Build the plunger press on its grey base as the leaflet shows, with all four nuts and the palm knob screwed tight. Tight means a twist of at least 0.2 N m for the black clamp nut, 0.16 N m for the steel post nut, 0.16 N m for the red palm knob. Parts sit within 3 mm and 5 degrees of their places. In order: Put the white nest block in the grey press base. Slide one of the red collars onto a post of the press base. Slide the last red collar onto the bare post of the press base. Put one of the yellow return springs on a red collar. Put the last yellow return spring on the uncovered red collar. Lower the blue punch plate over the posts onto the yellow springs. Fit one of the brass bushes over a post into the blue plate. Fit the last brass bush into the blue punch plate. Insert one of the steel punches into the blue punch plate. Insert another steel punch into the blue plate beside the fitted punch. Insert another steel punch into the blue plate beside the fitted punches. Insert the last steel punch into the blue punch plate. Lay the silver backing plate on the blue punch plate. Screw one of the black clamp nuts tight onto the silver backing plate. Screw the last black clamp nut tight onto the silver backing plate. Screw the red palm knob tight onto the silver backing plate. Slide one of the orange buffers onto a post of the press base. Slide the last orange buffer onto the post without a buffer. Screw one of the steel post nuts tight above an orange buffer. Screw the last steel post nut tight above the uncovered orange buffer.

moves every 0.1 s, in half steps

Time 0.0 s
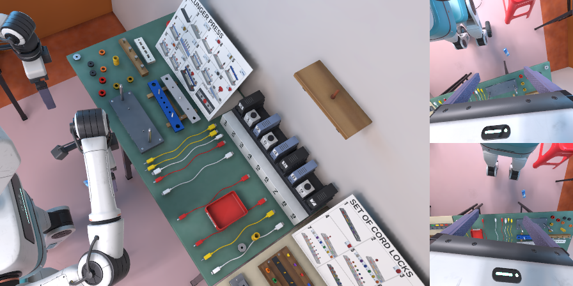C565 R467760343500600500462500592128e477721274 L417770408500600500462500592128e346723424

hold
hold
L499500503499498498500
L498502507497492499500
L498502511497488497500
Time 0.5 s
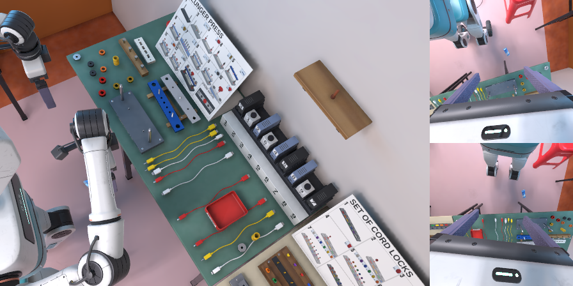C565 R467760343500600500462500592128e477721274 L416770409501600499459501591128e345724424

L497504516496486495500e484514502
L496506518494480496500e479516501
L495508523492476494500e480522505
L496510525489474493500e480530509
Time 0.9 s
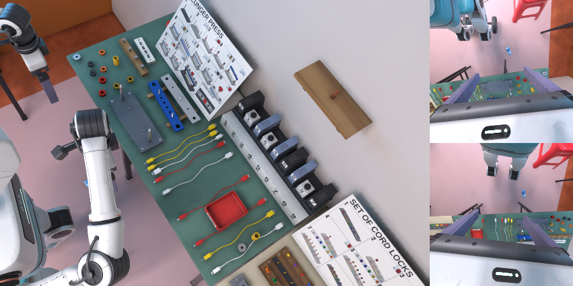C565 R467760343500600500462500592128e477722274 L416771413505600495446507584128e341728425

L497514527489472493500e478534510
L497518527487468494500e480538509
L498522526485468495500e481544511
L502526525483468495500e486546513
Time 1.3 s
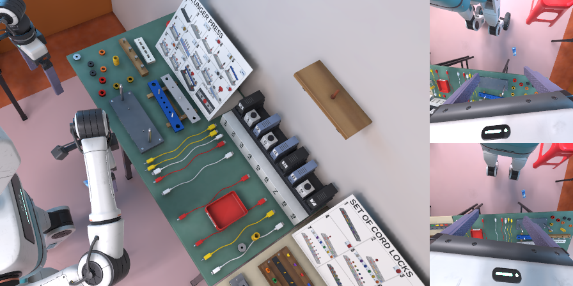C565 R467760343500600500462500592128e477722274 L415774418512598488431517570128e336737428

L506530523482466496500e493550515
L510532518480466498500e497552516
L515536514480468498500e503552516
L522538509479470501500e510552518
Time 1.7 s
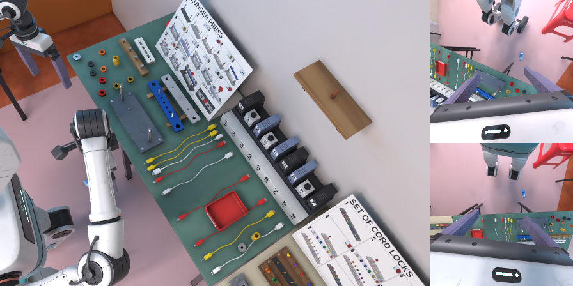C565 R467760343500600500462500592128e477722274 L417782423521595476415530544128e335749431

L527540505480474503500e520554521
L534542499481476507500e529552522
L540540492482476508500e538544523
L542538487484478510500
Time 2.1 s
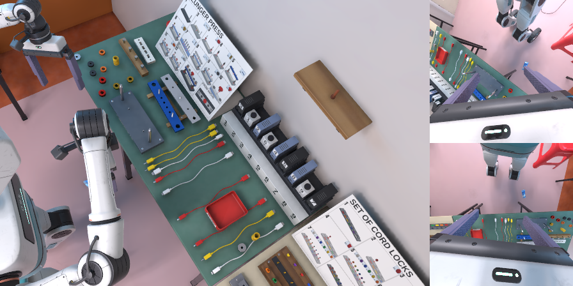C565 R467760343500600500462500592128e477722274 L425791423523591465407531521128e342760436

L546534486489480510500e546534518
Re500498500 L547532483490482514500e553524518
L548530479495484515500e557514516
Re499500498 L553526477497484516500e564504514
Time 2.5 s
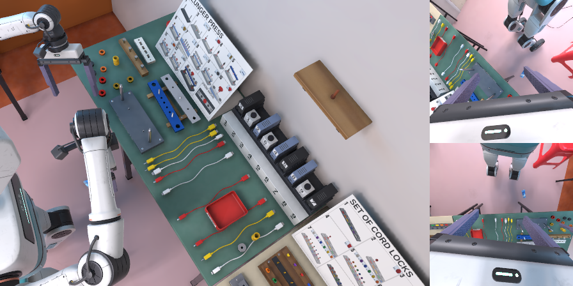C565 R467760343500600500462500592128e477721274 L435798420519590461403523506128e353766440

Re499500498 L550524480502486516500e561494510
Re500500500 L541518484505486515500e555486506
L538514487510484516500e552482503
L535512492513484514500e547476501
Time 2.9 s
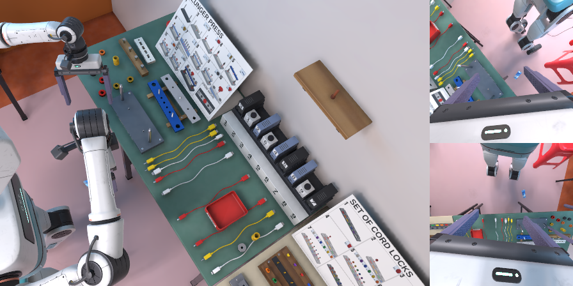C565 R467760343500600500462500592128e477721274 L445802416511593466401510495128e366763442

L531508498515486512500e546470499
L527504503517486511500e539466497
L522502507519484510500e532462495
L519498510518484509500e532464493
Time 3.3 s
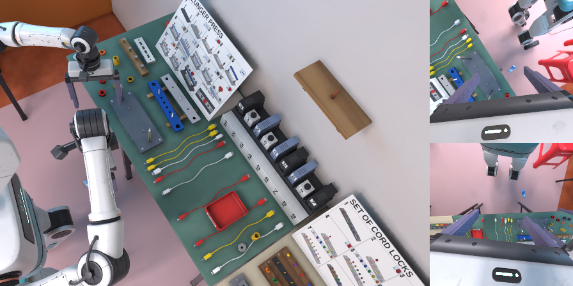C565 R467760343500600500462500592128e477721274 L451804416505598479401501484128e375756441

L517496513517486507500e527468493
L514496516517486505500e523470492
L510494518517488505500e516470492
L507492514514490504500e512470492
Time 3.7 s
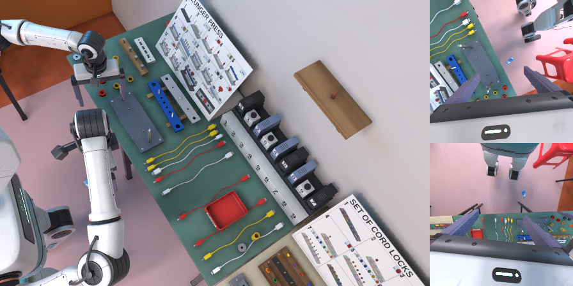C565 R467760343500600500462500592128e477721274 L454803420501600492404499473128e381749439

L507494513511490502500e508476493
L505496513509492501500e509486495
L503496509506494500500e503490497
L502496506504496501500e501492497
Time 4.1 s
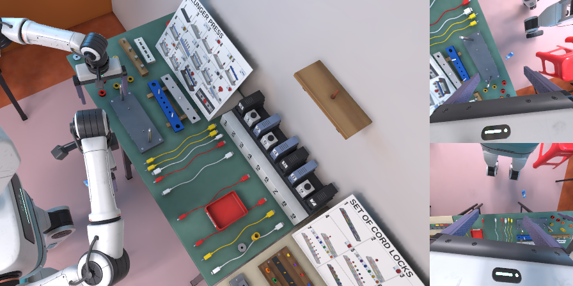C565 R467760343500600500462500592128e477721274 L455802423500600499406500467128e382745438

L501498502
hold
hold
B500500502
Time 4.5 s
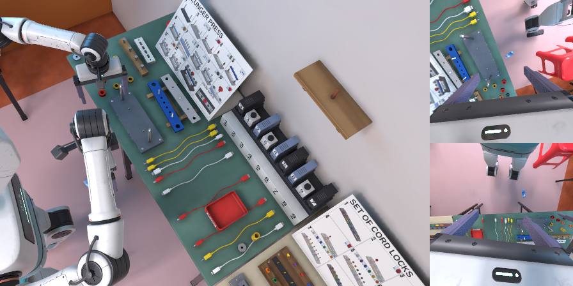C565 R467760343500600500462500592128e477721274 L455801423500600500406500466128e382744438

B500500508
B500500516
B500500525
L498500501 B500500535
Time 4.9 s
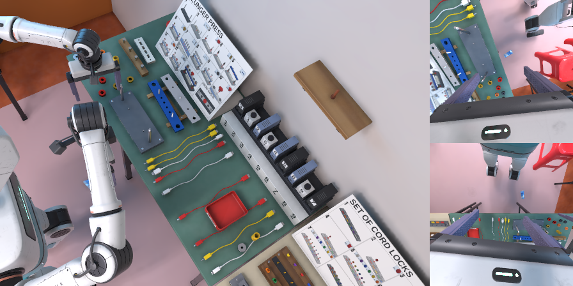C565 R465760348500600500456500590128e479721278 L448801427500600500408500461128e376744438

B500500543
R499500503 L498500501 B500500550
L498500501 B500500557
B500500563
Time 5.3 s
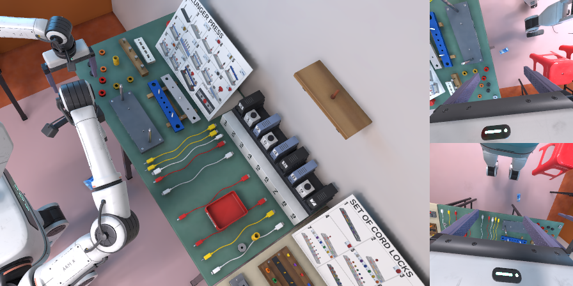C565 R457760361500600500442500581128e481721294 L426801436500600500416500446128e355745435

B500500568
B500500572
L498500501 B500500576
B500500578
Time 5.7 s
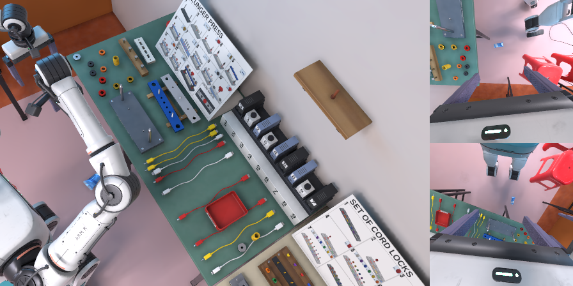C565 R442760376500600500425500566128e481721316 L395801443500600500430500428128e326745426

R498500501 B500500579
B500500579
B500500578
B500500576
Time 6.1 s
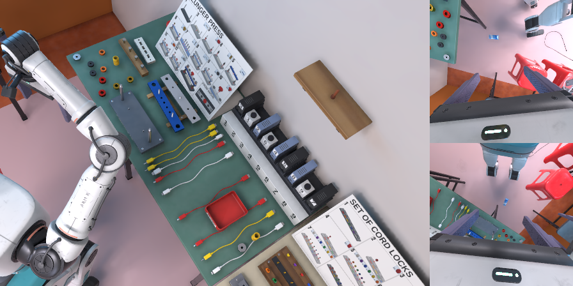C565 R422760389500600500411500546128e475721340 L360801441500600500450500414128e298745408

B500500573
B500500569
B500500564
B500500558
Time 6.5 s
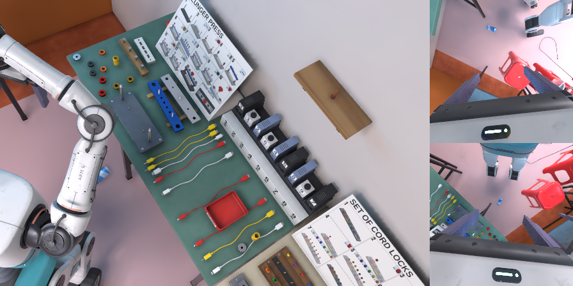C565 R403760395500600500404500526128e465721359 L332801434500600500469500405128e277745388

R502500499 L502500499 B500500551
B500500543
L503500501 B500500535
B500500527
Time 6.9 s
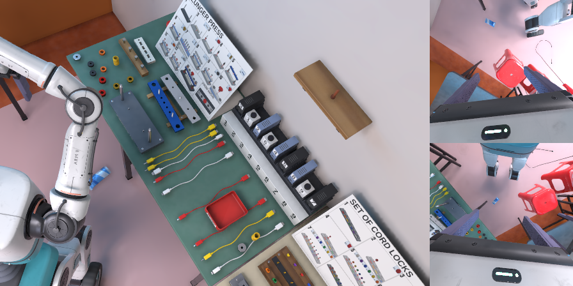C565 R392760397500600500401500514128e457721370 L316801426500600500481500402128e267745372

B500500518
R502500499 B500500509
L503500501 B502500499
B506500489
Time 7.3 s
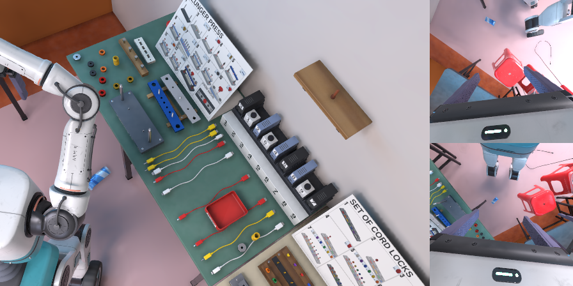C565 R390760397500600500401500512128e455721372 L315801426500600500483500401128e265745369

B512500478
R503500503 L501500502 B518499467
L503500501 B524499457
B529499448
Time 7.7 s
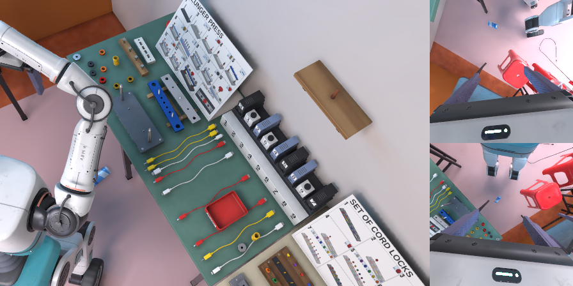C565 R400760403500600500402500521128e462721372 L328801439500600500474500403128e273744388

L503500501 B533498441
L501500502500502500500 B536498435
L503500501 B539498429
R502500499 B541497425
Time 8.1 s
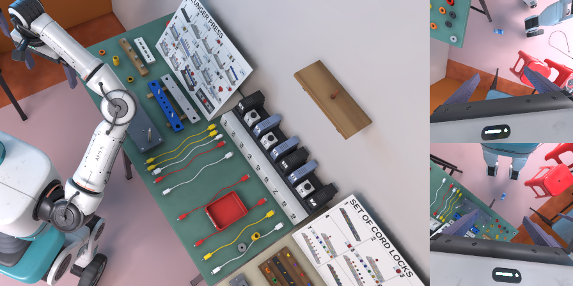C565 R427760414500600500410500543128e478721370 L364801466500600500452500412128e296744424

B542497424
B541497424
B541497425
B539497428
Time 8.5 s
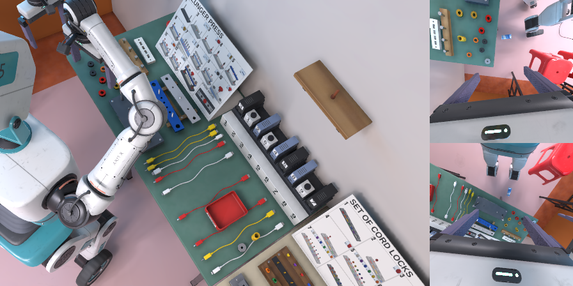C565 R456760419500600500422500563128e496721364 L407801484500600500432500426128e331744459

B537497433
B534498439
B530499446
R498500501 B525499454
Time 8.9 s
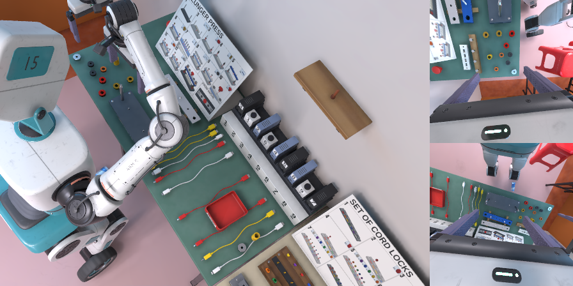C565 R479760418500600500435500576128e508721356 L443802490500600500420500440128e366744481

B519499463
L497498499 B514500474
B508500485
R496500501 L494500502
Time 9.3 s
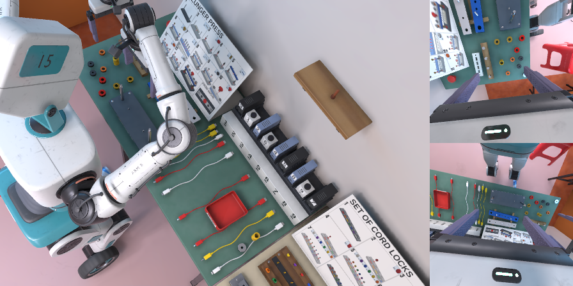C565 R488760416500600500441500581128e513721352 L457801491500600500416500446128e382744488

L496500501500498500500
hold
hold
hold
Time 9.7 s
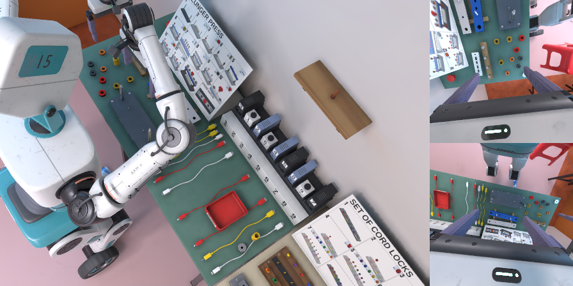C565 R487760416500600500441500580128e513721352 L456801491500600500417500445128e381744488

hold
R512502487500500500460e506494481 L513504508500500500460
R531508472500502500460e515486457 L528512520500500500460
R549512453500506500460e520480431 L547524532500502500460
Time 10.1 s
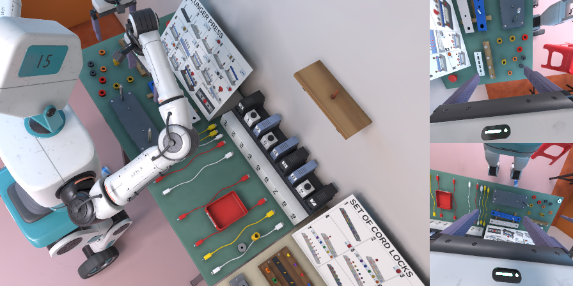C565 R492761412500600500442500581128e515720347 L460803494499600500417499445128e385744489

R563514438500512500500e520478412 L561534542
R569518431500518500500e524494411 L566546545502504499460
R570518429500522500460e529512418 L566556545502506499460
R572520428498526501460e528520422 L561566542501506497469
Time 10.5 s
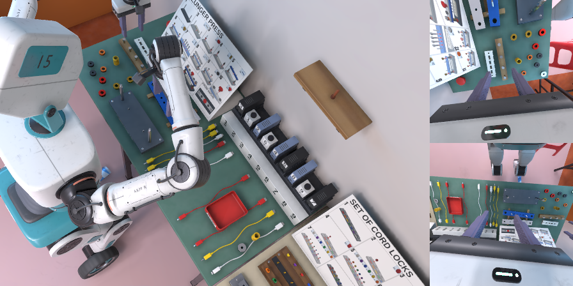C565 R507765397500600501454499589063e521719328 L474814504499600499415498448050e400747488

R572522428498530501469e524524424 L554574538501506497500
R570524429498534501500e520526425 L542582530
R570526429498538501500e515526429 L531586523502504499500
R571526431499542498500e510528431 L518576515
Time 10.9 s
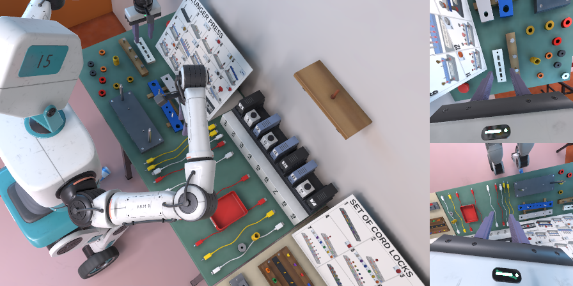C565 R524771381500600500480500598042e526725311 L483832510499600499413498451049e412755487

R571528431499546498500e504528433 L508558506
R569528429498550501500 L503538503
R569528429498554501500 L501522502501500497500
R569532429499556498500 L500510500
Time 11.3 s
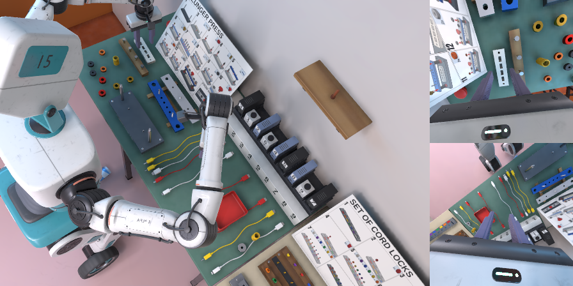C565 R539777365499600500520500598042e527732296 L483840511500600500413500451049e413759487

R569536429499558498500
R569538429497558499500e494530451
R569538431498558501500e491524456
R570538433500558500500
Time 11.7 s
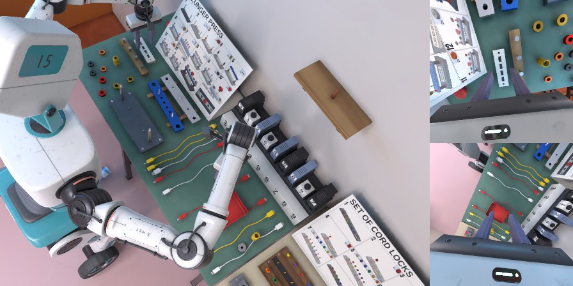C565 R555786350499600500561500579042e526739285 L483840511500600500413500451049e413759487

R570542433499556498500
R567546436499552498500
R565546437499550498500
R565550437499546498500
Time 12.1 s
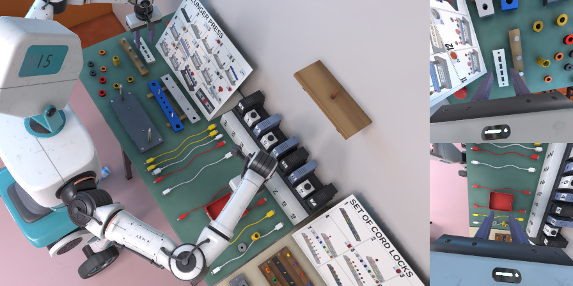C565 R570796335499600500588500548042e525745279 L483840511500600500413500451049e413759487

R563554438499540498500
R560560441497536499500
R559564443499534498500
R554570447499528498500
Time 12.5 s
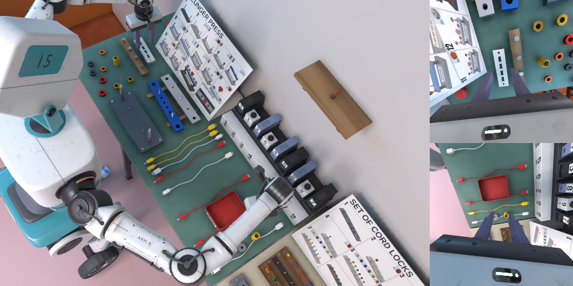C565 R583810322499600500598501522042e525751277 L483840511500600500413500451049e413759487

R549578451499524498500
R540588463499522498500
R532590472499520498500
R521578482
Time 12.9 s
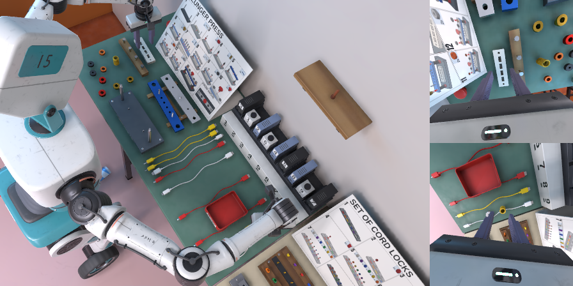C565 R591827315499600499600501507042e527756278 L483840511500600500413500451049e413759487

R510562492502504499500
R504542499
R501526502e501500502
hold
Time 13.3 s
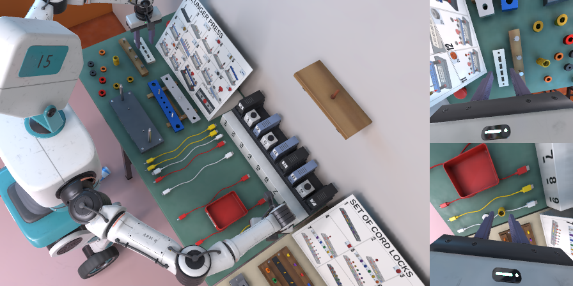C565 R592838314499600500600501505042e527759279 L483840511500600500413500451049e413759487

R499500503
hold
R500500500
L500504500
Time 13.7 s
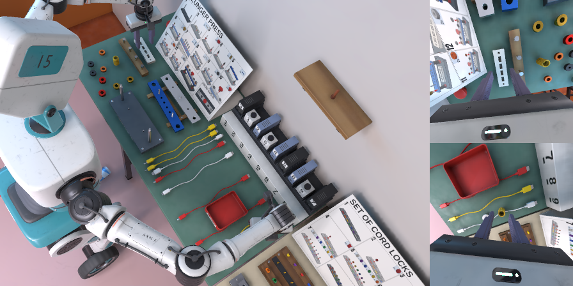C565 R592838314500600500600500506042e527758279 L483840511500600500413500451049e413759487

L500518500
L500534500
L501544502
L501546502
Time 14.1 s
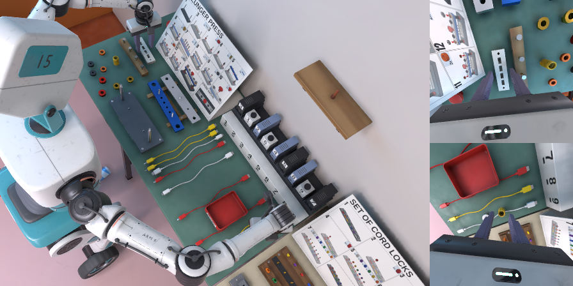C565 R592838314500600500600500506042e527758279 L483848511500600500413500451049e414762487

L500534500
L499520498
L500510500
hold
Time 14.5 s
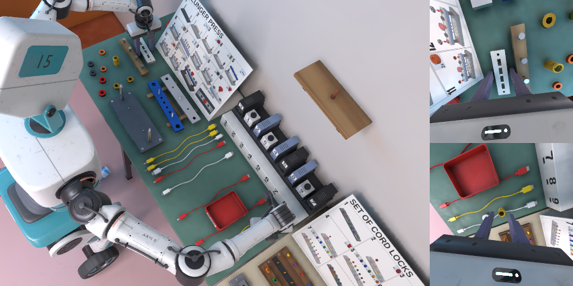C565 R592838314500600500600500506042e527758279 L483852511500600500413500451049e414765487

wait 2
L500498500500500500460
L500498500500500500460
L500500500500500500460
hold
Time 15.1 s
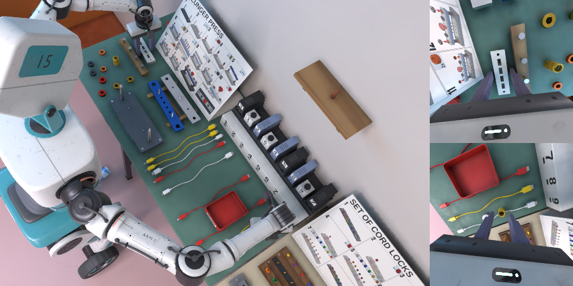C565 R592838314500600500600500506042e527758279 L483852511500600500413500451049e414765487

hold
L500500500500500500465
hold
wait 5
L501480497
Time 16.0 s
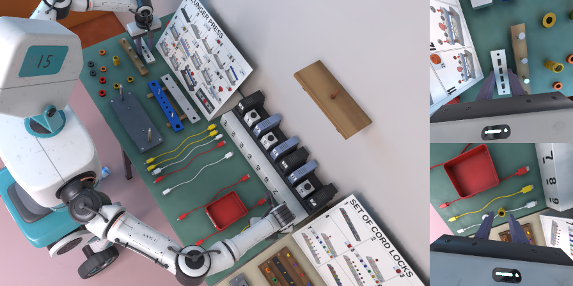C565 R592838314500600500600500506042e527758279 L483851511500600500413500451036e414765487

L500458494
L499432479
L498416463
L497414444
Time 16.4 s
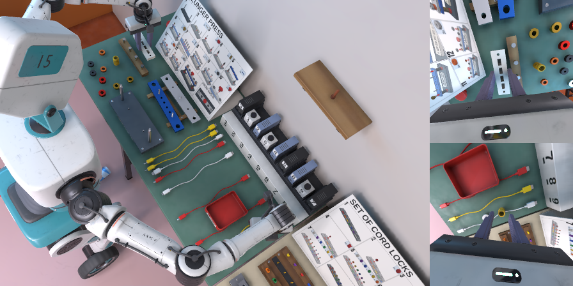C565 R592838314500600500600500506042e527758279 L483836505501600500413501451036e411758488

L496424427499498503500
L494434417e488458496
L495442408498498501500e492460494
L496448404498496501500
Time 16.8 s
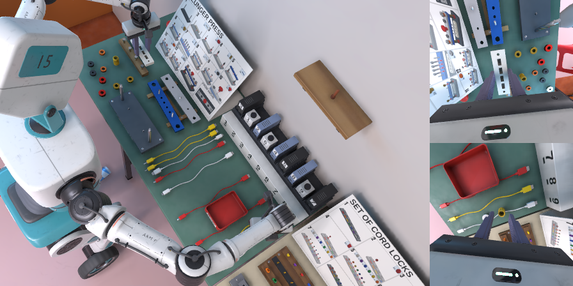C565 R592838314500600500600500506042e527759279 L482821485500600501414500449036e407749487

L495454402
L495462400498498501500
L496466398498498501500
L496470398498496501500
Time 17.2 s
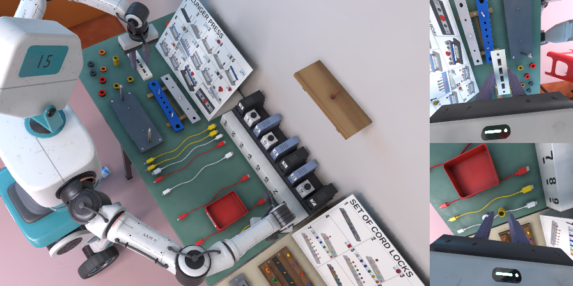C565 R592838314500600500600500506042e527758279 L482813463500600500415500447036e409743485

L495478396e527468480
L495486394500498500500e533470478
L494494392e540480475
L495506394498498501500e546486473
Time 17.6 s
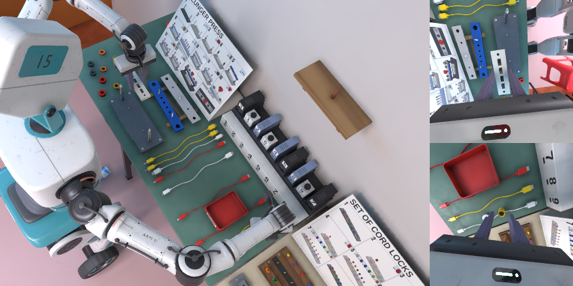C565 R592838314500600500600500506042e527758279 L480810439500600501416500446036e417737480

L495522400e548492473
L497550425
L497578456
L500594481
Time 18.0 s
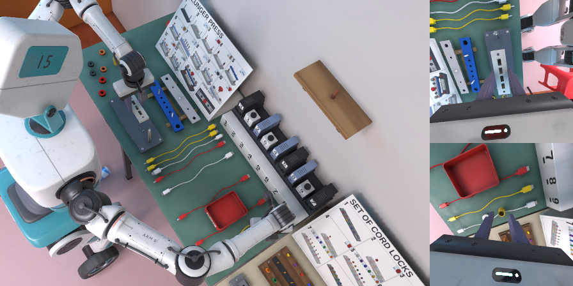C565 R592838314500600500600500506042e527758279 L480824425499600500416500445036e427739476

R500500500 L499598496
L500584500
L500564500e513526500
L501542502
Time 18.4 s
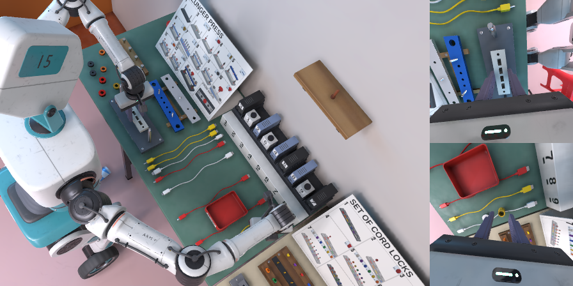C565 R592838314500600500600500506042e527759279 L480841425499600500416499445036e431748476

L501524502
L498510501
L500502500
L500500500
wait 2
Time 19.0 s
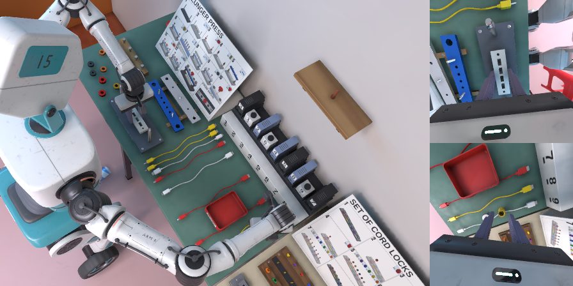C565 R592838314500600500600500506042e527759279 L480843425500600500416500445036e432749476

L500504500
L500508500
L500510500
L500510500
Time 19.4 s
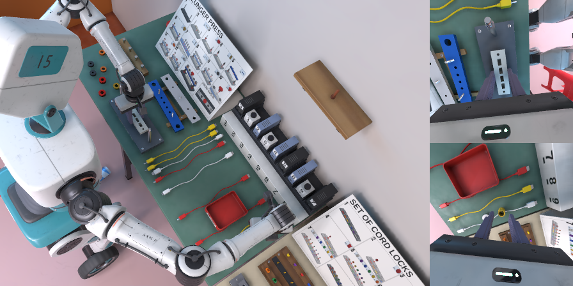C565 R592838314500600500600500506042e527759279 L480845425500600500416500445036e432750476

L500510500
L500510500
hold
hold
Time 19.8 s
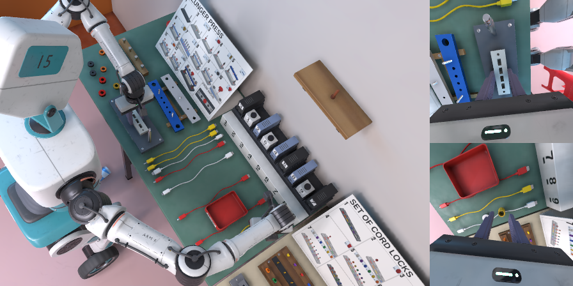C565 R592838314500600500600500506042e527759279 L480847425500600500416500445036e433751476

hold
L500500500500500500514
hold
hold
hold
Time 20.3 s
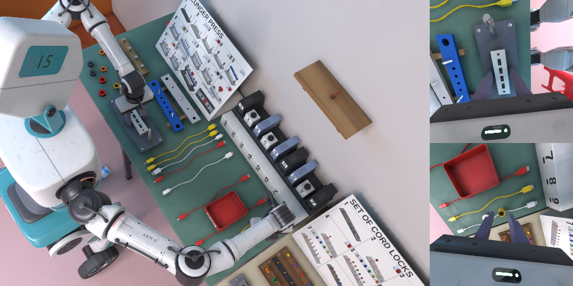C565 R592838314500600500600500506042e527759279 L480847425500600500416500445050e433751476

hold
hold
L499482498500500500494
L498462501
L492438507
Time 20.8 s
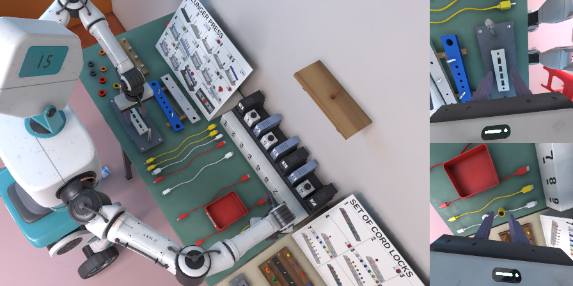C565 R592838314500600500600500506042e527759279 L479841425500600500416500445050e431749477

L484422514500500500504
L467418526
L454422539e428460525
L445432549e416468527
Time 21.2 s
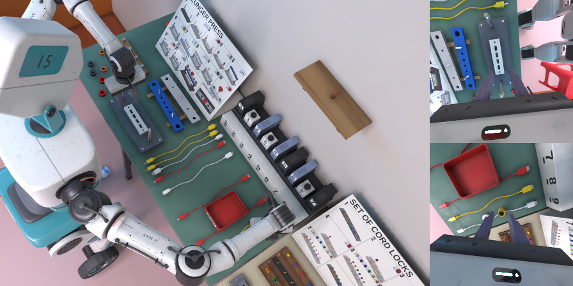C565 R592838314500600500600500506042e527758279 L473825431500600500416500445044e419741481

L439444555e408482528
L434456559
L431466562
L427482564
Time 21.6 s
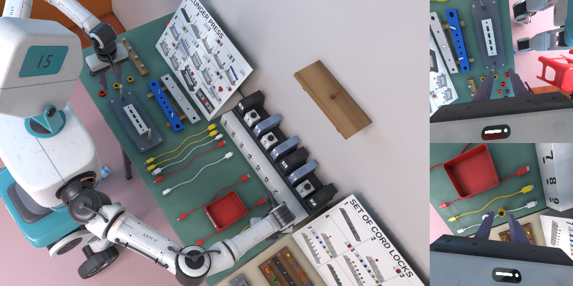C565 R592838314499600500600501506042e527758279 L456814445501600500416500445044e397740487

L429502563
L442532552
L458560536e447536506
L477582519e479530505
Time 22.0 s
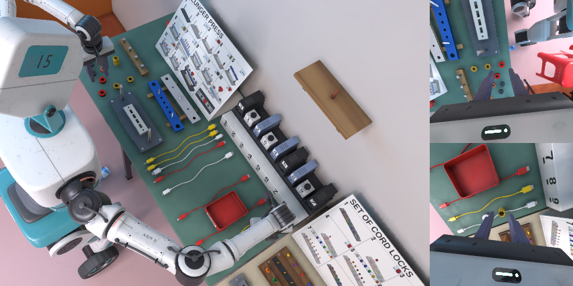C565 R592838314500600500600500506042e527758279 L445823455500600500416500445044e378748489

L493588505
L500574500
L500552500
L500534500
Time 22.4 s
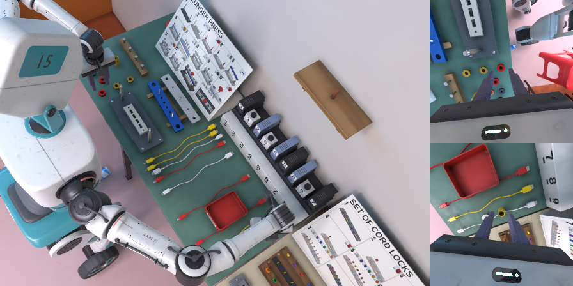C565 R592838314500600500600500506042e527759279 L444837455499600500416499445044e380753490

L500522500
L500510500
hold
hold
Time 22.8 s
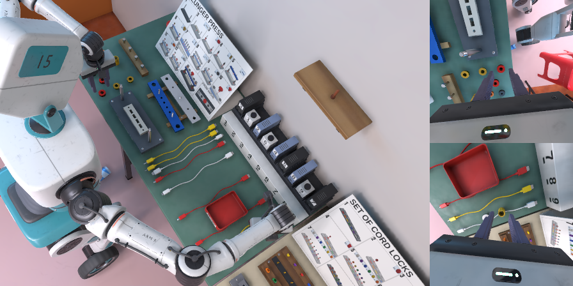C565 R592838314500600500600500506042e527759279 L444839455500600500416500445044e381755490

L502516499
L502536499
L500546500
L501548502
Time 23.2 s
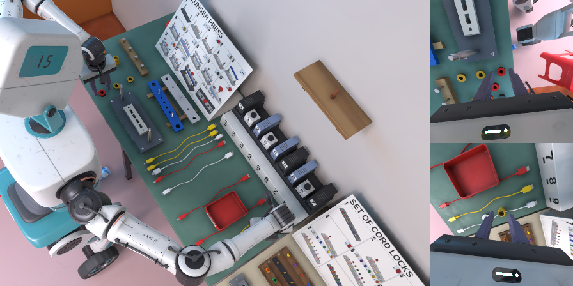C565 R592838314500600500600500506042e527759279 L445847455499600500416500445044e383757491

L501538502e510506503
L500522500e506502500
L500510500
hold
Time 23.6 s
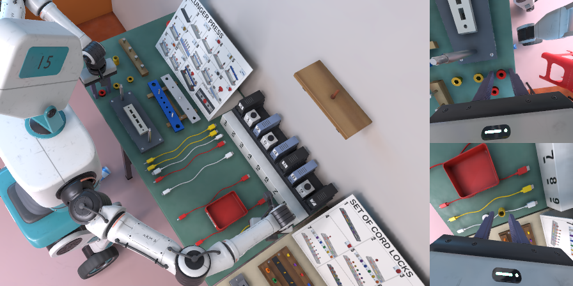C565 R592838314500600500600500506042e527759279 L445852455500600500416500445044e384759491

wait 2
L500500500500500500460
L500500500500500500460
L500500500500500500460
hold
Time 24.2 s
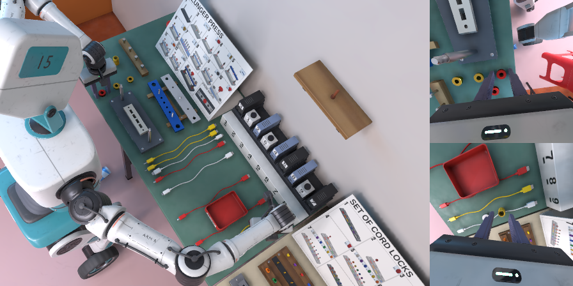C565 R592838314500600500600500506042e527759279 L445852455500600500416500445029e384759491

L500500500500500500471
hold
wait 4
L500482500
L501462497
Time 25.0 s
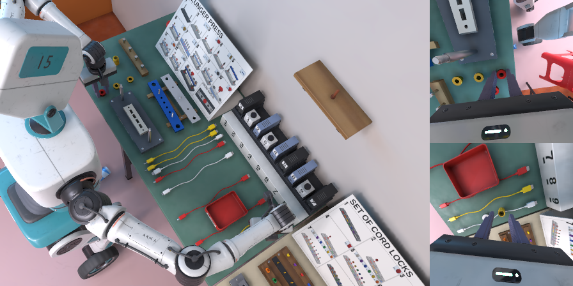C565 R592838314500600500600500506042e527759279 L445850455500600500416500445027e384758491

L506438494
L511420490
L520412478
L530412466e538450493
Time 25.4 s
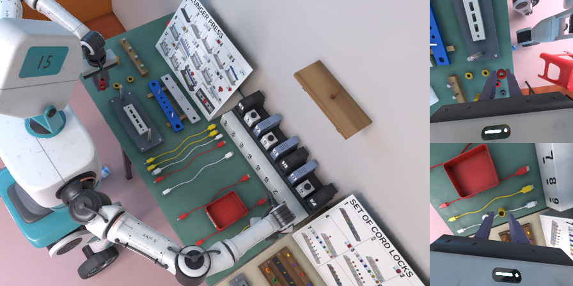C565 R592838314500600500600500506042e527759279 L447834452500600500416500445027e384752490

L540420456e555446489
L546428450e565452486
L550438444e571454479
L555444440e577454471
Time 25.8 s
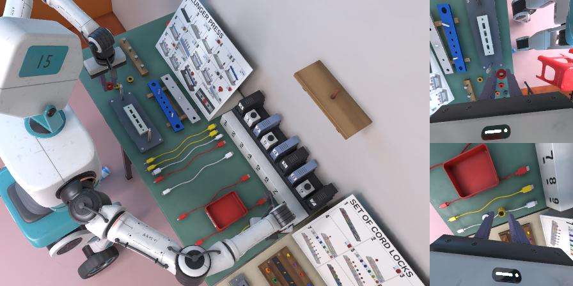C565 R592838314500600500600500506042e527759279 L457817442499600501416500445027e399740487

L560450436e579458466
L564454433
L563462431
L565470431
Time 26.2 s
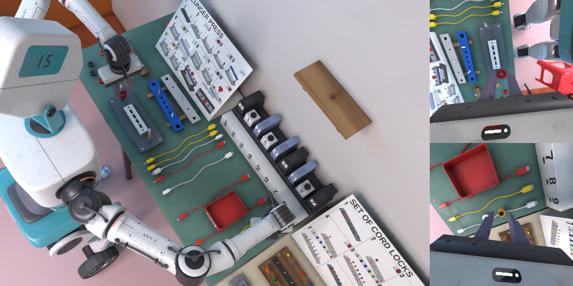C565 R592838314500600500600500506042e527758279 L471807427499600501416499445027e417732478

L567478430
L568484428e572484441
L567494426e569488436
L562504429
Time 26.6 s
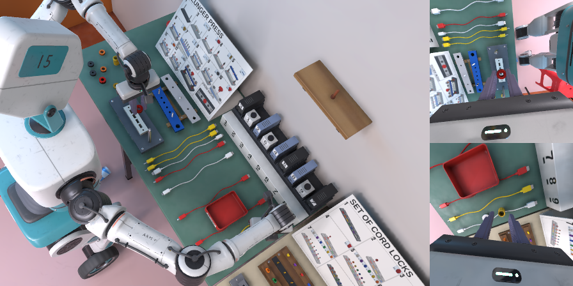C565 R592838314500600500600500506042e527759279 L486803411499600500416499445027e435729464

L547526447
L531546468
L516554486
L506550498
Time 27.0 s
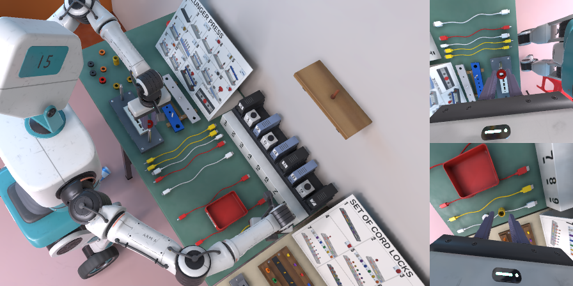C565 R592838314500600500600500506042e527759279 L494812403499600500416500445027e444733457

L501536502
L499522503
hold
hold
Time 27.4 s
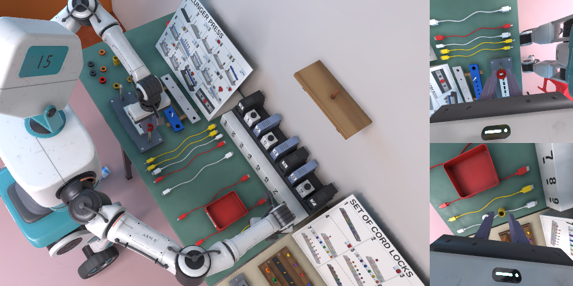C565 R592838314500600500600500506042e527759279 L494817403500600500416500445027e445735458

L500500500
hold
L500502500
L501510502
L501522502
L501528502
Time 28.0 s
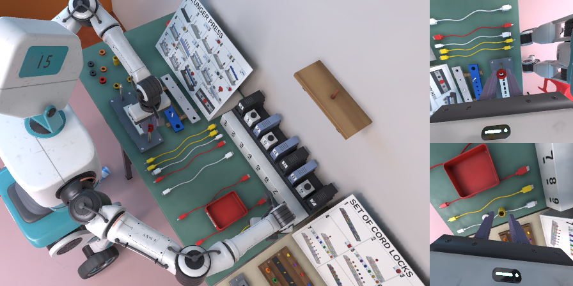C565 R592838314500600500600500506042e527759279 L494820403500600500416500445027e446737458

L502530499
L502538499
L500550500
L500562500
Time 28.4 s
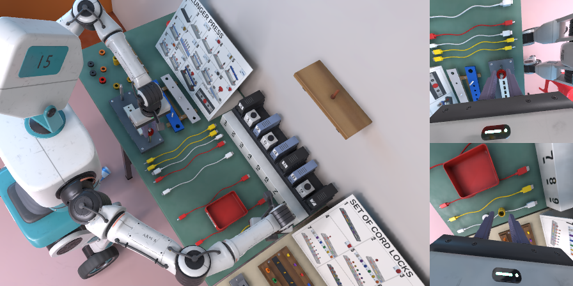C565 R592838314500600500600500506042e527759279 L494829403500600500416500445027e447741458

L502570499e515528495
L502568499
L502558499
L500542500
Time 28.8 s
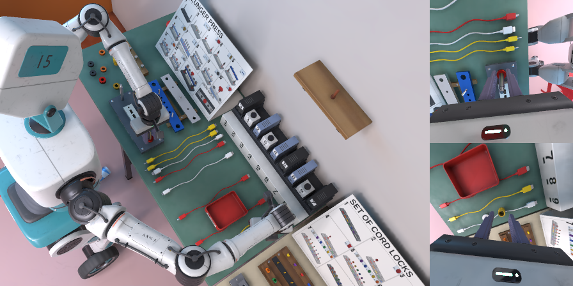C565 R592838314500600500600500506042e527758279 L494843403500600500416500445027e451748457

L500526500
L500510500
hold
hold
L500500500500500500515
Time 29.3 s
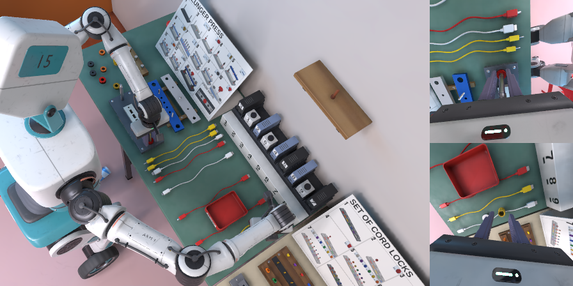C565 R592838314500600500600500506042e527758279 L494847403500600500416500445027e451749457

L500500500500500500512
hold
hold
hold
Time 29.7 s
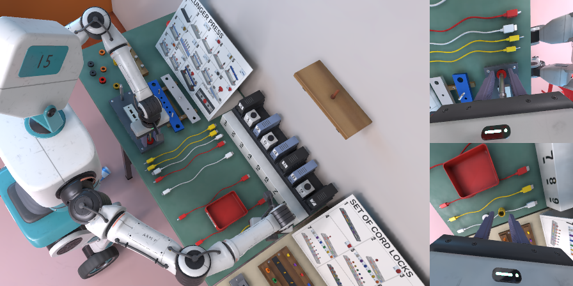C565 R592838314500600500600500506042e527758279 L494847403500600500416500445039e451749457

hold
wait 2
L500480500
L500456500
L500428500
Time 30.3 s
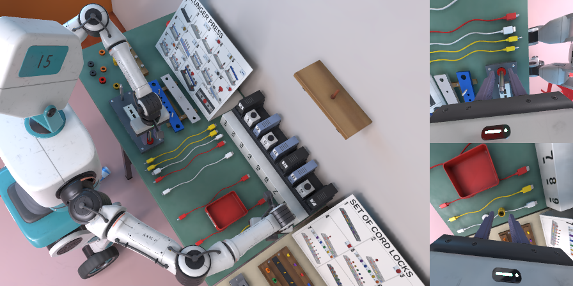C565 R592838314500600500600500506042e527758279 L494840403500600500416500445039e450747457

L500410500500500500506
L500400500
L496404501
L491424512
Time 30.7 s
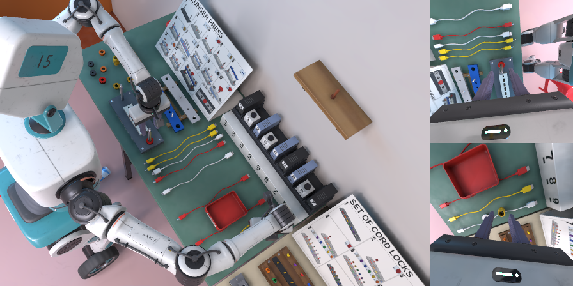C565 R592838314500600500600500506042e527758279 L494819403500600500416500445045e446737458

L481446526e469470519
L461468552e451478541
L445484574e433490562
L438496583e424500567
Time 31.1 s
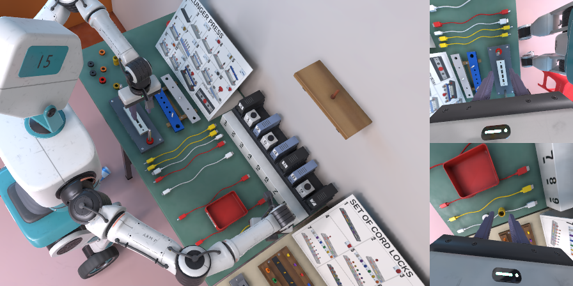C565 R592838314500600500600500506042e527758279 L484812416501600500416500445045e434732467

L437502586e418506563
L437508588e414514558
L437512588e410518553
L437516588e408522547
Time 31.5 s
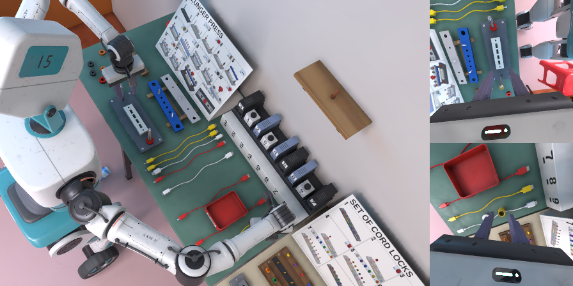C565 R592838314499600500600501506042e527759279 L472814433501600500416500445045e414735481

L439518585e408528541
L439522585e406532533
L439526585e405536525
L438534583e405542519
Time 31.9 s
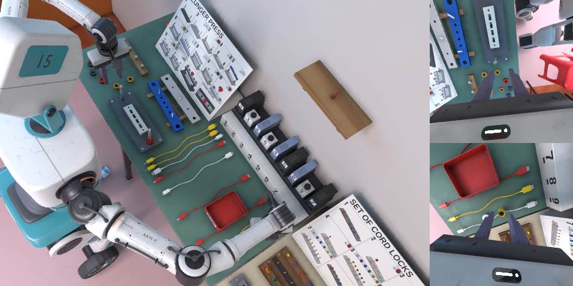C565 R592838314499600500600501506042e527758279 L456820454501600500416500445045e392743488

L439542581e410544510
L443552573e423546504
L452560563e434540500
L470560542
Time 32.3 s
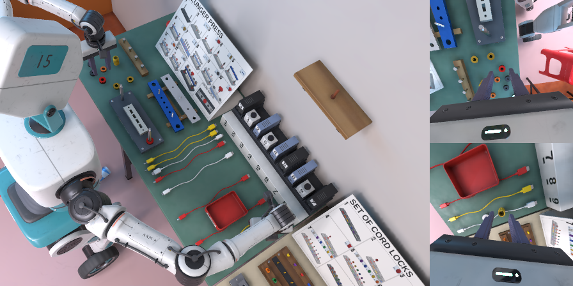C565 R592838314500600500600500506042e527758279 L445830468500600499416500446045e373753489

L488554519
L498540505
L500524500
L500510500
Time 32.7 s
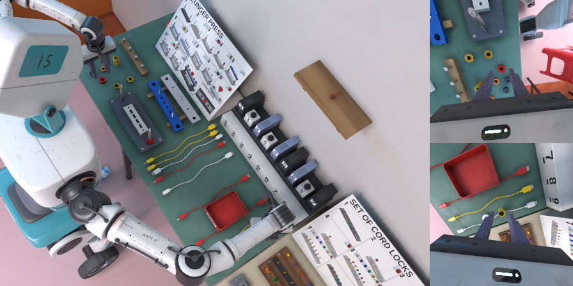C565 R592838314500600500600500506042e527758279 L443839470500600500416500445045e373756489

hold
L500500500
hold
L500502500
L500518500
L498534501
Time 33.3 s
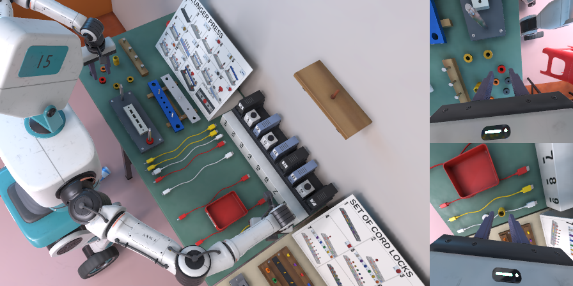C565 R592838314500600500600500506042e527758279 L443842470500600500416500445045e373757489

L498544501
L500548500
L500538500
L500522500
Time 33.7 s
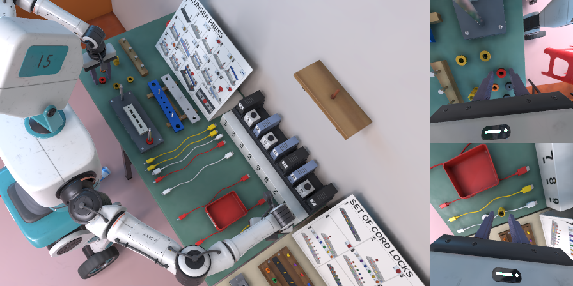C565 R592838314500600500600500506042e527758279 L443851470500600500416500445045e375759490

hold
L502502499
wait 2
L500500500500500500460
L500500500500500500460
L500500500500500500460
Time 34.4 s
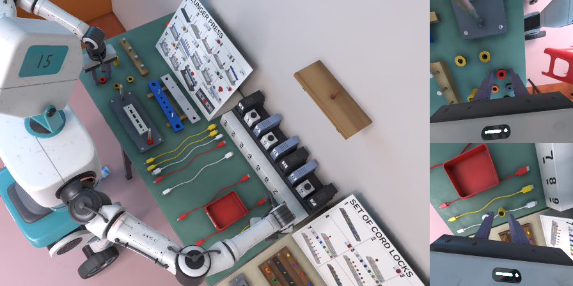C565 R592838314500600500600500506042e527758279 L443852470500600500416500445045e375760490

hold
hold
L500500500500500500473
hold
hold
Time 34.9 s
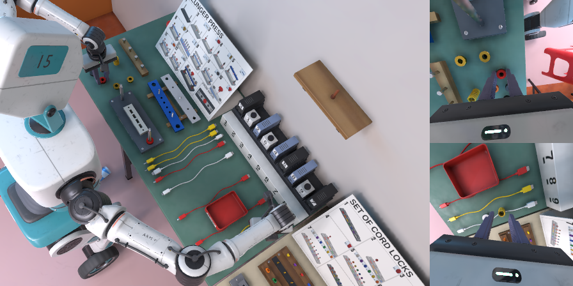C565 R592838314500600500600500506042e527758279 L443852470500600500416500445027e375760490

L500482500
L500460500
L504434494e492472496
L511416488
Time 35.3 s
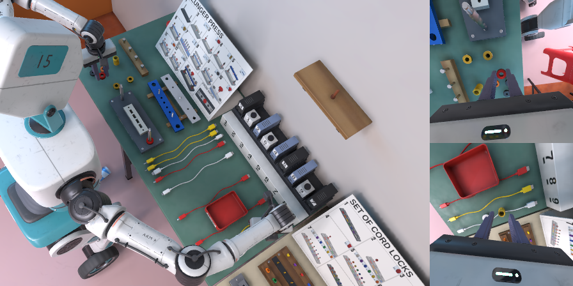C565 R592838314500600500600500506042e527758279 L444841470501600500416501445027e374757490

L522408478
L531410468
L540418458
L548430449500498500500
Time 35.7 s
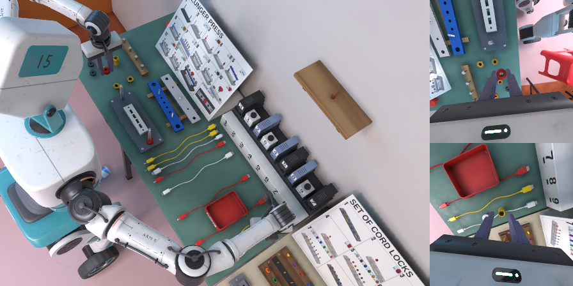C565 R592838314500600500600500506042e527758279 L450823463500600500416500445027e381749489

L554444441e574452489
L558458435e579454485
L552480444e571470486
L539504459e554490490
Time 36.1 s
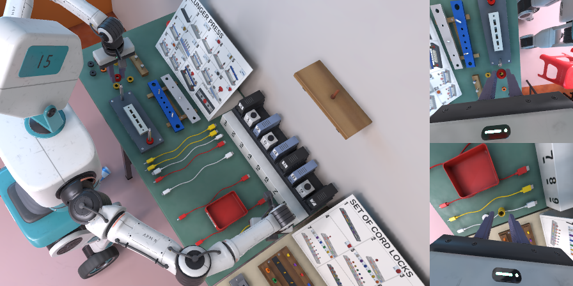C565 R592838314500600500600500506042e527758279 L464814449499600501417500445027e398739486

L520516478497500499500e528500495
L506516494
L502510499
L500504500
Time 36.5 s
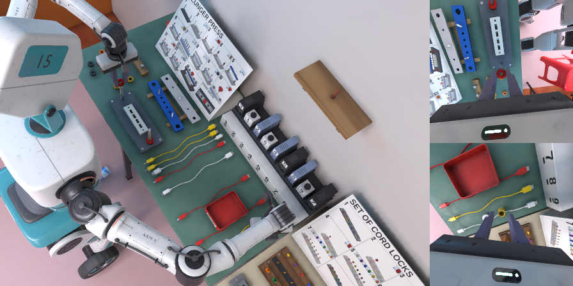C565 R592838314500600500600500506042e527758279 L465817447500600500417500445027e402739486

hold
hold
L500512500
L500522500
L500528500
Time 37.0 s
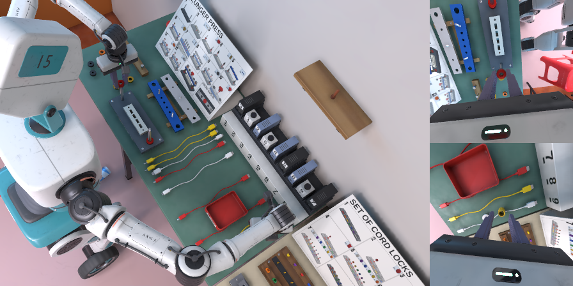C565 R592838314500600500600500506042e527758279 L465819447500600500417500445027e402741486

L499530498
L499540498
L500550500
L500562500500500500500
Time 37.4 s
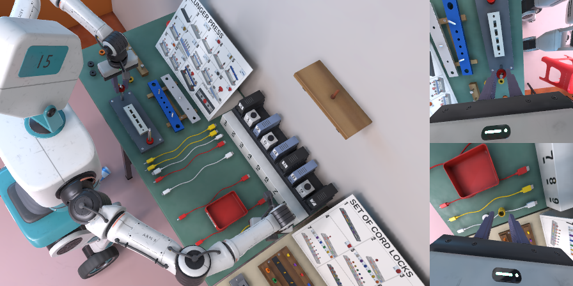C565 R592838314500600500600500506042e527758279 L465829447500600500417500445027e404745487

L500568500
L500568500e519524500
L500560500
L500542500
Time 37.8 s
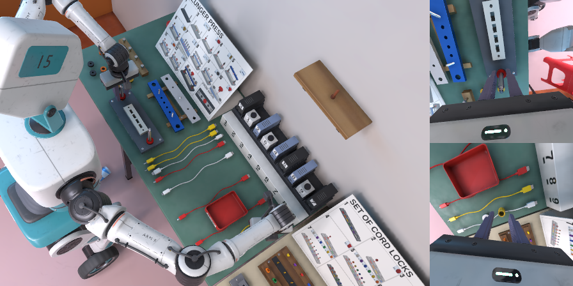C565 R592838314500600500600500506042e527759279 L465842447499600500417500445027e408751488

L500524500
L500510500
hold
L500500500
hold
L500500500500500500514
L500500500500500500511
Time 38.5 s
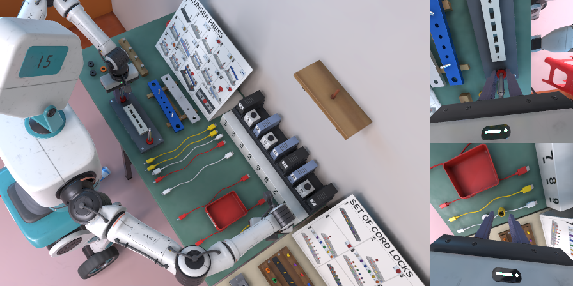C565 R592838314500600500600500506042e527759279 L465847447500600500417500445027e408752488

hold
hold
hold
hold
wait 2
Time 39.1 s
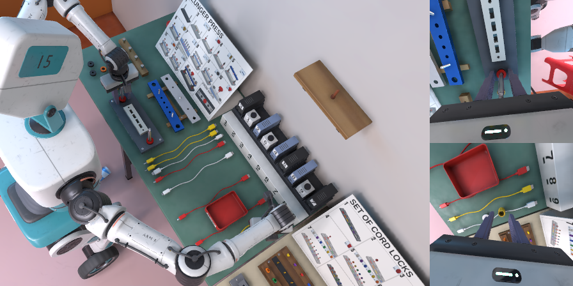C565 R592838314500600500600500506042e527759279 L465847447500600500417500445038e408752488

R501516502 L500482500
R501532502 L500460500
R502544499 L502436499
R500544500 L500418500501500502504
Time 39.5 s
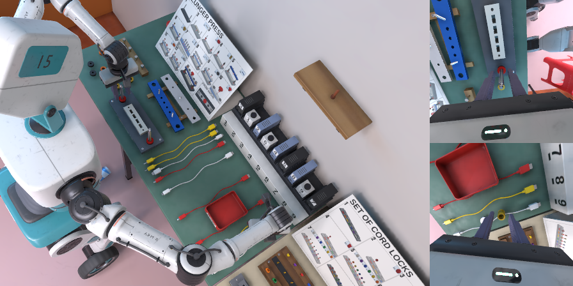C565 R592845314499600500600501506042e528760280 L465836447500600500417500445038e406749488

R500534500 L501408502
R500522500 L501408504e481460494
R500510500 L498424513e477466495
L493446530500500500500e470482500
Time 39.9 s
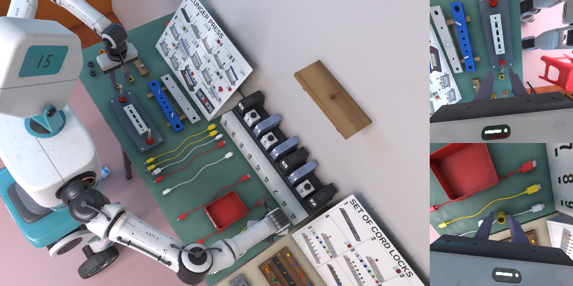C565 R592849314499600500600501506042e529762281 L465818449500600501417500445042e401741486

L487472560e456502507
L484492586e446514510
L479508598
L477520599
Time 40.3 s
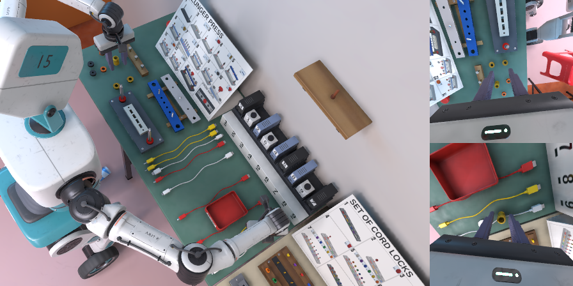C565 R592849314500600500600500506042e528762280 L461817468500600500417500445042e390743488

L476530595
L479540592
L483552584
L485560573
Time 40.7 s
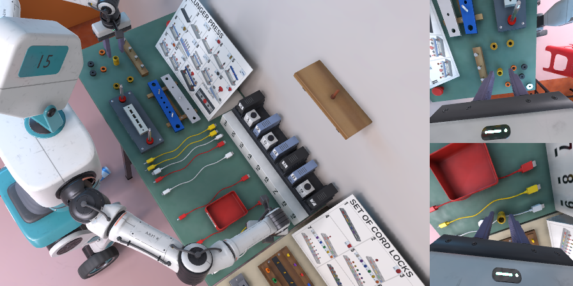C565 R592849314500600500600500506042e528762280 L457825486500600500417500445042e382751490

L489560548
L496552525e501512502
L499538509e503506501
L501522502e503504501
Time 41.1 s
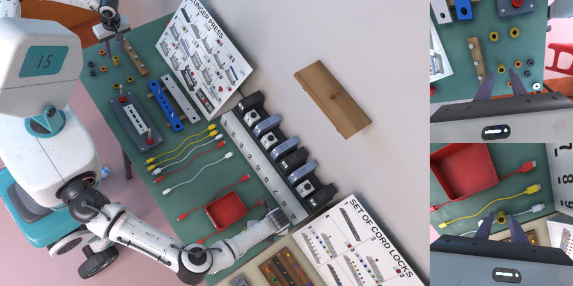C565 R592849314500600500600500506042e528762280 L455837493500600500417500445042e381754490

L500512500
hold
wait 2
R500500500500500500460
R500500500500500500460
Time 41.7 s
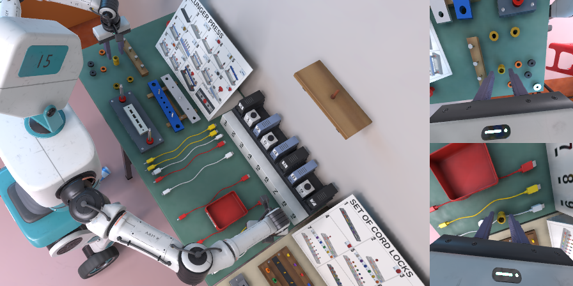C565 R592849314500600500600500506042e528762281 L455838493500600501417500445042e382754491

R500500500500500500460
hold
R500500500500500500466
hold
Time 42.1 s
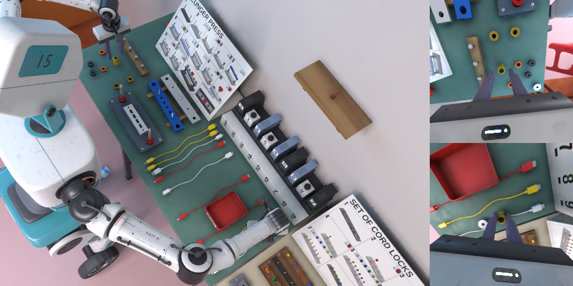C565 R592849314500600500600500506023e528762281 L455838493500600501417500445042e382754491

hold
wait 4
R499480503
R493456505
R479436518
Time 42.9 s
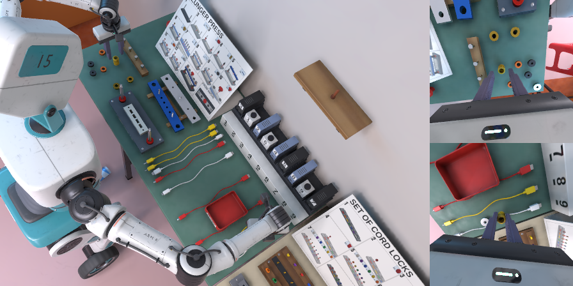C565 R591843315500600500600500505022e528760279 L455838493500600501417500445042e382754491

R463426534
R447428548
R436436559
R431446562
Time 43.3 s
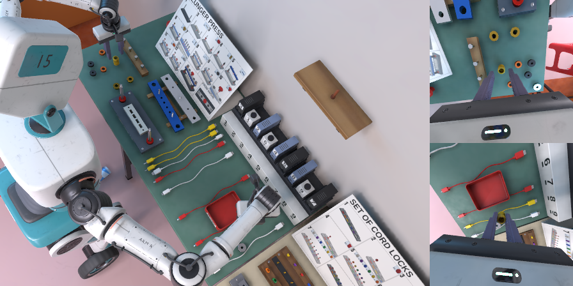C565 R579827326501600500600499506022e525757275 L455838493500600501417500445042e382754491

R426454568e499480503
R425462571e504478511
R424468573e508482518
R422472574e510480522
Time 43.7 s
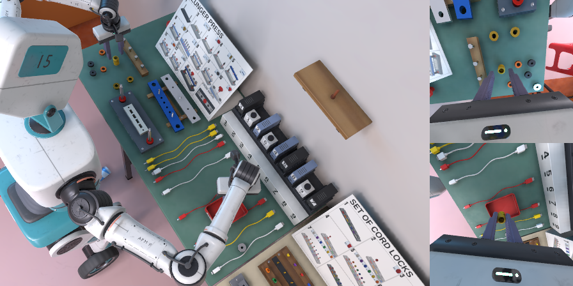C565 R562819342500600500600500505022e525753276 L455838493500600501417500445042e382755491

R420472575
R420476575
R420478575
R422482574
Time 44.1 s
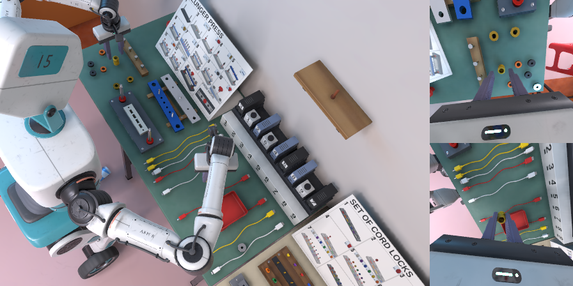C565 R544814358500600500600500505022e528748283 L455838493500600501417500445042e382755491

R422484574e515466556
R419486573
R420486575 L500500500
R420490575
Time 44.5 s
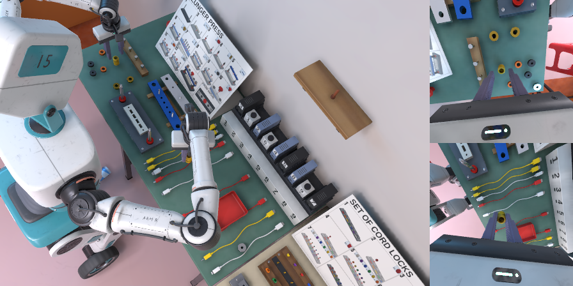C565 R526811374500600499600500505022e531741298 L455838493500600501417500445042e382754491

R418492575e504468583
R418494575e498466585
R420496575
R422500574
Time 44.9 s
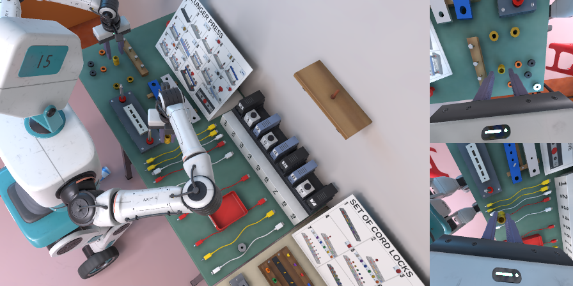C565 R508810391500600499600500506022e531734317 L455838493500600501417500445042e382755491

R424506573
R435510563
R451514547
R473518524
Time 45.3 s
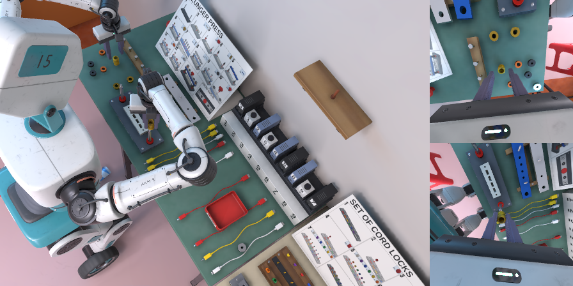C565 R494812403500600499600500506022e527732336 L455838493500600501417500445042e382755491

R493518509
R500512500500498500500e499498503
hold
R500500500500500500500
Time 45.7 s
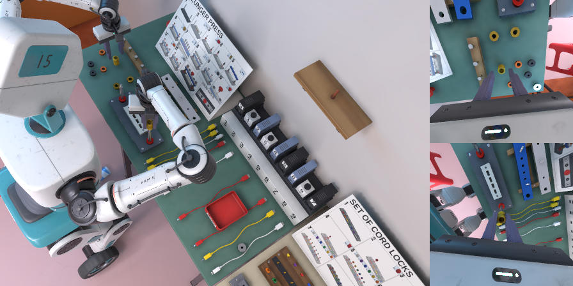C565 R494815403500600500600500506022e527732337 L455838493500600501417500445042e382755491

hold
R502502499
R500510500
R499520498
R500526500
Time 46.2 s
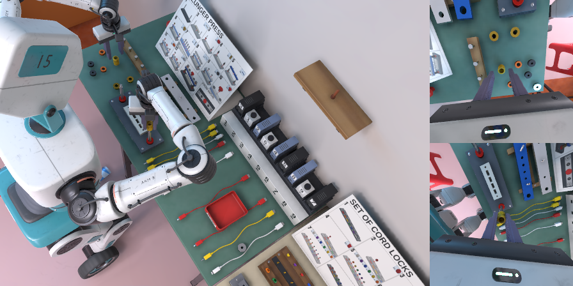C565 R494817403500600500600500506022e527733338 L455838493500600501417500445042e382755491

R500528500
R500534500
R500542500
R498554501
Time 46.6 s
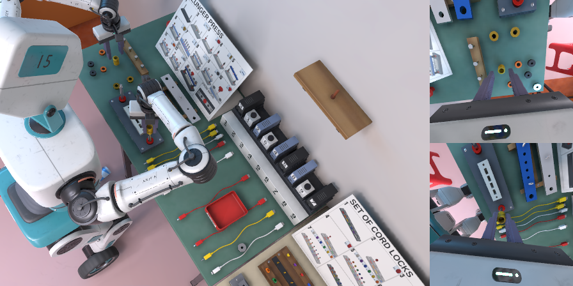C565 R494825403500600500600500506022e528737340 L455838493500600501417500445042e382755491

R500562500
R500560500
R500554500
R500540500
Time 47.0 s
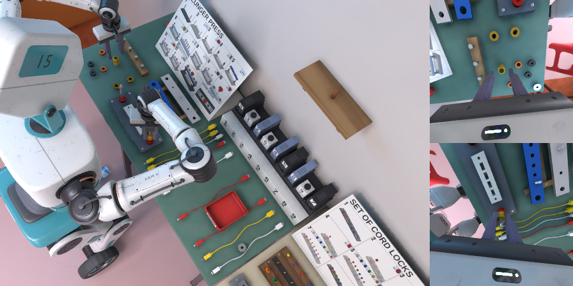C565 R494838403500600499600500506022e530743343 L455838493500600501417500445042e382755491

R500522500
R500510500
hold
hold
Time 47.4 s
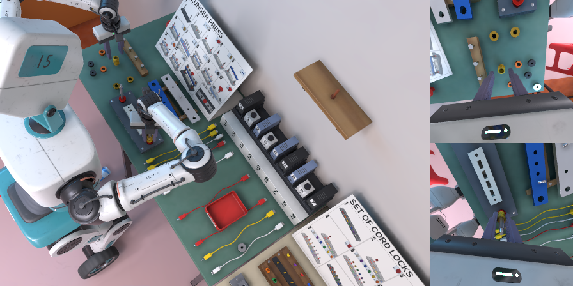C565 R494841403500600500600500506022e530745344 L455838493500600501417500445042e382755491

hold
R500498500500500500516
hold
R500500500
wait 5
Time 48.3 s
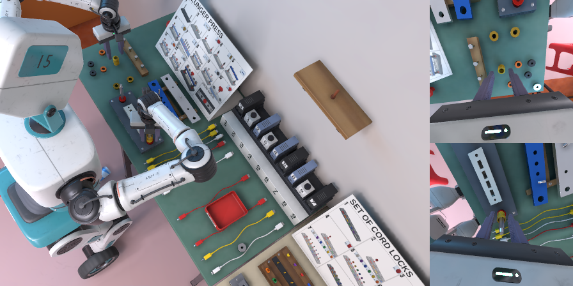C565 R494841403500600500600500506038e530745344 L455838493500600501417500445042e382755491

R500480500e495482498 L500516500
R500456500 L499534498
R500430500 L499544498
R499414498500500500508 L502542499
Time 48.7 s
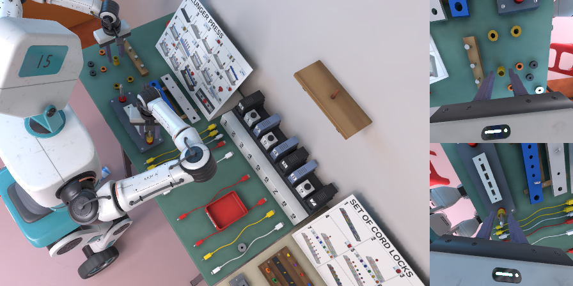C565 R494832403500600500600500506038e529740341 L455844493500600500417500445042e383757491

R499418498 L501532502
R504432492 L500522500
R524456472
R544476451498498501500 L500502500
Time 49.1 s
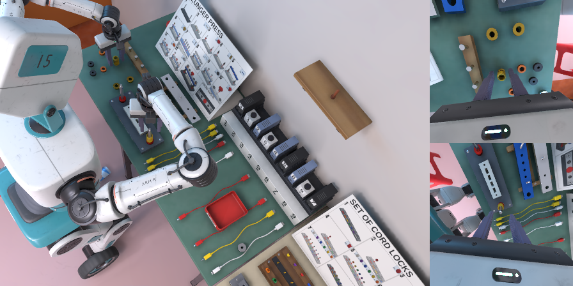C565 R496817400500600500600500506046e529734334 L455849493500600500417500445042e384758491

R559488433498496501500
R566494422500494500500e512510402
R567498419500490500500e507514398
R567500419497490499500e502522402
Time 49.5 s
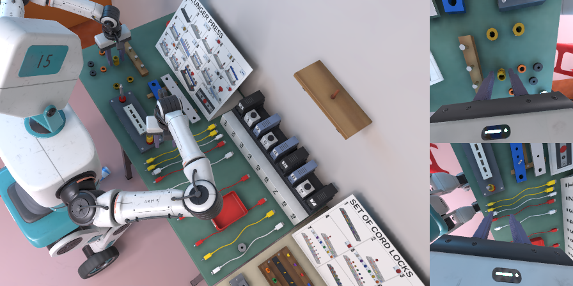C565 R510815384499600501599500511046e532736312 L455849493500600501417500445042e384758491

R569504419497488499500e496528404
R571506418497486499500e490532406
R571508418497486499500e485536410
R570508421499484498500e479536416
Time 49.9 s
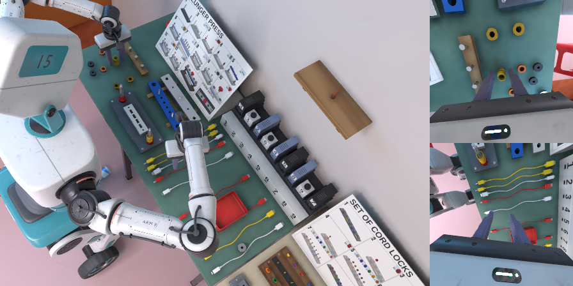C565 R526816366500600500598500521046e530744291 L455849493500600501417500445042e384758491

R570508421500482500500e475532428
R572510420497482499500
R570512421497482499500
R569512419497482499500
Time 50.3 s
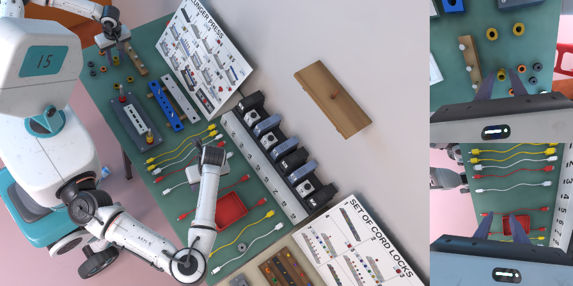C565 R542818348499600500594500535046e524752275 L455849493500600500417500445042e384758491

R569514419497482499500
R570518421499484498500
R570520422499486498500
R570522421497486499500
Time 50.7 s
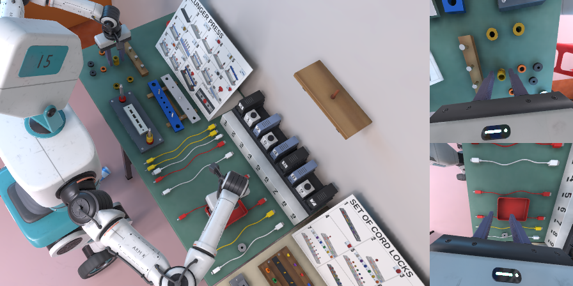C565 R557822330500600500589500546046e519759266 L455849493500600501417500445042e384758491

R570524421497488499500
R566528422499490498500
R565534424499492498500
R562540429499494498500
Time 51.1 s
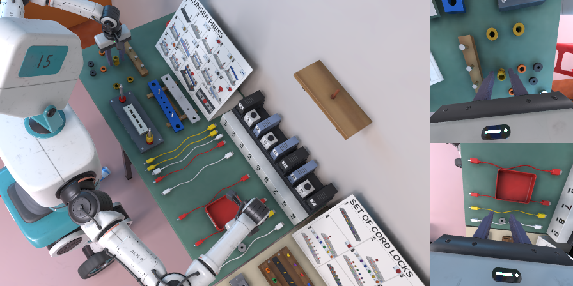C565 R572829313499600500585501553046e516762263 L455849493500600501417500445042e384758491

R548544449499496498500e505496507
R531546468
R517536488499498498500
R505526496
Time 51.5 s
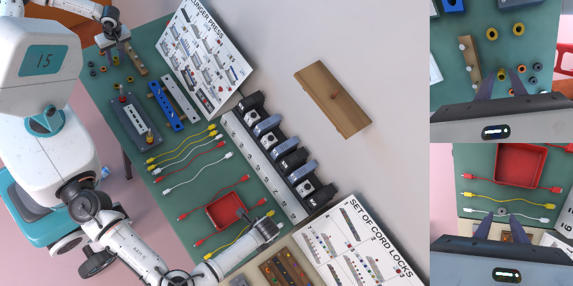C565 R580838305499600500583501555046e517762265 L455849493500600501417500445042e384758491

R500512500
hold
hold
hold
hold
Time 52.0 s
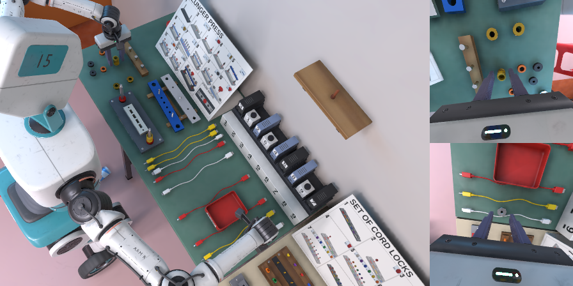C565 R580840305500600500583500555046e517762265 L455849493500600501417500445042e384758491

L500500500500502500460
L500500500500502500460
L500500500500500500460
hold
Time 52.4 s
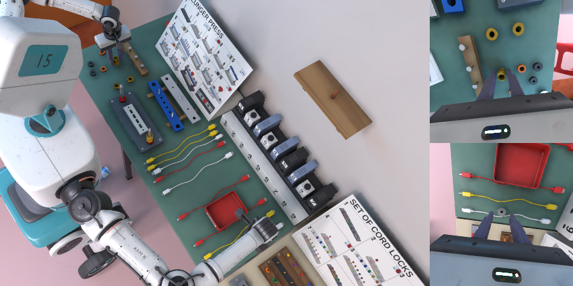C565 R580840305500600500583500555046e517762265 L455849493500600501416500445023e384758491

L500500500500500500469
hold
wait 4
L499480498
L501458496
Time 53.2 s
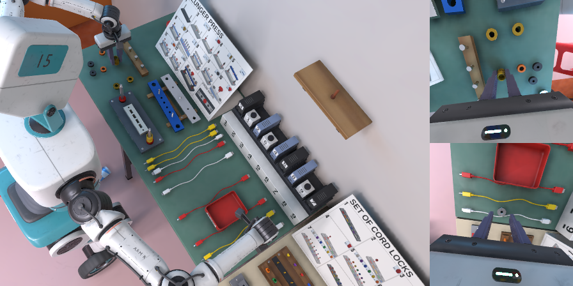C565 R580840305500600500583500555046e517762265 L455847493500600501416500445023e383758491

L502432489
L503414478
L506410462e500464494
L511412447
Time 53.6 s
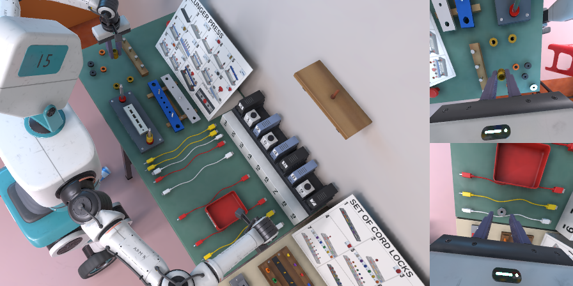C565 R580840305500600500583500555046e517762265 L456830488501600501416501445023e381752490

L515422433
L515434421
L518446411
L521454408e543462489
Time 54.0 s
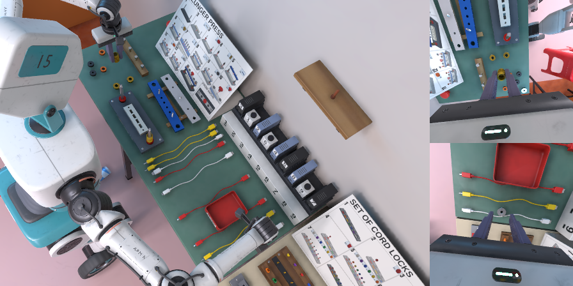C565 R580840305500600500583500555046e517762265 L459816473500600501416501445023e387745489

L521468404e550462487
L519482404e554470485
L517500422e547482488
L512516445e535492492
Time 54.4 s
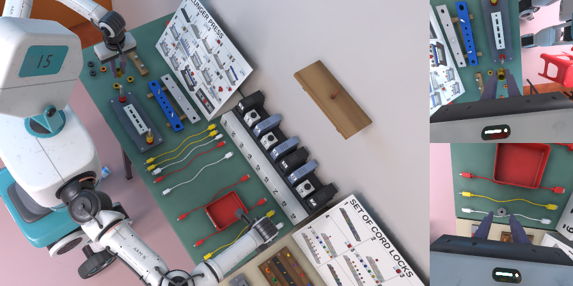C565 R580840305500600500583500555046e517762265 L464810452500600502416501445023e399737486

L507522470
L502520493
L500512500498498501500
hold
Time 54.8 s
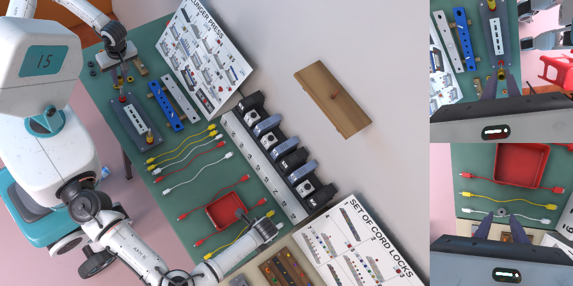C565 R580840305500600500583500555046e517762265 L465814447500600500417500445023e401738485

hold
L501510502499502498500
L501520502
L500526500
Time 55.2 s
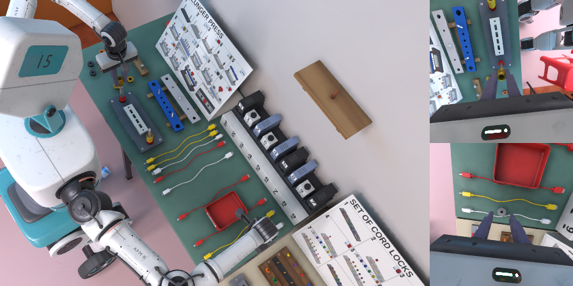C565 R580840305500600500583500555046e517762265 L465817447500600500416500445023e401739486

L502528499
L501534502
L500542500
L498554501
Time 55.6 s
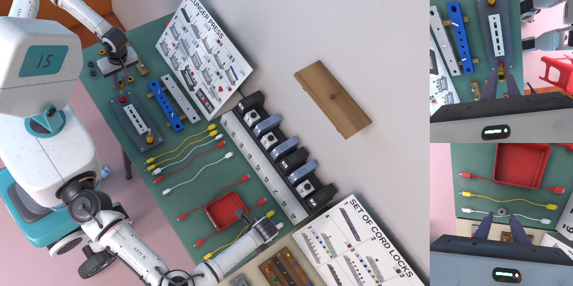C565 R580840305500600500583500555046e517762265 L465824447500600500416500445023e403743487

L500564500e513518502
L500562500e513520502
L501554502
L501538502
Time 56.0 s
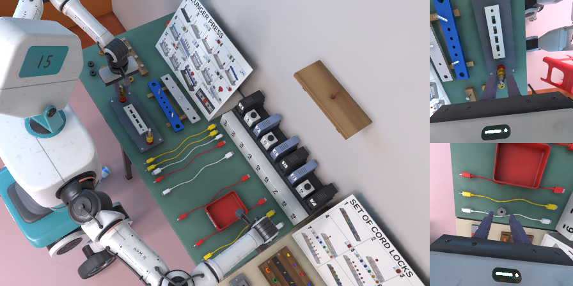C565 R580840305500600500583500555046e517762265 L465836447500600500416500445023e406748488

L500522500
hold
L500502500
hold
hold
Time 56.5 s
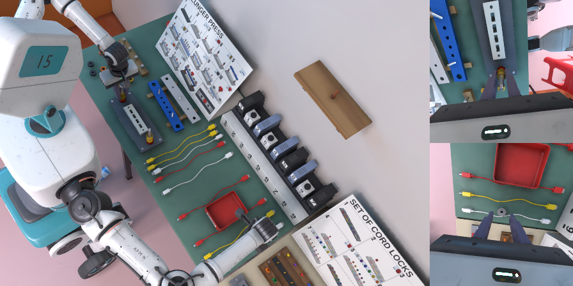C565 R580840305500600500583500555046e517762265 L465841447500600500416500445023e406750488

L500500500500500500516
hold
hold
hold
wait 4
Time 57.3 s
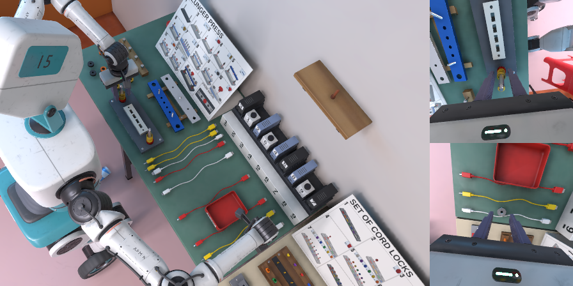C565 R580840305500600500583500555046e517762265 L465841447500600500416500445039e406750488

L500480500
L500458500
L498434501
L500416500500500500522
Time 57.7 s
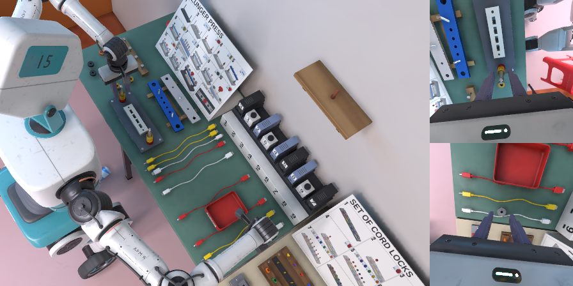C565 R580840305500600500583500555046e517762265 L465832447500600500416500445039e404746488

L504414499e488458489
L512426498
L540452494
L573480491501502502500
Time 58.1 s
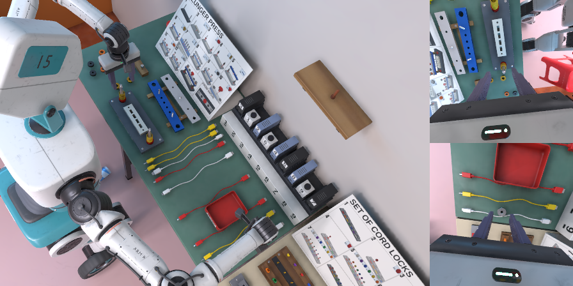C565 R580839305500600500583500555046e517762265 L469816447501600500416501445061e405739485

L594504490501504502500
L599518491500504500500
L599532491500504500500
L595544492501506497500
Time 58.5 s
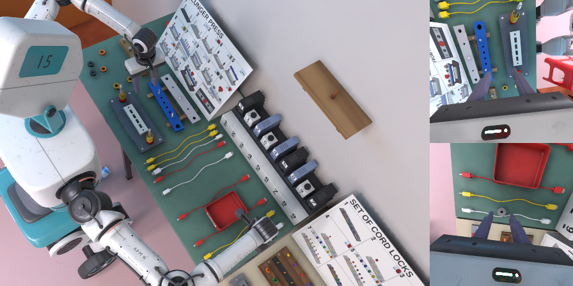C565 R580839305500600500583500555046e517762265 L491819445499600500415499448061e425741478

L587558493501506497500
L572568494501504497500e562536466
L549568495
L527560499501502497500
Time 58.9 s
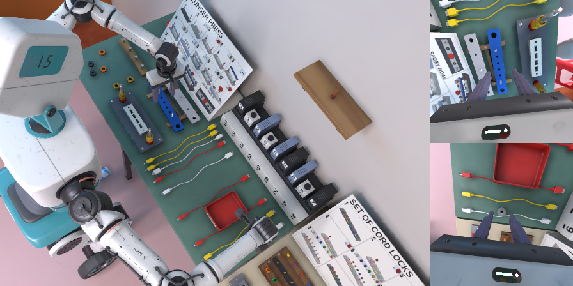C565 R580840305500600500583500555046e517762265 L506833443499600500413499450061e439749471

L509544501
L503528501
L500512500
L500504500
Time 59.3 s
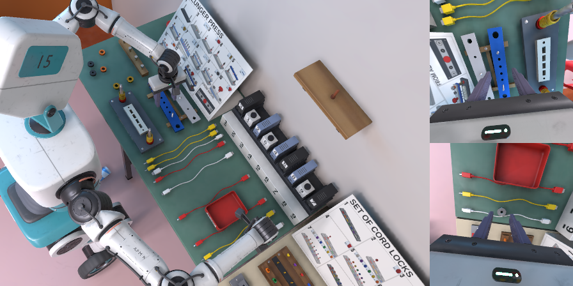C565 R580840305500600500583500555046e517762265 L507839443499600500413500451061e440753470

hold
hold
L500514500
L500530500
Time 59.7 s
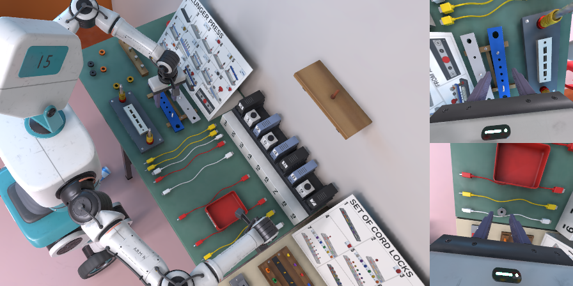C565 R580840305500600500583500555046e517762265 L507841444500600500413500451061e440753471

L501538502500502500500
L503536501
L502530499
L500518500
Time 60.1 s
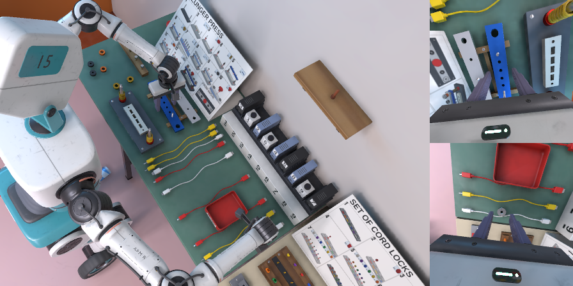C565 R580840305500600500583500555046e517762265 L508848444500600500412500452061e441758470

L500508500
L500502500
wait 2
L500500500500500500460
L500500500500500500460
L500500500500500500460
hold
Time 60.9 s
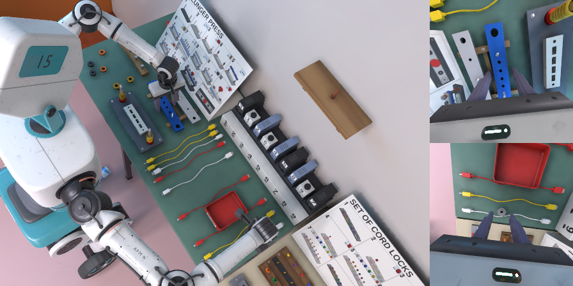C565 R580840305500600500583500555046e517762265 L508849444500600500412500452061e442758470

hold
L500500500500500500460
L500500500500500500490
L500500500500500500490
L500500500500500500490
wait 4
L500480500
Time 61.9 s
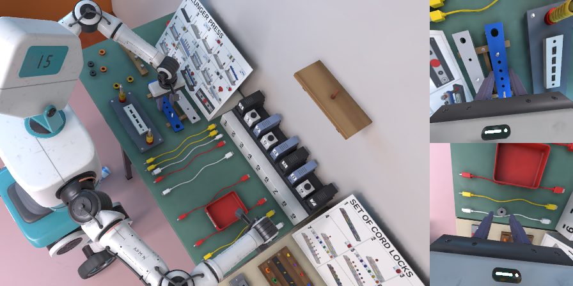C565 R580840305500600500583500555046e517762265 L508849444500600500412500452040e442758470

L497460499
L494432496499498498500
L486412490
L472406480500496500500e477442506
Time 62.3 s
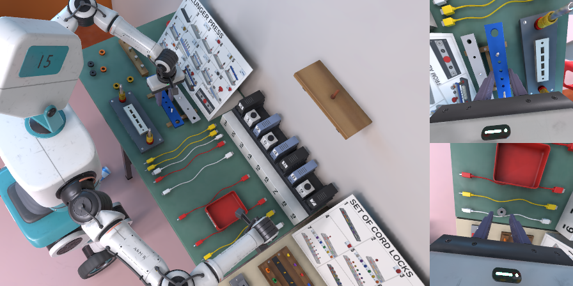C565 R580840305500600500583500555046e517762265 L506836443501600500413501451040e438751472

L458412472501494502500e470442506
R500500500 L446422466499494503500e465446508
L435434459499494503500e462454511
L427448454500494500500e462462511
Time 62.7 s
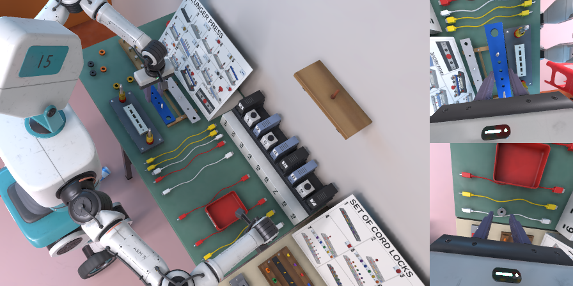C565 R580839305500600500583500555046e517762265 L494819435500600500415500447040e431739474

L423464451e465468508
L434488457499498503500e477480506
L453506468
L475516483
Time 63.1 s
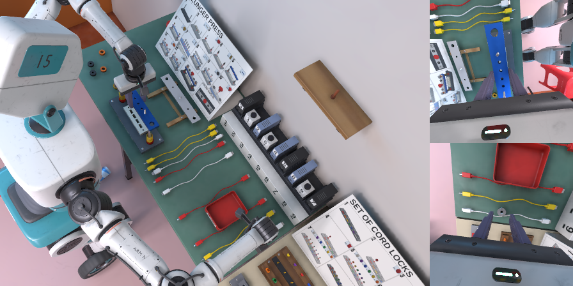C565 R580839305500600500583500555046e517762265 L480815426500600500416500445040e425734475

L492516496
L500510500
L500502500
hold
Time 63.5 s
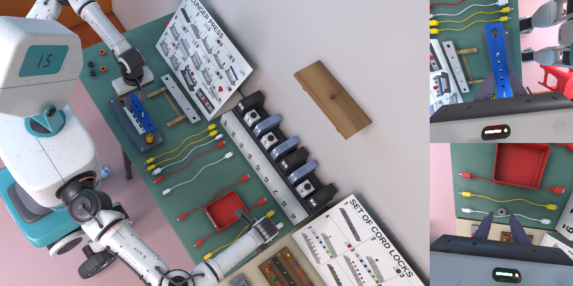C565 R580840305500600500583500555046e517762265 L480818425500600500416500445040e426736475

hold
L500506500
L500516500
L499522498
L502524499
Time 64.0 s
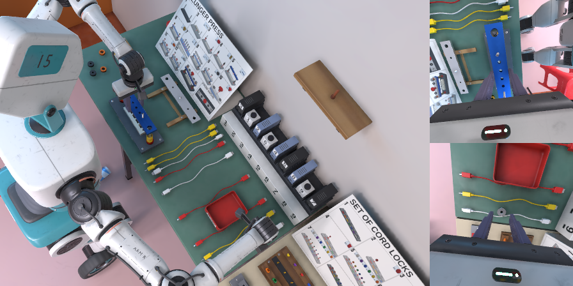C565 R580840305500600500583500555046e517762265 L480821425500600500416500445040e426737476

L500528500
L500530500
L500534500
L498538501
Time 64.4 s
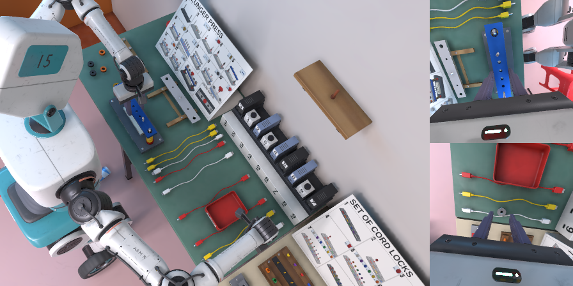C565 R580840305500600500583500555046e517762265 L480828425500600500416500445040e428741476

L498530501
L500518500
L500506500
hold
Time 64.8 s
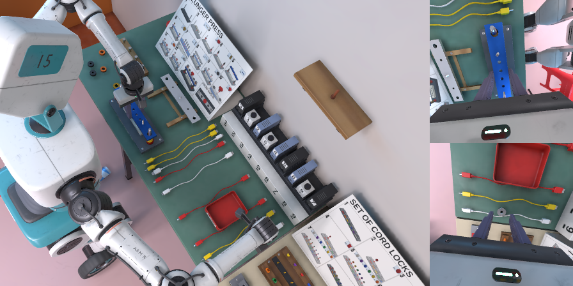C565 R580840305500600500583500555046e517762265 L479833425500600500416500445040e429743476

hold
L502498499
hold
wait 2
L500500500500500500515
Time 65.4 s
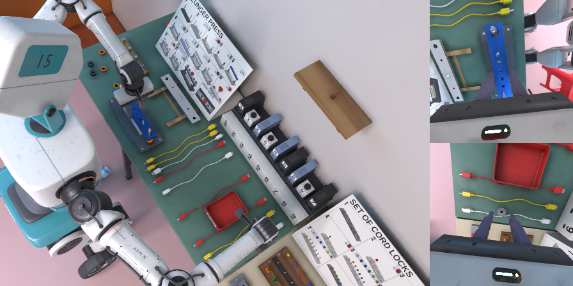C565 R580840305500600500583500555046e517762265 L480833425500600500416500445040e429743476

L500500500500500500514
hold
hold
hold
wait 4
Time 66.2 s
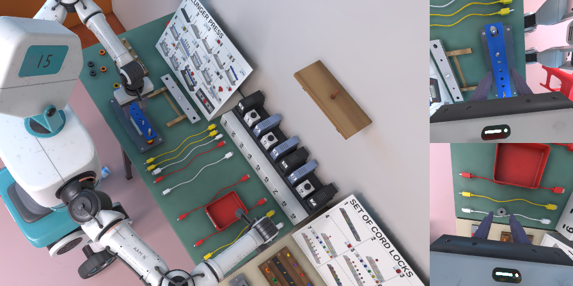C565 R580840305500600500583500555046e517762265 L480833425500600500416500445054e429743476

L500480500500500500490
L497460503
L484446527e460470512
L470442553
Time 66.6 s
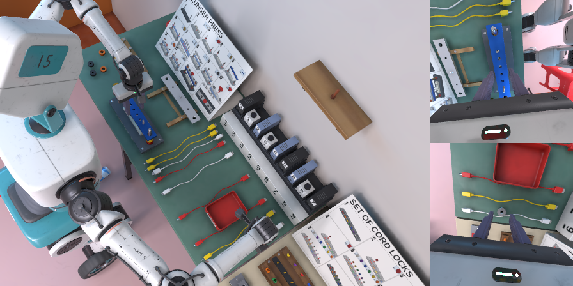C565 R580840305500600500583500555046e517762265 L478826428500600500416500445044e425739477

L460450573
L453466584
L448482588
L449494590e408514528
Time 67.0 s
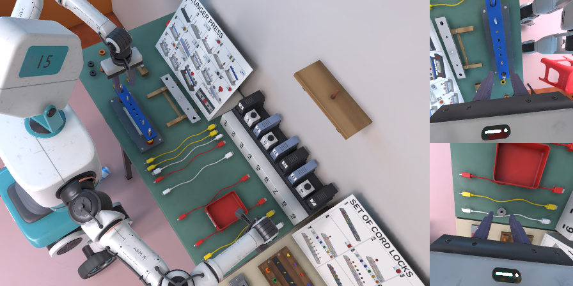C565 R580840305500600500583500555046e517762265 L468818445500600500416500445044e405739485

L451512589e414520522
L454532582
L468560554
L486580526
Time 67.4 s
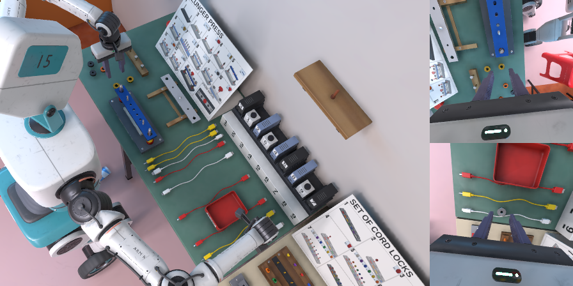C565 R580839305500600500583500555046e517762265 L459822461500600499416500445044e389746489

L496576508
L499560503
L500540500
L502522499
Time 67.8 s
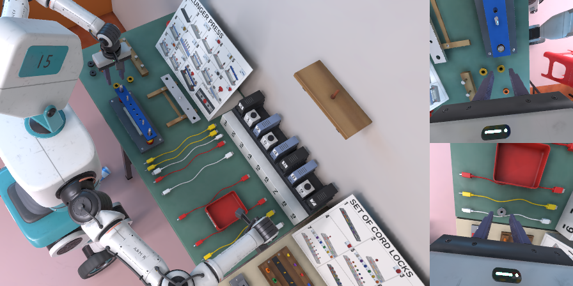C565 R580840305500600500583500555046e517762265 L458838463499600500416499445044e391752490

L500510500
hold
L500500500
hold
L500502500
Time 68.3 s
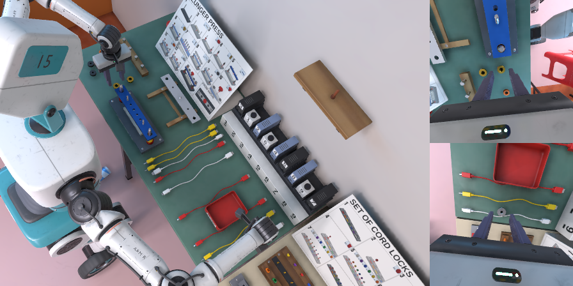C565 R580840305500600500583500555046e517762265 L458840463500600500416500445044e391752490

L500514500e504500501
L500528500e506502500
L502536499
L502536499
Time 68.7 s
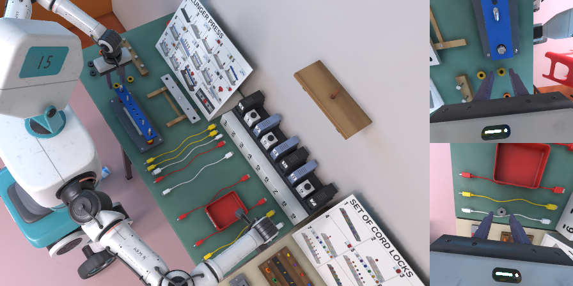C565 R580840305500600500583500555046e517763265 L458846463500600500416500445044e392753490

L500528500
L500518500
L500508500
hold
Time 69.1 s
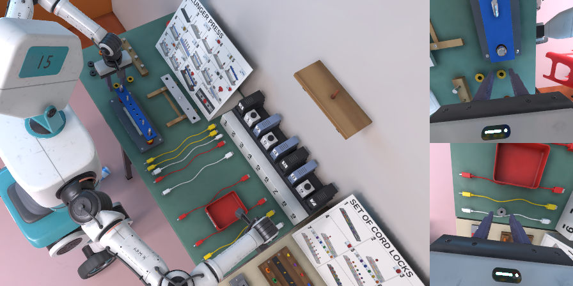C565 R580840305500600500583500555046e517763265 L458850463500600500416500445044e394755491

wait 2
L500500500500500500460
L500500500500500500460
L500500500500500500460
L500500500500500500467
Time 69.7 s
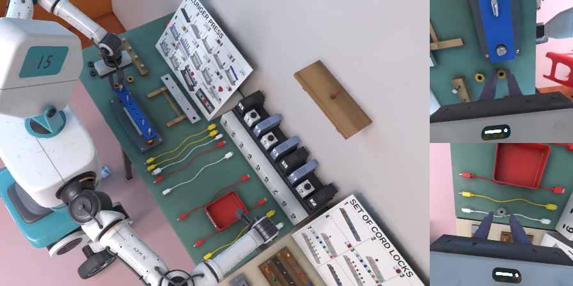C565 R580840305500600500583500555046e517763265 L458850463500600500416500445026e394755491

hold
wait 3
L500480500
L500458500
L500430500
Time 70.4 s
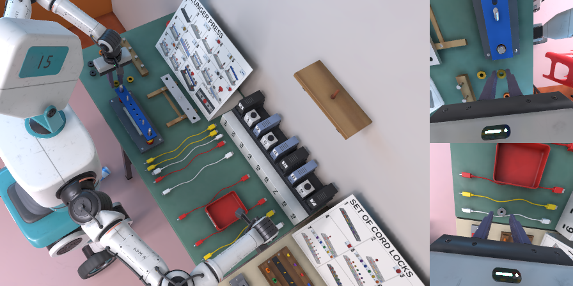C565 R580840305500600500583500555046e517763265 L458843463500600500416500445026e392754491

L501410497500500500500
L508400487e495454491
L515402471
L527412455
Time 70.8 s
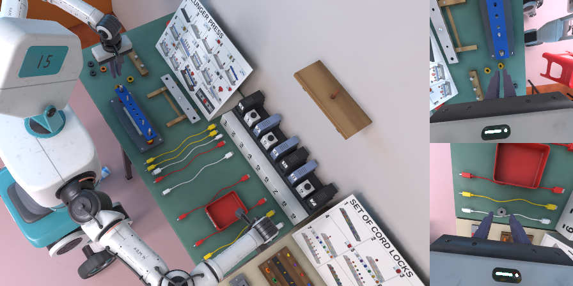C565 R580840305500600500583500555046e517762265 L461821459500600500416500445000e391745489

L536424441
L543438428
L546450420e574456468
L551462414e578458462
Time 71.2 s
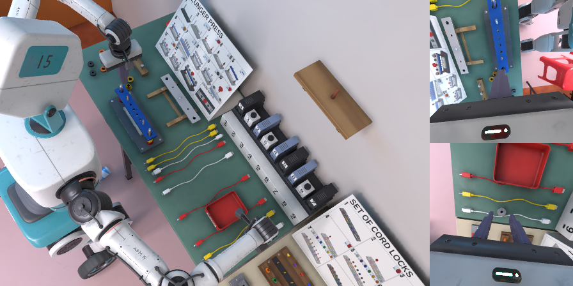C565 R580839305500600500583500555046e517762265 L471808442500600501416500445000e405735483

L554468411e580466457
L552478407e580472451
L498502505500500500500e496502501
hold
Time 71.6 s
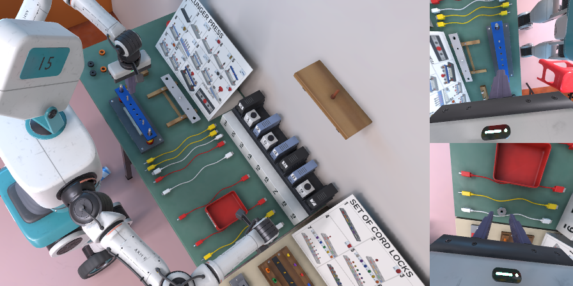C565 R580840304500600500583500555046e517762265 L475806435499600501417500445000e417730477

L485504524
hold
hold
L495504517500500500540
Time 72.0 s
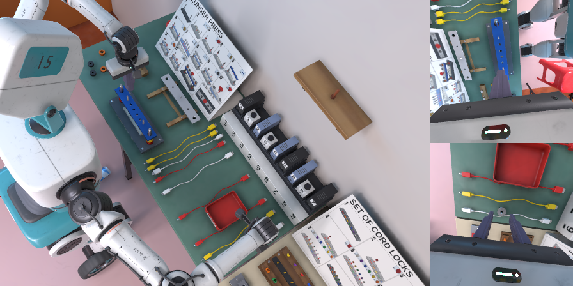C565 R580840305500600500583500555046e517762265 L475806436500600501416500445000e414731478

L491510535500500500540
L488518555500500500540
L485526571500500500540
L481538579500500500540
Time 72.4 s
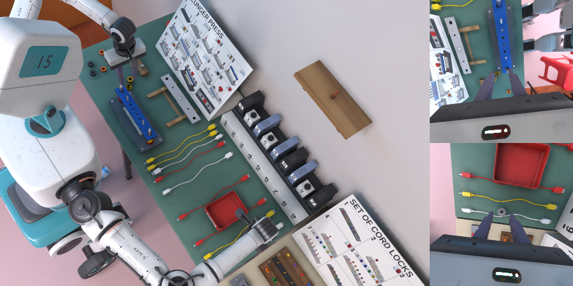C565 R580840305500600500583500555046e517762265 L472810449500600500416500445050e407736483

L483548580500500500521
L485560573e464532519
L486568562
L491572548
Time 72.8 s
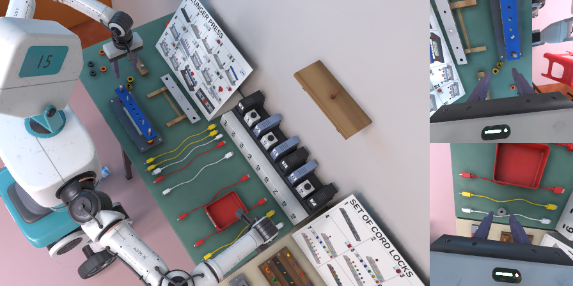C565 R580840305500600500583500555046e517762265 L468824464499600500416499445061e399744488

L494570532
L497556516
L499536504
L500516500
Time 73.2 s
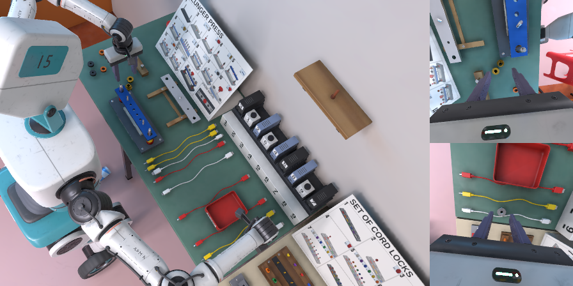C565 R580840305500600500583500555046e517762265 L468835467499600500416499445061e398750489

hold
L500500500
hold
L500502500500502500473
L504510494500518500500
L509520488500538500500
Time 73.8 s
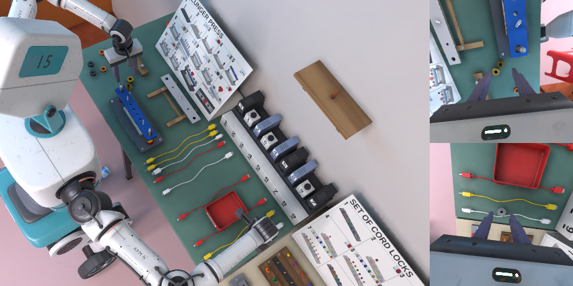C565 R580840305500600500583500555046e517762265 L468836467500600500413500450061e399750489

L508530487500564500500e518506498
L507536489500582500500
L504542494499566498500
L503546497499538498500
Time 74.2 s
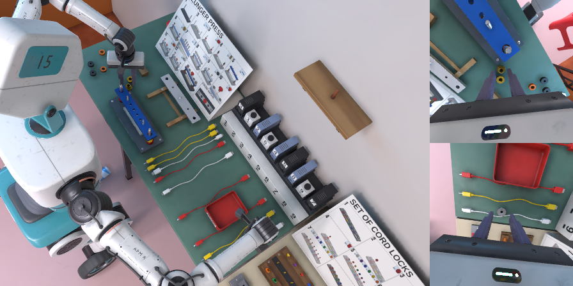C565 R580840305500600500583500555046e517763265 L470844464500600500400500499034e403753489

L500536500500518500500
L500524500
L500512500
hold
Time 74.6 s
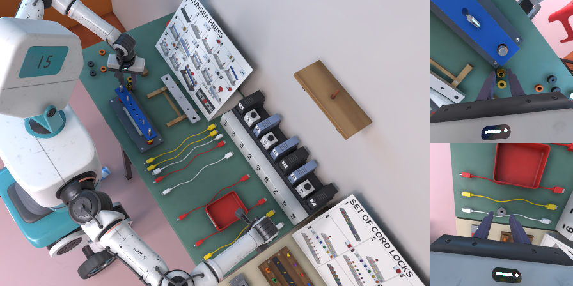C565 R580840305500600500583500555046e517763265 L470850464500600500400500507034e404756489

hold
L502500499500500500467
hold
hold
hold
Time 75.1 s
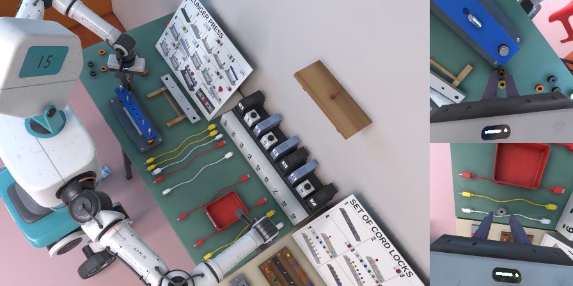C565 R580840305500600500583500555046e517763265 L470850464500600500400500507016e404756489

hold
hold
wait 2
R496482506500500500503 L498486501
R491462516 L500472500
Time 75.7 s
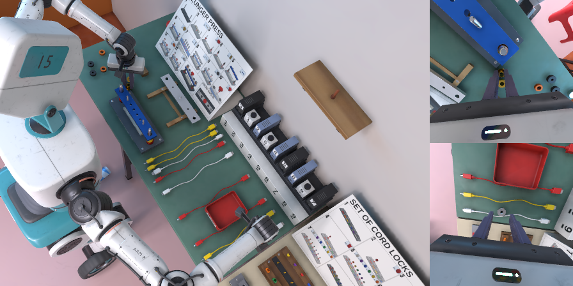C565 R579837306500600500583500555046e517762264 L470848464500600500400500507016e404756489

R481444536501502502500 L504452499
R469436557502504506500 L509436497497498499500
R459440576505508513495 L523420488488498496500e490470497
R451446585507512521500 L536414477475496490500
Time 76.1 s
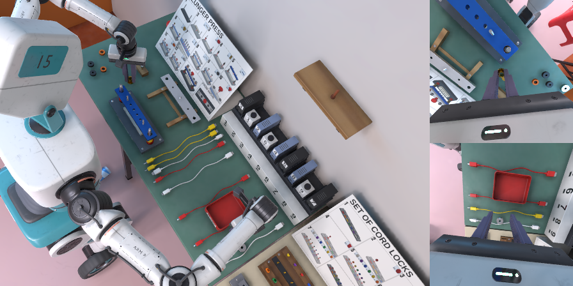C565 R572824320493600502586505551049e519759267 L474833462503600494400503506016e402751489

R448454593512516528500 L548420466455492480500
R445462596514520535500e528476543 L551428459438490473500
R443466598516524541500e529482547 L552436456427490468500
R444470600520528546500e526492544 L552444456427488466500
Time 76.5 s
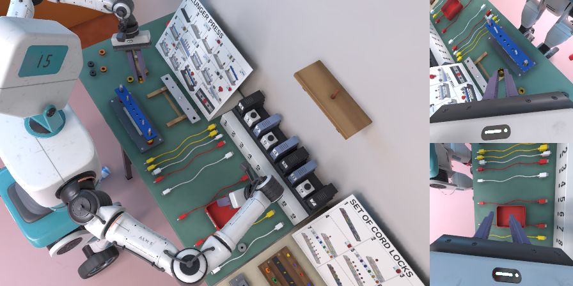C565 R559815341468593516589524538044e526754277 L485817453525583450403524491016e394756491

R440474601523534553500e521502537 L551450457427486466500
R441472603525536559500 L551452457425488467500
R444472606527538560500 L554454456425488467500
R447474608528540562500 L557454452427488468500
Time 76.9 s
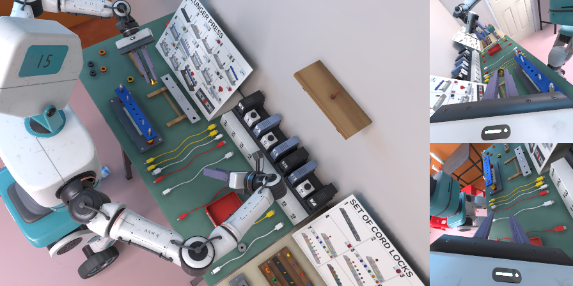C565 R545809364439566544579558521044e530757284 L497806444547536419413536465016e390771491

R448474605527540560500 L559460445437488471500
R450476604527538558500e501532497 L557468444449490475500e529568486
R451478602523534553500 L541480454468494486500
R453480601521532548500 L523492469485496495500
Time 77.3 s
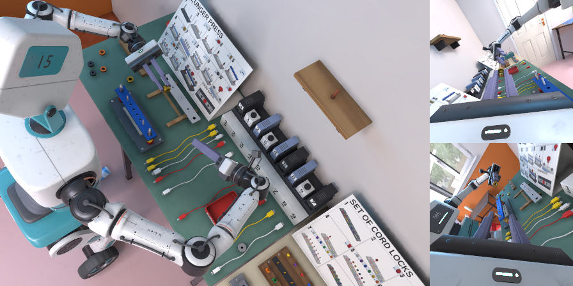C565 R535804384433532567556582516044e531764285 L507800434554502416421535450016e396785489

R450484600518528540500 L509498484
R451488598516524535500
R451490598514520529500e508526523
R449494596510516522500e513522536
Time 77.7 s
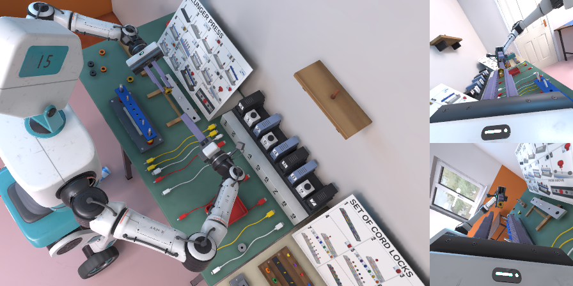C565 R522800409442504581532593519044e532771289 L508800432555500417422534448016e397786488

R447498591507510513500
R452500580504506505500
R464500559
R475502538499502498500 L499500498
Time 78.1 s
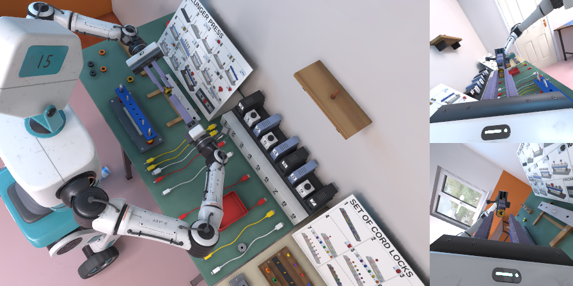C565 R513800425444499583528594520044e535775299 L508800432555501417421534448016e397786488

R487502517
R495500504
hold
hold
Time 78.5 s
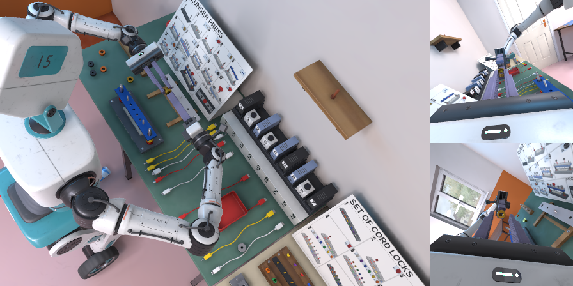C565 R512800426445500583529594519044e535776300 L508800432555501417421534448016e397786488

R494500508
R489500517
R488500519
R491500516
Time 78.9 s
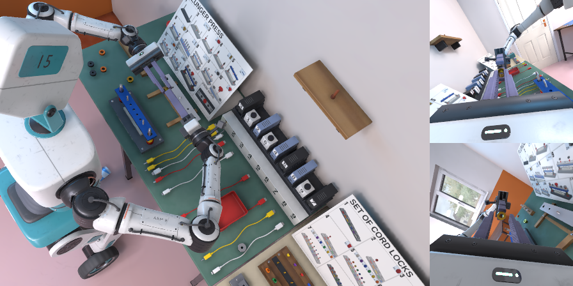C565 R509800429445500583529594519044e536776302 L508800432555501417421534448016e397786488

R493500511
R494500508
R496500506
hold
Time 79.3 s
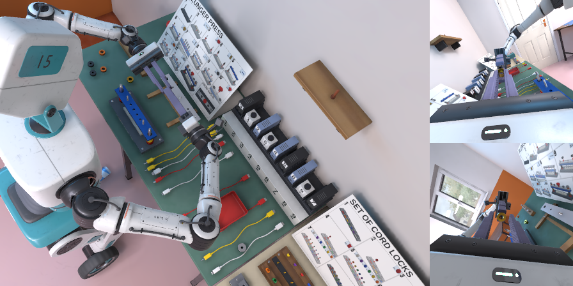C565 R508800431445500583529594519044e536777304 L508800432555501417421534448016e397786488

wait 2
R500502500
R500502500500500500460
R500500500500500500460
R500500500500500500460
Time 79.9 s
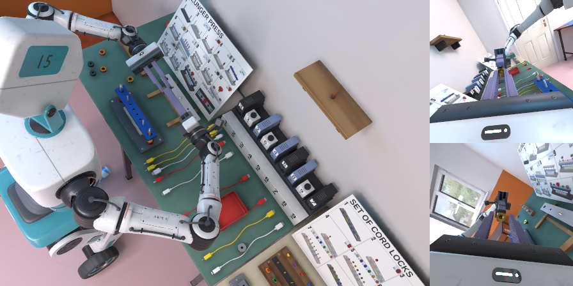C565 R508800431445500583529594519044e536777304 L508800432555501417421534448016e397786488

hold
R500500500500500500464
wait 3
L500498500500500500528
hold
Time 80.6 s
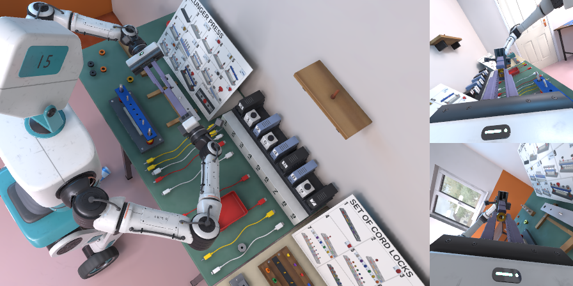C565 R508800431445500583529594519026e536777304 L508800432555501417421534448017e397786488

hold
hold
hold
hold
L495502510
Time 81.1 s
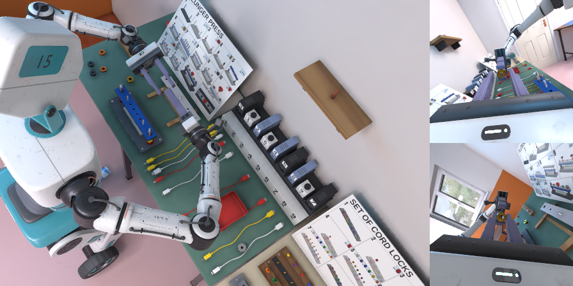C565 R508800431445500583529594519026e536777304 L508800432555501417421534448044e397786488

L485502524
L468504547506500504500
L452510570515498514500
R501498491 L442518577531494529500
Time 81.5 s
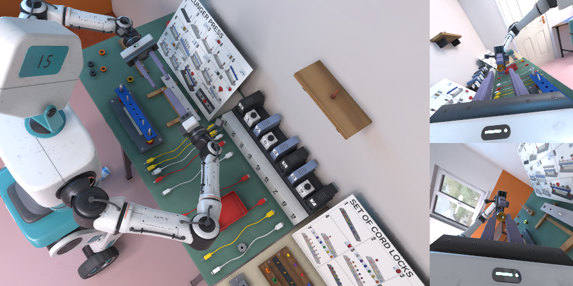C565 R508800431445500583529594519026e536777304 L501801442556508417420533449044e390782490

R505494473499500498500 L439528574550490546500
R499492456494490483500e500456477 L443536567560486557500e457404504
R481496447484472459500 L446540559564484560500e483410500
R473504448474460439500 L450544556565486560500
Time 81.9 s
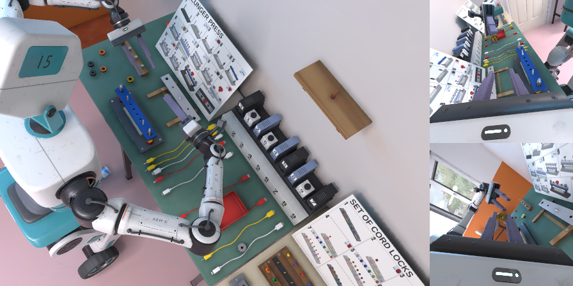C565 R507799422438513578541590518026e536767300 L488808457549561438414520452044e380763491

R473512454470458432500 L449546554566486562500
R476516462469456430500 L446556553566484562500
R480518467469456428500e485386560 L443572550565484560500
R485518469470456428500e474386566 L451582541555488549500
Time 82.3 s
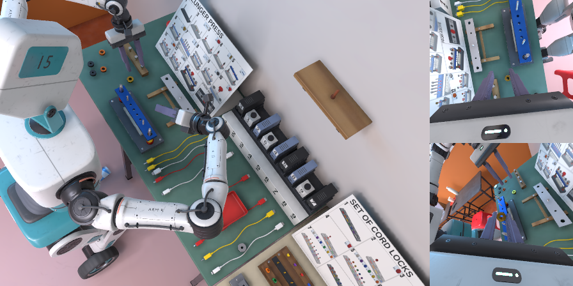C565 R502802413437561548576562521026e534744308 L476821468516597482415504448044e391750490

R487516469471456430500e463392570 L467588526537494532500
R487516469469458430500e450398575 L479582514519498519500
R486516471471458430500e437402579 L491560503
R482522472473460435500e428414580 L496534499
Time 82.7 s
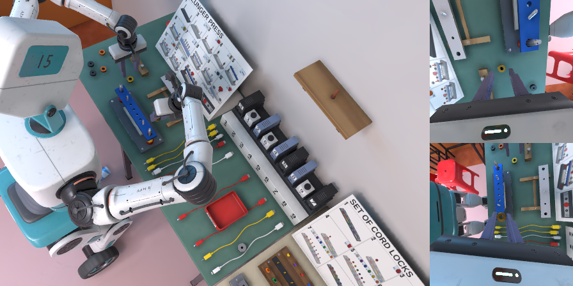C565 R499806406471595515589521540026e523721324 L471838472500600500416500445044e400751489

R474532475476464443500 L499514498
R475538483484474459500
R482536496494488483500
R489528500
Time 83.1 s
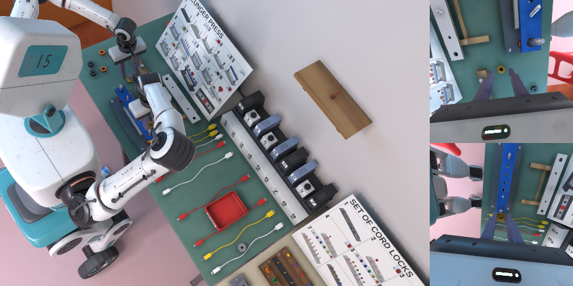C565 R495813403501600500583500555026e511711339 L471840472500600500416500445044e400752489

hold
hold
hold
hold
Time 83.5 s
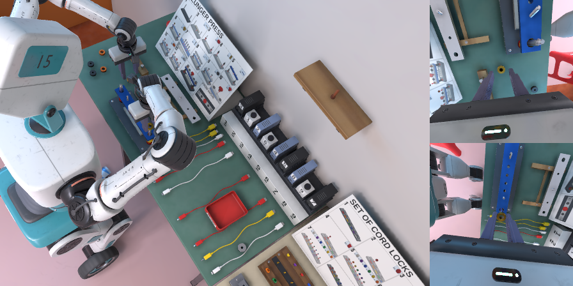C565 R494815403500600500583500555026e511712339 L471840472500600500416500446044e400752489

R501510502
R501522502
R501526502
R500528500
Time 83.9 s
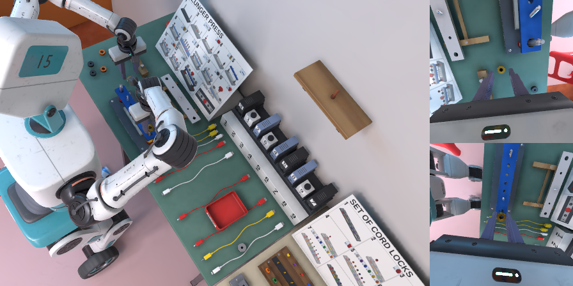C565 R494820403500600500583500555026e512713341 L471840472500600500416500446044e400752489

R499536498
R500540500
R502534499
R502524499
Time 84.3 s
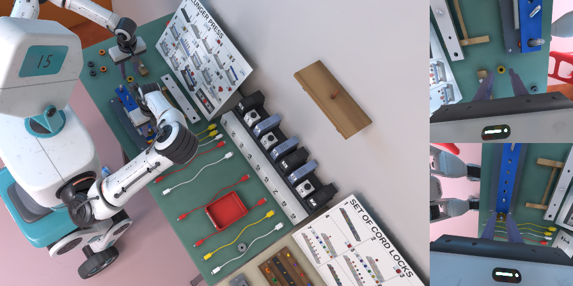C565 R494828403499600500583500555026e513716344 L471840472500600500416500445044e400752489

R500518500
R500516500
R500510500
hold
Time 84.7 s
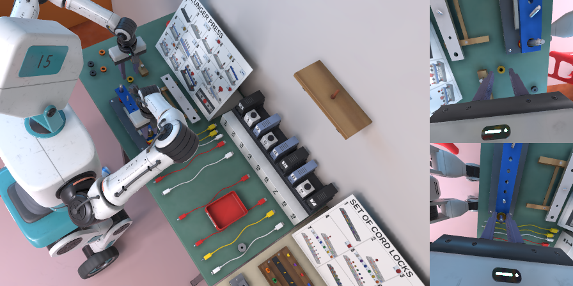C565 R494830403500600500583500555026e513718346 L471840472500600500416500445044e400752489

hold
R500500500497500499514
R500500500497500499512
R500500500500500500500
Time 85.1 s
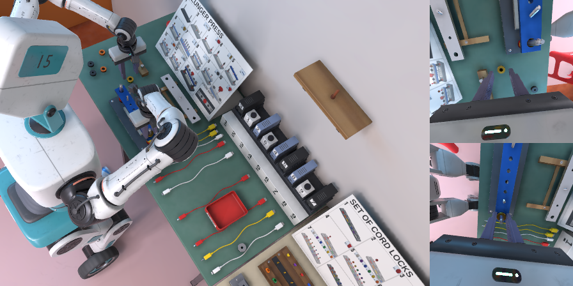C565 R494830403500600499583500555026e513718347 L471840472500600500416500445044e400752489

hold
hold
hold
hold
hold
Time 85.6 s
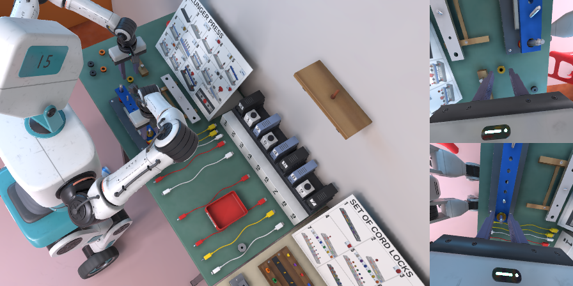C565 R494830403500600499583500555038e513718347 L471840472500600500416500446044e400752489

R500480500e493488492 L500514500
R500460500500500500508e492480482 L501528502
R500446500e495478474 L500536500
R504440494e497480467 L500538500
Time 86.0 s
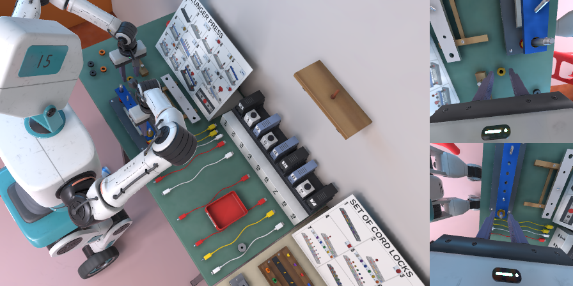C565 R494821403500600500583500555038e512714343 L471846472500600500416500446044e402754490

R520454474e506486451 L501530502
R540474452e515494435 L500516500
R557488433e532510417 L500508500
R566494422e552538399 L500502500
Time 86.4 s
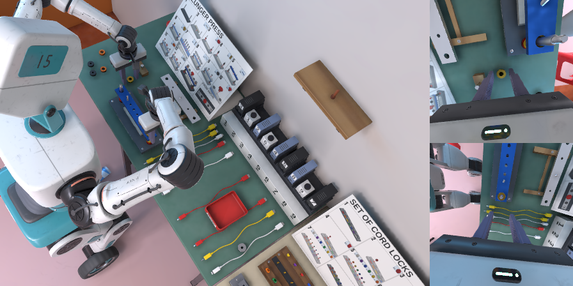C565 R504815391500600500583500555046e516713328 L471849472500600500416500446044e402756490

R569498419e557560389
R571502418e545564391
R571504418e529564395
R571504418e517570399
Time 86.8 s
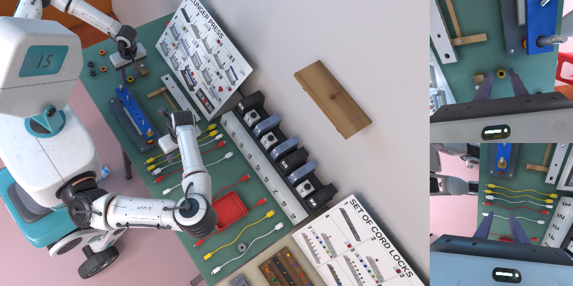C565 R518815376499600501583500555046e526727303 L471849472500600500416500446044e402756490

R573506417e507568404
R571508418e497564412
R571508418e489562419
R573510417e481552428
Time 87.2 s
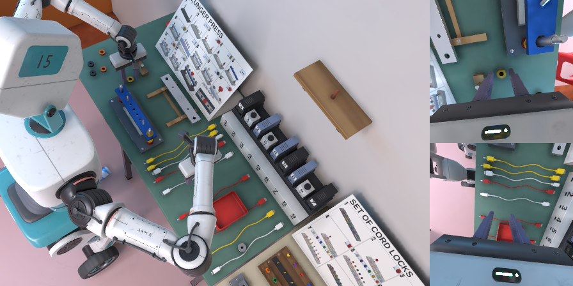C565 R536817355499600501583500555046e526742283 L471849472500600500416500446044e402756490

R571512418e478548438
R570512421e480550448
R572514420e478542455
R572518420
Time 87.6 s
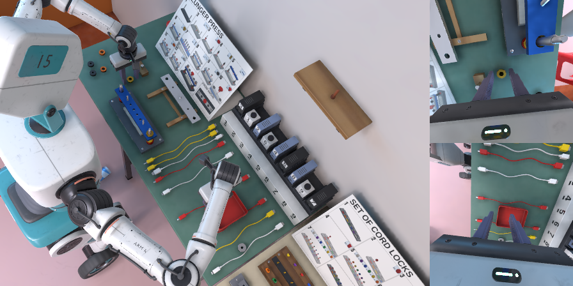C565 R552820337499600500583500555046e521753270 L471849472500600500416500446044e402756490

R570520421
R569522419
R569524419499500498500
R570528421
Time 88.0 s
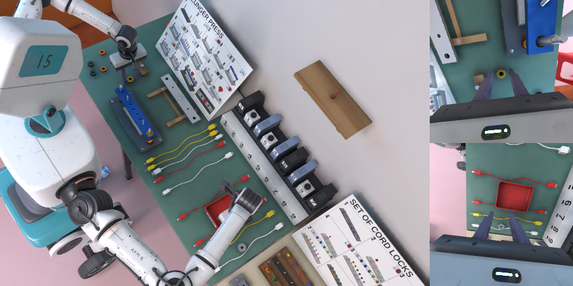C565 R565825322499600500583500555046e517759264 L471849472500600500416500446044e402756490

R566534422
R562542428
R549548445
R532548465
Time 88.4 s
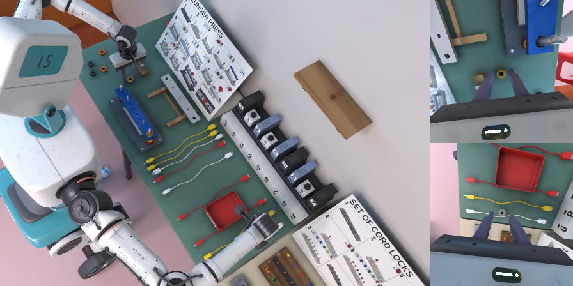C565 R579835305499600500583501555046e517761264 L471849472500600500416500446044e402756490

R516536484
R505524496
R501512502
R501504502
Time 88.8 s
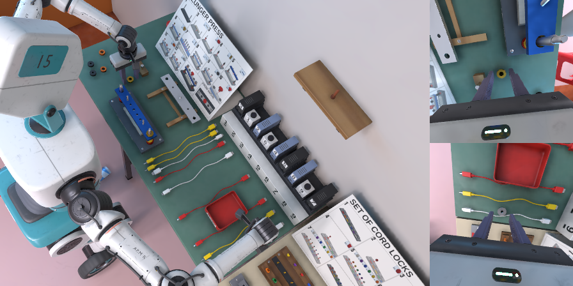C565 R580840304500600500583500555046e517762265 L471849472500600500416500446044e402756490

hold
hold
L500500500500498500460
L500500500500498500460
L500500500500500500460
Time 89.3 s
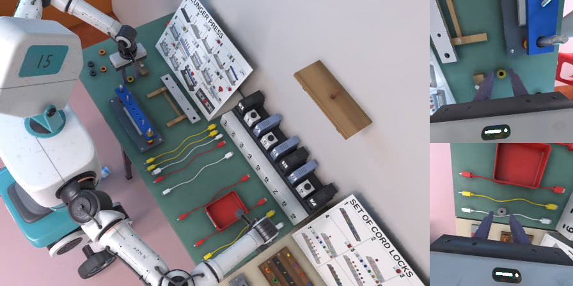C565 R580840304500600500583500555046e517762265 L471849472500600500417500445031e402756490

L500500500500500500460
L500500500500500500474
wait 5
L500484500
L499466498
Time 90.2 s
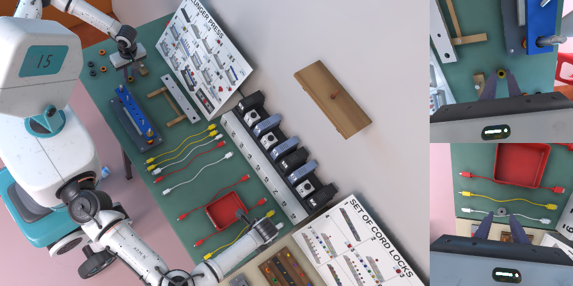C565 R580840305500600500583500555046e517762265 L471848472500600500417500445025e402755490

L498442494
L498422488
L495412479e491458493
L493412467
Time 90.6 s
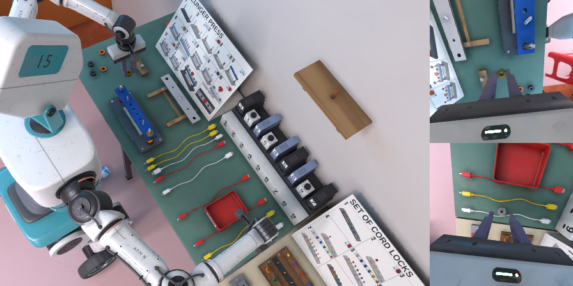C565 R580840305500600500583500555046e517762265 L470832470501600500417500445025e399748489

L490418455
L488426447
L485438438
L483452432501502502500
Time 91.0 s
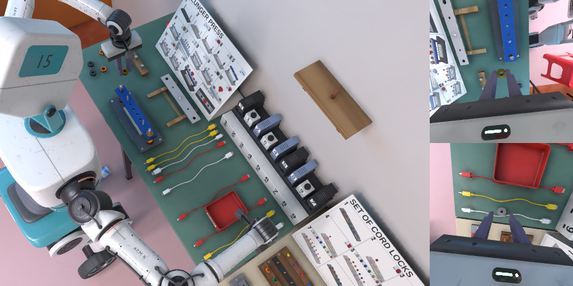C565 R580840304500600500583500555046e517762265 L468815458501600500417500445025e398741487

L485476439
L490500453
L493514475e507492495
L499516492e502498499
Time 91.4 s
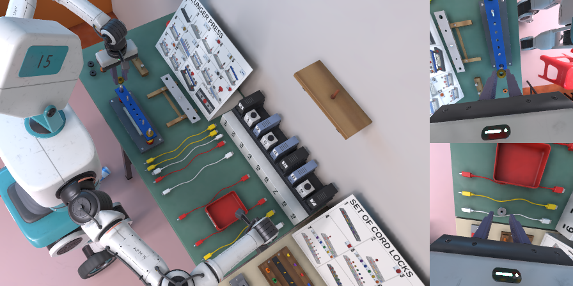C565 R580840304500600500583500555046e517762265 L465814447500600501416500446025e401737485

hold
L500502500
hold
hold
L500512500
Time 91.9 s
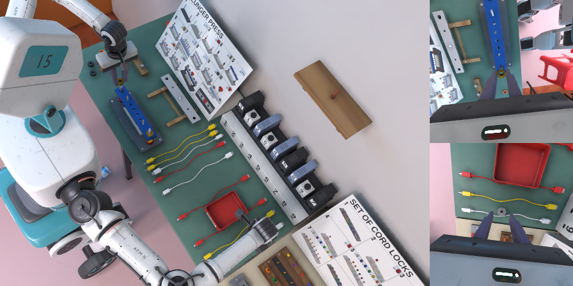C565 R580840305500600500583500555046e517762265 L465815447500600500416500446025e401738485

L500522500499500498500
L500528500
L501530502
L501534502
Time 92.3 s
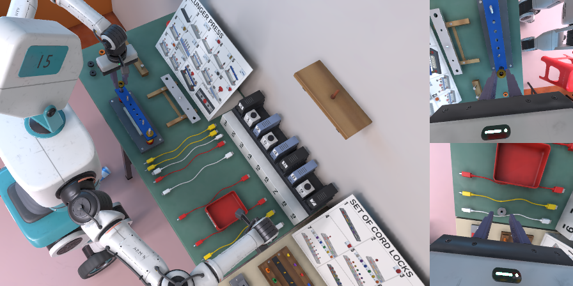C565 R580840304500600500583500555046e517762265 L465821447500600500416500446025e402740486

L500538500
L500534500
L500526500
L500520500
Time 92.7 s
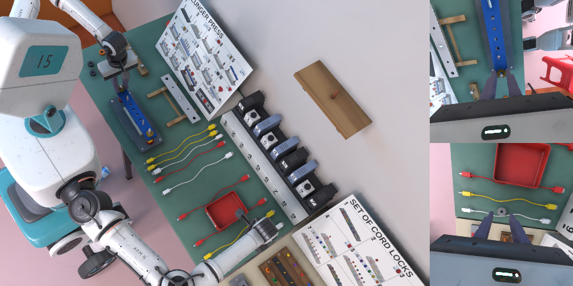C565 R580840304500600500583500555046e517762265 L465828447500600500416500446025e403744487

L500518500
L500510500
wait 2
L500502500500500500514
L500502500500500500513
hold
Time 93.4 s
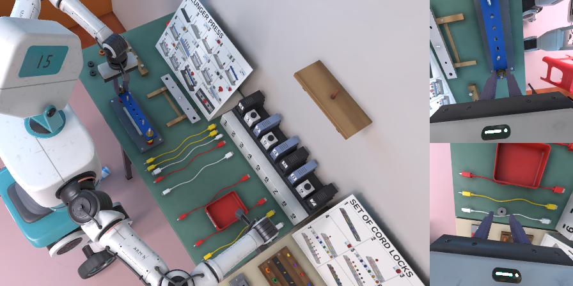C565 R580840304500600500583500555046e517762265 L465830447500600500416500446025e404745487

hold
hold
hold
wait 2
L502482499
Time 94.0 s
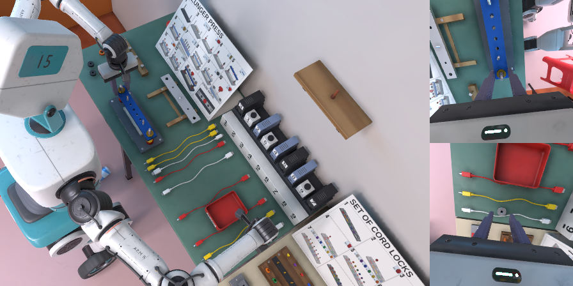C565 R580840304500600500583500555046e517762265 L465830447500600500416500446038e404745487

L503460501500500500488e495476493
L501442504
L503436508
L516452533
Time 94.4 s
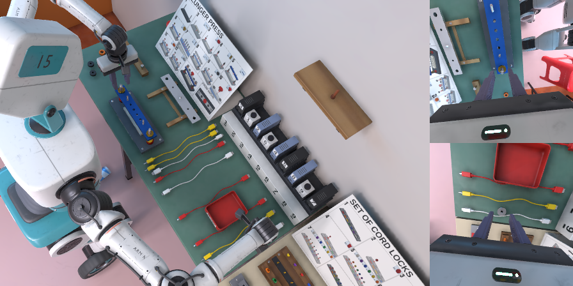C565 R580840304500600500583500555046e517762265 L466821448501600500416501446038e401740486

L530476562
R500500500 L537498582501498502500
L540514590
L540526590e516518503
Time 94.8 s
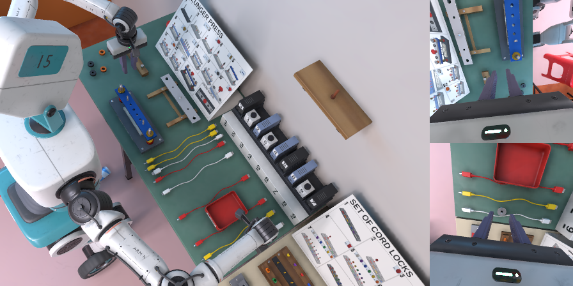C565 R580840304500600500583500555046e517762265 L473817465500600499416499445026e402742487

L539538586e520518502
L534552579
L530564568
L522564545
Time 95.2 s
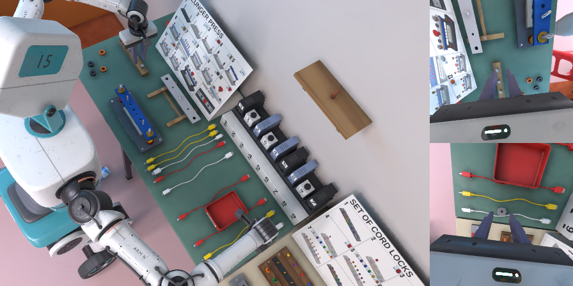C565 R580840304500600500583500555046e517762265 L481828482499600499416499445026e407748487

L512556523
L505540509
L503526501
hold
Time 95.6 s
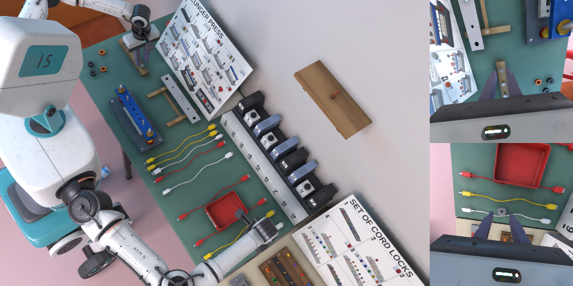C565 R580840304500600500583500555046e517762265 L482837485500600500416500445026e409753488

hold
L500500500
hold
L500502500
L500514500
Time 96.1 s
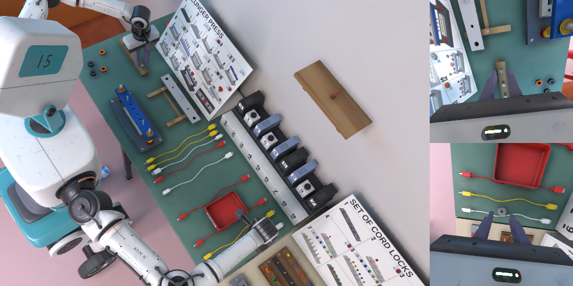C565 R580840304500600500583500555046e517762265 L482838485500600500416500445026e409753488

L500526500
L499526498
L500520500
hold
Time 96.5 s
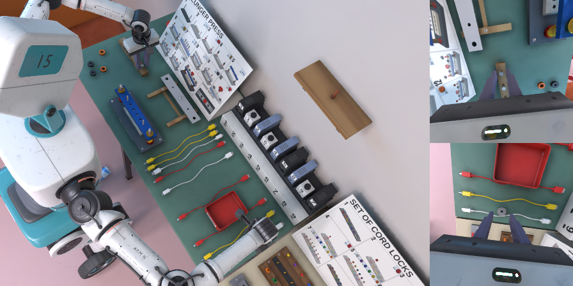C565 R580840304500600500583500555046e517762265 L482843485500600500416500445026e410755488

hold
L500500500
hold
L500500500500500500474
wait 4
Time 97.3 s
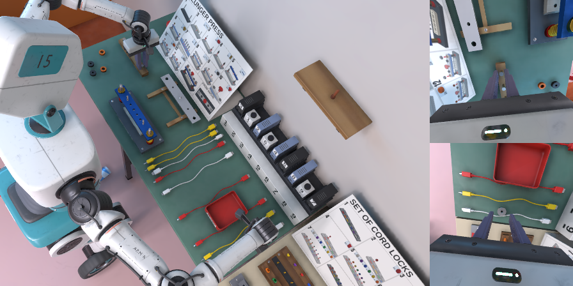C565 R580840304500600500583500555046e517762265 L482843485500600500416500445012e410755488

hold
hold
hold
L500488500
L500472500
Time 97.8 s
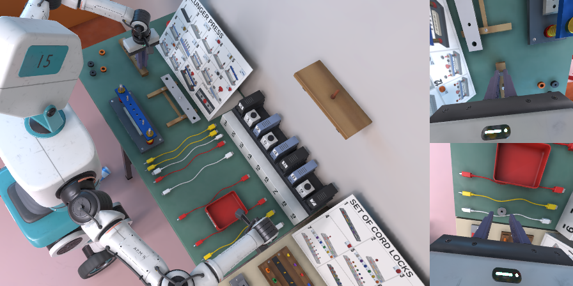C565 R580840304500600500583500555046e517762265 L482841485500600500416500445012e410755488

L500456500
L501446496e494470496
L500432477
L501424453
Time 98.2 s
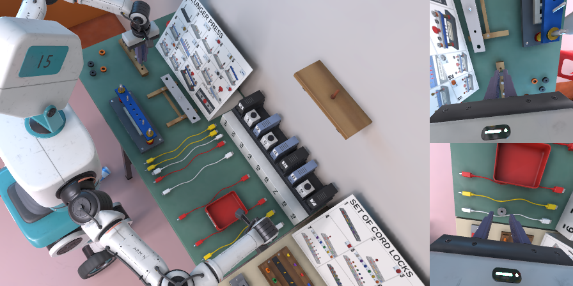C565 R580840304500600500583500555046e517762265 L482828482500600500416501445012e408749487

L501434430
L501452413
L502464404
L502470402500500500500
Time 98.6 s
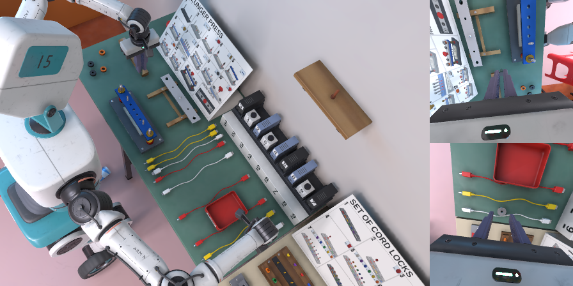C565 R580840304500600500583500555046e517762265 L483818462500600501416501445012e411742485

L502476402e529470479
L503484399e536470475
L504490397499500498500
L503494399
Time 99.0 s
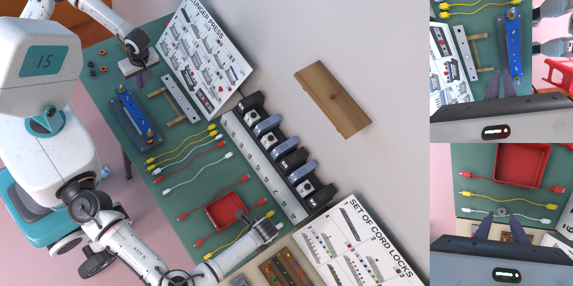C565 R580840304500600500583500555046e517762265 L484814440501600502416502445012e419736479

L503500399
L502508402
L502518421
L501524442
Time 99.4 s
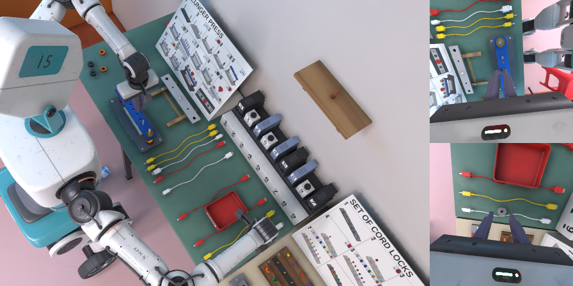C565 R580840304500600500583500555046e517762265 L485817420501600502417502445012e430734471

L500524470
L501520491
L500512500
L500504500
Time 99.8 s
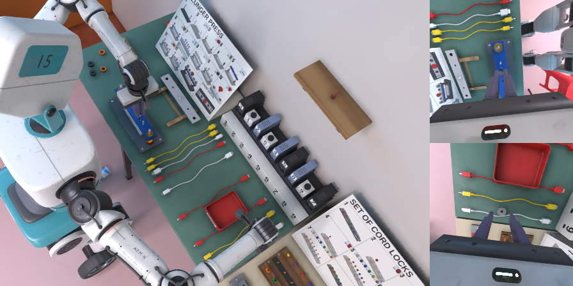C565 R580840304500600500583500555046e517762265 L484820418501600501417502445012e433736470

hold
hold
L501498502501500502500
L500500500
L502502499501500502500
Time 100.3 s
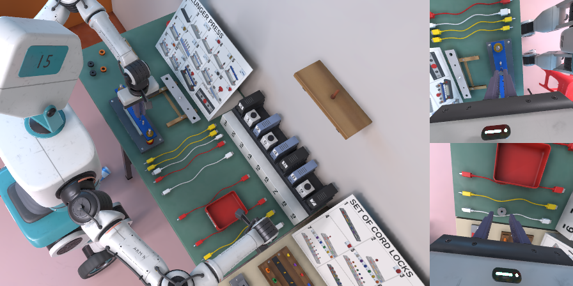C565 R580840304500600500583500555046e517762265 L485820418500600501416501445012e434736470

L500506500
hold
hold
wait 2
L500502500
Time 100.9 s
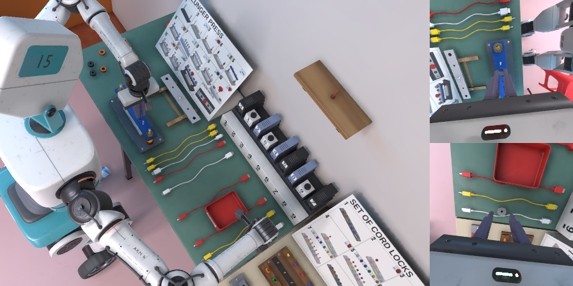C565 R580840304500600500583500555046e517762265 L485821418500600502416501445012e434736470

Le501494496
hold
hold
L502500499
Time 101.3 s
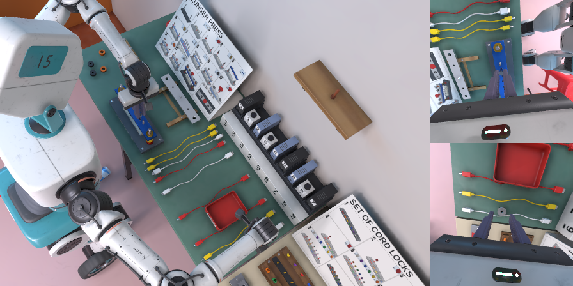C565 R580840304500600500583500555046e517762265 L485821418500600502416501445012e434735469

hold
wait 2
L500502500
L500504500
hold
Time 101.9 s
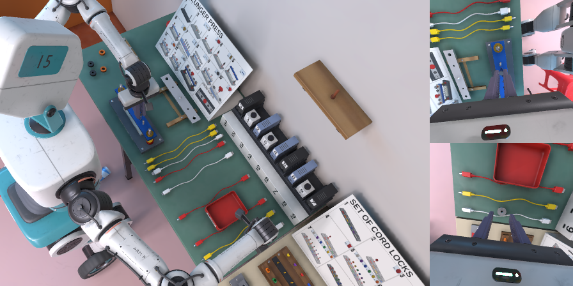C565 R580840304500600500583500555046e517762265 L485822418500600502416501445012e434735469

hold
hold
hold
L500502500
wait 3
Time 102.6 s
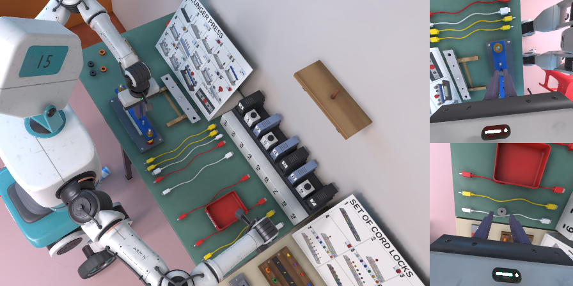C565 R580840304500600500583500555046e517762265 L485822418500600502416501445012e434736469

L500510500
L499520498
L499524498
L500524500
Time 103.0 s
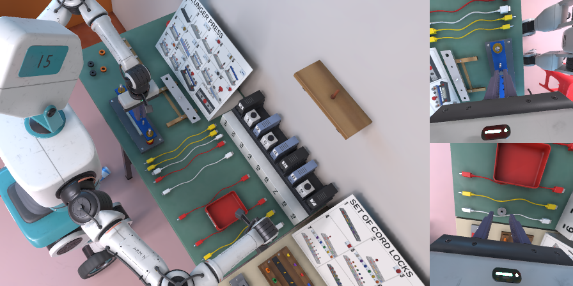C565 R580840304500600500583500555046e517762265 L485826418500600502416501445012e435737469

L502520499
L502514499500500500514
L500506500500500500511
L500502500
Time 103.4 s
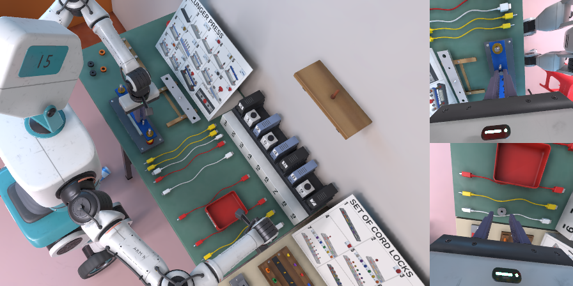C565 R580840304500600500583500555046e517762265 L485829418499600502416501445012e436739469

hold
hold
hold
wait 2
L500486511500500500504
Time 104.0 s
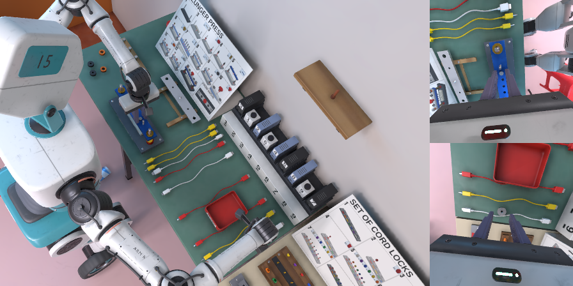C565 R580840304500600500583500555046e517762265 L485829418500600502416501445023e436739469

L497472527
L495472557
L492480586
L489490601
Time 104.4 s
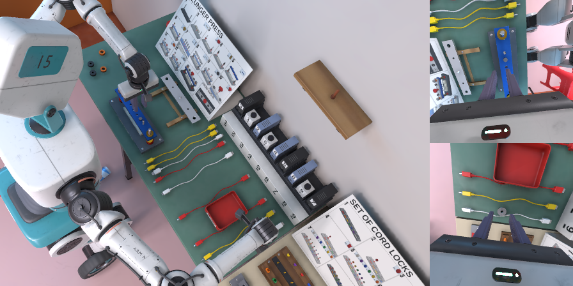C565 R580840304500600500583500555046e517762264 L483824430500600501416501445027e427738475

L488496606498500501500e434506540
L487500608e436510535
L487502608
L487508608500500500500
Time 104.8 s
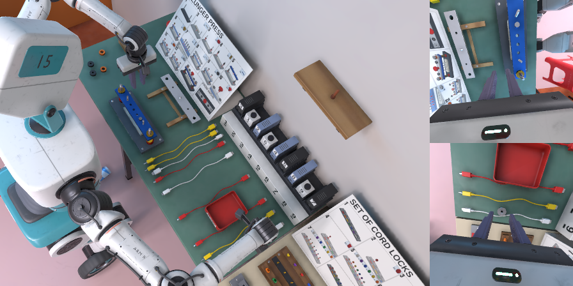C565 R580840304500600500583500555046e517762264 L480823454500600500416500445027e413741484

L488510606
L490512605
L490518605
L488526604e476518510
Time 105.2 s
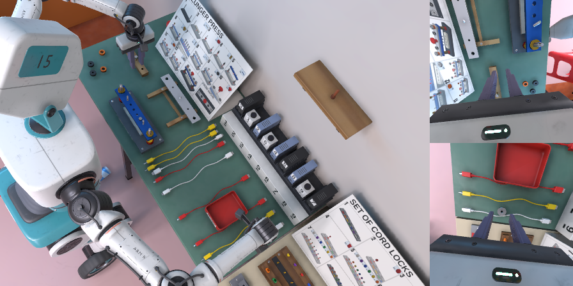C565 R580840304500600500583500555046e517762264 L478826478500600499416500445027e404747488

L489532597e484518508
L493538577e494524506
L495542553e499522504
L498534526e501514502
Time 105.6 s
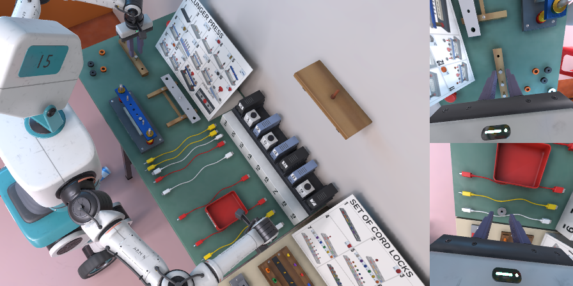C565 R580840304500600500583500555046e517762265 L475834494500600499416499445027e402752489

L500522506e503508501
L502510499e498504501
L502504499
hold
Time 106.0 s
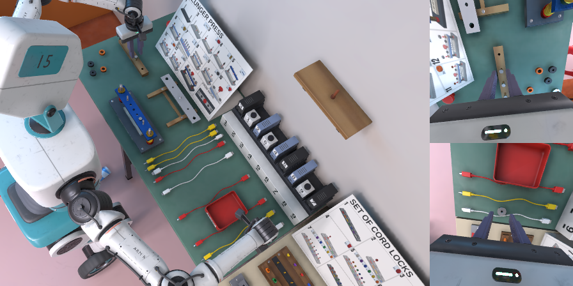C565 R580840304500600500583500555046e517762265 L475838496500600500416500445027e403753489

L500500500
L500502500
L500512500
L500524500
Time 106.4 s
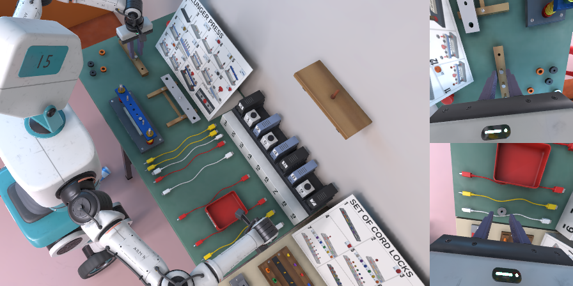C565 R580840304500600500583500555046e517762265 L475840496500600500416500445027e403753489

L500526500
L500518500
hold
L499502498
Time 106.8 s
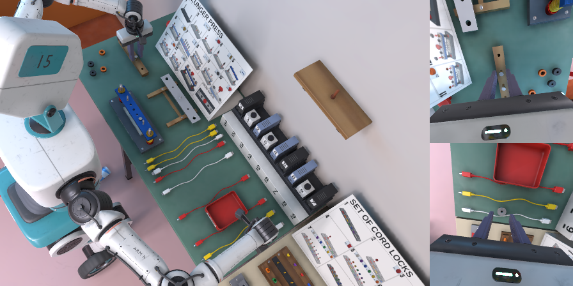C565 R580840304500600500583500555046e517762265 L475843496500600500416500445027e403755489

hold
hold
L500500500499500498474
hold
hold
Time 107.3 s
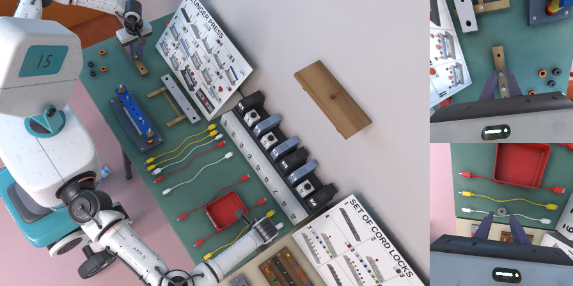C565 R580840304500600500583500555046e517762265 L475843495501600500416501445027e403755490

hold
hold
hold
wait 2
L500486500
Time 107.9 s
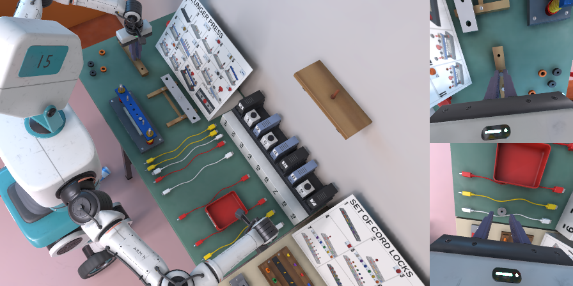C565 R580840304500600500583500555046e517762265 L475843495501600500416500445012e403755490

L500470500
L500454500
L501442496
L500430470e500464494
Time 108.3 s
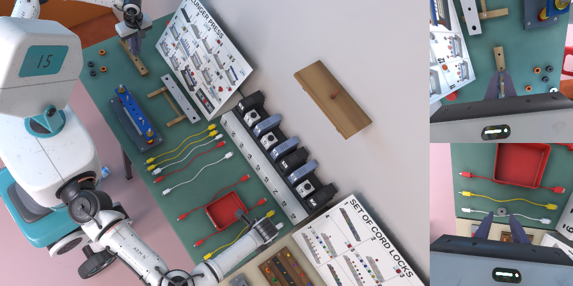C565 R580840304500600500583500555046e517762265 L475832494501600500417501445012e401752489

L503424442499500503500
L506436420
L507456406
L509468399
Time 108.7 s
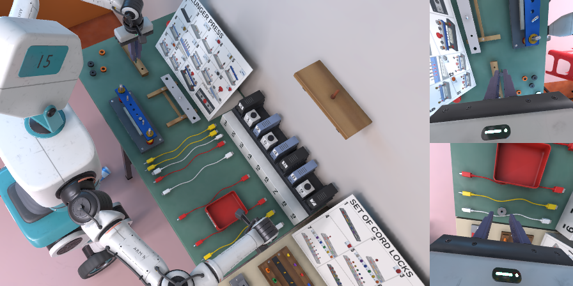C565 R580840304500600500583500555046e517762265 L477819476500600500416500445012e402744487

L508474396
L507480394e536472481
L508486396e541470477
L507490394
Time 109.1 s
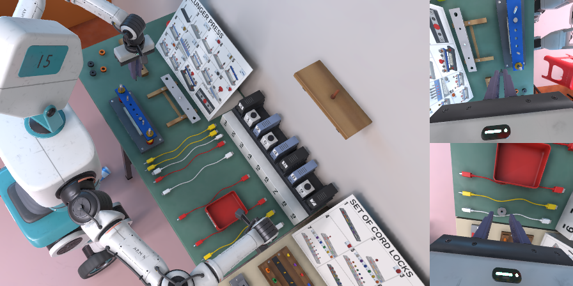C565 R580840304500600500583500555046e517762265 L479815452500600500416500445012e410738483

L508494391500500500500
L508498391
L509504397
L506516415498502501500e549490466
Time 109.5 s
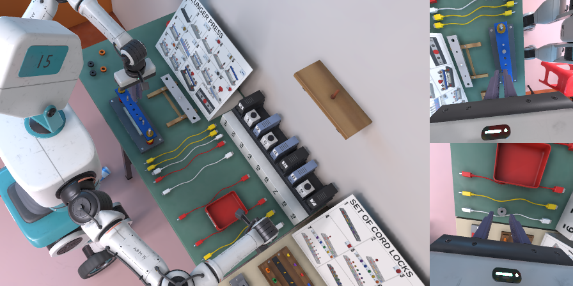C565 R580840304500600500583500555046e517762265 L481815429499600501416500445012e423734476

L505526437
L503526467
L500520489
L500512500
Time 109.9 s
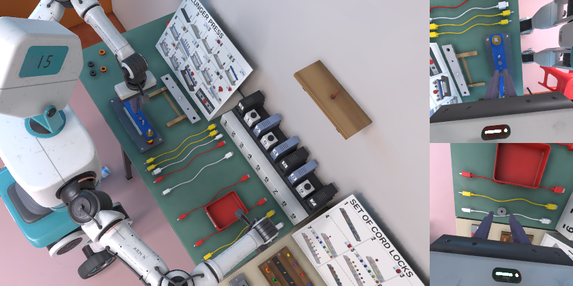C565 R580840304500600500583500555046e517762265 L482820422499600500416499446012e429734472

hold
L500500500
hold
hold
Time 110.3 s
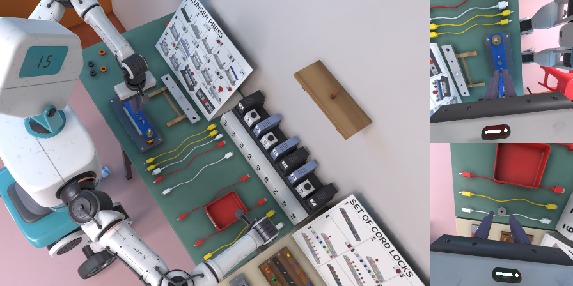C565 R580840304500600500583500555046e517762264 L482820422499600500416499446012e429735472

L501504502
L500510500
L500512500
L500508500
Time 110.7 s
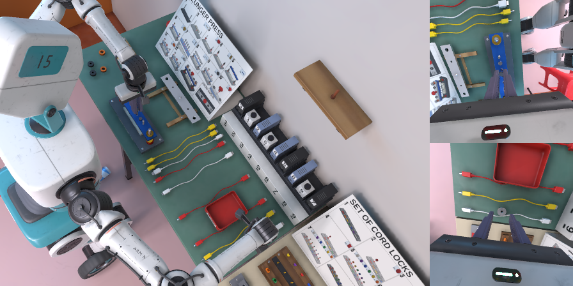C565 R580840304500600500583500555046e517762264 L482822423499600500416499446012e429735473

L500504500
L500502500
hold
hold
L500510500
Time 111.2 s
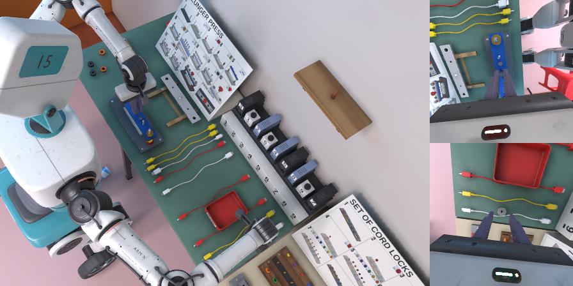C565 R580840304500600500583500555046e517762264 L482823423499600500416499446012e429736473

L500522500
L500526500
L500526500
L500522500
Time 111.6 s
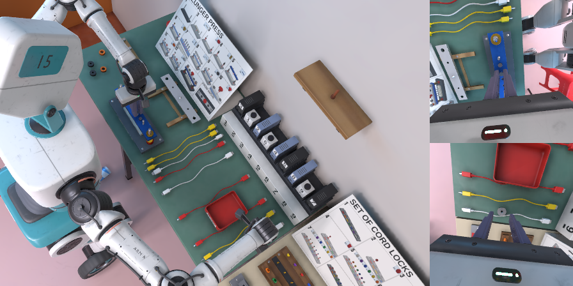C565 R580840304500600500583500555046e517762265 L482828423499600500416499446012e431738473

L500514500499500498514
L500506500499500498511
L500502500
hold
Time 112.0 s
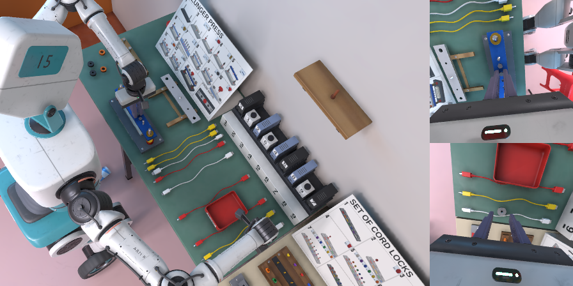C565 R580840304500600500583500555046e517762265 L482830423500600500416500446013e431739473

hold
hold
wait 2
L500482500500500500503
L499464503
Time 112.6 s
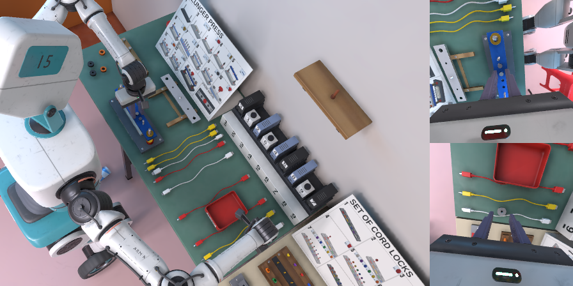C565 R580840304500600500583500555046e517762264 L482829423500600500416500446023e431739473

L499454515
L497454533
L491464560e455486522
L488480587
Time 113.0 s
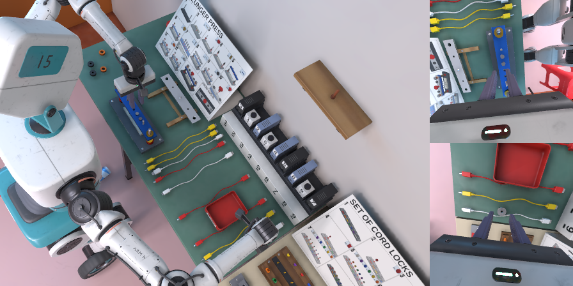C565 R580840304500600500583500555046e517762265 L481819430500600500416500446026e423735476

L486492600
L485498603
L484502601503498501500
L484506601
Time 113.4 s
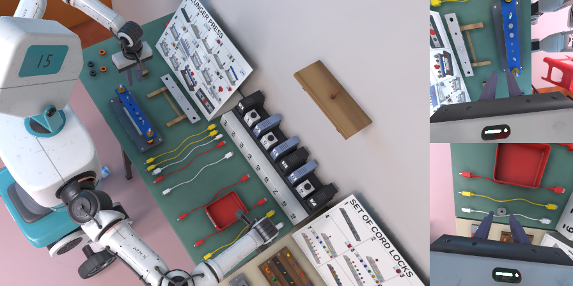C565 R580840304500600500583500555046e517762265 L477818453500600500416500445026e409739484

L484510601
L484514601e458516515
L484516599e465512510
L488516598
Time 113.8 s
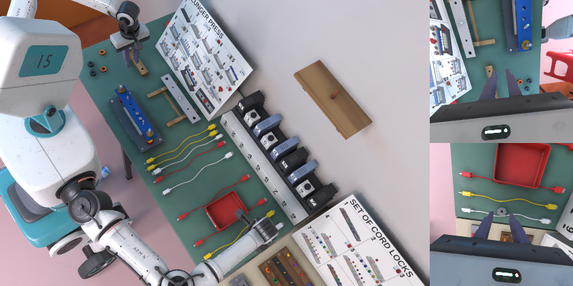C565 R580840304500600500583500555046e517762265 L473821475500600500417500445026e400743487

L487522596
L484530594
L486538592
L487542583
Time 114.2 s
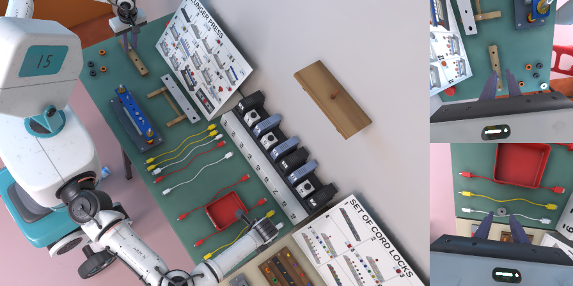C565 R580840304500600500583500555046e517762265 L470827496500600500417500445026e396749489

L490544563
L495542540
L500534519
L502522506
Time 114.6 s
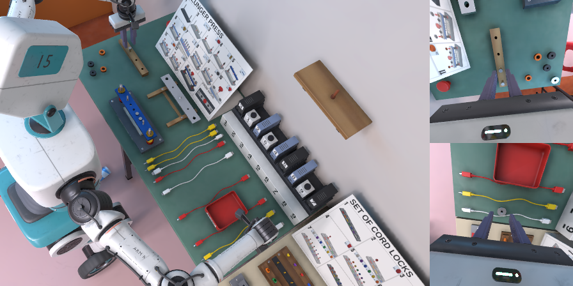C565 R580840304500600500583500555046e517762265 L468836506500600500417500445026e396754490

L500510500
hold
hold
hold
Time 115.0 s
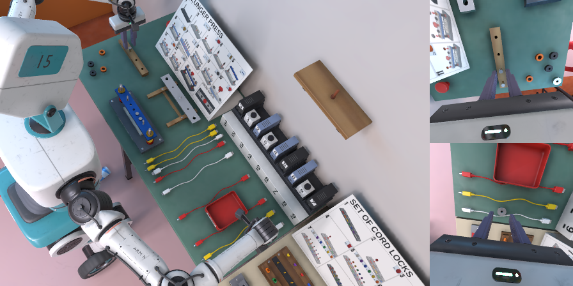C565 R580840304500600500583500555046e517762265 L468838506500600500417500445026e397754490

L503514501
L503526501
L500526500e506504500
L500518500
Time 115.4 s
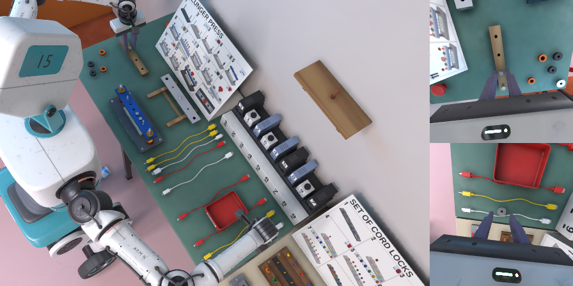C565 R580840304500600500583500555046e517762265 L468843506500600500417500445026e398755490

L500510500
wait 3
L500500500500500500475
hold
hold
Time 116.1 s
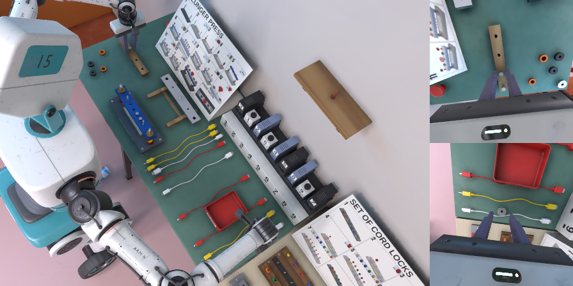C565 R580840304500600500583500555046e517762265 L468843506500600500417500445026e398756490

hold
hold
hold
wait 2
L500486500
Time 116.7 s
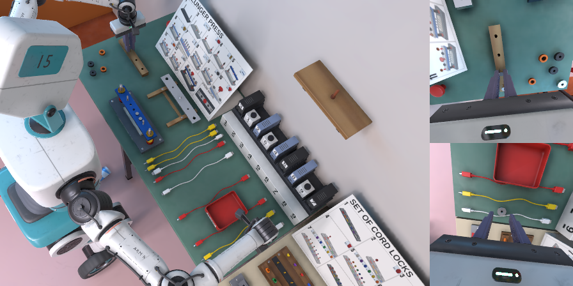C565 R580840304500600500583500555046e517762265 L468843506500600500417500445012e398756490

L502470499
L502454499
L501444497
L502432476
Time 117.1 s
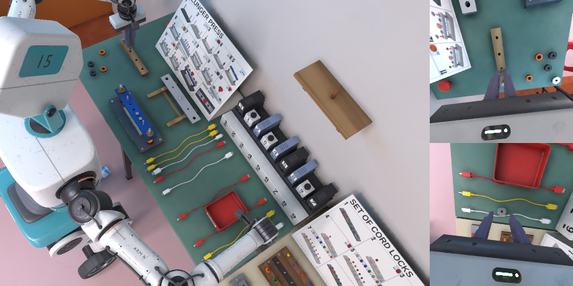C565 R580840304500600500583500555046e517762265 L469834506500600501417501445012e396752490

L506426449
L508434427e499462492
L510448414
L509462404
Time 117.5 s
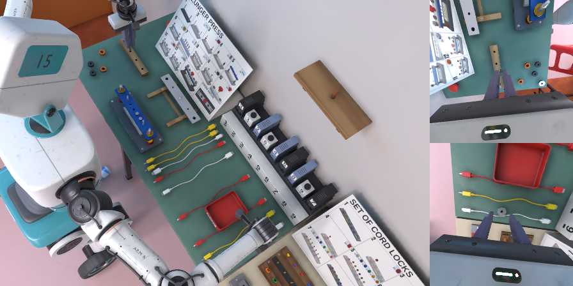C565 R580840304500600500583500555046e517761265 L471820491500600501417501445012e396745488

L509470397
L512476396
L514480395e533472484
L512486396
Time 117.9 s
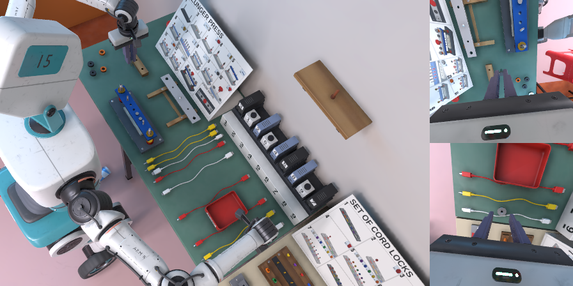C565 R580840304500600500583500555046e517762265 L473815471500600501417501445012e401739486

L510488395
L510494395
L512500394
L512506396e559480469
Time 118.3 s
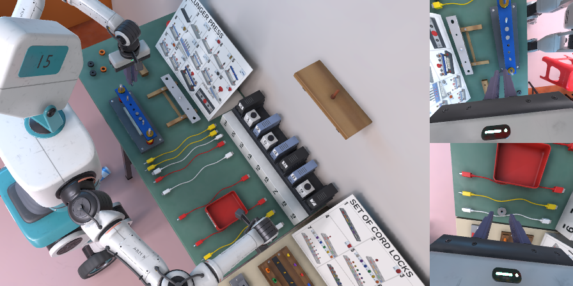C565 R580840304500600500583500555046e517762265 L476813448500600501417500445012e412735481

L511514403e558482467
L507524428
L504534458
L502532482
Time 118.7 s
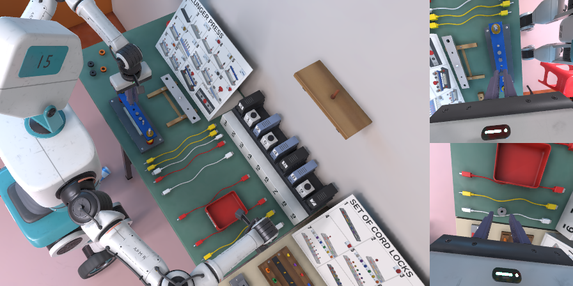C565 R580840304500600500583500555046e517762265 L478818428500600501417500445012e423733476

L501522496
L500512500
hold
hold
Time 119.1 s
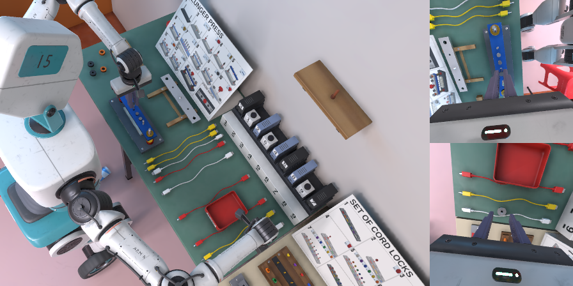C565 R580840304500600500583500555046e517762265 L478821428500600500417500445012e424735476

hold
L501504502
L501508502
L500510500
L500508500
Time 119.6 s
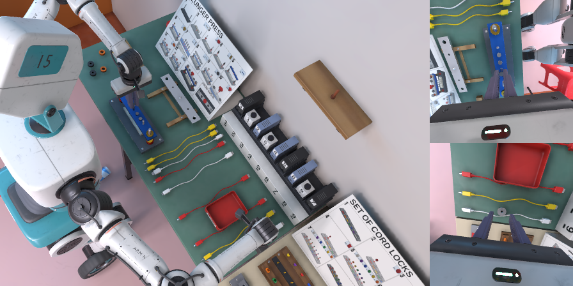C565 R580840304500600500583500555046e517762265 L478822428500600500417500445012e424735476

L500504500
hold
hold
L500512500
L500524500
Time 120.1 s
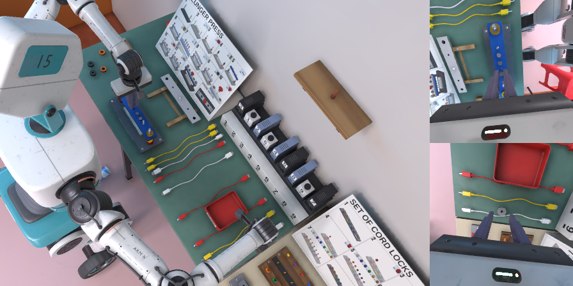C565 R580840304500600500583500555046e517762265 L478823428500600500417500445012e424736476

L500528500
L500526500
L498522501
L501514502500500500515
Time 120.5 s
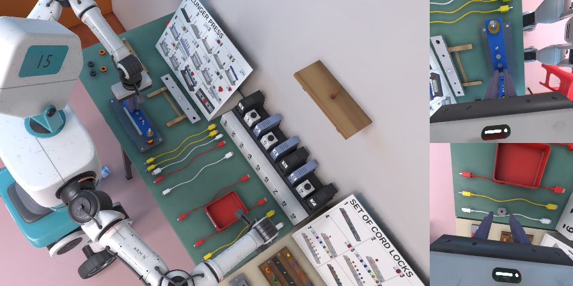C565 R580840304500600500583500555046e517762265 L478829428500600500417500445012e426739477

L501506502500500500511
hold
hold
hold
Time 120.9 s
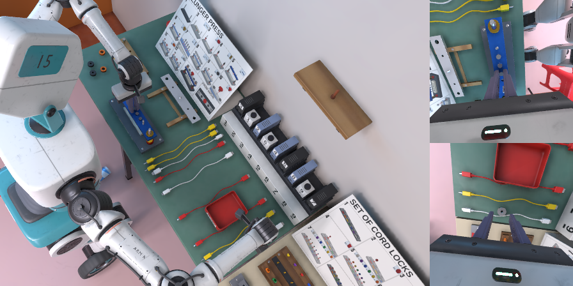C565 R580840304500600500583500555046e517762265 L478830428500600500416500445012e426739477

hold
hold
hold
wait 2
L500480500500500500503
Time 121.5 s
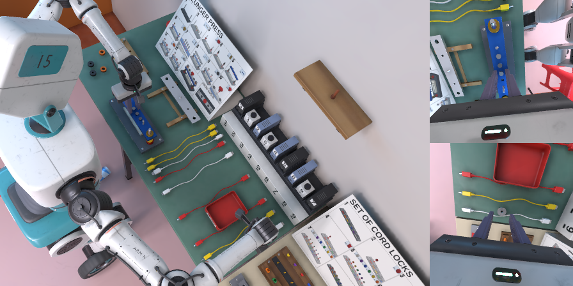C565 R580840304500600500583500555046e517762265 L478830428500600500416500445023e426739477

L501460502
L497452516e475476502
L492454537e462480511
L488466568e445494525
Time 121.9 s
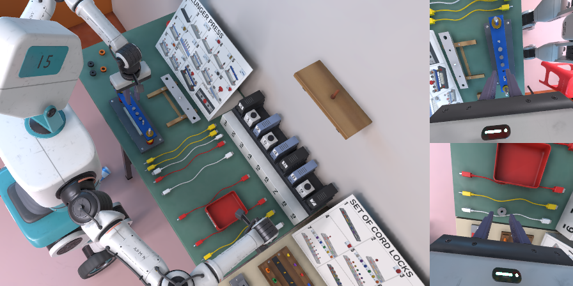C565 R580840304500600500583500555046e517762265 L477820434500600500416500445026e420735478

L484480594
L480490607
L481496608
L481500608
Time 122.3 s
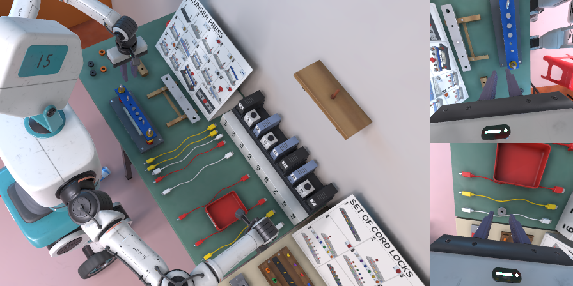C565 R580840304500600500583500555046e517762265 L472818458500600500416500445026e405738485

L481502608e448518516
L483506608e457516511
L484510605e465518510
L484514605e472522510
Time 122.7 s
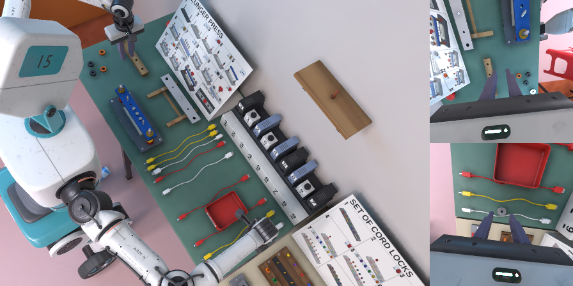C565 R580840304500600500583500555046e517762264 L468819481500600500416500445026e395743488

L482518606e477520508
L481522604e483518506
L481528602e491518505
L481536598
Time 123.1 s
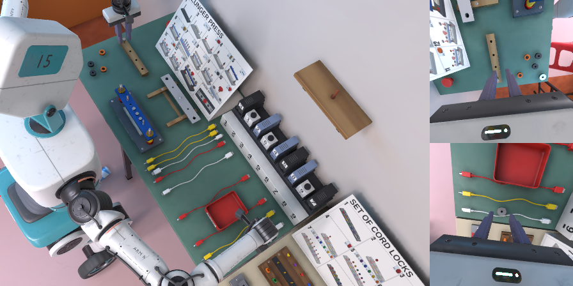C565 R580840304500600500583500555046e517762265 L464825505500600500416499445026e391748490

L485544590
L490550563
L497550533
L501538515
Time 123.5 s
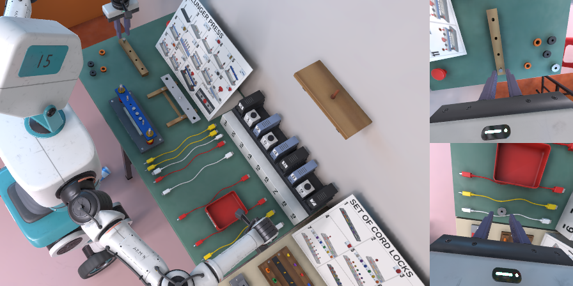C565 R580840304500600500583500555046e517762265 L461836516499600500416499445026e392753491

L501524504
L502512499
hold
hold
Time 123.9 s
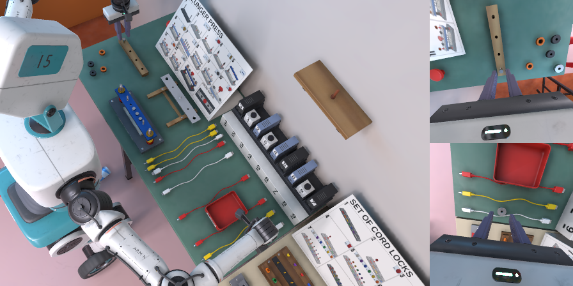C565 R580840304500600500583500555046e517762265 L462838517500600500416500445026e393754491

L500514500
L500528500
L500528500
L500518500
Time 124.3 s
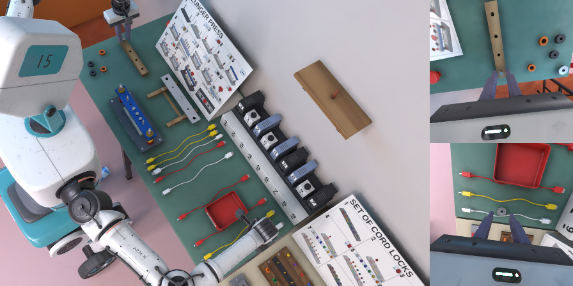C565 R580840304500600500583500555046e517762265 L462843517500600500417500445026e393756491

L502508499
hold
L500502500
hold
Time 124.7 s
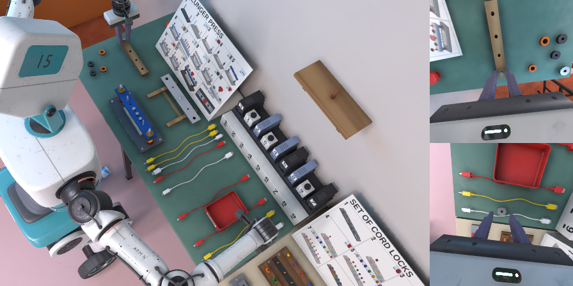C565 R580840304500600500583500555046e517762265 L462844517500600500417500445026e394757491

hold
hold
L500498500500500500475
hold
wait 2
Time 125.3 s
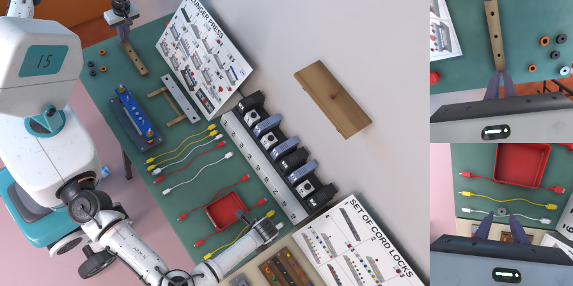C565 R580840304500600500583500555046e517762265 L462843517500600500417500445012e394757491

hold
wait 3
L500488500
L500472500
L500458500
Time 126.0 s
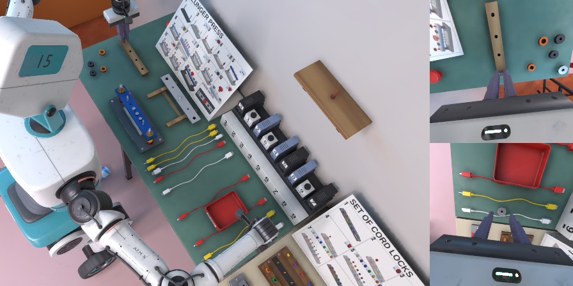C565 R580840304500600500583500555046e517762265 L462841517500600500416500445012e393756491

L501446497
L502430482e492466494
L505420465
L509424442
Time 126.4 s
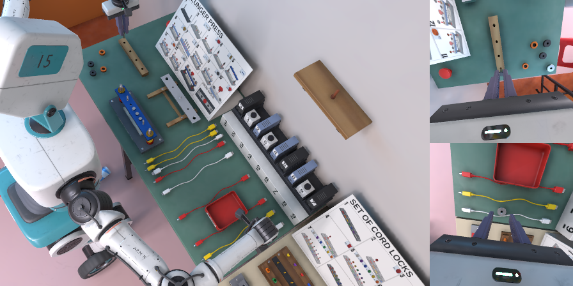C565 R580840304500600500583500555046e517762265 L462826513500600501416501445012e391749490

L512438424
L514450413
L514456406
L516462406500500500500
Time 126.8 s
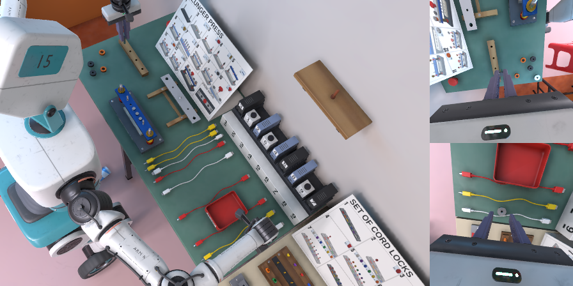C565 R580840304500600500583500555046e517762265 L465813494500600501417501445012e390744488

L513470404e516472490
L512474402e519470489
L514476402e525472487
L514482400e531474487
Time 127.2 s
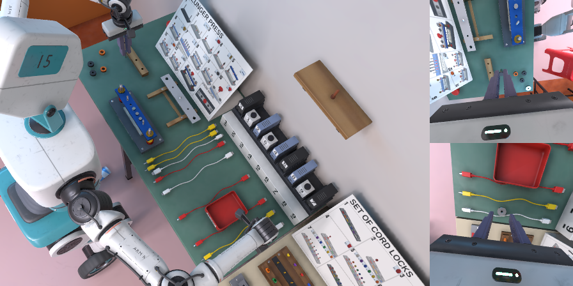C565 R580840304500600500583500555046e517762265 L469807472500600502417501445012e395737486

L514488400e535476486
L516492399499500498500e542474481
L516496399
L516504399
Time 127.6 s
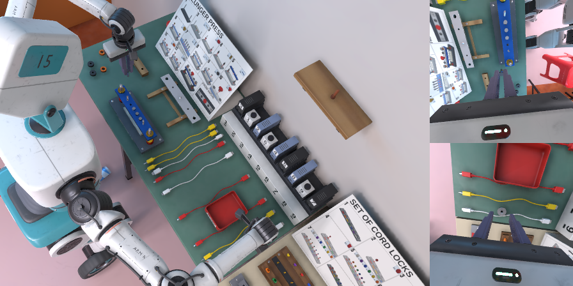C565 R580840304500600500583500555046e517762265 L472805450501600502417502445012e405731482

L515514404
L511532428
L507546453
L503554478e524512496
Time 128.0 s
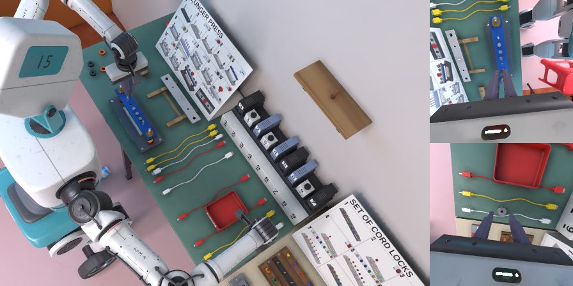C565 R580840304500600500583500555046e517762265 L475812433500600502417502445012e416731477

L500550494
L500538500
L501524502
hold
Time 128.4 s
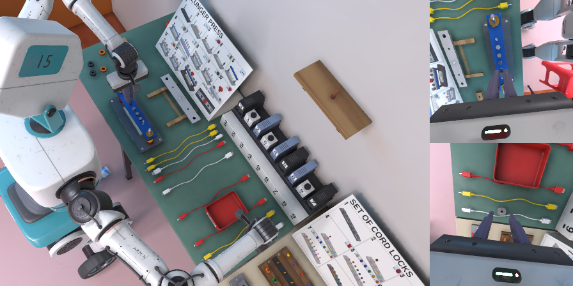C565 R580840304500600500583500555046e517762265 L475821433501600501417501445012e419733478

L500502500
hold
hold
L501504502
L501510502
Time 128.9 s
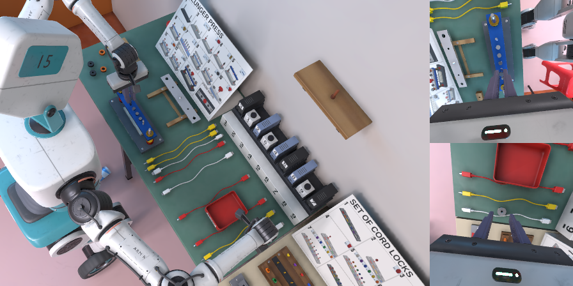C565 R580840304500600500583500555046e517762265 L475821433501600502417502445012e419734478

L500512500
L500508500
L500504500
L500502500
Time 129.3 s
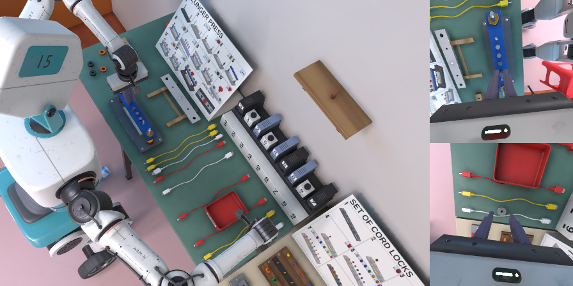C565 R580840304500600500583500555046e517762265 L475823433501600501417501445012e419735478

hold
hold
L500510500
L500522500
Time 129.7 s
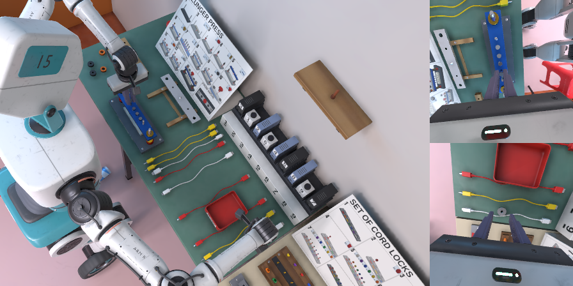C565 R580840304500600500583500555046e517762265 L475825433501600502417502445012e419735478

L498528501
L498526501
L500520500
L500514500500500500514
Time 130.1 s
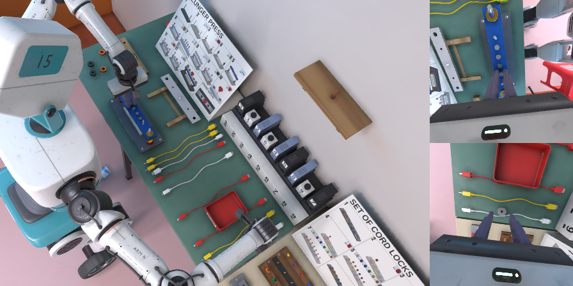C565 R580840304500600500583500555046e517762265 L475830433501600501417501445012e421738479

L500506500500500500511
hold
L500500500
hold
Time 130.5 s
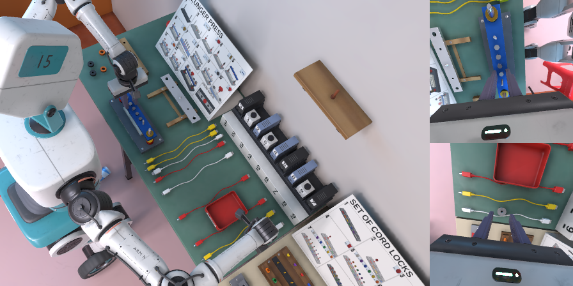C565 R580840304500600500583500555046e517762265 L475830433501600501417501445024e421738479

hold
hold
hold
L505482502500500500538
L515466507
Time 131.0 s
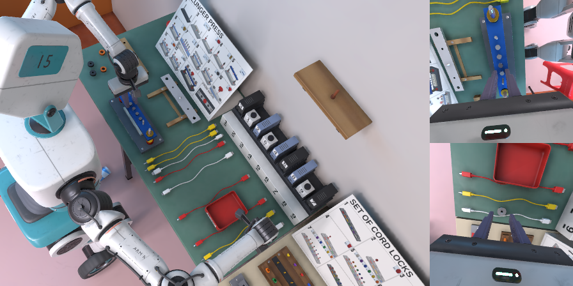C565 R580840304500600500583500555046e517762265 L476828433501600502417502445023e421737479

L546466518e512486487
L576478530
L594490539
L599502542
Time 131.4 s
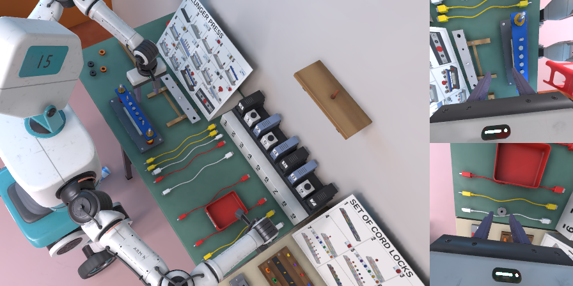C565 R580840304500600500583500555046e517762265 L493824441500600501417501445061e427738475

L600510543500500500500
L599520542500500500500
L596532538
L589544537
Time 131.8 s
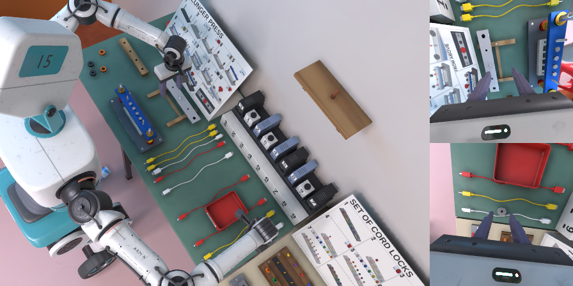C565 R580840304500600500583500555046e517762264 L514829450499600500417499445061e441747468

L569552529501500497500
L545554518
L520542510
L506528504
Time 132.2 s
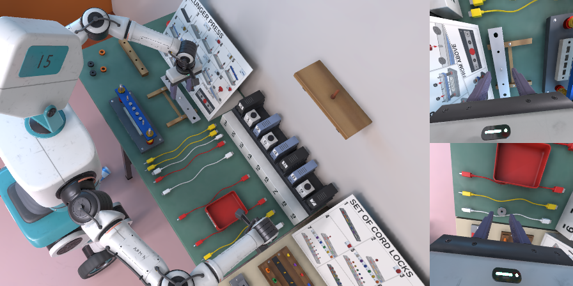C565 R580840304500600500583500555046e517762264 L522839453499600500417500445061e449756462

L503512501
hold
L500500500500500500500
hold
hold
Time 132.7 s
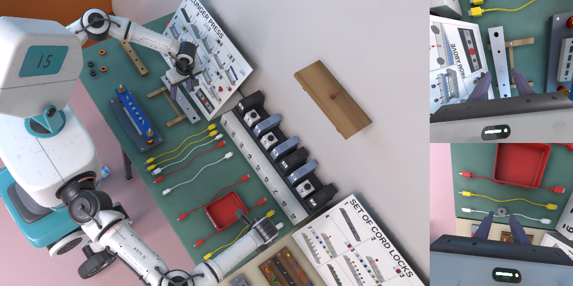C565 R580840304500600500583500555046e517762265 L522840453500600501417500445061e449757462

L499514498
L499528498
L500534500
L502534499
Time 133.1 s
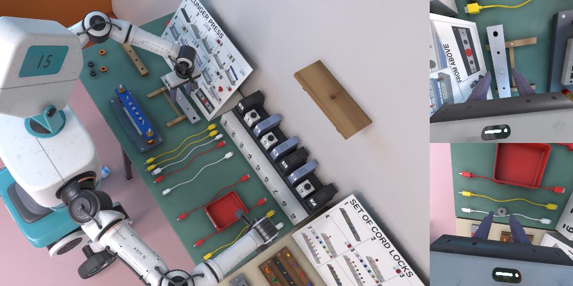C565 R580840304500600500583500555046e517762265 L522846453500600500417500445061e450760461

L500528500
L500518500
hold
L500502500
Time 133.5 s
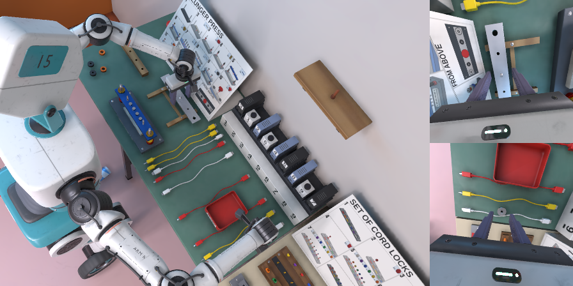C565 R580840304500600500583500555046e517762265 L522849453500600501417500445061e450762461

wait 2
L500500500500500500460
L500500500500500500460
L500500500500500500460
hold
L500500500500500500460
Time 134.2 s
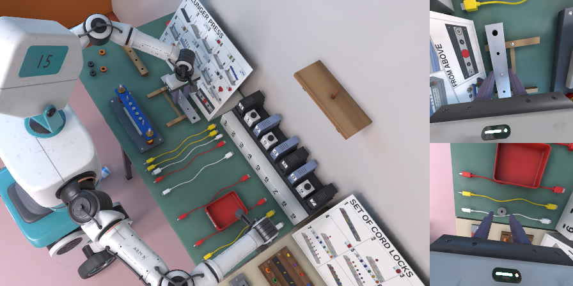C565 R580840304500600500583500555046e517762265 L522849453500600501417500445040e450762461

L500500500500500500490
L500500500500500500490
L500500500500500500490
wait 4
L500480500
L497458499e496466501
L489430493e490448508
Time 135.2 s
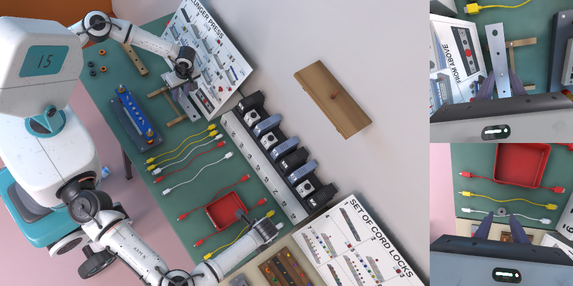C565 R580840304500600500583500555046e517762265 L522843453500600501417500445040e450759461

L478410485
L464406475
L448414465
L434426457
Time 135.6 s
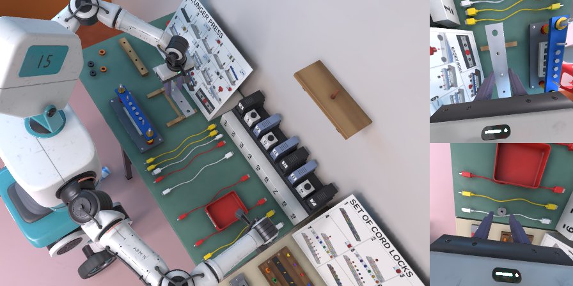C565 R580840304500600500583500555046e517762265 L512824446501600501417501445040e442745466

L424438452
L416452449
L413462446
L412474442497502503500e455466516
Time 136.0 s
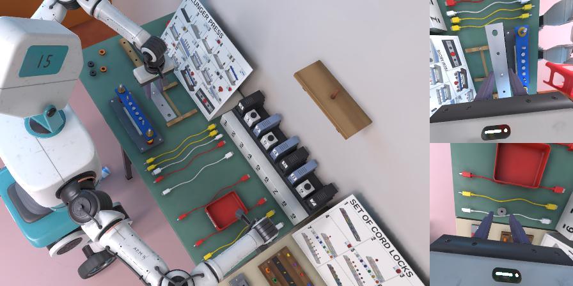C565 R580840304500600500583500555046e517762265 L494814435501600501416501445040e431735471

L414486443e463470509
L428502453
L448516465
L473522482
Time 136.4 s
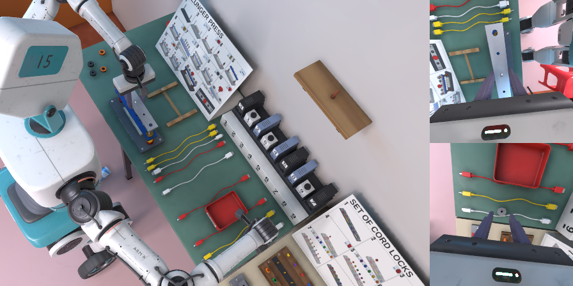C565 R580840304500600500583500555046e517762265 L480815425500600500416500446040e425731473

L492520494
L499510498
hold
hold
L500500500
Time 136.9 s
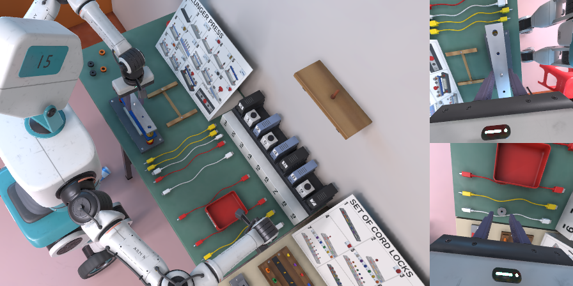C565 R580840304500600500583500555046e517762265 L480817425499600500416499446040e425732473

L500504500
L500508500502498499500
L500510500
L501508502
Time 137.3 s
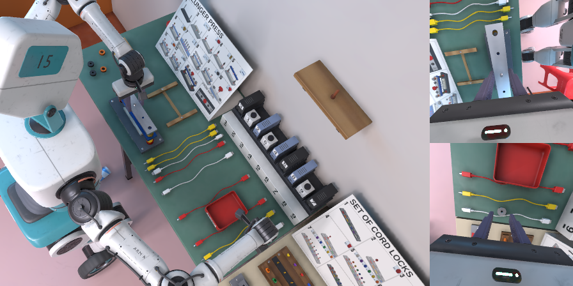C565 R580840304500600500583500555046e517762265 L480820425500600501417500445040e426732473

L501508502
L500510500
L500510500
L500508500
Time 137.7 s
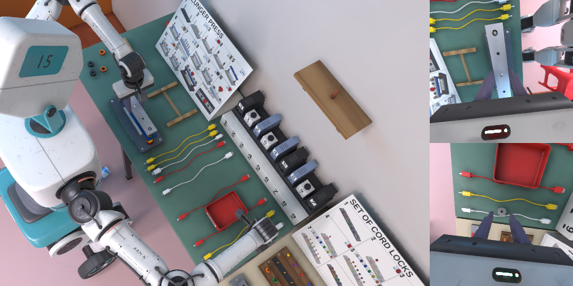C565 R580840304500600500583500555046e517762265 L480822425500600501417500445040e427733473

L500508500
L500508500
L500508500
L500508500
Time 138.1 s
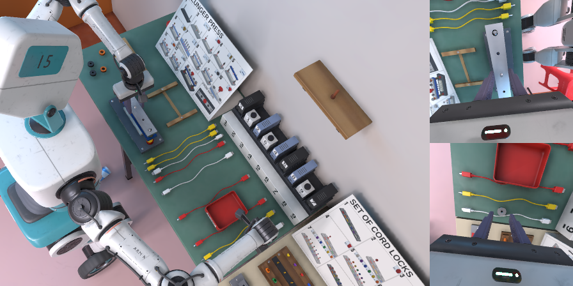C565 R580840304500600500583500555046e517762265 L480824425500600500417500445040e427734474

L500508500
L500510500
L500510500
L500508500
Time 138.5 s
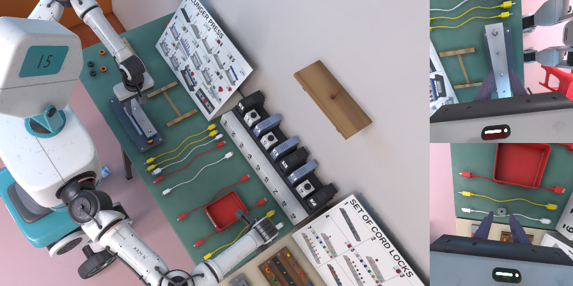C565 R580840304500600500583500555046e517762265 L480827425500600501417500445040e428736474

L500508500
L500508500
hold
hold
hold
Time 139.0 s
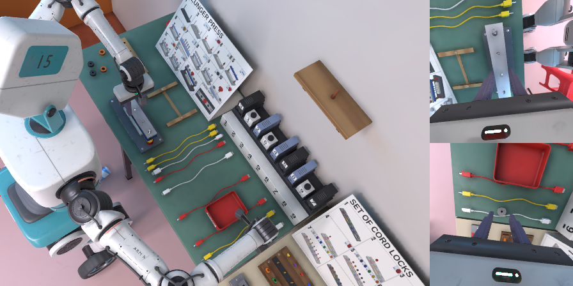C565 R580840304500600500583500555046e517762265 L480828425500600501417500445040e428736474

L500500500499500498514
hold
hold
hold
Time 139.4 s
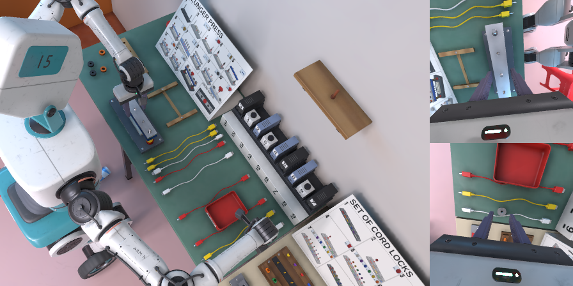C565 R580840304500600500583500555046e517762265 L480828425500600501417501445054e428736474

hold
hold
hold
hold
L500480500500500500486
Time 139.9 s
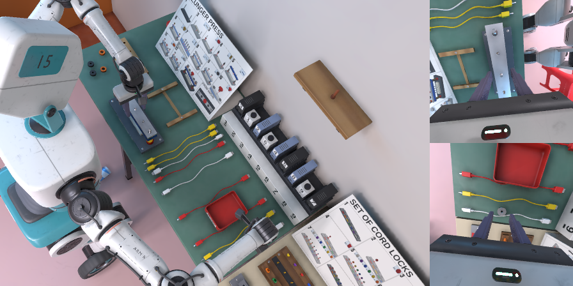C565 R580840304500600500583500555046e517762265 L480828425500600500417500445054e428736474

L499458503500498500500
L489450512500494500500
L476454528501488502500e458474513
L455468552499466503500e433480526
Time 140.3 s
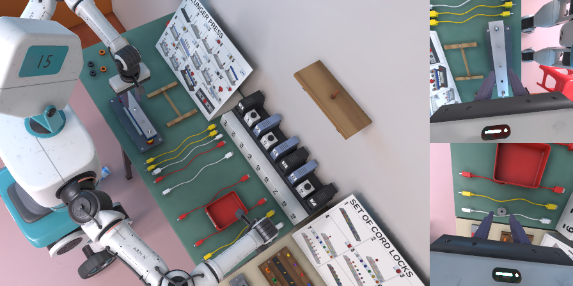C565 R580840304500600500583500555046e517762265 L476817430500600500422501438040e422732476

L438484572498442501500e409492536
L430498579500420500500e400500535
L432506577501402502500e403504525
L437512569501394502500e413508518
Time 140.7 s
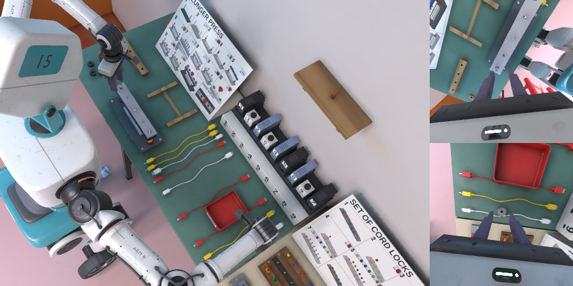C565 R580840304500600500583500555046e517762265 L462817445501600499466500406040e400731483

L444514564501390502500e422512514
L449514560501390502500e426530518
L449518560501390502500e426548518
L444526564501390502500e421562515
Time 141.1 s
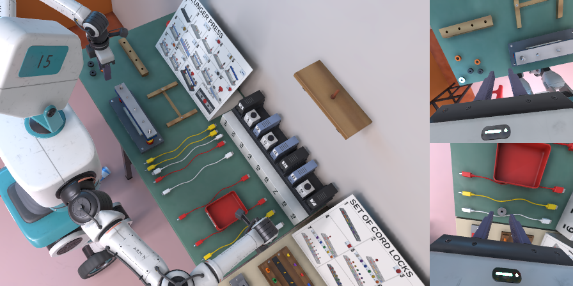C565 R580840304500600500583500555046e517762265 L449821460501600499557499418040e381739486

L442532569501394502500e417574510
L440542572501406502500
L443554569501424502500e423568493
L456558551503448501500
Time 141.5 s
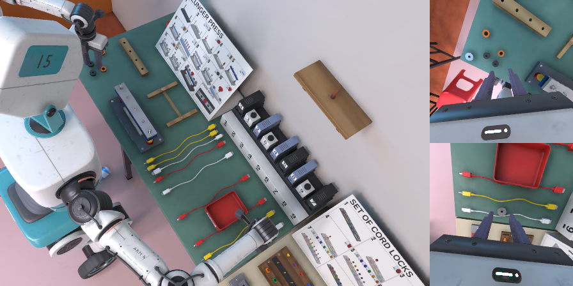C565 R580840304500600500583500555046e517762265 L436831475501600498596499471040e363755486

L473558533503470501500
L488542515502486499500
L497526503
L500512500
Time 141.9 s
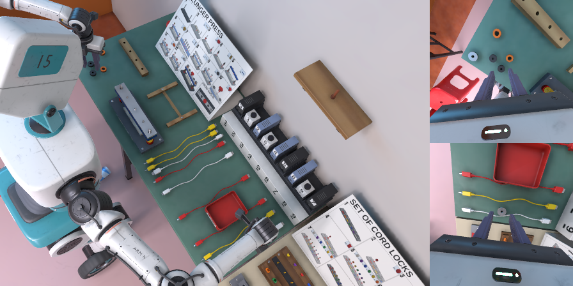C565 R580840304500600500583500555046e517762265 L433840477501600499598499480040e359759485

hold
hold
hold
L500516500
L498534501
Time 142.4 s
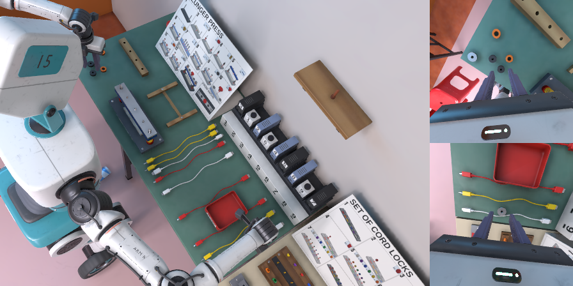C565 R580840304500600500583500555046e517762265 L433841478501600500598499480040e359760486

L498546501
L500548500e510516505
L500538500e510514503
L500522500e503508501
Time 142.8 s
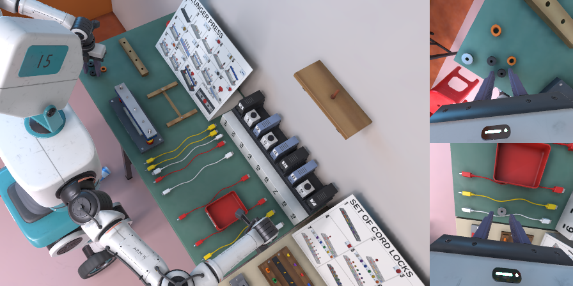C565 R580840304500600500583500555046e517762265 L433851478501600499598499480040e361762487

L500508500
L499502498500500500500
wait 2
L500500500500500500460
hold
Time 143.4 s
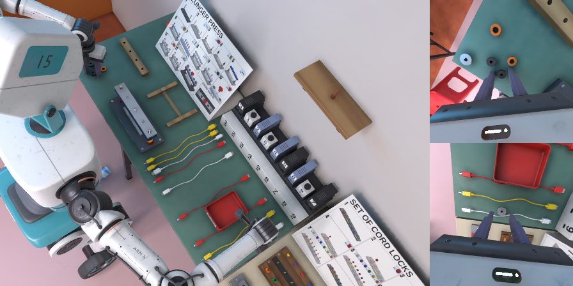C565 R580840304500600500583500555046e517762265 L433852477501600500598499480040e361762487

hold
hold
hold
hold
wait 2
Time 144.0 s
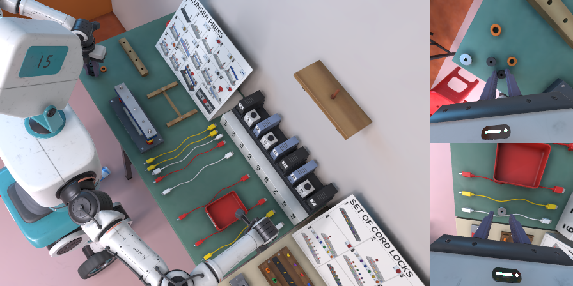C565 R580840304500600500583500555046e517762265 L433852478501600500598499480024e361762487

L500482500
L503460497
L511438488500498500500
L518424479501496502500
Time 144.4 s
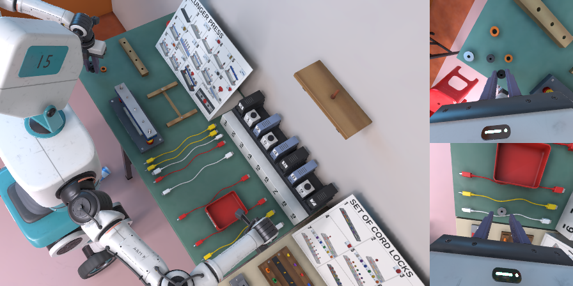C565 R580840304500600500583500555046e517762265 L434844476501600500598499481024e360761486

L529420462501494502500
L540426450498490501500
L547436441498488501500
L552446437498488501500e577448507
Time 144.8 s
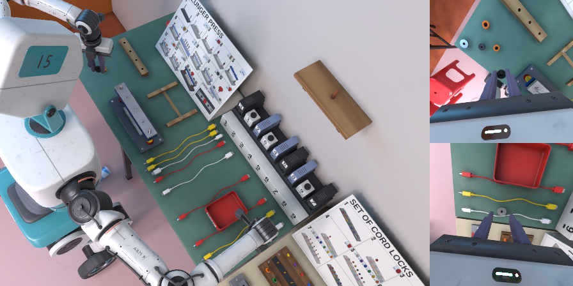C565 R580840304500600500583500555046e517762265 L444826464501600500599499489024e371754489

L555452434500486500500e585446502
L558456431500482500500
L560462428498482501500
L562466428498482501500
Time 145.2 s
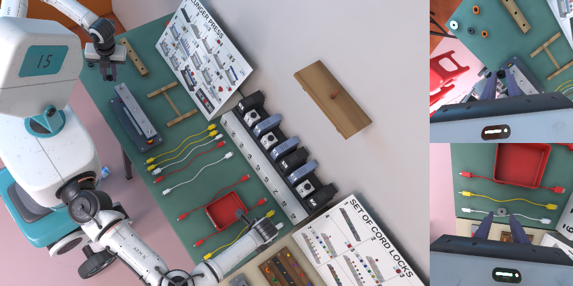C565 R580840304500600500583500555046e517762265 L457816449500600500600500502024e391743488

L561472426497482499500
L563478425499484498500e588462467
L563482425499486498500
L565486424500488500500
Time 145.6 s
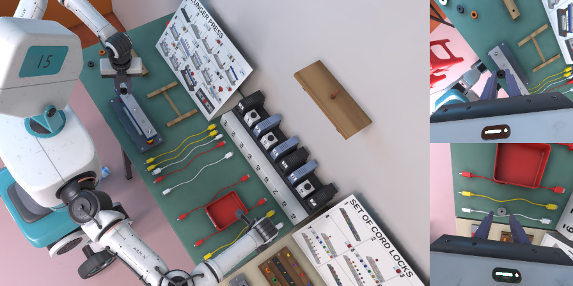C565 R580840304500600500583500555046e517762265 L472811432500600501599500514024e412735481

L564492423498490501500
L564498423497492499500
L558508429499494498500
L548522443499496498500
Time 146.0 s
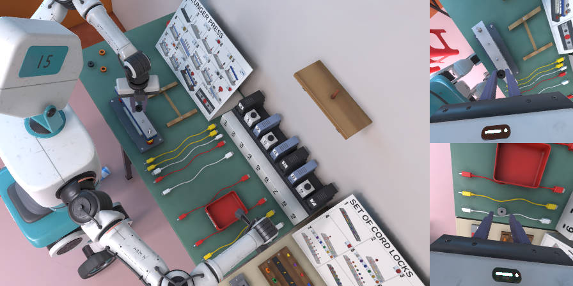C565 R580840304500600500583500555046e517762265 L485812416499600500598501520024e432732469

L529534467
L511540490
L502534499
L498522501
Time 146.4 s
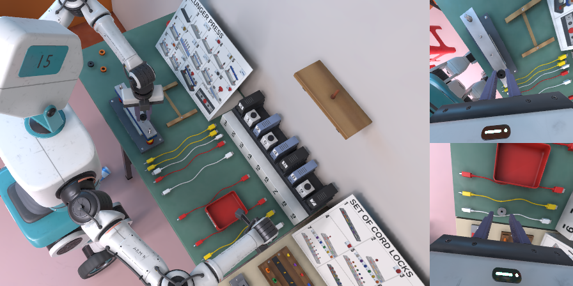C565 R580840304500600500583500555046e517762265 L488820413499600500598501520024e437736466

L498512501
hold
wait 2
L500502500
L500506500502500499500
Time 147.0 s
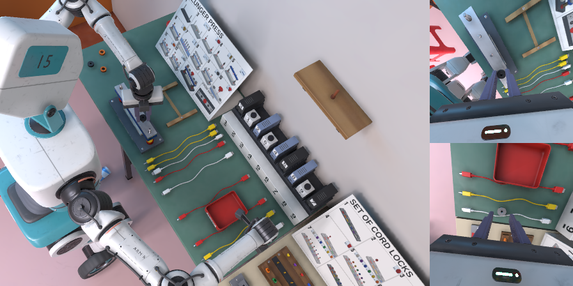C565 R580840304500600500583500555046e517762265 L488821413500600500598500520024e438737467

L500508500
L500508500
L500510500
L500510500
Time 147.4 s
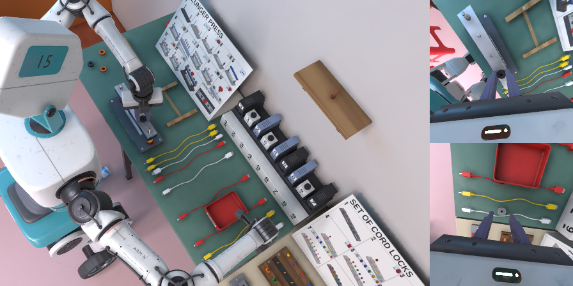C565 R580840304500600500583500555046e517762265 L488823413500600500598500520024e438737466

L500510500
L500510500
L500506500
hold
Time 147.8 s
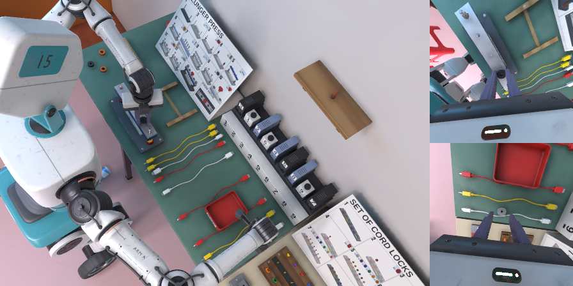C565 R580840304500600500583500555046e517762265 L488825413500600500598500520024e439738466

hold
L500502500500542500500
L500502500500586500500
L500502500500600500500e500514506
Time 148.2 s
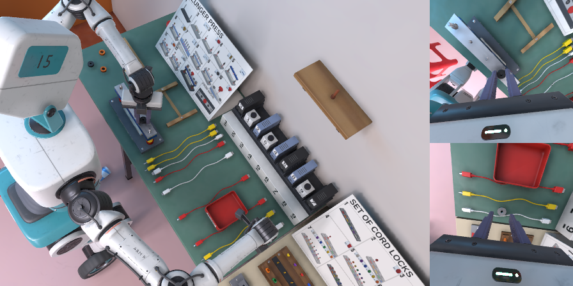C565 R580840304500600500583500555046e517762265 L488825413500600500599500488024e439740467

L500502500500600500500
L500502500500600500500
L500502500500602500500
L501502502500602500500
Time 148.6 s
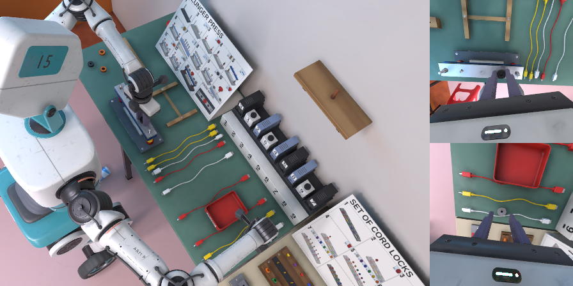C565 R580840304500600500583500555046e517762265 L488825413501600500563499422024e439744469

L501502502500600500500
L502502499500600500500
L502502499500600500500
L500502500502600499500e503508501
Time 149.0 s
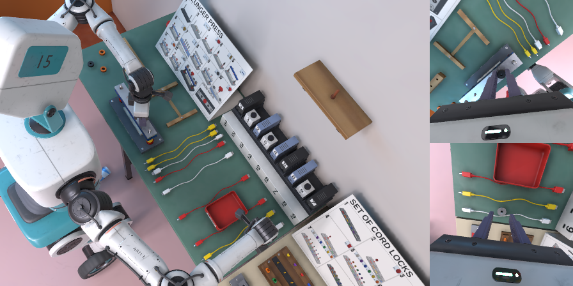C565 R580840304500600500583500555046e517762265 L488825413500600499490499400024e439748470

L500502500502600499500
L503502501500602500500
L503502501500600500500
L502502499500600500500
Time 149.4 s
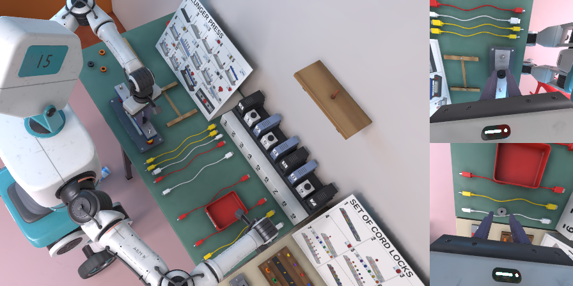C565 R580840304500600500583500555046e517762265 L488825413500600499423499436024e439751471

L500502500500600500500
L500502500500600500500
L500502500500600500500e502506499
L500502500500600500500
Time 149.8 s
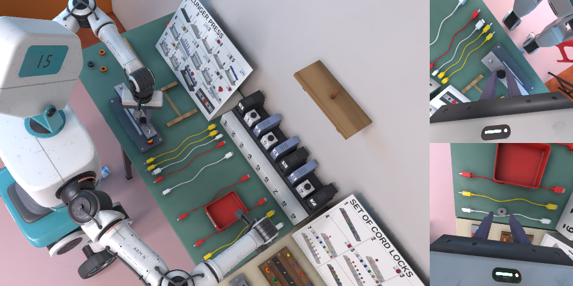C565 R580840304500600500583500555046e517762265 L488825413499600500400499498024e440753471

L500502500500600500500
L500502500500602500500
L500502500500602500500
L500502500500600500500
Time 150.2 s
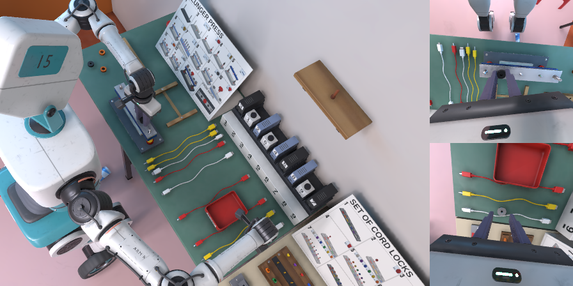C565 R580840304500600500583500555046e517762265 L488825413499600500434500576024e440755471

L500502500500600500500
L500502500500600500500e499504503
L500502500500600500500
L500502500500600500500
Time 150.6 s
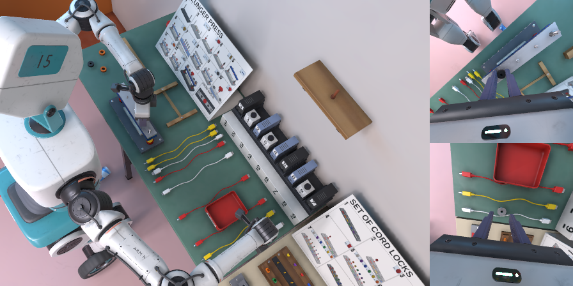C565 R580840304500600500583500555046e517762265 L488825413500600501506499600024e440757471

L500502500500594500515
L500502500500558500509
hold
L500502500500502500500
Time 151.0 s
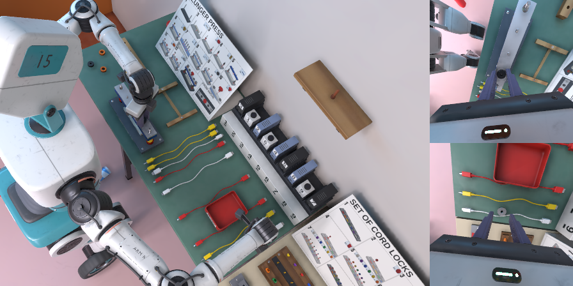C565 R580840304500600500583500555046e517762265 L488825413500600501549499587038e441758471

L500502500500492500500
L500500500500454500500
L500500500500412500500
L500498500500394500500e495488504
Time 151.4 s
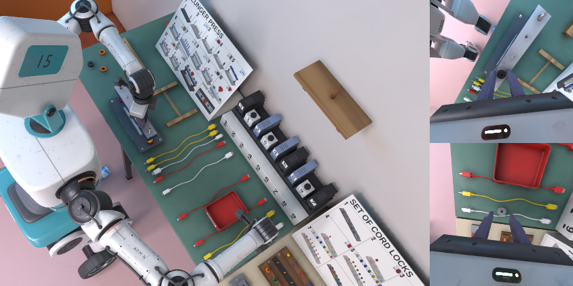C565 R580840304500600500583500555046e517762265 L488825413500600501516499599033e441758471

L500498500500392500500
L500500500500392500500
L500500500499392498500
L500500500499392498500
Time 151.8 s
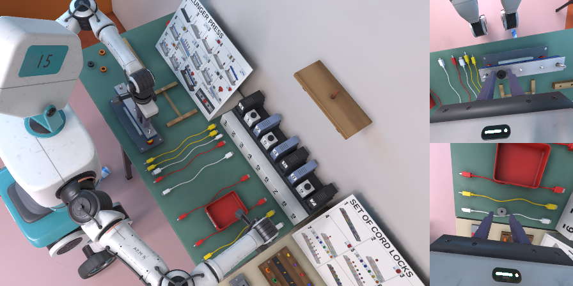C565 R580840304500600500583500555046e517761265 L488825413500600500437500578033e440756471

L500500500500392500500e499488498
L500500500498392501500
L502498499498392501500
L500500500500392500500e497484499
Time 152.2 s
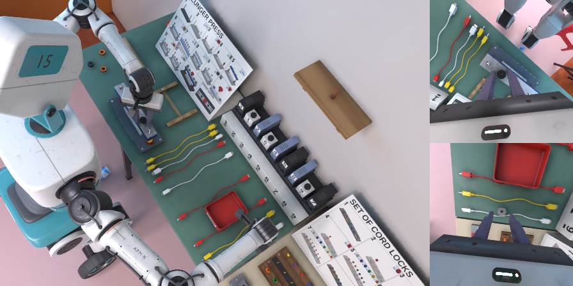C565 R580840304500600500583500555046e517762265 L488825413500600500401500516033e440754471

L500500500500392500500
L500498500500392500500
L501500502500392500500
L500500500500392500500
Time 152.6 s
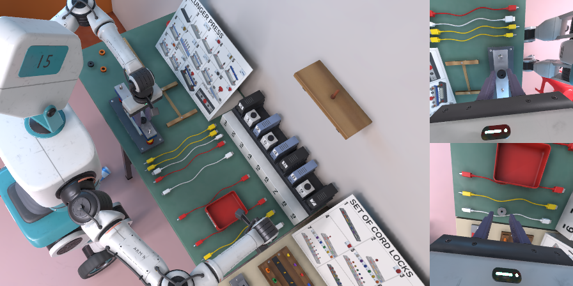C565 R580840304500600500583500555046e517762265 L488825413500600500429500430033e439750471

L500500500500392500500
L500500500500392500500e500480494
L500500500500392500500
L500498500500392500500
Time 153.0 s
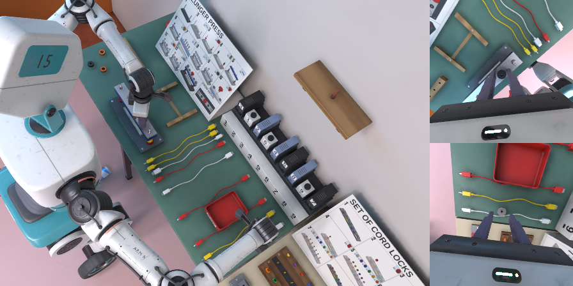C565 R580840304500600500583500555046e517762265 L488825413500600500504500400033e439747470

L500500500500392500500
L499500498500392500500
L499500498500392500500
L500500500500392500500e499476490
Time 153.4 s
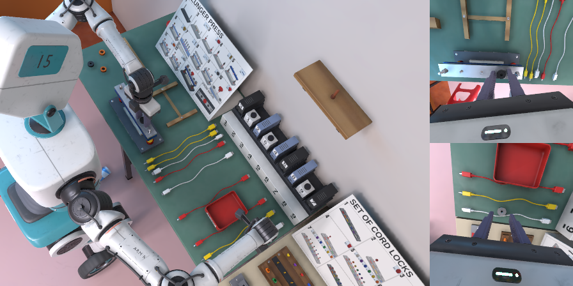C565 R580840304500600500583500555046e517762265 L488825413500600500577500436033e439744469

L500500500500394500500
L500500500500392500500
L500500500500400500500
L501500502501438502500
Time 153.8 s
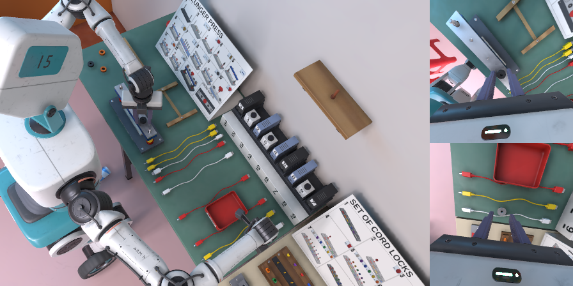C565 R580840304500600500583500555046e517762265 L488825413501600500599499511033e438739467

hold
L498500501500498500500
hold
hold
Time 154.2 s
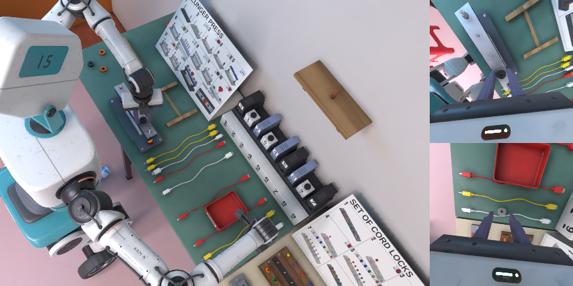C565 R580840304500600500583500555046e517762264 L488825413500600500598500520033e438738467

L500500500500500500467
L500500500500508500500
L500500500500548500500
L500500500500588500500
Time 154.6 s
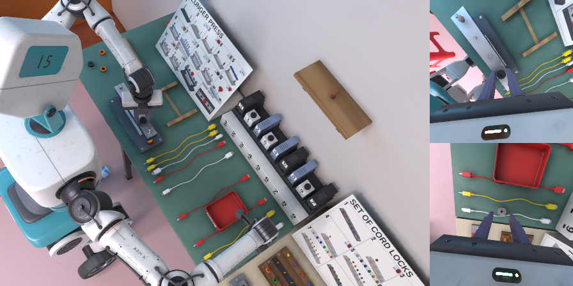C565 R580840304500600500583500555046e517762264 L488825413500600500600500504024e438739467

L500500500500604500500
L500500500500608500500
L500502500500608500500
L500502500500608500500
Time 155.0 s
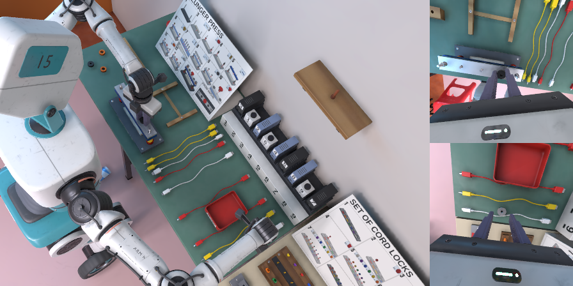C565 R580840304500600500583500555046e517762264 L488825413500600500571500430023e439744469

L500500500501608502500e503512503
L500500500501608502500
L500502500500608500500
L500500500500608500500
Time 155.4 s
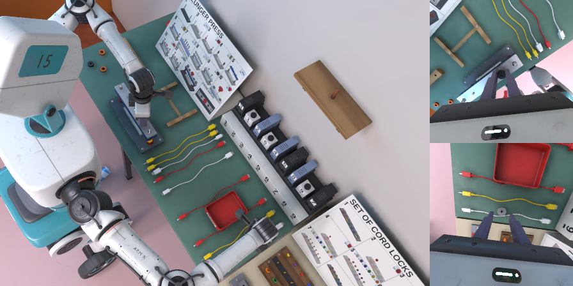C565 R580840304500600500583500555046e517762265 L488825413500600500496500400023e439747470

L500500500500608500500
L500500500500608500500
L500500500500608500500e501510502
L500502500500608500500
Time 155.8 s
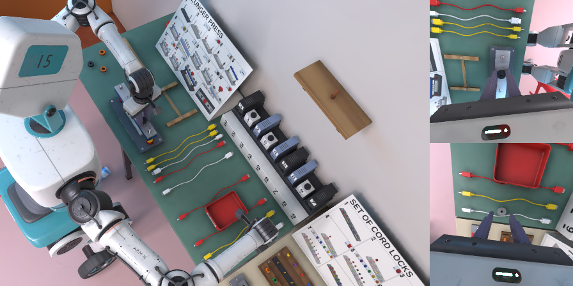C565 R580840304500600500583500555046e517762265 L488825413500600500423500436023e440751470

L500502500500608500500
L501502502500608500500
L501502502500608500500
L501502502500608500500e499506503
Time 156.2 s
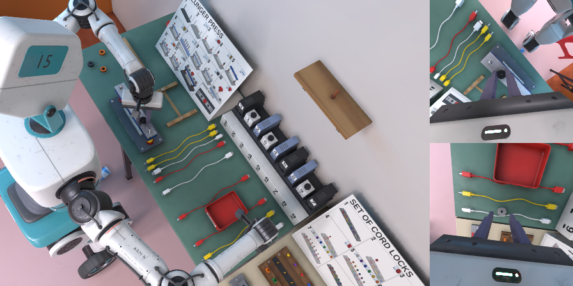C565 R580840304500600500583500555046e517762265 L488825413500600500401500513023e440754471

L501502502500608500500
L501502502500608500500
L501502502499608498500
L501502502499608498500
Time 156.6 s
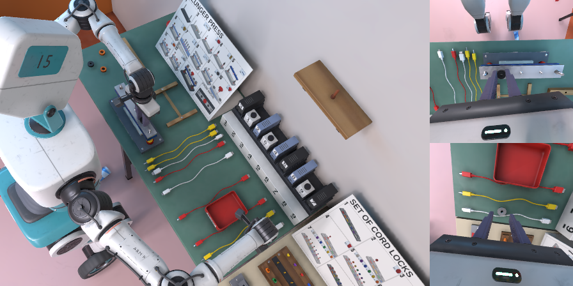C565 R580840304500600500583500555046e517762265 L488825413500600500443500582023e440756471

L500502500500608500500
L502502499500610500500
L502502499500610500500
L502502499500600500515e503500497
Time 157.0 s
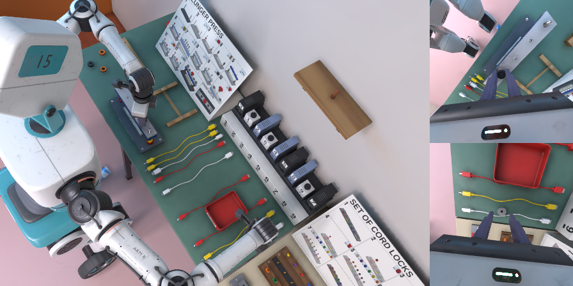C565 R580840304500600500583500555046e517762265 L488825413500600500524500597023e440758472

L502502499500562500510
hold
hold
hold
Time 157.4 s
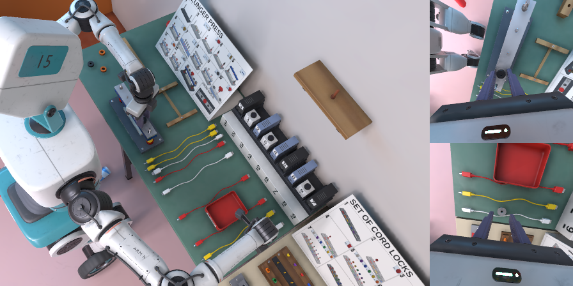C565 R580840304500600500583500555046e517762265 L488825413500600500549500587033e440758471

hold
L498500501500492500500
L500500500500454500500
L500498500500414500500
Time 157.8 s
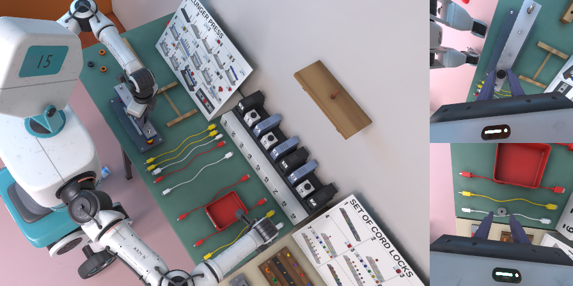C565 R580840304500600500583500555046e517762265 L488825413500600500542500591033e440758471

L500498500500396500500
L500500500500392500500
L500500500500392500500
L500500500500392500500
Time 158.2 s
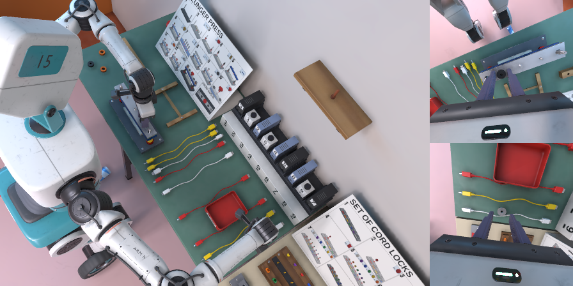C565 R580840304500600500583500555046e517762265 L488825413500600500456500590033e440756471

L500500500500392500500e499486498
L500500500500392500500
L499500498500392500500
L500500500500392500500
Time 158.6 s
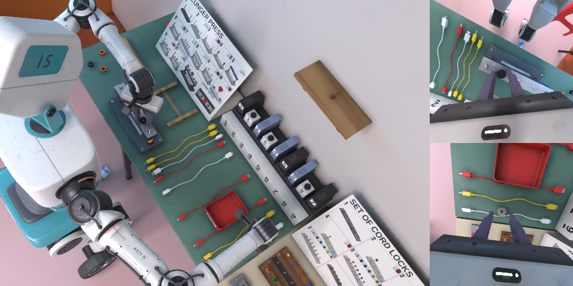C565 R580840304500600500583500555046e517762265 L488825413500600500404500527033e440754471

L500500500500392500500
L500500500500392500500e497484499
L500500500500392500500
L502500499499392498500
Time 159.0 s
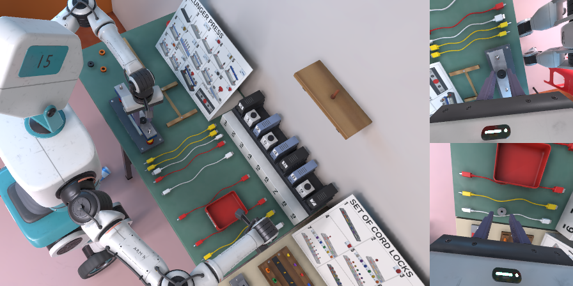C565 R580840304500600500583500555046e517762265 L488825413500600500415500447033e440751470

L500500500500392500500
L500500500500392500500
L500500500500392500500
L500500500500392500500e497480497
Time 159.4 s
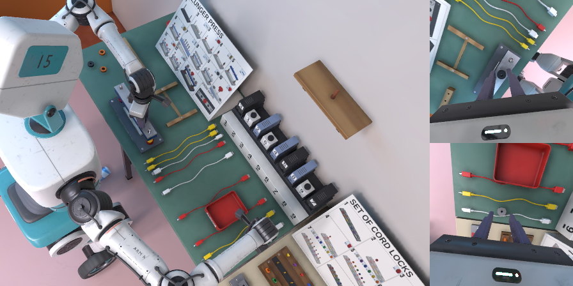C565 R580840304500600500583500555046e517762265 L488825413500600500482500402033e440749470

L500500500500392500500
L500500500500392500500
L500500500500392500500
L500498500500392500500
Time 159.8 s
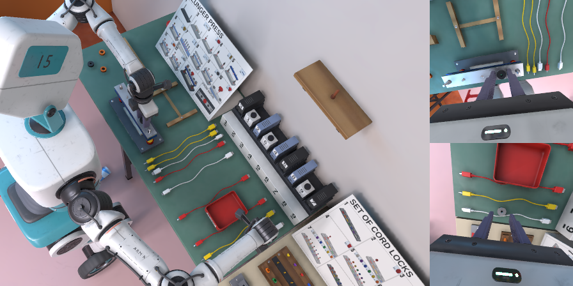C565 R580840304500600500583500555046e517762265 L488825413500600500553500415033e439745469

L500500500500392500500
L500500500500392500500
L499500498500392500500e499474490
L500500500500400500500
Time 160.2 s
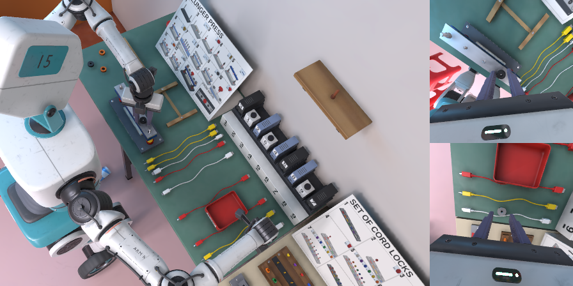C565 R580840304500600500583500555046e517762265 L488825413500600500600500492033e439741468

L500500500500438500500
L500500500
hold
L500500500500500500500
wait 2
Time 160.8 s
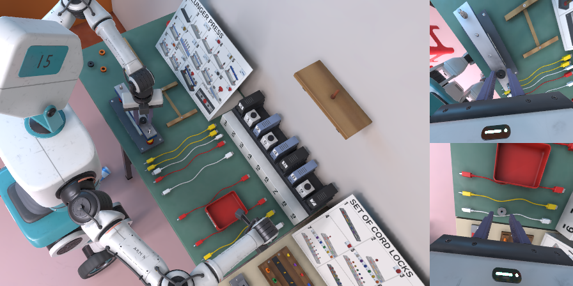C565 R580840304500600500583500555046e517762265 L488825413500600500598500520033e439739467

L500500500501500502467
L498500501501508502500
L500500500500548500500
L500500500500588500500
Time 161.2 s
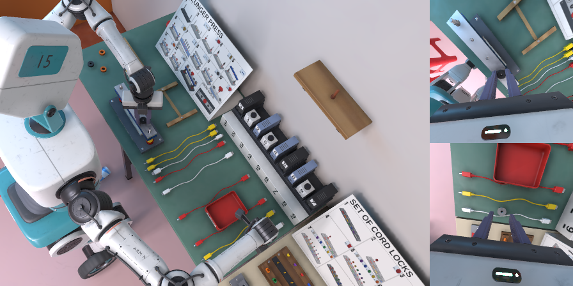C565 R580840304500600500583500555046e517762265 L488825413499600500600501494024e439740467

L500500500500604500500
L500500500500608500500
L500500500499608498500
L500500500499608498500
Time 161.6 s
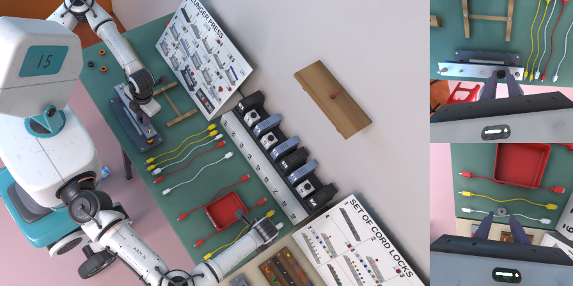C565 R580840304500600500583500555046e517762265 L488825413500600500564500423024e439744469

L502500499500608500500
L502500499500608500500
L500500500500608500500e499510504
L500500500500608500500
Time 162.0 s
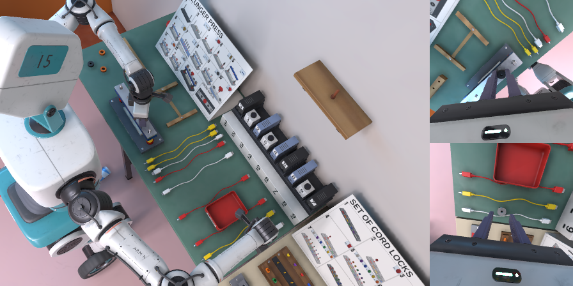C565 R580840304500600500583500555046e517762265 L488825413500600500496500400024e440748470

L500500500500608500500
L500500500500608500500
L500500500500608500500
L500500500500608500500
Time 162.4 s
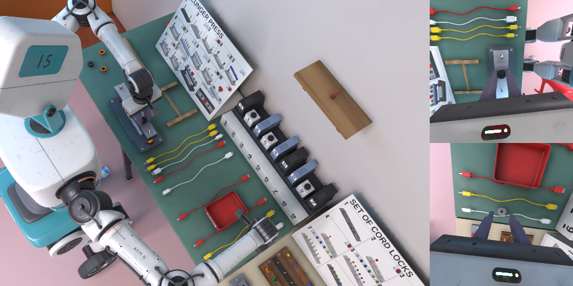C565 R580840304500600500583500555046e517762265 L488825413500600500417500444024e440751471

L500500500500608500500e499508503
L500500500500610500500
L500500500500610500500
L500500500500608500500
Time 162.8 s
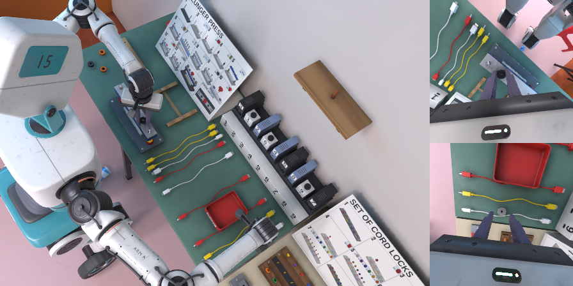C565 R580840304500600500583500555046e517762265 L488825413500600500403501525024e440754471

L500500500500608500500
L500500500500608500500
L500500500500608500500e502504499
L500500500500608500500
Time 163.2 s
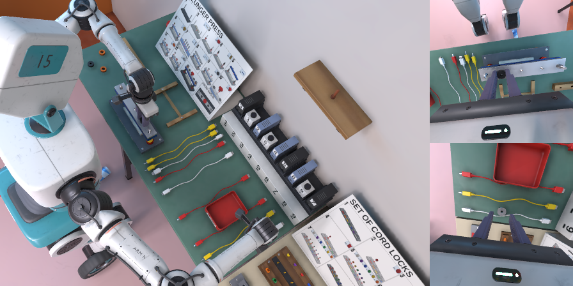C565 R580840304500600500583500555046e517762265 L488825413500600499453500588024e440756472

L500500500500608500500
L500500500500608500500
L500500500500608500500
L500500500500600500515
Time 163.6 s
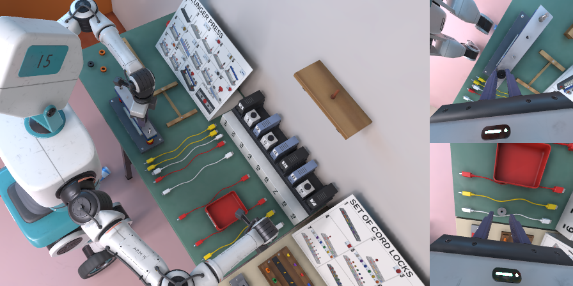C565 R580840304500600500583500555046e517762265 L488825413500600500533501594024e440758472

L500500500500562500509
hold
hold
L500500500500500500500
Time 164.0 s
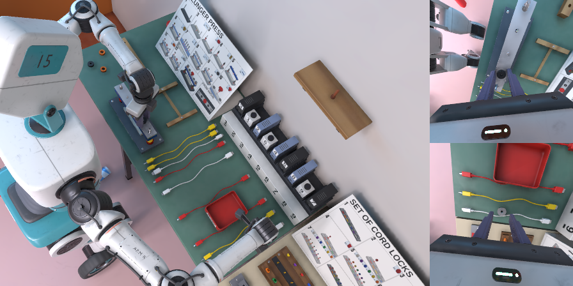C565 R580840304500600500583500555046e517762265 L488825413500600500549501587033e440759471

hold
L500500500500492500500
L500500500500454500500
L500500500500412500500e499486498
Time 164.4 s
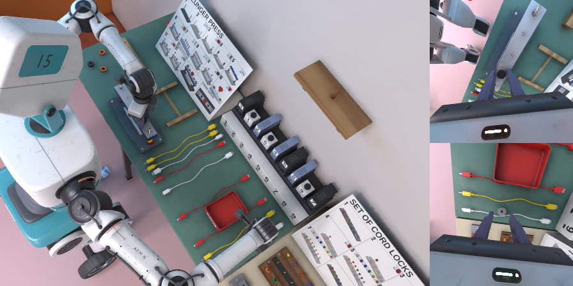C565 R580840304500600500583500555046e517762265 L488825413500600499526501596033e440759471

L500500500500394500500
L500500500500392500500
L500500500500392500500
L500500500500392500500
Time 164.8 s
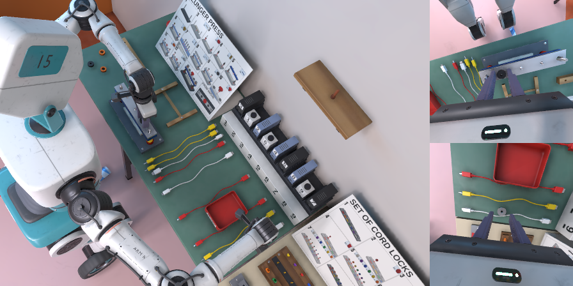C565 R580840304500600500583500555046e517762265 L488825413500600500446500584033e440756471

L500500500500392500500
L500500500500392500500
L500500500498392501500e499488498
L500500500498392501500
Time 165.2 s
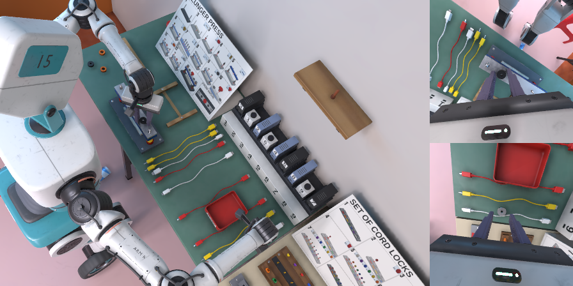C565 R580840304500600500583500555046e517762265 L488825413500600500404500527033e440754471

L500500500500392500500
L500500500500392500500
L500500500500392500500
L500500500500392500500e499482496
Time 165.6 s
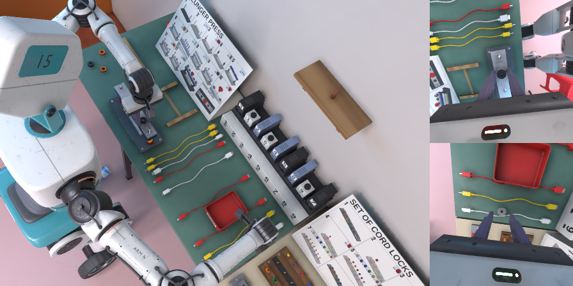C565 R580840304500600500583500555046e517762265 L488825413500600500421500438033e440752471

L500500500500392500500
L500500500500392500500
L500500500500394500500
L500500500500392500500
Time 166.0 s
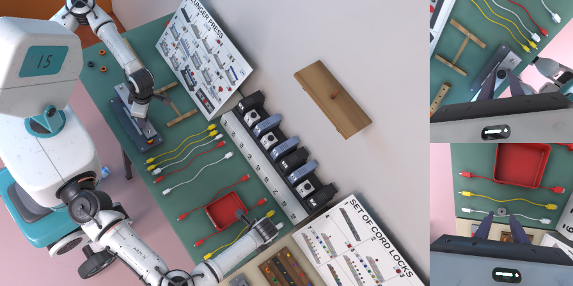C565 R580840304500600500583500555046e517762265 L488825413500600500492500400033e439749470

L500500500500392500500
L500500500500392500500e501478491
L500500500500392500500
L500498500500392500500
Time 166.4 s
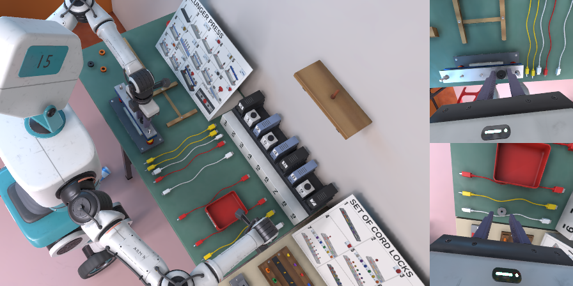C565 R580840304500600500583500555046e517762265 L488825413500600500569500428033e439745469

L498500501500392500500
L500500500500392500500
L500500500500392500500
L500500500500400500500
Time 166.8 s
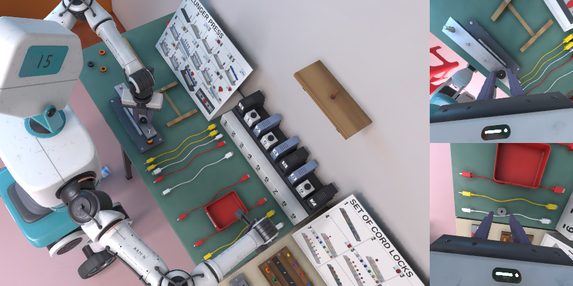C565 R580840304500600500583500555046e517762265 L488825413500600500600500502033e439741468

L500500500500438500500
hold
hold
hold
L499498498500500500467
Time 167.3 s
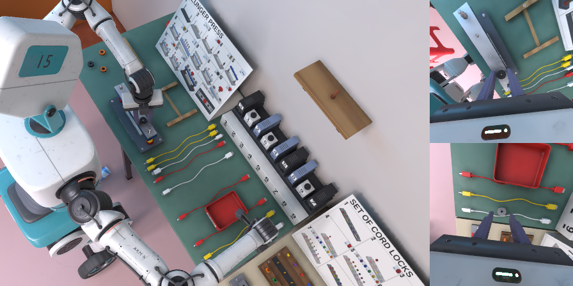C565 R580840304500600500583500555046e517762265 L488825413500600500598500519033e439740467

L499498498500508500500
L500500500500546500500
L501502502500588500500
L501502502500604500500
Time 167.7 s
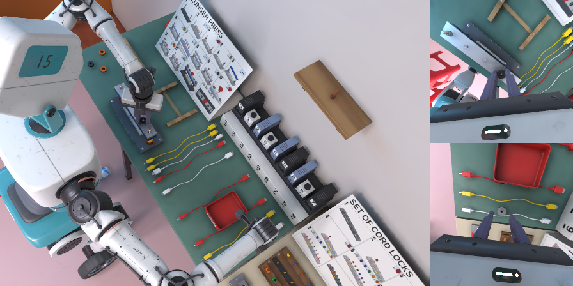C565 R580840304500600500583500555046e517762265 L488825413500600500599500484023e439742468

L501502502500608500500
L501502502500608500500e501514504
L500502500500608500500
L500502500500608500500
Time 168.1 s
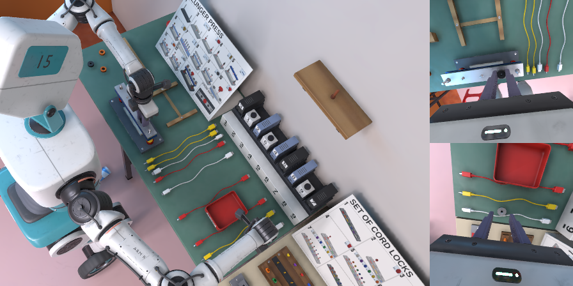C565 R580840304500600500583500555046e517762265 L488825413500600500546500411023e439746469

L500502500500608500500
L500502500500608500500
L500502500500608500500
L500502500500608500500
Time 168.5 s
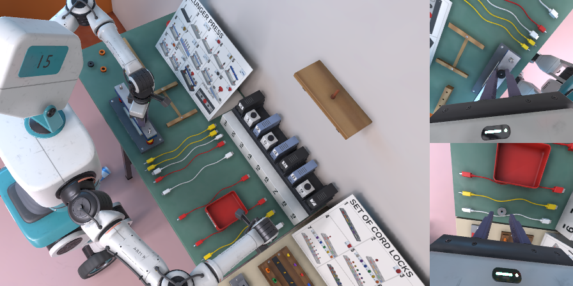C565 R580840304500600500583500555046e517762265 L488825413500600500465500406023e439750470

L500502500500610500500e501508502
L502502499500610500500
L502502499500608500500
L502502499500608500500
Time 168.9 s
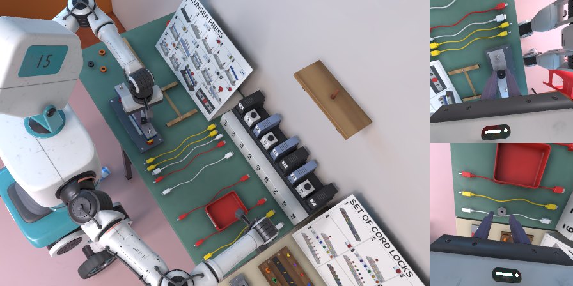C565 R580840304500600500583500555046e517762265 L488825413500600500407500463023e440752471

L500502500500608500500
L500502500500608500500
L500502500500608500500
L500502500500608500500e500502500
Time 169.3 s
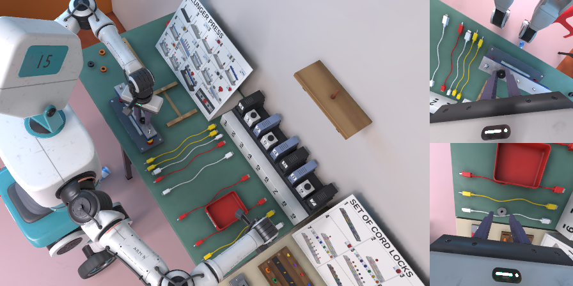C565 R580840304500600500583500555046e517762265 L488825413500600500410500544023e440755471

L500502500500608500500
L500502500500608500500
L500502500500608500500
L500502500500608500500
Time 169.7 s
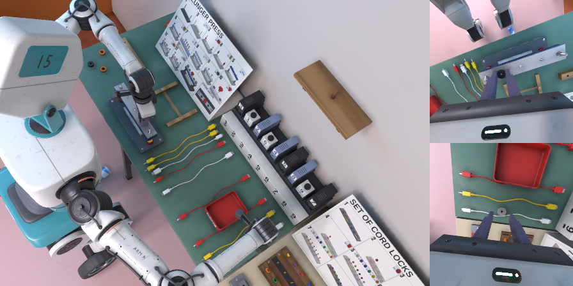C565 R580840304500600500583500555046e517762265 L488825413500600500462500593023e440756471

L500502500500608500500
L500502500500608500500
L500504500500600500515
L500504500500562500510
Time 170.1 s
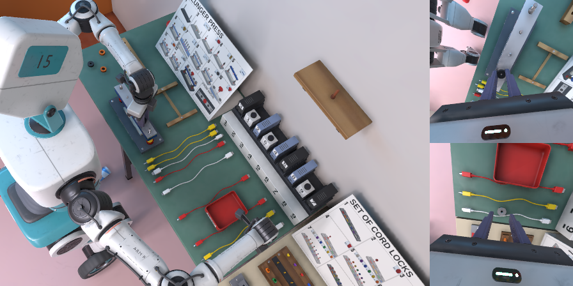C565 R580840304500600500583500555046e517762265 L488825413500600500546500589023e440759471

L500502500500522500500
hold
L500502500
hold
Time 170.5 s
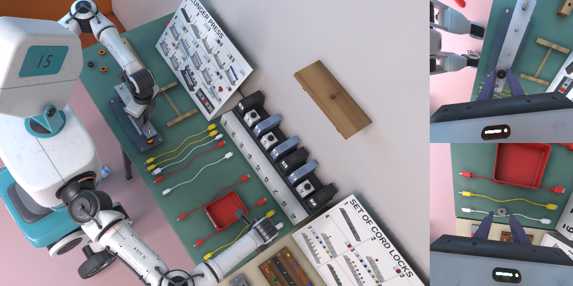C565 R580840304500600500583500555046e517762265 L488826413500600500550500587033e440759471

L500500500500492500500
L500500500500454500500
L500500500500414500500e498488501
L500500500500396500500
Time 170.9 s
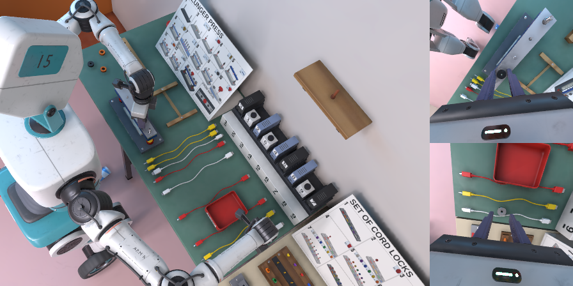C565 R580840304500600500583500555046e517762265 L488826413500600500507500600033e440758471

L500500500500392500500
L500500500500394500500
L500498500500394500500
L500500500500394500500
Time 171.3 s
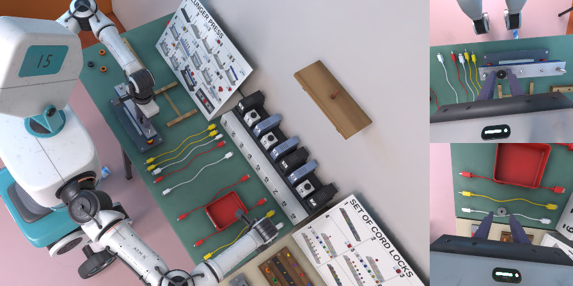C565 R580840304500600500583500555046e517762265 L488826413500600500432500573033e440757471

L500500500500394500500e496486501
L500500500500394500500
L500500500500394500500
L500500500500392500500
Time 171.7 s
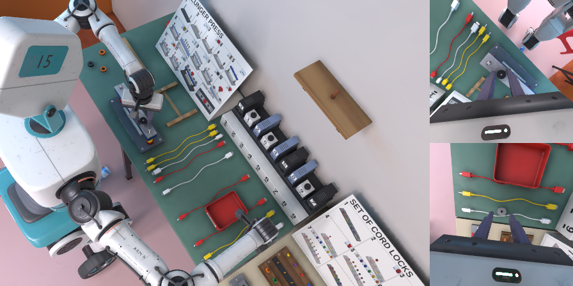C565 R580840304500600500583500555046e517762265 L488826413500600500401500510033e440754471

L500500500500392500500
L500500500500394500500
L500500500499394498500e497484499
L500500500499394498500
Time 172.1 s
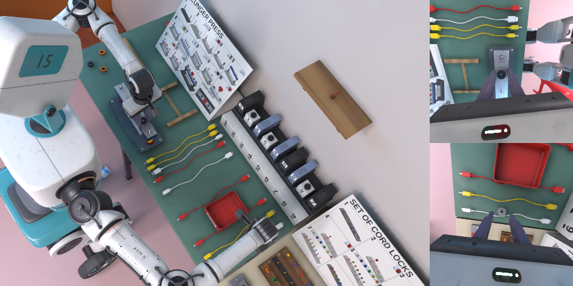C565 R580840304500600500583500555046e517762265 L488826413500600500432500426033e440752471

L498500501500394500500
L500500500500394500500
L502500499500394500500
L500500500500394500500
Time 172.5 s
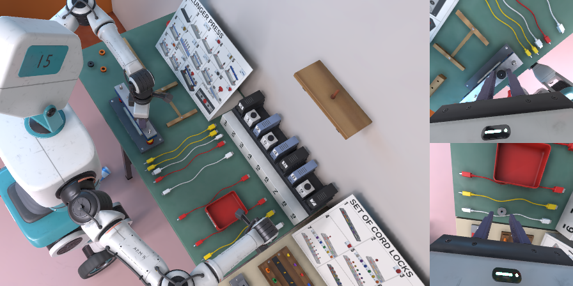C565 R580840304500600500583500555046e517762265 L488826413500600500497500400033e440749470

L500500500500394500500e498480494
L500500500500394500500
L500498500500394500500
L499498498500394500500
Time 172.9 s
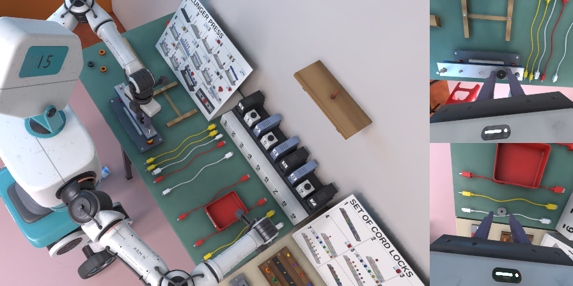C565 R580840304500600500583500555046e517762264 L488826413500600500578500437033e439745469

L500500500500394500500
L500500500500394500500
L500500500500400500500
L500500500500438500500
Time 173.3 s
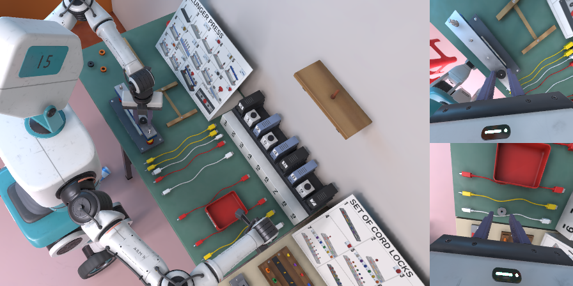C565 R580840304500600500583500555046e517762265 L488826413500600500600500508033e439742468

L500500500
hold
hold
L500500500500500500485
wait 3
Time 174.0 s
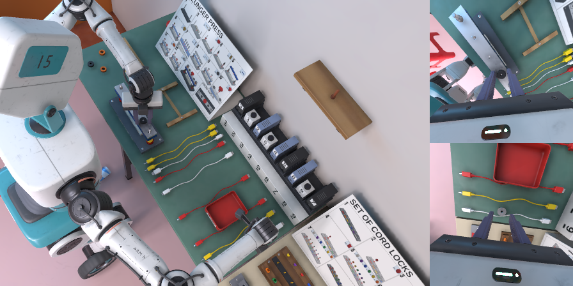C565 R580840304500600500583500555046e517762264 L488826413500600500599500511033e439742468

hold
hold
L500500500500508500500
L500500500500544500500
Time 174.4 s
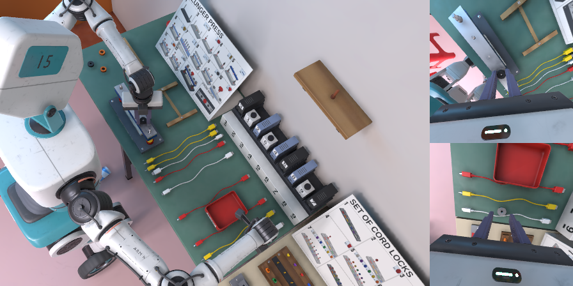C565 R580840304500600500583500555046e517762264 L488826413500600500599500510024e439742468

L500500500500582500490
L500500500500598500500e501510504
L500500500500602500500
L500500500500602500500
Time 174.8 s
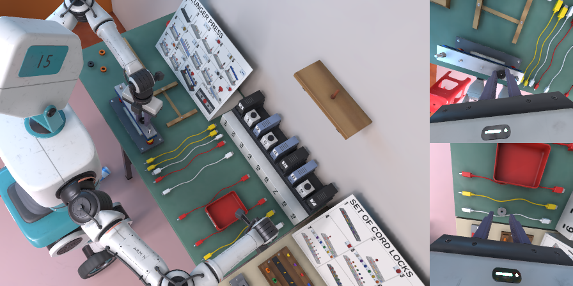C565 R580840304500600500583500555046e517762265 L488826413500600500582500442024e439745469

L500500500500602500500
L500500500500602500500
L500500500500602500500
L500500500500602500500
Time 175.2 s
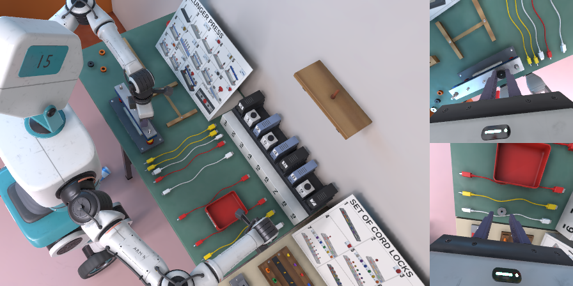C565 R580840304500600500583500555046e517762265 L488826413500600500517500401024e440749470

L500500500500602500500
L500500500500602500500
L500500500500602500500e502506499
L500500500500602500500
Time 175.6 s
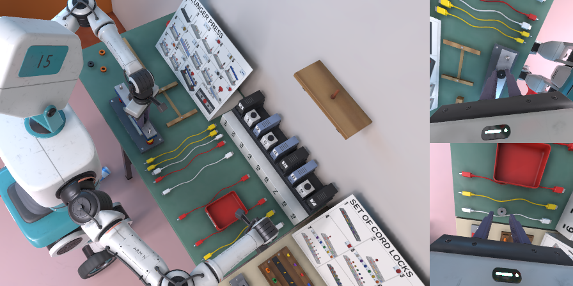C565 R580840304500600500583500555046e517762265 L488826413500600500442500418024e440751471

L500502500500602500500
L500502500500604500500
L500502500500604500500
L500502500500602500500
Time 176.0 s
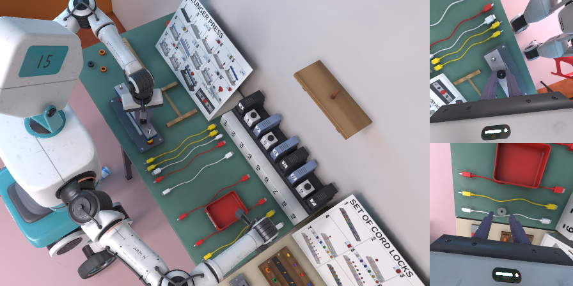C565 R580840304500600500583500555046e517762265 L488826413500600500401500484024e440754471

L500502500500602500500
L500502500500602500500e500502500
L500502500500600500500
L500502500500584500500
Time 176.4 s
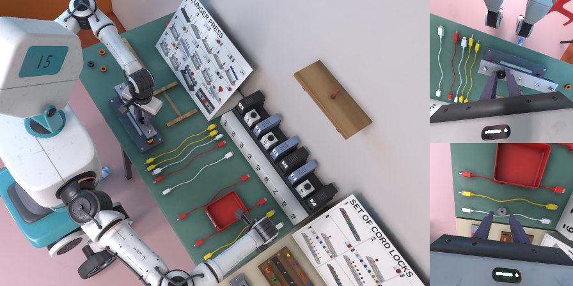C565 R580840304500600500583500555046e517762265 L488826413500600500418500558024e440755471

L500502500500568500500
L500502500500562500500
L500502500500556500500
L500500500500534500500
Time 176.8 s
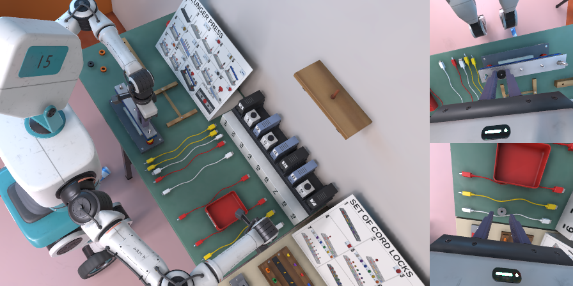C565 R580840304500600500583500555046e517762265 L488826413500600500454500589024e440757471

L500500500500512500500
hold
hold
L500500500500524500500
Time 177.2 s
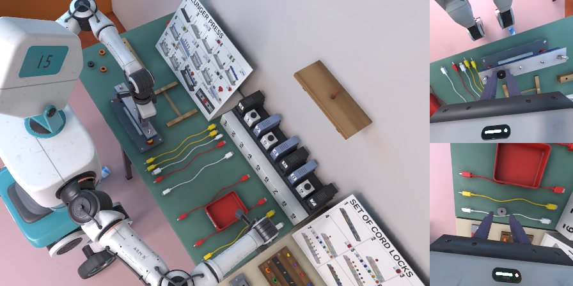C565 R580840304500600500583500555046e517762264 L488826413500600500458500591024e440757471

L500500500500548500500
L500500500500554500500
L500500500500556500500
L500500500500556500500
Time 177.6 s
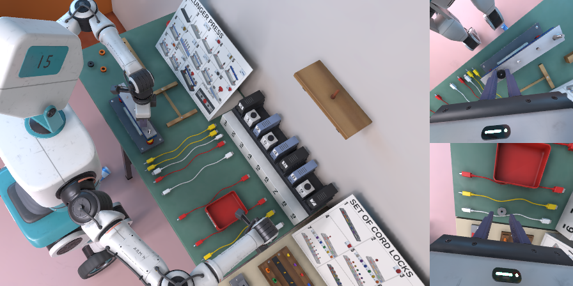C565 R580840304500600500583500555046e517762264 L488826413500600500495500600023e440758471

L500500500500552500500
L500500500500534500500
hold
hold
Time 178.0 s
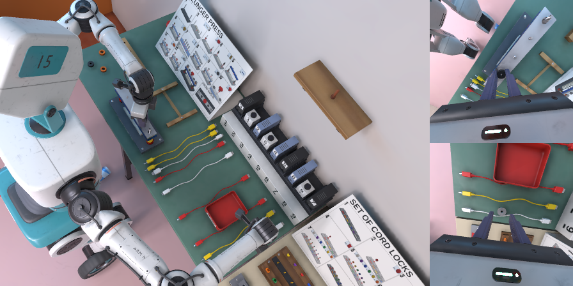C565 R580840304500600500583500555046e517762264 L488826413500600500519500598023e440759472

L501500502500504500514
L501500502500502500510
hold
hold
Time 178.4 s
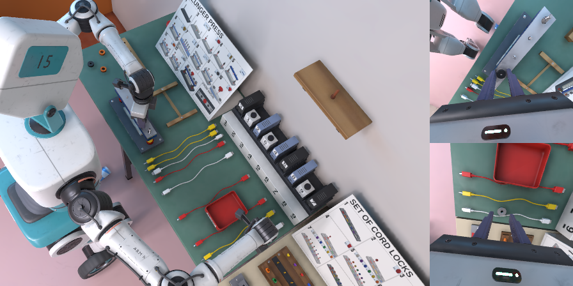C565 R580840304500600500583500555046e517762264 L488826413500600500519500598037e440759472

hold
hold
hold
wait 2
L499482498500500500507
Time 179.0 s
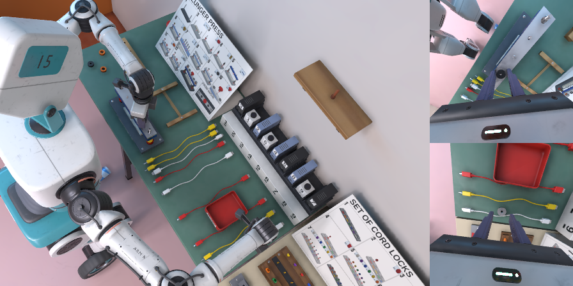C565 R580840304500600500583500555046e517762265 L488825413500600500520500598033e440759472

L496464501
L487460517500498500500
L475464536500492500500
L457474558500476500500e442482541
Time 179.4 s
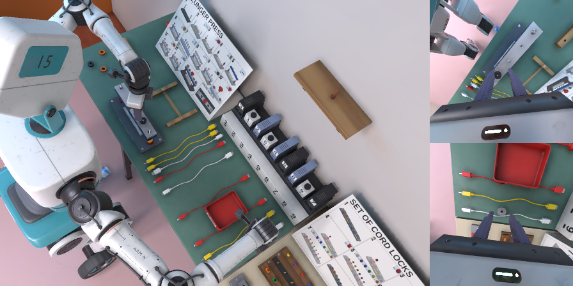C565 R580840304500600500583500555046e517762264 L484817419501600500515500599040e436755475

L445486572500460500500e422486550
L439494579499448503500
L437500581499438503500
L438504583501424502500
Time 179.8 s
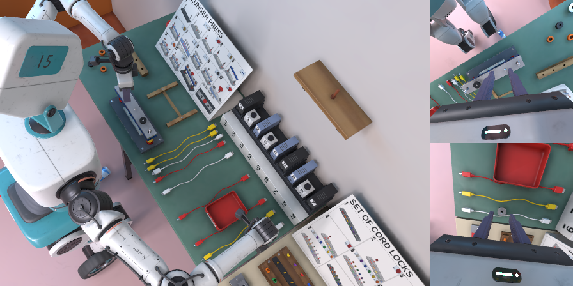C565 R580840304500600500583500555046e517762265 L470816436501600499471501596040e416754486

L438506583501412502500
L439508581501402502500
L441510580501398502500e401502514
L441512580501398502500
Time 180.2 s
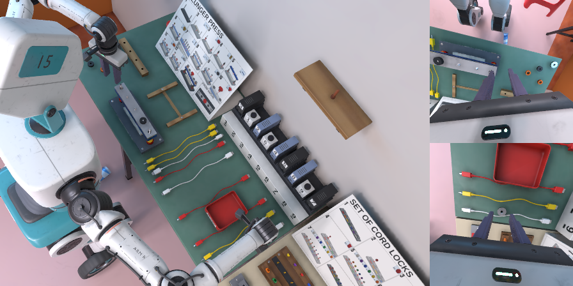C565 R580840304500600500583500555046e517762264 L456818455501600500413501549040e393756491

L440514578501398502500
L441518580501404502500
L440520582501412502500
L439526581501424502500
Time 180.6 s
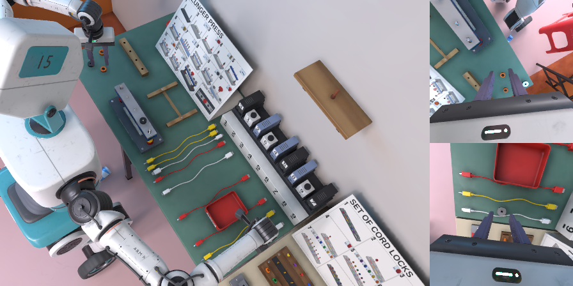C565 R580840304500600500583500555046e517762264 L442822472500600500402500480040e371760490

L442532577501438502500
L447542572500450500500
L452552563502460499500
L470554542503476501500
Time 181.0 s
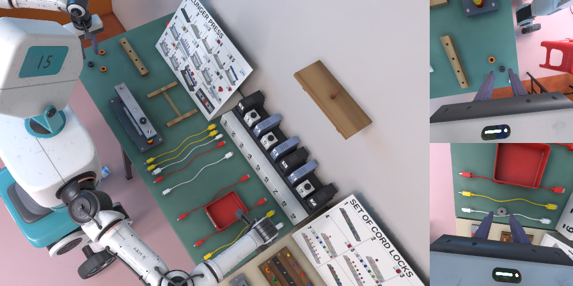C565 R580840304500600500583500555046e517762264 L431832487500600499416500446040e356765485

L488550519
L496538508
L498524501
hold
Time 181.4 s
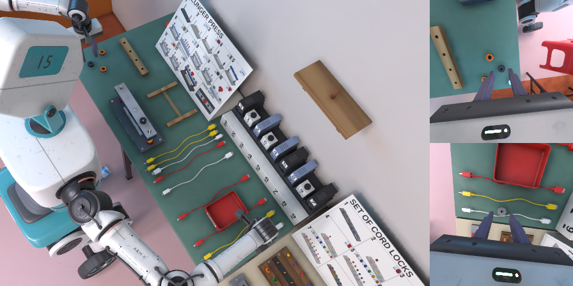C565 R580840304500600500583500555046e517762264 L430840488500600500416499445040e355766484

L500502500
hold
hold
L500516500
L502534499
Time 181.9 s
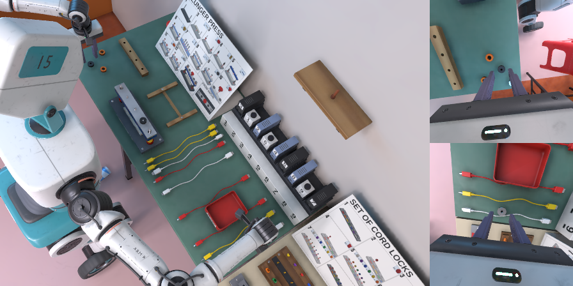C565 R580840304500600500583500555046e517762264 L430841489500600500416500445040e355766484

L501546497e506500504
L501548497e506500504
L500536500e505502502
L501522502
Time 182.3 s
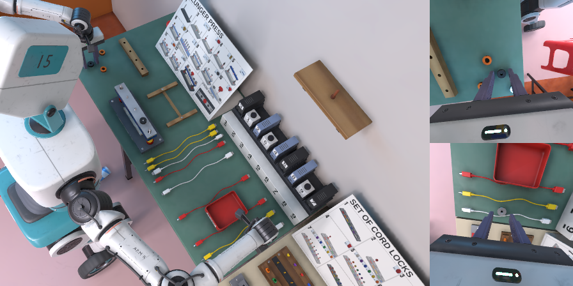C565 R580840304500600500583500555046e517762265 L430851488499600500416499445040e357767485

hold
L499502498
hold
L500500500
L500500500500500500460
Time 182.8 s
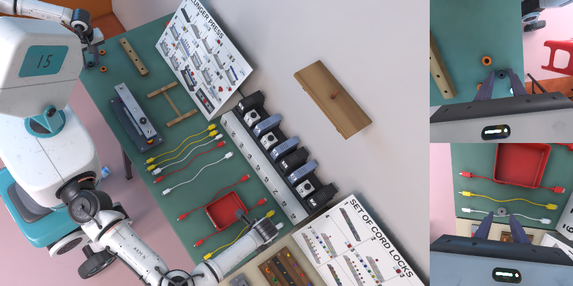C565 R580840304500600500583500555046e517762265 L430852488500600500416500445040e357767485

L500500500
hold
hold
hold
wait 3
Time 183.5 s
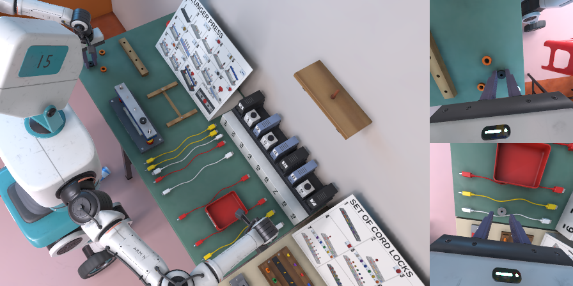C565 R580840304500600500583500555046e517762265 L430852488500600500416500446023e357767485

L500482500
L501460497500496500500
L510438486500476500500
L519424474500450500500
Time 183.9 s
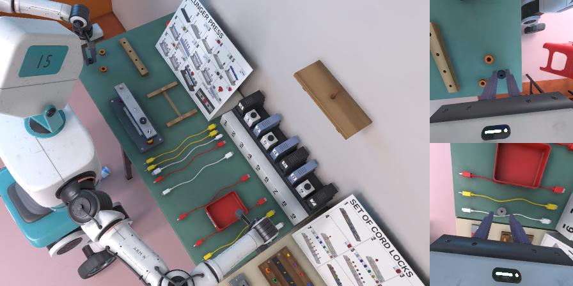C565 R580840304500600500583500555046e517762265 L431844487500600500421500439023e357766485

L531422462500428500500
L540428450498412501500
L542444449498404501500e552478516
L540458452500398500500
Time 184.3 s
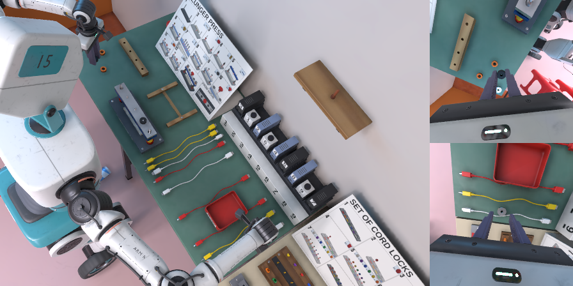C565 R580840304500600500583500555046e517762265 L439828477500600500473500404023e365762488

L539466455500396500500
L537472455500396500500
L537476455499396498500e551482507
L535480454499398498500e548476504
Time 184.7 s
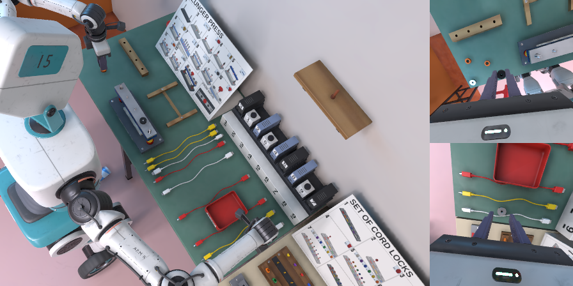C565 R580840304500600500583500555046e517761265 L448821467500600501550500414023e376758490

L536482451497398499500
L540482450500396500500
L548484443500396500500
L555486434499398498500e583470490
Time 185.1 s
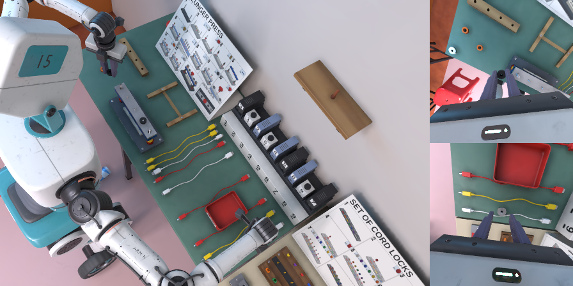C565 R580840304500600500583500555046e517762265 L457817456500600501597500475023e391754491

L559490426499410498500
L561498426500426500500
L550510436498450501500
L534520456497472499500
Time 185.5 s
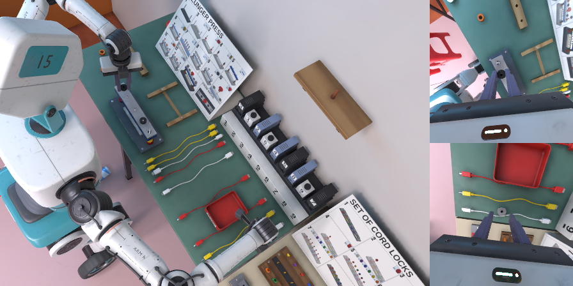C565 R580840304500600500583500555046e517762265 L470817440499600501595501530023e411748486

L516522480499488498500
L504520494499496498500
hold
hold
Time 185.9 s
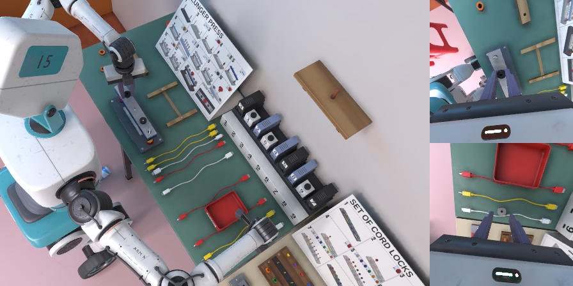C565 R580840304500600500583500555046e517762265 L472821437500600500593500536023e414750485

L500500500
hold
hold
L498504501
L498508501
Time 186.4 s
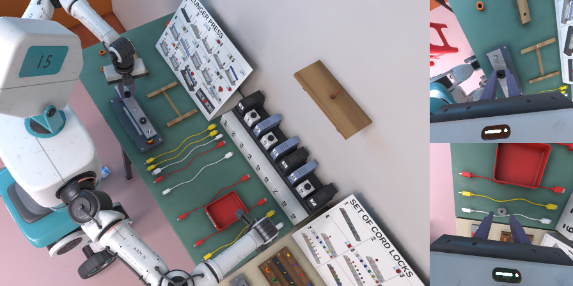C565 R580840304500600500583500555046e517762265 L472822437500600500594500535023e414750486

L500510500
L500510500
L500508500
L500508500
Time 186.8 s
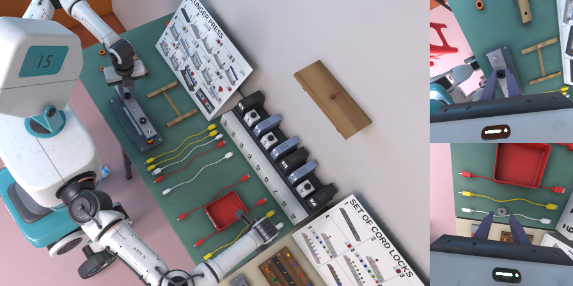C565 R580840304500600500583500555046e517762265 L472823437500600500594500535023e414751486

L500510500
L500508500
L500508500
hold
L500500500
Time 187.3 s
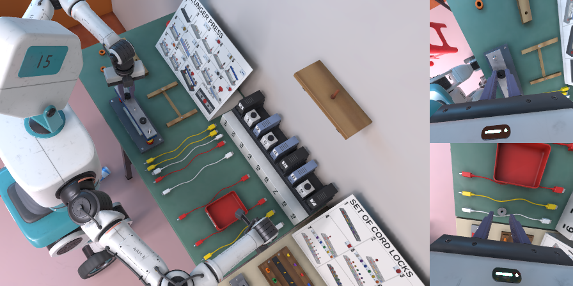C565 R580840304500600500583500555046e517762265 L472824437500600500594500535023e414752486

hold
hold
hold
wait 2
L500500500500544500500
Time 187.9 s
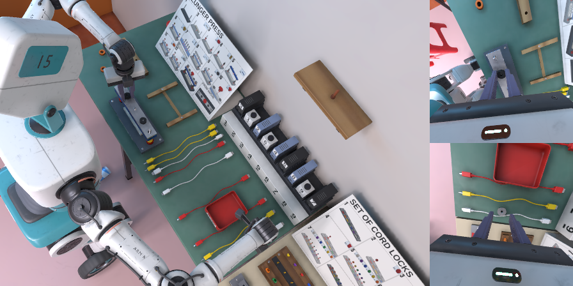C565 R580840304500600500583500555046e517762265 L472824437500600500595500531023e414751486

L500500500500586500500
L500500500500600500500
L500500500500600500500
L500500500500600500500
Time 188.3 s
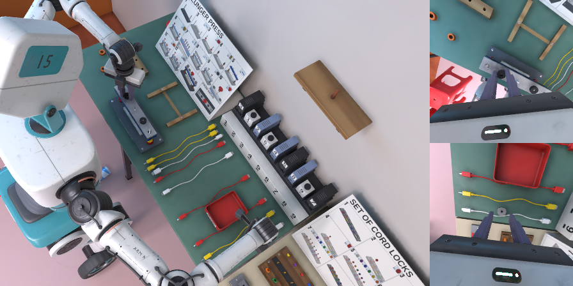C565 R580840304500600500583500555046e517762265 L472824437500600500590500457023e415754486

L500500500500602500500e500502500
L500500500500602500500
L500500500500600500500
L500500500500600500500
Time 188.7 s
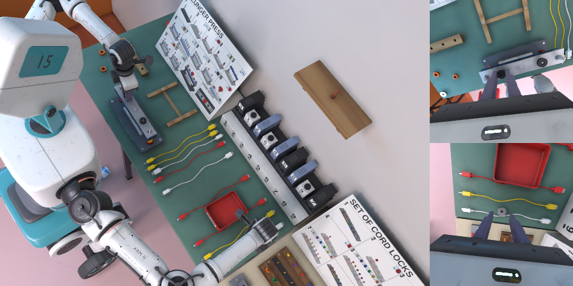C565 R580840304500600500583500555046e517762264 L472824437500600500534500406023e415755486

L498500501500602500500
L499500503500602500500e500504500
L499502503500600500500
L500500500500600500500
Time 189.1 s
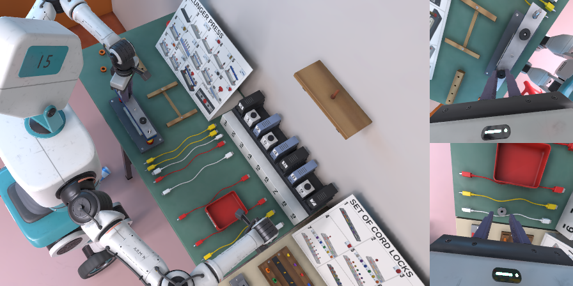C565 R580840304500600500583500555046e517762265 L472824437500600500458500409023e415757487

L501500502500602500500
L501500502500602500500
L499500503500600500500e498502501
L501500502500600500500
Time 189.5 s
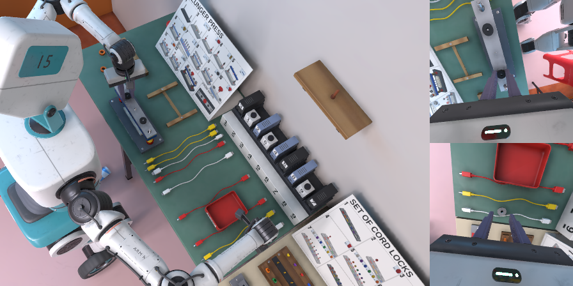C565 R580840304500600500583500555046e517762265 L472824437500600499406500466023e415759487

L501500502500602500500
L501500502500602500500
L501500502502600499500
L501500502502600499500e502500499
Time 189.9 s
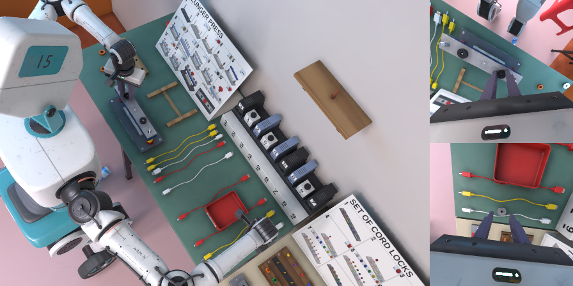C565 R580840304500600500583500555046e517762265 L472824437500600500409500542023e415760487

L501502502500602500500
L501502502500602500500
L501502502502600499500
L501502502502600499500e502500499
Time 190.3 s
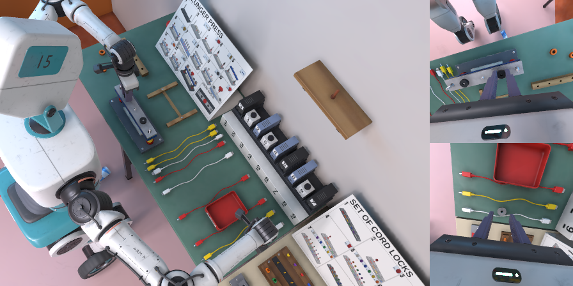C565 R580840304500600500583500555046e517762265 L472824437500600500464500593023e415761487

L501502502500602500500
L501502502500602500500
L500502500502594499514
L500502500502558499510
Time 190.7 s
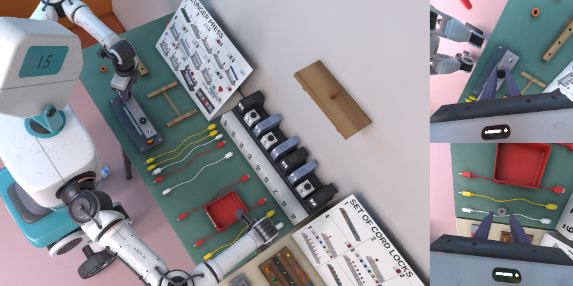C565 R580840304500600500583500555046e517762265 L472824437500600500530500596023e416762487

L502502499500520500500
hold
hold
L500500500
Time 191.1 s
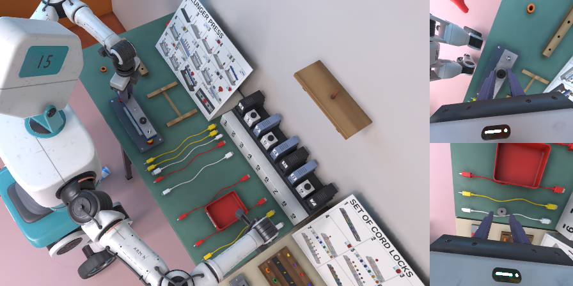C565 R580840304500600500583500555046e517762265 L472825437500600500538500593033e416763487

L500500500500492500500
L500500500500452500500e498492501
L500500500500412500500
L498498501500396500500
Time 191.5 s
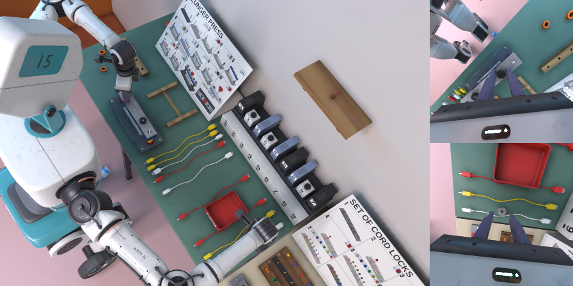C565 R580840304500600500583500555046e517762265 L472825437500600500493500600033e416761487

L500498500500392500500
L500500500500392500500
L500500500500392500500e496490501
L500500500500392500500
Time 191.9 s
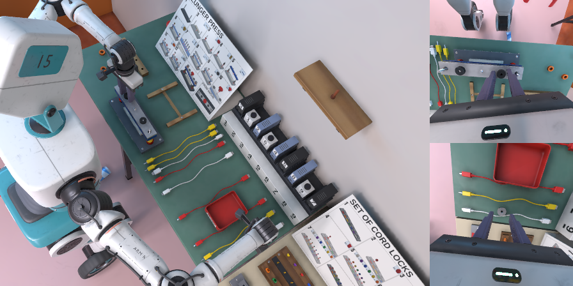C565 R580840304500600500583500555046e517762265 L472824438500600500422500562033e415760487

L500500500500392500500
L500500500500392500500
L500500500500392500500
L500500500500392500500e499486498
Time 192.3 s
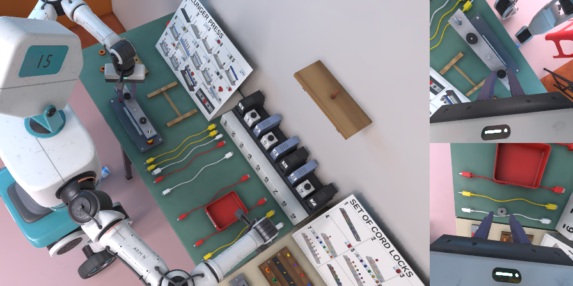C565 R580840304500600500583500555046e517762265 L472825438500600500401499484033e415760487

L500498500500392500500
L500498500500392500500
L500500500500392500500
L500500500500392500500
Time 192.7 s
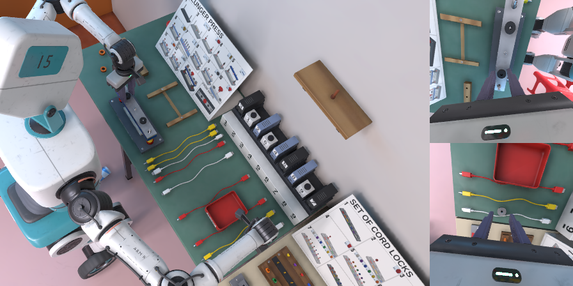C565 R580840304500600500583500555046e517762264 L472824438500600500446499416033e415757487

L500500500500392500500
L500500500500392500500
L500500500502392499500e498488501
L500500500502392499500
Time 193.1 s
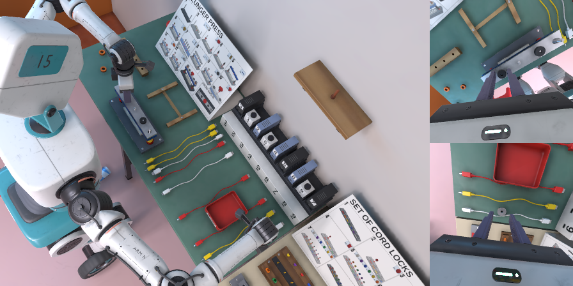C565 R580840304500600500583500555046e517762264 L472824438500600500526500403033e415756486

L500500500500392500500
L500500500500392500500
L500500500500392500500e499486498
L499500498500392500500
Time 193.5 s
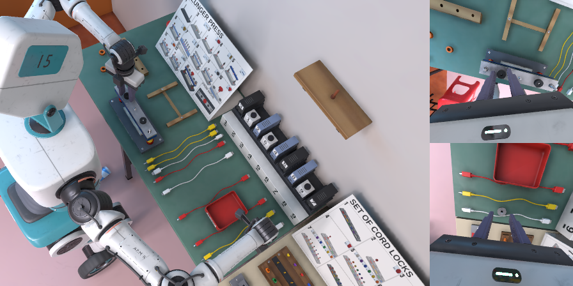C565 R580840304500600500583500555046e517762265 L472824438500600500589500454033e415754486

L502500499500392500500
L500500500500392500500
L500500500500400500500
L500500500500438500500
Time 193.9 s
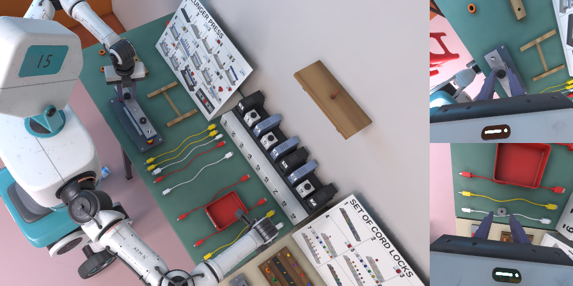C565 R580840304500600500583500555046e517762265 L472824437500600500596500528033e415753486

hold
L500500500500498500500
hold
L500500500500500500467
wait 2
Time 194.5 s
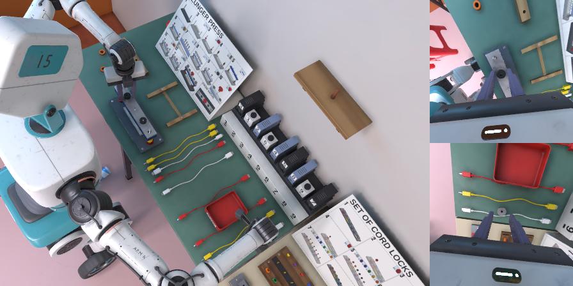C565 R580840304500600500583500555046e517762265 L472824437500600500595500532032e415753486

hold
hold
hold
L500500500500508500500
L500500500500546500500
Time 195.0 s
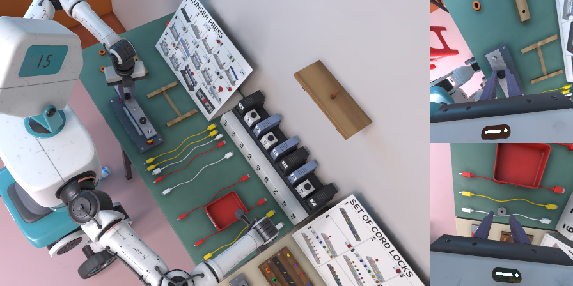C565 R580840304500600500583500555046e517762265 L472824437500600500595500530024e415753486

L500500500500588500500e500502500
L500500500500606500500
L500500500500608500500
L500500500500608500500
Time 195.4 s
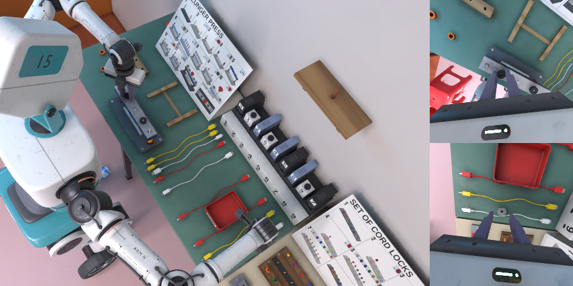C565 R580840304500600500583500555046e517762265 L472824437500600500590500457024e415754486

L500500500500608500500
L500500500500608500500e500502500
L500500500500608500500
L500500500500608500500
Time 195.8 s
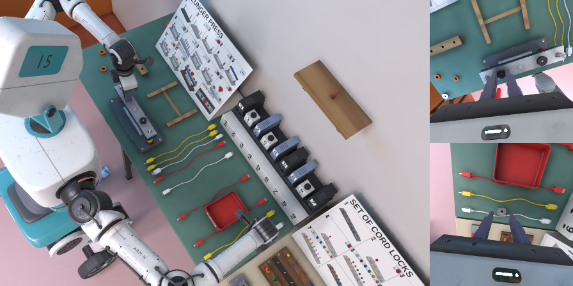C565 R580840304500600500583500555046e517762265 L472824437500600500529500404024e415756486

L500500500500608500500
L500500500500608500500
L500500500500608500500e502504499
L501500502500608500500
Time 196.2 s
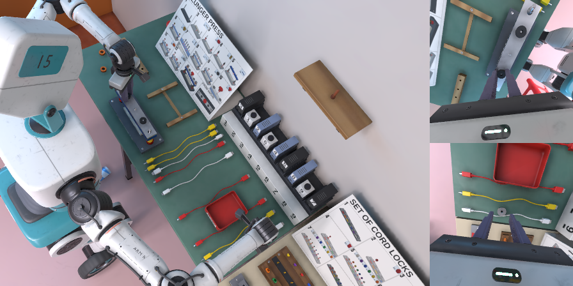C565 R580840304500600500583500555046e517762265 L472824438500600500449500414024e415758487

L501500502500608500500
L501500502500608500500
L500500500500608500500e502500499
L500500500500608500500
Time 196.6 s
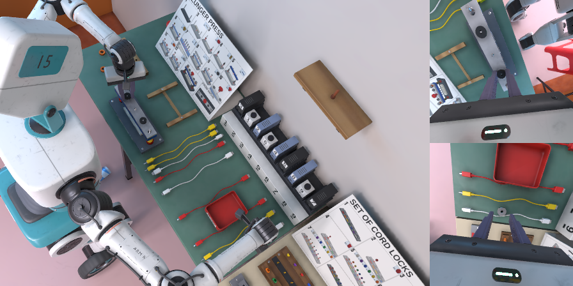C565 R580840304500600500583500555046e517762264 L472824438500600500402499480024e415759487

L500500500500608500500
L500500500500608500500
L500500500500608500500
L500500500500608500500
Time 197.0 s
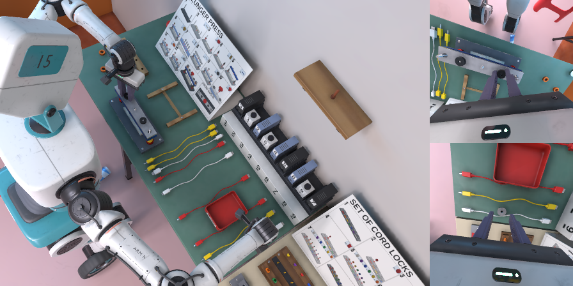C565 R580840304500600500583500555046e517762265 L472825437500600500419500559024e415761487

L501500502500608500500e500502500
L501500502500608500500
L501500502500608500500
L500500500500608500500
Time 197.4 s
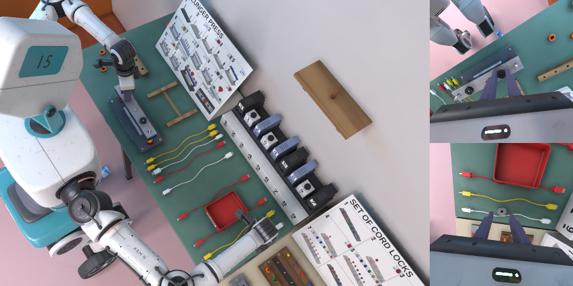C565 R580840304500600500583500555046e517762265 L472825437500600500490500599024e415762487

L500500500500602500515e500496500
L500500500500562500509
L500500500500520500500
hold
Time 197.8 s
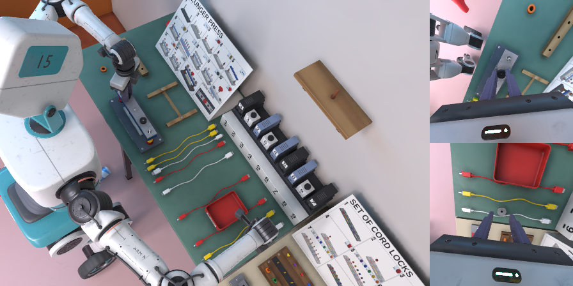C565 R580840304500600500583500555046e517762265 L472825437500600500537500593024e415761487

hold
hold
L500500500500492500500
L500500500500454500500
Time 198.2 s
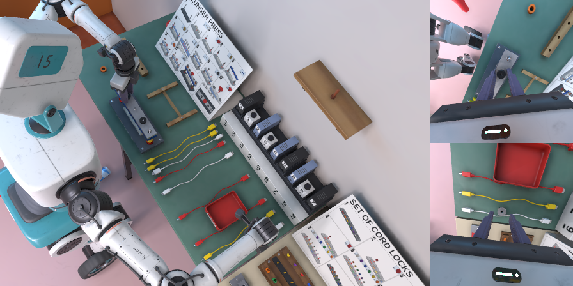C565 R580840304500600500583500555046e517762265 L472825437500600500535500594033e415761487

L500500500500414500500
L500500500500396500500
L500500500500392500500
L500500500500392500500
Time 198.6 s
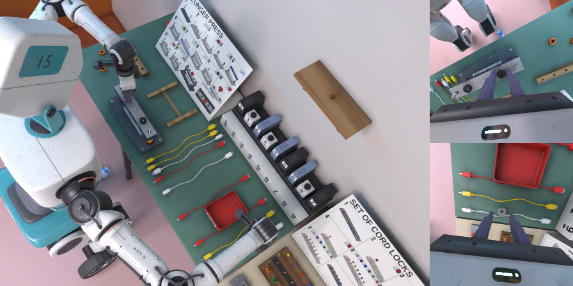C565 R580840304500600500583500555046e517762265 L472825438500600500473500596033e415761487

L500500500500392500500e496490501
L500500500500392500500
L500500500500392500500
L500500500500392500500
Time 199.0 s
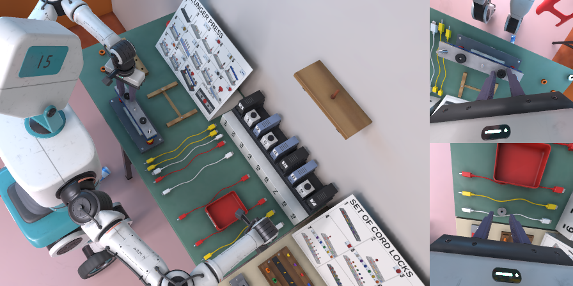C565 R580840304500600500583500555046e517762265 L472825438500600500406500535033e415760487

L500500500500392500500
L500500500500392500500e496490501
L500500500500392500500
L499500498500392500500
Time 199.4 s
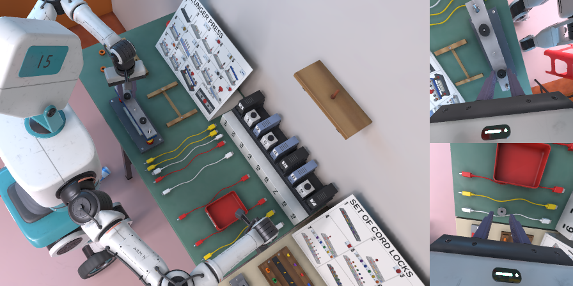C565 R580840304500600500583500555046e517762265 L472825438500600500411500454033e415758487

L499500498500392500500
L500500500500392500500
L501500502500392500500e499488498
L501500502502392499500
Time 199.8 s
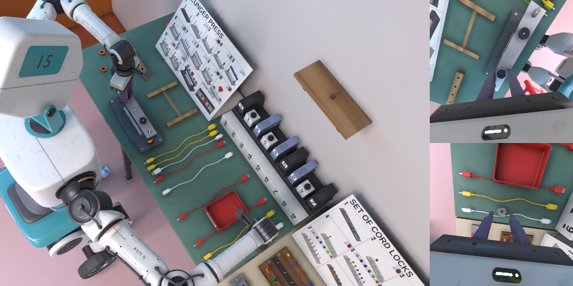C565 R580840304500600500583500555046e517762265 L472825438500600500474499403033e415757487

L500500500502392499500
L499500498499392498500
L500500500499392498500
L500498500500392500500e501488497
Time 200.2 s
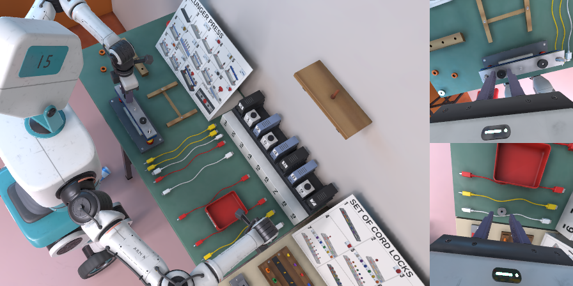C565 R580840304500600500583500555046e517762265 L472825438501600500554500416033e414756487

L500498500500392500500
L500500500500392500500
L500500500500392500500
L500500500500392500500e501488497
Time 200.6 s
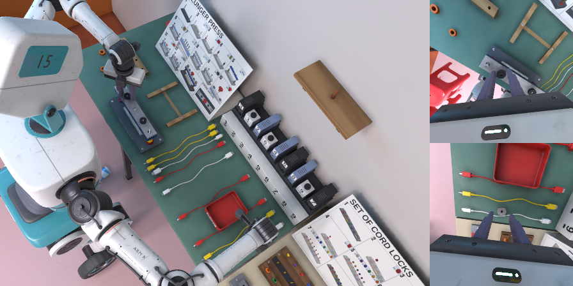C565 R580840304500600500583500555046e517762265 L472824437500600500599500484033e415754486

L500500500500400500500
L500500500500438500500
L500500500498478501500
hold
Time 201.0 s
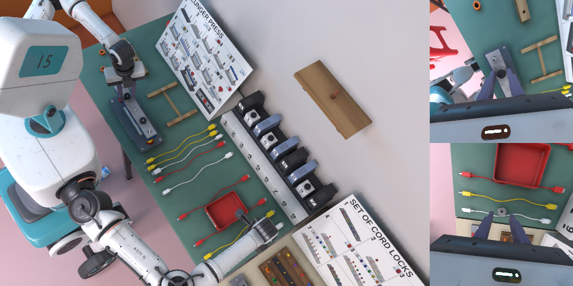C565 R580840304500600500583500555046e517762265 L472824437500600500595500532033e414752486

hold
L500500500502502499467
L500500500502510499500
L500500500500548500500
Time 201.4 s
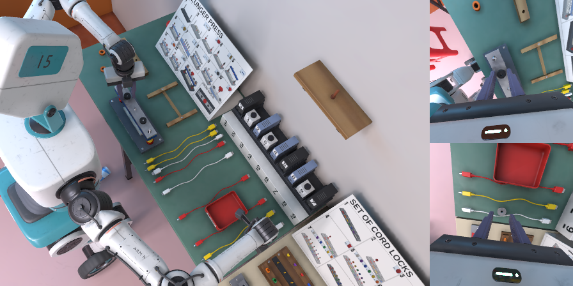C565 R580840304500600500583500555046e517762265 L472824437500600501596499529033e415752486

L500500500500588500500
L501500502500604500500
L501502502500608500500e500504500
L500502500502608499500
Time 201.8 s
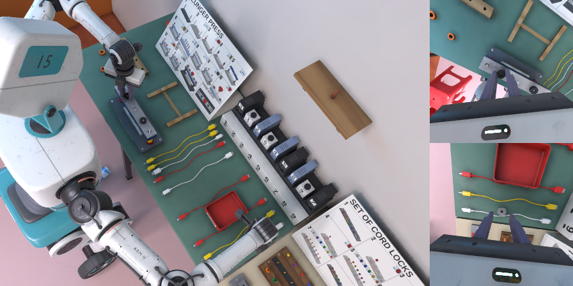C565 R580840304500600500583500555046e517762265 L472824437500600500590500456024e415754486

L500502500502608499500
L500502500500608500500
L500502500500608500500
L500502500500608500500e502504499
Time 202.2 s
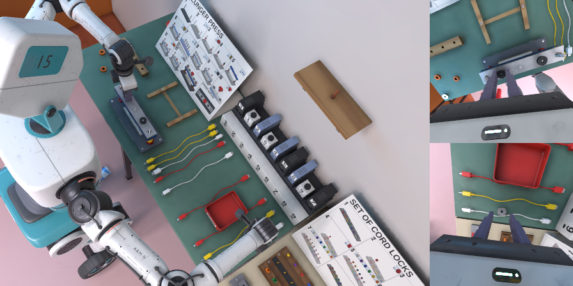C565 R580840304500600500583500555046e517762265 L472824437501600500529500404023e414756487

L500502500500608500500
L500502500500608500500
L500502500500608500500
L500502500500608500500
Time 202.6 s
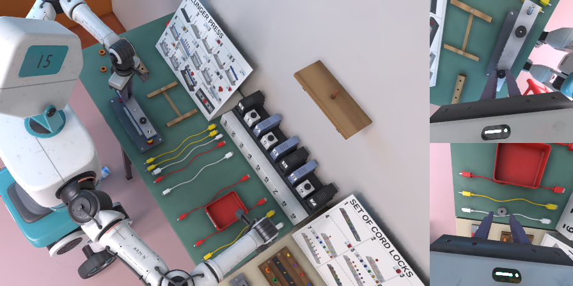C565 R580840304500600500583500555046e517762265 L472825438500600499448500414023e414758487

L500502500500608500500e502502499
L500502500500608500500
L500502500500610500500
L500502500500610500500
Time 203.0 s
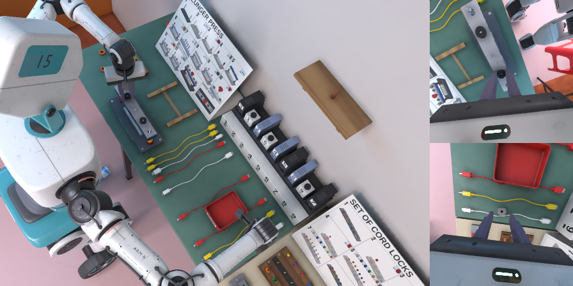C565 R580840304500600500583500555046e517762265 L472825438500600499402500481023e415759487

L500502500500608500500
L500502500500608500500
L500502500500608500500e502502499
L500502500500608500500
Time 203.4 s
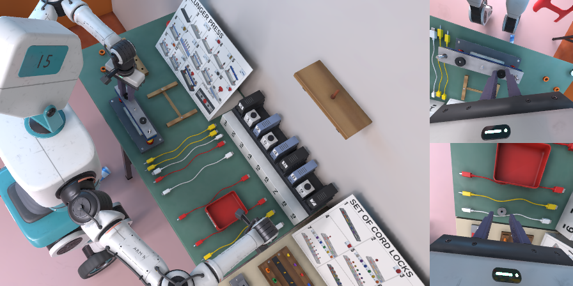C565 R580840304500600500583500555046e517762265 L472825437499600500420500560023e415760487

L500502500500608500500
L500502500500608500500
L500502500500608500500e502504499
L500502500500608500500
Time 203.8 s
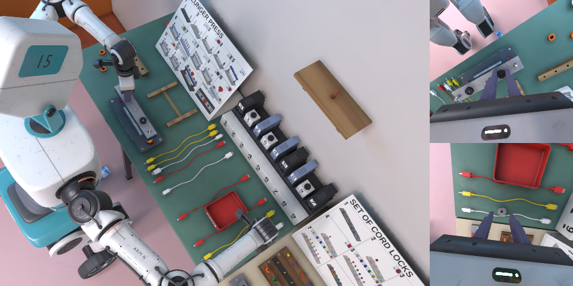C565 R580840304500600500583500555046e517762265 L472825437499600500491500600023e416762487

L500502500500600500515
L500502500500562500510
L500502500500522500500
hold
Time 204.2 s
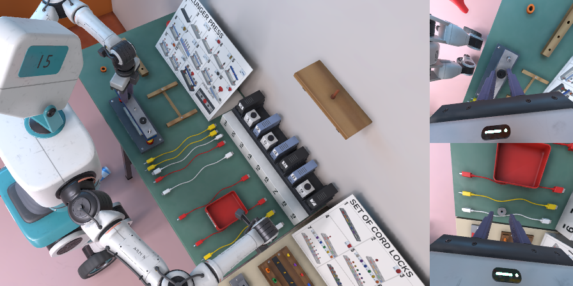C565 R580840304500600500583500555046e517762265 L472825437499600501538500592038e416763487

L500500500500492500500
L500500500500454500500e498492501
L500500500500412500500
L501500502500394500500
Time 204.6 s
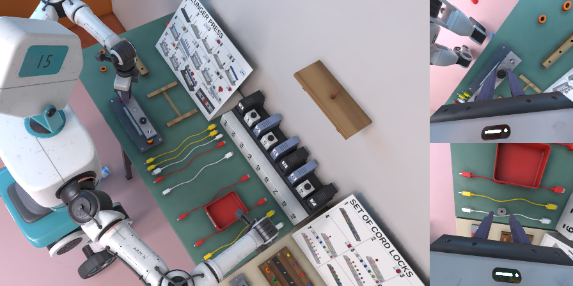C565 R580840304500600500583500555046e517762265 L472825437499600500504500600033e416762487

L501500502500392500500
L500500500500392500500
L499498498500392500500e496490501
L500498500500392500500
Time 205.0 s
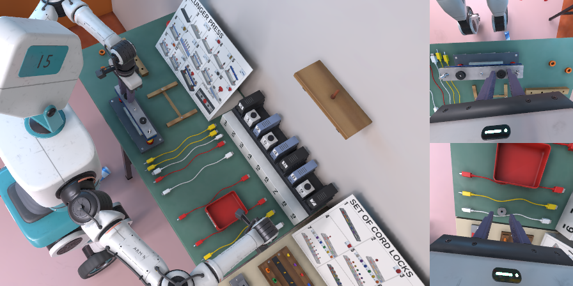C565 R580840304500600500583500555046e517762265 L472825438499600500429500570033e415761487

L500500500500392500500
L500502500500392500500
L500500500500392500500e496494501
L500500500500392500500
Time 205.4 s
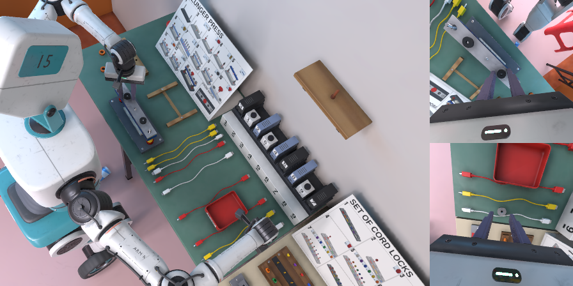C565 R580840304500600500583500555046e517762265 L472825438499600500400499495033e415760487

L500500500500392500500
L500500500500392500500e496492501
L499500498500392500500
L499500498500392500500
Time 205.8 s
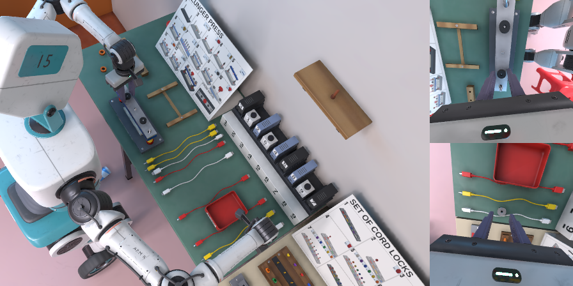C565 R580840304500600500583500555046e517761265 L472825438500600499437499422033e415758487

L502500499500392500500
L501500502502392499500e501488497
L501500502502392499500
L500498500500392500500
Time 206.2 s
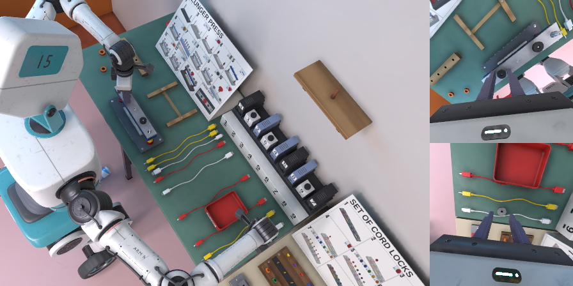C565 R580840304500600500583500555046e517762265 L472825438500600500515500401033e415757487

L500498500500392500500
L500500500500392500500e501488497
L500502500500392500500
L500500500500392500500
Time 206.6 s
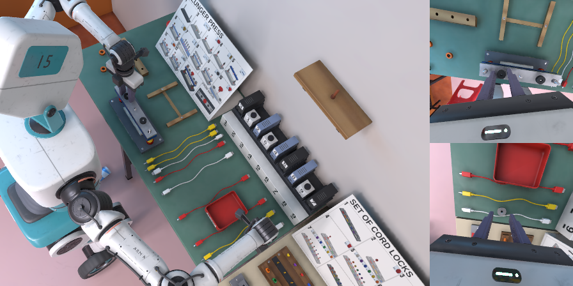C565 R580840304500600500583500555046e517762265 L472825438500600500583500445033e415755486

L500500500500392500500
L500500500500392500500
L500500500500400500500e501488497
L500500500500438500500
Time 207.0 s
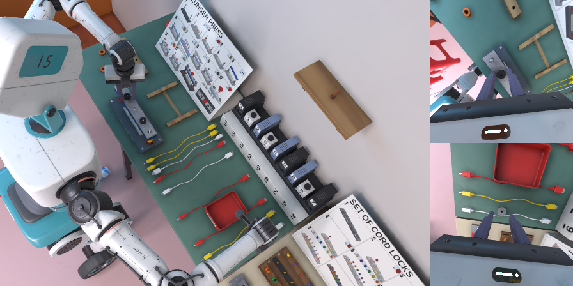C565 R580840304500600500583500555046e517762265 L472825438500600500597500522033e415753486

hold
L500500500500498500500
hold
L500500500500500500467
hold
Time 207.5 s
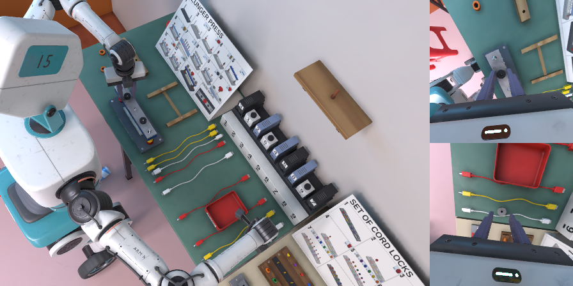C565 R580840304500600500583500555046e517762265 L472825438500600500595500531033e415753486

L500500500500506500500
L500500500500546500500
L500500500500588500500
L500500500500604500500
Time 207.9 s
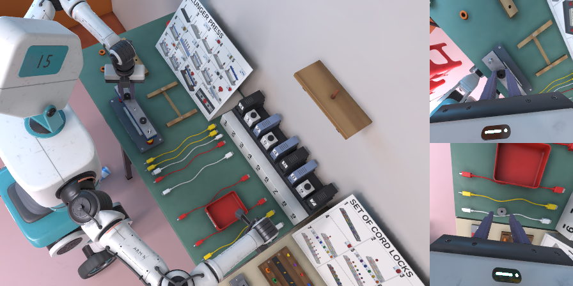C565 R580840304500600500583500555046e517762265 L472825437500600500600500497024e415754486

L500500500500608500500
L500500500500608500500e500502500
L500500500500608500500
L500500500500608500500
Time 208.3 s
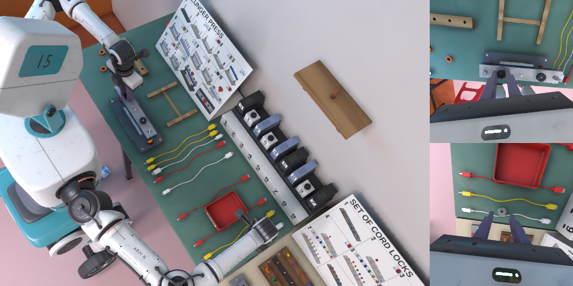C565 R580840304500600500583500555046e517762265 L472825438500600500565500424024e414755486

L500500500500608500500
L500500500500608500500
L500500500500608500500
L500500500500608500500e500502500
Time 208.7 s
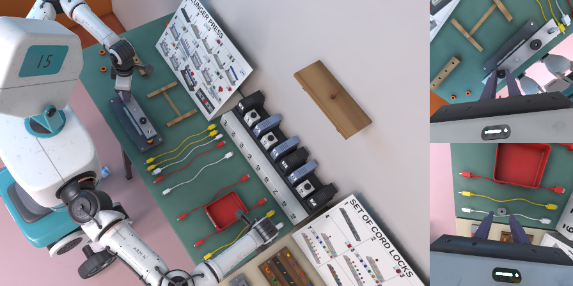C565 R580840304500600500583500555046e517762265 L472825437500600499488500401024e415758487

L500500500500608500500
L500500500500608500500
L500500500500608500500
L500500500500608500500e502500499
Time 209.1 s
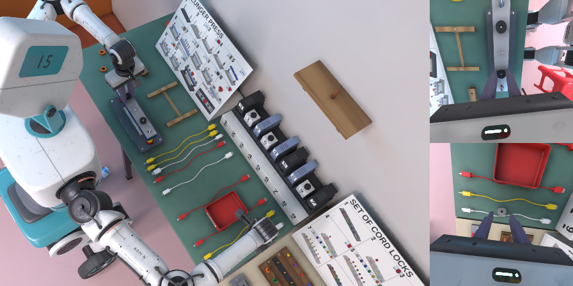C565 R580840304500600500583500555046e517762265 L472825437500600499418500442024e415759487

L500500500500608500500
L500500500500608500500
L500500500500608500500
L500502500500610500500
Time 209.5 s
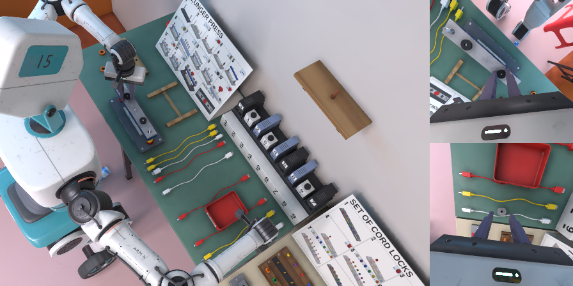C565 R580840304500600500583500555046e517762265 L472825437499600500401499511024e415760487

L500502500500610500500
L500502500500608500500e500498500
L500502500500608500500
L500502500500608500500
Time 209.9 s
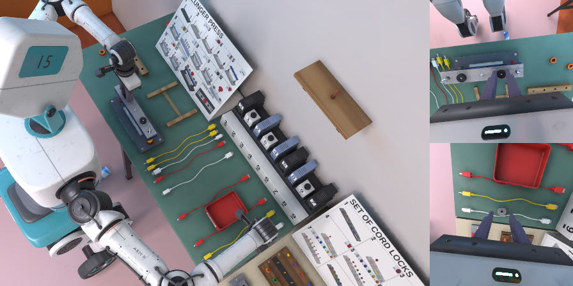C565 R580840304500600500583500555046e517762265 L472825437499600500451500587024e415761487

L500502500500608500500
L500502500500608500500
L500502500500600500515
L500502500500562500509
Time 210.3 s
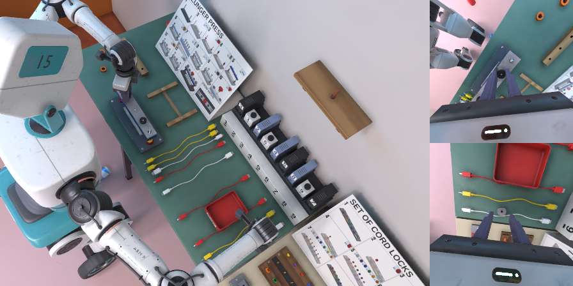C565 R580840304500600500583500555046e517762265 L472825437500600500529500596024e416763487

L500502500500522500500
hold
hold
hold
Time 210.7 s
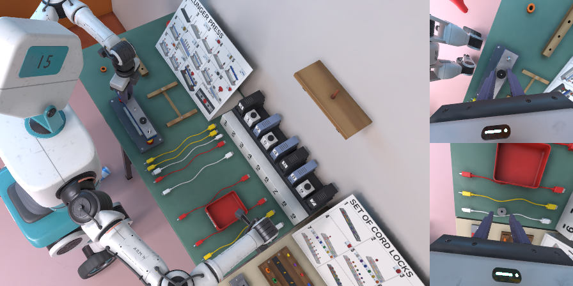C565 R580840304500600500583500555046e517762264 L472825437500600501538500592033e416763487

L500500500500492500500
L500500500500454500500e498490501
L500500500500414500500
L500498500500398500500
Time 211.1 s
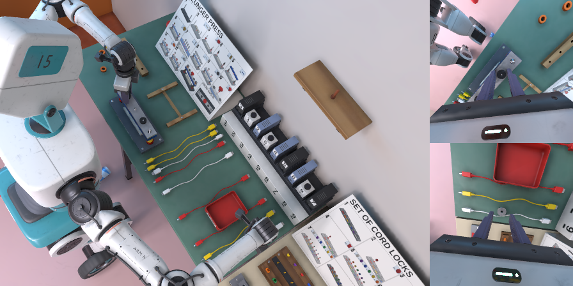C565 R580840304500600500583500555046e517762264 L472825437500600501505500600033e416762487

L500500500500394500500
L501500502500394500500
L501500502500394500500
L500500500499394498500e494492502
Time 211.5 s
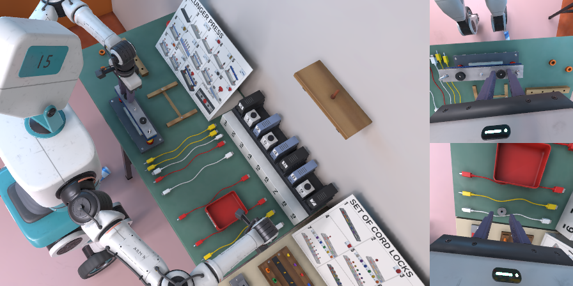C565 R580840304500600500583500555046e517762265 L472825438499600500430499572033e415761487

L499500498499394498500
L500500500500394500500
L502500499500394500500
L502498499500394500500e498492501
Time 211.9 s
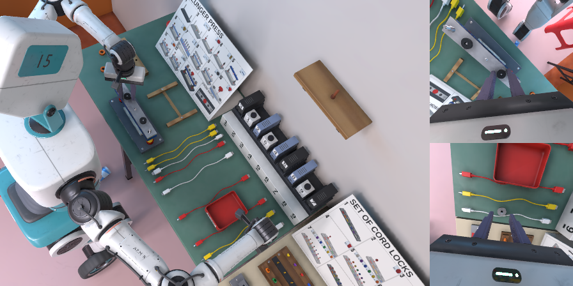C565 R580840304500600500583500555046e517761265 L472825438500600500400500498033e415760487

L500500500500394500500
L500500500500394500500
L500500500498396501500e494490502
L500500500499396498500
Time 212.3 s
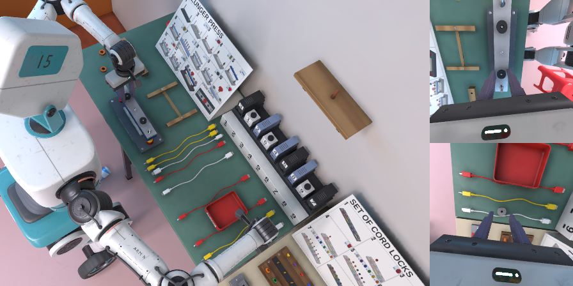C565 R580840304500600500583500555046e517762265 L472825438500600499433499426033e415758487

L500500500500394500500
L500500500500394500500
L500500500500394500500
L500500500500394500500e501488497
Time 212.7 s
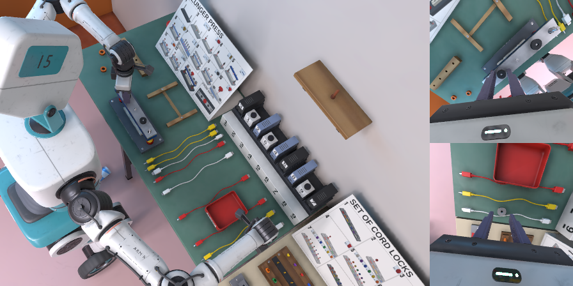C565 R580840304500600500583500555046e517762265 L472825438500600500508500400033e415757487

L500500500500394500500
L500500500500394500500
L500500500500394500500
L500500500500394500500
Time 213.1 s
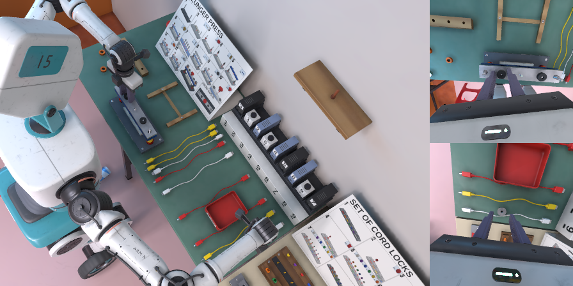C565 R580840304500600500583500555046e517762265 L472825438500600500571500430033e415756486

L500500500500396500500
L500500500500396500500e501486497
L500500500500402500500
L500498500500438500500
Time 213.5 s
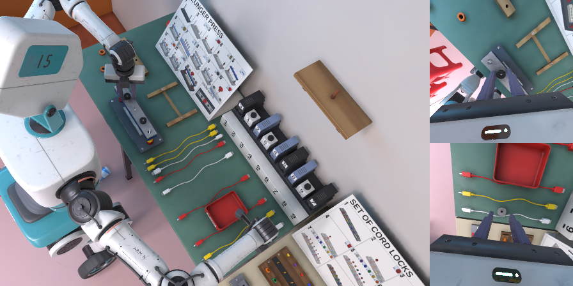C565 R580840304500600500583500555046e517762265 L472825438501600500599499512033e415753486

hold
L500500500
hold
L500500500500500500484
hold
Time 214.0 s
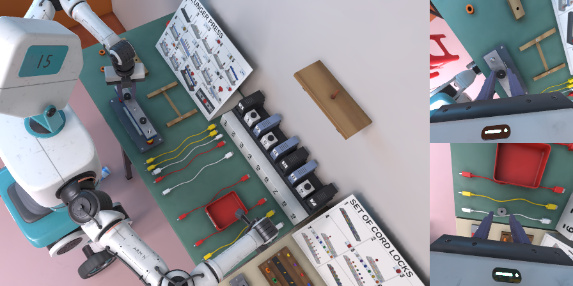C565 R580840304500600500583500555046e517762265 L472825437500600500598499521033e415753486

hold
hold
L500500500500508500500
L500500500500544500500
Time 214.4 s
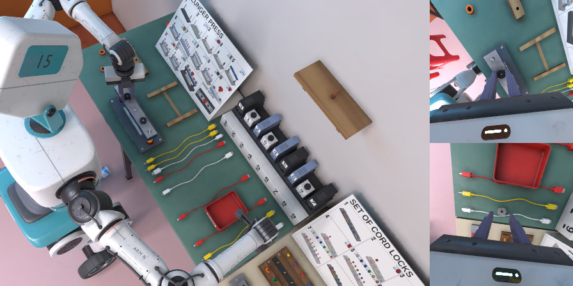C565 R580840304500600500583500555046e517762265 L472825437500600500598500518023e415753486

L500500500500582500500
L500500500500598500490
L500500500500600500500
L500500500500602500500e500502500
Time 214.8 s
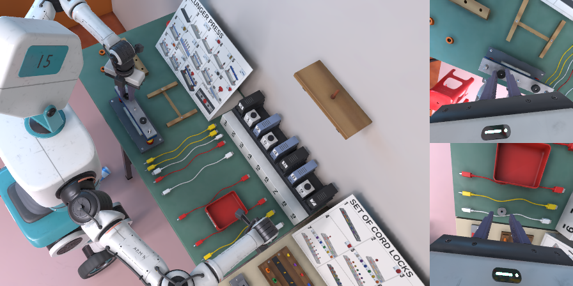C565 R580840304500600500583500555046e517762265 L472825437501600500592499460023e414756486

L500500500500602500500
L500500500502600499500
L500500500502602499500
L501502502500602500500
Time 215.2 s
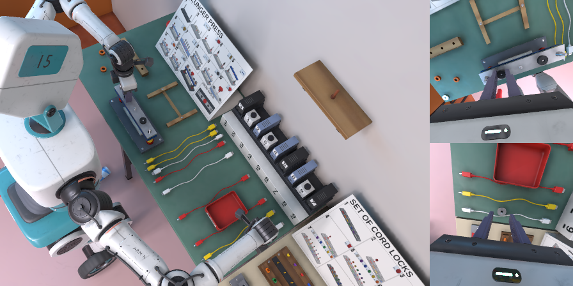C565 R580840304500600500583500555046e517762265 L472825437501600500527500404023e414757487

L501502502500600500500
L500502500500600500500e500500500
L500502500500602500500
L500502500500602500500
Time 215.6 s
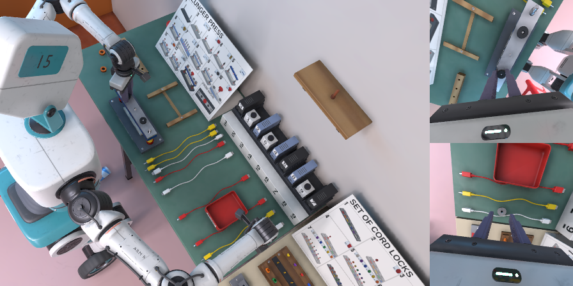C565 R580840304500600500583500555046e517762265 L472825437500600499452499412023e415758487

L500502500500602500500
L500502500500602500500
L500502500500602500500
L500500500500602500500e500498500
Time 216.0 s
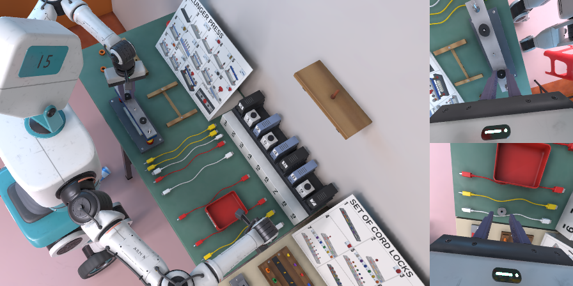C565 R580840304500600500583500555046e517762265 L472825437500600500404499472023e415760487

L500500500500600500500
L500500500500600500500
L500502500499598498500
L500500500500584500500
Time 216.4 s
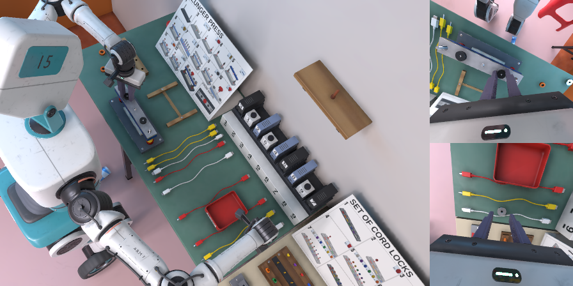C565 R580840304500600500583500555046e517762264 L472825437500600500411500547023e415761487

L501500502500568500500
L500502500500560500500
L500502500500556500500
L500502500500536500500
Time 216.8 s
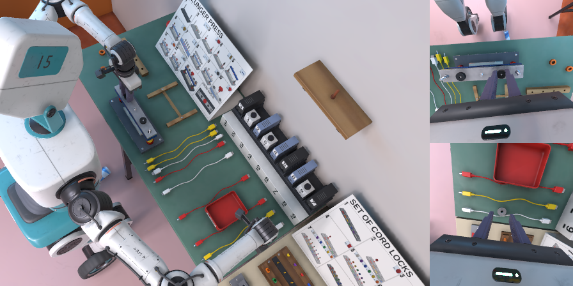C565 R580840304500600500583500555046e517762264 L472825437500600500439500579023e415762487

hold
hold
L500502500500502500514
L500502500500502500510
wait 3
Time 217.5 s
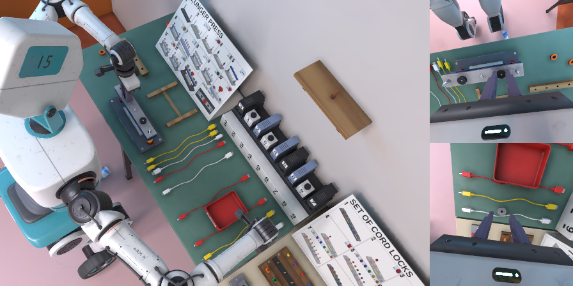C565 R580840304500600500583500555046e517762264 L472825437500600500447500585023e415762487

hold
hold
hold
hold
hold
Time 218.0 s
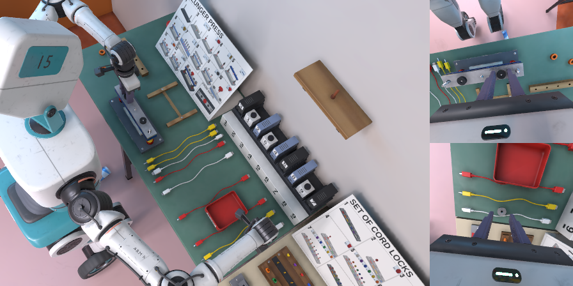C565 R580840304500600500583500555046e517762264 L472826437499600500448500585033e415762487

L501482502e496484501
L500468506499498498500
L500470523499492498500
L499476547500484500500
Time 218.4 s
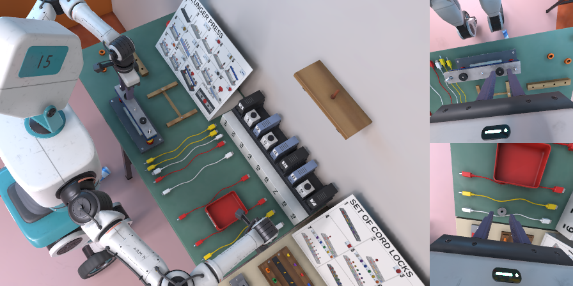C565 R580840304500600500583500555046e517762265 L472820440501600500445500584033e413759487

L497484565500474500500
L496492573500466500500
L499496577500458500500
L501498576501452502527
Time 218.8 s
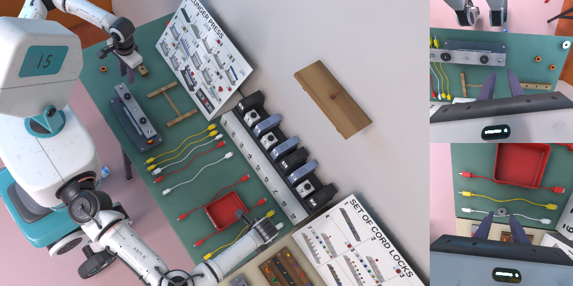C565 R580840304500600500583500555046e517762265 L471818455501600500426501567033e404759490

L500500574501446502500
L500500574498438501500
L502500573494430502500
L504502573491424503500e480498503
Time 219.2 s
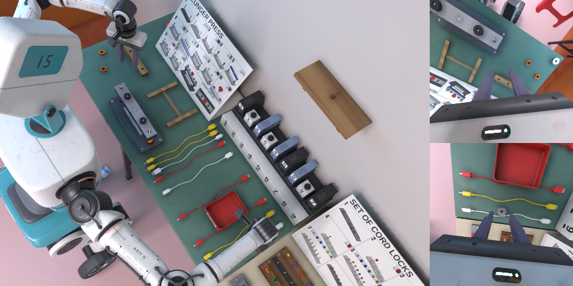C565 R580840304500600500583500555046e517762264 L471818472500600497403500525055e399760491

L504506571485418501500
L507506569484412497500
L510506571482410496500
L515506573480410490500
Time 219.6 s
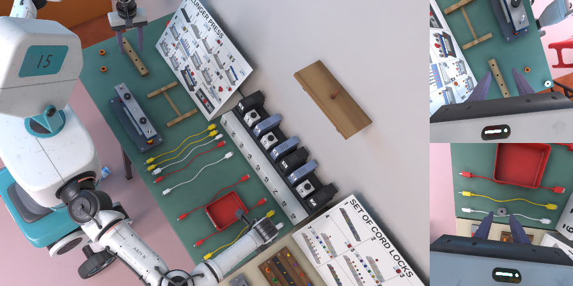C565 R580840304500600500583500555046e517762265 L473819488506599485409500460060e394761491

L519508572480410484500
L521510571482414479500
L526510574483420474500
L527510577486424471500e446514498
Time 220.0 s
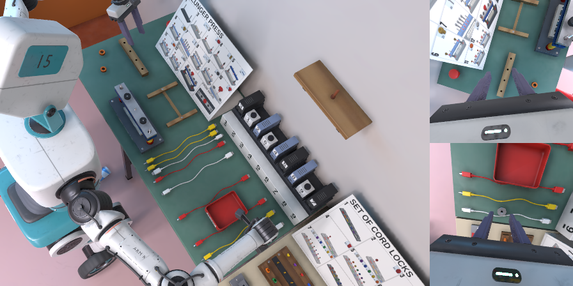C565 R580840304500600500583500555046e517762265 L477821504533593482453500412060e384766492

L527512577491432469500e450510496
L528514575493440468500
L530516574498448469500
L531518576501454472500
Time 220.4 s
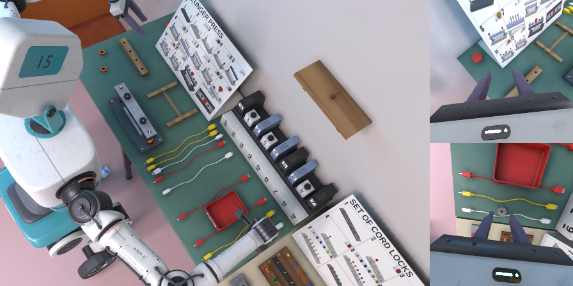C565 R580840304500600500583500555046e517762264 L483824522558582499500499400060e376769491

L533522571502462476500
L536524568505468479500
L543528561507478483500
L548534551505488485500
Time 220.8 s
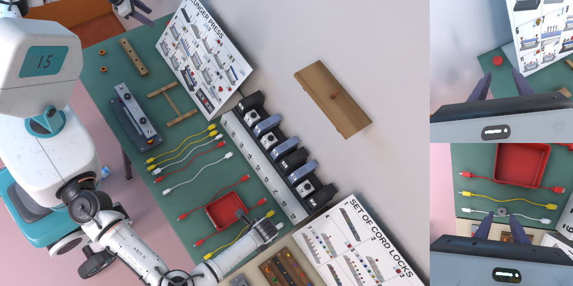C565 R580840304500600500583500555046e517762264 L490830538568571516524499403060e379773491

L554540538505494490500
L555540525504498494500
L546532511503502497500
L533524503
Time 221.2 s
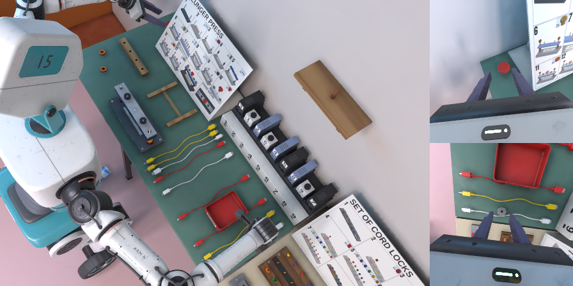C565 R580840304500600500583500555046e517762264 L501838544571567519527499404060e391779490

L517514500
hold
hold
L501500497500500500500
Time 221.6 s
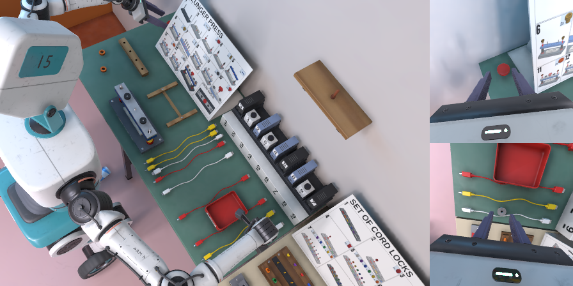C565 R580840304500600500583500555046e517762264 L503840544572567520526500404060e394780490

hold
L502502499
L514512497
L527524497
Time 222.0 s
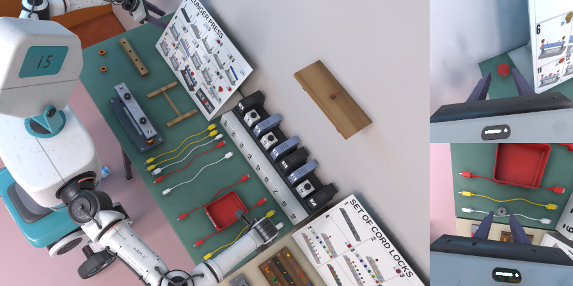C565 R580840304500600500583500555046e517762265 L504841544572567519526500404060e395781490

L532532501
L532532506
L525524506
L516516503
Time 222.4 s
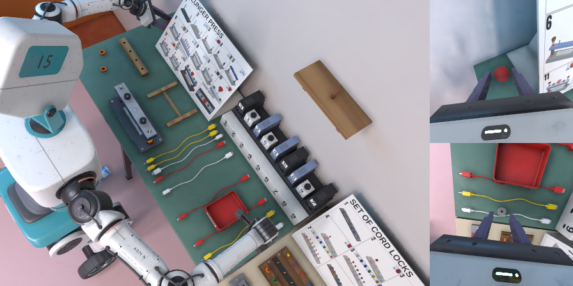C565 R580840304500600500583500555046e517762264 L511847545572567519526500403060e404785488

L507508502
hold
hold
L500498500500500500460
L501498502500500500460
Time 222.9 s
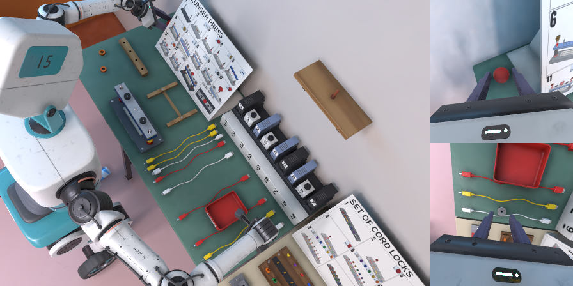C565 R580840304500600500583500555046e517762264 L512848545572567519526500404060e406786487

L500500500500500500460
L500500500500500500460
L500500500500500500490
L500500500500500500490
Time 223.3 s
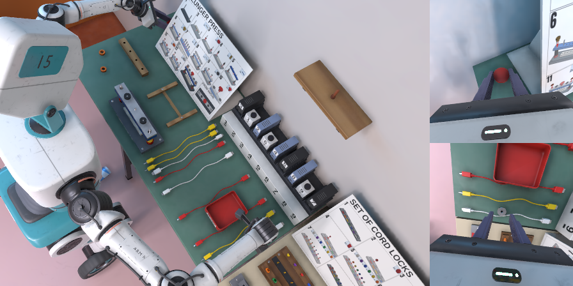C565 R580840304500600500583500555046e517762264 L512848545572567519526500404042e406786487

L500500500500500500490
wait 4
L490490497
L478480493
L461478484
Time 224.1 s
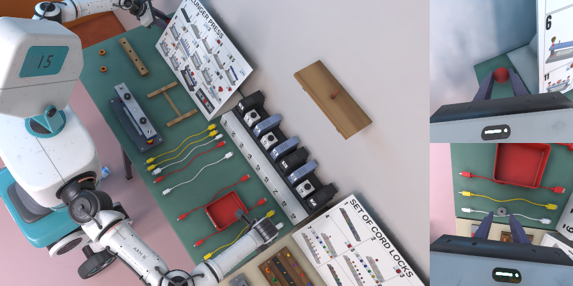C565 R580840304500600500583500555046e517762264 L510846544571567520527500404042e402784488

L445482477
L441486470
L441490465e424470506
L444494462e430474501
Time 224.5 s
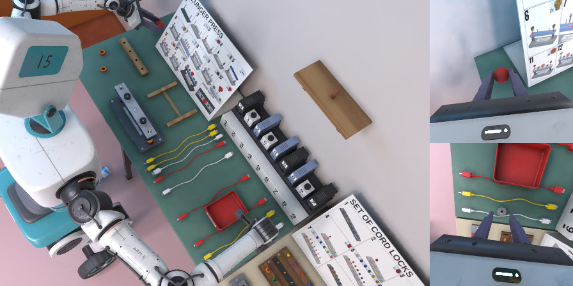C565 R580840304500600500583500555046e517762265 L497843538572567520527500404042e385778491

L448496459
L450500454
L453502451
L459506449
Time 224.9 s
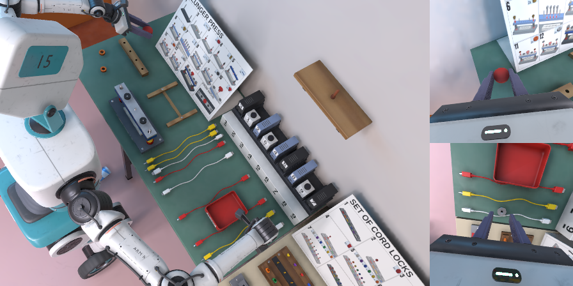C565 R580840304500600500583500555046e517762265 L487842529572567520527500404042e371775489

L463512449
L475516460
L489518474
L496512489
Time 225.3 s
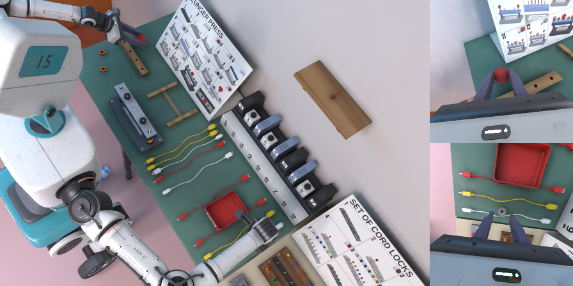C565 R580840304500600500583500555046e517762264 L480846519571567520527500404042e364774487

hold
hold
L500500500
hold
hold
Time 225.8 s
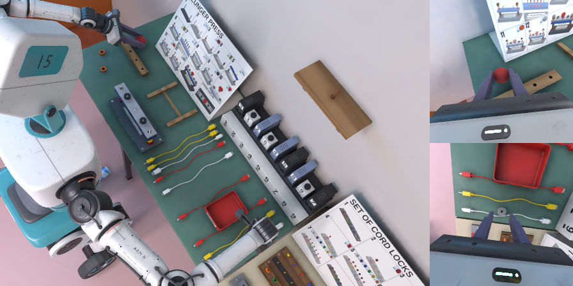C565 R580840304500600500583500555046e517762265 L480846519571567519526500404042e364774487

L500504500
L500508500
L501510502
L500510500500500500516
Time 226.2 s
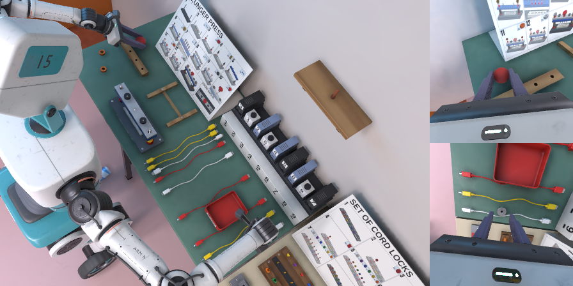C565 R580840304500600500583500555046e517762265 L480848519572567519526500404042e365775487

L500506500
hold
hold
hold
hold
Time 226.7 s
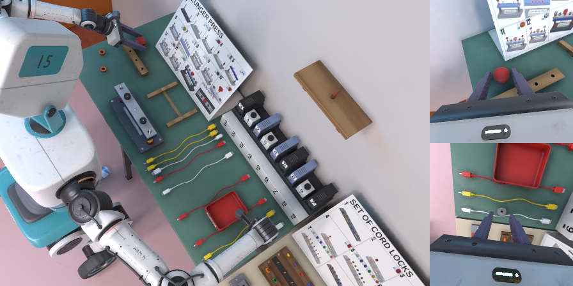C565 R580840304500600500583500555046e517762265 L480848519572567519526500404058e365775487

L500500500501500502500
L500500500498500511500
L500500500493500522500
L498502501491500535500
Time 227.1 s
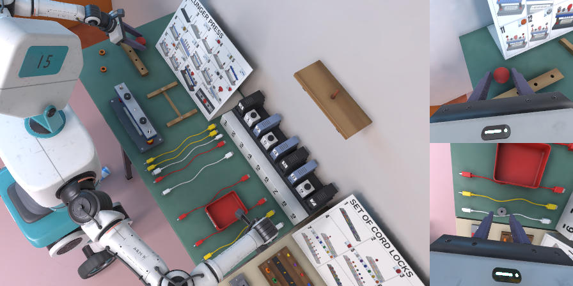C565 R580840304500600500583500555046e517762265 L480848519563576517526500404058e367775488

L496502499489500546500
L496502499487500553500e590482515
L496502499486500558500
L494498500486500558500
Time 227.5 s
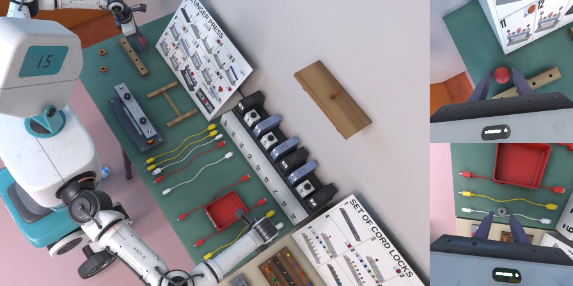C565 R580840304500600500583500555046e517762265 L479849519528596507526500403058e387772491

L493498498488500551500
L495498498490500539500
L495500498493498530500
L497500499497498516500
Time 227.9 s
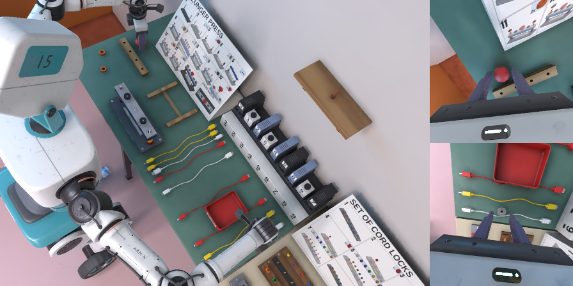C565 R580840304500600500583500555046e517762265 L478848518501600500527500404058e408770489

hold
hold
hold
L501500502500500500460
L500500500500500500460
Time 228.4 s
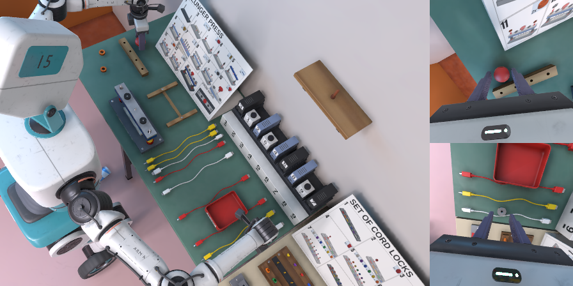C565 R580840304500600500583500555046e517762265 L478848519500600500527500404058e410770488

L500500500500500500460
hold
L500500500500500500460
L500500500500500500490
L500500500500500500490
L500500500500500500490
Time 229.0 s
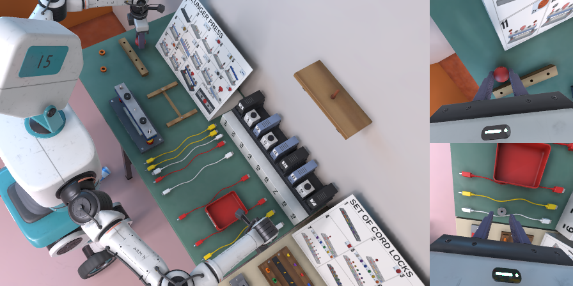C565 R580840304500600500583500555046e517762265 L478848519500600500527500404042e410770488

hold
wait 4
L501480497
L502456493
L500434475500490500500
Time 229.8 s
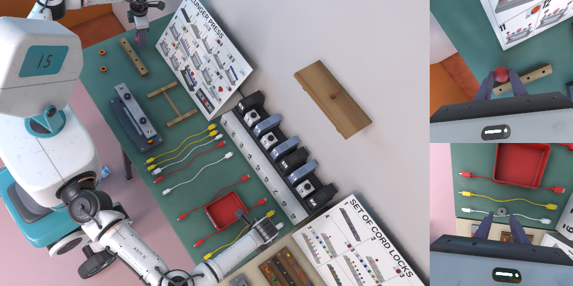C565 R580840304500600500583500555046e517762265 L478842517500600500528500404042e409768489

L499420454500480500500
L500422434501472502500
L501432417499464503500
L497444408498454501500
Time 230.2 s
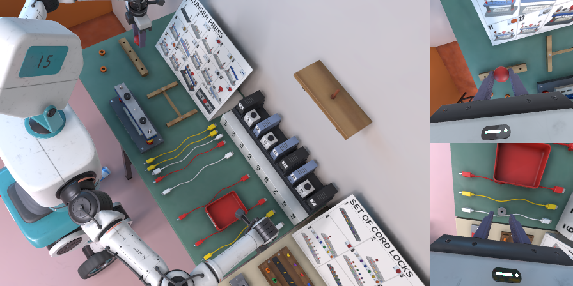C565 R580840304500600500583500555046e517762265 L479826501500600501550501414042e405761490

L498454403498446501500e489474500
L498462399498438501500e503474497
L500466396498430501500e509476495
L501472394496428501500
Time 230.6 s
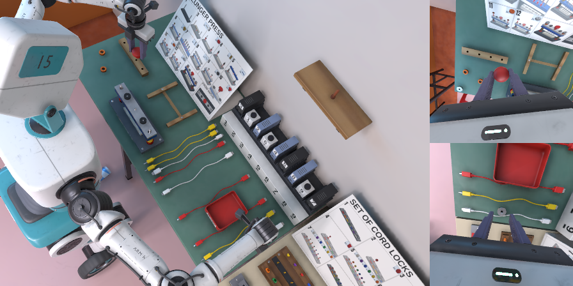C565 R580840304500600500583500555046e517762265 L479817479500600501585500448042e404755489

L500476392496428501500
L500480392498430501500
L500484392498436501500
L500488392498444501500
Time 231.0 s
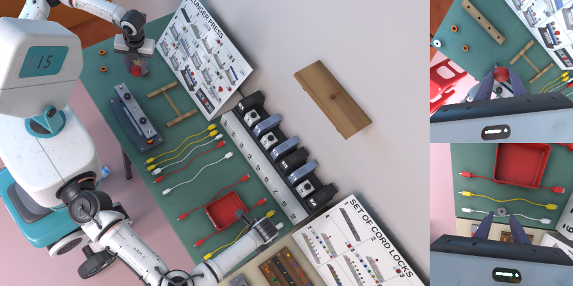C565 R580840304500600500583500555046e517762265 L479813455500600500600500496042e410751487

L500492392498452501500
L502496391498460501500
L502502396498468501500
L499510411498478501500
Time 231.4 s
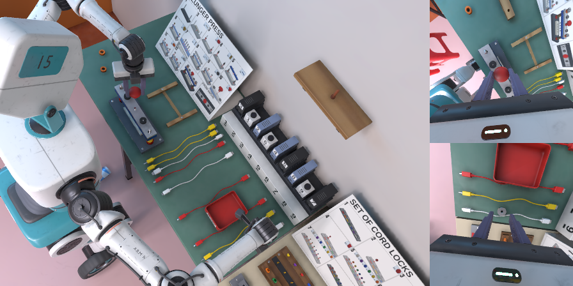C565 R580840304500600500583500555046e517762265 L479813434500600500597500522042e422747482

L500518432498488501500
L500522464
L500520489
L500512500
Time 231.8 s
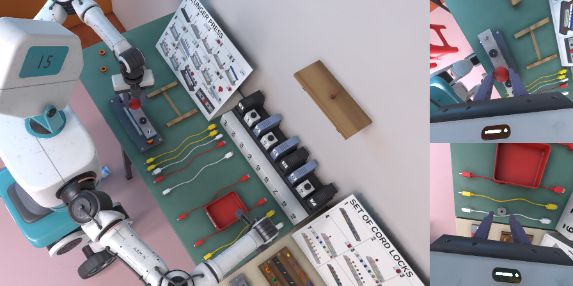C565 R580840304500600500583500555046e517762264 L479817425499600499596501527042e427748479

hold
L500500500
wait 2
L501502502
L501506502501500497500
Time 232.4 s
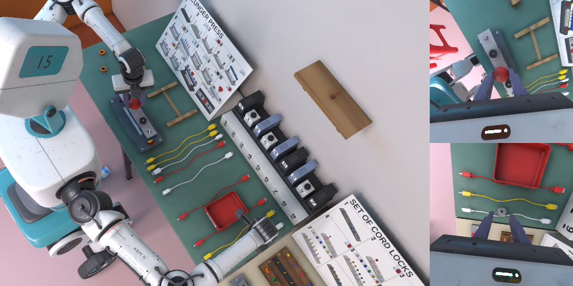C565 R580840304500600500583500555046e517762264 L480818425500600500596500527042e427748479

L500508500
L500508500
L500508500
L500508500
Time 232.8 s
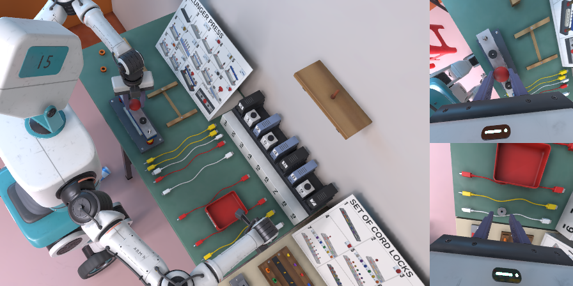C565 R580840304500600500583500555046e517762264 L480820425501600500596499527042e427749479

L500508500
L500508500
hold
L500500500
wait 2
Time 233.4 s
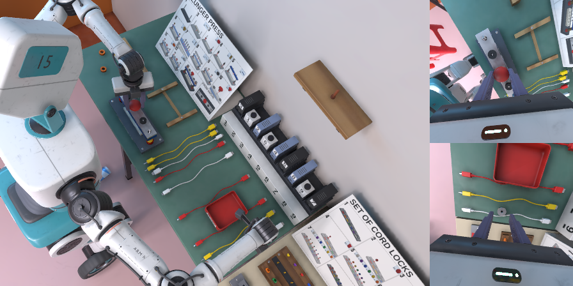C565 R580840304500600500583500555046e517762264 L480821425501600500596499527042e427750479

hold
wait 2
L500500500500542500500
L500500500500586500500
L500500500500600500500
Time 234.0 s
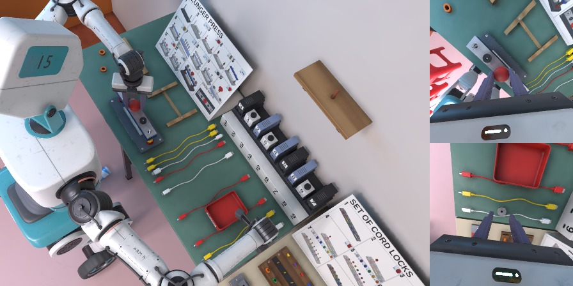C565 R580840304500600500583500555046e517762264 L480821425501600500600499495042e427751480

L500500500500600500500
L500500500500602500500
L500500500500602500500
L500500500500600500500
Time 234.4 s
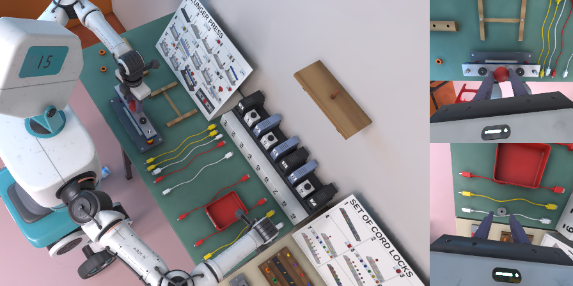C565 R580840304500600500583500555046e517762264 L480821425500600499560499420042e428754480

L500500500500600500500
L500500500502602499500e502502499
L500500500502602499500
L502500499500602500500
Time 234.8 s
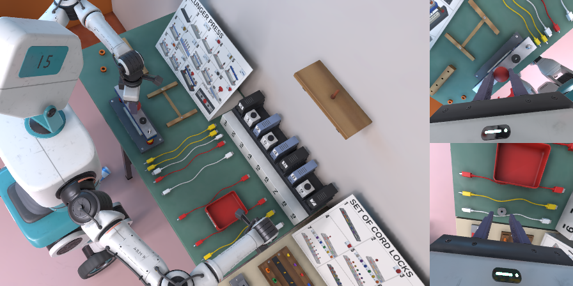C565 R580840304500600500583500555046e517762264 L479821425500600500486500401042e428756480

L502500499500602500500
L500500500502600499500
L500500500502600499500
L502500499500602500500
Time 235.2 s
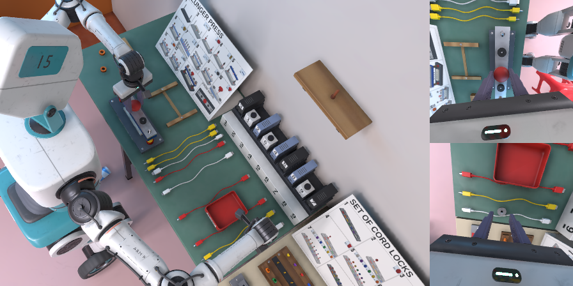C565 R580840304500600500583500555046e517762265 L480821425500600500421500439042e428758480

L502500499500602500500
L500500500500602500500
L500500500500602500500e500500500
L500500500500602500500
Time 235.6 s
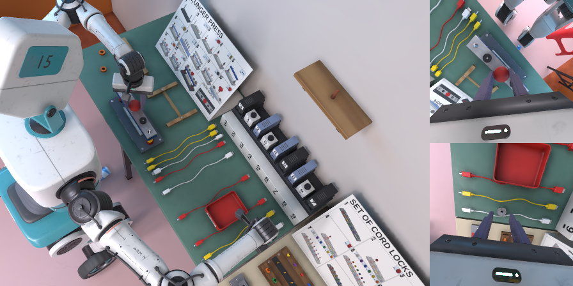C565 R580840304500600500583500555046e517762264 L480821425499600500401499513042e429760480

L499500498500600500500
L499500498500600500500
L499500498500602500500
L500500500498602501500
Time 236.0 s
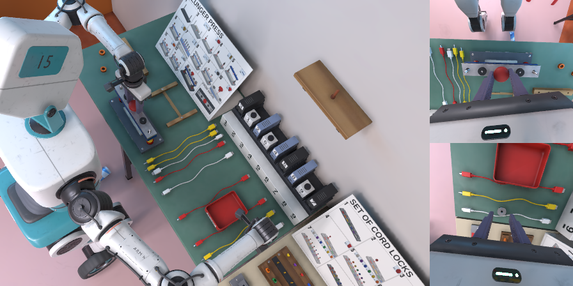C565 R580840304500600500583500555046e517762264 L480821425500600501439499579042e429761480

L500500500498602501500
L499500498500602500500
L499500498500602500500
L500500500498600501500e498498501
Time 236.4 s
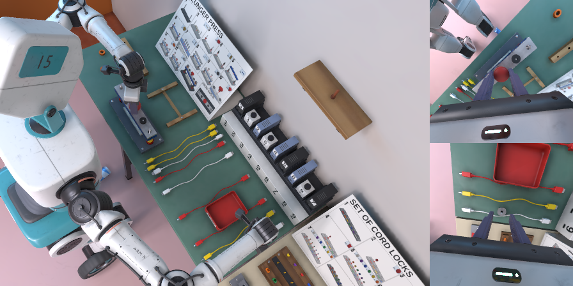C565 R580840304500600500583500555046e517762264 L480821425500600501512499599042e430763480

L500500500498594501514
L500500500500560500511
hold
hold
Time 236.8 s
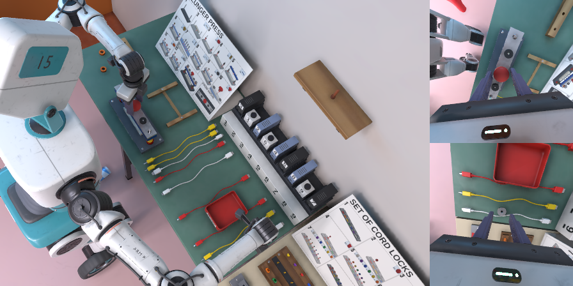C565 R580840304500600500583500555046e517762264 L480821425500600501547499588053e429763480

L500500500498492501500
L500500500500454500500
L500500500500412500500
L500500500500394500500
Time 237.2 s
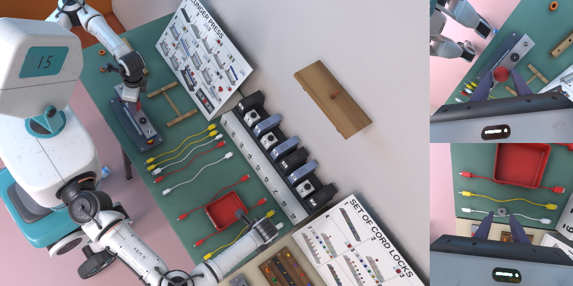C565 R580840304500600500583500555046e517762264 L480821425500600500503500600053e429763480

L500500500500392500500
L500500500500392500500
L500500500500392500500
L500500500500392500500
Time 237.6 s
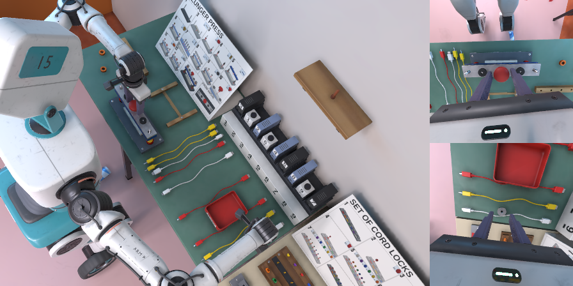C565 R580840304500600500583500555046e517762264 L480821425500600501428499569053e429762480

L499500498500392500500
L499500498500392500500e498488501
L500500500499392498500
L501500502499392498500
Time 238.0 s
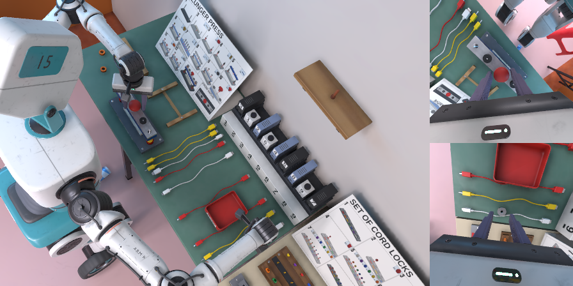C565 R580840304500600500583500555046e517762264 L480821425500600500400500493053e429760480

L500500500500392500500
L500498500500392500500
L502498499500392500500e496484501
L500500500500392500500
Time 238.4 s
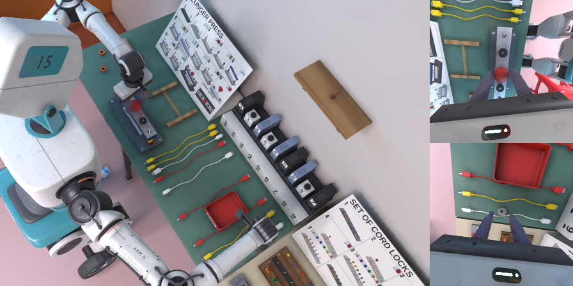C565 R580840304500600500583500555046e517762264 L480821425500600500438500421053e429758480

L500500500500392500500
L500500500499392498500
L500500500500392500500
L500500500500392500500
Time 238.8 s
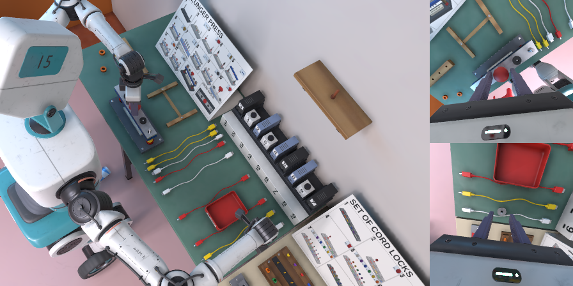C565 R580840304500600500583500555046e517762264 L480821425500600500517500401053e428756480

L500500500500392500500
L500498500500392500500
L501498502500392500500e496480499
L500500500500392500500
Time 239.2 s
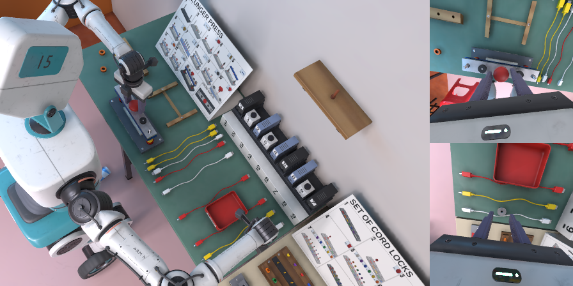C565 R580840304500600500583500555046e517762264 L480820425500600500584500446053e428753480

L500500500500392500500
L500500500500392500500
L500500500500400500500
L500500500500440500500
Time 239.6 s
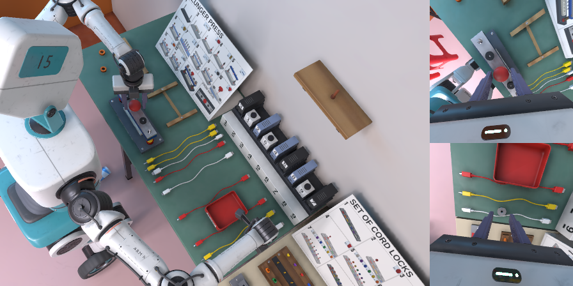C565 R580840304500600500583500555046e517762264 L480820425500600500598500519053e428751479

L500500500500480500500
hold
hold
L500500500500502500460
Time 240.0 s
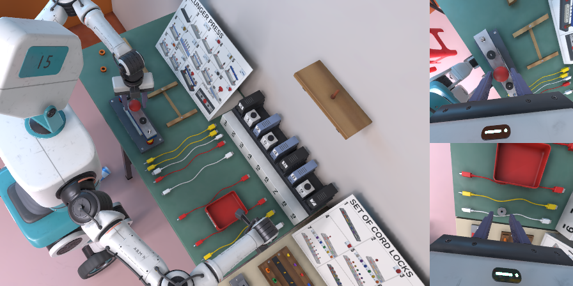C565 R580840304500600500583500555046e517762264 L480820425501600500597499523053e427750479

L500500500500510500460
L500500500500546500460
L500500500500586500500
L500500500500606500490
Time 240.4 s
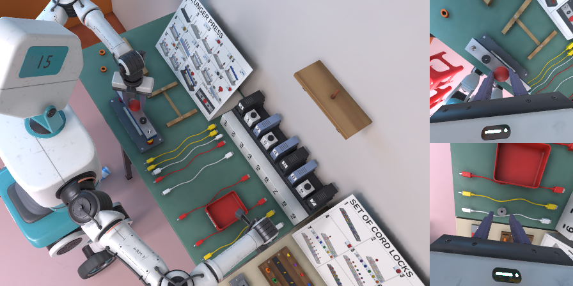C565 R580840304500600500583500555046e517762264 L480820425500600500597500477042e428752480

L500500500500608500490
L500500500500608500490
L500500500500608500500
L500500500500608500500e502504499
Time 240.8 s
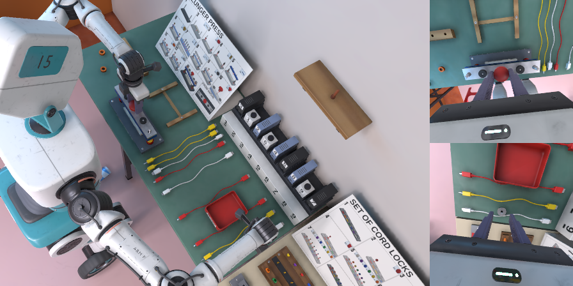C565 R580840304500600500583500555046e517762265 L480820425500600499549499413042e428755480

L500500500502608499500
L500500500502608499500
L500500500501608502500
L502502499501608502500
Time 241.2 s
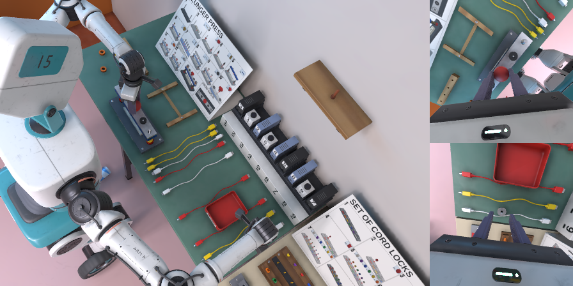C565 R580840304500600500583500555046e517762264 L480821425499600499468499405042e428757480

L502502499502610499500
L502502499502610499500
L502502499500608500500
L501502497500608500500
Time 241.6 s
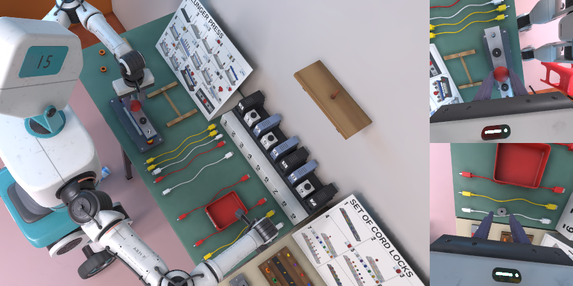C565 R580840304500600500583500555046e517762265 L480821425499600500408499460042e429759480

L499502498499608498500e500504500
L499502498499608498500
L499502498500608500500
L499502498500608500500
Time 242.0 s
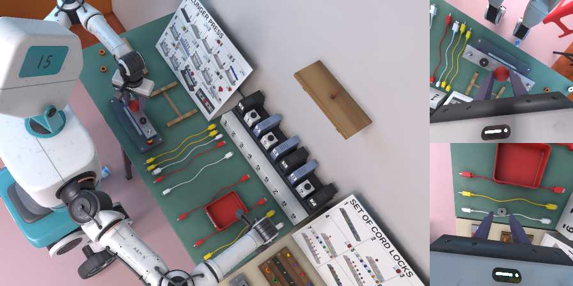C565 R580840304500600500583500555046e517762264 L480821425500600501405499531042e429761480

L499502498498608501500
L499502498498608501500
L499502498498608501500
L499502498498610501500e500504500
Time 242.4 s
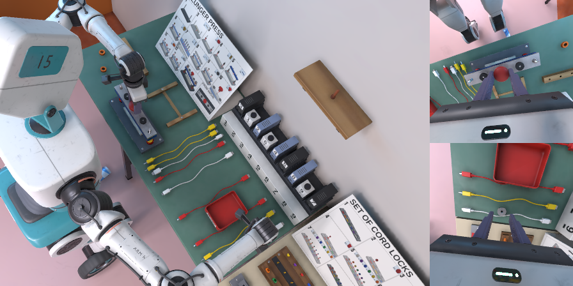C565 R580840304500600500583500555046e517762264 L480821425500600501469499595042e430763480

L499502498498610501500
L497502499498608501500
L498502501498600501514
L498502501498562501511
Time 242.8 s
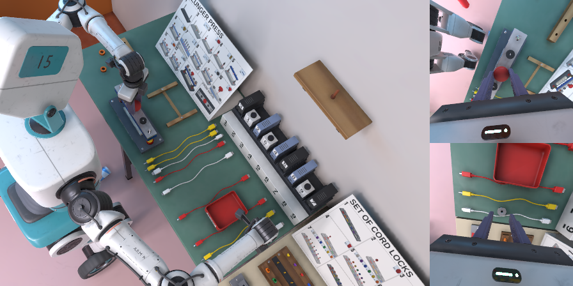C565 R580840304500600500583500555046e517762264 L480821425500600501544499590044e430764480

hold
L500500500
L502498499500492500500
L502498499500454500500
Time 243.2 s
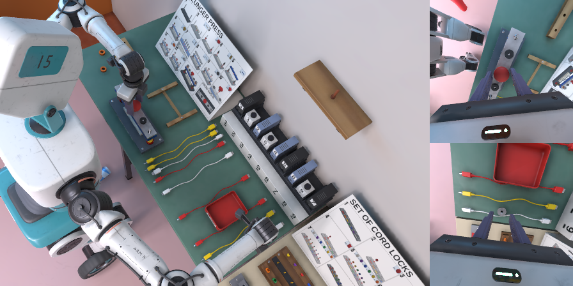C565 R580840304500600500583500555046e517762265 L480821425500600500540500591053e429764480

L500500500500412500500
L500500500500394500500e498488501
L500500500500392500500
L500500500500392500500
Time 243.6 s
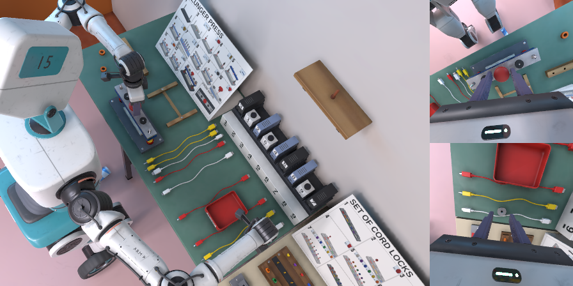C565 R580840304500600500583500555046e517762264 L480821425500600501463499593053e429762480

L500500500500392500500
L500498500500392500500
L500498500500392500500
L500500500500392500500
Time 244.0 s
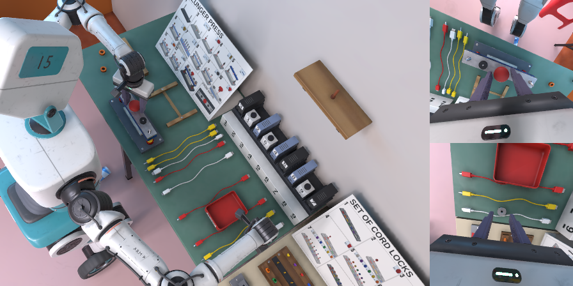C565 R580840304500600500583500555046e517762264 L480821425499600501406499534053e429761480

L500502500499392498500
L500502500499392498500e496490501
L500500500500392500500
L500500500500392500500
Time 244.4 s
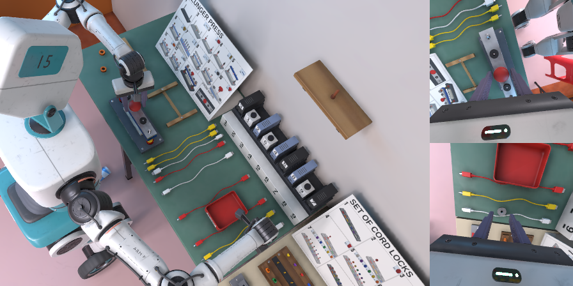C565 R580840304500600500583500555046e517762264 L480821425500600500411500453053e429759480

L500500500500392500500
L500500500500392500500
L500500500500392500500e496488501
L500500500500392500500
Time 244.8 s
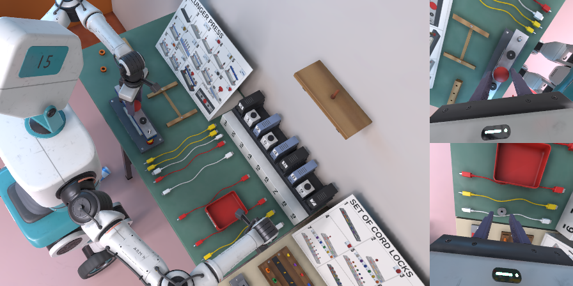C565 R580840304500600500583500555046e517762265 L480821425499600500475500403053e429758480

L500500500500394500500
L500500500500394500500
L500500500500392500500
L500500500500392500500e497484499
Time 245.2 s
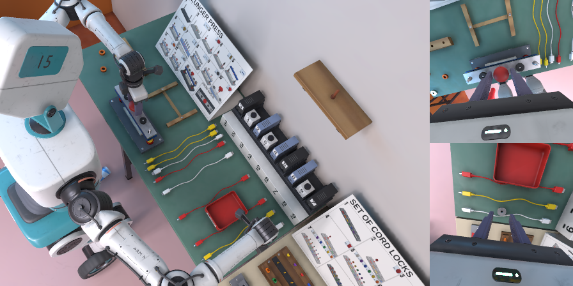C565 R580840304500600500583500555046e517762264 L480821425500600499554500416053e428756480

L500500500500392500500
L500500500500392500500
L500500500500392500500
L500498500500392500500
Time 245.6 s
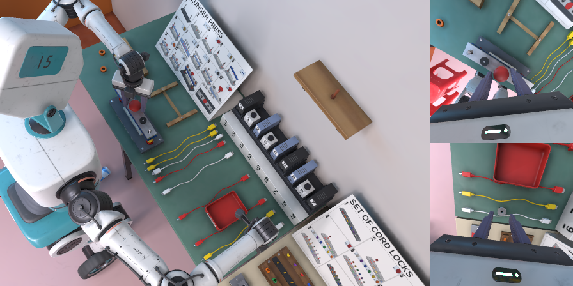C565 R580840304500600500583500555046e517762264 L480821425500600499599500484053e428753480

L500500500500400500500
L500500500500438500500
L500500500500478500500
hold
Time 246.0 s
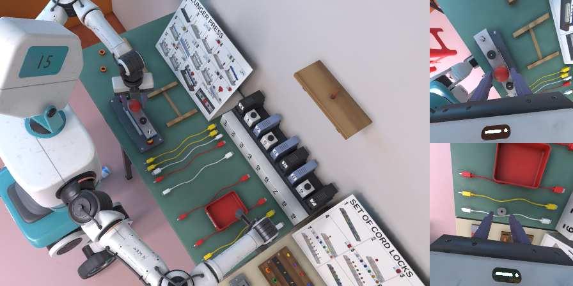C565 R580840304500600500583500555046e517762264 L480821425501600500597500523053e427751480

hold
L500500500500502500460
L500500500500502500460
L500500500500500500460
hold
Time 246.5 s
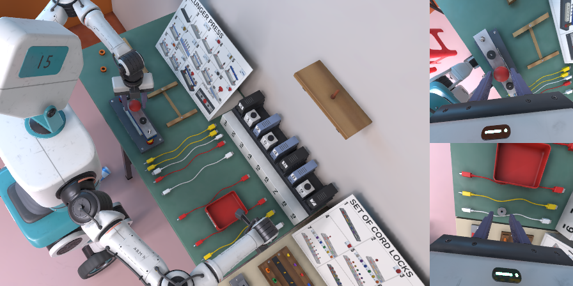C565 R580840304500600500583500555046e517762264 L480821425501600500598500522052e427752480

L500500500500500500460
L500500500500500500490
L500500500500508500490
L500500500500546500490
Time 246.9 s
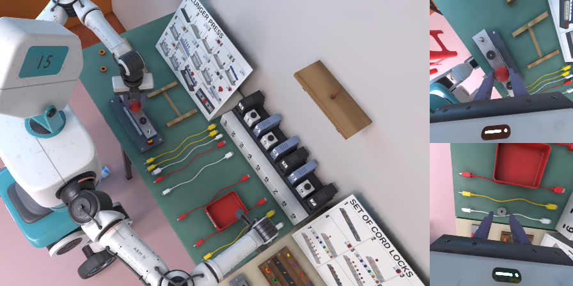C565 R580840304500600500583500555046e517762264 L480821425500600500599500515042e427752480

L500500500500588500500
L500500500500604500500e502506499
L500500500500608500500
L500500500500608500500
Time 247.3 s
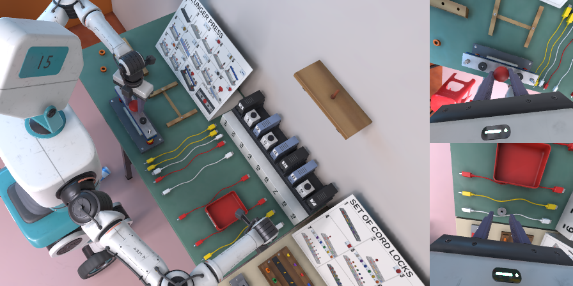C565 R580840304500600500583500555046e517762264 L480821425500600499580500440042e428754480

L500500500500608500500
L500500500500608500500
L500500500499608498500
L500500500499608498500
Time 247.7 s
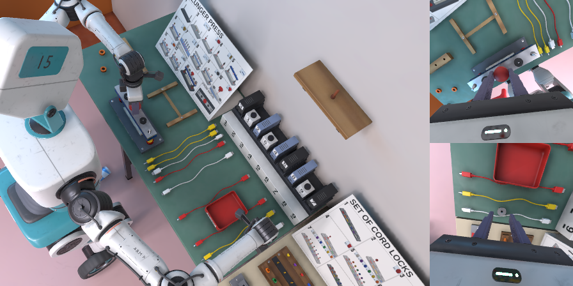C565 R580840304500600500583500555046e517762264 L479821425500600500509500400042e428757480

L502500499500608500500e502502499
L501500497500608500500
L501500497499608498500
L499500498500610500500
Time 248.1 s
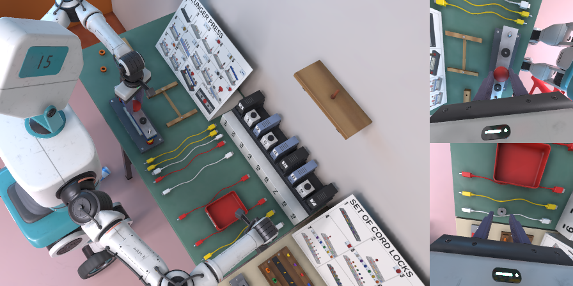C565 R580840304500600500583500555046e517762265 L480821425500600500440500420042e428758480

L501500497498610501500
L501500497498608501500
L499500498500608500500
L499500498500608500500
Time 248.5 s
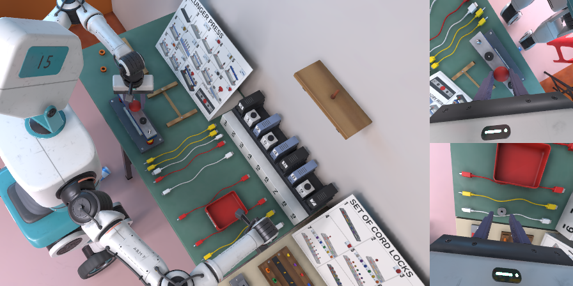C565 R580840304500600500583500555046e517762264 L480821425500600501400500501042e429760480

L499500498498608501500e500502500
L499500498498608501500
L499500498500608500500
L499500498500608500500
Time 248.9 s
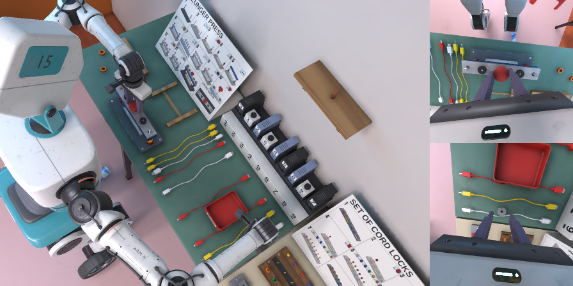C565 R580840304500600500583500555046e517762264 L480821425500600501433500575042e429761480

L499500498498608501500
L499500498501608502500
L499500498501608502500
L499500498500608500500
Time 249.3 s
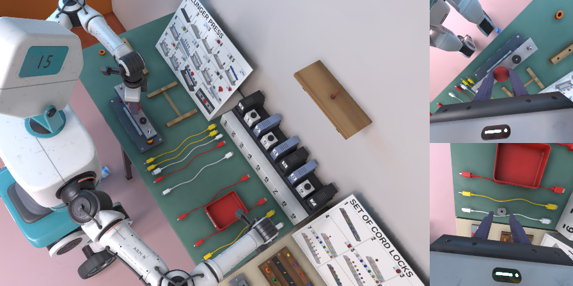C565 R580840304500600500583500555046e517762265 L480821425500600500500500600042e429763480

L500500500500602500514
L500500500500562500511
L500500500500520500500
hold
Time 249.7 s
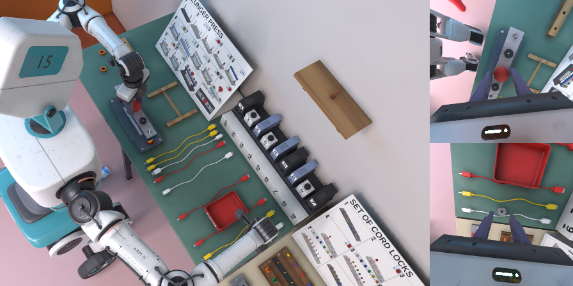C565 R580840304500600500583500555046e517762264 L480821425501600500547499588054e429764480

hold
hold
L500500500500492500500
L500500500500454500500e498488501
L500500500500414500500
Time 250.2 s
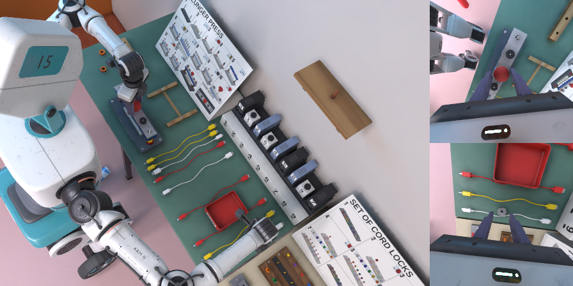C565 R580840304500600500583500555046e517762264 L480821425501600500533500594053e429763480

L500498500500396500500
L498500501500392500500
L500500500500392500500
L500500500498392501500
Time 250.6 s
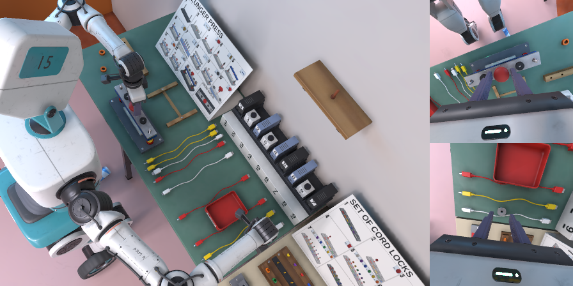C565 R580840304500600500583500555046e517763264 L480821425500600501454499589053e429762480

L500500500498392501500
L500500500500392500500
L500500500500392500500
L500500500500392500500
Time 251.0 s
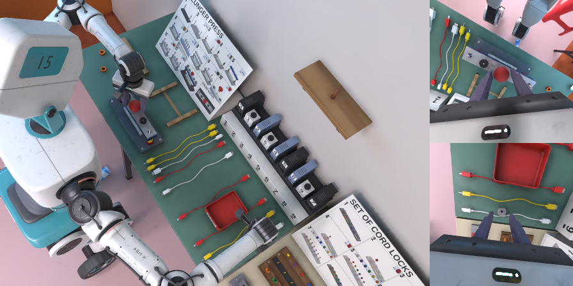C565 R580840304500600500583500555046e517763264 L480821425500600500403500525053e429761480

L500500500500392500500e498488501
L500500500500392500500
L500500500500392500500
L500500500500392500500
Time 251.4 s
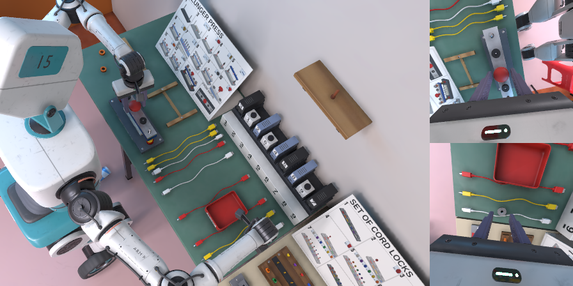C565 R580840304500600500583500555046e517762264 L480821425499600500416499445053e429759480

L500500500500392500500
L500500500500392500500
L500500500500392500500e494484502
L500500500500392500500
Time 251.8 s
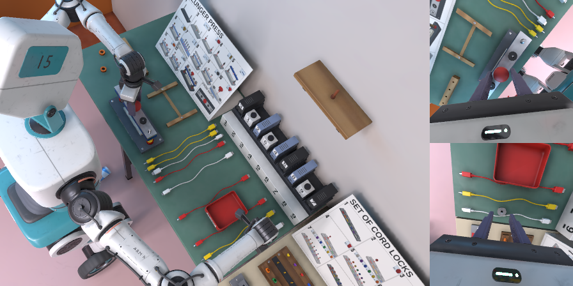C565 R580840304500600500583500555046e517762264 L480821425499600499485499401053e428757480

L500500500500392500500
L500500500500392500500
L500500500500392500500
L500500500500392500500
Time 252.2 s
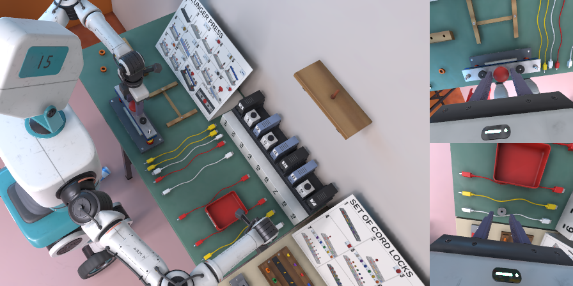C565 R580840304500600500583500555046e517762264 L480821425500600499555499416053e428755480

L501500502500392500500
L501500502500400500500
L500500500500438500500
hold
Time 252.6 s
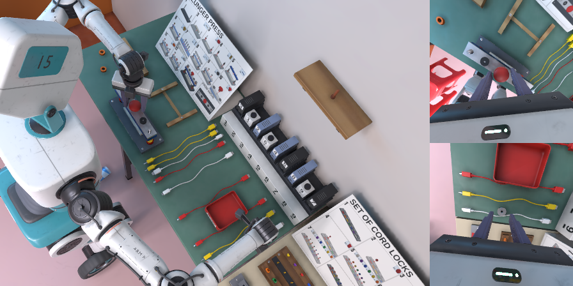C565 R580840304500600500583500555046e517762264 L480821425501600499598499480053e427754480

hold
L500500500500500500460
L500500500500500500460
L500500500500500500460
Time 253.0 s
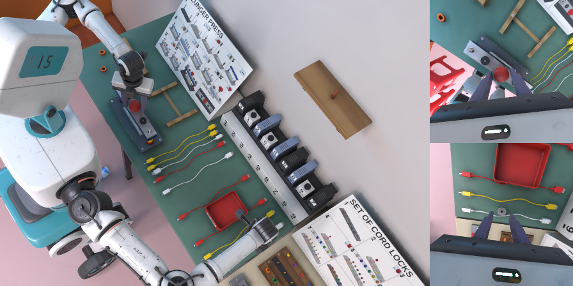C565 R580840304500600500583500555046e517762264 L480821425501600499598499481043e428753480

L500500500500500500460
L500500500500500500490
L500500500500500500490
L500500500500508500490
L500500500500546500500
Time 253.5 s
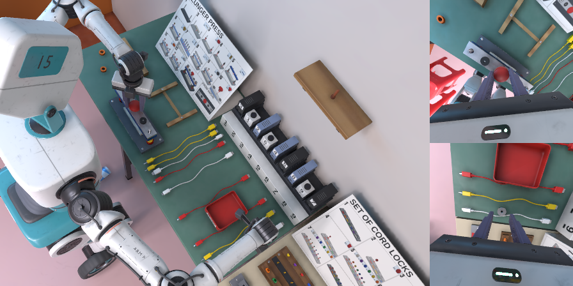C565 R580840304500600500583500555046e517762264 L480821425501600499596499473042e427754480

L500500500500588500500e502504499
L500500500500606500500
L500500500500608500500
L500500500502608499500
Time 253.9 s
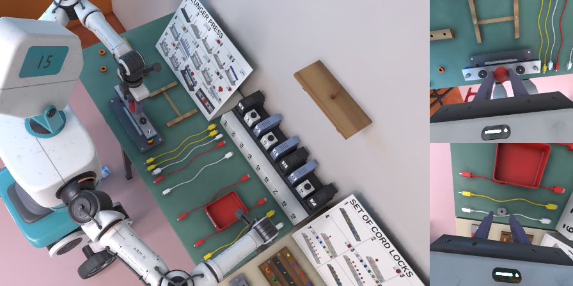C565 R580840304500600500583500555046e517762264 L480821425500600499548499412042e428755480

L500500500502608499500
L500500500500608500500
L500500500500608500500
L500500500500608500500
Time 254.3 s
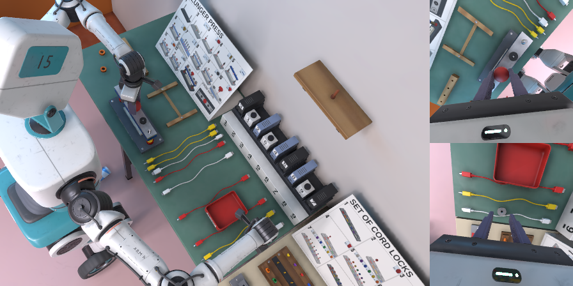C565 R580840304500600500583500555046e517762264 L480821425500600500468499405042e428758480

L500500500500608500500e502504499
L500500500500608500500
L500500500500608500500
L500500500500608500500
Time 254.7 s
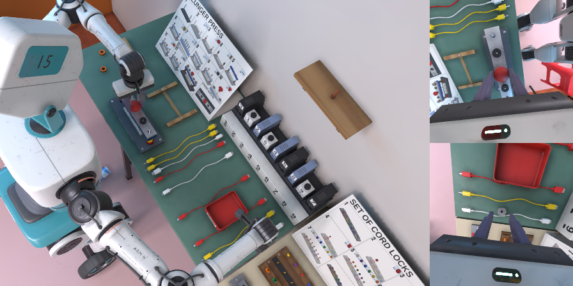C565 R580840304500600500583500555046e517762264 L480821425499600500408499460042e429760480

L500500500500608500500
L500500500500608500500
L500500500500608500500
L500500500500608500500e500502500
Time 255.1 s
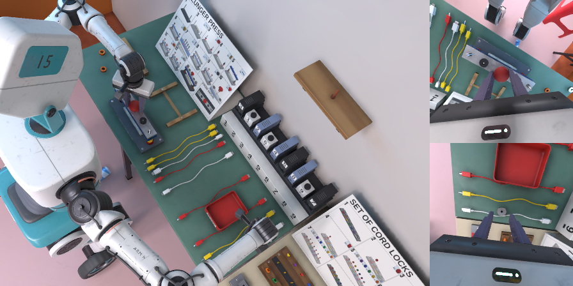C565 R580840304500600500583500555046e517762265 L480821425500600501409499541042e429762480

L500500500500608500500
L500500500500608500500
L500500500498608501500
L500500500498608501500
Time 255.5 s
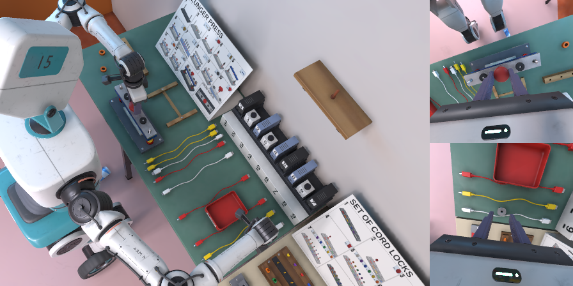C565 R580840304500600500583500555046e517762264 L480821425500600501469499595042e429763480

L499500498500608500500
L499500498500610500500e497500503
L500500500500602500500
L500500500500562500500
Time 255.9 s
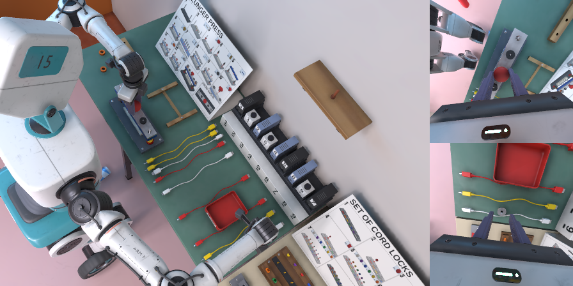C565 R580840304500600500583500555046e517762265 L480821425501600501544499590042e429764480

hold
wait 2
L500500500500500500514
L500500500500500500511
hold
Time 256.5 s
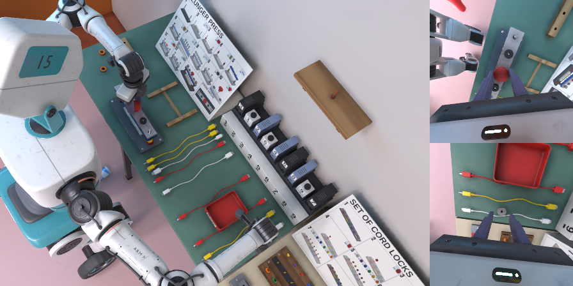C565 R580840304500600500583500555046e517762264 L480821425501600501547499588042e429764480

hold
hold
hold
L500500500500478500500
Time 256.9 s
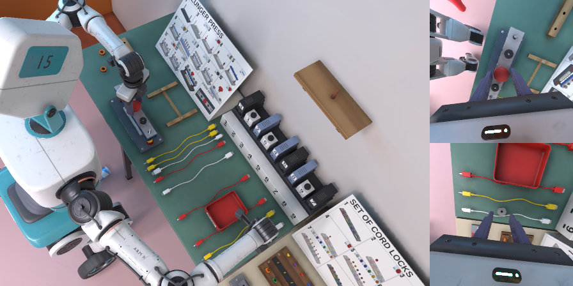C565 R580840304500600500583500555046e517762264 L480821425501600501547499588053e429764480

L500500500500436500500
L500500500498406501500
L500500500498398501500
L500500500500398500500
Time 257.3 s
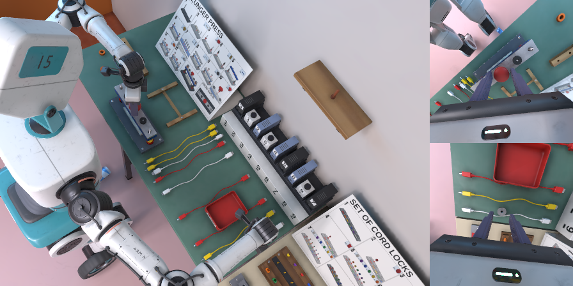C565 R580840304500600500583500555046e517762264 L480821425500600500486500599053e429763480

L500500500500398500500
L500500500500398500500e498488501
L500500500500398500500
L500500500500398500500
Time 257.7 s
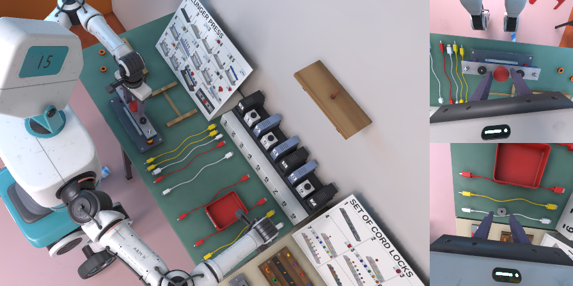C565 R580840304500600500583500555046e517762264 L480821425500600501420500560053e429761480

L500500500500398500500
L500500500500398500500
L499500498500398500500
L499500498500398500500
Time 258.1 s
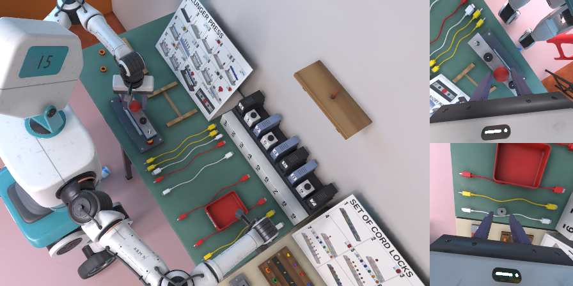C565 R580840304500600500583500555046e517762264 L480821425499600501401500486053e429761480

L500500500500398500500e498492501
L500500500499398498500
L500500500499398498500
L501500502500398500500
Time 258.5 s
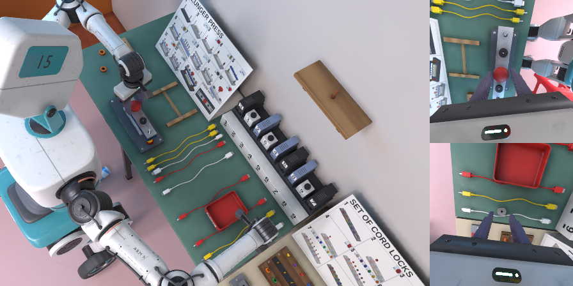C565 R580840304500600500583500555046e517762264 L480821425500600500440500420053e429759480

L501500502500398500500e496488501
L500500500500398500500
L499500498500398500500
L500500500500398500500
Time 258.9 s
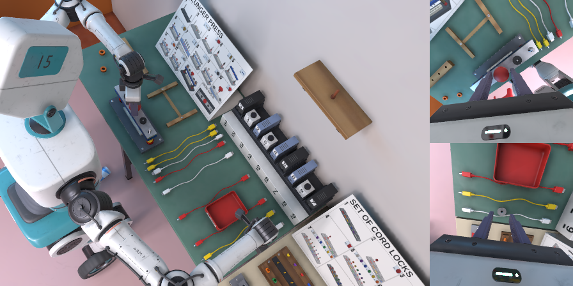C565 R580840304500600500583500555046e517762264 L480822425500600500515500401053e428757480

L500500500500398500500
L500500500500398500500e499488498
L500500500500398500500
L502498499500422500500
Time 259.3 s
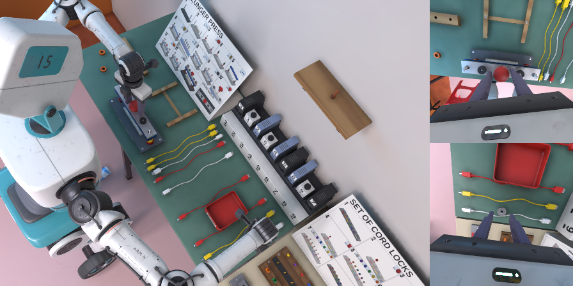C565 R580840304500600500583500555046e517762264 L480822425500600500581500441053e428755480

L500500500500464500500
hold
L500500500
L500500500500500500486
hold
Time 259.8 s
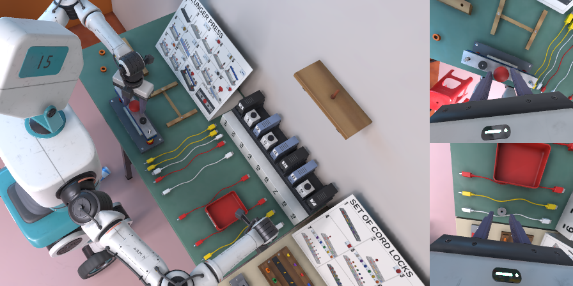C565 R580840304500600500583500555046e517762264 L480821425500600500589500455053e428754480

L500500500
hold
hold
hold
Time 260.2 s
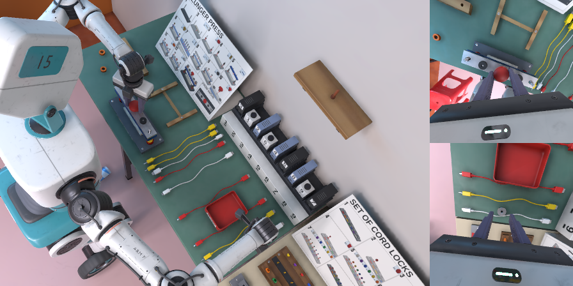C565 R580840304500600500583500555046e517762264 L480821425500600500589500455043e428755480

L500500500500524500500
L500500500500566500495
L500500500500594500500
L500500500500600500500
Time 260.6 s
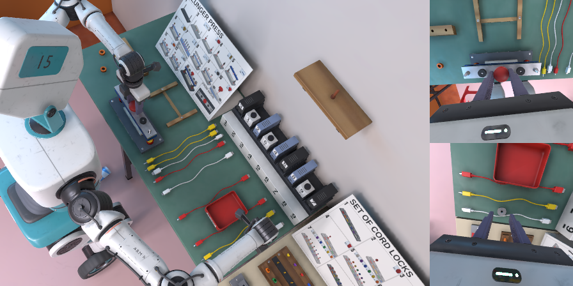C565 R580840304500600500583500555046e517762264 L480822425500600500554500416043e428756480

L500500500500600500500e502506499
L500500500500602500500
L500500500500602500500
L500500500500602500500
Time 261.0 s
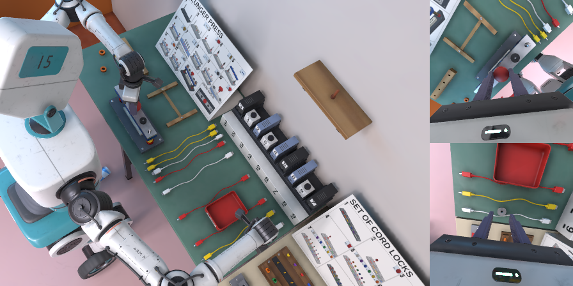C565 R580840304500600500583500555046e517762264 L480822425500600500480500402043e428758480

L500500500500602500500
L502500499500602500500e502502499
L502500499500602500500
L500500500500602500500
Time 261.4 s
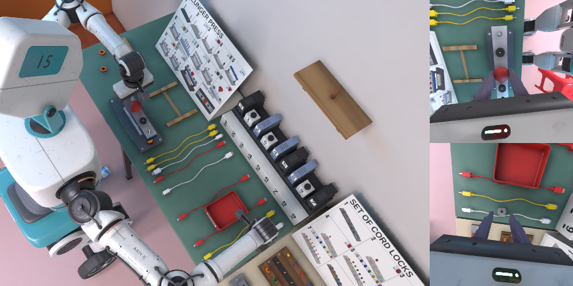C565 R580840304500600500583500555046e517762265 L480822425500600500416500445043e429759480

L499500498500602500500
L499500498500600500500
L499500498500600500500
L500500500500602500500
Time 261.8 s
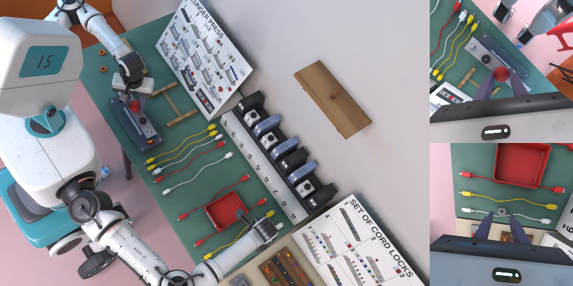C565 R580840304500600500583500555046e517762264 L480822425500600501402500520043e429761480

L500500500500602500500
L500500500500602500500
L500500500500592500500e503500497
L500500500500574500500
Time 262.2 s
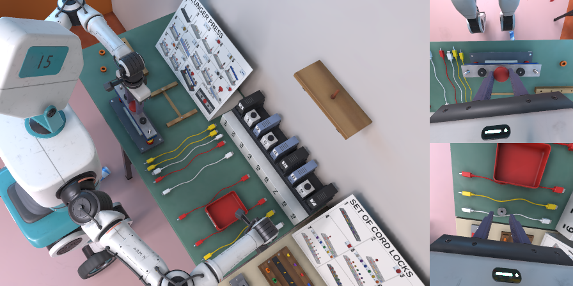C565 R580840304500600500583500555046e517762264 L480822425500600501440500580043e429762480

L500500500500562500500
L500500500500560500500
L500500500500546500500
L500500500500522500500
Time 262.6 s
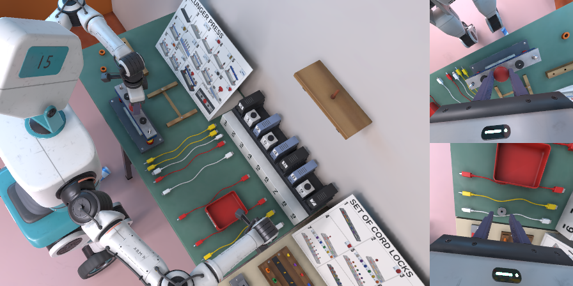C565 R580840304500600500583500555046e517762264 L480822425500600500472500596043e429763480

hold
L500500500500504500500
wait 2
L500500500500502500514
L500500500500502500511
hold
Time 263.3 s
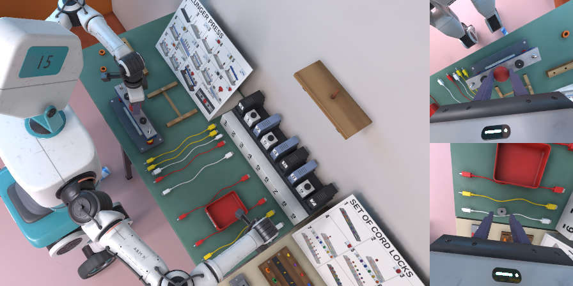C565 R580840304500600500583500555046e517762264 L480822425500600500473500596046e429763480

hold
hold
hold
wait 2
L500480500500500500487
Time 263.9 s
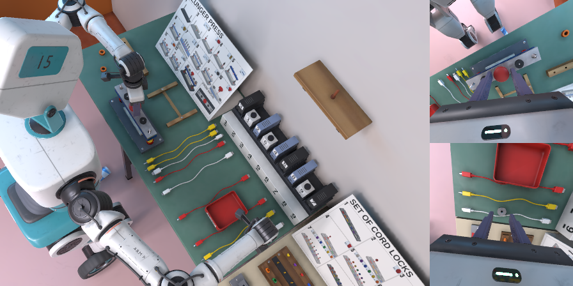C565 R580840304500600500583500555046e517762264 L480822425500600500474500597054e429763480

L498462501
L493452509500498500500
L485452524500494500500
L467468552501478502500
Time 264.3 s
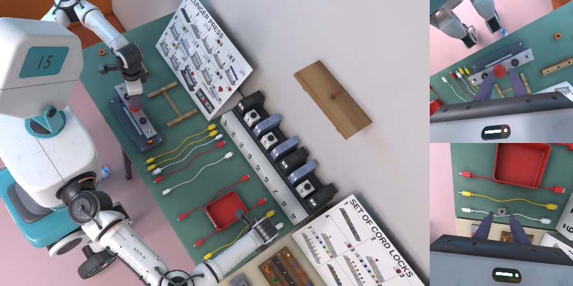C565 R580840304500600500583500555046e517762264 L479813427501600500473500596042e427759481

L452488576500460500500
L446504587500442500500e406500539
L444512589499428503500
L448516586499414503500
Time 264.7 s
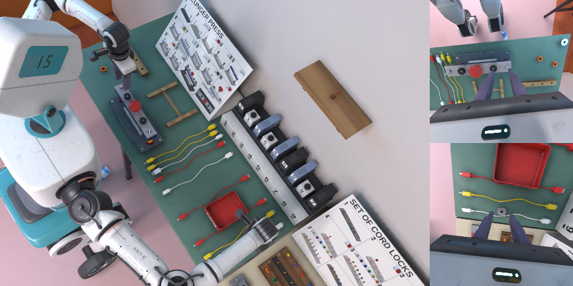C565 R580840304500600500583500555046e517762265 L467812446500600500435500576041e407759489

L449522584500402500500
L450528581500396500500
L449532579501396502500
L452538580501404502500
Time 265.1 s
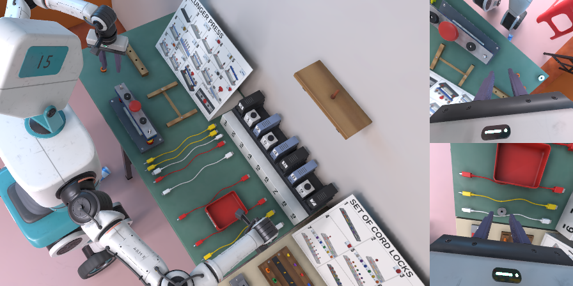C565 R580840304500600500583500555046e517762264 L455818464500600499400500507041e386763492

L454544580501414502500
L456556573503428501500
L461566564502446499500
L472564546502466499500e457510492
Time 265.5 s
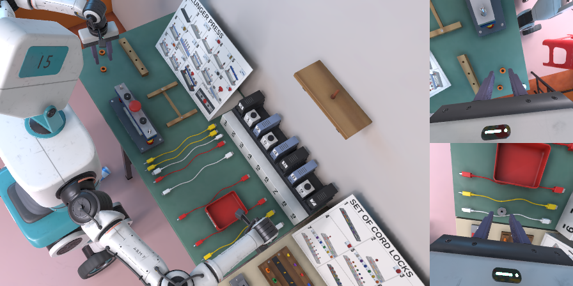C565 R580840304500600500583500555046e517762264 L445830480500600499412500453041e370767490

L483556525500480500500e479506495
L495540510
L499526503
L500512500
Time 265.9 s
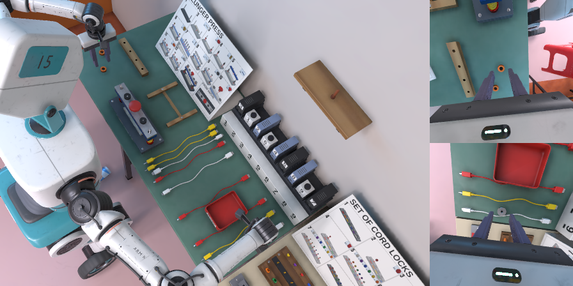C565 R580840304500600500583500555046e517762264 L443840484500600499416499445041e368768489

L502502499502500499500
hold
hold
L500516500
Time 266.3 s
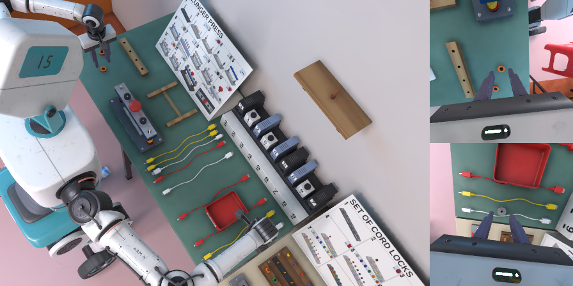C565 R580840304500600500583500555046e517762264 L443840484500600500416500445041e368769489

L500536500
L498548501
L500548500
L499536498
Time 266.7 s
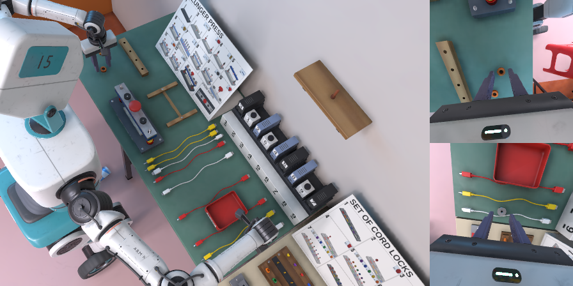C565 R580840304500600500583500555046e517762264 L443849484500600500416500445041e369771489

L499522498
L500510500
hold
hold
L500500500500500500460
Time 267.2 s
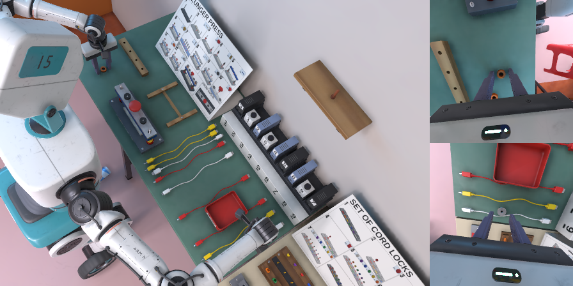C565 R580840304500600500583500555046e517762264 L443852484500600500416500445041e369772489

hold
hold
hold
hold
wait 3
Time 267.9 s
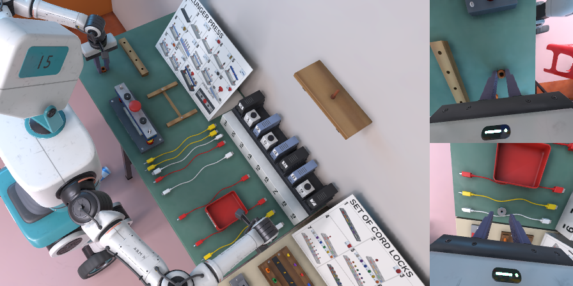C565 R580840304500600500583500555046e517762264 L443852484500600500416500445023e369772489

L500480500
L501456497
L508434487
L516418473
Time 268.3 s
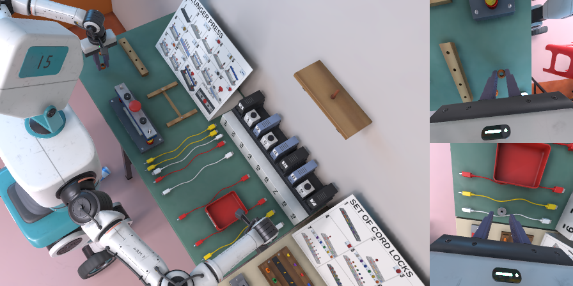C565 R580840304500600500583500555046e517762264 L443843482500600500416500445023e369770489

L527416457e535478509
L536426441e553476511
Re498498501 L543438430e567478510
L548446424
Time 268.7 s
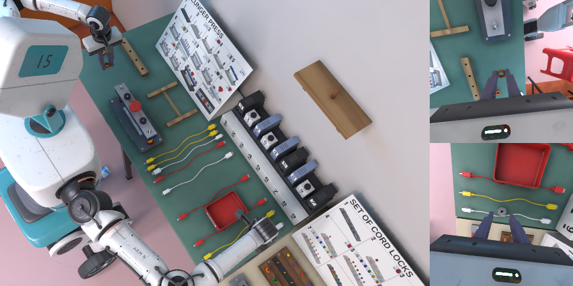C565 R580840304500600500583500555046e517762265 L451827470500600500416500445023e379765491

L551454421
L554460418
L555464415
L554468413
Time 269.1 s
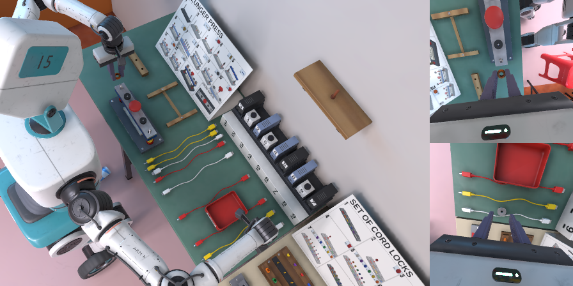C565 R580840304500600500583500555046e517762265 L463817452500600500416500445023e400761491

L554474413e591474476
L554478413
L554482413
L556486411
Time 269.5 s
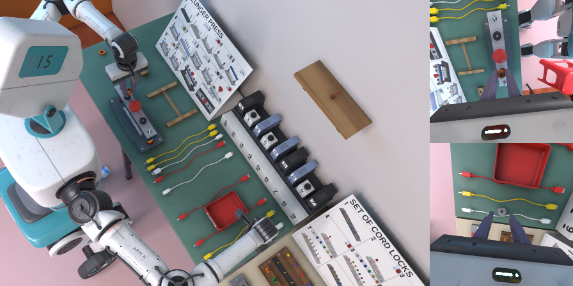C565 R580840304500600500583500555046e517761265 L476812433499600500416500445023e422756483

L557490408
L557494410
L556500413
L554510418
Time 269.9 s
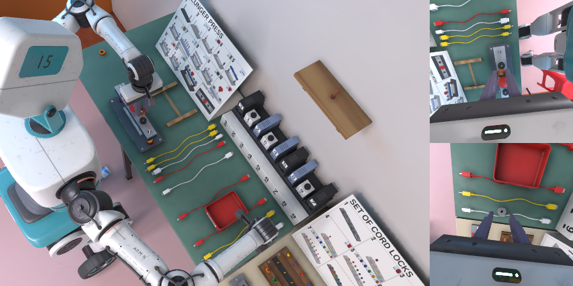C565 R580840304500600500583500555046e517761265 L488810413499600500416499445023e441753470

L540522439
L522532465
L510530486
L501522497
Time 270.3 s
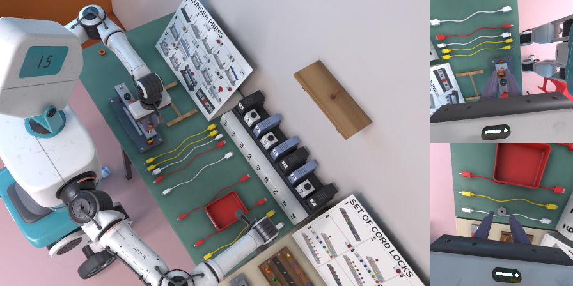C565 R580840304500600500583500555046e517761265 L494816403500600500416500445023e448755462

L500512500
hold
hold
L498510501
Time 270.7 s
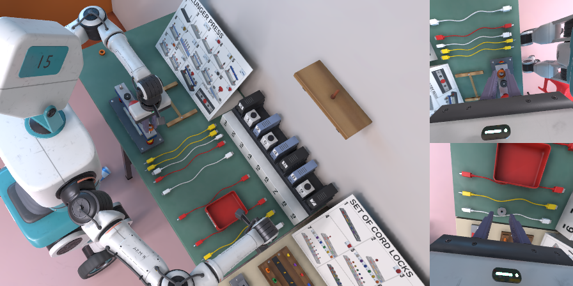C565 R580840304500600500583500555046e517761265 L495818403500600500416500445023e448756462

L498522501
L498528501
L500528500
L500524500
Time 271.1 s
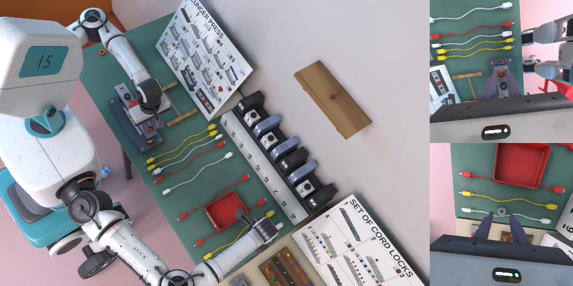C565 R580840304500600500583500555046e517761265 L494823403500600500416500445023e448759463

L500518500
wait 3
L500500500500500500515
L500500500500500500513
hold
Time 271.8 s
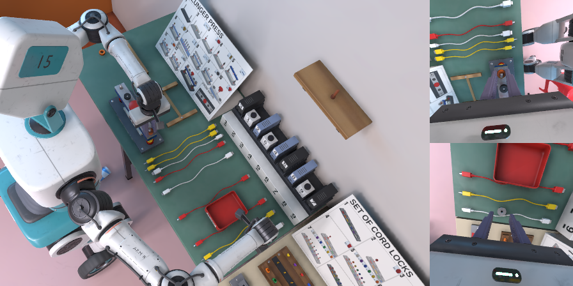C565 R580840304500600500583500555046e517761265 L494826403500600500416500445023e448760463

hold
hold
hold
hold
hold
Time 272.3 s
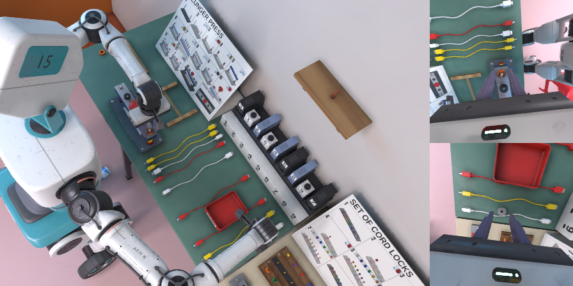C565 R580840304500600500583500555046e517761265 L494826403500600500416500445036e448760463

L498482501500500500504
L498464501
L496454506
L493452515
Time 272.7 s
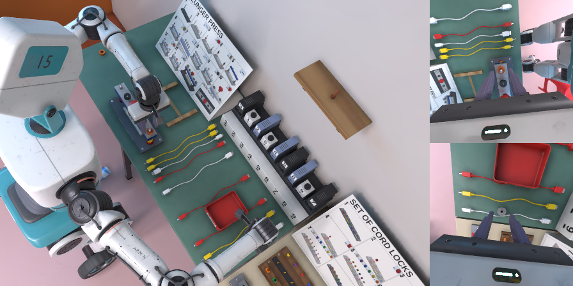C565 R580840304500600500583500555046e517761265 L493818404500600500416500445040e448757463

L479464543
L464478568
L455490584e433492562
L453496589e423498563
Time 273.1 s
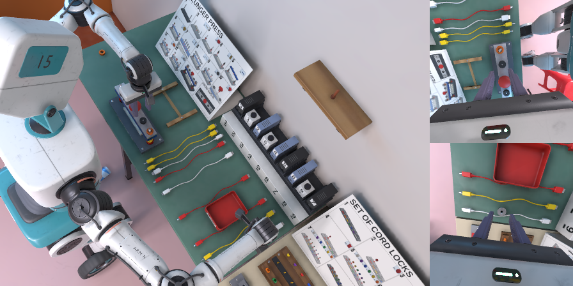C565 R580840304500600500583500555046e517762265 L487813417501600500416500445040e437754474

L453500591
L453504591
L453506591
L451508591
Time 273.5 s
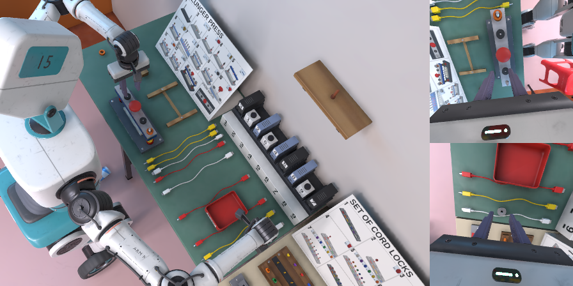C565 R580840304500600500583500555046e517762265 L474814440501600499416500445040e418757485

L451510591
L453512591
L453512591
L453514591
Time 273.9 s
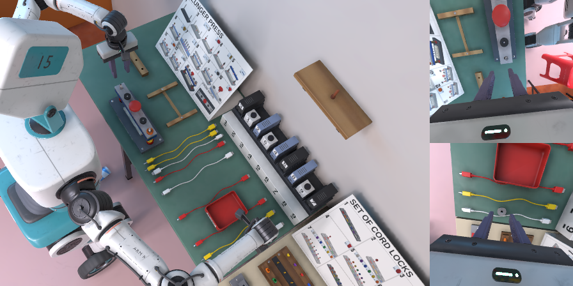C565 R580840304500600500583500555046e517762265 L463817460500600499416500445040e398761491

L453518591
L453520589e424506501
L455522588
L455524588
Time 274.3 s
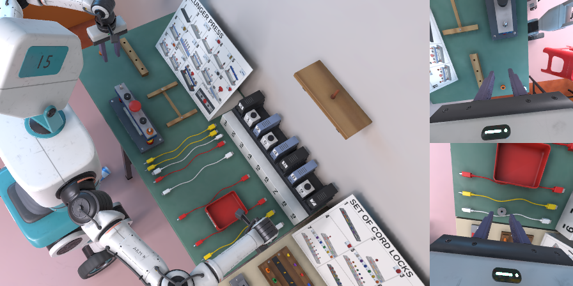C565 R580840304500600500583500555046e517761265 L453821480500600499416500445040e381763491

L453530584
L455534584
L458540580
L461546575
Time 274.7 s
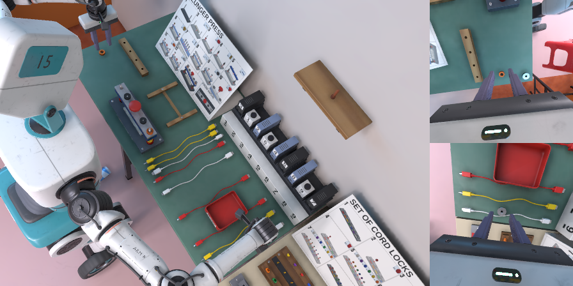C565 R580840304500600500583500555046e517762265 L443830498500600499416500445040e369766489

L471550557
L484548533
L495536515
L499522503
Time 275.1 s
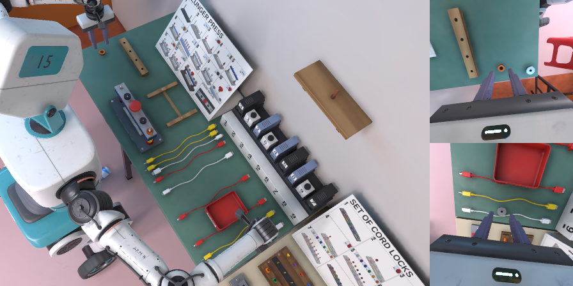C565 R580840304500600500583500555046e517762265 L439839505500600500416500445040e366768488

L499510498
hold
hold
L501518502
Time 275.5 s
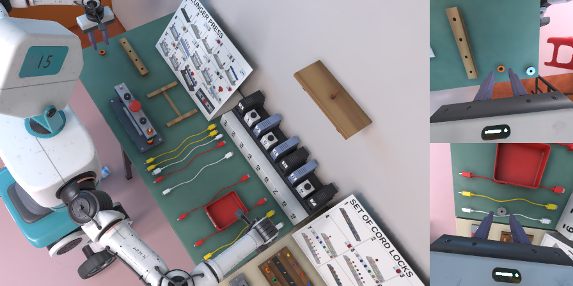C565 R580840304500600500583500555046e517761265 L439840504500600500416500445040e366769488

L501536502
L500546500
L502548499
L500538500
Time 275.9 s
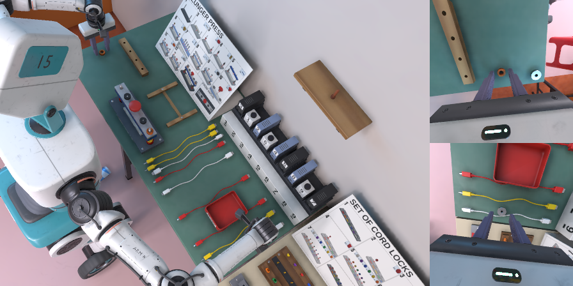C565 R580840304500600500583500555046e517761265 L439850504500600500416500445040e367771488

L500522500
L500508500
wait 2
L500500500500500500460
hold
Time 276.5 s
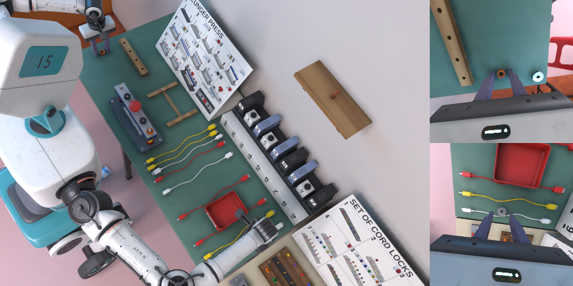C565 R580840304500600500583500555046e517761265 L439852505500600500416500445040e367772488

hold
hold
hold
hold
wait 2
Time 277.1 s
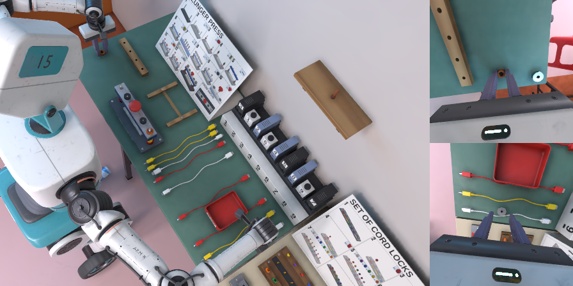C565 R580840304500600500583500555046e517761265 L439852505500600500416500445023e367772488

L499480498
L502458495
L505432485e496478501
L512416473
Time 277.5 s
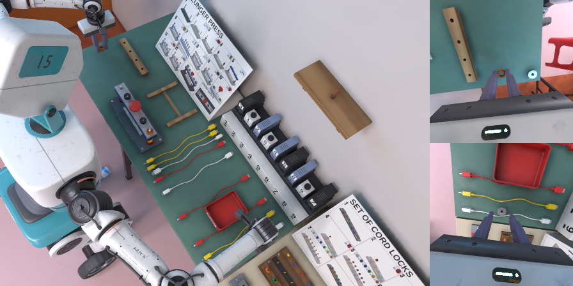C565 R580840304500600500583500555046e517762265 L440841502500600500416501445023e366769488

L518412455
L526420440
L531430430
L534440422
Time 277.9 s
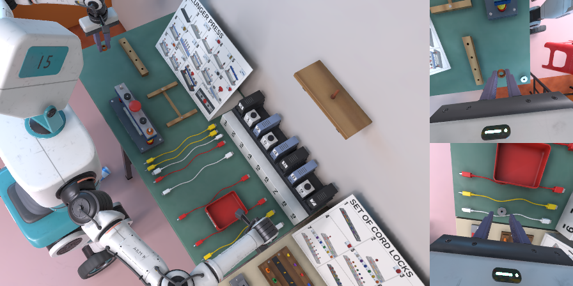C565 R580840304500600500583500555046e517762265 L446825491500600501416500445023e371765490

L538450415
L540458410
L542466407e563476505
L543472404
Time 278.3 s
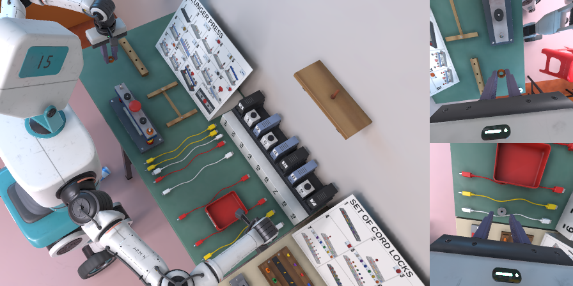C565 R580840304500600500583500555046e517762265 L456815468500600501416500445023e384761491

L542482403
L541492405
L534508422
L526518442
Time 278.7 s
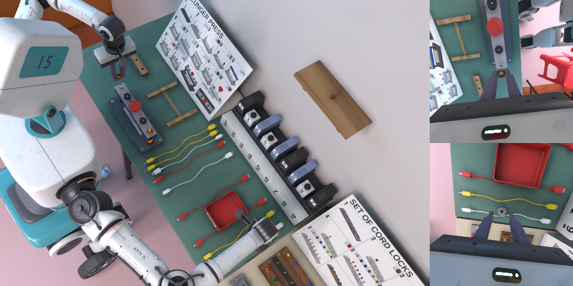C565 R580840304500600500583500555046e517762265 L464814449499600500416500445023e401758490

L515522469
L503520490
L499512498
hold
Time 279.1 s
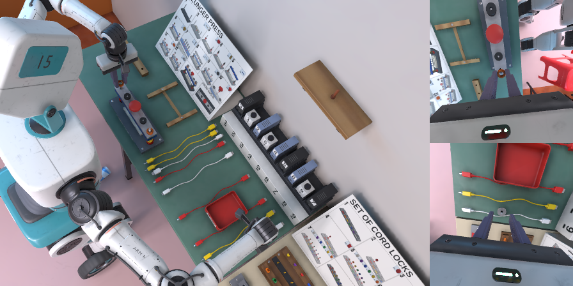C565 R580840304500600500583500555046e517762265 L465817447500600500416500445023e404760490

L501500502
hold
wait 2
L500510500
L500522500
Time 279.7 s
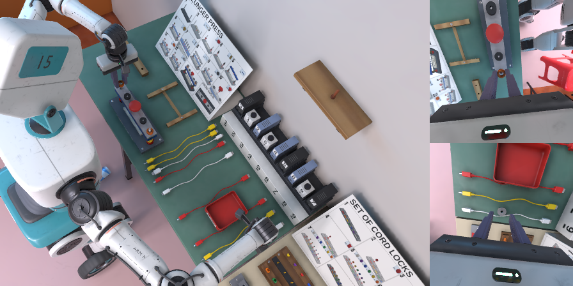C565 R580840304500600500583500555046e517762265 L465819447500600500416500445023e404761490

L501526502
L500526500
L500524500
L500520500
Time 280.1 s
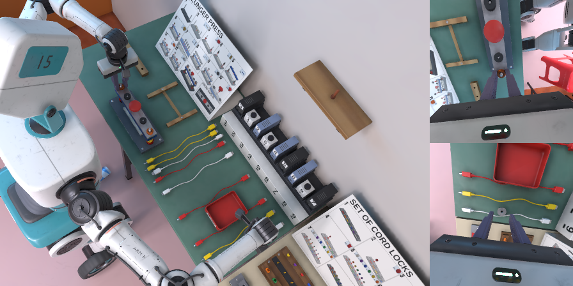C565 R580840304500600500583500555046e517762265 L465825447500600500416500445023e404763490

hold
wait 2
L500500500500500500515
L500500500500500500513
hold
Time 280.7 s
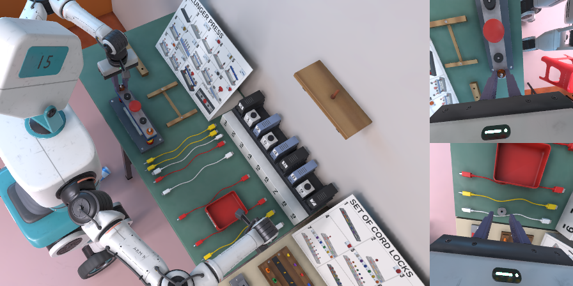C565 R580840304500600500583500555046e517762265 L465825447500600500416500445023e404764490

hold
hold
hold
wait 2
L500482500500500500510
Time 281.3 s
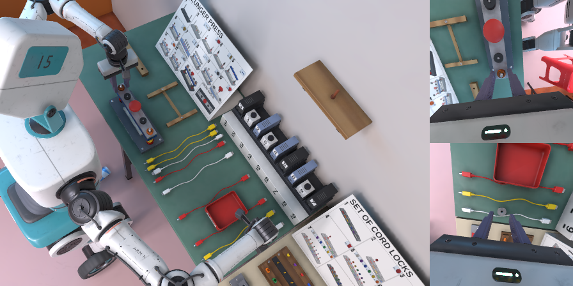C565 R580840304500600500583500555046e517762265 L465825447500600500416500445036e404764490

L498464501
L491458510
L479462524e468478505
L458474544
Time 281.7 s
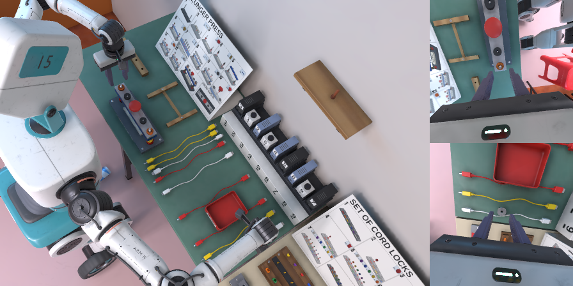C565 R580840304500600500583500555046e517762265 L462816451500600500416500445046e400760490

L438488560
L430498567
L429506569
L428512572
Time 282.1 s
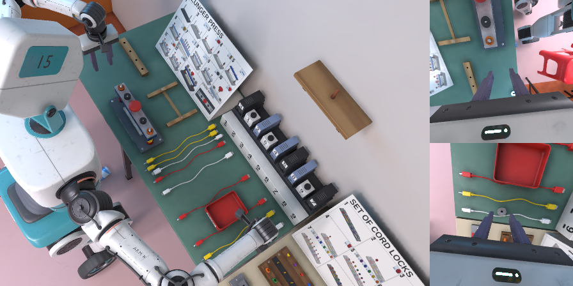C565 R580840304500600500583500555046e517762265 L446816466500600500416500445046e379762491

L428516572
L429520569
L430524567
L432530566
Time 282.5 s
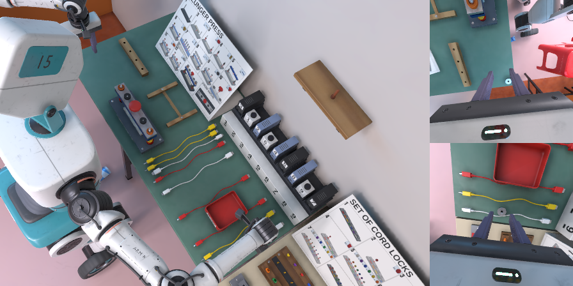C565 R580840304500600500583500555046e517762265 L432820479500600500416500445046e358765485

L434538566
L437548562
L445554555
L462554537
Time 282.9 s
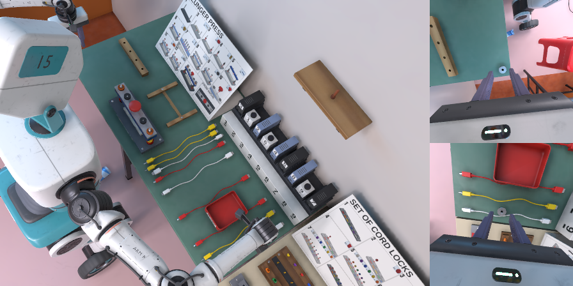C565 R580840304500600500583500555046e517762265 L417832494500600499416500445046e344766478

L479550520
L493536509
L499522503
L502510499
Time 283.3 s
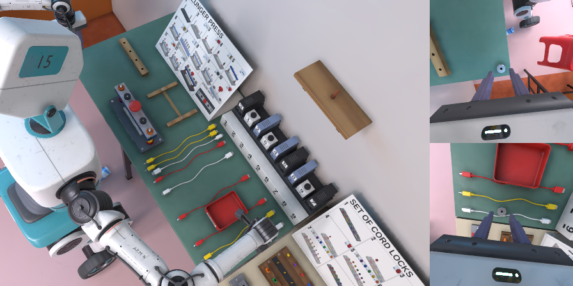C565 R580840304500600500583500555046e517762265 L415839495500600500416500445046e343766477

hold
L499500498
hold
L500502500
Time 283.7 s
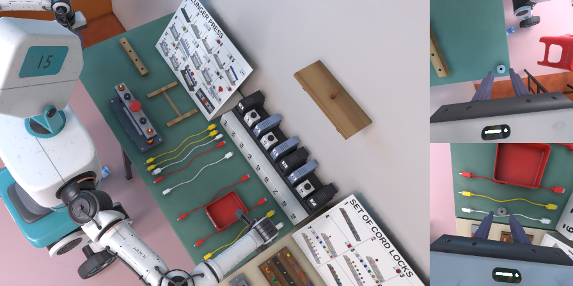C565 R580840304500600500583500555046e517762265 L415840495500600500416500445046e343766477

L500518500
L500534500
L500546500
L500548500
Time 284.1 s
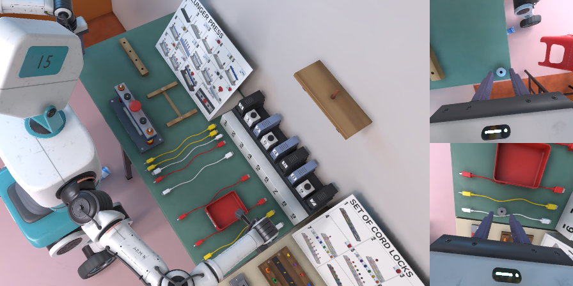C565 R580840304500600500583500555046e517762265 L415848495500600500416499445046e344766477

L501536502
L500522500
L500510500
hold
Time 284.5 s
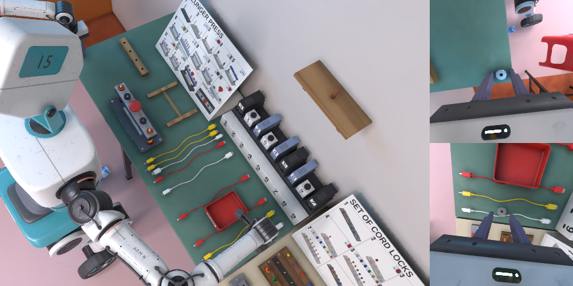C565 R580840304500600500583500555046e517762265 L415852495500600500416500445046e344767478

hold
L500500500500500500460
L500500500500500500460
L500500500500500500460
hold
L500500500500500500471
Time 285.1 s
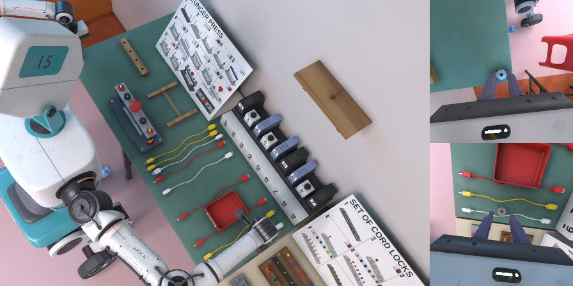C565 R580840304500600500583500555046e517762265 L415852495500600500416500445029e344767478

hold
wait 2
L501480497
L503456497500496500500
L511434490500474500500
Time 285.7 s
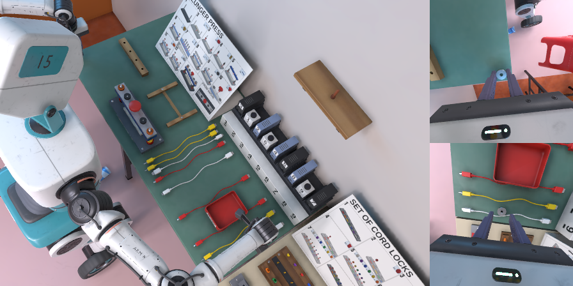C565 R580840304500600500583500555046e517762265 L416845495500600500419500442029e344766477

L522418478500450500500
L536416464498426501500
L546424456498410501500
L549438453500400500500
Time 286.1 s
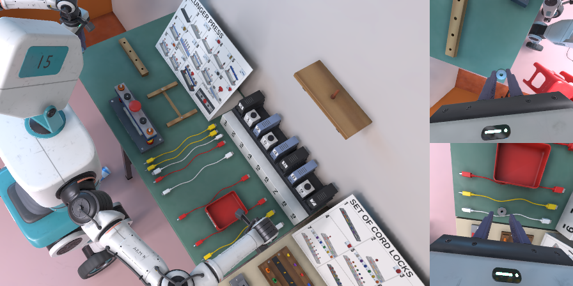C565 R580840304500600500583500555046e517762265 L425828487500600500466500406028e348766480

Re498500501 L547452454500396500500e549492525
L544464457498394501500e550490523
L545470459499392498500e552490520
L544474457500392500500e553490519
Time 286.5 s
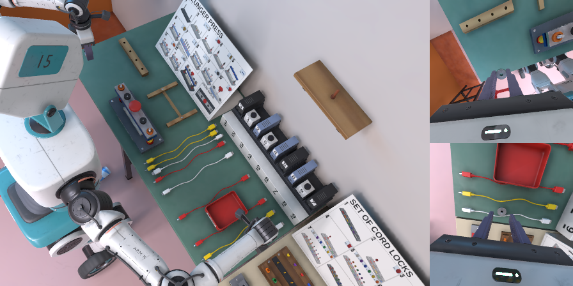C565 R580840304500600500583500555046e517762265 L435820477500600500545500411028e359764486

L544474455500392500500e555486519
L545476454500392500500
L549480451499392498500
L555482447499396498500
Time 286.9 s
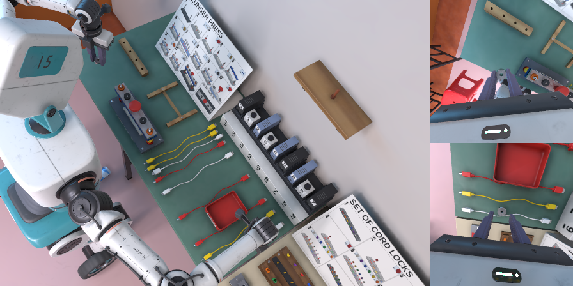C565 R580840304500600500583500555046e517762264 L445815466500600501596500473028e373761490

L562484440498400501500
L568490434498408501500e596476502
L571496431499420498500e597472493
L562504440501444497500
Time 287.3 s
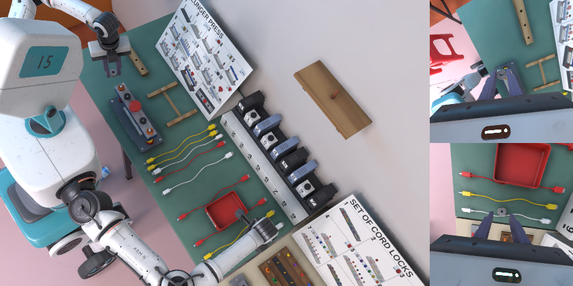C565 R580840304500600500583500555046e517762265 L461813452500600501593500536028e395756491

L547516454499468498500
L525520474497486499500
L508518493
L500512500
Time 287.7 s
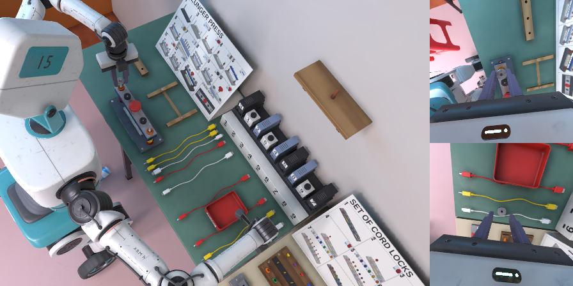C565 R580840304500600500583500555046e517762264 L465817447500600500589500545028e404757490

hold
hold
hold
L500502500
L500506500
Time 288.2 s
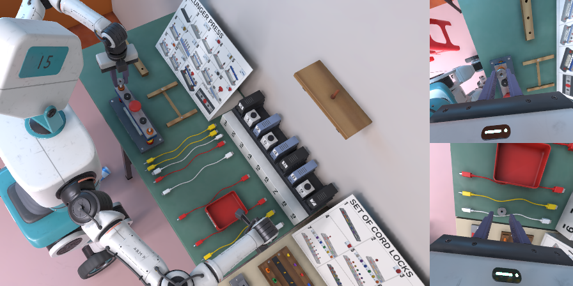C565 R580840304500600500583500555046e517762264 L465818447500600500589500545028e403757490

L502508499
L502508499
L500510500
L499510498
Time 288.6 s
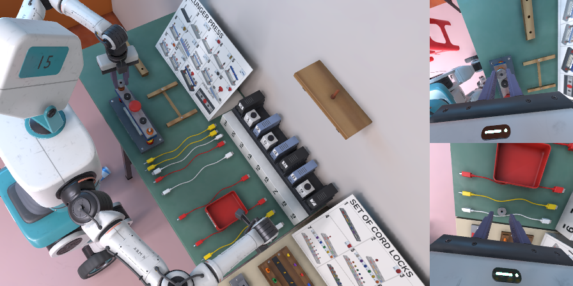C565 R580840304500600500583500555046e517762264 L465820447500600500589500545028e404758490

L500510500
L500510500
L500506500
hold
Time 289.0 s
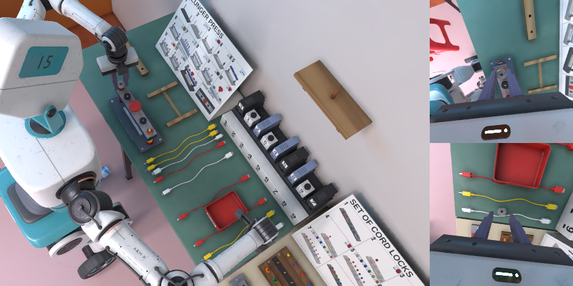C565 R580840304500600500583500555046e517762264 L465821447500600500589500545028e404759490

hold
L501500502500542500500
L501502502500586500500
L501500502502600499500
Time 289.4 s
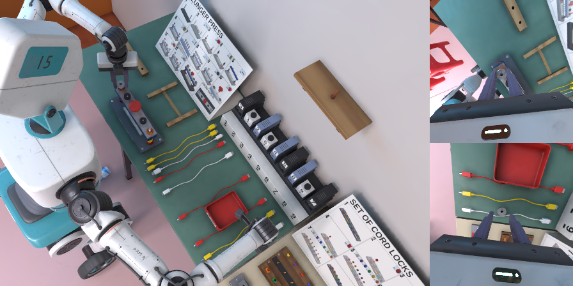C565 R580840304500600500583500555046e517762264 L465822447500600500599500514028e404760490

L501500502500602500500
L501502502500602500500e500502500
L501502502500600500500
L501502502500600500500
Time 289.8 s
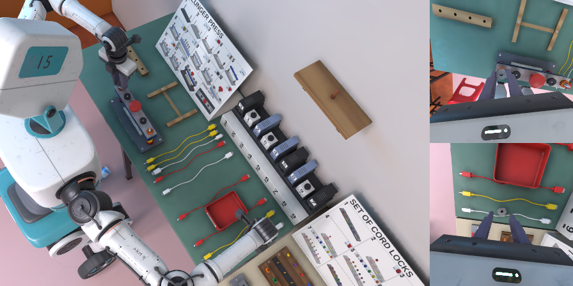C565 R580840304500600500583500555046e517762264 L465822447500600500574500433028e404761490

L501500502499600498500
L500502500499602498500
L502502499500602500500e502500499
L502502499500602500500
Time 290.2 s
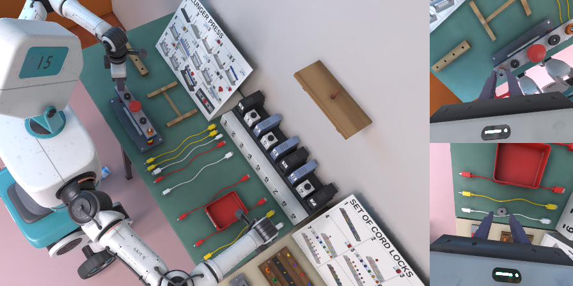C565 R580840304500600500583500555046e517763264 L465822447499600500515500401028e404762490

L502502499499600498500
L502502499499600498500
L502502499500602500500
L502502499500602500500
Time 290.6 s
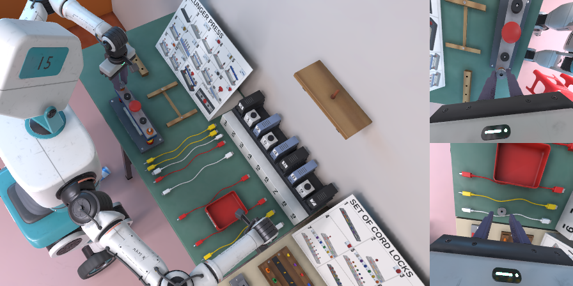C565 R580840304500600500583500555046e517763264 L465822447500600500434500425028e404763490

L502502499500602500500e500498500
L502502499500602500500
L502502499498600501500
L501502497498600501500
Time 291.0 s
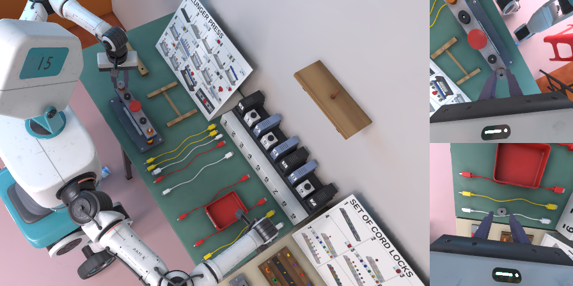C565 R580840304500600500583500555046e517763264 L465822447500600500400500493028e404764490

L501502497500602500500
L499502498500602500500
L499502498500602500500e500498500
L499502498500602500500
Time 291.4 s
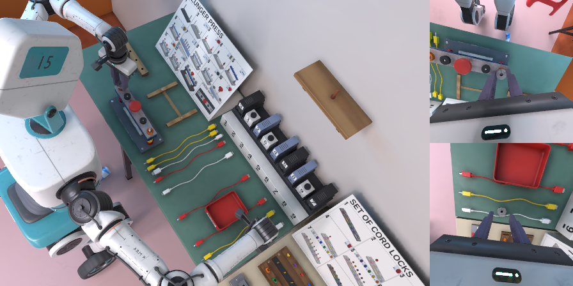C565 R580839304500600500583500555046e517762264 L465822447500600500425500566028e405765490

L499502498500602500500
L499502498500602500500
L499502498500600500500
L500502500500600500500
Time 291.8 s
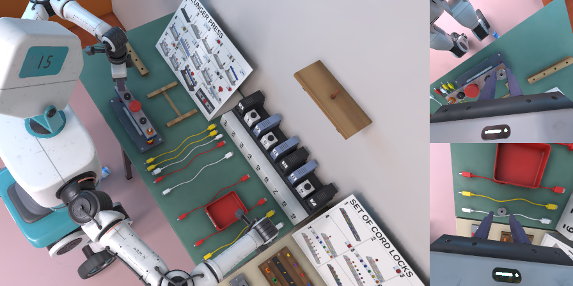C565 R580840304500600500583500555046e517762264 L466822447500600500492500600028e405766490

L500502500500594500515
L500502500500558500511
L500502500500520500500
hold
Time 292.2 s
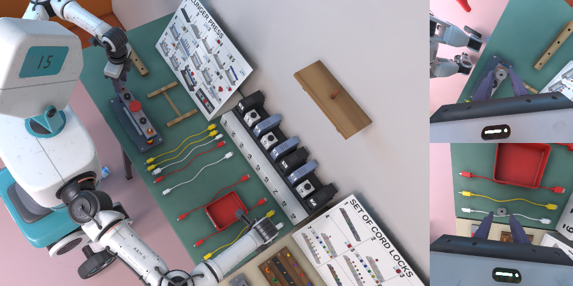C565 R580840304500600500583500555046e517762264 L466822447500600500528500596039e405767490

L500500500500492500500
L500500500500454500500e501492502
L500500500500412500500
L498498501500394500500
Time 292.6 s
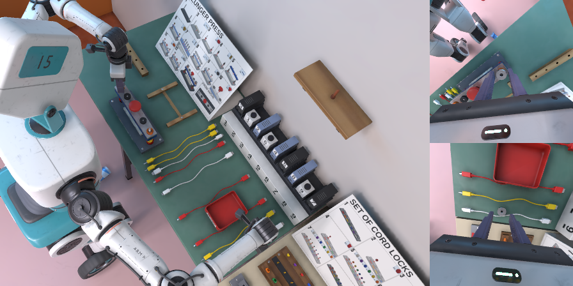C565 R580840304500600500583500555046e517762264 L465822447500600500483500599039e405766490

L500500500500392500500
L500500500500392500500e498494501
L500500500500392500500
L500498500500392500500
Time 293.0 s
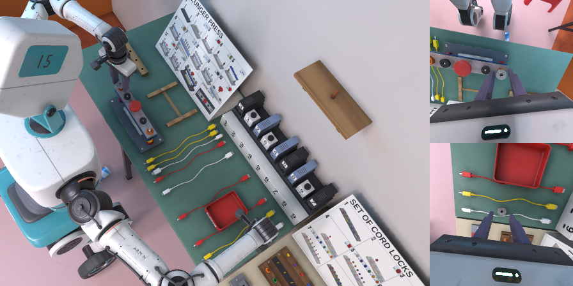C565 R580840304500600500583500555046e517762265 L465822447500600501416500554039e405765490

L500500500500392500500
L502500499500392500500e498492501
L502500499500392500500
L500498500500392500500
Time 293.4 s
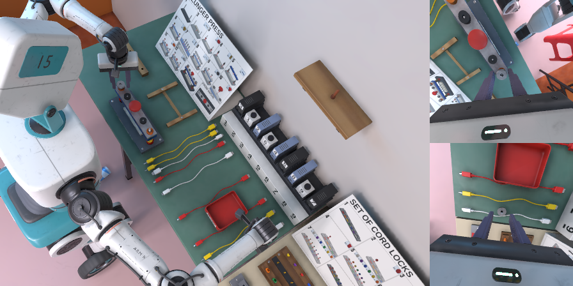C565 R580840304500600500583500555046e517762265 L466822447499600500404499473039e405764490

L498498501499392498500
L498500501499392498500e496492499
L500500500500392500500
L500500500500392500500
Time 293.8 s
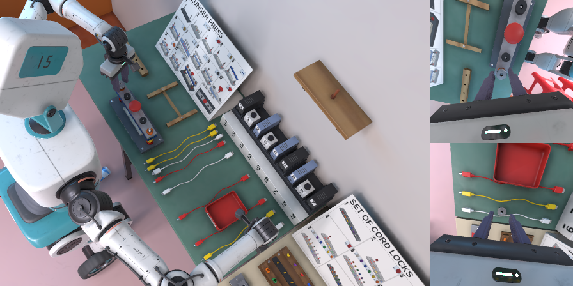C565 R580840304500600500583500555046e517762265 L465822447500600500455500411039e404763490

L500500500500392500500
L500500500500392500500
L500500500500392500500e496492501
L500500500500392500500
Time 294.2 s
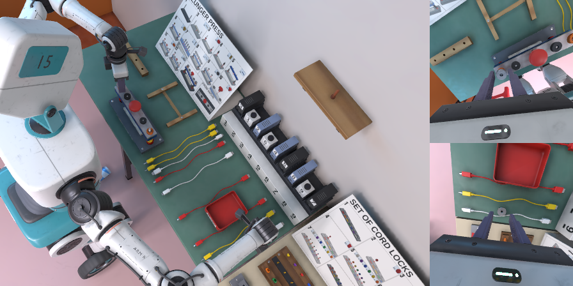C565 R580840304500600500583500555046e517762265 L465822447500600500536500407039e404762490

L500500500500392500500
L500500500500392500500
L500500500500392500500e496492501
L500500500500392500500
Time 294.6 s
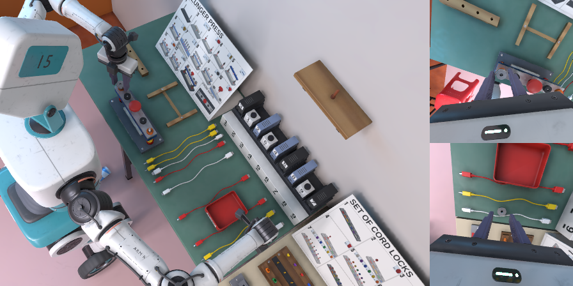C565 R580840304500600500583500555046e517762265 L465822447500600500593500464039e404761490

L500500500500392500500
L500500500500392500500
L500500500500400500500e501488497
L500500500500438500500
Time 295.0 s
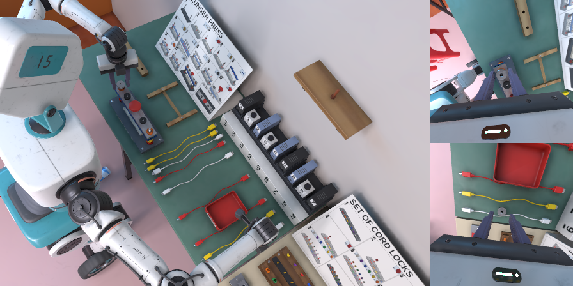C565 R580840304500600500583500555046e517762265 L465822447501600500592500538039e403759490

hold
hold
hold
L500500500501500502461
L500500500501508502500
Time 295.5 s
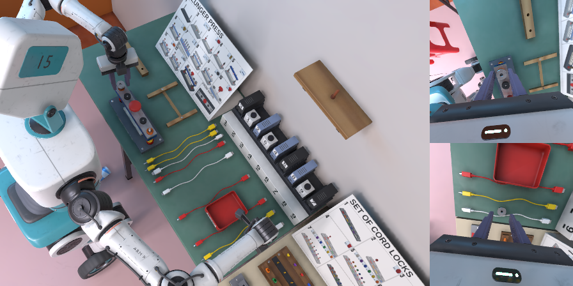C565 R580840304500600500583500555046e517762265 L465822447500600500591500542039e404759490

L500500500500548500500
L500500500500590500500
L500500500500606500500
L500500500500606500500
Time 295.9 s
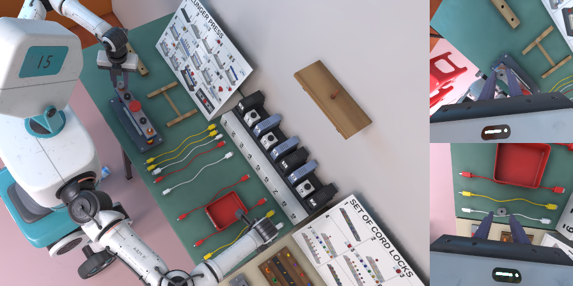C565 R580840304500600500583500555046e517762265 L465822447500600500599500486029e404760490

L500500500500608500500
L500500500500608500500
L500500500500608500500e500502500
L500500500500608500500
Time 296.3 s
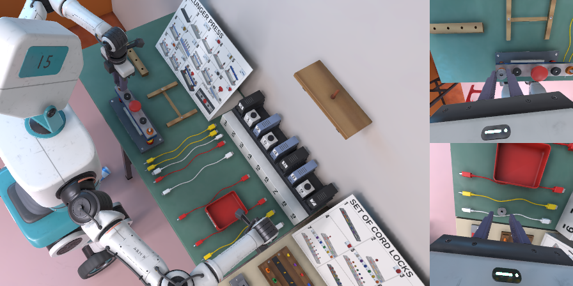C565 R580840304500600500583500555046e517762265 L465822447500600500556500417028e404762490

L500500500500608500500
L500500500500608500500
L500500500500608500500e498500501
L500500500500608500500
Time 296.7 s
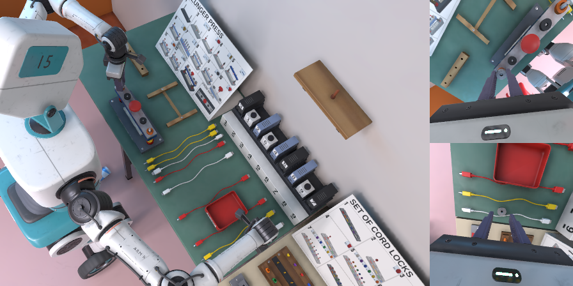C565 R580840304500600500583500555046e517762265 L465822447500600500477500403028e404763490

L502500499500608500500
L502500499500608500500
L502500499500608500500
L502500499500610500500
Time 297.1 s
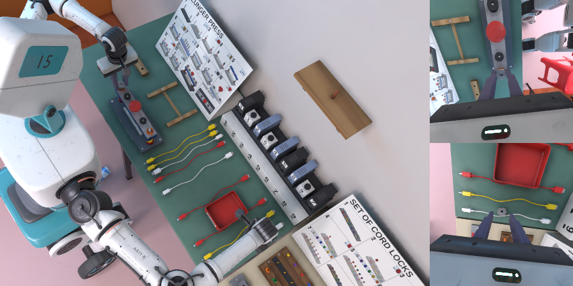C565 R580840304500600500583500555046e517762265 L465822447500600500413500452028e404764490

L502500499500610500500e500498500
L500500500500608500500
L500500500500608500500
L500500500500608500500
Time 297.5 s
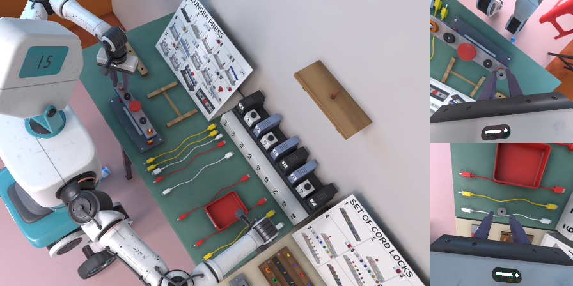C565 R580840304500600500583500555046e517762264 L465822447500600500406500533028e404765490

L500500500500608500500
L500500500500608500500
L499500498500608500500e500502500
L499500498500608500500
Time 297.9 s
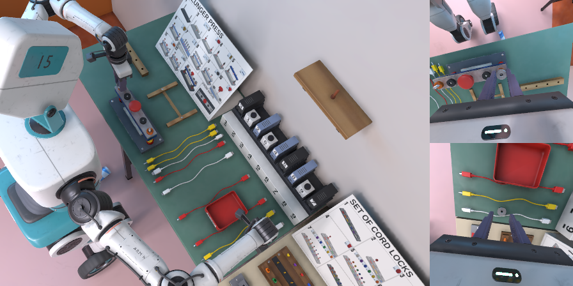C565 R580840304500600500583500555046e517762264 L465822447500600500461500592028e404766490

L499500498500608500500
L499500498500600500515
L499500498500562500511
L499500498498522501500
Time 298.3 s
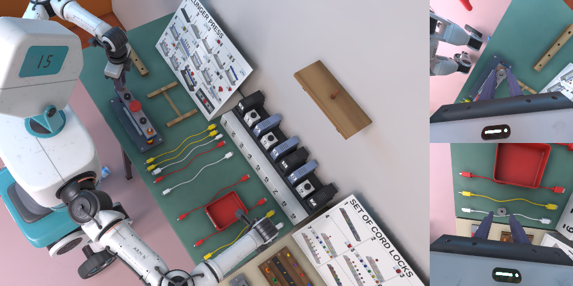C565 R580840304500600500583500555046e517762265 L465822447500600500527500596028e405767490

hold
hold
hold
L501500502500492500500e499492503
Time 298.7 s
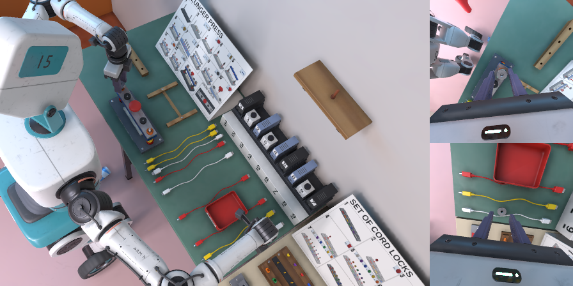C565 R580840304500600500583500555046e517762264 L465822447500600499529501596039e405767490

L501500502500454500500
L500500500500412500500
L500500500500394500500
L500500500500392500500
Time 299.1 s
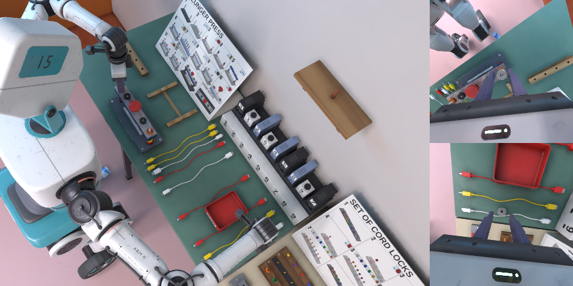C565 R580840304500600500583500555046e517762265 L465822447500600499474501596039e404766490

L500500500500392500500
L500500500500392500500e496492501
L501500502500392500500
L501500502500392500500
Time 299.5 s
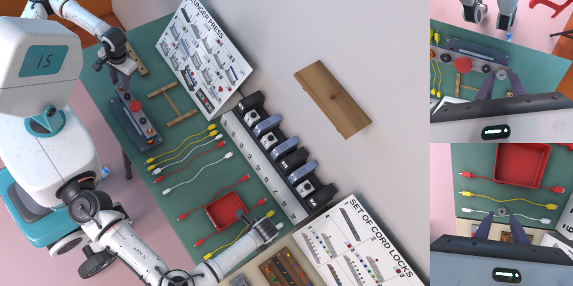C565 R580840304500600500583500555046e517761265 L465822447501600500416501554039e404765490

L500502500500392500500
Re498500501 L500500500500392500500e500492500
L500498500500392500500
L500498500500392500500
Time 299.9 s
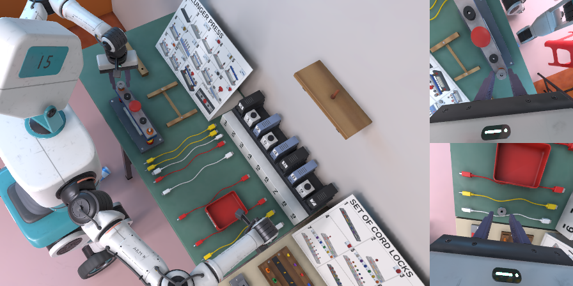C565 R580840304500600500583500555046e517762265 L465822447500600501407501464039e404764490

L500500500500392500500
L500500500500392500500
L500500500500392500500e498490501
L500500500500392500500
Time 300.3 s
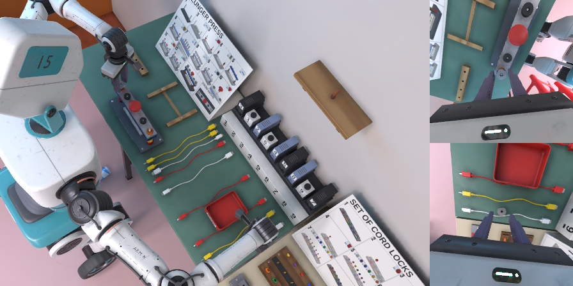C565 R580840304500600500583500555046e517761265 L465822447500600501454501411039e405763490

L500500500499392498500
L499500498499392498500
L500500500500392500500
L500500500500392500500e500492500
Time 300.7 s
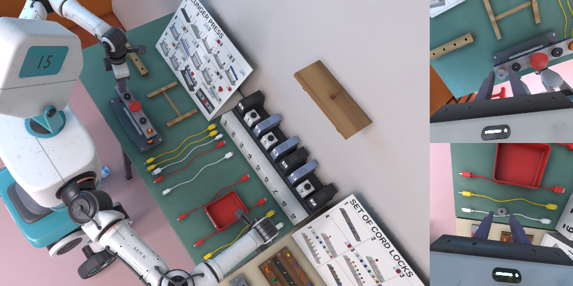C565 R580840304500600500583500555046e517761265 L465822447500600500535500406039e404762490

Re499504498 L500500500500392500500
L500500500500392500500
L500500500500392500500e498494501
L500500500500392500500
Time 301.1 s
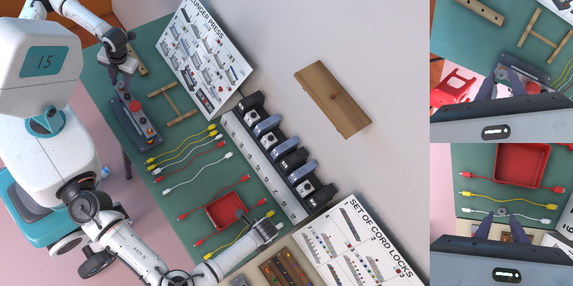C565 R580840304500600500583500555046e517762265 L465822447500600500596500473039e404761490

L500500500500392500500
L500500500500400500500e501490497
L500500500500438500500
hold
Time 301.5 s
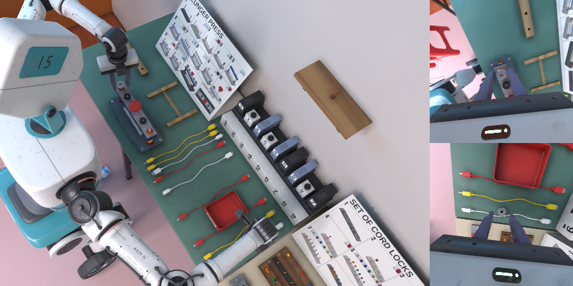C565 R580840304500600500583500555046e517762265 L465822447500600500592500540039e404759490

hold
hold
L500500500498500501461
L500500500498506501500
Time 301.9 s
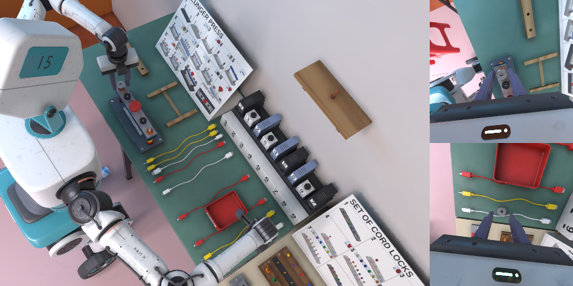C565 R580840304500600500583500555046e517762264 L465822447500600499592501540039e404759490

L500500500500546500500
L500500500500588500500
L500500500500604500500
L500500500500606500500
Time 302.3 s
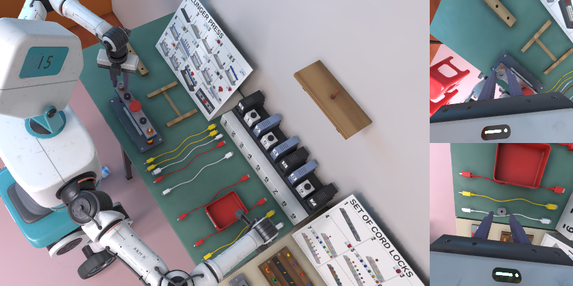C565 R580840304500600500583500555046e517762264 L465822447499600500597501477029e404761490

L500500500500608500500
L500500500500608500500e502498499
L500500500500608500500
L500500500500610500500
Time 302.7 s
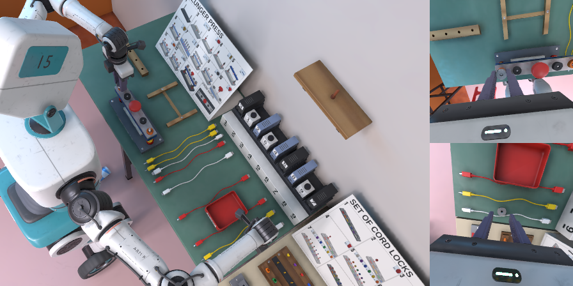C565 R580840304500600500583500555046e517762265 L465822447499600500548501412029e404761490

L500500500500610500500
L500500500500608500500
L500500500500608500500
L502500499500608500500e500500500
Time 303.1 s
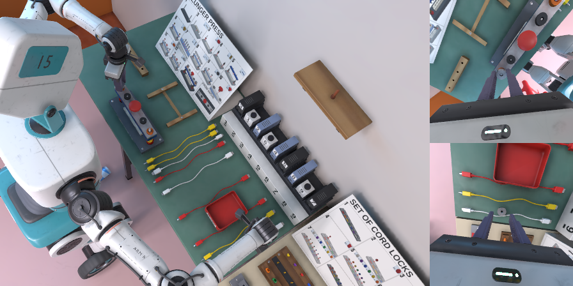C565 R580840304500600500583500555046e517762265 L465822447500600501467501406029e405763490

L502502499500608500500
L500502500500608500500
L500502500500608500500
L500502500500608500500
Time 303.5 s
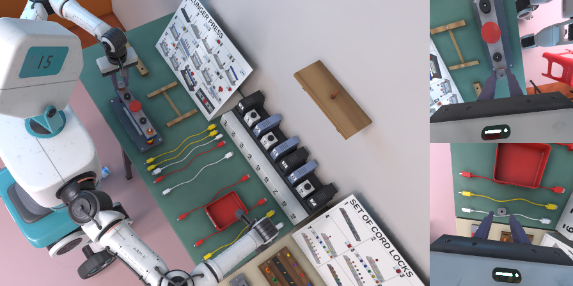C565 R580840304500600500583500555046e517762265 L465822447500600501408501461029e404764490

L502502499500608500500e498498501
L502502499500608500500
L502502499500608500500
L500502500500608500500
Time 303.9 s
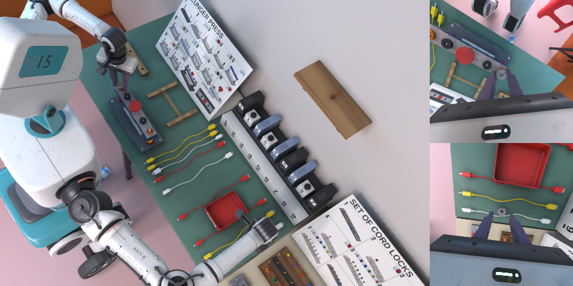C565 R580840304500600500583500555046e517762265 L465822447501600500409501542029e404765490

L500502500500608500500
L500502500500608500500
L500502500500608500500
L500502500500608500500e504502499
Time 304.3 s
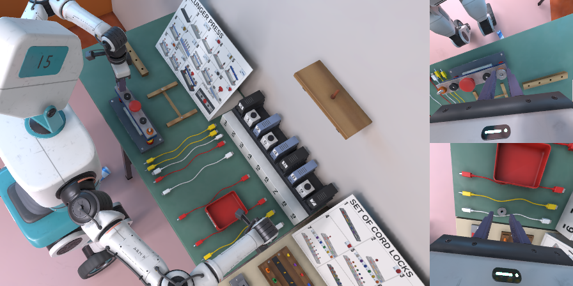C565 R580840304500600500583500555046e517762265 L465822447501600500470501595029e404766490

L500502500500608500500
L500502500500602500514
L500502500500562500510
L500502500500520500500
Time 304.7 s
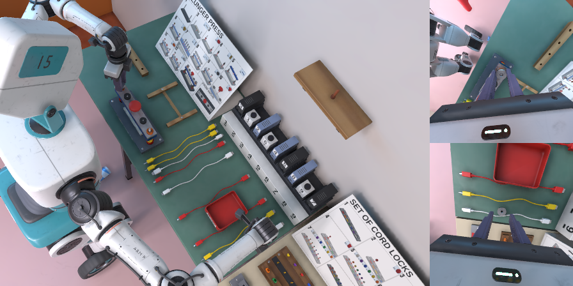C565 R580840304500600500583500555046e517762265 L465822447500600499528501596029e404767490

hold
hold
hold
hold
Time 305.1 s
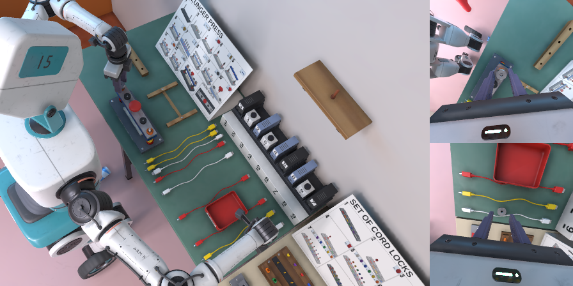C565 R580840304500600500583500555046e517762265 L465822447500600499528501596039e404767490

hold
L500498500500492500500
L500498500500454500500
L502500499500412500500e499492503
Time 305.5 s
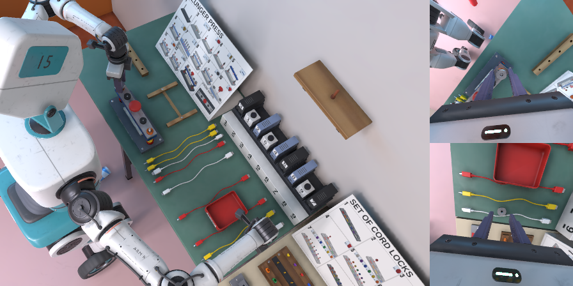C565 R580840304500600500583500555046e517762265 L465822447500600499513501599039e404767490

L502500499500396500500
L500500500500392500500
L500500500500392500500
L500500500500392500500
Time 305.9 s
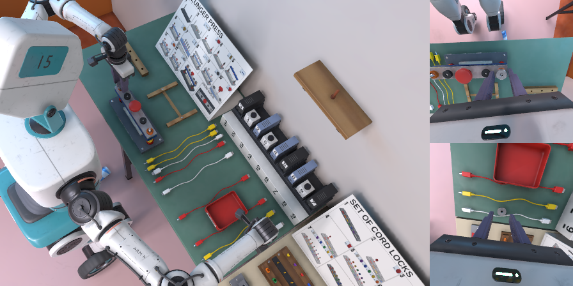C565 R580840304500600500583500555046e517762265 L466822447501600500429500570039e404766490

L500500500500392500500e496492501
L500500500500392500500
L500500500500392500500
L500500500500392500500
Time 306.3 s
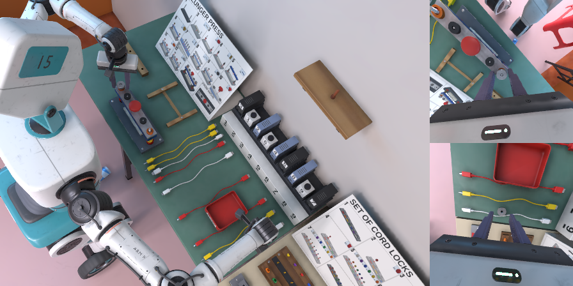C565 R580840304500600500583500555046e517762265 L466822447500600501400500495039e405765490

L500500500500392500500
L500500500500392500500e500492500
L498500501499392498500
L498500501499392498500
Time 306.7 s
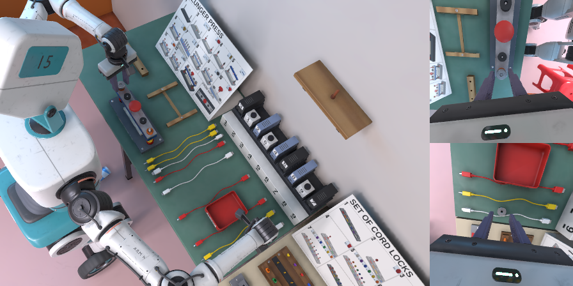C565 R580840304500600500583500555046e517762265 L465822447500600501437501422039e404764490

L500500500500392500500
L500500500500392500500e500492500
L500500500500392500500
L500500500500392500500
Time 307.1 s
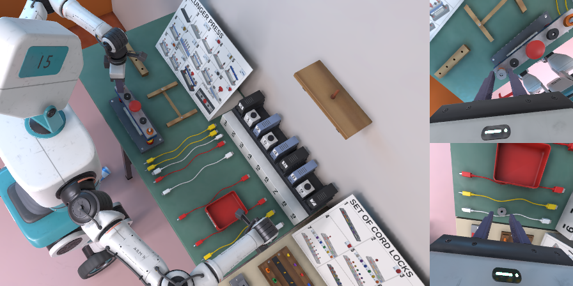C565 R580840304500600500583500555046e517762265 L465822447499600501515501401039e404763490

L500500500500392500500
L500500500500392500500e498494501
L500500500500392500500
L500500500500392500500
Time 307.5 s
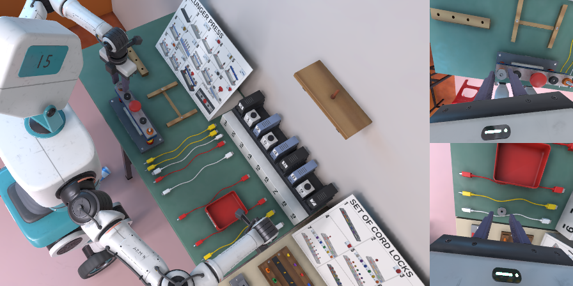C565 R580840304500600500583500555046e517761265 L465822447499600500583501445039e404762490

L500500500500392500500e496494501
Re500504500 L500500500500400500500
L499500498500438500500
hold
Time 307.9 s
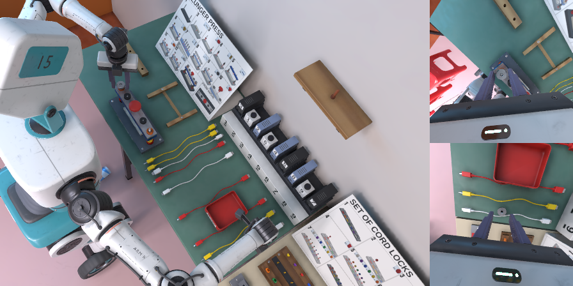C565 R580840304500600500583500555046e517762265 L465822447499600499600501501039e404761490

L500498500500498500500
L500500500500500500461
hold
hold
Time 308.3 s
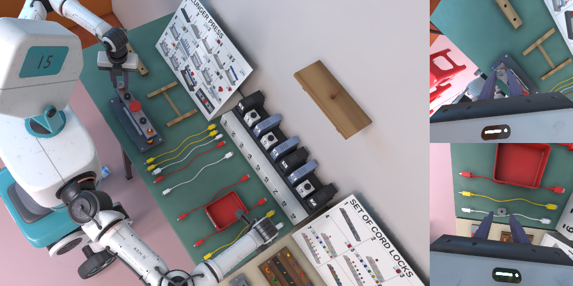C565 R580840304500600500583500555046e517762265 L465822447499600499600501501029e404761490

hold
L500500500500508500500
L500500500500546500500e500496500
L500502500500588500500
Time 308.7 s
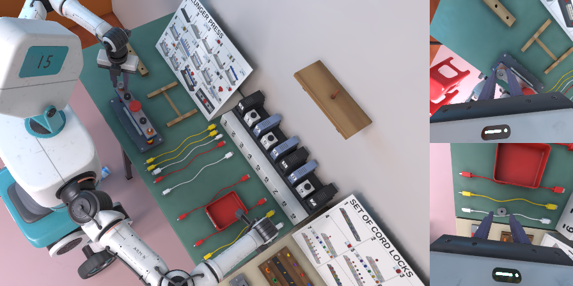C565 R580840304500600500583500555046e517762265 L465822447499600500597501476029e404761490

L500500500500606500500
L500500500500608500500
L500500500500608500500
L501500502500608500500e500502500
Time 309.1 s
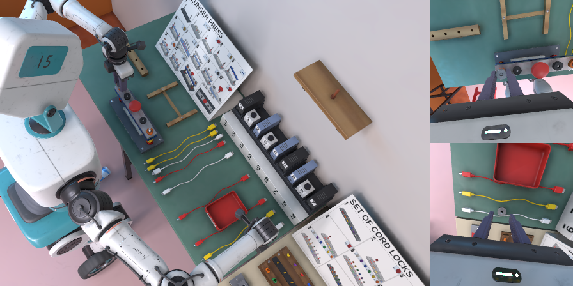C565 R580840304500600500583500555046e517762265 L465822447499600500548501412029e405763490

L500500500500608500500
L502500499500608500500
L502500499500608500500
L502500499500608500500e500500500
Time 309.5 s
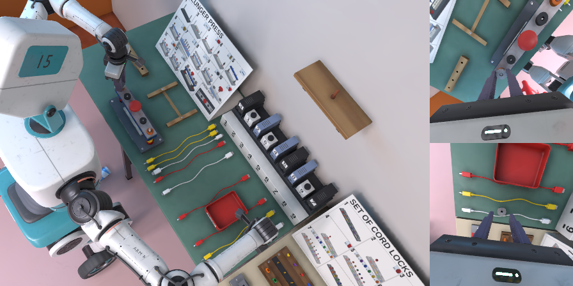C565 R580840304500600500583500555046e517762265 L465822447500600501467501406029e405764490

L502500499500608500500
L502500499500608500500
L502500499500608500500
L502500499500608500500
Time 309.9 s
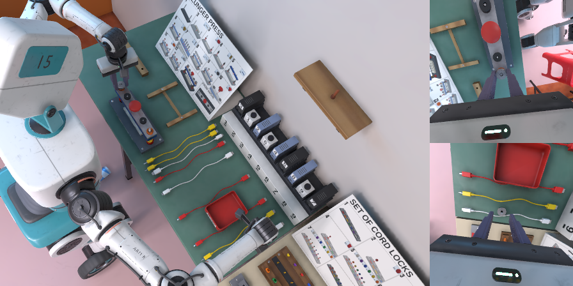C565 R580840304500600500583500555046e517762265 L465822447500600501408500461029e404764490

L501500497500608500500e498498501
L499500498500608500500
L499500498500610500500
L499502498500610500500
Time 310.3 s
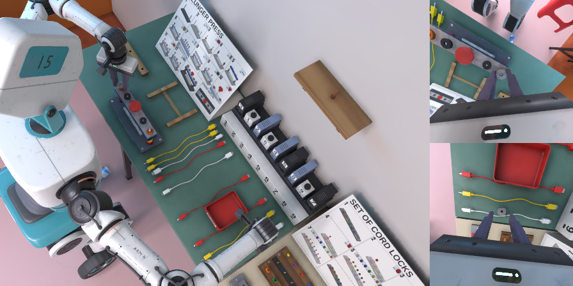C565 R580840304500600500583500555046e517762265 L465822447501600500409501542029e404765490

L499500498500608500500
L499500498500608500500
L499500498500608500500e500502500
L499500498500608500500
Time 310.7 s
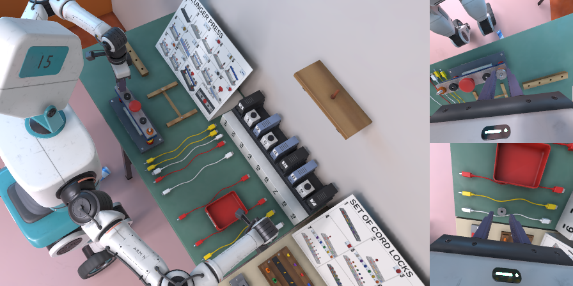C565 R580840304500600500583500555046e517762265 L466822447501600500460500592029e404766490

L499500498500608500500
L497500499500600500500
L498500501500562500500
L498500501500522500500
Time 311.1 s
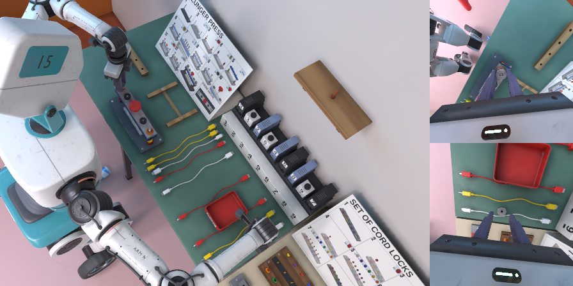C565 R580840304500600500583500555046e517762265 L466822447501600499527501596029e404767490

hold
hold
L498500501501498502514
L498500501501490502510
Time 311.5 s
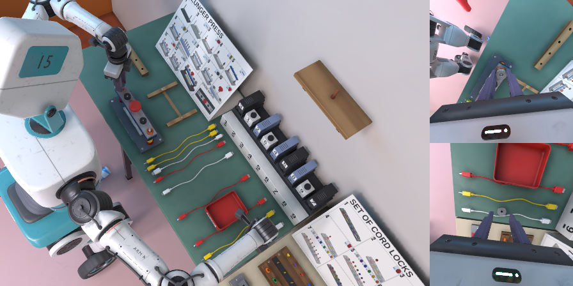C565 R580840304500600500583500555046e517762265 L466822447500600499528500596029e404767490

L498500501501454502500e503490501
L498500501501414502500
L498500501501396502500
L502500499500394500500
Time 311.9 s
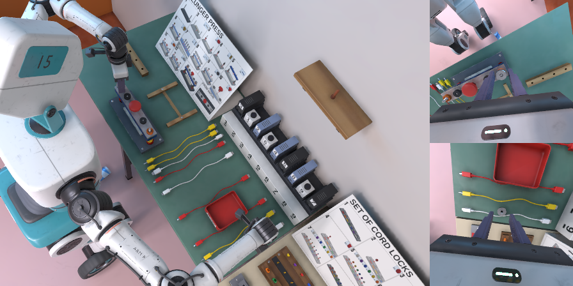C565 R580840304500600500583500555046e517762265 L465823447500600500464500593039e404766490

L502500499500394500500
L500500500500394500500e496494501
L500500500500394500500
L502500499500394500500
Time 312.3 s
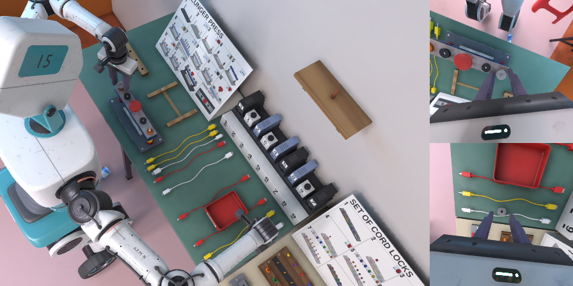C565 R580840304500600500583500555046e517761265 L465822447500600500412500547039e404765490

L500502500500394500500
Re498500501 L500500500500394500500e496492501
L500500500500394500500
L500498500500394500500
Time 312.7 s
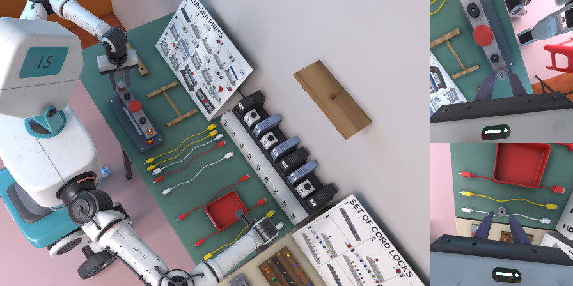C565 R580840304500600500583500555046e517761265 L465823447500600500409500458039e404764490

L500500500499394498500
L500500500499394498500
L500500500500394500500e498490501
Re499504498 L500500500500394500500
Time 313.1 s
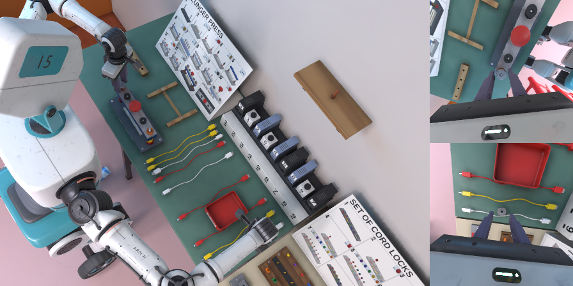C565 R580840304500600500583500555046e517761265 L465823447501600500469500405039e404763490

L500500500500394500500
L500500500500394500500
L500500500500394500500
L500500500500394500500
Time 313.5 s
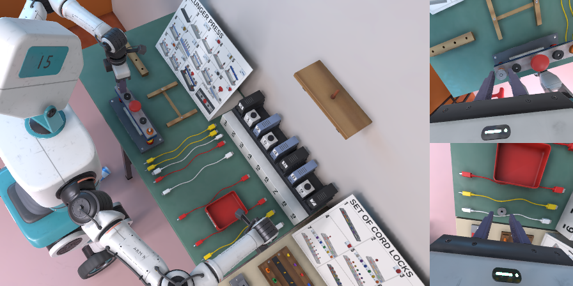C565 R580840304500600500583500555046e517762265 L465823447500600500548500412039e404763490

L500500500500394500500e500492500
L500500500500394500500
L500500500500394500500
L500500500500400500500
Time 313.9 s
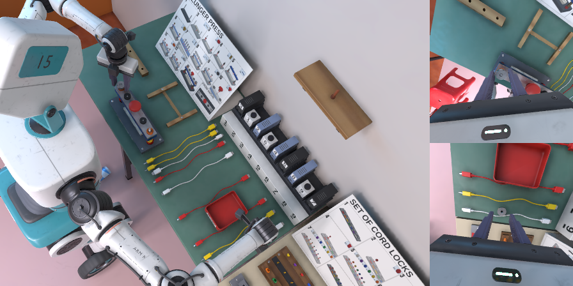C565 R580840304500600500583500555046e517762265 L465823447500600501597500475039e404761490

L500500500500438500500
hold
hold
L500500500500500500484
hold
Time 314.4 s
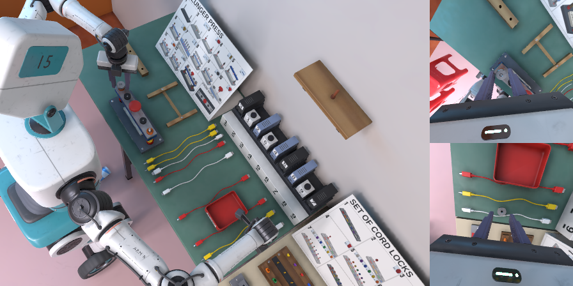C565 R580840304500600500583500555046e517762265 L465823447500600501600500493039e404761490

hold
hold
hold
hold
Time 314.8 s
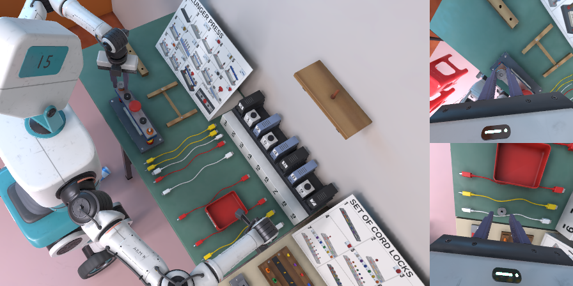C565 R580840304500600500583500555046e517762265 L465823447500600501600500493028e404761490

L500500500500508500491
L500500500500546500500
L500500500500584500500e498500501
L500500500500600500500
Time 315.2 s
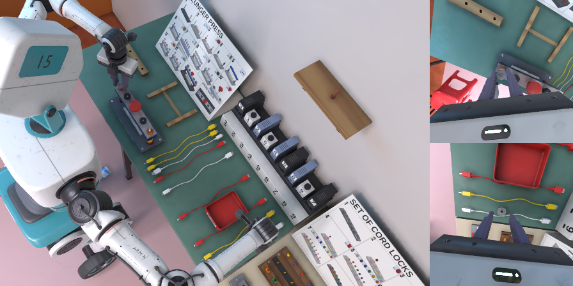C565 R580840304500600500583500555046e517762265 L465823447500600501587500451028e404761490

L500500500500604500500
L500500500500604500500
L500500500500604500500
L500500500500606500500e498500501
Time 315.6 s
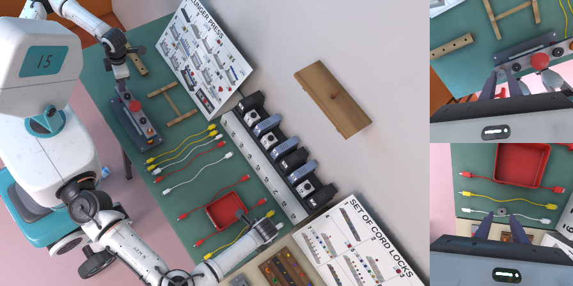C565 R580840304500600500583500555046e517761265 L465823447501600500525500403028e404763490

Re499506498 L500500500500606500500
L500500500500604500500
L500500500500604500500e500504500
L500500500500604500500
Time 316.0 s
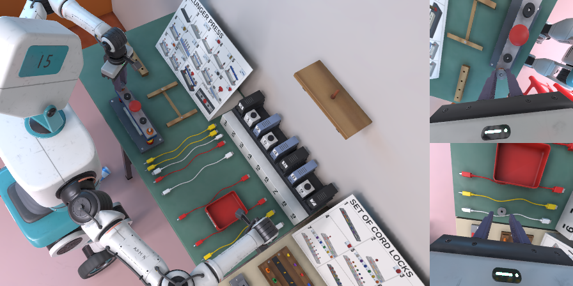C565 R580840304500600500583500555046e517762265 L465823447501600500456500410028e404764490

L502500499500604500500
L502500499500604500500
L500500500500604500500
L500500500500604500500e501498497
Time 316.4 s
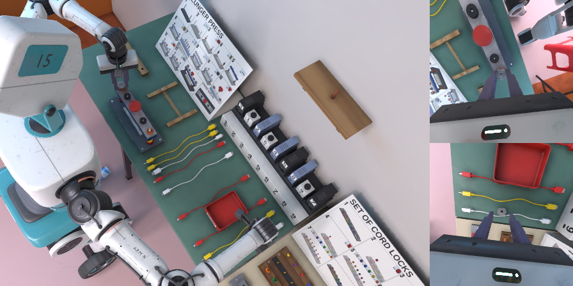C565 R580840304500600500583500555046e517761265 L465823447500600499405500469028e404765490

L500500500500606500500
L500500500500606500500
L500500500500600500500
L500500500500584500500
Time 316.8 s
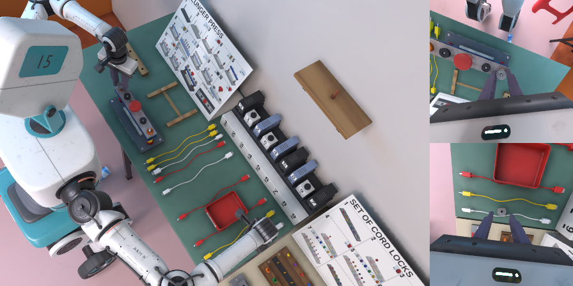C565 R580840304500600500583500555046e517762264 L465823447500600499415500553028e404766490

L500500500500568500500
L500500500500560500500
L500500500500554500500e501498502
L500500500500534500500
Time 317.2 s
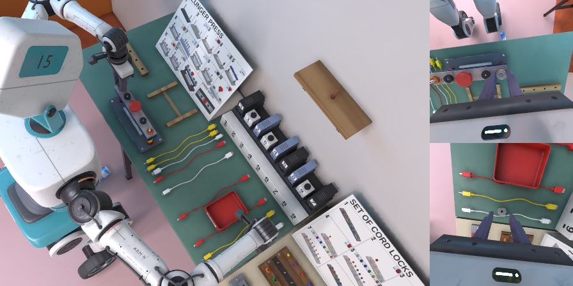C565 R580840304500600500583500555046e517762264 L465823447500600499446500584028e404766490

hold
hold
L500500500500524500500
L500500500500546500500
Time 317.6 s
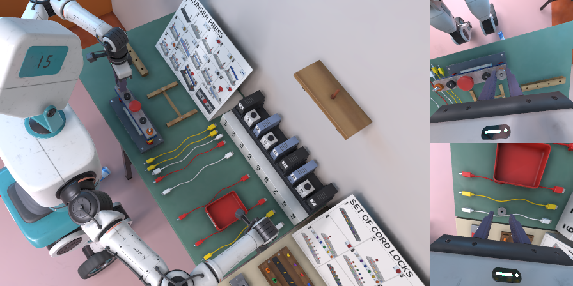C565 R580840304500600500583500555046e517762264 L465823447499600500454500589028e405766490

L500500500500554500500
L500500500500552500500
L500500500500532500500
hold
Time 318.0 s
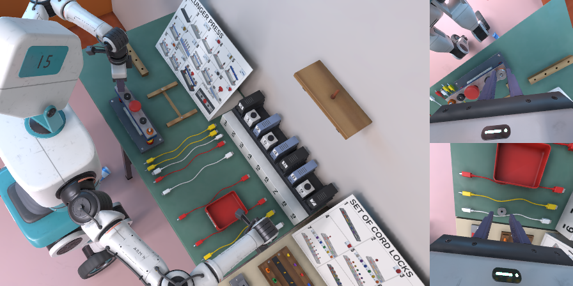C565 R580840304500600500583500555046e517762265 L465823447499600500485500599028e405767490

hold
L500500500500502500514
L500500500500502500511
hold
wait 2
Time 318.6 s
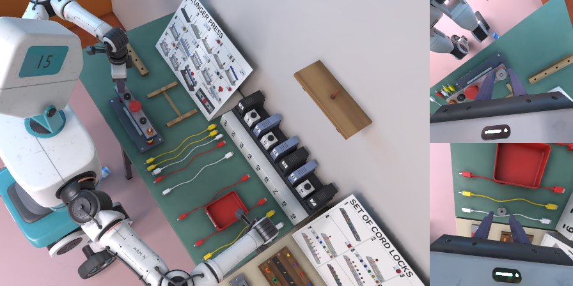C565 R580840304500600500583500555046e517762265 L465823447499600500486500599039e405767490

hold
hold
hold
R500516500 L500486500
R500534500 L499470503
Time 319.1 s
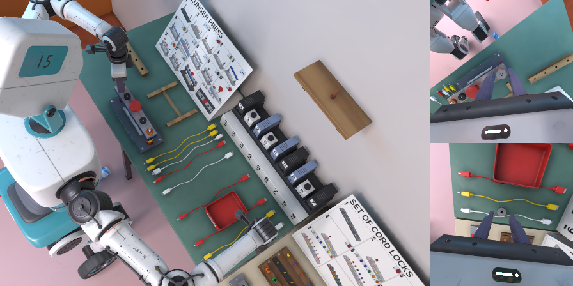C565 R580842304500600500583500555046e517762265 L465821447499600500486500599039e405766490

R500544500 L493454515500492500500
R501544502 L483446531499482498500
R501534502 L470454553499466498500e445474507
R500520500 L463468570500454500500
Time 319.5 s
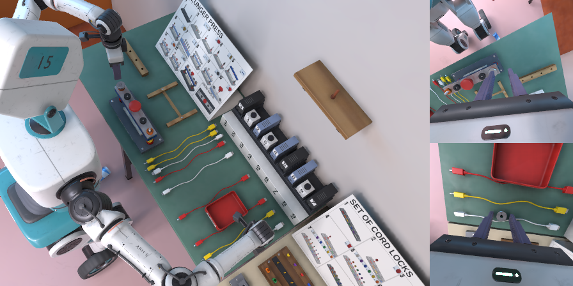C565 R580851305500600500583500555046e519764266 L460810456501600500467501594039e398761491

R500508500 L463484570500460500500
L469500562500470500500
L479512543503482501500
L489514523503492501500
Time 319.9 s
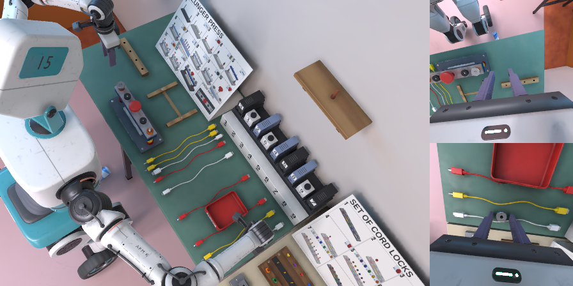C565 R580851305500600500583500555046e519764266 L454811468501600500449500586039e385762491

L494510508
hold
L500500500
hold
R500500500500500500460
R500500500500500500460
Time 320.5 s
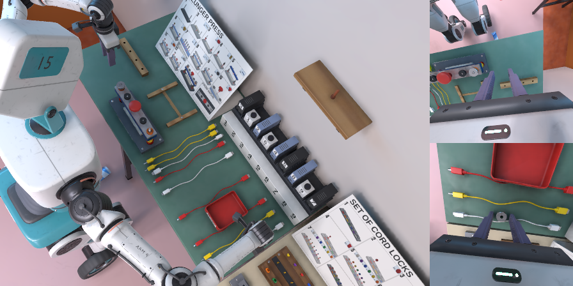C565 R580851305500600500583500555046e519764266 L454811468501600500449500586039e384762491

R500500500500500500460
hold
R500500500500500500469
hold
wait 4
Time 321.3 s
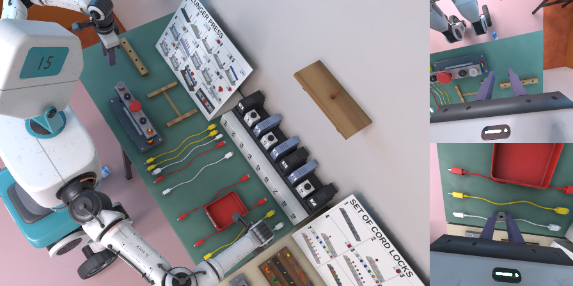C565 R580851305500600500583500555029e519764266 L454811468501600500449500586039e385762491

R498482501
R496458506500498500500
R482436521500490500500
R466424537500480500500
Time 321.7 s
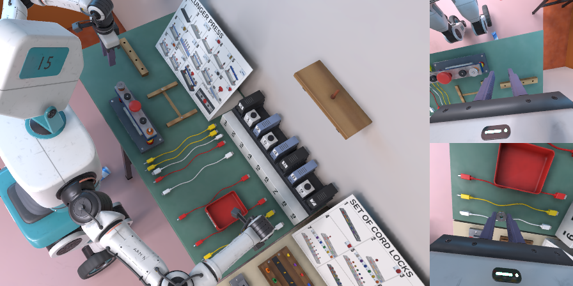C565 R577841308501600500580499560029e517764264 L454811468500600500449500586039e385762491

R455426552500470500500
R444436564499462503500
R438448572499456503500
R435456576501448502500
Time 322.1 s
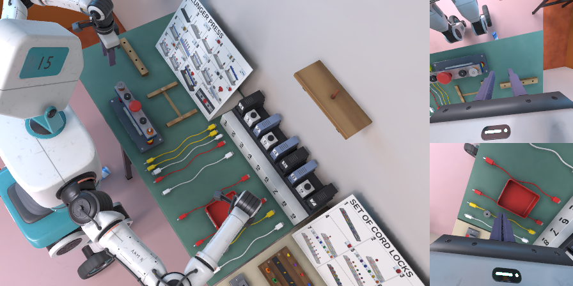C565 R565827322501600500558500582000e516762264 L454811468500600500449500586039e385762491

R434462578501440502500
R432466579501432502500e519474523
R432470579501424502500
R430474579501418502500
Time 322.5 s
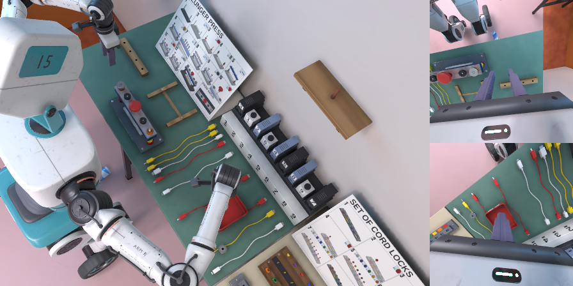C565 R550820340501600500506500600000e520757269 L454811468501600500449500586039e384762491

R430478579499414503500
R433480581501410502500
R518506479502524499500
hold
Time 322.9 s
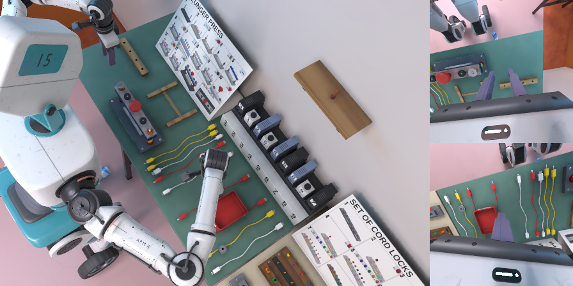C565 R546818344501600500490501599000e524755274 L454812469501600500449500586039e384762491

hold
hold
hold
R506490487500500500540
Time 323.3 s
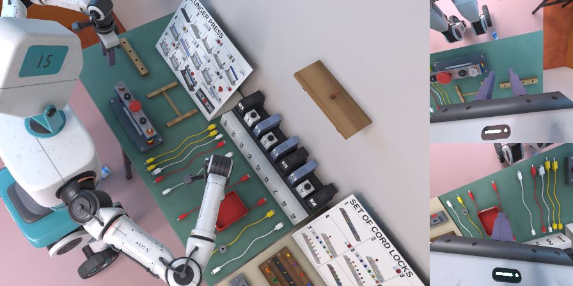C565 R546818344501600500491500600000e523756272 L454811468501600500449500586039e384762491

R513480470500500500540
R522484448500500500540
R531498426498498501540
R535514413498494501540
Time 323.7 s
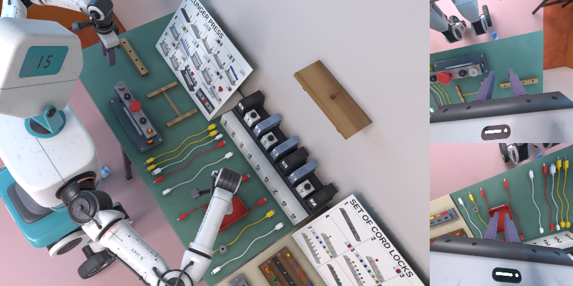C565 R552816330501600500490500599028e518759266 L454811468501600500449500586039e384762491

R537526411500494500527
R535538413500494500500
R534548416498492501500
R531560426
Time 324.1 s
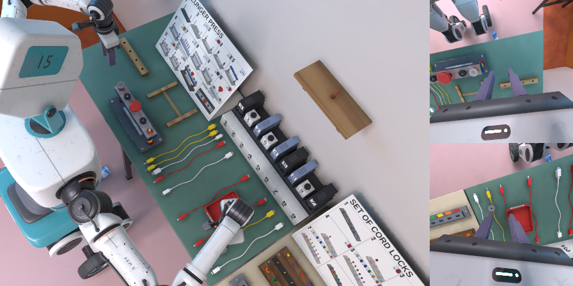C565 R560825311500600500484500599044e510765257 L454811468501600500449500586039e384762491

R526568440497496499500
R517564462
R508554480499498498500
R504538492
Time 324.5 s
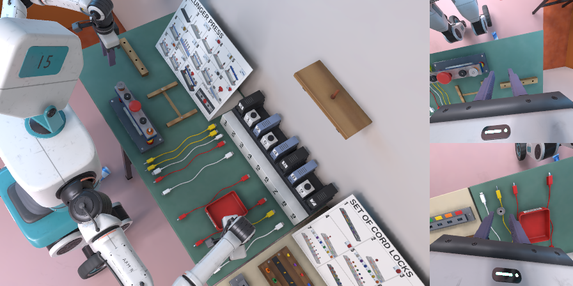C565 R563839304500600500482500598044e506768255 L454811468501600500449500586039e384762491

R502522499
R501510502500500500500
hold
R500500500
hold
R500502500
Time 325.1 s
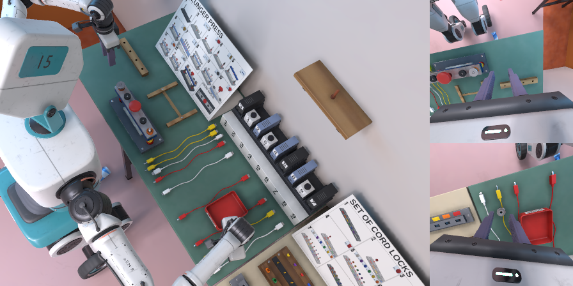C565 R563841304500600500482500598044e507768255 L454811468501600500449500586039e384762491

R500516500
R500532500
R500540500
R501542502
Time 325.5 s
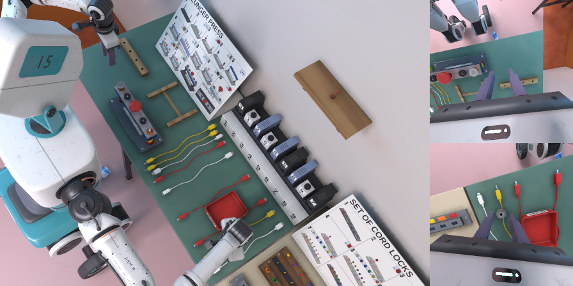C565 R563847304500600499482501598044e507768255 L454811468501600500449500586039e384762491

R501534502
R502520499
R501508497
R500502500
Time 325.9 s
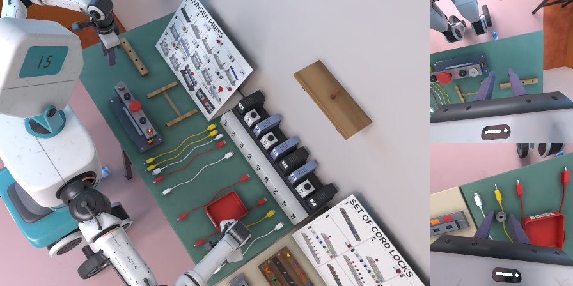C565 R563852304500600500482500598044e508768256 L454811468501600500449500586039e384762491

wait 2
R500500500500500500460
R500500500500500500460
R500500500500500500460
R500500500500500500467
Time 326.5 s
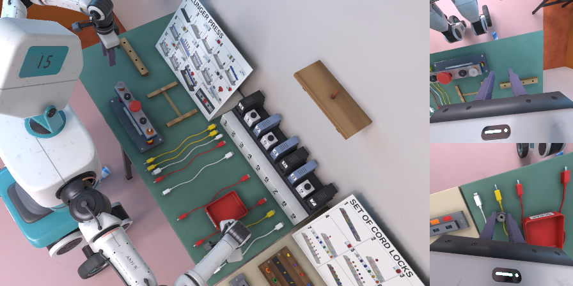C565 R563852304500600500482500598029e508768256 L454811468501600500449500586039e384762491

hold
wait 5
R500486500 L518496504494486496507
R501468502 L541490507485468493500
R498448511 L561490500474448492500
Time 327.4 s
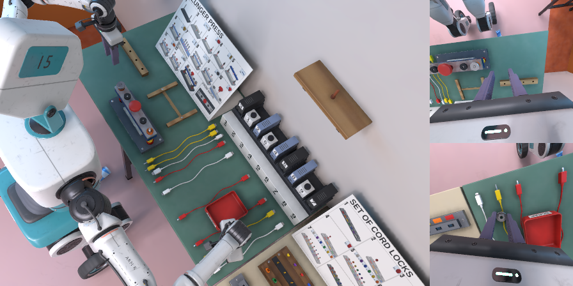C565 R563849304500600500482500598029e508767256 L458810469503600495439506579039e386762491

R492432526 L574490489467430490500
R489426546502504506500 L571492479459422493500
R483426565504506511500 L563496474454420495500
R480434581507510519500 L554498473451422500500
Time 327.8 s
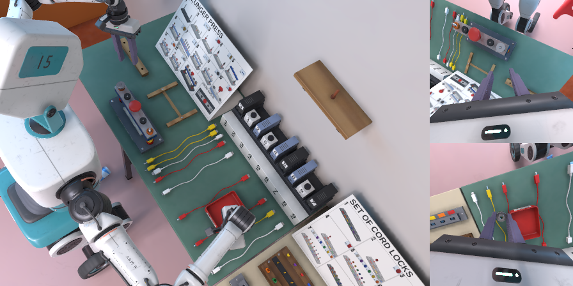C565 R561833314497600501485498599029e511766258 L474809465518594471408526528046e389765492

R474444590511516526500 L547496471447424506500e490512501
R470454597516520533500e546472552 L544496468443428513500
R465460601518524540500 L540494469440430517500
R465462606523528547500 L538496470438434522500
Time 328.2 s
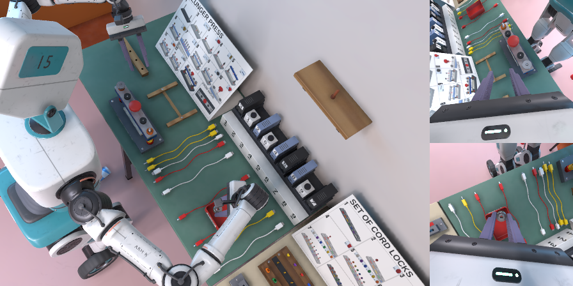C565 R554822335473595513502487599029e522760270 L484808458533579448408515464046e387768492

R461466607525532553500 L536496470435440525500
R462468609527536558500 L536494470431444528500
R462468611530538562500 L534494471431448533500
R462468611531540563500 L534494469428456538500
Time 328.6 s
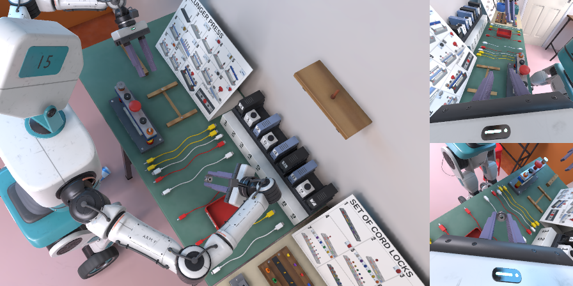C565 R545814359443571541536477590029e528762281 L492807452545555430434468432046e386775491

R462468611531540563500e510528518 L534494465427462538500e508520497
R464472610527538560500e506528511 L537494461425466541500e515532495
R465476606525534555500e503534508 L541492460424472544500e525544491
R464482604523530547500e503534509 L546494450423480546500e537544489
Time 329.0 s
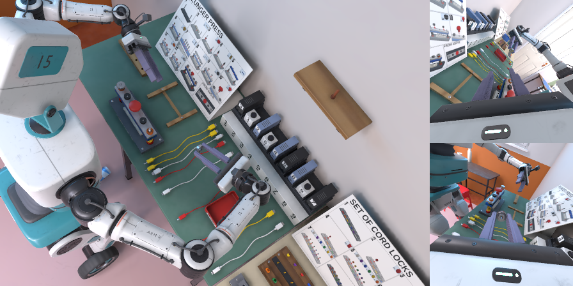C565 R536808384434530569568485572029e530768284 L500805444552526419469417454046e390782490

R462486602518526540500 L552494444427486545500
R458490599516522533500 L553498435439490536500
R457492596513518525500 L552500431456496526500
R455496590508512518500 L542502443477498514500
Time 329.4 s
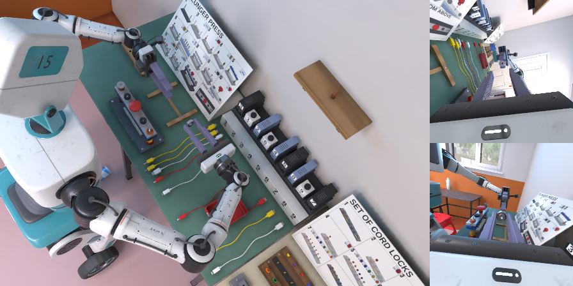C565 R527805406442505581581497558029e532776290 L512805430554501416498400498046e401791486

R456500581504508511500e512516540 L527502463
R464500559 L511502483
R476500536
R488502515 L499500498
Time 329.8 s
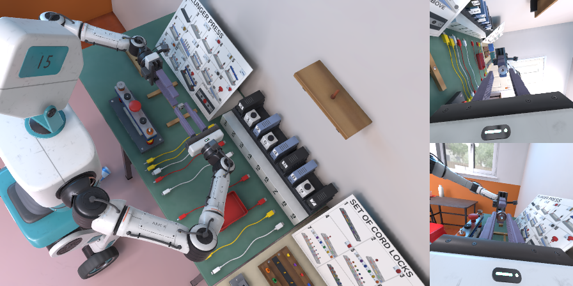C565 R519805420445500583583501555029e534778297 L516805425555500416500400501046e405793485

R495502504
hold
hold
L507498489
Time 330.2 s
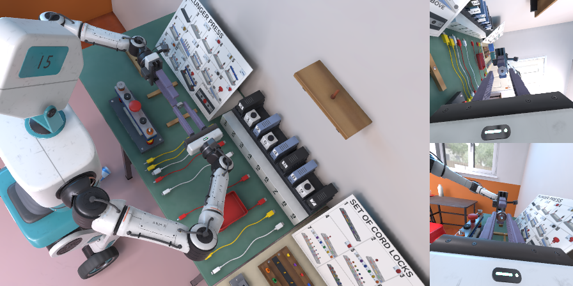C565 R519805420445500583583500555029e534779297 L516805425555500417500400500046e405793485

L514496478
L514496478
L510498486
L508500487
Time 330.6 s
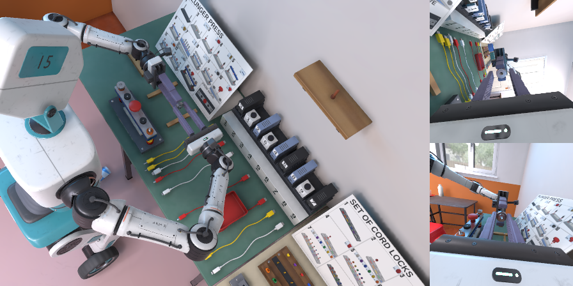C565 R519805420445500583583500555029e534779297 L519805420555500416500400500046e408793484

L508500487
L506500492
hold
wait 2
L501502502500500500460
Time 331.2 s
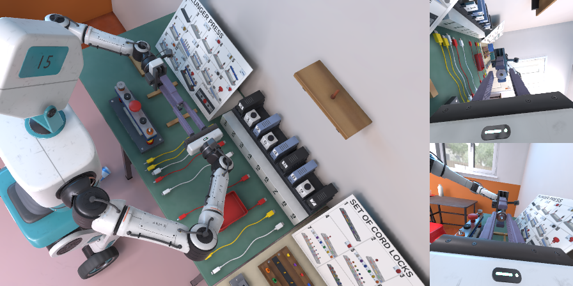C565 R519805420445500583583500555029e534779297 L520805419555500416500400500046e409794484

L501502502500500500460
L500500500500502500460
hold
L500500500500500500460
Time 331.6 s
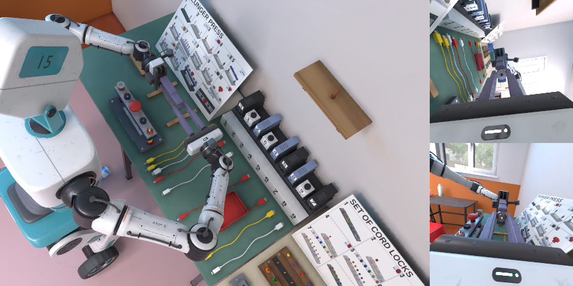C565 R519805420445501583583500555029e534779297 L520805419554500416500400500028e409794484

L500500500500498500472
hold
L500500500500500500500
R500500500502502499500
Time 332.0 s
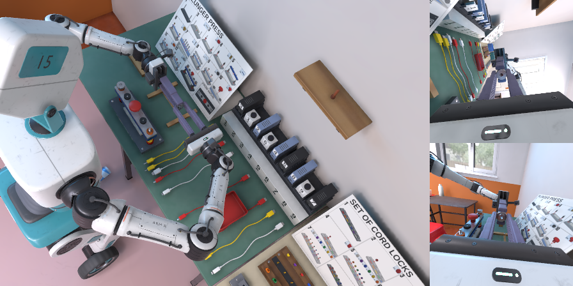C565 R519805420444501583583500556029e534779297 L520805419555500416500400500028e409794484

hold
hold
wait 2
R500498500500500500531
hold
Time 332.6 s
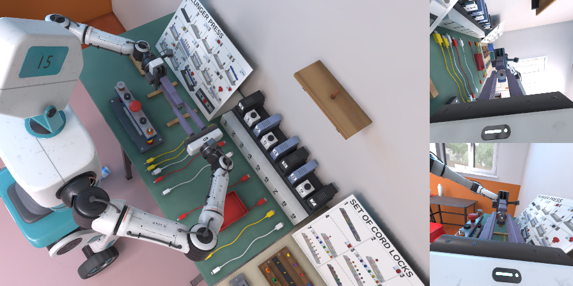C565 R519805420445501583583500555033e534779297 L520805419555500416500400500028e409794484

R500500500
hold
L500500500
hold
R504500492
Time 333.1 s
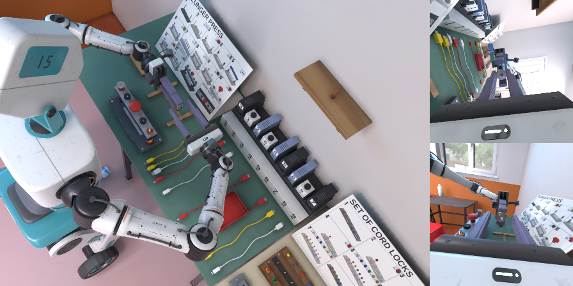C565 R519805420445500583583500555060e534779297 L520805419555500416500400500028e409794484

R510498480
R520496459
R531494436
R538492421 L497494499503500508500
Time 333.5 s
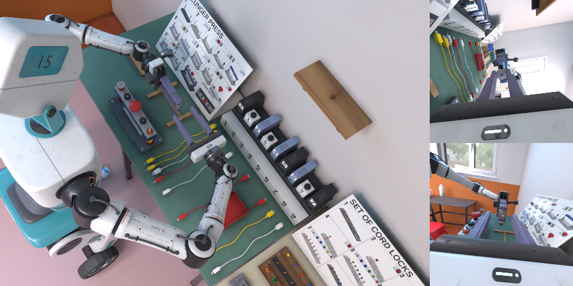C565 R523804411445500583583500555060e532777290 L520805419555500416500400500028e409794484

R540492416 L493484498507500519500
R540492414e480484454 L487478492513498536500
R539492412e482484462 L479478482519494553500
R539490412e480484462 L473486478522490562500
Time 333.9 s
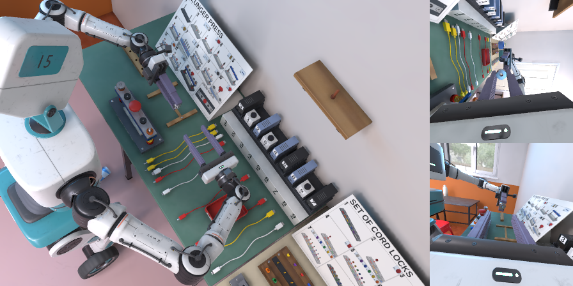C565 R533802392445500584584500555060e528774280 L517801417554521418526404492028e408777488

R540490414 L471498478523486566500
R539490418 L474504481524480568500e529334473
R535492424 L476506485528476567500
R528494439 L476508487531470563500
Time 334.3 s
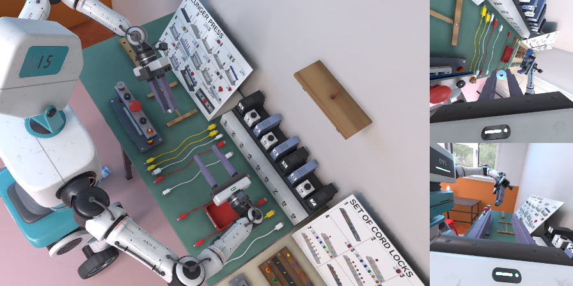C565 R541800374445500583583500555060e524772273 L511801412544560433571431485028e414742483

R520496459 L475510490532466561500
R511498477 L473512490532462556500
L473512490535460551500
L470516487538458548500
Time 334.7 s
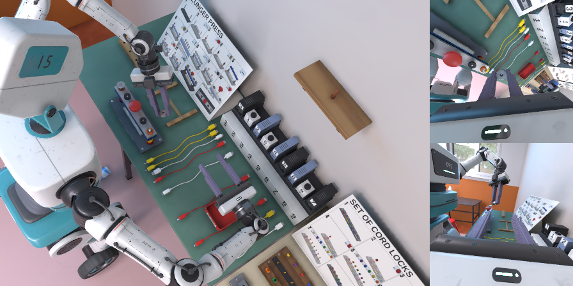C565 R544800368445500583583500555060e523772272 L505804410525589462596471497028e424714459

L467520484539454546500
R500500500 L464530481539456537500e544468370
L460542478536462530500e544494402
L463544479526474520500e537510443
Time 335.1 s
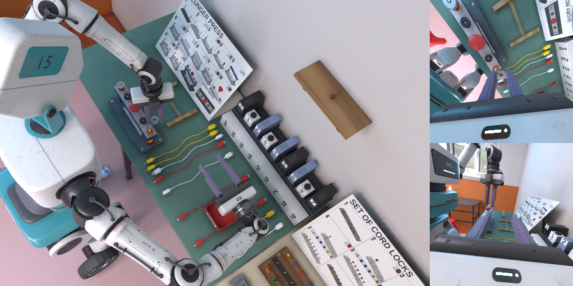C565 R544800368445500583583500555060e523772272 L497811406504600495597498525028e434705431

L476540485512488509500e523516486
L487528492e512512509
L495512498e505506509
Le501502504
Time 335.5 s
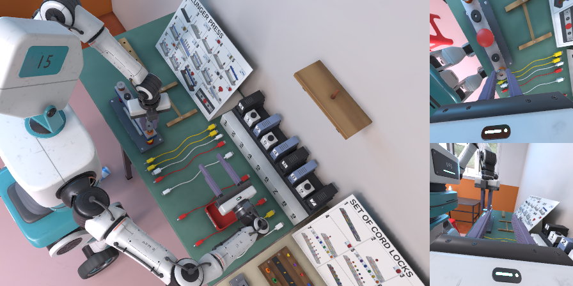C565 R544800368445500583583500555060e523772272 L494817404500600500595500530028e437708430

hold
hold
L500500500
L501504497e505506507
L501510497e508510512
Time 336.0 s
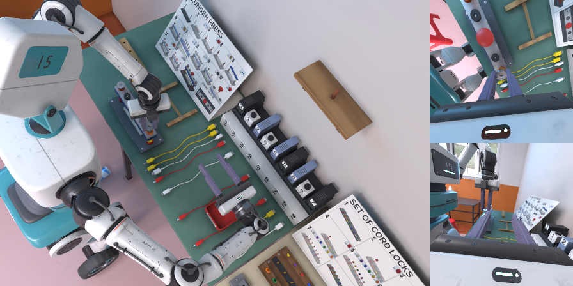C565 R544800368445500583583500555060e523772272 L494817403500600500595500530028e438708431

L502510499e508510512
L500510500e507508508
L501510502e506506504
L500510500e504504501
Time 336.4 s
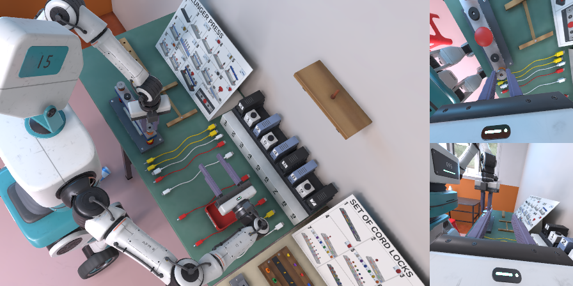C565 R544800368445500583583500555060e523772272 L494820403500600500595500530028e439710432

L500508500e504504499
L499506498e504504499
hold
L501502497
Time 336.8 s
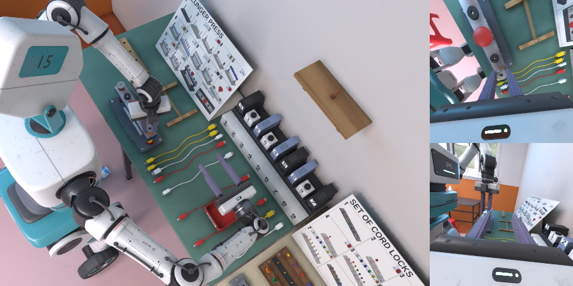C565 R544800368445500583583500555060e523772272 L494821403500600500595500530028e440711432

hold
hold
L501502497500544500500
L501502497500590500500
L501502497500606500500
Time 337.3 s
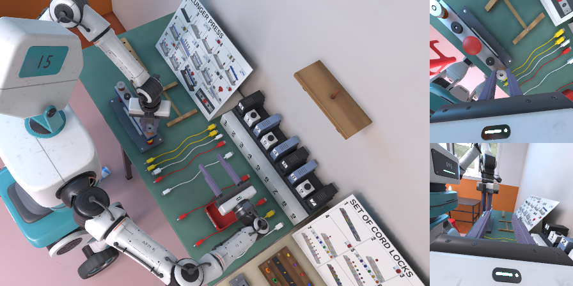C565 R544800368445500583583500555060e523772272 L494821404500600500600500497028e441713436

L499502498500606500500
L499502498498606501500
L499502498498608501500
L499502498498608501500
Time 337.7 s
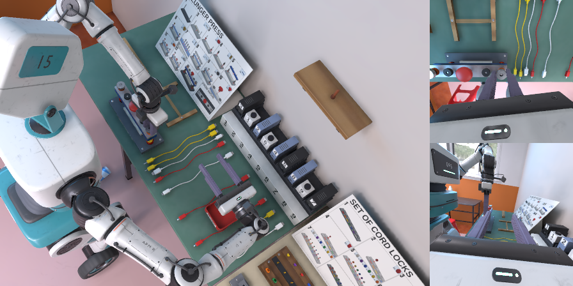C565 R544800368445500583583500555060e523772272 L494821403500600500558500419028e442719445

L497502499498606501500
L497502499498606501500
L497502499500606500500e506528523
L497502499498606501500
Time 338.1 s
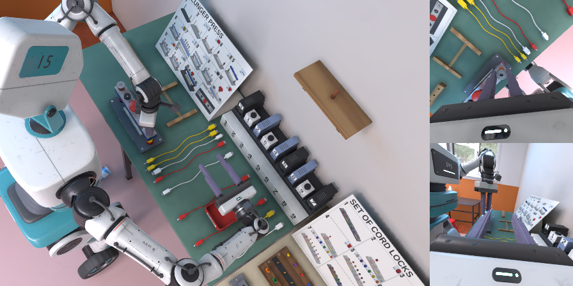C565 R544800368445500583583500555060e523772272 L494821403501600500481500402028e443726452

L497502499499606503500
L498502501501606502500
L498502501501606502500e505526515
L498502501500604500500
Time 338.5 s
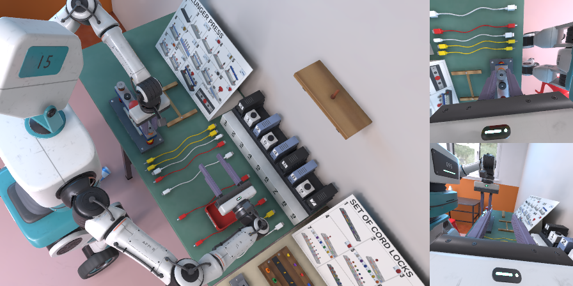C565 R544800368445500583583500555060e523772272 L494821403500600500415500447028e445733456

L498502501500604500500
L498502501501606502500
L501502502501606502500e505520507
L501502502500606500500
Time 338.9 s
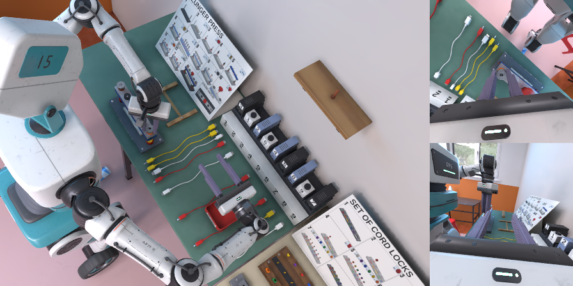C565 R544800368445500583583500555060e523772272 L494821403500600500401500515028e446738459

L501502502500604500500
L501502502500604500500
L501502502500606500500
L503502501502606499500
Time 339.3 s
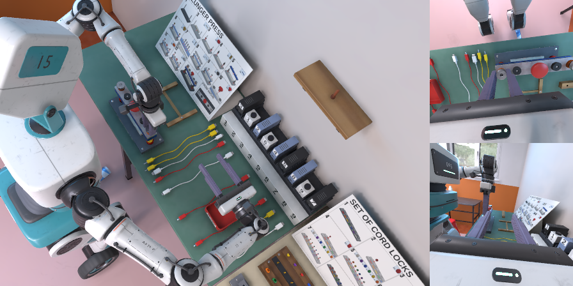C565 R544800368445500583583500555060e523772272 L494821403500600500452500587028e446744461

L503502501502606499500e504514501
L503502501500606500500
L502502499500598500514
L502502499500560500511
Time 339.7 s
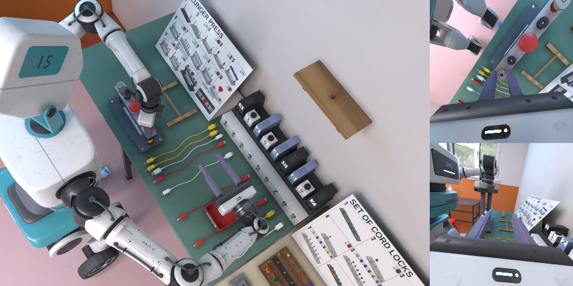C565 R544800368445500583583500555060e523772272 L494821403500600500524500597028e447748462

hold
hold
L502502499
hold
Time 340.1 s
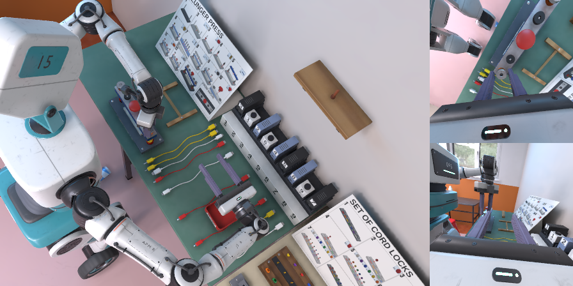C565 R544800368445500583583500555060e523772272 L494822403500600500527500596039e447748461

L500500500500492500500
L500500500500454500500
L500500500500414500500e498480494
L500500500500396500500
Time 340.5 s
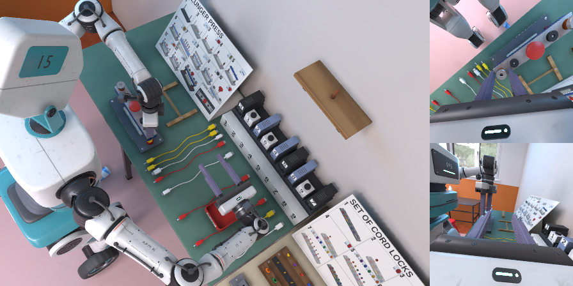C565 R544800368445500583583500555060e523772272 L494822403500600500482500598039e447746461

L500498500500392500500
L500500500500392500500
L500500500500392500500e497476492
L500500500500392500500
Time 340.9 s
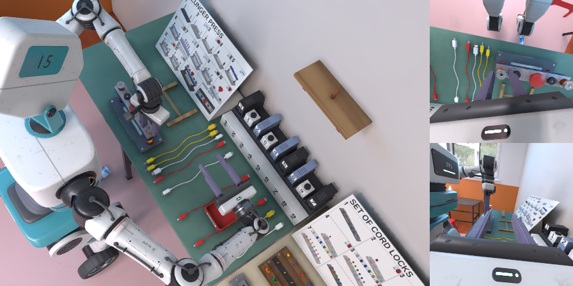C565 R544800368445500583583500555060e523772272 L494821403500600500415500553039e446742460

L499498498500392500500
L499500498500392500500
L500500500500392500500e494474489
L500500500500392500500
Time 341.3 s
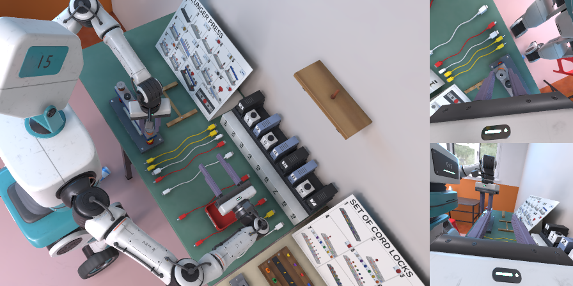C565 R544800368445500583583500555060e523772273 L494822403499600500404499472039e446737458

L500498500500392500500
L500498500499392498500
L500500500500392500500
L500500500500392500500e495468479
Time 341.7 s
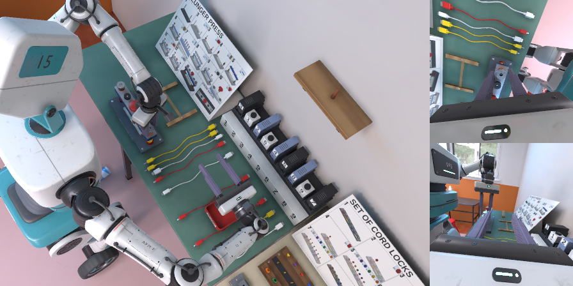C565 R544800368445500583583500555060e523772272 L494821403500600500456499410039e445731455

L502500499500392500500
L500500500500392500500
L501500502500392500500
L501498502500392500500
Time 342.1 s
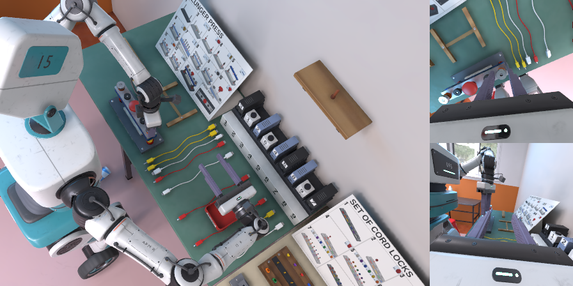C565 R544800368445500583583500555060e523772272 L494821403500600500537500407039e443724450

L500498500500392500500e493464467
L499500498500394500500
L500500500502394499500
L501500502500392500500
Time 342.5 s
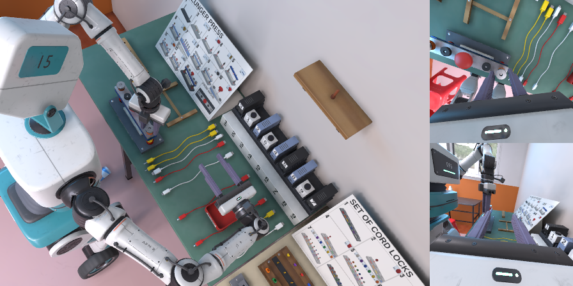C565 R544800368445500583583500555060e523772272 L494821403500600500594500465039e442717442

L500500500500392500500
L500500500500392500500
L500498500500400500500
L500498500500440500500
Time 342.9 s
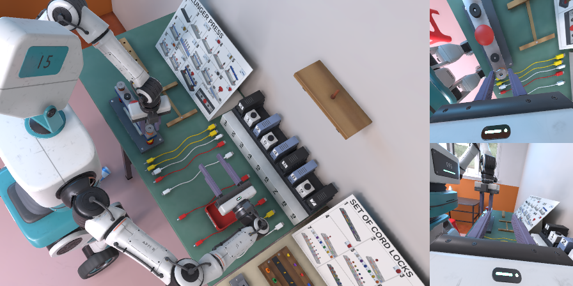C565 R544800368445500583583500555060e523772272 L494821403501600500592499539039e440711433

L500500500500480500500
hold
hold
L499500498501502502461
L500500500499510503500
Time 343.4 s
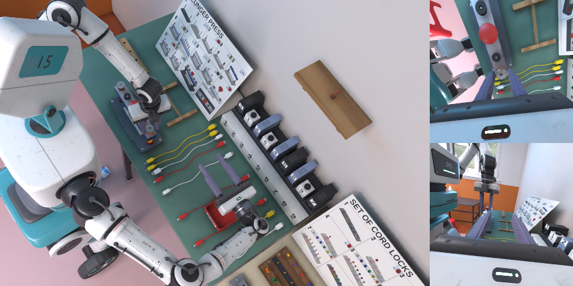C565 R544800368445500583583500555060e523772272 L494821403500600500590500543039e440711432

L500500500498548501500
L498500501500588500500
L498500501500606500500
L500500500500608500500
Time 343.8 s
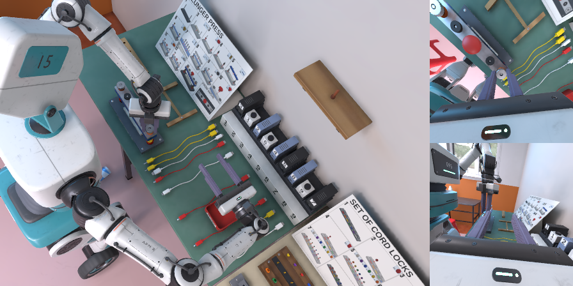C565 R544800368445500583583500555060e523772272 L494821403499600500599501487029e441715439

L500500500499608498500
L500500500500608500500
L500500500500608500500
L500500500498608501500e505528528
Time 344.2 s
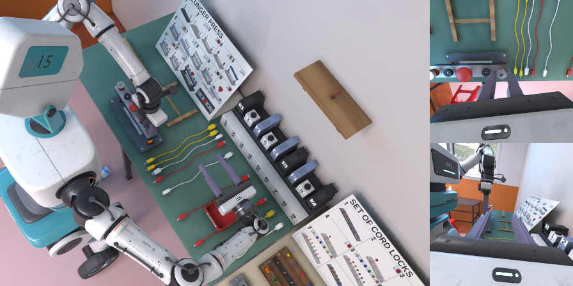C565 R544800368445500583583500555060e523772272 L494821403500600501557501418029e443722447

L500500500498608501500
L500500500500608500500
L502500499500608500500
L502500499500606500500
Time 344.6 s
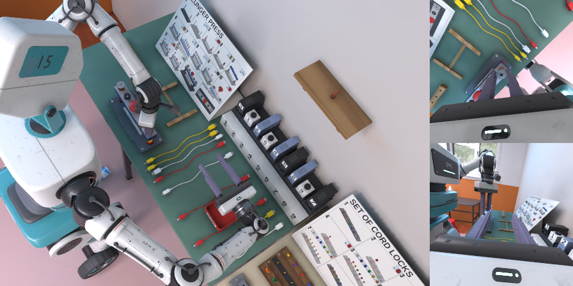C565 R544800368445500583583500555060e523772272 L494821403500600501477501403029e444728453

L502500499500606500500
L502500499498608501500e503524516
L502500499498608501500
L502502499500608500500
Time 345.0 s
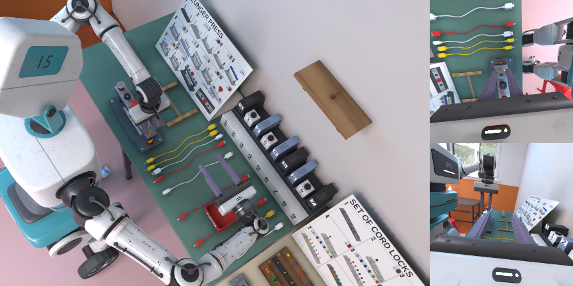C565 R544800368445500583583500555060e523772272 L494821403500600500413500451029e445734457

L502502499500608500500
L502502499500608500500
L502502499500608500500e503522509
L499500498500608500500
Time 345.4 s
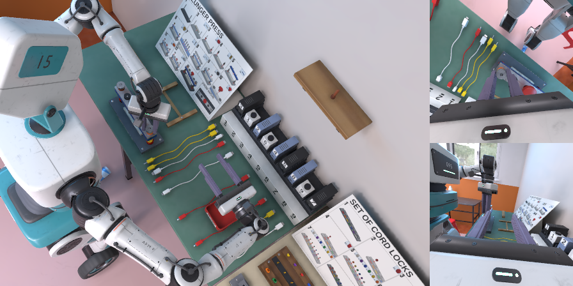C565 R544800368445500583583500555060e523772272 L494821403500600500405500532029e446740459

L499500498500608500500
L499500498500608500500
L499500498500608500500e503516503
L499500498500610500500
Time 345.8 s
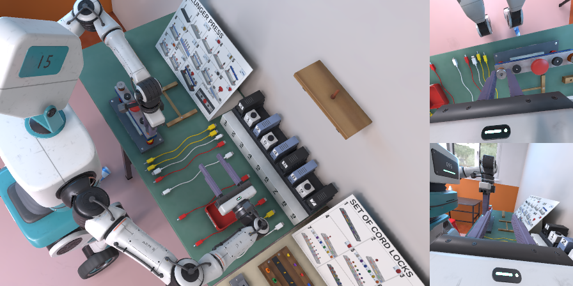C565 R544800368445500583583500555060e523772272 L494821403501600500450500587029e447745461

L499500498501608502500
L499500498501600502515
L500500500500562500510
L500500500500522500500
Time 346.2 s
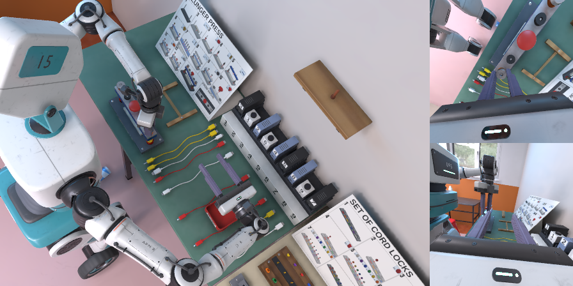C565 R544800368445500583583500555060e523772272 L494821403500600500526500596029e447749462

hold
hold
hold
L500500500500492500500
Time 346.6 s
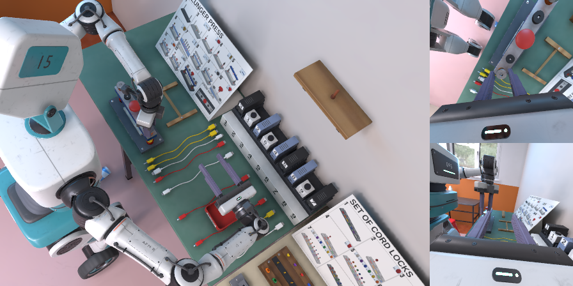C565 R544800368445500583583500555060e523772272 L494821403500600500527500596039e447749462

L500500500500452500500e497486499
L500500500500412500500
L500500500500396500500
L499502498500392500500
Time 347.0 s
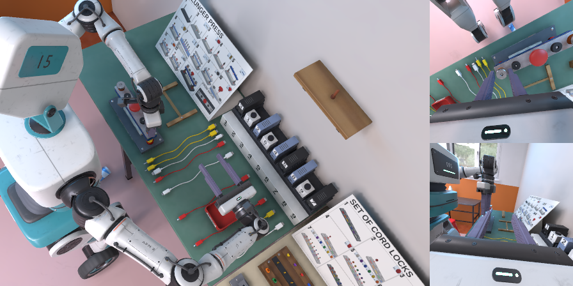C565 R544800368445500583583500555060e523772273 L494822403500600500463500593039e447746461

L500500500500392500500e497478492
L500500500500392500500
L500500500500392500500
L500500500500392500500
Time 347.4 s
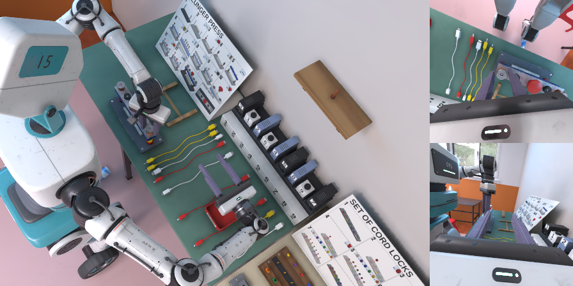C565 R544800368445500583583500555060e523772272 L494822403500600500406500535039e446741460

L500500500500392500500e495474491
L500500500499392498500
L500500500500392500500
L500500500500392500500
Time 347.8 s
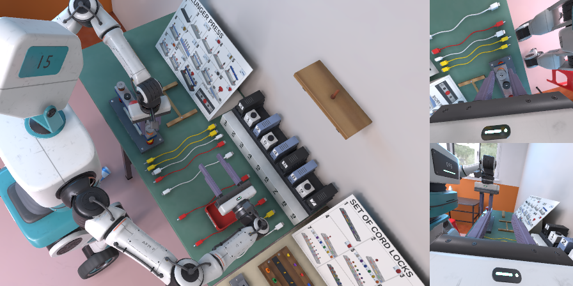C565 R544800368445500583583500555060e523772272 L494822403500600500407500463039e446736457

L501500502500392500500e493470486
L498500501500392500500
L500498500499392498500
L500498500499392498500
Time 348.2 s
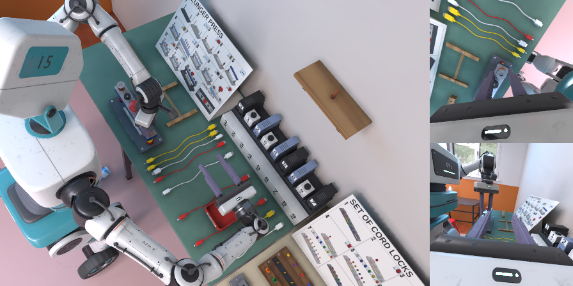C565 R544800368445500583583500555060e523772272 L494822403500600500475500403039e444730454

L500500500500392500500
L500500500500394500500e495468474
L500500500500394500500
L500500500500392500500
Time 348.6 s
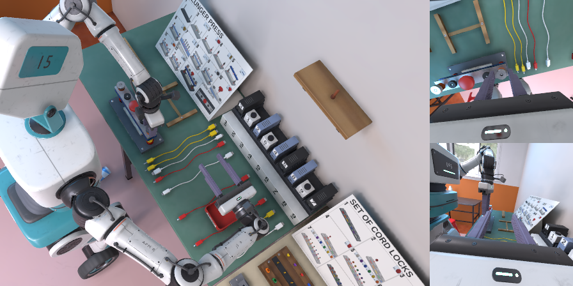C565 R544800368445500583583500555060e523772272 L494822403500600500554500416039e443723449

L499500498500392500500
L500500500500392500500
L500500500500392500500e492468460
L500498500500392500500
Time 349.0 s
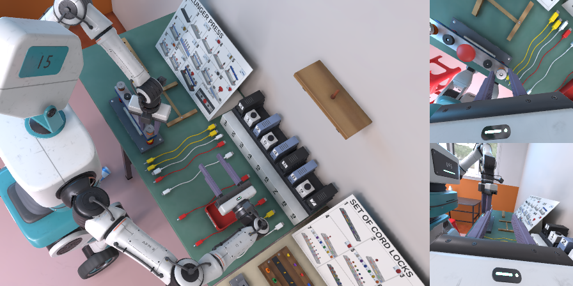C565 R544800368445500583583500555060e523772272 L494822403500600500599500484039e442717441

L500498500500392500500
L500500500500400500500
L500500500500440500500
L500500500500480500500
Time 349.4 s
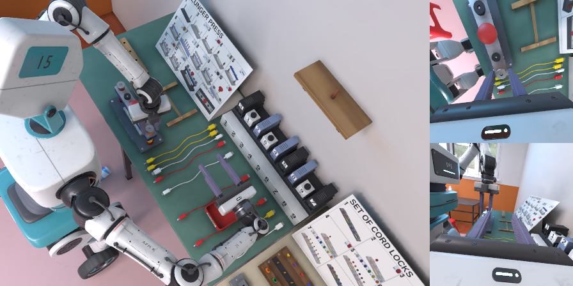C565 R544800368445500583583500555060e523772272 L494822403500600500591500542039e440711433

hold
hold
L500500500500502500461
hold
hold
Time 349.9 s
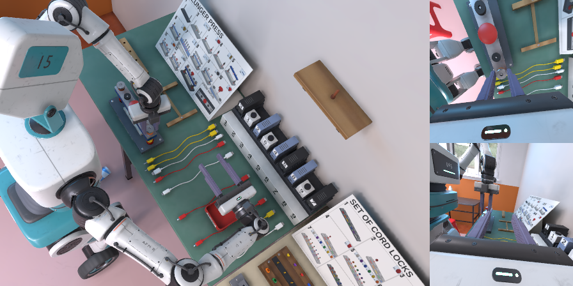C565 R544800368445500583583500555060e523772272 L494822403500600500591500542028e440711433

hold
L500500500500508500500
L500500500500546500500
L500500500500586500500
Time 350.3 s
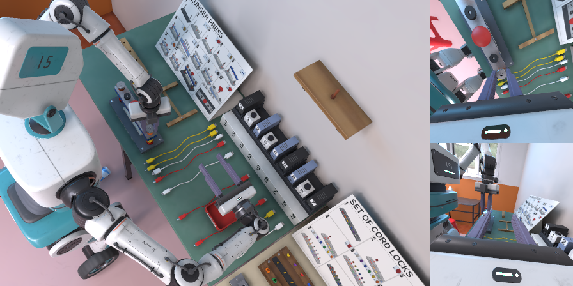C565 R544800368445500583583500555060e523772272 L494822403500600500596500527028e441713435

L500500500500604500500
L500500500500608500500
L500500500500608500500
L500500500500608500500
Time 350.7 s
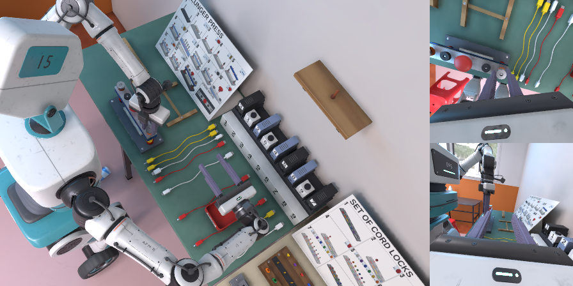C565 R544800368445500583583500555060e523772272 L494822403500600500580500439028e442719445

L500500500500608500500
L500500500500608500500
L500500500500608500500e508528523
L500500500500608500500
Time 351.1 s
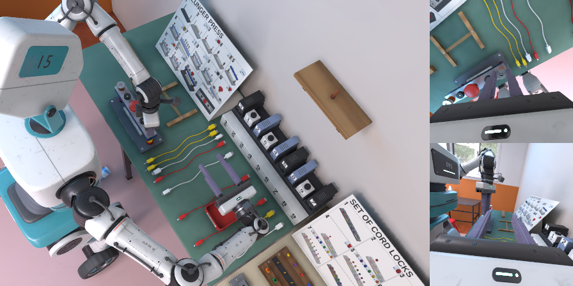C565 R544800368445500583583500555060e523772272 L494822403500600500508500400028e444726451

L502500499500608500500
L502500499500608500500
L502500499500608500500
L502500499500608500500e504522511
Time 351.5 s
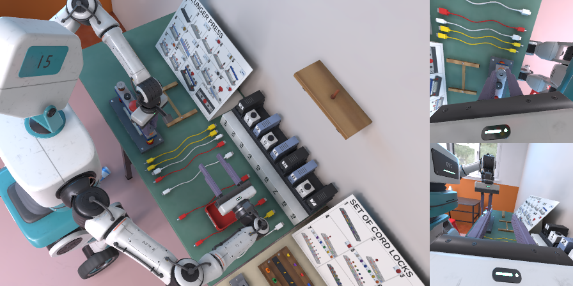C565 R544800368445500583583500555060e523772272 L494822403500600500432500427028e445733456

L502500499500608500500
L502500499500608500500
L501500497500608500500
L501500497500608500500
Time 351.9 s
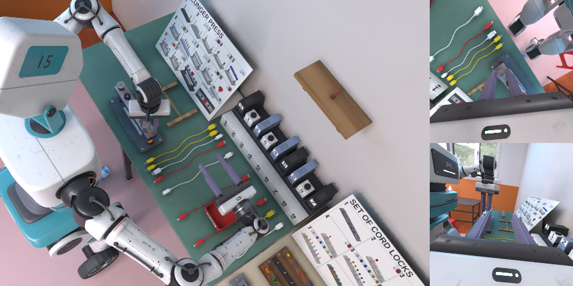C565 R544800368445500583583500555060e523772272 L494822403500600500400500491028e446739459

L501500497500608500500e503518508
L501500497500608500500
L501500497500608500500
L499500498500608500500
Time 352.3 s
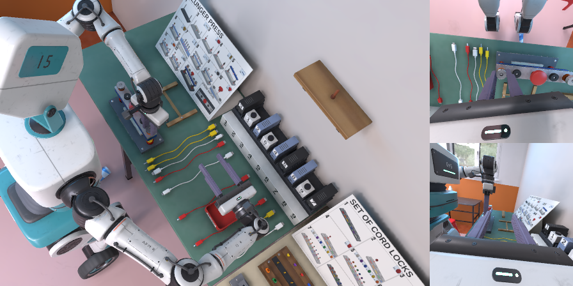C565 R544800368445500583583500555060e523772272 L494822403500600500434500575028e447743460

L499500498500608500500
L499500498500608500500e501514504
L500500500500608500500
L500500500500600500514
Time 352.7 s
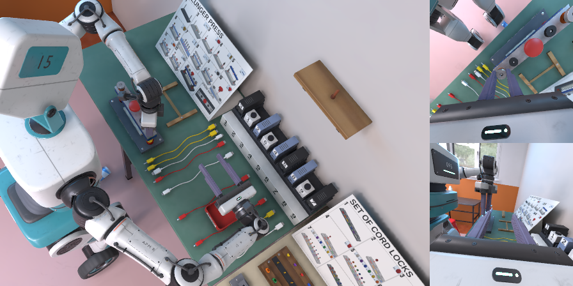C565 R544800368445500583583500555060e523772272 L494822403500600500510500599028e447748462

L500500500500562500511
hold
hold
L500500500500500500500
hold
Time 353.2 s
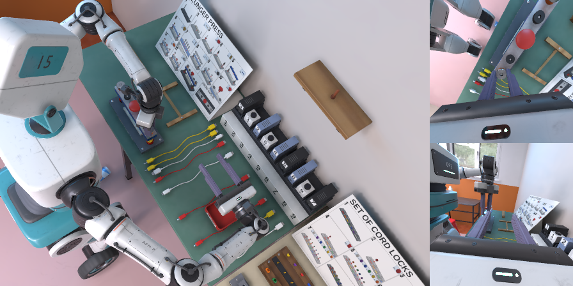C565 R544800368445500583583500555060e523772272 L494822403500600500528500596028e447749462

hold
hold
L500500500500492500500
L500500500500454500500
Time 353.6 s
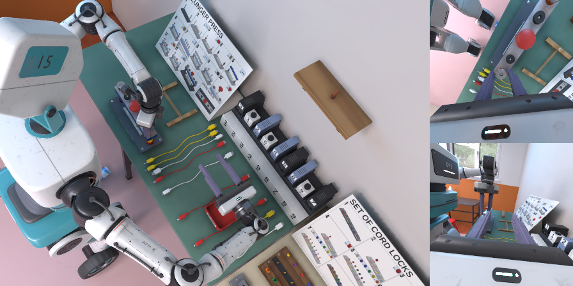C565 R544800368445500583583500555060e523772272 L494822403500600500525500597039e447749462

L500500500500412500500e499484496
L500500500500396500500
L500500500500392500500e496478495
L500500500498392501500
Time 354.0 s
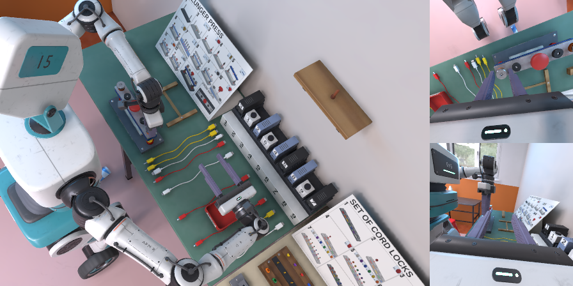C565 R544800368445500583583500555060e523772272 L494822403500600500463500593039e447745461

L500500500500392500500
L500500500500392500500
L499500498500392500500e495476493
L500500500500392500500
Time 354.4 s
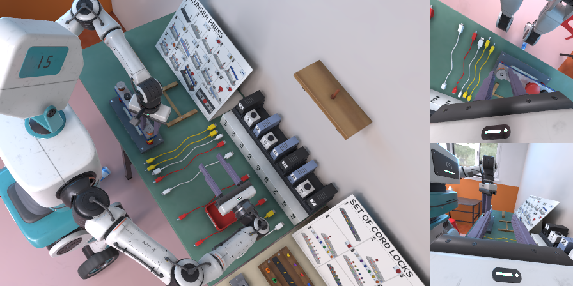C565 R544800368445500583583500555060e523772272 L494822403500600500403500525039e446741459

L500500500500392500500
L500500500500392500500e496474489
L500500500499392498500
L500500500499392498500
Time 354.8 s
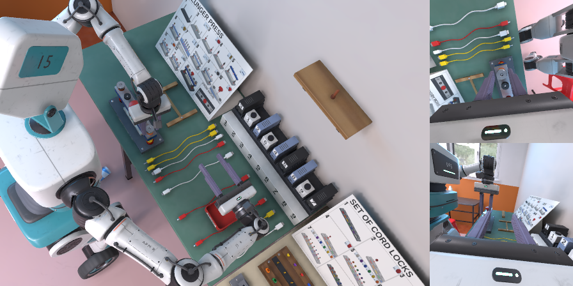C565 R544800368445500583583500555060e523772272 L494822403500600501411500454039e445735457

L500500500500392500500
L500500500500392500500e495470480
L500500500500392500500
L500498500500392500500
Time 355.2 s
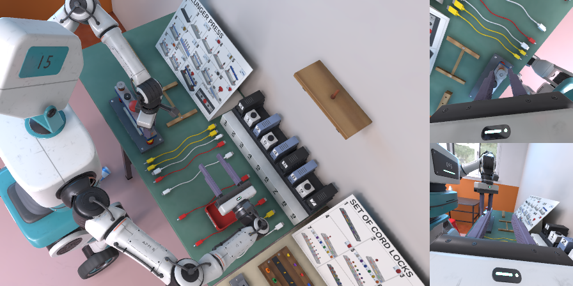C565 R544800368445500583583500555060e523772272 L494822403500600501475501403039e444729453

L500498500500394500500
L500500500500394500500
L500500500500392500500e492466471
L500500500500392500500
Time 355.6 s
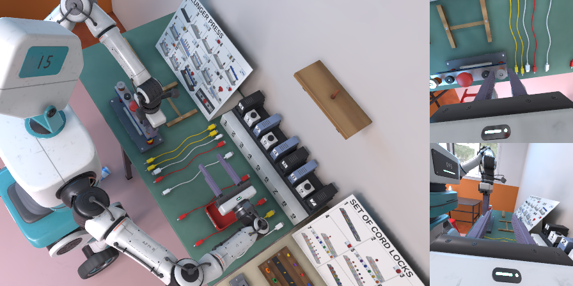C565 R544800368445500583583500555060e523772272 L494822403500600500563500422039e443723448

L500500500500392500500
L500500500500392500500
L500500500500392500500
L500498500500392500500
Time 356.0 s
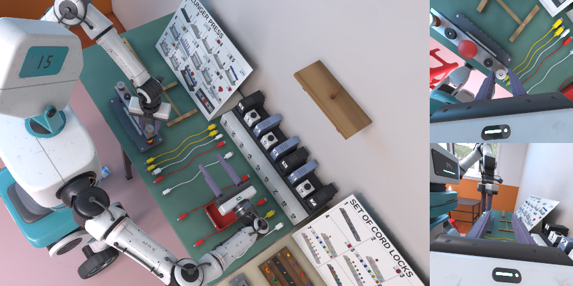C565 R544800368445500583583500555060e523772272 L494822403500600500600500495039e442716440

L500498500500400500500
L500500500500440500500
L500500500500480500500
hold
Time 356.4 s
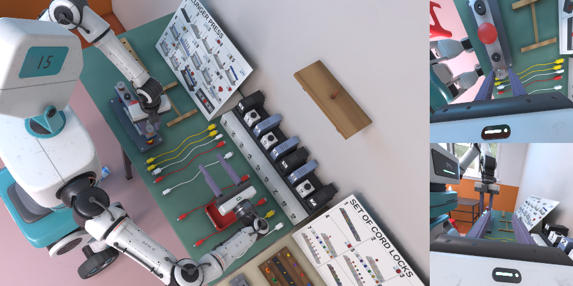C565 R544800368445500583583500555060e523772272 L494822403500600500591500542039e440712435

hold
L500500500500502500461
hold
hold
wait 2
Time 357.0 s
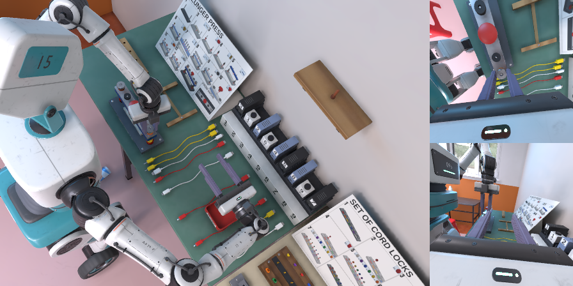C565 R544800368445500583583500555060e523772272 L494822403500600500591500542029e440712435

hold
L500500500500508500500
L500500500500546500500
L500502500500588500500
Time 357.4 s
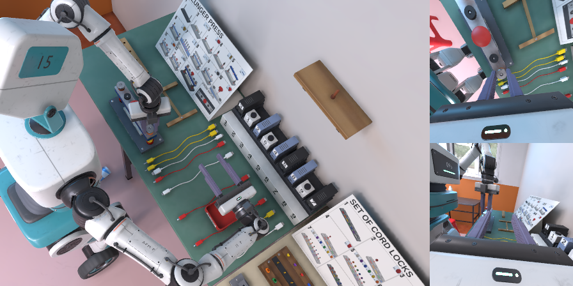C565 R544800368445500583583500555060e523772272 L494822403500600500598500518029e441714437

L500502500500604500500
L500502500500606500500
L500502500500608500500
L500500500500608500500
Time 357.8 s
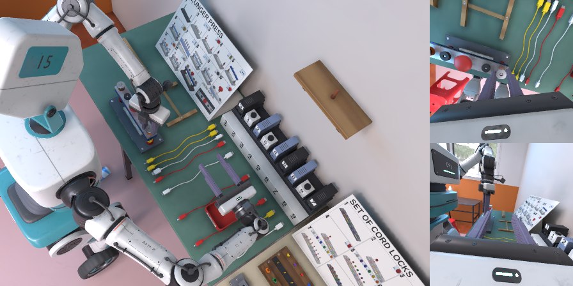C565 R544800368445500583583500555060e523772272 L494822403500600500586500448029e443720446

L502500499500608500500
L502500499500608500500e506526523
L502500499500608500500
L502500499500608500500
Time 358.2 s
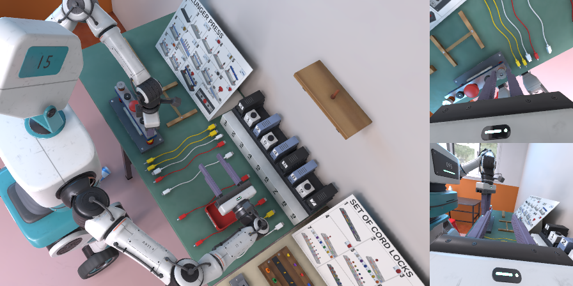C565 R544800368445500583583500555060e523772272 L494822403500600500509500400029e444727452

L502500499500608500500
L502500499500608500500
L502500499500608500500e505524515
L502500499500608500500
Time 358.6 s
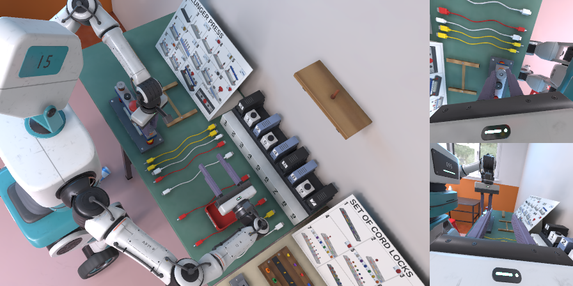C565 R544800368445500583583500555060e523772272 L494822403500600500440500420029e445733456

L502500499500608500500
L502502499500608500500
L502502499500608500500
L502502499500608500500e503520508
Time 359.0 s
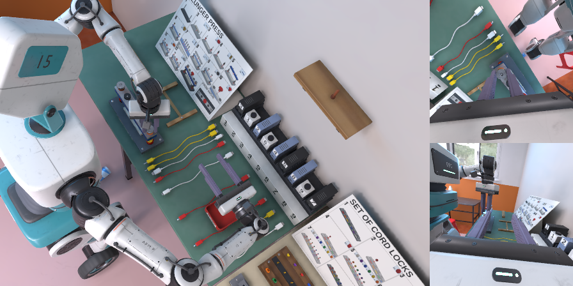C565 R544800368445500583583500555060e523772273 L494822403500600501400500501029e446739459

L501502497500608500500
L499502498500608500500
L499502498498608501500
L499502498498608501500e502518506
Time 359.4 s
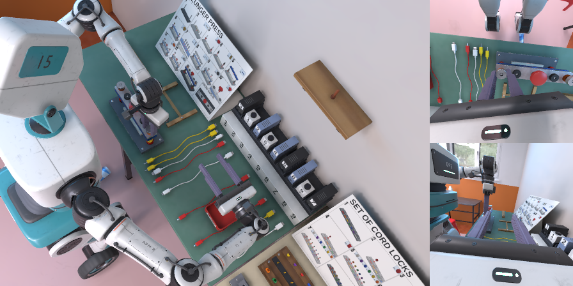C565 R544800368445500583583500555060e523772272 L494822403500600500433500575029e447744461

L499502498500608500500
L499502498500608500500
L499502498500608500500
L500502500500602500515
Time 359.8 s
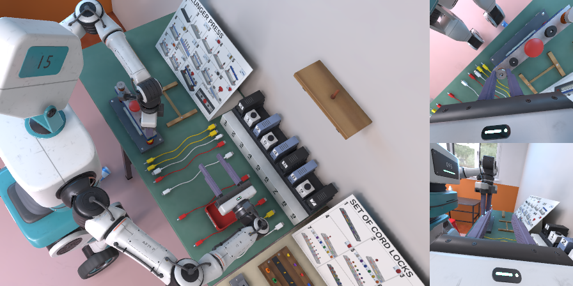C565 R544800368445500583583500555060e523772272 L494822403500600500510500600029e447748462

L500502500500562500510
L500502500500520500500
hold
L500500500500500500500
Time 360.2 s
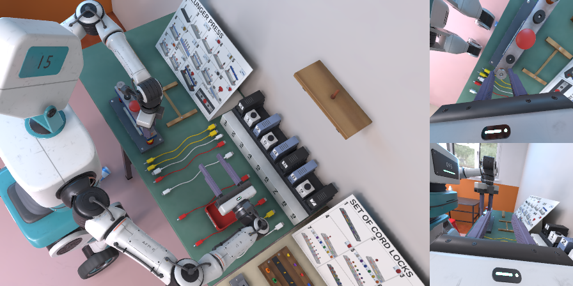C565 R544800368445500583583500555060e523772272 L494822403500600500528500596039e447750462

hold
L500500500500492500500
L500500500500456500500e499484496
L500500500500418500500
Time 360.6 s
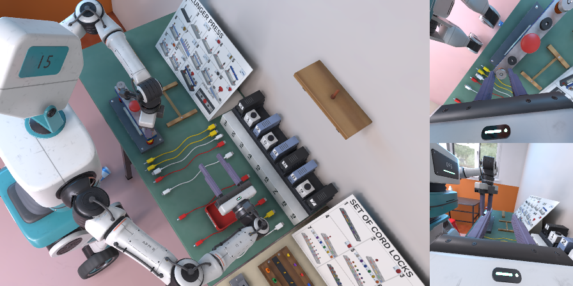C565 R544800368445500583583500555060e523772272 L494822403500600500505500600039e447748462

L499498498500402500500
L499500498500400500500
L500500500500400500500
L500500500500400500500
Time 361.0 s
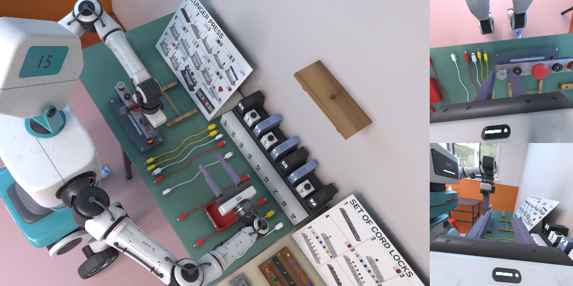C565 R544800368445500583583500555060e523772272 L494822403500600500434500575039e447745461

L500500500498400501500e496478495
L500500500498398501500
L500500500500398500500
L500500500500400500500
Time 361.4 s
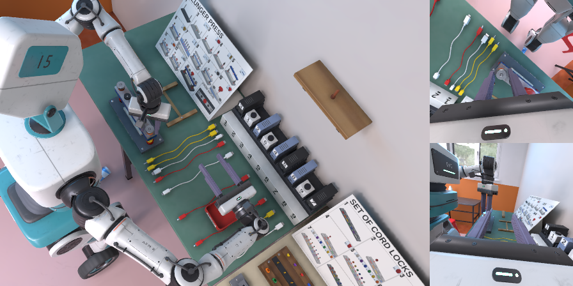C565 R544800368445500583583500555060e523772273 L494822403500600500400500506039e446741459

L500500500500400500500
L500500500500400500500e496474489
L500500500500400500500
L501498502500398500500
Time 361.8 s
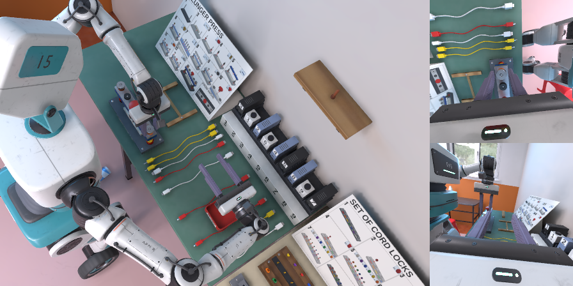C565 R544800368445500583583500555060e523772273 L494822403500600500424500435039e446736457

L500498500500398500500
L500500500500400500500
L500500500500400500500e494472483
L500500500500400500500
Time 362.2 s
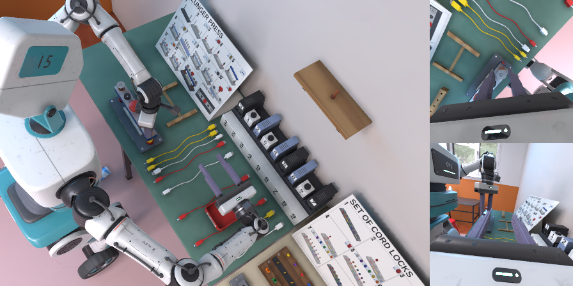C565 R544800368445500583583500555060e523772272 L494822403500600500492500400039e445730454

L500500500502400499500
L500500500502400499500
L499500498500400500500
L500500500500398500500
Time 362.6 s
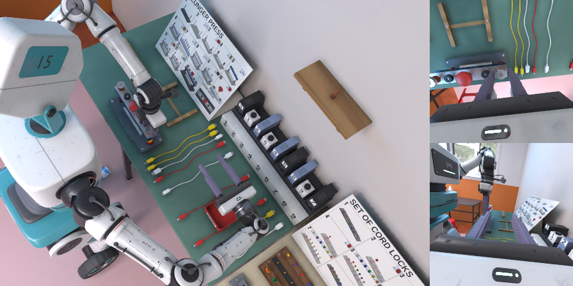C565 R544800368445500583583500555060e523772272 L494822403500600500565500424039e444725449

L500500500500398500500e492466471
L500500500500406500500
L498500501500444500500
L500500500500482500500
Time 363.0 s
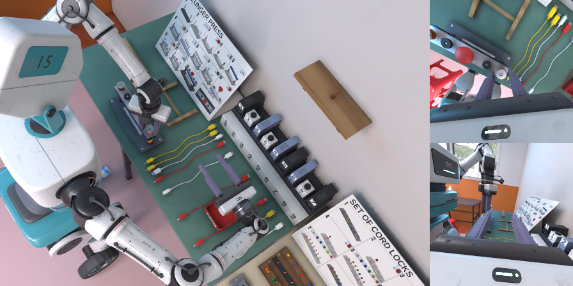C565 R544800368445500583583500555060e523772273 L494822403500600500595500469039e443719444

hold
L500500500500500500483
hold
hold
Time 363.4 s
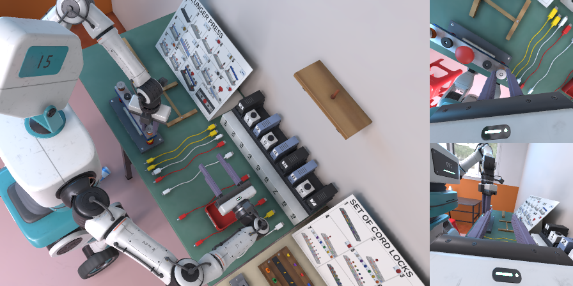C565 R544800368445500583583500555060e523772273 L494822403500600500595500469028e443719444

hold
L500498500500508500500
L500500500500542500500
L500500500500580500490
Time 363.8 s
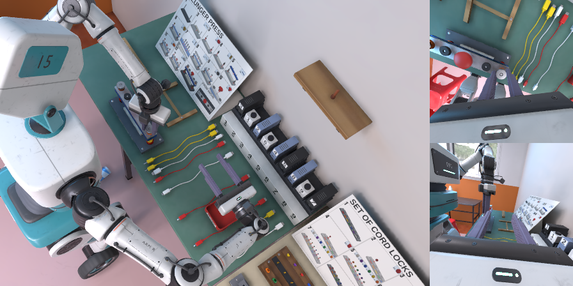C565 R544800368445500583583500555060e523772273 L494822403500600500586500448028e443720445

L500500500500594500500
L502500499500596500500
L502500499500598500500
L502500499500598500500
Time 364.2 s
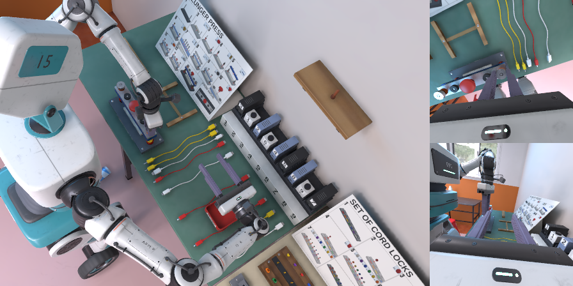C565 R544800368445500583583500555060e523772272 L494822403500600500527500404028e444726451

L502500499500596500500
L502500499500596500500e503522516
L502500499500598500500
L502500499500598500500
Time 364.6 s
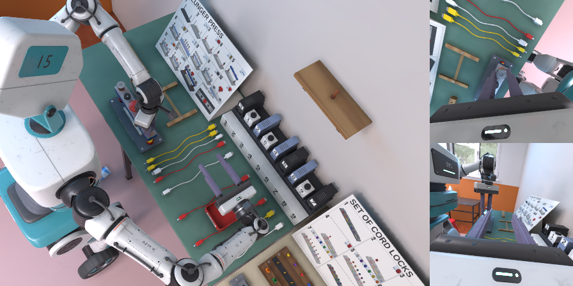C565 R544800368445500583583500555060e523772272 L494822403500600500454500411028e445732455

L502500499500598500500
L502500499500598500500
L502500499500596500500e503518508
L502500499500596500500
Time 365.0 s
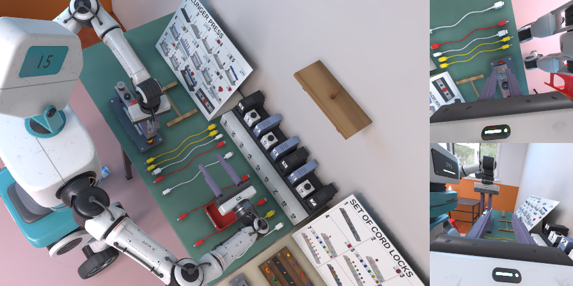C565 R544800368445500583583500555060e523772272 L494822403500600500406500466028e446737458

L502500499500598500500
L501500497500598500500
L501500497500598500500
L499500498500594500500e503514503
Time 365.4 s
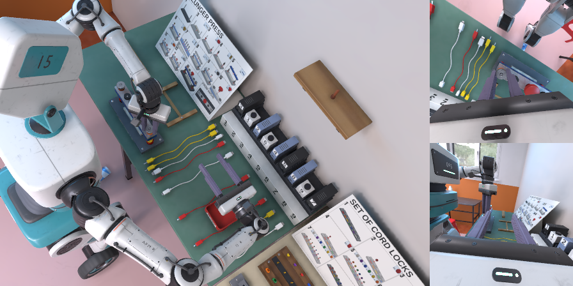C565 R544800368445500583583500555060e523772272 L494822403500600500408500539028e446743460

L499500498500580500500
L499500498500566500500
L499500498500560500500
L499500498500556500500
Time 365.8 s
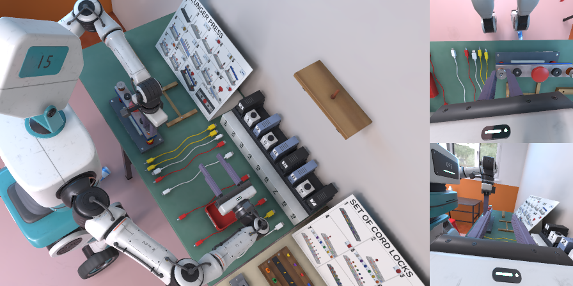C565 R544800368445500583583500555060e523772272 L494823403500600500438500579028e447745461

L499500498500536500500
hold
hold
L500500500500504500514
L500500500500504500511
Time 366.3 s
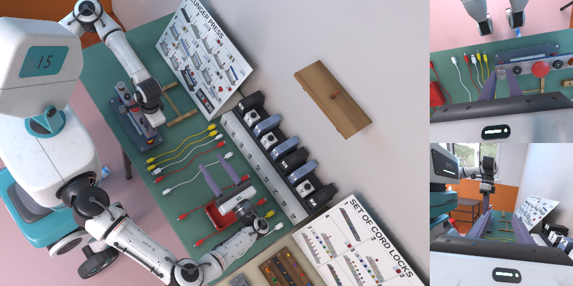C565 R544800368445500583583500555060e523772272 L494823403500600500446500584028e447746461

L500500500500502500500
hold
L500500500
hold
hold
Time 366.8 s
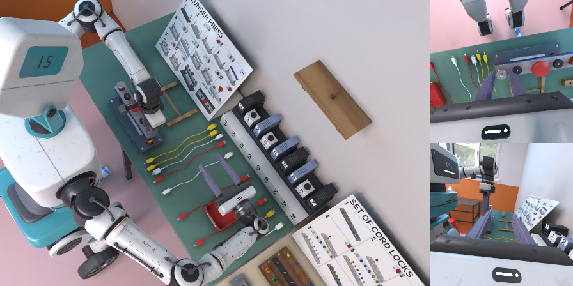C565 R544800368445500583583500555060e523772272 L494822403500600500447500585039e447746461

hold
hold
L500484500500500500521
L500466500
L498444505
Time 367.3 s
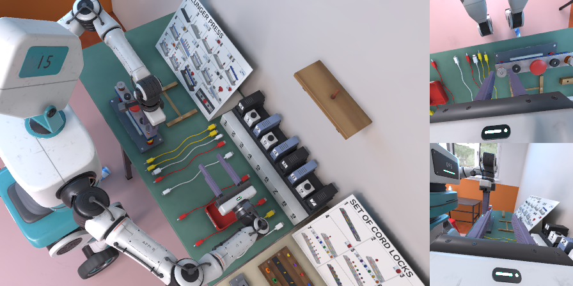C565 R544800368445500583583500555060e523772272 L494817403500600500447500585039e446744461

L493426511
L485420522e472458510
L475422532e462460520
L467430545e456472530
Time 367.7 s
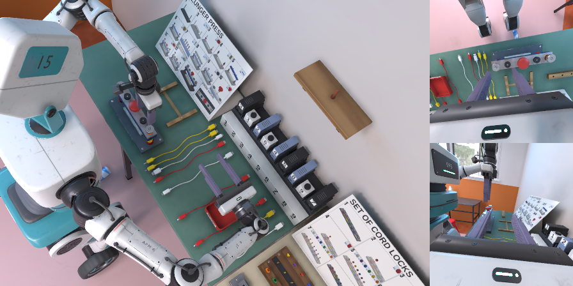C565 R544800368445500583583500555060e523772272 L490800409501600500447501585060e440736464

L462440556e449480537
L459458559e446486538
L460476556
L470496540
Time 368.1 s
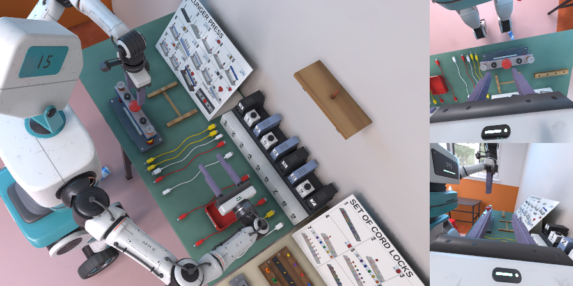C565 R544800368445500583583500555060e523772272 L481792421501600500447501585060e428733473

L483508523
L493508511
hold
hold
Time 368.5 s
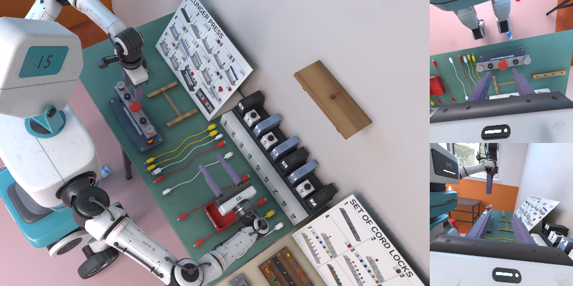C565 R544800368445500583583500555060e523772272 L480793423501600500447500585060e425734475

hold
hold
hold
hold
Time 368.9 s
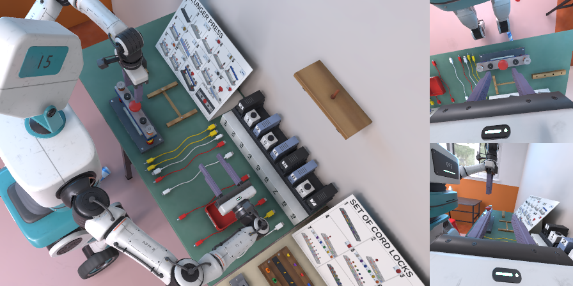C565 R544800368445500583583500555060e523772272 L480793423500600500447500585060e425734475

hold
hold
hold
hold
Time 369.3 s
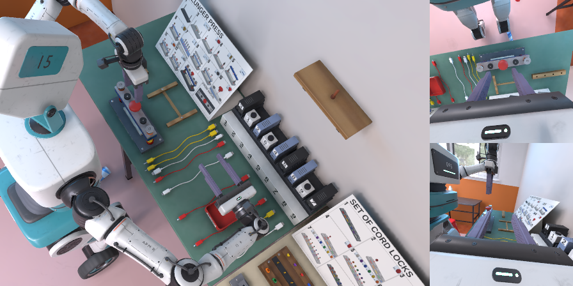C565 R544800368445500583583500555060e523772272 L480793423500600500447500585060e425734475

done
